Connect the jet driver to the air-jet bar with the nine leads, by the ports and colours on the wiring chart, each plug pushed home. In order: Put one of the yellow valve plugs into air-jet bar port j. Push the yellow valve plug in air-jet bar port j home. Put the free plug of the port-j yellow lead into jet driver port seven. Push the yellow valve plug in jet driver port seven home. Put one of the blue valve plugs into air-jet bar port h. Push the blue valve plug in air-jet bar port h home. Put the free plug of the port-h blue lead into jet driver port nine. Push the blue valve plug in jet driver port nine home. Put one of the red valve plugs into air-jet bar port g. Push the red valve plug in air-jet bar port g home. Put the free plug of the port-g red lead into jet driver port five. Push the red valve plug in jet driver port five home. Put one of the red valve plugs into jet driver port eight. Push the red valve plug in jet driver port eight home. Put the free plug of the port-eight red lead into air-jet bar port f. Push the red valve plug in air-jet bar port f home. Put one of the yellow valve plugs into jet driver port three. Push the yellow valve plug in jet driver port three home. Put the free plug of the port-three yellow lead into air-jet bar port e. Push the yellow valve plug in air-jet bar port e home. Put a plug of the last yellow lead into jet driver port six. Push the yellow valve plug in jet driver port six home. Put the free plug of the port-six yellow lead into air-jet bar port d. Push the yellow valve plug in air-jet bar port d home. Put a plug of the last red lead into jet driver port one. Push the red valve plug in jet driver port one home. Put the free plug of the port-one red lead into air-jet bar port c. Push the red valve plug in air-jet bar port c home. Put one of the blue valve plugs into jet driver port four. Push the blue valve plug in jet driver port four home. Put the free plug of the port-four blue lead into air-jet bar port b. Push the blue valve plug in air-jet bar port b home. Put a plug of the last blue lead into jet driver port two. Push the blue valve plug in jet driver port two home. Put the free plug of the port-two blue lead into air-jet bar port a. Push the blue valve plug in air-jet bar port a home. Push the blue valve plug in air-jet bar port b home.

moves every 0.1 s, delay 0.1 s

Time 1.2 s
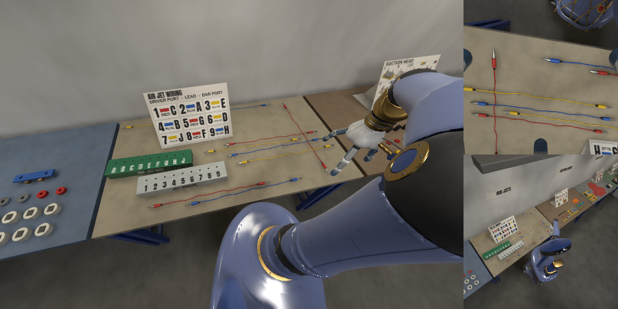C556 R596611324500600499401500513142t500418647i571541647m429541647e548529261

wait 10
B499502499
B496506497
B492512494
B487519491
B484525488
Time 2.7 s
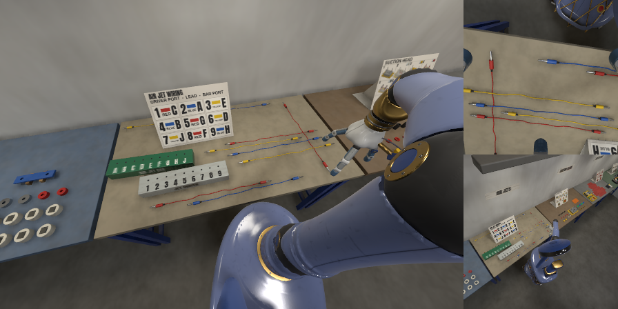C556 R596611324500600499401500513142t500418647i571541647m429541647e549529262

B481529486
B479532484
B477535483
B476537482
B476538482
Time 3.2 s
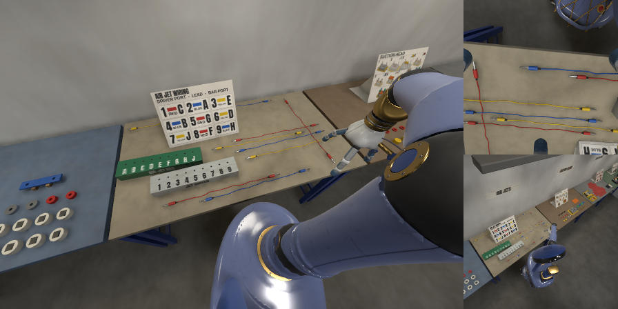C556 R596611324500600499401500513142t500418647i571541647m429541647e548529261

B476537482
B478534483
B480531485
B482527488
B485522490
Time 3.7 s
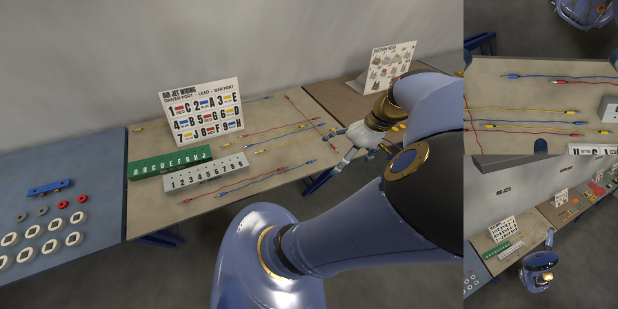C556 R596611324500600499401500513142t500418647i571541647m429541647e548529261

B489516492
B494509495
hold
hold
R495510508499507501500t500501500i499500500m501500500
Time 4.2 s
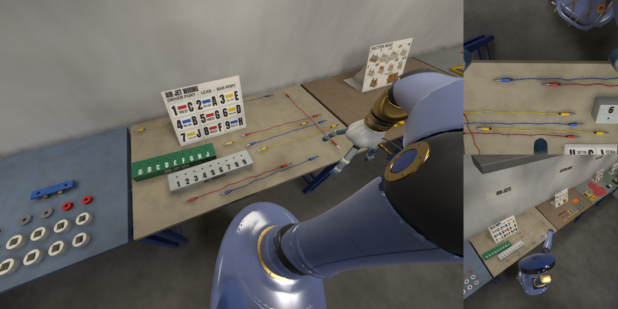C556 R596611324500600499401500513142t500418647i571541647m429541647e548529261

R488520516499515503500t500507500i494497500m506497500
R485526522498520504500t500512500i490494500m510494500
R485527522497524505500t500511500i491494500m509494500
R485527522496527505500t500509499i491495499m509495499
R486526521496528505500t500506500i491495500m509495500
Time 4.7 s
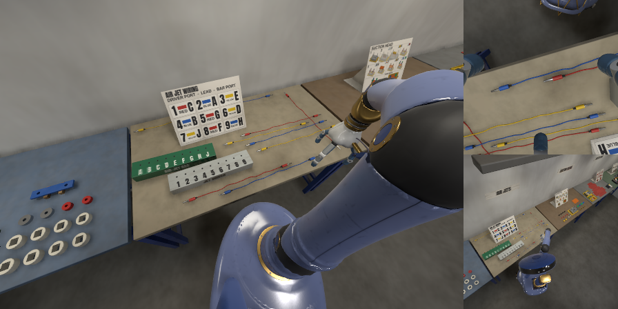C556 R588624334493600495413496550120t500432647i559534647m441534647e551531274

R487524520496528505500t500505500i490495500m510495500
R488523519495528505500t500505500i490494500m510494500
R488522518494528505500t500507500i490494500m510494500
R488521518494528504500t500508500i490494500m510494500
R489521516493528504500t500508500i490494498m510494498
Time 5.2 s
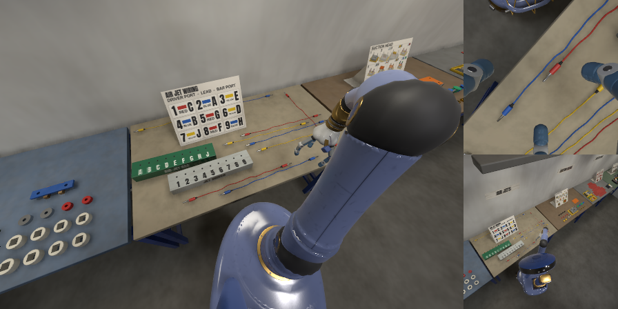C556 R580637345480598491456499590087t500443647i542525647m458525647e553536290

R489520516492528504500t500508500i490494494m510494494
R489521517491528504500t500508500i490494490m510494490
R489520517491527503500t500508500i489494488m511494488
R489520516491527503500t500511495i490494492m510494492
R488520516490527503500t500512491i491495496m509495496
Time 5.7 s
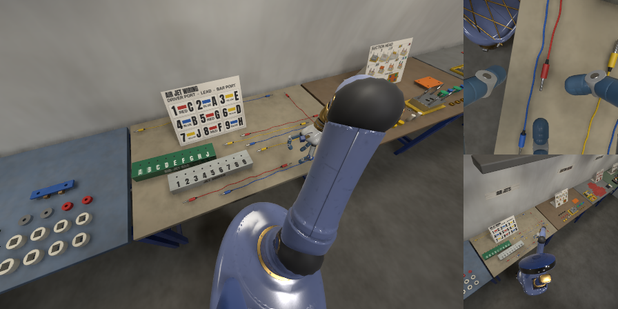C556 R574647353470595487501514599055t500456646i527516634m473516634e555545304

R488520518489527502500t500512488i492495498m508495498
R487519519488527502500t500512490i495497499m505497499
R486518520488526502500t500509495i497498500m503498500e496523526
R486517522488526502500t500507498
R484516524487526502500t500505500
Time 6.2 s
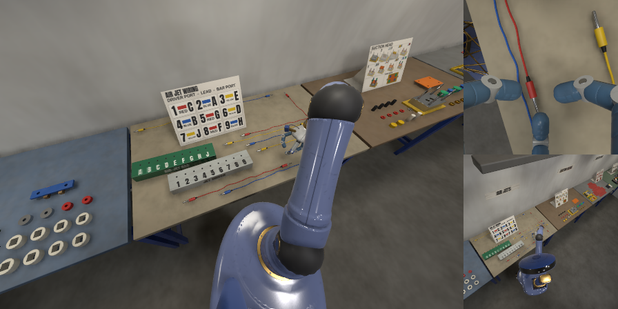C556 R567657364460590483546536581032t500473633i520511633m481511633e554556318

R482514525486525502500t500505500
R480512527486524501500
R479512529486524501500
R479513527487521501500
R479515523489517501500
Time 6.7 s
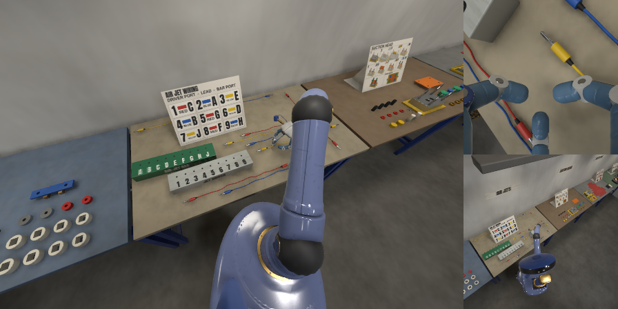C556 R556664378451584479573553542028t500478633i519511633m481511633e552571330

R483517515494510501500
R488518507498505500500
R495511501500502500500
R498504500
hold
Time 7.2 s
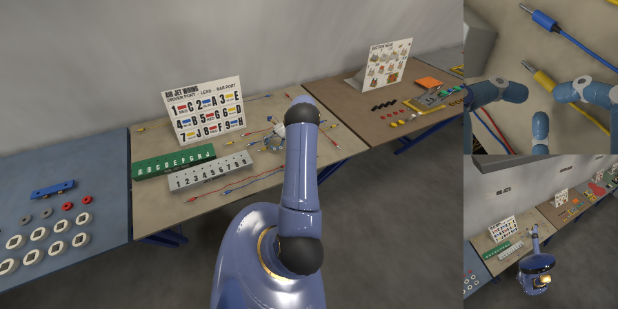C556 R550671382448583479577556531028t500478633i519511633m481511633e551578333

hold
R495505499500499500500
R490511498500498500500
R489515498501497500500
R490515497
R493514497
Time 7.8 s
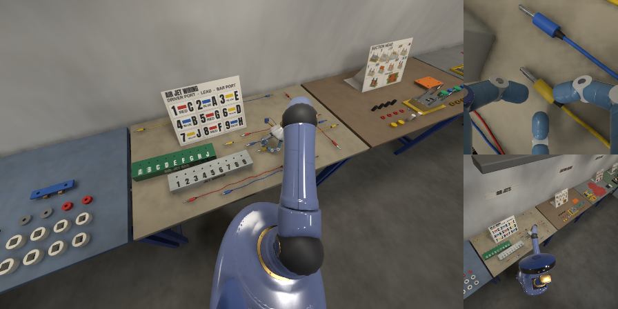C556 R546677381449583478576556534028t500478633i519511633m481511633e549580334

R496511498
hold
R500502500m500501500
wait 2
R499502500t500505500i495498500m504499501
R499503500
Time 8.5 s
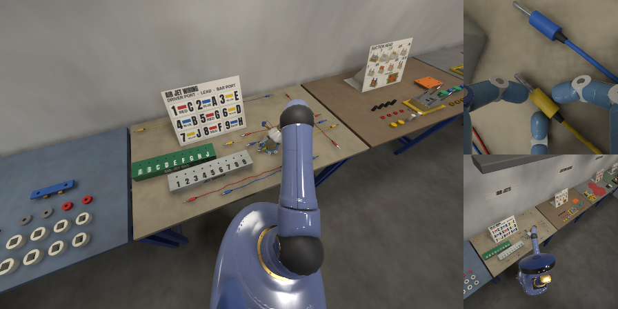C556 R545679381449583478576555534025t500479633i518509633m481509632e548581335

Rt500505499m505499500
R499503500t500504500i495498500m505500500
Rt500499500m505500500
Ri496499500m505500500
Rt500501499i498500499m502501499
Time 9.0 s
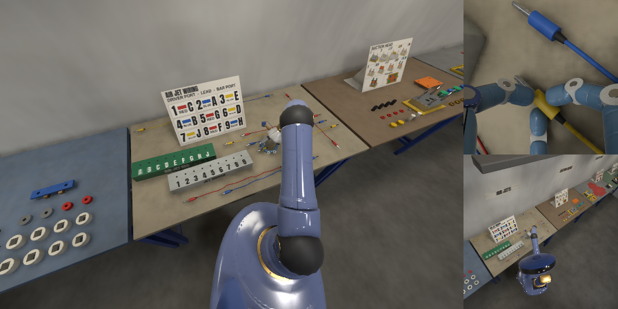C556 R545680381449583478576555534015t500483633i513506633m486505632e548581335

Rt500505497i495498496m505500496
Rt500506497i494498495m506500496
Ri493498496m507499497
Rt500505497
Rt500506497i492497496m508498496
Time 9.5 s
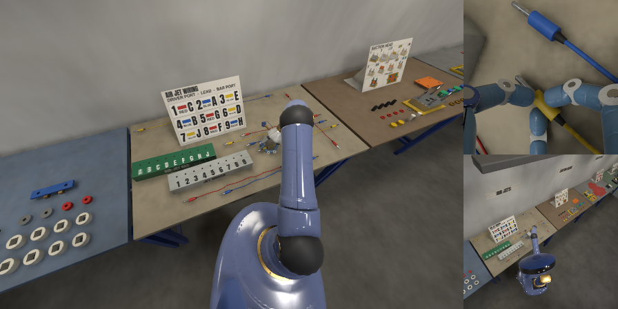C556 R545680381449583478576555534013t500485632i512506632m486505631e548581335

Ri492497495m509498495
Rt500507496i491496494m510497494
hold
Ri490496494
hold
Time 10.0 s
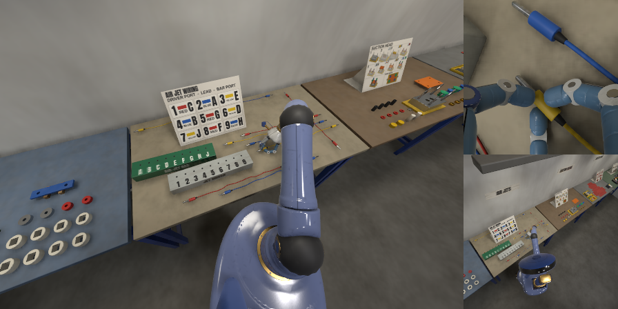C556 R545680381449583478576556534012t500485632i512506632m486505631e548581335

Rt500508495i489495493m512496493
R501492500t500509494i488494492m513495492
R503478500500500500500i487494491m514495491
R510462501501500498500t500510493i486493490m514494490e497479491
R519453502502500497500i485493489m515493489e499477489
R527450503503499496500
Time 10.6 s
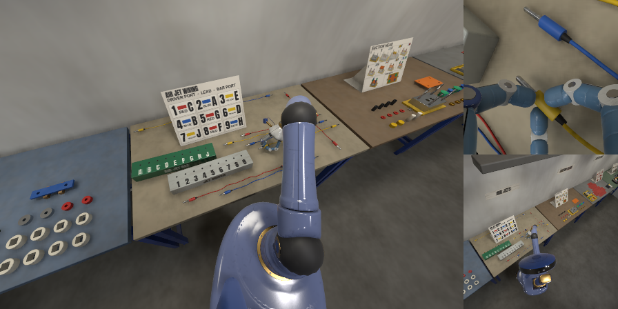C556 R548669381451584479577554534012t500486632i512506632m487506632e548573331

R534449503503499494500
R538449504504499493500
R540450504505499492500
R541451504505499491500
R540452504505500490500
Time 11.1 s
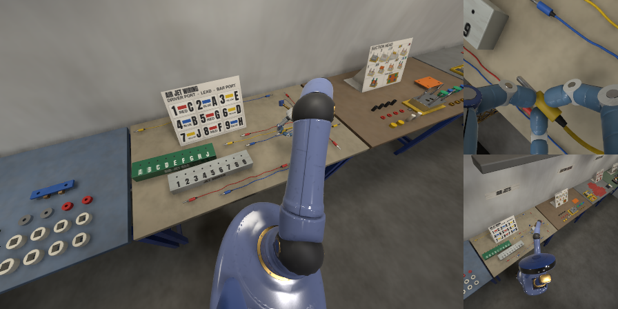C556 R570639384463592487583539540011t500486632i512506632m487506632e553563324

R540451504505500489500
R539451504506499489500
R538450503506499489500
R537450503506499488500
R534449503507499488500
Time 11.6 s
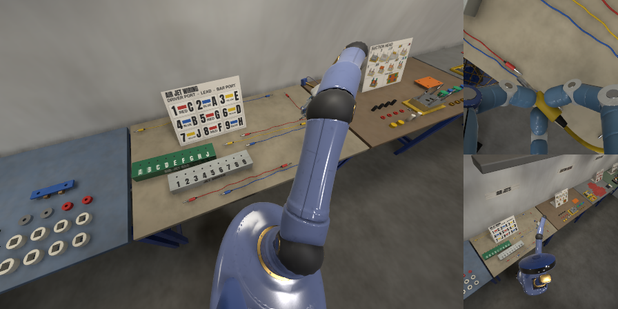C556 R591612386483599497588516544011t500486632i512506632m487506632e559559319

R530450502507499488500m516493488
R523453501506499489500
R516455500505499490500
R507459499504499490500
R498464497504500491500
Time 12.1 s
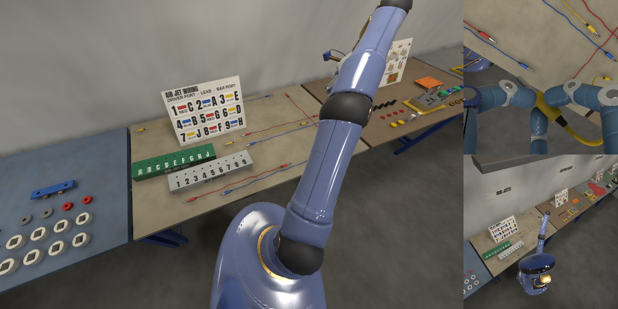C556 R603587387503600508589494546011t500486632i512506632m487506632e565559318

R486468495504500492500i484494488
R477472492504499492500
R467477488505499491500e449464470
R458482484505500490500e444463458
R451488478505500489500
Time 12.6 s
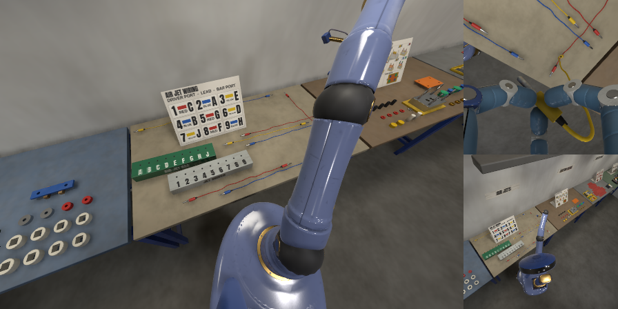C556 R590573382518597517586476545011t500487631i512506632m487506632e545543304

R446495474505500488500
R444502471505499487500
R443508470505499487500
R444513470505500488500
R444518472505500488500
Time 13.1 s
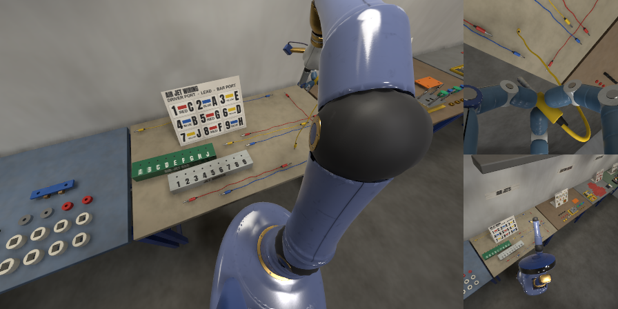C556 R564574368537589527578454543011t500487631i511506632m487506632e540530269

R442522476505500488500
R442525480504500489500
R443528486504500490500
R443531491503500490500t500508495m517494487
R444532496503500491500
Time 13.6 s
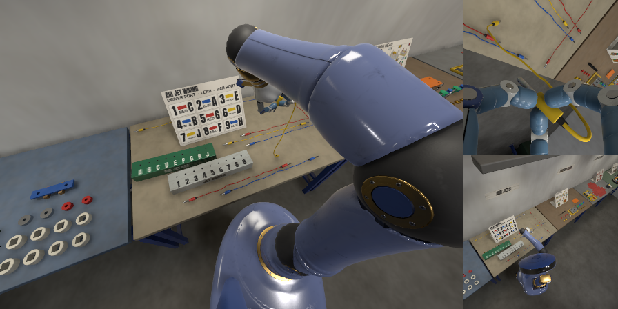C556 R531589358556574536564433537011t500487631i512506632m487506632e536530266

R444534500503500492500
R446535504503500493500
R447535507503500494500
R448536509502500496500
R449537511
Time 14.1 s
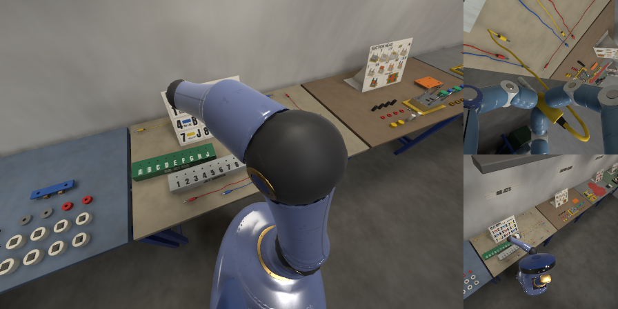C556 R505605359566564539555424533011t500488631i512506632m487506632e509539276

R450537513500499500500
R451538515
R452540516
R455540517i484495489
R459543517
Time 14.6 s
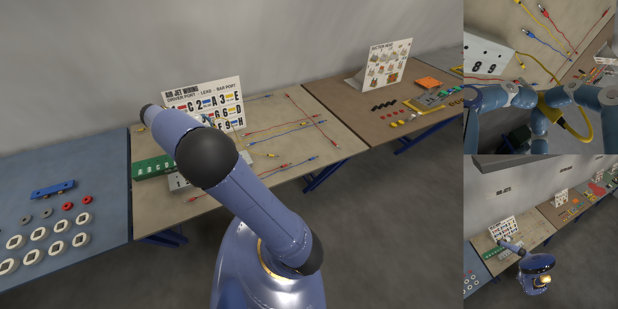C556 R476628367567563539554423533010t500488631i512506632m487506632e486559287

R464545518
R474545516
R485542512
R495535509
R501526506
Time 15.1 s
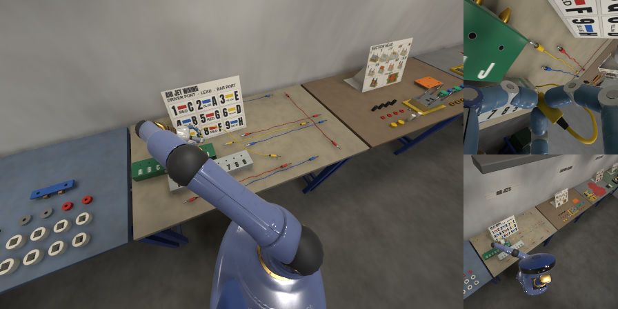C556 R463650373567563539554423533010t500488631i511507632m487506632e476582296

R502515503
Ri483495488m518494486
hold
hold
hold
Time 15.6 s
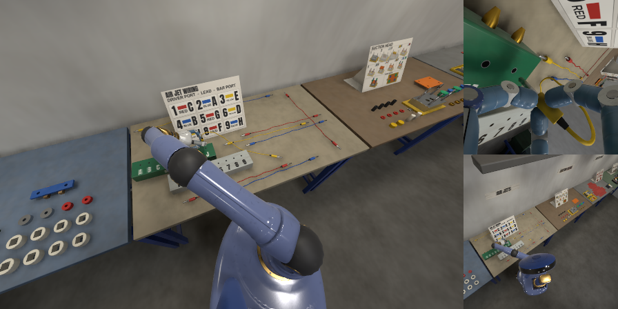C556 R464655375566564540554423533010t500488631i511507632m487506632e475583297

hold
R501504500
R501507501t500506496i484495489
R501508501
R501508501
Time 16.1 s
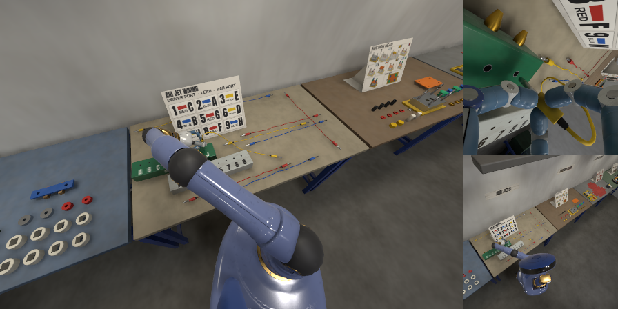C556 R464658375566564540555423533010t500488631i511507632m487506632e475584297

R504507500i483495488
R507505499
R507503499
R505502500499500501500
R502503500497500505500
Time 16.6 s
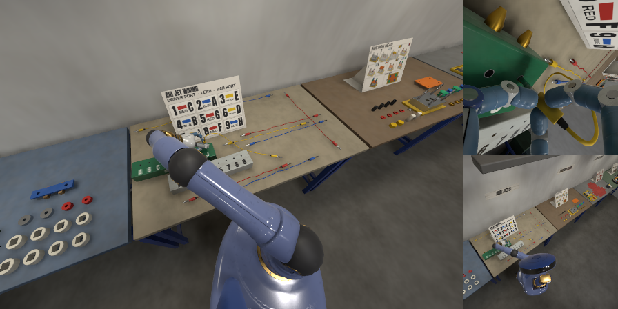C556 R467661375565565539556424534010t500488631i511507632m487506632e476583297

R501503500495500509500
R500503500494500511500
R498503499493500512500
R498504499493500511500t500506496i484495489m519495485
R498503500495500508500m518495486
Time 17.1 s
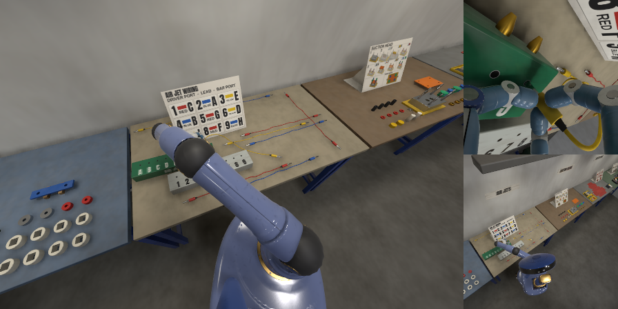C556 R466663375552579532568439541010t500488632i511507632m487506631e481576300

R499503500497500505500i484496489
hold
hold
R499500500499500501500t500504497i488496493m513495491
R499499500t500501499i495499498m505498497
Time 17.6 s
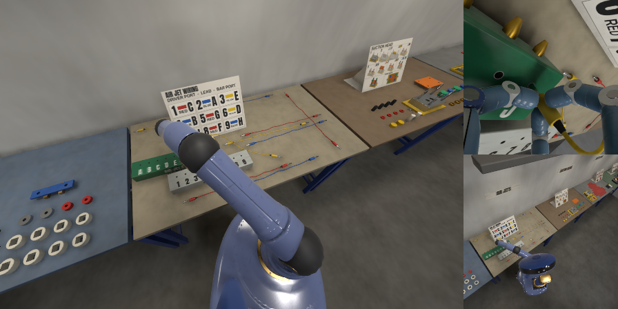C556 R466663375549582530570443543010t500489632i512506631m487506631e483575302

R500498500499500502500t500499500i500500501m500501500
R500496499498500504500t500499500i501501500m499501500
R501493500496500506500t500498500i501501500m499502500
R502491501495500509500t500497500i501502499m499502500
R502489501494500511500t500493500i504504500m496503500
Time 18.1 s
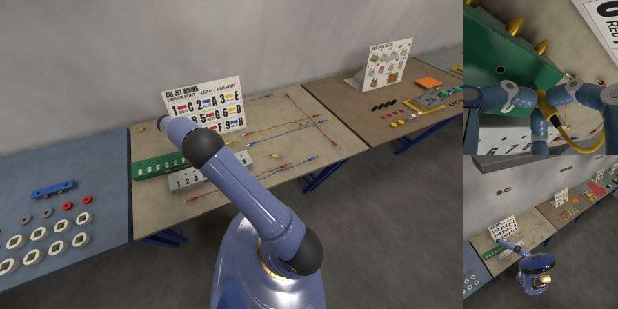C556 R466661374541588525575452546015t500486632i514507632m485507632e487570303

R502487501493500512500t500493500i506505500m494505500
R502489501493500510500t500494500i505503500m496503500
R501492501495500508500i502501501m499501501
R500495500497500505500
hold
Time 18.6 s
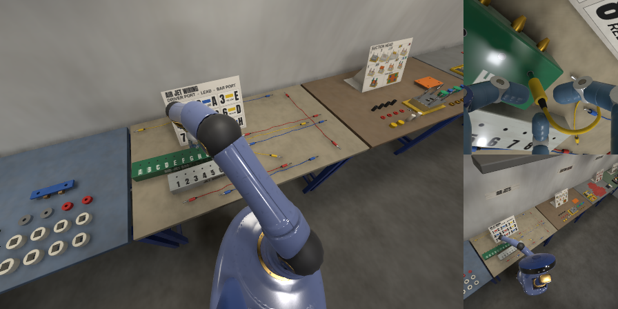C556 R466657374526595516581469550028t500479632i519511633m481511632e495564306

R501500500t500500501
hold
hold
hold
R499497501t500505500i495497500m504498500
R499495503
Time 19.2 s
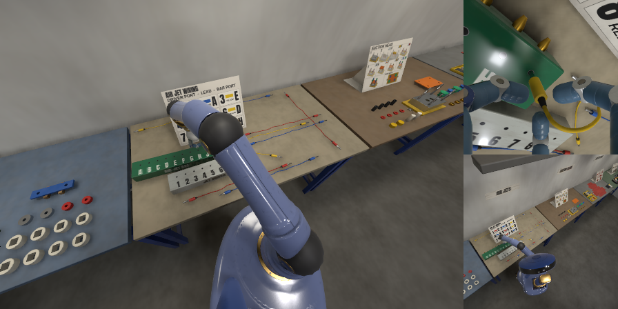C556 R466656374526595516581469550025t500480633i518511633m482510633e496564306

Rt500505500m504498500
Rt500504500i495497500m504497500
Rt500504500i495497500m504497500
R499501499t500504500i495497500m504497500
R499503499t500505500i495497500m505498500
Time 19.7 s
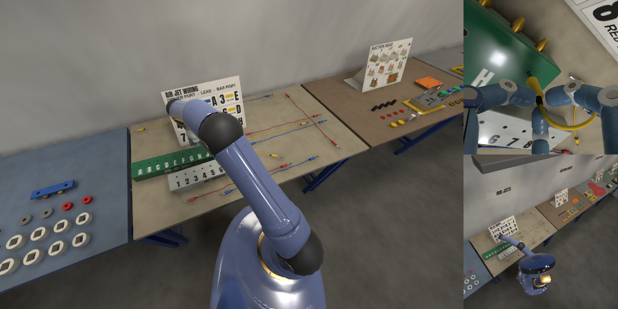C556 R466656375526595516581470550009t500487633i510506633m488506633e496564306

R499505499t500505500i495497500m505498500
R500508500t500505500i495497500m501500500
R500512500t500505500i499499499
R500514501t500500499i497499498m502499499
R501514500t500503498i493495495m507496496
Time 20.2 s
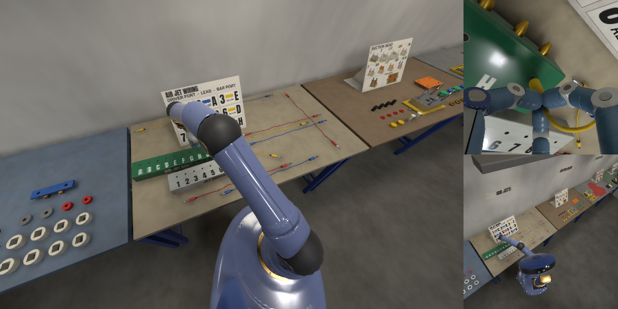C556 R465659375526595516581469550004t500493632i508505633m489507633e494566307

R501514501
R501511501
R501508501
Rm508495496
Rt500504498i492495495
Rm509495495
Ri491495494
R501505501t500500499i496497496m505497496
R501503501t500491501i505502499m498501499
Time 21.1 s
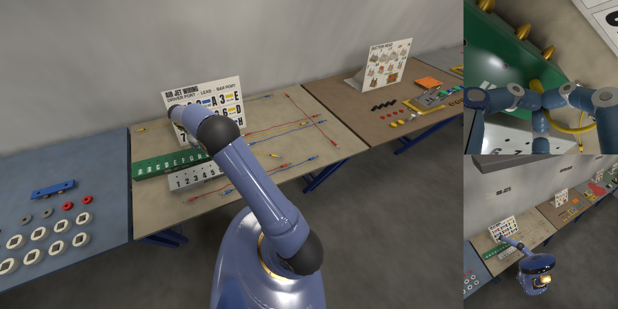C556 R465661375526595516581470550002t500493631i507505633m490506632e494567308

R501501501t500486503i511506500m492504500
R500499500t500485504i512507501m491506501
R500497500t500490501i508505501
R500495500t500497499
R498488499m499500500
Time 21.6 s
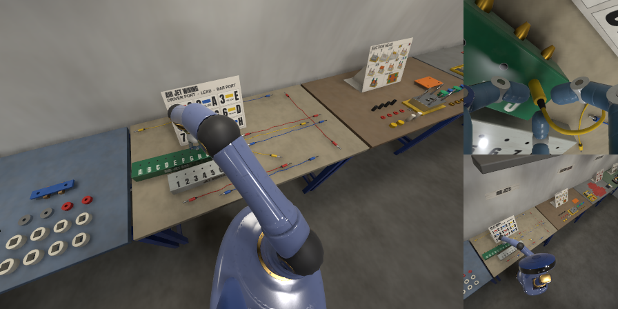C556 R465661375526595516581470550028t500477633i519511633m481511632e494566307

R495481496t500501500
R490475491500499499500
R490474487499496499500m501500500
R507483489496490497500
R528494495493484495500
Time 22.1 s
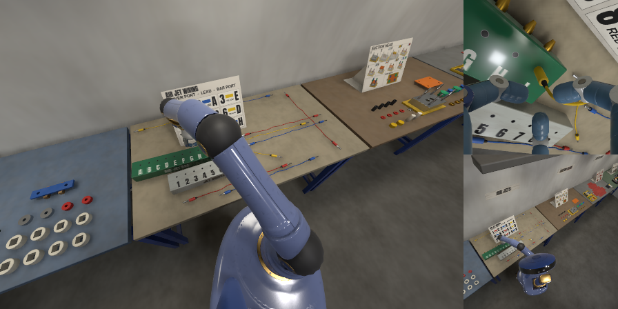C556 R464650370527595516577469556028t500478633i519511633m481511632e496561303

R538502500491480494500
R540506501490477493500
R538506502489475493500
R537506502488475493500
R535505502487475493500
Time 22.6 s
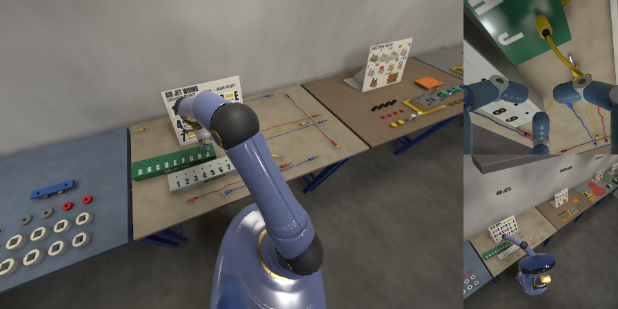C556 R484652371533594511542475587028t500478633i519511633m481511632e506556305

R533505501487474494500
R531505501487475494500
R531505501487475494500
R531505502486475495500
R531505501485475495500
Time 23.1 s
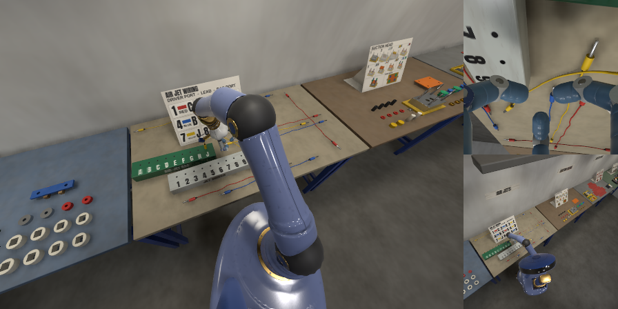C556 R501655372539592505494497600028t500478633i519511633m481511632e514555310

R531505501485475495500
R530505501486476496500
R530505501485476496500
R531505502484476496500
R531506502484476497500
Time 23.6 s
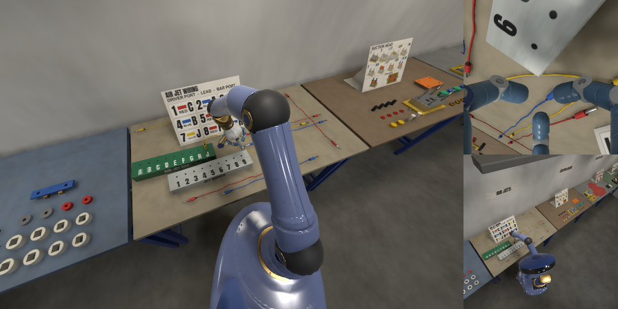C556 R516657372545589499455523586028t500478633i519511633m481511632e521556314

R532507501484476498500
R535507501484476498500
R536507502484477498500
R537508501483477498500
R539510501484478498500
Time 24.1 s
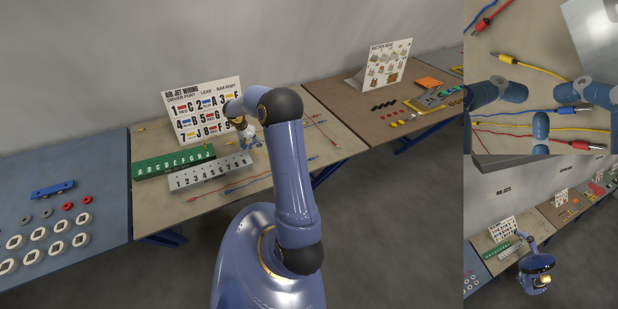C556 R537661373551586493424549543028t500478633i519511633m481511632e530558319

R537513501486482499500
R533515501488485499500
R524517500493490499500
R515517499497496499500
R507510499
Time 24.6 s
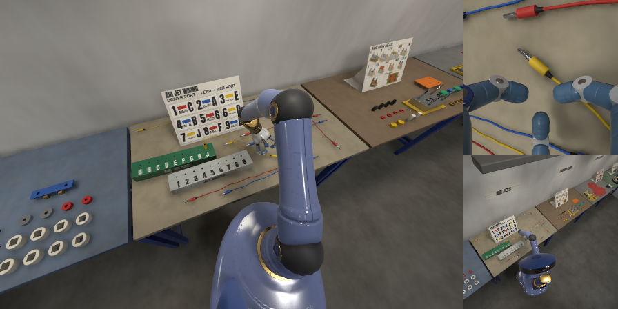C556 R552670373555583489418556515028t500478633i519511633m481511632e536562323

hold
hold
hold
R500500500
R501501499
R506503497
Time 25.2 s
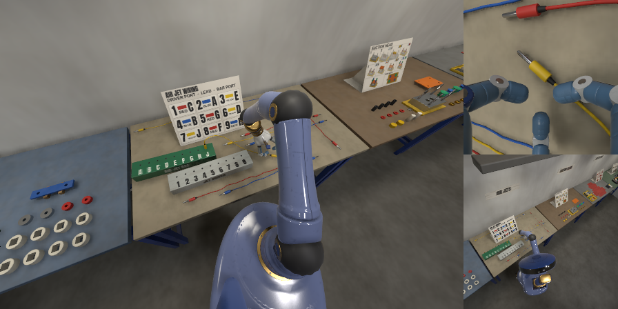C556 R553671373555583489419556516028t500478633i519511633m481511632e536562324

R510506494
R512508493
R512509493501501501500
R512511494
R511512495
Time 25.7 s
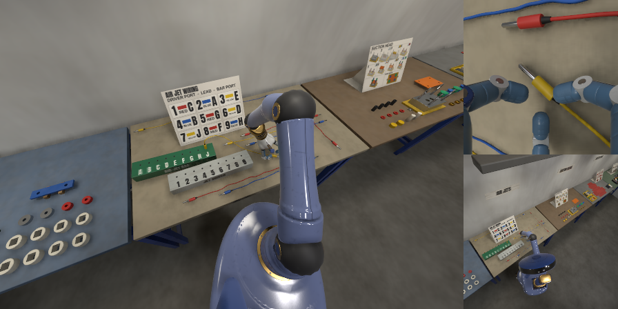C556 R559675370554583490418555517028t500478633i519511633m481511632e538563324

R507511497
R504508498
R501505499
hold
hold
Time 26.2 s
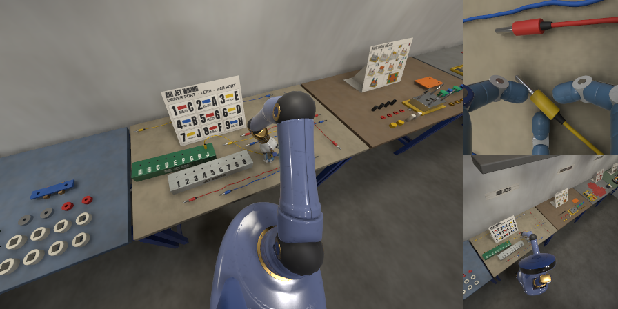C556 R561679369554583490418555517028t500478633i519511632m481511632e539564325

hold
R499499499t500505499i496498500m504498500
hold
R498500499t500505500i496498500m504497500
R498501499t500503500i496498500m504497500
R499502499t500503500i496498500m504498500
R500502499t500504500i496498500m504498500
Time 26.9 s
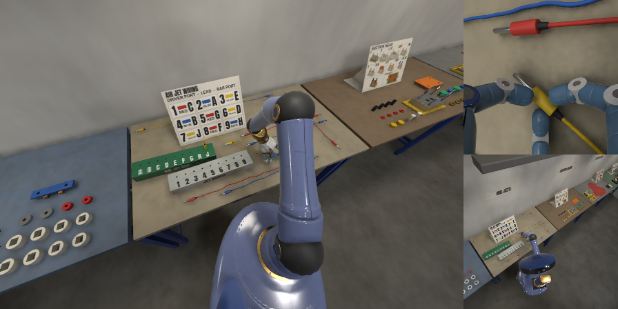C556 R560679369554583490418555517015t500484632i514508633m487507633e538564325

Rt500500499i499499499m502499499
Rt500502498i496498497m504498497
hold
hold
R499489500
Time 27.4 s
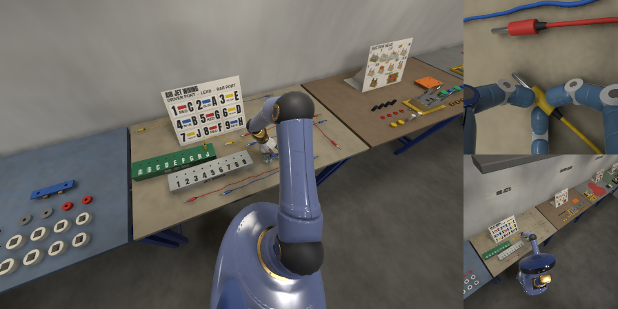C556 R560679369554583490418555517013t500485631i513507632m487506632e538564325

R496477500501500500500i495499497m505498496
R491467499503502500500t500502499i494498496m506498496
R487464499505504499500i494497496m507498496
R484465497510508499500t500502499i493497495m507497495
R482468495515513498500t500502499i492497495m508497495
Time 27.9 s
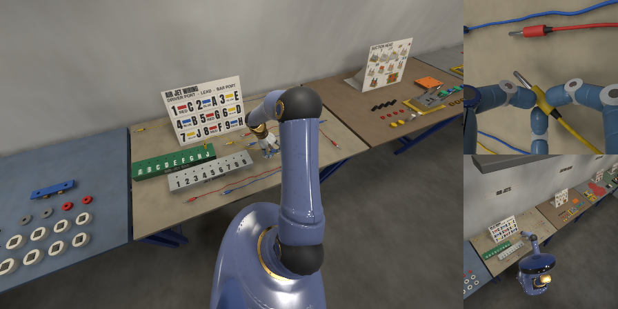C556 R556665368554584493419554523012t500487630i513506632m487506632e537554316

R480471494519516498500t500503499i491497494m509497494
R479474495520516499500m510497494
R478477494520517500500i490496493m511496493
R478479494521517501500t500502499i489496492
R478482493521517501500t500503499i488496492m512496492
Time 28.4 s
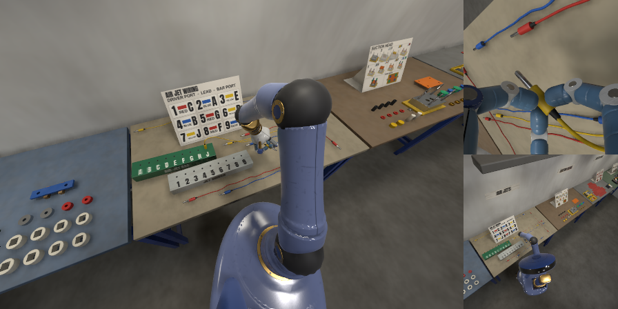C556 R545651365555583507433539563010t500488629i513506632m487505632e530544302

R478485493521517502500m513496491
R476489493521517503500t500503499i487495491m514495490
R476491492521517504500t500503499i486495490
R476493492521516505500i485494489m515495489
R476495492521516506500t500504498i484494488m516495488
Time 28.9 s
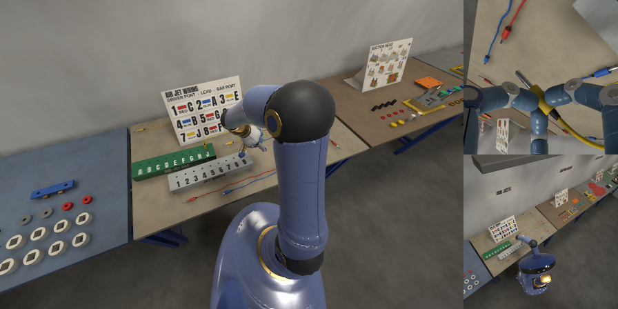C556 R532644362555580523456504590010t500489629i513506632m487505632e525539293

R475498491520516506500m516494487
R475499492521516507500
R475500491521516508500t500503499i483494487m517494487
R475500491521515509500t500503500m517495487
R474500491521515510500
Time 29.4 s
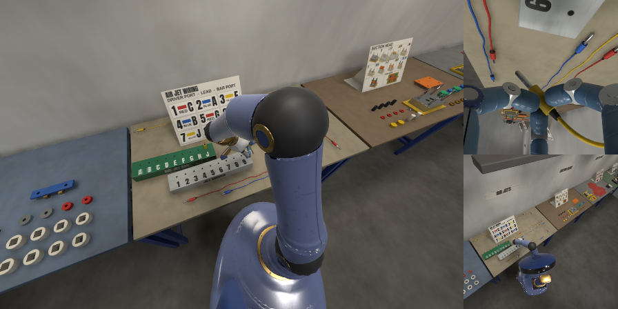C556 R517643357553575539488460591009t500490628i513506632m488505632e519538287

R473501491520514510500
R472502491520514511500i483495487
R470503491520514512500e486504497
R469505491520513512500
R468508493519512512500
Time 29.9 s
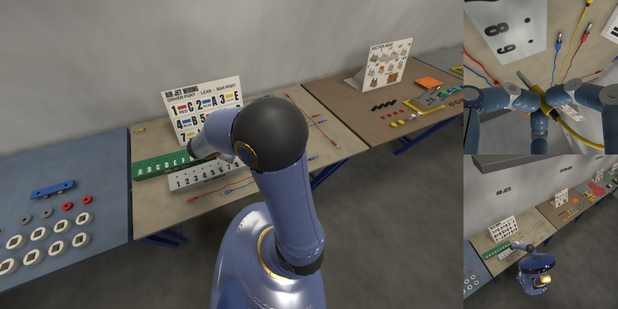C556 R503644353550569552518433572009t500490628i513506632m487506632e511540284

R470514496517511511500t500502501m518495486
R476520501514509510500
R488522505508505506500
R499520507i482495486
R503512505
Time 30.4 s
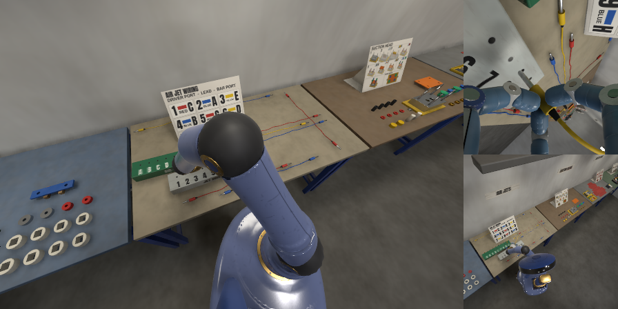C556 R492653353548564560539423550009t500490629i513506632m488506632e499548287

hold
hold
hold
hold
Rt500501501m519496485
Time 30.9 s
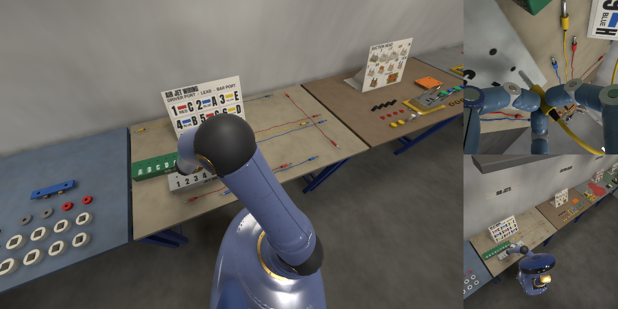C556 R492655354548564560539423550009t500490629i513506632m487506632e499549287

R500500500
hold
Rt500500501
hold
Rt500500502
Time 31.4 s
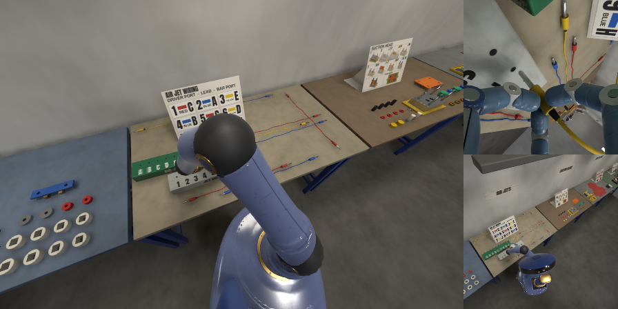C556 R492655354548564560539423551009t500490629i513506632m488506632e499549287

hold
Rt500499502i482496486
R500501499498500502500t500498503i483497488m517497487
R499503498495500505500t500497503i484497489m516498488
R501504499495500504500t500497503i485498489
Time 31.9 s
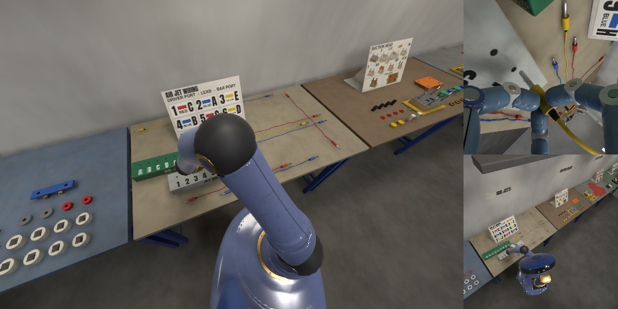C556 R492656354547566559541425552010t500489630i513506632m488506632e500548288

R504504501m515498489
R505504502i486498490
R505504502m514498490
R504503501
R501503500i486498491
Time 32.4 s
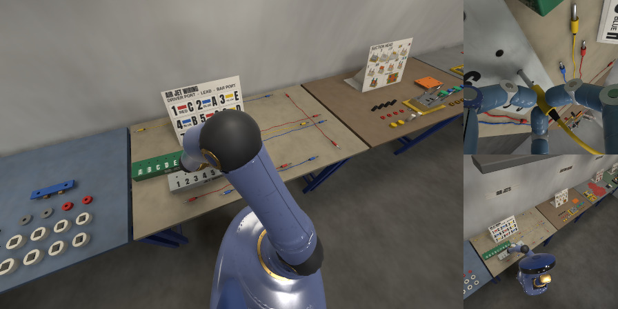C556 R494658354545569556542428555011t500487632i513506632m488506632e501548289

R499504499t500501500m514499491
R499505500i487498491
R499505500
R499504500t500501499m513499491
R499503499
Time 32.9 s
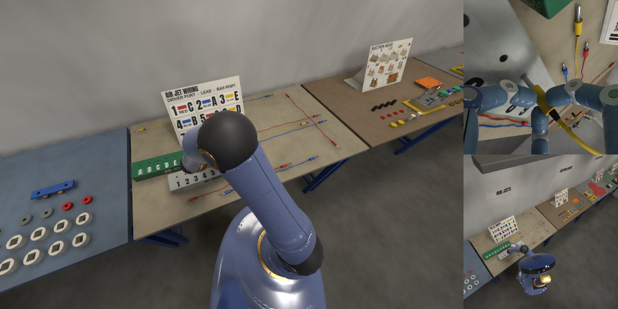C556 R494660354545569556542428555012t500487632i513507632m488506632e499549290

hold
Rt500504496i490494493m510495493
R500501500m510494493
R500500500
Rt500501499
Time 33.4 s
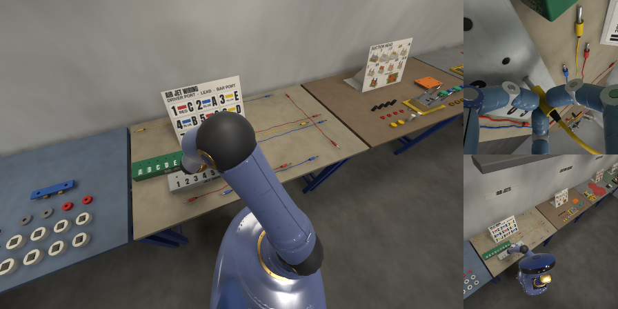C556 R494661354545569557542428555010t500490628i513506631m488506632e499549290

Rt500501500i490496493
Rm510496493
hold
Rt500500501i491497495m509497495
R500500500499500501500t500500501i497499498m503499498
R500499500498500502500t500499500i501500500m499500500
R500498500497500503500t500498500i501501500m499501500
R500498501496500504500t500497500i502501500m498501500
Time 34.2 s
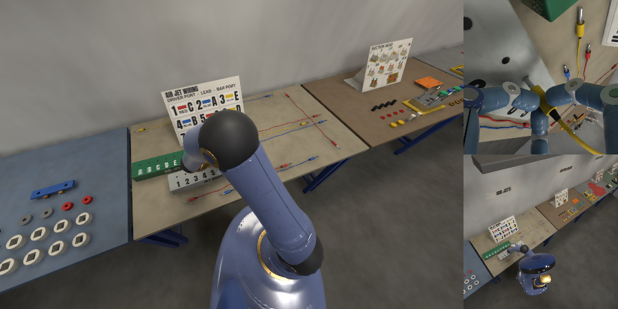C556 R493660354543572554545431557012t500489629i514507632m486506632e501548290

R501497501492500506500t500497500i502502500m498501500
R502494502487500510500t500495501i504503500m496503500
R502492503484501514500t500494502m496503500
R502491504482501515500t500494503i503502501m497503501
R501492504484500514500
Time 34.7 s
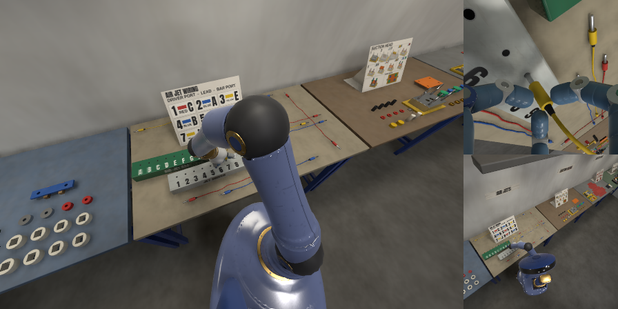C556 R494658355529589535556455570023t500482631i518510632m482509632e515543293

R501494503488500511500t500497502i501501501
R501497501493500506500
hold
R500499500499500501500
hold
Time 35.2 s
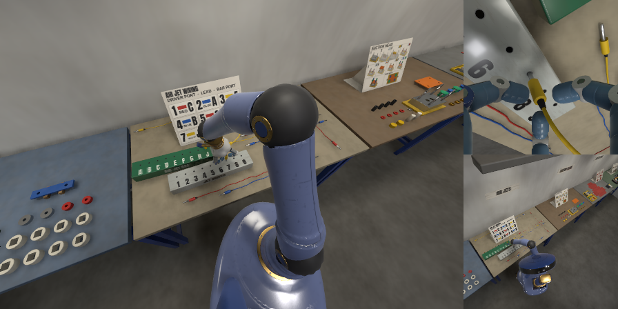C556 R494657355519595524559469574026t500479633i519510633m482510633e521542295

R500500500
Rt500503500i498499500m502499500
R500498500t500506500i495498500m505498500
R501497500
R501497500t500504500i495498500m505498500
R500499500t500504500i495497500m504497500
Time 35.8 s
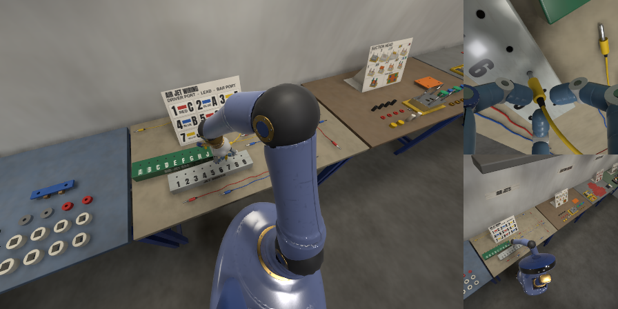C556 R494656355519595524559469574017t500484633i515509633m486508633e521541295

R499500500t500504500m504497500
R498501500t500504500i495497500m505497500
R498503499t500505500i495497500m505497500
R498505499t500505500i495497500m501500500
R499509499t500504500i500500499
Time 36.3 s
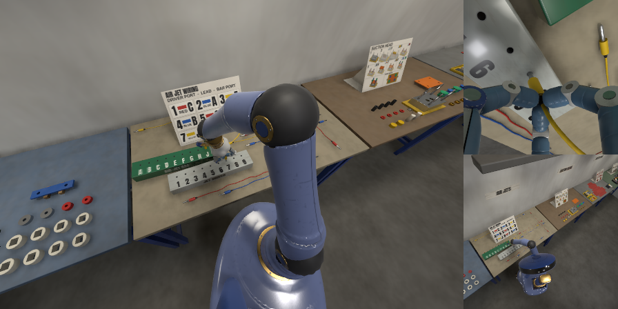C556 R493656355519595524559469574004t500491632i509505633m491505633e521542295

R500513500t500502499i495497497m505497497
R500515500t500507494i486492488m514491489
R499514500t500512490i479487481m522486482
R499515501t500510493i482489485m519488486
R500512501t500511492i482489485m519488485
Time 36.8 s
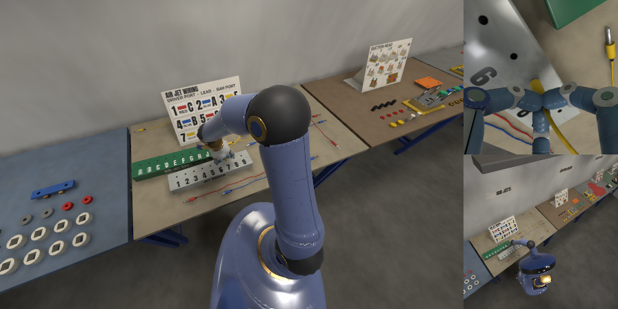C556 R493661355519595524559469574002t500493631i508505632m490506632e519544297

Ri482489484m520488484
R499508501t500512491i481489483
Rm521487483
Rt500512490i480488482m522487482
hold
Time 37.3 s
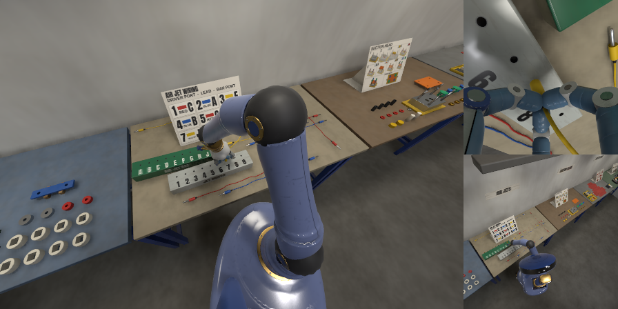C556 R493662355519595525559469574002t500494631i508505632m490506632e518544298

Rt500513490i479488481m522486481
R499506501t500508493i485491486m517490486
R499504501t500496498i498498495m504497495
R499502501t500486502i509505500m493503500
R499500501t500484503i512507501m491505501
R499498500t500487503i512507502m490506502
R500496500t500496500i506503501m494503501
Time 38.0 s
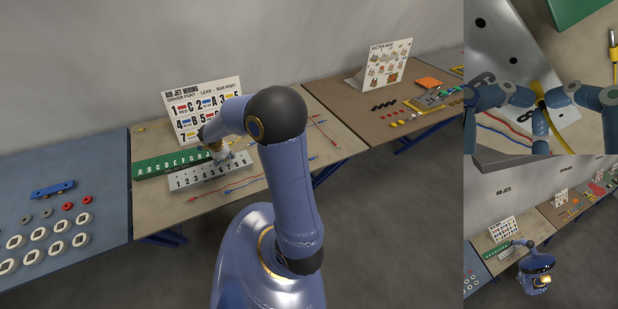C556 R493662355519595524559469574026t500478633i518510632m482510632e519544297

R499490498i501501501m498501501
R496482495t500501500i499500500m501500500
R492473488500501501500
R489466484499501502500
R503461498497503506500
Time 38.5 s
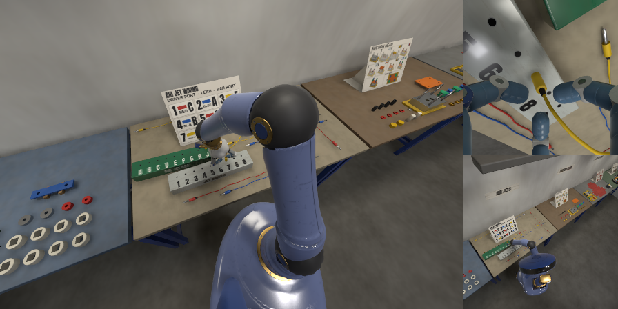C556 R490652351518595524560470574028t500478633i519511633m481511633e522539290

R522459517495506510500
R539468531493508514500
R545479538491509516500
R547489541490509518500
R549497542489510519500
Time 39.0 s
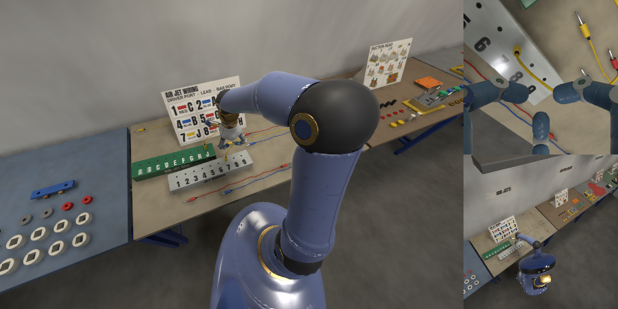C556 R505636363499599511573493568027t500478633i519511633m481511632e537537292

R549503542488511518500
R548509541488511518500
R544522537487510517500
R540534532486510516500
R532545527487509514500
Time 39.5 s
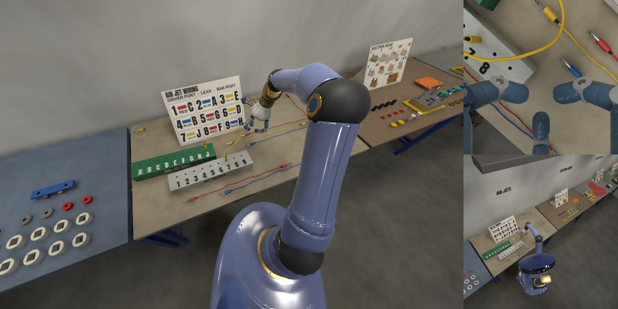C556 R528642383467594491581533549027t500478633i519511633m481511632e554555317

R525551521489508512500
R517549514491506510500
R510544510493504507500
R503535505496502503500
R498526501499501501500
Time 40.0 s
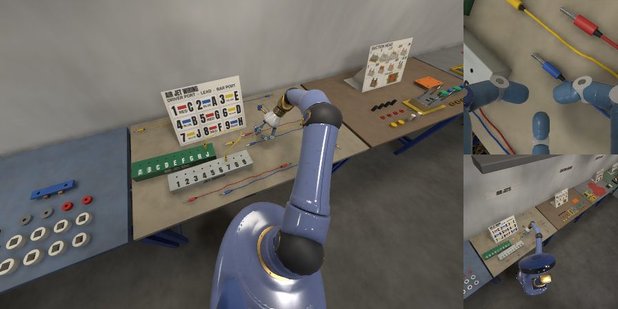C556 R538667392449583478577556531027t500478633i519511633m481511632e563581332

R497514499500501500500
hold
hold
hold
R495504499500501500500
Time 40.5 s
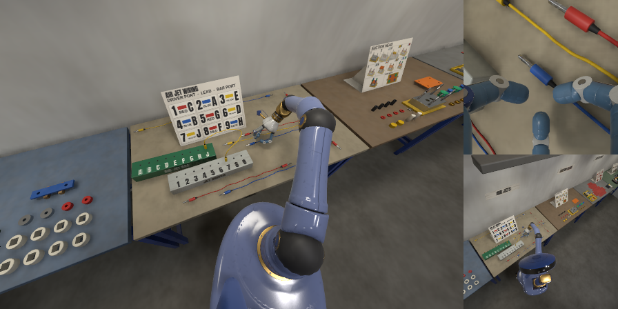C556 R537671392448583479577556531027t500478633i519511633m481511632e564583333

R490509498500502500500
R487511496501502500500
R487511497501502500500
R488512497500502500500
R490513498500502500500e501503501
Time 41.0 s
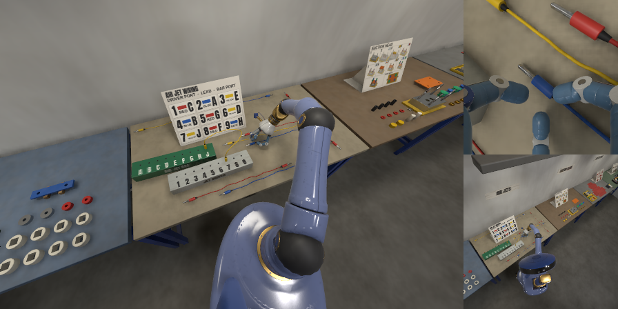C556 R532676391448583481578556529027t500478633i519511633m481511632e562582333

R493511498
R496509498
hold
hold
R499503500
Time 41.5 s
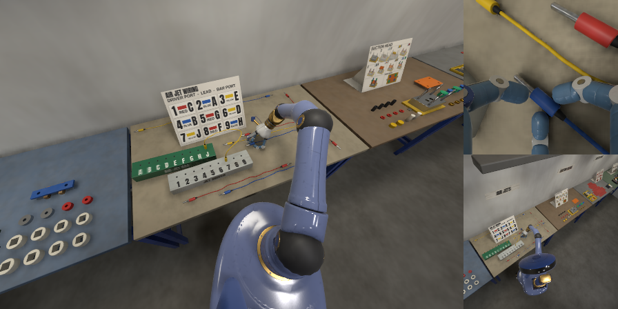C556 R529680390448583482579555528026t500478633i518510632m481510632e562583334

Rm499501501
Rt500502500i498499501m502500501
Rt500505500i496498501m504499501
R499503499
R499504500t500504500i495498500m504499500
R499504500t500504500i495498500m505499500
Rt500499500i495498500
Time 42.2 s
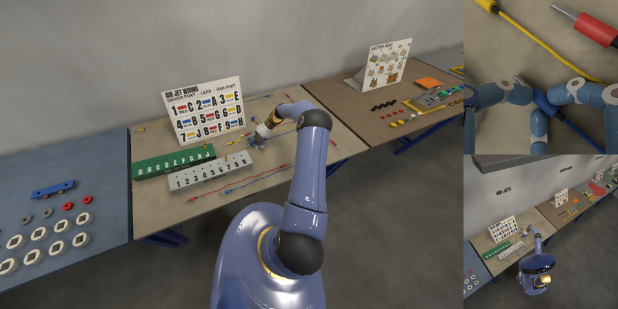C556 R529680391448583482578556528015t500483632i513507633m486506632e562584334

Ri500501500m504499501
Rt500501499i497500498m502501499
Rt500504498i494499496m504500497
Ri494499497
Rt500503499i495499498m504500498
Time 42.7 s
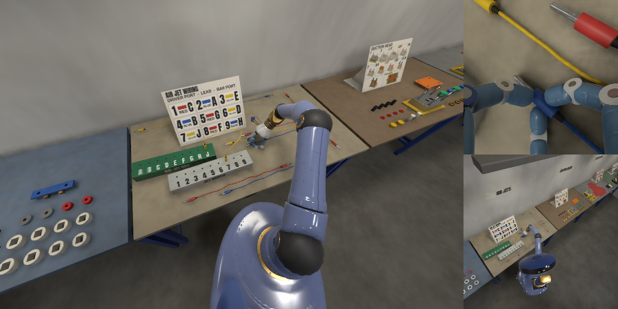C556 R529680390448583482578556528013t500484631i512505632m487505632e562584334

Rt500502500
Rm505500498
R500501500
R501490500
R505476501501500499500
R514462502502500498500i494499497m506499496
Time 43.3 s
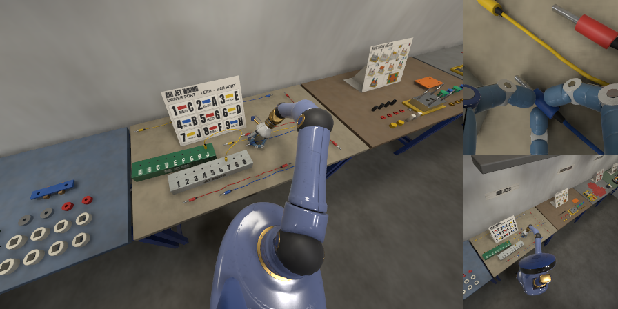C556 R530675390448584482579555528012t500486631i512505632m487506632e562581332

R524456504503499496500t500501500i493498496m507498496
R535455507505499494500m508498495
R541456508506499491500t500502499i492498495
R544458508507498489500i491497495m509497494
R546460508508498488500t500502499i490497494m510497493
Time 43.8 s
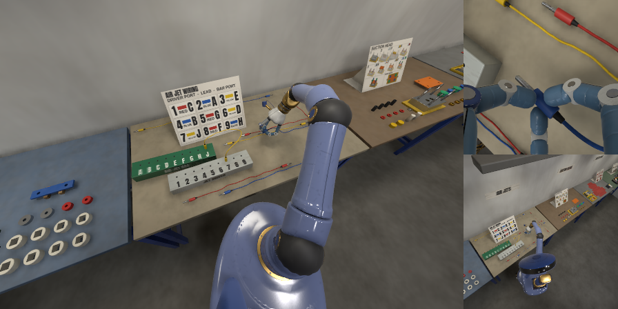C556 R549652395460591490584541534011t500486630i512505632m487506632e564568325

R547460509509498486500t500502499m511496493
R547461509509498485500t500503499i489497493m512496492
R546461509509497484500i488497492m513496491
R546460509510497483500i487496491
R545460508510498482500t500503499i486496491m514495490
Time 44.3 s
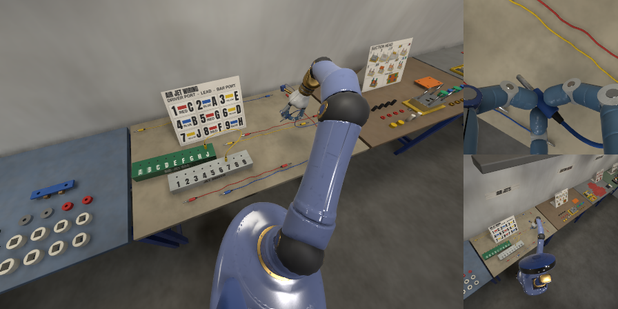C556 R575631400486599506590510543010t500488630i512505632m487505632e564559318

R544459508510498481500i486496490m515495489
R543458508510497481500i485496489m516495488
R541456508509497481500t500503498i484495488
R538454508509497481500t500504499i483495488m517494487
R534453507509498481500t500504498i483495487m518494486
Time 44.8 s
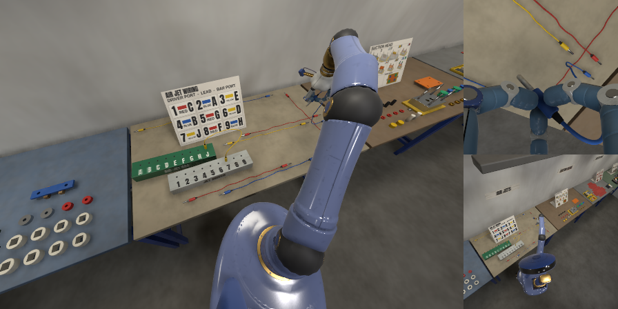C556 R601605405521594526584469546010t500489629i512505632m487505632e562553313

R527453505508498482500t500503499
R518454503507498484500i482495487
R507458501505499486500t500503500
R497460499505499488500m518494485
R487463497504499489500t500502500m519494485
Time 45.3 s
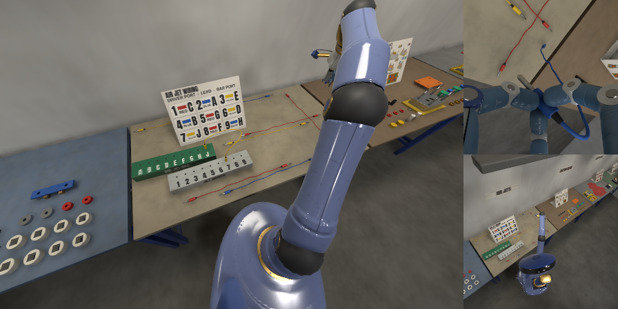C556 R607584406541584536572446543009t500489629i512505632m487505632e557548308

R478465494504499489500t500498502i486498490m515497489
R468467492504499488500
R459468489504500488500t500499502i485498490m516496488
R452471486504500488500t500499502i486498491
R448475484503500489500t500501500i485497489m517496487
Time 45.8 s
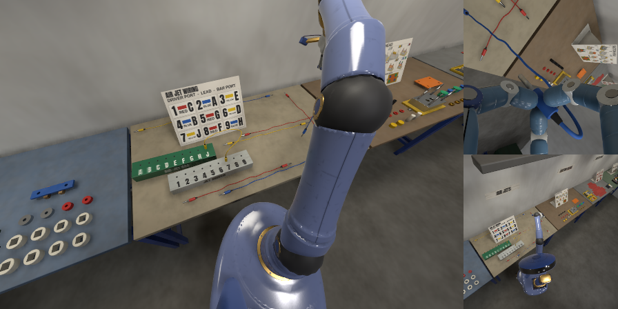C556 R589566402557570543558429539010t500488631i512505632m487505632e544538296

R443479482502500492500t500502500i483497488m518495486
R443485480501500496500t500504498i482496486m519495484
R444493476500500498500
R445501472
R449514468t500503500i482496487m519495485
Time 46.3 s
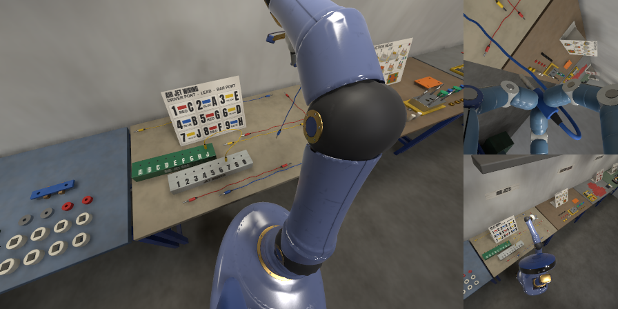C556 R557560388562563546551423537010t500488630i512505632m487505632e536533282

R455526467t500502500
R459536470
R460542473m519495484
R459544478
R457543482499501501500
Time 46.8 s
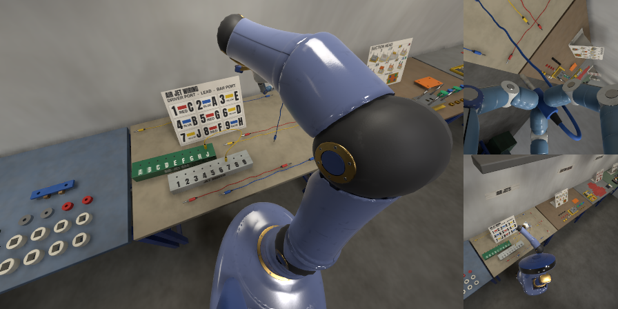C556 R537578374562563546551422537010t500488630i512505632m487505632e534531273

R455542487i482496486
R453540491
R451539493t500500501i484497488m518496486
R450537495i482497487m519496485
R448536497t500499501i483497488m518496485
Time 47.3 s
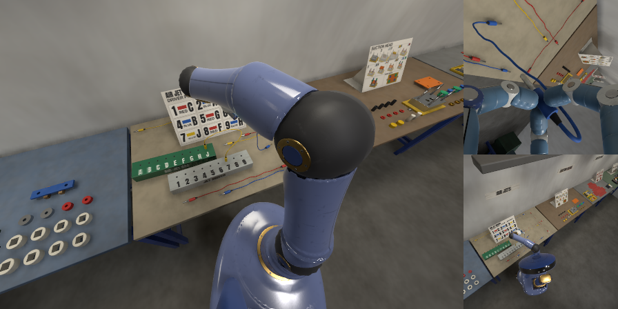C556 R508601369563563545552423537010t500488630i512506632m487505632e523535282

R448536498t500500501m519496484e470520526
R449535498i482496486
R449535499t500502500i481496485
R448535500i482496486
R448536501
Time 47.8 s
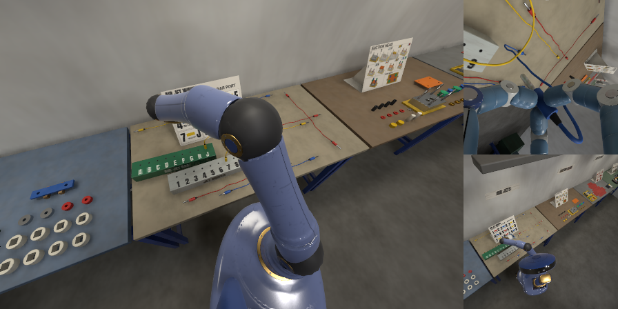C556 R480620368563564545552423537010t500488631i512505632m487505632e504549294

R449537502t500501500m520496484
R451538503
R454540504500499500500
R460542505i481497486
R472543506
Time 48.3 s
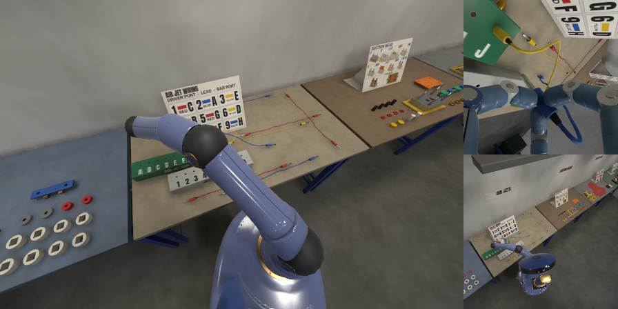C556 R458639369563564545552423537010t500487631i512505632m487505632e484573301

R484541506
R495532505
R500524504
R502513502m520496483
R501504501500500501500
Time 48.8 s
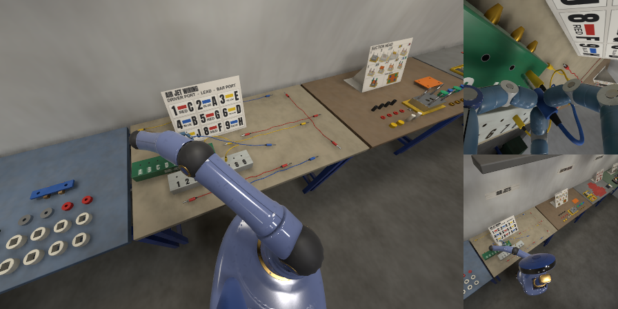C556 R454655371563564545551423537010t500487631i512506632m487505632e479585303

hold
Rt500498502i486499491m515498489
hold
Ri485498490m516497488
Rm517497487
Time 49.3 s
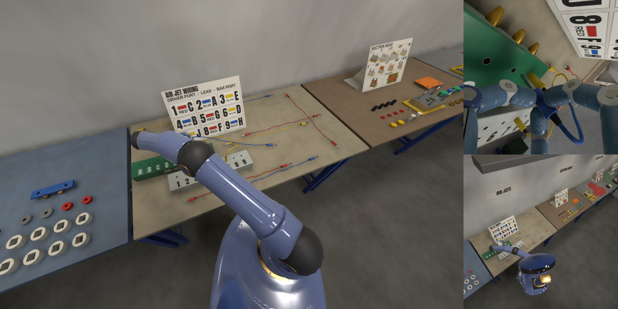C556 R454655371562564545552423537011t500486632i512505632m487505632e479585303

hold
Rt500501499
hold
R500500500m516497488
R500503500497500503500i486499491
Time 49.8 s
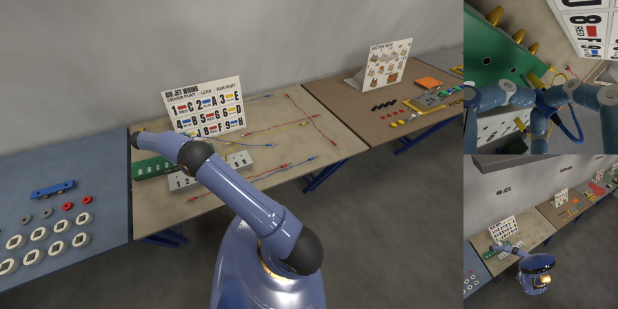C556 R454655371562564545552423537011t500486632i512505632m487505631e479585303

R499506499495499507500
R502507499496500506500m517497488
R505505499i485498490m517497487
R506504500i486499491m517497488
R505503500
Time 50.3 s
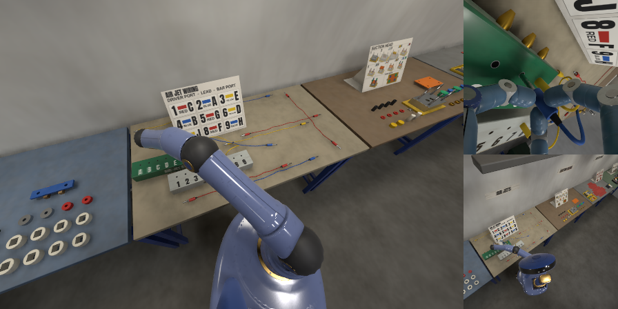C556 R455659371558570542557429541011t500486632i512505632m487505631e482581305

R503503500500500501500m516497488
R501504500499500502500
R499504500498500502500
R499504500498500503500
R499504500
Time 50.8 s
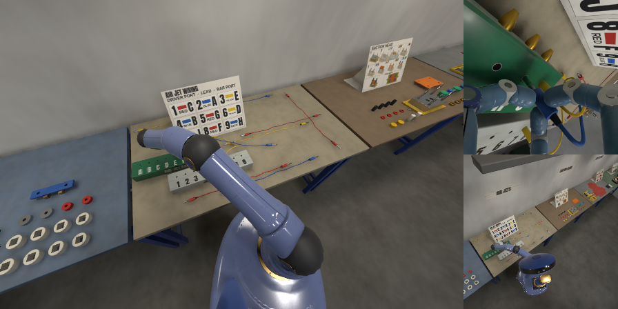C556 R455661371556573540559431543011t500486632i512506632m487505631e483581306

R499503500499500502500t500502498i493497496m507498497
R499503500t500503497i491496494m508497495
Rt500504497i490495493m510496494
Rt500504497i488495492m512495492
R500500500i487494491
hold
Rt500502499
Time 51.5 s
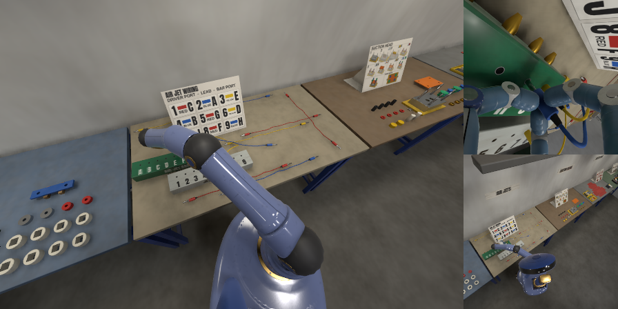C556 R455661371554574540560433543009t500489628i512505632m487505632e483581306

Rm513495491
hold
Rt500501500i491496494m509496494
R500500500499500501500i497499499m503499499
R500499500499500502500t500499500i501500500m499500500
R500498500498500503500t500498500i501501500m499501500
R501497500497500505500t500497500i502502500m498502500
R501495501494500508500t500497500
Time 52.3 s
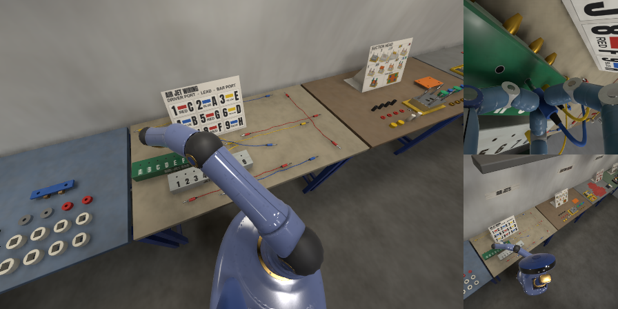C556 R455661371552577538562436545012t500488628i514505632m485506632e486578307

R501492501491500512500t500494501i505504500m496503500
R502491501489500515500t500494502m496503500
R503490501489500516500t500494503i504503500m497503500
R502491501490500514500t500496503
R501493501492500511500
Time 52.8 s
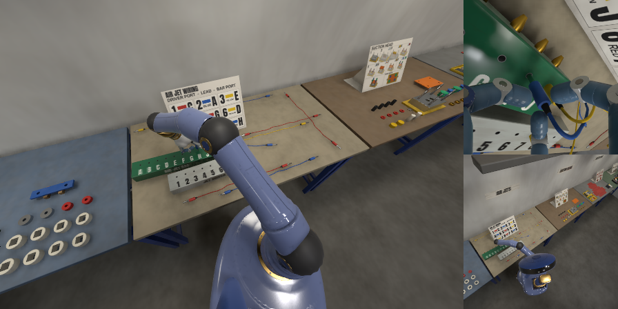C556 R455657371532592524574461554025t500480631i519510632m481509632e498569312

Ri500501500
hold
hold
hold
R501498501t500504500i497499500m503499500
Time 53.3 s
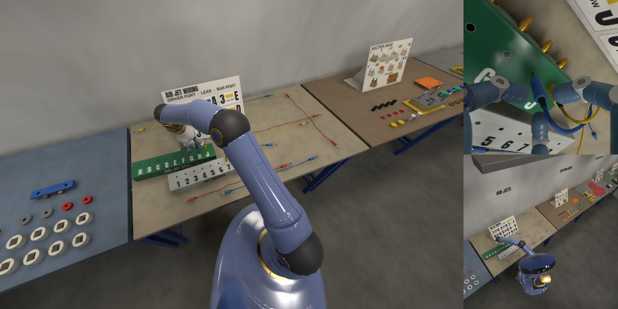C556 R455656371525595518577469556027t500479632i519511632m481510632e500568313

R501496501t500505500i496498500m504499500
R501497501t500505500
Rt500504500i496498500m504498500
Rt500503500i496498500m504498500
R500501500t500504500i496498500m504498500
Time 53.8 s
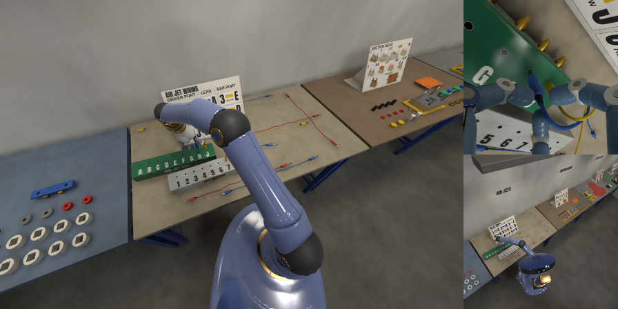C556 R456656371525595518577469556016t500485632i514508632m486508632e500568313

R500503500t500504500i496497500m504498500
R500505501t500504500i496497500m504498500
R500509500t500504500i496497500m504498500
R500512500t500503501i496498500m499500500
R500513500t500503502i500501500m499500500
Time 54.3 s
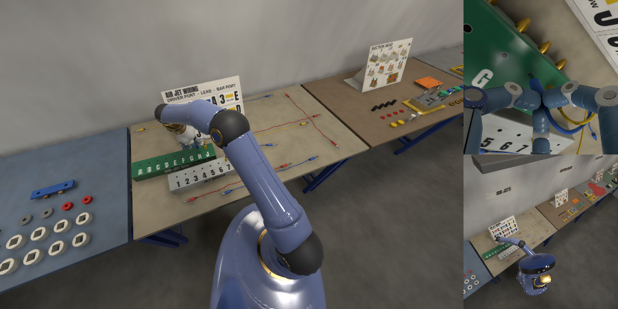C556 R455658371525595518577469556004t500492631i509505633m490506633e500569314

R501512501t500499502i499500500m501500500
R501513501t500500499i495496497m506496497
R502512501
R501509501i495496497
R501506501t500501500
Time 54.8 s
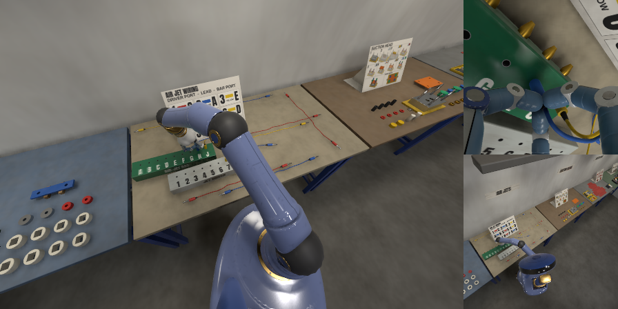C556 R455662371525595519577469556004t500493630i509505632m489506632e499570315

hold
hold
R501506501
R501507501
R501508501
R501509501
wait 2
R501506501t500500501i496498498m504498499
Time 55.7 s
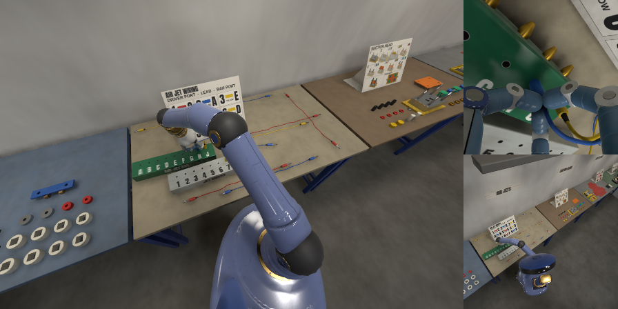C556 R455662372525595519577469556004t500493630i509505632m489506631e499571315

R501505501t500494502i502501500m500501500
R501503501t500488503i508504501m494504501
R501501501500500501500t500486503i510506501m492505501
R501499501t500486504m492505502
R500495499t500495501m496502501
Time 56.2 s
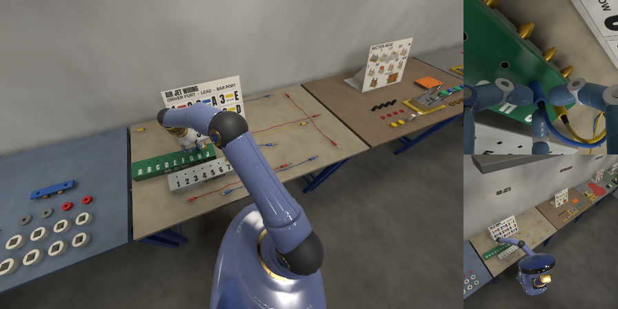C556 R456662371524595519577469556025t500479633i517510632m482510632e500570314

R497489497
R494481496
R488470491499499499500
R485462486498496498500
R496455490497489496500
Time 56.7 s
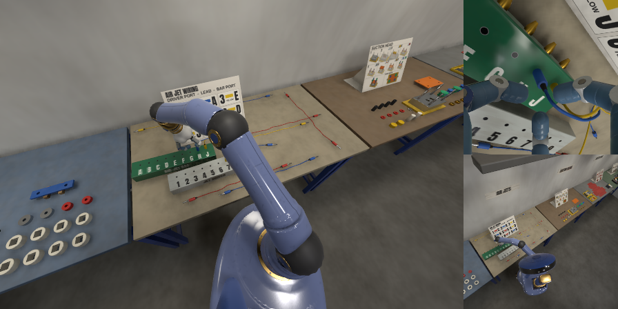C556 R451650368525595518575469558028t500478633i519511633m481511633e499566311

R512449498495483495500e514483495
R526447505493479493500e520482499
R534451508491476492500
R541462510490474491500
R547475512490473491500
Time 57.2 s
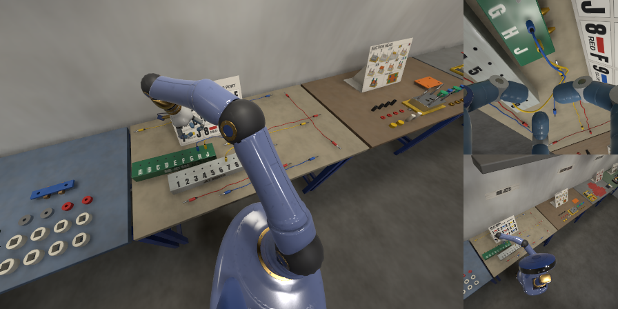C556 R464624370530594517542471586028t500478633i519511633m481510633e509556309

R549487513489473491500
R549495512489474491500
R547499511489474491500
R546499511489474492500
R545500511488474492500
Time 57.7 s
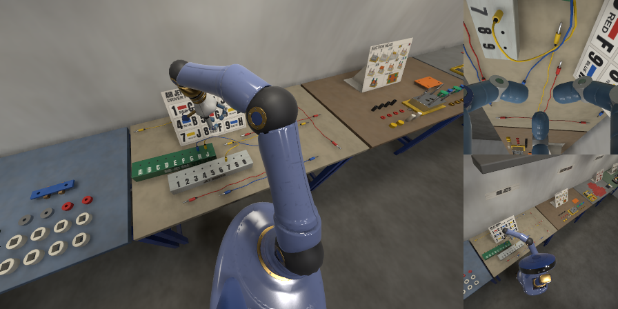C556 R493621377537592514487490599028t500478633i519511633m481510633e523550309

R545500511488475492500
R544500511487475492500
R544500511487474492500
R544501511487474492500e521500504
R544501511487475493500
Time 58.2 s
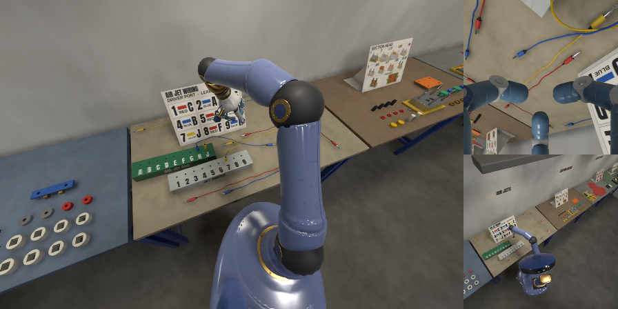C556 R516621383544589512443517580028t500478633i519511633m481510633e534549310

R544507510486475493500
R542514510486475493500
R537525509485476493500
R531536508485476493500
R525545506485475494500
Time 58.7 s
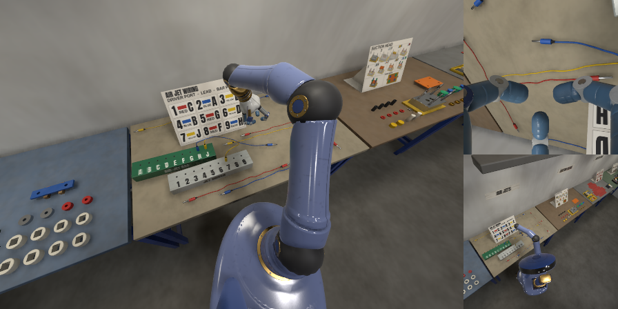C556 R535631387550586509420541544028t500478633i519511633m481510633e542552315

R521551505485476494500
R519555504486477494500
R518556505487479495500e509527522
R517551504489483496500
R515543503492488497500
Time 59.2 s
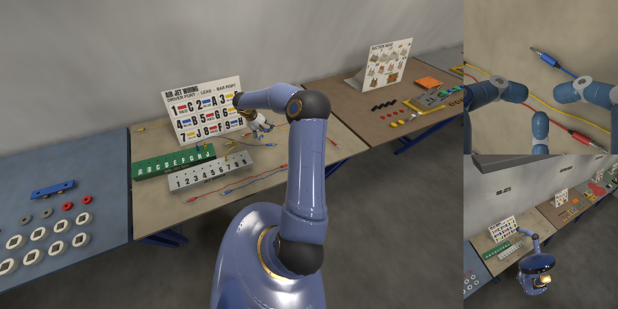C556 R546660390555583507417555498028t500478633i519511633m481510633e547565326

R511533502495493499500
R508524501498497500500
R505512500500499500500
R502504500
hold
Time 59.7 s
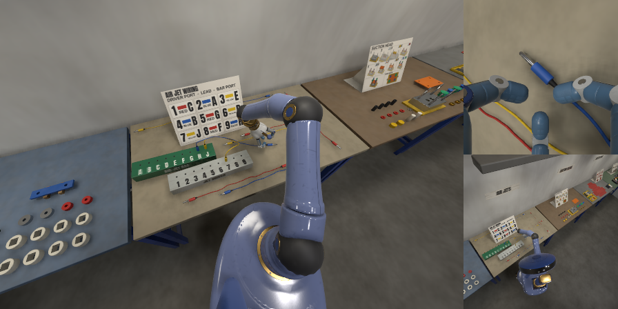C556 R550671391556583507418556489028t500478633i519511633m481510633e548571329

hold
R507505499500503500500
R514511497500505500500
R517514497500506500500
R515515497500506500500
R511514499
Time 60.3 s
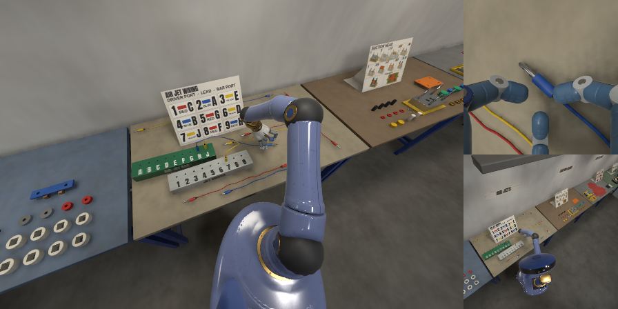C556 R556676390556583503417556496028t500478633i519511633m481510633e550574331

R507513499
R504508499
hold
R501502500
Ri500501501m500502500
Rt500504500i498500501m503500501
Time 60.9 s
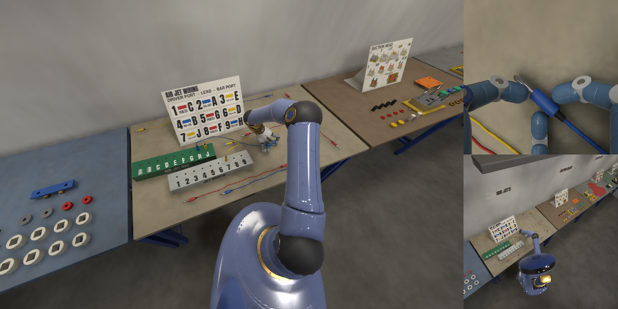C556 R558679390556583502417556497027t500478633i519510632m481509632e551576332

Rt500506500i496499501m504499501
R501503500i496499501
Rt500504500i496499500m505499500
R501504500t500504500i495499500m505499500
Rt500504500i495499500m505499500
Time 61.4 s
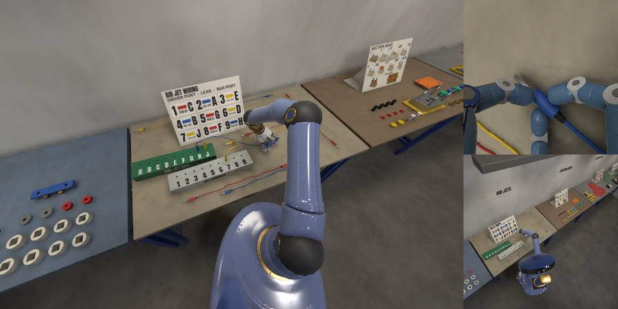C556 R558679390556583502417556497015t500484633i514507632m486507633e551576332

Rt500499500m501501500
Rt500501498i498500498m503499498
R501504499500500500500t500503498i496499497m505498497
Rt500504498m505499497
hold
Rt500504498i496499498m505499497
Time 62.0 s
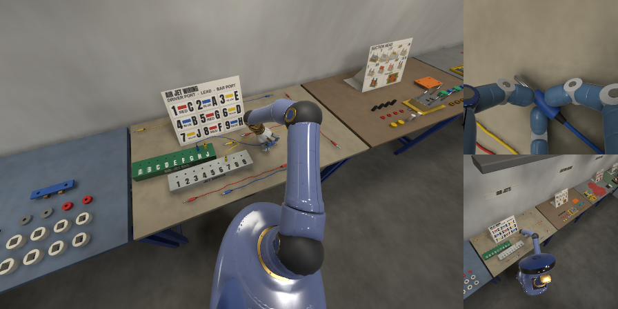C556 R558680390556583502417556497013t500484632i513506631m487505632e551576332

Rt500505498i495499498m506498497
R500501500t500505497i494498497m507498496
R499491500t500506497
R496478499501500500500i493497496m508497495
R493465497501500503500t500506497i492496495m509496495e505478487
R490460496501500506500t500506496i491496494m509495494e510474483
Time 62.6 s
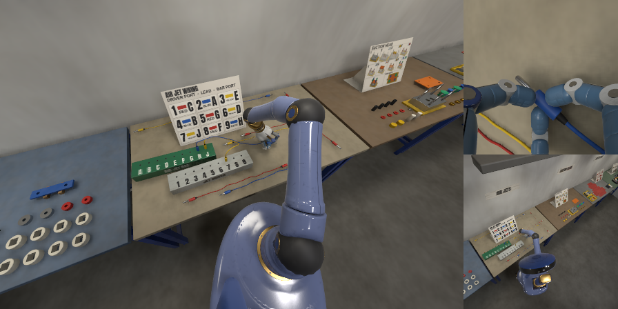C556 R556671389554584503416554497012t500486632i513506632m487506632e551570329

R489461494502501512500t500506496i490495493m510495493
R488463491502502518500
R488465489502502522500t500507495i489495492m511494492
R487467488503502525500t500508495i488494492m512494492
R485472487503502527500i488494491m513493491
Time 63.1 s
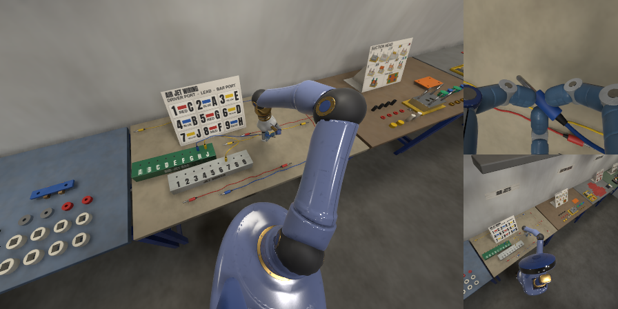C556 R549653384525597506403525502012t500486632i513506632m488506632e562554314

R484475486502502527500
R483480484502502527500t500509494i486493490m514493490
R482485483502502528500t500509493i486493489m515493489
R480491481501502528500e539504477
R479496480500502528500
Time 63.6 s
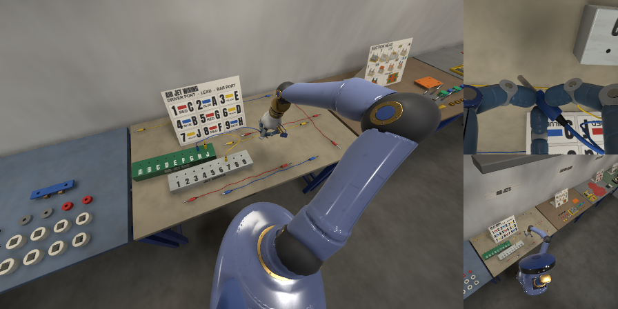C556 R538644375478597510403477505011t500486632i513506632m488505632e579550300

R478500479500501528500
R477503479500501528500
R474507480500502527500t500510493i485493488m515493488
R472512482500501525500
R472517486500501522500
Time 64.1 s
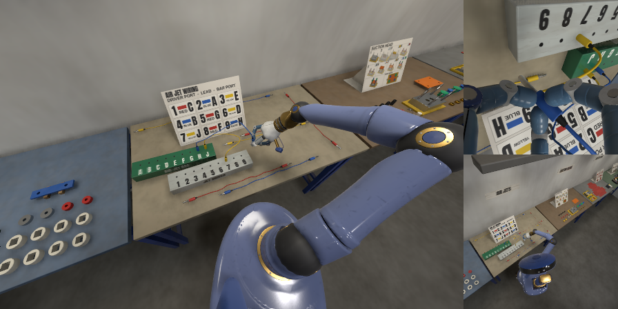C556 R523646364436576510424435508011t500487632i513506632m488505632e600563294

R474519490499501518500
R479520495499500511500
R485518498500500505500
R492510500
hold
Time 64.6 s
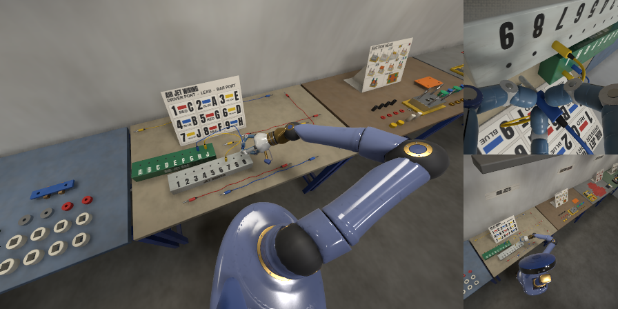C556 R513655361424564510436423509011t500487632i513506632m488505632e607577299

hold
R500500500
hold
hold
hold
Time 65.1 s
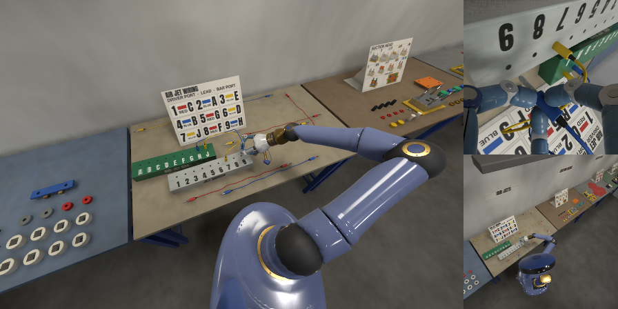C556 R513655361424564510436423509011t500487632i513506632m488505632e607577299

hold
hold
hold
R501505499
R502509499
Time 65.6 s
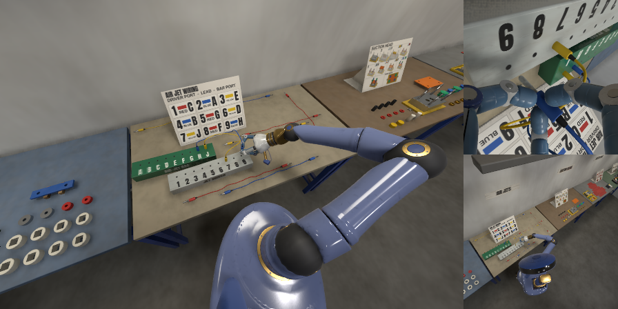C556 R513656361424564510436423509011t500487632i513506632m488505632e607577299

R503510499
R502509499
R499507501
R496506504
R495504505
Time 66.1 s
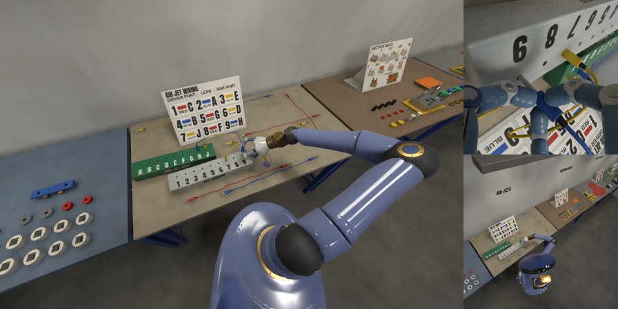C556 R513660361424564510437423509011t500487632i513506632m488505632e607580301

R496503504500500499500t500509494i484493488m516493488
R499503502500500495500
R500504500499500490500
R500504499498500488500
R500504499498500487500
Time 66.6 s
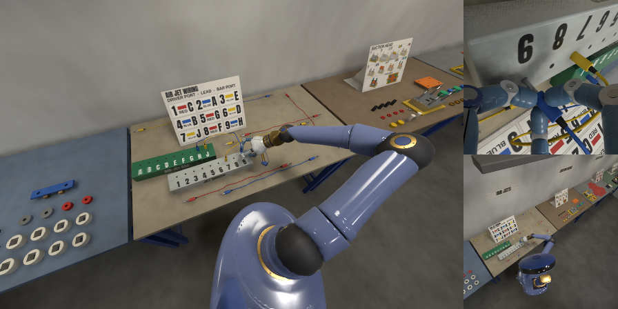C556 R513662362432573509428431510011t500487632i513506632m488505632e600573305

R501504499498500488500
R501503500499500491500
R501502500499500495500
hold
R501500500500500499500
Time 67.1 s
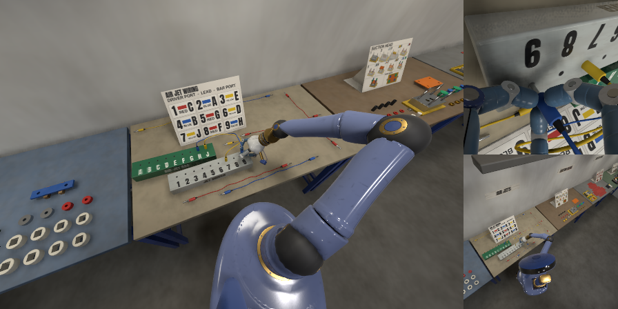C556 R513664362442581508420441511010t500488632i513505631m488505631e591565307

hold
Rt500505496i488495492m513496492
Rt500502499i495498498m505498498
R500499500500500498500t500499500i501500500m499500500
R500498500500500497500t500498500i501501500m499501500
R499497500499500496500i501501500m498501500
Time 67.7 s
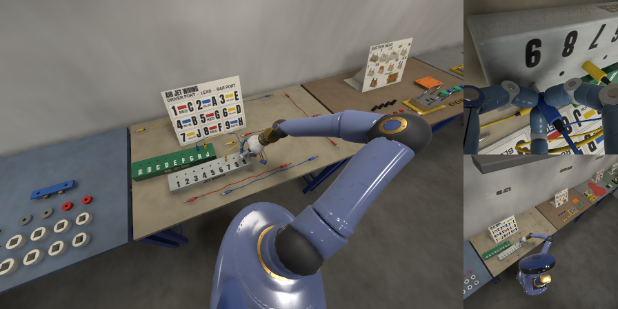C556 R513664362444582508418443511011t500488632i514505632m487505632e589563306

R498494500499500493500t500497500i502502500m498502500
R497492500498500490500t500493500i505504500m496504500
R496490500498500487500t500493500i506505500m495505500
R497489500498500485500i503503500m497504500
R497489501498500487500i501502501
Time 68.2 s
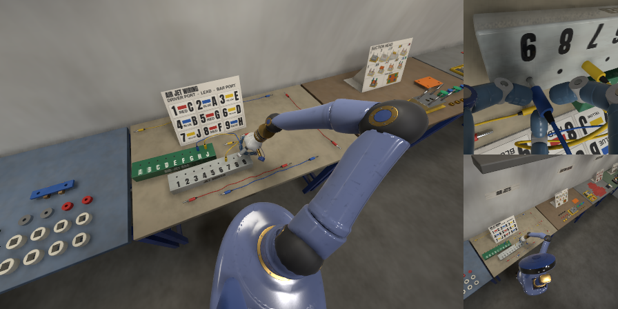C556 R513660362458591506410458512025t500480632i519510632m482509632e574552306

R498492501499500491500
R499496500499500495500t500499501
R500498500
hold
R500500500
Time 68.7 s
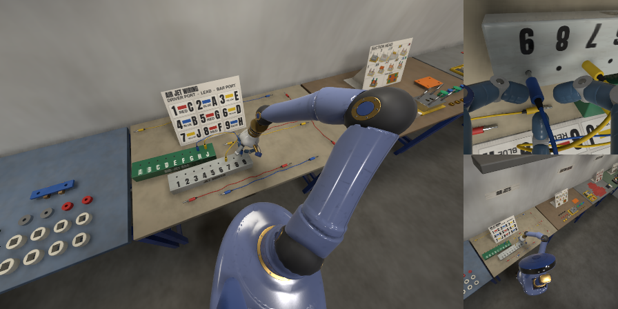C556 R512657362469595504406469513027t500478633i519511632m482511632e568549306

Rt500502499i499499500m501500500
R501498499t500506499i496498500m504498500
R502496499t500505500i496498500
R502497499t500504500i496498500m504498500
Rt500503500i496498500m504498500
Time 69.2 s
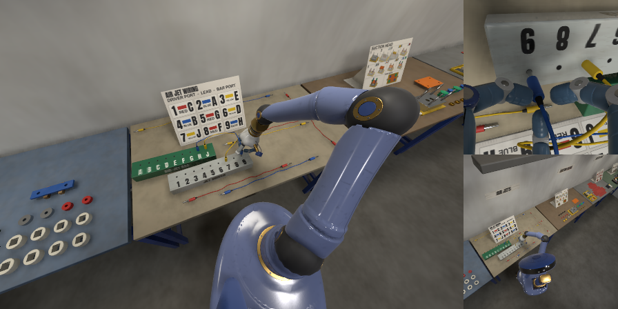C556 R513657362469595504406469513017t500484633i515509633m486508632e568549305

Rt500504500i496498500m504498500
R501500499t500504500i496498500m504498500
R501502499t500504500i496497500m504498500
R501505499t500504500i496497500m504498500
R500508500t500504500i496497500m499500500
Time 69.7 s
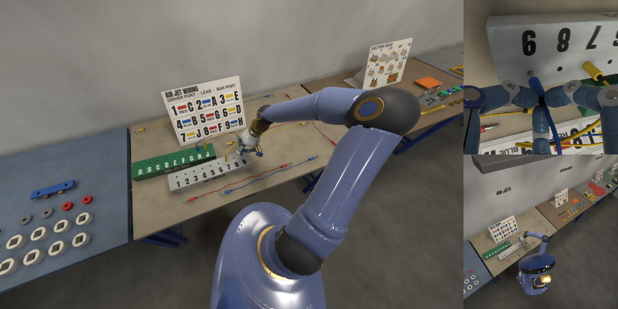C556 R513658362469595504406469513007t500489633i510506633m490506632e569549305

R500511500t500501499i497498498m502498499
R500512500t500504497i494497496m506496496
R500514500
R500513500
R500511500
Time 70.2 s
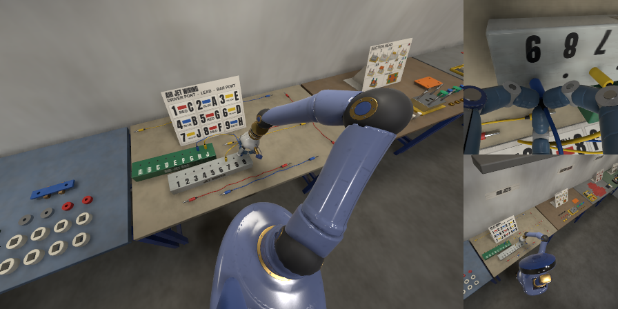C556 R513662362469595504406469513007t500489633i510506632m489506632e569551308

hold
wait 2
R499505500
R499503500500499500500t500501499i497498499m504497499
R499501500t500495500i503501500m498501500
R499500500t500489501i508504501m493504501
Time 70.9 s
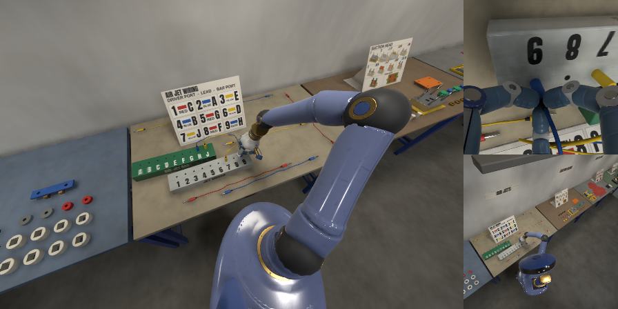C556 R513662362469595505406469512009t500487632i511506632m489506632e569551307

R499498500t500490501i509506501m492505501
R500495499i507504501
R503489499i503502500
R508481499
R517472497
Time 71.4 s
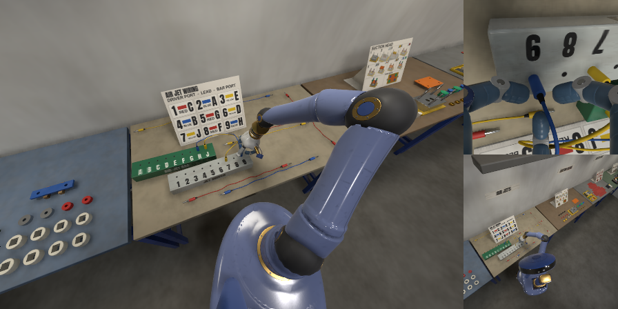C556 R515657362469595505406469512027t500479633i519511632m481511633e569549304

R525464495
R524453493500500500500
R519445492
R513443492
R509446493
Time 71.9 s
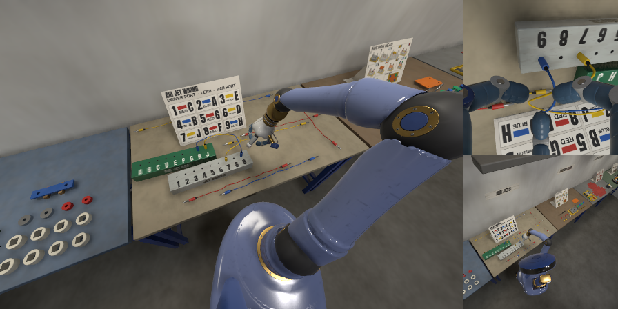C556 R526632358470595506406469512027t500479633i519511632m481511633e569538285

R507452494
R505461495
R503478497
hold
hold
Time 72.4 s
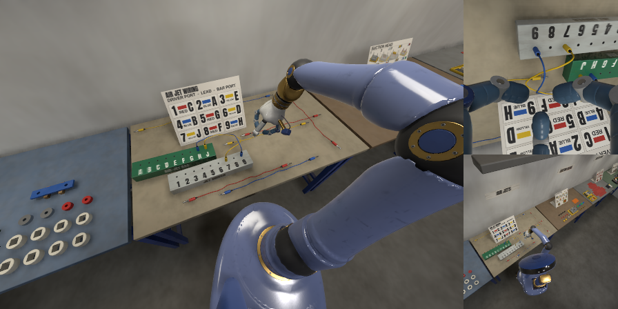C556 R528616356470595505406469512027t500479633i519511632m481511633e564534277

hold
R500499500 B501499501
B506496508
B515490520
B524483533
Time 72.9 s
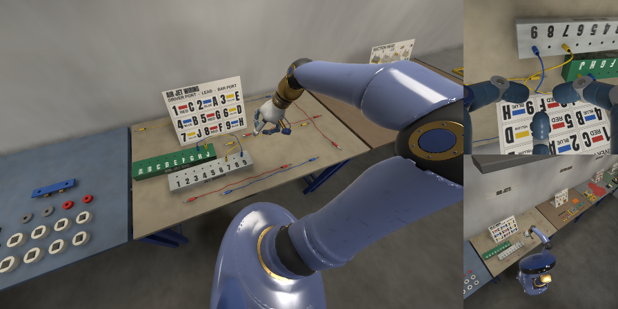C556 R528616356470595505406469512027t500479633i519511632m481511633e564534276

B532478544
B538475551
B539474553
B536476548
B530479541
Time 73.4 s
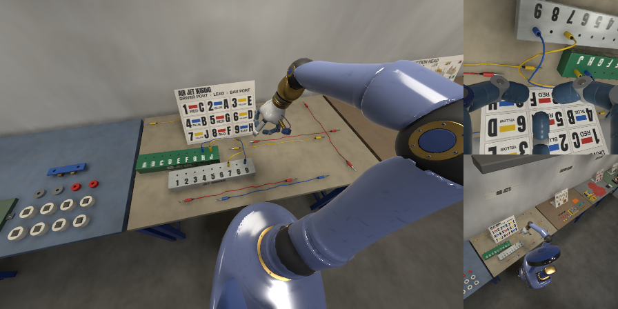C556 R528616356469595505406469512027t500479633i519511632m481511633e564534277

B521485529
B511492516
hold
hold
hold
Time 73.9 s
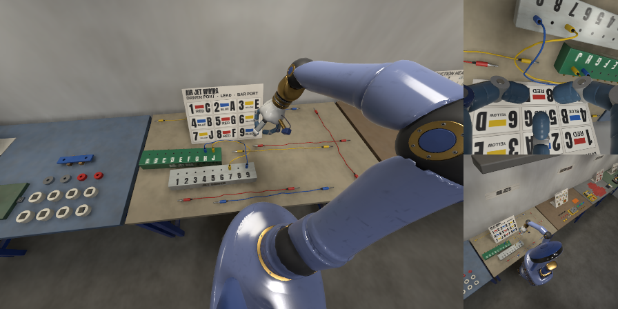C556 R528616356469595505406469512027t500479633i519511632m481511633e564534277

hold
hold
R503508504497507501500
R506517508494515502500
R508521510493520503500
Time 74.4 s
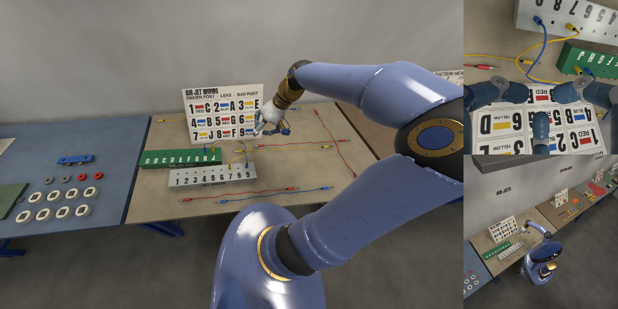C556 R529621358468595504409468528027t500479633i519511632m481511633e566535280

R509521510491523503500
R508520510490526504500
R508520510490527504500
R508519509489527503500
R507517508488527503500
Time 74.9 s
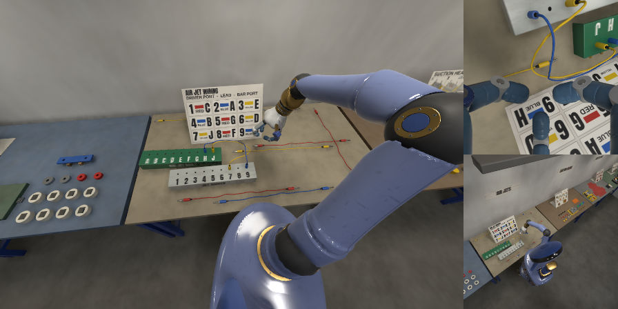C556 R534631363463593502436473572027t500479633i519511632m481511633e570540288

R507517508488527504500
R506516508489527504500
R506516508488527503500
R506516507487527503500
R507515508487526503500
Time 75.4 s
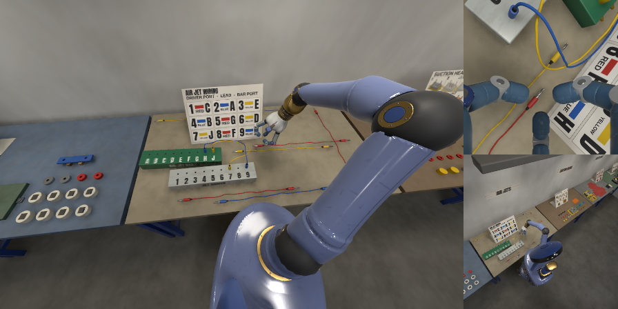C556 R536639367459591500477489597027t500479633i519511632m481511633e572544296

R507515508487526503500
R506516507487526502500
R506516507487526502500
R506515507486526503500
R507515508486526503500
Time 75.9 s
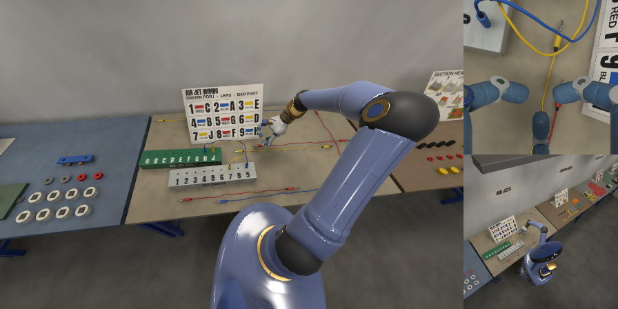C556 R540648372453588498530517594027t500479633i519511632m481511633e573549303

R507515509486525502500
R507515509485525502500
R507515509485525503500
R508515510485525502500e505515513
R510515512485525502500e505516514
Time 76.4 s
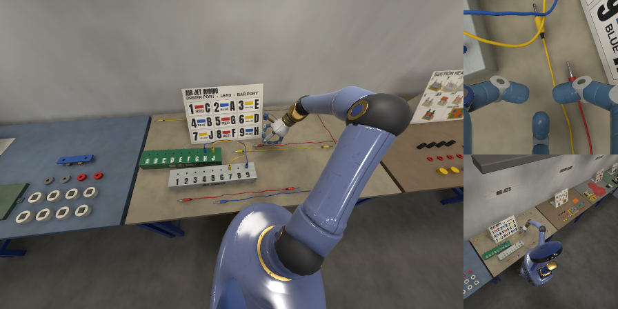C556 R543656376449586497564540566027t500479633i519511632m481511633e574556311

R511515514485525502500
R512514516484525502500
R512513516485523502500
R511514515487520501500
R508516513489517501500
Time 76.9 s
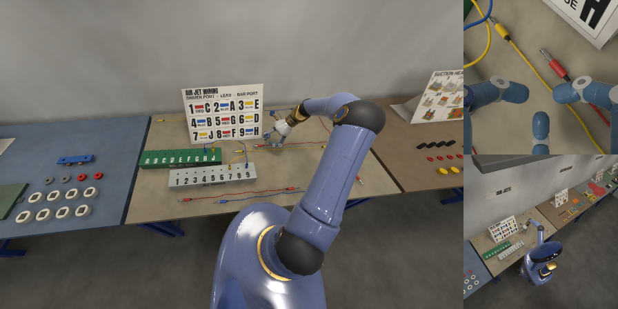C556 R549664384445583495581555520027t500479633i519511632m481511633e575567320

R502518509493511501500
R498519505497505500500
R497512501499502499500
R498504500
hold
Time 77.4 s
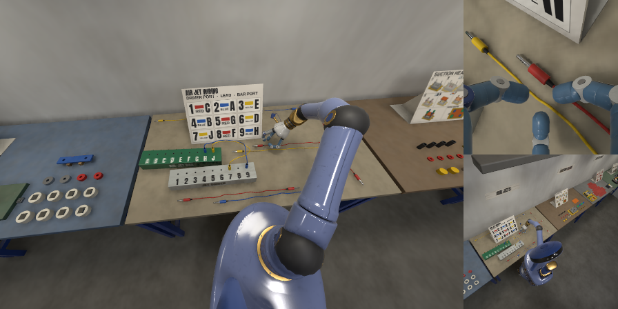C556 R549671387444583495583556507027t500479633i519511632m481511633e575572324

hold
R495504500
R489508501500499500500
R486510501
R486510501501499500500
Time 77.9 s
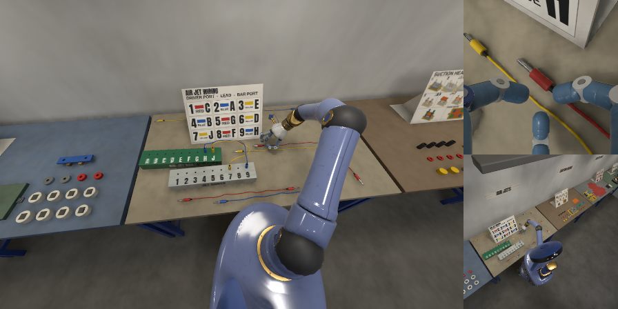C556 R545674387445583495583556508027t500479633i519511632m481511633e574574325

R487511500
R489512500
R493511500
R496509500
R498505500
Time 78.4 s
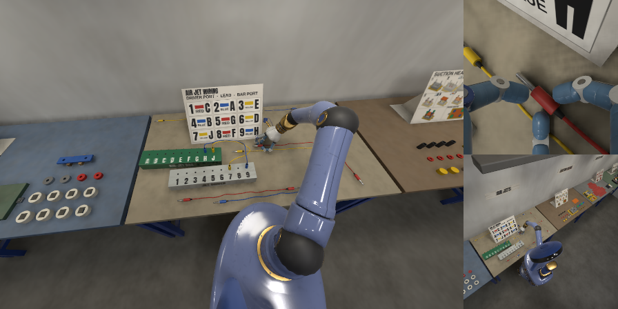C556 R541679387445583495583556508027t500479633i519511632m482510632e572576327

hold
R499502500
R499502500500500501500
hold
Rm499502501
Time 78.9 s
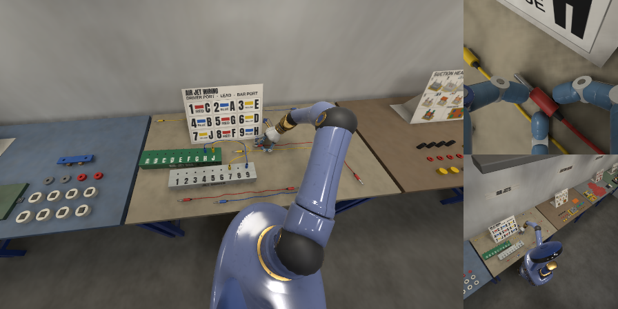C556 R541679387445583494583556508026t500479633i519511632m482510632e572577327

Rt500504499i498499500m502500501
Rt500506499i496498500m504499501
R499503500t500505500i496498500
R499503500t500504500i496498500m504499500
R499503500t500503500i496498500m504499500
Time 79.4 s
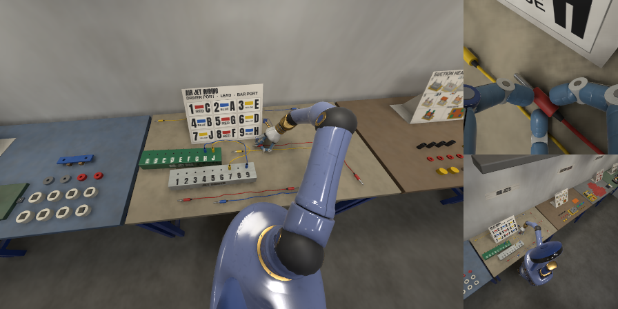C556 R541680387444583494583556508016t500485632i514508632m485507632e572577328

Rt500499500i496498500m504499501
Ri496497500m504500501
Rt500501499i498499498m502501499
Rt500504498i495497496m506499497
Rt500505498i494497496m506499496
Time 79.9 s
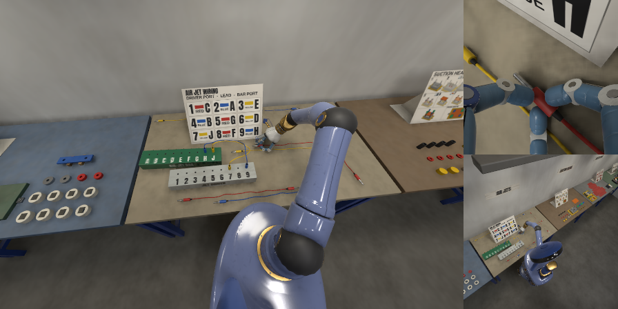C556 R541680387444583495583556508013t500485631i512506632m486505632e572577327

Rt500505498i493497496m507499496
Rm508498495
Rt500504499i492496495
Ri491496494m509497494
Rt500504499m510497494
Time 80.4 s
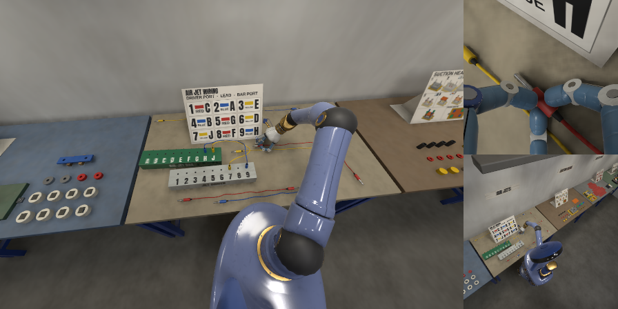C556 R541680387444583495582556508011t500488630i512506632m486505632e572577327

Ri490495493m511496493
Rt500505498i489495492
R499502500m513496492
R501492500t500505499i488494491m513495491
R503478500t500504499i487494490m514495490
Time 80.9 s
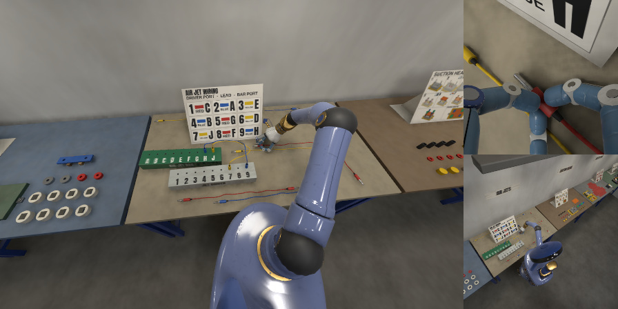C556 R541677387444583495582556508008t500492628i512505632m486505633e572576327

R512464500502499499500t500504499i486494490m515494490
R522455500503499496500t500504499i485493489m515494489
R531451501504499493500t500504498i484493488m516493488
R537451501505498491500t500504499m517493487
R542452501506497489500
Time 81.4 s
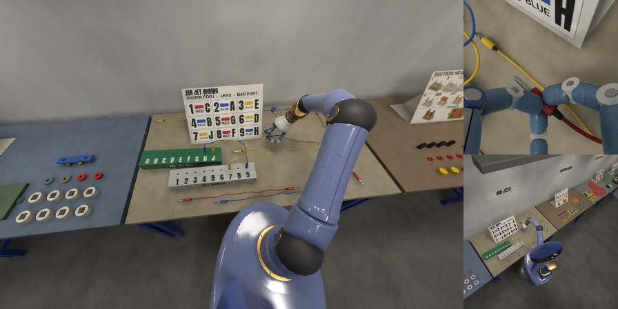C556 R554656388452588499587547513006t500494625i512503633m487505633e571562318

R544453501507497487500
R544454501508497485500
R544455501508496484500
R544455501507496483500
R543454502508496483500
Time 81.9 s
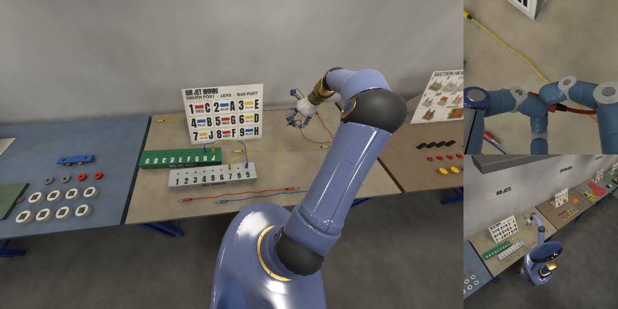C556 R578631389477597511595520524003t500497624i512500632m488505633e568551307

R542452502508496481500
R540452502507496480500
R537451503507496480500
R535450504506496480500
R528451504505496481500
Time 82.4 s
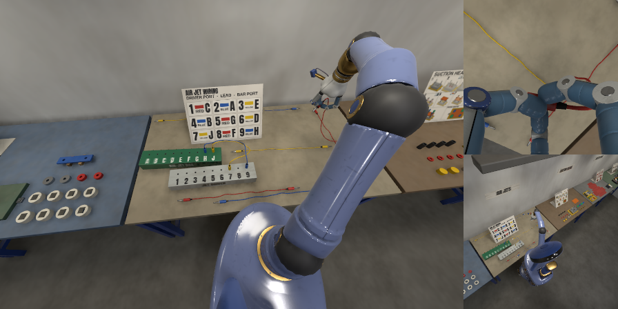C556 R600605391509597524593483532003t500497624i512499632m488505633e564544301

R519453506505497483500
R507456507504497484500
R497461507503498486500
R485467508503498487500e487494495
R475473508503498488500
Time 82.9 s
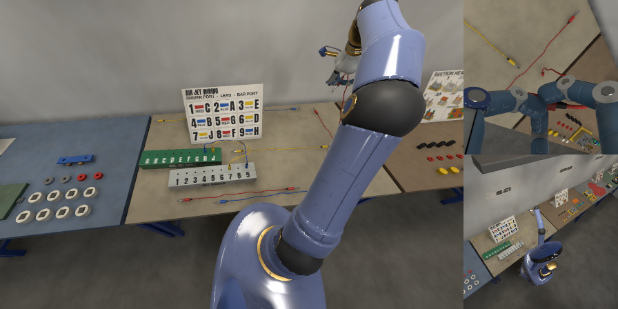C556 R602581395535588533582455534003t500497624i512499632m488505633e558542298

R464478507503498487500
R455482507502498486500
R447485507502498485500
R442489508502499485500
R437492507502499485500
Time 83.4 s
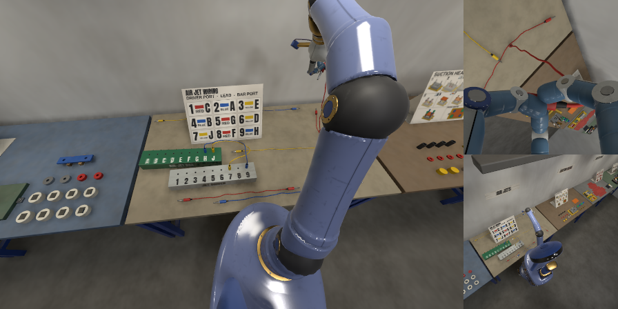C556 R579573399553576538568435534003t500497624i512498631m488505633e545538295

R436496506501499487500
R436498504501499489500
R436500504501499492500
R435502502500500495500
R436503502
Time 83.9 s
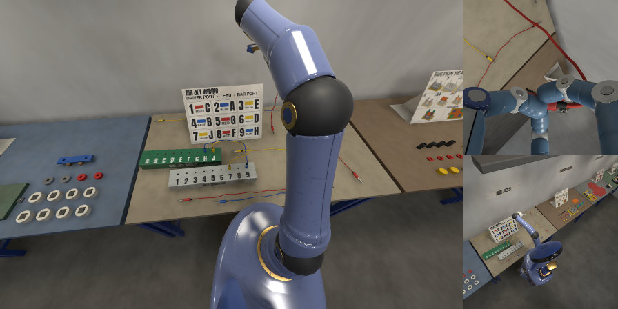C556 R544571401565565540555424534003t500497624i512498631m489505633e530542299

R437505500
R437507498
R437510495
R438512493
R442513489
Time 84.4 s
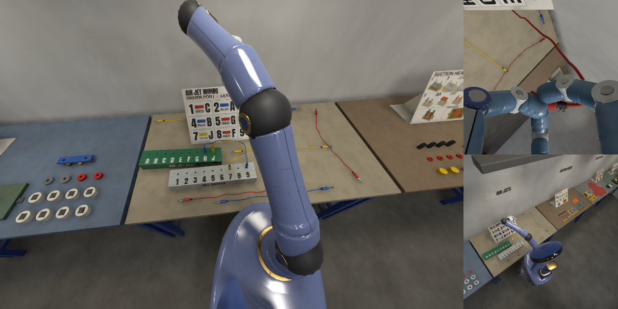C556 R510575398565564540555423534003t500497624i512498631m489505633e513553307

R447516485
R454518480
R460520476
R468523470
R474527465e499486483
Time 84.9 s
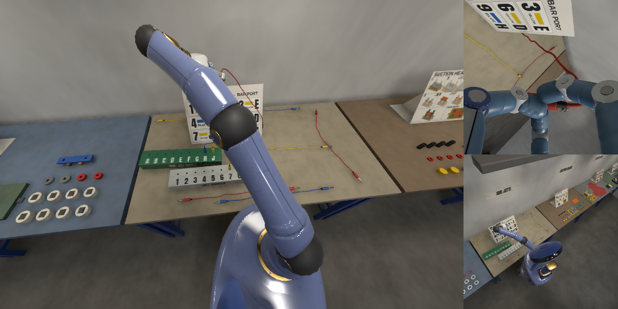C556 R485587385566564540554423533003t500497624i513498631m489506633e501557303

R481532459499500500500e505482480
R486537455
R488542455
R487545458
R479548469
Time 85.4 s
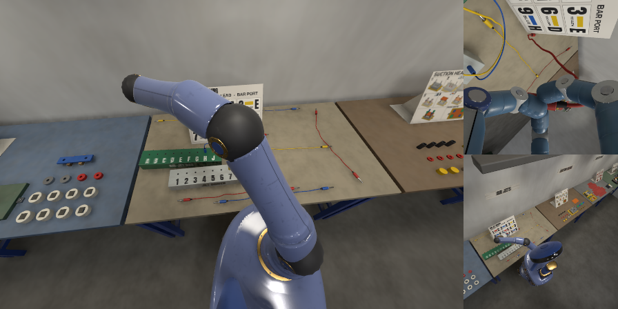C556 R478607364565564541554423534003t500497624i512498631m489505633e502549293

R470549481
R462550496t500498503i484501490m514493488
R459547506
R461547514t500499502i484500489m515493487
R467548517
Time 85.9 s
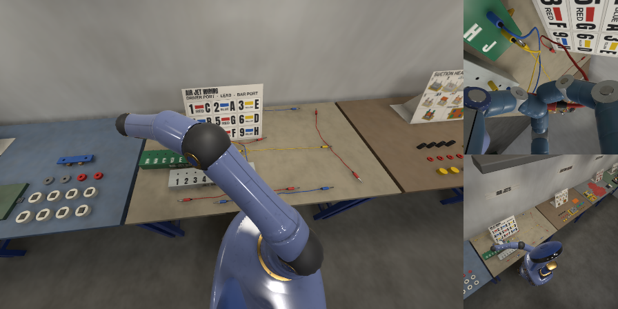C556 R459632362566564540554423534003t500497624i512497631m489505633e485569299

R478548516
R490544513
R499536509
R503527506
R502516503
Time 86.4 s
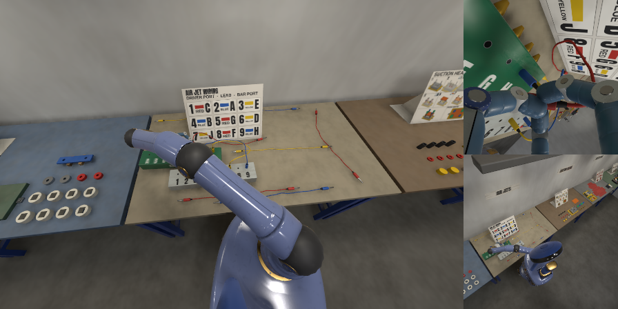C556 R453654367566564540554423534003t500497624i512497631m489505633e478587303

hold
hold
hold
hold
R501498500
R501488500t500498503i485501490m513493489e504494502
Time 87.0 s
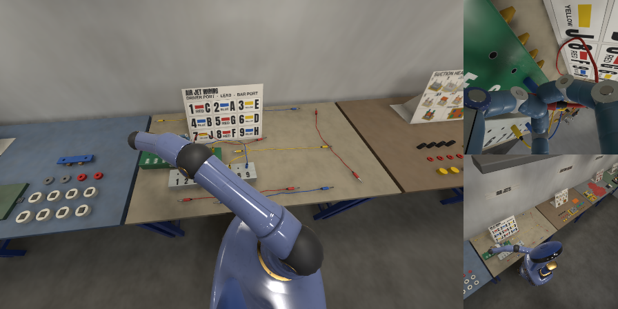C556 R453655368565564540554423534003t500497624i512497631m489505633e478587303

R502476500t500497503i486502491m513494490
R508463500498499500500t500497504i487502492m512494491
R516455500495497500500t500495505i489503494m510496493
R528452500492495500500t500496504m510495492
R538453499490493500500i488503493m511495491
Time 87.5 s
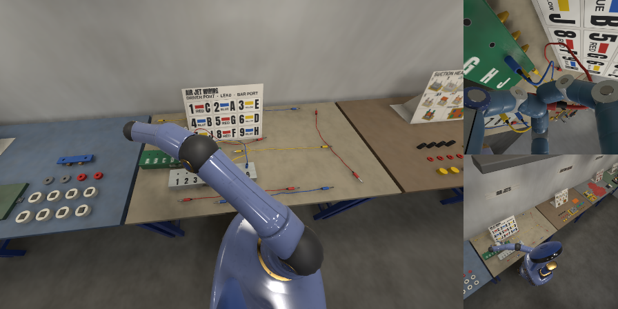C556 R458638368564566539553425540003t500497625i512497631m489505633e487570302

R545455498488491500500
R547457498487490500500m510495492
R550460499486488500500
R552464499485487500500
R555471498485487500500
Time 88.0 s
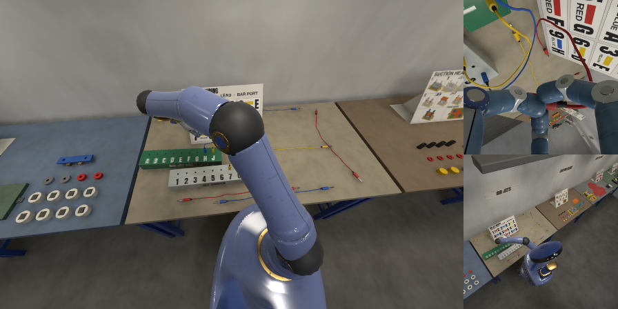C556 R483616367556575535543437565004t500496625i512497631m489505633e511546296

R558479497484486500500
R561487496484484501500
R563493496484483501500
R563495496484482501500
R562496496484482502500
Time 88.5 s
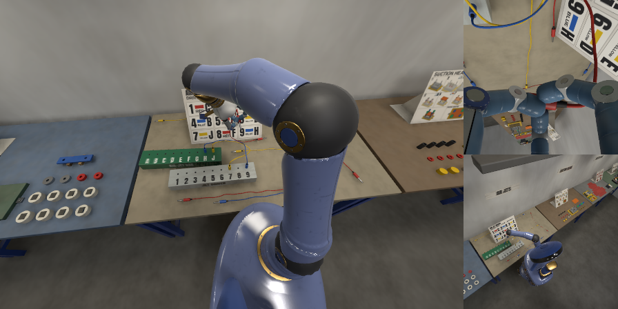C556 R515608365547584527520460589004t500496625i512497631m489505633e532534283

R563496496485481503500
R563498496486480503500
R562503495486479503500
R560511495487479504500
R557521496488479504500
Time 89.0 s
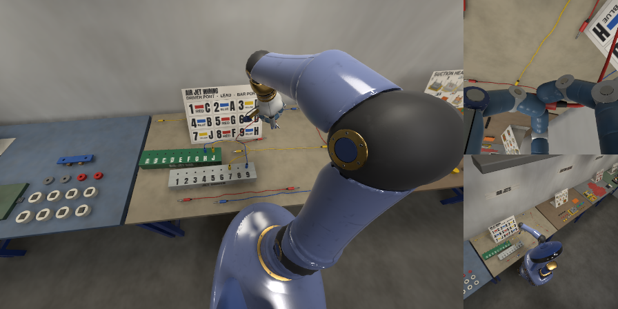C556 R548609363533593518486486598004t500496625i513497631m489505633e542531274

R553529495488479504500
R551536495489479504500
R549539495491480504500
R547540494492481505500
R546541494492481505500
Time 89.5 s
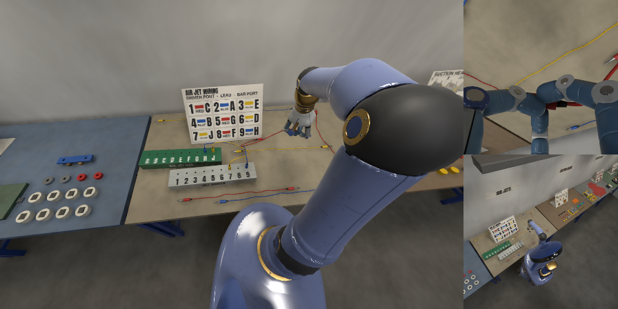C556 R576627360520598508451503587004t500496625i512497631m489505633e550534283

R545543495493481505500
R541546495494482505500
R534551496495484505500e534520526
R525555497496486504500e534524526
R516555499497487504500
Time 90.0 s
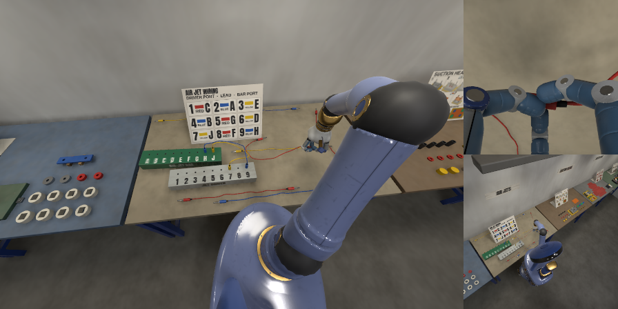C556 R596653357508600500426506566004t500496625i512497631m489505633e567544298

R509552500498489503500
R504545500499493502500
R502537500
R500526500500498500500
R499517500
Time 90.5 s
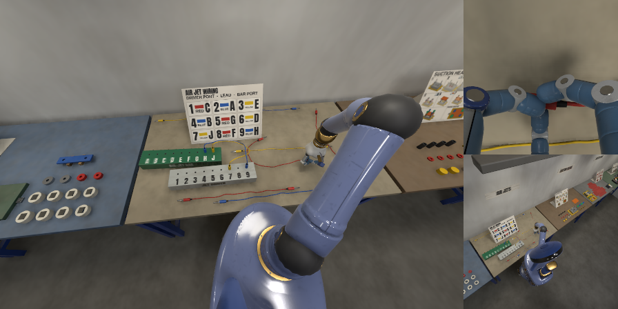C556 R600678357503600497417504555004t500496625i512497631m489506633e576555308

R499508500
hold
R500501500
hold
R500500500
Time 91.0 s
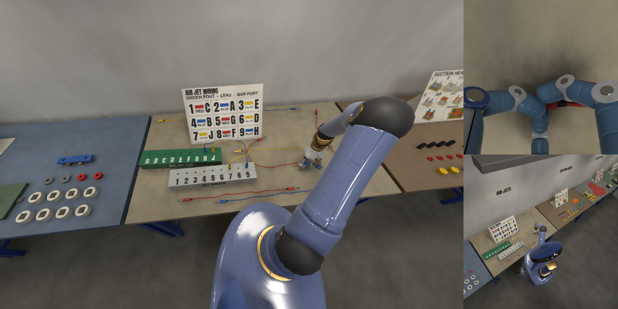C556 R600680357504600497416505555004t500496625i512498631m489506633e576556309

hold
hold
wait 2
R500500500
hold
hold
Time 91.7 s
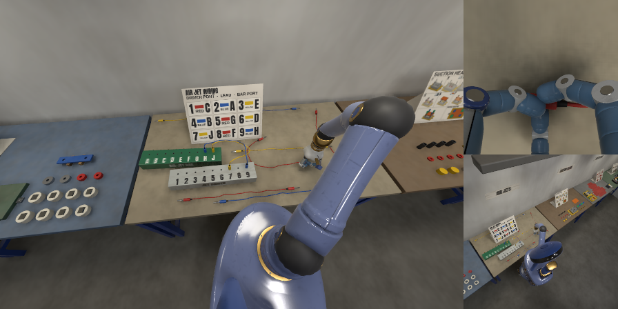C556 R600680357504600497416505555004t500496625i513498631m489506633e576556309

hold
Ri490501493m509495492
R500501501t500492506i494504496m505498495
R499500501t500486507i502508499m497502498
R499498501t500483508i507511501m493505500
R499493501499500499500t500485507i507511502m492505501
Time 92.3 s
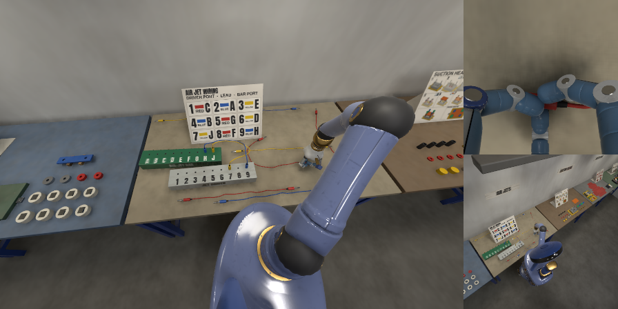C556 R600679357504600498416505555014t500486628i515504631m486508631e576556309

R499489500499498497500t500488506i506509502m495504502
R498490501498495493500t500494503i502504501
R497492501496493489500t500499500i500501500
R496494502495492487500t500503499
R496495502495492486500
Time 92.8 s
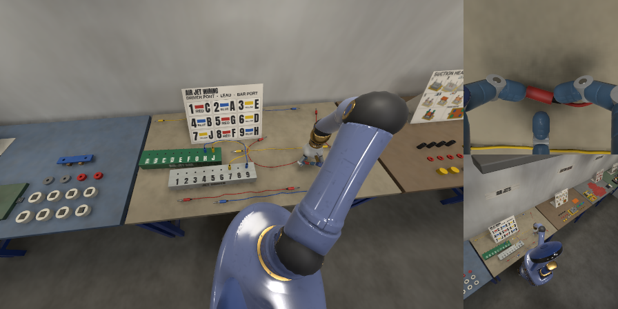C556 R600675357516599494414517547030t500476633i520511633m481511633e567553311

R496496502494492486500
R495496502494492486500m500499500
R495497502493492486500
R495497502493492486500
R495496503493492486500
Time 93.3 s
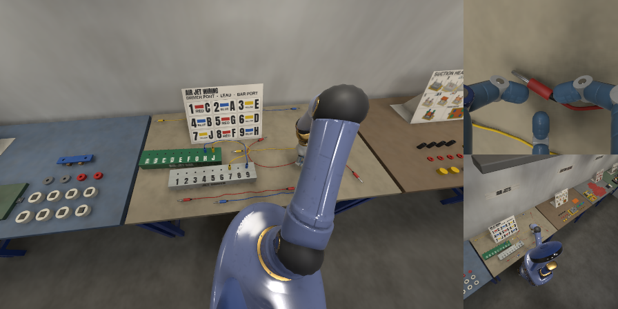C556 R598673359543589488416545529028t500478633i519511632m481511633e552555317

R495495502493493488500
R497497502495496492500
hold
R500500500
hold
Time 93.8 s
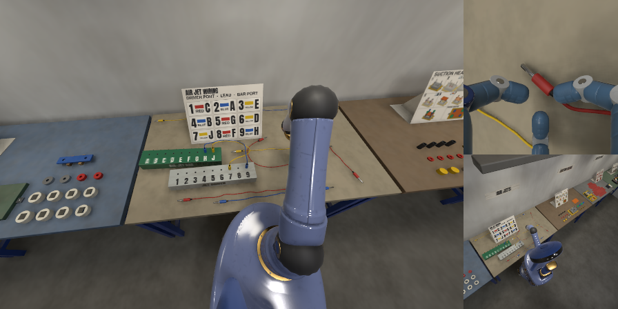C556 R597671359555583486420556521027t500478633i519511632m481510633e545557319

R501501499
R505505499
R510510498501499501500
R511514497501498501500
R510515497
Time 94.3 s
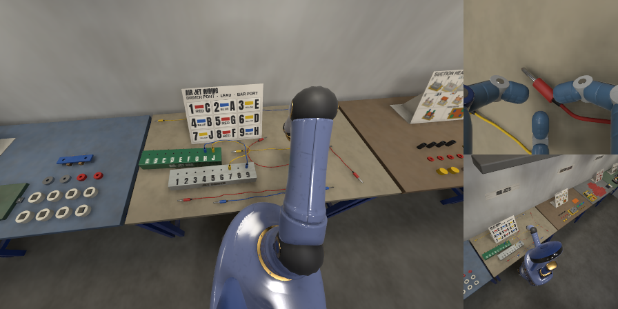C556 R601676358554583487419556520027t500478633i519511632m481510633e547559321

R507513499
R505511499
R502506499
Rm500501500
Ri500501501
hold
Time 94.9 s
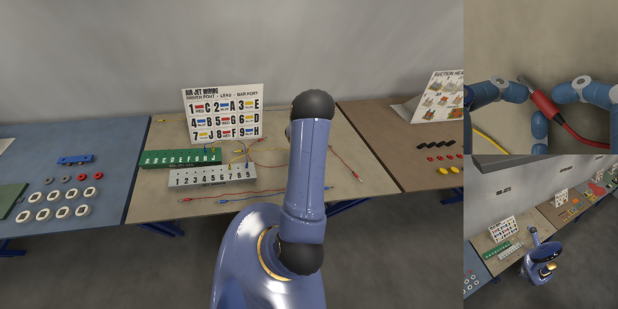C556 R602679358554583487419555520026t500479633i519510632m481509632e548561323

Rt500503500i498500501m503500500
R500502500t500505500i496499501m504499501
R500503500t500505500
Rt500504499i496499500m504498500
R500504500t500504500i495499500m505498500
Rt500504500
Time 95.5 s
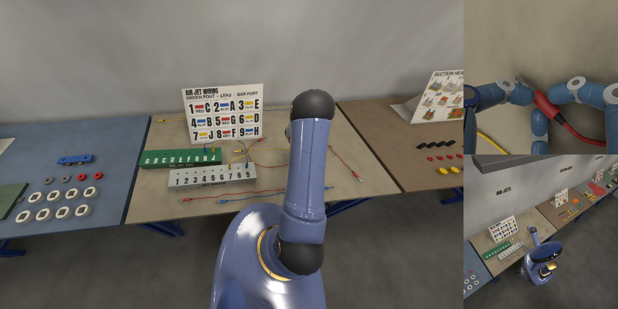C556 R602679358554583487419555520014t500485632i514506632m486506633e548562323

Rt500499500i495500500m501501500
Rt500500499i498501499m503500498
Rt500502498i496499497m506498496
R500503500
Rt500503499
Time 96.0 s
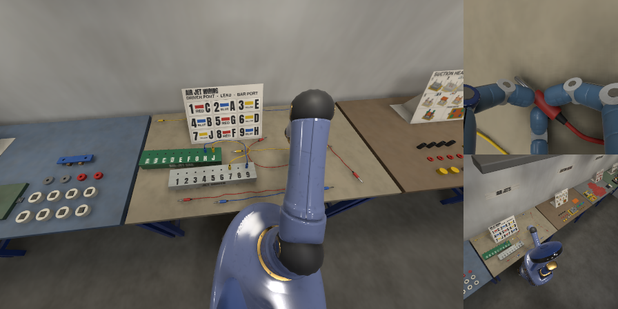C556 R602680358554583487419555520013t500485632i513505631m487505632e548562323

Ri495500498
Rt500504498m506498497
R500500500t500505498i494499497
R499489500i493498497m507498496
R496476501501501500500t500505497i492498496m508497495
R490463502503503499500t500505497i492496495m509496494
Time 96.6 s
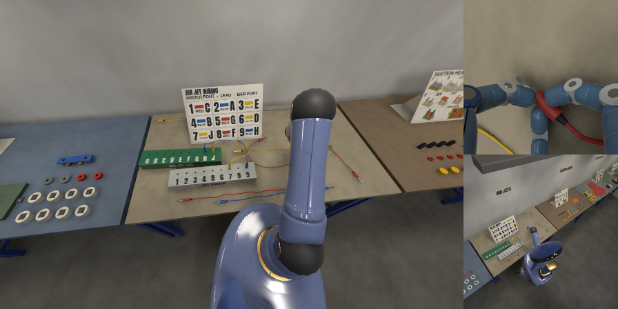C556 R601675358554583488419555520012t500486632i513506632m487506632e547558320

R484456505506506498500t500506496i491496494m510495494
R476453508510511497500
R471453509514515497500i490495493m511495493
R469454510517518496500t500507495i489495492m512494491
R469457510519519496500
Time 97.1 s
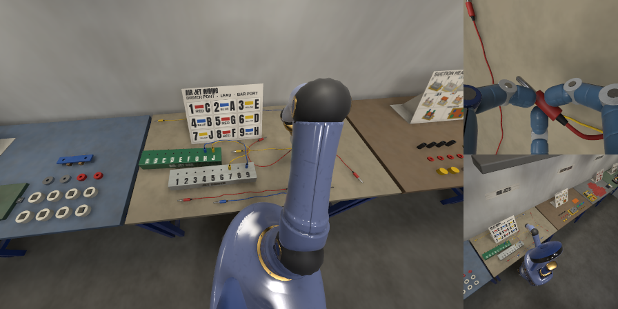C556 R589650362556583494429552548012t500486632i513506632m488506632e540545307

R470460510519519496500t500508494i488494491m513494490
R472462509519519497500
R474464508519519498500t500509494i487493490m514493489
R475465508520519498500i486493489m515492489
R476466508520519498500
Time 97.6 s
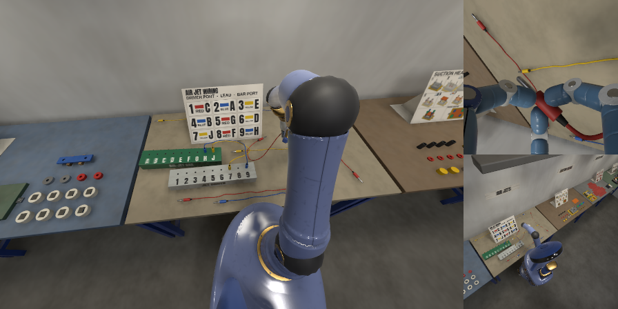C556 R573628368560580505458526587011t500486632i513505632m488506632e533539295

R476466507520519499500
R478466506520518499500
R479467506520518500500
R480467506521518501500
R480466506521517501500
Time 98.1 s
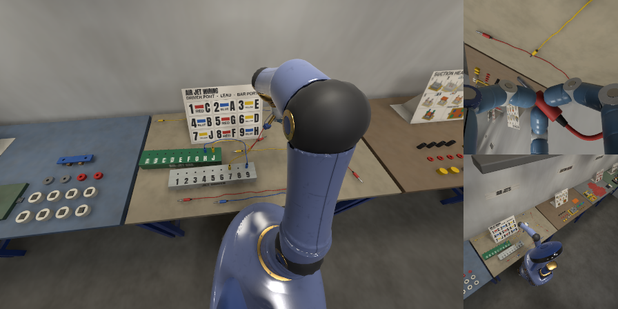C556 R561610371563576515491489599011t500486632i513505632m488505632e531535286

R482465504521517501500
R483464504521517502500
R485462503521517503500
R487460502521517503500
R492459499521516503500
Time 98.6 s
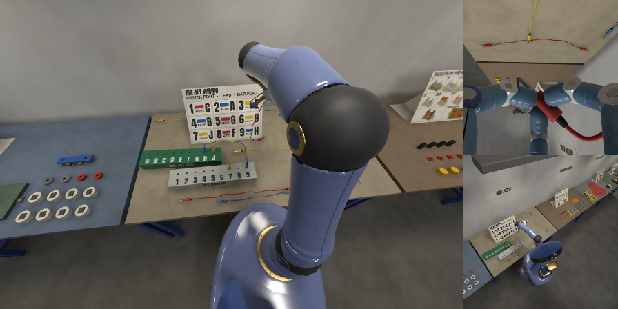C556 R553589373565572524522452585011t500487632i513505632m488505632e531533280

R497458496521516503500
R505457493521515504500
R511457491520514504500
R517460487519513504500
R521465485517512504500
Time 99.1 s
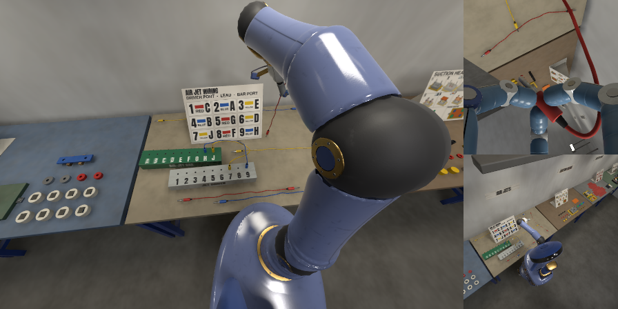C556 R557569369567567532544430556011t500487632i513505632m488505632e537530271

R524472484514510504500
R523480484512508503500
R514493485509506502500t500509494i485494489
R504504487507505502500
R492513493505504502500
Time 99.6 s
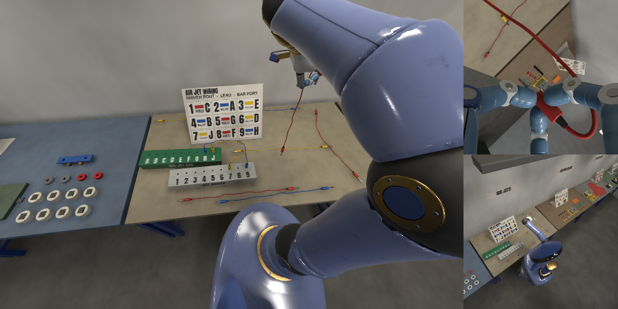C556 R565561361567564537555423534011t500487632i513505632m488505632e545529261

R482519497
R473523499
R468525500500501500500
R463528501
R458530502
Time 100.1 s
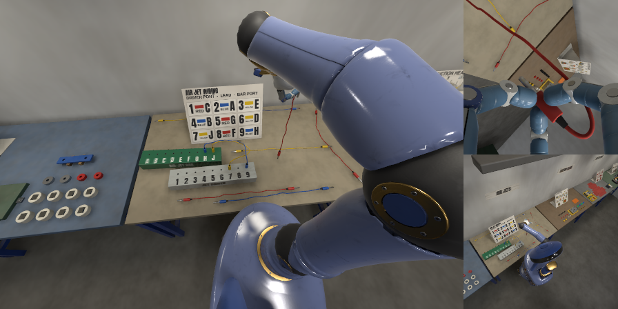C556 R549575361568564537556423530011t500487632i513505632m488505632e541529263

R453532502
R449534502
R447535503
R447534503
R446534503e463512519
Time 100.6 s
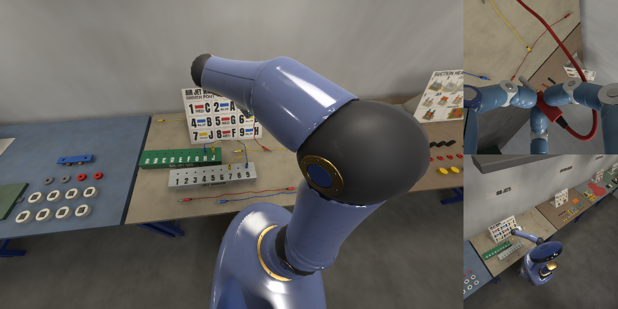C556 R524591362568564537556423530011t500487632i513505632m488505632e527532274

R447534503
R446534503i484494488
R448534503
R447535503
R447535503
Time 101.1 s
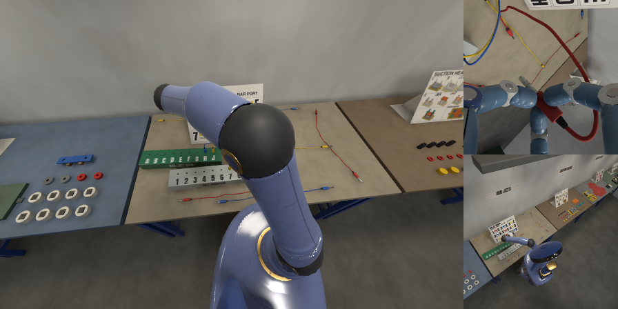C556 R495610363568564537556423530011t500487631i513505632m488505632e505543285

R448535504
R449536504
R450538505
R451539505
R455541505m516494488
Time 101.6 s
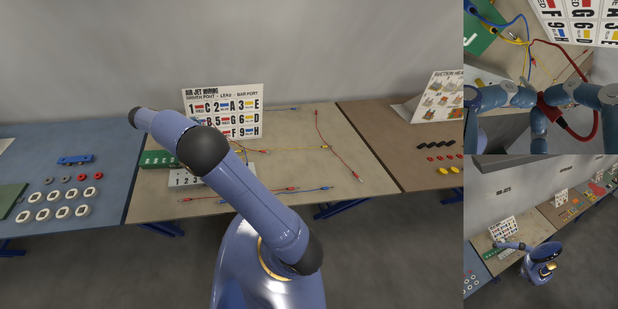C556 R467630365568564537556423530011t500487631i513505632m488505632e485565293

R459543506
R471543507
R483540506
R493533505
R499525504
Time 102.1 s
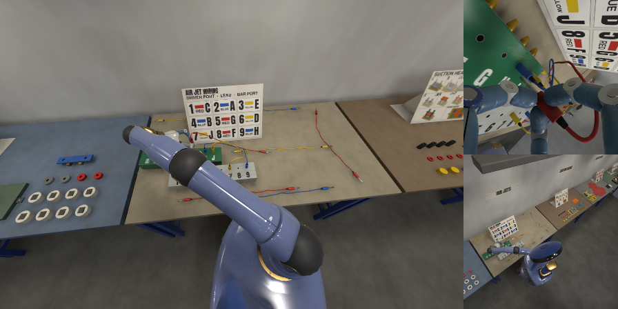C556 R453653367568564537556423530010t500487631i513505632m488505632e474589299

R502513502
hold
R500499500
hold
hold
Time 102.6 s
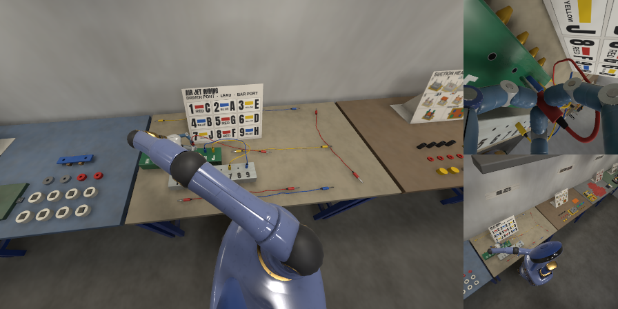C556 R453655368567564537556423530010t500487631i513505632m488505632e474590299

hold
hold
hold
hold
hold
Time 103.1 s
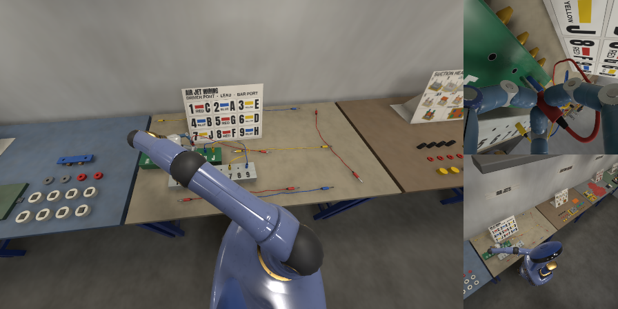C556 R453655368567564537556423530010t500487631i513505632m488505632e474590299

hold
R501503500
R501507500
R501508500t500508495i483494487m516495488
R501507500
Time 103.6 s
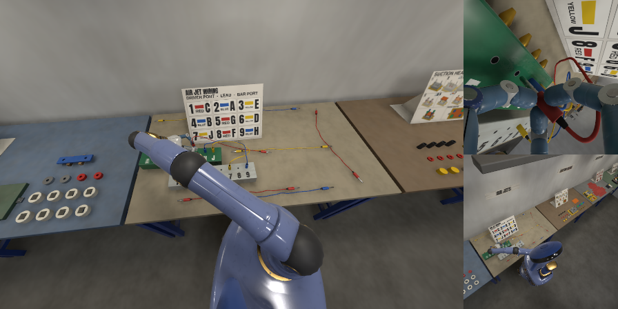C556 R454658368567564537556423530010t500487631i513505632m488505632e474591299

R504506500
R506505499
R507503499
R505503499499500501500
R502503500497500505500
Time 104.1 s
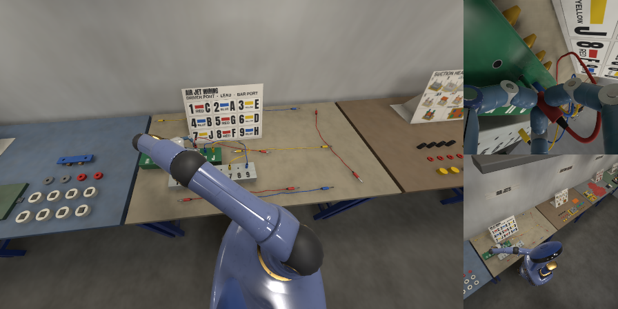C556 R456660367566565537557424531010t500488631i513506632m488505632e474589299

R500504500495500509500
R500504500493500512500
R499503500493500513500
R498503499494500512500
R498503499495500509500
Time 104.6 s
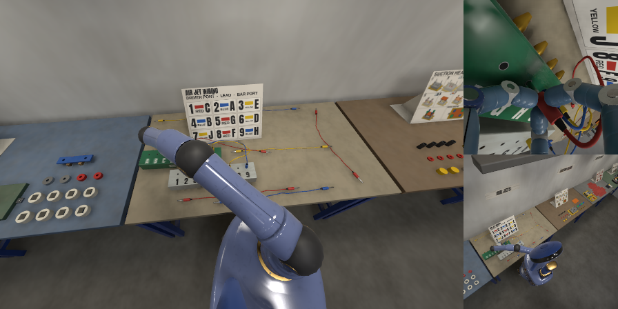C556 R456663367553580529570439538010t500488632i513505631m488505632e480580302

R498502499497500505500
Rm516495489
R499500499499500501500
hold
Rt500505496i487496491m512496492
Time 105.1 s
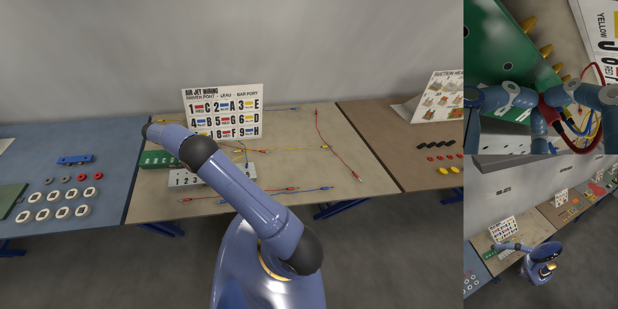C556 R455663367549583527573444540009t500489632i513505631m488505632e482578303

R499500499500500501500t500502499i495498498m505499498
R499499500499500502500t500499500i500500501m500500501
R500498500499500502500t500498500i501501500m499501500
R501497500498500503500t500498500i501501500m499501500
R502494500497500506500t500497500i502501499m498501499
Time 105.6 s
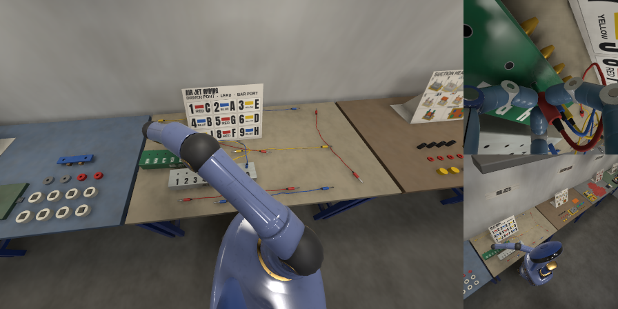C556 R455663367546585525574447541013t500487632i514506632m486506632e484577304

R502490501496500508500t500493500i504503499m495503499
R502488501494500511500t500492500i506505500m494505500
R502488501493500512500i504504501m496504501
R503489501494500510500i501502501
R502492500496500508500
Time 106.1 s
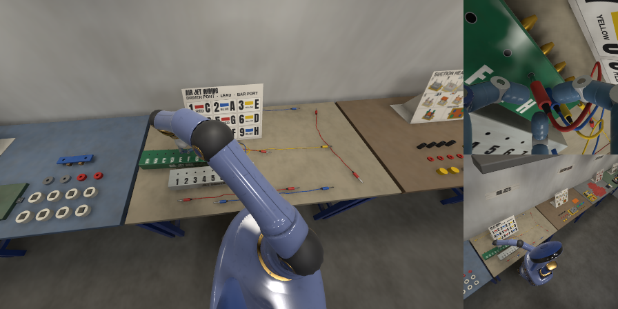C556 R456657367529594516583467546027t500479632i519511632m481510632e492568306

R501496500
R501498500499500502500
hold
hold
R500498502t500503500i498499500m503499500
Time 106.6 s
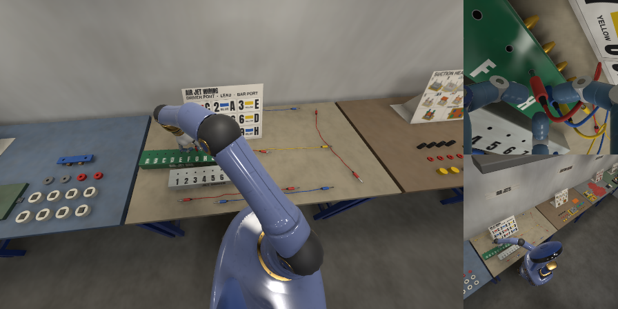C556 R456657367526595515584470546027t500478632i519510632m481510633e495566307

R499497503t500506500i496498500m504498500
Ri496498500m504498500
R500499501t500504500i496498500m504498500
Rt500503500i496498500m504498500
R500501500t500503500i496498500m504498500
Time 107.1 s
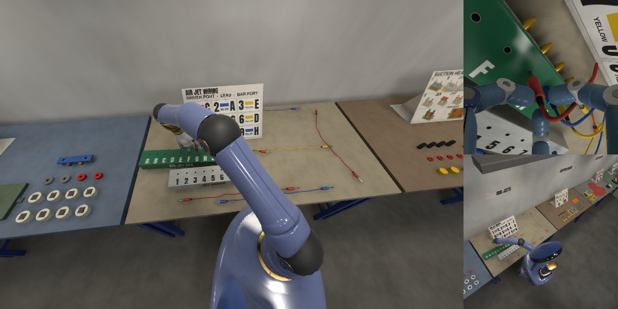C556 R456656368526595515584470546015t500485632i514508633m486508633e495566307

R499503500t500504500i496498500m504497500
R499505500t500504500i496498500m504497500
R500508500t500504500i496498500m505497500
R500511500t500499500i499500500m501500499
R500514500t500503497i495496496m507496495
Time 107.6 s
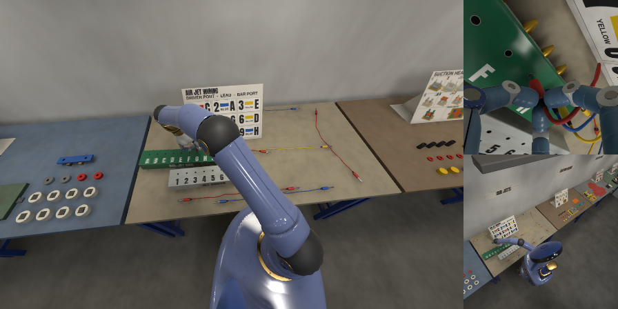C556 R455659368526595515584470546008t500488633i510507633m489506634e494568308

R500513500t500504497i494496496
R500513500
R500512501t500505498m508495497e501505505
Ri493495496m508495496
R501506501t500506497i492495495m509494495
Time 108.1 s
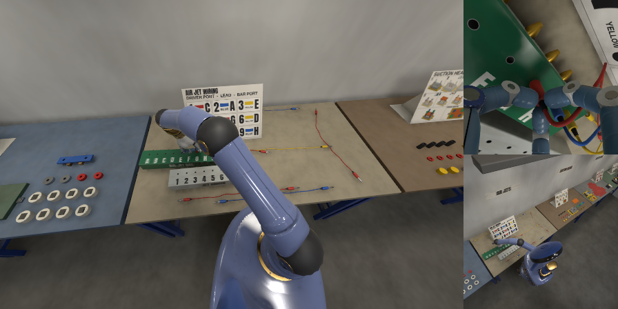C556 R455662368526595515584470546009t500488632i510507633m489507632e493569309

hold
Rt500507496i491494494m511494494
Ri490493493m511493493
R500505501
R500506501t500508495i488493492m513492492
R500507501
R501508501t500509494i487492491m514492491
Rt500510494i487491490m515491490
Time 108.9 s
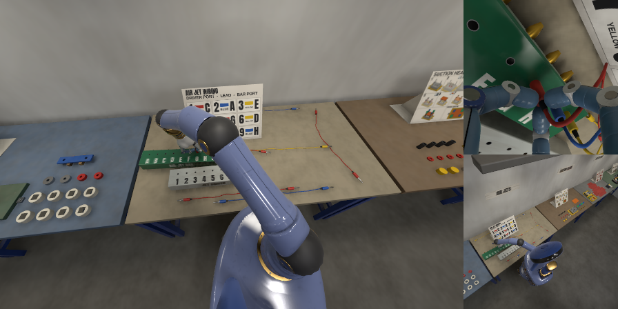C556 R455662368526595515584470546009t500489632i510507633m489507632e493569309

hold
Rt500511493i485490489m516490489
hold
Ri485490488m517490488
R500506501t500506495i490493492m511493492
R500504501t500497499i500499497m501499497
R501503501t500490500i508503500m493503500
R500501501t500489501i509505501m492505501
R500498500t500492501i509505502m491505502
R500495499t500498501i504502501m496502501
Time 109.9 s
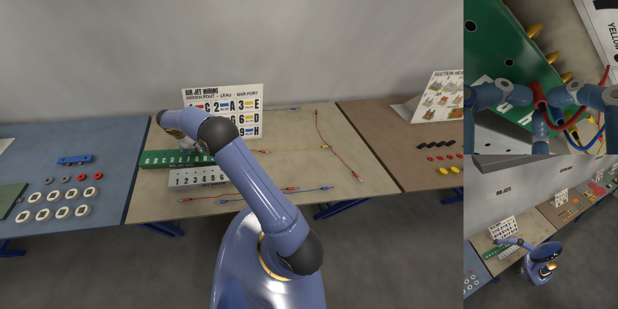C556 R455663368526595515584470546024t500479632i517510632m483510632e494569309

R498488498i501500500m499500500
R494481496m501500500
R487473492500499500500
R484465489499496499500
R493457492496490497500
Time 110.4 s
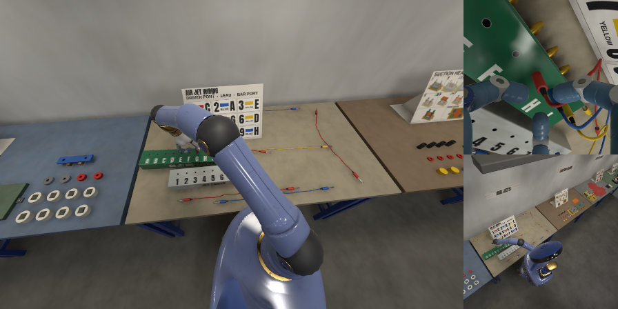C556 R452653365526595515583470547028t500478633i519511633m481511632e494566305

R507452497494485495500
R520451502492480494500
R528454504491476493500
R535461506490475493500
R540470508489474493500
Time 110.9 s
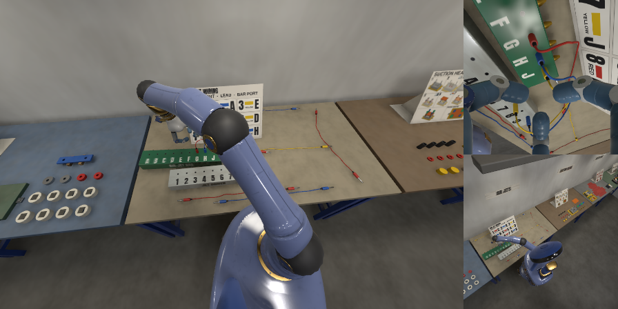C556 R459628365530594513558471576028t500478633i519511633m481511632e502557304

R543481509488474493500
R544490508488474492500
R544495508488475493500
R543498508488475494500
R543500508487475494500
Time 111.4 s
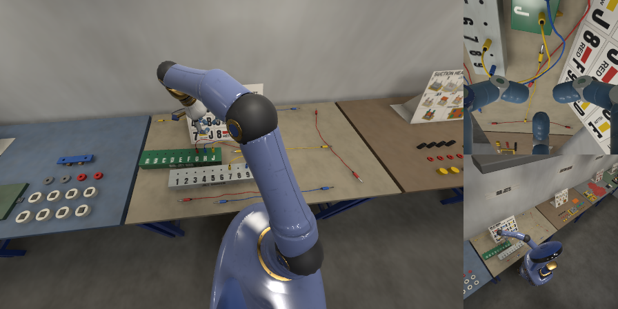C556 R485621370537592508508488599028t500478633i519511633m481511632e514550304

R542500508487475494500
R541500508487475494500
R541500508486475495500
R541502507485475495500
R541505507486476495500
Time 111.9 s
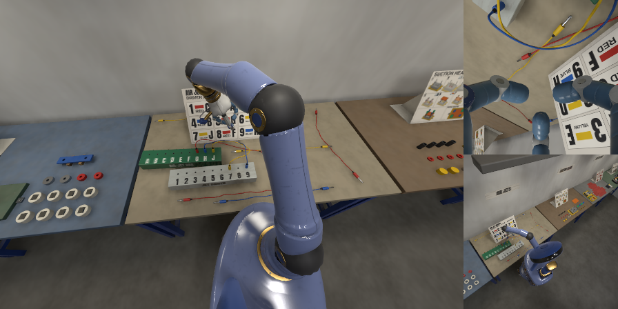C556 R505621374543590504466512593028t500478633i519511633m481511632e524547306

R539511507486476495500
R537519507485476496500e517504510
R530529506485476496500
R525538505485476496500
R520545504484476497500
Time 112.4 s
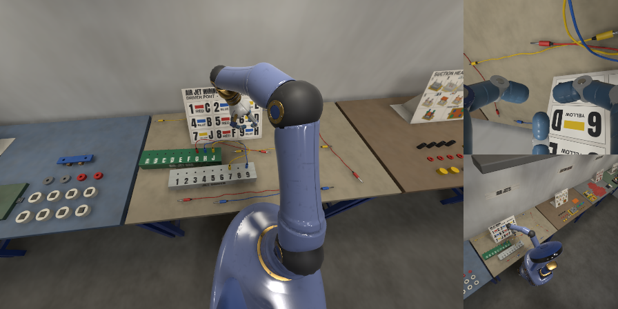C556 R524631377549587500432538563028t500478633i519511633m481511632e531550311

R518549503484477497500
R518551503485478497500
R517551502486480498500
R516547502488483499500
R514541502491487499500
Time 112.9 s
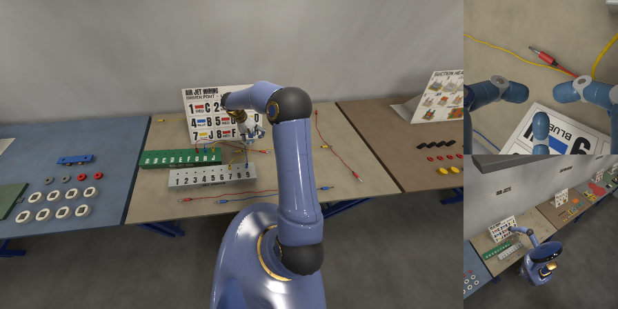C556 R534657379554584496418554519028t500478633i519511633m481511632e533562323

R512532500495493499500
R509523500498497500500
R505512500
hold
R500500499
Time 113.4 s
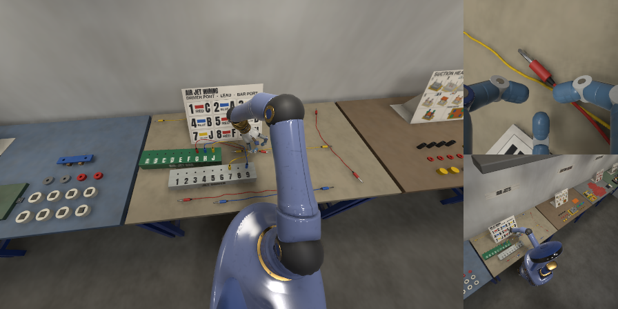C556 R539670379556583495417556506028t500478633i519511633m481511632e534567327

hold
R501500500
R506502498500501500500
R512504496500502500500
R516505495500503500500
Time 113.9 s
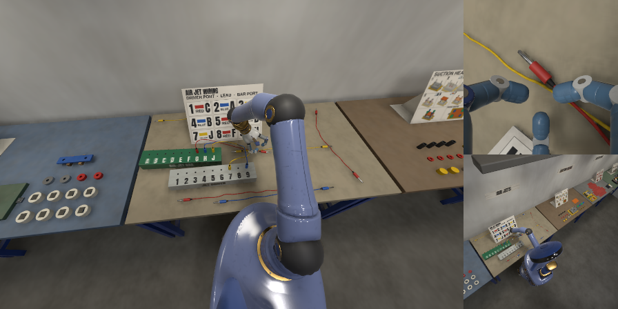C556 R540671379555583495417556507028t500478633i519511633m481511632e535567327

R517506494500504500500
R517506494500504500500
R516506495500504499500
R515508495500503499500
R513511496500502500500e509504503
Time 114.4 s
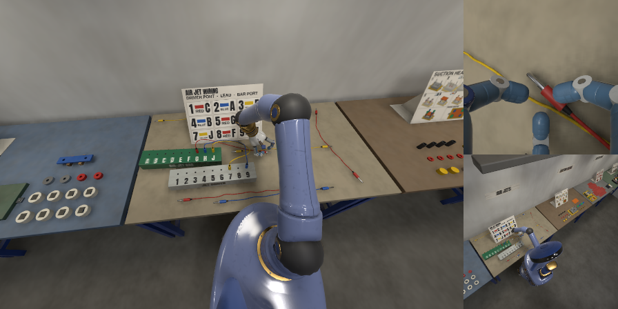C556 R550675376556583491418556513028t500478633i519511633m481511632e539567327

R509512497
R504510499
R498506500
R494503501
R492502502
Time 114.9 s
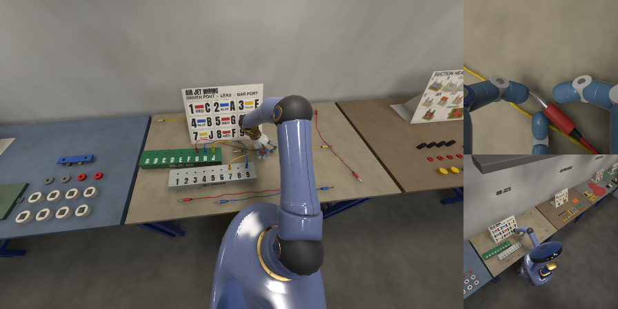C556 R551679375555583491418556514026t500478633i519509632m482509632e540570329

R491501503
R491501503i500503501m499503502
R492501502
R494501501m499504502
Ri500503501
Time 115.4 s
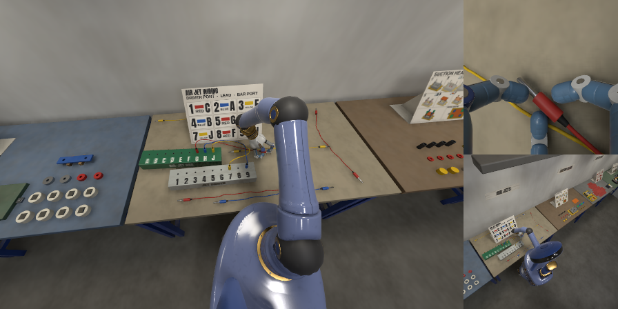C556 R548679376555583491418556514026t500479633i519510632m481509632e538571329

Rm499505502
hold
Rt500503499i497501500m502502501
R498502501t500505499i496499500m504499500
R498503501i496498500m505499500
Rt500504500i496498500m504499500
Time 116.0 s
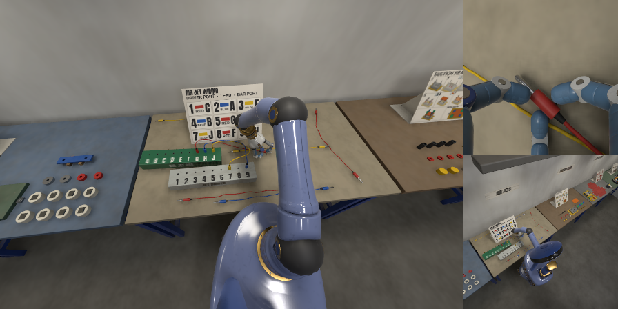C556 R547679377555583491418556514020t500482632i517509632m484508632e538571330

R499503500t500503501i496499501m504499501
Rt500498501i496499501m504499501
Rt500498500i495499500m500502500
Rt500500499i498500499m502501499
Rt500505498i495499496m506499497
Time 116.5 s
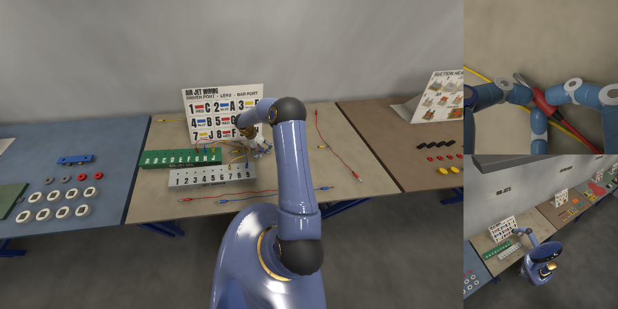C556 R547679377555583491418556514015t500482632i513505633m486505632e538571330

Ri495499496
Rt500504499i495499498
Ri495499497
Rt500503499i494498496m507498496
R500501500t500503499i493498496
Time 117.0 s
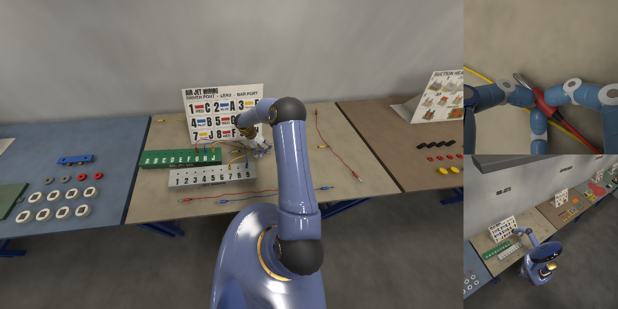C556 R547679377555583491418556514013t500485631i513505632m487505632e538571330

R498490500t500503499i492497495m508498495
R495475501501500500500t500504499m509497495
R492460501502501500500i491497494m510497494
R489451502503503500500t500503499i490496494m510496494
R486447502506505499500t500503499i489496493m511496493
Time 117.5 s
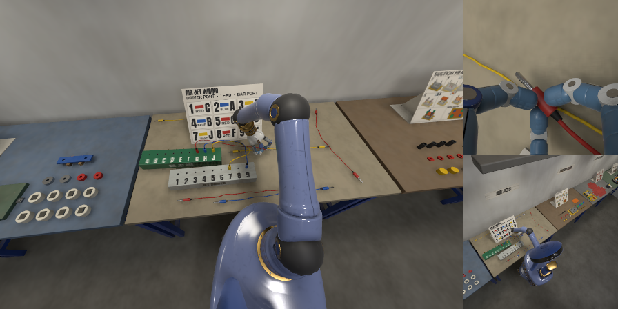C556 R544664377555583492419555517010t500488629i513505632m487505632e537563324

R483445502508506499500m512496492
R482445502510507499500t500503498i488495491m513495491
R482446502511508500500t500503499i487495491
R479447502512509500500t500504498i486494490m514495490
R476448503513510500500i485494489
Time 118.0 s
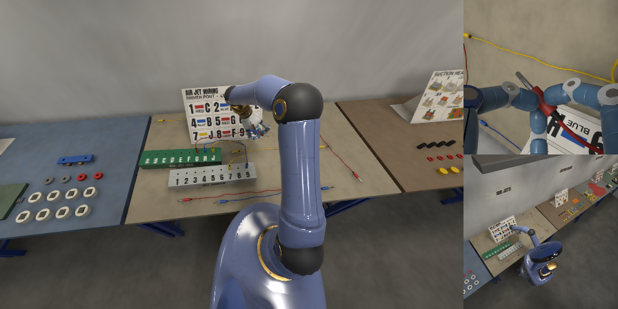C556 R534635378555584502422550538009t500490628i513505633m487505633e534550311

R472451503513511501500m515494489
R469453503514511501500i484494487m516494487
R466455503515511501500t500503500i483494487m517494487
R463458503515511502500i483493486
R461460503515511503500m517494486
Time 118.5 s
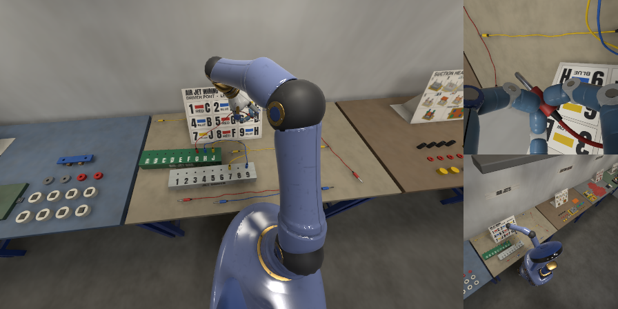C556 R516610380553583513432533565008t500491628i512505633m487505633e527546304

R459461502516512503500
R456465499517513504500
R452471496517513504500
R449478493517512505500
R446484491518512506500
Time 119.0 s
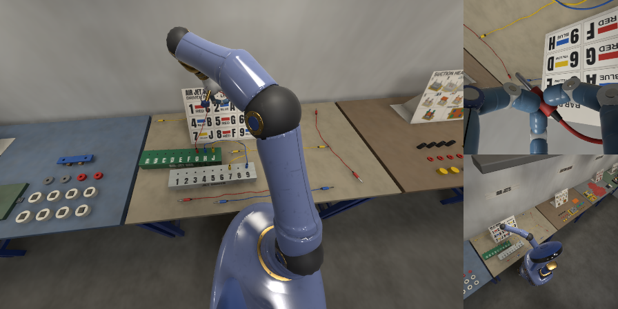C556 R491592379551582527448505585008t500491628i513505633m487505633e514549302

R447491486517512506500i482494486m518494486
R447498480517512507500e475509493
R452507473517512508500
R459515467516512508500
R464521461516512509500t500502501i481494485m518494485
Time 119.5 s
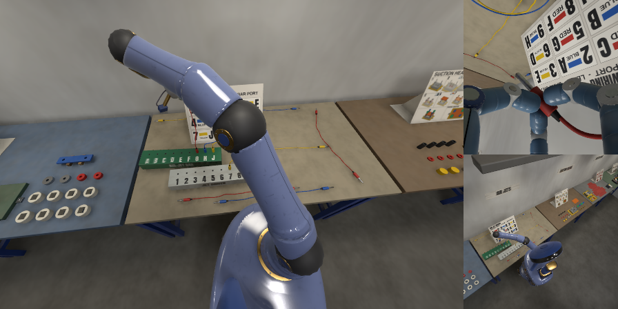C556 R465593367548578541470471591008t500491628i513505633m487505633e503551296

R468526459516511509500
R473531460515510510500
R477535462514510510500
R484542465513510511500
R490547468513510511500
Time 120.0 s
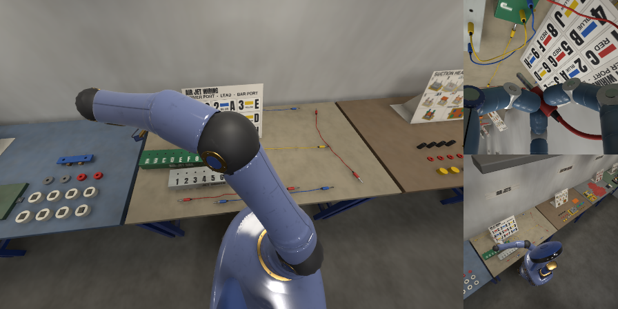C556 R451611346543572554494443582008t500491628i513505633m487505633e499547285

R496549473512509510500
R501551476511508510500t500501501i481495484
R510551480510507510500
R521549485510507510500
R534541492509507509500
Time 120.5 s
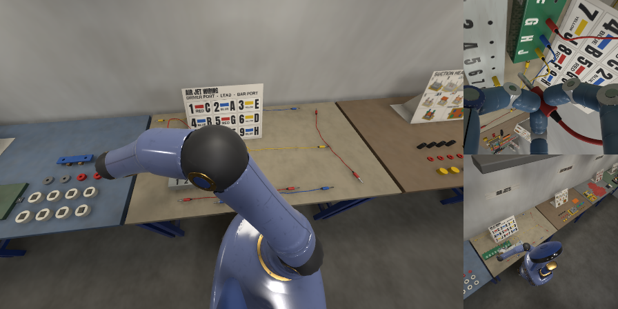C556 R453635336539568563514428568008t500491628i512505633m487505633e495548280

R543532499507506508500
R544526505506505507500
R537523508505503506500
R526521509503502504500t500501502i481495484m519495484
R516518509e498505510
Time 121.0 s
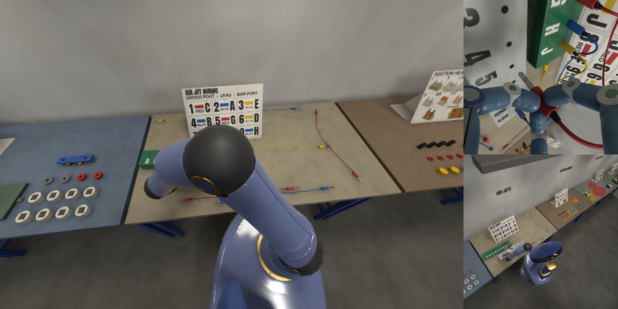C556 R474652338536564568530423557008t500491628i512505632m487505633e497546280

R507511506
Rt500497504i485497489m515497489
hold
Ri484497488m516497488
Rt500499502i485497488
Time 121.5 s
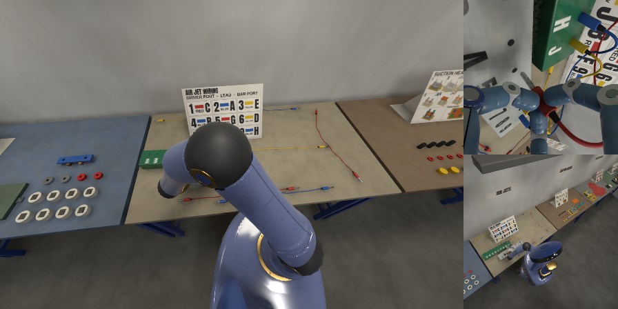C556 R476655339536564568530424557010t500488631i512505633m487505633e497548282

hold
Rt500501500m515497489
R500501500498500501500i485497489
R501503499494499503500
R502504500492499504500t500502499
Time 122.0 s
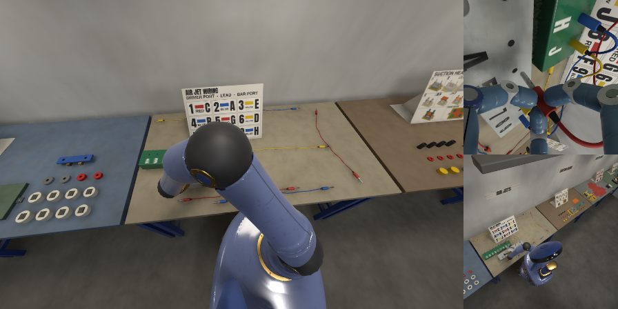C556 R476656339534568565531426560010t500487632i512505632m487505632e498547282

R504504501494500503500
R505504502
R505504502
R504504502
R502504501
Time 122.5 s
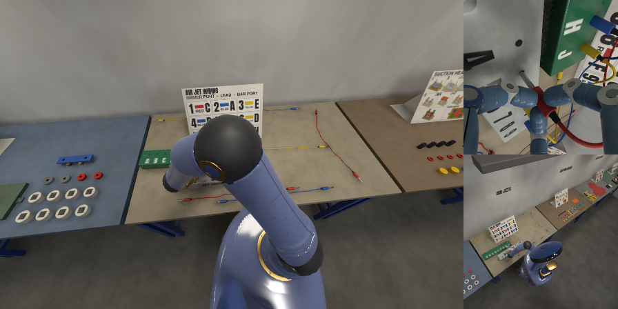C556 R478658340532572561533431564010t500488631i512505632m487505632e500546284

R500504500
R499504499t500502499i486497490
R499505499
R499505499m515497490
hold
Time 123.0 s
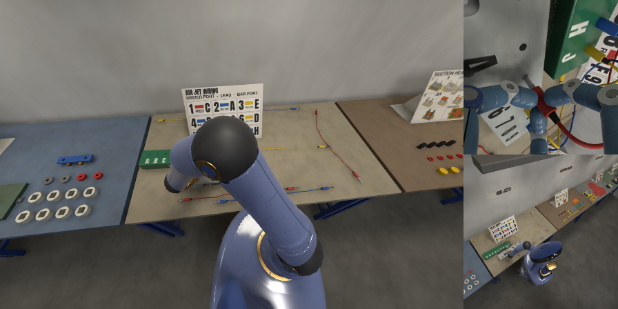C556 R478660340533572562533430564010t500488631i512506632m487505632e498547284

R500502500t500503499i484496489m516496489
R500502500t500504497i483495487m517495487
Rt500505497i482494486m518494486
hold
R500500500
hold
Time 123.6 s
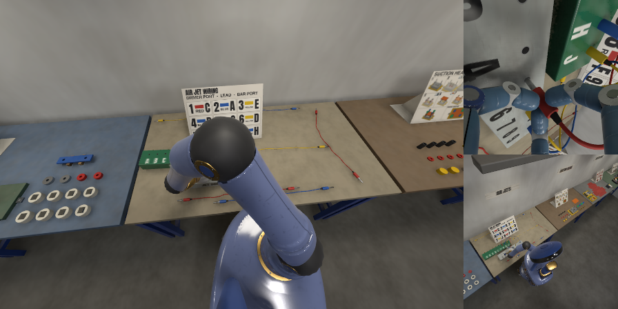C556 R478661340532572561533431564009t500490629i512506632m488506632e498548285

hold
Rt500503499
Rt500502500i487495491m513495491
R500500500499500501500t500501500i496498498m504499498
R500500500498500502500t500499500i501500500m499500500
R501499500497500502500t500498500i501501500m499501500
R501498501495500503500t500497500i502502500m498501500
R501496502490500505500t500497500m498502500
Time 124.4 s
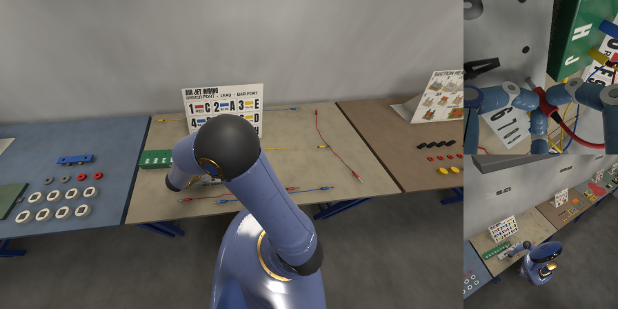C556 R478661340529577556536436568013t500488629i514507633m486506633e501546285

R502493503486500507500t500493501i505504500m495504500
R503491503483500510500t500493502
R502490504481500511500t500494502
R501491504484500509500t500496502i501501500
R501494503488500507500m500501500
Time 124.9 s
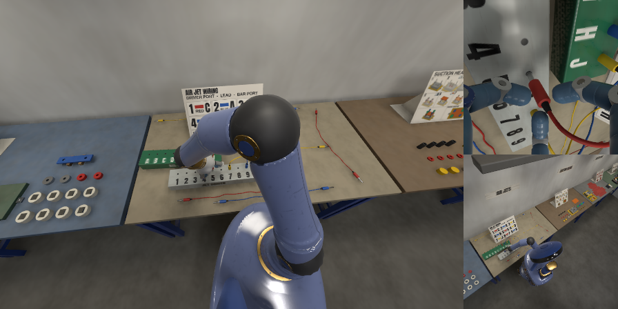C556 R478657340516594531544465583027t500479632i519511633m481510633e515541289

R501497501493500504500
hold
hold
R500500500t500501501i499500500m501499500
R499498501t500505500i495497500m505497500
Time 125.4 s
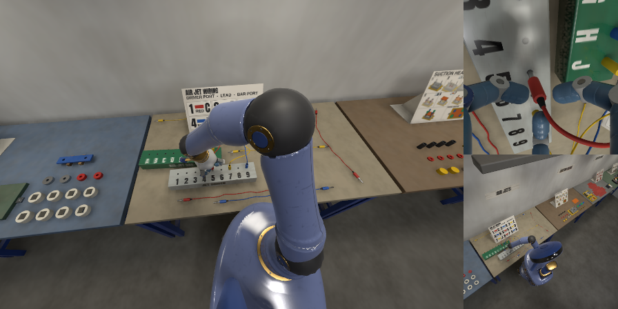C556 R478657340514595527544469584027t500479633i519511633m481511633e518540290

R498497501
R499497500t500505500i495497500m505497500
Rt500504500i495497500m505497500
R499500500t500504500i495497500m505497500
R498501499t500504500i495497500m505497500
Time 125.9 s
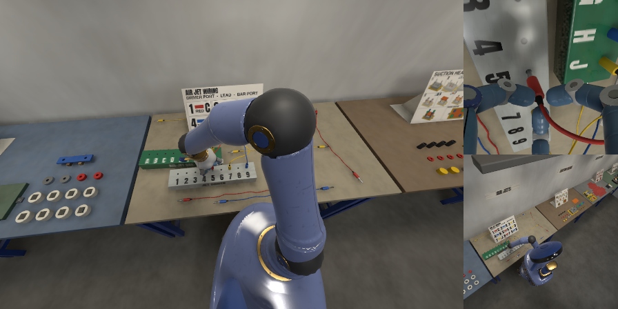C556 R478656341514595527544469584010t500486633i511507633m489506633e518540290

R498503499t500504500i495497499m505497499
R499506499t500504500i495497499m501500499
R499510500t500504500i499500499
R499513500t500504501
R500513500t500502498i495496496m506497496
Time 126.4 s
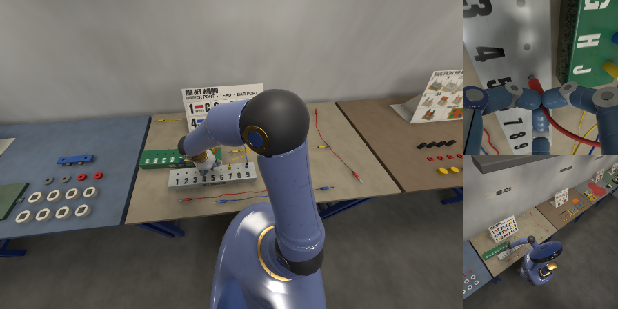C556 R477658340514595527544469584004t500493631i509506633m490507632e516541292

R500515501t500506495i486491489m515490490
R500514502t500507494i484490487m517489488
R500511501t500507495i487492490m514491490
R500508501i486492489m515491490
hold
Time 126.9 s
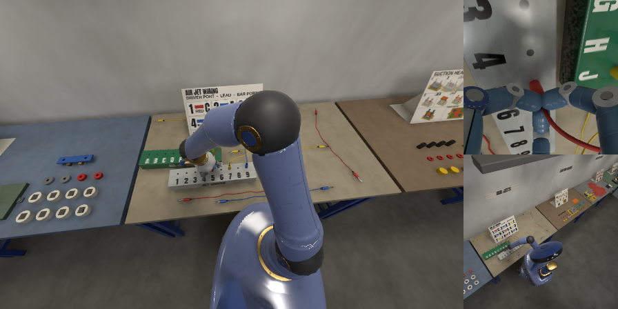C556 R477662340514595528544469584003t500493630i508505632m490506631e514543293

Rt500508495i485491488m516490489
hold
Rt500508494m517490488
R500506501t500503497i490494492m511493492
R500504501t500493501i502501498m500499498
R500502501t500487503i510506501m492504501
R500500500t500486503i512508502m491506502
R500498500t500487504m491506503
R500495500t500496501i504503501m496502501
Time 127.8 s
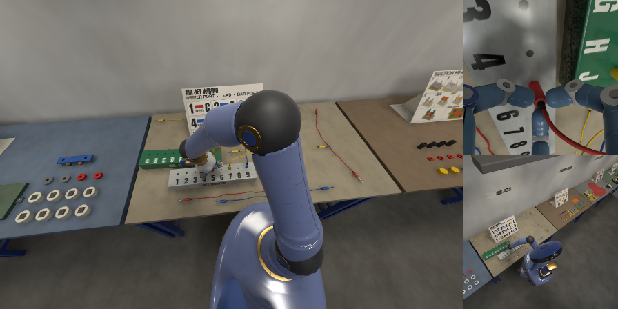C556 R477661340514595527544469584026t500478633i518511632m482511632e515542293

R499490498i501500500m499500500
R497483494
R494476487
R490469480t500501500
R488462477
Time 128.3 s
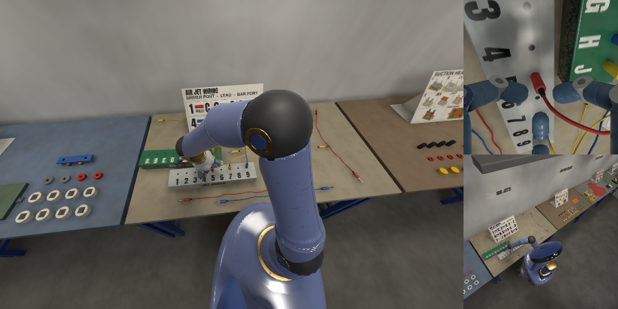C556 R475653336514595528544469584028t500478633i519511633m481511632e519538286

R489458479
R492461485
R495467490
R498481495
R499493499
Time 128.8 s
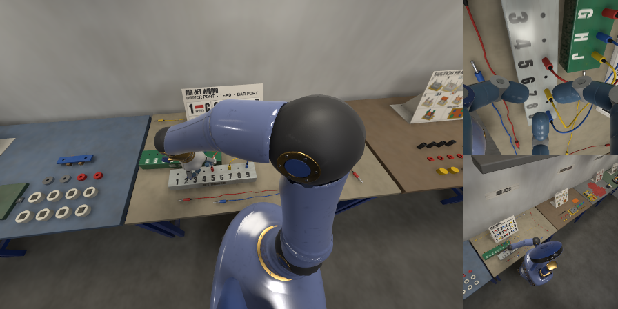C556 R471633328514595528544469584028t500478633i519511633m481511632e524534276

hold
hold
hold
B499502499
B497505497
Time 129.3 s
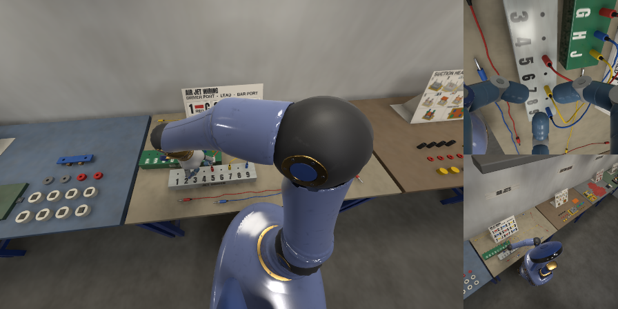C556 R471633328514595528544469584028t500478633i519511633m481511632e524534277

B494509496
B492512494
B490515492
B488519490
B486522489
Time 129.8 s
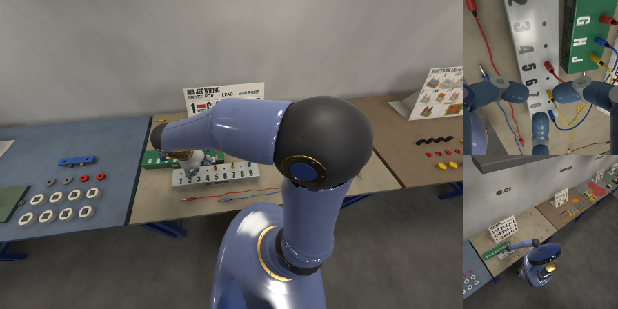C556 R471633328514595528544469584028t500478633i519511633m481511632e524534276

B484525488
B483528486
B481531484
B480532484
B479533483
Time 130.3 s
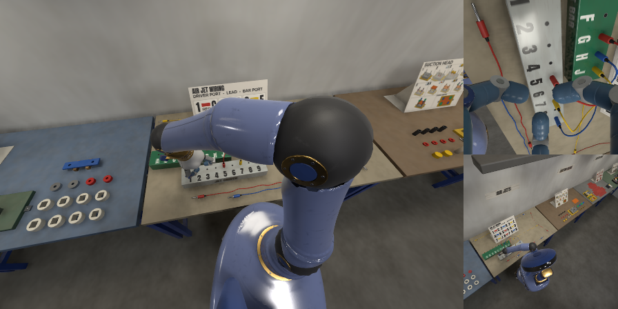C556 R471633328514595528544469584028t500478633i519511633m481511632e524534277

B478535482
B477536482
B477537482
B477537482
B477537482
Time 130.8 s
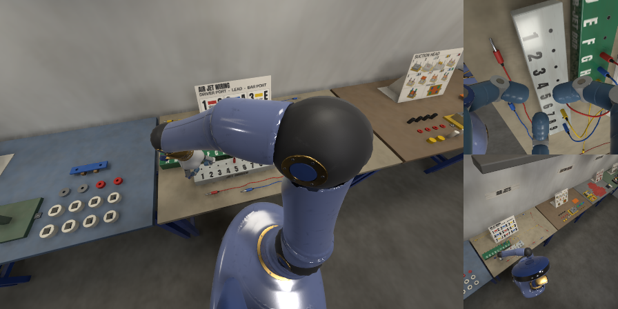C556 R471633328514595528544469584028t500478633i519511633m481511632e526534277

B478536482
B478536482
B479533483
B479532484
B481530485
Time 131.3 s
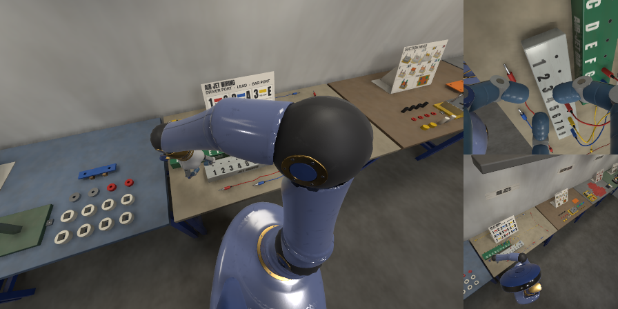C556 R471633328514595528544469584028t500478633i519511633m481511632e526534277

R500500500 B483528486
B485525488
B486522489
B487519490
B490516492
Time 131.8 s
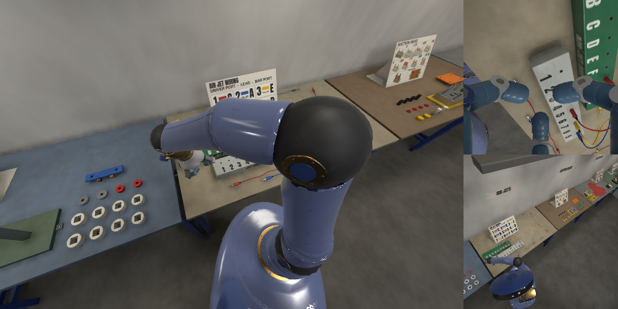C556 R471633328514595528544469584028t500478633i519511633m481511632e524534277

B492512494
B495509496
B497505497
hold
hold
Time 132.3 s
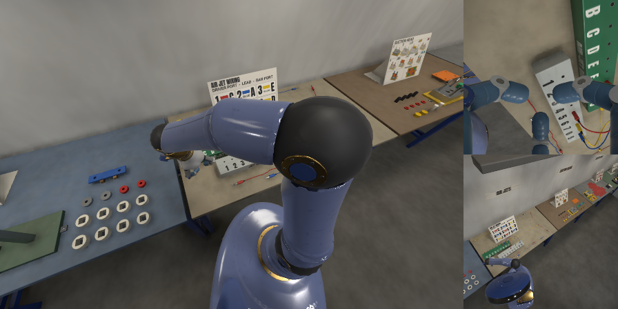C556 R471633328514595528544469584028t500478633i519511633m481511632e524534277

hold
hold
R516503505499496498500
R533506510499491496500
R547509515498487494500
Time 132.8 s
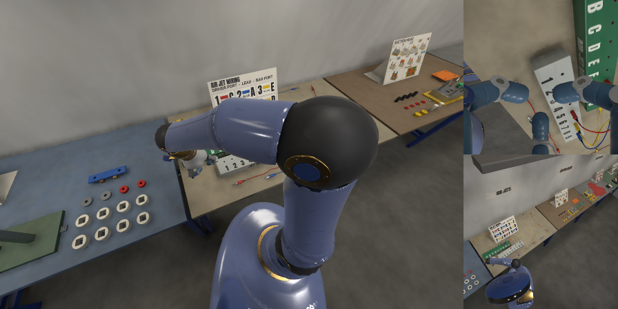C556 R480635331515595528536468588028t500478633i519511633m481511632e527533275

R555511518497482492500
R560512520495478490500
R561512519494476488500
R559512519494475487500
R557511518494474487500
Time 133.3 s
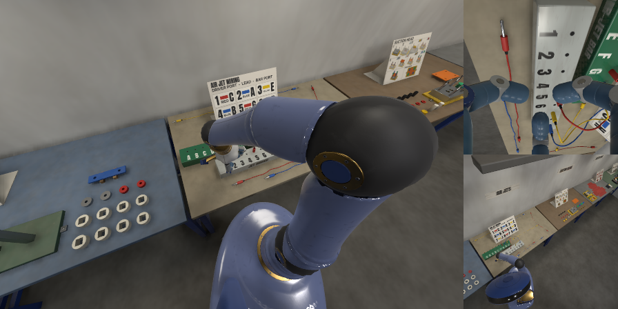C556 R508641340522594526495474596028t500478633i519511633m481511632e534531274

R555510517493474487500
R553510517492473487500
R552511517492473487500
R550510517492474487500
R550510516491474487500
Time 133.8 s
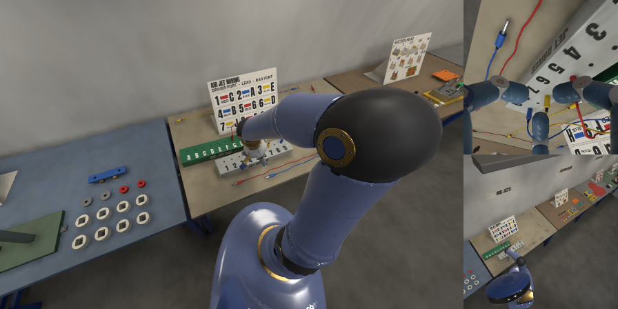C556 R539647350531592525441498581028t500479633i519511633m481511632e538532279

R550510516490474487500
R549510516490474487500
R549509516490475487500
R551510517489475488500
R552510518488475488500
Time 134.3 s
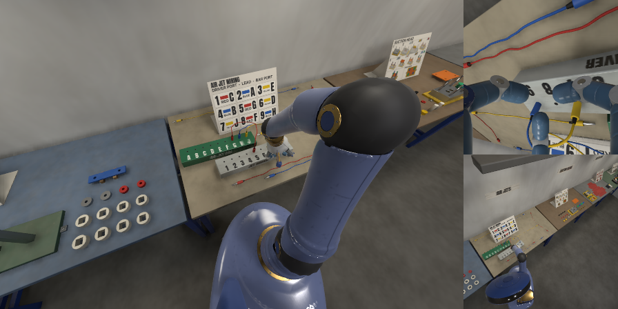C556 R564652358539589524415524547028t500479633i519511633m481511632e544536289

R553510518488475488500
R555511518488475488500
R558512519488475488500
R559512520488476488500
R560512520488478489500
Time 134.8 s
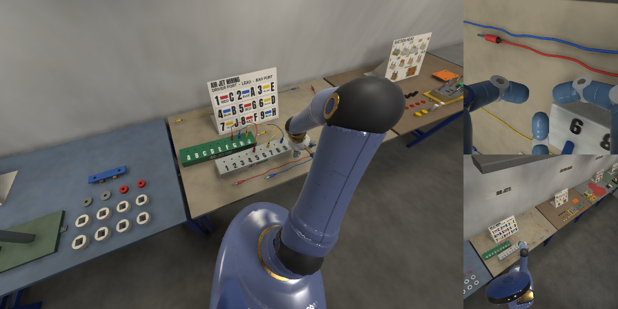C556 R597659368547585522414550492028t500478633i519511633m481511632e555543302

R558513519489481491500
R551515518492485492500
R542517515494489494500
R529518511497493496500
R518518507499497498500
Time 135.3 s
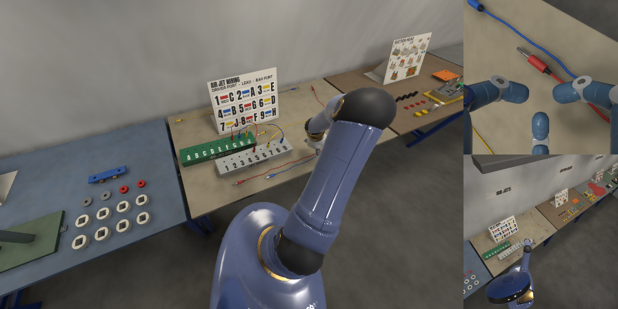C556 R618668375551584521423555468028t500478633i519511633m481511632e567554312

R507511504
hold
hold
R500499501
R501500501
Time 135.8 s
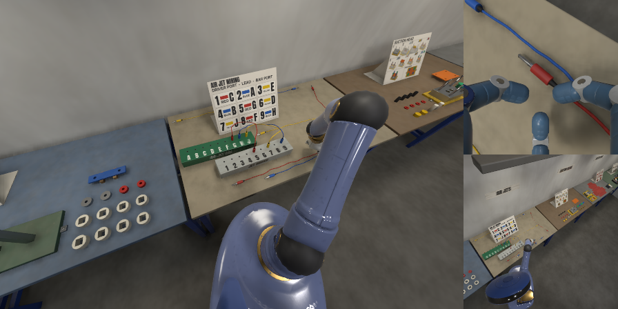C556 R620670376551583521423556468028t500478633i519511633m481511632e568556314

R507505502
R513510503501500499500
R516514504
R514515504
R511514503
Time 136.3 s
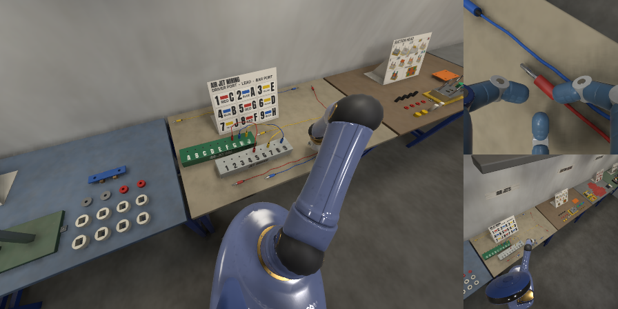C556 R627677378552583522424556468028t500478633i519511633m481511632e570562318

R506512502
R502507501
hold
hold
R501501499t500503499i498500501m502499500
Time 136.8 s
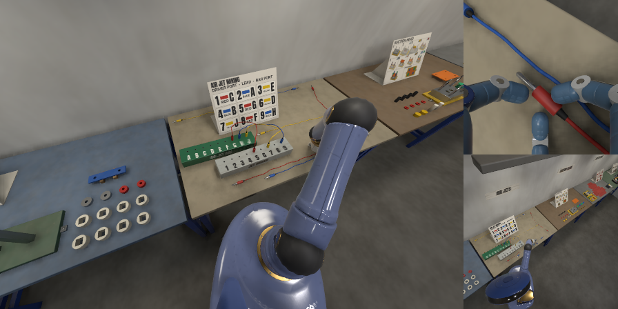C556 R628679379552583522424556468027t500478633i519509632m481510632e571564320

R501502499t500505499i496499501m504498500
R501502499t500505500
R501503499t500504500i496499501m504498500
Rt500503500i496499501m504499500
Rt500498500m504499500
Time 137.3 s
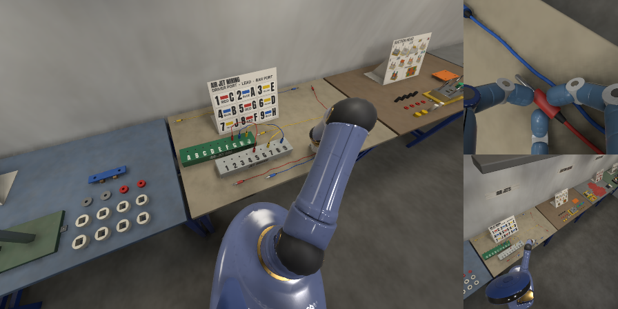C556 R628679378552583522424556468014t500485633i513506632m485507632e571564320

Ri496499501m504499501
Rt500502499i498500499m503500499
Rt500507497i494499496m506498496
Rt500510495i490497493m510496492
Ri489496493m511496493
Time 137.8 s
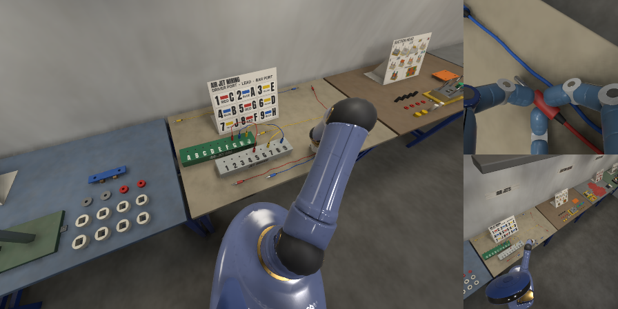C556 R628679378552583522424556468013t500485632i512505631m487506632e571564320

hold
Rt500508495m511495493
R500501500t500509495
R499492500t500512492i485493489m515493489
R497480500i484493489m516492489
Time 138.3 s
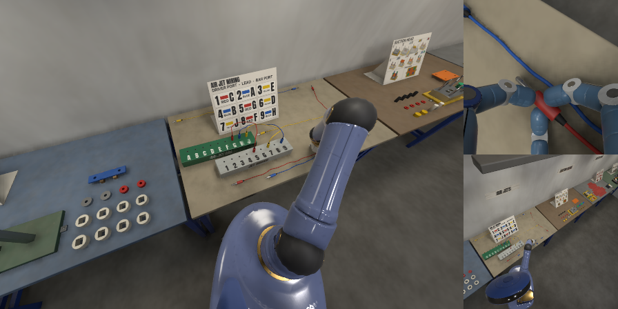C556 R628678378552583522424556468012t500487632i512505632m487507632e571563319

R489468496501500502500t500511492m516492488
R480463491502501505500i484493488
R471467487503502512500
R464474484504504519500
R461478483504506524500
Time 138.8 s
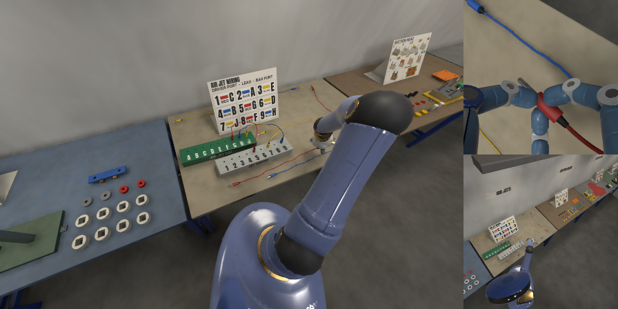C556 R613661372536590525413542475011t500488631i512505632m487507632e572549303

R461480484503506526500
R464480486502506528500
R466479488502507529500
R468478490501507529500
R468477492499506529500
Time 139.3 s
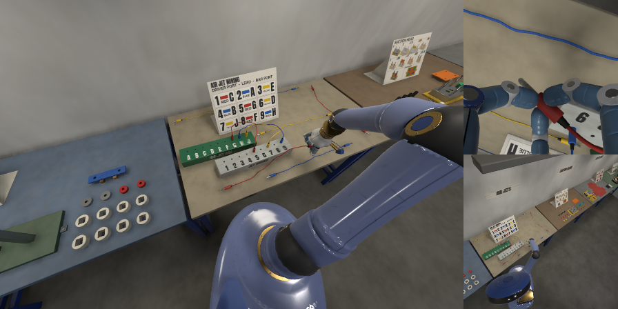C556 R594650365493596525401496489010t500488631i512505632m487507632e583544284

R468478495498506530500
R468478498497506530500
R469481508496506529500
R471485520495506529500
R471497528493505528500t500508495i483493487m516492488
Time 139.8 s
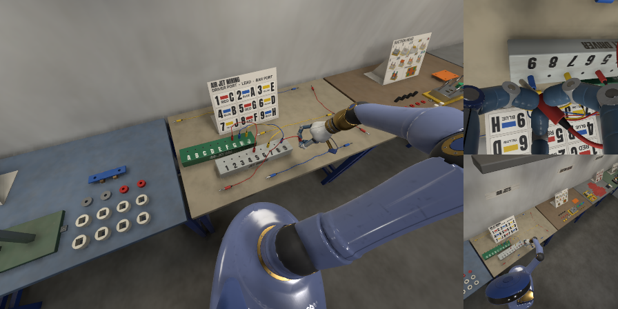C556 R578641367454586522412452501009t500490630i512504632m487506632e595551282

R471510531492504527500
R471522527493503524500
R472529519494503519500
R477528511497502512500
R482524506499501505500
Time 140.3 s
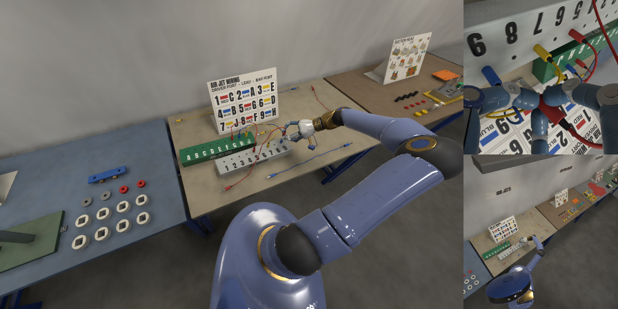C556 R562651379426566516436425513009t500490630i512504632m487506632e605572297

R490515503500501501500
hold
Rt500509494m517492488
hold
hold
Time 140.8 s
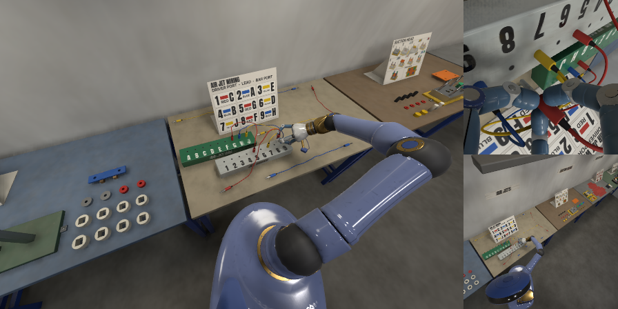C556 R560655380426565516436424514009t500490631i512504632m487506632e606574298

hold
R500500500
R499504499
R499508499500500499500
R499509499
R499508499499500499500
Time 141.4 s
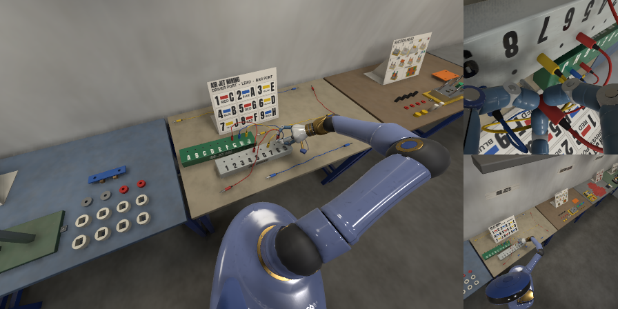C556 R559658379426566516436425514009t500490631i512504632m487506632e606575299

R499505499
R500502500500500499500
hold
hold
R501502499
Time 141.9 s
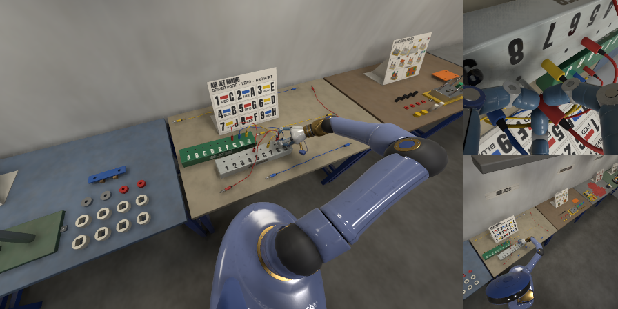C556 R559659379427566516435425514009t500490631i512504632m487506632e606575299

R501504499
R500505501
R498504504
R496503504
R496503503500500499500
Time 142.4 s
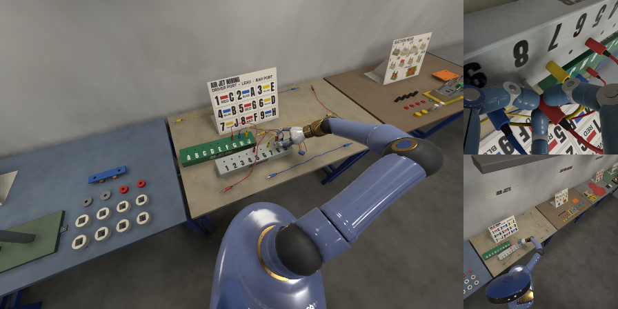C556 R559661380427566516435425514009t500490631i512504632m487506632e606577301

R498503501499500494500
R500503500498500490500
R500501500498500492500
hold
R501500500
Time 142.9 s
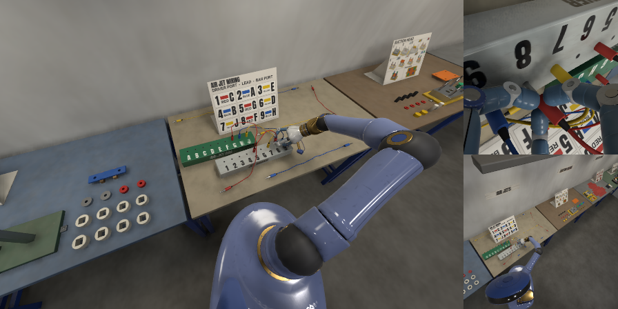C556 R558663380434574514428433515009t500490631i512504632m487506632e602573302

hold
hold
R501502500499500494500
R501504499497500488500
R500504499497500487500
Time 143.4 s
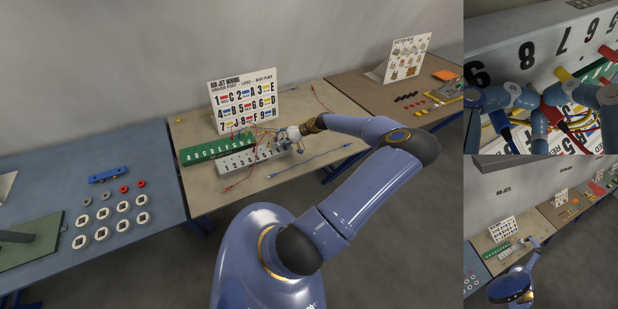C556 R559664380441579513422439516008t500491631i512504632m487506632e598569304

R501503499497500489500
R501502499498500493500
Rt500508494i482492487m518492487
hold
hold
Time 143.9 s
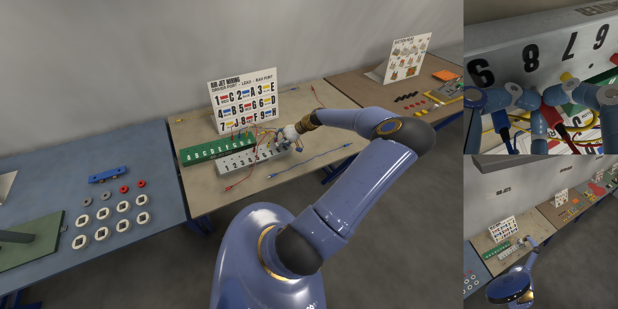C556 R559664380449585511416448518008t500492631i512504632m487506632e593566305

Rt500506495i484494489m516493489
R500500500500500499500t500499498i493499494m508497494
R500499500499500498500t500490502i503505499m498503499
R500497500499500497500t500487503i507507500m495505500
R499493500499500495500t500489502i507508501m494506501
R498490500498500492500m495505501
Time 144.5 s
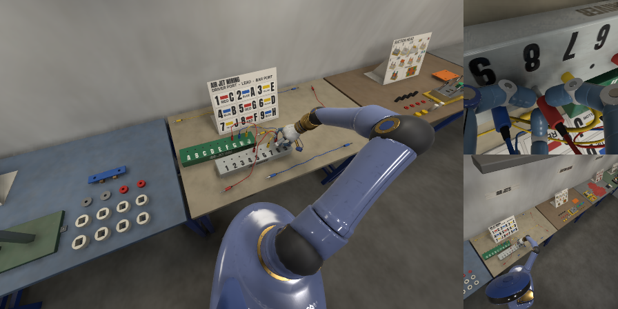C556 R559664380452587510415451518021t500481633i516509632m484509632e590563306

R497488502498500490500i502501501m498502501
R497487502498500489500
R498488501498500491500m500499500
R499491501498500493500
R500495501t500501500
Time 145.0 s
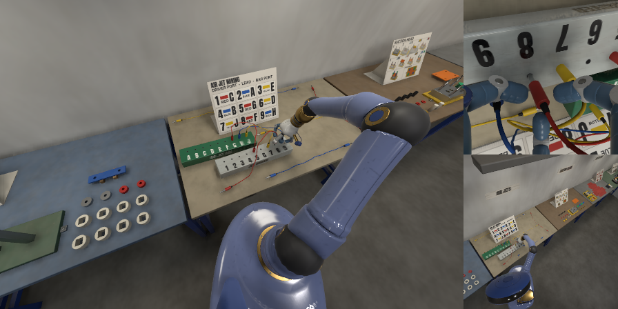C556 R559658381467594508408467520029t500478632i519511633m481511633e580556306

hold
R500500500500500499500
hold
hold
R498498498t500502500i497498500m503499500
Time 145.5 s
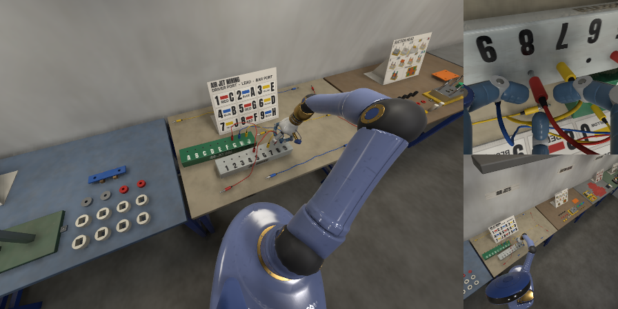C556 R559657381470595507407469520028t500479632i519511633m481511633e579555307

R497497498t500504500i495497500m505498500
R497497499t500504500
Rt500504500i495497500m505497500
R501500500t500504500i495497500m504497500
R502501499i495497500m505497500
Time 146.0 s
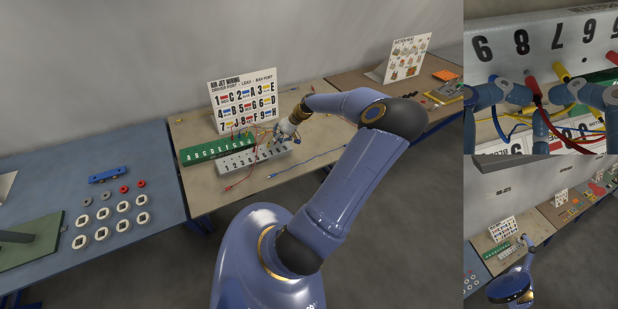C556 R558656380470595507407469520014t500484632i513507633m487508633e579555306

R502503499t500504500i495497499m505497499
R501506500t500504500i495497499m505498499
R501509500t500499500i495497500m501500500
R500513500t500503498i495497497m505497497
R500513500t500504497i494497495m506496496
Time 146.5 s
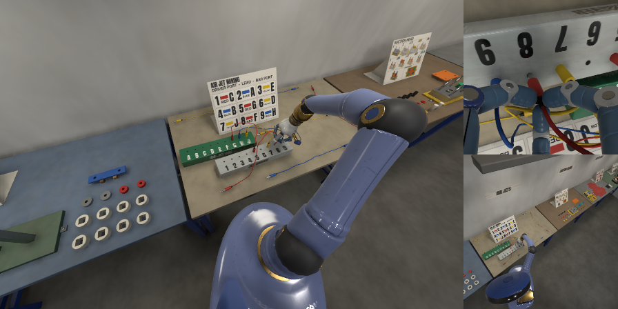C556 R559659380470595507407469520008t500486633i509505634m489506633e580556307

R500514499i494497495
R499513499
R499511499
hold
hold
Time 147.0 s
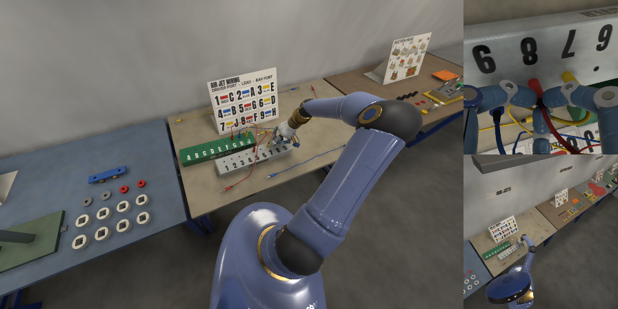C556 R559662381470595508407469520008t500487632i509506633m489507631e580557309

R499506499i494496496m506496498
R499504499t500500499i498498497m502498499
R499502499t500494501i506503499m495502501
R500501499t500490501i510506499m491504501
R500499499i511506501m490505502
R500495500i507504501
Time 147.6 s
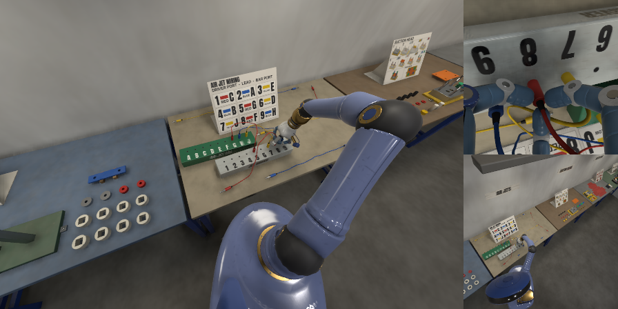C556 R559662380470595507407469520022t500480633i515509632m484509632e580557308

R503488499
R507480498
R515472494500502501500
R520466491499505501500
R512460487496510502500
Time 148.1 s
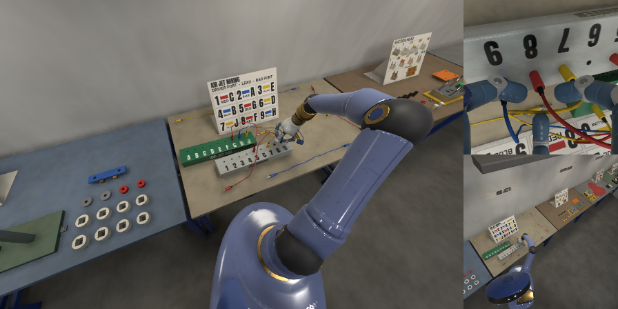C556 R564650378470595508408469524031t500477633i520512633m479512633e580552301

R498456485492516504500
R487455484490522505500
R481457482489525505500
R476463479487526505500
R472471477487526505500
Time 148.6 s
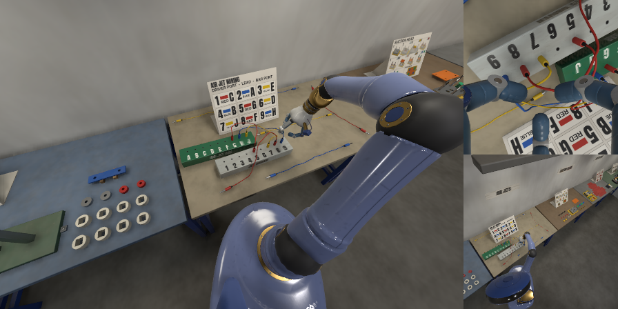C556 R559629370466594506425470558031t500477633i520512633m479512633e569540290

R470481475487526505500
R469488473486527505500
R470494474486526505500
R469498474485526505500
R470500474485526504500
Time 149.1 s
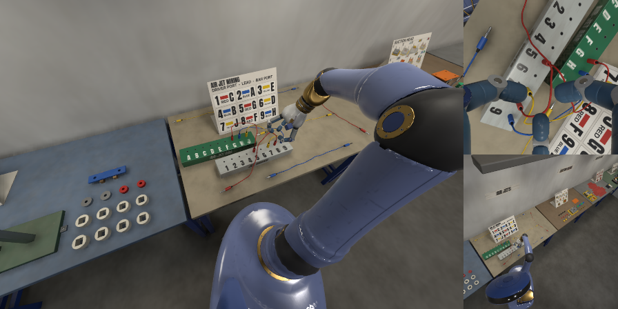C556 R544622356461592501464483592031t500477633i520512633m479512633e557533279

R470500474485526504500
R471500475485526504500
R471501475485526503500
R471503475484525503500
R471507475484525503500
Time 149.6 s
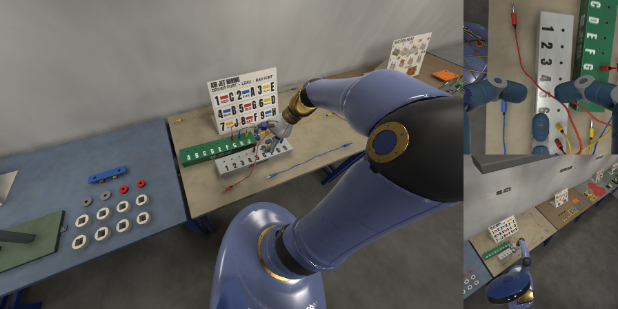C556 R528622342456590497513509599031t500477633i520512633m479512633e548530270

R473514477484525502500
R476520478484525502500
R480528482483525502500
R483535485483525502500
R486540488483524501500
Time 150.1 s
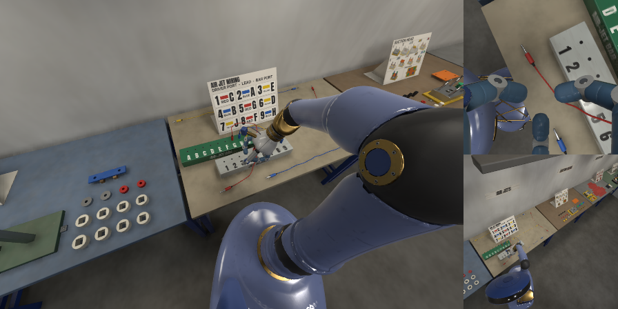C556 R515633330451587493555537575031t500477633i520512633m479512633e547530271

R488543490484524500500
R489546490484523500500
R488547489485522500500e523516541
R488546490487519500500
R489541492490515500500
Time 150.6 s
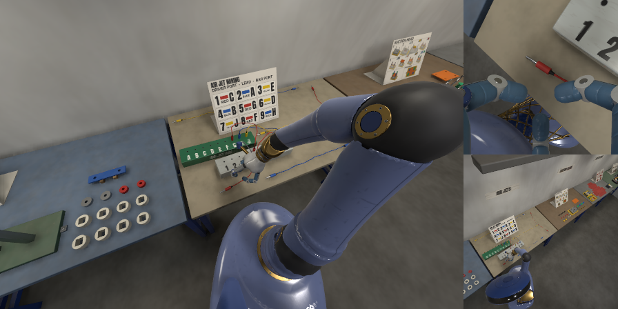C556 R507660323446583488579555528031t500477633i520512633m479512633e558538292

R490533494494509499500
R492523497498504499500
R496512499
hold
R500500500500500500500
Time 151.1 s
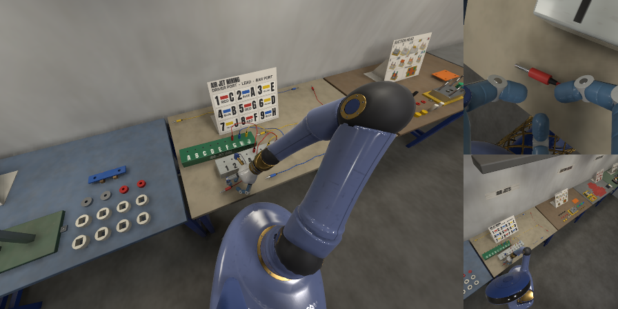C556 R503670322446583488581556518031t500477633i520512633m479512633e561545303

hold
hold
R495504499
R489508498500501500500
R486510499
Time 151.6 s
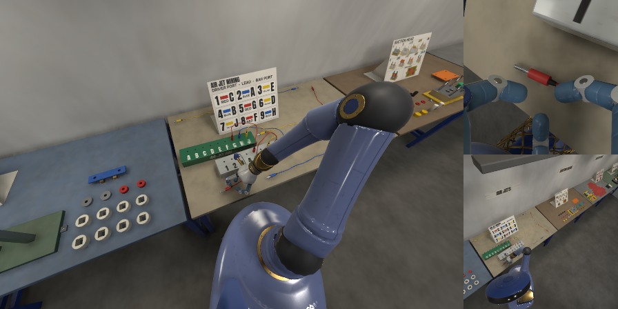C556 R501672321445583488581556518031t500477633i520512633m479512633e562547305

R487510499
R488511498
R490512498
R493511499
R496509500
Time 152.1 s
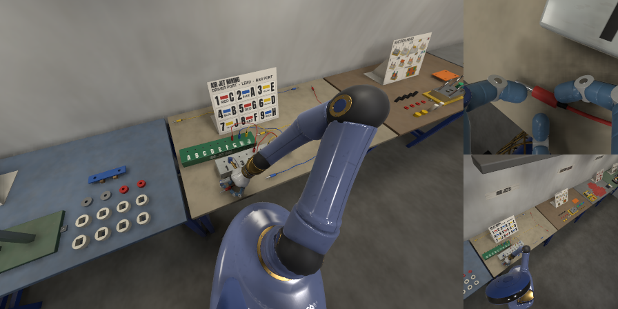C556 R496678320445583488581556517031t500477633i520512633m479512633e563553313

R498505500
hold
R499502499500501500500m500501501
hold
hold
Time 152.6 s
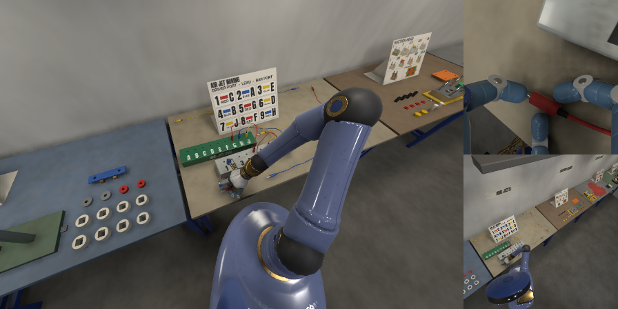C556 R495679321446583489581555517030t500477633i520510632m480510632e563554314

R499502500t500503500i498501501m502501501
R499503500t500505500i496499501m504499501
Rt500505500
R499504500t500504500i496499501m504499501
Rt500504500i495499500m504499500
Rt500504500m504500501
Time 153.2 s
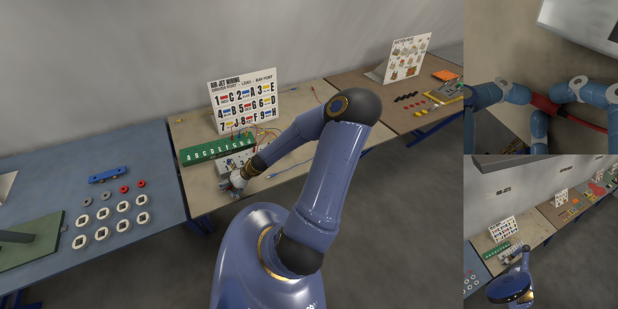C556 R495680321446583489582555517020t500483633i517507632m483507632e563555314

Rt500504500i495500500m505500501
Rt500502500i495500501m505500501
Rt500499499i498501500m500503500
Rt500503497i496500497m504500497
Rt500506496i493498495m508498495
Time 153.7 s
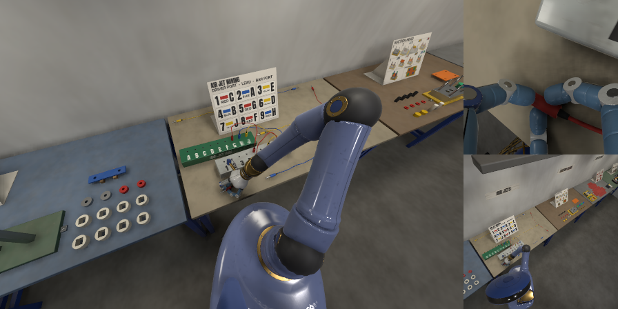C556 R495680321446583489582555517014t500485633i513505632m486505632e563555314

Rt500509495i490497493m512496493
Ri491497495
R500501500i490497494m512495492
R501490501t500510493i487495491m515493489
R504476502501500500500t500511493m516493489
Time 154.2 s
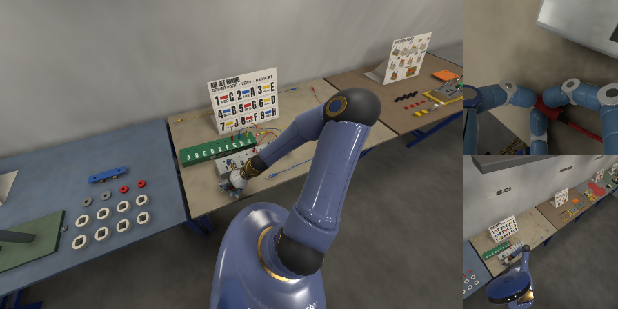C556 R495679320446583488582555517011t500487632i512504631m486506632e562553313

R506461503502500498500t500509494m516491488
R508452506502500497500
R509446511504499494500
R510445515505498492500
R510445518506498490500i486497490m515489487
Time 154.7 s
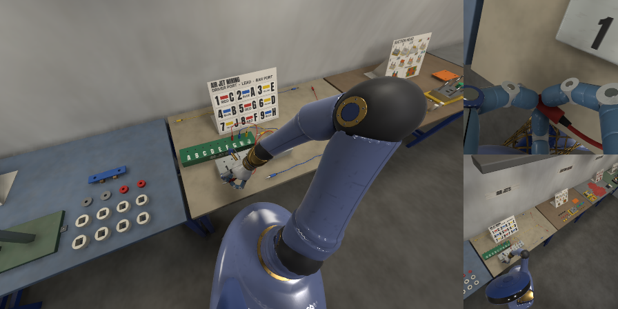C556 R500653326453588494586547521010t500489631i512503631m487507632e548533283

R512447520506498488500
R513447521507497486500
R513448522508497485500
R513449523508497484500
R513450525508497483500t500507495i486498490m516490487
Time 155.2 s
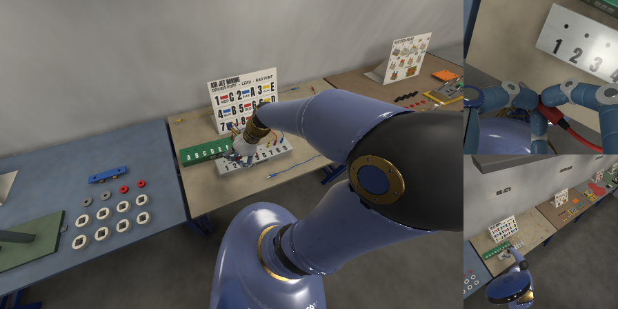C556 R507625337477597506593520530009t500489631i511503631m486506632e540529263

R509452529508497483500
R503454533508497482500
R495459539507497481500
R487467543507497481500
R476484544508497480500t500506497
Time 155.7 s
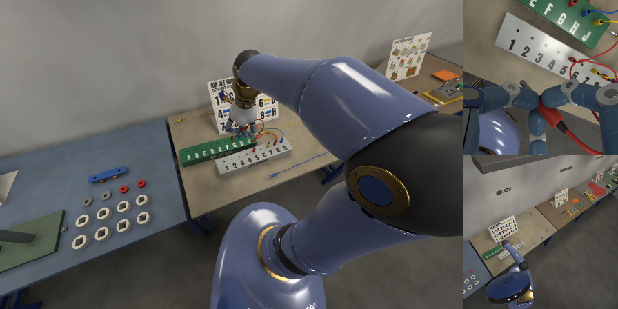C556 R509604354505598518593489536009t500489630i511504631m485504632e540531273

R466501542508497480500
R460518537507497481500i486497490m518493486
R459530530507497481500e466532555
R462540523507497481500
R466547517506497482500
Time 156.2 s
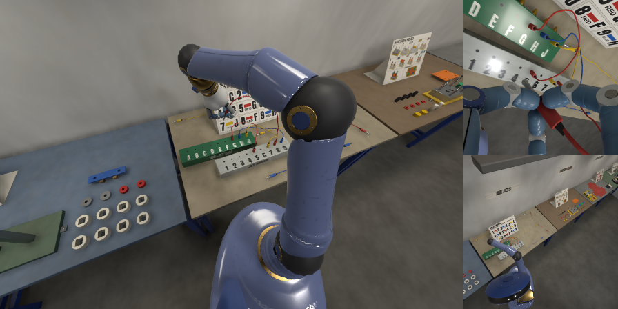C556 R489612374539587531579451537009t500490630i510505631m485504632e526545303

R471552512506497483500
R478555509505498484500
R490556510504498486500m519494486
R502555512504498487500e477535519
R514548513504498489500
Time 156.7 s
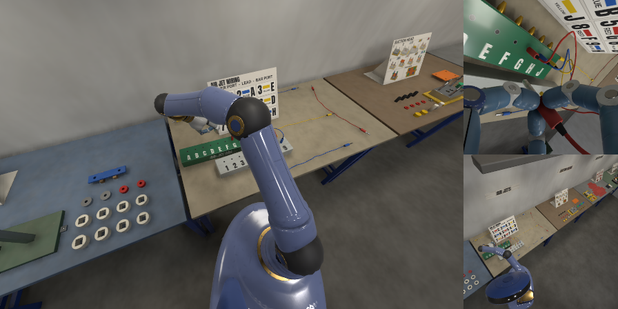C556 R482640381560570538561429535009t500490630i510505631m485504632e507565315

R521541513503499491500
R520532511501499495500t499504498m519495486
R515524508
R508513504
hold
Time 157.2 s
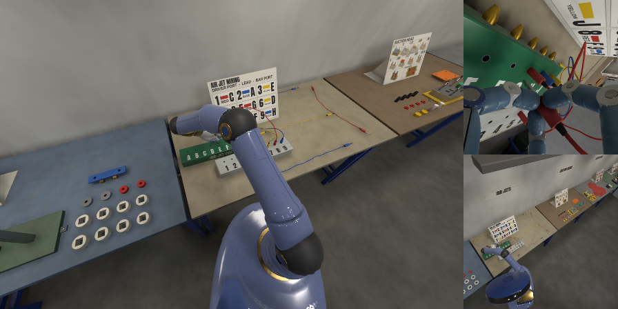C556 R490655386565564540554423534009t500490630i511505631m485504632e505573320

Rt499504498i486496489m520496485
hold
R500500500
hold
hold
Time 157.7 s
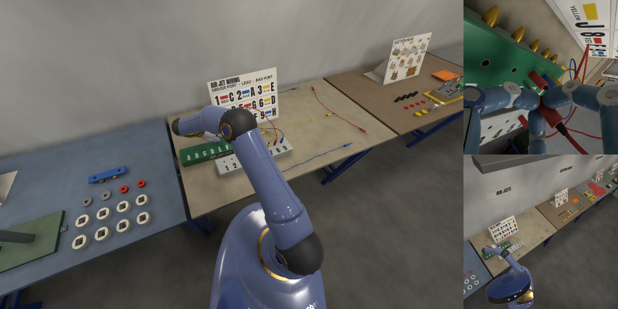C556 R490655386565564541554423534009t500490630i511505631m485504632e505573320

R500503500499500502500
R500507501498500504500t499503499m520496485
R500510502497500505500
R500510501497500505500
R502507500t499503499m521497484
R505505500t499503499i485495488
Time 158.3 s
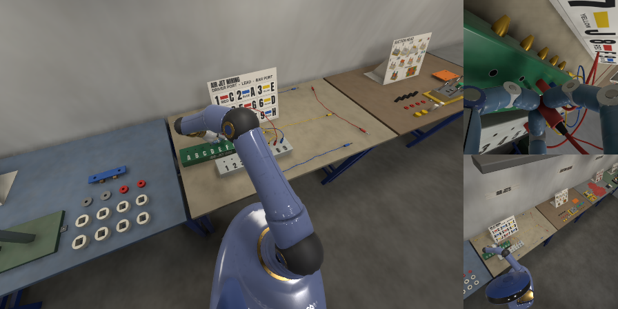C556 R490660386561570538559429537009t500490631i511505631m485504632e508573322

R507504500t499502499
R506503499500500501500t499502499
R503503499498500505500t499502500
R501504500495500509500t499501501
R501505500492500511500t499501501
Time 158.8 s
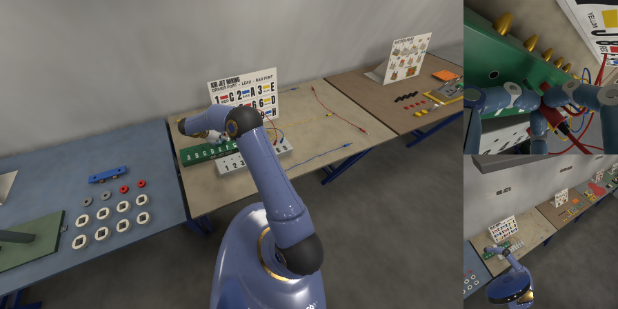C556 R492662386557574536563433538009t500491630i512505631m486506632e512571323

R500504500492500512500t499501500
R499503500493500512500t499502500
R499503500494500510500t499502500
R499503500496500506500t499502499
R499502500498500503500t499502499i483496487m519495486
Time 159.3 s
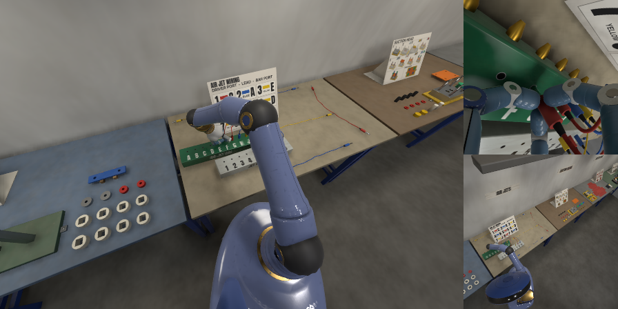C556 R491664386542587526574450546009t500490631i512505631m487506631e519569325

Rt499501499
Rt499501500
Rt499501500
Rt499501500
R499501499i491498494m510497494
Rt500500499i499500500m501500500
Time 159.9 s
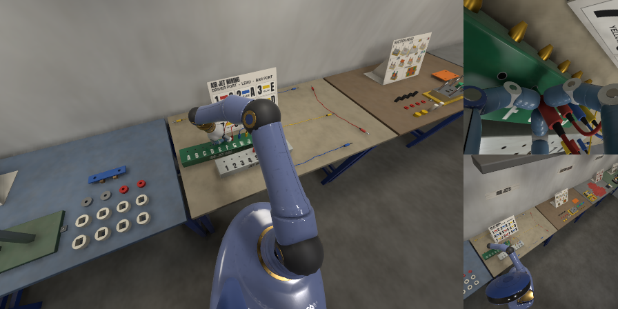C556 R491664386541588526575452546009t500490631i512505631m487506631e520569325

R500499500499500501500t500499500i501500500m499500500
R500498500499500502500t500498500i501501500m499501500e507500502
R501496500498499503500t500497501i502501500m498501500
R502492500497499504500t500496500i502502500m498502500
R502489500496500506500t500491500i505505500m494504500
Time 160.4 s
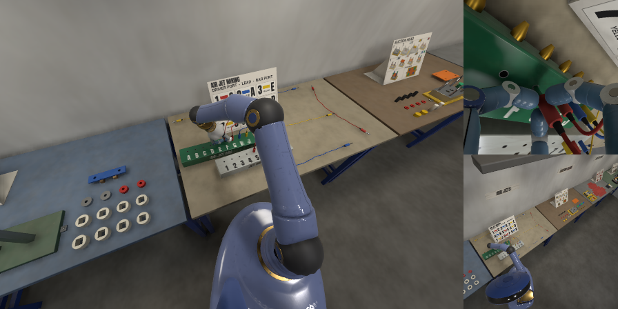C556 R491662386537590523576457548015t500487632i515506632m485507631e523568325

R504487500495500507500t500492501m495504501
R503488500495500507500t500494501i503503501m497502501
R502490500497500506500m500501501
R501493500498500504500
hold
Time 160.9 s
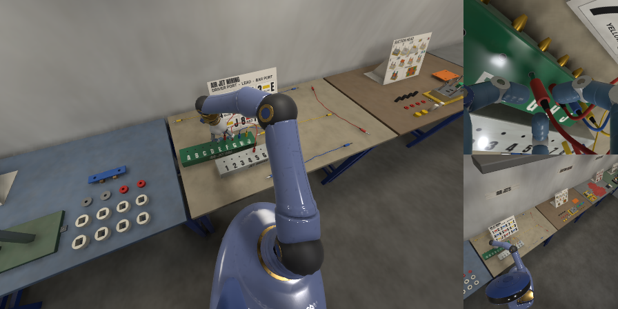C556 R492657386527595517580468551027t500479632i519510633m481511632e530565324

hold
hold
R498497502t500505500i495498500m504498500
R496495504
Rt500505500i495498500m504498500
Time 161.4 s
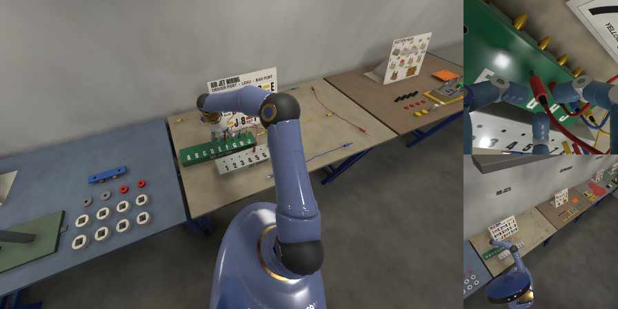C556 R491656386526595516580469551021t500482632i516509633m484510632e530565325

Rt500504500i495497500m504497500
R501500499t500503500i495497500m504497500
R502501499t500504500i495497500m504498500
R502502499t500504500i495497500m504498500
R502505499t500504500i495497500m504498500
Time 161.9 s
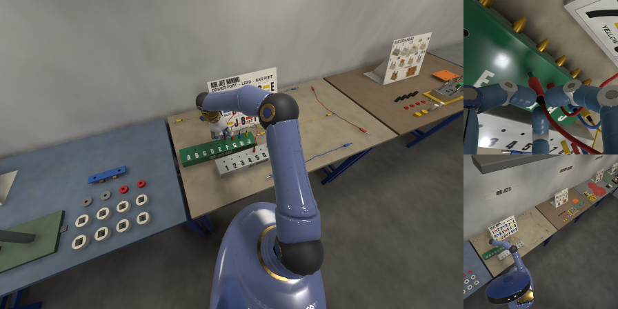C556 R491656386526595517580469551009t500488632i510506633m489507632e530565325

R501508499t500504500i497498499m504497500
R501512500t500504501i500500499m500500499
R501513500t500504501m500501499
R502514500t500501499i494497496m506497496
R503515501
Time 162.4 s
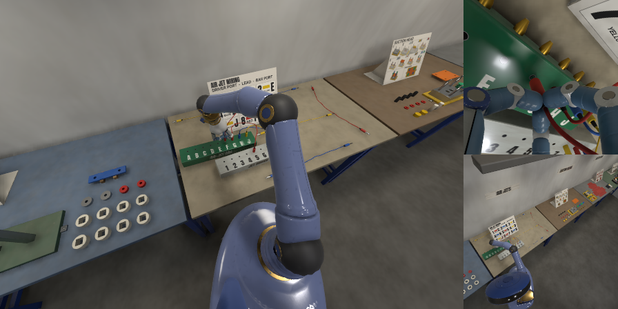C556 R491659386526595517580469551004t500494631i509507633m489507632e529566326

R503513501i493495497
Rt500501500
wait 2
R502505501t500500501i495497498m505498498
R502503501t500494501i501501499m500501499
R502502501t500488503i507505500m494504500
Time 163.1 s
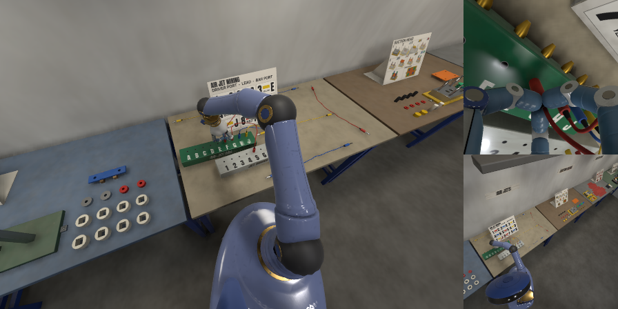C556 R491661386526595517580469551005t500491630i510505632m489505631e529567326

R502500500t500486504i510506501m492506501
R501498500t500487504m492505501
R500495500t500494501
R497488498t500499499m498501500
R494480495t500501499
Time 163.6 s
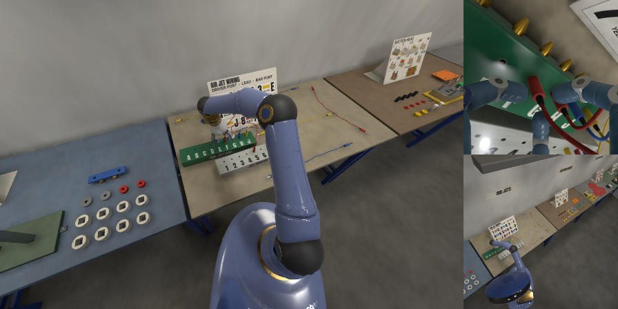C556 R491659386526595517580469551028t500477633i519511633m481511632e529566325

R486471488e499488491
R480465478
R483461468
R491461461
R498465462
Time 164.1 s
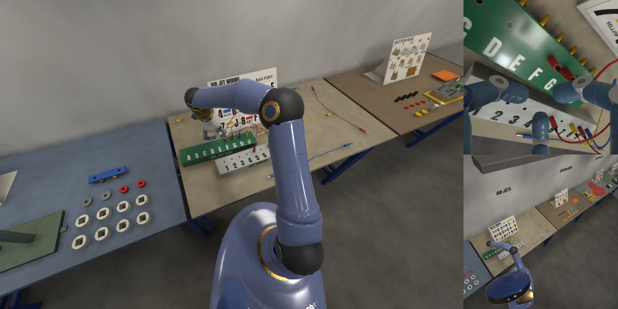C556 R484641373526595517580469551028t500478633i519511633m481511632e529554315

R501473469499500500500
R502485483
R501495494
hold
hold
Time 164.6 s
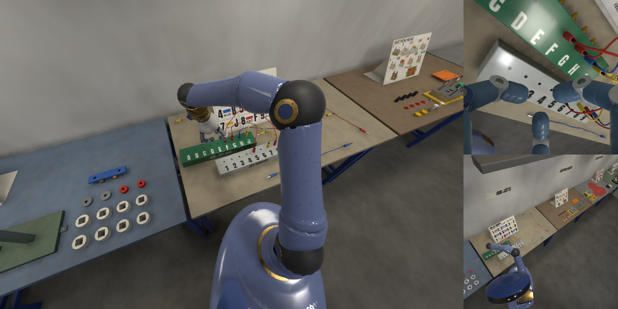C556 R485633364526595517580469551028t500478633i519511633m481511632e531548308

B501500502
B504499510
B508498521
B512497533
B517497543
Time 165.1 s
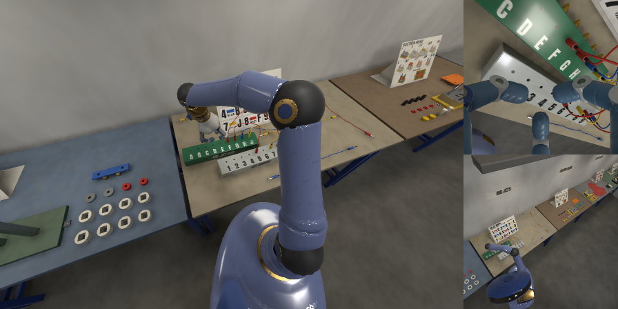C556 R485633364526595517580469551028t500478633i519511633m481511632e531548308

B521496552
R500500501 B524496561
B526495568
B528495574
B530495577
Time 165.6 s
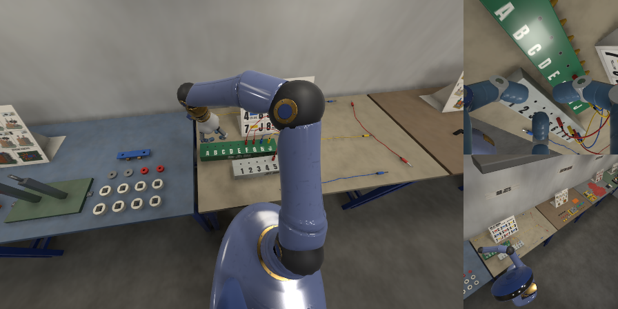C556 R485633364526595517580469551028t500478633i519511633m481511632e532548307

B531495579
B531494580
B531494578
B529495575
B527495570
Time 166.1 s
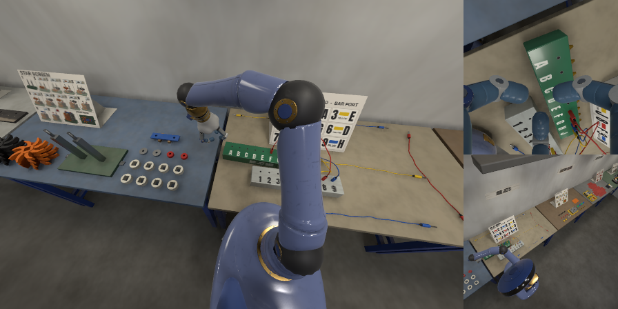C556 R485633364526595517580469551028t500478633i519511633m481511632e532548307

B525495563
B522496555
B518497546
B514497536
B509498525
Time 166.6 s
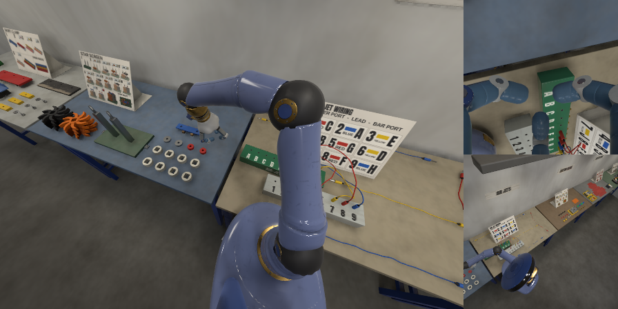C556 R485633364526595517580469551028t500478633i519511633m481511632e531548308

B505499513
hold
hold
hold
hold
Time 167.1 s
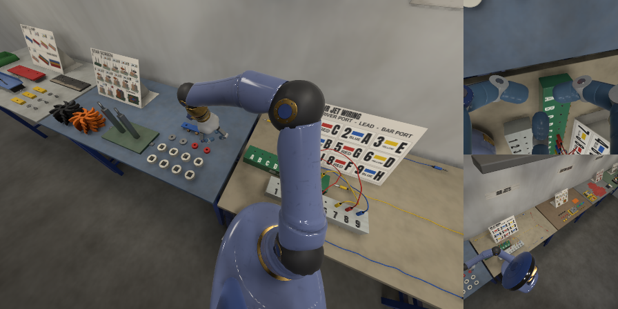C556 R485633364526595517580469551028t500478633i519511633m481511632e531548308

R512505511502503502500t500498500i502501499m498501500
R525510522504507505500
R537514532506512509500
R543517537508516512500i501501500
R546518540509520515500
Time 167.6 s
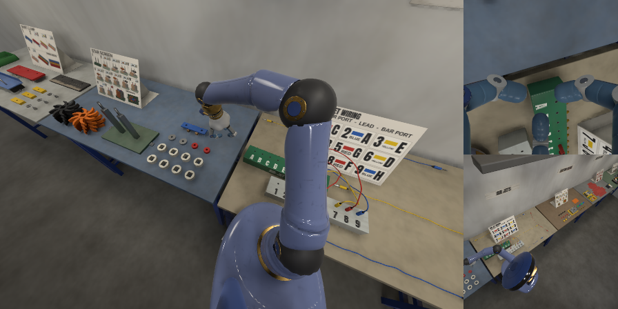C556 R498639377518596520591476535032t500476633i521512632m479512633e539548309

R547518540509522516500e531505506
R546518539508523518500
R544517537507523519500
R543516536506523519500
R542517536505523519500
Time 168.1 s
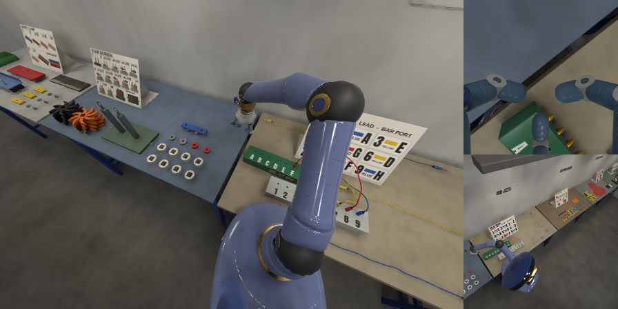C556 R521649397497596529600505492032t500476633i521512632m479512633e555552314

R543517537504523521500
R544517537503522521500e542529513
R545516538502522521500e543536514
R546516540501522521500
R547515541500520520500
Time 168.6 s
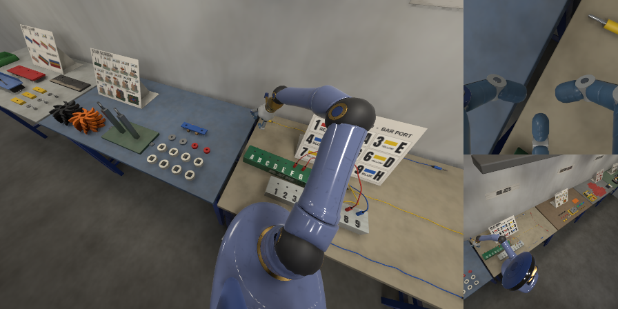C556 R544658418476590537579540454032t500476633i521512632m479512633e575569322

R546514541500517519500
R540515537499513516500
R531517531499510512500
R517520522500506506500
R506520514501503502500
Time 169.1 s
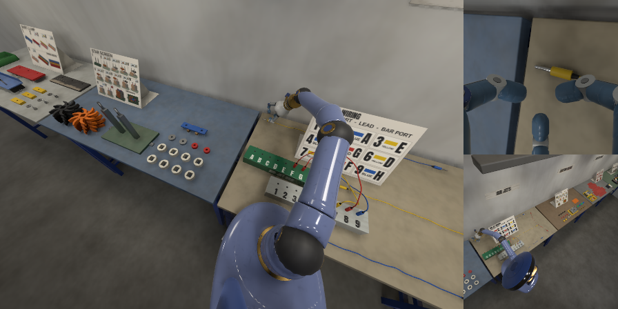C556 R561667436463583541555555438032t500476633i521512632m479512633e580596331

R500512507
R499504503
hold
hold
hold
hold
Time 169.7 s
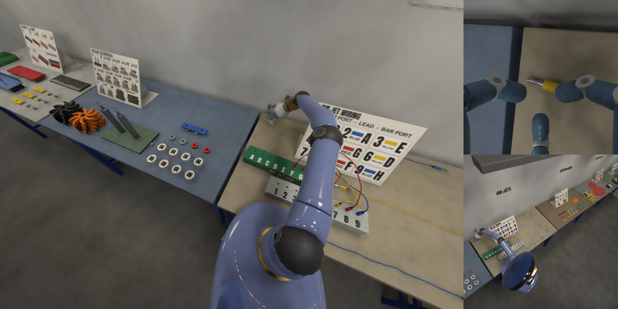C556 R561669438463583542555556438032t500476633i521512632m479512633e579599332

R500499500
R499499500500500501500
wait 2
R501507502500498500500
R502514504500496500500
R501519504500496500500
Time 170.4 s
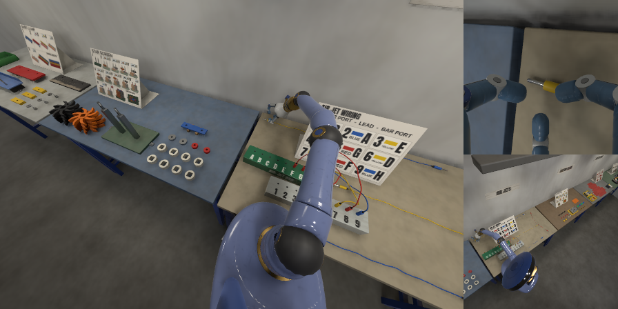C556 R561671439462583541556556439032t500476633i521512632m479512633e577604334

R499519504500496499500
R499516503
R498512503
R499506501
hold
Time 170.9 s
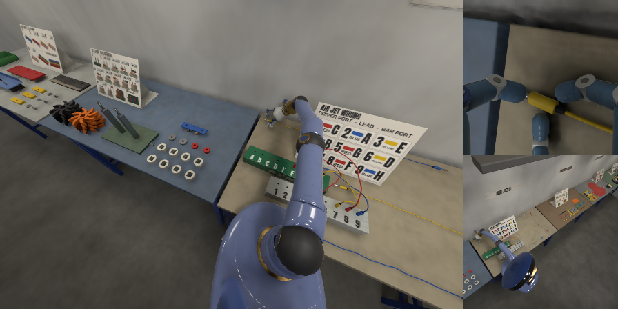C556 R561679440461583539559556441032t500476633i521512632m479512632e572614336

R500501500
hold
Ri500501501m500501501
Rt500503500i498500501m502500501
Rt500505500i496499501m504498501
R500502500t500505500i496498500m504498500
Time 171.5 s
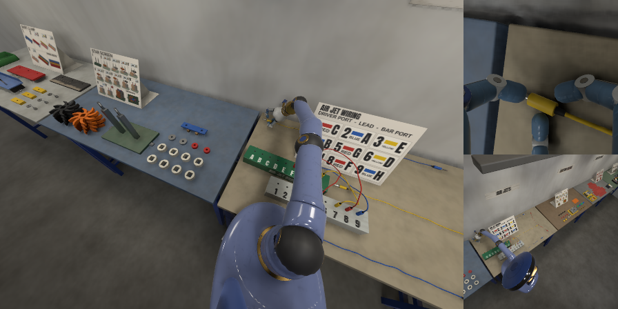C556 R561679440461583539559555441029t500478633i520511632m480511633e572614337

Rt500504500i496498500m505498500
R499502500t500503500i496498500m505498500
Rt500503500i496498500m505498500
Rt500504500i496498500m505498500
Rt500504500i500501500m501501500
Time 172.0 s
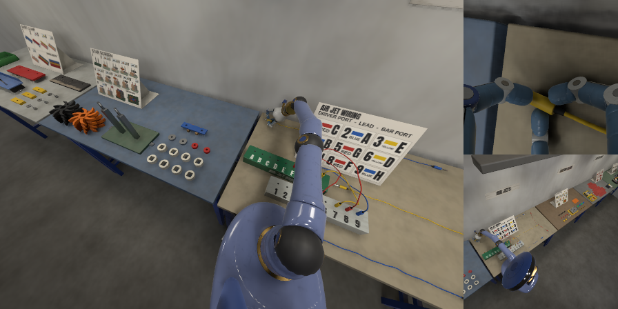C556 R561680440461583539559555441017t500483633i515507633m486507633e572614337

R500502500t500502498i496499497m504499497
Ri495498497m505497496
hold
Ri496499498
Ri496500498m506498497
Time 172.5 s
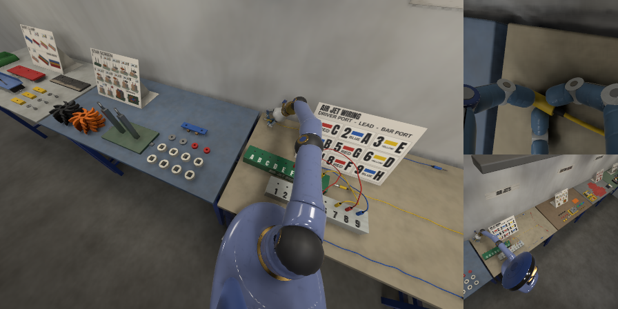C556 R561680440461583539559556441014t500485631i514506632m487506632e572614337

R499499501t500502500i495499498m507498496
R498491499i494499497m507497495
R496480495500499500500t500502499m508497495
R490473490499495498500t500502499i493498496m508497494
R482472487498490497500i492498496m509496494
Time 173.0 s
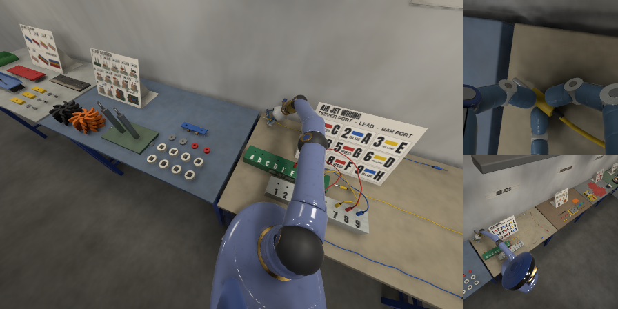C556 R560674439461583539560555442012t500486631i513506631m487506632e575605335

R475475486498486497500t500502499i492498495m510496493
R472478484497484497500t500502499i491498494m511496492e495486499
R471480483497483497500
R472481484497484497500
R475484487498488498500i490498494m512497492
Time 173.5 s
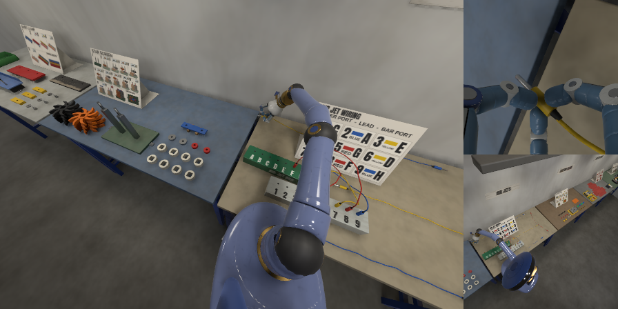C556 R546662430458587525577549458011t500488630i513506631m487505632e572595334

R481487489498492499500
R489493493t500501500
R496497498500498500500
hold
hold
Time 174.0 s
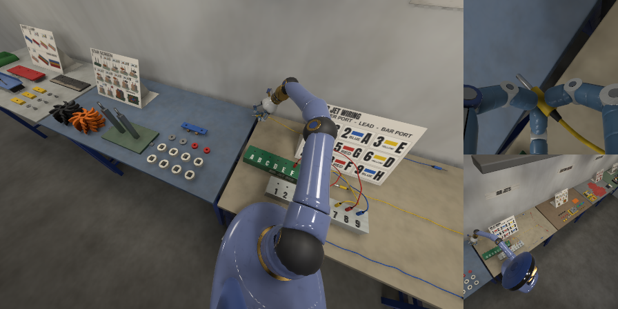C556 R539658426457588519582547466010t500488630i513506631m487505632e571592334

hold
Rt500501501m513498491
hold
hold
hold
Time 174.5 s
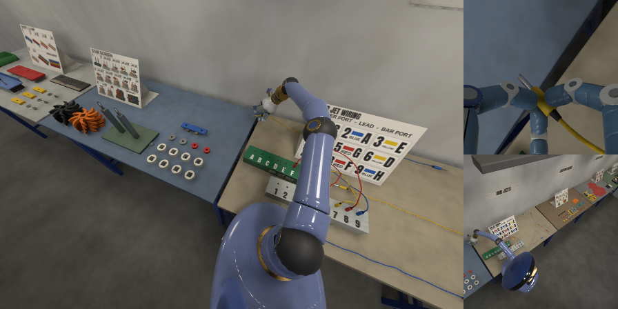C556 R539658426457588519582547466011t500488630i513506631m487505632e571592334

B499502501
R500500499i489498493 B497506502
B493513503
B489520504
B485526506
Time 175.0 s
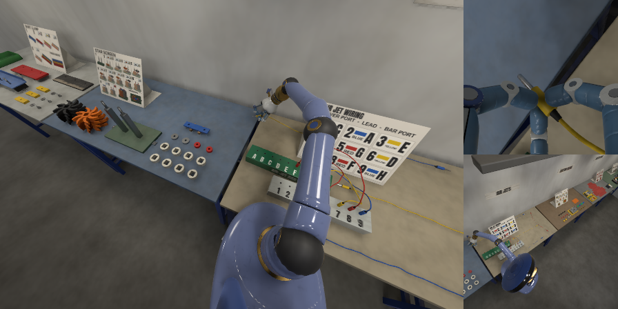C556 R539658426457588519582547466010t500488630i513506631m487505632e571592334

Rt500500501 B483530508
Rm513498490 B480535508
B478538509
Rm514498490 B477541509
B477541510
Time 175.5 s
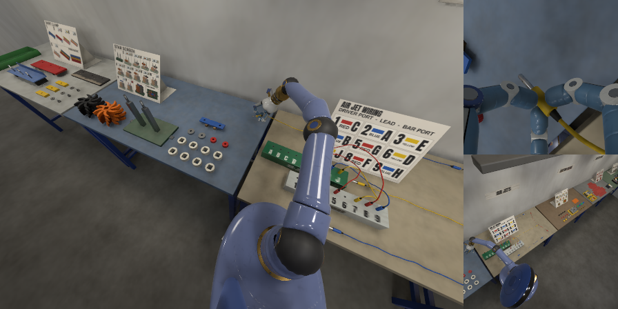C556 R539658426457588519582547466011t500488631i513506631m488505632e571592334

B477541510
B477540509
B479537508
B482533508
Rt500499500 B484528507
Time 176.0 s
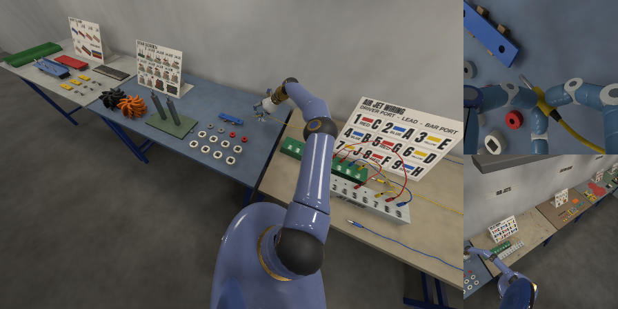C556 R539658426457588519582547466011t500488631i513506631m488506631e573592334

B487522505
Rm514498490 B491516503
Rt500500501i488498493 B495509502
hold
Ri488499493m513498491
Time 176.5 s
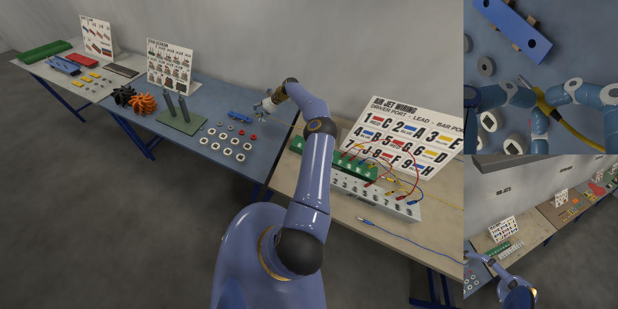C556 R539658426457588519582547466011t500487631i513506631m488506631e571592334

hold
hold
hold
hold
Rm512498492
R500496500t500503498i485497490m516496489
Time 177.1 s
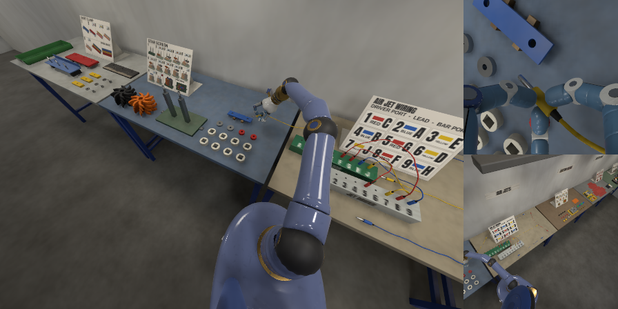C556 R539658426457588519582547466011t500487632i513506631m488506631e571592334

R501486500t500505497i483496488m517495487
R502474499501499500500
R505463499503497499500
R508456499506493497500
R509453499510489495500t500503499m518495486
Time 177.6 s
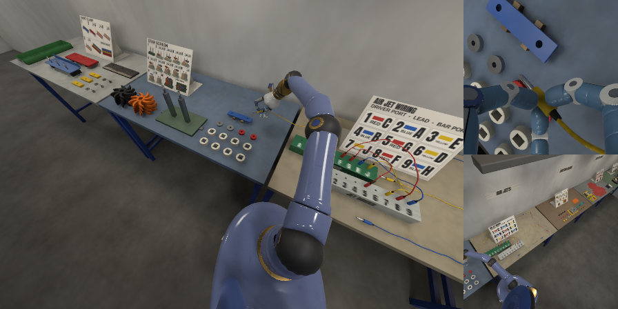C556 R541646426458588520583547470010t500488630i513506631m488506631e570585332

R510452499514485493500t500502499
R510452498516483491500i482496487
R509454499516482490500m518496487
R508458499516481489500m517496487e506482486
R508460499516481489500m518496487
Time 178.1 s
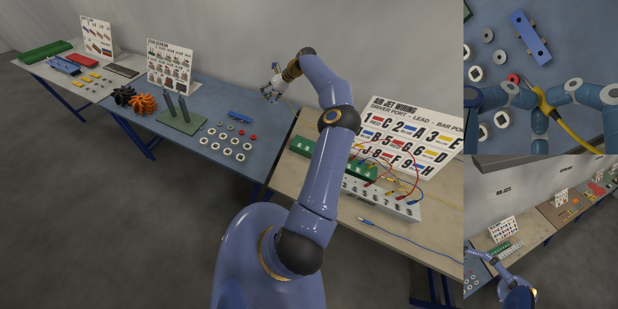C556 R547618426464587534593534513010t500488630i513506631m488506631e573572324

R509462498515482488500t500502500m518496486
R509463497515482487500
R509464497515482487500
R510465497515483486500m518496487
R511467496514483485500
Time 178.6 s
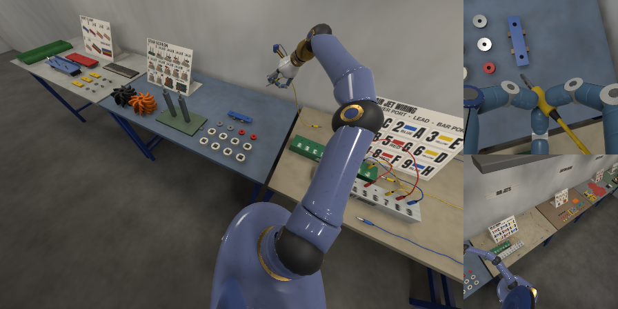C556 R551600425470584545588507547010t500488630i513506631m488506631e575562316

R513467495514483485500i482497487m518496486
R515468495514484485500t500501500
R517469493513484483500
R521473491512484482500
R525476489512484482500e514491479
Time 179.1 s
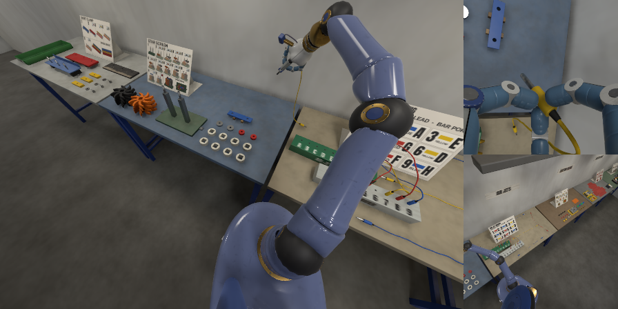C556 R559583423478578558566468568010t500488630i513506631m488506631e578555307

R529482487512484482500
R533487484511485481500
R536495481511485481500
R538501480510486480500
R541507478509487480500e524499464
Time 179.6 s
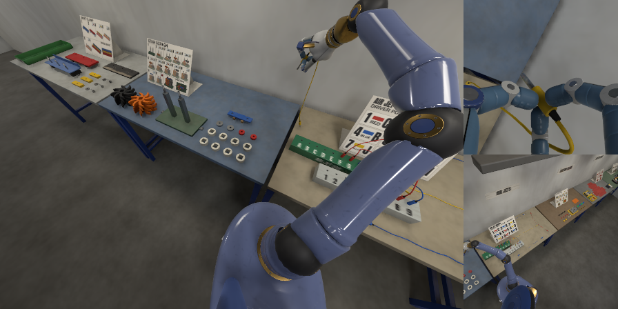C556 R579577414487570570523433571010t500488630i513506631m488506632e588550291

R541510476508488481500
R541512475507490484500
R541514474505492488500t500500501
R544516470
R547517465
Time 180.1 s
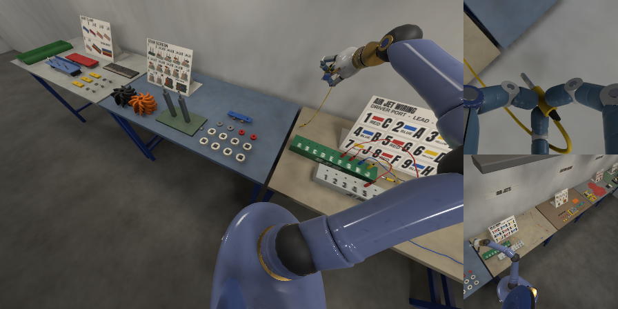C556 R602584400492564576494423564010t500488631i513506631m488506631e601553272

R545518461500500500500e522517464
R541520457e520519460
R536523455
R530527453
R524531451i481498486
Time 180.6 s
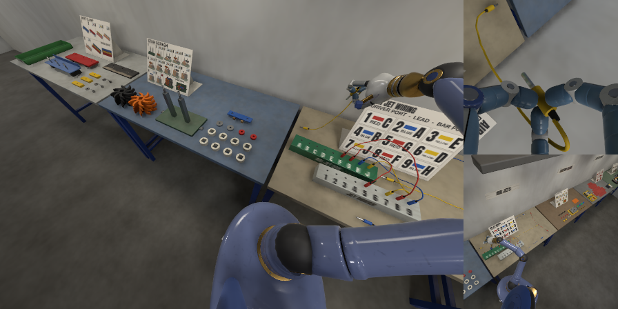C556 R623595377492564577493423564011t500488631i513506631m488506631e610562250

R519533451
R516536452
R513538452i482498487
R511540452e499527457
R509541454e498529460
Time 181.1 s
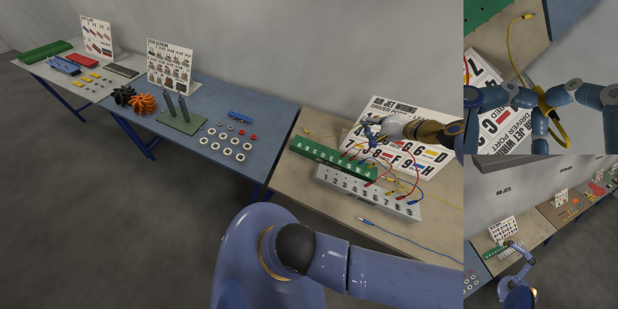C556 R632615351492564577494423564011t500488631i513506631m488506631e611574226

R508543456
R506546459m519497485
R505549464499500500500i481497486
R504550472
R502547483i482498487
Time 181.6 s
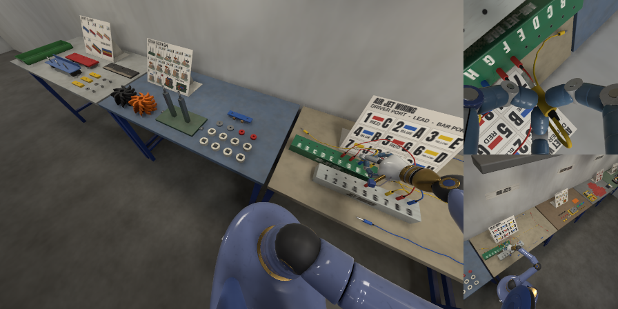C556 R635637332492564577493423563011t500488631i513506631m488506631e608589208

R501541494
R500533500e506517501
R500523503e505510502
R500511502
hold
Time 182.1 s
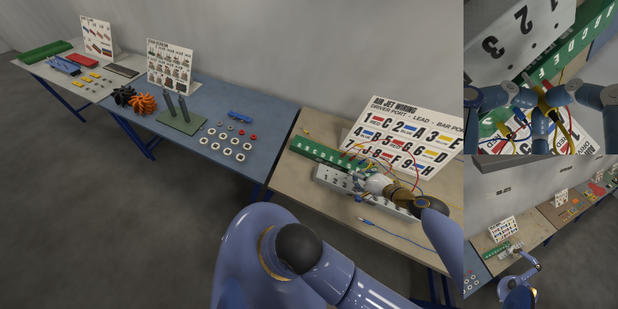C556 R635655330492564576493423564011t500488631i513506631m488506631e611597208

hold
hold
hold
R500500500
hold
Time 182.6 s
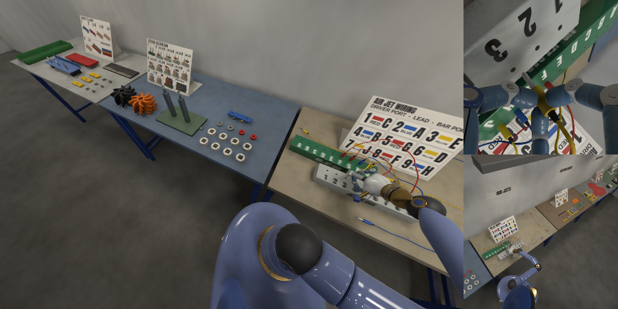C556 R635655330492564576493423564011t500488631i513506631m488506631e611597208

hold
hold
hold
hold
hold
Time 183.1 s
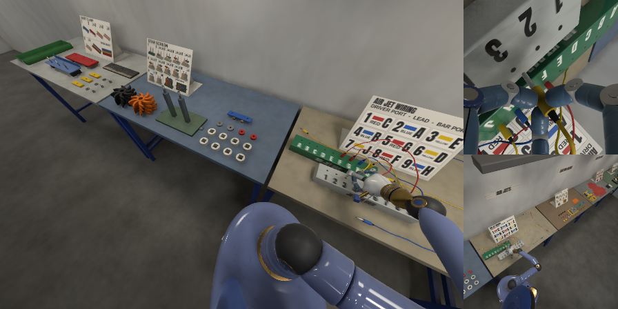C556 R635655330492564576493423564011t500488631i513506631m488506631e611597208

hold
R500500501495500499500
R501501502489500499500
R501501502486499499500m519497486
R501500502487499499500
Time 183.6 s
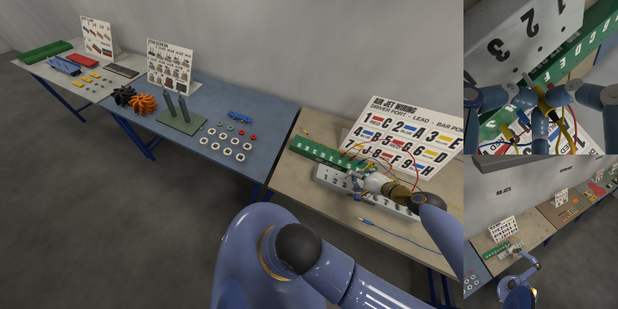C556 R636656330492572569492430571011t500488631i513506631m488506631e612587215

R501500501492500499500
R500500501
hold
hold
R500502500i483498488m518497486
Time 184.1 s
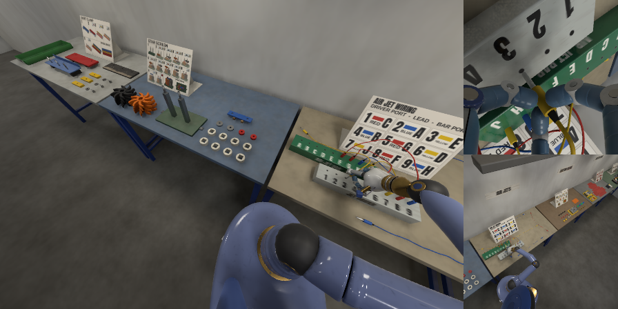C556 R636656330493578562491438578011t500488631i513507631m488506631e612583219

R500505500t500499501i484498490m517498488
R501505502i485498490m516498489
R501503503i486499491m515498490
R502503504
R502503503t500499500m514498490
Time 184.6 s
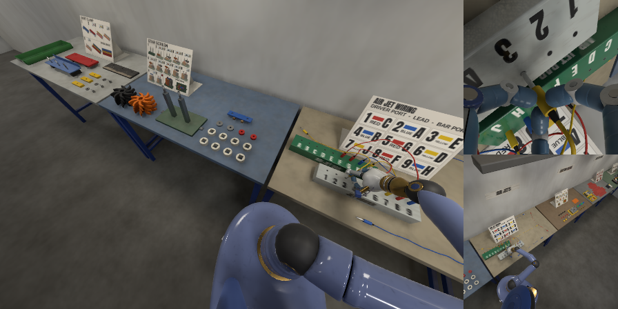C556 R636658331493578562491438578011t500487632i513507631m488506631e614584220

R502504502i487499492
R500504500m514499491
R500504499t500505495i491496494m510495493
R500504499
R499504499t500504497m510496494
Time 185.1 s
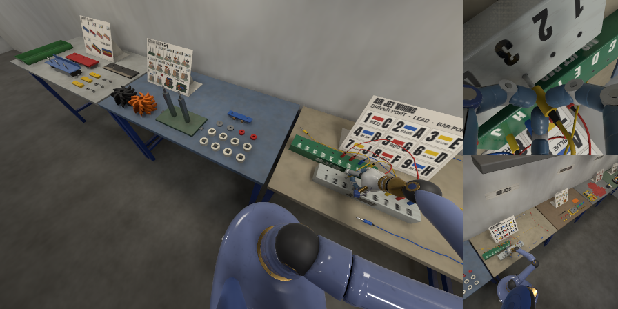C556 R637660332493578562491438578010t500488630i513506631m488505631e614585220

R499504499t500502500
Rt500501501
Rt500500501i490496494m510496493
Rm511496493
hold
R500500500
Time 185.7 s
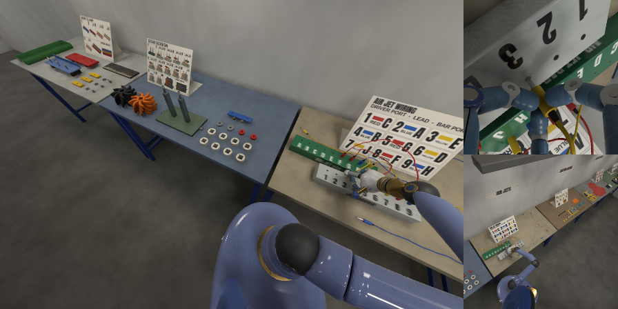C556 R636661331493578562491438578010t500489629i513506631m488505632e614585220

Ri489497493
Rm511497492
hold
R500500500t500500501
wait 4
R500500500499500500500i495499497m506499497
R499501500498500500500i499500500m500500501
R499500500497500500500t500499500i501501500m499501500
R499499501496500499500t500498500i502501500m498501500
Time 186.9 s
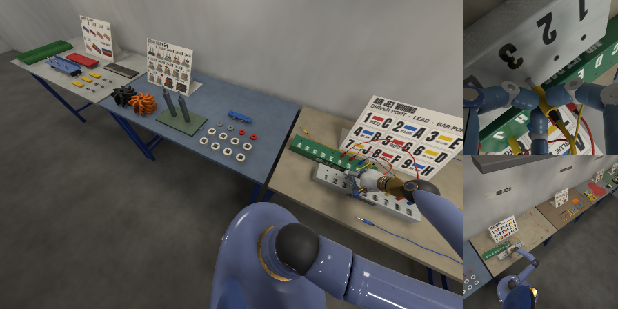C556 R636661331493580560491440579011t500489630i514506632m487506632e614583222

R499497502492500499500t500497500i502501500
R499494502488500499500t500496500i503502500m497502500
R499493502485500499500t500493501i504503500m495504500
R498492502483500498500t500494502i503503501
R499492502485500498500t500495502
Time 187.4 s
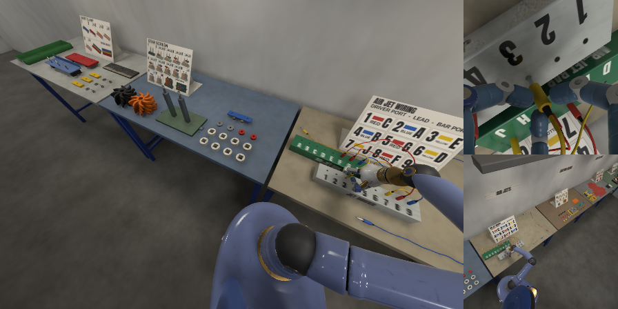C556 R636659331496591540490459591023t500481631i518509632m482509632e613571235

R499494502489500499500m499502501
R499497501494500500500
Ri500501500
hold
hold
hold
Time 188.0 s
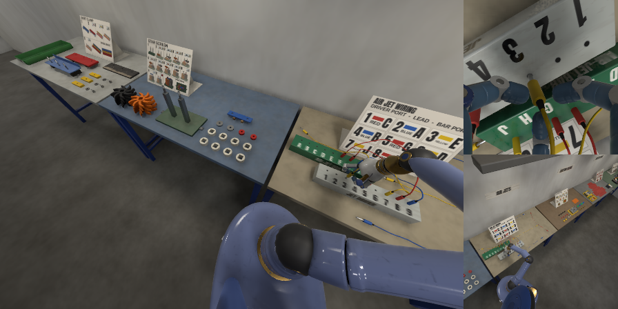C556 R636657331497595531490469595027t500479632i519511632m481511633e612567241

R500497500t500503500i498499500m503498500
R500495501t500505500i496498500m505497500
hold
Rt500504500i496498500m505497499
Rt500503500i496498500m505497499
R501501500t500503500i496497500m504497500
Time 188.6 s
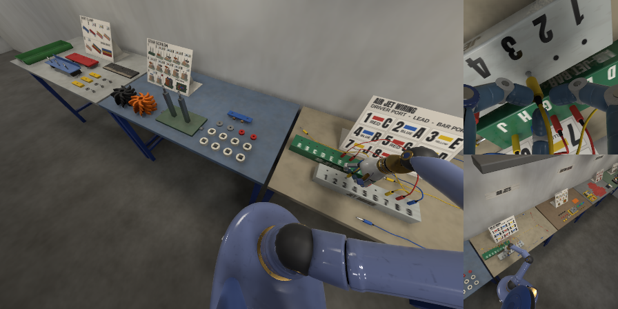C556 R636656332497595531490469594014t500485632i514508632m488507632e612567241

R501503500t500504500i496497500m504498500
R501506500t500504500i496497500m504498500
R500509500t500502500i496498500m504498500
R500512500t500502499i496498498m504497498e505507501
R499513500t500504497i494497496m505497496e505508501
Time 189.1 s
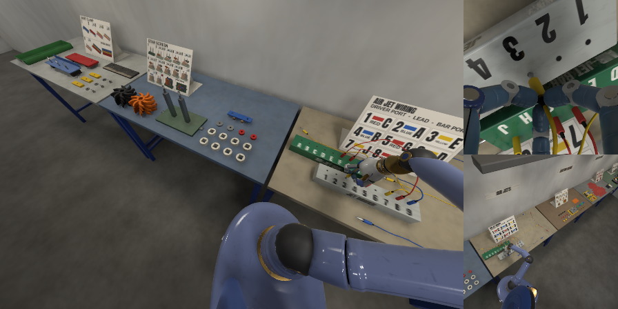C556 R636659332497595531490469594007t500488633i510506633m491506633e613568241

R499514500
R499514500t500504498
R499511500
Rm506497498
R499507501
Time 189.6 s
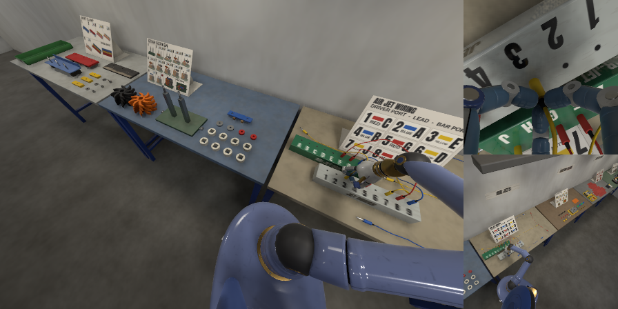C556 R636662332497595531490469594007t500488632i510507632m490506631e614570242

hold
hold
R499505501t500502499i496496498m504497499
R499503501t500497500i501499499m499501500
R499502501t500491500i507503500m492504501
R499500500t500490501i509504501m490506502
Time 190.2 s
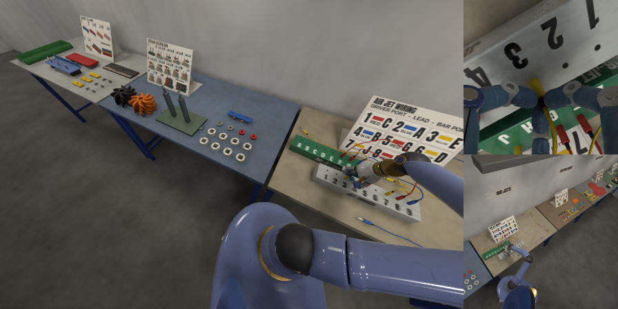C556 R636662332497595531490469594011t500485632i511507631m489506631e614570242

R499497500i508504501m490506502
R500495500m495503501
R501488497m499501500
R501480493
R501471485500501500500
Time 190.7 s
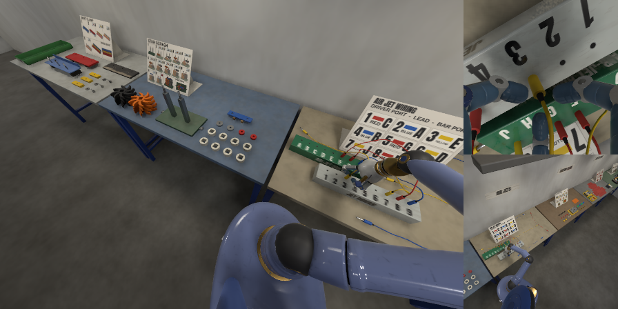C556 R636657330497595531490469594029t500478633i519511632m480511633e612567240

R501464480500504502500e483486478
R499457490501511505500e483484487
R497453506501518507500e484481500
R495452519501523509500
R493454526501525511500
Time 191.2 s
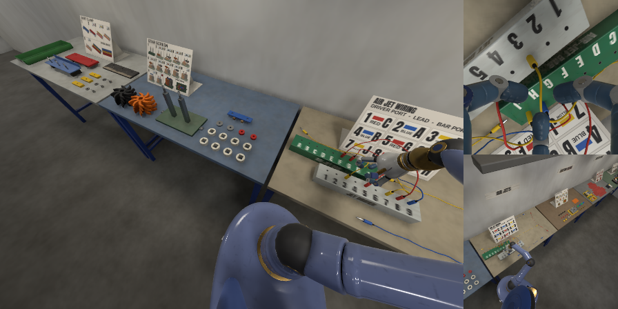C556 R635634329496594533516468593029t500478633i519511632m480511633e603557237

R492460531502527512500
R491469536502528512500
R491480539501527512500
R491488541501527513500e501496531
R490494541501527513500e502499530
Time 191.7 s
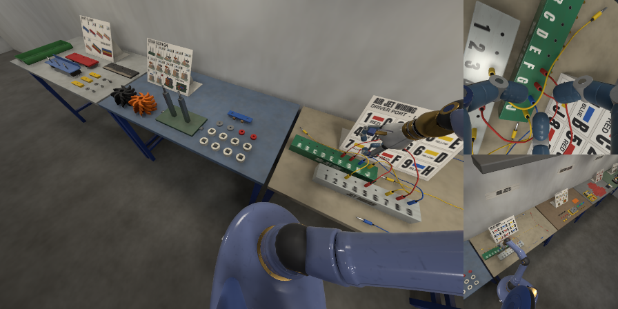C556 R631620348493593537566476571029t500478633i519511632m480511633e599550252

R490498540501527512500e500499530
R491500539501527512500
R491500539502527513500
R491500538501527513500
R491500537501527513500
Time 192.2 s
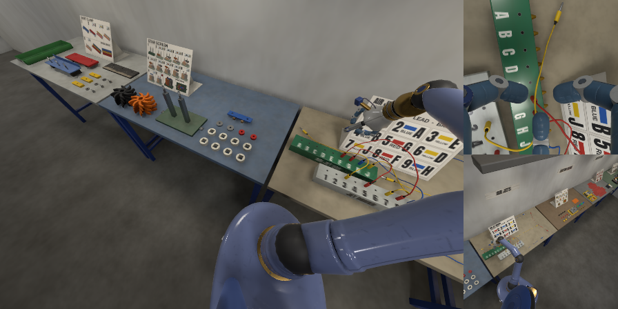C556 R625619369491591541596496529029t500478633i519511632m480511633e599551269

R491500538501527513500
R491501538501527514500
R491502538500526514500e500510529
R491504538500526514500e500512529
R492511537500526515500
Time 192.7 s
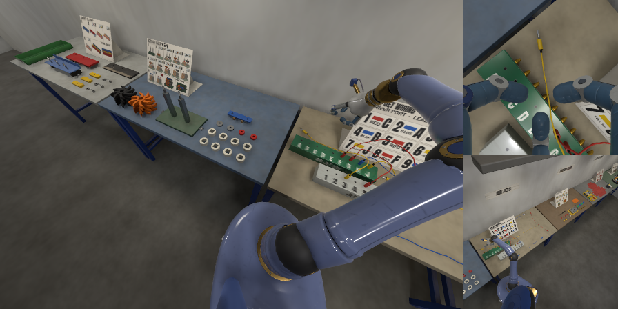C556 R619620392489588546594525475029t500478633i519511632m480511633e598556285

R492518535500526515500
R493527530500526515500
R494535525500526515500
R496541521500526515500
R497546518500526515500
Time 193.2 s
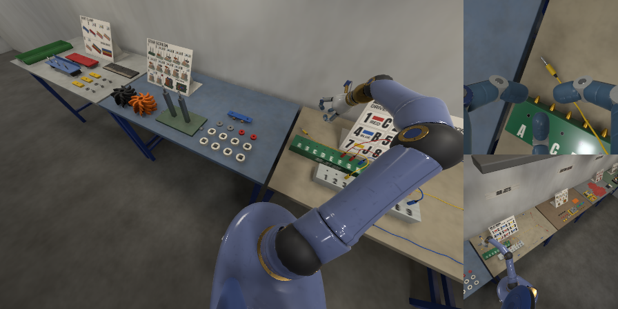C556 R616635406487586550566545440029t500478633i519511632m481511633e597564299

R497550516500525515500
R497552516500523515500e506526517
R497550516499520513500e506529518
R497544515499516510500
R497536511500510506500
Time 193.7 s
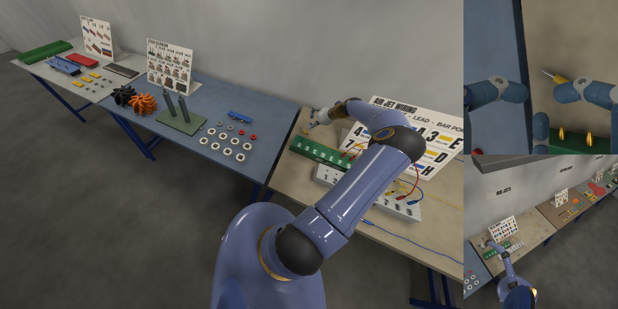C556 R614660415486583554525555420029t500478633i519511632m481511633e599577309

R498526508
R500515504
R500505501
hold
hold
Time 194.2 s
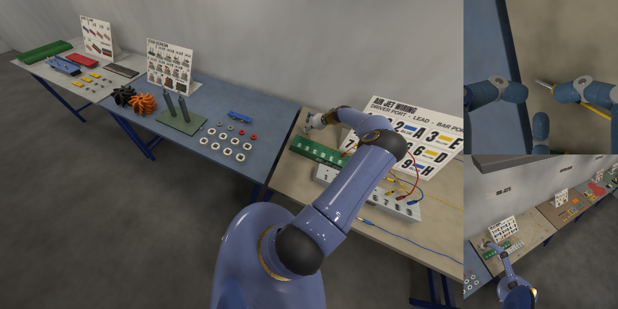C556 R613667417487583554521556420029t500478633i519511632m481511633e599582312

hold
hold
hold
R501499500
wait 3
R500507498498494500500
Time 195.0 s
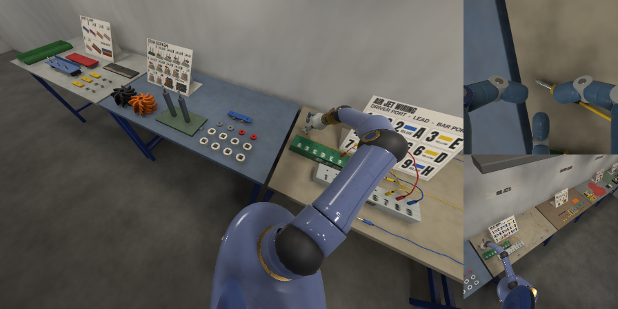C556 R613667417486583554522556420029t500478633i519511632m481511633e599582312

R501513497496488499500
R501515498495485498500
R500513499495485498500
R500514499496485499500
R500516499497486499500
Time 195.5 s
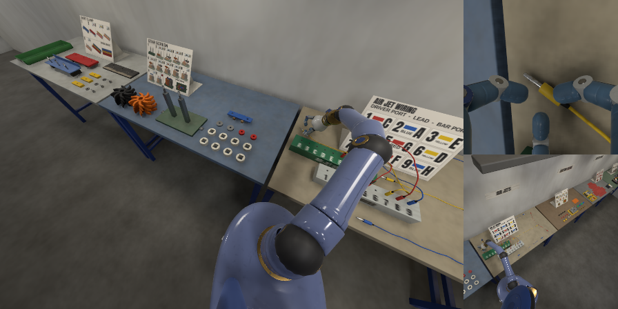C556 R613674416476587543543549424029t500478633i519511632m481511633e600594317

R500516500498491499500
R499514501
R499508501
hold
hold
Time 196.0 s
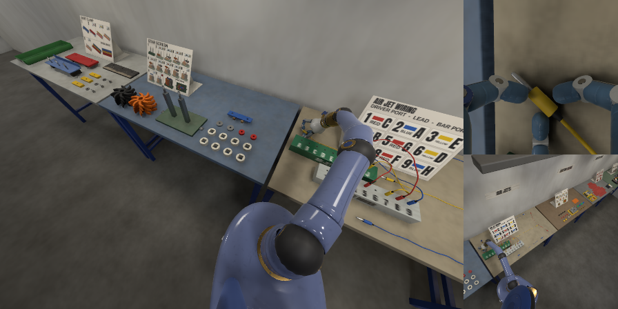C556 R613680416474588539549547427028t500478633i519510632m481511632e599601320

R500502500t500506500i496498501m504498501
hold
R499503500t500505500i496498501m504498501
Rt500499499i496498500m504498500
R500503500t500499500i495498500m505498500
Ri495498500m502499500
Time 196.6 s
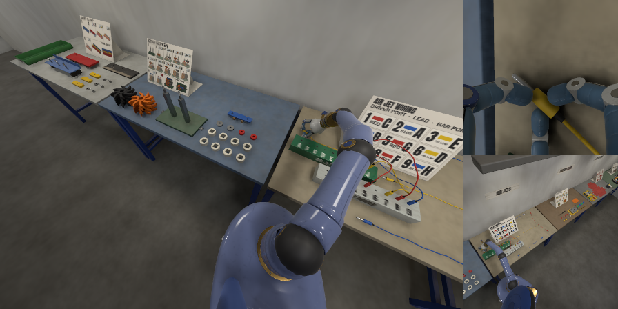C556 R613680416474588539549547427016t500482632i513507632m486507632e599601320

Ri499500499m501500499
Rt500503498i496499497m504499497
Rm505499497
hold
Rm504499498
hold
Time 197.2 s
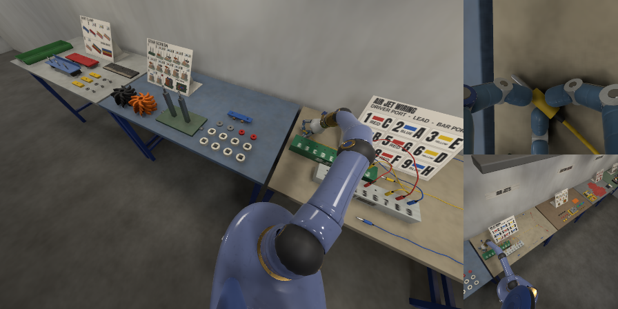C556 R613680416474588539549547427015t500482631i513506632m487507632e599602320

R500500500
R501490498
R501478497m504498498
R502465494499500498500t500503498i495498497m505498497
R502457492498499495500m505497497
R502454489495497489500t500504498i494497496m506497496e490461494
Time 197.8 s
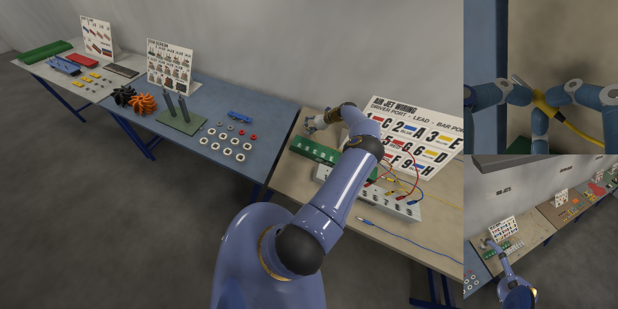C556 R614665413479590537552543426014t500483631i513506632m487506632e598590317

R501455488492495484500i493497496m507497496e482462498
R500457486489493481500t500505498i493496495m507497496e475464502
R501459484487493478500t500505497i492496494m508496495e471466503
R501463481486492478500t500506497i491496494m509496495
R501467479485492479500t500506496i490495494m509495494
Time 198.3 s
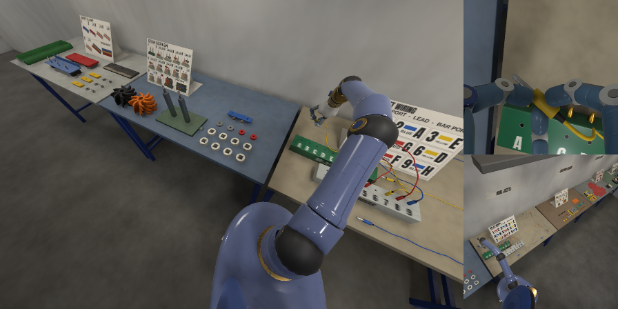C556 R616643404510598518571505430014t500483632i513506632m487506632e586571316

R501472475484492479500t500507496i490495493m510495493
R502477472483493479500i489495493
R505486468482493480500t500508495i489494492m511495492
R507495466481493481500i488494491m512494491
R509505465480494481500
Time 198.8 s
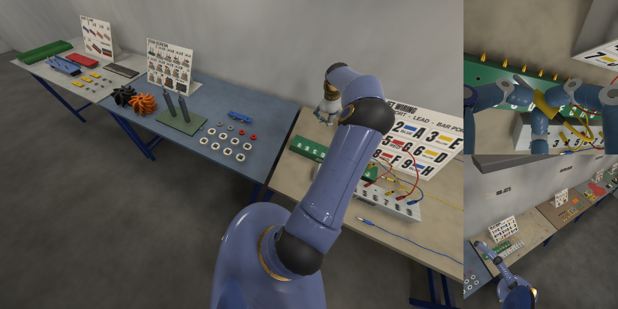C556 R620635387544590493573460445013t500483632i513506632m487506631e573560315

R511515466480494481500t500509494i487493490m513493491
R515524468480494483500
R518529472480495485500t500510493i486493489m514493490e497515514
R519533477483497487500
R518533483487498490500
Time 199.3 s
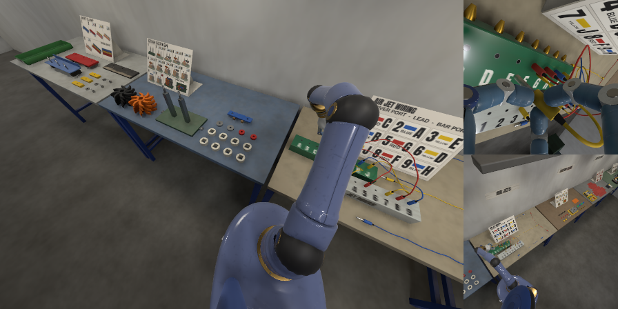C556 R630648371568568472561427469012t500484632i513505631m488505631e569564320

R515528489492499494500
R512521493
R506512496
hold
R500500500
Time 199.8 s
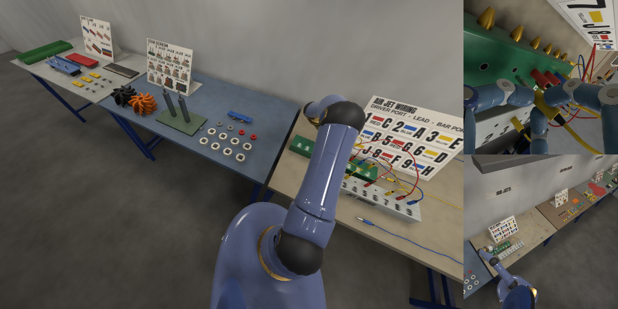C556 R634655369570564469558423473012t500484632i513505631m488505631e570570324

hold
R501500500
R503504499i485495490m514495490
R505508498
R505509497
R504506495
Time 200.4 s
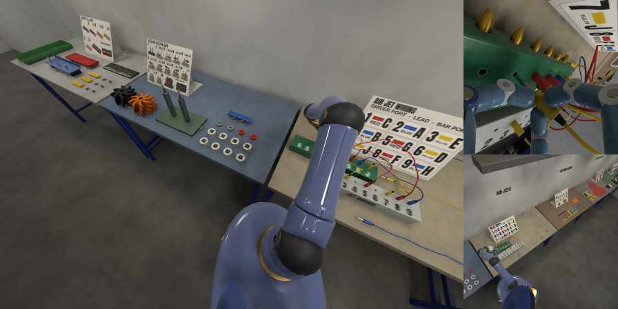C556 R635658368570564469558423473012t500484631i512505631m488505631e571571324

R503504494
R503503495500500501500
R501503498501500504500
R500504500503500507500
R499505501504500508500
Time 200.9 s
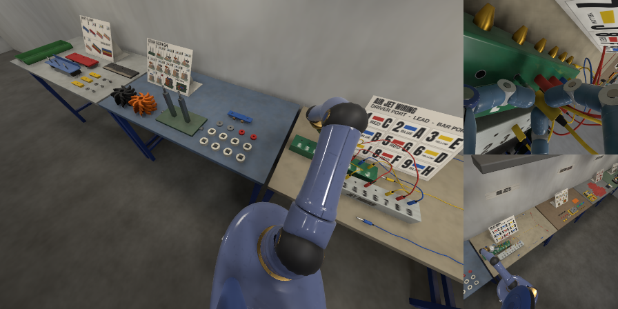C556 R636661367566570471563428471012t500485631i512506631m488506631e573570323

R499504501504500509500
R498503501504499508500
R498503501503500506500
R498503501502500504500
hold
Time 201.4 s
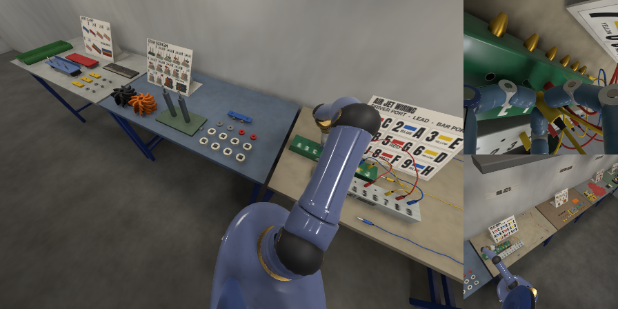C556 R635662367558577475570437468011t500486631i512505631m488505631e577568320

hold
R500500500500500501500t500506495i487496492m512496492
R500499500501500502500t500503498i494498497m506498497
R500498500501500503500t500499500i500500501m500500501
R500496500502500505500i501501500m499501500
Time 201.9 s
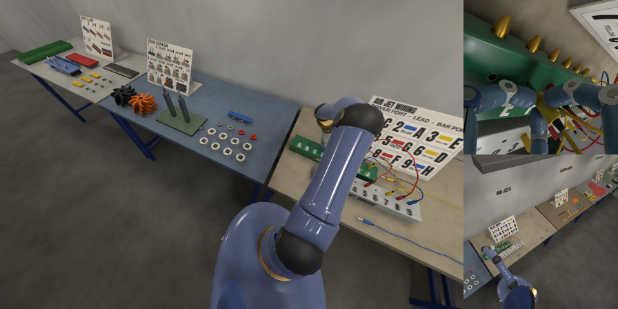C556 R635662367555580476573440468012t500486632i513505631m487505631e578568319

R501494500503500508500t500498499i501502500m499502500
R502491499505500511500t500497500i501502499m499502499
R501488499507499514500t500495500i503503500m497503500e519490478
R501487499507499516500t500495501i505504501m495504501
R502488499506500514500m496504501
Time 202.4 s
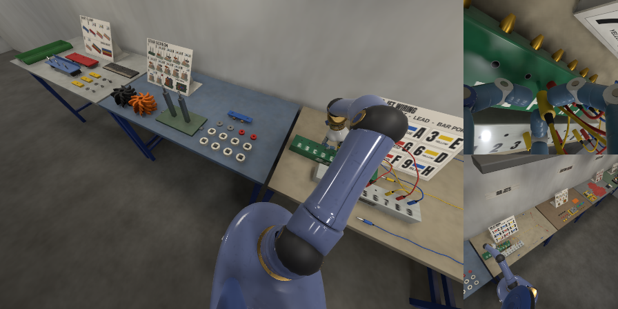C556 R635657367536592484585461463023t500480632i517509632m483509632e585563310

R501492500505500511500t500498501
R500496500503500506500
hold
R500500501500500501500
hold
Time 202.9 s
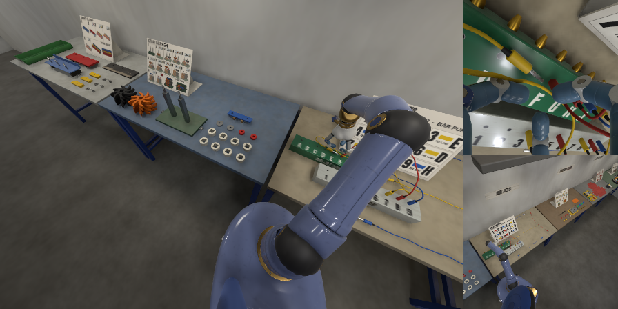C556 R635656367528595487587469462027t500479632i519510632m481511632e589563307

hold
R500500499
hold
R500500499
R500500499
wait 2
R498488499
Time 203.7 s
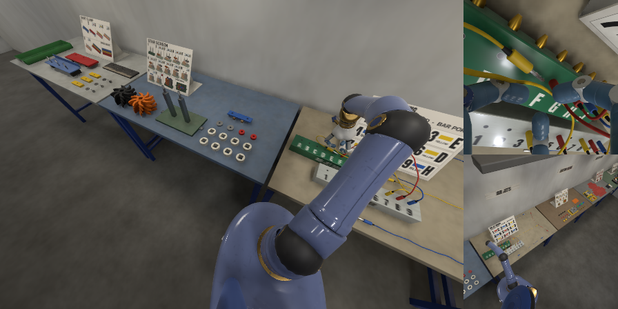C556 R635656367528595487587469462027t500479632i519510632m481511632e589563307

R496476498
R493467498499498500500
R491466500498495500500
R491473501496489501500
R493482501493483502500
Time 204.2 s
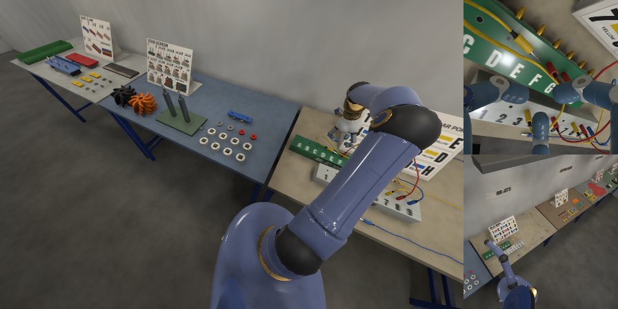C556 R631641367529595487590468471027t500479632i519510632m481511632e584556303

R495488502490478503500
R494489503489475503500
R494489503490475503500e502501501
R494490503489475503500e503503502
R495492503489475503500
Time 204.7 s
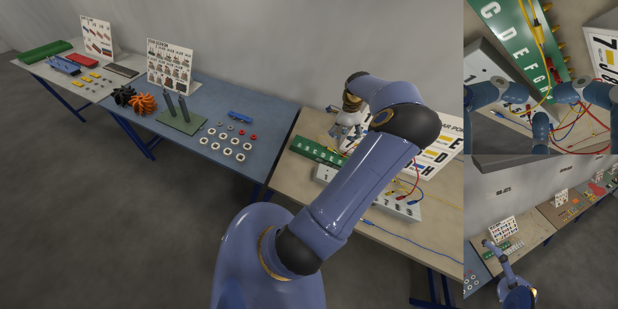C556 R628634368531593482593473524027t500479632i519510632m481511632e584557304

R494493504489475504500
R494492504489475504500
R494493505488475504500
R494495506488475504500
R494495507488475505500
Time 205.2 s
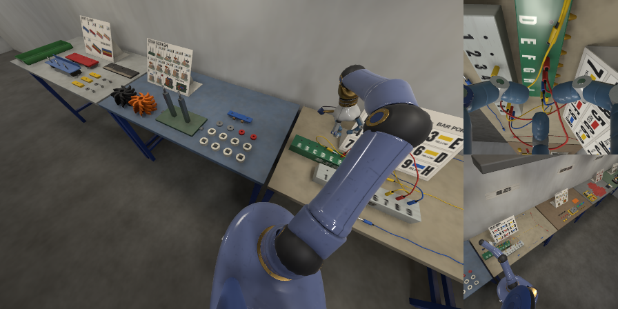C556 R625631370534591478576488564027t500479632i519510632m481511632e584559307

R495496507488475505500
R495498507488475505500
R495500508488475506500
R496501509488476506500
R497503508488476506500e502514511
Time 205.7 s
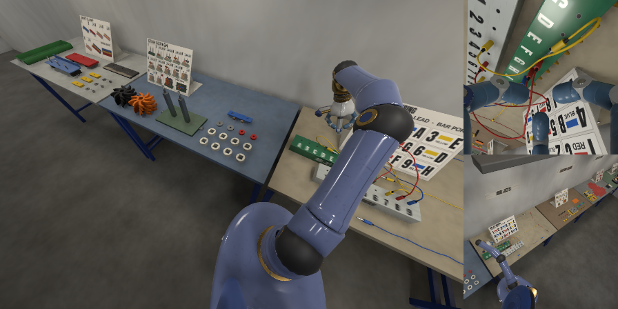C556 R622630375536589472535515593027t500479632i519510632m481511632e583564312

R498505507488476506500
R499508506488476506500
R500509505487476506500
R500509504487476507500
R501510504487476507500
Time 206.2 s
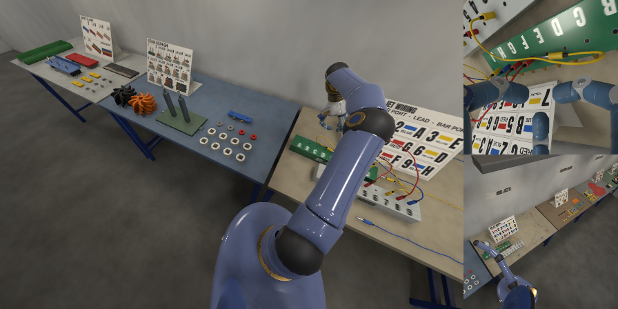C556 R622634377538587468493537593027t500479632i519510632m481511632e584571318

R502511503487477507500
R502512502487477507500
R503512502487477508500
R503512502488478508500
R504513501489481507500
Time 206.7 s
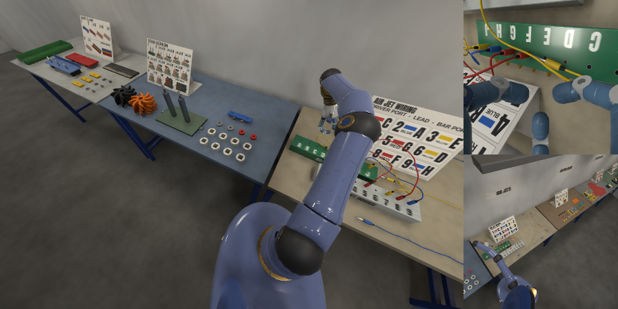C556 R624641379540584464448554566027t500479632i519510632m481511632e584578322

R504513500491484506500
R505517500494491503500
R506519501498497501500e505513503
R504513501500499500500e506508500
hold
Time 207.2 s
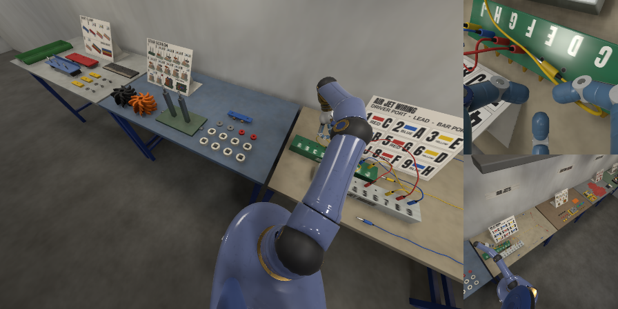C556 R626648379541583462438556556027t500479632i519510632m481511632e585584324

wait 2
R500500500
hold
R504500501
R512502504
R517504506
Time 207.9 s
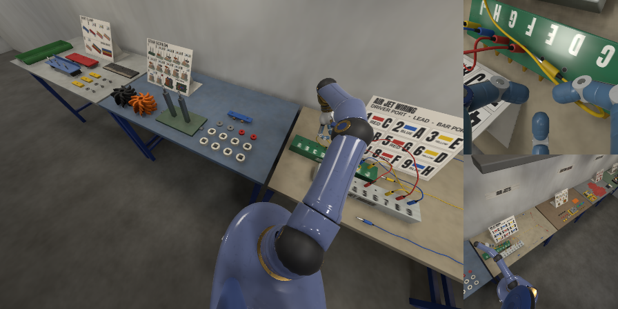C556 R628649379541583462439556556027t500479632i519510632m481511632e586586325

R519506504500499500500
R516509499
R510512493500498499500
R502514488
R496513485
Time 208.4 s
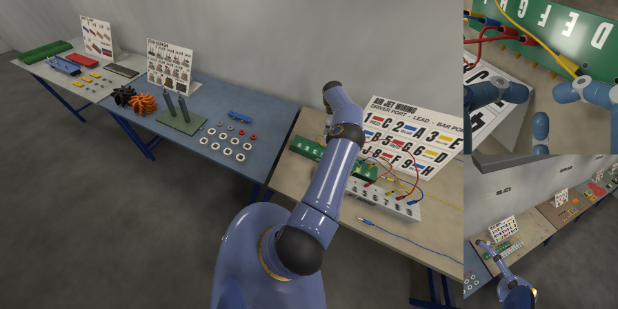C556 R635654379542583463438556554027t500479632i519510632m481511632e588588324

R492512484500499500500
R490512484
R492511487
R496509494
R500506499
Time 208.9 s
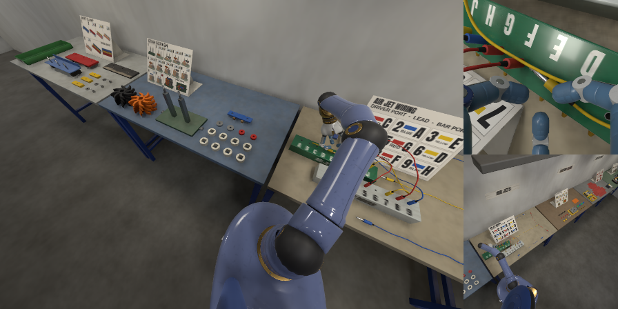C556 R631660371543582463437557554027t500479632i519510632m481511632e591582319

R500503501
hold
R500500500500499500500
hold
hold
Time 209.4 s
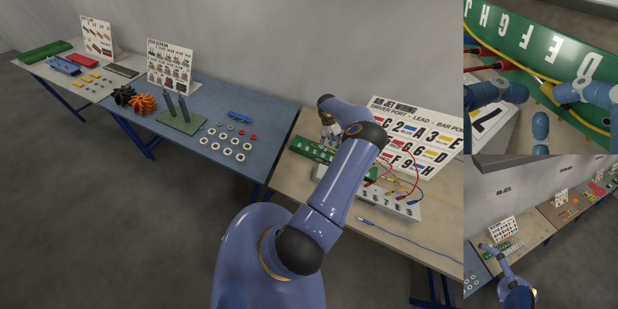C556 R631662372543583464437556553027t500479632i519510632m481511632e591582319

R499505498501502500500
R498510496501504500500
R498512497500504500500
R499511499500504501500
R500507499
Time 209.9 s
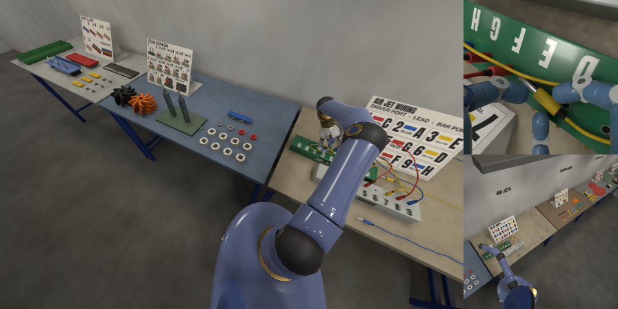C556 R631666370541583462439556556027t500479632i519510632m481511632e592584320

R501503499
Ri500502501
Ri500502502m500500501
Rt500504500i498501501m502499500
Rt500505500i496500501m504498501
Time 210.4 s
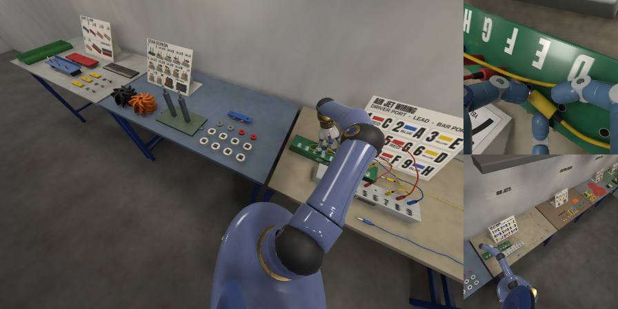C556 R631666370539584462440555558026t500479632i519509632m481510632e592585320

R501503500i496499501
Rt500504500m504498500
R502504499t500503500i495499500m500501500
Rt500501500i499502500m499501500
Rt500502498i494499497m505498497
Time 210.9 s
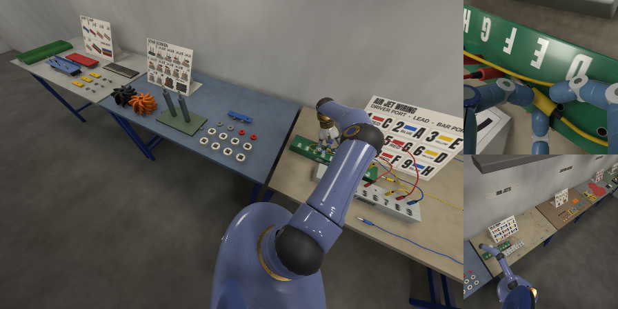C556 R630666371539584462439555558019t500484632i518508633m484509633e592585320

Rm506497497
hold
hold
hold
R503502500
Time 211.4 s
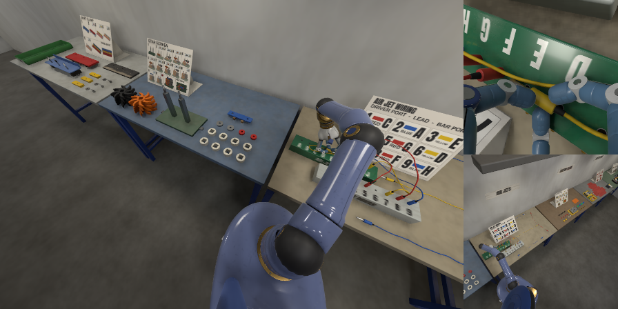C556 R630667371539584462439555558015t500486631i517507631m488507631e592585320

R503501500
R503500499
R503499499t500501500i494499498
Ri493498498m503498499
R501500500500500499500t500502500i493498498m504498498
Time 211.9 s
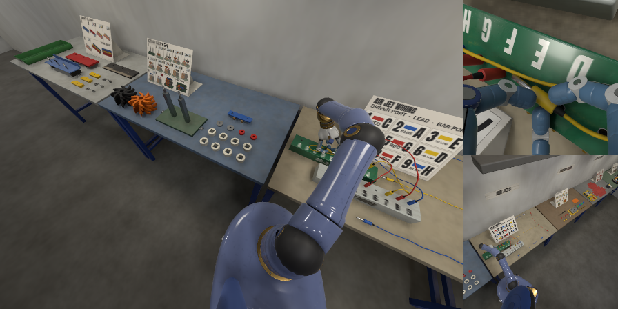C556 R631666370540583462439555557013t500486630i515507631m488506631e592585320

Rt500503499i493498497m505498497
Rt500504499i492497496m507497496
Rt500504498i491497495m508497495
Ri491496495m509496495
R500500501t500504499i490496494m510496494
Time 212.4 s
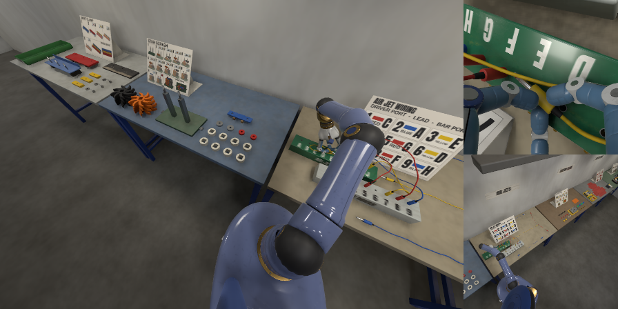C556 R631666370540583462440556557010t500490629i514506632m488505632e592585320

R496494506t500504499i489495494m511495493
R490485511
R484471514e491495504
R481460513i489496493
R481453507t500503499m512496492
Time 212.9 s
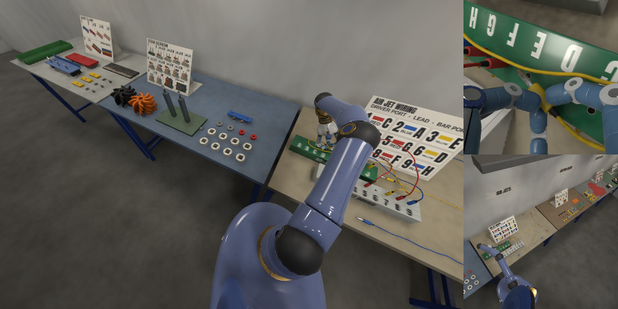C556 R625655376540583462440555558008t500491629i514506632m487504633e588582322

R480450503t500504499i487495492m513496491
R482454499502504498500t500504498i486494490m514495489
R485461498504508496500t500504498m515494489
R487466497506513492500i486493489
R488469496508517489500m516495489
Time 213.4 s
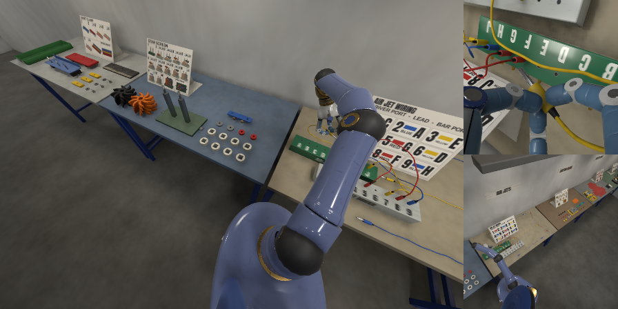C556 R616634376541583463447555565007t500493628i513507633m487503633e581570319

R489471495510519488500t500502500i488492490m514497490
R490472496511520488500i486491489m515499490e491486494
R491473496511521487500e491488495
R491475495511521487500t500501500m515502491e490488495
R492477495512520487500i487491488
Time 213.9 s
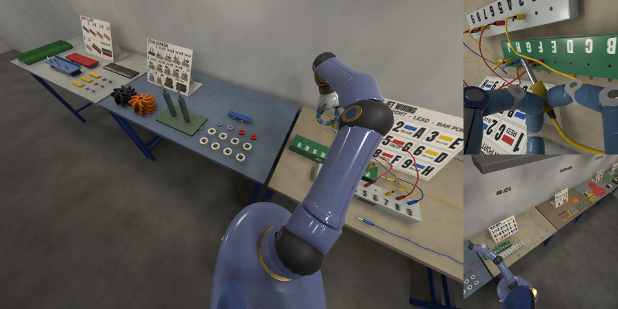C556 R611617373547580464492545589005t500495627i512507633m488500632e575561315

R492477495512520487500i487490488m515503491
R492478495512520487500
R493479494513520487500i487493489m514499490
R494479494514520487500
R494479494514520487500m514499491
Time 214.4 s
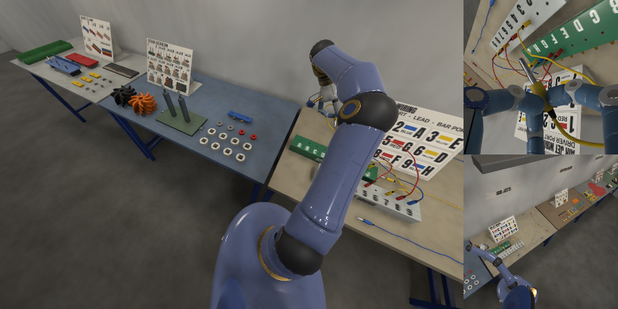C556 R607605370553577465534518592005t500495627i513507633m488499631e569554311

R496482495513519488500
R499486496513519488500
R504499500514519487500
R508512503515519487500
R509519505515518487500
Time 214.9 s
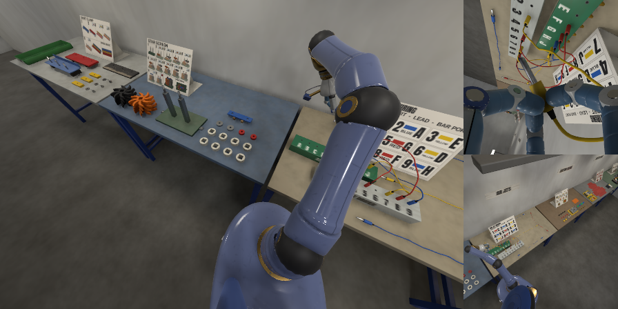C556 R607601369558574465563487577005t500495626i513507633m488499631e566552310

R509520505516518487500e504505505
R509520505516518488500
R510521505516518488500
R509522504517517488500
R509523504517517487500
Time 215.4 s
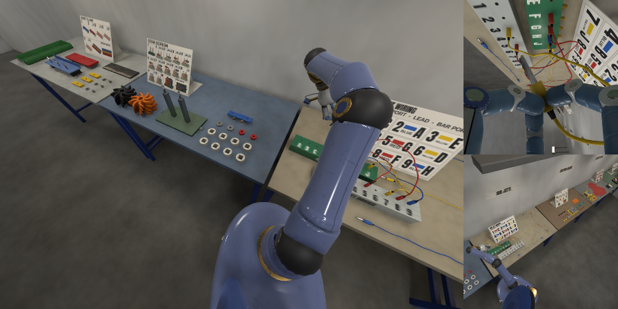C556 R613613372563570466577450540005t500495627i512507633m488499631e567555313

R509523503517517488500
R510524503518517488500
R511526502518517488500
R511528502517516488500
R511529501516515489500
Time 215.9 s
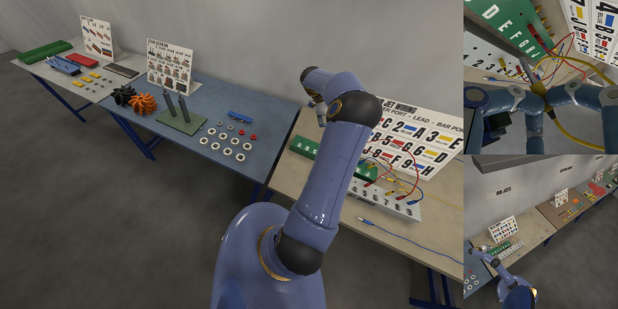C556 R618626374568566467570428500005t500495627i512507633m488499631e567560318

R512530500515512491500
R516534497511508494500e510511506
R520538495506504496500e514514506
R523538492
R522534490501500500500
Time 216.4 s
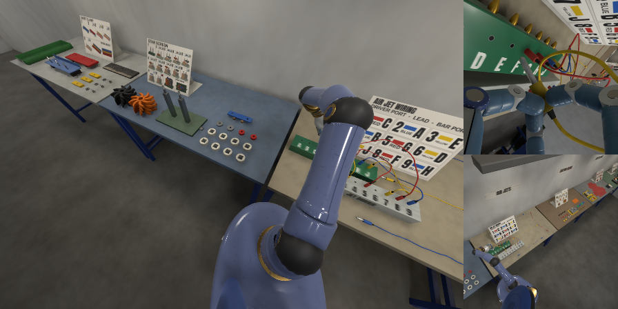C556 R628646372571564469558423475005t500495627i512507633m488499631e572567321

R518527490
R513521493
R507511497
R502503499500500500500t500498502i491495493m510502494
hold
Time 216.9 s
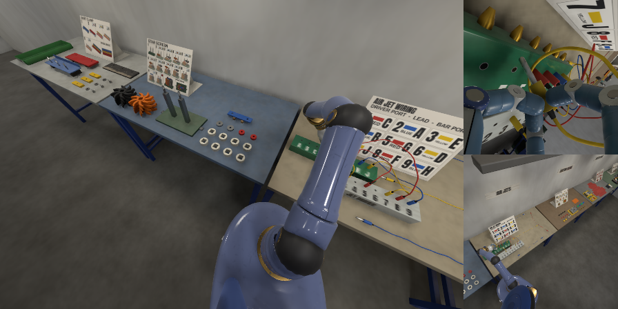C556 R634656369570564469558423474005t500495627i512507633m488499631e575571322

Rt500499502
hold
hold
hold
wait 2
R494490503
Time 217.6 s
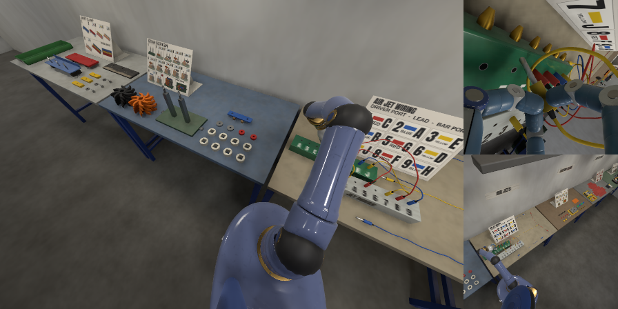C556 R634655369570564469558423474005t500494627i512507633m488499631e575571322

R487480506500500501500
R477473510501500504500
R469470513502499509500i490494492
R463471516503499515500t500501501i489493492m512501493
R461475517504498519500t500502500i488493490m513500492e502490491
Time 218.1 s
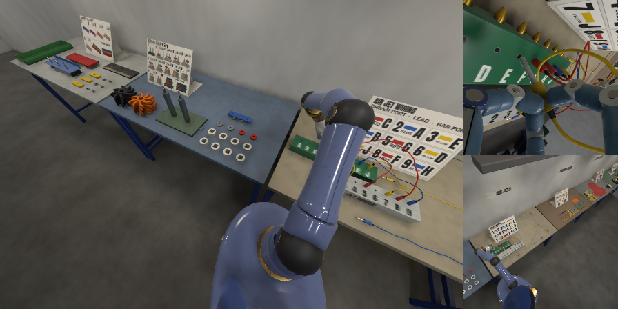C556 R621642375562573471568432473005t500494627i512507633m488499631e571564319

R460477518505498523500i487492489m514500491
R460479518505497525500t500503500i486491489m515499491
R459481516506497526500
R459485514507497527500
R459488510508496527500t500503499i486491489m516499491
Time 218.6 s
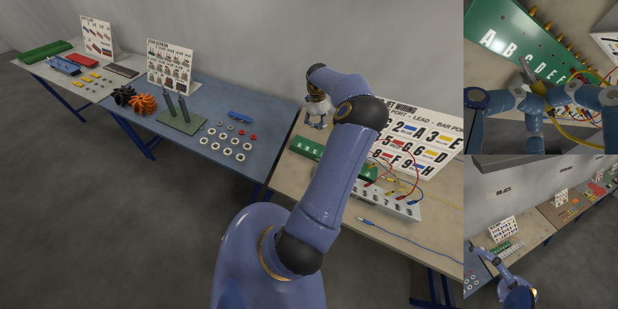C556 R597632384526595482591470473000t500495628i508505630m490500631e574560315

R458491508509496527500t500504498i490494493
R502500499500500499500t500497504i502500503m504504501
Rt500500504i499499503m506503501
Rm507502500
Rt500501502i496497500
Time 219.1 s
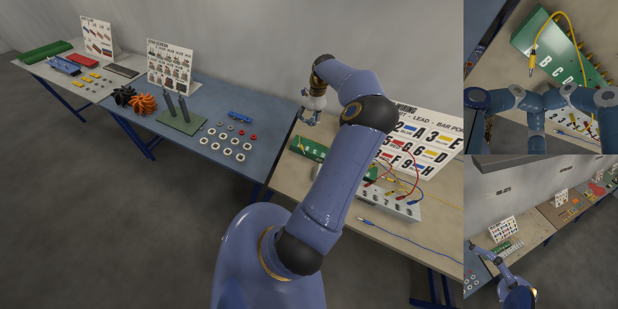C556 R593631384518597485594479474001t500495631i508505633m490501634e574559313

Rt500501500i497498498m507501496
Rt500505497i491495493m513497491
Rt500508494i487492488m518494487
R500500500t500509493i486491487m519493485
R500502500498497501500t500507494i489492490m516494487
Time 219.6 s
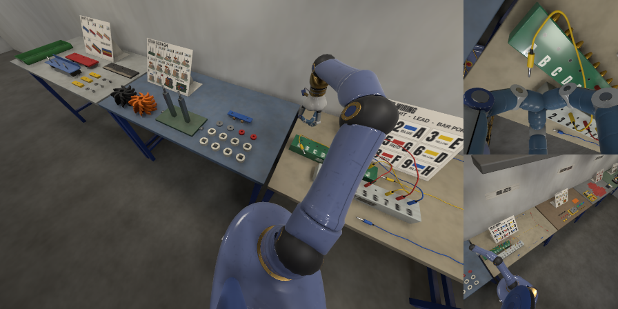C556 R593631384518597485594479474000t500496632i506505632m491501634e574559314

R501507500496490502500t500497498i499497495m506500493
R501510500494484504500t500486501i510503499m494507497
R501511500492479505500t500484501i513506501m490509499
R502512500491475506500t500486502i511506502m491508501
R502512500490472508500m494505502e508519511
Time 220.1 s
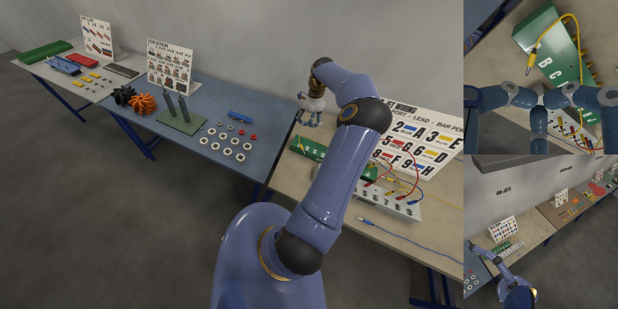C556 R594637384516596479599485507022t500480632i516509632m483508632e576565318

R501512500489470510500e508522512
R502512500489469510500e505522513
R501512500489468511500
R501511500489468512500
R502512500490469513500
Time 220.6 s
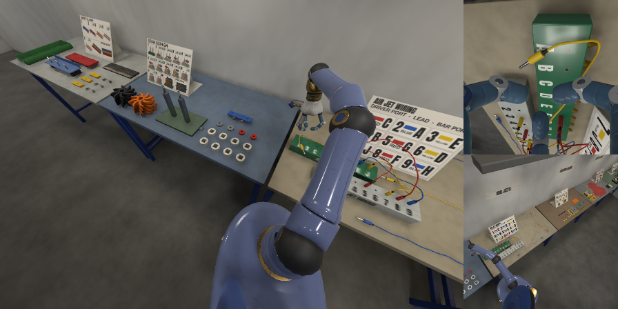C556 R594643384513593467578511561027t500478632i519511633m481511633e578576324

R501512500490469514500
R501512500490469515500
R502512500490470515500
R502512500491471515500
R501513500492473515500
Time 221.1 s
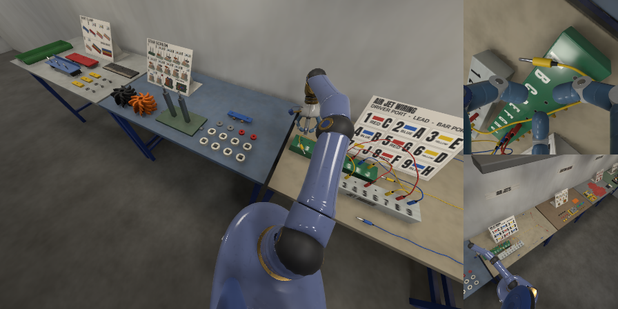C556 R595648384509590457533538586027t500478632i519511633m481511633e576591331

R501511500494480512500
R501507499496488507500
R500504499498493503500
R500503499498495502500
R500503500498496503500
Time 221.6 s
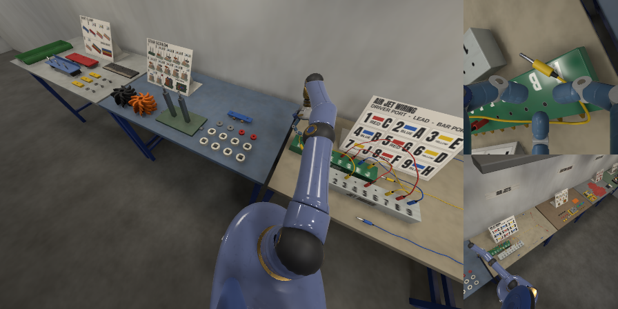C556 R595653384508587451501549587027t500478632i519511633m481511633e572600335

R500505499498496503500
R501505497498496503500e492511505
R501503500499495502500e491512504
R499505504501494502500
R500510501500496503500
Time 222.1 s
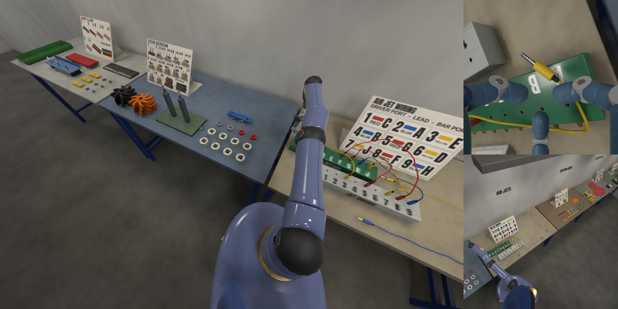C556 R596655383507586449492551586028t500478632i519511633m481511633e568606337

R501507499
hold
Re497497501
hold
hold
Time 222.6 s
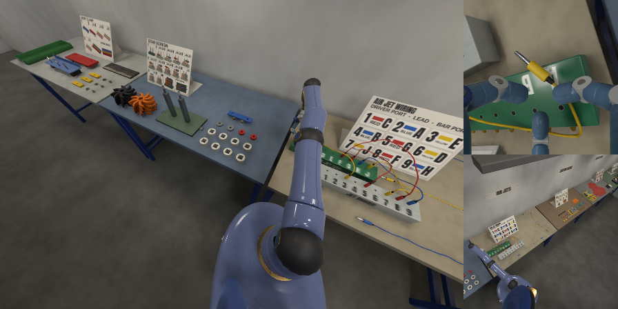C556 R595657383507586449489551585028t500478632i519511633m481511633e569607337

hold
R500504495499500500500
R499508490497500500500
R498510486497500500500
R498511487497500500500
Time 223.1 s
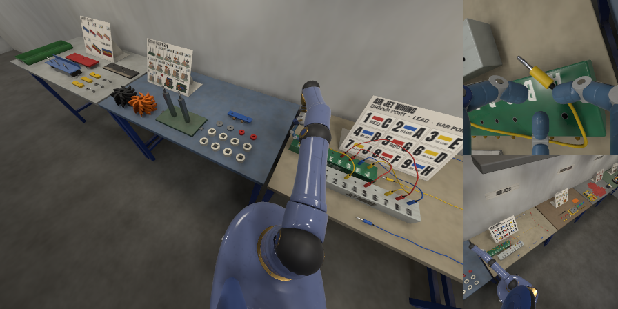C556 R595661379507584446489555583027t500478632i519511633m481511633e572598335

R499512487498500500500
R499513489499501500500
R499511493
R500509496500500500500
R500505498
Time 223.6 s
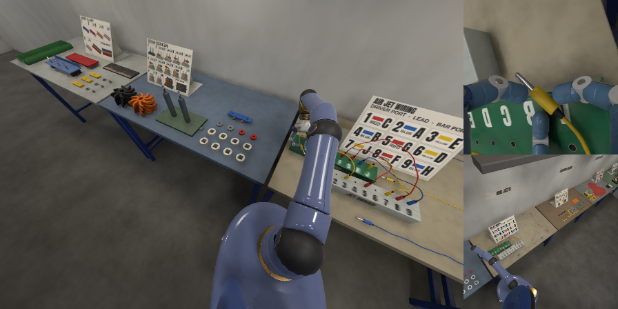C556 R595667375507583444490556582027t500478632i519511632m481510632e574593333

hold
hold
R500502499t500506500i496498500m504498500
R500503499
R500503498t500505500
R499503498t500504500i496498500m505499500
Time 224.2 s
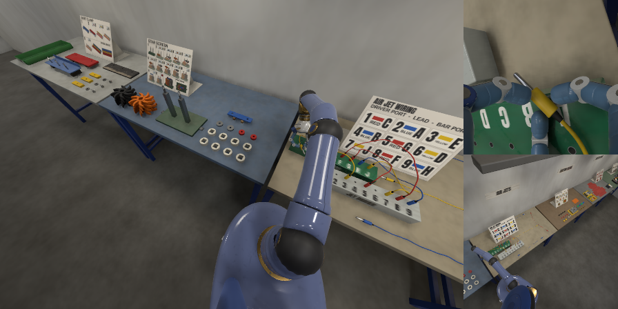C556 R595667375507583445490555583021t500483632i517509632m483508632e575593333

Rt500498500i496498500m505499500
R500503499i496498500m505499500
Ri496498500m505499500
Ri495499500m505499500
Rt500502499i497500498m503500498
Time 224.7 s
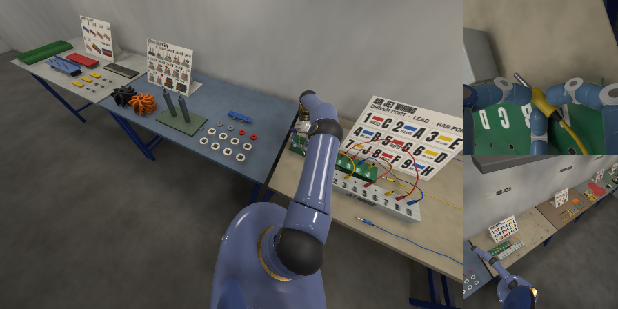C556 R595667375507583445490555583016t500482632i513506633m486506633e575593333

Rt500505498i494498495m507498495
Rt500508496i490496492m511496492
Ri490496493m512496493
Rm511497494
Ri490496493
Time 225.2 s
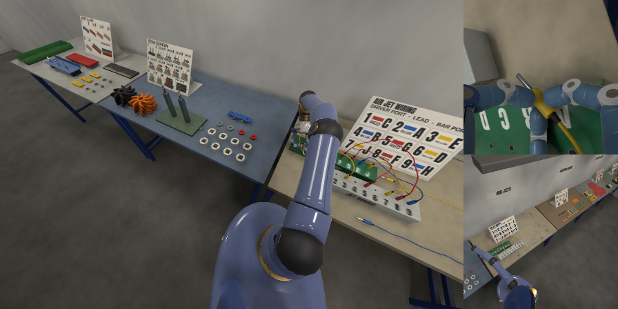C556 R595667375507583445490556582011t500486629i512505631m487505631e575593333

R500493500t500506497i486494490m514494490
R501479500t500506497i485494489m515494489
R502464498501504500500t500505498
R503455494503509500500i484494488m516494489
R505450489505515500500
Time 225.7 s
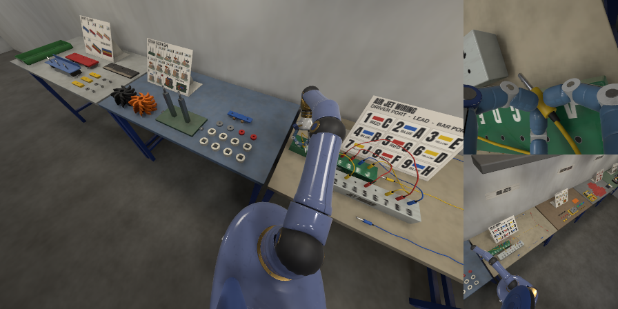C556 R595657374505584445493555583009t500489628i512505632m487505632e575585329

R506447485507520500500m516494488
R507445482508524500500t500503500i483494487
R508445480509527499500
R508448480509529498500
R509451480508529497500t500502500i483495486m517495487
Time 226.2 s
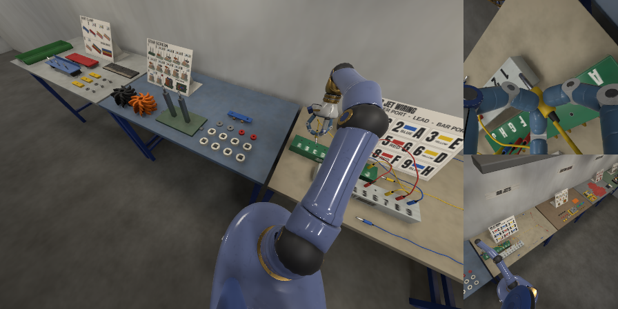C556 R599626365486592463535539585009t500489628i512505632m487505632e580560312

R513455479508529496500e500467462
R516459478508529495500e498470462
R519464477507529494500
R520468476506528493500i482495486
R522472476505528492500m518496487
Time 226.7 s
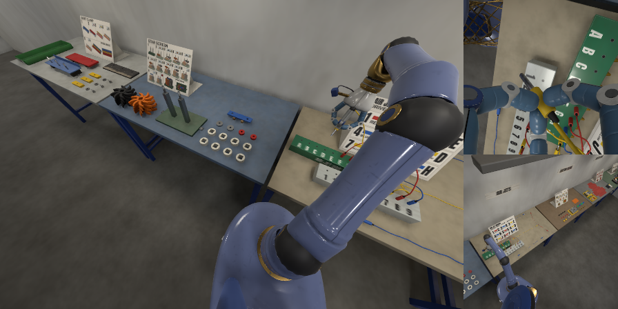C556 R606607355482597485575524562009t500489628i512505632m487505632e577544292

R524474476504528492500t500502501i482496486
R524476476503528491500
R523476476502529491500
R522476477501529490500
R523477478500528490500t500501500m518496486
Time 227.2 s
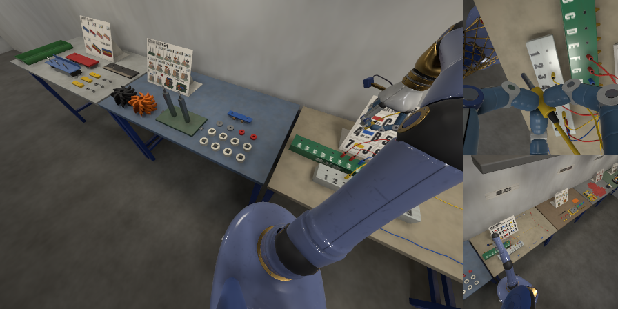C556 R619593342494600499599507516009t500489629i512505632m487505632e570537281

R522477478499528490500
R522477479499528490500t500501501i482496485
R523477478497525489500t500500501
R525476476496520489500
R527483481495513488500t500500501
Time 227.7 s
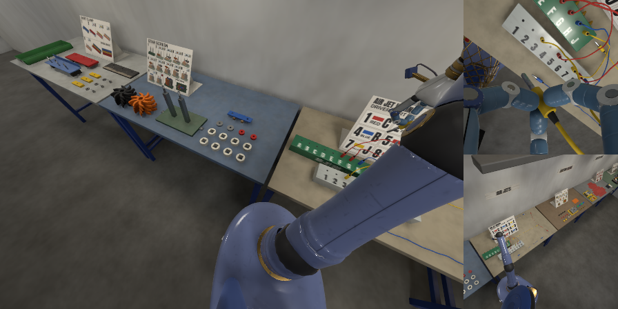C556 R634579329513599494592485464009t500489629i512505632m487505632e568535278

R528496488494505487500m519496485
R519517505493500486500m518497486
R504536522493499486500t500500501
R494546532494499486500
R491549534494499487500t500500501
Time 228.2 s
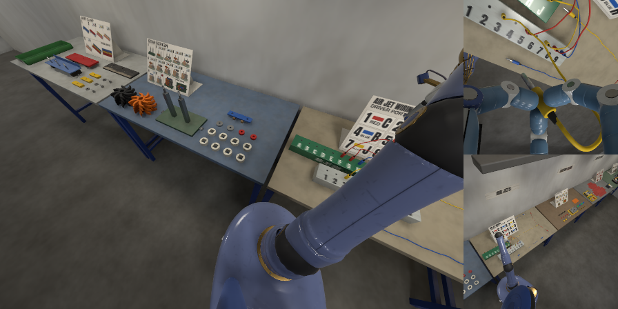C556 R642587331534593484585462462009t500488630i512505632m487505632e566536282

R491550534494499487500e500507521
R491550534495499487500
R490550533495499488500
R490551534495499489500i481497485
R491551534495499490500
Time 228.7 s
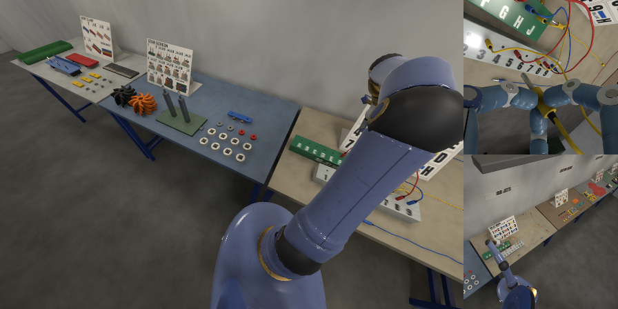C556 R638613349554580475573440467010t500488630i512505632m487505632e566543297

R491550533496499490500t500500501
R492552531496499491500m519497486
R493553530496499492500
R495551524497499493500e501536535
R496548517498499494500e502534528
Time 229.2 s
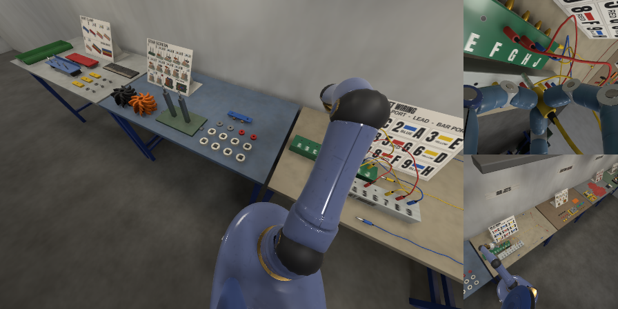C556 R635642366567567469561426473010t500487630i512505632m487505632e566561318

R498540511498499497500
R499531507499499499500
R499519503
R499508501
Rt500500501i481497484m519498486
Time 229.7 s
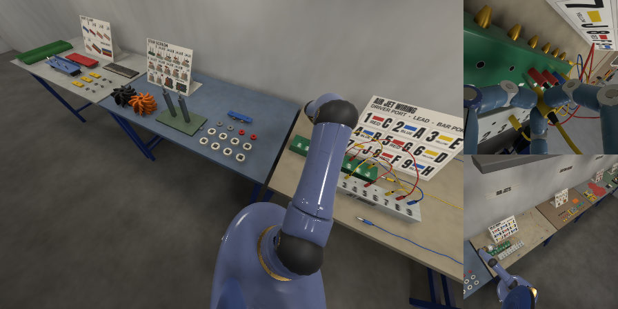C556 R634655369570564468559424474010t500487631i512505632m487505632e567570325

hold
hold
R500499500502500504500
R501499499505500509500
R501499499506500512500i481497485
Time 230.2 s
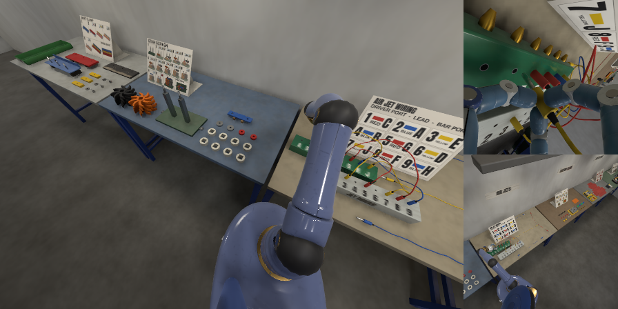C556 R634655369567568470562427473010t500487631i512505631m487505632e569568323

R501500499506499512500
R501500500504499509500
R501499499
hold
hold
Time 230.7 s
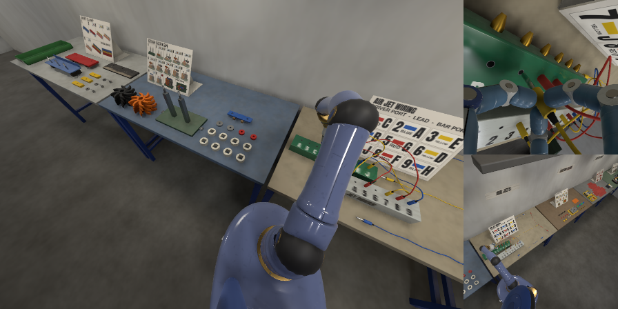C556 R634656369556579475572438469010t500487631i512505631m487505632e573565319

R500503498
R500506497
R501505497
R502503497
R502503497
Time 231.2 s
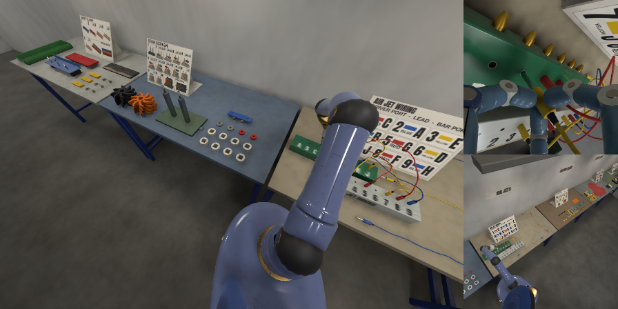C556 R634657368557579475572438469010t500487631i512505631m487505632e573565320

R502503497
R501504498
R500504499t500501500
R499505500m519498487
R500505500
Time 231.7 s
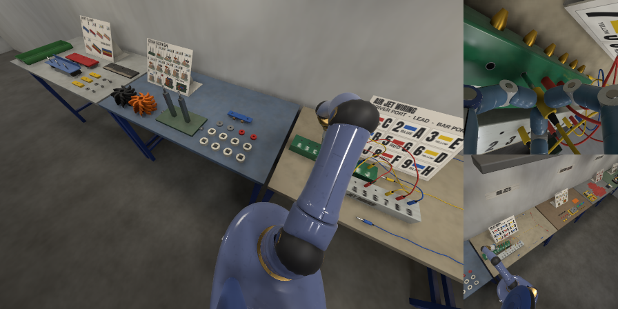C556 R635659367556579475572438469011t500487631i511506631m487505632e573566320

R500505501
R500504501
hold
hold
hold
R500501500501500501500i490497493m509498494
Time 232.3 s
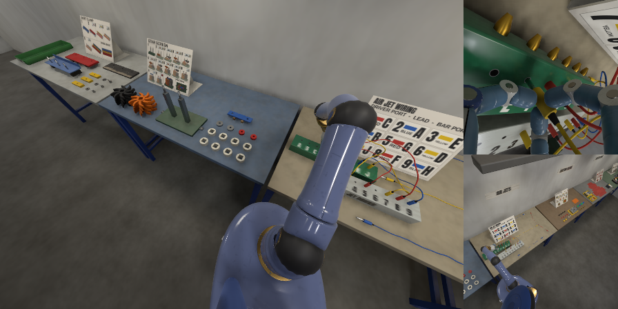C556 R635661367557579475572438469011t500487631i512506631m487506632e573567321

R500500500501500502500t500499500i499500500m501500500
R500499500502500503500i501500500m499500500
R500498500502500504500t500498500i501501500m499501500
R501495499503500507500t500497500i501501500m499502500
R502493499505501511500t500497500i502502500m498502500
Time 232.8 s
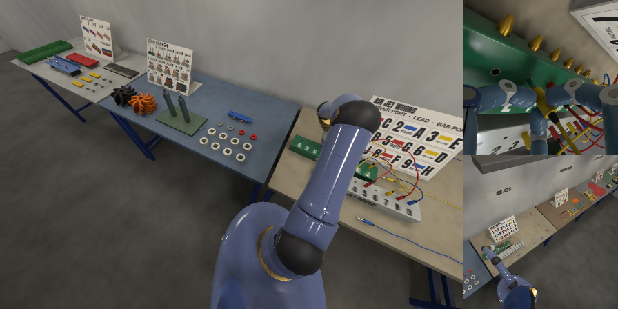C556 R635661367552582477576443467014t500485631i514507632m486506632e576565318

R503492499507501514500t500494500i505504500m495504500
R503491499507500515500t500495501i505504500m496504500
R502492499506500513500
R501493499505500510500
R501496500503500506500
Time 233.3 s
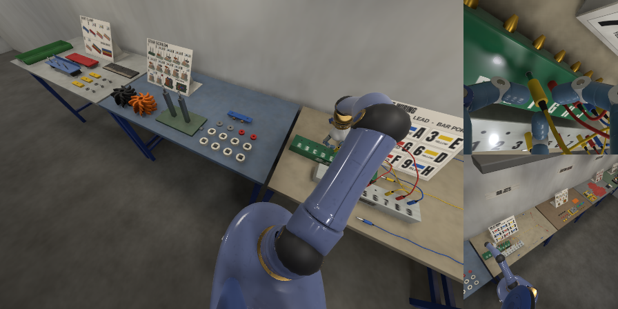C556 R635657367530594487586467462027t500479632i519511632m481511632e584562310

hold
hold
hold
R500498500t500503500i498499500m502499500
R500497500t500505500i496498500m504498500
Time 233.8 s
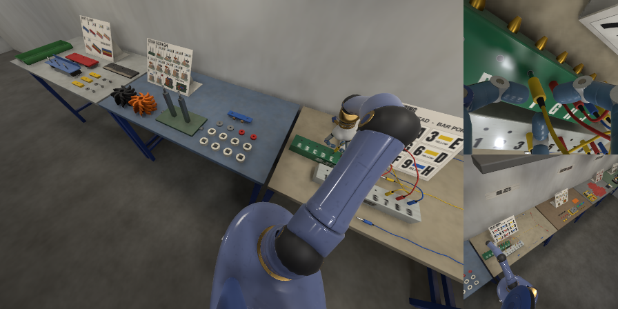C556 R635657367528595488587470461027t500479632i519511632m481511632e585562309

R500497500t500505500
Rt500504500i496498500m504498500
R500500500t500503500i496498500m504498500
R499501500t500503500i496498500m504498500
R499503500t500504500i496498500m504498500
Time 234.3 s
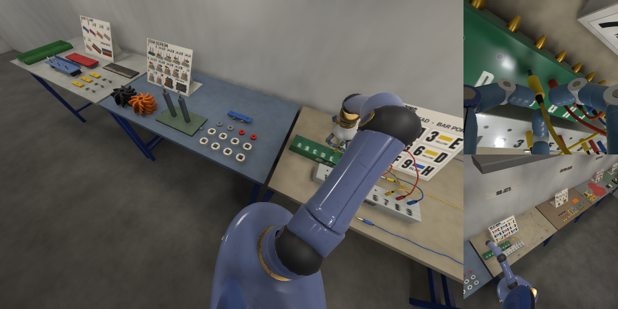C556 R635656367528595488587470461015t500485633i514508632m487508632e585561309

R500505500t500504500i496498500m504498500
R500509500t500504500i496498500m504498500
R500511500t500499500i496497500m501499500e505505501
R500513500t500503498i496497497m505497497
R501513500t500503497m505497496
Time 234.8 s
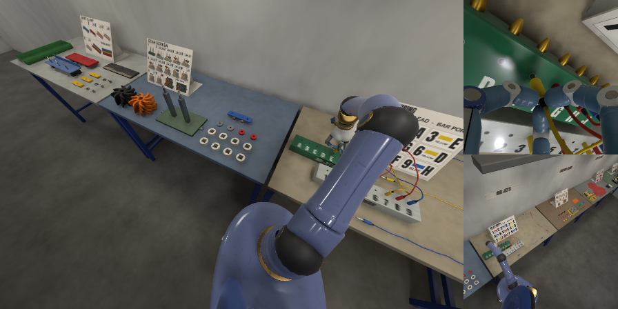C556 R635659368528595488587469461008t500488633i510506632m489506633e586563310

R500513500i498498499
R500511500
R500508499m505496496
hold
hold
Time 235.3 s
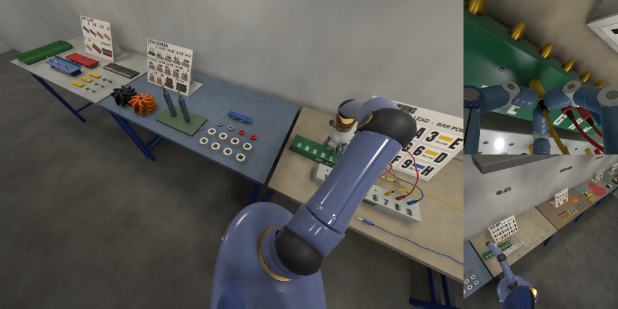C556 R635662368528595488587469461009t500488632i510507631m489507632e586564311

R500506499
hold
R500507499
R500508499
Rt500503499m505495496
Ri496497499m505496497
R501508499
hold
Rt500502499i497498500m504497498
R501506499t500501500i499499500m501499500
R501504499t500499500i500500501m499500500
R501502499500500500500t500498500i501501500m499501500
R500501499t500498500i502501500m498501500
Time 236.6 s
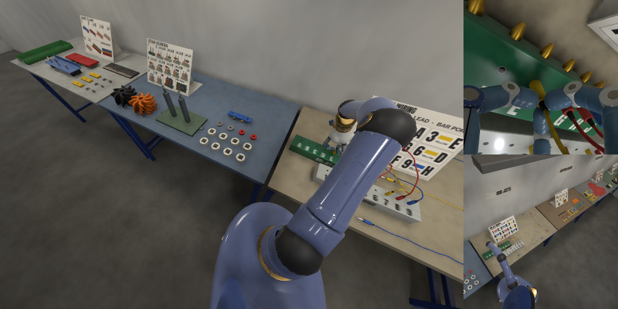C556 R635662368528595488587469461010t500488631i510507630m489508632e586564311

R500499499t500497500i503502501m497502500
R499495500t500493500i506503501m495503500
R497488502t500493501i506503502m495502501
R493481503m496501501
R484473505t500497501
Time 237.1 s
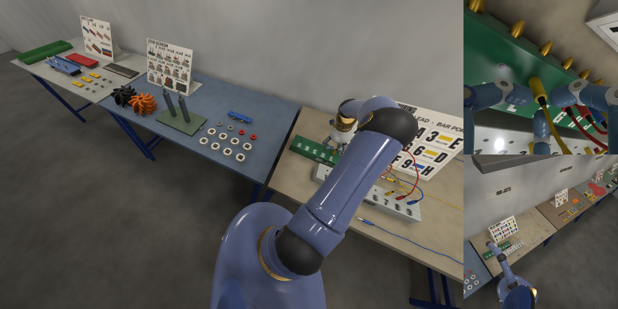C556 R634659368528595488587469461023t500480632i516510631m483511632e584562309

R476465507m498500500
R474454503i501500501
R476447496
R479443489e484474478
R481442487
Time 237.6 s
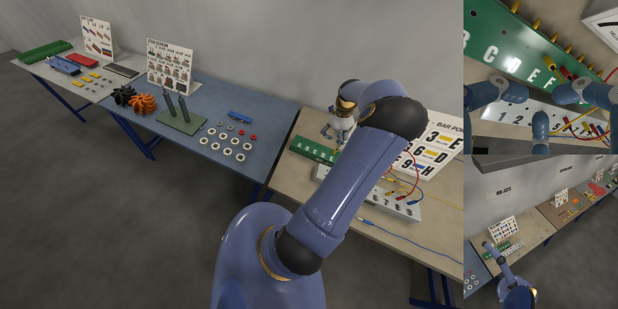C556 R621633367529595489587469461027t500478633i518511633m481511632e575550302

R484443486
R485447487
R487454489
R490464491
R494479495
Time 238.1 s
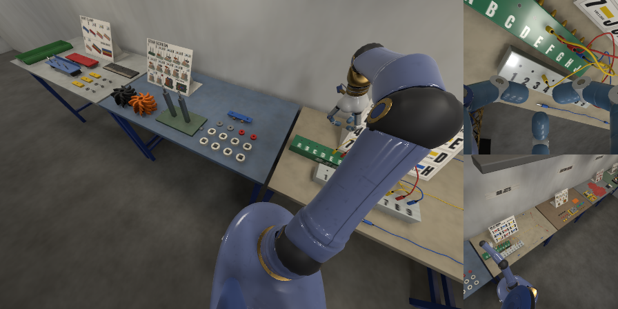C556 R614609362529595489587469461027t500478633i518511633m481511632e567541292

hold
hold
hold
hold
B500496497
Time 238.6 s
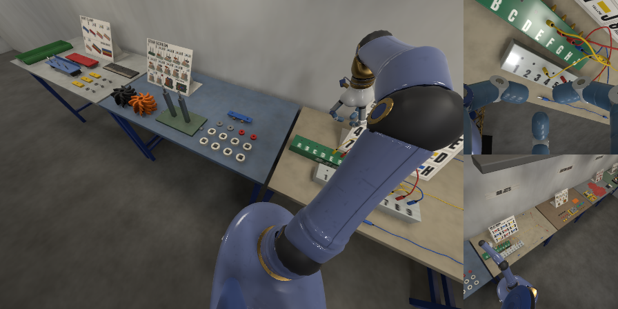C556 R613606361528595488587469461027t500478633i518511633m481511632e567540292

B501489491
B502481484
B503474478
B504466472
B504460466
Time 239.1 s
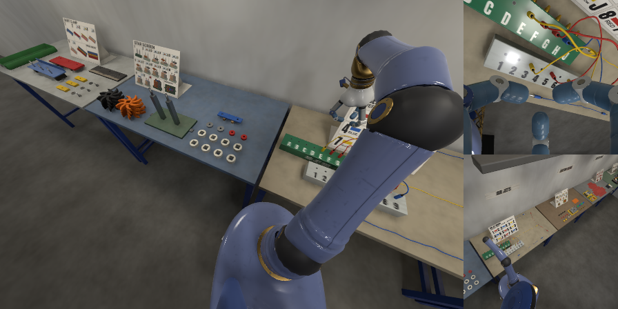C556 R613606361529595488587469461027t500478633i518511633m481511632e564540293

B505453461
R501500499 B505448457
B505444453
B505441450
B505438449
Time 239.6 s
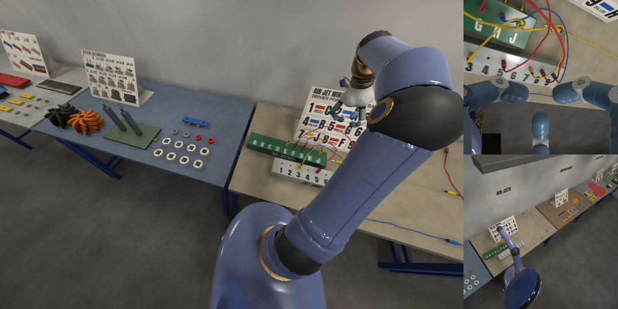C556 R613606361528595488587469461027t500478633i518511633m481511632e567540292

B505436447
B505437447
B505438448
B505439449
B505442452
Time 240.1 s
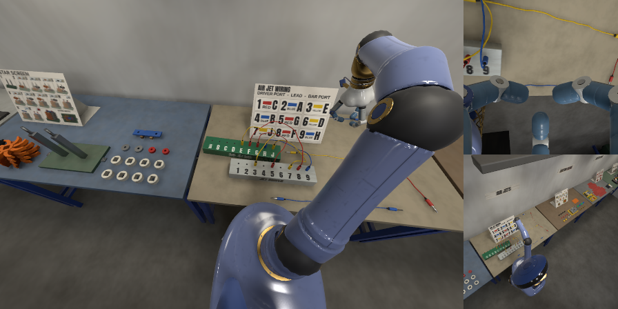C556 R613606361528595488587469461027t500478633i518511633m481511632e562540293

B505446455
B505451460
B504456464
B504463469
B503470474
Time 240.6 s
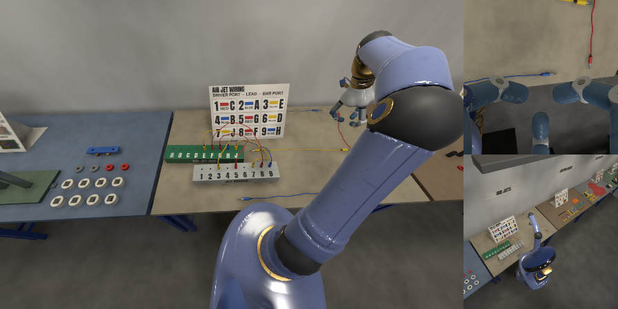C556 R613606361528595488587469461027t500478633i518511633m481511632e567540292

B502477481
B502485488
B501493495
hold
hold
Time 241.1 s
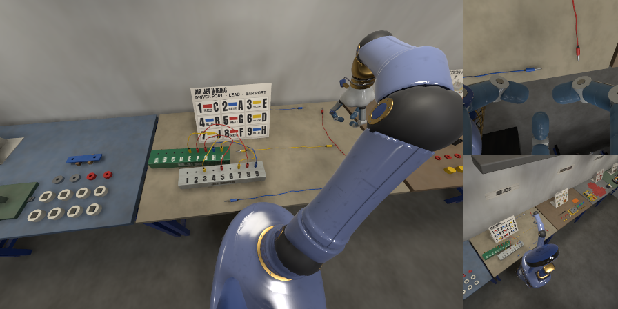C556 R613606361528595488587469461027t500478633i518511633m481511632e567540292

hold
hold
hold
R502507503498493500500
R505515508496485500500
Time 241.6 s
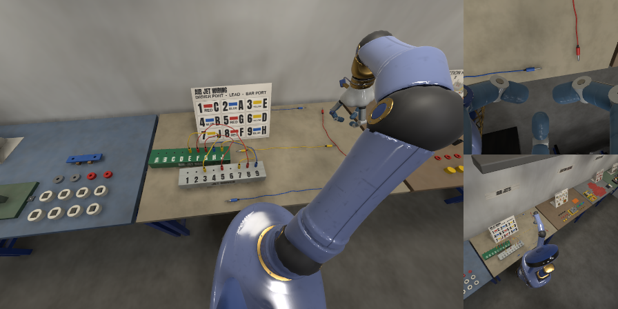C556 R614608362529595488589469468027t500478633i518511633m481511632e567541293

R507520510495479501500
R507520510494475501500
R506519509493473500500
R506518509492472500500
R506518509492471500500
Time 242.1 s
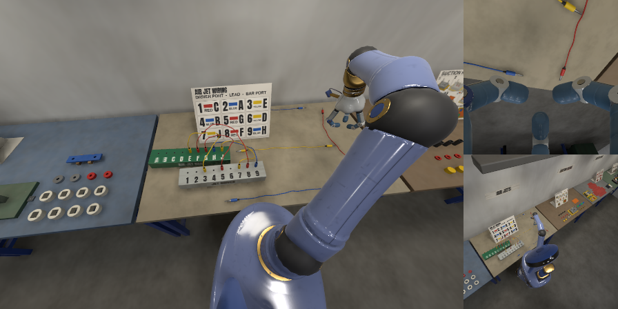C556 R617617366533594490594468512027t500478633i518511633m481511632e571544297

R506517508492471500500
R505516508492472500500
R505515508491472500500
R505515507491472500500e510507504
R505514507491472500500e510507503
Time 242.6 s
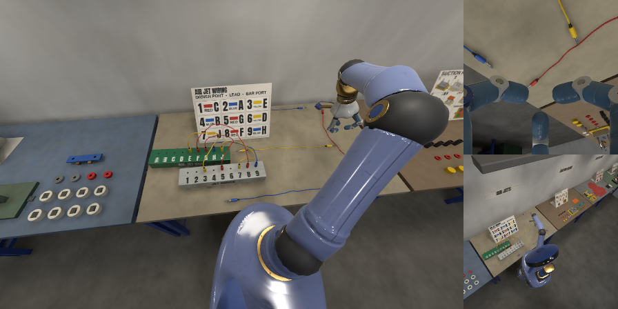C556 R620626371537593493574475563027t500478633i518511633m481511632e575548300

R505514506491472499500e508507504
R504514507490472499500e507507504
R504514507490472499500
R505514507490472499500
R505514507489473499500
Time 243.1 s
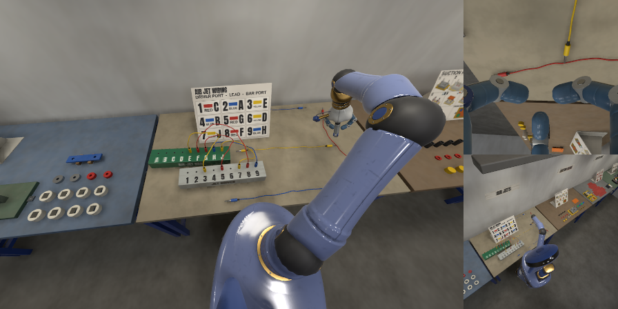C556 R623634375542591496527492596027t500478633i518511633m481511632e579552302

R505514507489473498500
R504514507489472498500
R504513506489472498500
R504514506488473498500
R505515507488473498500
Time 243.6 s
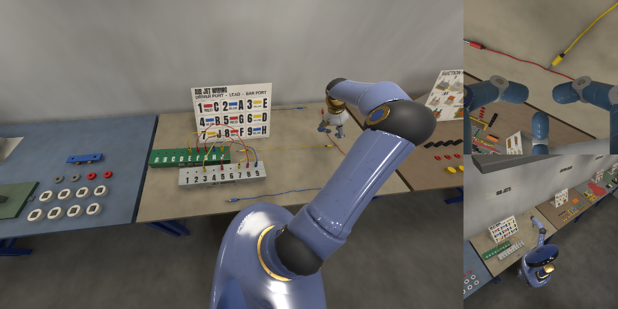C556 R625642379546589498476514596027t500478633i518511633m481511632e582556305

R505514508488473498500
R505514507488474498500e509510505
R504514507488474498500e509511505
R505515507487473497500e507511505
R505516508487473497500
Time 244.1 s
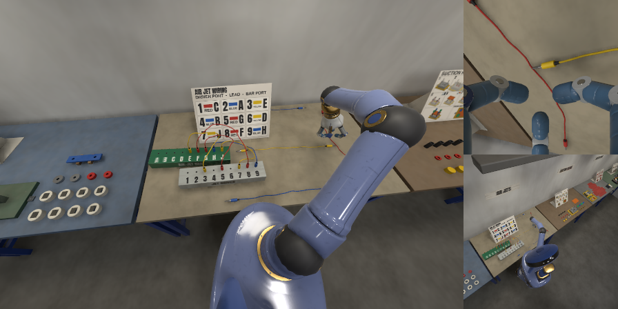C556 R628650383550587501435536567027t500478633i518511633m481511632e586562309

R505516508487474497500
R506517508486474497500
R506518508486474496500
R507519508487475496500
R507521508487476497500
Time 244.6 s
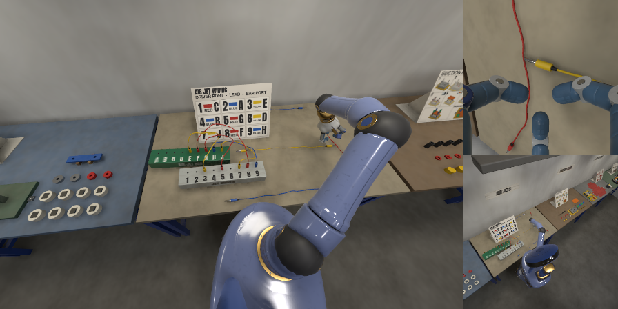C556 R632660388554584503417552519027t500478633i518511633m481511632e588569313

R507521508488478497500
R507519507490482497500
R507519504494489498500
R507518502498495499500
R504511501
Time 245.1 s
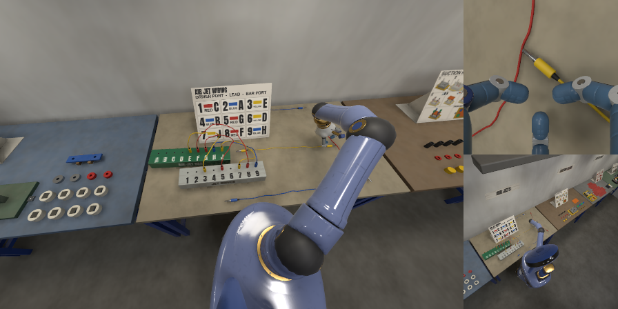C556 R635669391556583505417556493027t500478633i518511633m481511632e590577317

hold
R500500500500500500500
hold
hold
R507504497e506504497
R514510494500501500500
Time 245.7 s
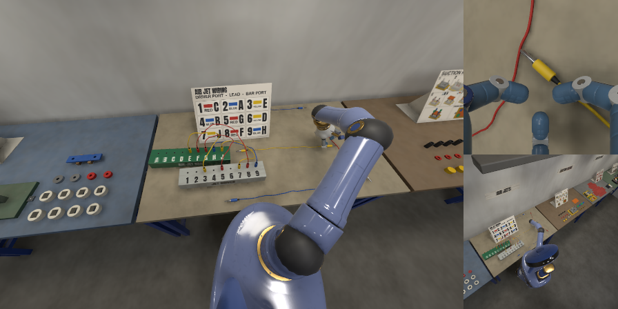C556 R635670391556583505417556492027t500478633i518511633m481511632e591579317

R517514493
R515514494
R511514496
R507513498
R503508500
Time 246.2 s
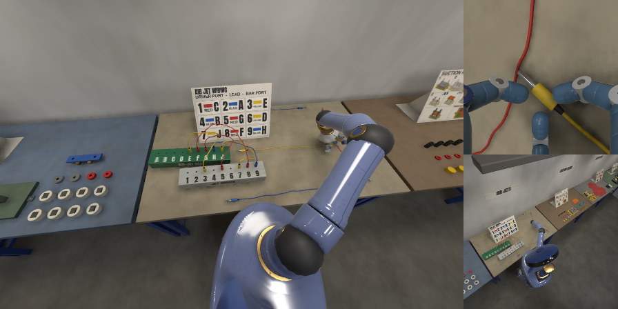C556 R643678388556583504417556493027t500478633i518511633m481511632e594584317

hold
hold
R500501500t500506500i496498500m504498500
R500502500
Ri496498500m504498500
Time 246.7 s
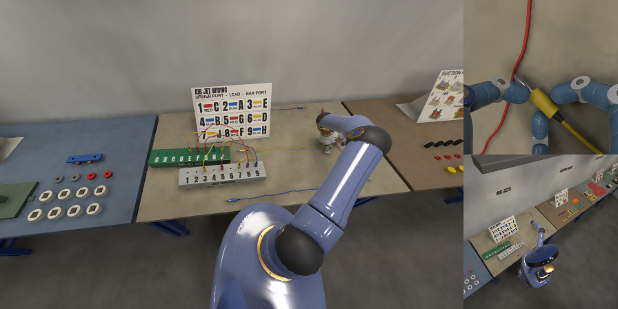C556 R643679388556583504417556493019t500483633i516508632m484508632e595584317

R500502500t500504500i496499501m504499501
Rt500498500i496499501m504499501
Ri495499500m504499500
Rt500500499i499501500m501500500
Rt500505498i495499497m505499497
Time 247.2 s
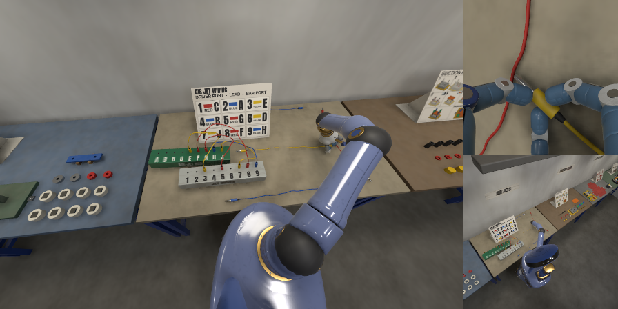C556 R643679388556583505417556493015t500483632i513506633m486506633e595584317

Rt500508496i492497494m509497494
Rt500509495i489495492m511495492
hold
hold
R500500500t500504498i495498497m505498497
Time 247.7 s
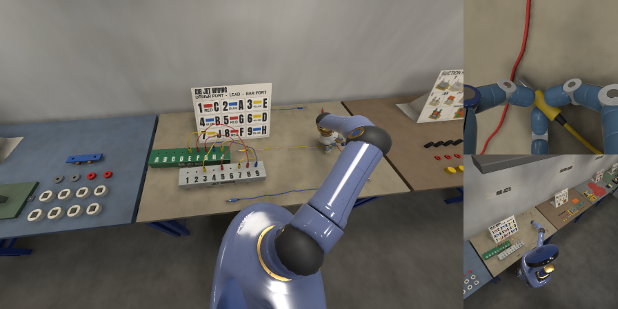C556 R643679388556583505417556493012t500485632i512506632m487506632e595584317

R499499500t500499500i500500501m500500501
R498499500i501501500m499500500
R496499499t500498500i502501500m498501500
Rt500497499i502501499
Rt500497500i502501500m498502500
Ri502502500
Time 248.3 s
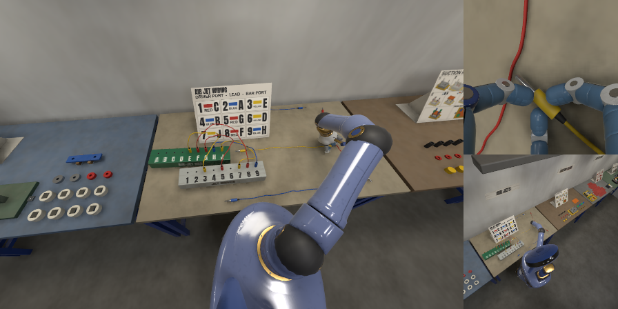C556 R642679388556583505417556493019t500481632i515507632m484508632e594583317

Rm499502500
R499500500i501502500
R497500499500501500500
R496499499
R497499499
hold
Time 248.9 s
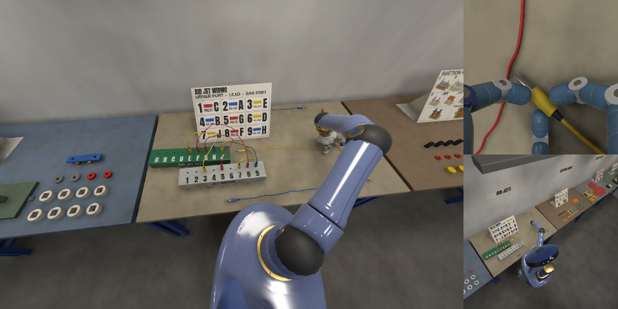C556 R641679387556583504417556494021t500481632i516509632m484509632e594583317

hold
R500501500501500500500t500503500i498499500m502499500
R500503500t500505500i496498500m504498500
Rt500505500
R501503500t500499500i496499500m504498500
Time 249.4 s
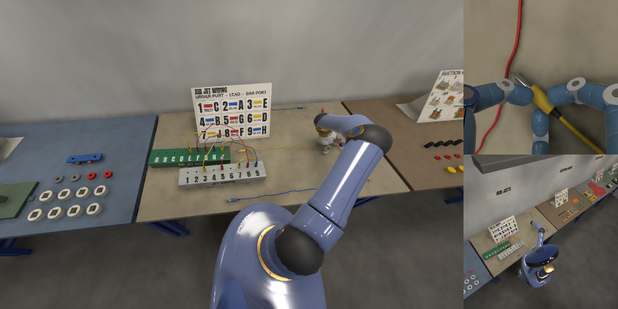C556 R641679387556583505417556494015t500484632i514507632m486508633e594583317

Rt500499500i500501500m501500500
Rt500503498i496498497m504498497
Ri496499498
hold
Rt500502500
hold
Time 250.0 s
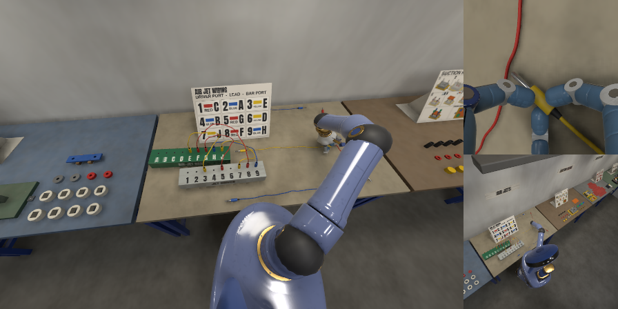C556 R641679387556583505417556494013t500485631i513506632m487507632e594583317

R500500500i496499498m504499498
R500489499
R500475498500501500500
R499460494500502500500i495499497m505498497e499477488
R499452491500504500500t500501499i494498496m506498496e498473484
R500449487500506500500t500502499i493498496m507498496e496472483
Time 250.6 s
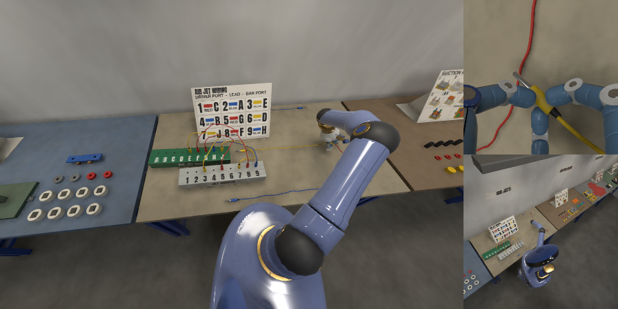C556 R641667385556583504417556496012t500486631i513506632m487506632e593573312

R500448485499507501500i493497495m508498495
R499447483499508503500i492497495m509497495
R499448482500510506500t500502499i491497494m509497494
R497448482501511511500i490497493m510497493
R496448482502511516500t500503499i489497493m510496493
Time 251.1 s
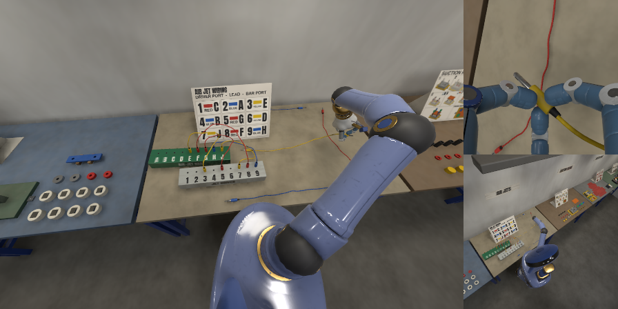C556 R640636376549587496413549511011t500488630i513505632m488506632e590560302

R494448481502511519500i488497492m511496492
R490448481503512520500
R486450481505512520500t500501500e506494485
R483451481506513521500i488498492e506494484
R480453480507513521500e504493484
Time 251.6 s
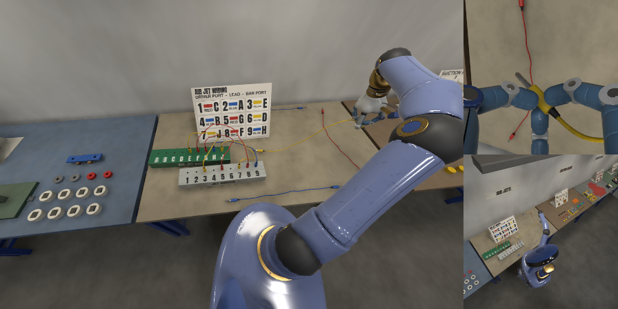C556 R634612367519598495407520531010t500489630i513505631m487506632e592555293

R477454481508513521500m512497492e502491481
R474456481509513521500
R473457480510513520500
R471458479511513520500t500500501i487499492
R470459477512513520500
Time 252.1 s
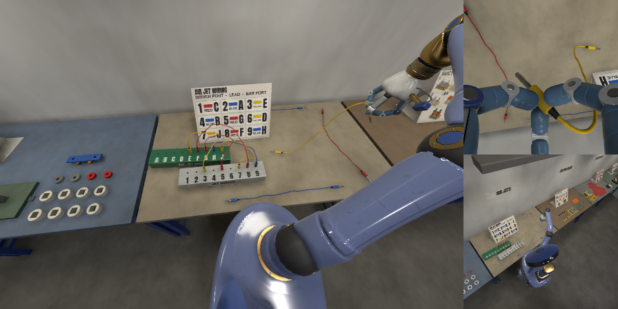C556 R618587356481597514419476554010t500489630i513505631m487506632e590546279

R472459474513513519500
R475460471513512517500
R478461468513512516500
R483463465513511515500i487498491
R490466462513510513500m513497491
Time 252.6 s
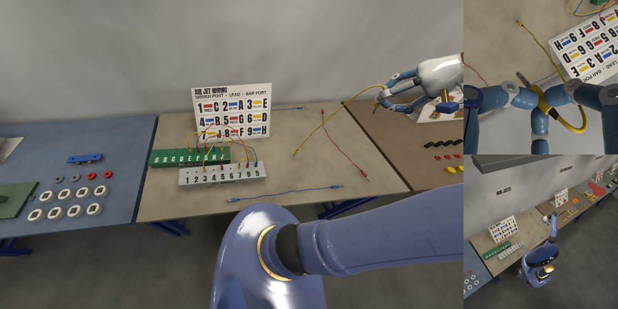C556 R605566340461582543444443560010t500488630i512505631m487506632e574535257

R498469460512509511500
R506473457512508510500t500500501
R512476454511508510500
R517480456510507508500i487499492e498500486
R518485462508505506500
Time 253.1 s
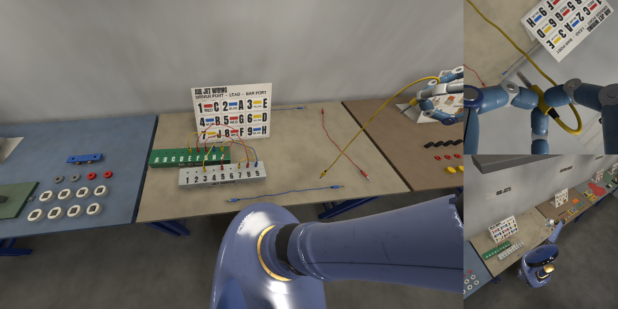C556 R609552319458564565465423553010t500488631i512505631m487506632e560531252

R516489471506503505500
R512493480504502503500m513498492
R507497489
hold
Rt500500501
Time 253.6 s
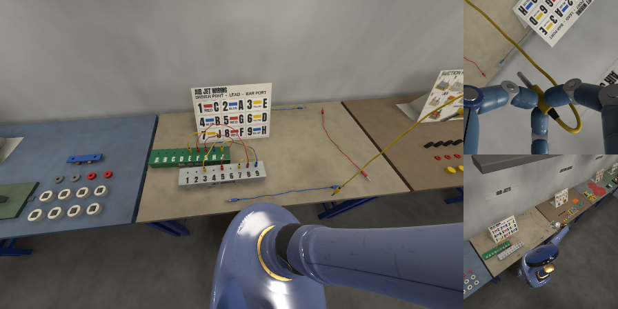C556 R614549310458558570470418549010t500488631i512505631m487506632e564532246

hold
Rt500499501
Rm513498491
hold
hold
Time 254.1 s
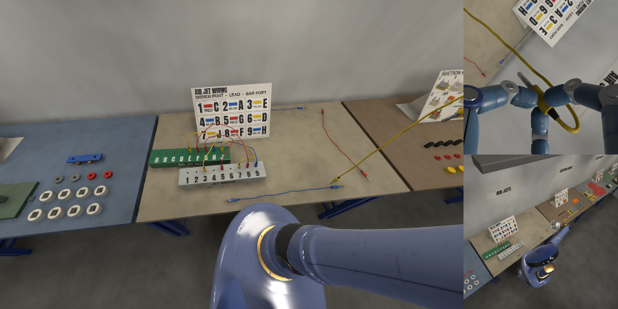C556 R614549310458558570470418549011t500487632i512506631m487506632e564532246

hold
hold
Ri487500491
hold
hold
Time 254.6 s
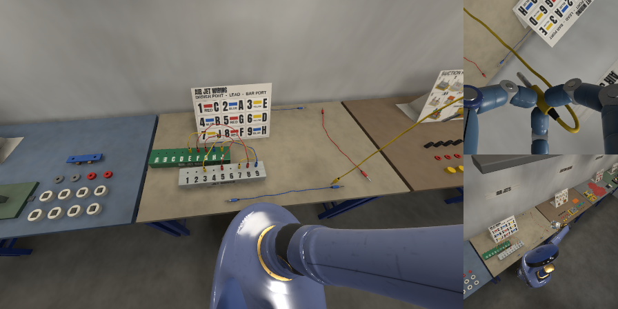C556 R614549310458558570470418549011t500487632i513506631m487506632e564532246

hold
Ri487499492
hold
hold
hold
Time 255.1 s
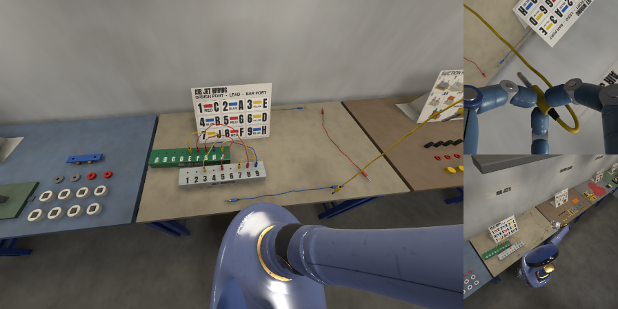C556 R614549310458558570470418549011t500487632i513506631m487506632e564532246

hold
hold
hold
hold
hold
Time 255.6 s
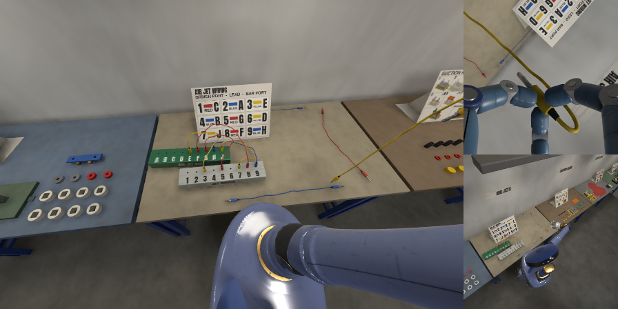C556 R614549310458558570470418549011t500487632i513506631m487506632e564532246

Rm513499491
hold
hold
hold
hold
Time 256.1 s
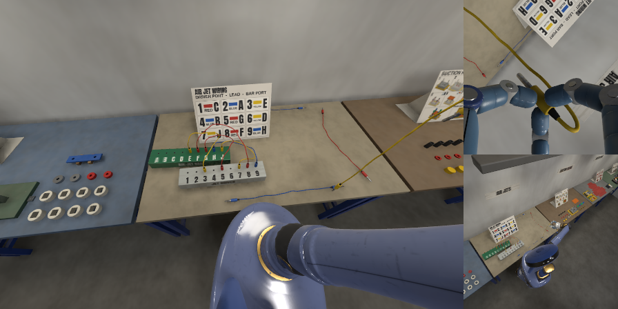C556 R614549310458558570470418549012t500487632i513506631m487507632e564532246

Rm513498492
hold
hold
hold
hold
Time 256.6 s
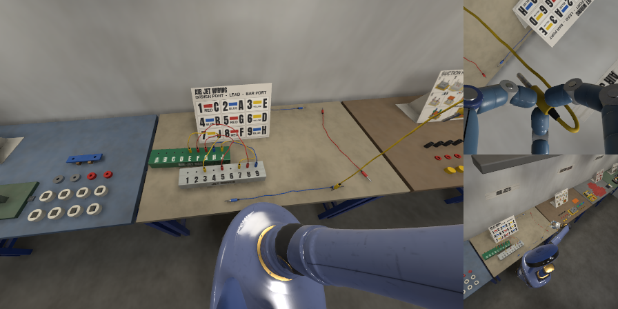C556 R614549310458558570470418549012t500487632i513506631m487507632e564532246

hold
hold
hold
hold
hold
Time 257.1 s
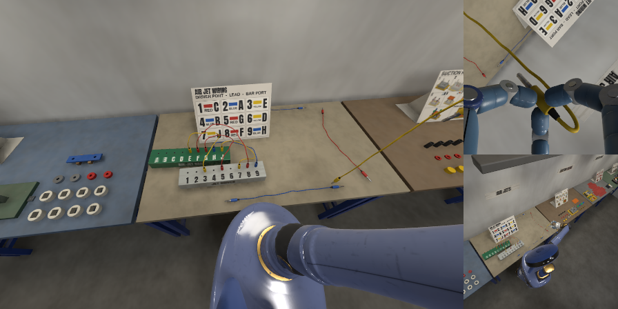C556 R614549310458558570470418549012t500487632i513506631m487507632e564532246

hold
hold
hold
hold
hold
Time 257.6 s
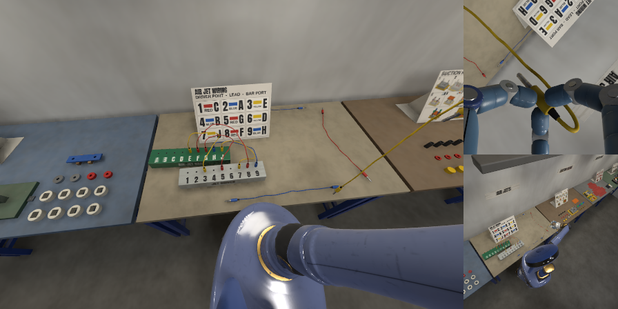C556 R614549310458558570470418549012t500487632i513506631m487507632e564532246

hold
Rm513499492
B499504503
B497509507
B496514510
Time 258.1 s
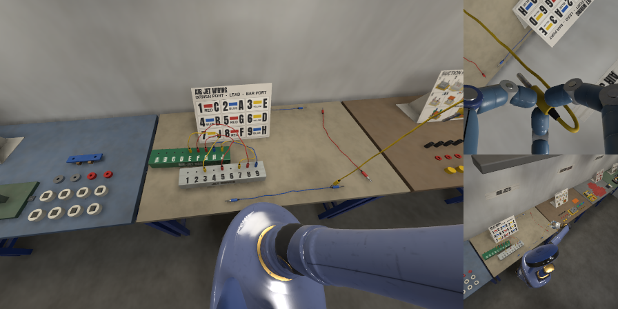C556 R614549310458558570470418549012t500487632i513506631m487507632e564532246

R499499500 B495518513
B493523517
Rt500501500 B492528521
B491532523
B490535526
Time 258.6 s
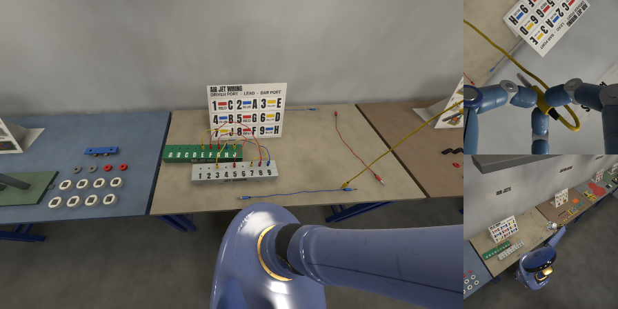C556 R614549310458558570470418549011t500487632i513506631m487507632e562532246

B488538529
B487541531
B487544532
B486546534
B485548536
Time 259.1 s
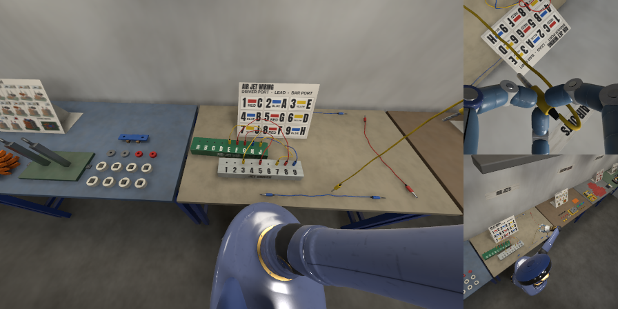C556 R614549310458558570470418549011t500487632i513506631m487507632e564532246

B485548536
Rt500500499 B485548536
B485548536
B485549536
B485548535
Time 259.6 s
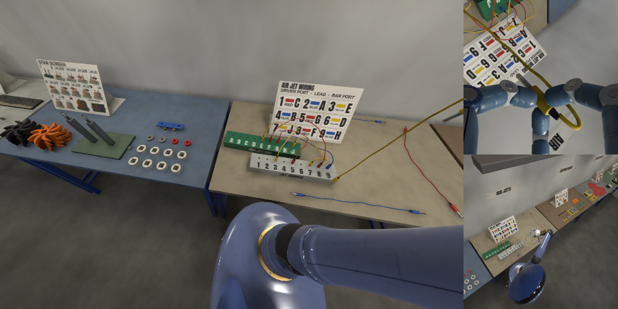C556 R614549310458558570470418549012t500487631i513506631m488507632e561532246

B486546534
Ri487499492 B487543533
B487540531
B488538528
Rt500500501 B490535525
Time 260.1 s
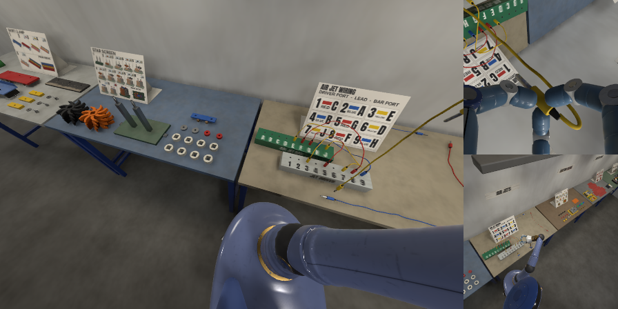C556 R614549310458558570470418549011t500487631i512506631m488507631e562532246

B491531523
Rm512498493 B492526520
B494522516
B495518513
Rt500501500 B496513509
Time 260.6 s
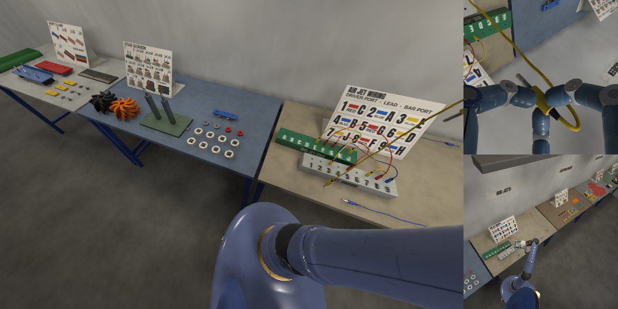C556 R614549310458558570470418549012t500487632i513506631m488507631e563532246

B498508506
hold
hold
hold
hold
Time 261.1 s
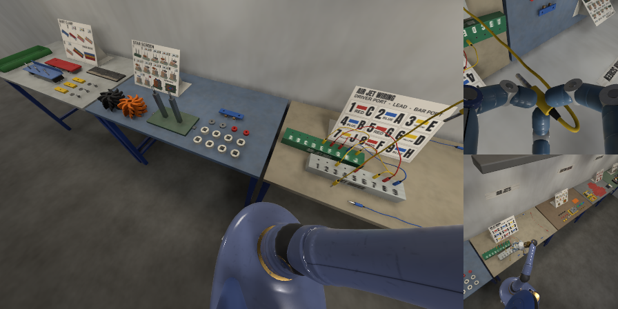C556 R614549310458558570470418549011t500487632i513506631m488507632e564532246

hold
hold
hold
hold
hold
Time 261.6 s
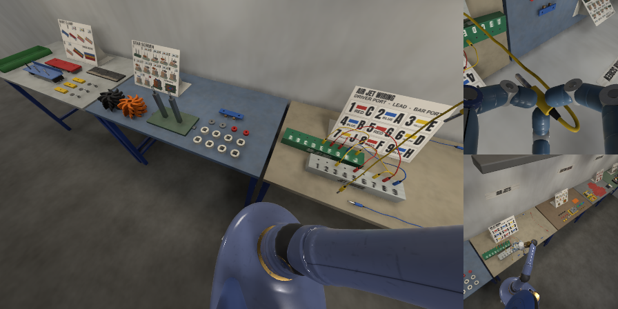C556 R614549310458558570470418549011t500487632i513506631m488507632e564532246

hold
hold
hold
hold
hold
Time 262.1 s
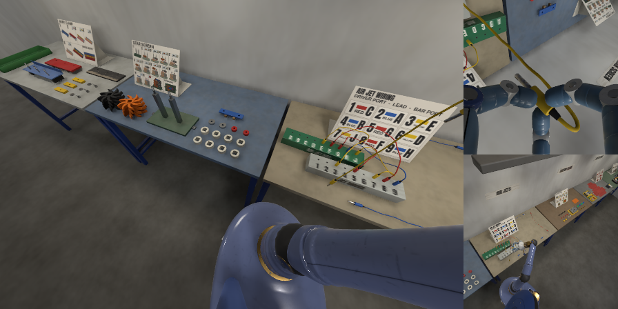C556 R614549310458558570470418549011t500487632i513506631m488507632e564532246

hold
hold
hold
hold
hold
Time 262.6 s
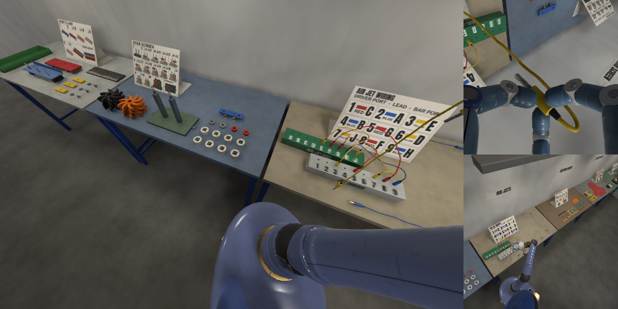C556 R614549310458558570470418549011t500487632i512506631m488507632e564532246

hold
hold
hold
hold
hold
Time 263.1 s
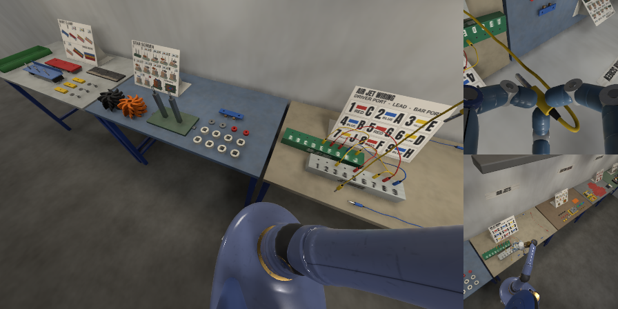C556 R614549310458558570470418549011t500487632i512506631m488507632e564532246

hold
hold
hold
hold
hold
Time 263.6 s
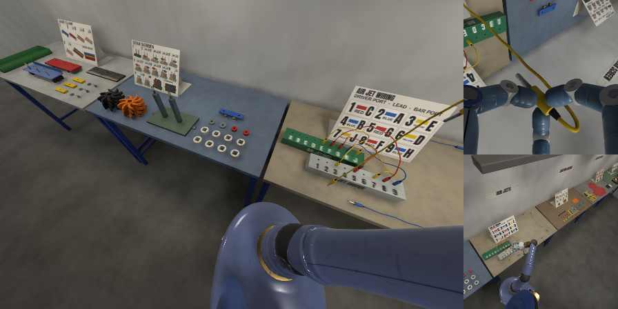C556 R614549310458558570470418549011t500487632i512506632m488507632e564532246

hold
hold
hold
hold
hold
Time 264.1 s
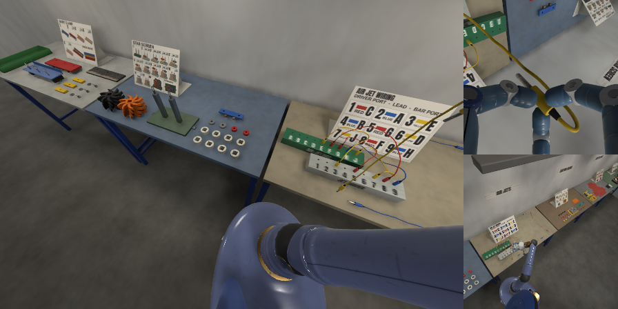C556 R614549310458558570470418549012t500487632i512506632m488508632e564532246

hold
hold
hold
hold
Rm512498493
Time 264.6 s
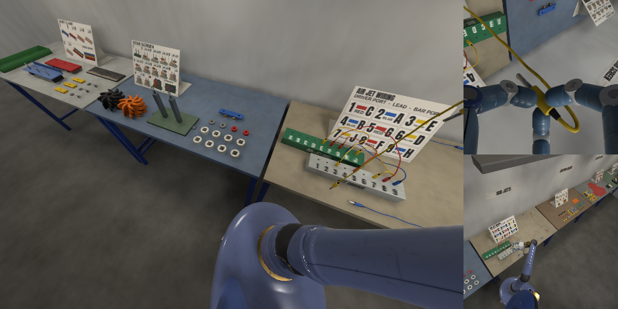C556 R614549310458558570470418549012t500487632i512506632m488508632e564532246

hold
hold
hold
hold
hold
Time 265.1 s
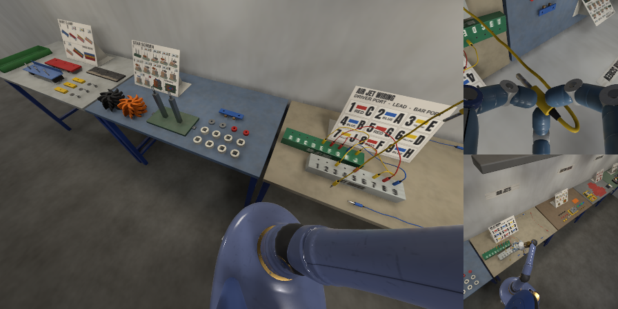C556 R614549310458558570470418549012t500487632i512507632m488508632e564532246

hold
hold
hold
hold
hold
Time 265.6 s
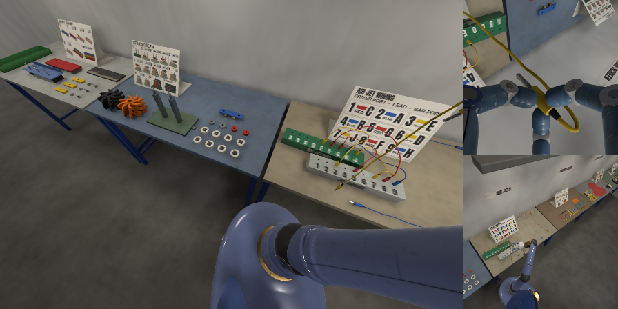C556 R614549310458558570470418549012t500487632i512507632m488508632e564532246

hold
hold
hold
Ri487498491
hold
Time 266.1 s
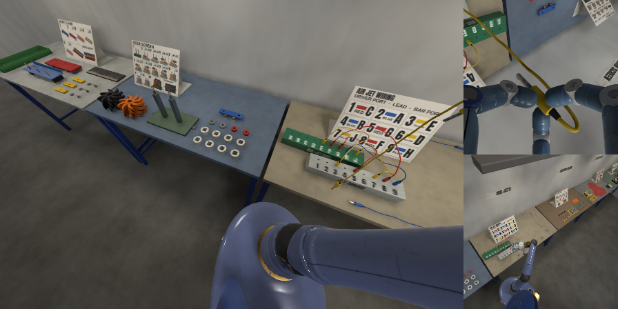C556 R614549310458558570470418549012t500487632i512507632m488508632e564532246

R498499503
R493498512
R486497523
R479495535
R474494543499500500500
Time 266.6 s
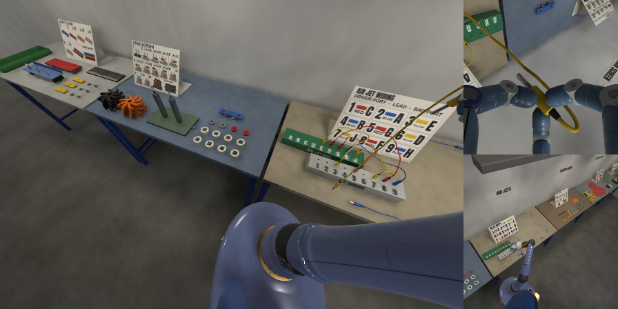C556 R608547319458558570470418550012t500487632i512506632m488508632e559531252

R470493549
R468494551499500499500
R468496549
R469499544
R470504537500500500500e477501523
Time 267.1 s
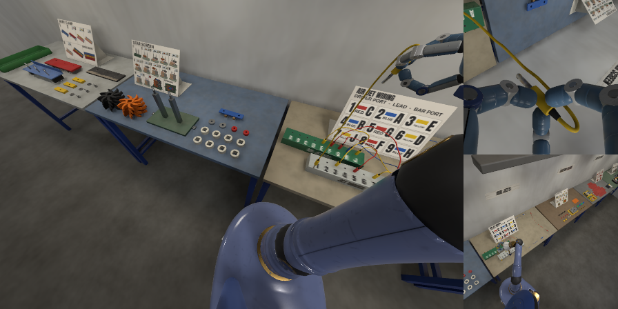C556 R591545344458560568469420551012t500487632i512506632m488508632e549529263

R472509530e472502525
R474515521499500500500e468504526
R476520511
R480524502500500499500
R484527495
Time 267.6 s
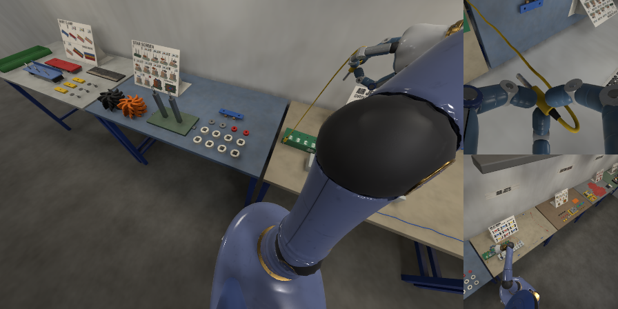C556 R578554353459561568468421552012t500487632i512506632m488508632e532532275

R488530488499500499500e475506509
R493533484e480506508
R498535480498499500500e488504505
R505535477498499500500e497501501
R513534476498500499500e506498498
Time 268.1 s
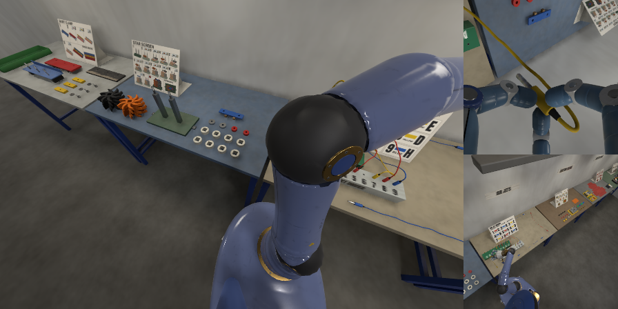C556 R576574343459562567468421552012t500487632i512506632m488508632e523534278

R521533475498500499500e516495494
R530531474e530492487
R539530474498500499500e542490477
R545529475e554490464
R550528477498500499500
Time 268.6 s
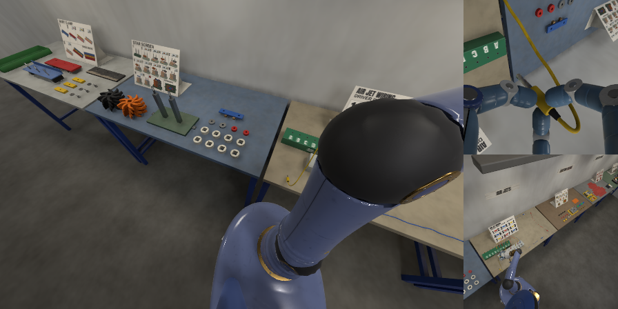C556 R592589331459563566467422553012t500487632i512506632m488508632e543530267

R554526480
R555525484
R556527488
R556530492
R555533496
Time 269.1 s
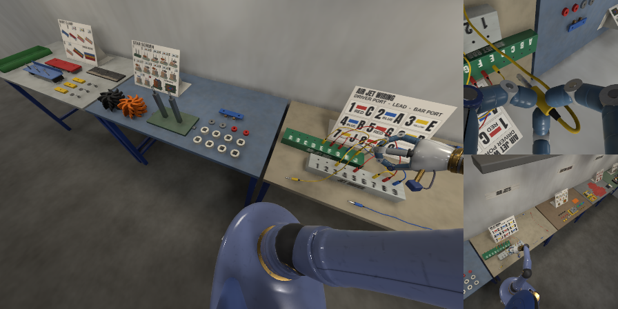C556 R621604323458563565466422554012t500487632i512506632m488508632e581539244

R553534500
R551536505
R549539508
R546542511
R542545514
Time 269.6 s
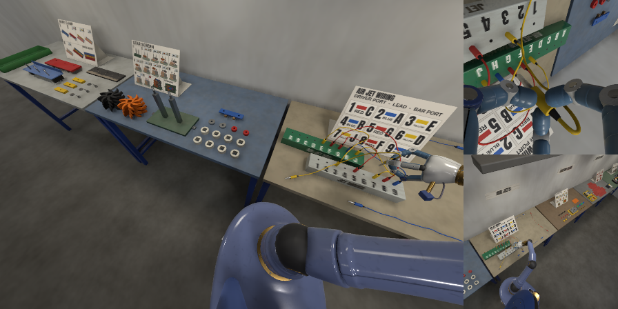C556 R650627327458563565466423554012t500487632i512506631m488508632e608560246

R535547516
R527548516
R516545515
R508539512
R502531509499502499500
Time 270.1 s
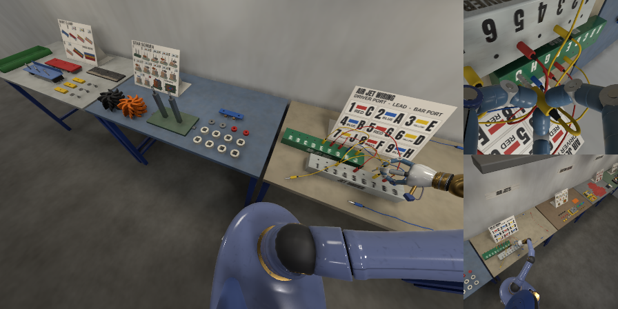C556 R659649333458564565466423554011t500487632i512506631m488508632e621580253

R500522505
R499511502500501499500
R500503501
hold
hold
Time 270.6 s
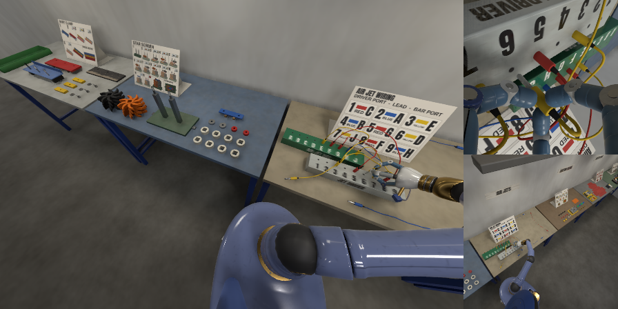C556 R659655335460564565466423554011t500487632i512506631m488508632e622582254

hold
R499503498495500497500
R499506498492501495500
R499505501494501496500
R500504504
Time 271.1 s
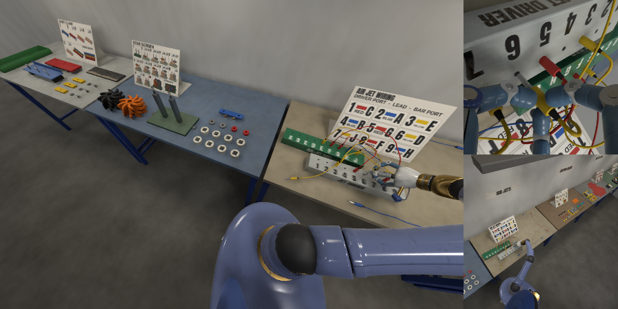C556 R659657334464571561463429560011t500487632i512506631m488508632e621579256

R501504505
R500504505
R500504503
R500504500
R500505499
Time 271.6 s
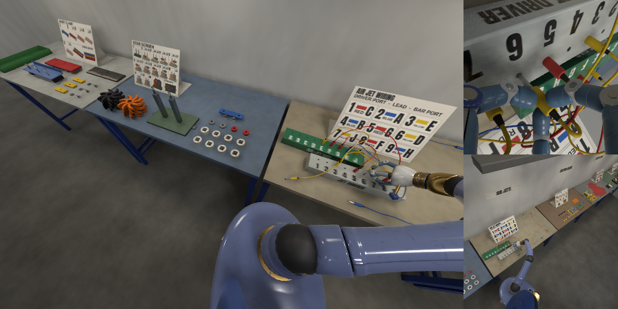C556 R659660336464571560463430561012t500487631i512507631m488508632e621580257

R500505499
R500505499
R500504499
Rm512497493
hold
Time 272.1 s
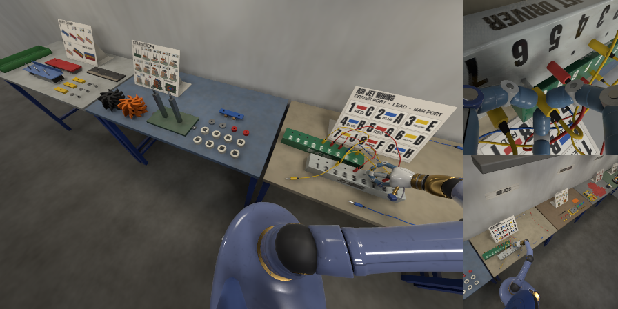C556 R660661336464571561463429560012t500488631i512508631m487508632e622581257

Rt500504496i491494494m510493493
hold
R500500500t500503497
Rt500501500
Ri490496493m511495493
hold
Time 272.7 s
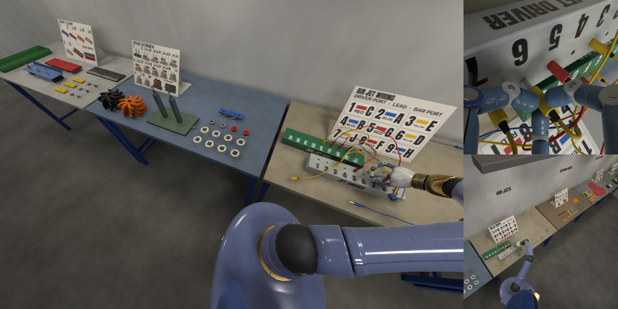C556 R660661336464571561463429560010t500489629i512506631m487507632e621581257

R500500500
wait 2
Ri489497493m512496493
Ri490497493m511496493
R499501500499500500500t500500501i495498497m506498497
R499502500498500499500t500499500i500499500m500499500
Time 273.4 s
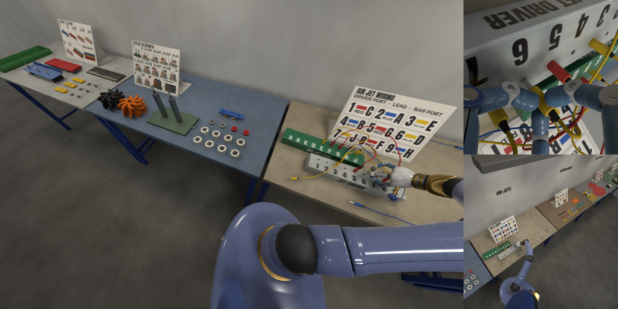C556 R659661336464572560463430561010t500489629i512506631m487507632e621581257

R499502500497500499500i501500500m499500500
R499501500496500498500t500498500i502501500m498501500
R499497501493500496500t500497500i502502500
R499494502488500493500t500496500i503503500m498502500
R499493503483500491500t500494502i504503501m496504500
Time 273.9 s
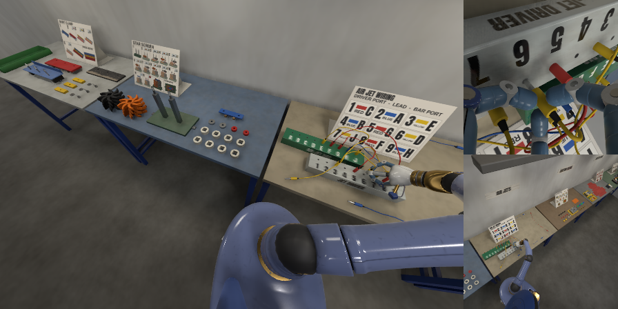C556 R659660336470582549458443570017t500485629i515508631m484508632e619575262

R499492503480500489500t500494503i504503501m496504500
R499491502482500490500t500495503
R499492502486500491500m499500500
R500495501491500494500
Rt500499500
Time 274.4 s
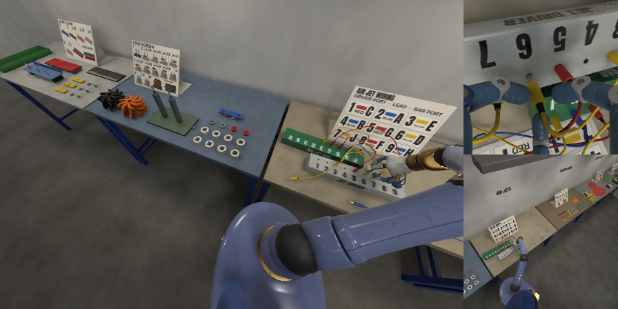C556 R660657336484595528451468581027t500479632i518510632m480511632e611565274

hold
R500500500499500500500i500501500
hold
Rm500501500
R500499501t500505500i496498500m504498500
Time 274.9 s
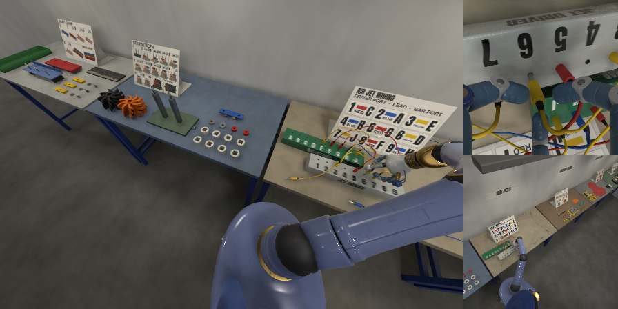C556 R660657336484595526451469582027t500479632i518511632m481511632e610565274

R501496502
R501496502i496497500
Rt500503500i496497500m504498500
Rt500503500i496497500m504498500
Rt500504500i496498500m504498500
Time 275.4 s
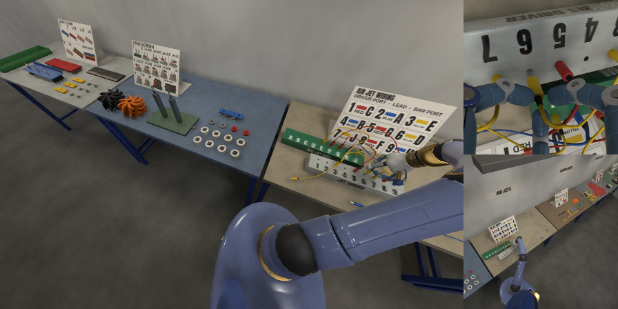C556 R660656337484595526451469582014t500485632i513507633m486508632e610565275

R499502500t500504500i496498500m504498500
R499505499t500504500i496498500m504498500
R499508499t500504500i496497500m504498500
R500512500t500500499i499499499m501499499
R500515500t500503497i495497495m505497496
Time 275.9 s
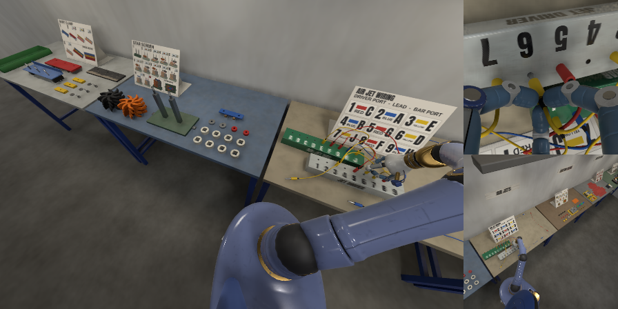C556 R660659336484595526451469582008t500489633i510506633m489506633e611566275

R499515500i495497496
R499514500m505497498
R500512501t500502499
R499509501
R499508500
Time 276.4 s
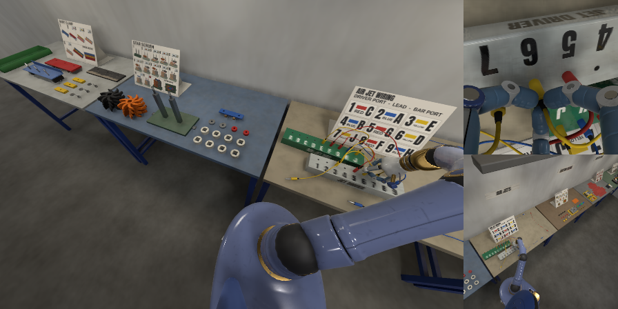C556 R660662337484595527451469582008t500488632i510506632m489507631e612567275

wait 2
R499506501i497498499m503498499
R499504501t500501500i499499500m501499500
R499503501t500499500i501500500m499500500
R499501501500500500500t500498500i501501500m499501500
R499499500t500497500i502501500m498501500
R500496500t500497500i503502501m497502501
R501489498t500493501i506504501m494504501
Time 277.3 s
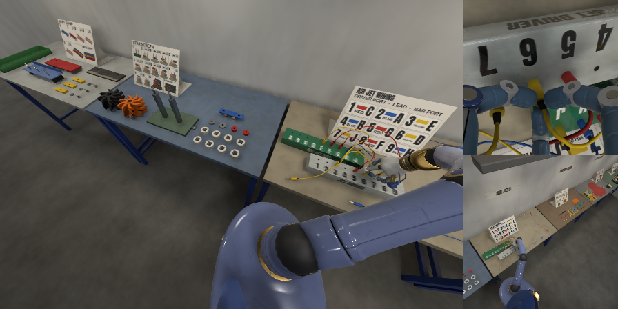C556 R660662336484595526451469582012t500486632i511507631m487507631e612567275

R503481494t500493501i507504501m495503501
R507473486500501501500
R508466480499504502500i503501500
R497460483497509505500
R482457490495514508500m499500500
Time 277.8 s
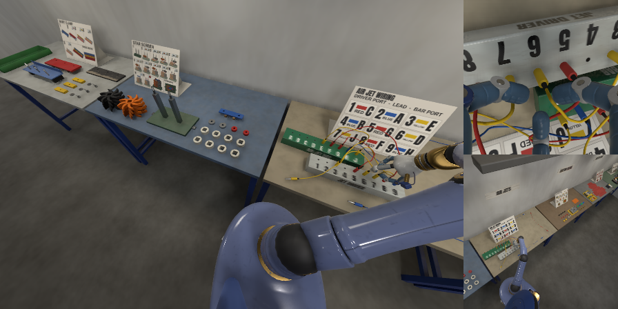C556 R662649330484595526456469584026t500479633i518511632m482510632e607560271

R470458498493518510500
R462462502491521512500
R457473505490523513500
R454483505489524512500
R453491505488524512500
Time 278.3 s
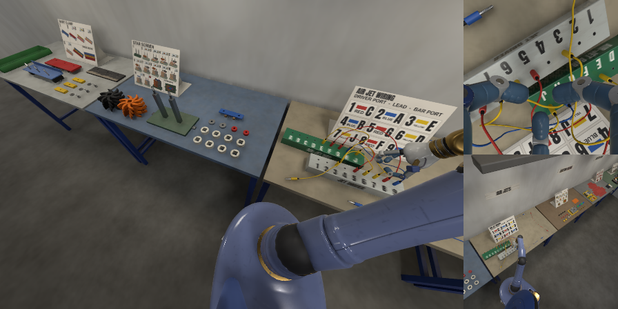C556 R641629329474595519500480598027t500478633i518511632m481510632e593547273

R453496505488524512500
R455500505488524512500
R455500505487524511500
R456500504486523510500
R456501504486523510500
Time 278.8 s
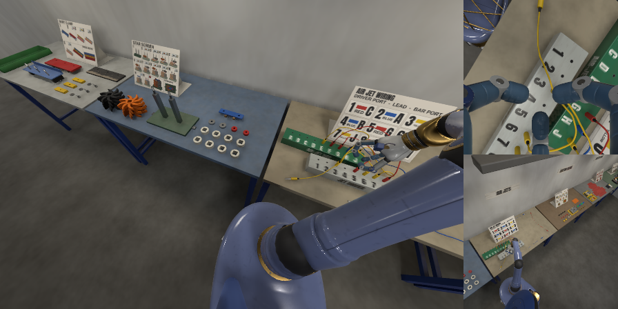C556 R617628331464593511545506589027t500478633i518511632m481510632e582540275

R457503504486523510500
R457506504485523509500
R458513505484523509500
R460521504484523508500
R466532503484522507500
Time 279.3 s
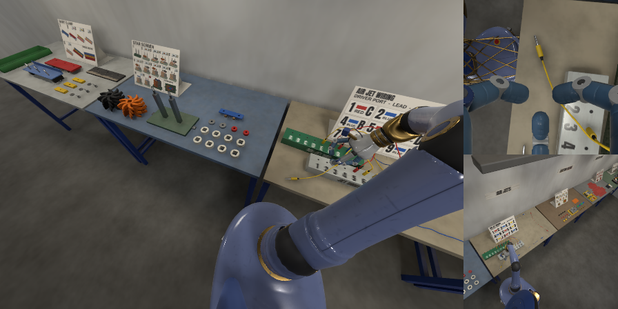C556 R594634333454589504574536557027t500478633i518511632m481510632e575538279

R471541503483522507500e512511516
R475546503484521506500e518515519
R478548502485519505500
R480544501487515504500
R483539501490511502500
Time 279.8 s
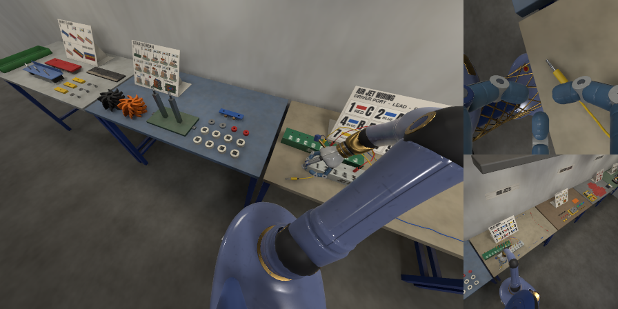C556 R580658334445583497582555514027t500478633i518511632m481510632e583546290

R487531500495506501500
R491522500498503500500
R495511500
R498504500
hold
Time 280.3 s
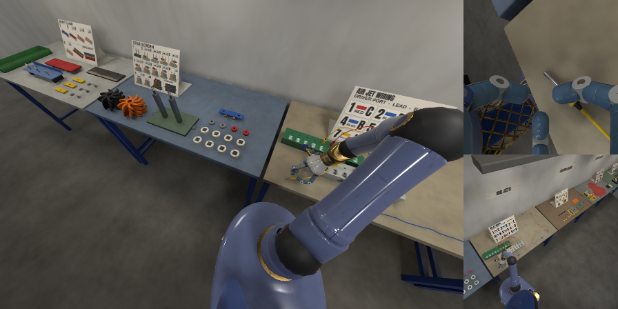C556 R576668334444583495582556506027t500478633i518511632m481510632e586551295

hold
R504507500501502500500
R508516501501503500500
R509521501500504500500
R507521501500504499500
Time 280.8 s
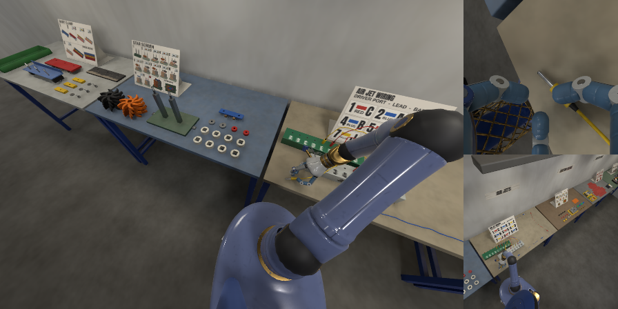C556 R578672334444583498583556504027t500478633i518511632m481510632e589555296

R503518501
R500515500
R499508500
R499502500
Rm500502501
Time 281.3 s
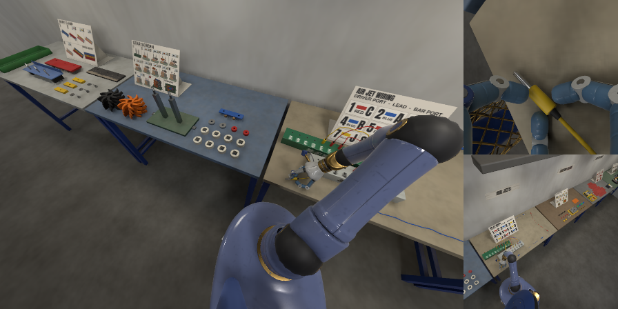C556 R579680335445583499583555502026t500478633i518510632m482509632e592558298

Ri501501501
Rt500503500i498500501m502501501
R499502500t500505500i496498501m504499501
R498503500t500505500
R497503501t500504500i496498500m504499500
Rt500499500i495498500m505499500
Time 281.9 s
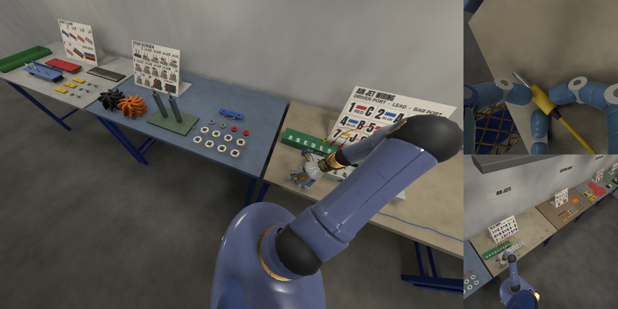C556 R579680335445583499583555502017t500484632i515508633m485507632e592558299

Ri495498500
R499503500i500501500m504499501
Rt500502499i497500497m503500498
Rt500504498i496499497m504500497
hold
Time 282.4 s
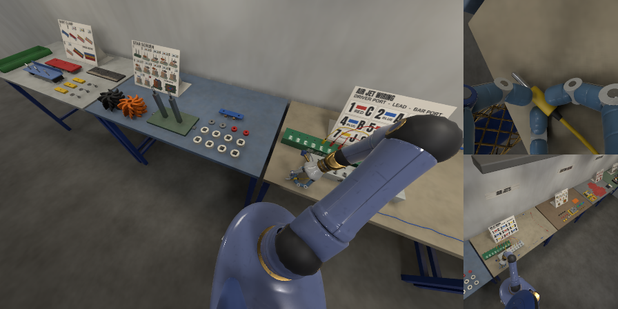C556 R579680335445583499583555502014t500483631i513506632m487505632e592558299

hold
R500489500t500501500
R501475500500500499500
R503460501500500497500i495499498m505500498
R506451503500501495500t500501500i494498497m505499497
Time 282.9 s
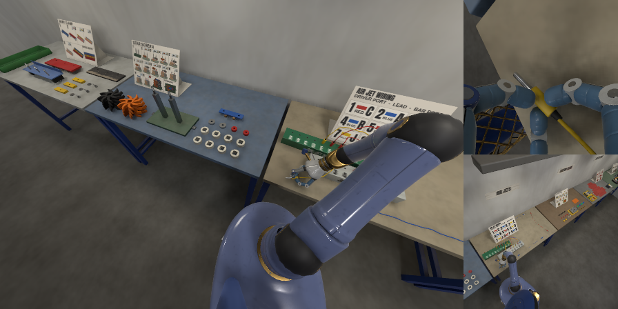C556 R579673335446584499584554502013t500485630i513506632m487505631e586552295

R510447505500502492500t500502500m506499497
R512446506500503490500t500502499i493498496m507498496
R513445507499503488500t500502499i492497495
R514445507499503486500t500502499m509497495
R515446508499504485500t500502499i491497494m509497494
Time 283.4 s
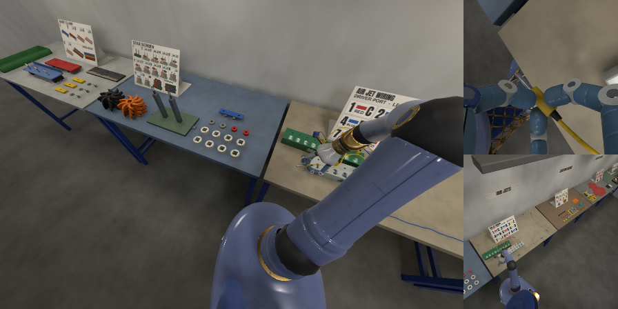C556 R586642338465594502594535497011t500487630i512505632m487505632e568537283

R517447508498504484500t500502499i490497494m510497494
R521448509497504483500t500503499i489496493m511497493
R525451511497505482500i488496492m512496492
R530455512497505481500i488496491
R534459513497505481500i487496491m513496491
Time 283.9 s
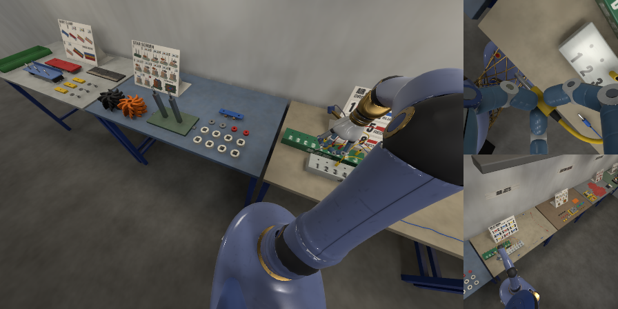C556 R599615343496600501599504488010t500488629i512505632m487505632e558533277

R537462514497505481500t500503499i486495490m514495490
R537468516496505481500i485495489m515495489
R534483525496506480500t500503499
R528502535496506480500t500504499i484495488m516495488
R514524538495505480500i484494487e507517536
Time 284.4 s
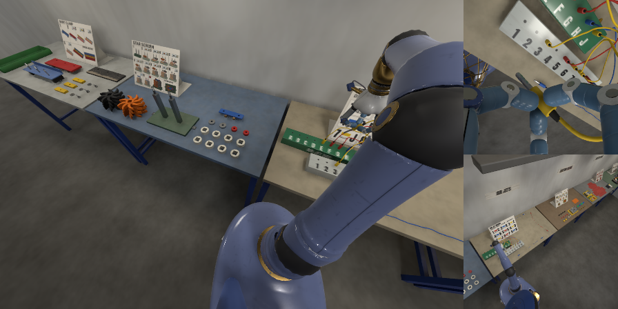C556 R618603355530595493593469479009t500489629i512505632m487505632e561537288

R501539536495504481500
R494546535495504482500t500503499m517494487
R493548535495504482500i483495487
R493549535495504483500m517495487
R493549534496503485500
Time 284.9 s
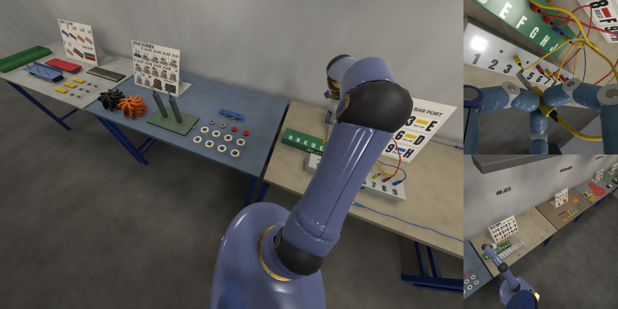C556 R618625373557580481576440476009t500489628i512505632m487505632e559551311

R493549533496502486500t500502500
R494549531496500488500
R497547526497499490500i482495486
R500543520498499492500
R501534514499499495500i482496486
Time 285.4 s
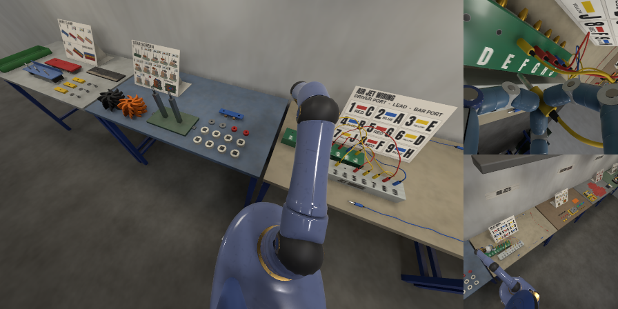C556 R616646387571566475563425478009t500489628i512505632m487505632e555575331

R502526509m518495486
R502515504
R501506501t500501501
hold
hold
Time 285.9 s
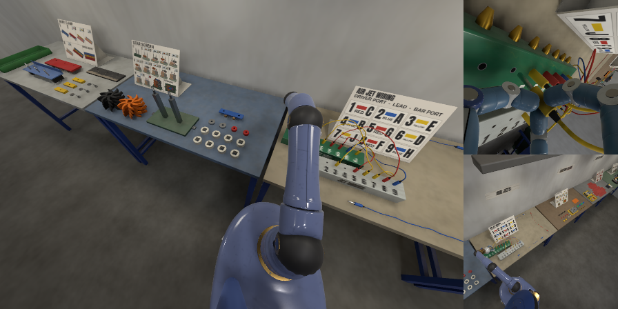C556 R616655391573564475561423479009t500489629i512505632m487505632e555581334

R500502501502500505500
R500504501503500508500m518496486
R501504499502500506500i481496485
R502505496
R503504495t500500501
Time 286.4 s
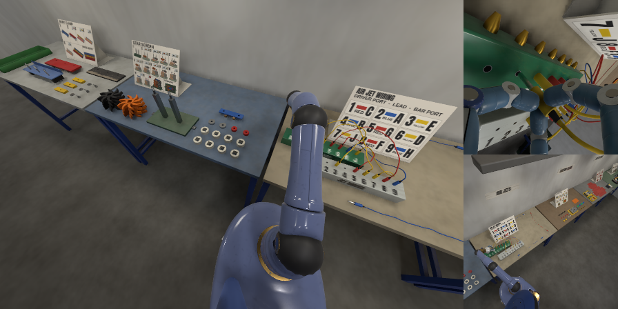C556 R617658390567570477566429477009t500489629i512505632m487505632e557580333

R503503496i482496486
R501504498e505500499
R500504500t500500502i481496485
R501505500
R500505501m519496485
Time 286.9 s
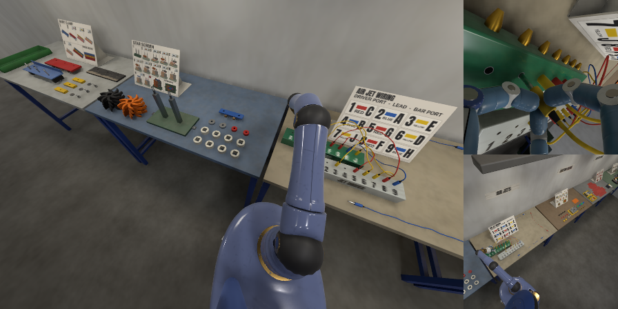C556 R617660390567570477567429477009t500489628i512505632m487505632e558580333

R500505501t500499502
R500504500i481497485
Rt500499503m518496486
R500502500
hold
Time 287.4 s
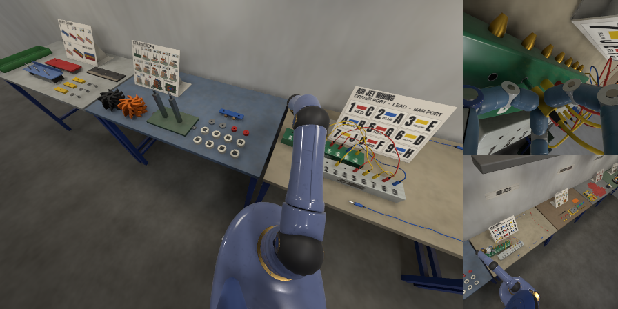C556 R617661390567570477566429477010t500489630i512506632m487506632e558581333

hold
R500500500t500500501
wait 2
Rm519496485
Ri488496491m512496491
R500500500501500502500i497499498m503499498
R501499500501500503500t500499500i501500500m499500500
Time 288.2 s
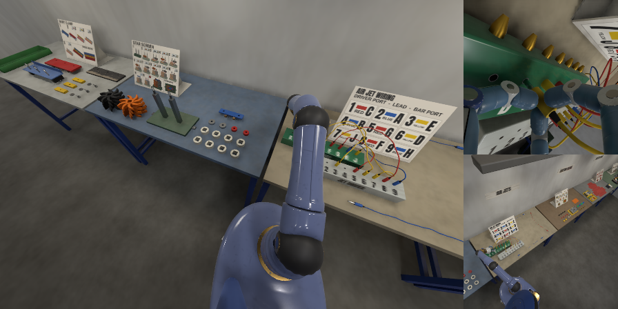C556 R617661390567571478567430477010t500488630i512506632m487506632e559580333

R501499500501500504500t500498500i501501500m499501500
R501498500502500506500t500497500i502502500m498502500
R501495499504500511500t500497500i502502500m498502500
R502493498506500516500t500494501i506504500m495504500
R503491498507500520500t500494501i505504500m497503500
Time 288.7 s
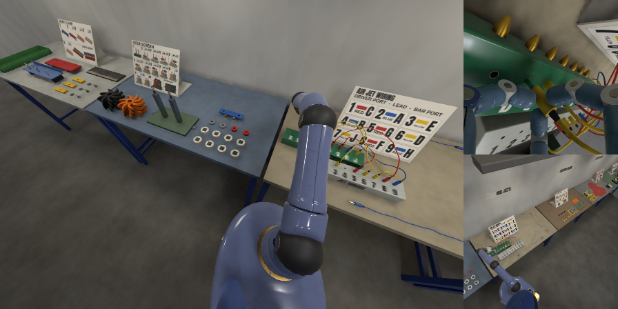C556 R617660390554582482578443474019t500484631i515508632m483508632e565575329

R503491499507500522500t500495501
R503492499507500518500t500497501
R502494499505500513500m500501500
R500496500503500507500
R500499500501500503500
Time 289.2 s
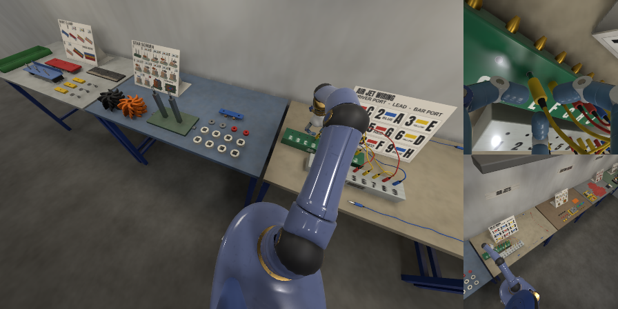C556 R618657389530595490590468470027t500478632i519511632m482510632e575571323

R500500500
hold
R501499500t500504500i497498500m503498500
R501497501t500505500i496498500m504498500
R501496502
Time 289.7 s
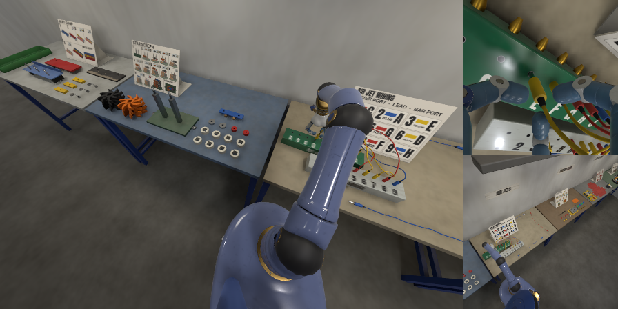C556 R618656390529595490590470469022t500481632i517510632m484509632e575571322

Rt500504500i496498500m504498500
Ri496498500m504498500
R500500499t500503500i496498500m504498500
R500501499t500504500i496498500m504498500
R500503499t500504500i496498500m504498500
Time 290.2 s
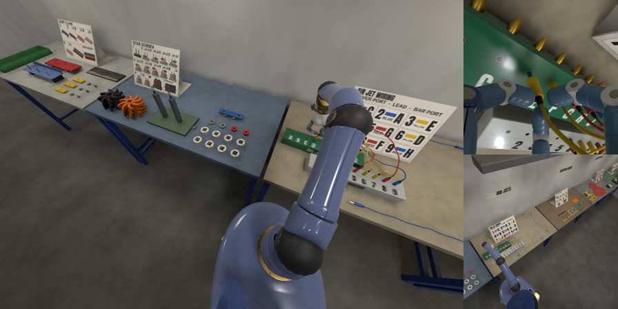C556 R618656390529595490590470469012t500486632i512507632m489507632e575571323

R500506499t500504500i496497500m504497500
R500509499t500504500i496497500m504497500
R500513499t500503501i500499500m499500500
R500514499t500501500i497499498m503498498
R501515500t500502499i494497496m506496496
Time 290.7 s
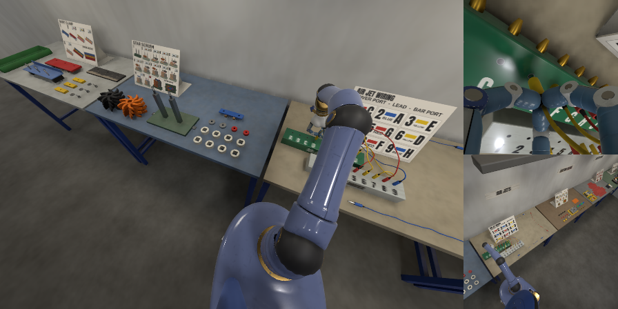C556 R618659390529595491590470469004t500492631i509506633m491507633e576572323

R502514500
R501511500t500501500
Ri495497497
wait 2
R501506499t500501500m506496497
R501504499t500497501i500500499m501499499
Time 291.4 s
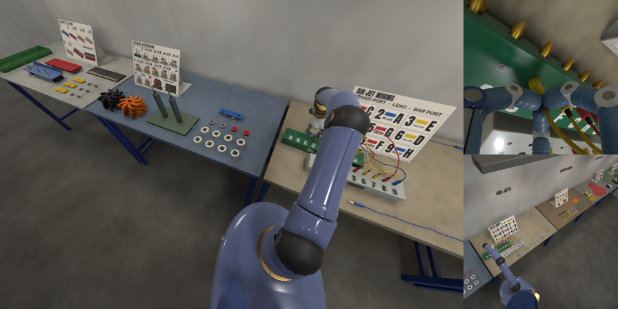C556 R618661390529595491590470469004t500492630i509505632m490506632e576573324

R501502500t500490502i506503500m495503500
R501501500t500487503i510506500m491505500
R501499500t500487504i509505501m490505501
R500496499t500494501m494503501
R498489500
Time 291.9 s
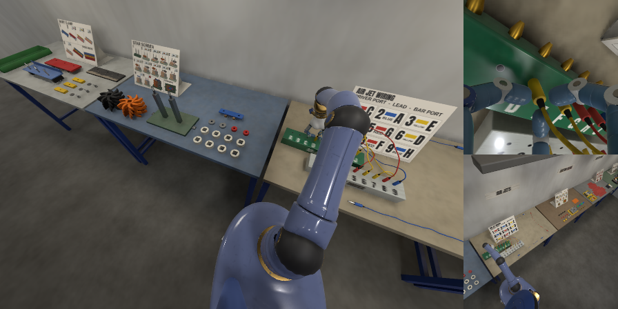C556 R618661389529595490590470469027t500478633i518510632m481510632e576573323

R494483502
R486476505
R478469505t500501500
R474460501e489480491
R476452494
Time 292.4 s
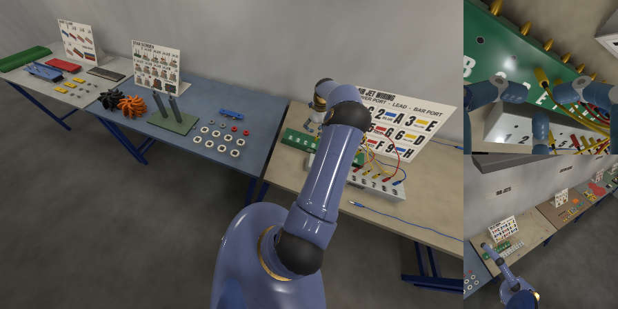C556 R609647391529595491590469469027t500478633i519511633m481511633e571566321

R480448488
R482447484
R485449484
R487454485
R489460487
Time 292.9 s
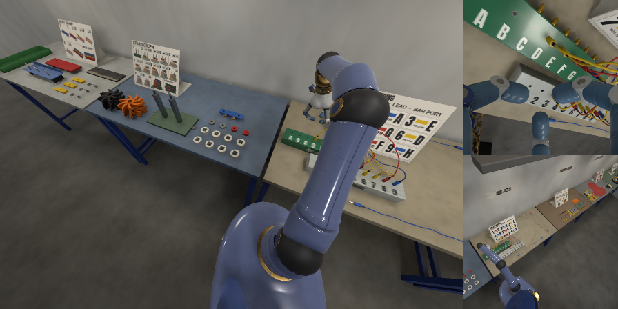C556 R601622384529595491590469469027t500479633i519511633m481511633e564552310

R491467489
R495481493
hold
hold
hold
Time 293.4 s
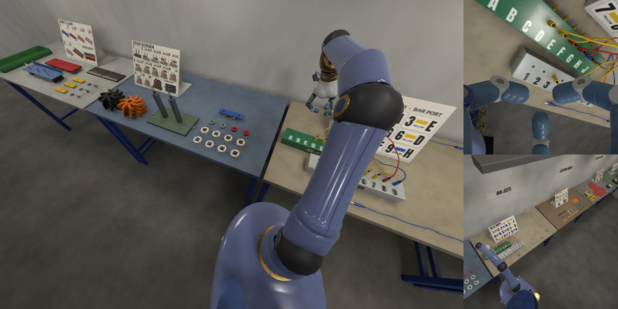C556 R598611380529595490590470469027t500479633i519511633m481511633e562548307

R500500500500499500500
hold
B500498499
B501494496
B502487492
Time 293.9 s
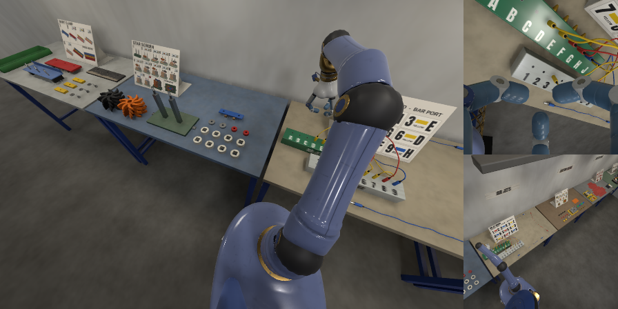C556 R598611380529595491590469470027t500479633i519511633m481511633e563548307

B503479488
B504472485
B505466481
R501500500 B505459477
B506453473
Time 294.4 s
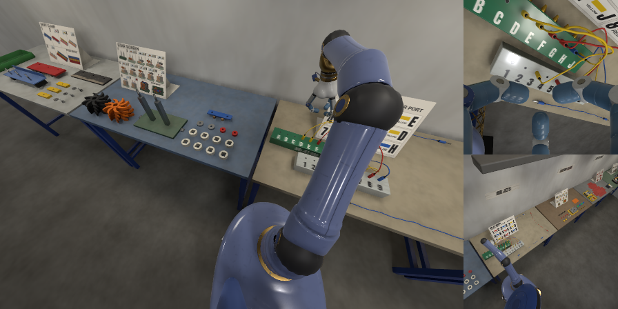C556 R598611380529595491590469470027t500479633i519511633m481511633e566548307

B507448471
B507444468
B507440466
B508436464
B508435463
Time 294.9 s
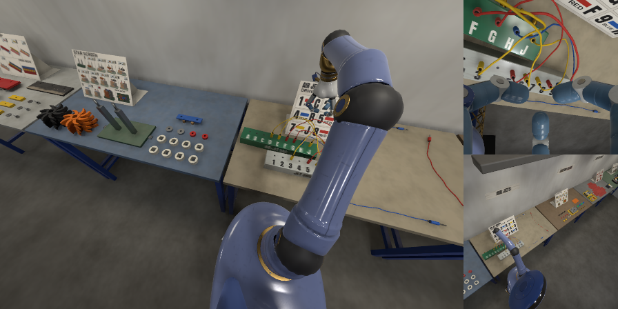C556 R598611380529595491590469470027t500479633i519511633m481511633e567548307

B508434462
B508432461
B508432462
B508433462
B507436464
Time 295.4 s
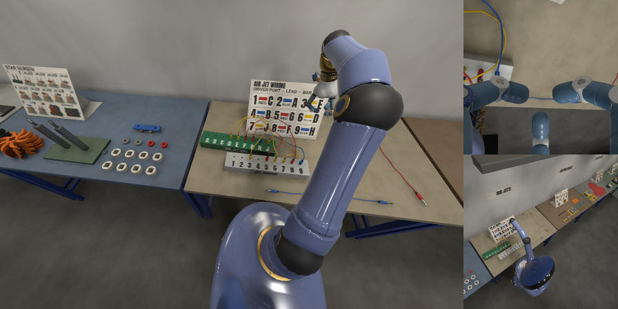C556 R598611380529595491590470470027t500479633i519511633m481511633e567548306

B507438465
B507441467
B507445469
B507450471
B506455474
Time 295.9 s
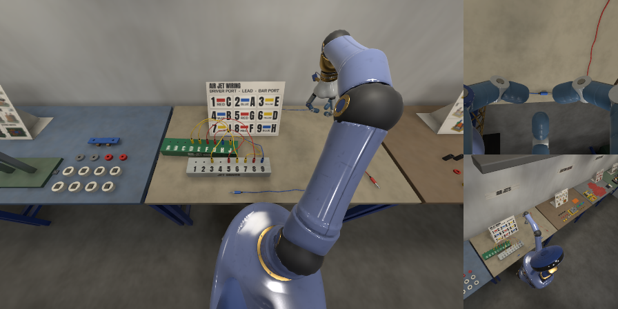C556 R598611380529595491590470470027t500479633i519511633m481511633e562548307

B505461478
B504469482
B504475486
B503482490
B501489494
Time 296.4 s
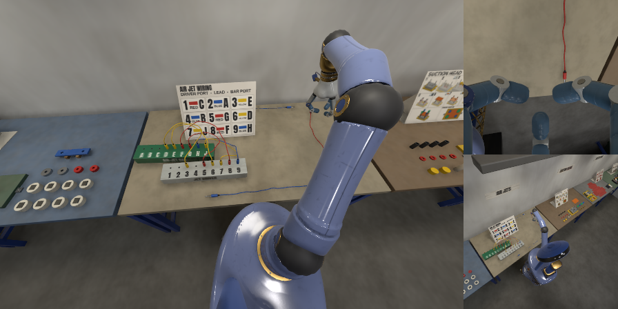C556 R598611380529595491590470470027t500479633i519511633m481511633e562548307

hold
hold
hold
hold
hold
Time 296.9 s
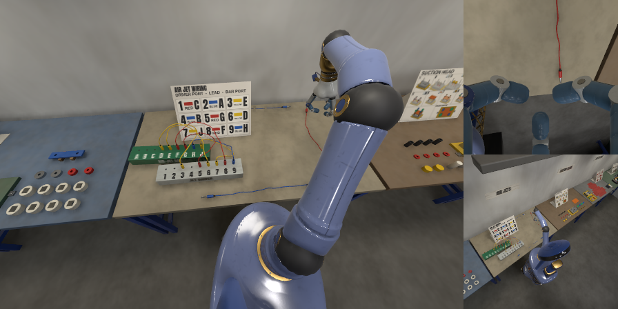C556 R598611380529595491590470470027t500479633i519511633m481511633e562548307

hold
R507510496497494501500
R514521492493487502500
R517527490491482503500
R517528490490479503500
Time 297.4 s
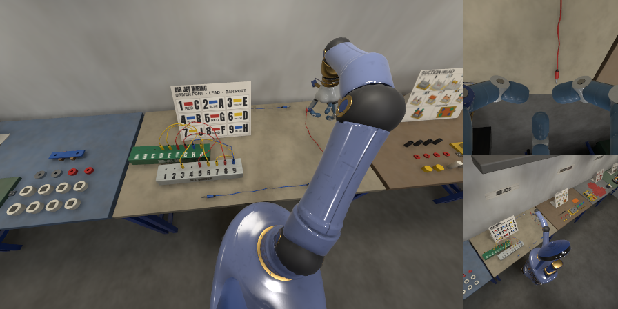C556 R603620377528595486595471492027t500479633i519511633m481511633e565549307

R517527490488477504500
R517526491487476505500
R516525492488475506500
R515524491488475506500
R514523491488475507500
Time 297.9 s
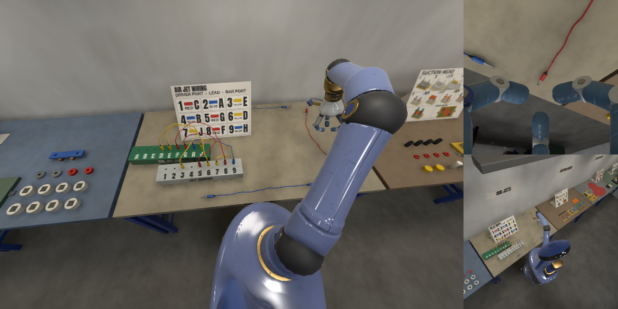C556 R611632373527594478591482537027t500479633i519511633m481511633e572555311

R514522492488476507500
R514522492488476508500
R514522492488476509500
R514521493488476509500
R514521492488476509500e516518506
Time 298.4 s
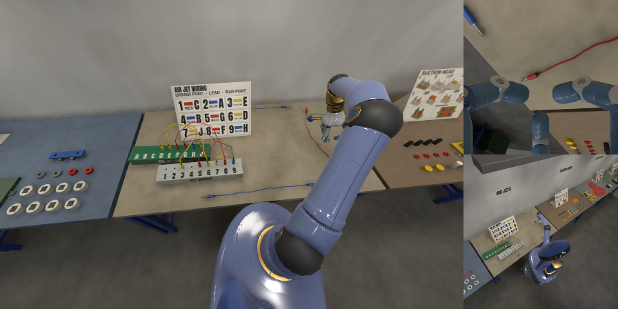C556 R619645368525591467563511577027t500479633i519511633m481511633e580563314

R514521492488476510500e516519505
R515521491488476510500e515519505
R516521491489476511500
R517521490489477512500
R520519489489477512500
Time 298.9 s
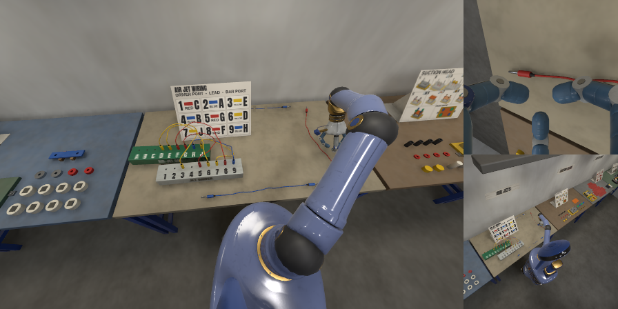C556 R628657363523588458520538590027t500479633i519511633m481511633e588574317

R522518487489477512500
R524517485489478512500
R526516485490479512500
R525517484491481511500
R522519485493485510500
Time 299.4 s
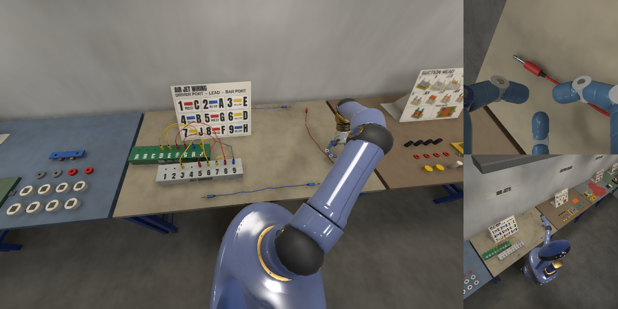C556 R640665355521584450479554582027t500479633i519511633m481511633e595585317

R515519487496491506500
R508518491498495502500
R503510495
R501503498
hold
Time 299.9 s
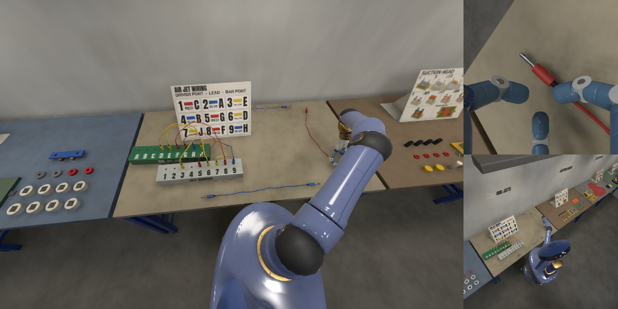C556 R645672351521583448469556577027t500479633i519511633m481511633e598589316

R500500500
R500501499
R499504494500502500500
R499509488500503500500
R499512486500503500500
R499513488500503501500
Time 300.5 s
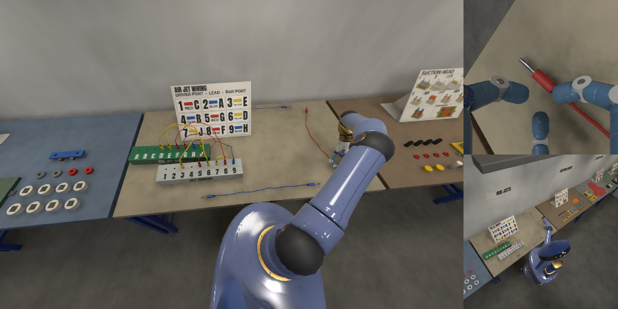C556 R644675347520583448471556578027t500479633i519511633m481511633e599588315

R500513491
R500511495
R500506498
hold
hold
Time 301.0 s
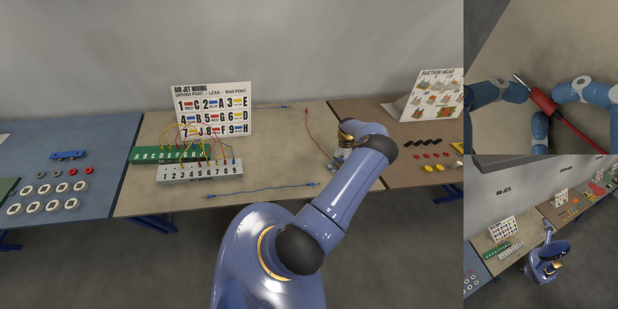C556 R644679345518583448472555578026t500479633i519510632m481510632e601589314

Rt500505500i496498501m504499501
R499503500
R499504500t500505500i496498500m504499500
Rt500499500i495498500m505499500
Ri495498500m505499500
Ri495498500m505499500
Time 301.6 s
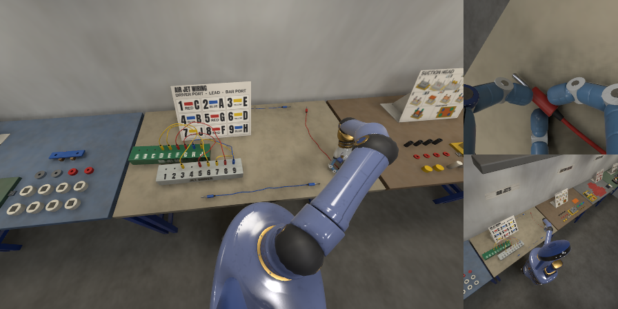C556 R644680345518583448472556578016t500482632i513506633m486506632e601589314

Rt500501500i498500499m502501500
Rt500504498i495499496m504500497
hold
Ri496499497
hold
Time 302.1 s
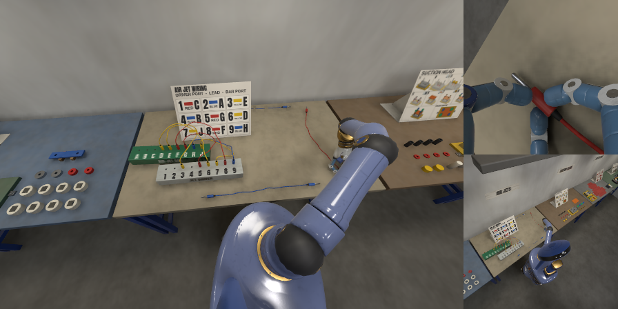C556 R644680345518583448472556578014t500484631i512505632m487506632e601589314

Rt500501500
R499501500
R499490500m504500498
R499476501i496499498m505499498e500488494
R497460503t500501499i495499497
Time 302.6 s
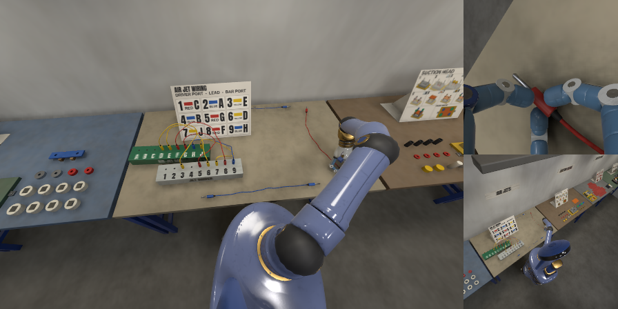C556 R644675345518583447472556578013t500484631i512505632m487506632e600586313

R494451504500501500500t500502499i494498497m506498497
R492446505i493498496m507498496
R491444505501501500500t500502499i492498495
R491443505505501502500t500502499i492497495m508497495
R492443504509501504500t500502499i491497494m509497494
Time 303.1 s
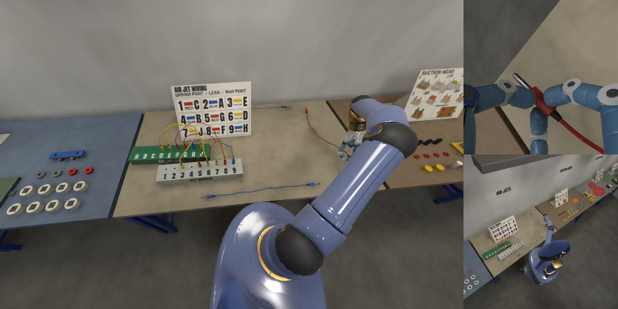C556 R639644348516586452473551582011t500486630i512505632m487505632e595571308

R492443503514501505500i490497494m510497494
R491443503517501506500t500502500i489497493m511497493e495467468
R490443503519501506500t500502499i489496492
R490443503520501507500t500503500i488496492m512496492
R488444503520501507500t500503499i487496491m513496491
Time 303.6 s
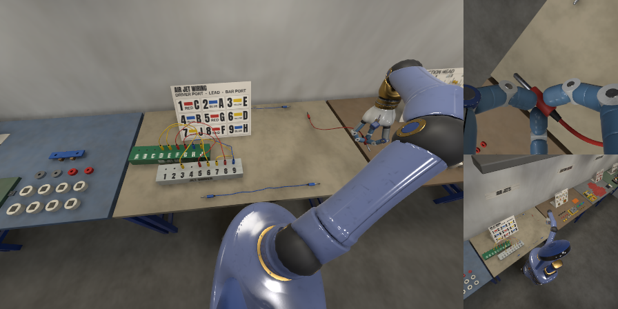C556 R634617350507598479470522593011t500487629i512504632m487505632e591553292

R488444503521501507500i486496490m514495490
R486444502522501507500t500503499i485495489
R485444501522501508500m515495489
R484445498522501508500t500503499i484495488m516495488
R483446494523501507500t500503499i483495487m517494487
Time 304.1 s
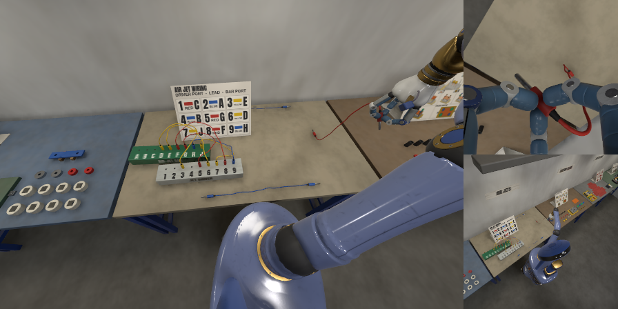C556 R626587352495598518471482594010t500488629i512504632m487505632e583541276

R482447487522501507500e476481464
R481450481521501507500e471483466
R481453475521501507500
R481456469520501506500t500502500i482496487m517495487
R481460463519500506500
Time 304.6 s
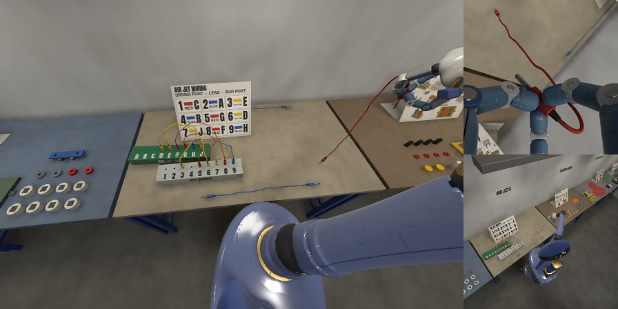C556 R615561342486583553477445580009t500489628i512504632m487505632e563531260

R483465459518500506500
R484469456517500505500i482497486
R485472455515500504500
R487477458512500504500
R490482462509499504500t500501501m518495486
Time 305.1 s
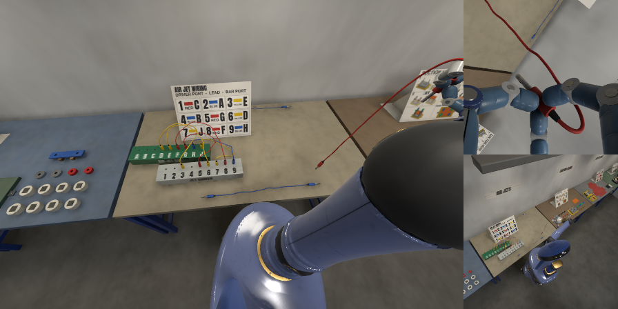C556 R606543318481562576484422560009t500489628i512504632m487505632e542529264

R493487470507499503500i482497486
R495491478504499502500i481497486
R497496488
R500499495501500501500i481498486
hold
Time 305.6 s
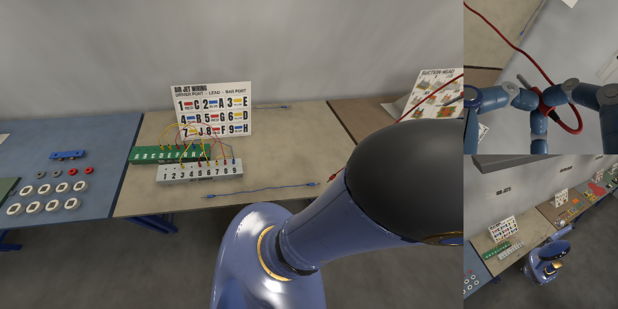C556 R604540310479557579485418555009t500489629i512504632m487505632e540529264

Rt500500501
hold
Rt500500502
hold
R501500500
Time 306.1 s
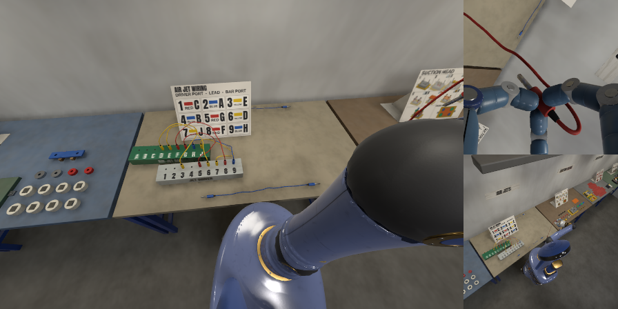C556 R604540310479557579486418555009t500489629i512504632m487505632e540529264

hold
hold
Rt500499502i481499485
hold
Rm518496486
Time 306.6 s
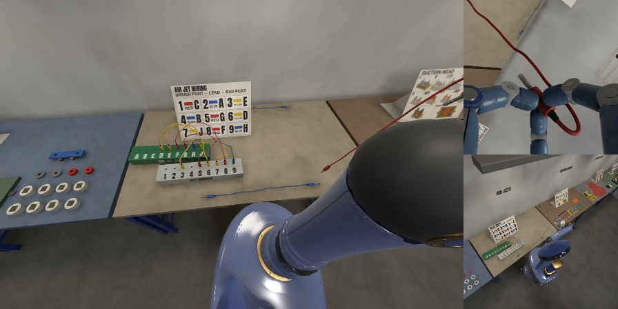C556 R604540310479557579486418555010t500488630i512505632m487505632e540529264

hold
hold
hold
hold
hold
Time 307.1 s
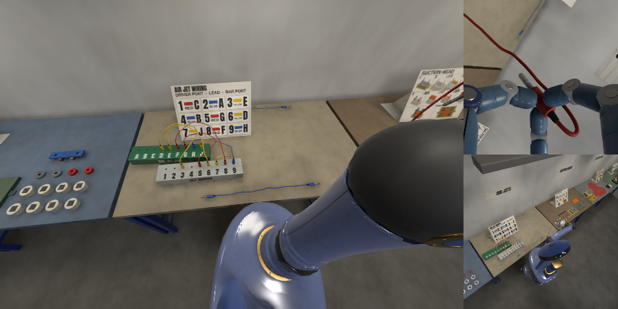C556 R604540310479557579486418555010t500487631i511505632m487505632e540529264

hold
hold
hold
hold
Ri482498486
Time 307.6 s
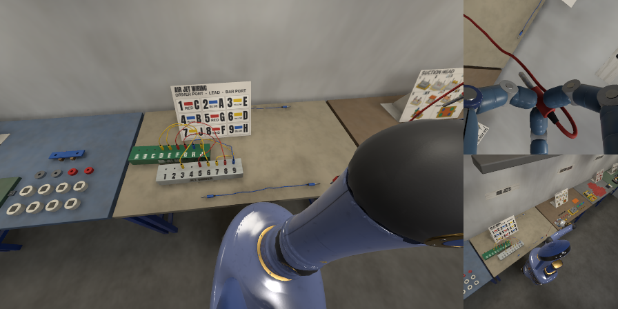C556 R604540310479557579486418555010t500487631i511506631m487505632e540529264

hold
Ri482497487m519497485
B500502502
B500507505
B500513508
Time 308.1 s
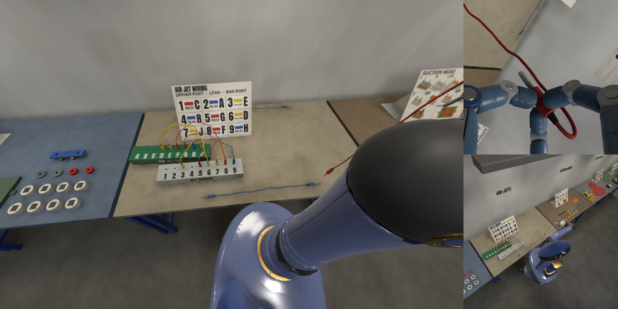C556 R604540310479557579486418555010t500487631i511506631m487505631e540529264

B500519511
B501523514
Ri483498488 B501528518
B500533521
B500538524
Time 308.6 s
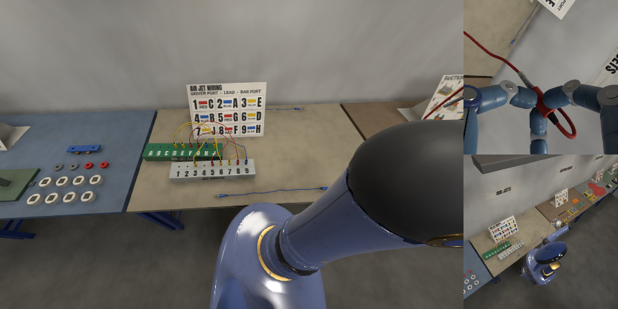C556 R604540310479557579486418555010t500487631i511506631m487505631e540529264

B500542526
B500545528
B500548530
B500551532
Rm519498486 B499553533
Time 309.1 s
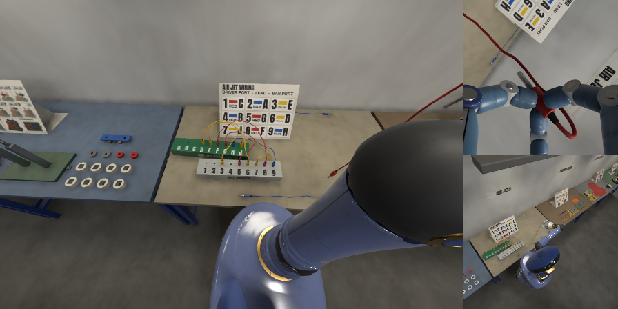C556 R604540310479557579486418555010t500487631i511506631m487505631e543529263

B499555534
B500556535
B500556535
B499557536
B499555535
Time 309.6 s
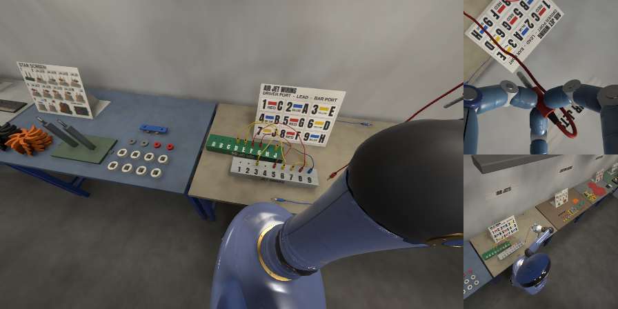C556 R604540310479557579486418555010t500487631i511506631m487505631e544529263

B500555535
B500553534
B500551532
B500548530
B500545528
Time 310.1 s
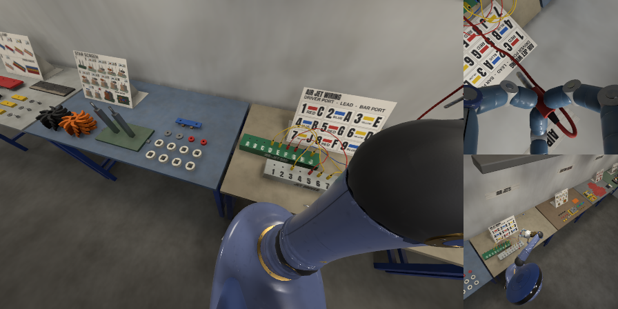C556 R604540310479557579486418555010t500487631i511506631m487505631e543529263

B500542526
B500537523
B500533521
Rt500501499 B500529518
Ri483497489 B500524515
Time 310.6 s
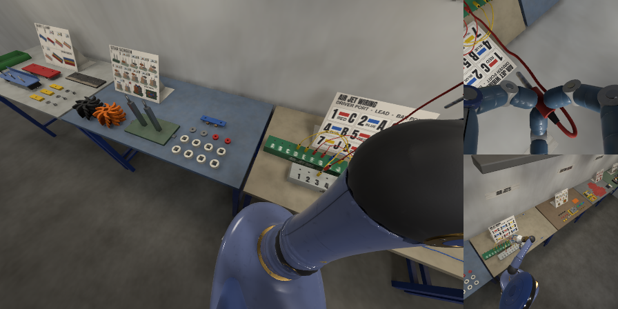C556 R604540310479557579486418555010t500487631i511506631m487505631e541529264

B500518511
B500512508
B500507505
hold
hold
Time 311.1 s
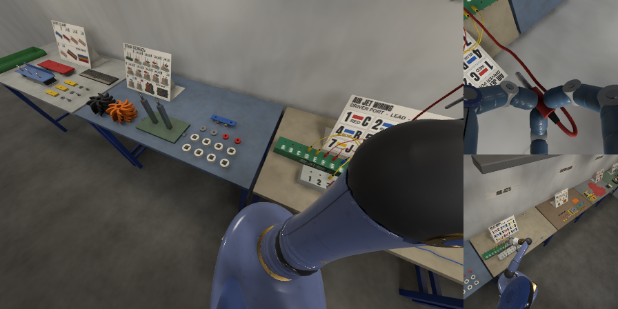C556 R604540310479557579486418555010t500488630i511506631m487505631e541529264

Rt500500501
Rm519499487
hold
hold
hold
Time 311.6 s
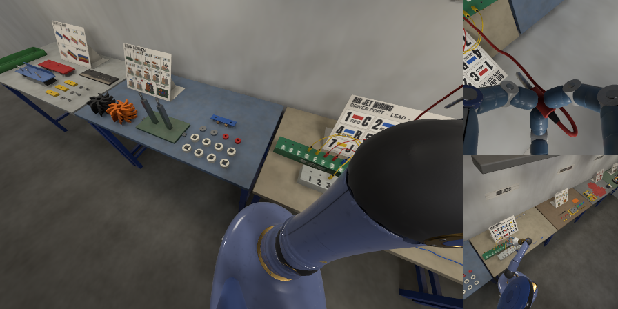C556 R604540310479557579486418555010t500488630i511506631m487505631e540529264

hold
hold
hold
hold
hold
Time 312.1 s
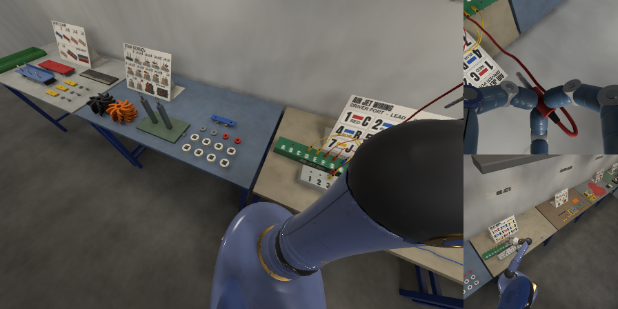C556 R604540310479557579486418555010t500488630i511506631m487505631e540529264

hold
hold
hold
hold
hold
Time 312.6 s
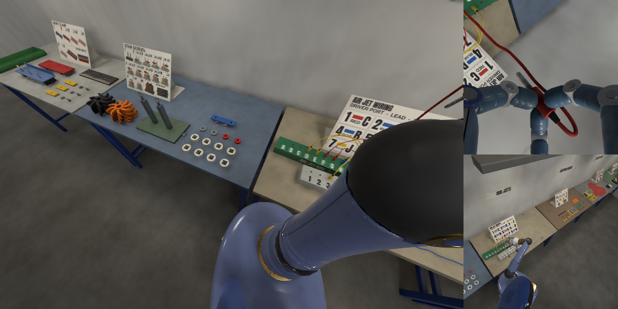C556 R604540310479557579486418555010t500488630i511506631m487505631e540529264

hold
Ri482498488
hold
hold
hold
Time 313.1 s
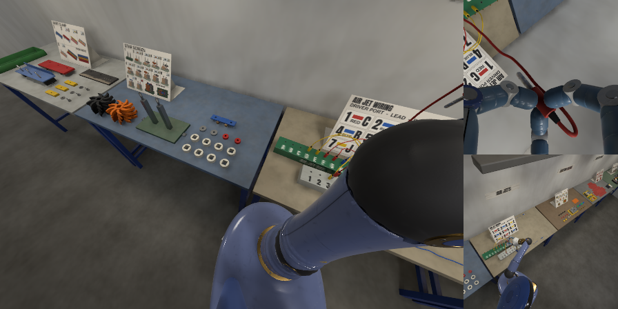C556 R604540310479557579486418555010t500488630i511506631m487506631e540529264

hold
hold
hold
hold
hold
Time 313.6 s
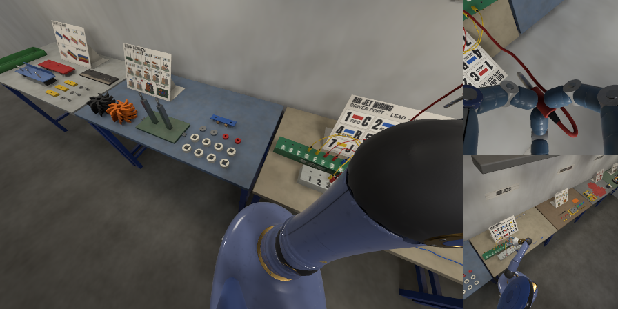C556 R604540310479557579486418555010t500488630i511506631m487506631e540529264

hold
hold
hold
hold
hold
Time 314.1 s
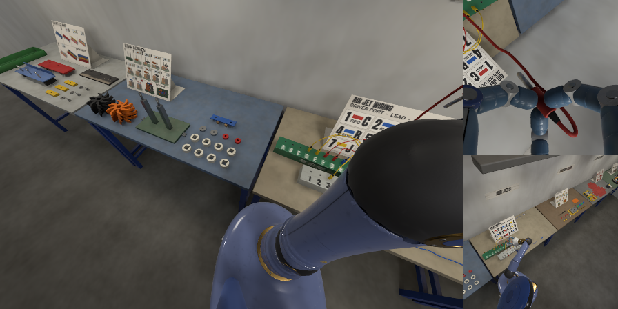C556 R604540310479557579486418555010t500488630i511506631m487506631e540529264

hold
hold
hold
hold
hold
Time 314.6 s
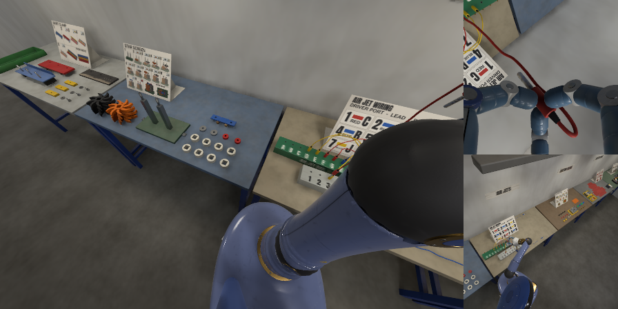C556 R604540310479557579486418555010t500488630i511506632m487506631e540529264

hold
Ri482497488
hold
hold
hold
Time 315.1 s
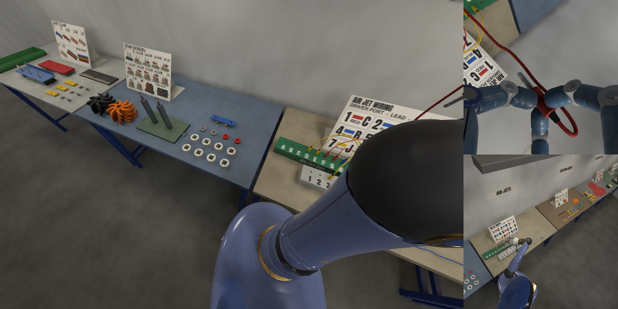C556 R604540310479557579486418555010t500488630i511506632m487506631e540529264

hold
hold
hold
hold
hold
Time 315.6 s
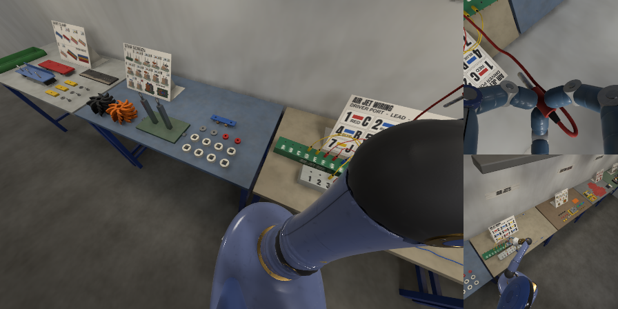C556 R604540310479557579486418555010t500487630i511506632m487506632e540529264

Ri482497487
hold
hold
hold
hold
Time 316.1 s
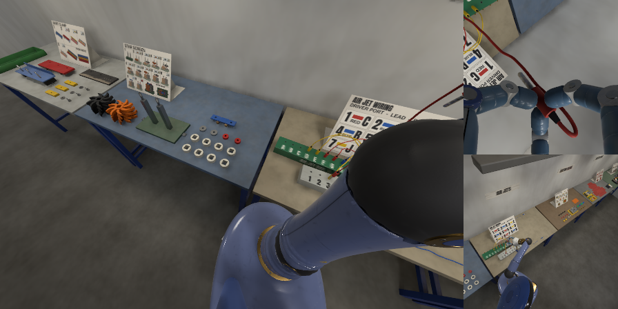C556 R604540310479557579486418555010t500487630i511507632m487506632e540529264

hold
hold
hold
hold
hold
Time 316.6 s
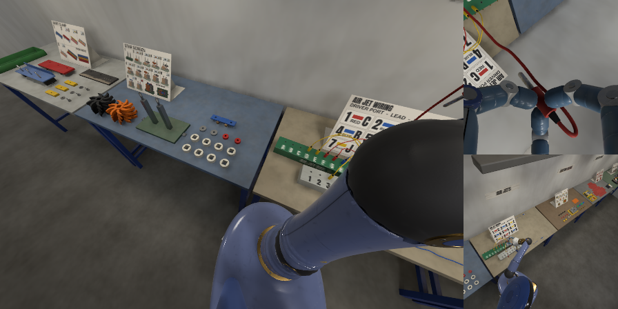C556 R604540310479557579486418555010t500487630i511507632m487506632e540529264

hold
hold
hold
hold
hold
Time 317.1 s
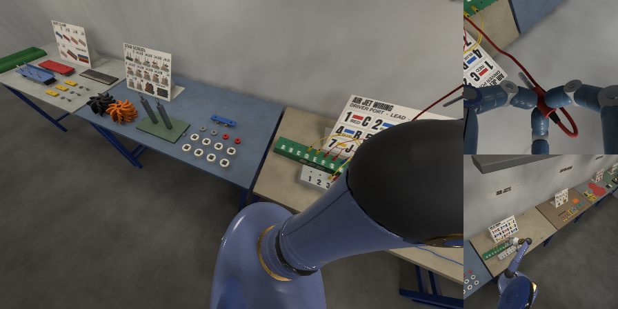C556 R604540310479557579486418555011t500487630i511507632m487506632e540529264

hold
hold
hold
Ri482496487
hold
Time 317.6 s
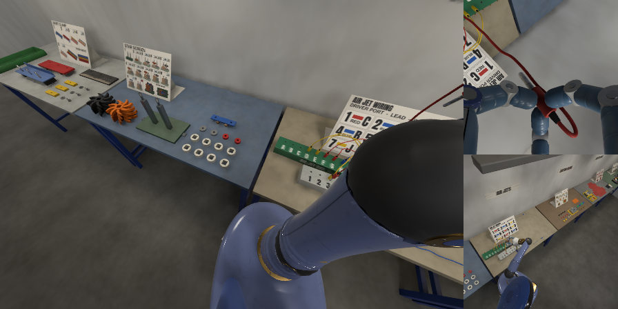C556 R604540310479557579486418555011t500487630i511507632m487506632e540529264

hold
hold
hold
R498499512
R496498525500499500500
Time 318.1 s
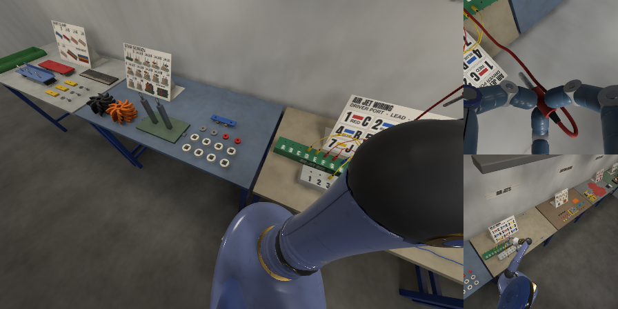C556 R604540312479557579486418555011t500487630i511507632m487507632e540529264

R494497540501499500500
R493496550502499500500
R492496557502498500500
R491495560502498501500
R490494561502498501500
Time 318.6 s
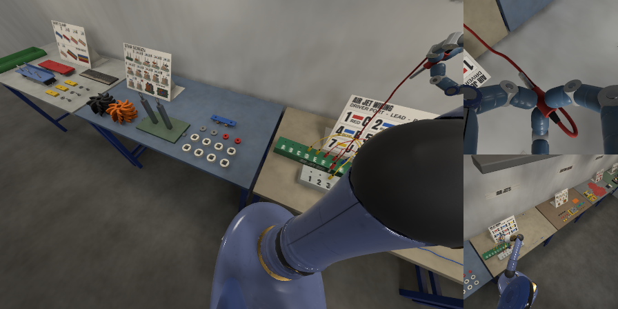C556 R600538339475556579484417554011t500487630i511507632m487507632e543529263

R490494561502498500500
R489494562502498500500
R489494561503498500500e546506498
R489493561503497501500e551511507
R490492559504497501500e548515522
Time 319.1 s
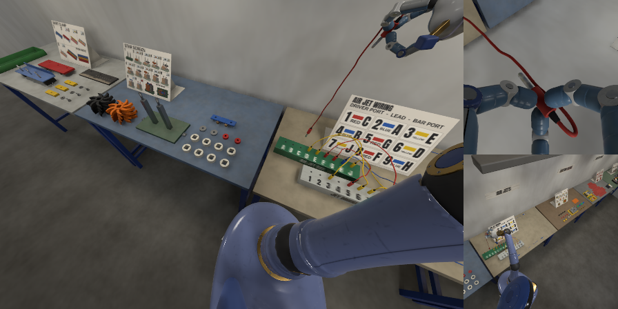C556 R594535371470554579482416551011t500487631i511506632m487507632e565532263

R489495562503497501500
R489498562503498501500
R491504562503498500500
R493511561503497500500
R498520556503497501500
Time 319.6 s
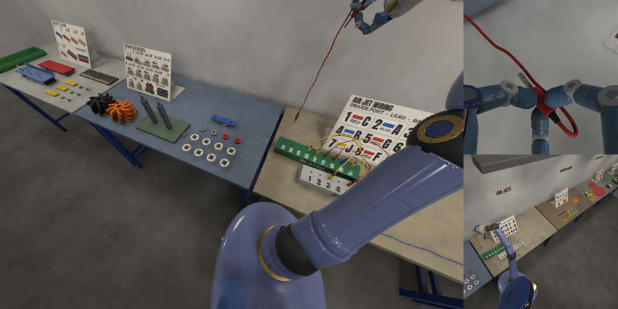C556 R588536403464551578479414547011t500487631i511506632m487507632e581546291

R503528548503498501500
R507535539503498501500
R510541532503497501500
R513546525501497500500
R514549518
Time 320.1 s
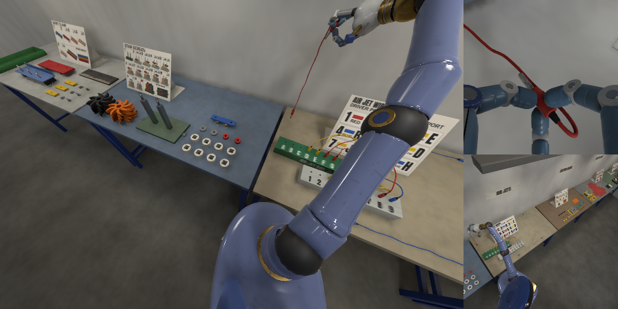C556 R591556423459548577478412543011t500487631i511506632m488507632e585561309

R513551511499499499500
R512551502498499498500
R510551495498499498500
R507549488497499499500
R504549479497499499500
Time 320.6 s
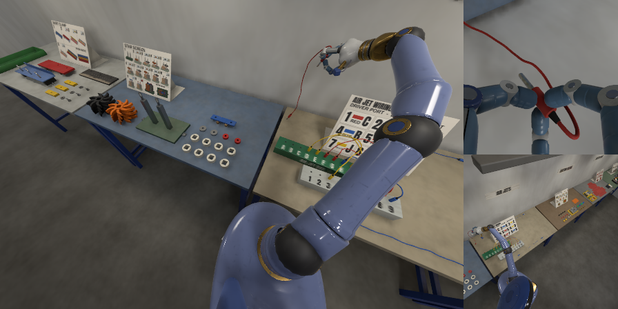C556 R597586423458551575475414545011t500487631i511506632m487507632e594563301

R502549471497499498500e519493466
R499546463497498498500e517492462
R496544457497498498500
R493540454496498499500
R492536451496498499500
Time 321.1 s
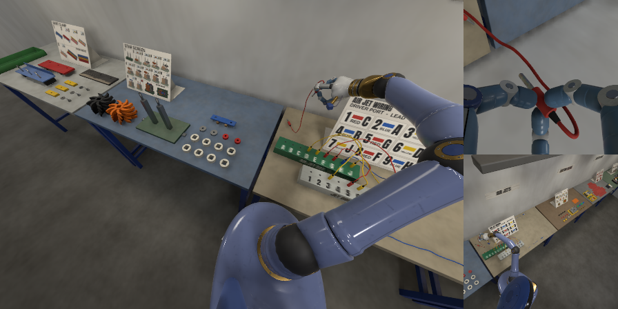C556 R596608404458555572472417547011t500487631i511506632m487507632e603558281

R492534449496498499500
R491532447497497498500
R491530447497497499500
R492529445497498499500
R494526444497498499500
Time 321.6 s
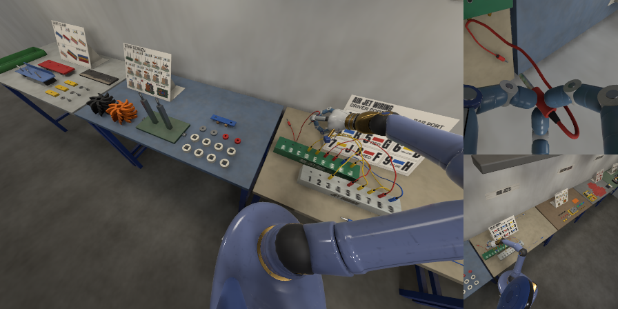C556 R591626375458559569468420550011t500487631i511506632m487507632e604555259

R496524444497498499500
R501522443497498499500
R506520442497498500500
R513521445497498500500
R519524452
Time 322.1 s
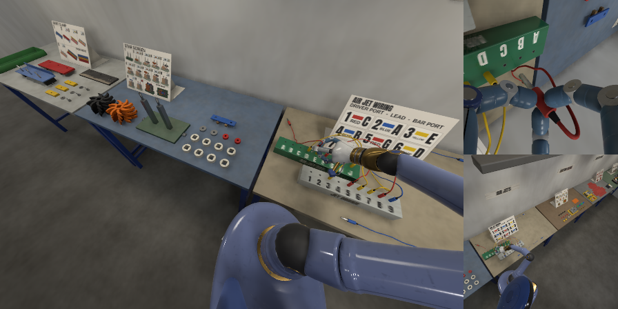C556 R594638345458563566466422552011t500487631i511506632m488507632e602556236

R515532470498498499500
R507539489
R502536500498499500500
R500527502
R499514501
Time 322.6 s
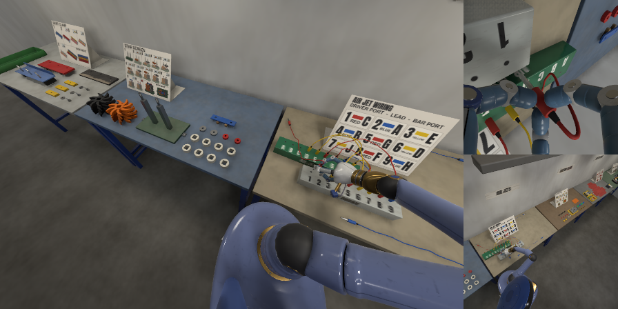C556 R597655337457564564464423553011t500487631i511506632m488507632e609566234

R499504501
hold
hold
hold
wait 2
R500499500
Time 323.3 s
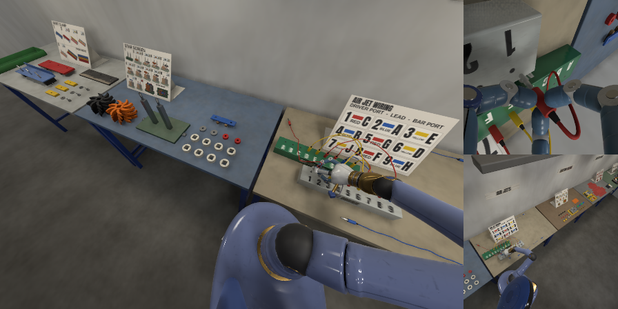C556 R597656338457564563464423553011t500487631i511506632m488507632e610566234

hold
hold
hold
R499502500497500498500
R499503499494500496500
R500503499493500495500
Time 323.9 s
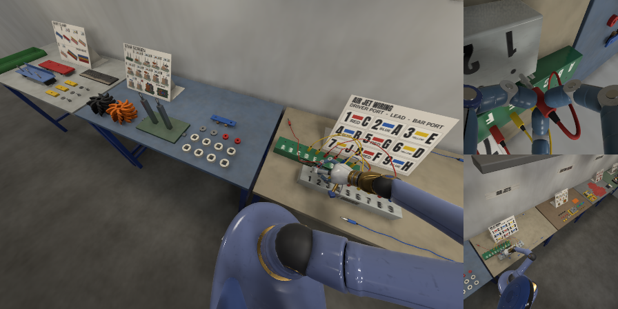C556 R597656337459568561462427556011t500487631i511506632m488507632e608563237

R500503500494500496500
R500504502496500498500
R500504504
R501504505
R500504505
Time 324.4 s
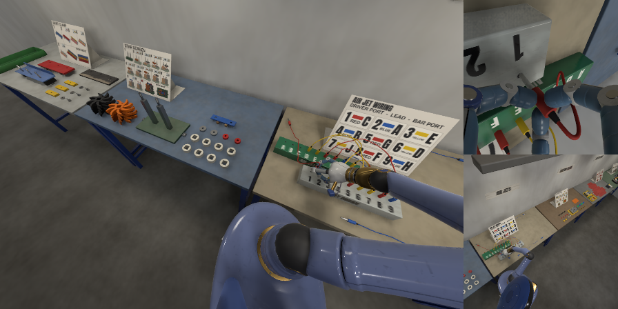C556 R597659339461573556459432561011t500487631i511506632m488507632e607560243

R500503503i482497487
R500503500
R500504499
R500505499
R500505499
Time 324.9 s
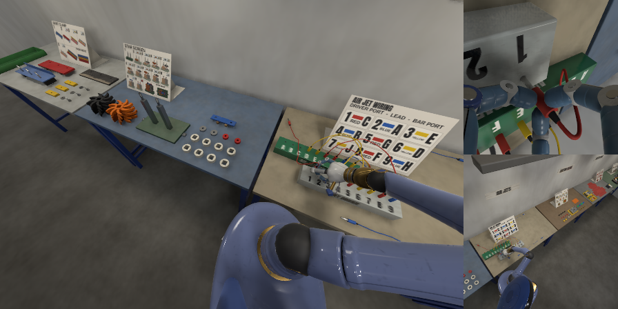C556 R597661339462573557459432561011t500487631i511506632m488507631e609562243

R499504499t500501499
hold
Rm518496487
hold
hold
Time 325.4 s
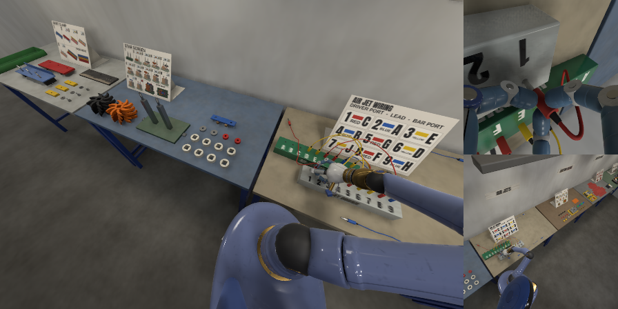C556 R597662339462573557459432561011t500488630i511507631m487508631e609562243

R500500500
hold
hold
hold
R500500500
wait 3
R500500500499500499500i488496492m513496492
R500501500498500498500i496499498m504499498
R500500500497500498500t500499500i500501500m500501500
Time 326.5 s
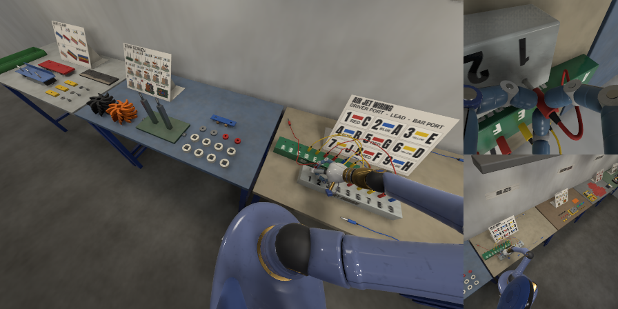C556 R597661339463574555458433561011t500488630i512506632m487507631e608561245

R500499501495500497500t500498500i501501500m499501500
R499497502491500494500t500497500i501501500m499501500
R498494503488500492500t500497500i502501499m499501499
R498492504484499490500t500495501i505503500m496503500
R499491505483499489500t500495501i506504500m495503500
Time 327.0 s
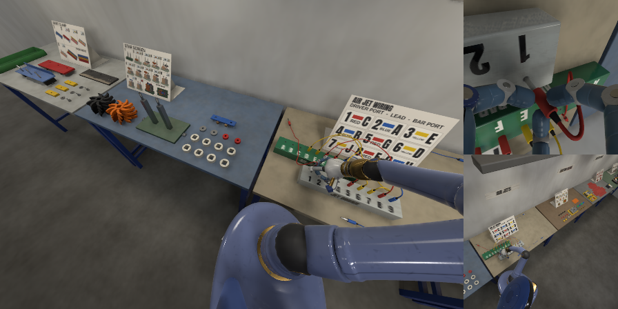C556 R597660339472587541451450572019t500483630i515508631m484510631e597548258

R499491505485500490500t500496502i504503501m497502501
R499493503488500492500t500497502m499500501
R500496501493500495500t500498501
R500499501
hold
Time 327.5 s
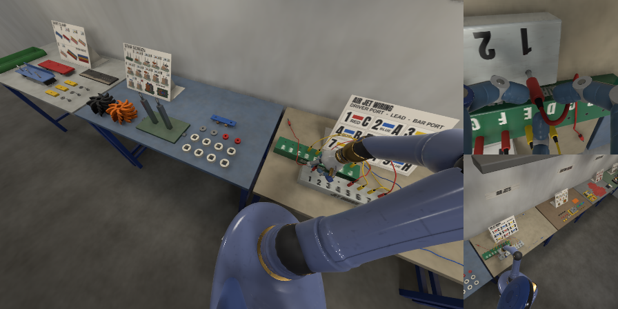C556 R597657340483595525446470579027t500479632i519511632m481511633e586541270

hold
R501497499t500505500i496498500m504497500
R501495498
Ri496498500m504498500
R500499499t500504500i496497500m505498500
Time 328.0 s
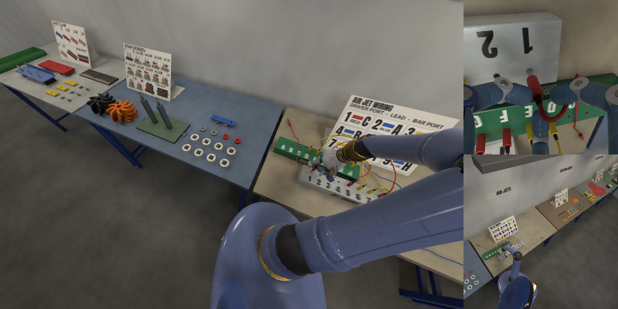C556 R598656340483595525446470579019t500483632i515509632m485508633e585541269

R500500499i496497500m504498500
R500501498t500504500i496498500m504497500
R500503498t500504500i496498500m504497500
R500506499t500504500i496498500m504497500
R499509499t500504500i496498500m505498500
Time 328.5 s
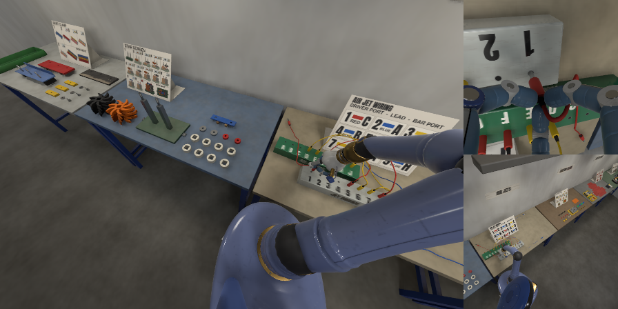C556 R598657339483595525446470579007t500488633i510506633m490506633e586541269

R499512499t500503498i495497497m505497497
R499514500t500504497i494496496m506496496
R499515500m507496496
R499514499
R499510499
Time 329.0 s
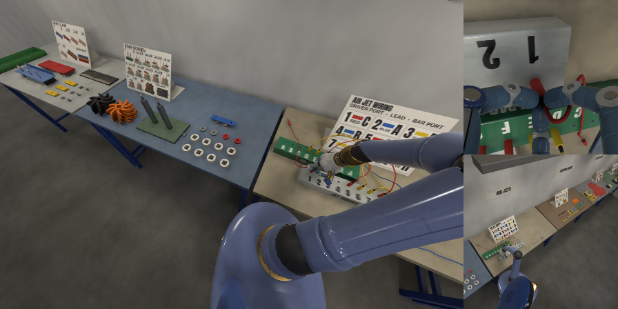C556 R598662339483595525446469578007t500489632i510507632m490506632e589543271

hold
R499507500
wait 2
R499505499t500502499i495496498m506496498
R499503499500500500500t500497500i501499499m500500499
R499502499t500491501i507503500m494503500
R499500499t500489501i509504501m492505501
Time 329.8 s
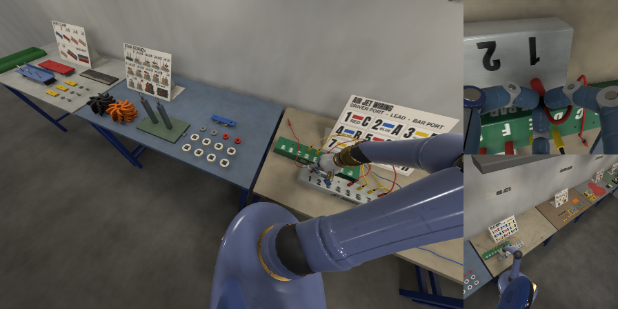C556 R598662339483595526446469578011t500486632i511507632m489507631e589543271

R499498500i508504501m491505501
R500495500m495503501
R502488498m498501500
R504480494
R508473488500502501500
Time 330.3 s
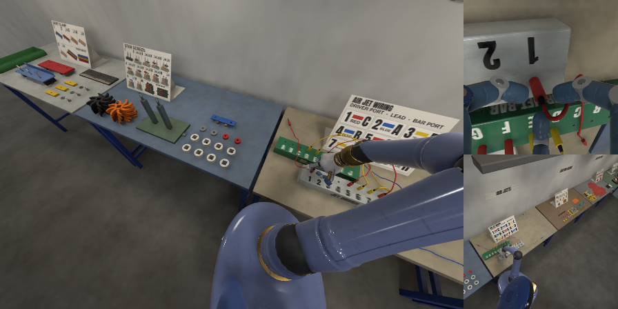C556 R598657337483595525446470579028t500478633i519511633m481511633e585541268

R512468485500505502500
R510464493499511503500
R506463506498517505500
R501463517498523506500
R498465523498527507500
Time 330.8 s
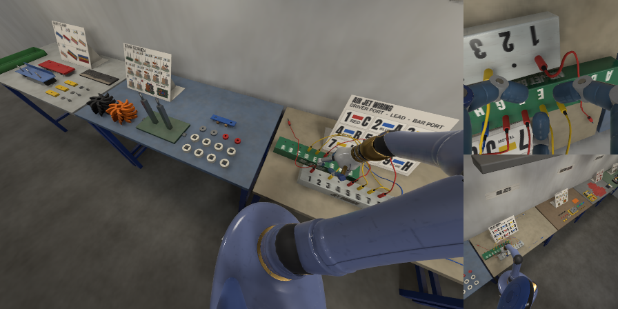C556 R602641336484595527465469588028t500478633i519511633m481511633e573535264

R496470527499528508500
R496476530499528509500
R497483532499528509500
R496488533499528509500
R496493533499529509500
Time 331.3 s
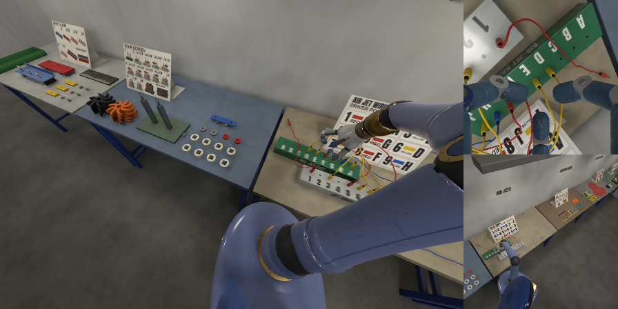C556 R601627352486594532518471594028t500478633i519511633m481511633e571534270

R497497532499528509500
R497499532500528509500
R496500531500528510500
R496500530500529510500
R496500530500528510500
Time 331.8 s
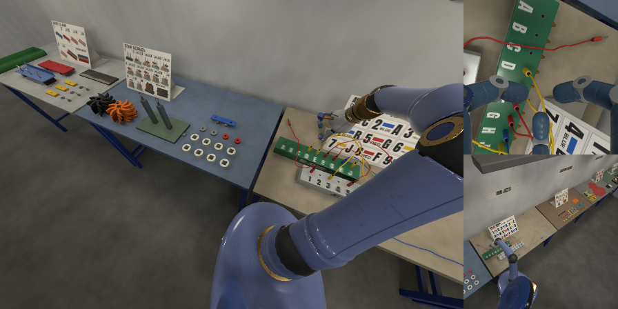C556 R598626371488592537572482567028t500478633i519511633m481511633e573538279

R496500529500528510500
R497499529500528510500
R497500529500528511500
R496500529501527511500e502508517
R496500529501527511500
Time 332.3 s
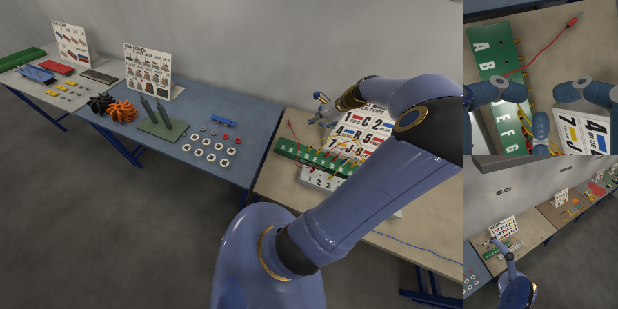C556 R597626385490591541596498527028t500478633i519511633m481511633e574542289

R497500529501527511500
R496501530501527512500
R496503529501527512500
R497507528501527512500
R497511527501527512500
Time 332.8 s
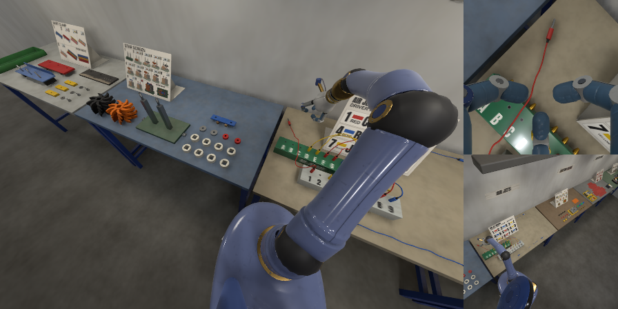C556 R595627401493589546595519477028t500478633i519511633m481511633e572547301

R497517526501527513500
R497522523502527513500
R498527519502527513500
R499530516502527513500
R499534514502526514500
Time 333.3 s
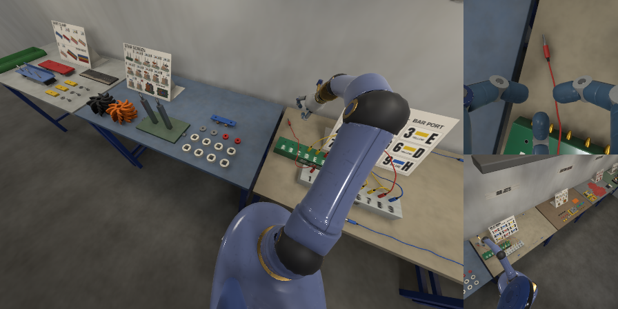C556 R593638414495587550566540436028t500478633i519511633m481511633e570555312

R498536514502526514500
R498539514502525514500
R499540515503524513500
R499539514503521512500
R499537513502518510500
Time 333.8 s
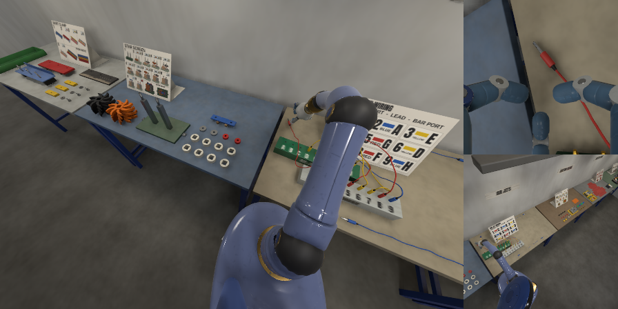C556 R592660423498584555514554417028t500478633i519511633m481511633e570567322

R499531511501511506500
R500524509501505503500
R501513504501502501500
R500504501
hold
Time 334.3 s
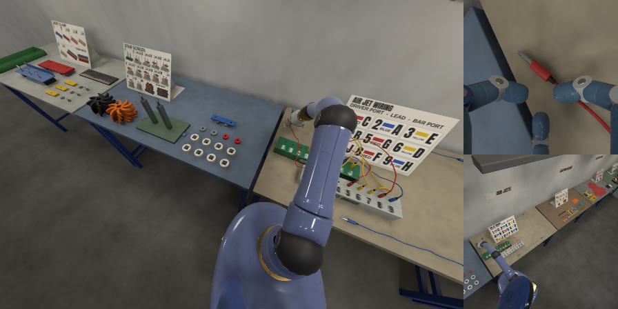C556 R592671426499583556502556417028t500478633i519511633m481511633e570575327

R500500500
R501501501
R502504505
R503508510
R504510513
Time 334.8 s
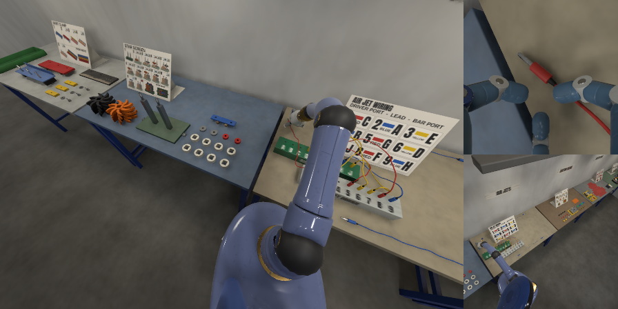C556 R592672428499583556502556417028t500478633i519511633m481511633e570578329

R503510513
R502511511
R502513509
R502512507
R501509504
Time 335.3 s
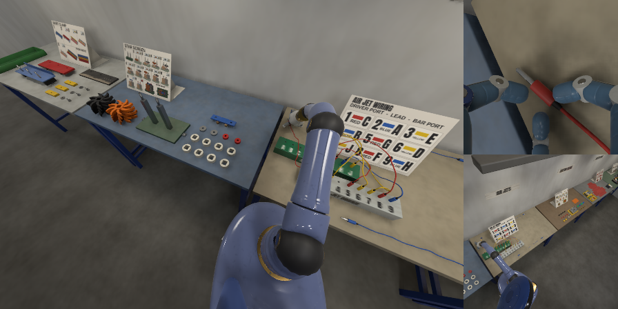C556 R594678434498583556502556417028t500478633i519511633m481511633e570587332

R500505501
hold
hold
R500502501t500506500i496499501m504498501
R499503501
R499503501i496499500m504498500
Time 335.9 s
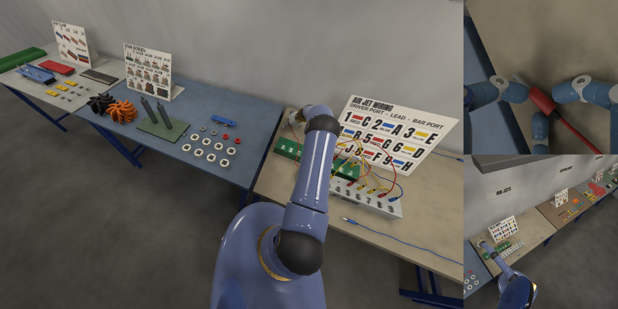C556 R594680435499583556502556417023t500481633i518509633m482509633e570589333

R499503501t500504500i495499500m505498500
Rt500499500i495499500m505498500
Ri495498500m501501500
Ri495498500
Rt500503498i497499497m505499497
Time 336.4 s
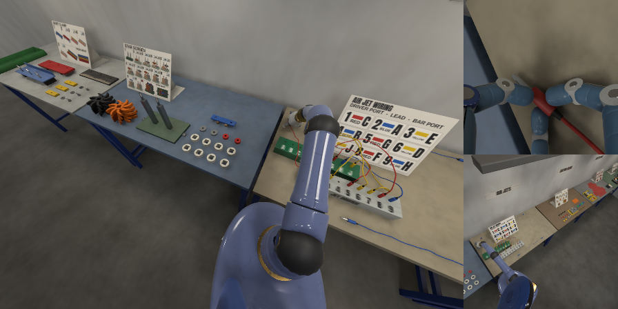C556 R594680435499583556502556417015t500483633i513506633m486507633e570589333

Rt500504498i496499497m506498497
R499503500i497500497
hold
hold
R500490500i495500498
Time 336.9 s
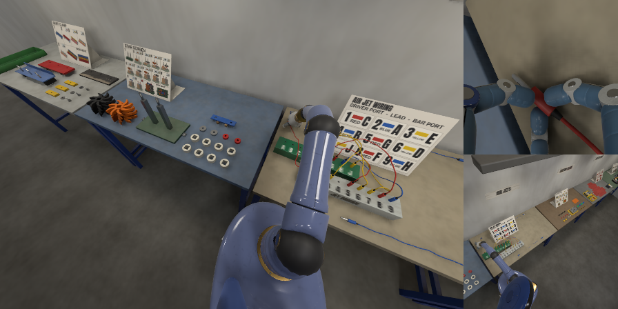C556 R594680435499583556502556417013t500485631i513506632m487506632e570589333

R500475498e501483494
R500459494500497500500i494499497m506498497
R500452487500495500500i494498496
R498449481500493500500t500501500i493498495m507498496
R497449476500491500500t500502500i492498495m508498496
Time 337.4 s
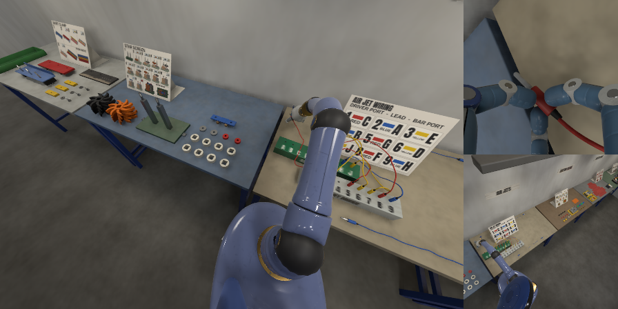C556 R593663431496583556506556418012t500486631i513506632m487506632e571573326

R498449472499489500500t500502499i491498494m509497495
R497449471498488500500t500502499i490497494m509497494
R496449472494487500500t500502499i489497493m510497493
R497450472491486499500t500502499i489497492m511496493
R498451472489485497500t500503499i488497491m512496492
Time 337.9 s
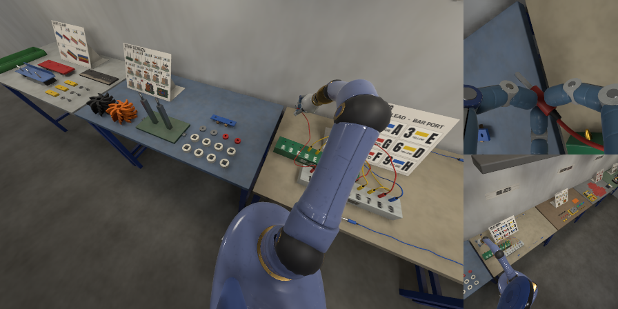C556 R592636417486585551524552418011t500488630i512505632m487505632e571556313

R498451471488484496500i487496491m513496491
R500453468487484495500i486496490
R504457464487484494500t500503499m514496490
R508460460487483493500i485495489m515495489
R511464459487483493500t500503499i484495488m516495489
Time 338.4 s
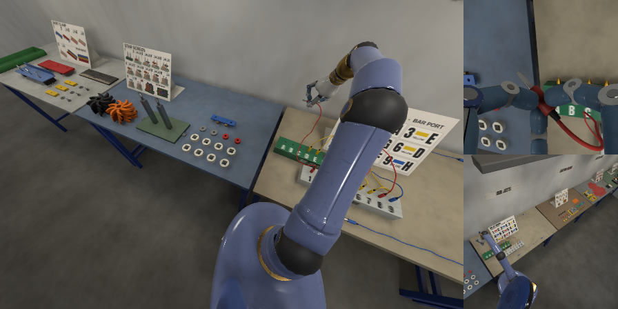C556 R592611399484595528551532420010t500489630i512506632m487505632e568550307

R513466457488482492500i483494487m517495488
R514468455488482491500t500504498m517495487
R514468454488482489500i482494486m518495487
R514469455489482488500t500503499
R513469455490482488500m518495486
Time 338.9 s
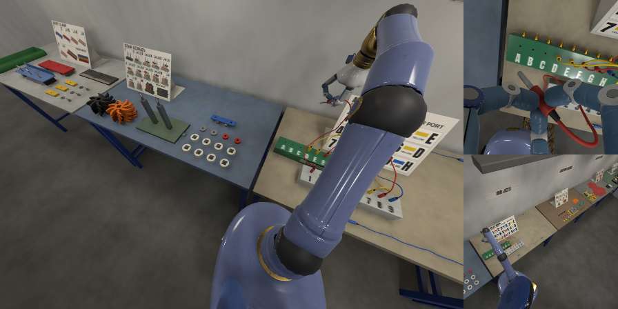C556 R601592373498600503580503439009t500490629i512506632m487505632e565544299

R514469454490482487500t500502500
R514469454491482487500
R513471455492483487500i482495485
R509483459493489486500m519495486
R503499468493495486500t500502501i481494485
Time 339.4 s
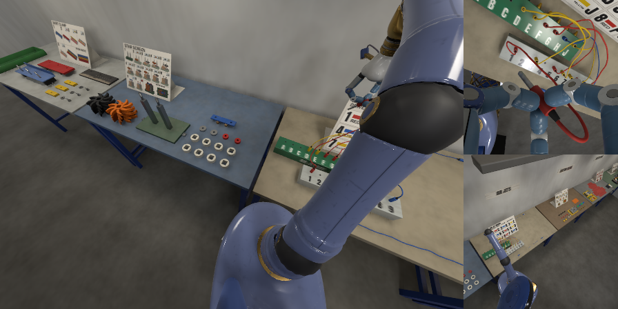C556 R609578349523597493591476466009t500490629i512506632m487505632e557534284

R494521491493499487500
R487540513494500487500t500501501i482495485
R483549526494500487500m519496485
R482549526495500487500i481495485e499507523
R482548526496500488500
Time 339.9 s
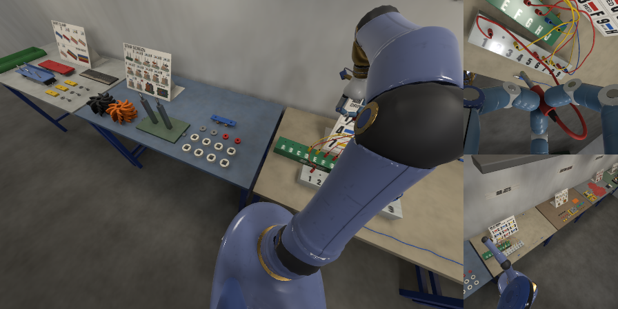C556 R604595352543589484583454470009t500490629i512506632m487505632e553535286

R482549526496500488500
R482550526496500489500t500500501
R482549526496500490500
R483548525497500490500i481495484
R484549525497500491500
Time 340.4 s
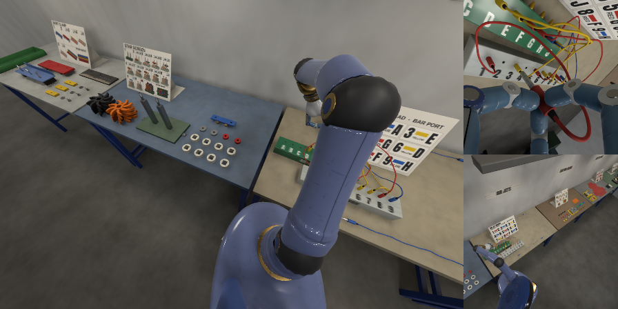C556 R595621366561576477572435474009t500489630i512506632m487505632e549546307

R488551523497499492500t500500502m520496485
R493552520498499492500
R499548515498499493500e496534530
R504543510499500495500
R507535506500500498500
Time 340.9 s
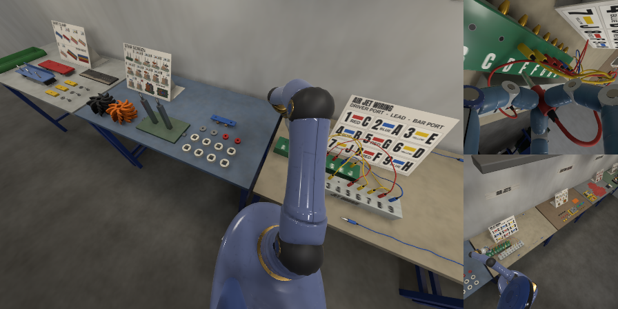C556 R591647376571565473561424478010t500489631i512506632m487505632e546564325

R507525503m520497485
R504513501
Rt500499501i483496486m518498487
Rt500498501i485497489m515499489
Rm516498489
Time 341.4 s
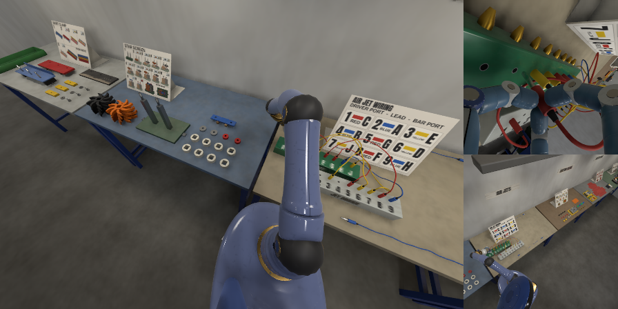C556 R593656378572564474560423478010t500488631i512506632m487505632e546568328

Rt500499501i484497488
hold
hold
hold
hold
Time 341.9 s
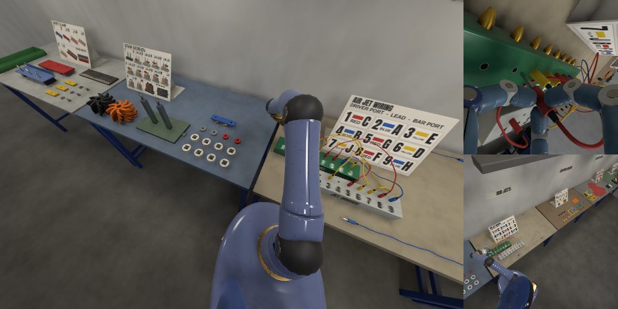C556 R593656378572564474561424478011t500487632i512506631m488505632e546568328

hold
hold
Ri485497489
hold
hold
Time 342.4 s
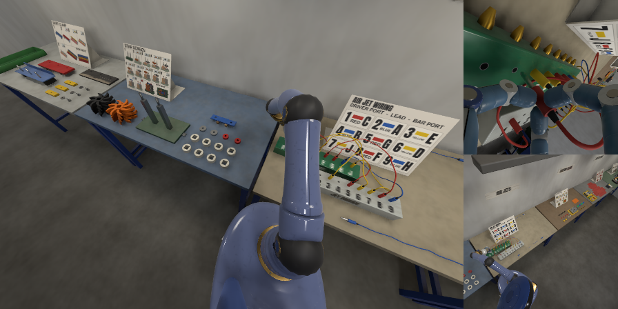C556 R593656378572564474561424478010t500486632i512506631m488505631e546568328

hold
hold
hold
Ri485497490
hold
R500500500501500504500t500501500
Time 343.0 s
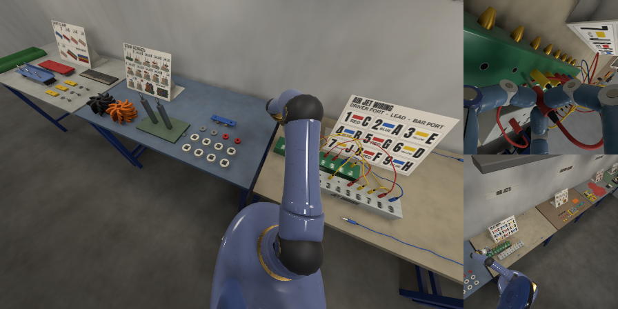C556 R593656378572564474561424478010t500487632i512505631m488505631e546568328

R501501500503499507500
R501501500504499509500
R501501499503500509500
R501503498502500506500t500501499
R503504497
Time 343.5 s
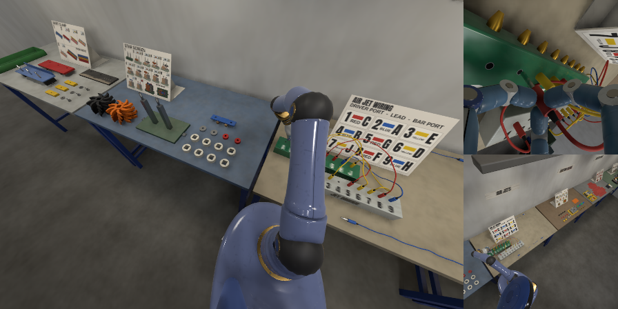C556 R594657378563574477570433475010t500487632i512506631m488505631e551564325

R503504496i485498490
R502504496
R501503498
R500503499m515499491
R500505500
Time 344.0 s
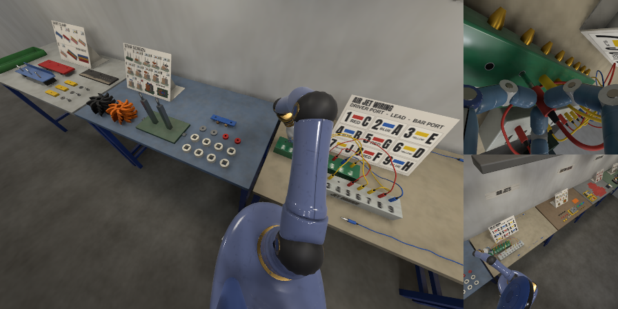C556 R594659376563575478571434475011t500487632i512506631m488505631e551564325

R500505501
R500504501
R499504500
hold
Rt500502499i484497489m517497489
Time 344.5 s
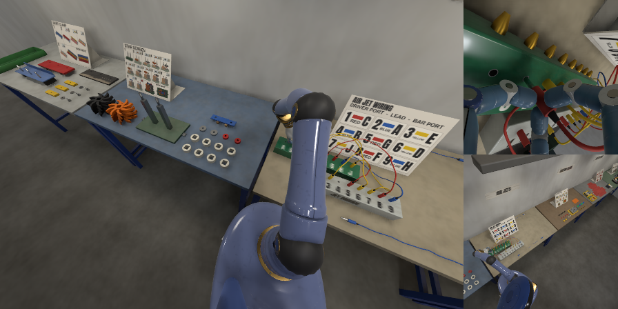C556 R594661377563575478570434475011t500487631i512506631m488506632e551565326

Rt500503498i482496488m518496488
Rt500504498i482495487m519496487
R500500500i482496488
hold
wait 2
R500500500500500501500i485494490m516496489
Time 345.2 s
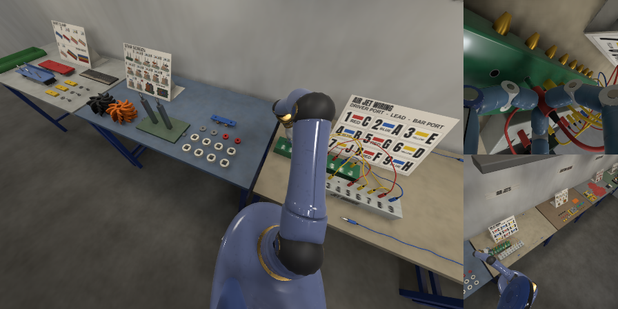C556 R594661376562575478571434475010t500488631i512507631m488506632e551565326

R501500500501500502500t500501499i493498496m507499496
R501499500502500504500t500499500i499500500m500500501
R501498500502500505500i501501500m499501500
R502497499503500509500t500497501i501501500m499501500
R502494499504500513500t500497500i502502499m498502499
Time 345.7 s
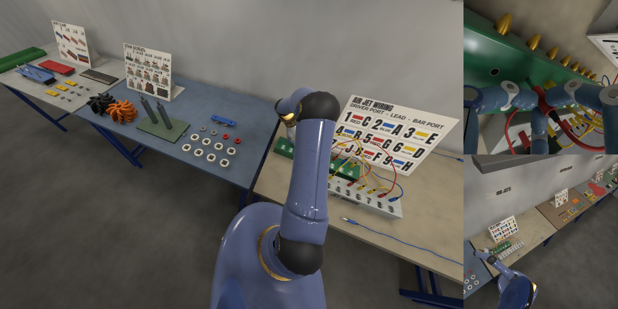C556 R594661376557579480575439474013t500488631i513507632m486506633e554562323

R503491499506500516500t500495500i504503499m496503499
R503491499507500518500t500494501i506504500m495504500
R503492499506500516500t500494501i504503501
R503494500505500512500t500496501
R501497500503500507500t500498501m500501500
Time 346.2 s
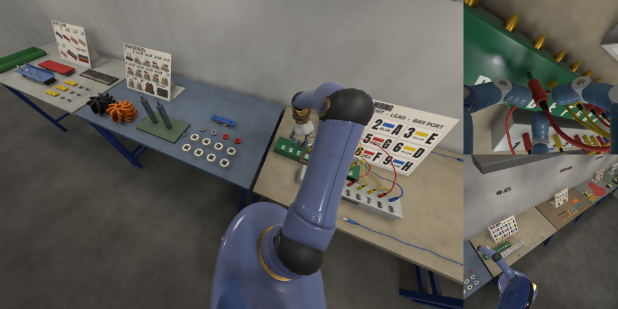C556 R595657376533594488588465469026t500480632i519511632m481510632e564556315

hold
hold
hold
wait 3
R500500499
hold
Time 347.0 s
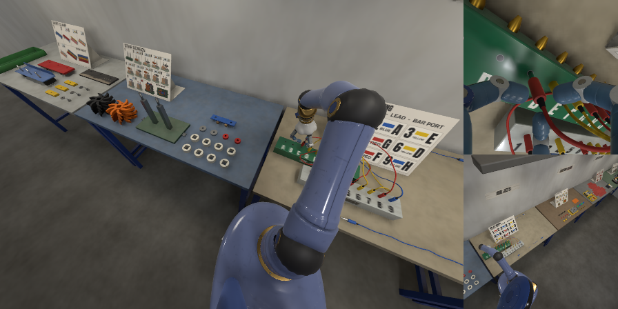C556 R595657376529595490590469468028t500478633i519511632m481511632e565555314

hold
hold
R500498501t500505500i496498500m504497500
R500496501
R500496501t500505500m504498500
Rt500504500i496498500m504498500
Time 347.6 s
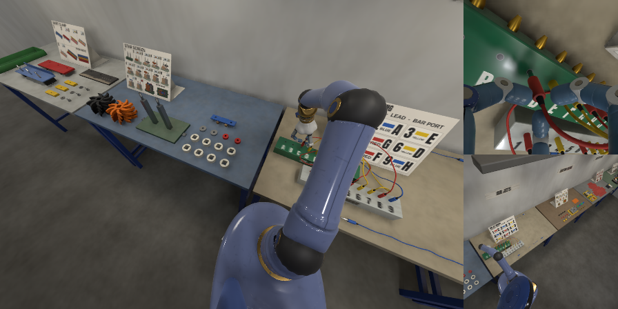C556 R595656376529595490590469468019t500483633i516509632m485509632e565555314

R500500501t500504500i496498500m504498500
R500501501t500504500i496498500m504498500
R500503501t500504500i496497500m504497500
R499505500t500504500i496497500m504497500
R499509500t500504500i496497500m502499500
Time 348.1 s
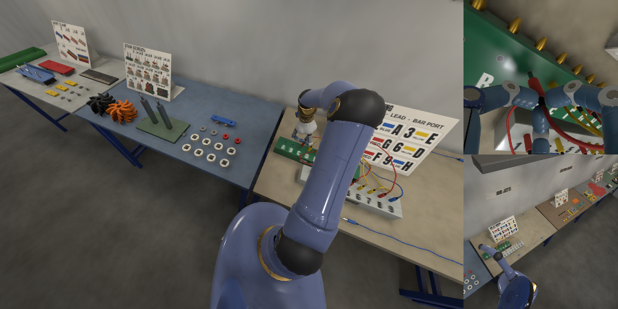C556 R595657377529595490590469468006t500490632i510506632m490506633e565555314

R500512500t500503501i496498500m500500499
R501514500t500503501i500501500
R502514499t500503501i501501500
R502514499t500500502m500500501
R502512499t500501500i496496498m505497498
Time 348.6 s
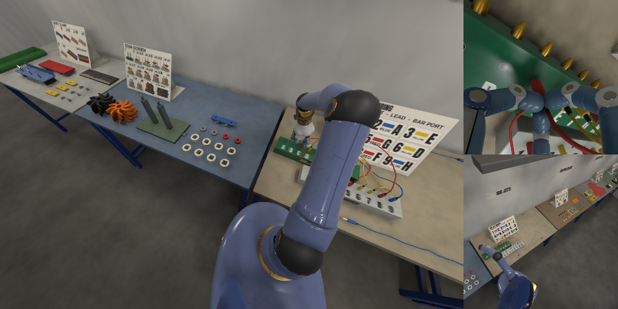C556 R594661377529595490590469468004t500495630i509506632m489508632e565557316

hold
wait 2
R503504499t500499500i497498498m503497498
R503502499t500493502i502501500m499500500
R502501499t500486504i508504501m494503501
R501499499t500485504i510506501m493505501
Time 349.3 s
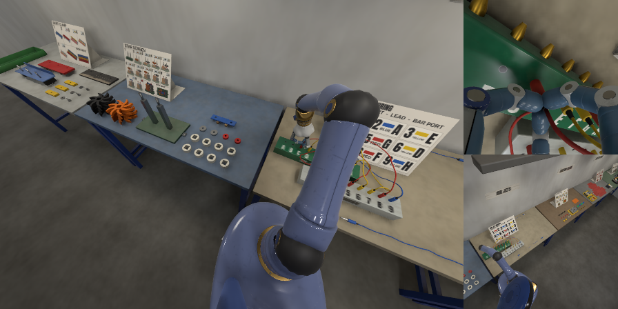C556 R594662377529595490590469468005t500492630i509505631m488506631e565557316

R501498499t500485504i508505501m494504501
R500496499t500493500
R497489500t500499499
R493480502
R485470504500500501500e496489491
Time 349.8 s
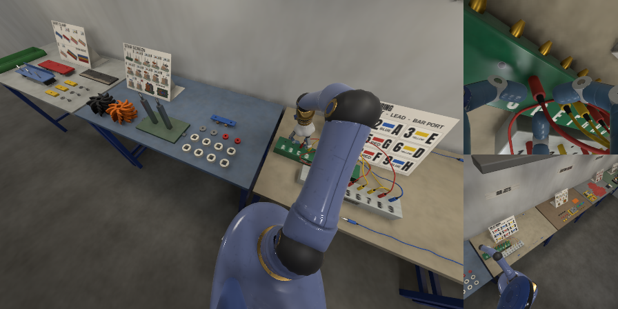C556 R594658377529595490590469468028t500477633i519511633m481511633e564555314

R480463502500500502500e494486487
R489454491501500504500e496478475
R502449477502500506500e500472463
R516453464503501508500
R523463456504501510500
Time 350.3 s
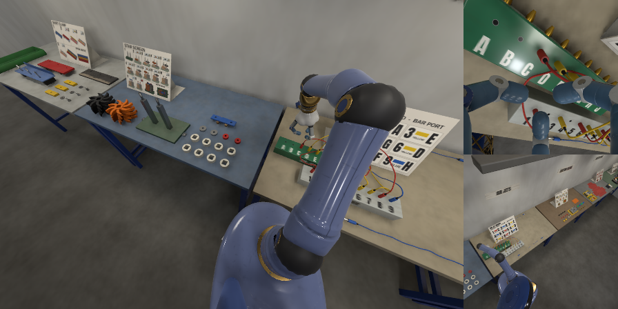C556 R589636371523597493592476468028t500478633i519511633m481511633e563543299

R528476449504501510500
R530487445504501511500
R531495443504501512500
R532499443504500513500
R532500443504500513500
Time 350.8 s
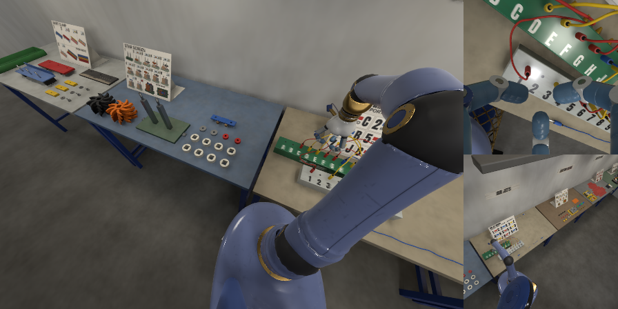C556 R606627341501600502594500465028t500478633i519511633m481511633e564534277

R532500443504501513500
R531500443504501513500
R531500443504501512500
R531501443504501512500
R530503444504501513500
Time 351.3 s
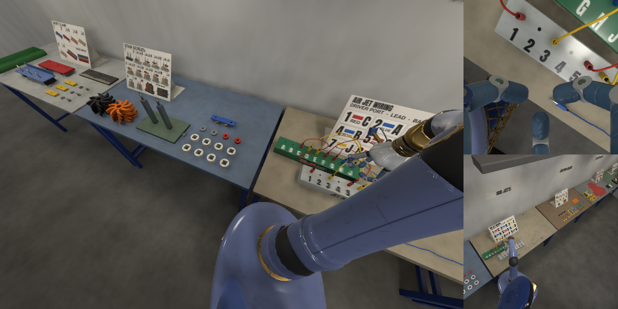C556 R620627314480598510591522465028t500478633i519511633m481511633e570534268

R530513447504501512500e537513488
R528524451504500511500e542518487
R523538459504500511500
R517550468503500510500
R513556475502501509500
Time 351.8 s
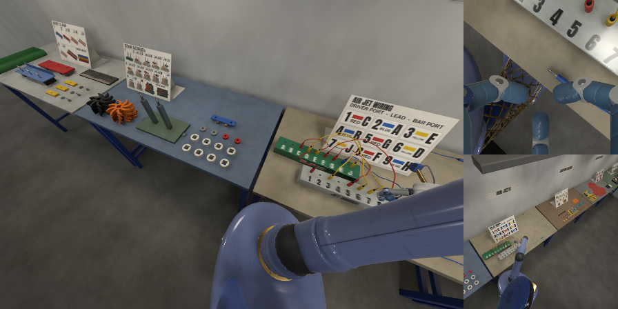C556 R634639289459589518583545467028t500478633i519511633m481511633e593545263

R510556480502501508500
R507551484502500505500
R504544489501500503500
R499534495500500502500
R496525499
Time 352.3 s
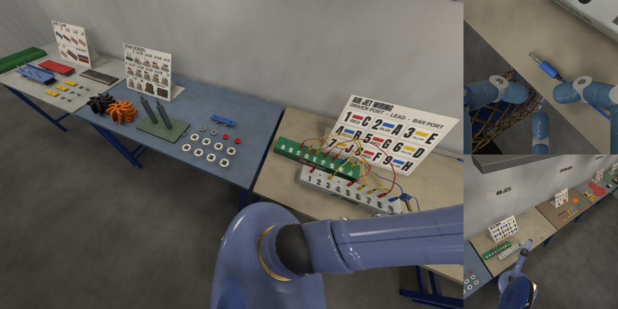C556 R637666280448583521577556468028t500478633i519511633m481511633e610561260

R496512501
hold
hold
R500500500
hold
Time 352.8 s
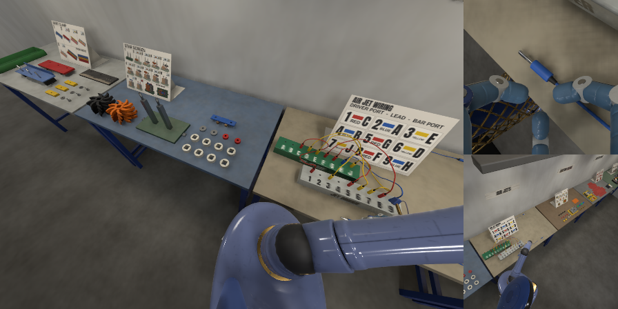C556 R636671280448583521577556468028t500478633i519511633m481511633e611562261

R496504503501501500500
R492508507501502500500e500500497
R489511509
R489511508500502500500
R490512508
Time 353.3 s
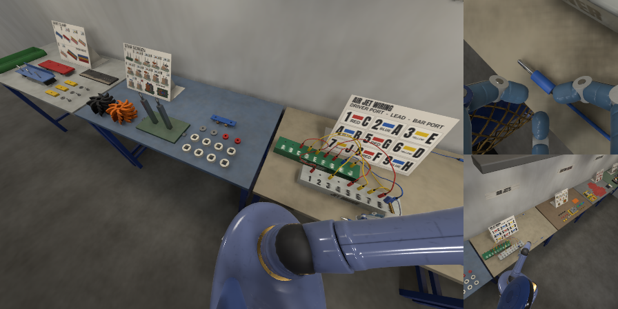C556 R632676284449583523576556466028t500478633i519511633m481511633e611563260

R492513506
R495512504
R496510502
hold
R498504501
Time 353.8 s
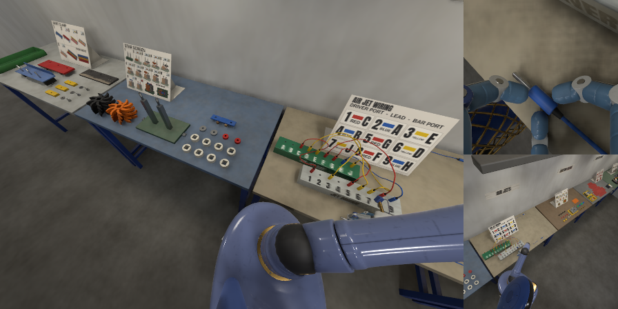C556 R630680285449583523576556466026t500478633i519510632m482509632e612564262

hold
Rm500503501
Rt500504500i498500501m502501501
Rt500506500i496499501m504500501
hold
Rt500504500i496499501m504500501
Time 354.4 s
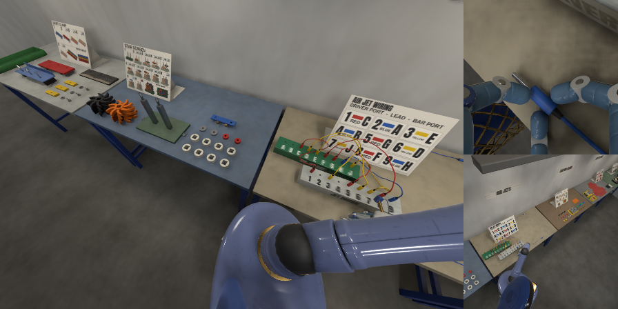C556 R630680285449583522576555466021t500482633i517508632m483508632e612564262

Rt500499500i496499500m505499500
R499503500i495498500m505499500
Ri499501500m505499500
Ri499501499m501502500
R499503501t500504498i495499497m504500497
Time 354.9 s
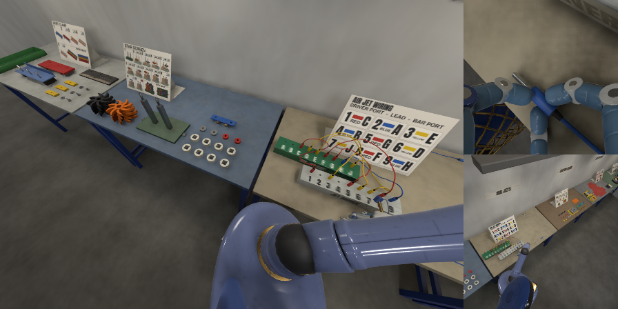C556 R630680285449583523576556466015t500482632i514506632m487505632e612564262

hold
Rm504500498
R499503500
Rt500501500
hold
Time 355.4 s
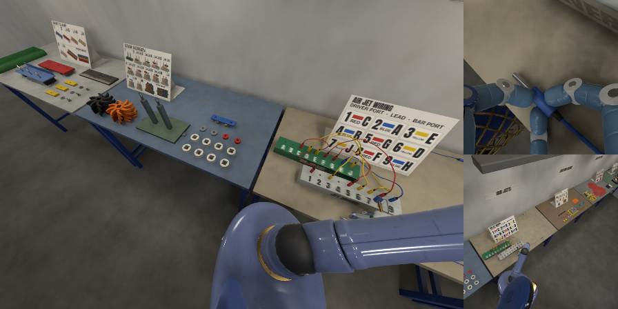C556 R630680285449583523576556466013t500484630i513506632m487505631e612564262

hold
R499490500t500501501m505500498
R499476499
R498461498500497500500i495499497m505499497
R497451497500493500500t500502499i494498497m506498497
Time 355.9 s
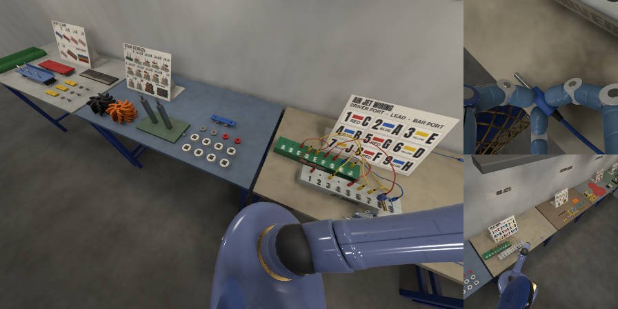C556 R629671285449583522577556468013t500485631i513506632m487506632e607558261

R495445497500487500500i493498496m507498496
R495441497500482501500t500502498i492497495
R496440498500478501500t500502499m508497495
R497440498500476501500t500502499i491497494m509497494
R497441498500475501500i490497494m510497494e482487502
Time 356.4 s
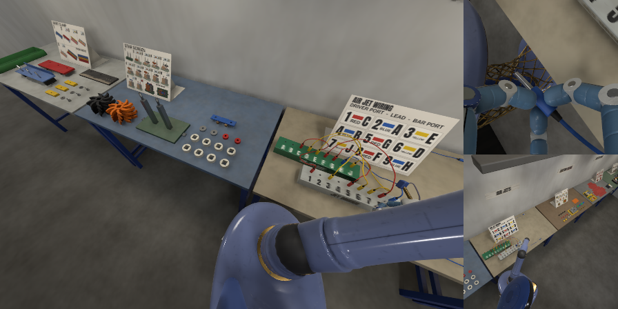C556 R627640283445584505583555494011t500487630i513505632m487505632e593546264

R498442498500473501500t500502499i489497493m511497493
R499445496499473501500t500503499i489496492m512496492
R498447495499473501500i488496492
R498449494499473501500i487496491m513496491
R499450492499472501500t500503499i486495490m514496490
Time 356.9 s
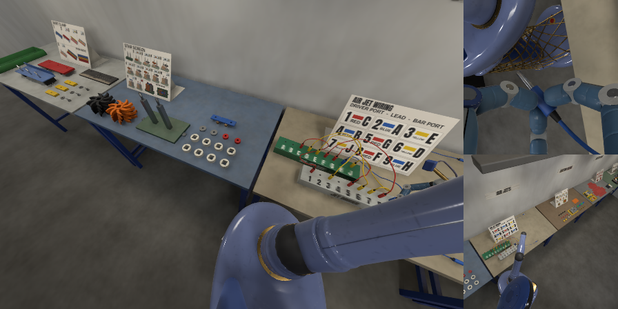C556 R626608279451584476575555538010t500488629i513505632m487504632e584540265

R499451491499472501500m515496490
R498453489499472501500t500503499i485495489m516495489
R497455487499473501500t500503499i484494488m516495488
R497455486500473500500t500503499m517495487
R494458487503475497500i483494487
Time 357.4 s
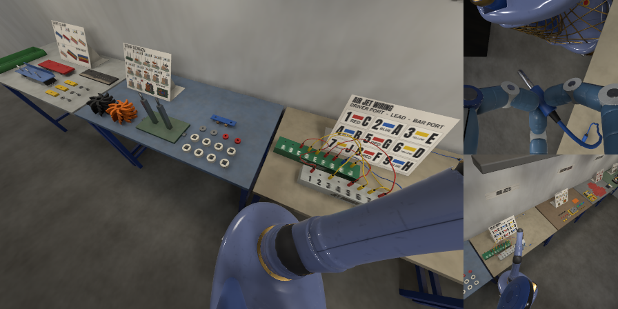C556 R626586273466584457550555567009t500489628i513505632m487504632e574535265

R490461490507477495500
R485465496511479494500m518496486
R482469503513480494500
R477474511514480495500
R474478516515479496500i482494487
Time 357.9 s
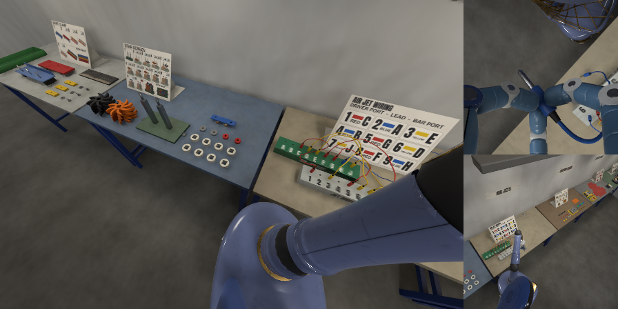C556 R618568273491594467523534591009t500489628i513505632m487504632e552530261

R472482520515479498500t500502500
R471485523516479499500
R471489526517479500500i482495486m519497485
R470491527517479502500
R470492529516479503500t500502501
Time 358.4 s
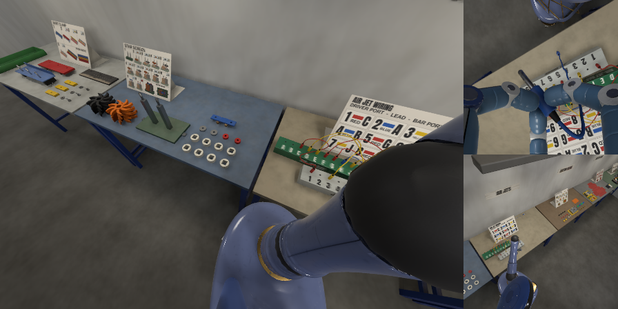C556 R601561288500600497481503598009t500489628i513506632m487504632e535529257

R470494532516479505500t500501501
R469495534516479506500
R468496536516479507500
R467497538515480508500
R467497538513481509500
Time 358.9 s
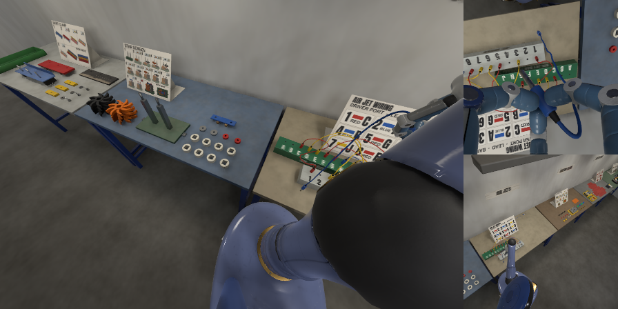C556 R583559307485597522447474581009t500489629i513506632m487504632e529530254

R470498536511484508500t500500501m519498485
R475500531508488507500
R480500524506491506500t500500502m520498485
R486500517504494505500
R493500509
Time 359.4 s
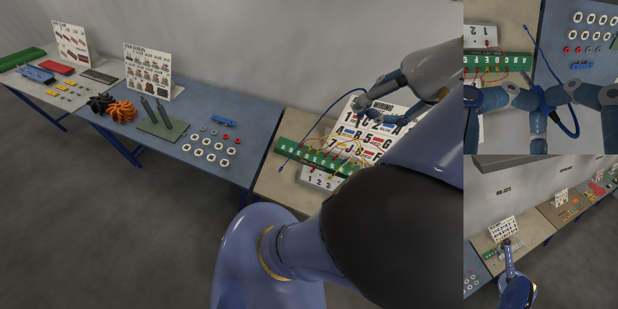C556 R572558320472592528437460566009t500489629i513506632m488504632e531530254

R498500503
R500500500501500500500t500499502
R500500500i482495485
hold
hold
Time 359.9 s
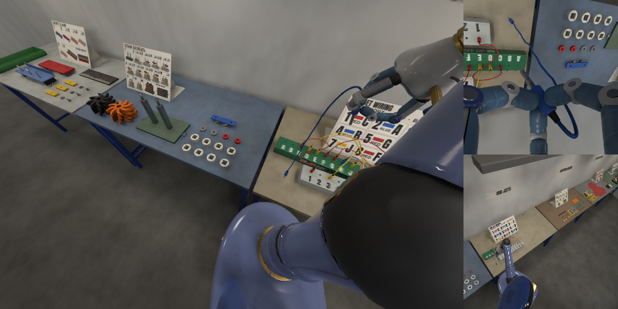C556 R571558321472592529436460566010t500488630i513506632m488504632e531530254

Rm520498484
hold
hold
hold
hold
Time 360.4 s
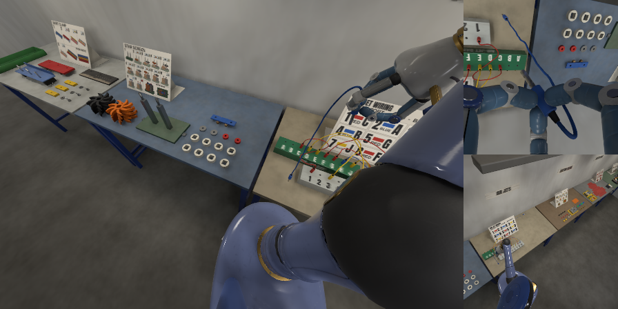C556 R571558321472591529437460566010t500488631i513506632m488504632e531530254

hold
Rm520499485
hold
hold
hold
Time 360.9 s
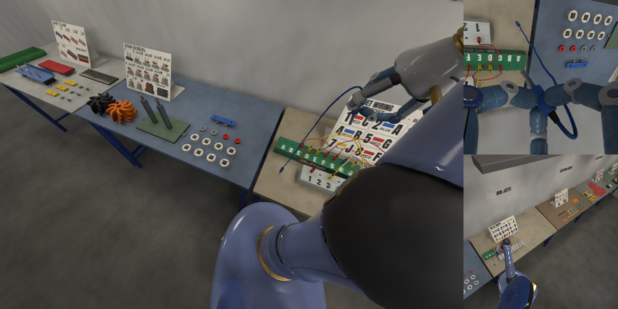C556 R571558321472591529437460566010t500488631i513506632m488505632e531530254

hold
hold
Ri481495485
hold
hold
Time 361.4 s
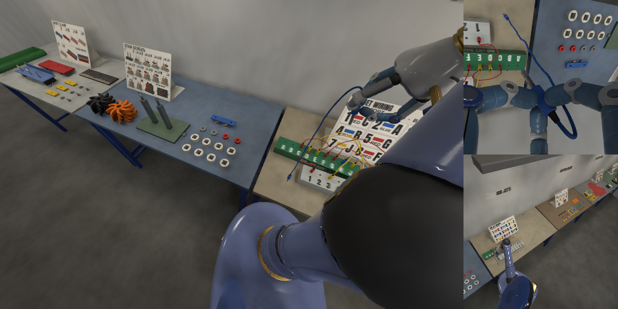C556 R571558321472591529437460566010t500488631i513506632m488505632e531530254

hold
hold
hold
hold
hold
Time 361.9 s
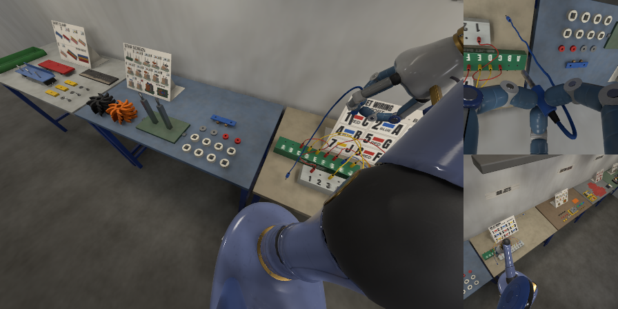C556 R571558321472591529437460566010t500488631i513506632m488505632e531530254

hold
hold
hold
hold
hold
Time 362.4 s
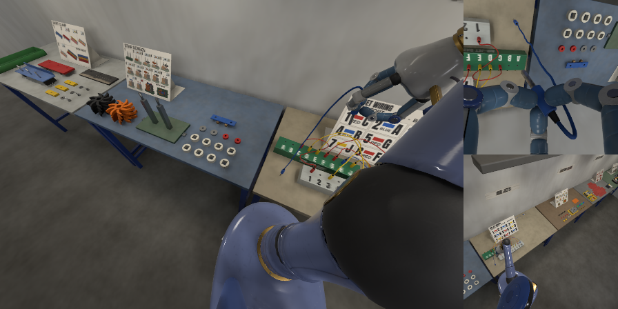C556 R571558321472591529437460566010t500488631i513506632m488505632e531530254

hold
hold
hold
hold
hold
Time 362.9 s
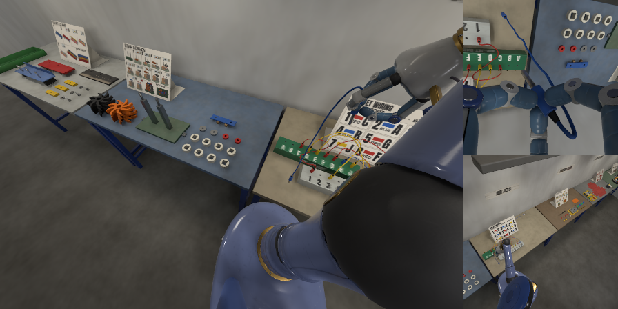C556 R571558321472591529437460566010t500488631i513506632m488505632e531530254

hold
hold
hold
Rt500500501i481496485m519499486
hold
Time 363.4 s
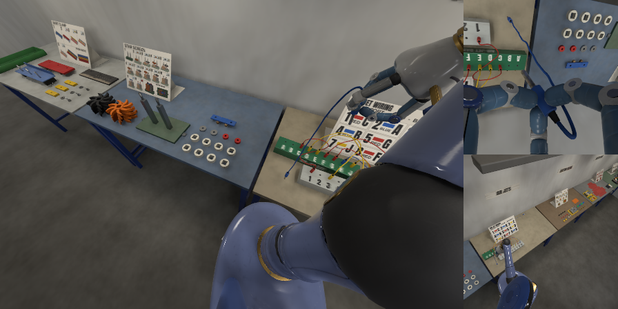C556 R571558321472591529437460566010t500488631i513506632m488505632e531530254

hold
hold
hold
Rt500501500
hold
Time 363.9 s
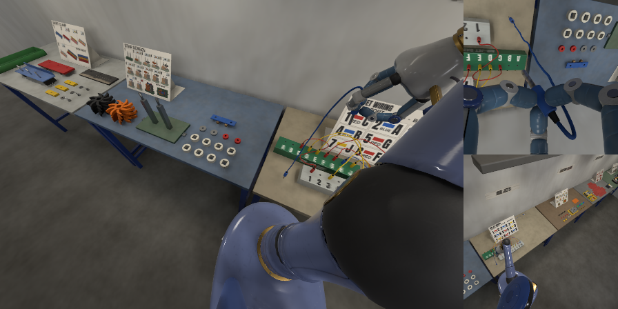C556 R571558321472591529437460566011t500487631i513506632m488505632e531530254

hold
hold
hold
hold
hold
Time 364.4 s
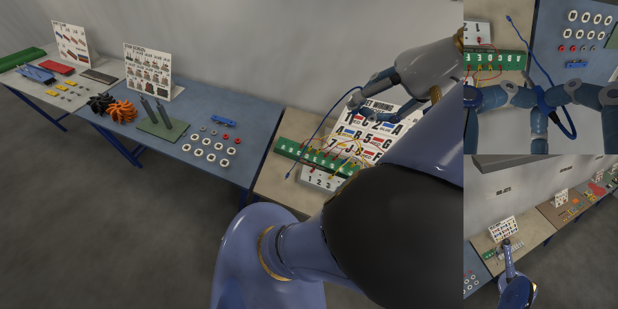C556 R571558321472591529437460566010t500487631i513506632m488505632e531530254

hold
hold
hold
hold
hold
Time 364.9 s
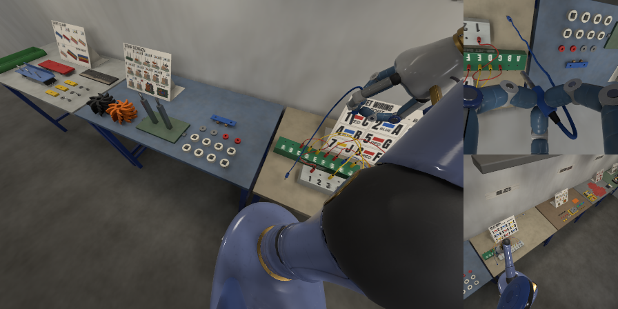C556 R571558321472591529437460566010t500487631i512506631m488505631e531530254

Rm518498487
Rt500501499
hold
hold
Ri482496487
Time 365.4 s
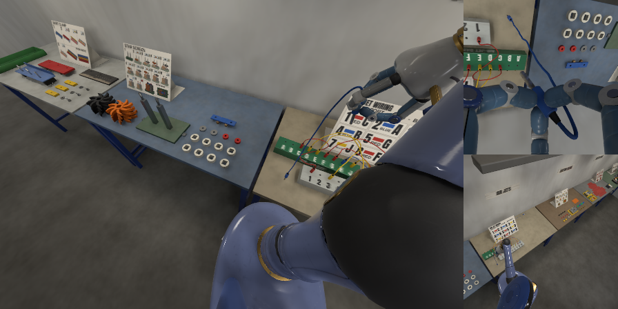C556 R571558321472591529437460566010t500487631i512506631m489505631e531530254

hold
R500501504
R500506513500501500500
R500512523501503500500
R500519533501504501500
R502524538501505501500i481497487
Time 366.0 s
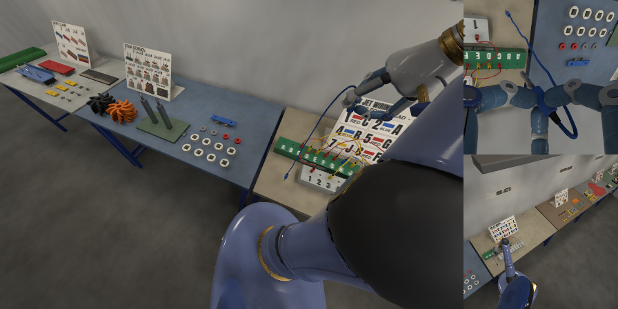C556 R571562328472591530438459567010t500487631i512506631m488505631e534529256

R506528537501506500500
R510529532501506500500
R513530525501506500500
R517532519502507500500
R522534511502507500500m518498488
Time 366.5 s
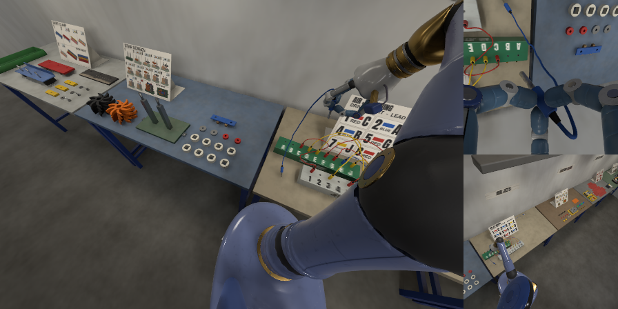C556 R576578345474591533445458573010t500487631i512506631m488506631e543529261

R527537504501508500500
R533540499501509500500
R536541494503508501500
R538542489506505502500
R540543484509502504500
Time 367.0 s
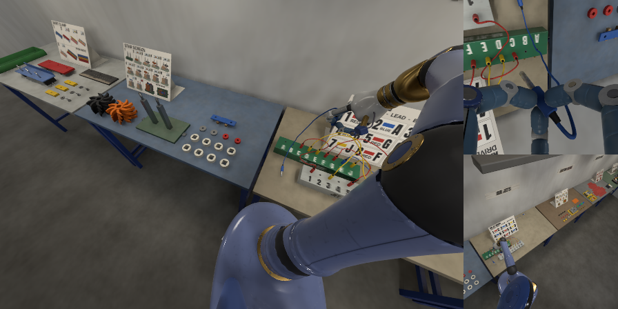C556 R594600345476588541457453577010t500487631i512506631m488506631e552530264

R541543481510499505500
R541542478511498505500
R539540476510499505500e544511500
R537540473510499505500
R536540471509498505500
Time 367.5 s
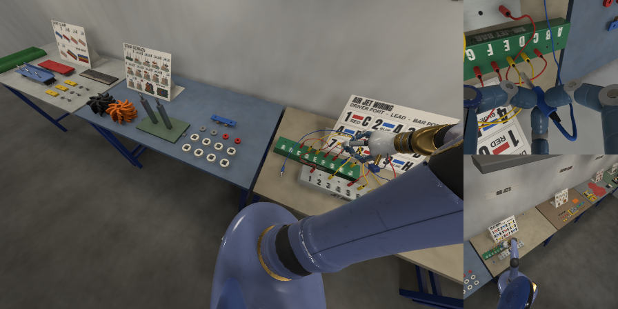C556 R614623334466576556461435565010t500487631i512506632m488506632e574535265

R533541472508498504500
R527545475507499504500
R519546482506500503500
R510545492505500502500
R503539499503500501500
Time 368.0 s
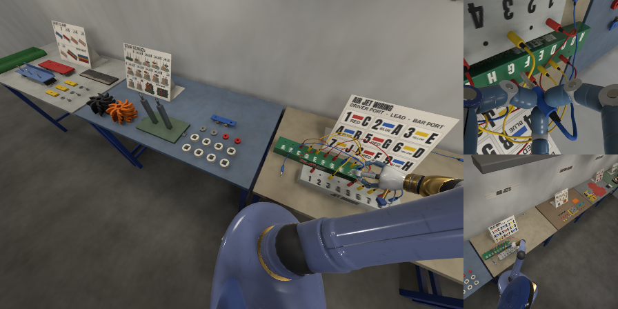C556 R626644324459566563465424555011t500487631i512506632m488506632e598549262

R499530502
R498520502
R499510501
hold
hold
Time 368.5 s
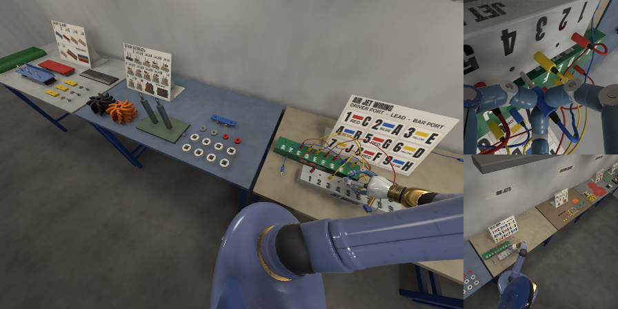C556 R626656325458564565465423554011t500487631i512506632m488506632e603554263

hold
hold
hold
hold
hold
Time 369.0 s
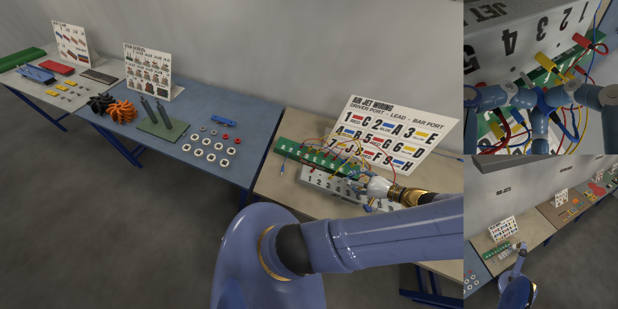C556 R626655325459564565465423554011t500487631i512506632m488506632e603554263

R500504501495499497500
R501507502490499494500
R501506504492500495500
R500505505497500498500
R500504505
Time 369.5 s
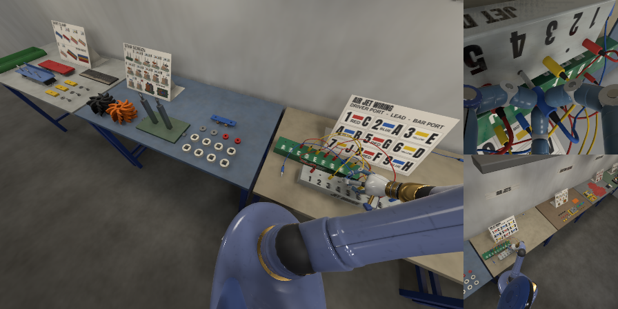C556 R627658325462572558460431561011t500487631i512506632m488506632e601552266

R500504505
R500503502i481497486
R500504500
R500505500
R500505499
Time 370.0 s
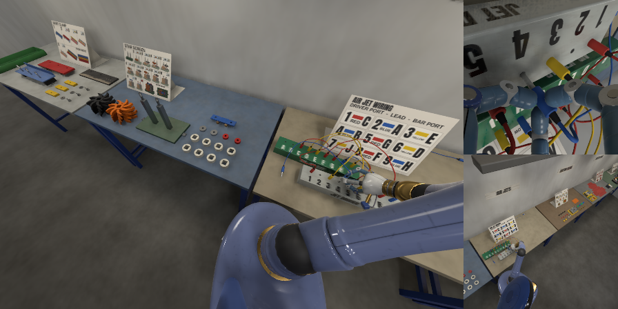C556 R626660327462572558460431560011t500487630i512506632m488506632e602554267

R500504499
R500504499
hold
hold
hold
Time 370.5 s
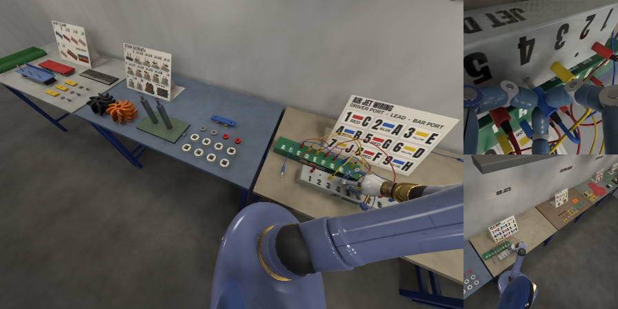C556 R626662326462572558460431560011t500488630i512507632m488506632e603555267

R500500500
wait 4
Rm519497486
hold
hold
R500500500499500499500i487496491m513496491
R500500500498500499500i495499498m504499498
R500499501496500498500t500499500i500501500m500501500
R500498501495500497500t500498500i501501500m499501500
R498497502491500495500t500497500i502501500m499501500
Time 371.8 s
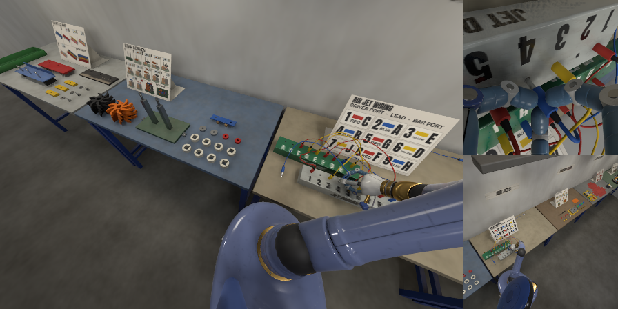C556 R627662326465576554458435564013t500487630i514507632m487507632e601553269

R497494503487500493500t500497500i502501500m498502500
R497492504484500490500t500495501i504503500m495504500
R498491504482500488500t500494501i504503500m495504500
R498491504484500490500t500495501
R499493503488500492500t500497501
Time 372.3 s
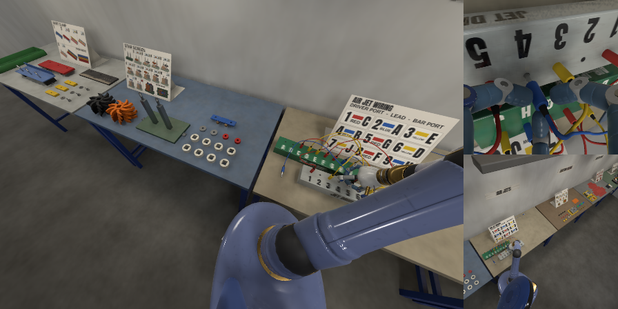C556 R626659327478592533450460577024t500480631i518510632m482510632e588545278

R500497502493500496500
R500499501
hold
hold
R500498497t500503500i498499500m502499500
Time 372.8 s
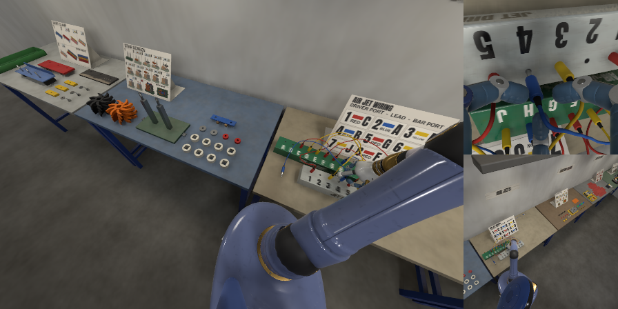C556 R626657328483595526448469580027t500478632i519510632m481511632e585544280

R501497495t500505500i496498500m504498500
R501497496t500505500i496498500
Rt500504500i496498500m504498500
R500500500t500503500i496498500m504497500
R499501499t500503500i496498500m504497500
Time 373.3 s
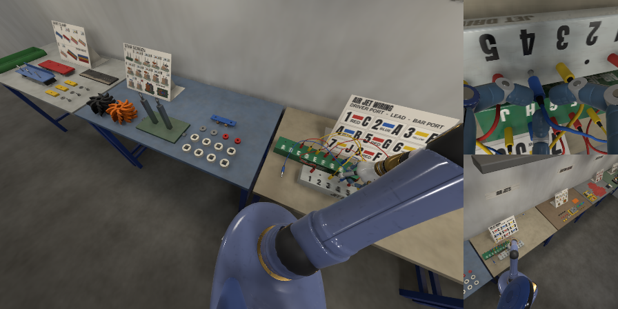C556 R626656326483595526448469580017t500484632i515508633m485509632e585543279

R499503499t500503500i496498500m504497500
R499505500t500504500i496498500m504498500
R500509500t500504500i496498500m504498500
R500511500t500499500i498499500m500501500
R500513500t500505496i491494493m509495493
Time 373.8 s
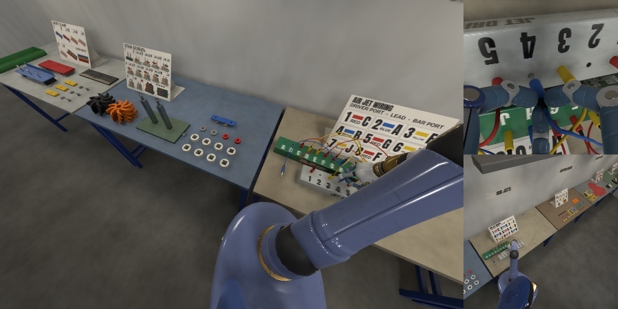C556 R626659326483595526448469580008t500488633i510507634m489506633e586544280

R500513500t500510492i485490486m516490486
R500512500t500510494i486491489m515491489
R499510500t500510493m516491488
R499507500i485490488
Rt500511492i485490487m517490487
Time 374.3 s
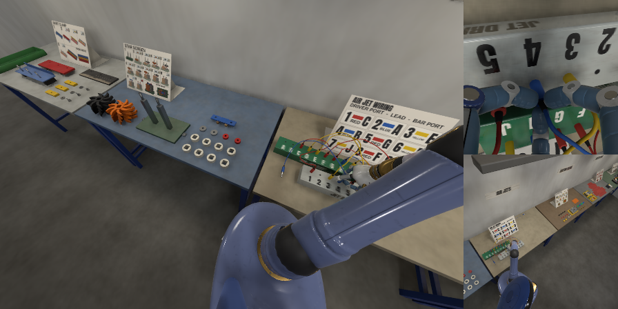C556 R626663326483595526448469580009t500488632i510507632m488507632e588546281

Ri484489486m518490486
hold
Rt500512491i483489485m519489485
hold
Rt500510494i486491489m515491489
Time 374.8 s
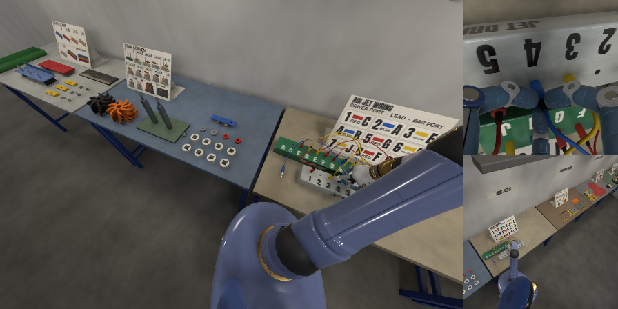C556 R626663326483595526448469580009t500489632i510507632m488507632e588546281

R500503500t500503498i495497497m506497497
R500501500500500500500t500499500i500500501m500500501
R499500500t500498500i501501500m499501500
R499499500t500497500i502501500m498501500
R500497500t500497500i503502500m497502500
R500495500t500494500i506503500m495503500
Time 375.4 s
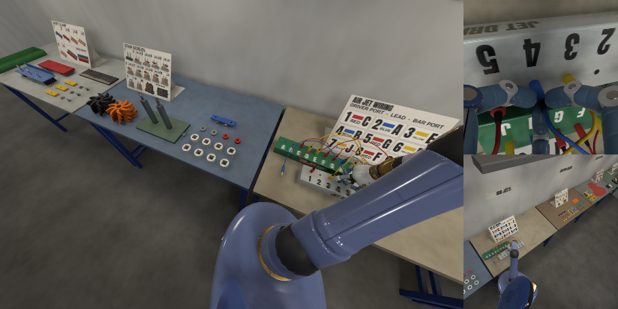C556 R626662326483595526448469580014t500485632i512508632m486508632e587545280

R501489498t500493500i507503500m494503500
R503482495
R507473487499501500500
R506466482498502501500t500499500
R489462490494505502500t500499501
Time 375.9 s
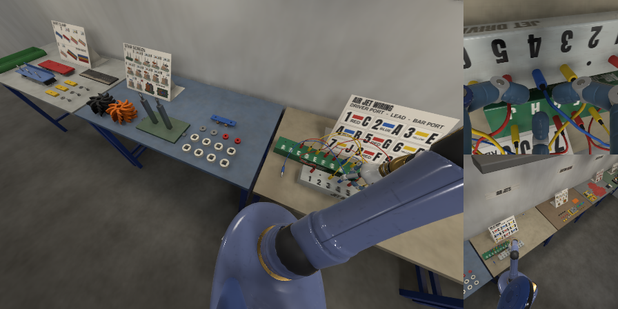C556 R628651321483595525450470581027t500479632i518511632m481511632e582541276

R468462503490508503500
R453467514486511504500
R448474520483513504500
R445485523481515504500
R443493525480516503500
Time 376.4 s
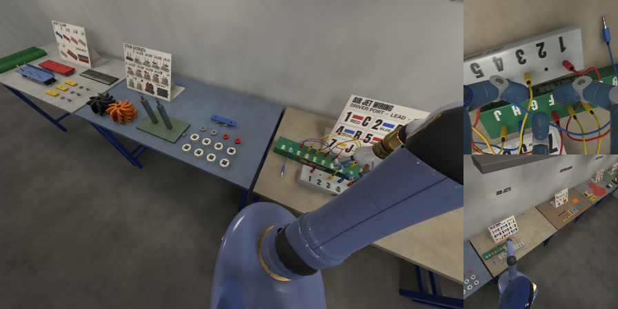C556 R603635328482598501473494596028t500478633i519511632m481511632e564534276

R443500525479517502500
R443505526478518501500
R444507526479517499500
R444509526479516498500
R449518525480516496500
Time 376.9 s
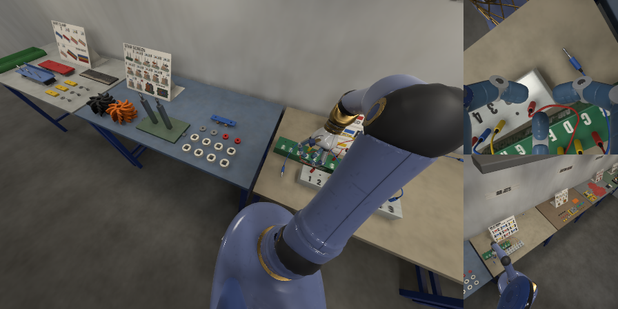C556 R573638340481593469504532595028t500478633i519511632m481511632e560538292

R456529525481515496500
R470541521484513496500
R484549516486511495500
R494548512489509496500
R498542509493506497500
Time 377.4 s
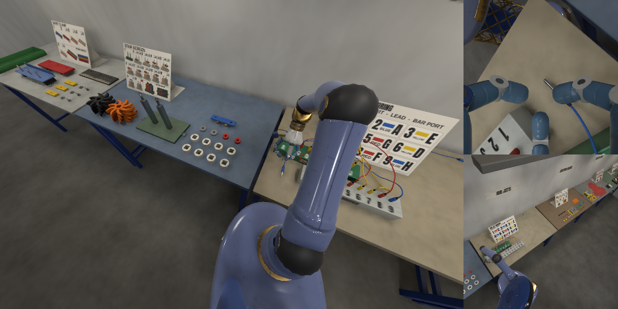C556 R561660349480583448527555579028t500478633i519511632m481511632e559556317

R500533505497503498500
R501524503
R501513502
R501504500501501500500
hold
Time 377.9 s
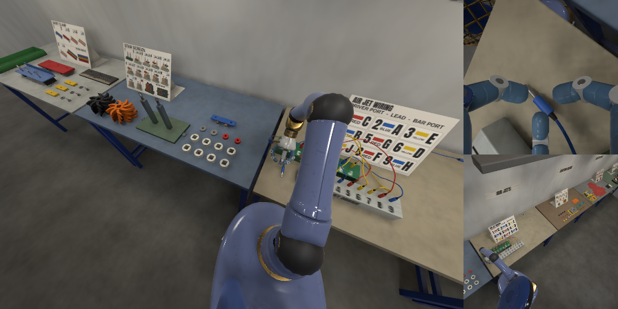C556 R561669350480583447529556577028t500478633i519511632m481511632e560564323

hold
hold
hold
R505505499
R511510497500501500500
R513513496500502500500
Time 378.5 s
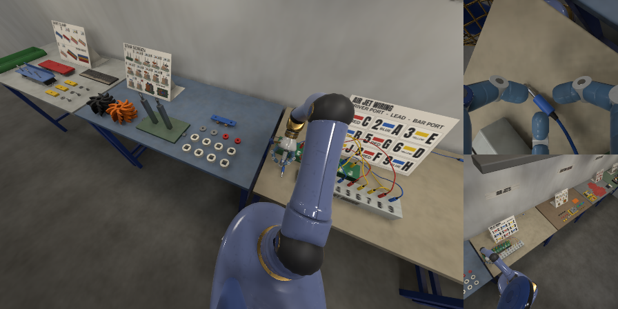C556 R564671350480583448530556577028t500478633i519511632m481511632e561565324

R513513495500503499500
R511514495
R508515496500501500500
R504513496
R501511497
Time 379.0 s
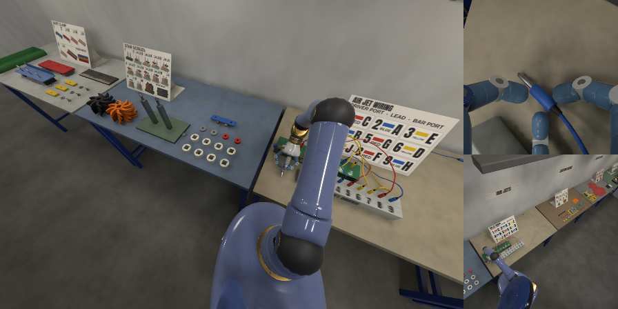C556 R568679347478583448532556576028t500478633i519511632m481511632e564569325

R500506498
hold
Rm500502501
hold
Rt500503500i498501501m502501501
R499503498t500505500i496499501m504500501
Rt500505500m504499501
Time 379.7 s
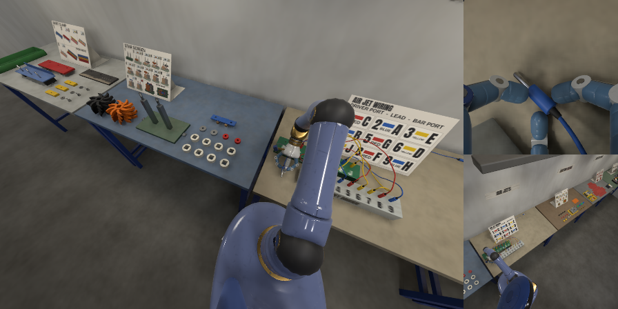C556 R569680347479583449532555577025t500480633i518509632m482509632e565569326

R498504498t500505500i496499501m504499501
Rt500499500i495499500m504499500
Ri500501500m505499500
Rm505499500
Ri498501500m501502500
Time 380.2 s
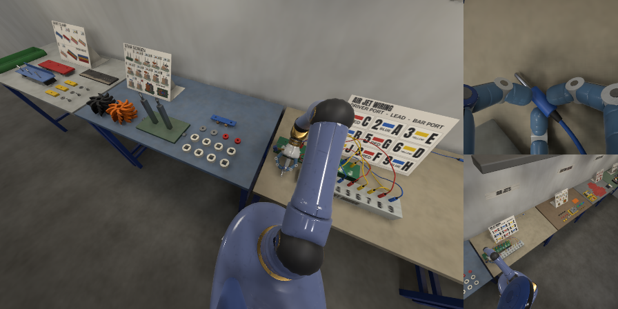C556 R568680347479583449532556577016t500481632i515506632m487505632e565569326

Rt500504499i494499498m503500498
Rt500504498
hold
hold
R500501500m504500498
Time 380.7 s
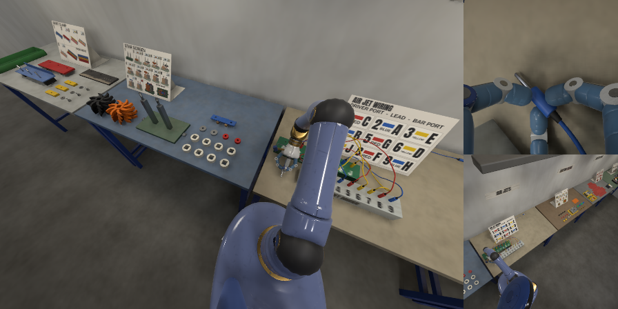C556 R568680347479583449532556577015t500482631i513506632m487505632e565569326

R499497500500500500500
R497488501t500502500
R493478501i495498497m505499497
R488472501501505499500t500502499i494498496m506499497
R484471502504511498500i493498496m506498497
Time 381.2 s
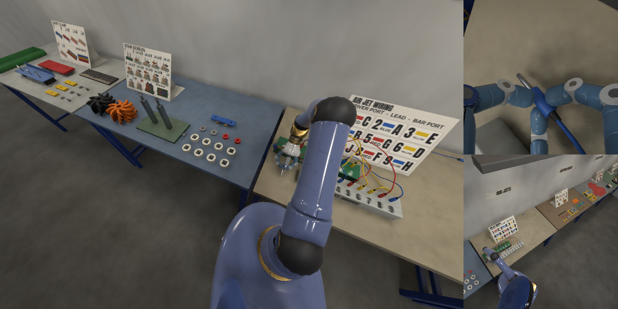C556 R565672347478584450535555576013t500485631i513506632m488505631e562564322

R482472502506517497500t500502499m507498496
R481474501508521495500t500502499i492497496m508498496
R480475501509525493500t500502499i491497495m508497495
R479476501509527492500t500503499m509497495
R481477501508527490500i490497494m510497494
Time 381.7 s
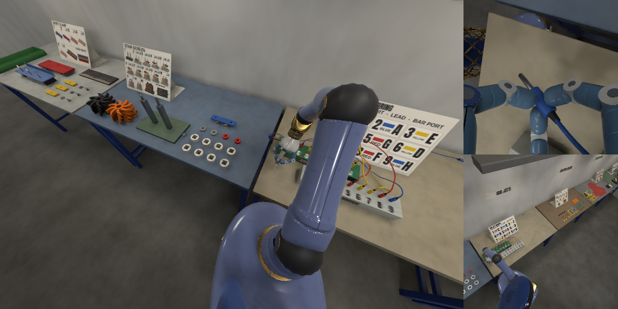C556 R556660349472592471565540565011t500486630i513505632m488505631e555546307

R483478502507527489500i490497493m511497493
R486478505506527489500t500503498i489497492
R490477507505527489500i488496492m512496491
R495478509504527488500t500503498m513496491
R499480510502527487500t500504498i487496491m514496490
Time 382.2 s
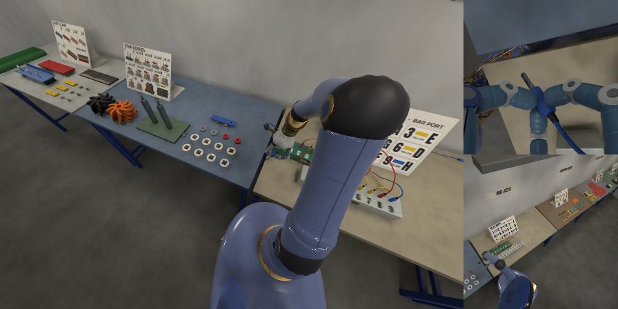C556 R549647352486599496596514522010t500487629i512505631m488504631e545536291

R503482512501527487500i486496491m514495490
R506483513500527486500i485495490m515495489
R508485514498527486500t500505498i485495489m516495488
R512486515497526486500
R521486520495517481500t500504498
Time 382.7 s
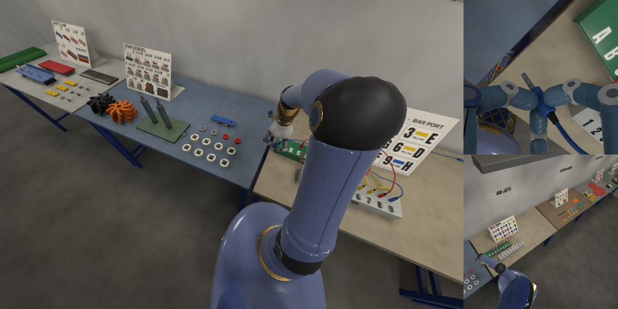C556 R552639359508600497597492478009t500488629i512505631m488505631e539536291

R531487523492508475500
R540496523490503471500i484495489
R546508520489500471500
R544522520489499472500
R537533523491499474500
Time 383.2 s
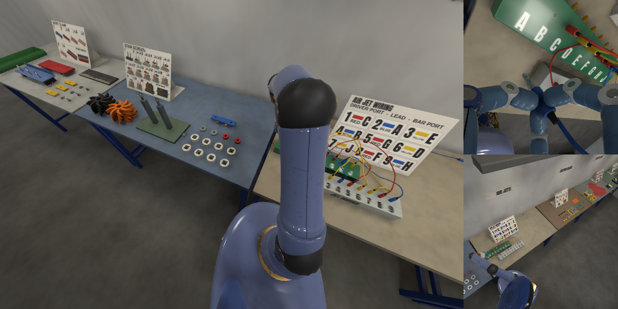C556 R573637370550585481579447471009t500488629i512505631m488505631e529551312

R526538525493499479500
R517537523494499484500t500503499i484496489m517495487
R510532519497499491500
R505524514
R503514507
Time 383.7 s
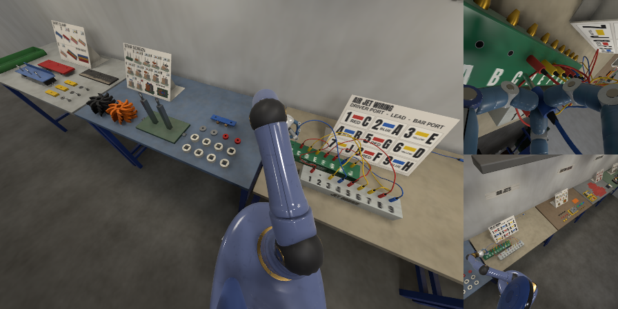C556 R584654382572565473561424478009t500488629i512505631m488505631e525574329

R501506502500499500500
R500501500
Ri483496488
hold
hold
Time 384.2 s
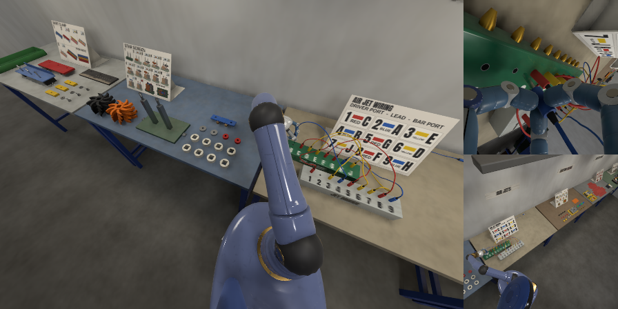C556 R584656383572564474561424478009t500488629i512505631m488505631e525575330

Rm518495486
hold
Rt500502500
hold
hold
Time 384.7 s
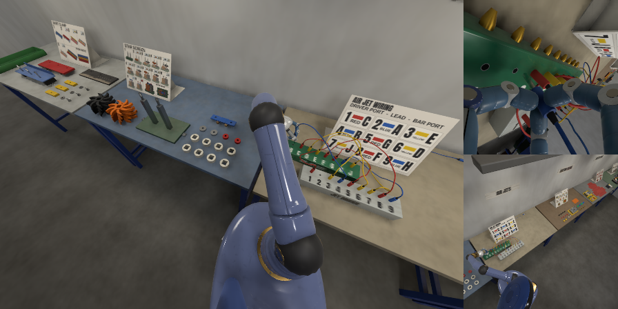C556 R584656383572564474561424478009t500488629i512505631m488505631e525575330

Rm518496486
hold
Ri483497488
hold
hold
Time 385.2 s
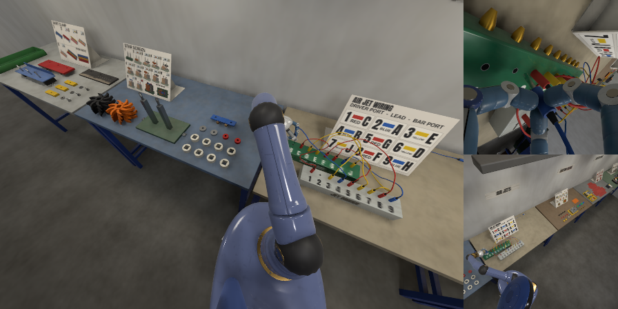C556 R584656383572564474561424478009t500488629i512505631m488505631e525575330

hold
hold
R501499499501500504500t500501500i482497487
R501499499503500508500
R502499499504500510500t500501501
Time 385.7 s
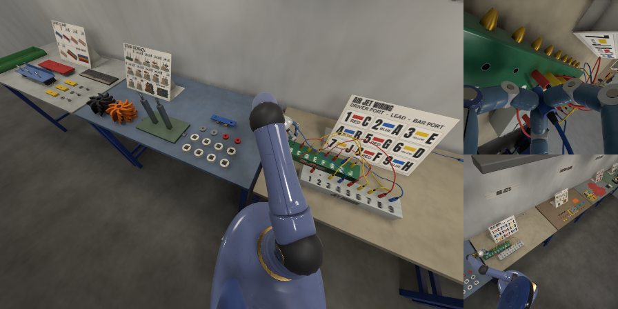C556 R584656383568569475565427477009t500488629i512505631m488505631e527573329

R501499499504500511500
R501499499504500511500
R502499499504500510500
R501499499503500506500
Rm518496485
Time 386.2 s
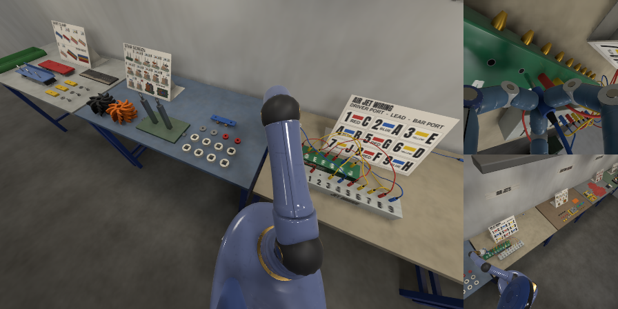C556 R584656382555581480576441473009t500488629i512505631m488505631e533566326

R500499500500500501500
hold
Rt500500501
R500501499
R500504499501500501500
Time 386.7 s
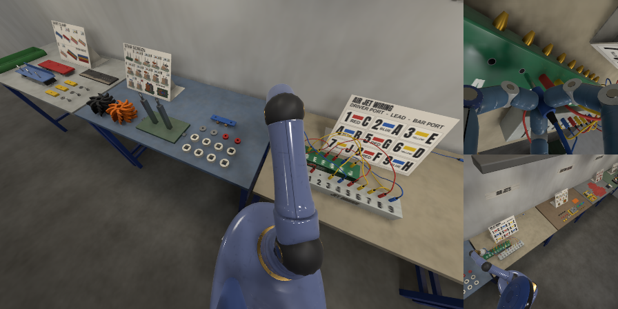C556 R584656382555581480577442473010t500488630i512505631m488505631e533566326

R500506498501500502500
R501505498
R502503498500500501500m519497485
R502503497i482497488
R502503496i483498488
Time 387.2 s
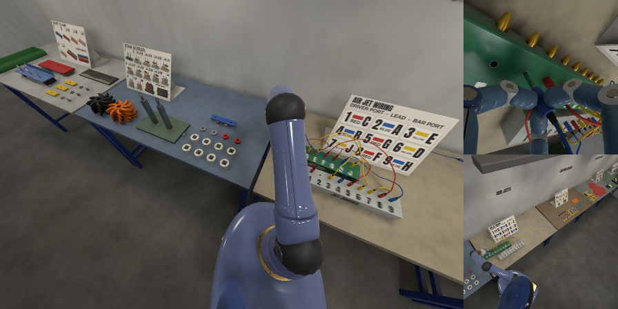C556 R585658381553583481578444472010t500487630i512505631m488505631e534565325

R501504498
R500504500
R500505500
R500504500
R499504500
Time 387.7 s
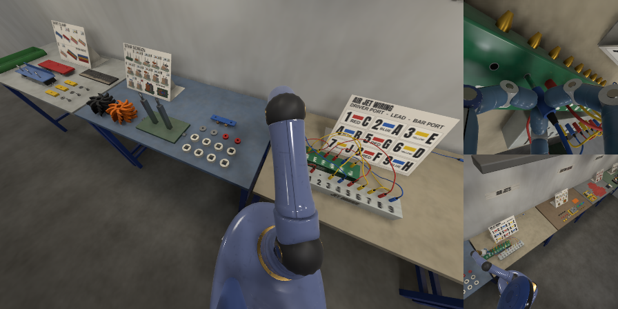C556 R585661381553583481578444472010t500487630i512506631m488505631e534566326

R499504500
R500503500
hold
hold
R500500500
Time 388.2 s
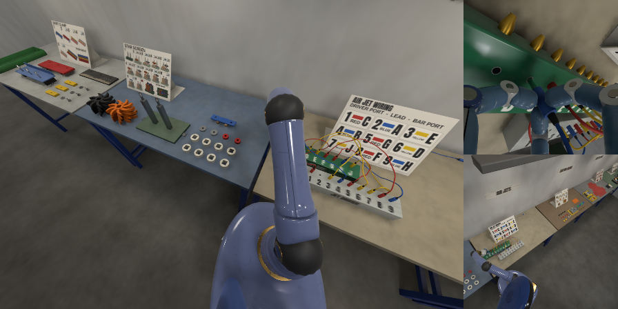C556 R585661381553583481578444472010t500488630i513506631m488505631e534567327

hold
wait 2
Ri485497491m516496488
R500500500501500501500i493499497m507499496
R500499500501500503500t500499500i500500501m500500501
R501498500501500504500i501501500m499501500
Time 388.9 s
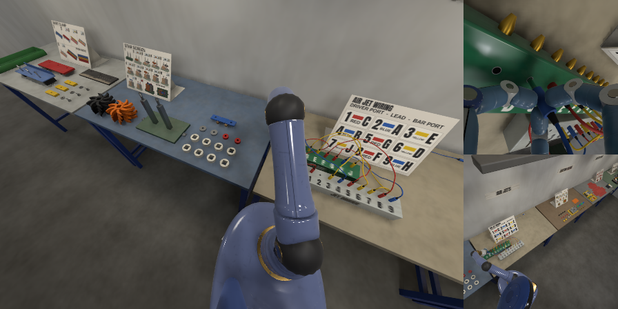C556 R585661381551584481579445472011t500488631i513506632m488505631e535566326

R502496500502500506500t500497500i501501500m499501500
R502494499504500509500t500497500i501501499m499502499
R502492498505500511500t500495500i503503499m496503499
R503491498505500512500t500495501i505504500m495504500
R503492499504500511500t500495502i504503501
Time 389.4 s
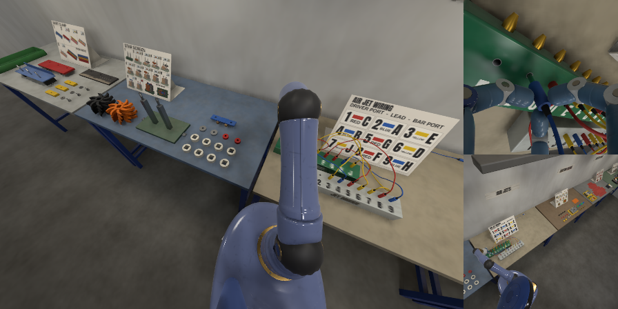C556 R586658381535593488587463469023t500481631i518510631m483509631e542560322

R502494500503501509500i502502501m498502501
R501497500m499501501
R500499500501500502500
hold
hold
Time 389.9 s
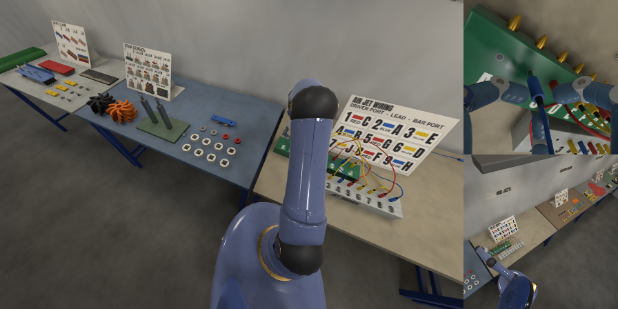C556 R586657381529595490589469468027t500479633i519511632m481510632e546557320

hold
R499498502t500502500m501500500
R498496503t500505500i496498500m504498500
Rt500505500
R500499501t500504500i496498500m504498500
Rt500504500i496498500m504498500
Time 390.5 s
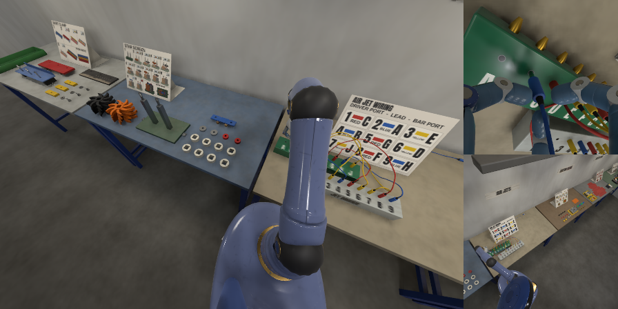C556 R585656381529595490589469468018t500484633i515509632m485508632e546557320

R501501499t500504500i496498500m504498500
R501503498t500504500i496498500m504498500
R501505499t500504500i496497500m504498500
R500508500t500504500i496497500m504498500
R500510500t500500499i500499500m501500500
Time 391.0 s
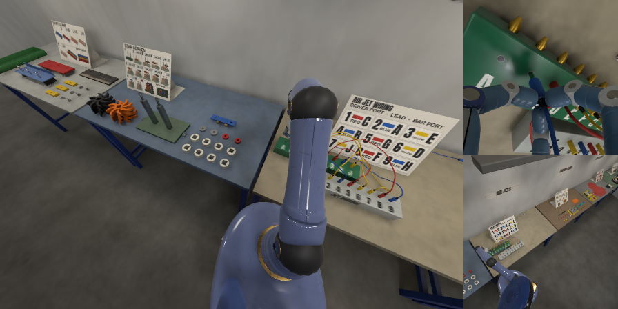C556 R585658381529595490589469468009t500489633i511507633m489507633e546558321

R500513499t500506495i491495493m509494493
R501513499t500511491i486491487m515491487
R501512500t500510493i487492490m513492490
R501511500i486492490
Rt500511493i485492489m514491489
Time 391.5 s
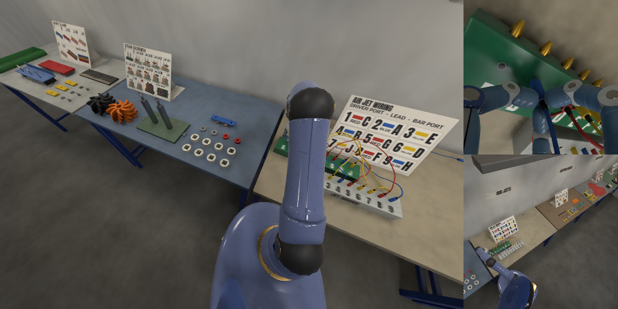C556 R585662381529595490589469468009t500489632i511507632m489507632e546560322

Ri485491488m515491488
hold
Rt500512491i484491487m516490487
Ri483490486
R501505499t500513491m517489486
R501506499t500513490i482490485m518489485
R501507499
R501508499t500514490i481489484m519488484
Rt500515489i480488483m519488483
Ri480488482m520487482
hold
Rt500516488i479487481m521487481
Rt500513491i483490486m517489486
R501506500t500504497i493496496m507496496
R501504499t500499500i500500501m500500501
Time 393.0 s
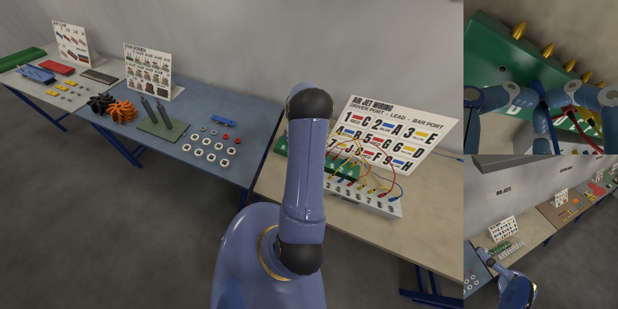C556 R585663382529595490589469468009t500489632i511507632m489507632e546560322

R501503499500500500500t500498500i501501500m499501500
R501501499t500498500i502501500m498501500
R501499500t500497500i503502500m497502500
R501496500t500494500i506503500m495503500
R500488500t500492501i506503501m494503501
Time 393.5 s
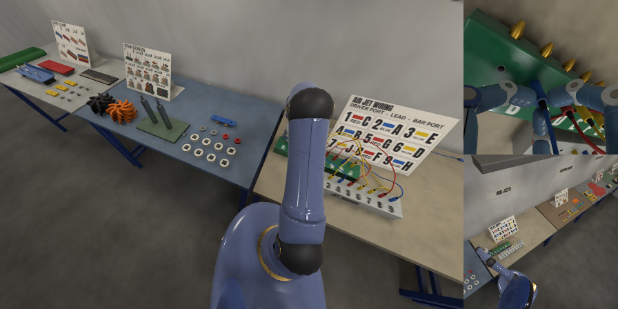C556 R585662381529595490589469468016t500484632i515509632m486509631e546559322

R501479502
R506471511m497501501
R513467520t500499500
R521471529
R525475534500499500500
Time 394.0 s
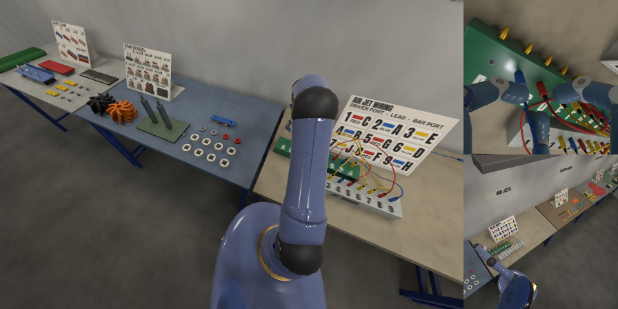C556 R591648389529595490589469467027t500478633i519511632m482511633e549561323

R525473531499496501500
R522467524498492502500
R516460513498486504500
R510455502497480506500
R506450489496475507500m503504499
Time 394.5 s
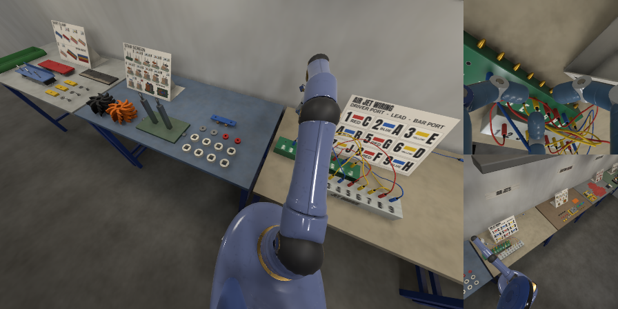C556 R600631399525597492596474486029t500478633i519511633m477505634e559568326

R504447480495472507500m505508498
R500459476494471508500m501502499
R499464475495470508500
R498467472497470508500
R498471469497471508500
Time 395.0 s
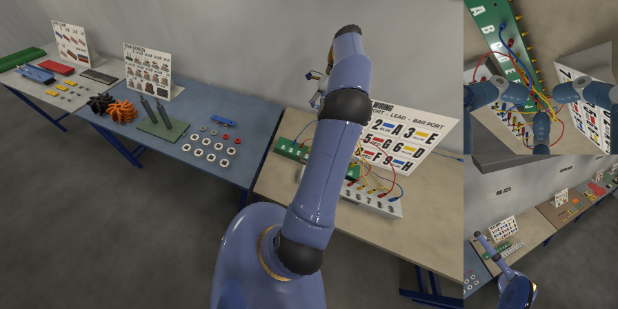C556 R600608387515599496591488539027t500478633i519511633m482511632e562554314

R497477464498471508500
R497483459499471507500
R497487454499473506500
R496489453500474506500
R497491457500479505500
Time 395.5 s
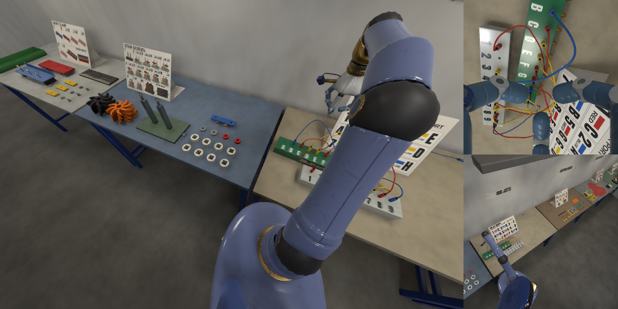C556 R598599363503600500557498582027t500478633i519511633m481511632e561539292

R497492463500485504500
R498495478499492503500
R499499492499497501500
hold
hold
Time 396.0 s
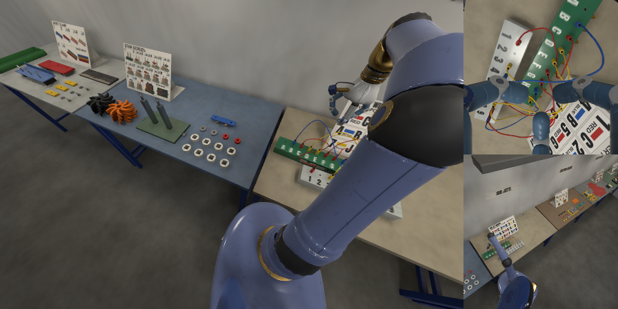C556 R598597355500600500548499588027t500478633i519511633m481511632e559535283

hold
B500498499
B501493498
B501488496
B501483494
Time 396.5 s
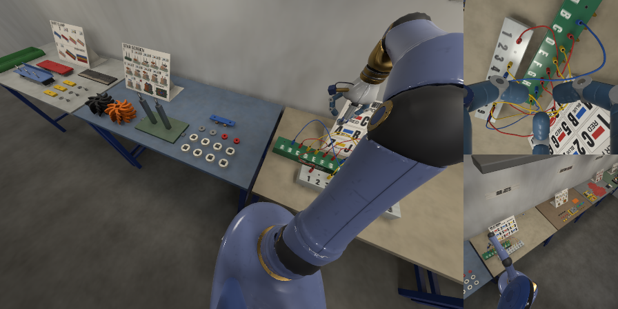C556 R598597355500600500548500588027t500478633i519511633m481511632e558535283

B502479493
B503474492
B503469490
B503464488
B503461487
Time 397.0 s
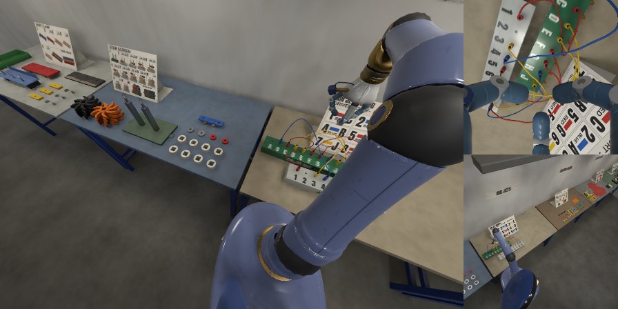C556 R598597355500600500548500588027t500478633i519511633m481511632e556535284

B504457486
B504453484
B504449483
B504446483
B505444482
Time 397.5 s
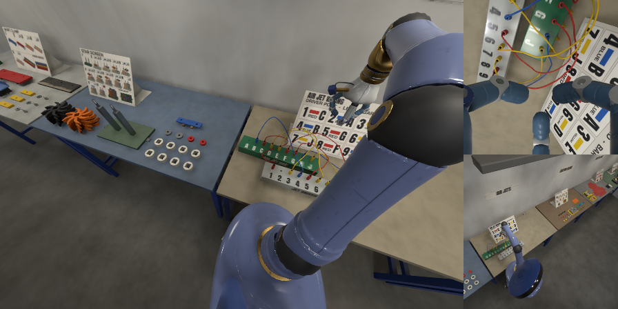C556 R598597355500600500548500588027t500478633i519511633m481511632e559535283

B505442481
B505439480
B505438479
B505436479
B505436479
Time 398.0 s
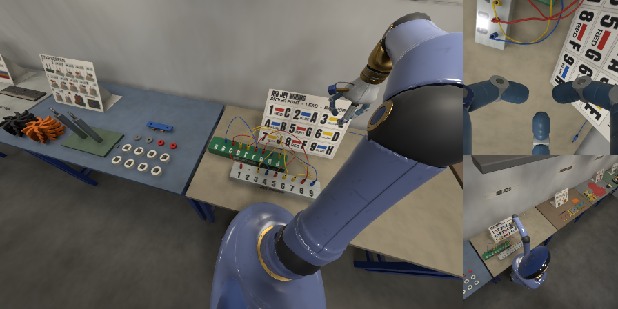C556 R598597355500600500548500588027t500478633i519511633m481511632e559535283

B505435479
B505434479
B505435479
B505436479
B505437479
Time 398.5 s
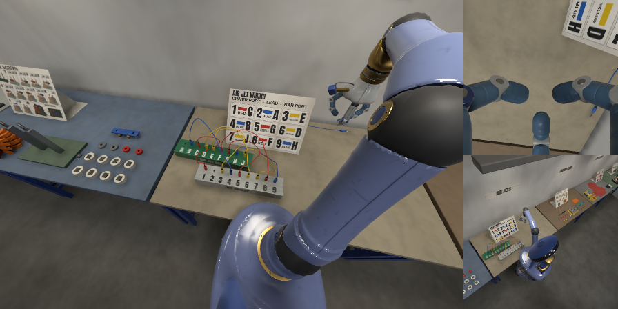C556 R598597355500600500548500588027t500478633i519511633m481511632e555535284

B505438479
B505440480
B505442481
B505445482
B505447483
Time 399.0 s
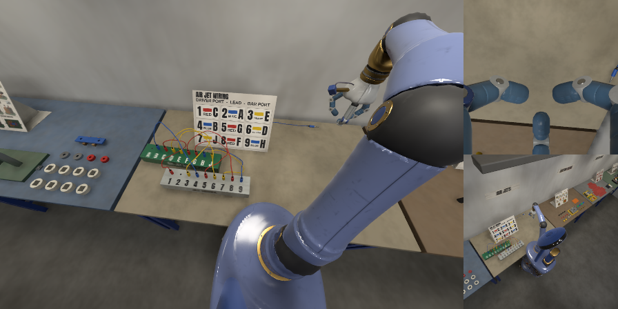C556 R598597355500600500548500588027t500478633i519511633m481511632e555535284

B504451484
B504454485
B503458486
B503461487
B503466489
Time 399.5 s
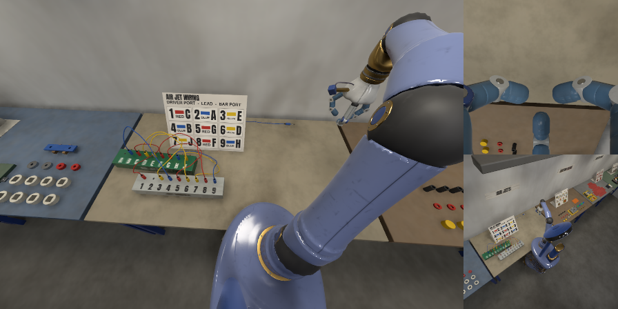C556 R598597355500600500548500588027t500478633i519511633m481511632e556535284

B503471490
B502475492
B502480493
B501485495
B501490497
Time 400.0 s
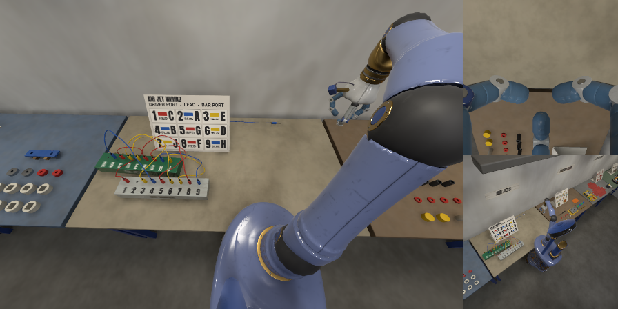C556 R598597355500600500548500588027t500478633i519511633m481511632e558535283

B501495498
hold
hold
hold
hold
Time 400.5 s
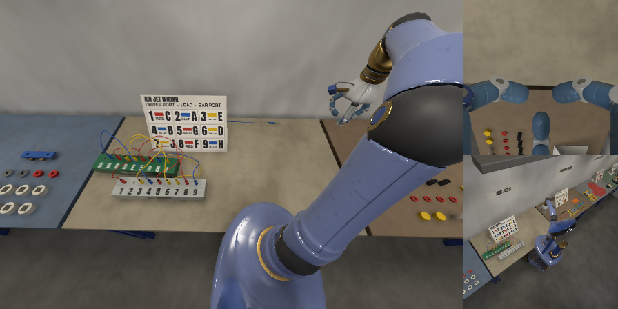C556 R598597355500600500548500588027t500478633i519511633m481511632e559535283

R499502502500499500500t500499500m499500500
R495511510501494499500t500497500i503502500m497501500
R490522519501487497500
R486530526502480496500
R485532528502476495500
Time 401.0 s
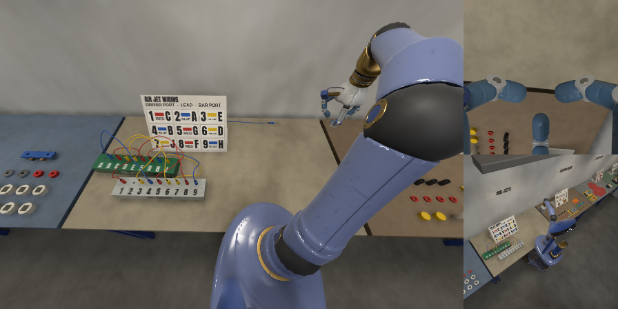C556 R594605362504600502532497595033t500476633i521512633m479512632e559536287

R485533528502473494500
R485531528502471493500
R485529526502471492500
R486529525501471492500
R487527523500471492500
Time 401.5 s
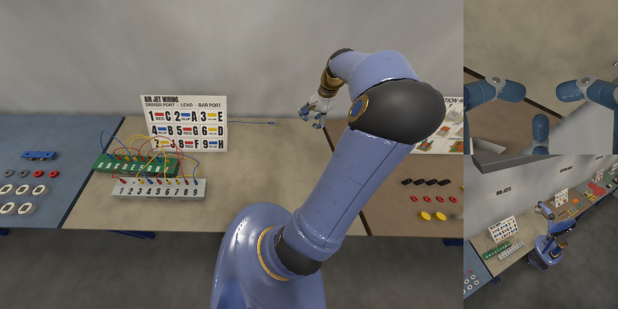C556 R586622377513599508480495598034t500475633i522512633m479512632e559540296

R488526523500471491500
R488526522500471491500
R488526522499471491500
R488525522498472490500
R488524522497472489500
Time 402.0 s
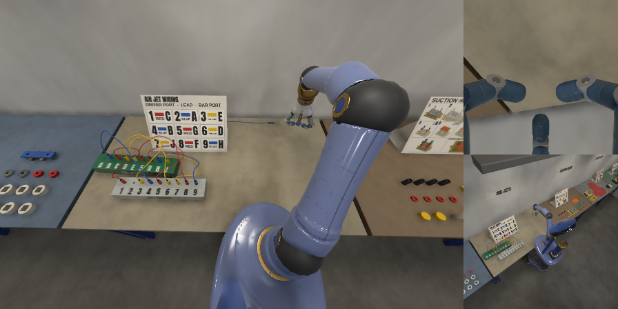C556 R580636389523596515432505573034t500475633i522513633m479512632e558545305

R488525521497472489500
R489525521496472489500
R488525522495472489500
R488525524495472488500
R487525525495472488500
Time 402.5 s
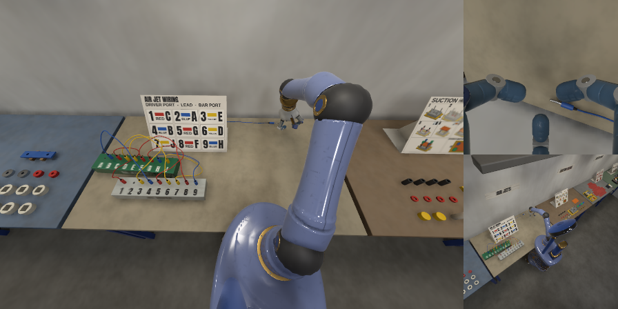C556 R573651402534592522407528524034t500475633i522513633m479512632e555554316

R485523527494473487500
R484521530493474487500
R483518534493474487500
R481515537493474487500
R480513540493475487500
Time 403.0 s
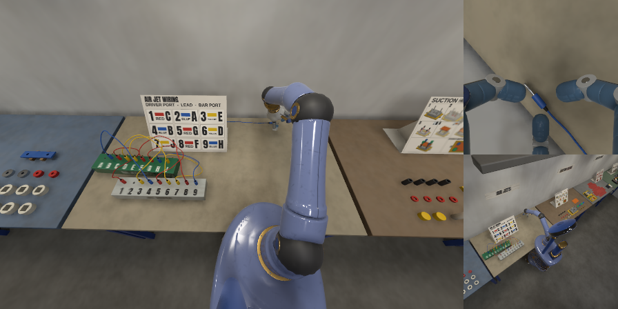C556 R565660418541587527415547479034t500475633i522513633m479512632e549570329

R482513539494479488500
R486515536495484490500
R493518526497490494500
R500518515500495497500
R503511507
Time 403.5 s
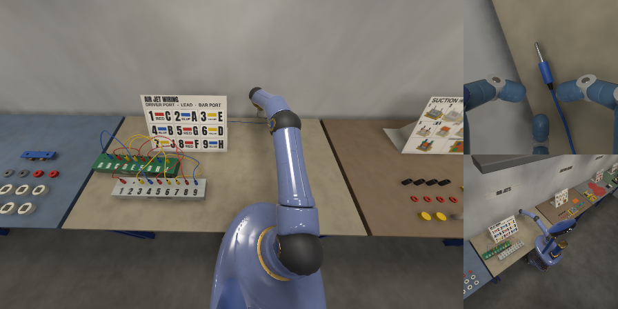C556 R559670434547583530431556454034t500475633i522513633m479512632e543591338

R501503503501499499500
hold
R500500500500500500500
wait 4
R500499500
hold
R500499500
hold
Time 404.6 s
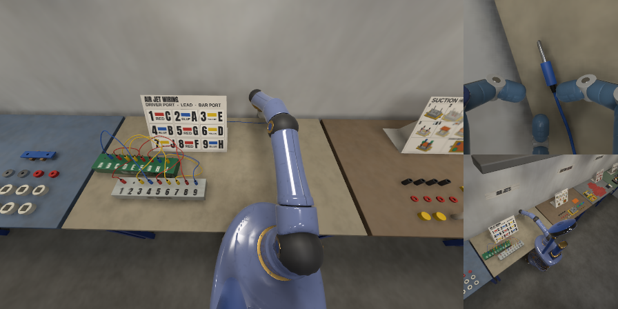C556 R559670434547583531431556454034t500475633i522513633m479512632e542593339

hold
R506506501500504500500
R512513502500508500500
R514518503500509500500
R513518502501509500500
R510516501
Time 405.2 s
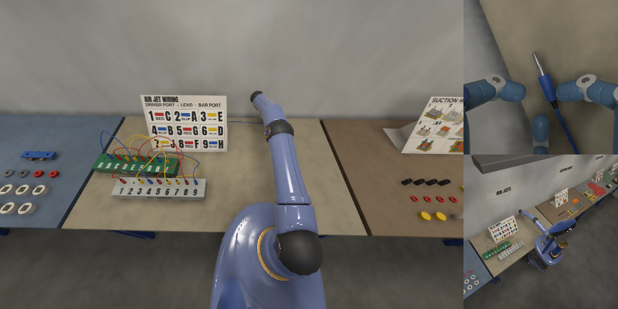C556 R565676435550583525426556463034t500475633i522513633m479512632e542605341

R507513502
R503507501
R501504500500500500500
Rm500501501
Ri501502502m500502501
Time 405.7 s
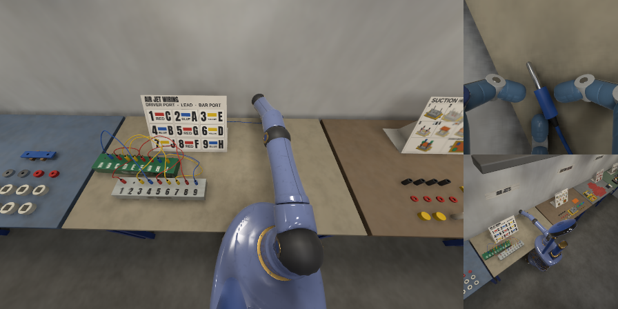C556 R566679436550583524425556464032t500475633i521511631m479511632e542610341

Rt500504500i498501501m502500501
R500503501t500506500i496500501m504499501
R499504501i496499501
Rt500504500i496499501m504499501
R500505500t500503500i496499501m504499501
Rt500503500i495500500m504499500
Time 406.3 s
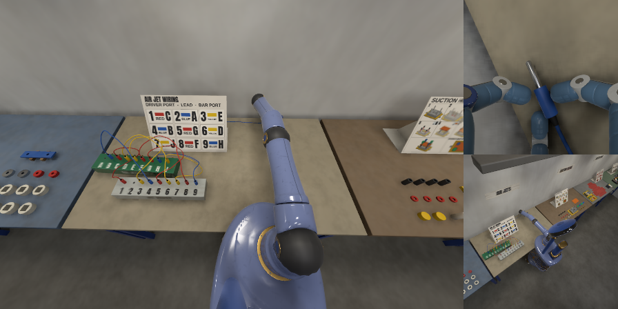C556 R566679436550583524425556464022t500482633i518508632m483509632e542610341

Rt500504500i495500500m505499500
R500504501t500504500i495500500m505499500
Rt500499500i499502500m501501500
Rt500502498i495499497m504499497
Ri494499497
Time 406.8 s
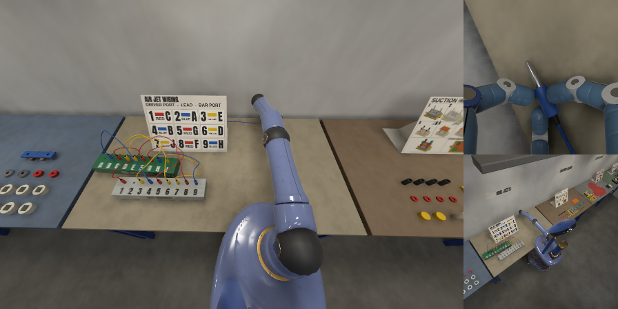C556 R566680436550583524425556464016t500484633i516506632m486506632e542610341

Rt500504498i493499497m505499498
Rt500504498i492499497m505499498
Rt500505497i491498496m505498497
Ri491498495m505498497
R501502500t500505497i490497494m506498496
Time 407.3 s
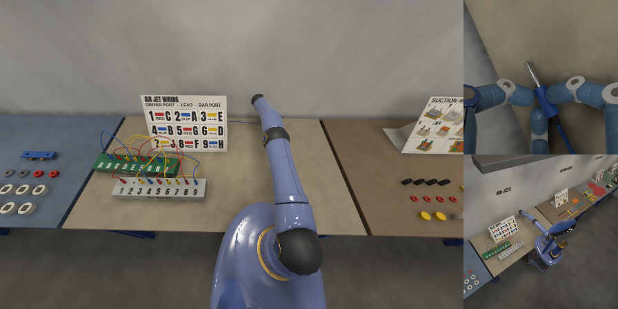C556 R566680436550583524425556464014t500485632i516506632m488505631e541611341

R501500500
R503493498500501500500t500505498i489495493m506499497
R506486495500503501500i487494491m507499496
R512480490500507502500t500501500i489495493m506500497
R519480483500512503500t500499501i491496494m506501497
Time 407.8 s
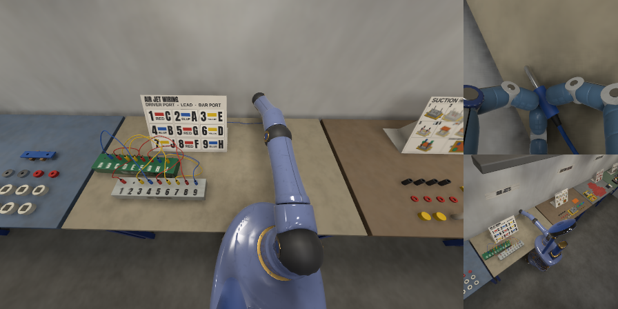C556 R568676434550583522423555467010t500489629i514506632m488504631e544604341

R523483480500516503500
R523486480499517503500t500500501i490496493m508501496
R523488481499518502500t500501500i489495492m509500495
R522490481499518502500t500502499i488495491m510499494
R521491481499518501500
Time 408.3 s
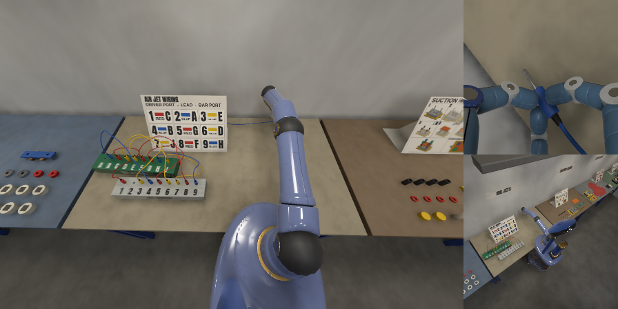C556 R580668424551586507415551491011t500488630i514505632m488505631e550597339

R520492481498518501500
R521491481498518500500t500502500
R522491480499519499500i487496491
R523491478499518499500m510498494
R524490477499517499500t500500501i488497491m509499495
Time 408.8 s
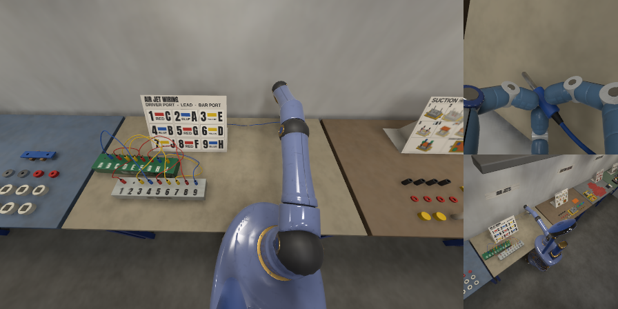C556 R593663412550586487417551522010t500489630i514505632m488506631e555598339

R523490479499514498500t500499501i489497492m508499496
R519493482499510498500i489498492m507500496
R512495488499506499500t500499501
Ri489499493
hold
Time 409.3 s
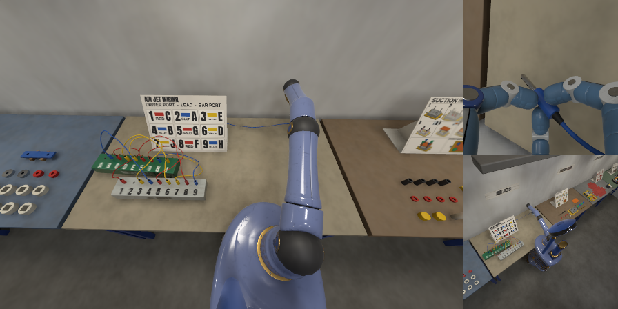C556 R601659404549585479423553535011t500488631i514504631m488507631e560594338

Rm507498496
hold
hold
R501498499i489500493
R503489494500501501500t500502499i487499492m509496494
R506477488501503503500t500503499i486499491m510495494
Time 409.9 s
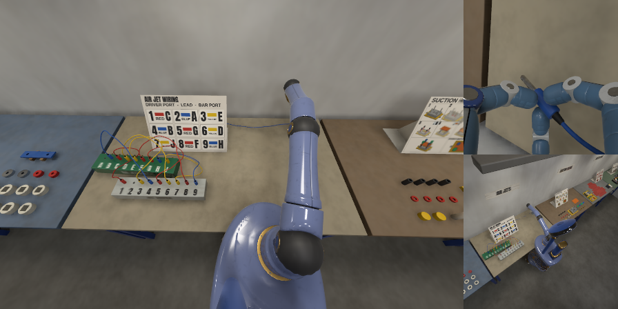C556 R601658403548585478423553535011t500488631i514504631m488507631e560592337

R509464481502505506500t500503498i486498490m511495492
R510454476503507508500e519456476
R510447473505509510500i486498490e520454471
R508444471507511511500t500503499i484497489m513494491e519455468
R506444472508512512500t500504498i483496487m515494489
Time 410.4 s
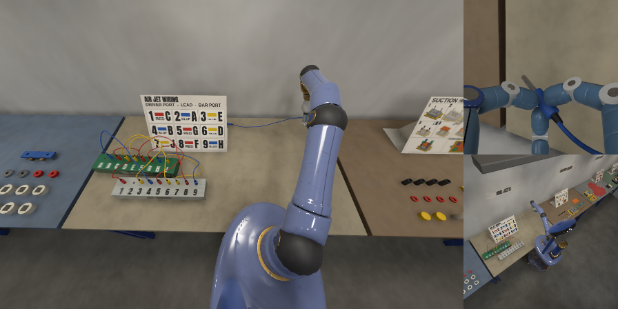C556 R606634391532593480422538550010t500489630i513504631m487506631e569569324

R504443472509513513500i482496486m516493488
R501442472510514515500
R499441472511514515500
R498442472512515514500
R496443472514515513500
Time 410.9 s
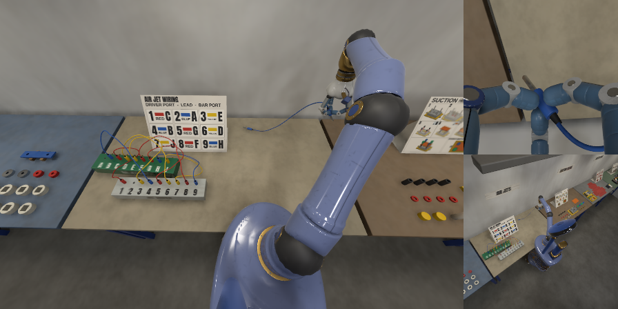C556 R606607378508599493430511571010t500489630i513504631m487506631e574550304

R495443470515516513500t500504499i482497486
R494444469516516513500
R494446468516516512500t500503499
R494447466517515510500
R494449463517515509500
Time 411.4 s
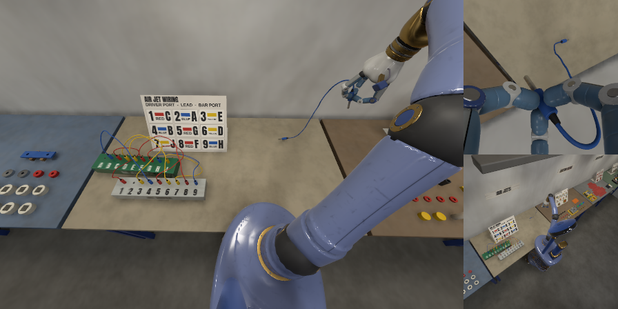C556 R602578362489597523455475586009t500490630i513505631m487506632e566535278

R494451460517515508500m517494487
R494452458517515507500
R494454455517514505500
R495458453517513504500i482497486
R496461451516512503500t500503499
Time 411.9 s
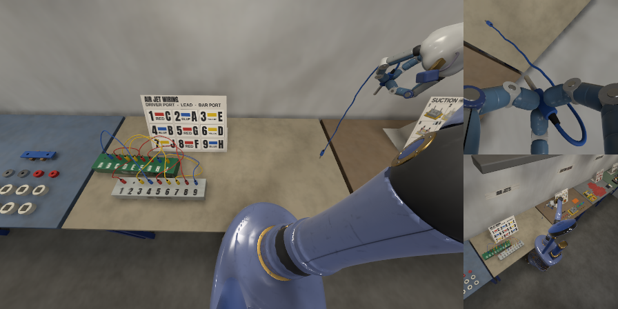C556 R599550338490581558485441579009t500490630i513505631m487506632e543529259

R498465450514511502500
R498468449512510502500
R499474454510508501500
R500479461507506501500t500502499
R501485470505504500500e492501500
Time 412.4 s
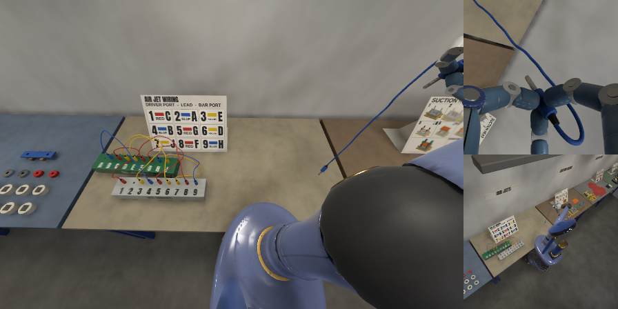C556 R598535314499567575500425567009t500490631i512505631m487506632e529530252

R501490478503502500500
R501495489t500502500
R501498496m518494486
R501500500500500500500
hold
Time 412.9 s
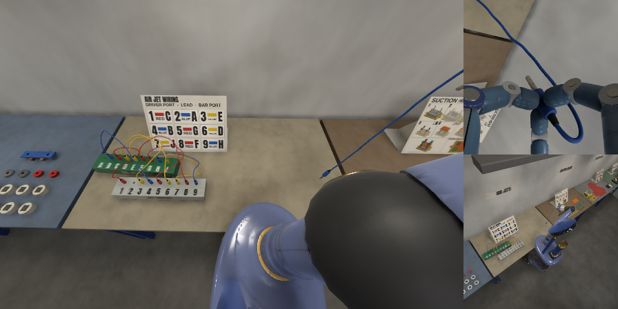C556 R599532308501564576501424564010t500489631i512505631m487506632e527531253

hold
R500500500
Ri481497486
hold
hold
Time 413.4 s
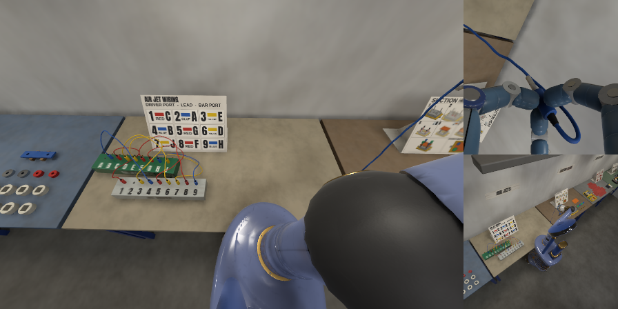C556 R599532308501564577501423564010t500489631i512505631m487506632e527531253

hold
hold
hold
hold
Rt500501500
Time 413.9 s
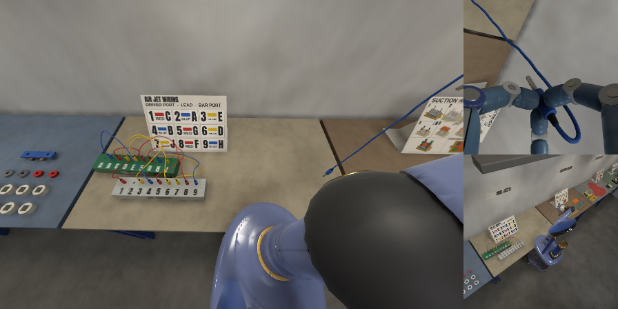C556 R599532308501564577501423564010t500489631i512505631m487506632e527531253

hold
hold
hold
hold
Ri481497485m518495485
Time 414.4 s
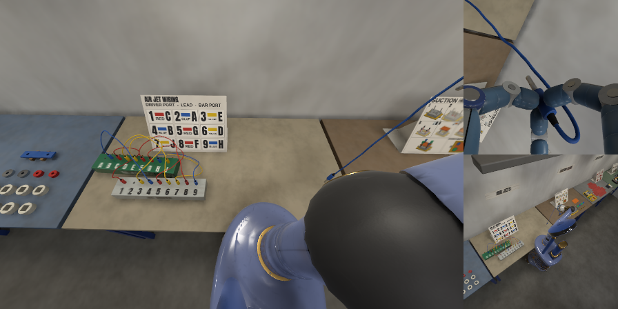C556 R599532308501564577501423564010t500489631i512505631m487506632e527531253

hold
hold
Rt500501501
Rt500499502i484499489m516497489
Ri486499491m515498490
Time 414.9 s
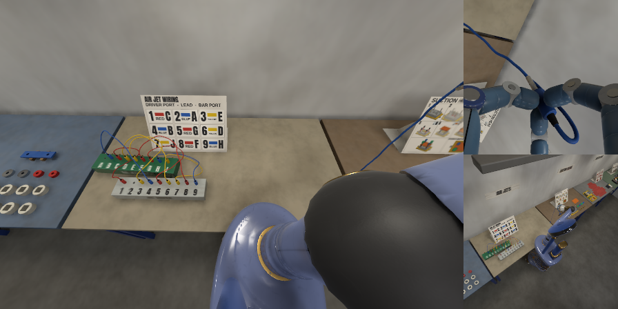C556 R599532308501564577501423564010t500489632i512505631m487506632e527531253

Rm515497489
hold
Rt500500499
hold
hold
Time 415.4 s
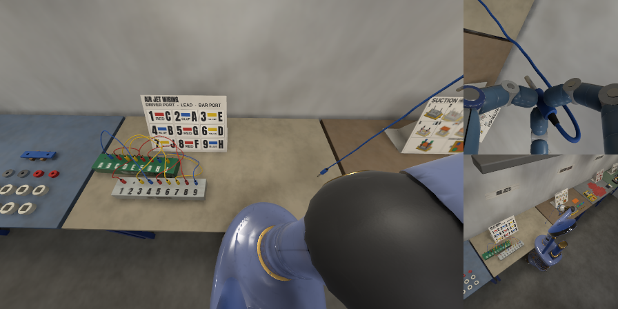C556 R599532308501564577501423564011t500487632i512505631m487506631e527531253

Rm515497489
hold
Rt500501500
hold
hold
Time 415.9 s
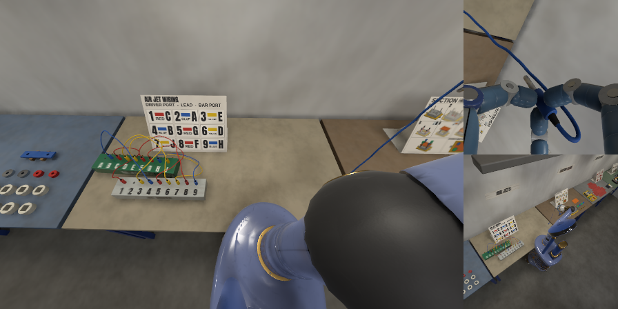C556 R599532308501564577501423564011t500487632i512505631m487506631e527531253

hold
hold
hold
hold
hold
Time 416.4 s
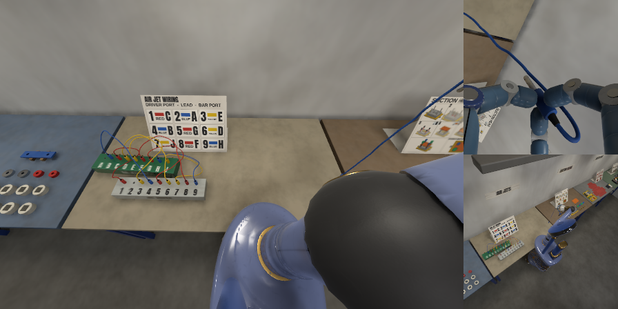C556 R599532308501564577501423564011t500487632i512505631m487506631e527531253

hold
Ri487499491
hold
hold
hold
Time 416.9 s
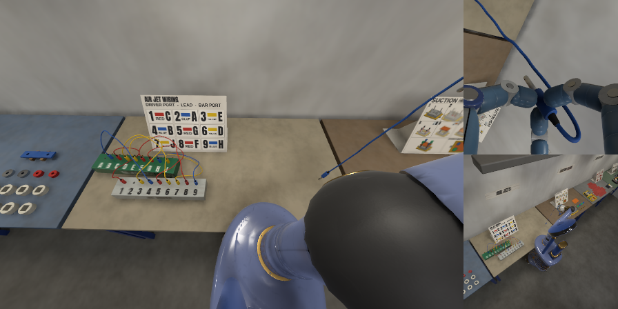C556 R599532308501564577501423564011t500487632i512505631m487506631e527531253

hold
hold
hold
Rm515498490
B500502501
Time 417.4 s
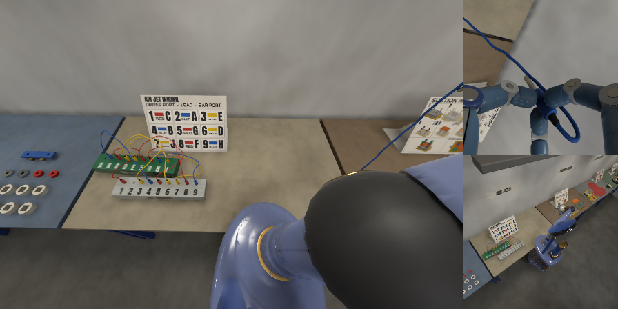C556 R599532308501564577501423564011t500487632i512505631m487506631e527531253

B499505501
Rt500501499 B498508502
B498510503
B498513504
Ri487498492 B497516505
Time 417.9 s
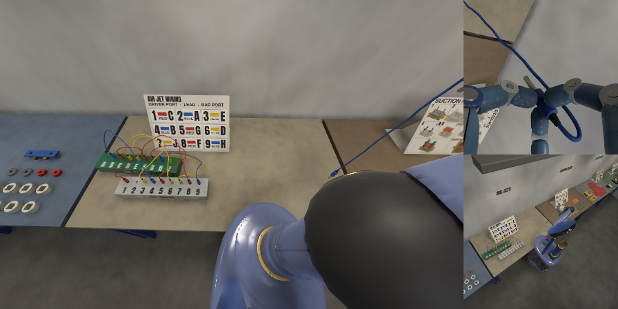C556 R599532308501564577501423564011t500487632i513505631m487506631e526531253

B496519506
B496521506
B495524507
B495527508
B494529508
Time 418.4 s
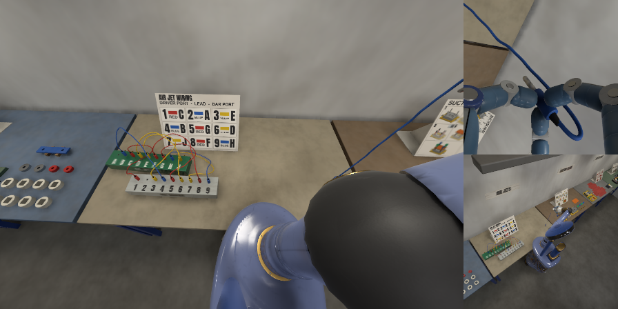C556 R599532308501564577501423564011t500487632i513505631m488506631e525531252

B494531509
B493533510
Rm514497491 B493535510
B493537511
Rt500502500 B492539511
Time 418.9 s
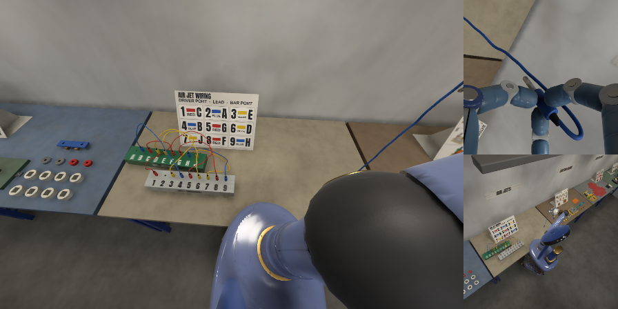C556 R599532308501564577501423564011t500487632i513505631m488506631e525531253

B491541512
B491543512
Rt500502499 B491544513
B491545513
B491547514
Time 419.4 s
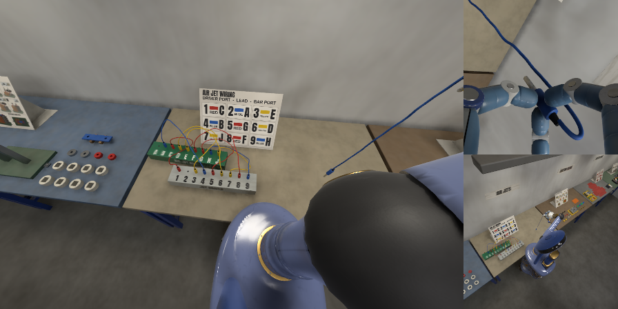C556 R599532308501564577501423564011t500488632i513505631m488507631e527531253

B490548514
B490548514
B490549514
B490549515
B490550515
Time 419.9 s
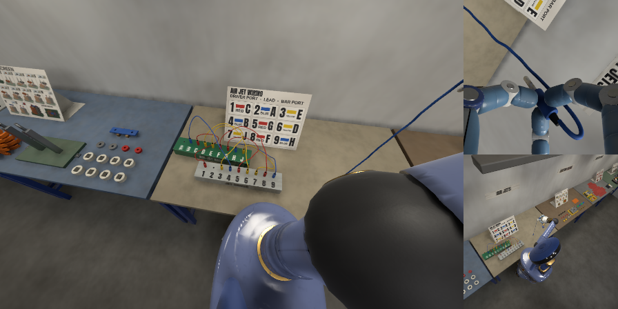C556 R599532308501564577501423564011t500488632i513505631m488507631e527531252

B490550515
B490551515
B490551514
B489551514
Rm513496491 B489549515
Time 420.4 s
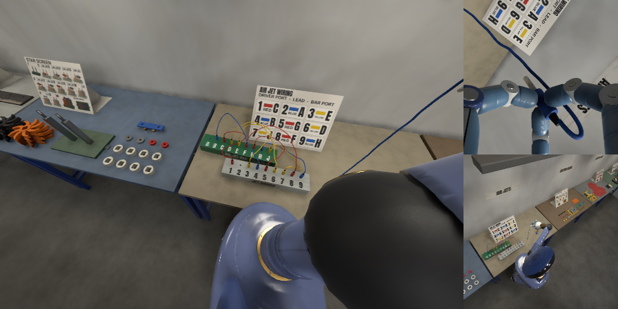C556 R599532308501564577501423564011t500488632i513505631m488507631e525531252

B490549515
B490549514
B490548514
B490547514
B491547514
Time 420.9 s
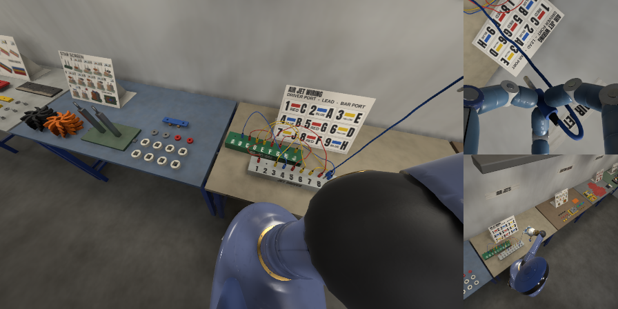C556 R599532308501564577501423564011t500488632i513505631m488507631e525531252

B491545513
B491543512
Rt500502498 B492542512
B492540512
B492539512
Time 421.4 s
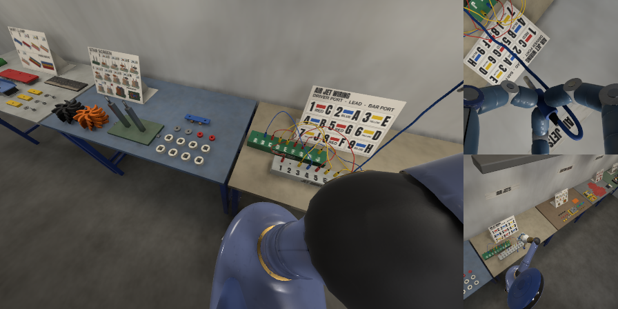C556 R599532308501564577501423564011t500488631i513505631m488506631e527531252

Rt500502499 B492537511
B493535510
B494532509
B494530509
B494528508
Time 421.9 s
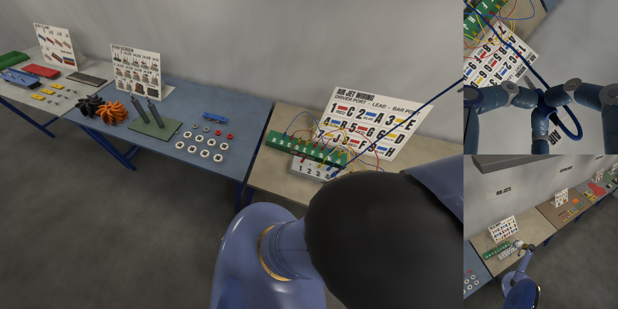C556 R599532308501564577501423564010t500488631i513505631m488506631e526531252

B495526507
B496523507
B496520506
B496518505
B497515504
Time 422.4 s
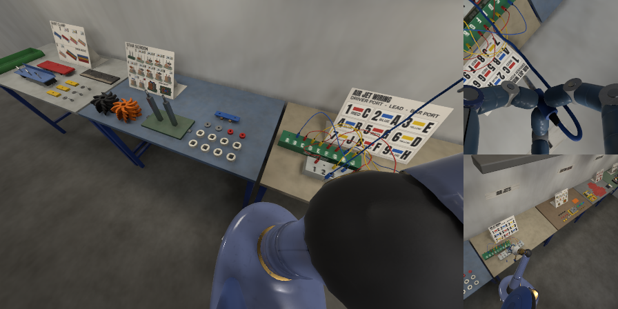C556 R599532308501564577501423564010t500488631i513505631m488506631e526531252

B498513504
Rt500501500 B498510503
B499507502
B499504501
hold
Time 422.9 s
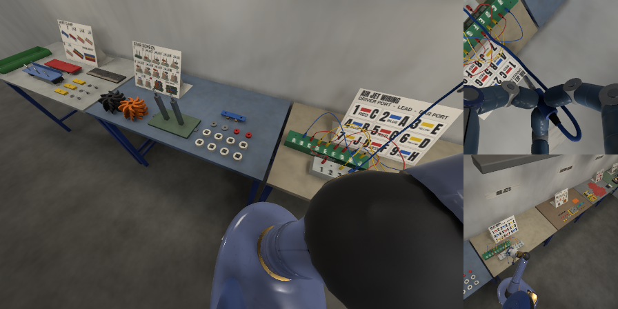C556 R599532308501564577501423564010t500488631i513505631m488506631e527531253

hold
hold
hold
hold
hold
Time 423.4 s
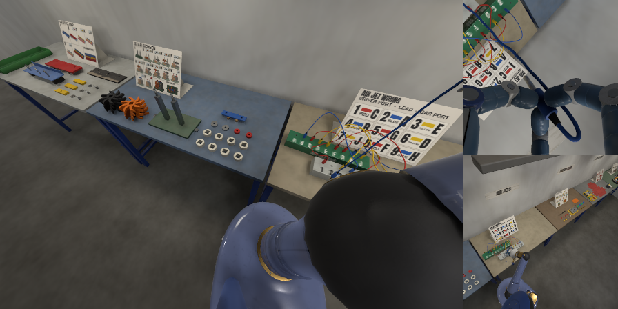C556 R599532308501564577501423564010t500488631i513505631m488506631e527531253

hold
hold
hold
hold
hold
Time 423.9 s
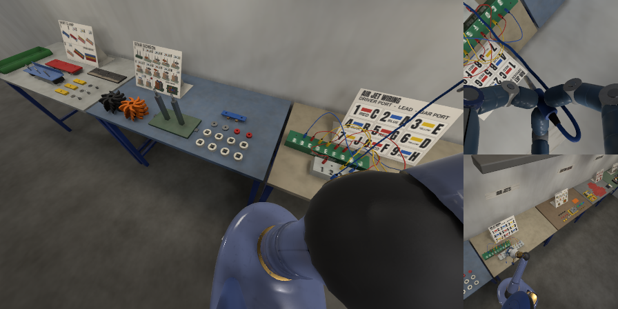C556 R599532308501564577501423564010t500488631i513505631m488506631e527531253

hold
hold
hold
hold
hold
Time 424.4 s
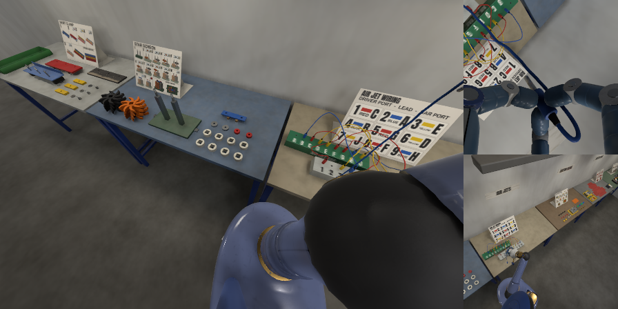C556 R599532308501564577501423564010t500488631i513505631m488506631e527531253

hold
hold
hold
hold
hold
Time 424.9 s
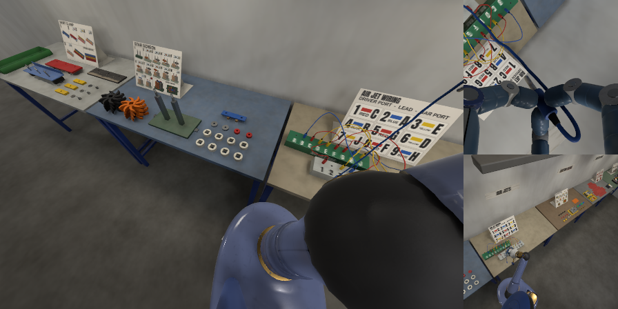C556 R599532308501564577501423564010t500488631i513505631m488506631e527531253

R490501507498498500500
R479502514495496500500
R469506522494494500500
R466510526493492500500
R470516525493491500500t500502499i486498490m514496490
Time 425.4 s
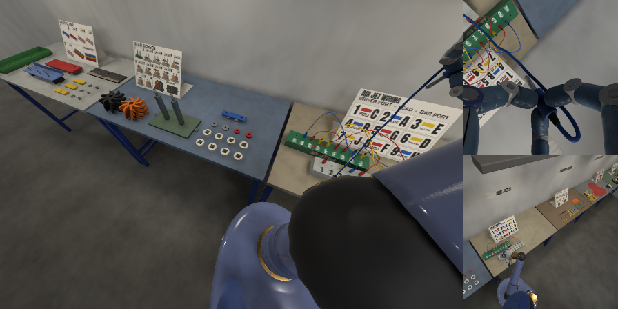C556 R585536318494572570493430571010t500488631i513505631m488506631e523532252

R478523523493491499500t500504498i485497489m515495489
R488530519493491499500t500505498i484496488m516495488e499500503
R496535516493490499500t500505497i483496487m517494487
R504541514493488499500
R511545512492487498500
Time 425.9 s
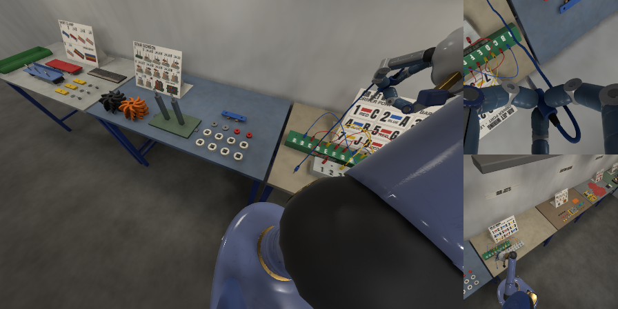C556 R581552326484579559479439577010t500488631i513506631m488506631e525531252

R518550511491485497500
R523554511491483496500
R528554510494484497500
R531553509497487498500
R535552508500494499500
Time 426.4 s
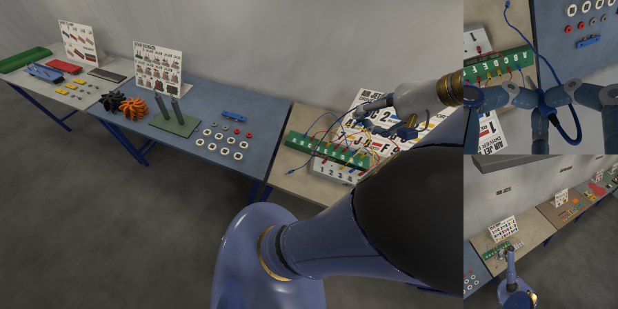C556 R595584332472587542454450573010t500489631i512506631m488506631e543529259

R538550507503500501500
R540549507504502502500t500504498
R541549508504502501500
R540549508504503501500
R537550508504503501500e545514509
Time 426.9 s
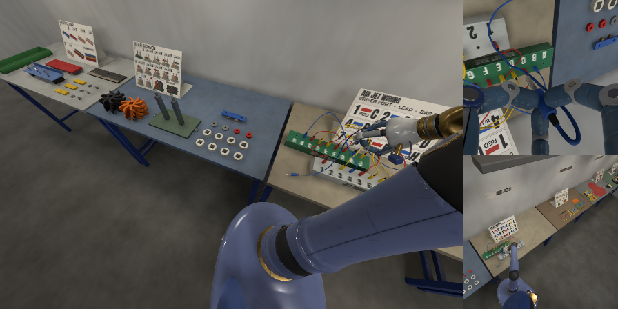C556 R615611337469582548457443570010t500489631i512506631m488506631e566533267

R533553509504503501500
R528555510504503501500
R520557511503503501500
R514557511503503500500
R508553511503502500500
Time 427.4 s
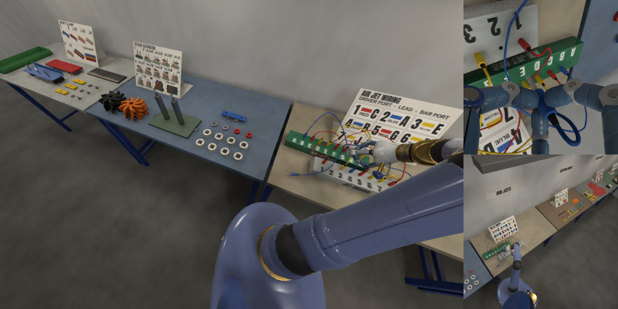C556 R626641343468578553461438568010t500489631i512506631m488506631e588544272

R502546509
R500536507
R499526504
R499514502i483495487
hold
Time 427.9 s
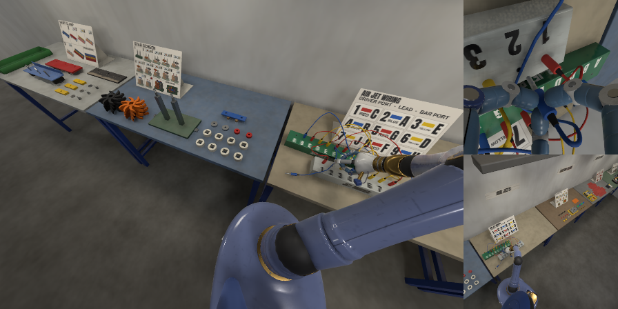C556 R625656346468578554461437567010t500489631i512506631m488506631e598552276

R500500500500501500500
hold
Rt500500501i487498491m513496491
R500498500
R500488500
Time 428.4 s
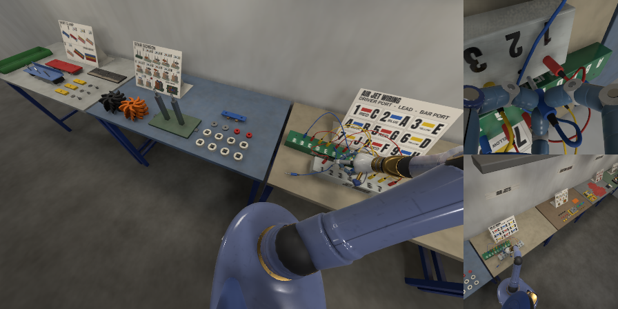C556 R625655346469578554462437568010t500488632i512506631m488506631e598551276

R500477499500500499500
R496463498499499499500
R490453498498497499500
R483448499497496498500t500502499i486497490m514496490
R476448499496495498500t500503498i485496489m516496489
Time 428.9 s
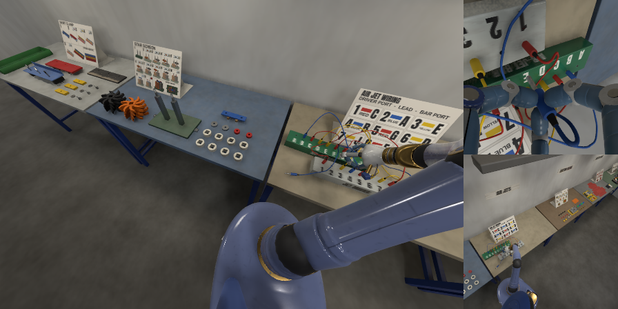C556 R620633345469581551457441568010t500488632i512506631m488506631e585542273

R471450501496495498500t500504497i484496488m517495487
R469451503495494498500t500505497i483495487
R466452507495494498500
R465454511495493497500
R464456516495493497500
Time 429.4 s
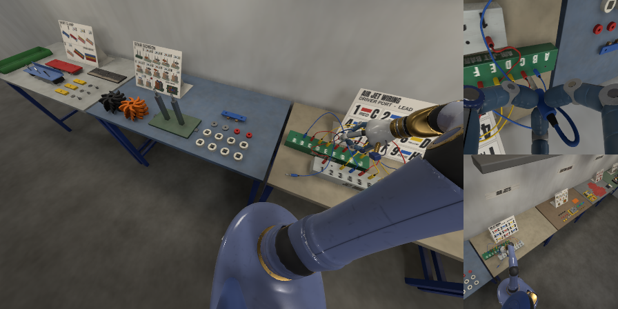C556 R603607348470587540447450568010t500488632i512506631m488506631e565533270

R464460521495493497500
R465465529495493497500
R467471537495493496500
R470479544495493496500
R473488548496495497500
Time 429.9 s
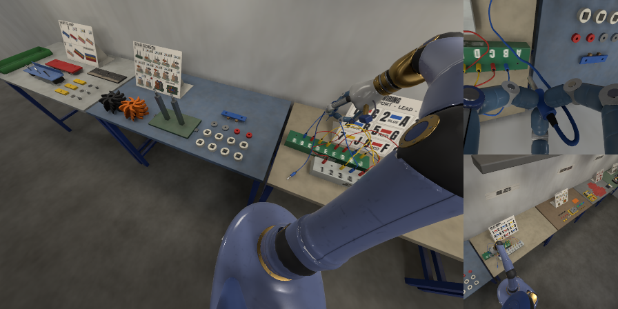C556 R587593363473592529436460566010t500489632i512505631m488506631e562533276

R480504548499500500500
R488520543502504502500
R501536524504505502500
R514546502504506502500
R523549484504506502500
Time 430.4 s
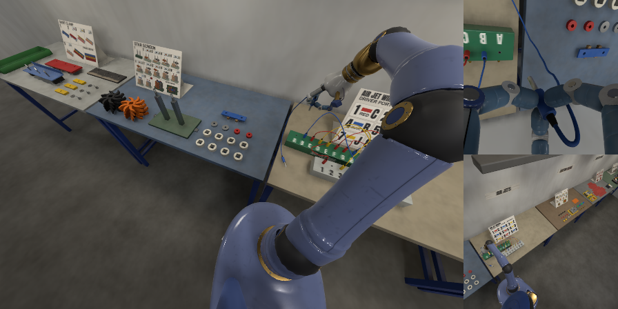C556 R585608379472591532441458569010t500489631i512505631m488506631e568538286

R527547475503506502500
R529542471503506502500
R531538469503506501500
R535534466502505501500
R537529466502505501500
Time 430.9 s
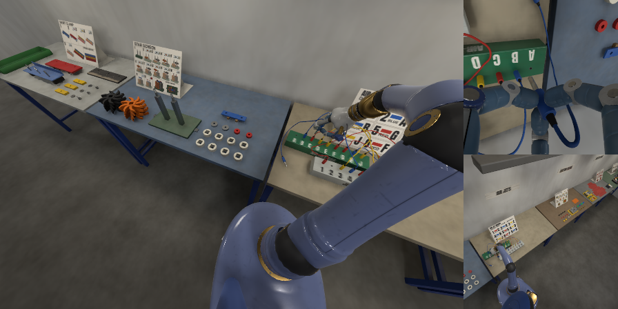C556 R600627365473588538448453571010t500489631i512506631m488506631e574538280

R539524466502505501500t500503498i485496488m516496488
R542521466501504501500t499500500i487497491m514497491
R542522467501504501500
R541524471501504501500
R530530480501503500500
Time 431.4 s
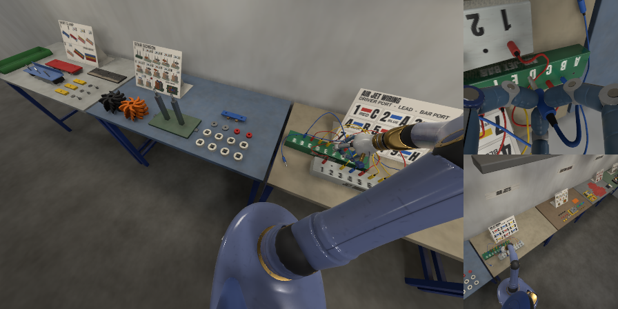C556 R623642347473586544456449574010t500488631i513505631m488506631e586543276

R518537489501502500500
R507535497t500502499i486497490m515496490
R501527501t500504498i484496489m516496488
R499515501t500505497i483496487m517495487
hold
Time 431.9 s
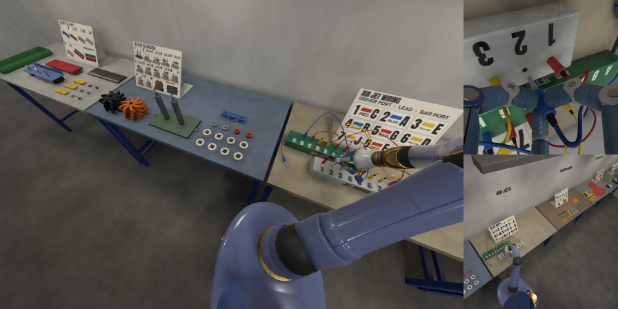C556 R626655345474586545456448574010t500488632i513505631m488506631e595550277

Rt500501499i487497491m514497490
Rt500501500i487498492m513497491
hold
R499503501496500498500
R497507502493500495500
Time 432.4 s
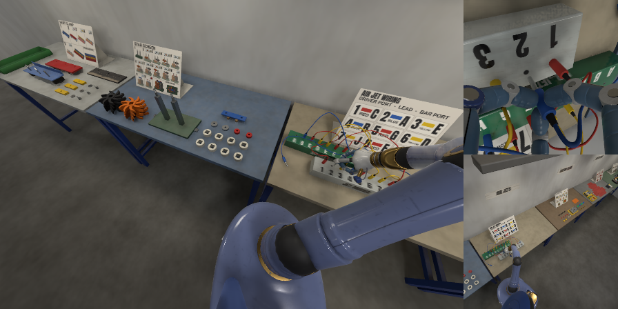C556 R626656345475587543456450575010t500488632i513505631m488506631e594550278

R498507504494500496500t500502499i487497491m514497491
R499505504i486497490m515496490
R501504504
R501504504t500501499i487498491m513497491
R501504502
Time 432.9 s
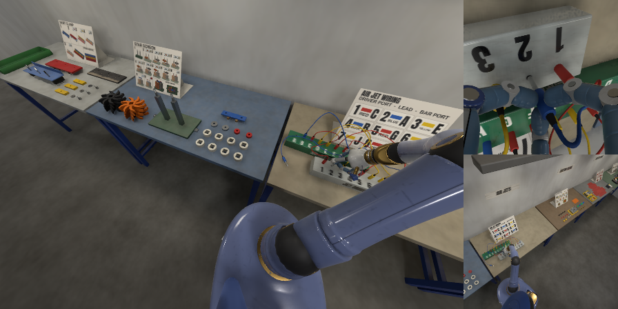C556 R626660347478590538454456577010t500488632i513505631m488506631e594550281

R500504500
R500503499i487498492
R500504499
R500505499
R499504499
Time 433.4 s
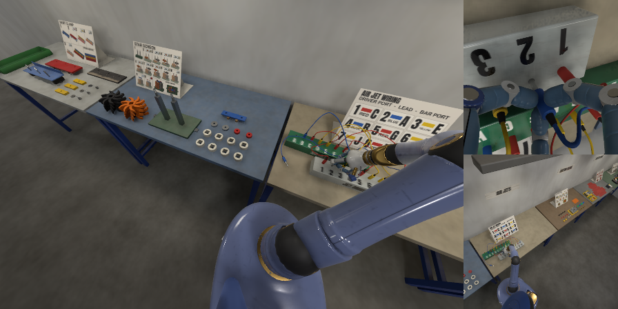C556 R626662347478590538454456577010t500488631i513505631m488506631e595551282

R499502499
Rt500502499i486497490m515496490
Rt500503498i485496489m516495489
Rt500505498i483495488m517494488
Rt500504498i487495490m514495490
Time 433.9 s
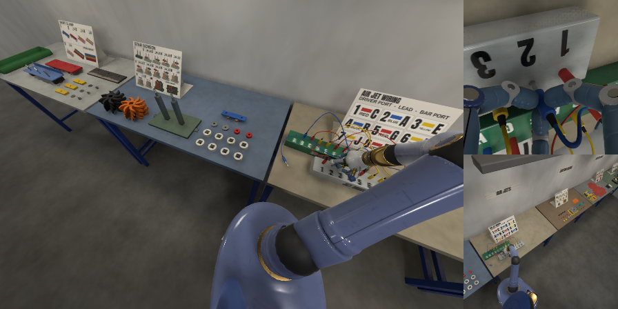C556 R626662347478590538454456577010t500489631i512506631m488507631e595551282

Rt500501499i494498497m506498497
R500501500499500500500t500499500i501500500m500499500
R500500500t500498500m499500500
R500499500498500499500t500497500i502501500m499501500
R500496501497500498500t500497500i502502500m498502500
R500493502496501498500t500493500i504503500m496503500
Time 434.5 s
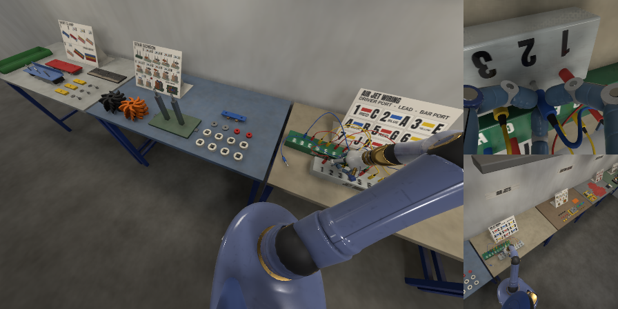C556 R626661347479591536454459578015t500486631i515506631m486507631e594551283

R500492503494501497500t500493501i505504501m495504501
R500491503494500497500i503503501
R499492503495500497500t500497501i501502501m499501501
R500494502496501498500m500500501
R500497502497500499500i500501501
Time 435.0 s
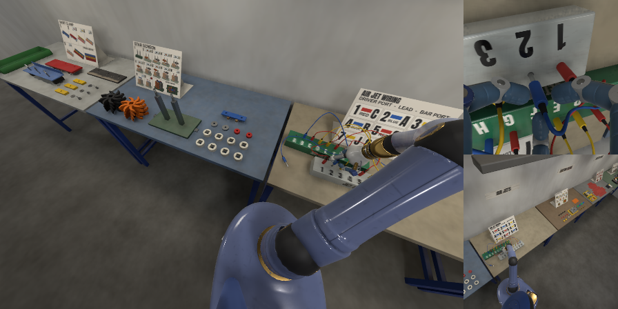C556 R626658348484595528453468582026t500479632i518510632m481511632e589549287

R500499501
hold
hold
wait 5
R500498500t500505500i496497500m504497500
R500496500
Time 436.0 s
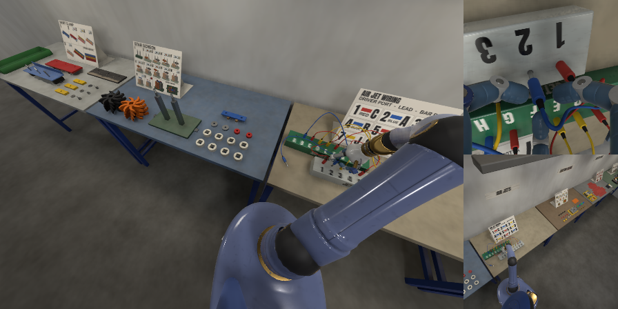C556 R626657348484595526453469583025t500479632i518510633m482510633e588549287

Ri495497500m505498500
Rt500504500i495498500m505498500
R500500499i495498500m505498500
R499501498t500504500i495497500m504497500
R499503498t500504500i495497500m505497500
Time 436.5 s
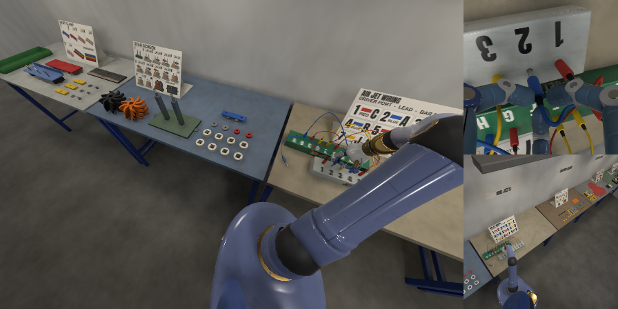C556 R626656348484595526453469583011t500486632i511507633m489507633e588548287

R499506498t500504500i495497500m505497500
R499509499t500500499i499499499m501499499
R499512499t500504497i494496495m506496495
R499513500i493496495m507496495
R499515499
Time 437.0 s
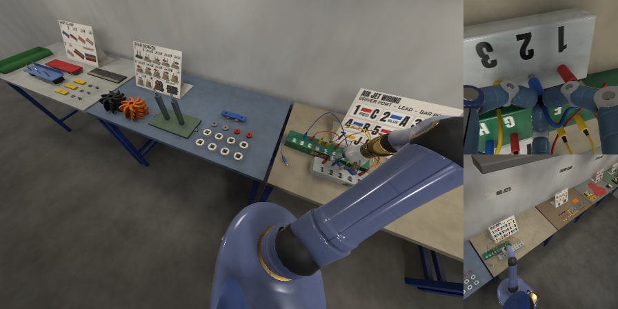C556 R626660348485595527453469582007t500488632i509506632m490506633e590549287

R499515499
R499512499
hold
hold
R499506500t500502499i495496497m506496497
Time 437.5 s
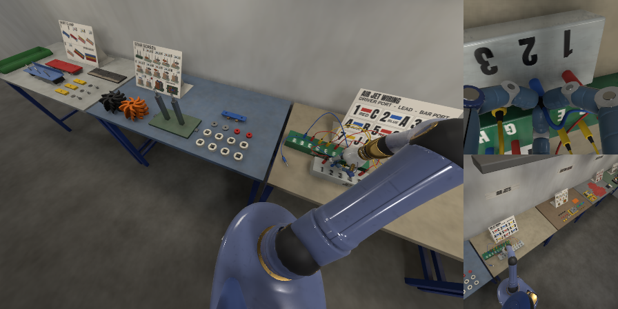C556 R626662348485595527453469582007t500488632i509506632m489507632e591550288

R499504500500500500500t500497500i501499499m500499499
R499502499t500492501i508503500m494503500
R499501499t500490502i510505501m492504501
R499498500t500493501i509505501m491505501
R500495500t500497500m495503501
R502488498i502501500m498501500
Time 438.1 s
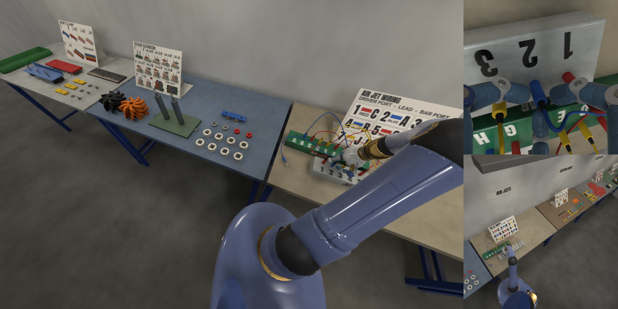C556 R625662347485595527453469582026t500479633i518510633m482511633e590550287

R503480493
R504470484499501500500
R501464479496502500500m501500500
R480463487491503499500
R457466500485505498500
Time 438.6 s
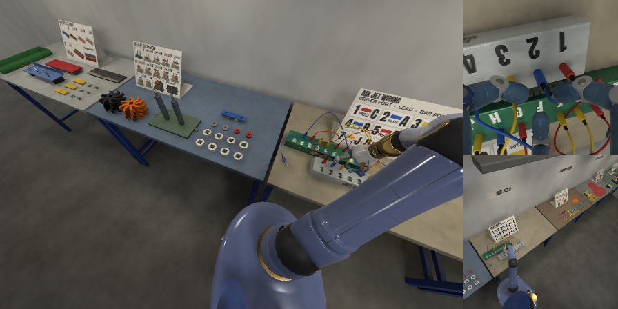C556 R623646341487597522455475585028t500478633i519511633m481511633e580542282

R443476512480507497500
R439488519477508496500
R438499524476508495500
R438506527475509494500
R440512529476509492500
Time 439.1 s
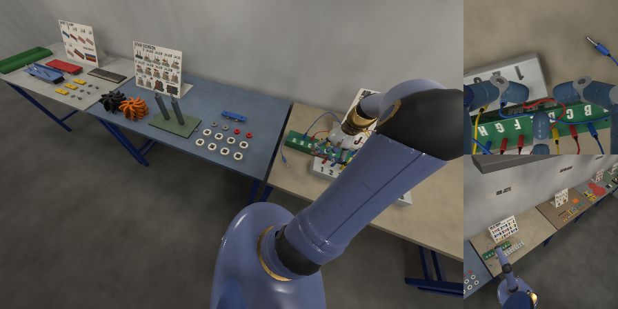C556 R596640347495599488466509594027t500478633i519511633m482511633e564541294

R444519530476508491500
R457531529478507492500
R471543528481506493500
R486548523486505494500
R495545517491504495500
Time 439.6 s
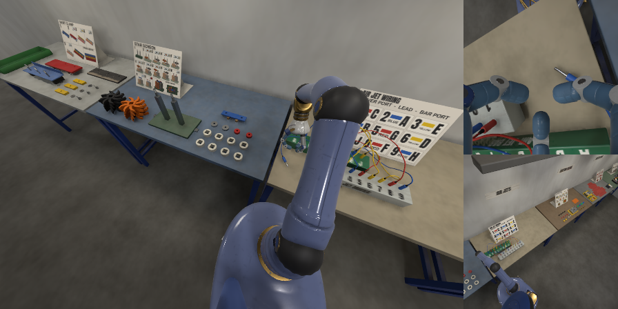C556 R574657362507586449485552584027t500478633i519511633m482511633e557564324

R500536510495502497500
R501527506
R501515503
R500505501501500500500
R500500500
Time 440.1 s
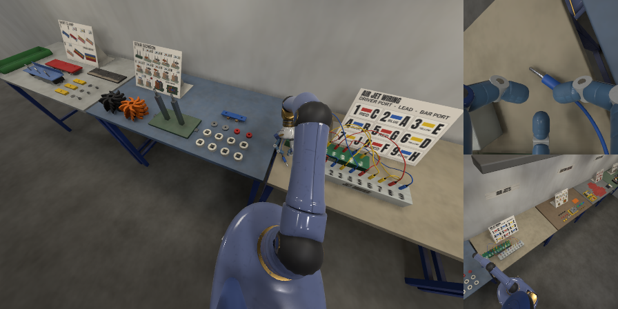C556 R573669365508583445488556582027t500478633i519511633m482511633e557576331

hold
hold
hold
R500508498500497500500
R499516495500495500500
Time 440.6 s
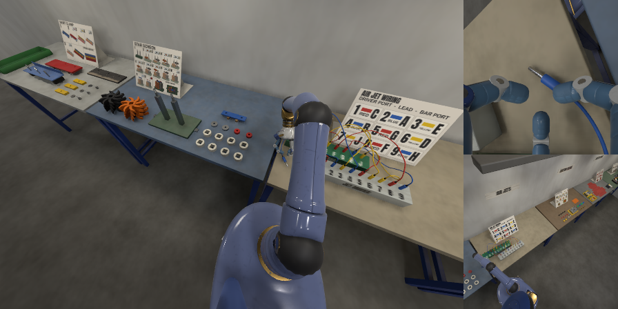C556 R573670365509583445487556582027t500478633i519511633m482511633e557576331

R499520494500494500500
R499520495500494500500
R500517495
R500513496
R501507498
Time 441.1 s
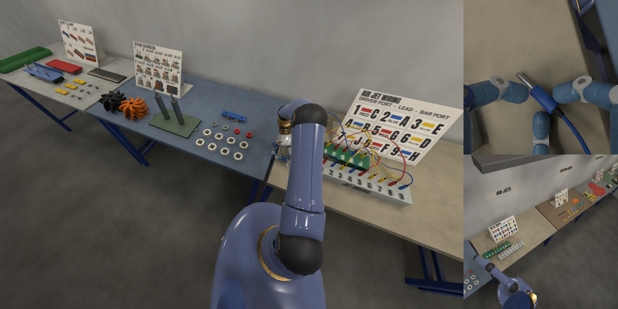C556 R573679363513583446481556581027t500478633i519510632m482510632e556578333

hold
Ri500501501m499502501
R500503498
Rt500503500i498500501m502500501
Rt500505500i496499501m504499501
Rt500505500
Rt500505500i495499501m504499501
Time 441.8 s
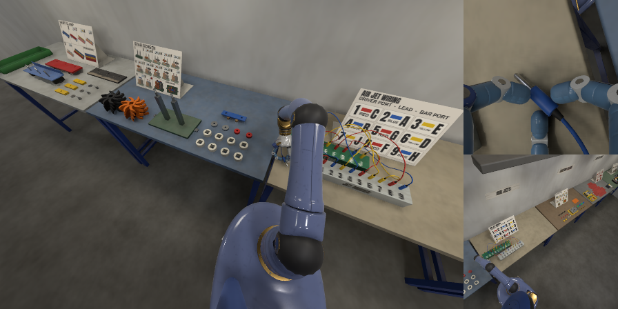C556 R573680363513583446481555581021t500482633i517508632m484508632e556578333

Rt500499500i495499500m505499500
Ri497500500m505498500
Ri500501500m505498500
R500503499t500503499i496499498m504500498
R500503499t500505498i494499497m504500497
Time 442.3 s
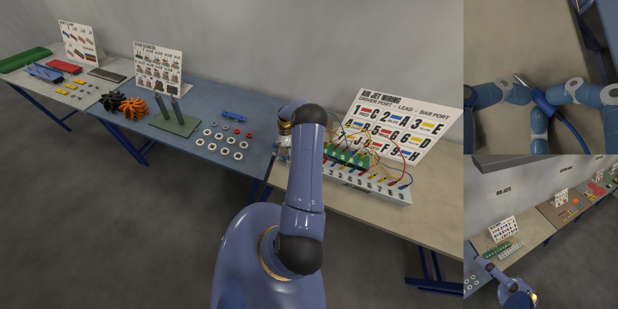C556 R573680363513583446481556581015t500482632i514506633m488505633e556578333

Rt500504498
hold
Rt500502500i495499498
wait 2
R500501500
R500497500
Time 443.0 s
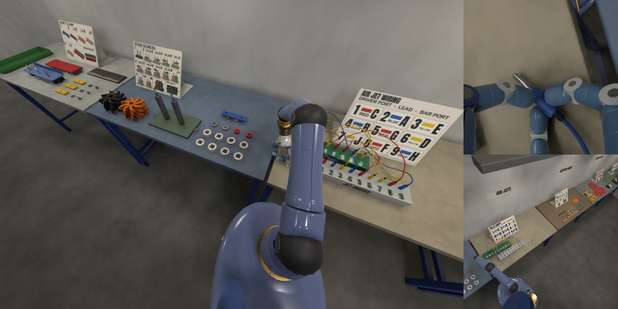C556 R573680363513583446481556581013t500485631i513506632m488505632e556578333

R498489500
R494479501i495499497m505499497
R490474501500505500500i494499496m506499496
R487473502500510500500i493498496m507498496
R486473502500516500500t500502499m508498495
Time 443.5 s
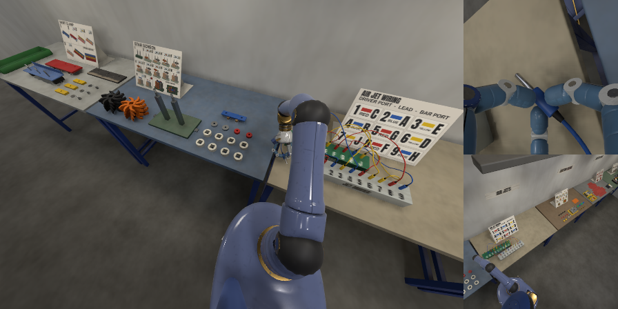C556 R569669363509583445487555582012t500485631i513506632m488505632e554573330

R486473502499522500500i492498495
R486474501499526501500i491497495m509497494
R486475501500528501500t500502499i490497494m510497493
R487476501500529500500t500502499m511497493
R488477501499530501500t500503499i489497493m512496492
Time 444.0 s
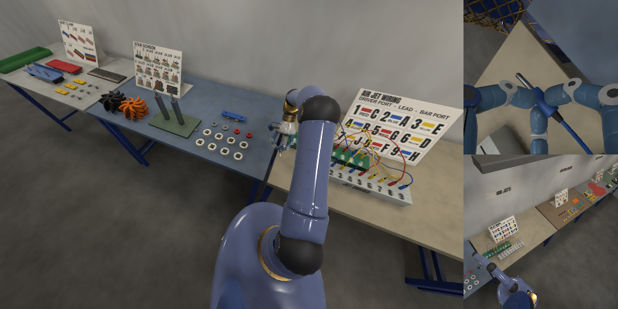C556 R560655364481583448530555578011t500487630i513505632m488505632e557567326

R489478501499530501500t500503499i488496492m512496491
R490478501500529501500m513496491
R491478501500529501500i487496491m514495490
R494478502500530501500t500503499i486495490m515495489
R498479504500530501500i485495489m515495488
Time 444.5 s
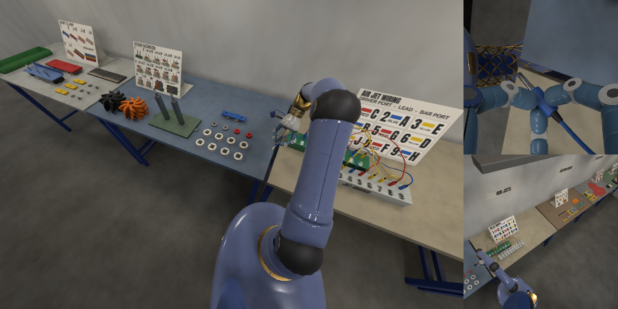C556 R555644365458583464563555555010t500488630i513505632m488505632e559557318

R501480506499529500500i484495489m516495488
R505481507500529500500t500504498i484495488m517495487
R506482507501529499500i483495487m517494486
R508483507501528495500
R509486507501526490500t500503499
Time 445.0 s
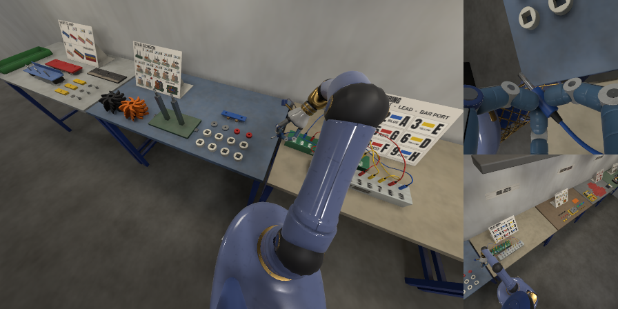C556 R557634369448585490584552515009t500489629i513505632m488505632e559548308

R510488508501526488500t500502500m518495486
R511488508500526488500
R512488509498525487500i482495487
R513487510496522485500
R518483515494513479500
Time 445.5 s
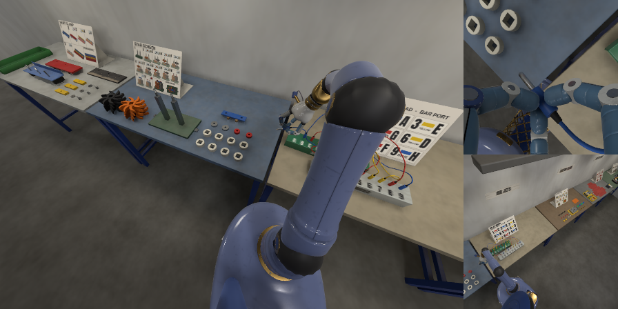C556 R565627375474596508591527470009t500489629i513505632m488505632e551541300

R524480520492504474500t500501501i482495486m519495485
R528481524491500472500
R531486524490500472500
R534498521490500471500
R535511519490499471500i481495486
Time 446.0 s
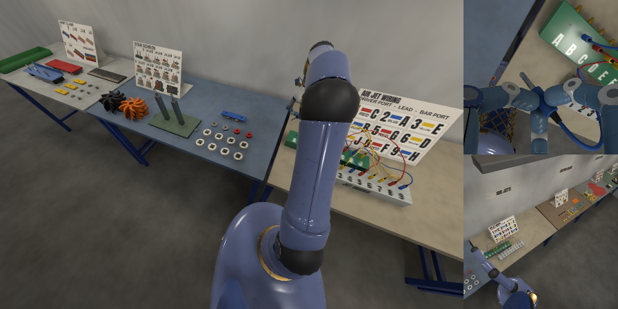C556 R581621386519598493592480467009t500489629i513505632m488505632e544551313

R531526516490499471500
R527539513489499471500i481496486m518496485
R518548515490499473500t500500501i482496486
R510552517491499475500
R502550517493499479500t500500502i481496486m519496485
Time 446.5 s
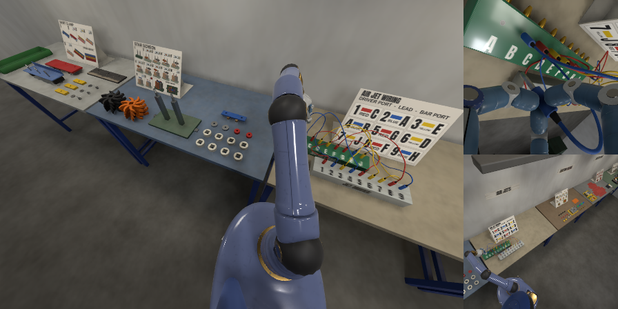C556 R594642395564573477569432476009t500489629i513505632m488505632e535575331

R497544515495499484500
R496534512497499491500
R497526509i482496486
R499514504
R500505501
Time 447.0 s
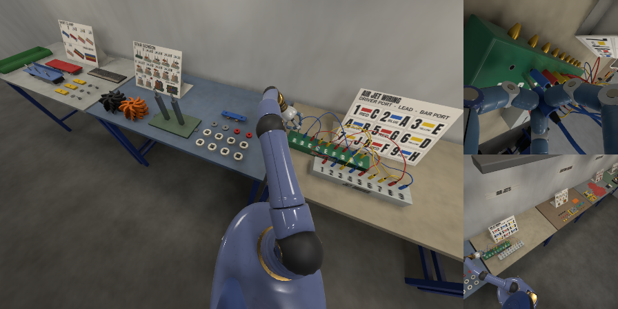C556 R593655400572564475561423479009t500489630i513505632m488505632e533594338

Rt500500501
hold
R500500500500500501500
R500501499501500504500
R500502499503500508500i481497486
R501502498504499509500t500499502
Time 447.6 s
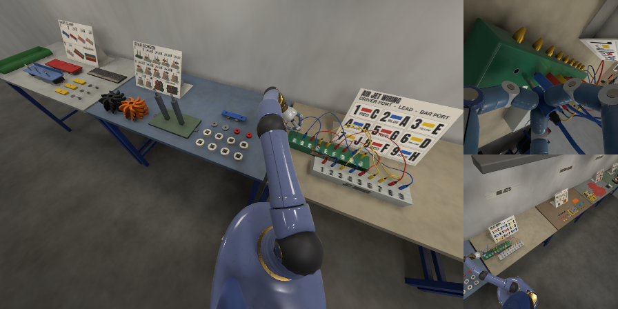C556 R593657400567570477567429477010t500489630i513506632m488505632e534592338

R501502498503499509500
R501503497502500506500m519497484
R503504496
R503504496t500501500
R503503496
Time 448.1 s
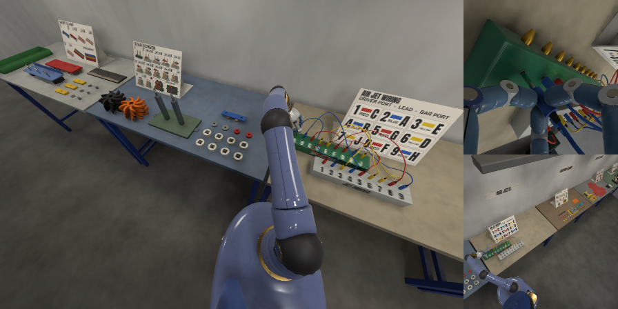C556 R593659398562575479571434476010t500487631i513506632m488505632e535586336

R502503498
R500504499
R500506500t500500501
R500506500m520497484
R500505500
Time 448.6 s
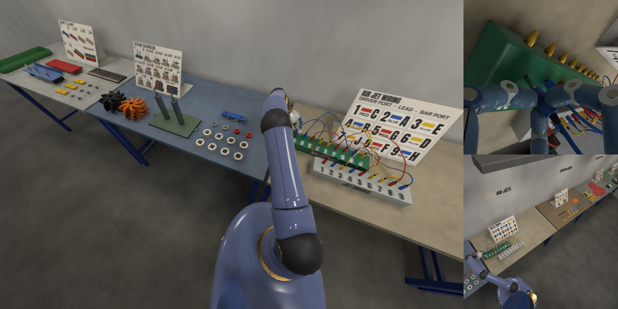C556 R594661398562575479571434476011t500487631i512506632m488506632e535587337

R500504500
hold
R500502500
Rm519496485
hold
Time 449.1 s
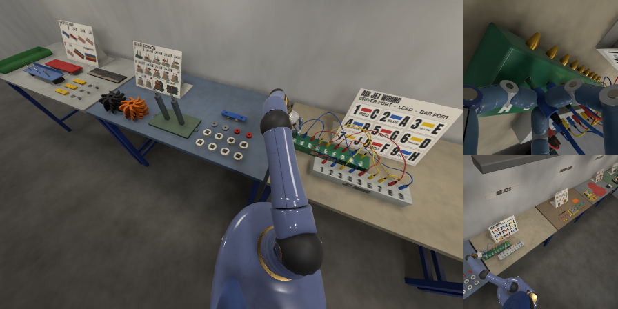C556 R594661398562575479571434476011t500487631i513507632m488506631e535588337

Ri485497490m515497489
R500501500500500501500i494499497m506499497
R500500499501500502500t500499500i500500501m499500500
R501499499501500504500t500498500i501501500m499501500
R501498499501500505500t500497500i501501500m498501500
R501496500503500509500t500497500i502502500m498502500
R502493499505500513500t500494500i504503500m495504500
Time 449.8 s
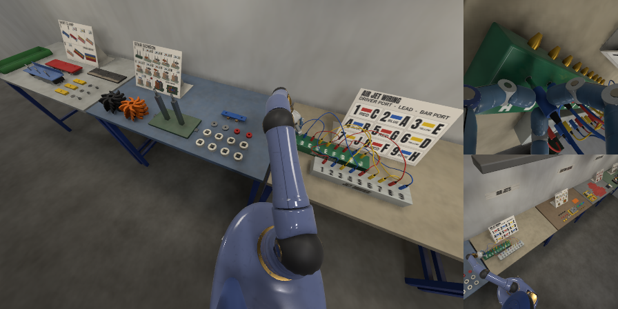C556 R593661398555581481577441474016t500484632i515507632m486507632e538584336

R503490499506500516500i505504500
R502489500506500518500t500496501i503503500m497503501
R502491500506500516500t500498501i501501500
R502493499505500512500m499501501
hold
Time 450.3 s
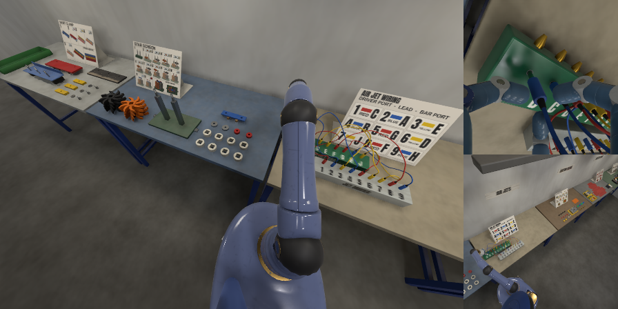C556 R594657398531594490589467470027t500479632i519511632m482511632e549574331

hold
R500500501500500501500
hold
hold
R500498501t500503500i498499500m502498500
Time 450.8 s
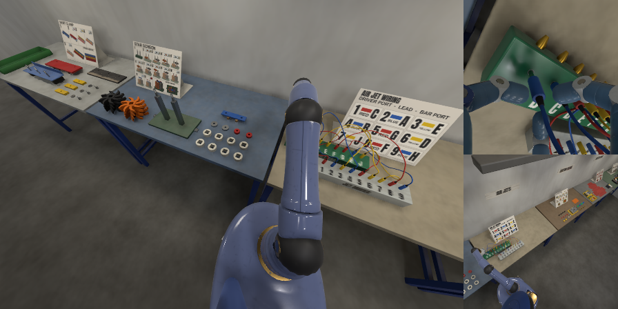C556 R594657398529595490590469470027t500479633i519511632m481511633e550573331

R500497502t500505500i496498500m504497500
R500498501t500505500m504497500
Rt500504500i496498500m505498500
Rt500504500i496498500m505498500
R500501499t500504500i496498500m505498500
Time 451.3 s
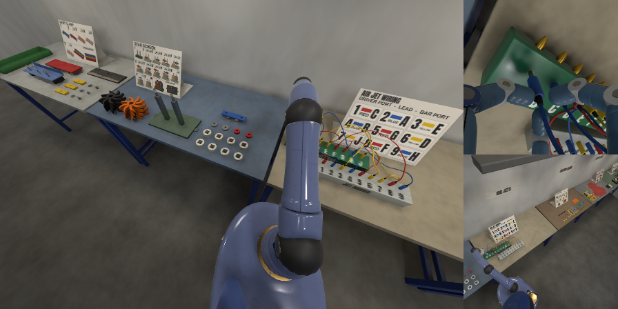C556 R594656398529595490590469470015t500485633i514508632m487508633e550574331

R500503499t500504500i496498500m504497500
R501505500t500504500i496498500m504497500
R501508500t500504500i496497500m505497500
R500512499t500502498i496497497m505497496
R500514499t500509493i487492489m514492488
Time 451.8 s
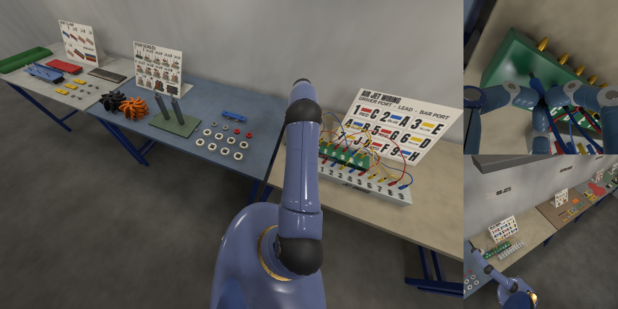C556 R594659398529595490590469470008t500488633i511507633m490506633e550575332

R501514500t500515488i480488480m520488479
R501513500t500517487i477487478m522486477
R501512500m522486478
hold
hold
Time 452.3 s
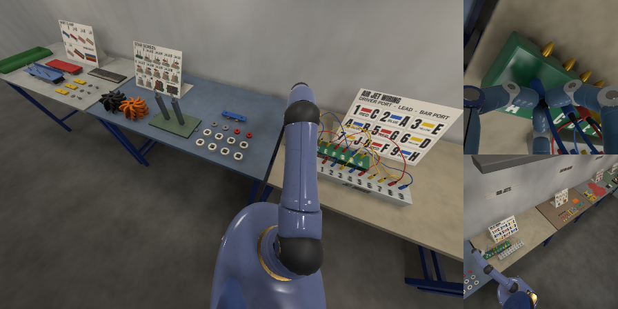C556 R594662399529595490590469470008t500489632i511507633m490507633e550576333

hold
R502506500
R502507500
R502508500
R502509500
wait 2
R501506500t500509494i487492490m513492490
R500504500t500500501i499500500m501500500
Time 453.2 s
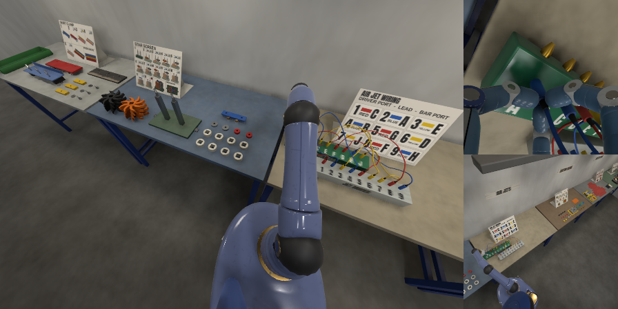C556 R594662399529595490590469470008t500489632i511507633m490507633e550576333

R500502500t500499500i501500500m499500500
R500500499t500498500i502501500m499501500
R501498499t500497500i502501500m498501500
R501496500500499500500t500496500i503502500m497502500
R500493500501495500500t500492500i507504500m492504500
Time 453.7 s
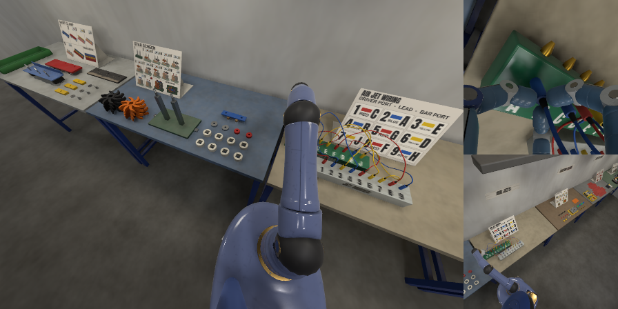C556 R594662398529595490590469470013t500486632i513508633m488508633e550575332

R500491500501489500500i505503500
R499487499500485500500
R500485498499484500500
R505488495500484500500m499500500
R511492492500486499500
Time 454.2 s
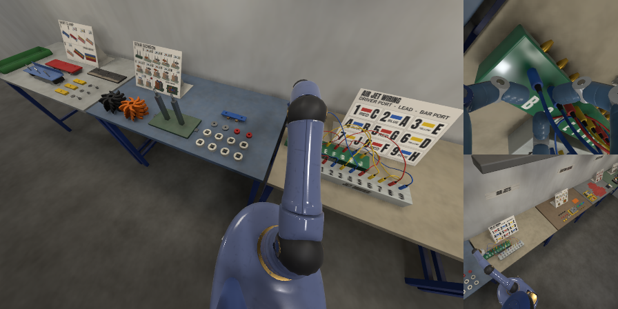C556 R595655397531595499595469497027t500479632i518511633m481511633e550567327

R515496491500492500500
R516499492
R516502494
R514505496
R509509498
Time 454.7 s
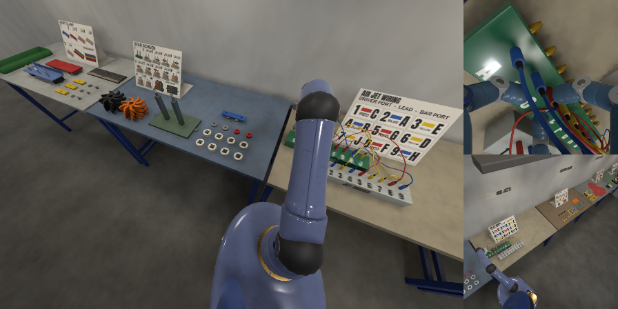C556 R603656394530595500595470501027t500479632i518511633m481511633e554565325

R503511499
R500509500
R500506500
hold
hold
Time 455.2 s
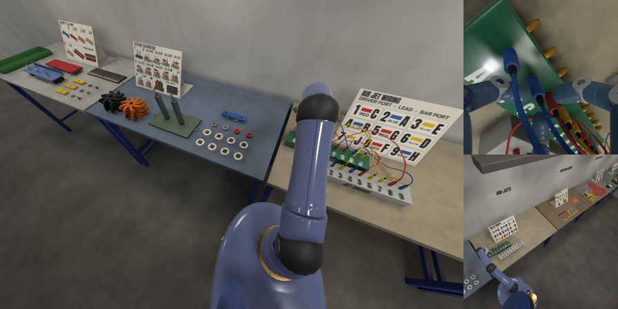C556 R603660394531595500595469501027t500479632i518511633m481511633e554566326

hold
R499499500t500505501i496497500m504497500
R499498500
R500499500i496497500m504498500
R500501500t500504500i496497500m505498500
Rt500504500i496497500m505498500
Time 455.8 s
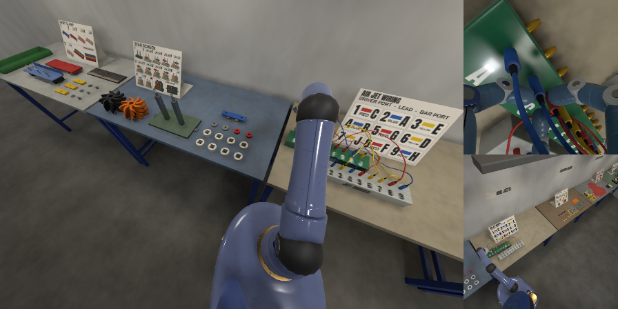C556 R603660394531595500595469501014t500485633i513507633m487508633e554566326

R499501500t500504500i495498500m505497500
R499502500t500505500i495498500m505497500
R500503500t500505500i495498500m505497500
R500505500t500505500i498498500m500500499
R500508500t500504497i494496496m506496496
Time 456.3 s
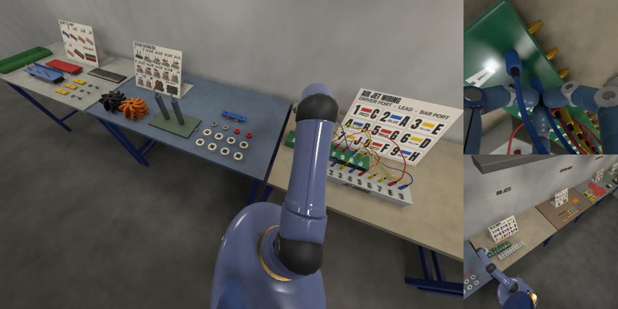C556 R603660394531595501595469501006t500490634i509506634m490506634e554566326

R500511500t500504496
R501511500m507495496
R501509499
R500510500
R500510500499500500500
hold
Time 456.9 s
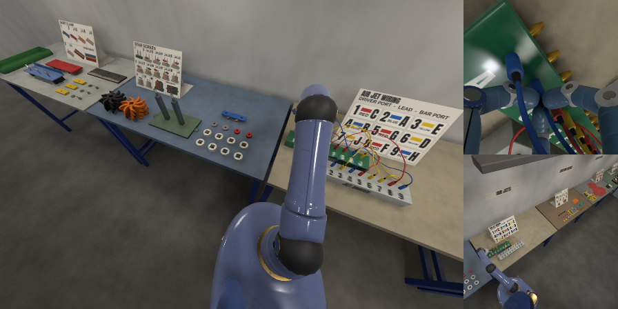C556 R603662395531595501595469501006t500489633i509506632m490506632e554567327

hold
R500507500t500503498i495497498m506496498
R500505500500500500500t500498499i501500499m500500499
R500503500t500491500i507504501m494503501
R500501500t500489501i510505501m491505501
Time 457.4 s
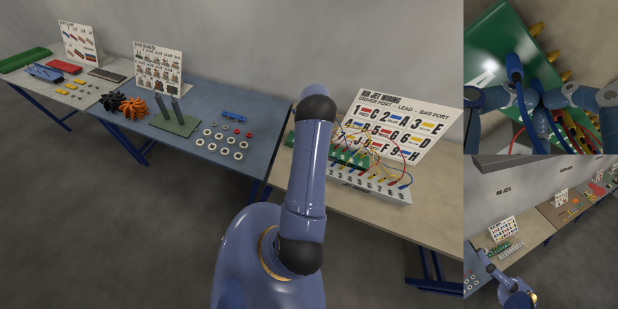C556 R602662394531595501595469501014t500484632i512508632m488508632e553567327

R500498500t500492501m491505502
R500494500m495503501
R500491500m498501500
R500489500
R500487499
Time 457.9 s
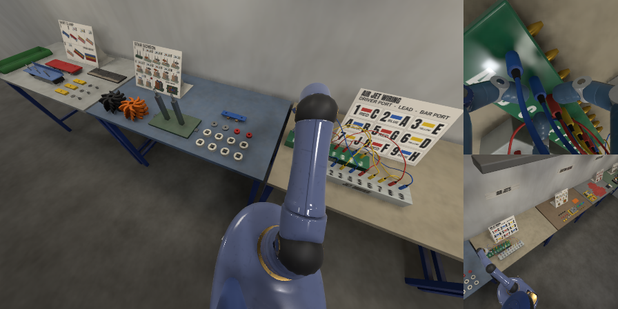C556 R602659394531595501595469501028t500479633i519511633m481511633e553566326

R499487499
R494491501
R489494504
R486498506
R483499507
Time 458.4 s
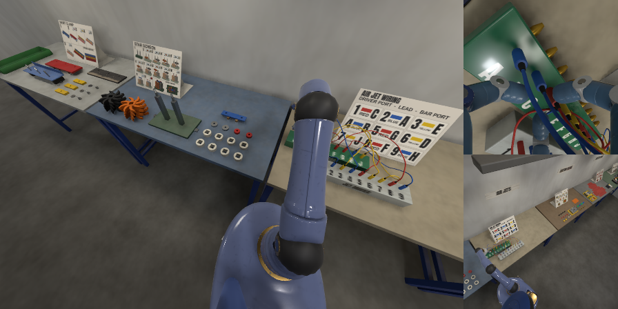C556 R598655395531595501595469501028t500479633i519511633m481511633e551564325

R479500508
R474498508499499500500
R465495506
R458491501500499500500e482490493
R464484489501494500500
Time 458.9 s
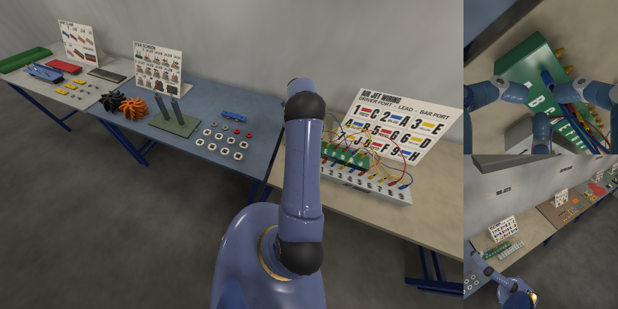C556 R580652398532595501595468503028t500479633i519511633m481511633e543563324

R476479478501489501500
R485476471502483500500
R489476470502478499500
R491476470502475499500
R492476471502474498500
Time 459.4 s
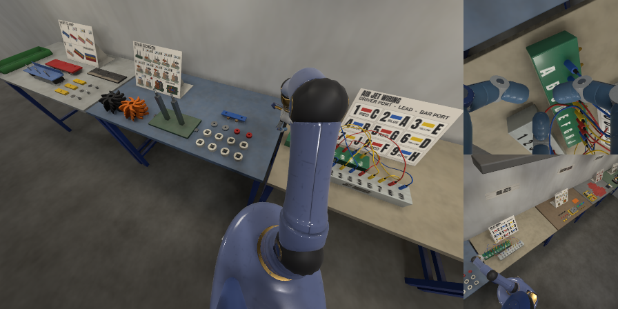C556 R573641384530594516588467533028t500479633i519511633m481511633e541544304

R493477471503474497500
R493478471503473496500
R493477471503474494500
R492476470503475494500
R491476470503477494500
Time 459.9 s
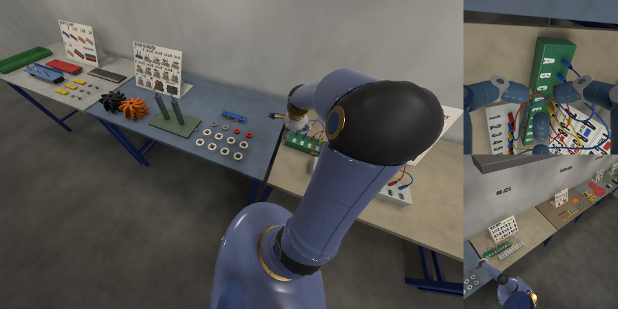C556 R569628369525590536559457568028t500479633i519511633m481511633e544531277

R493477471503481494500
R494480475502486495500
R494483479500491497500
R496490488
hold
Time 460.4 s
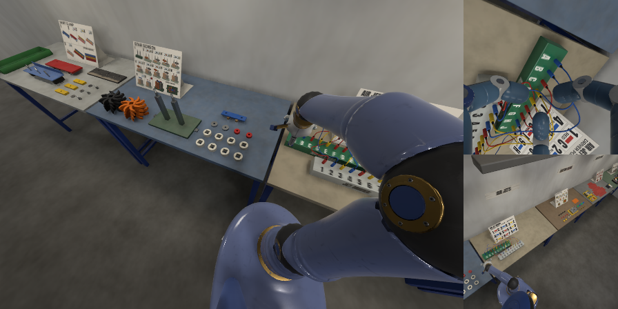C556 R566618357522587544539450578028t500479633i519511633m481511633e545529257

hold
R501500500500500500500
hold
R500500500
hold
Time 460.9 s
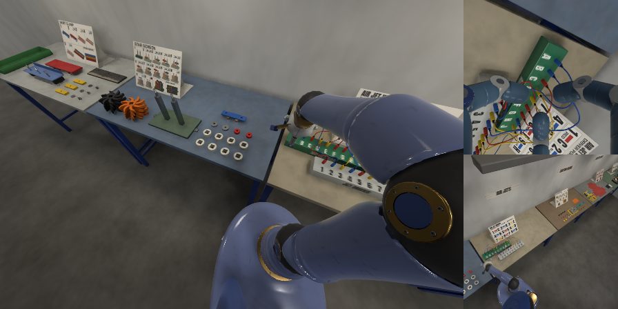C556 R566618357522587544539450578028t500479633i519511633m481511633e545529256

hold
hold
hold
hold
hold
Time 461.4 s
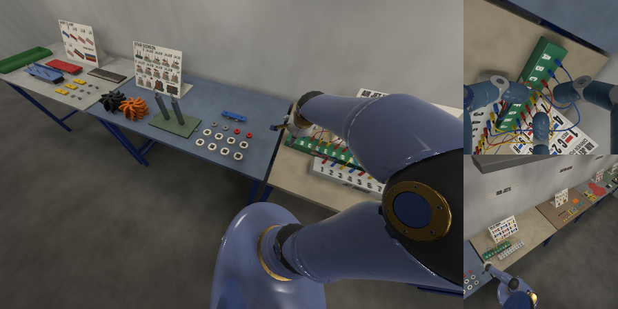C556 R566618357522587544539450578028t500479633i519511633m481511633e545529257

hold
hold
hold
hold
hold
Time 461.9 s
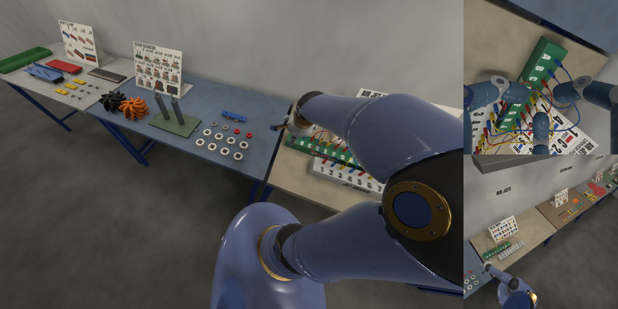C556 R566618357522587544539450578028t500479633i519511633m481511633e545529257

done
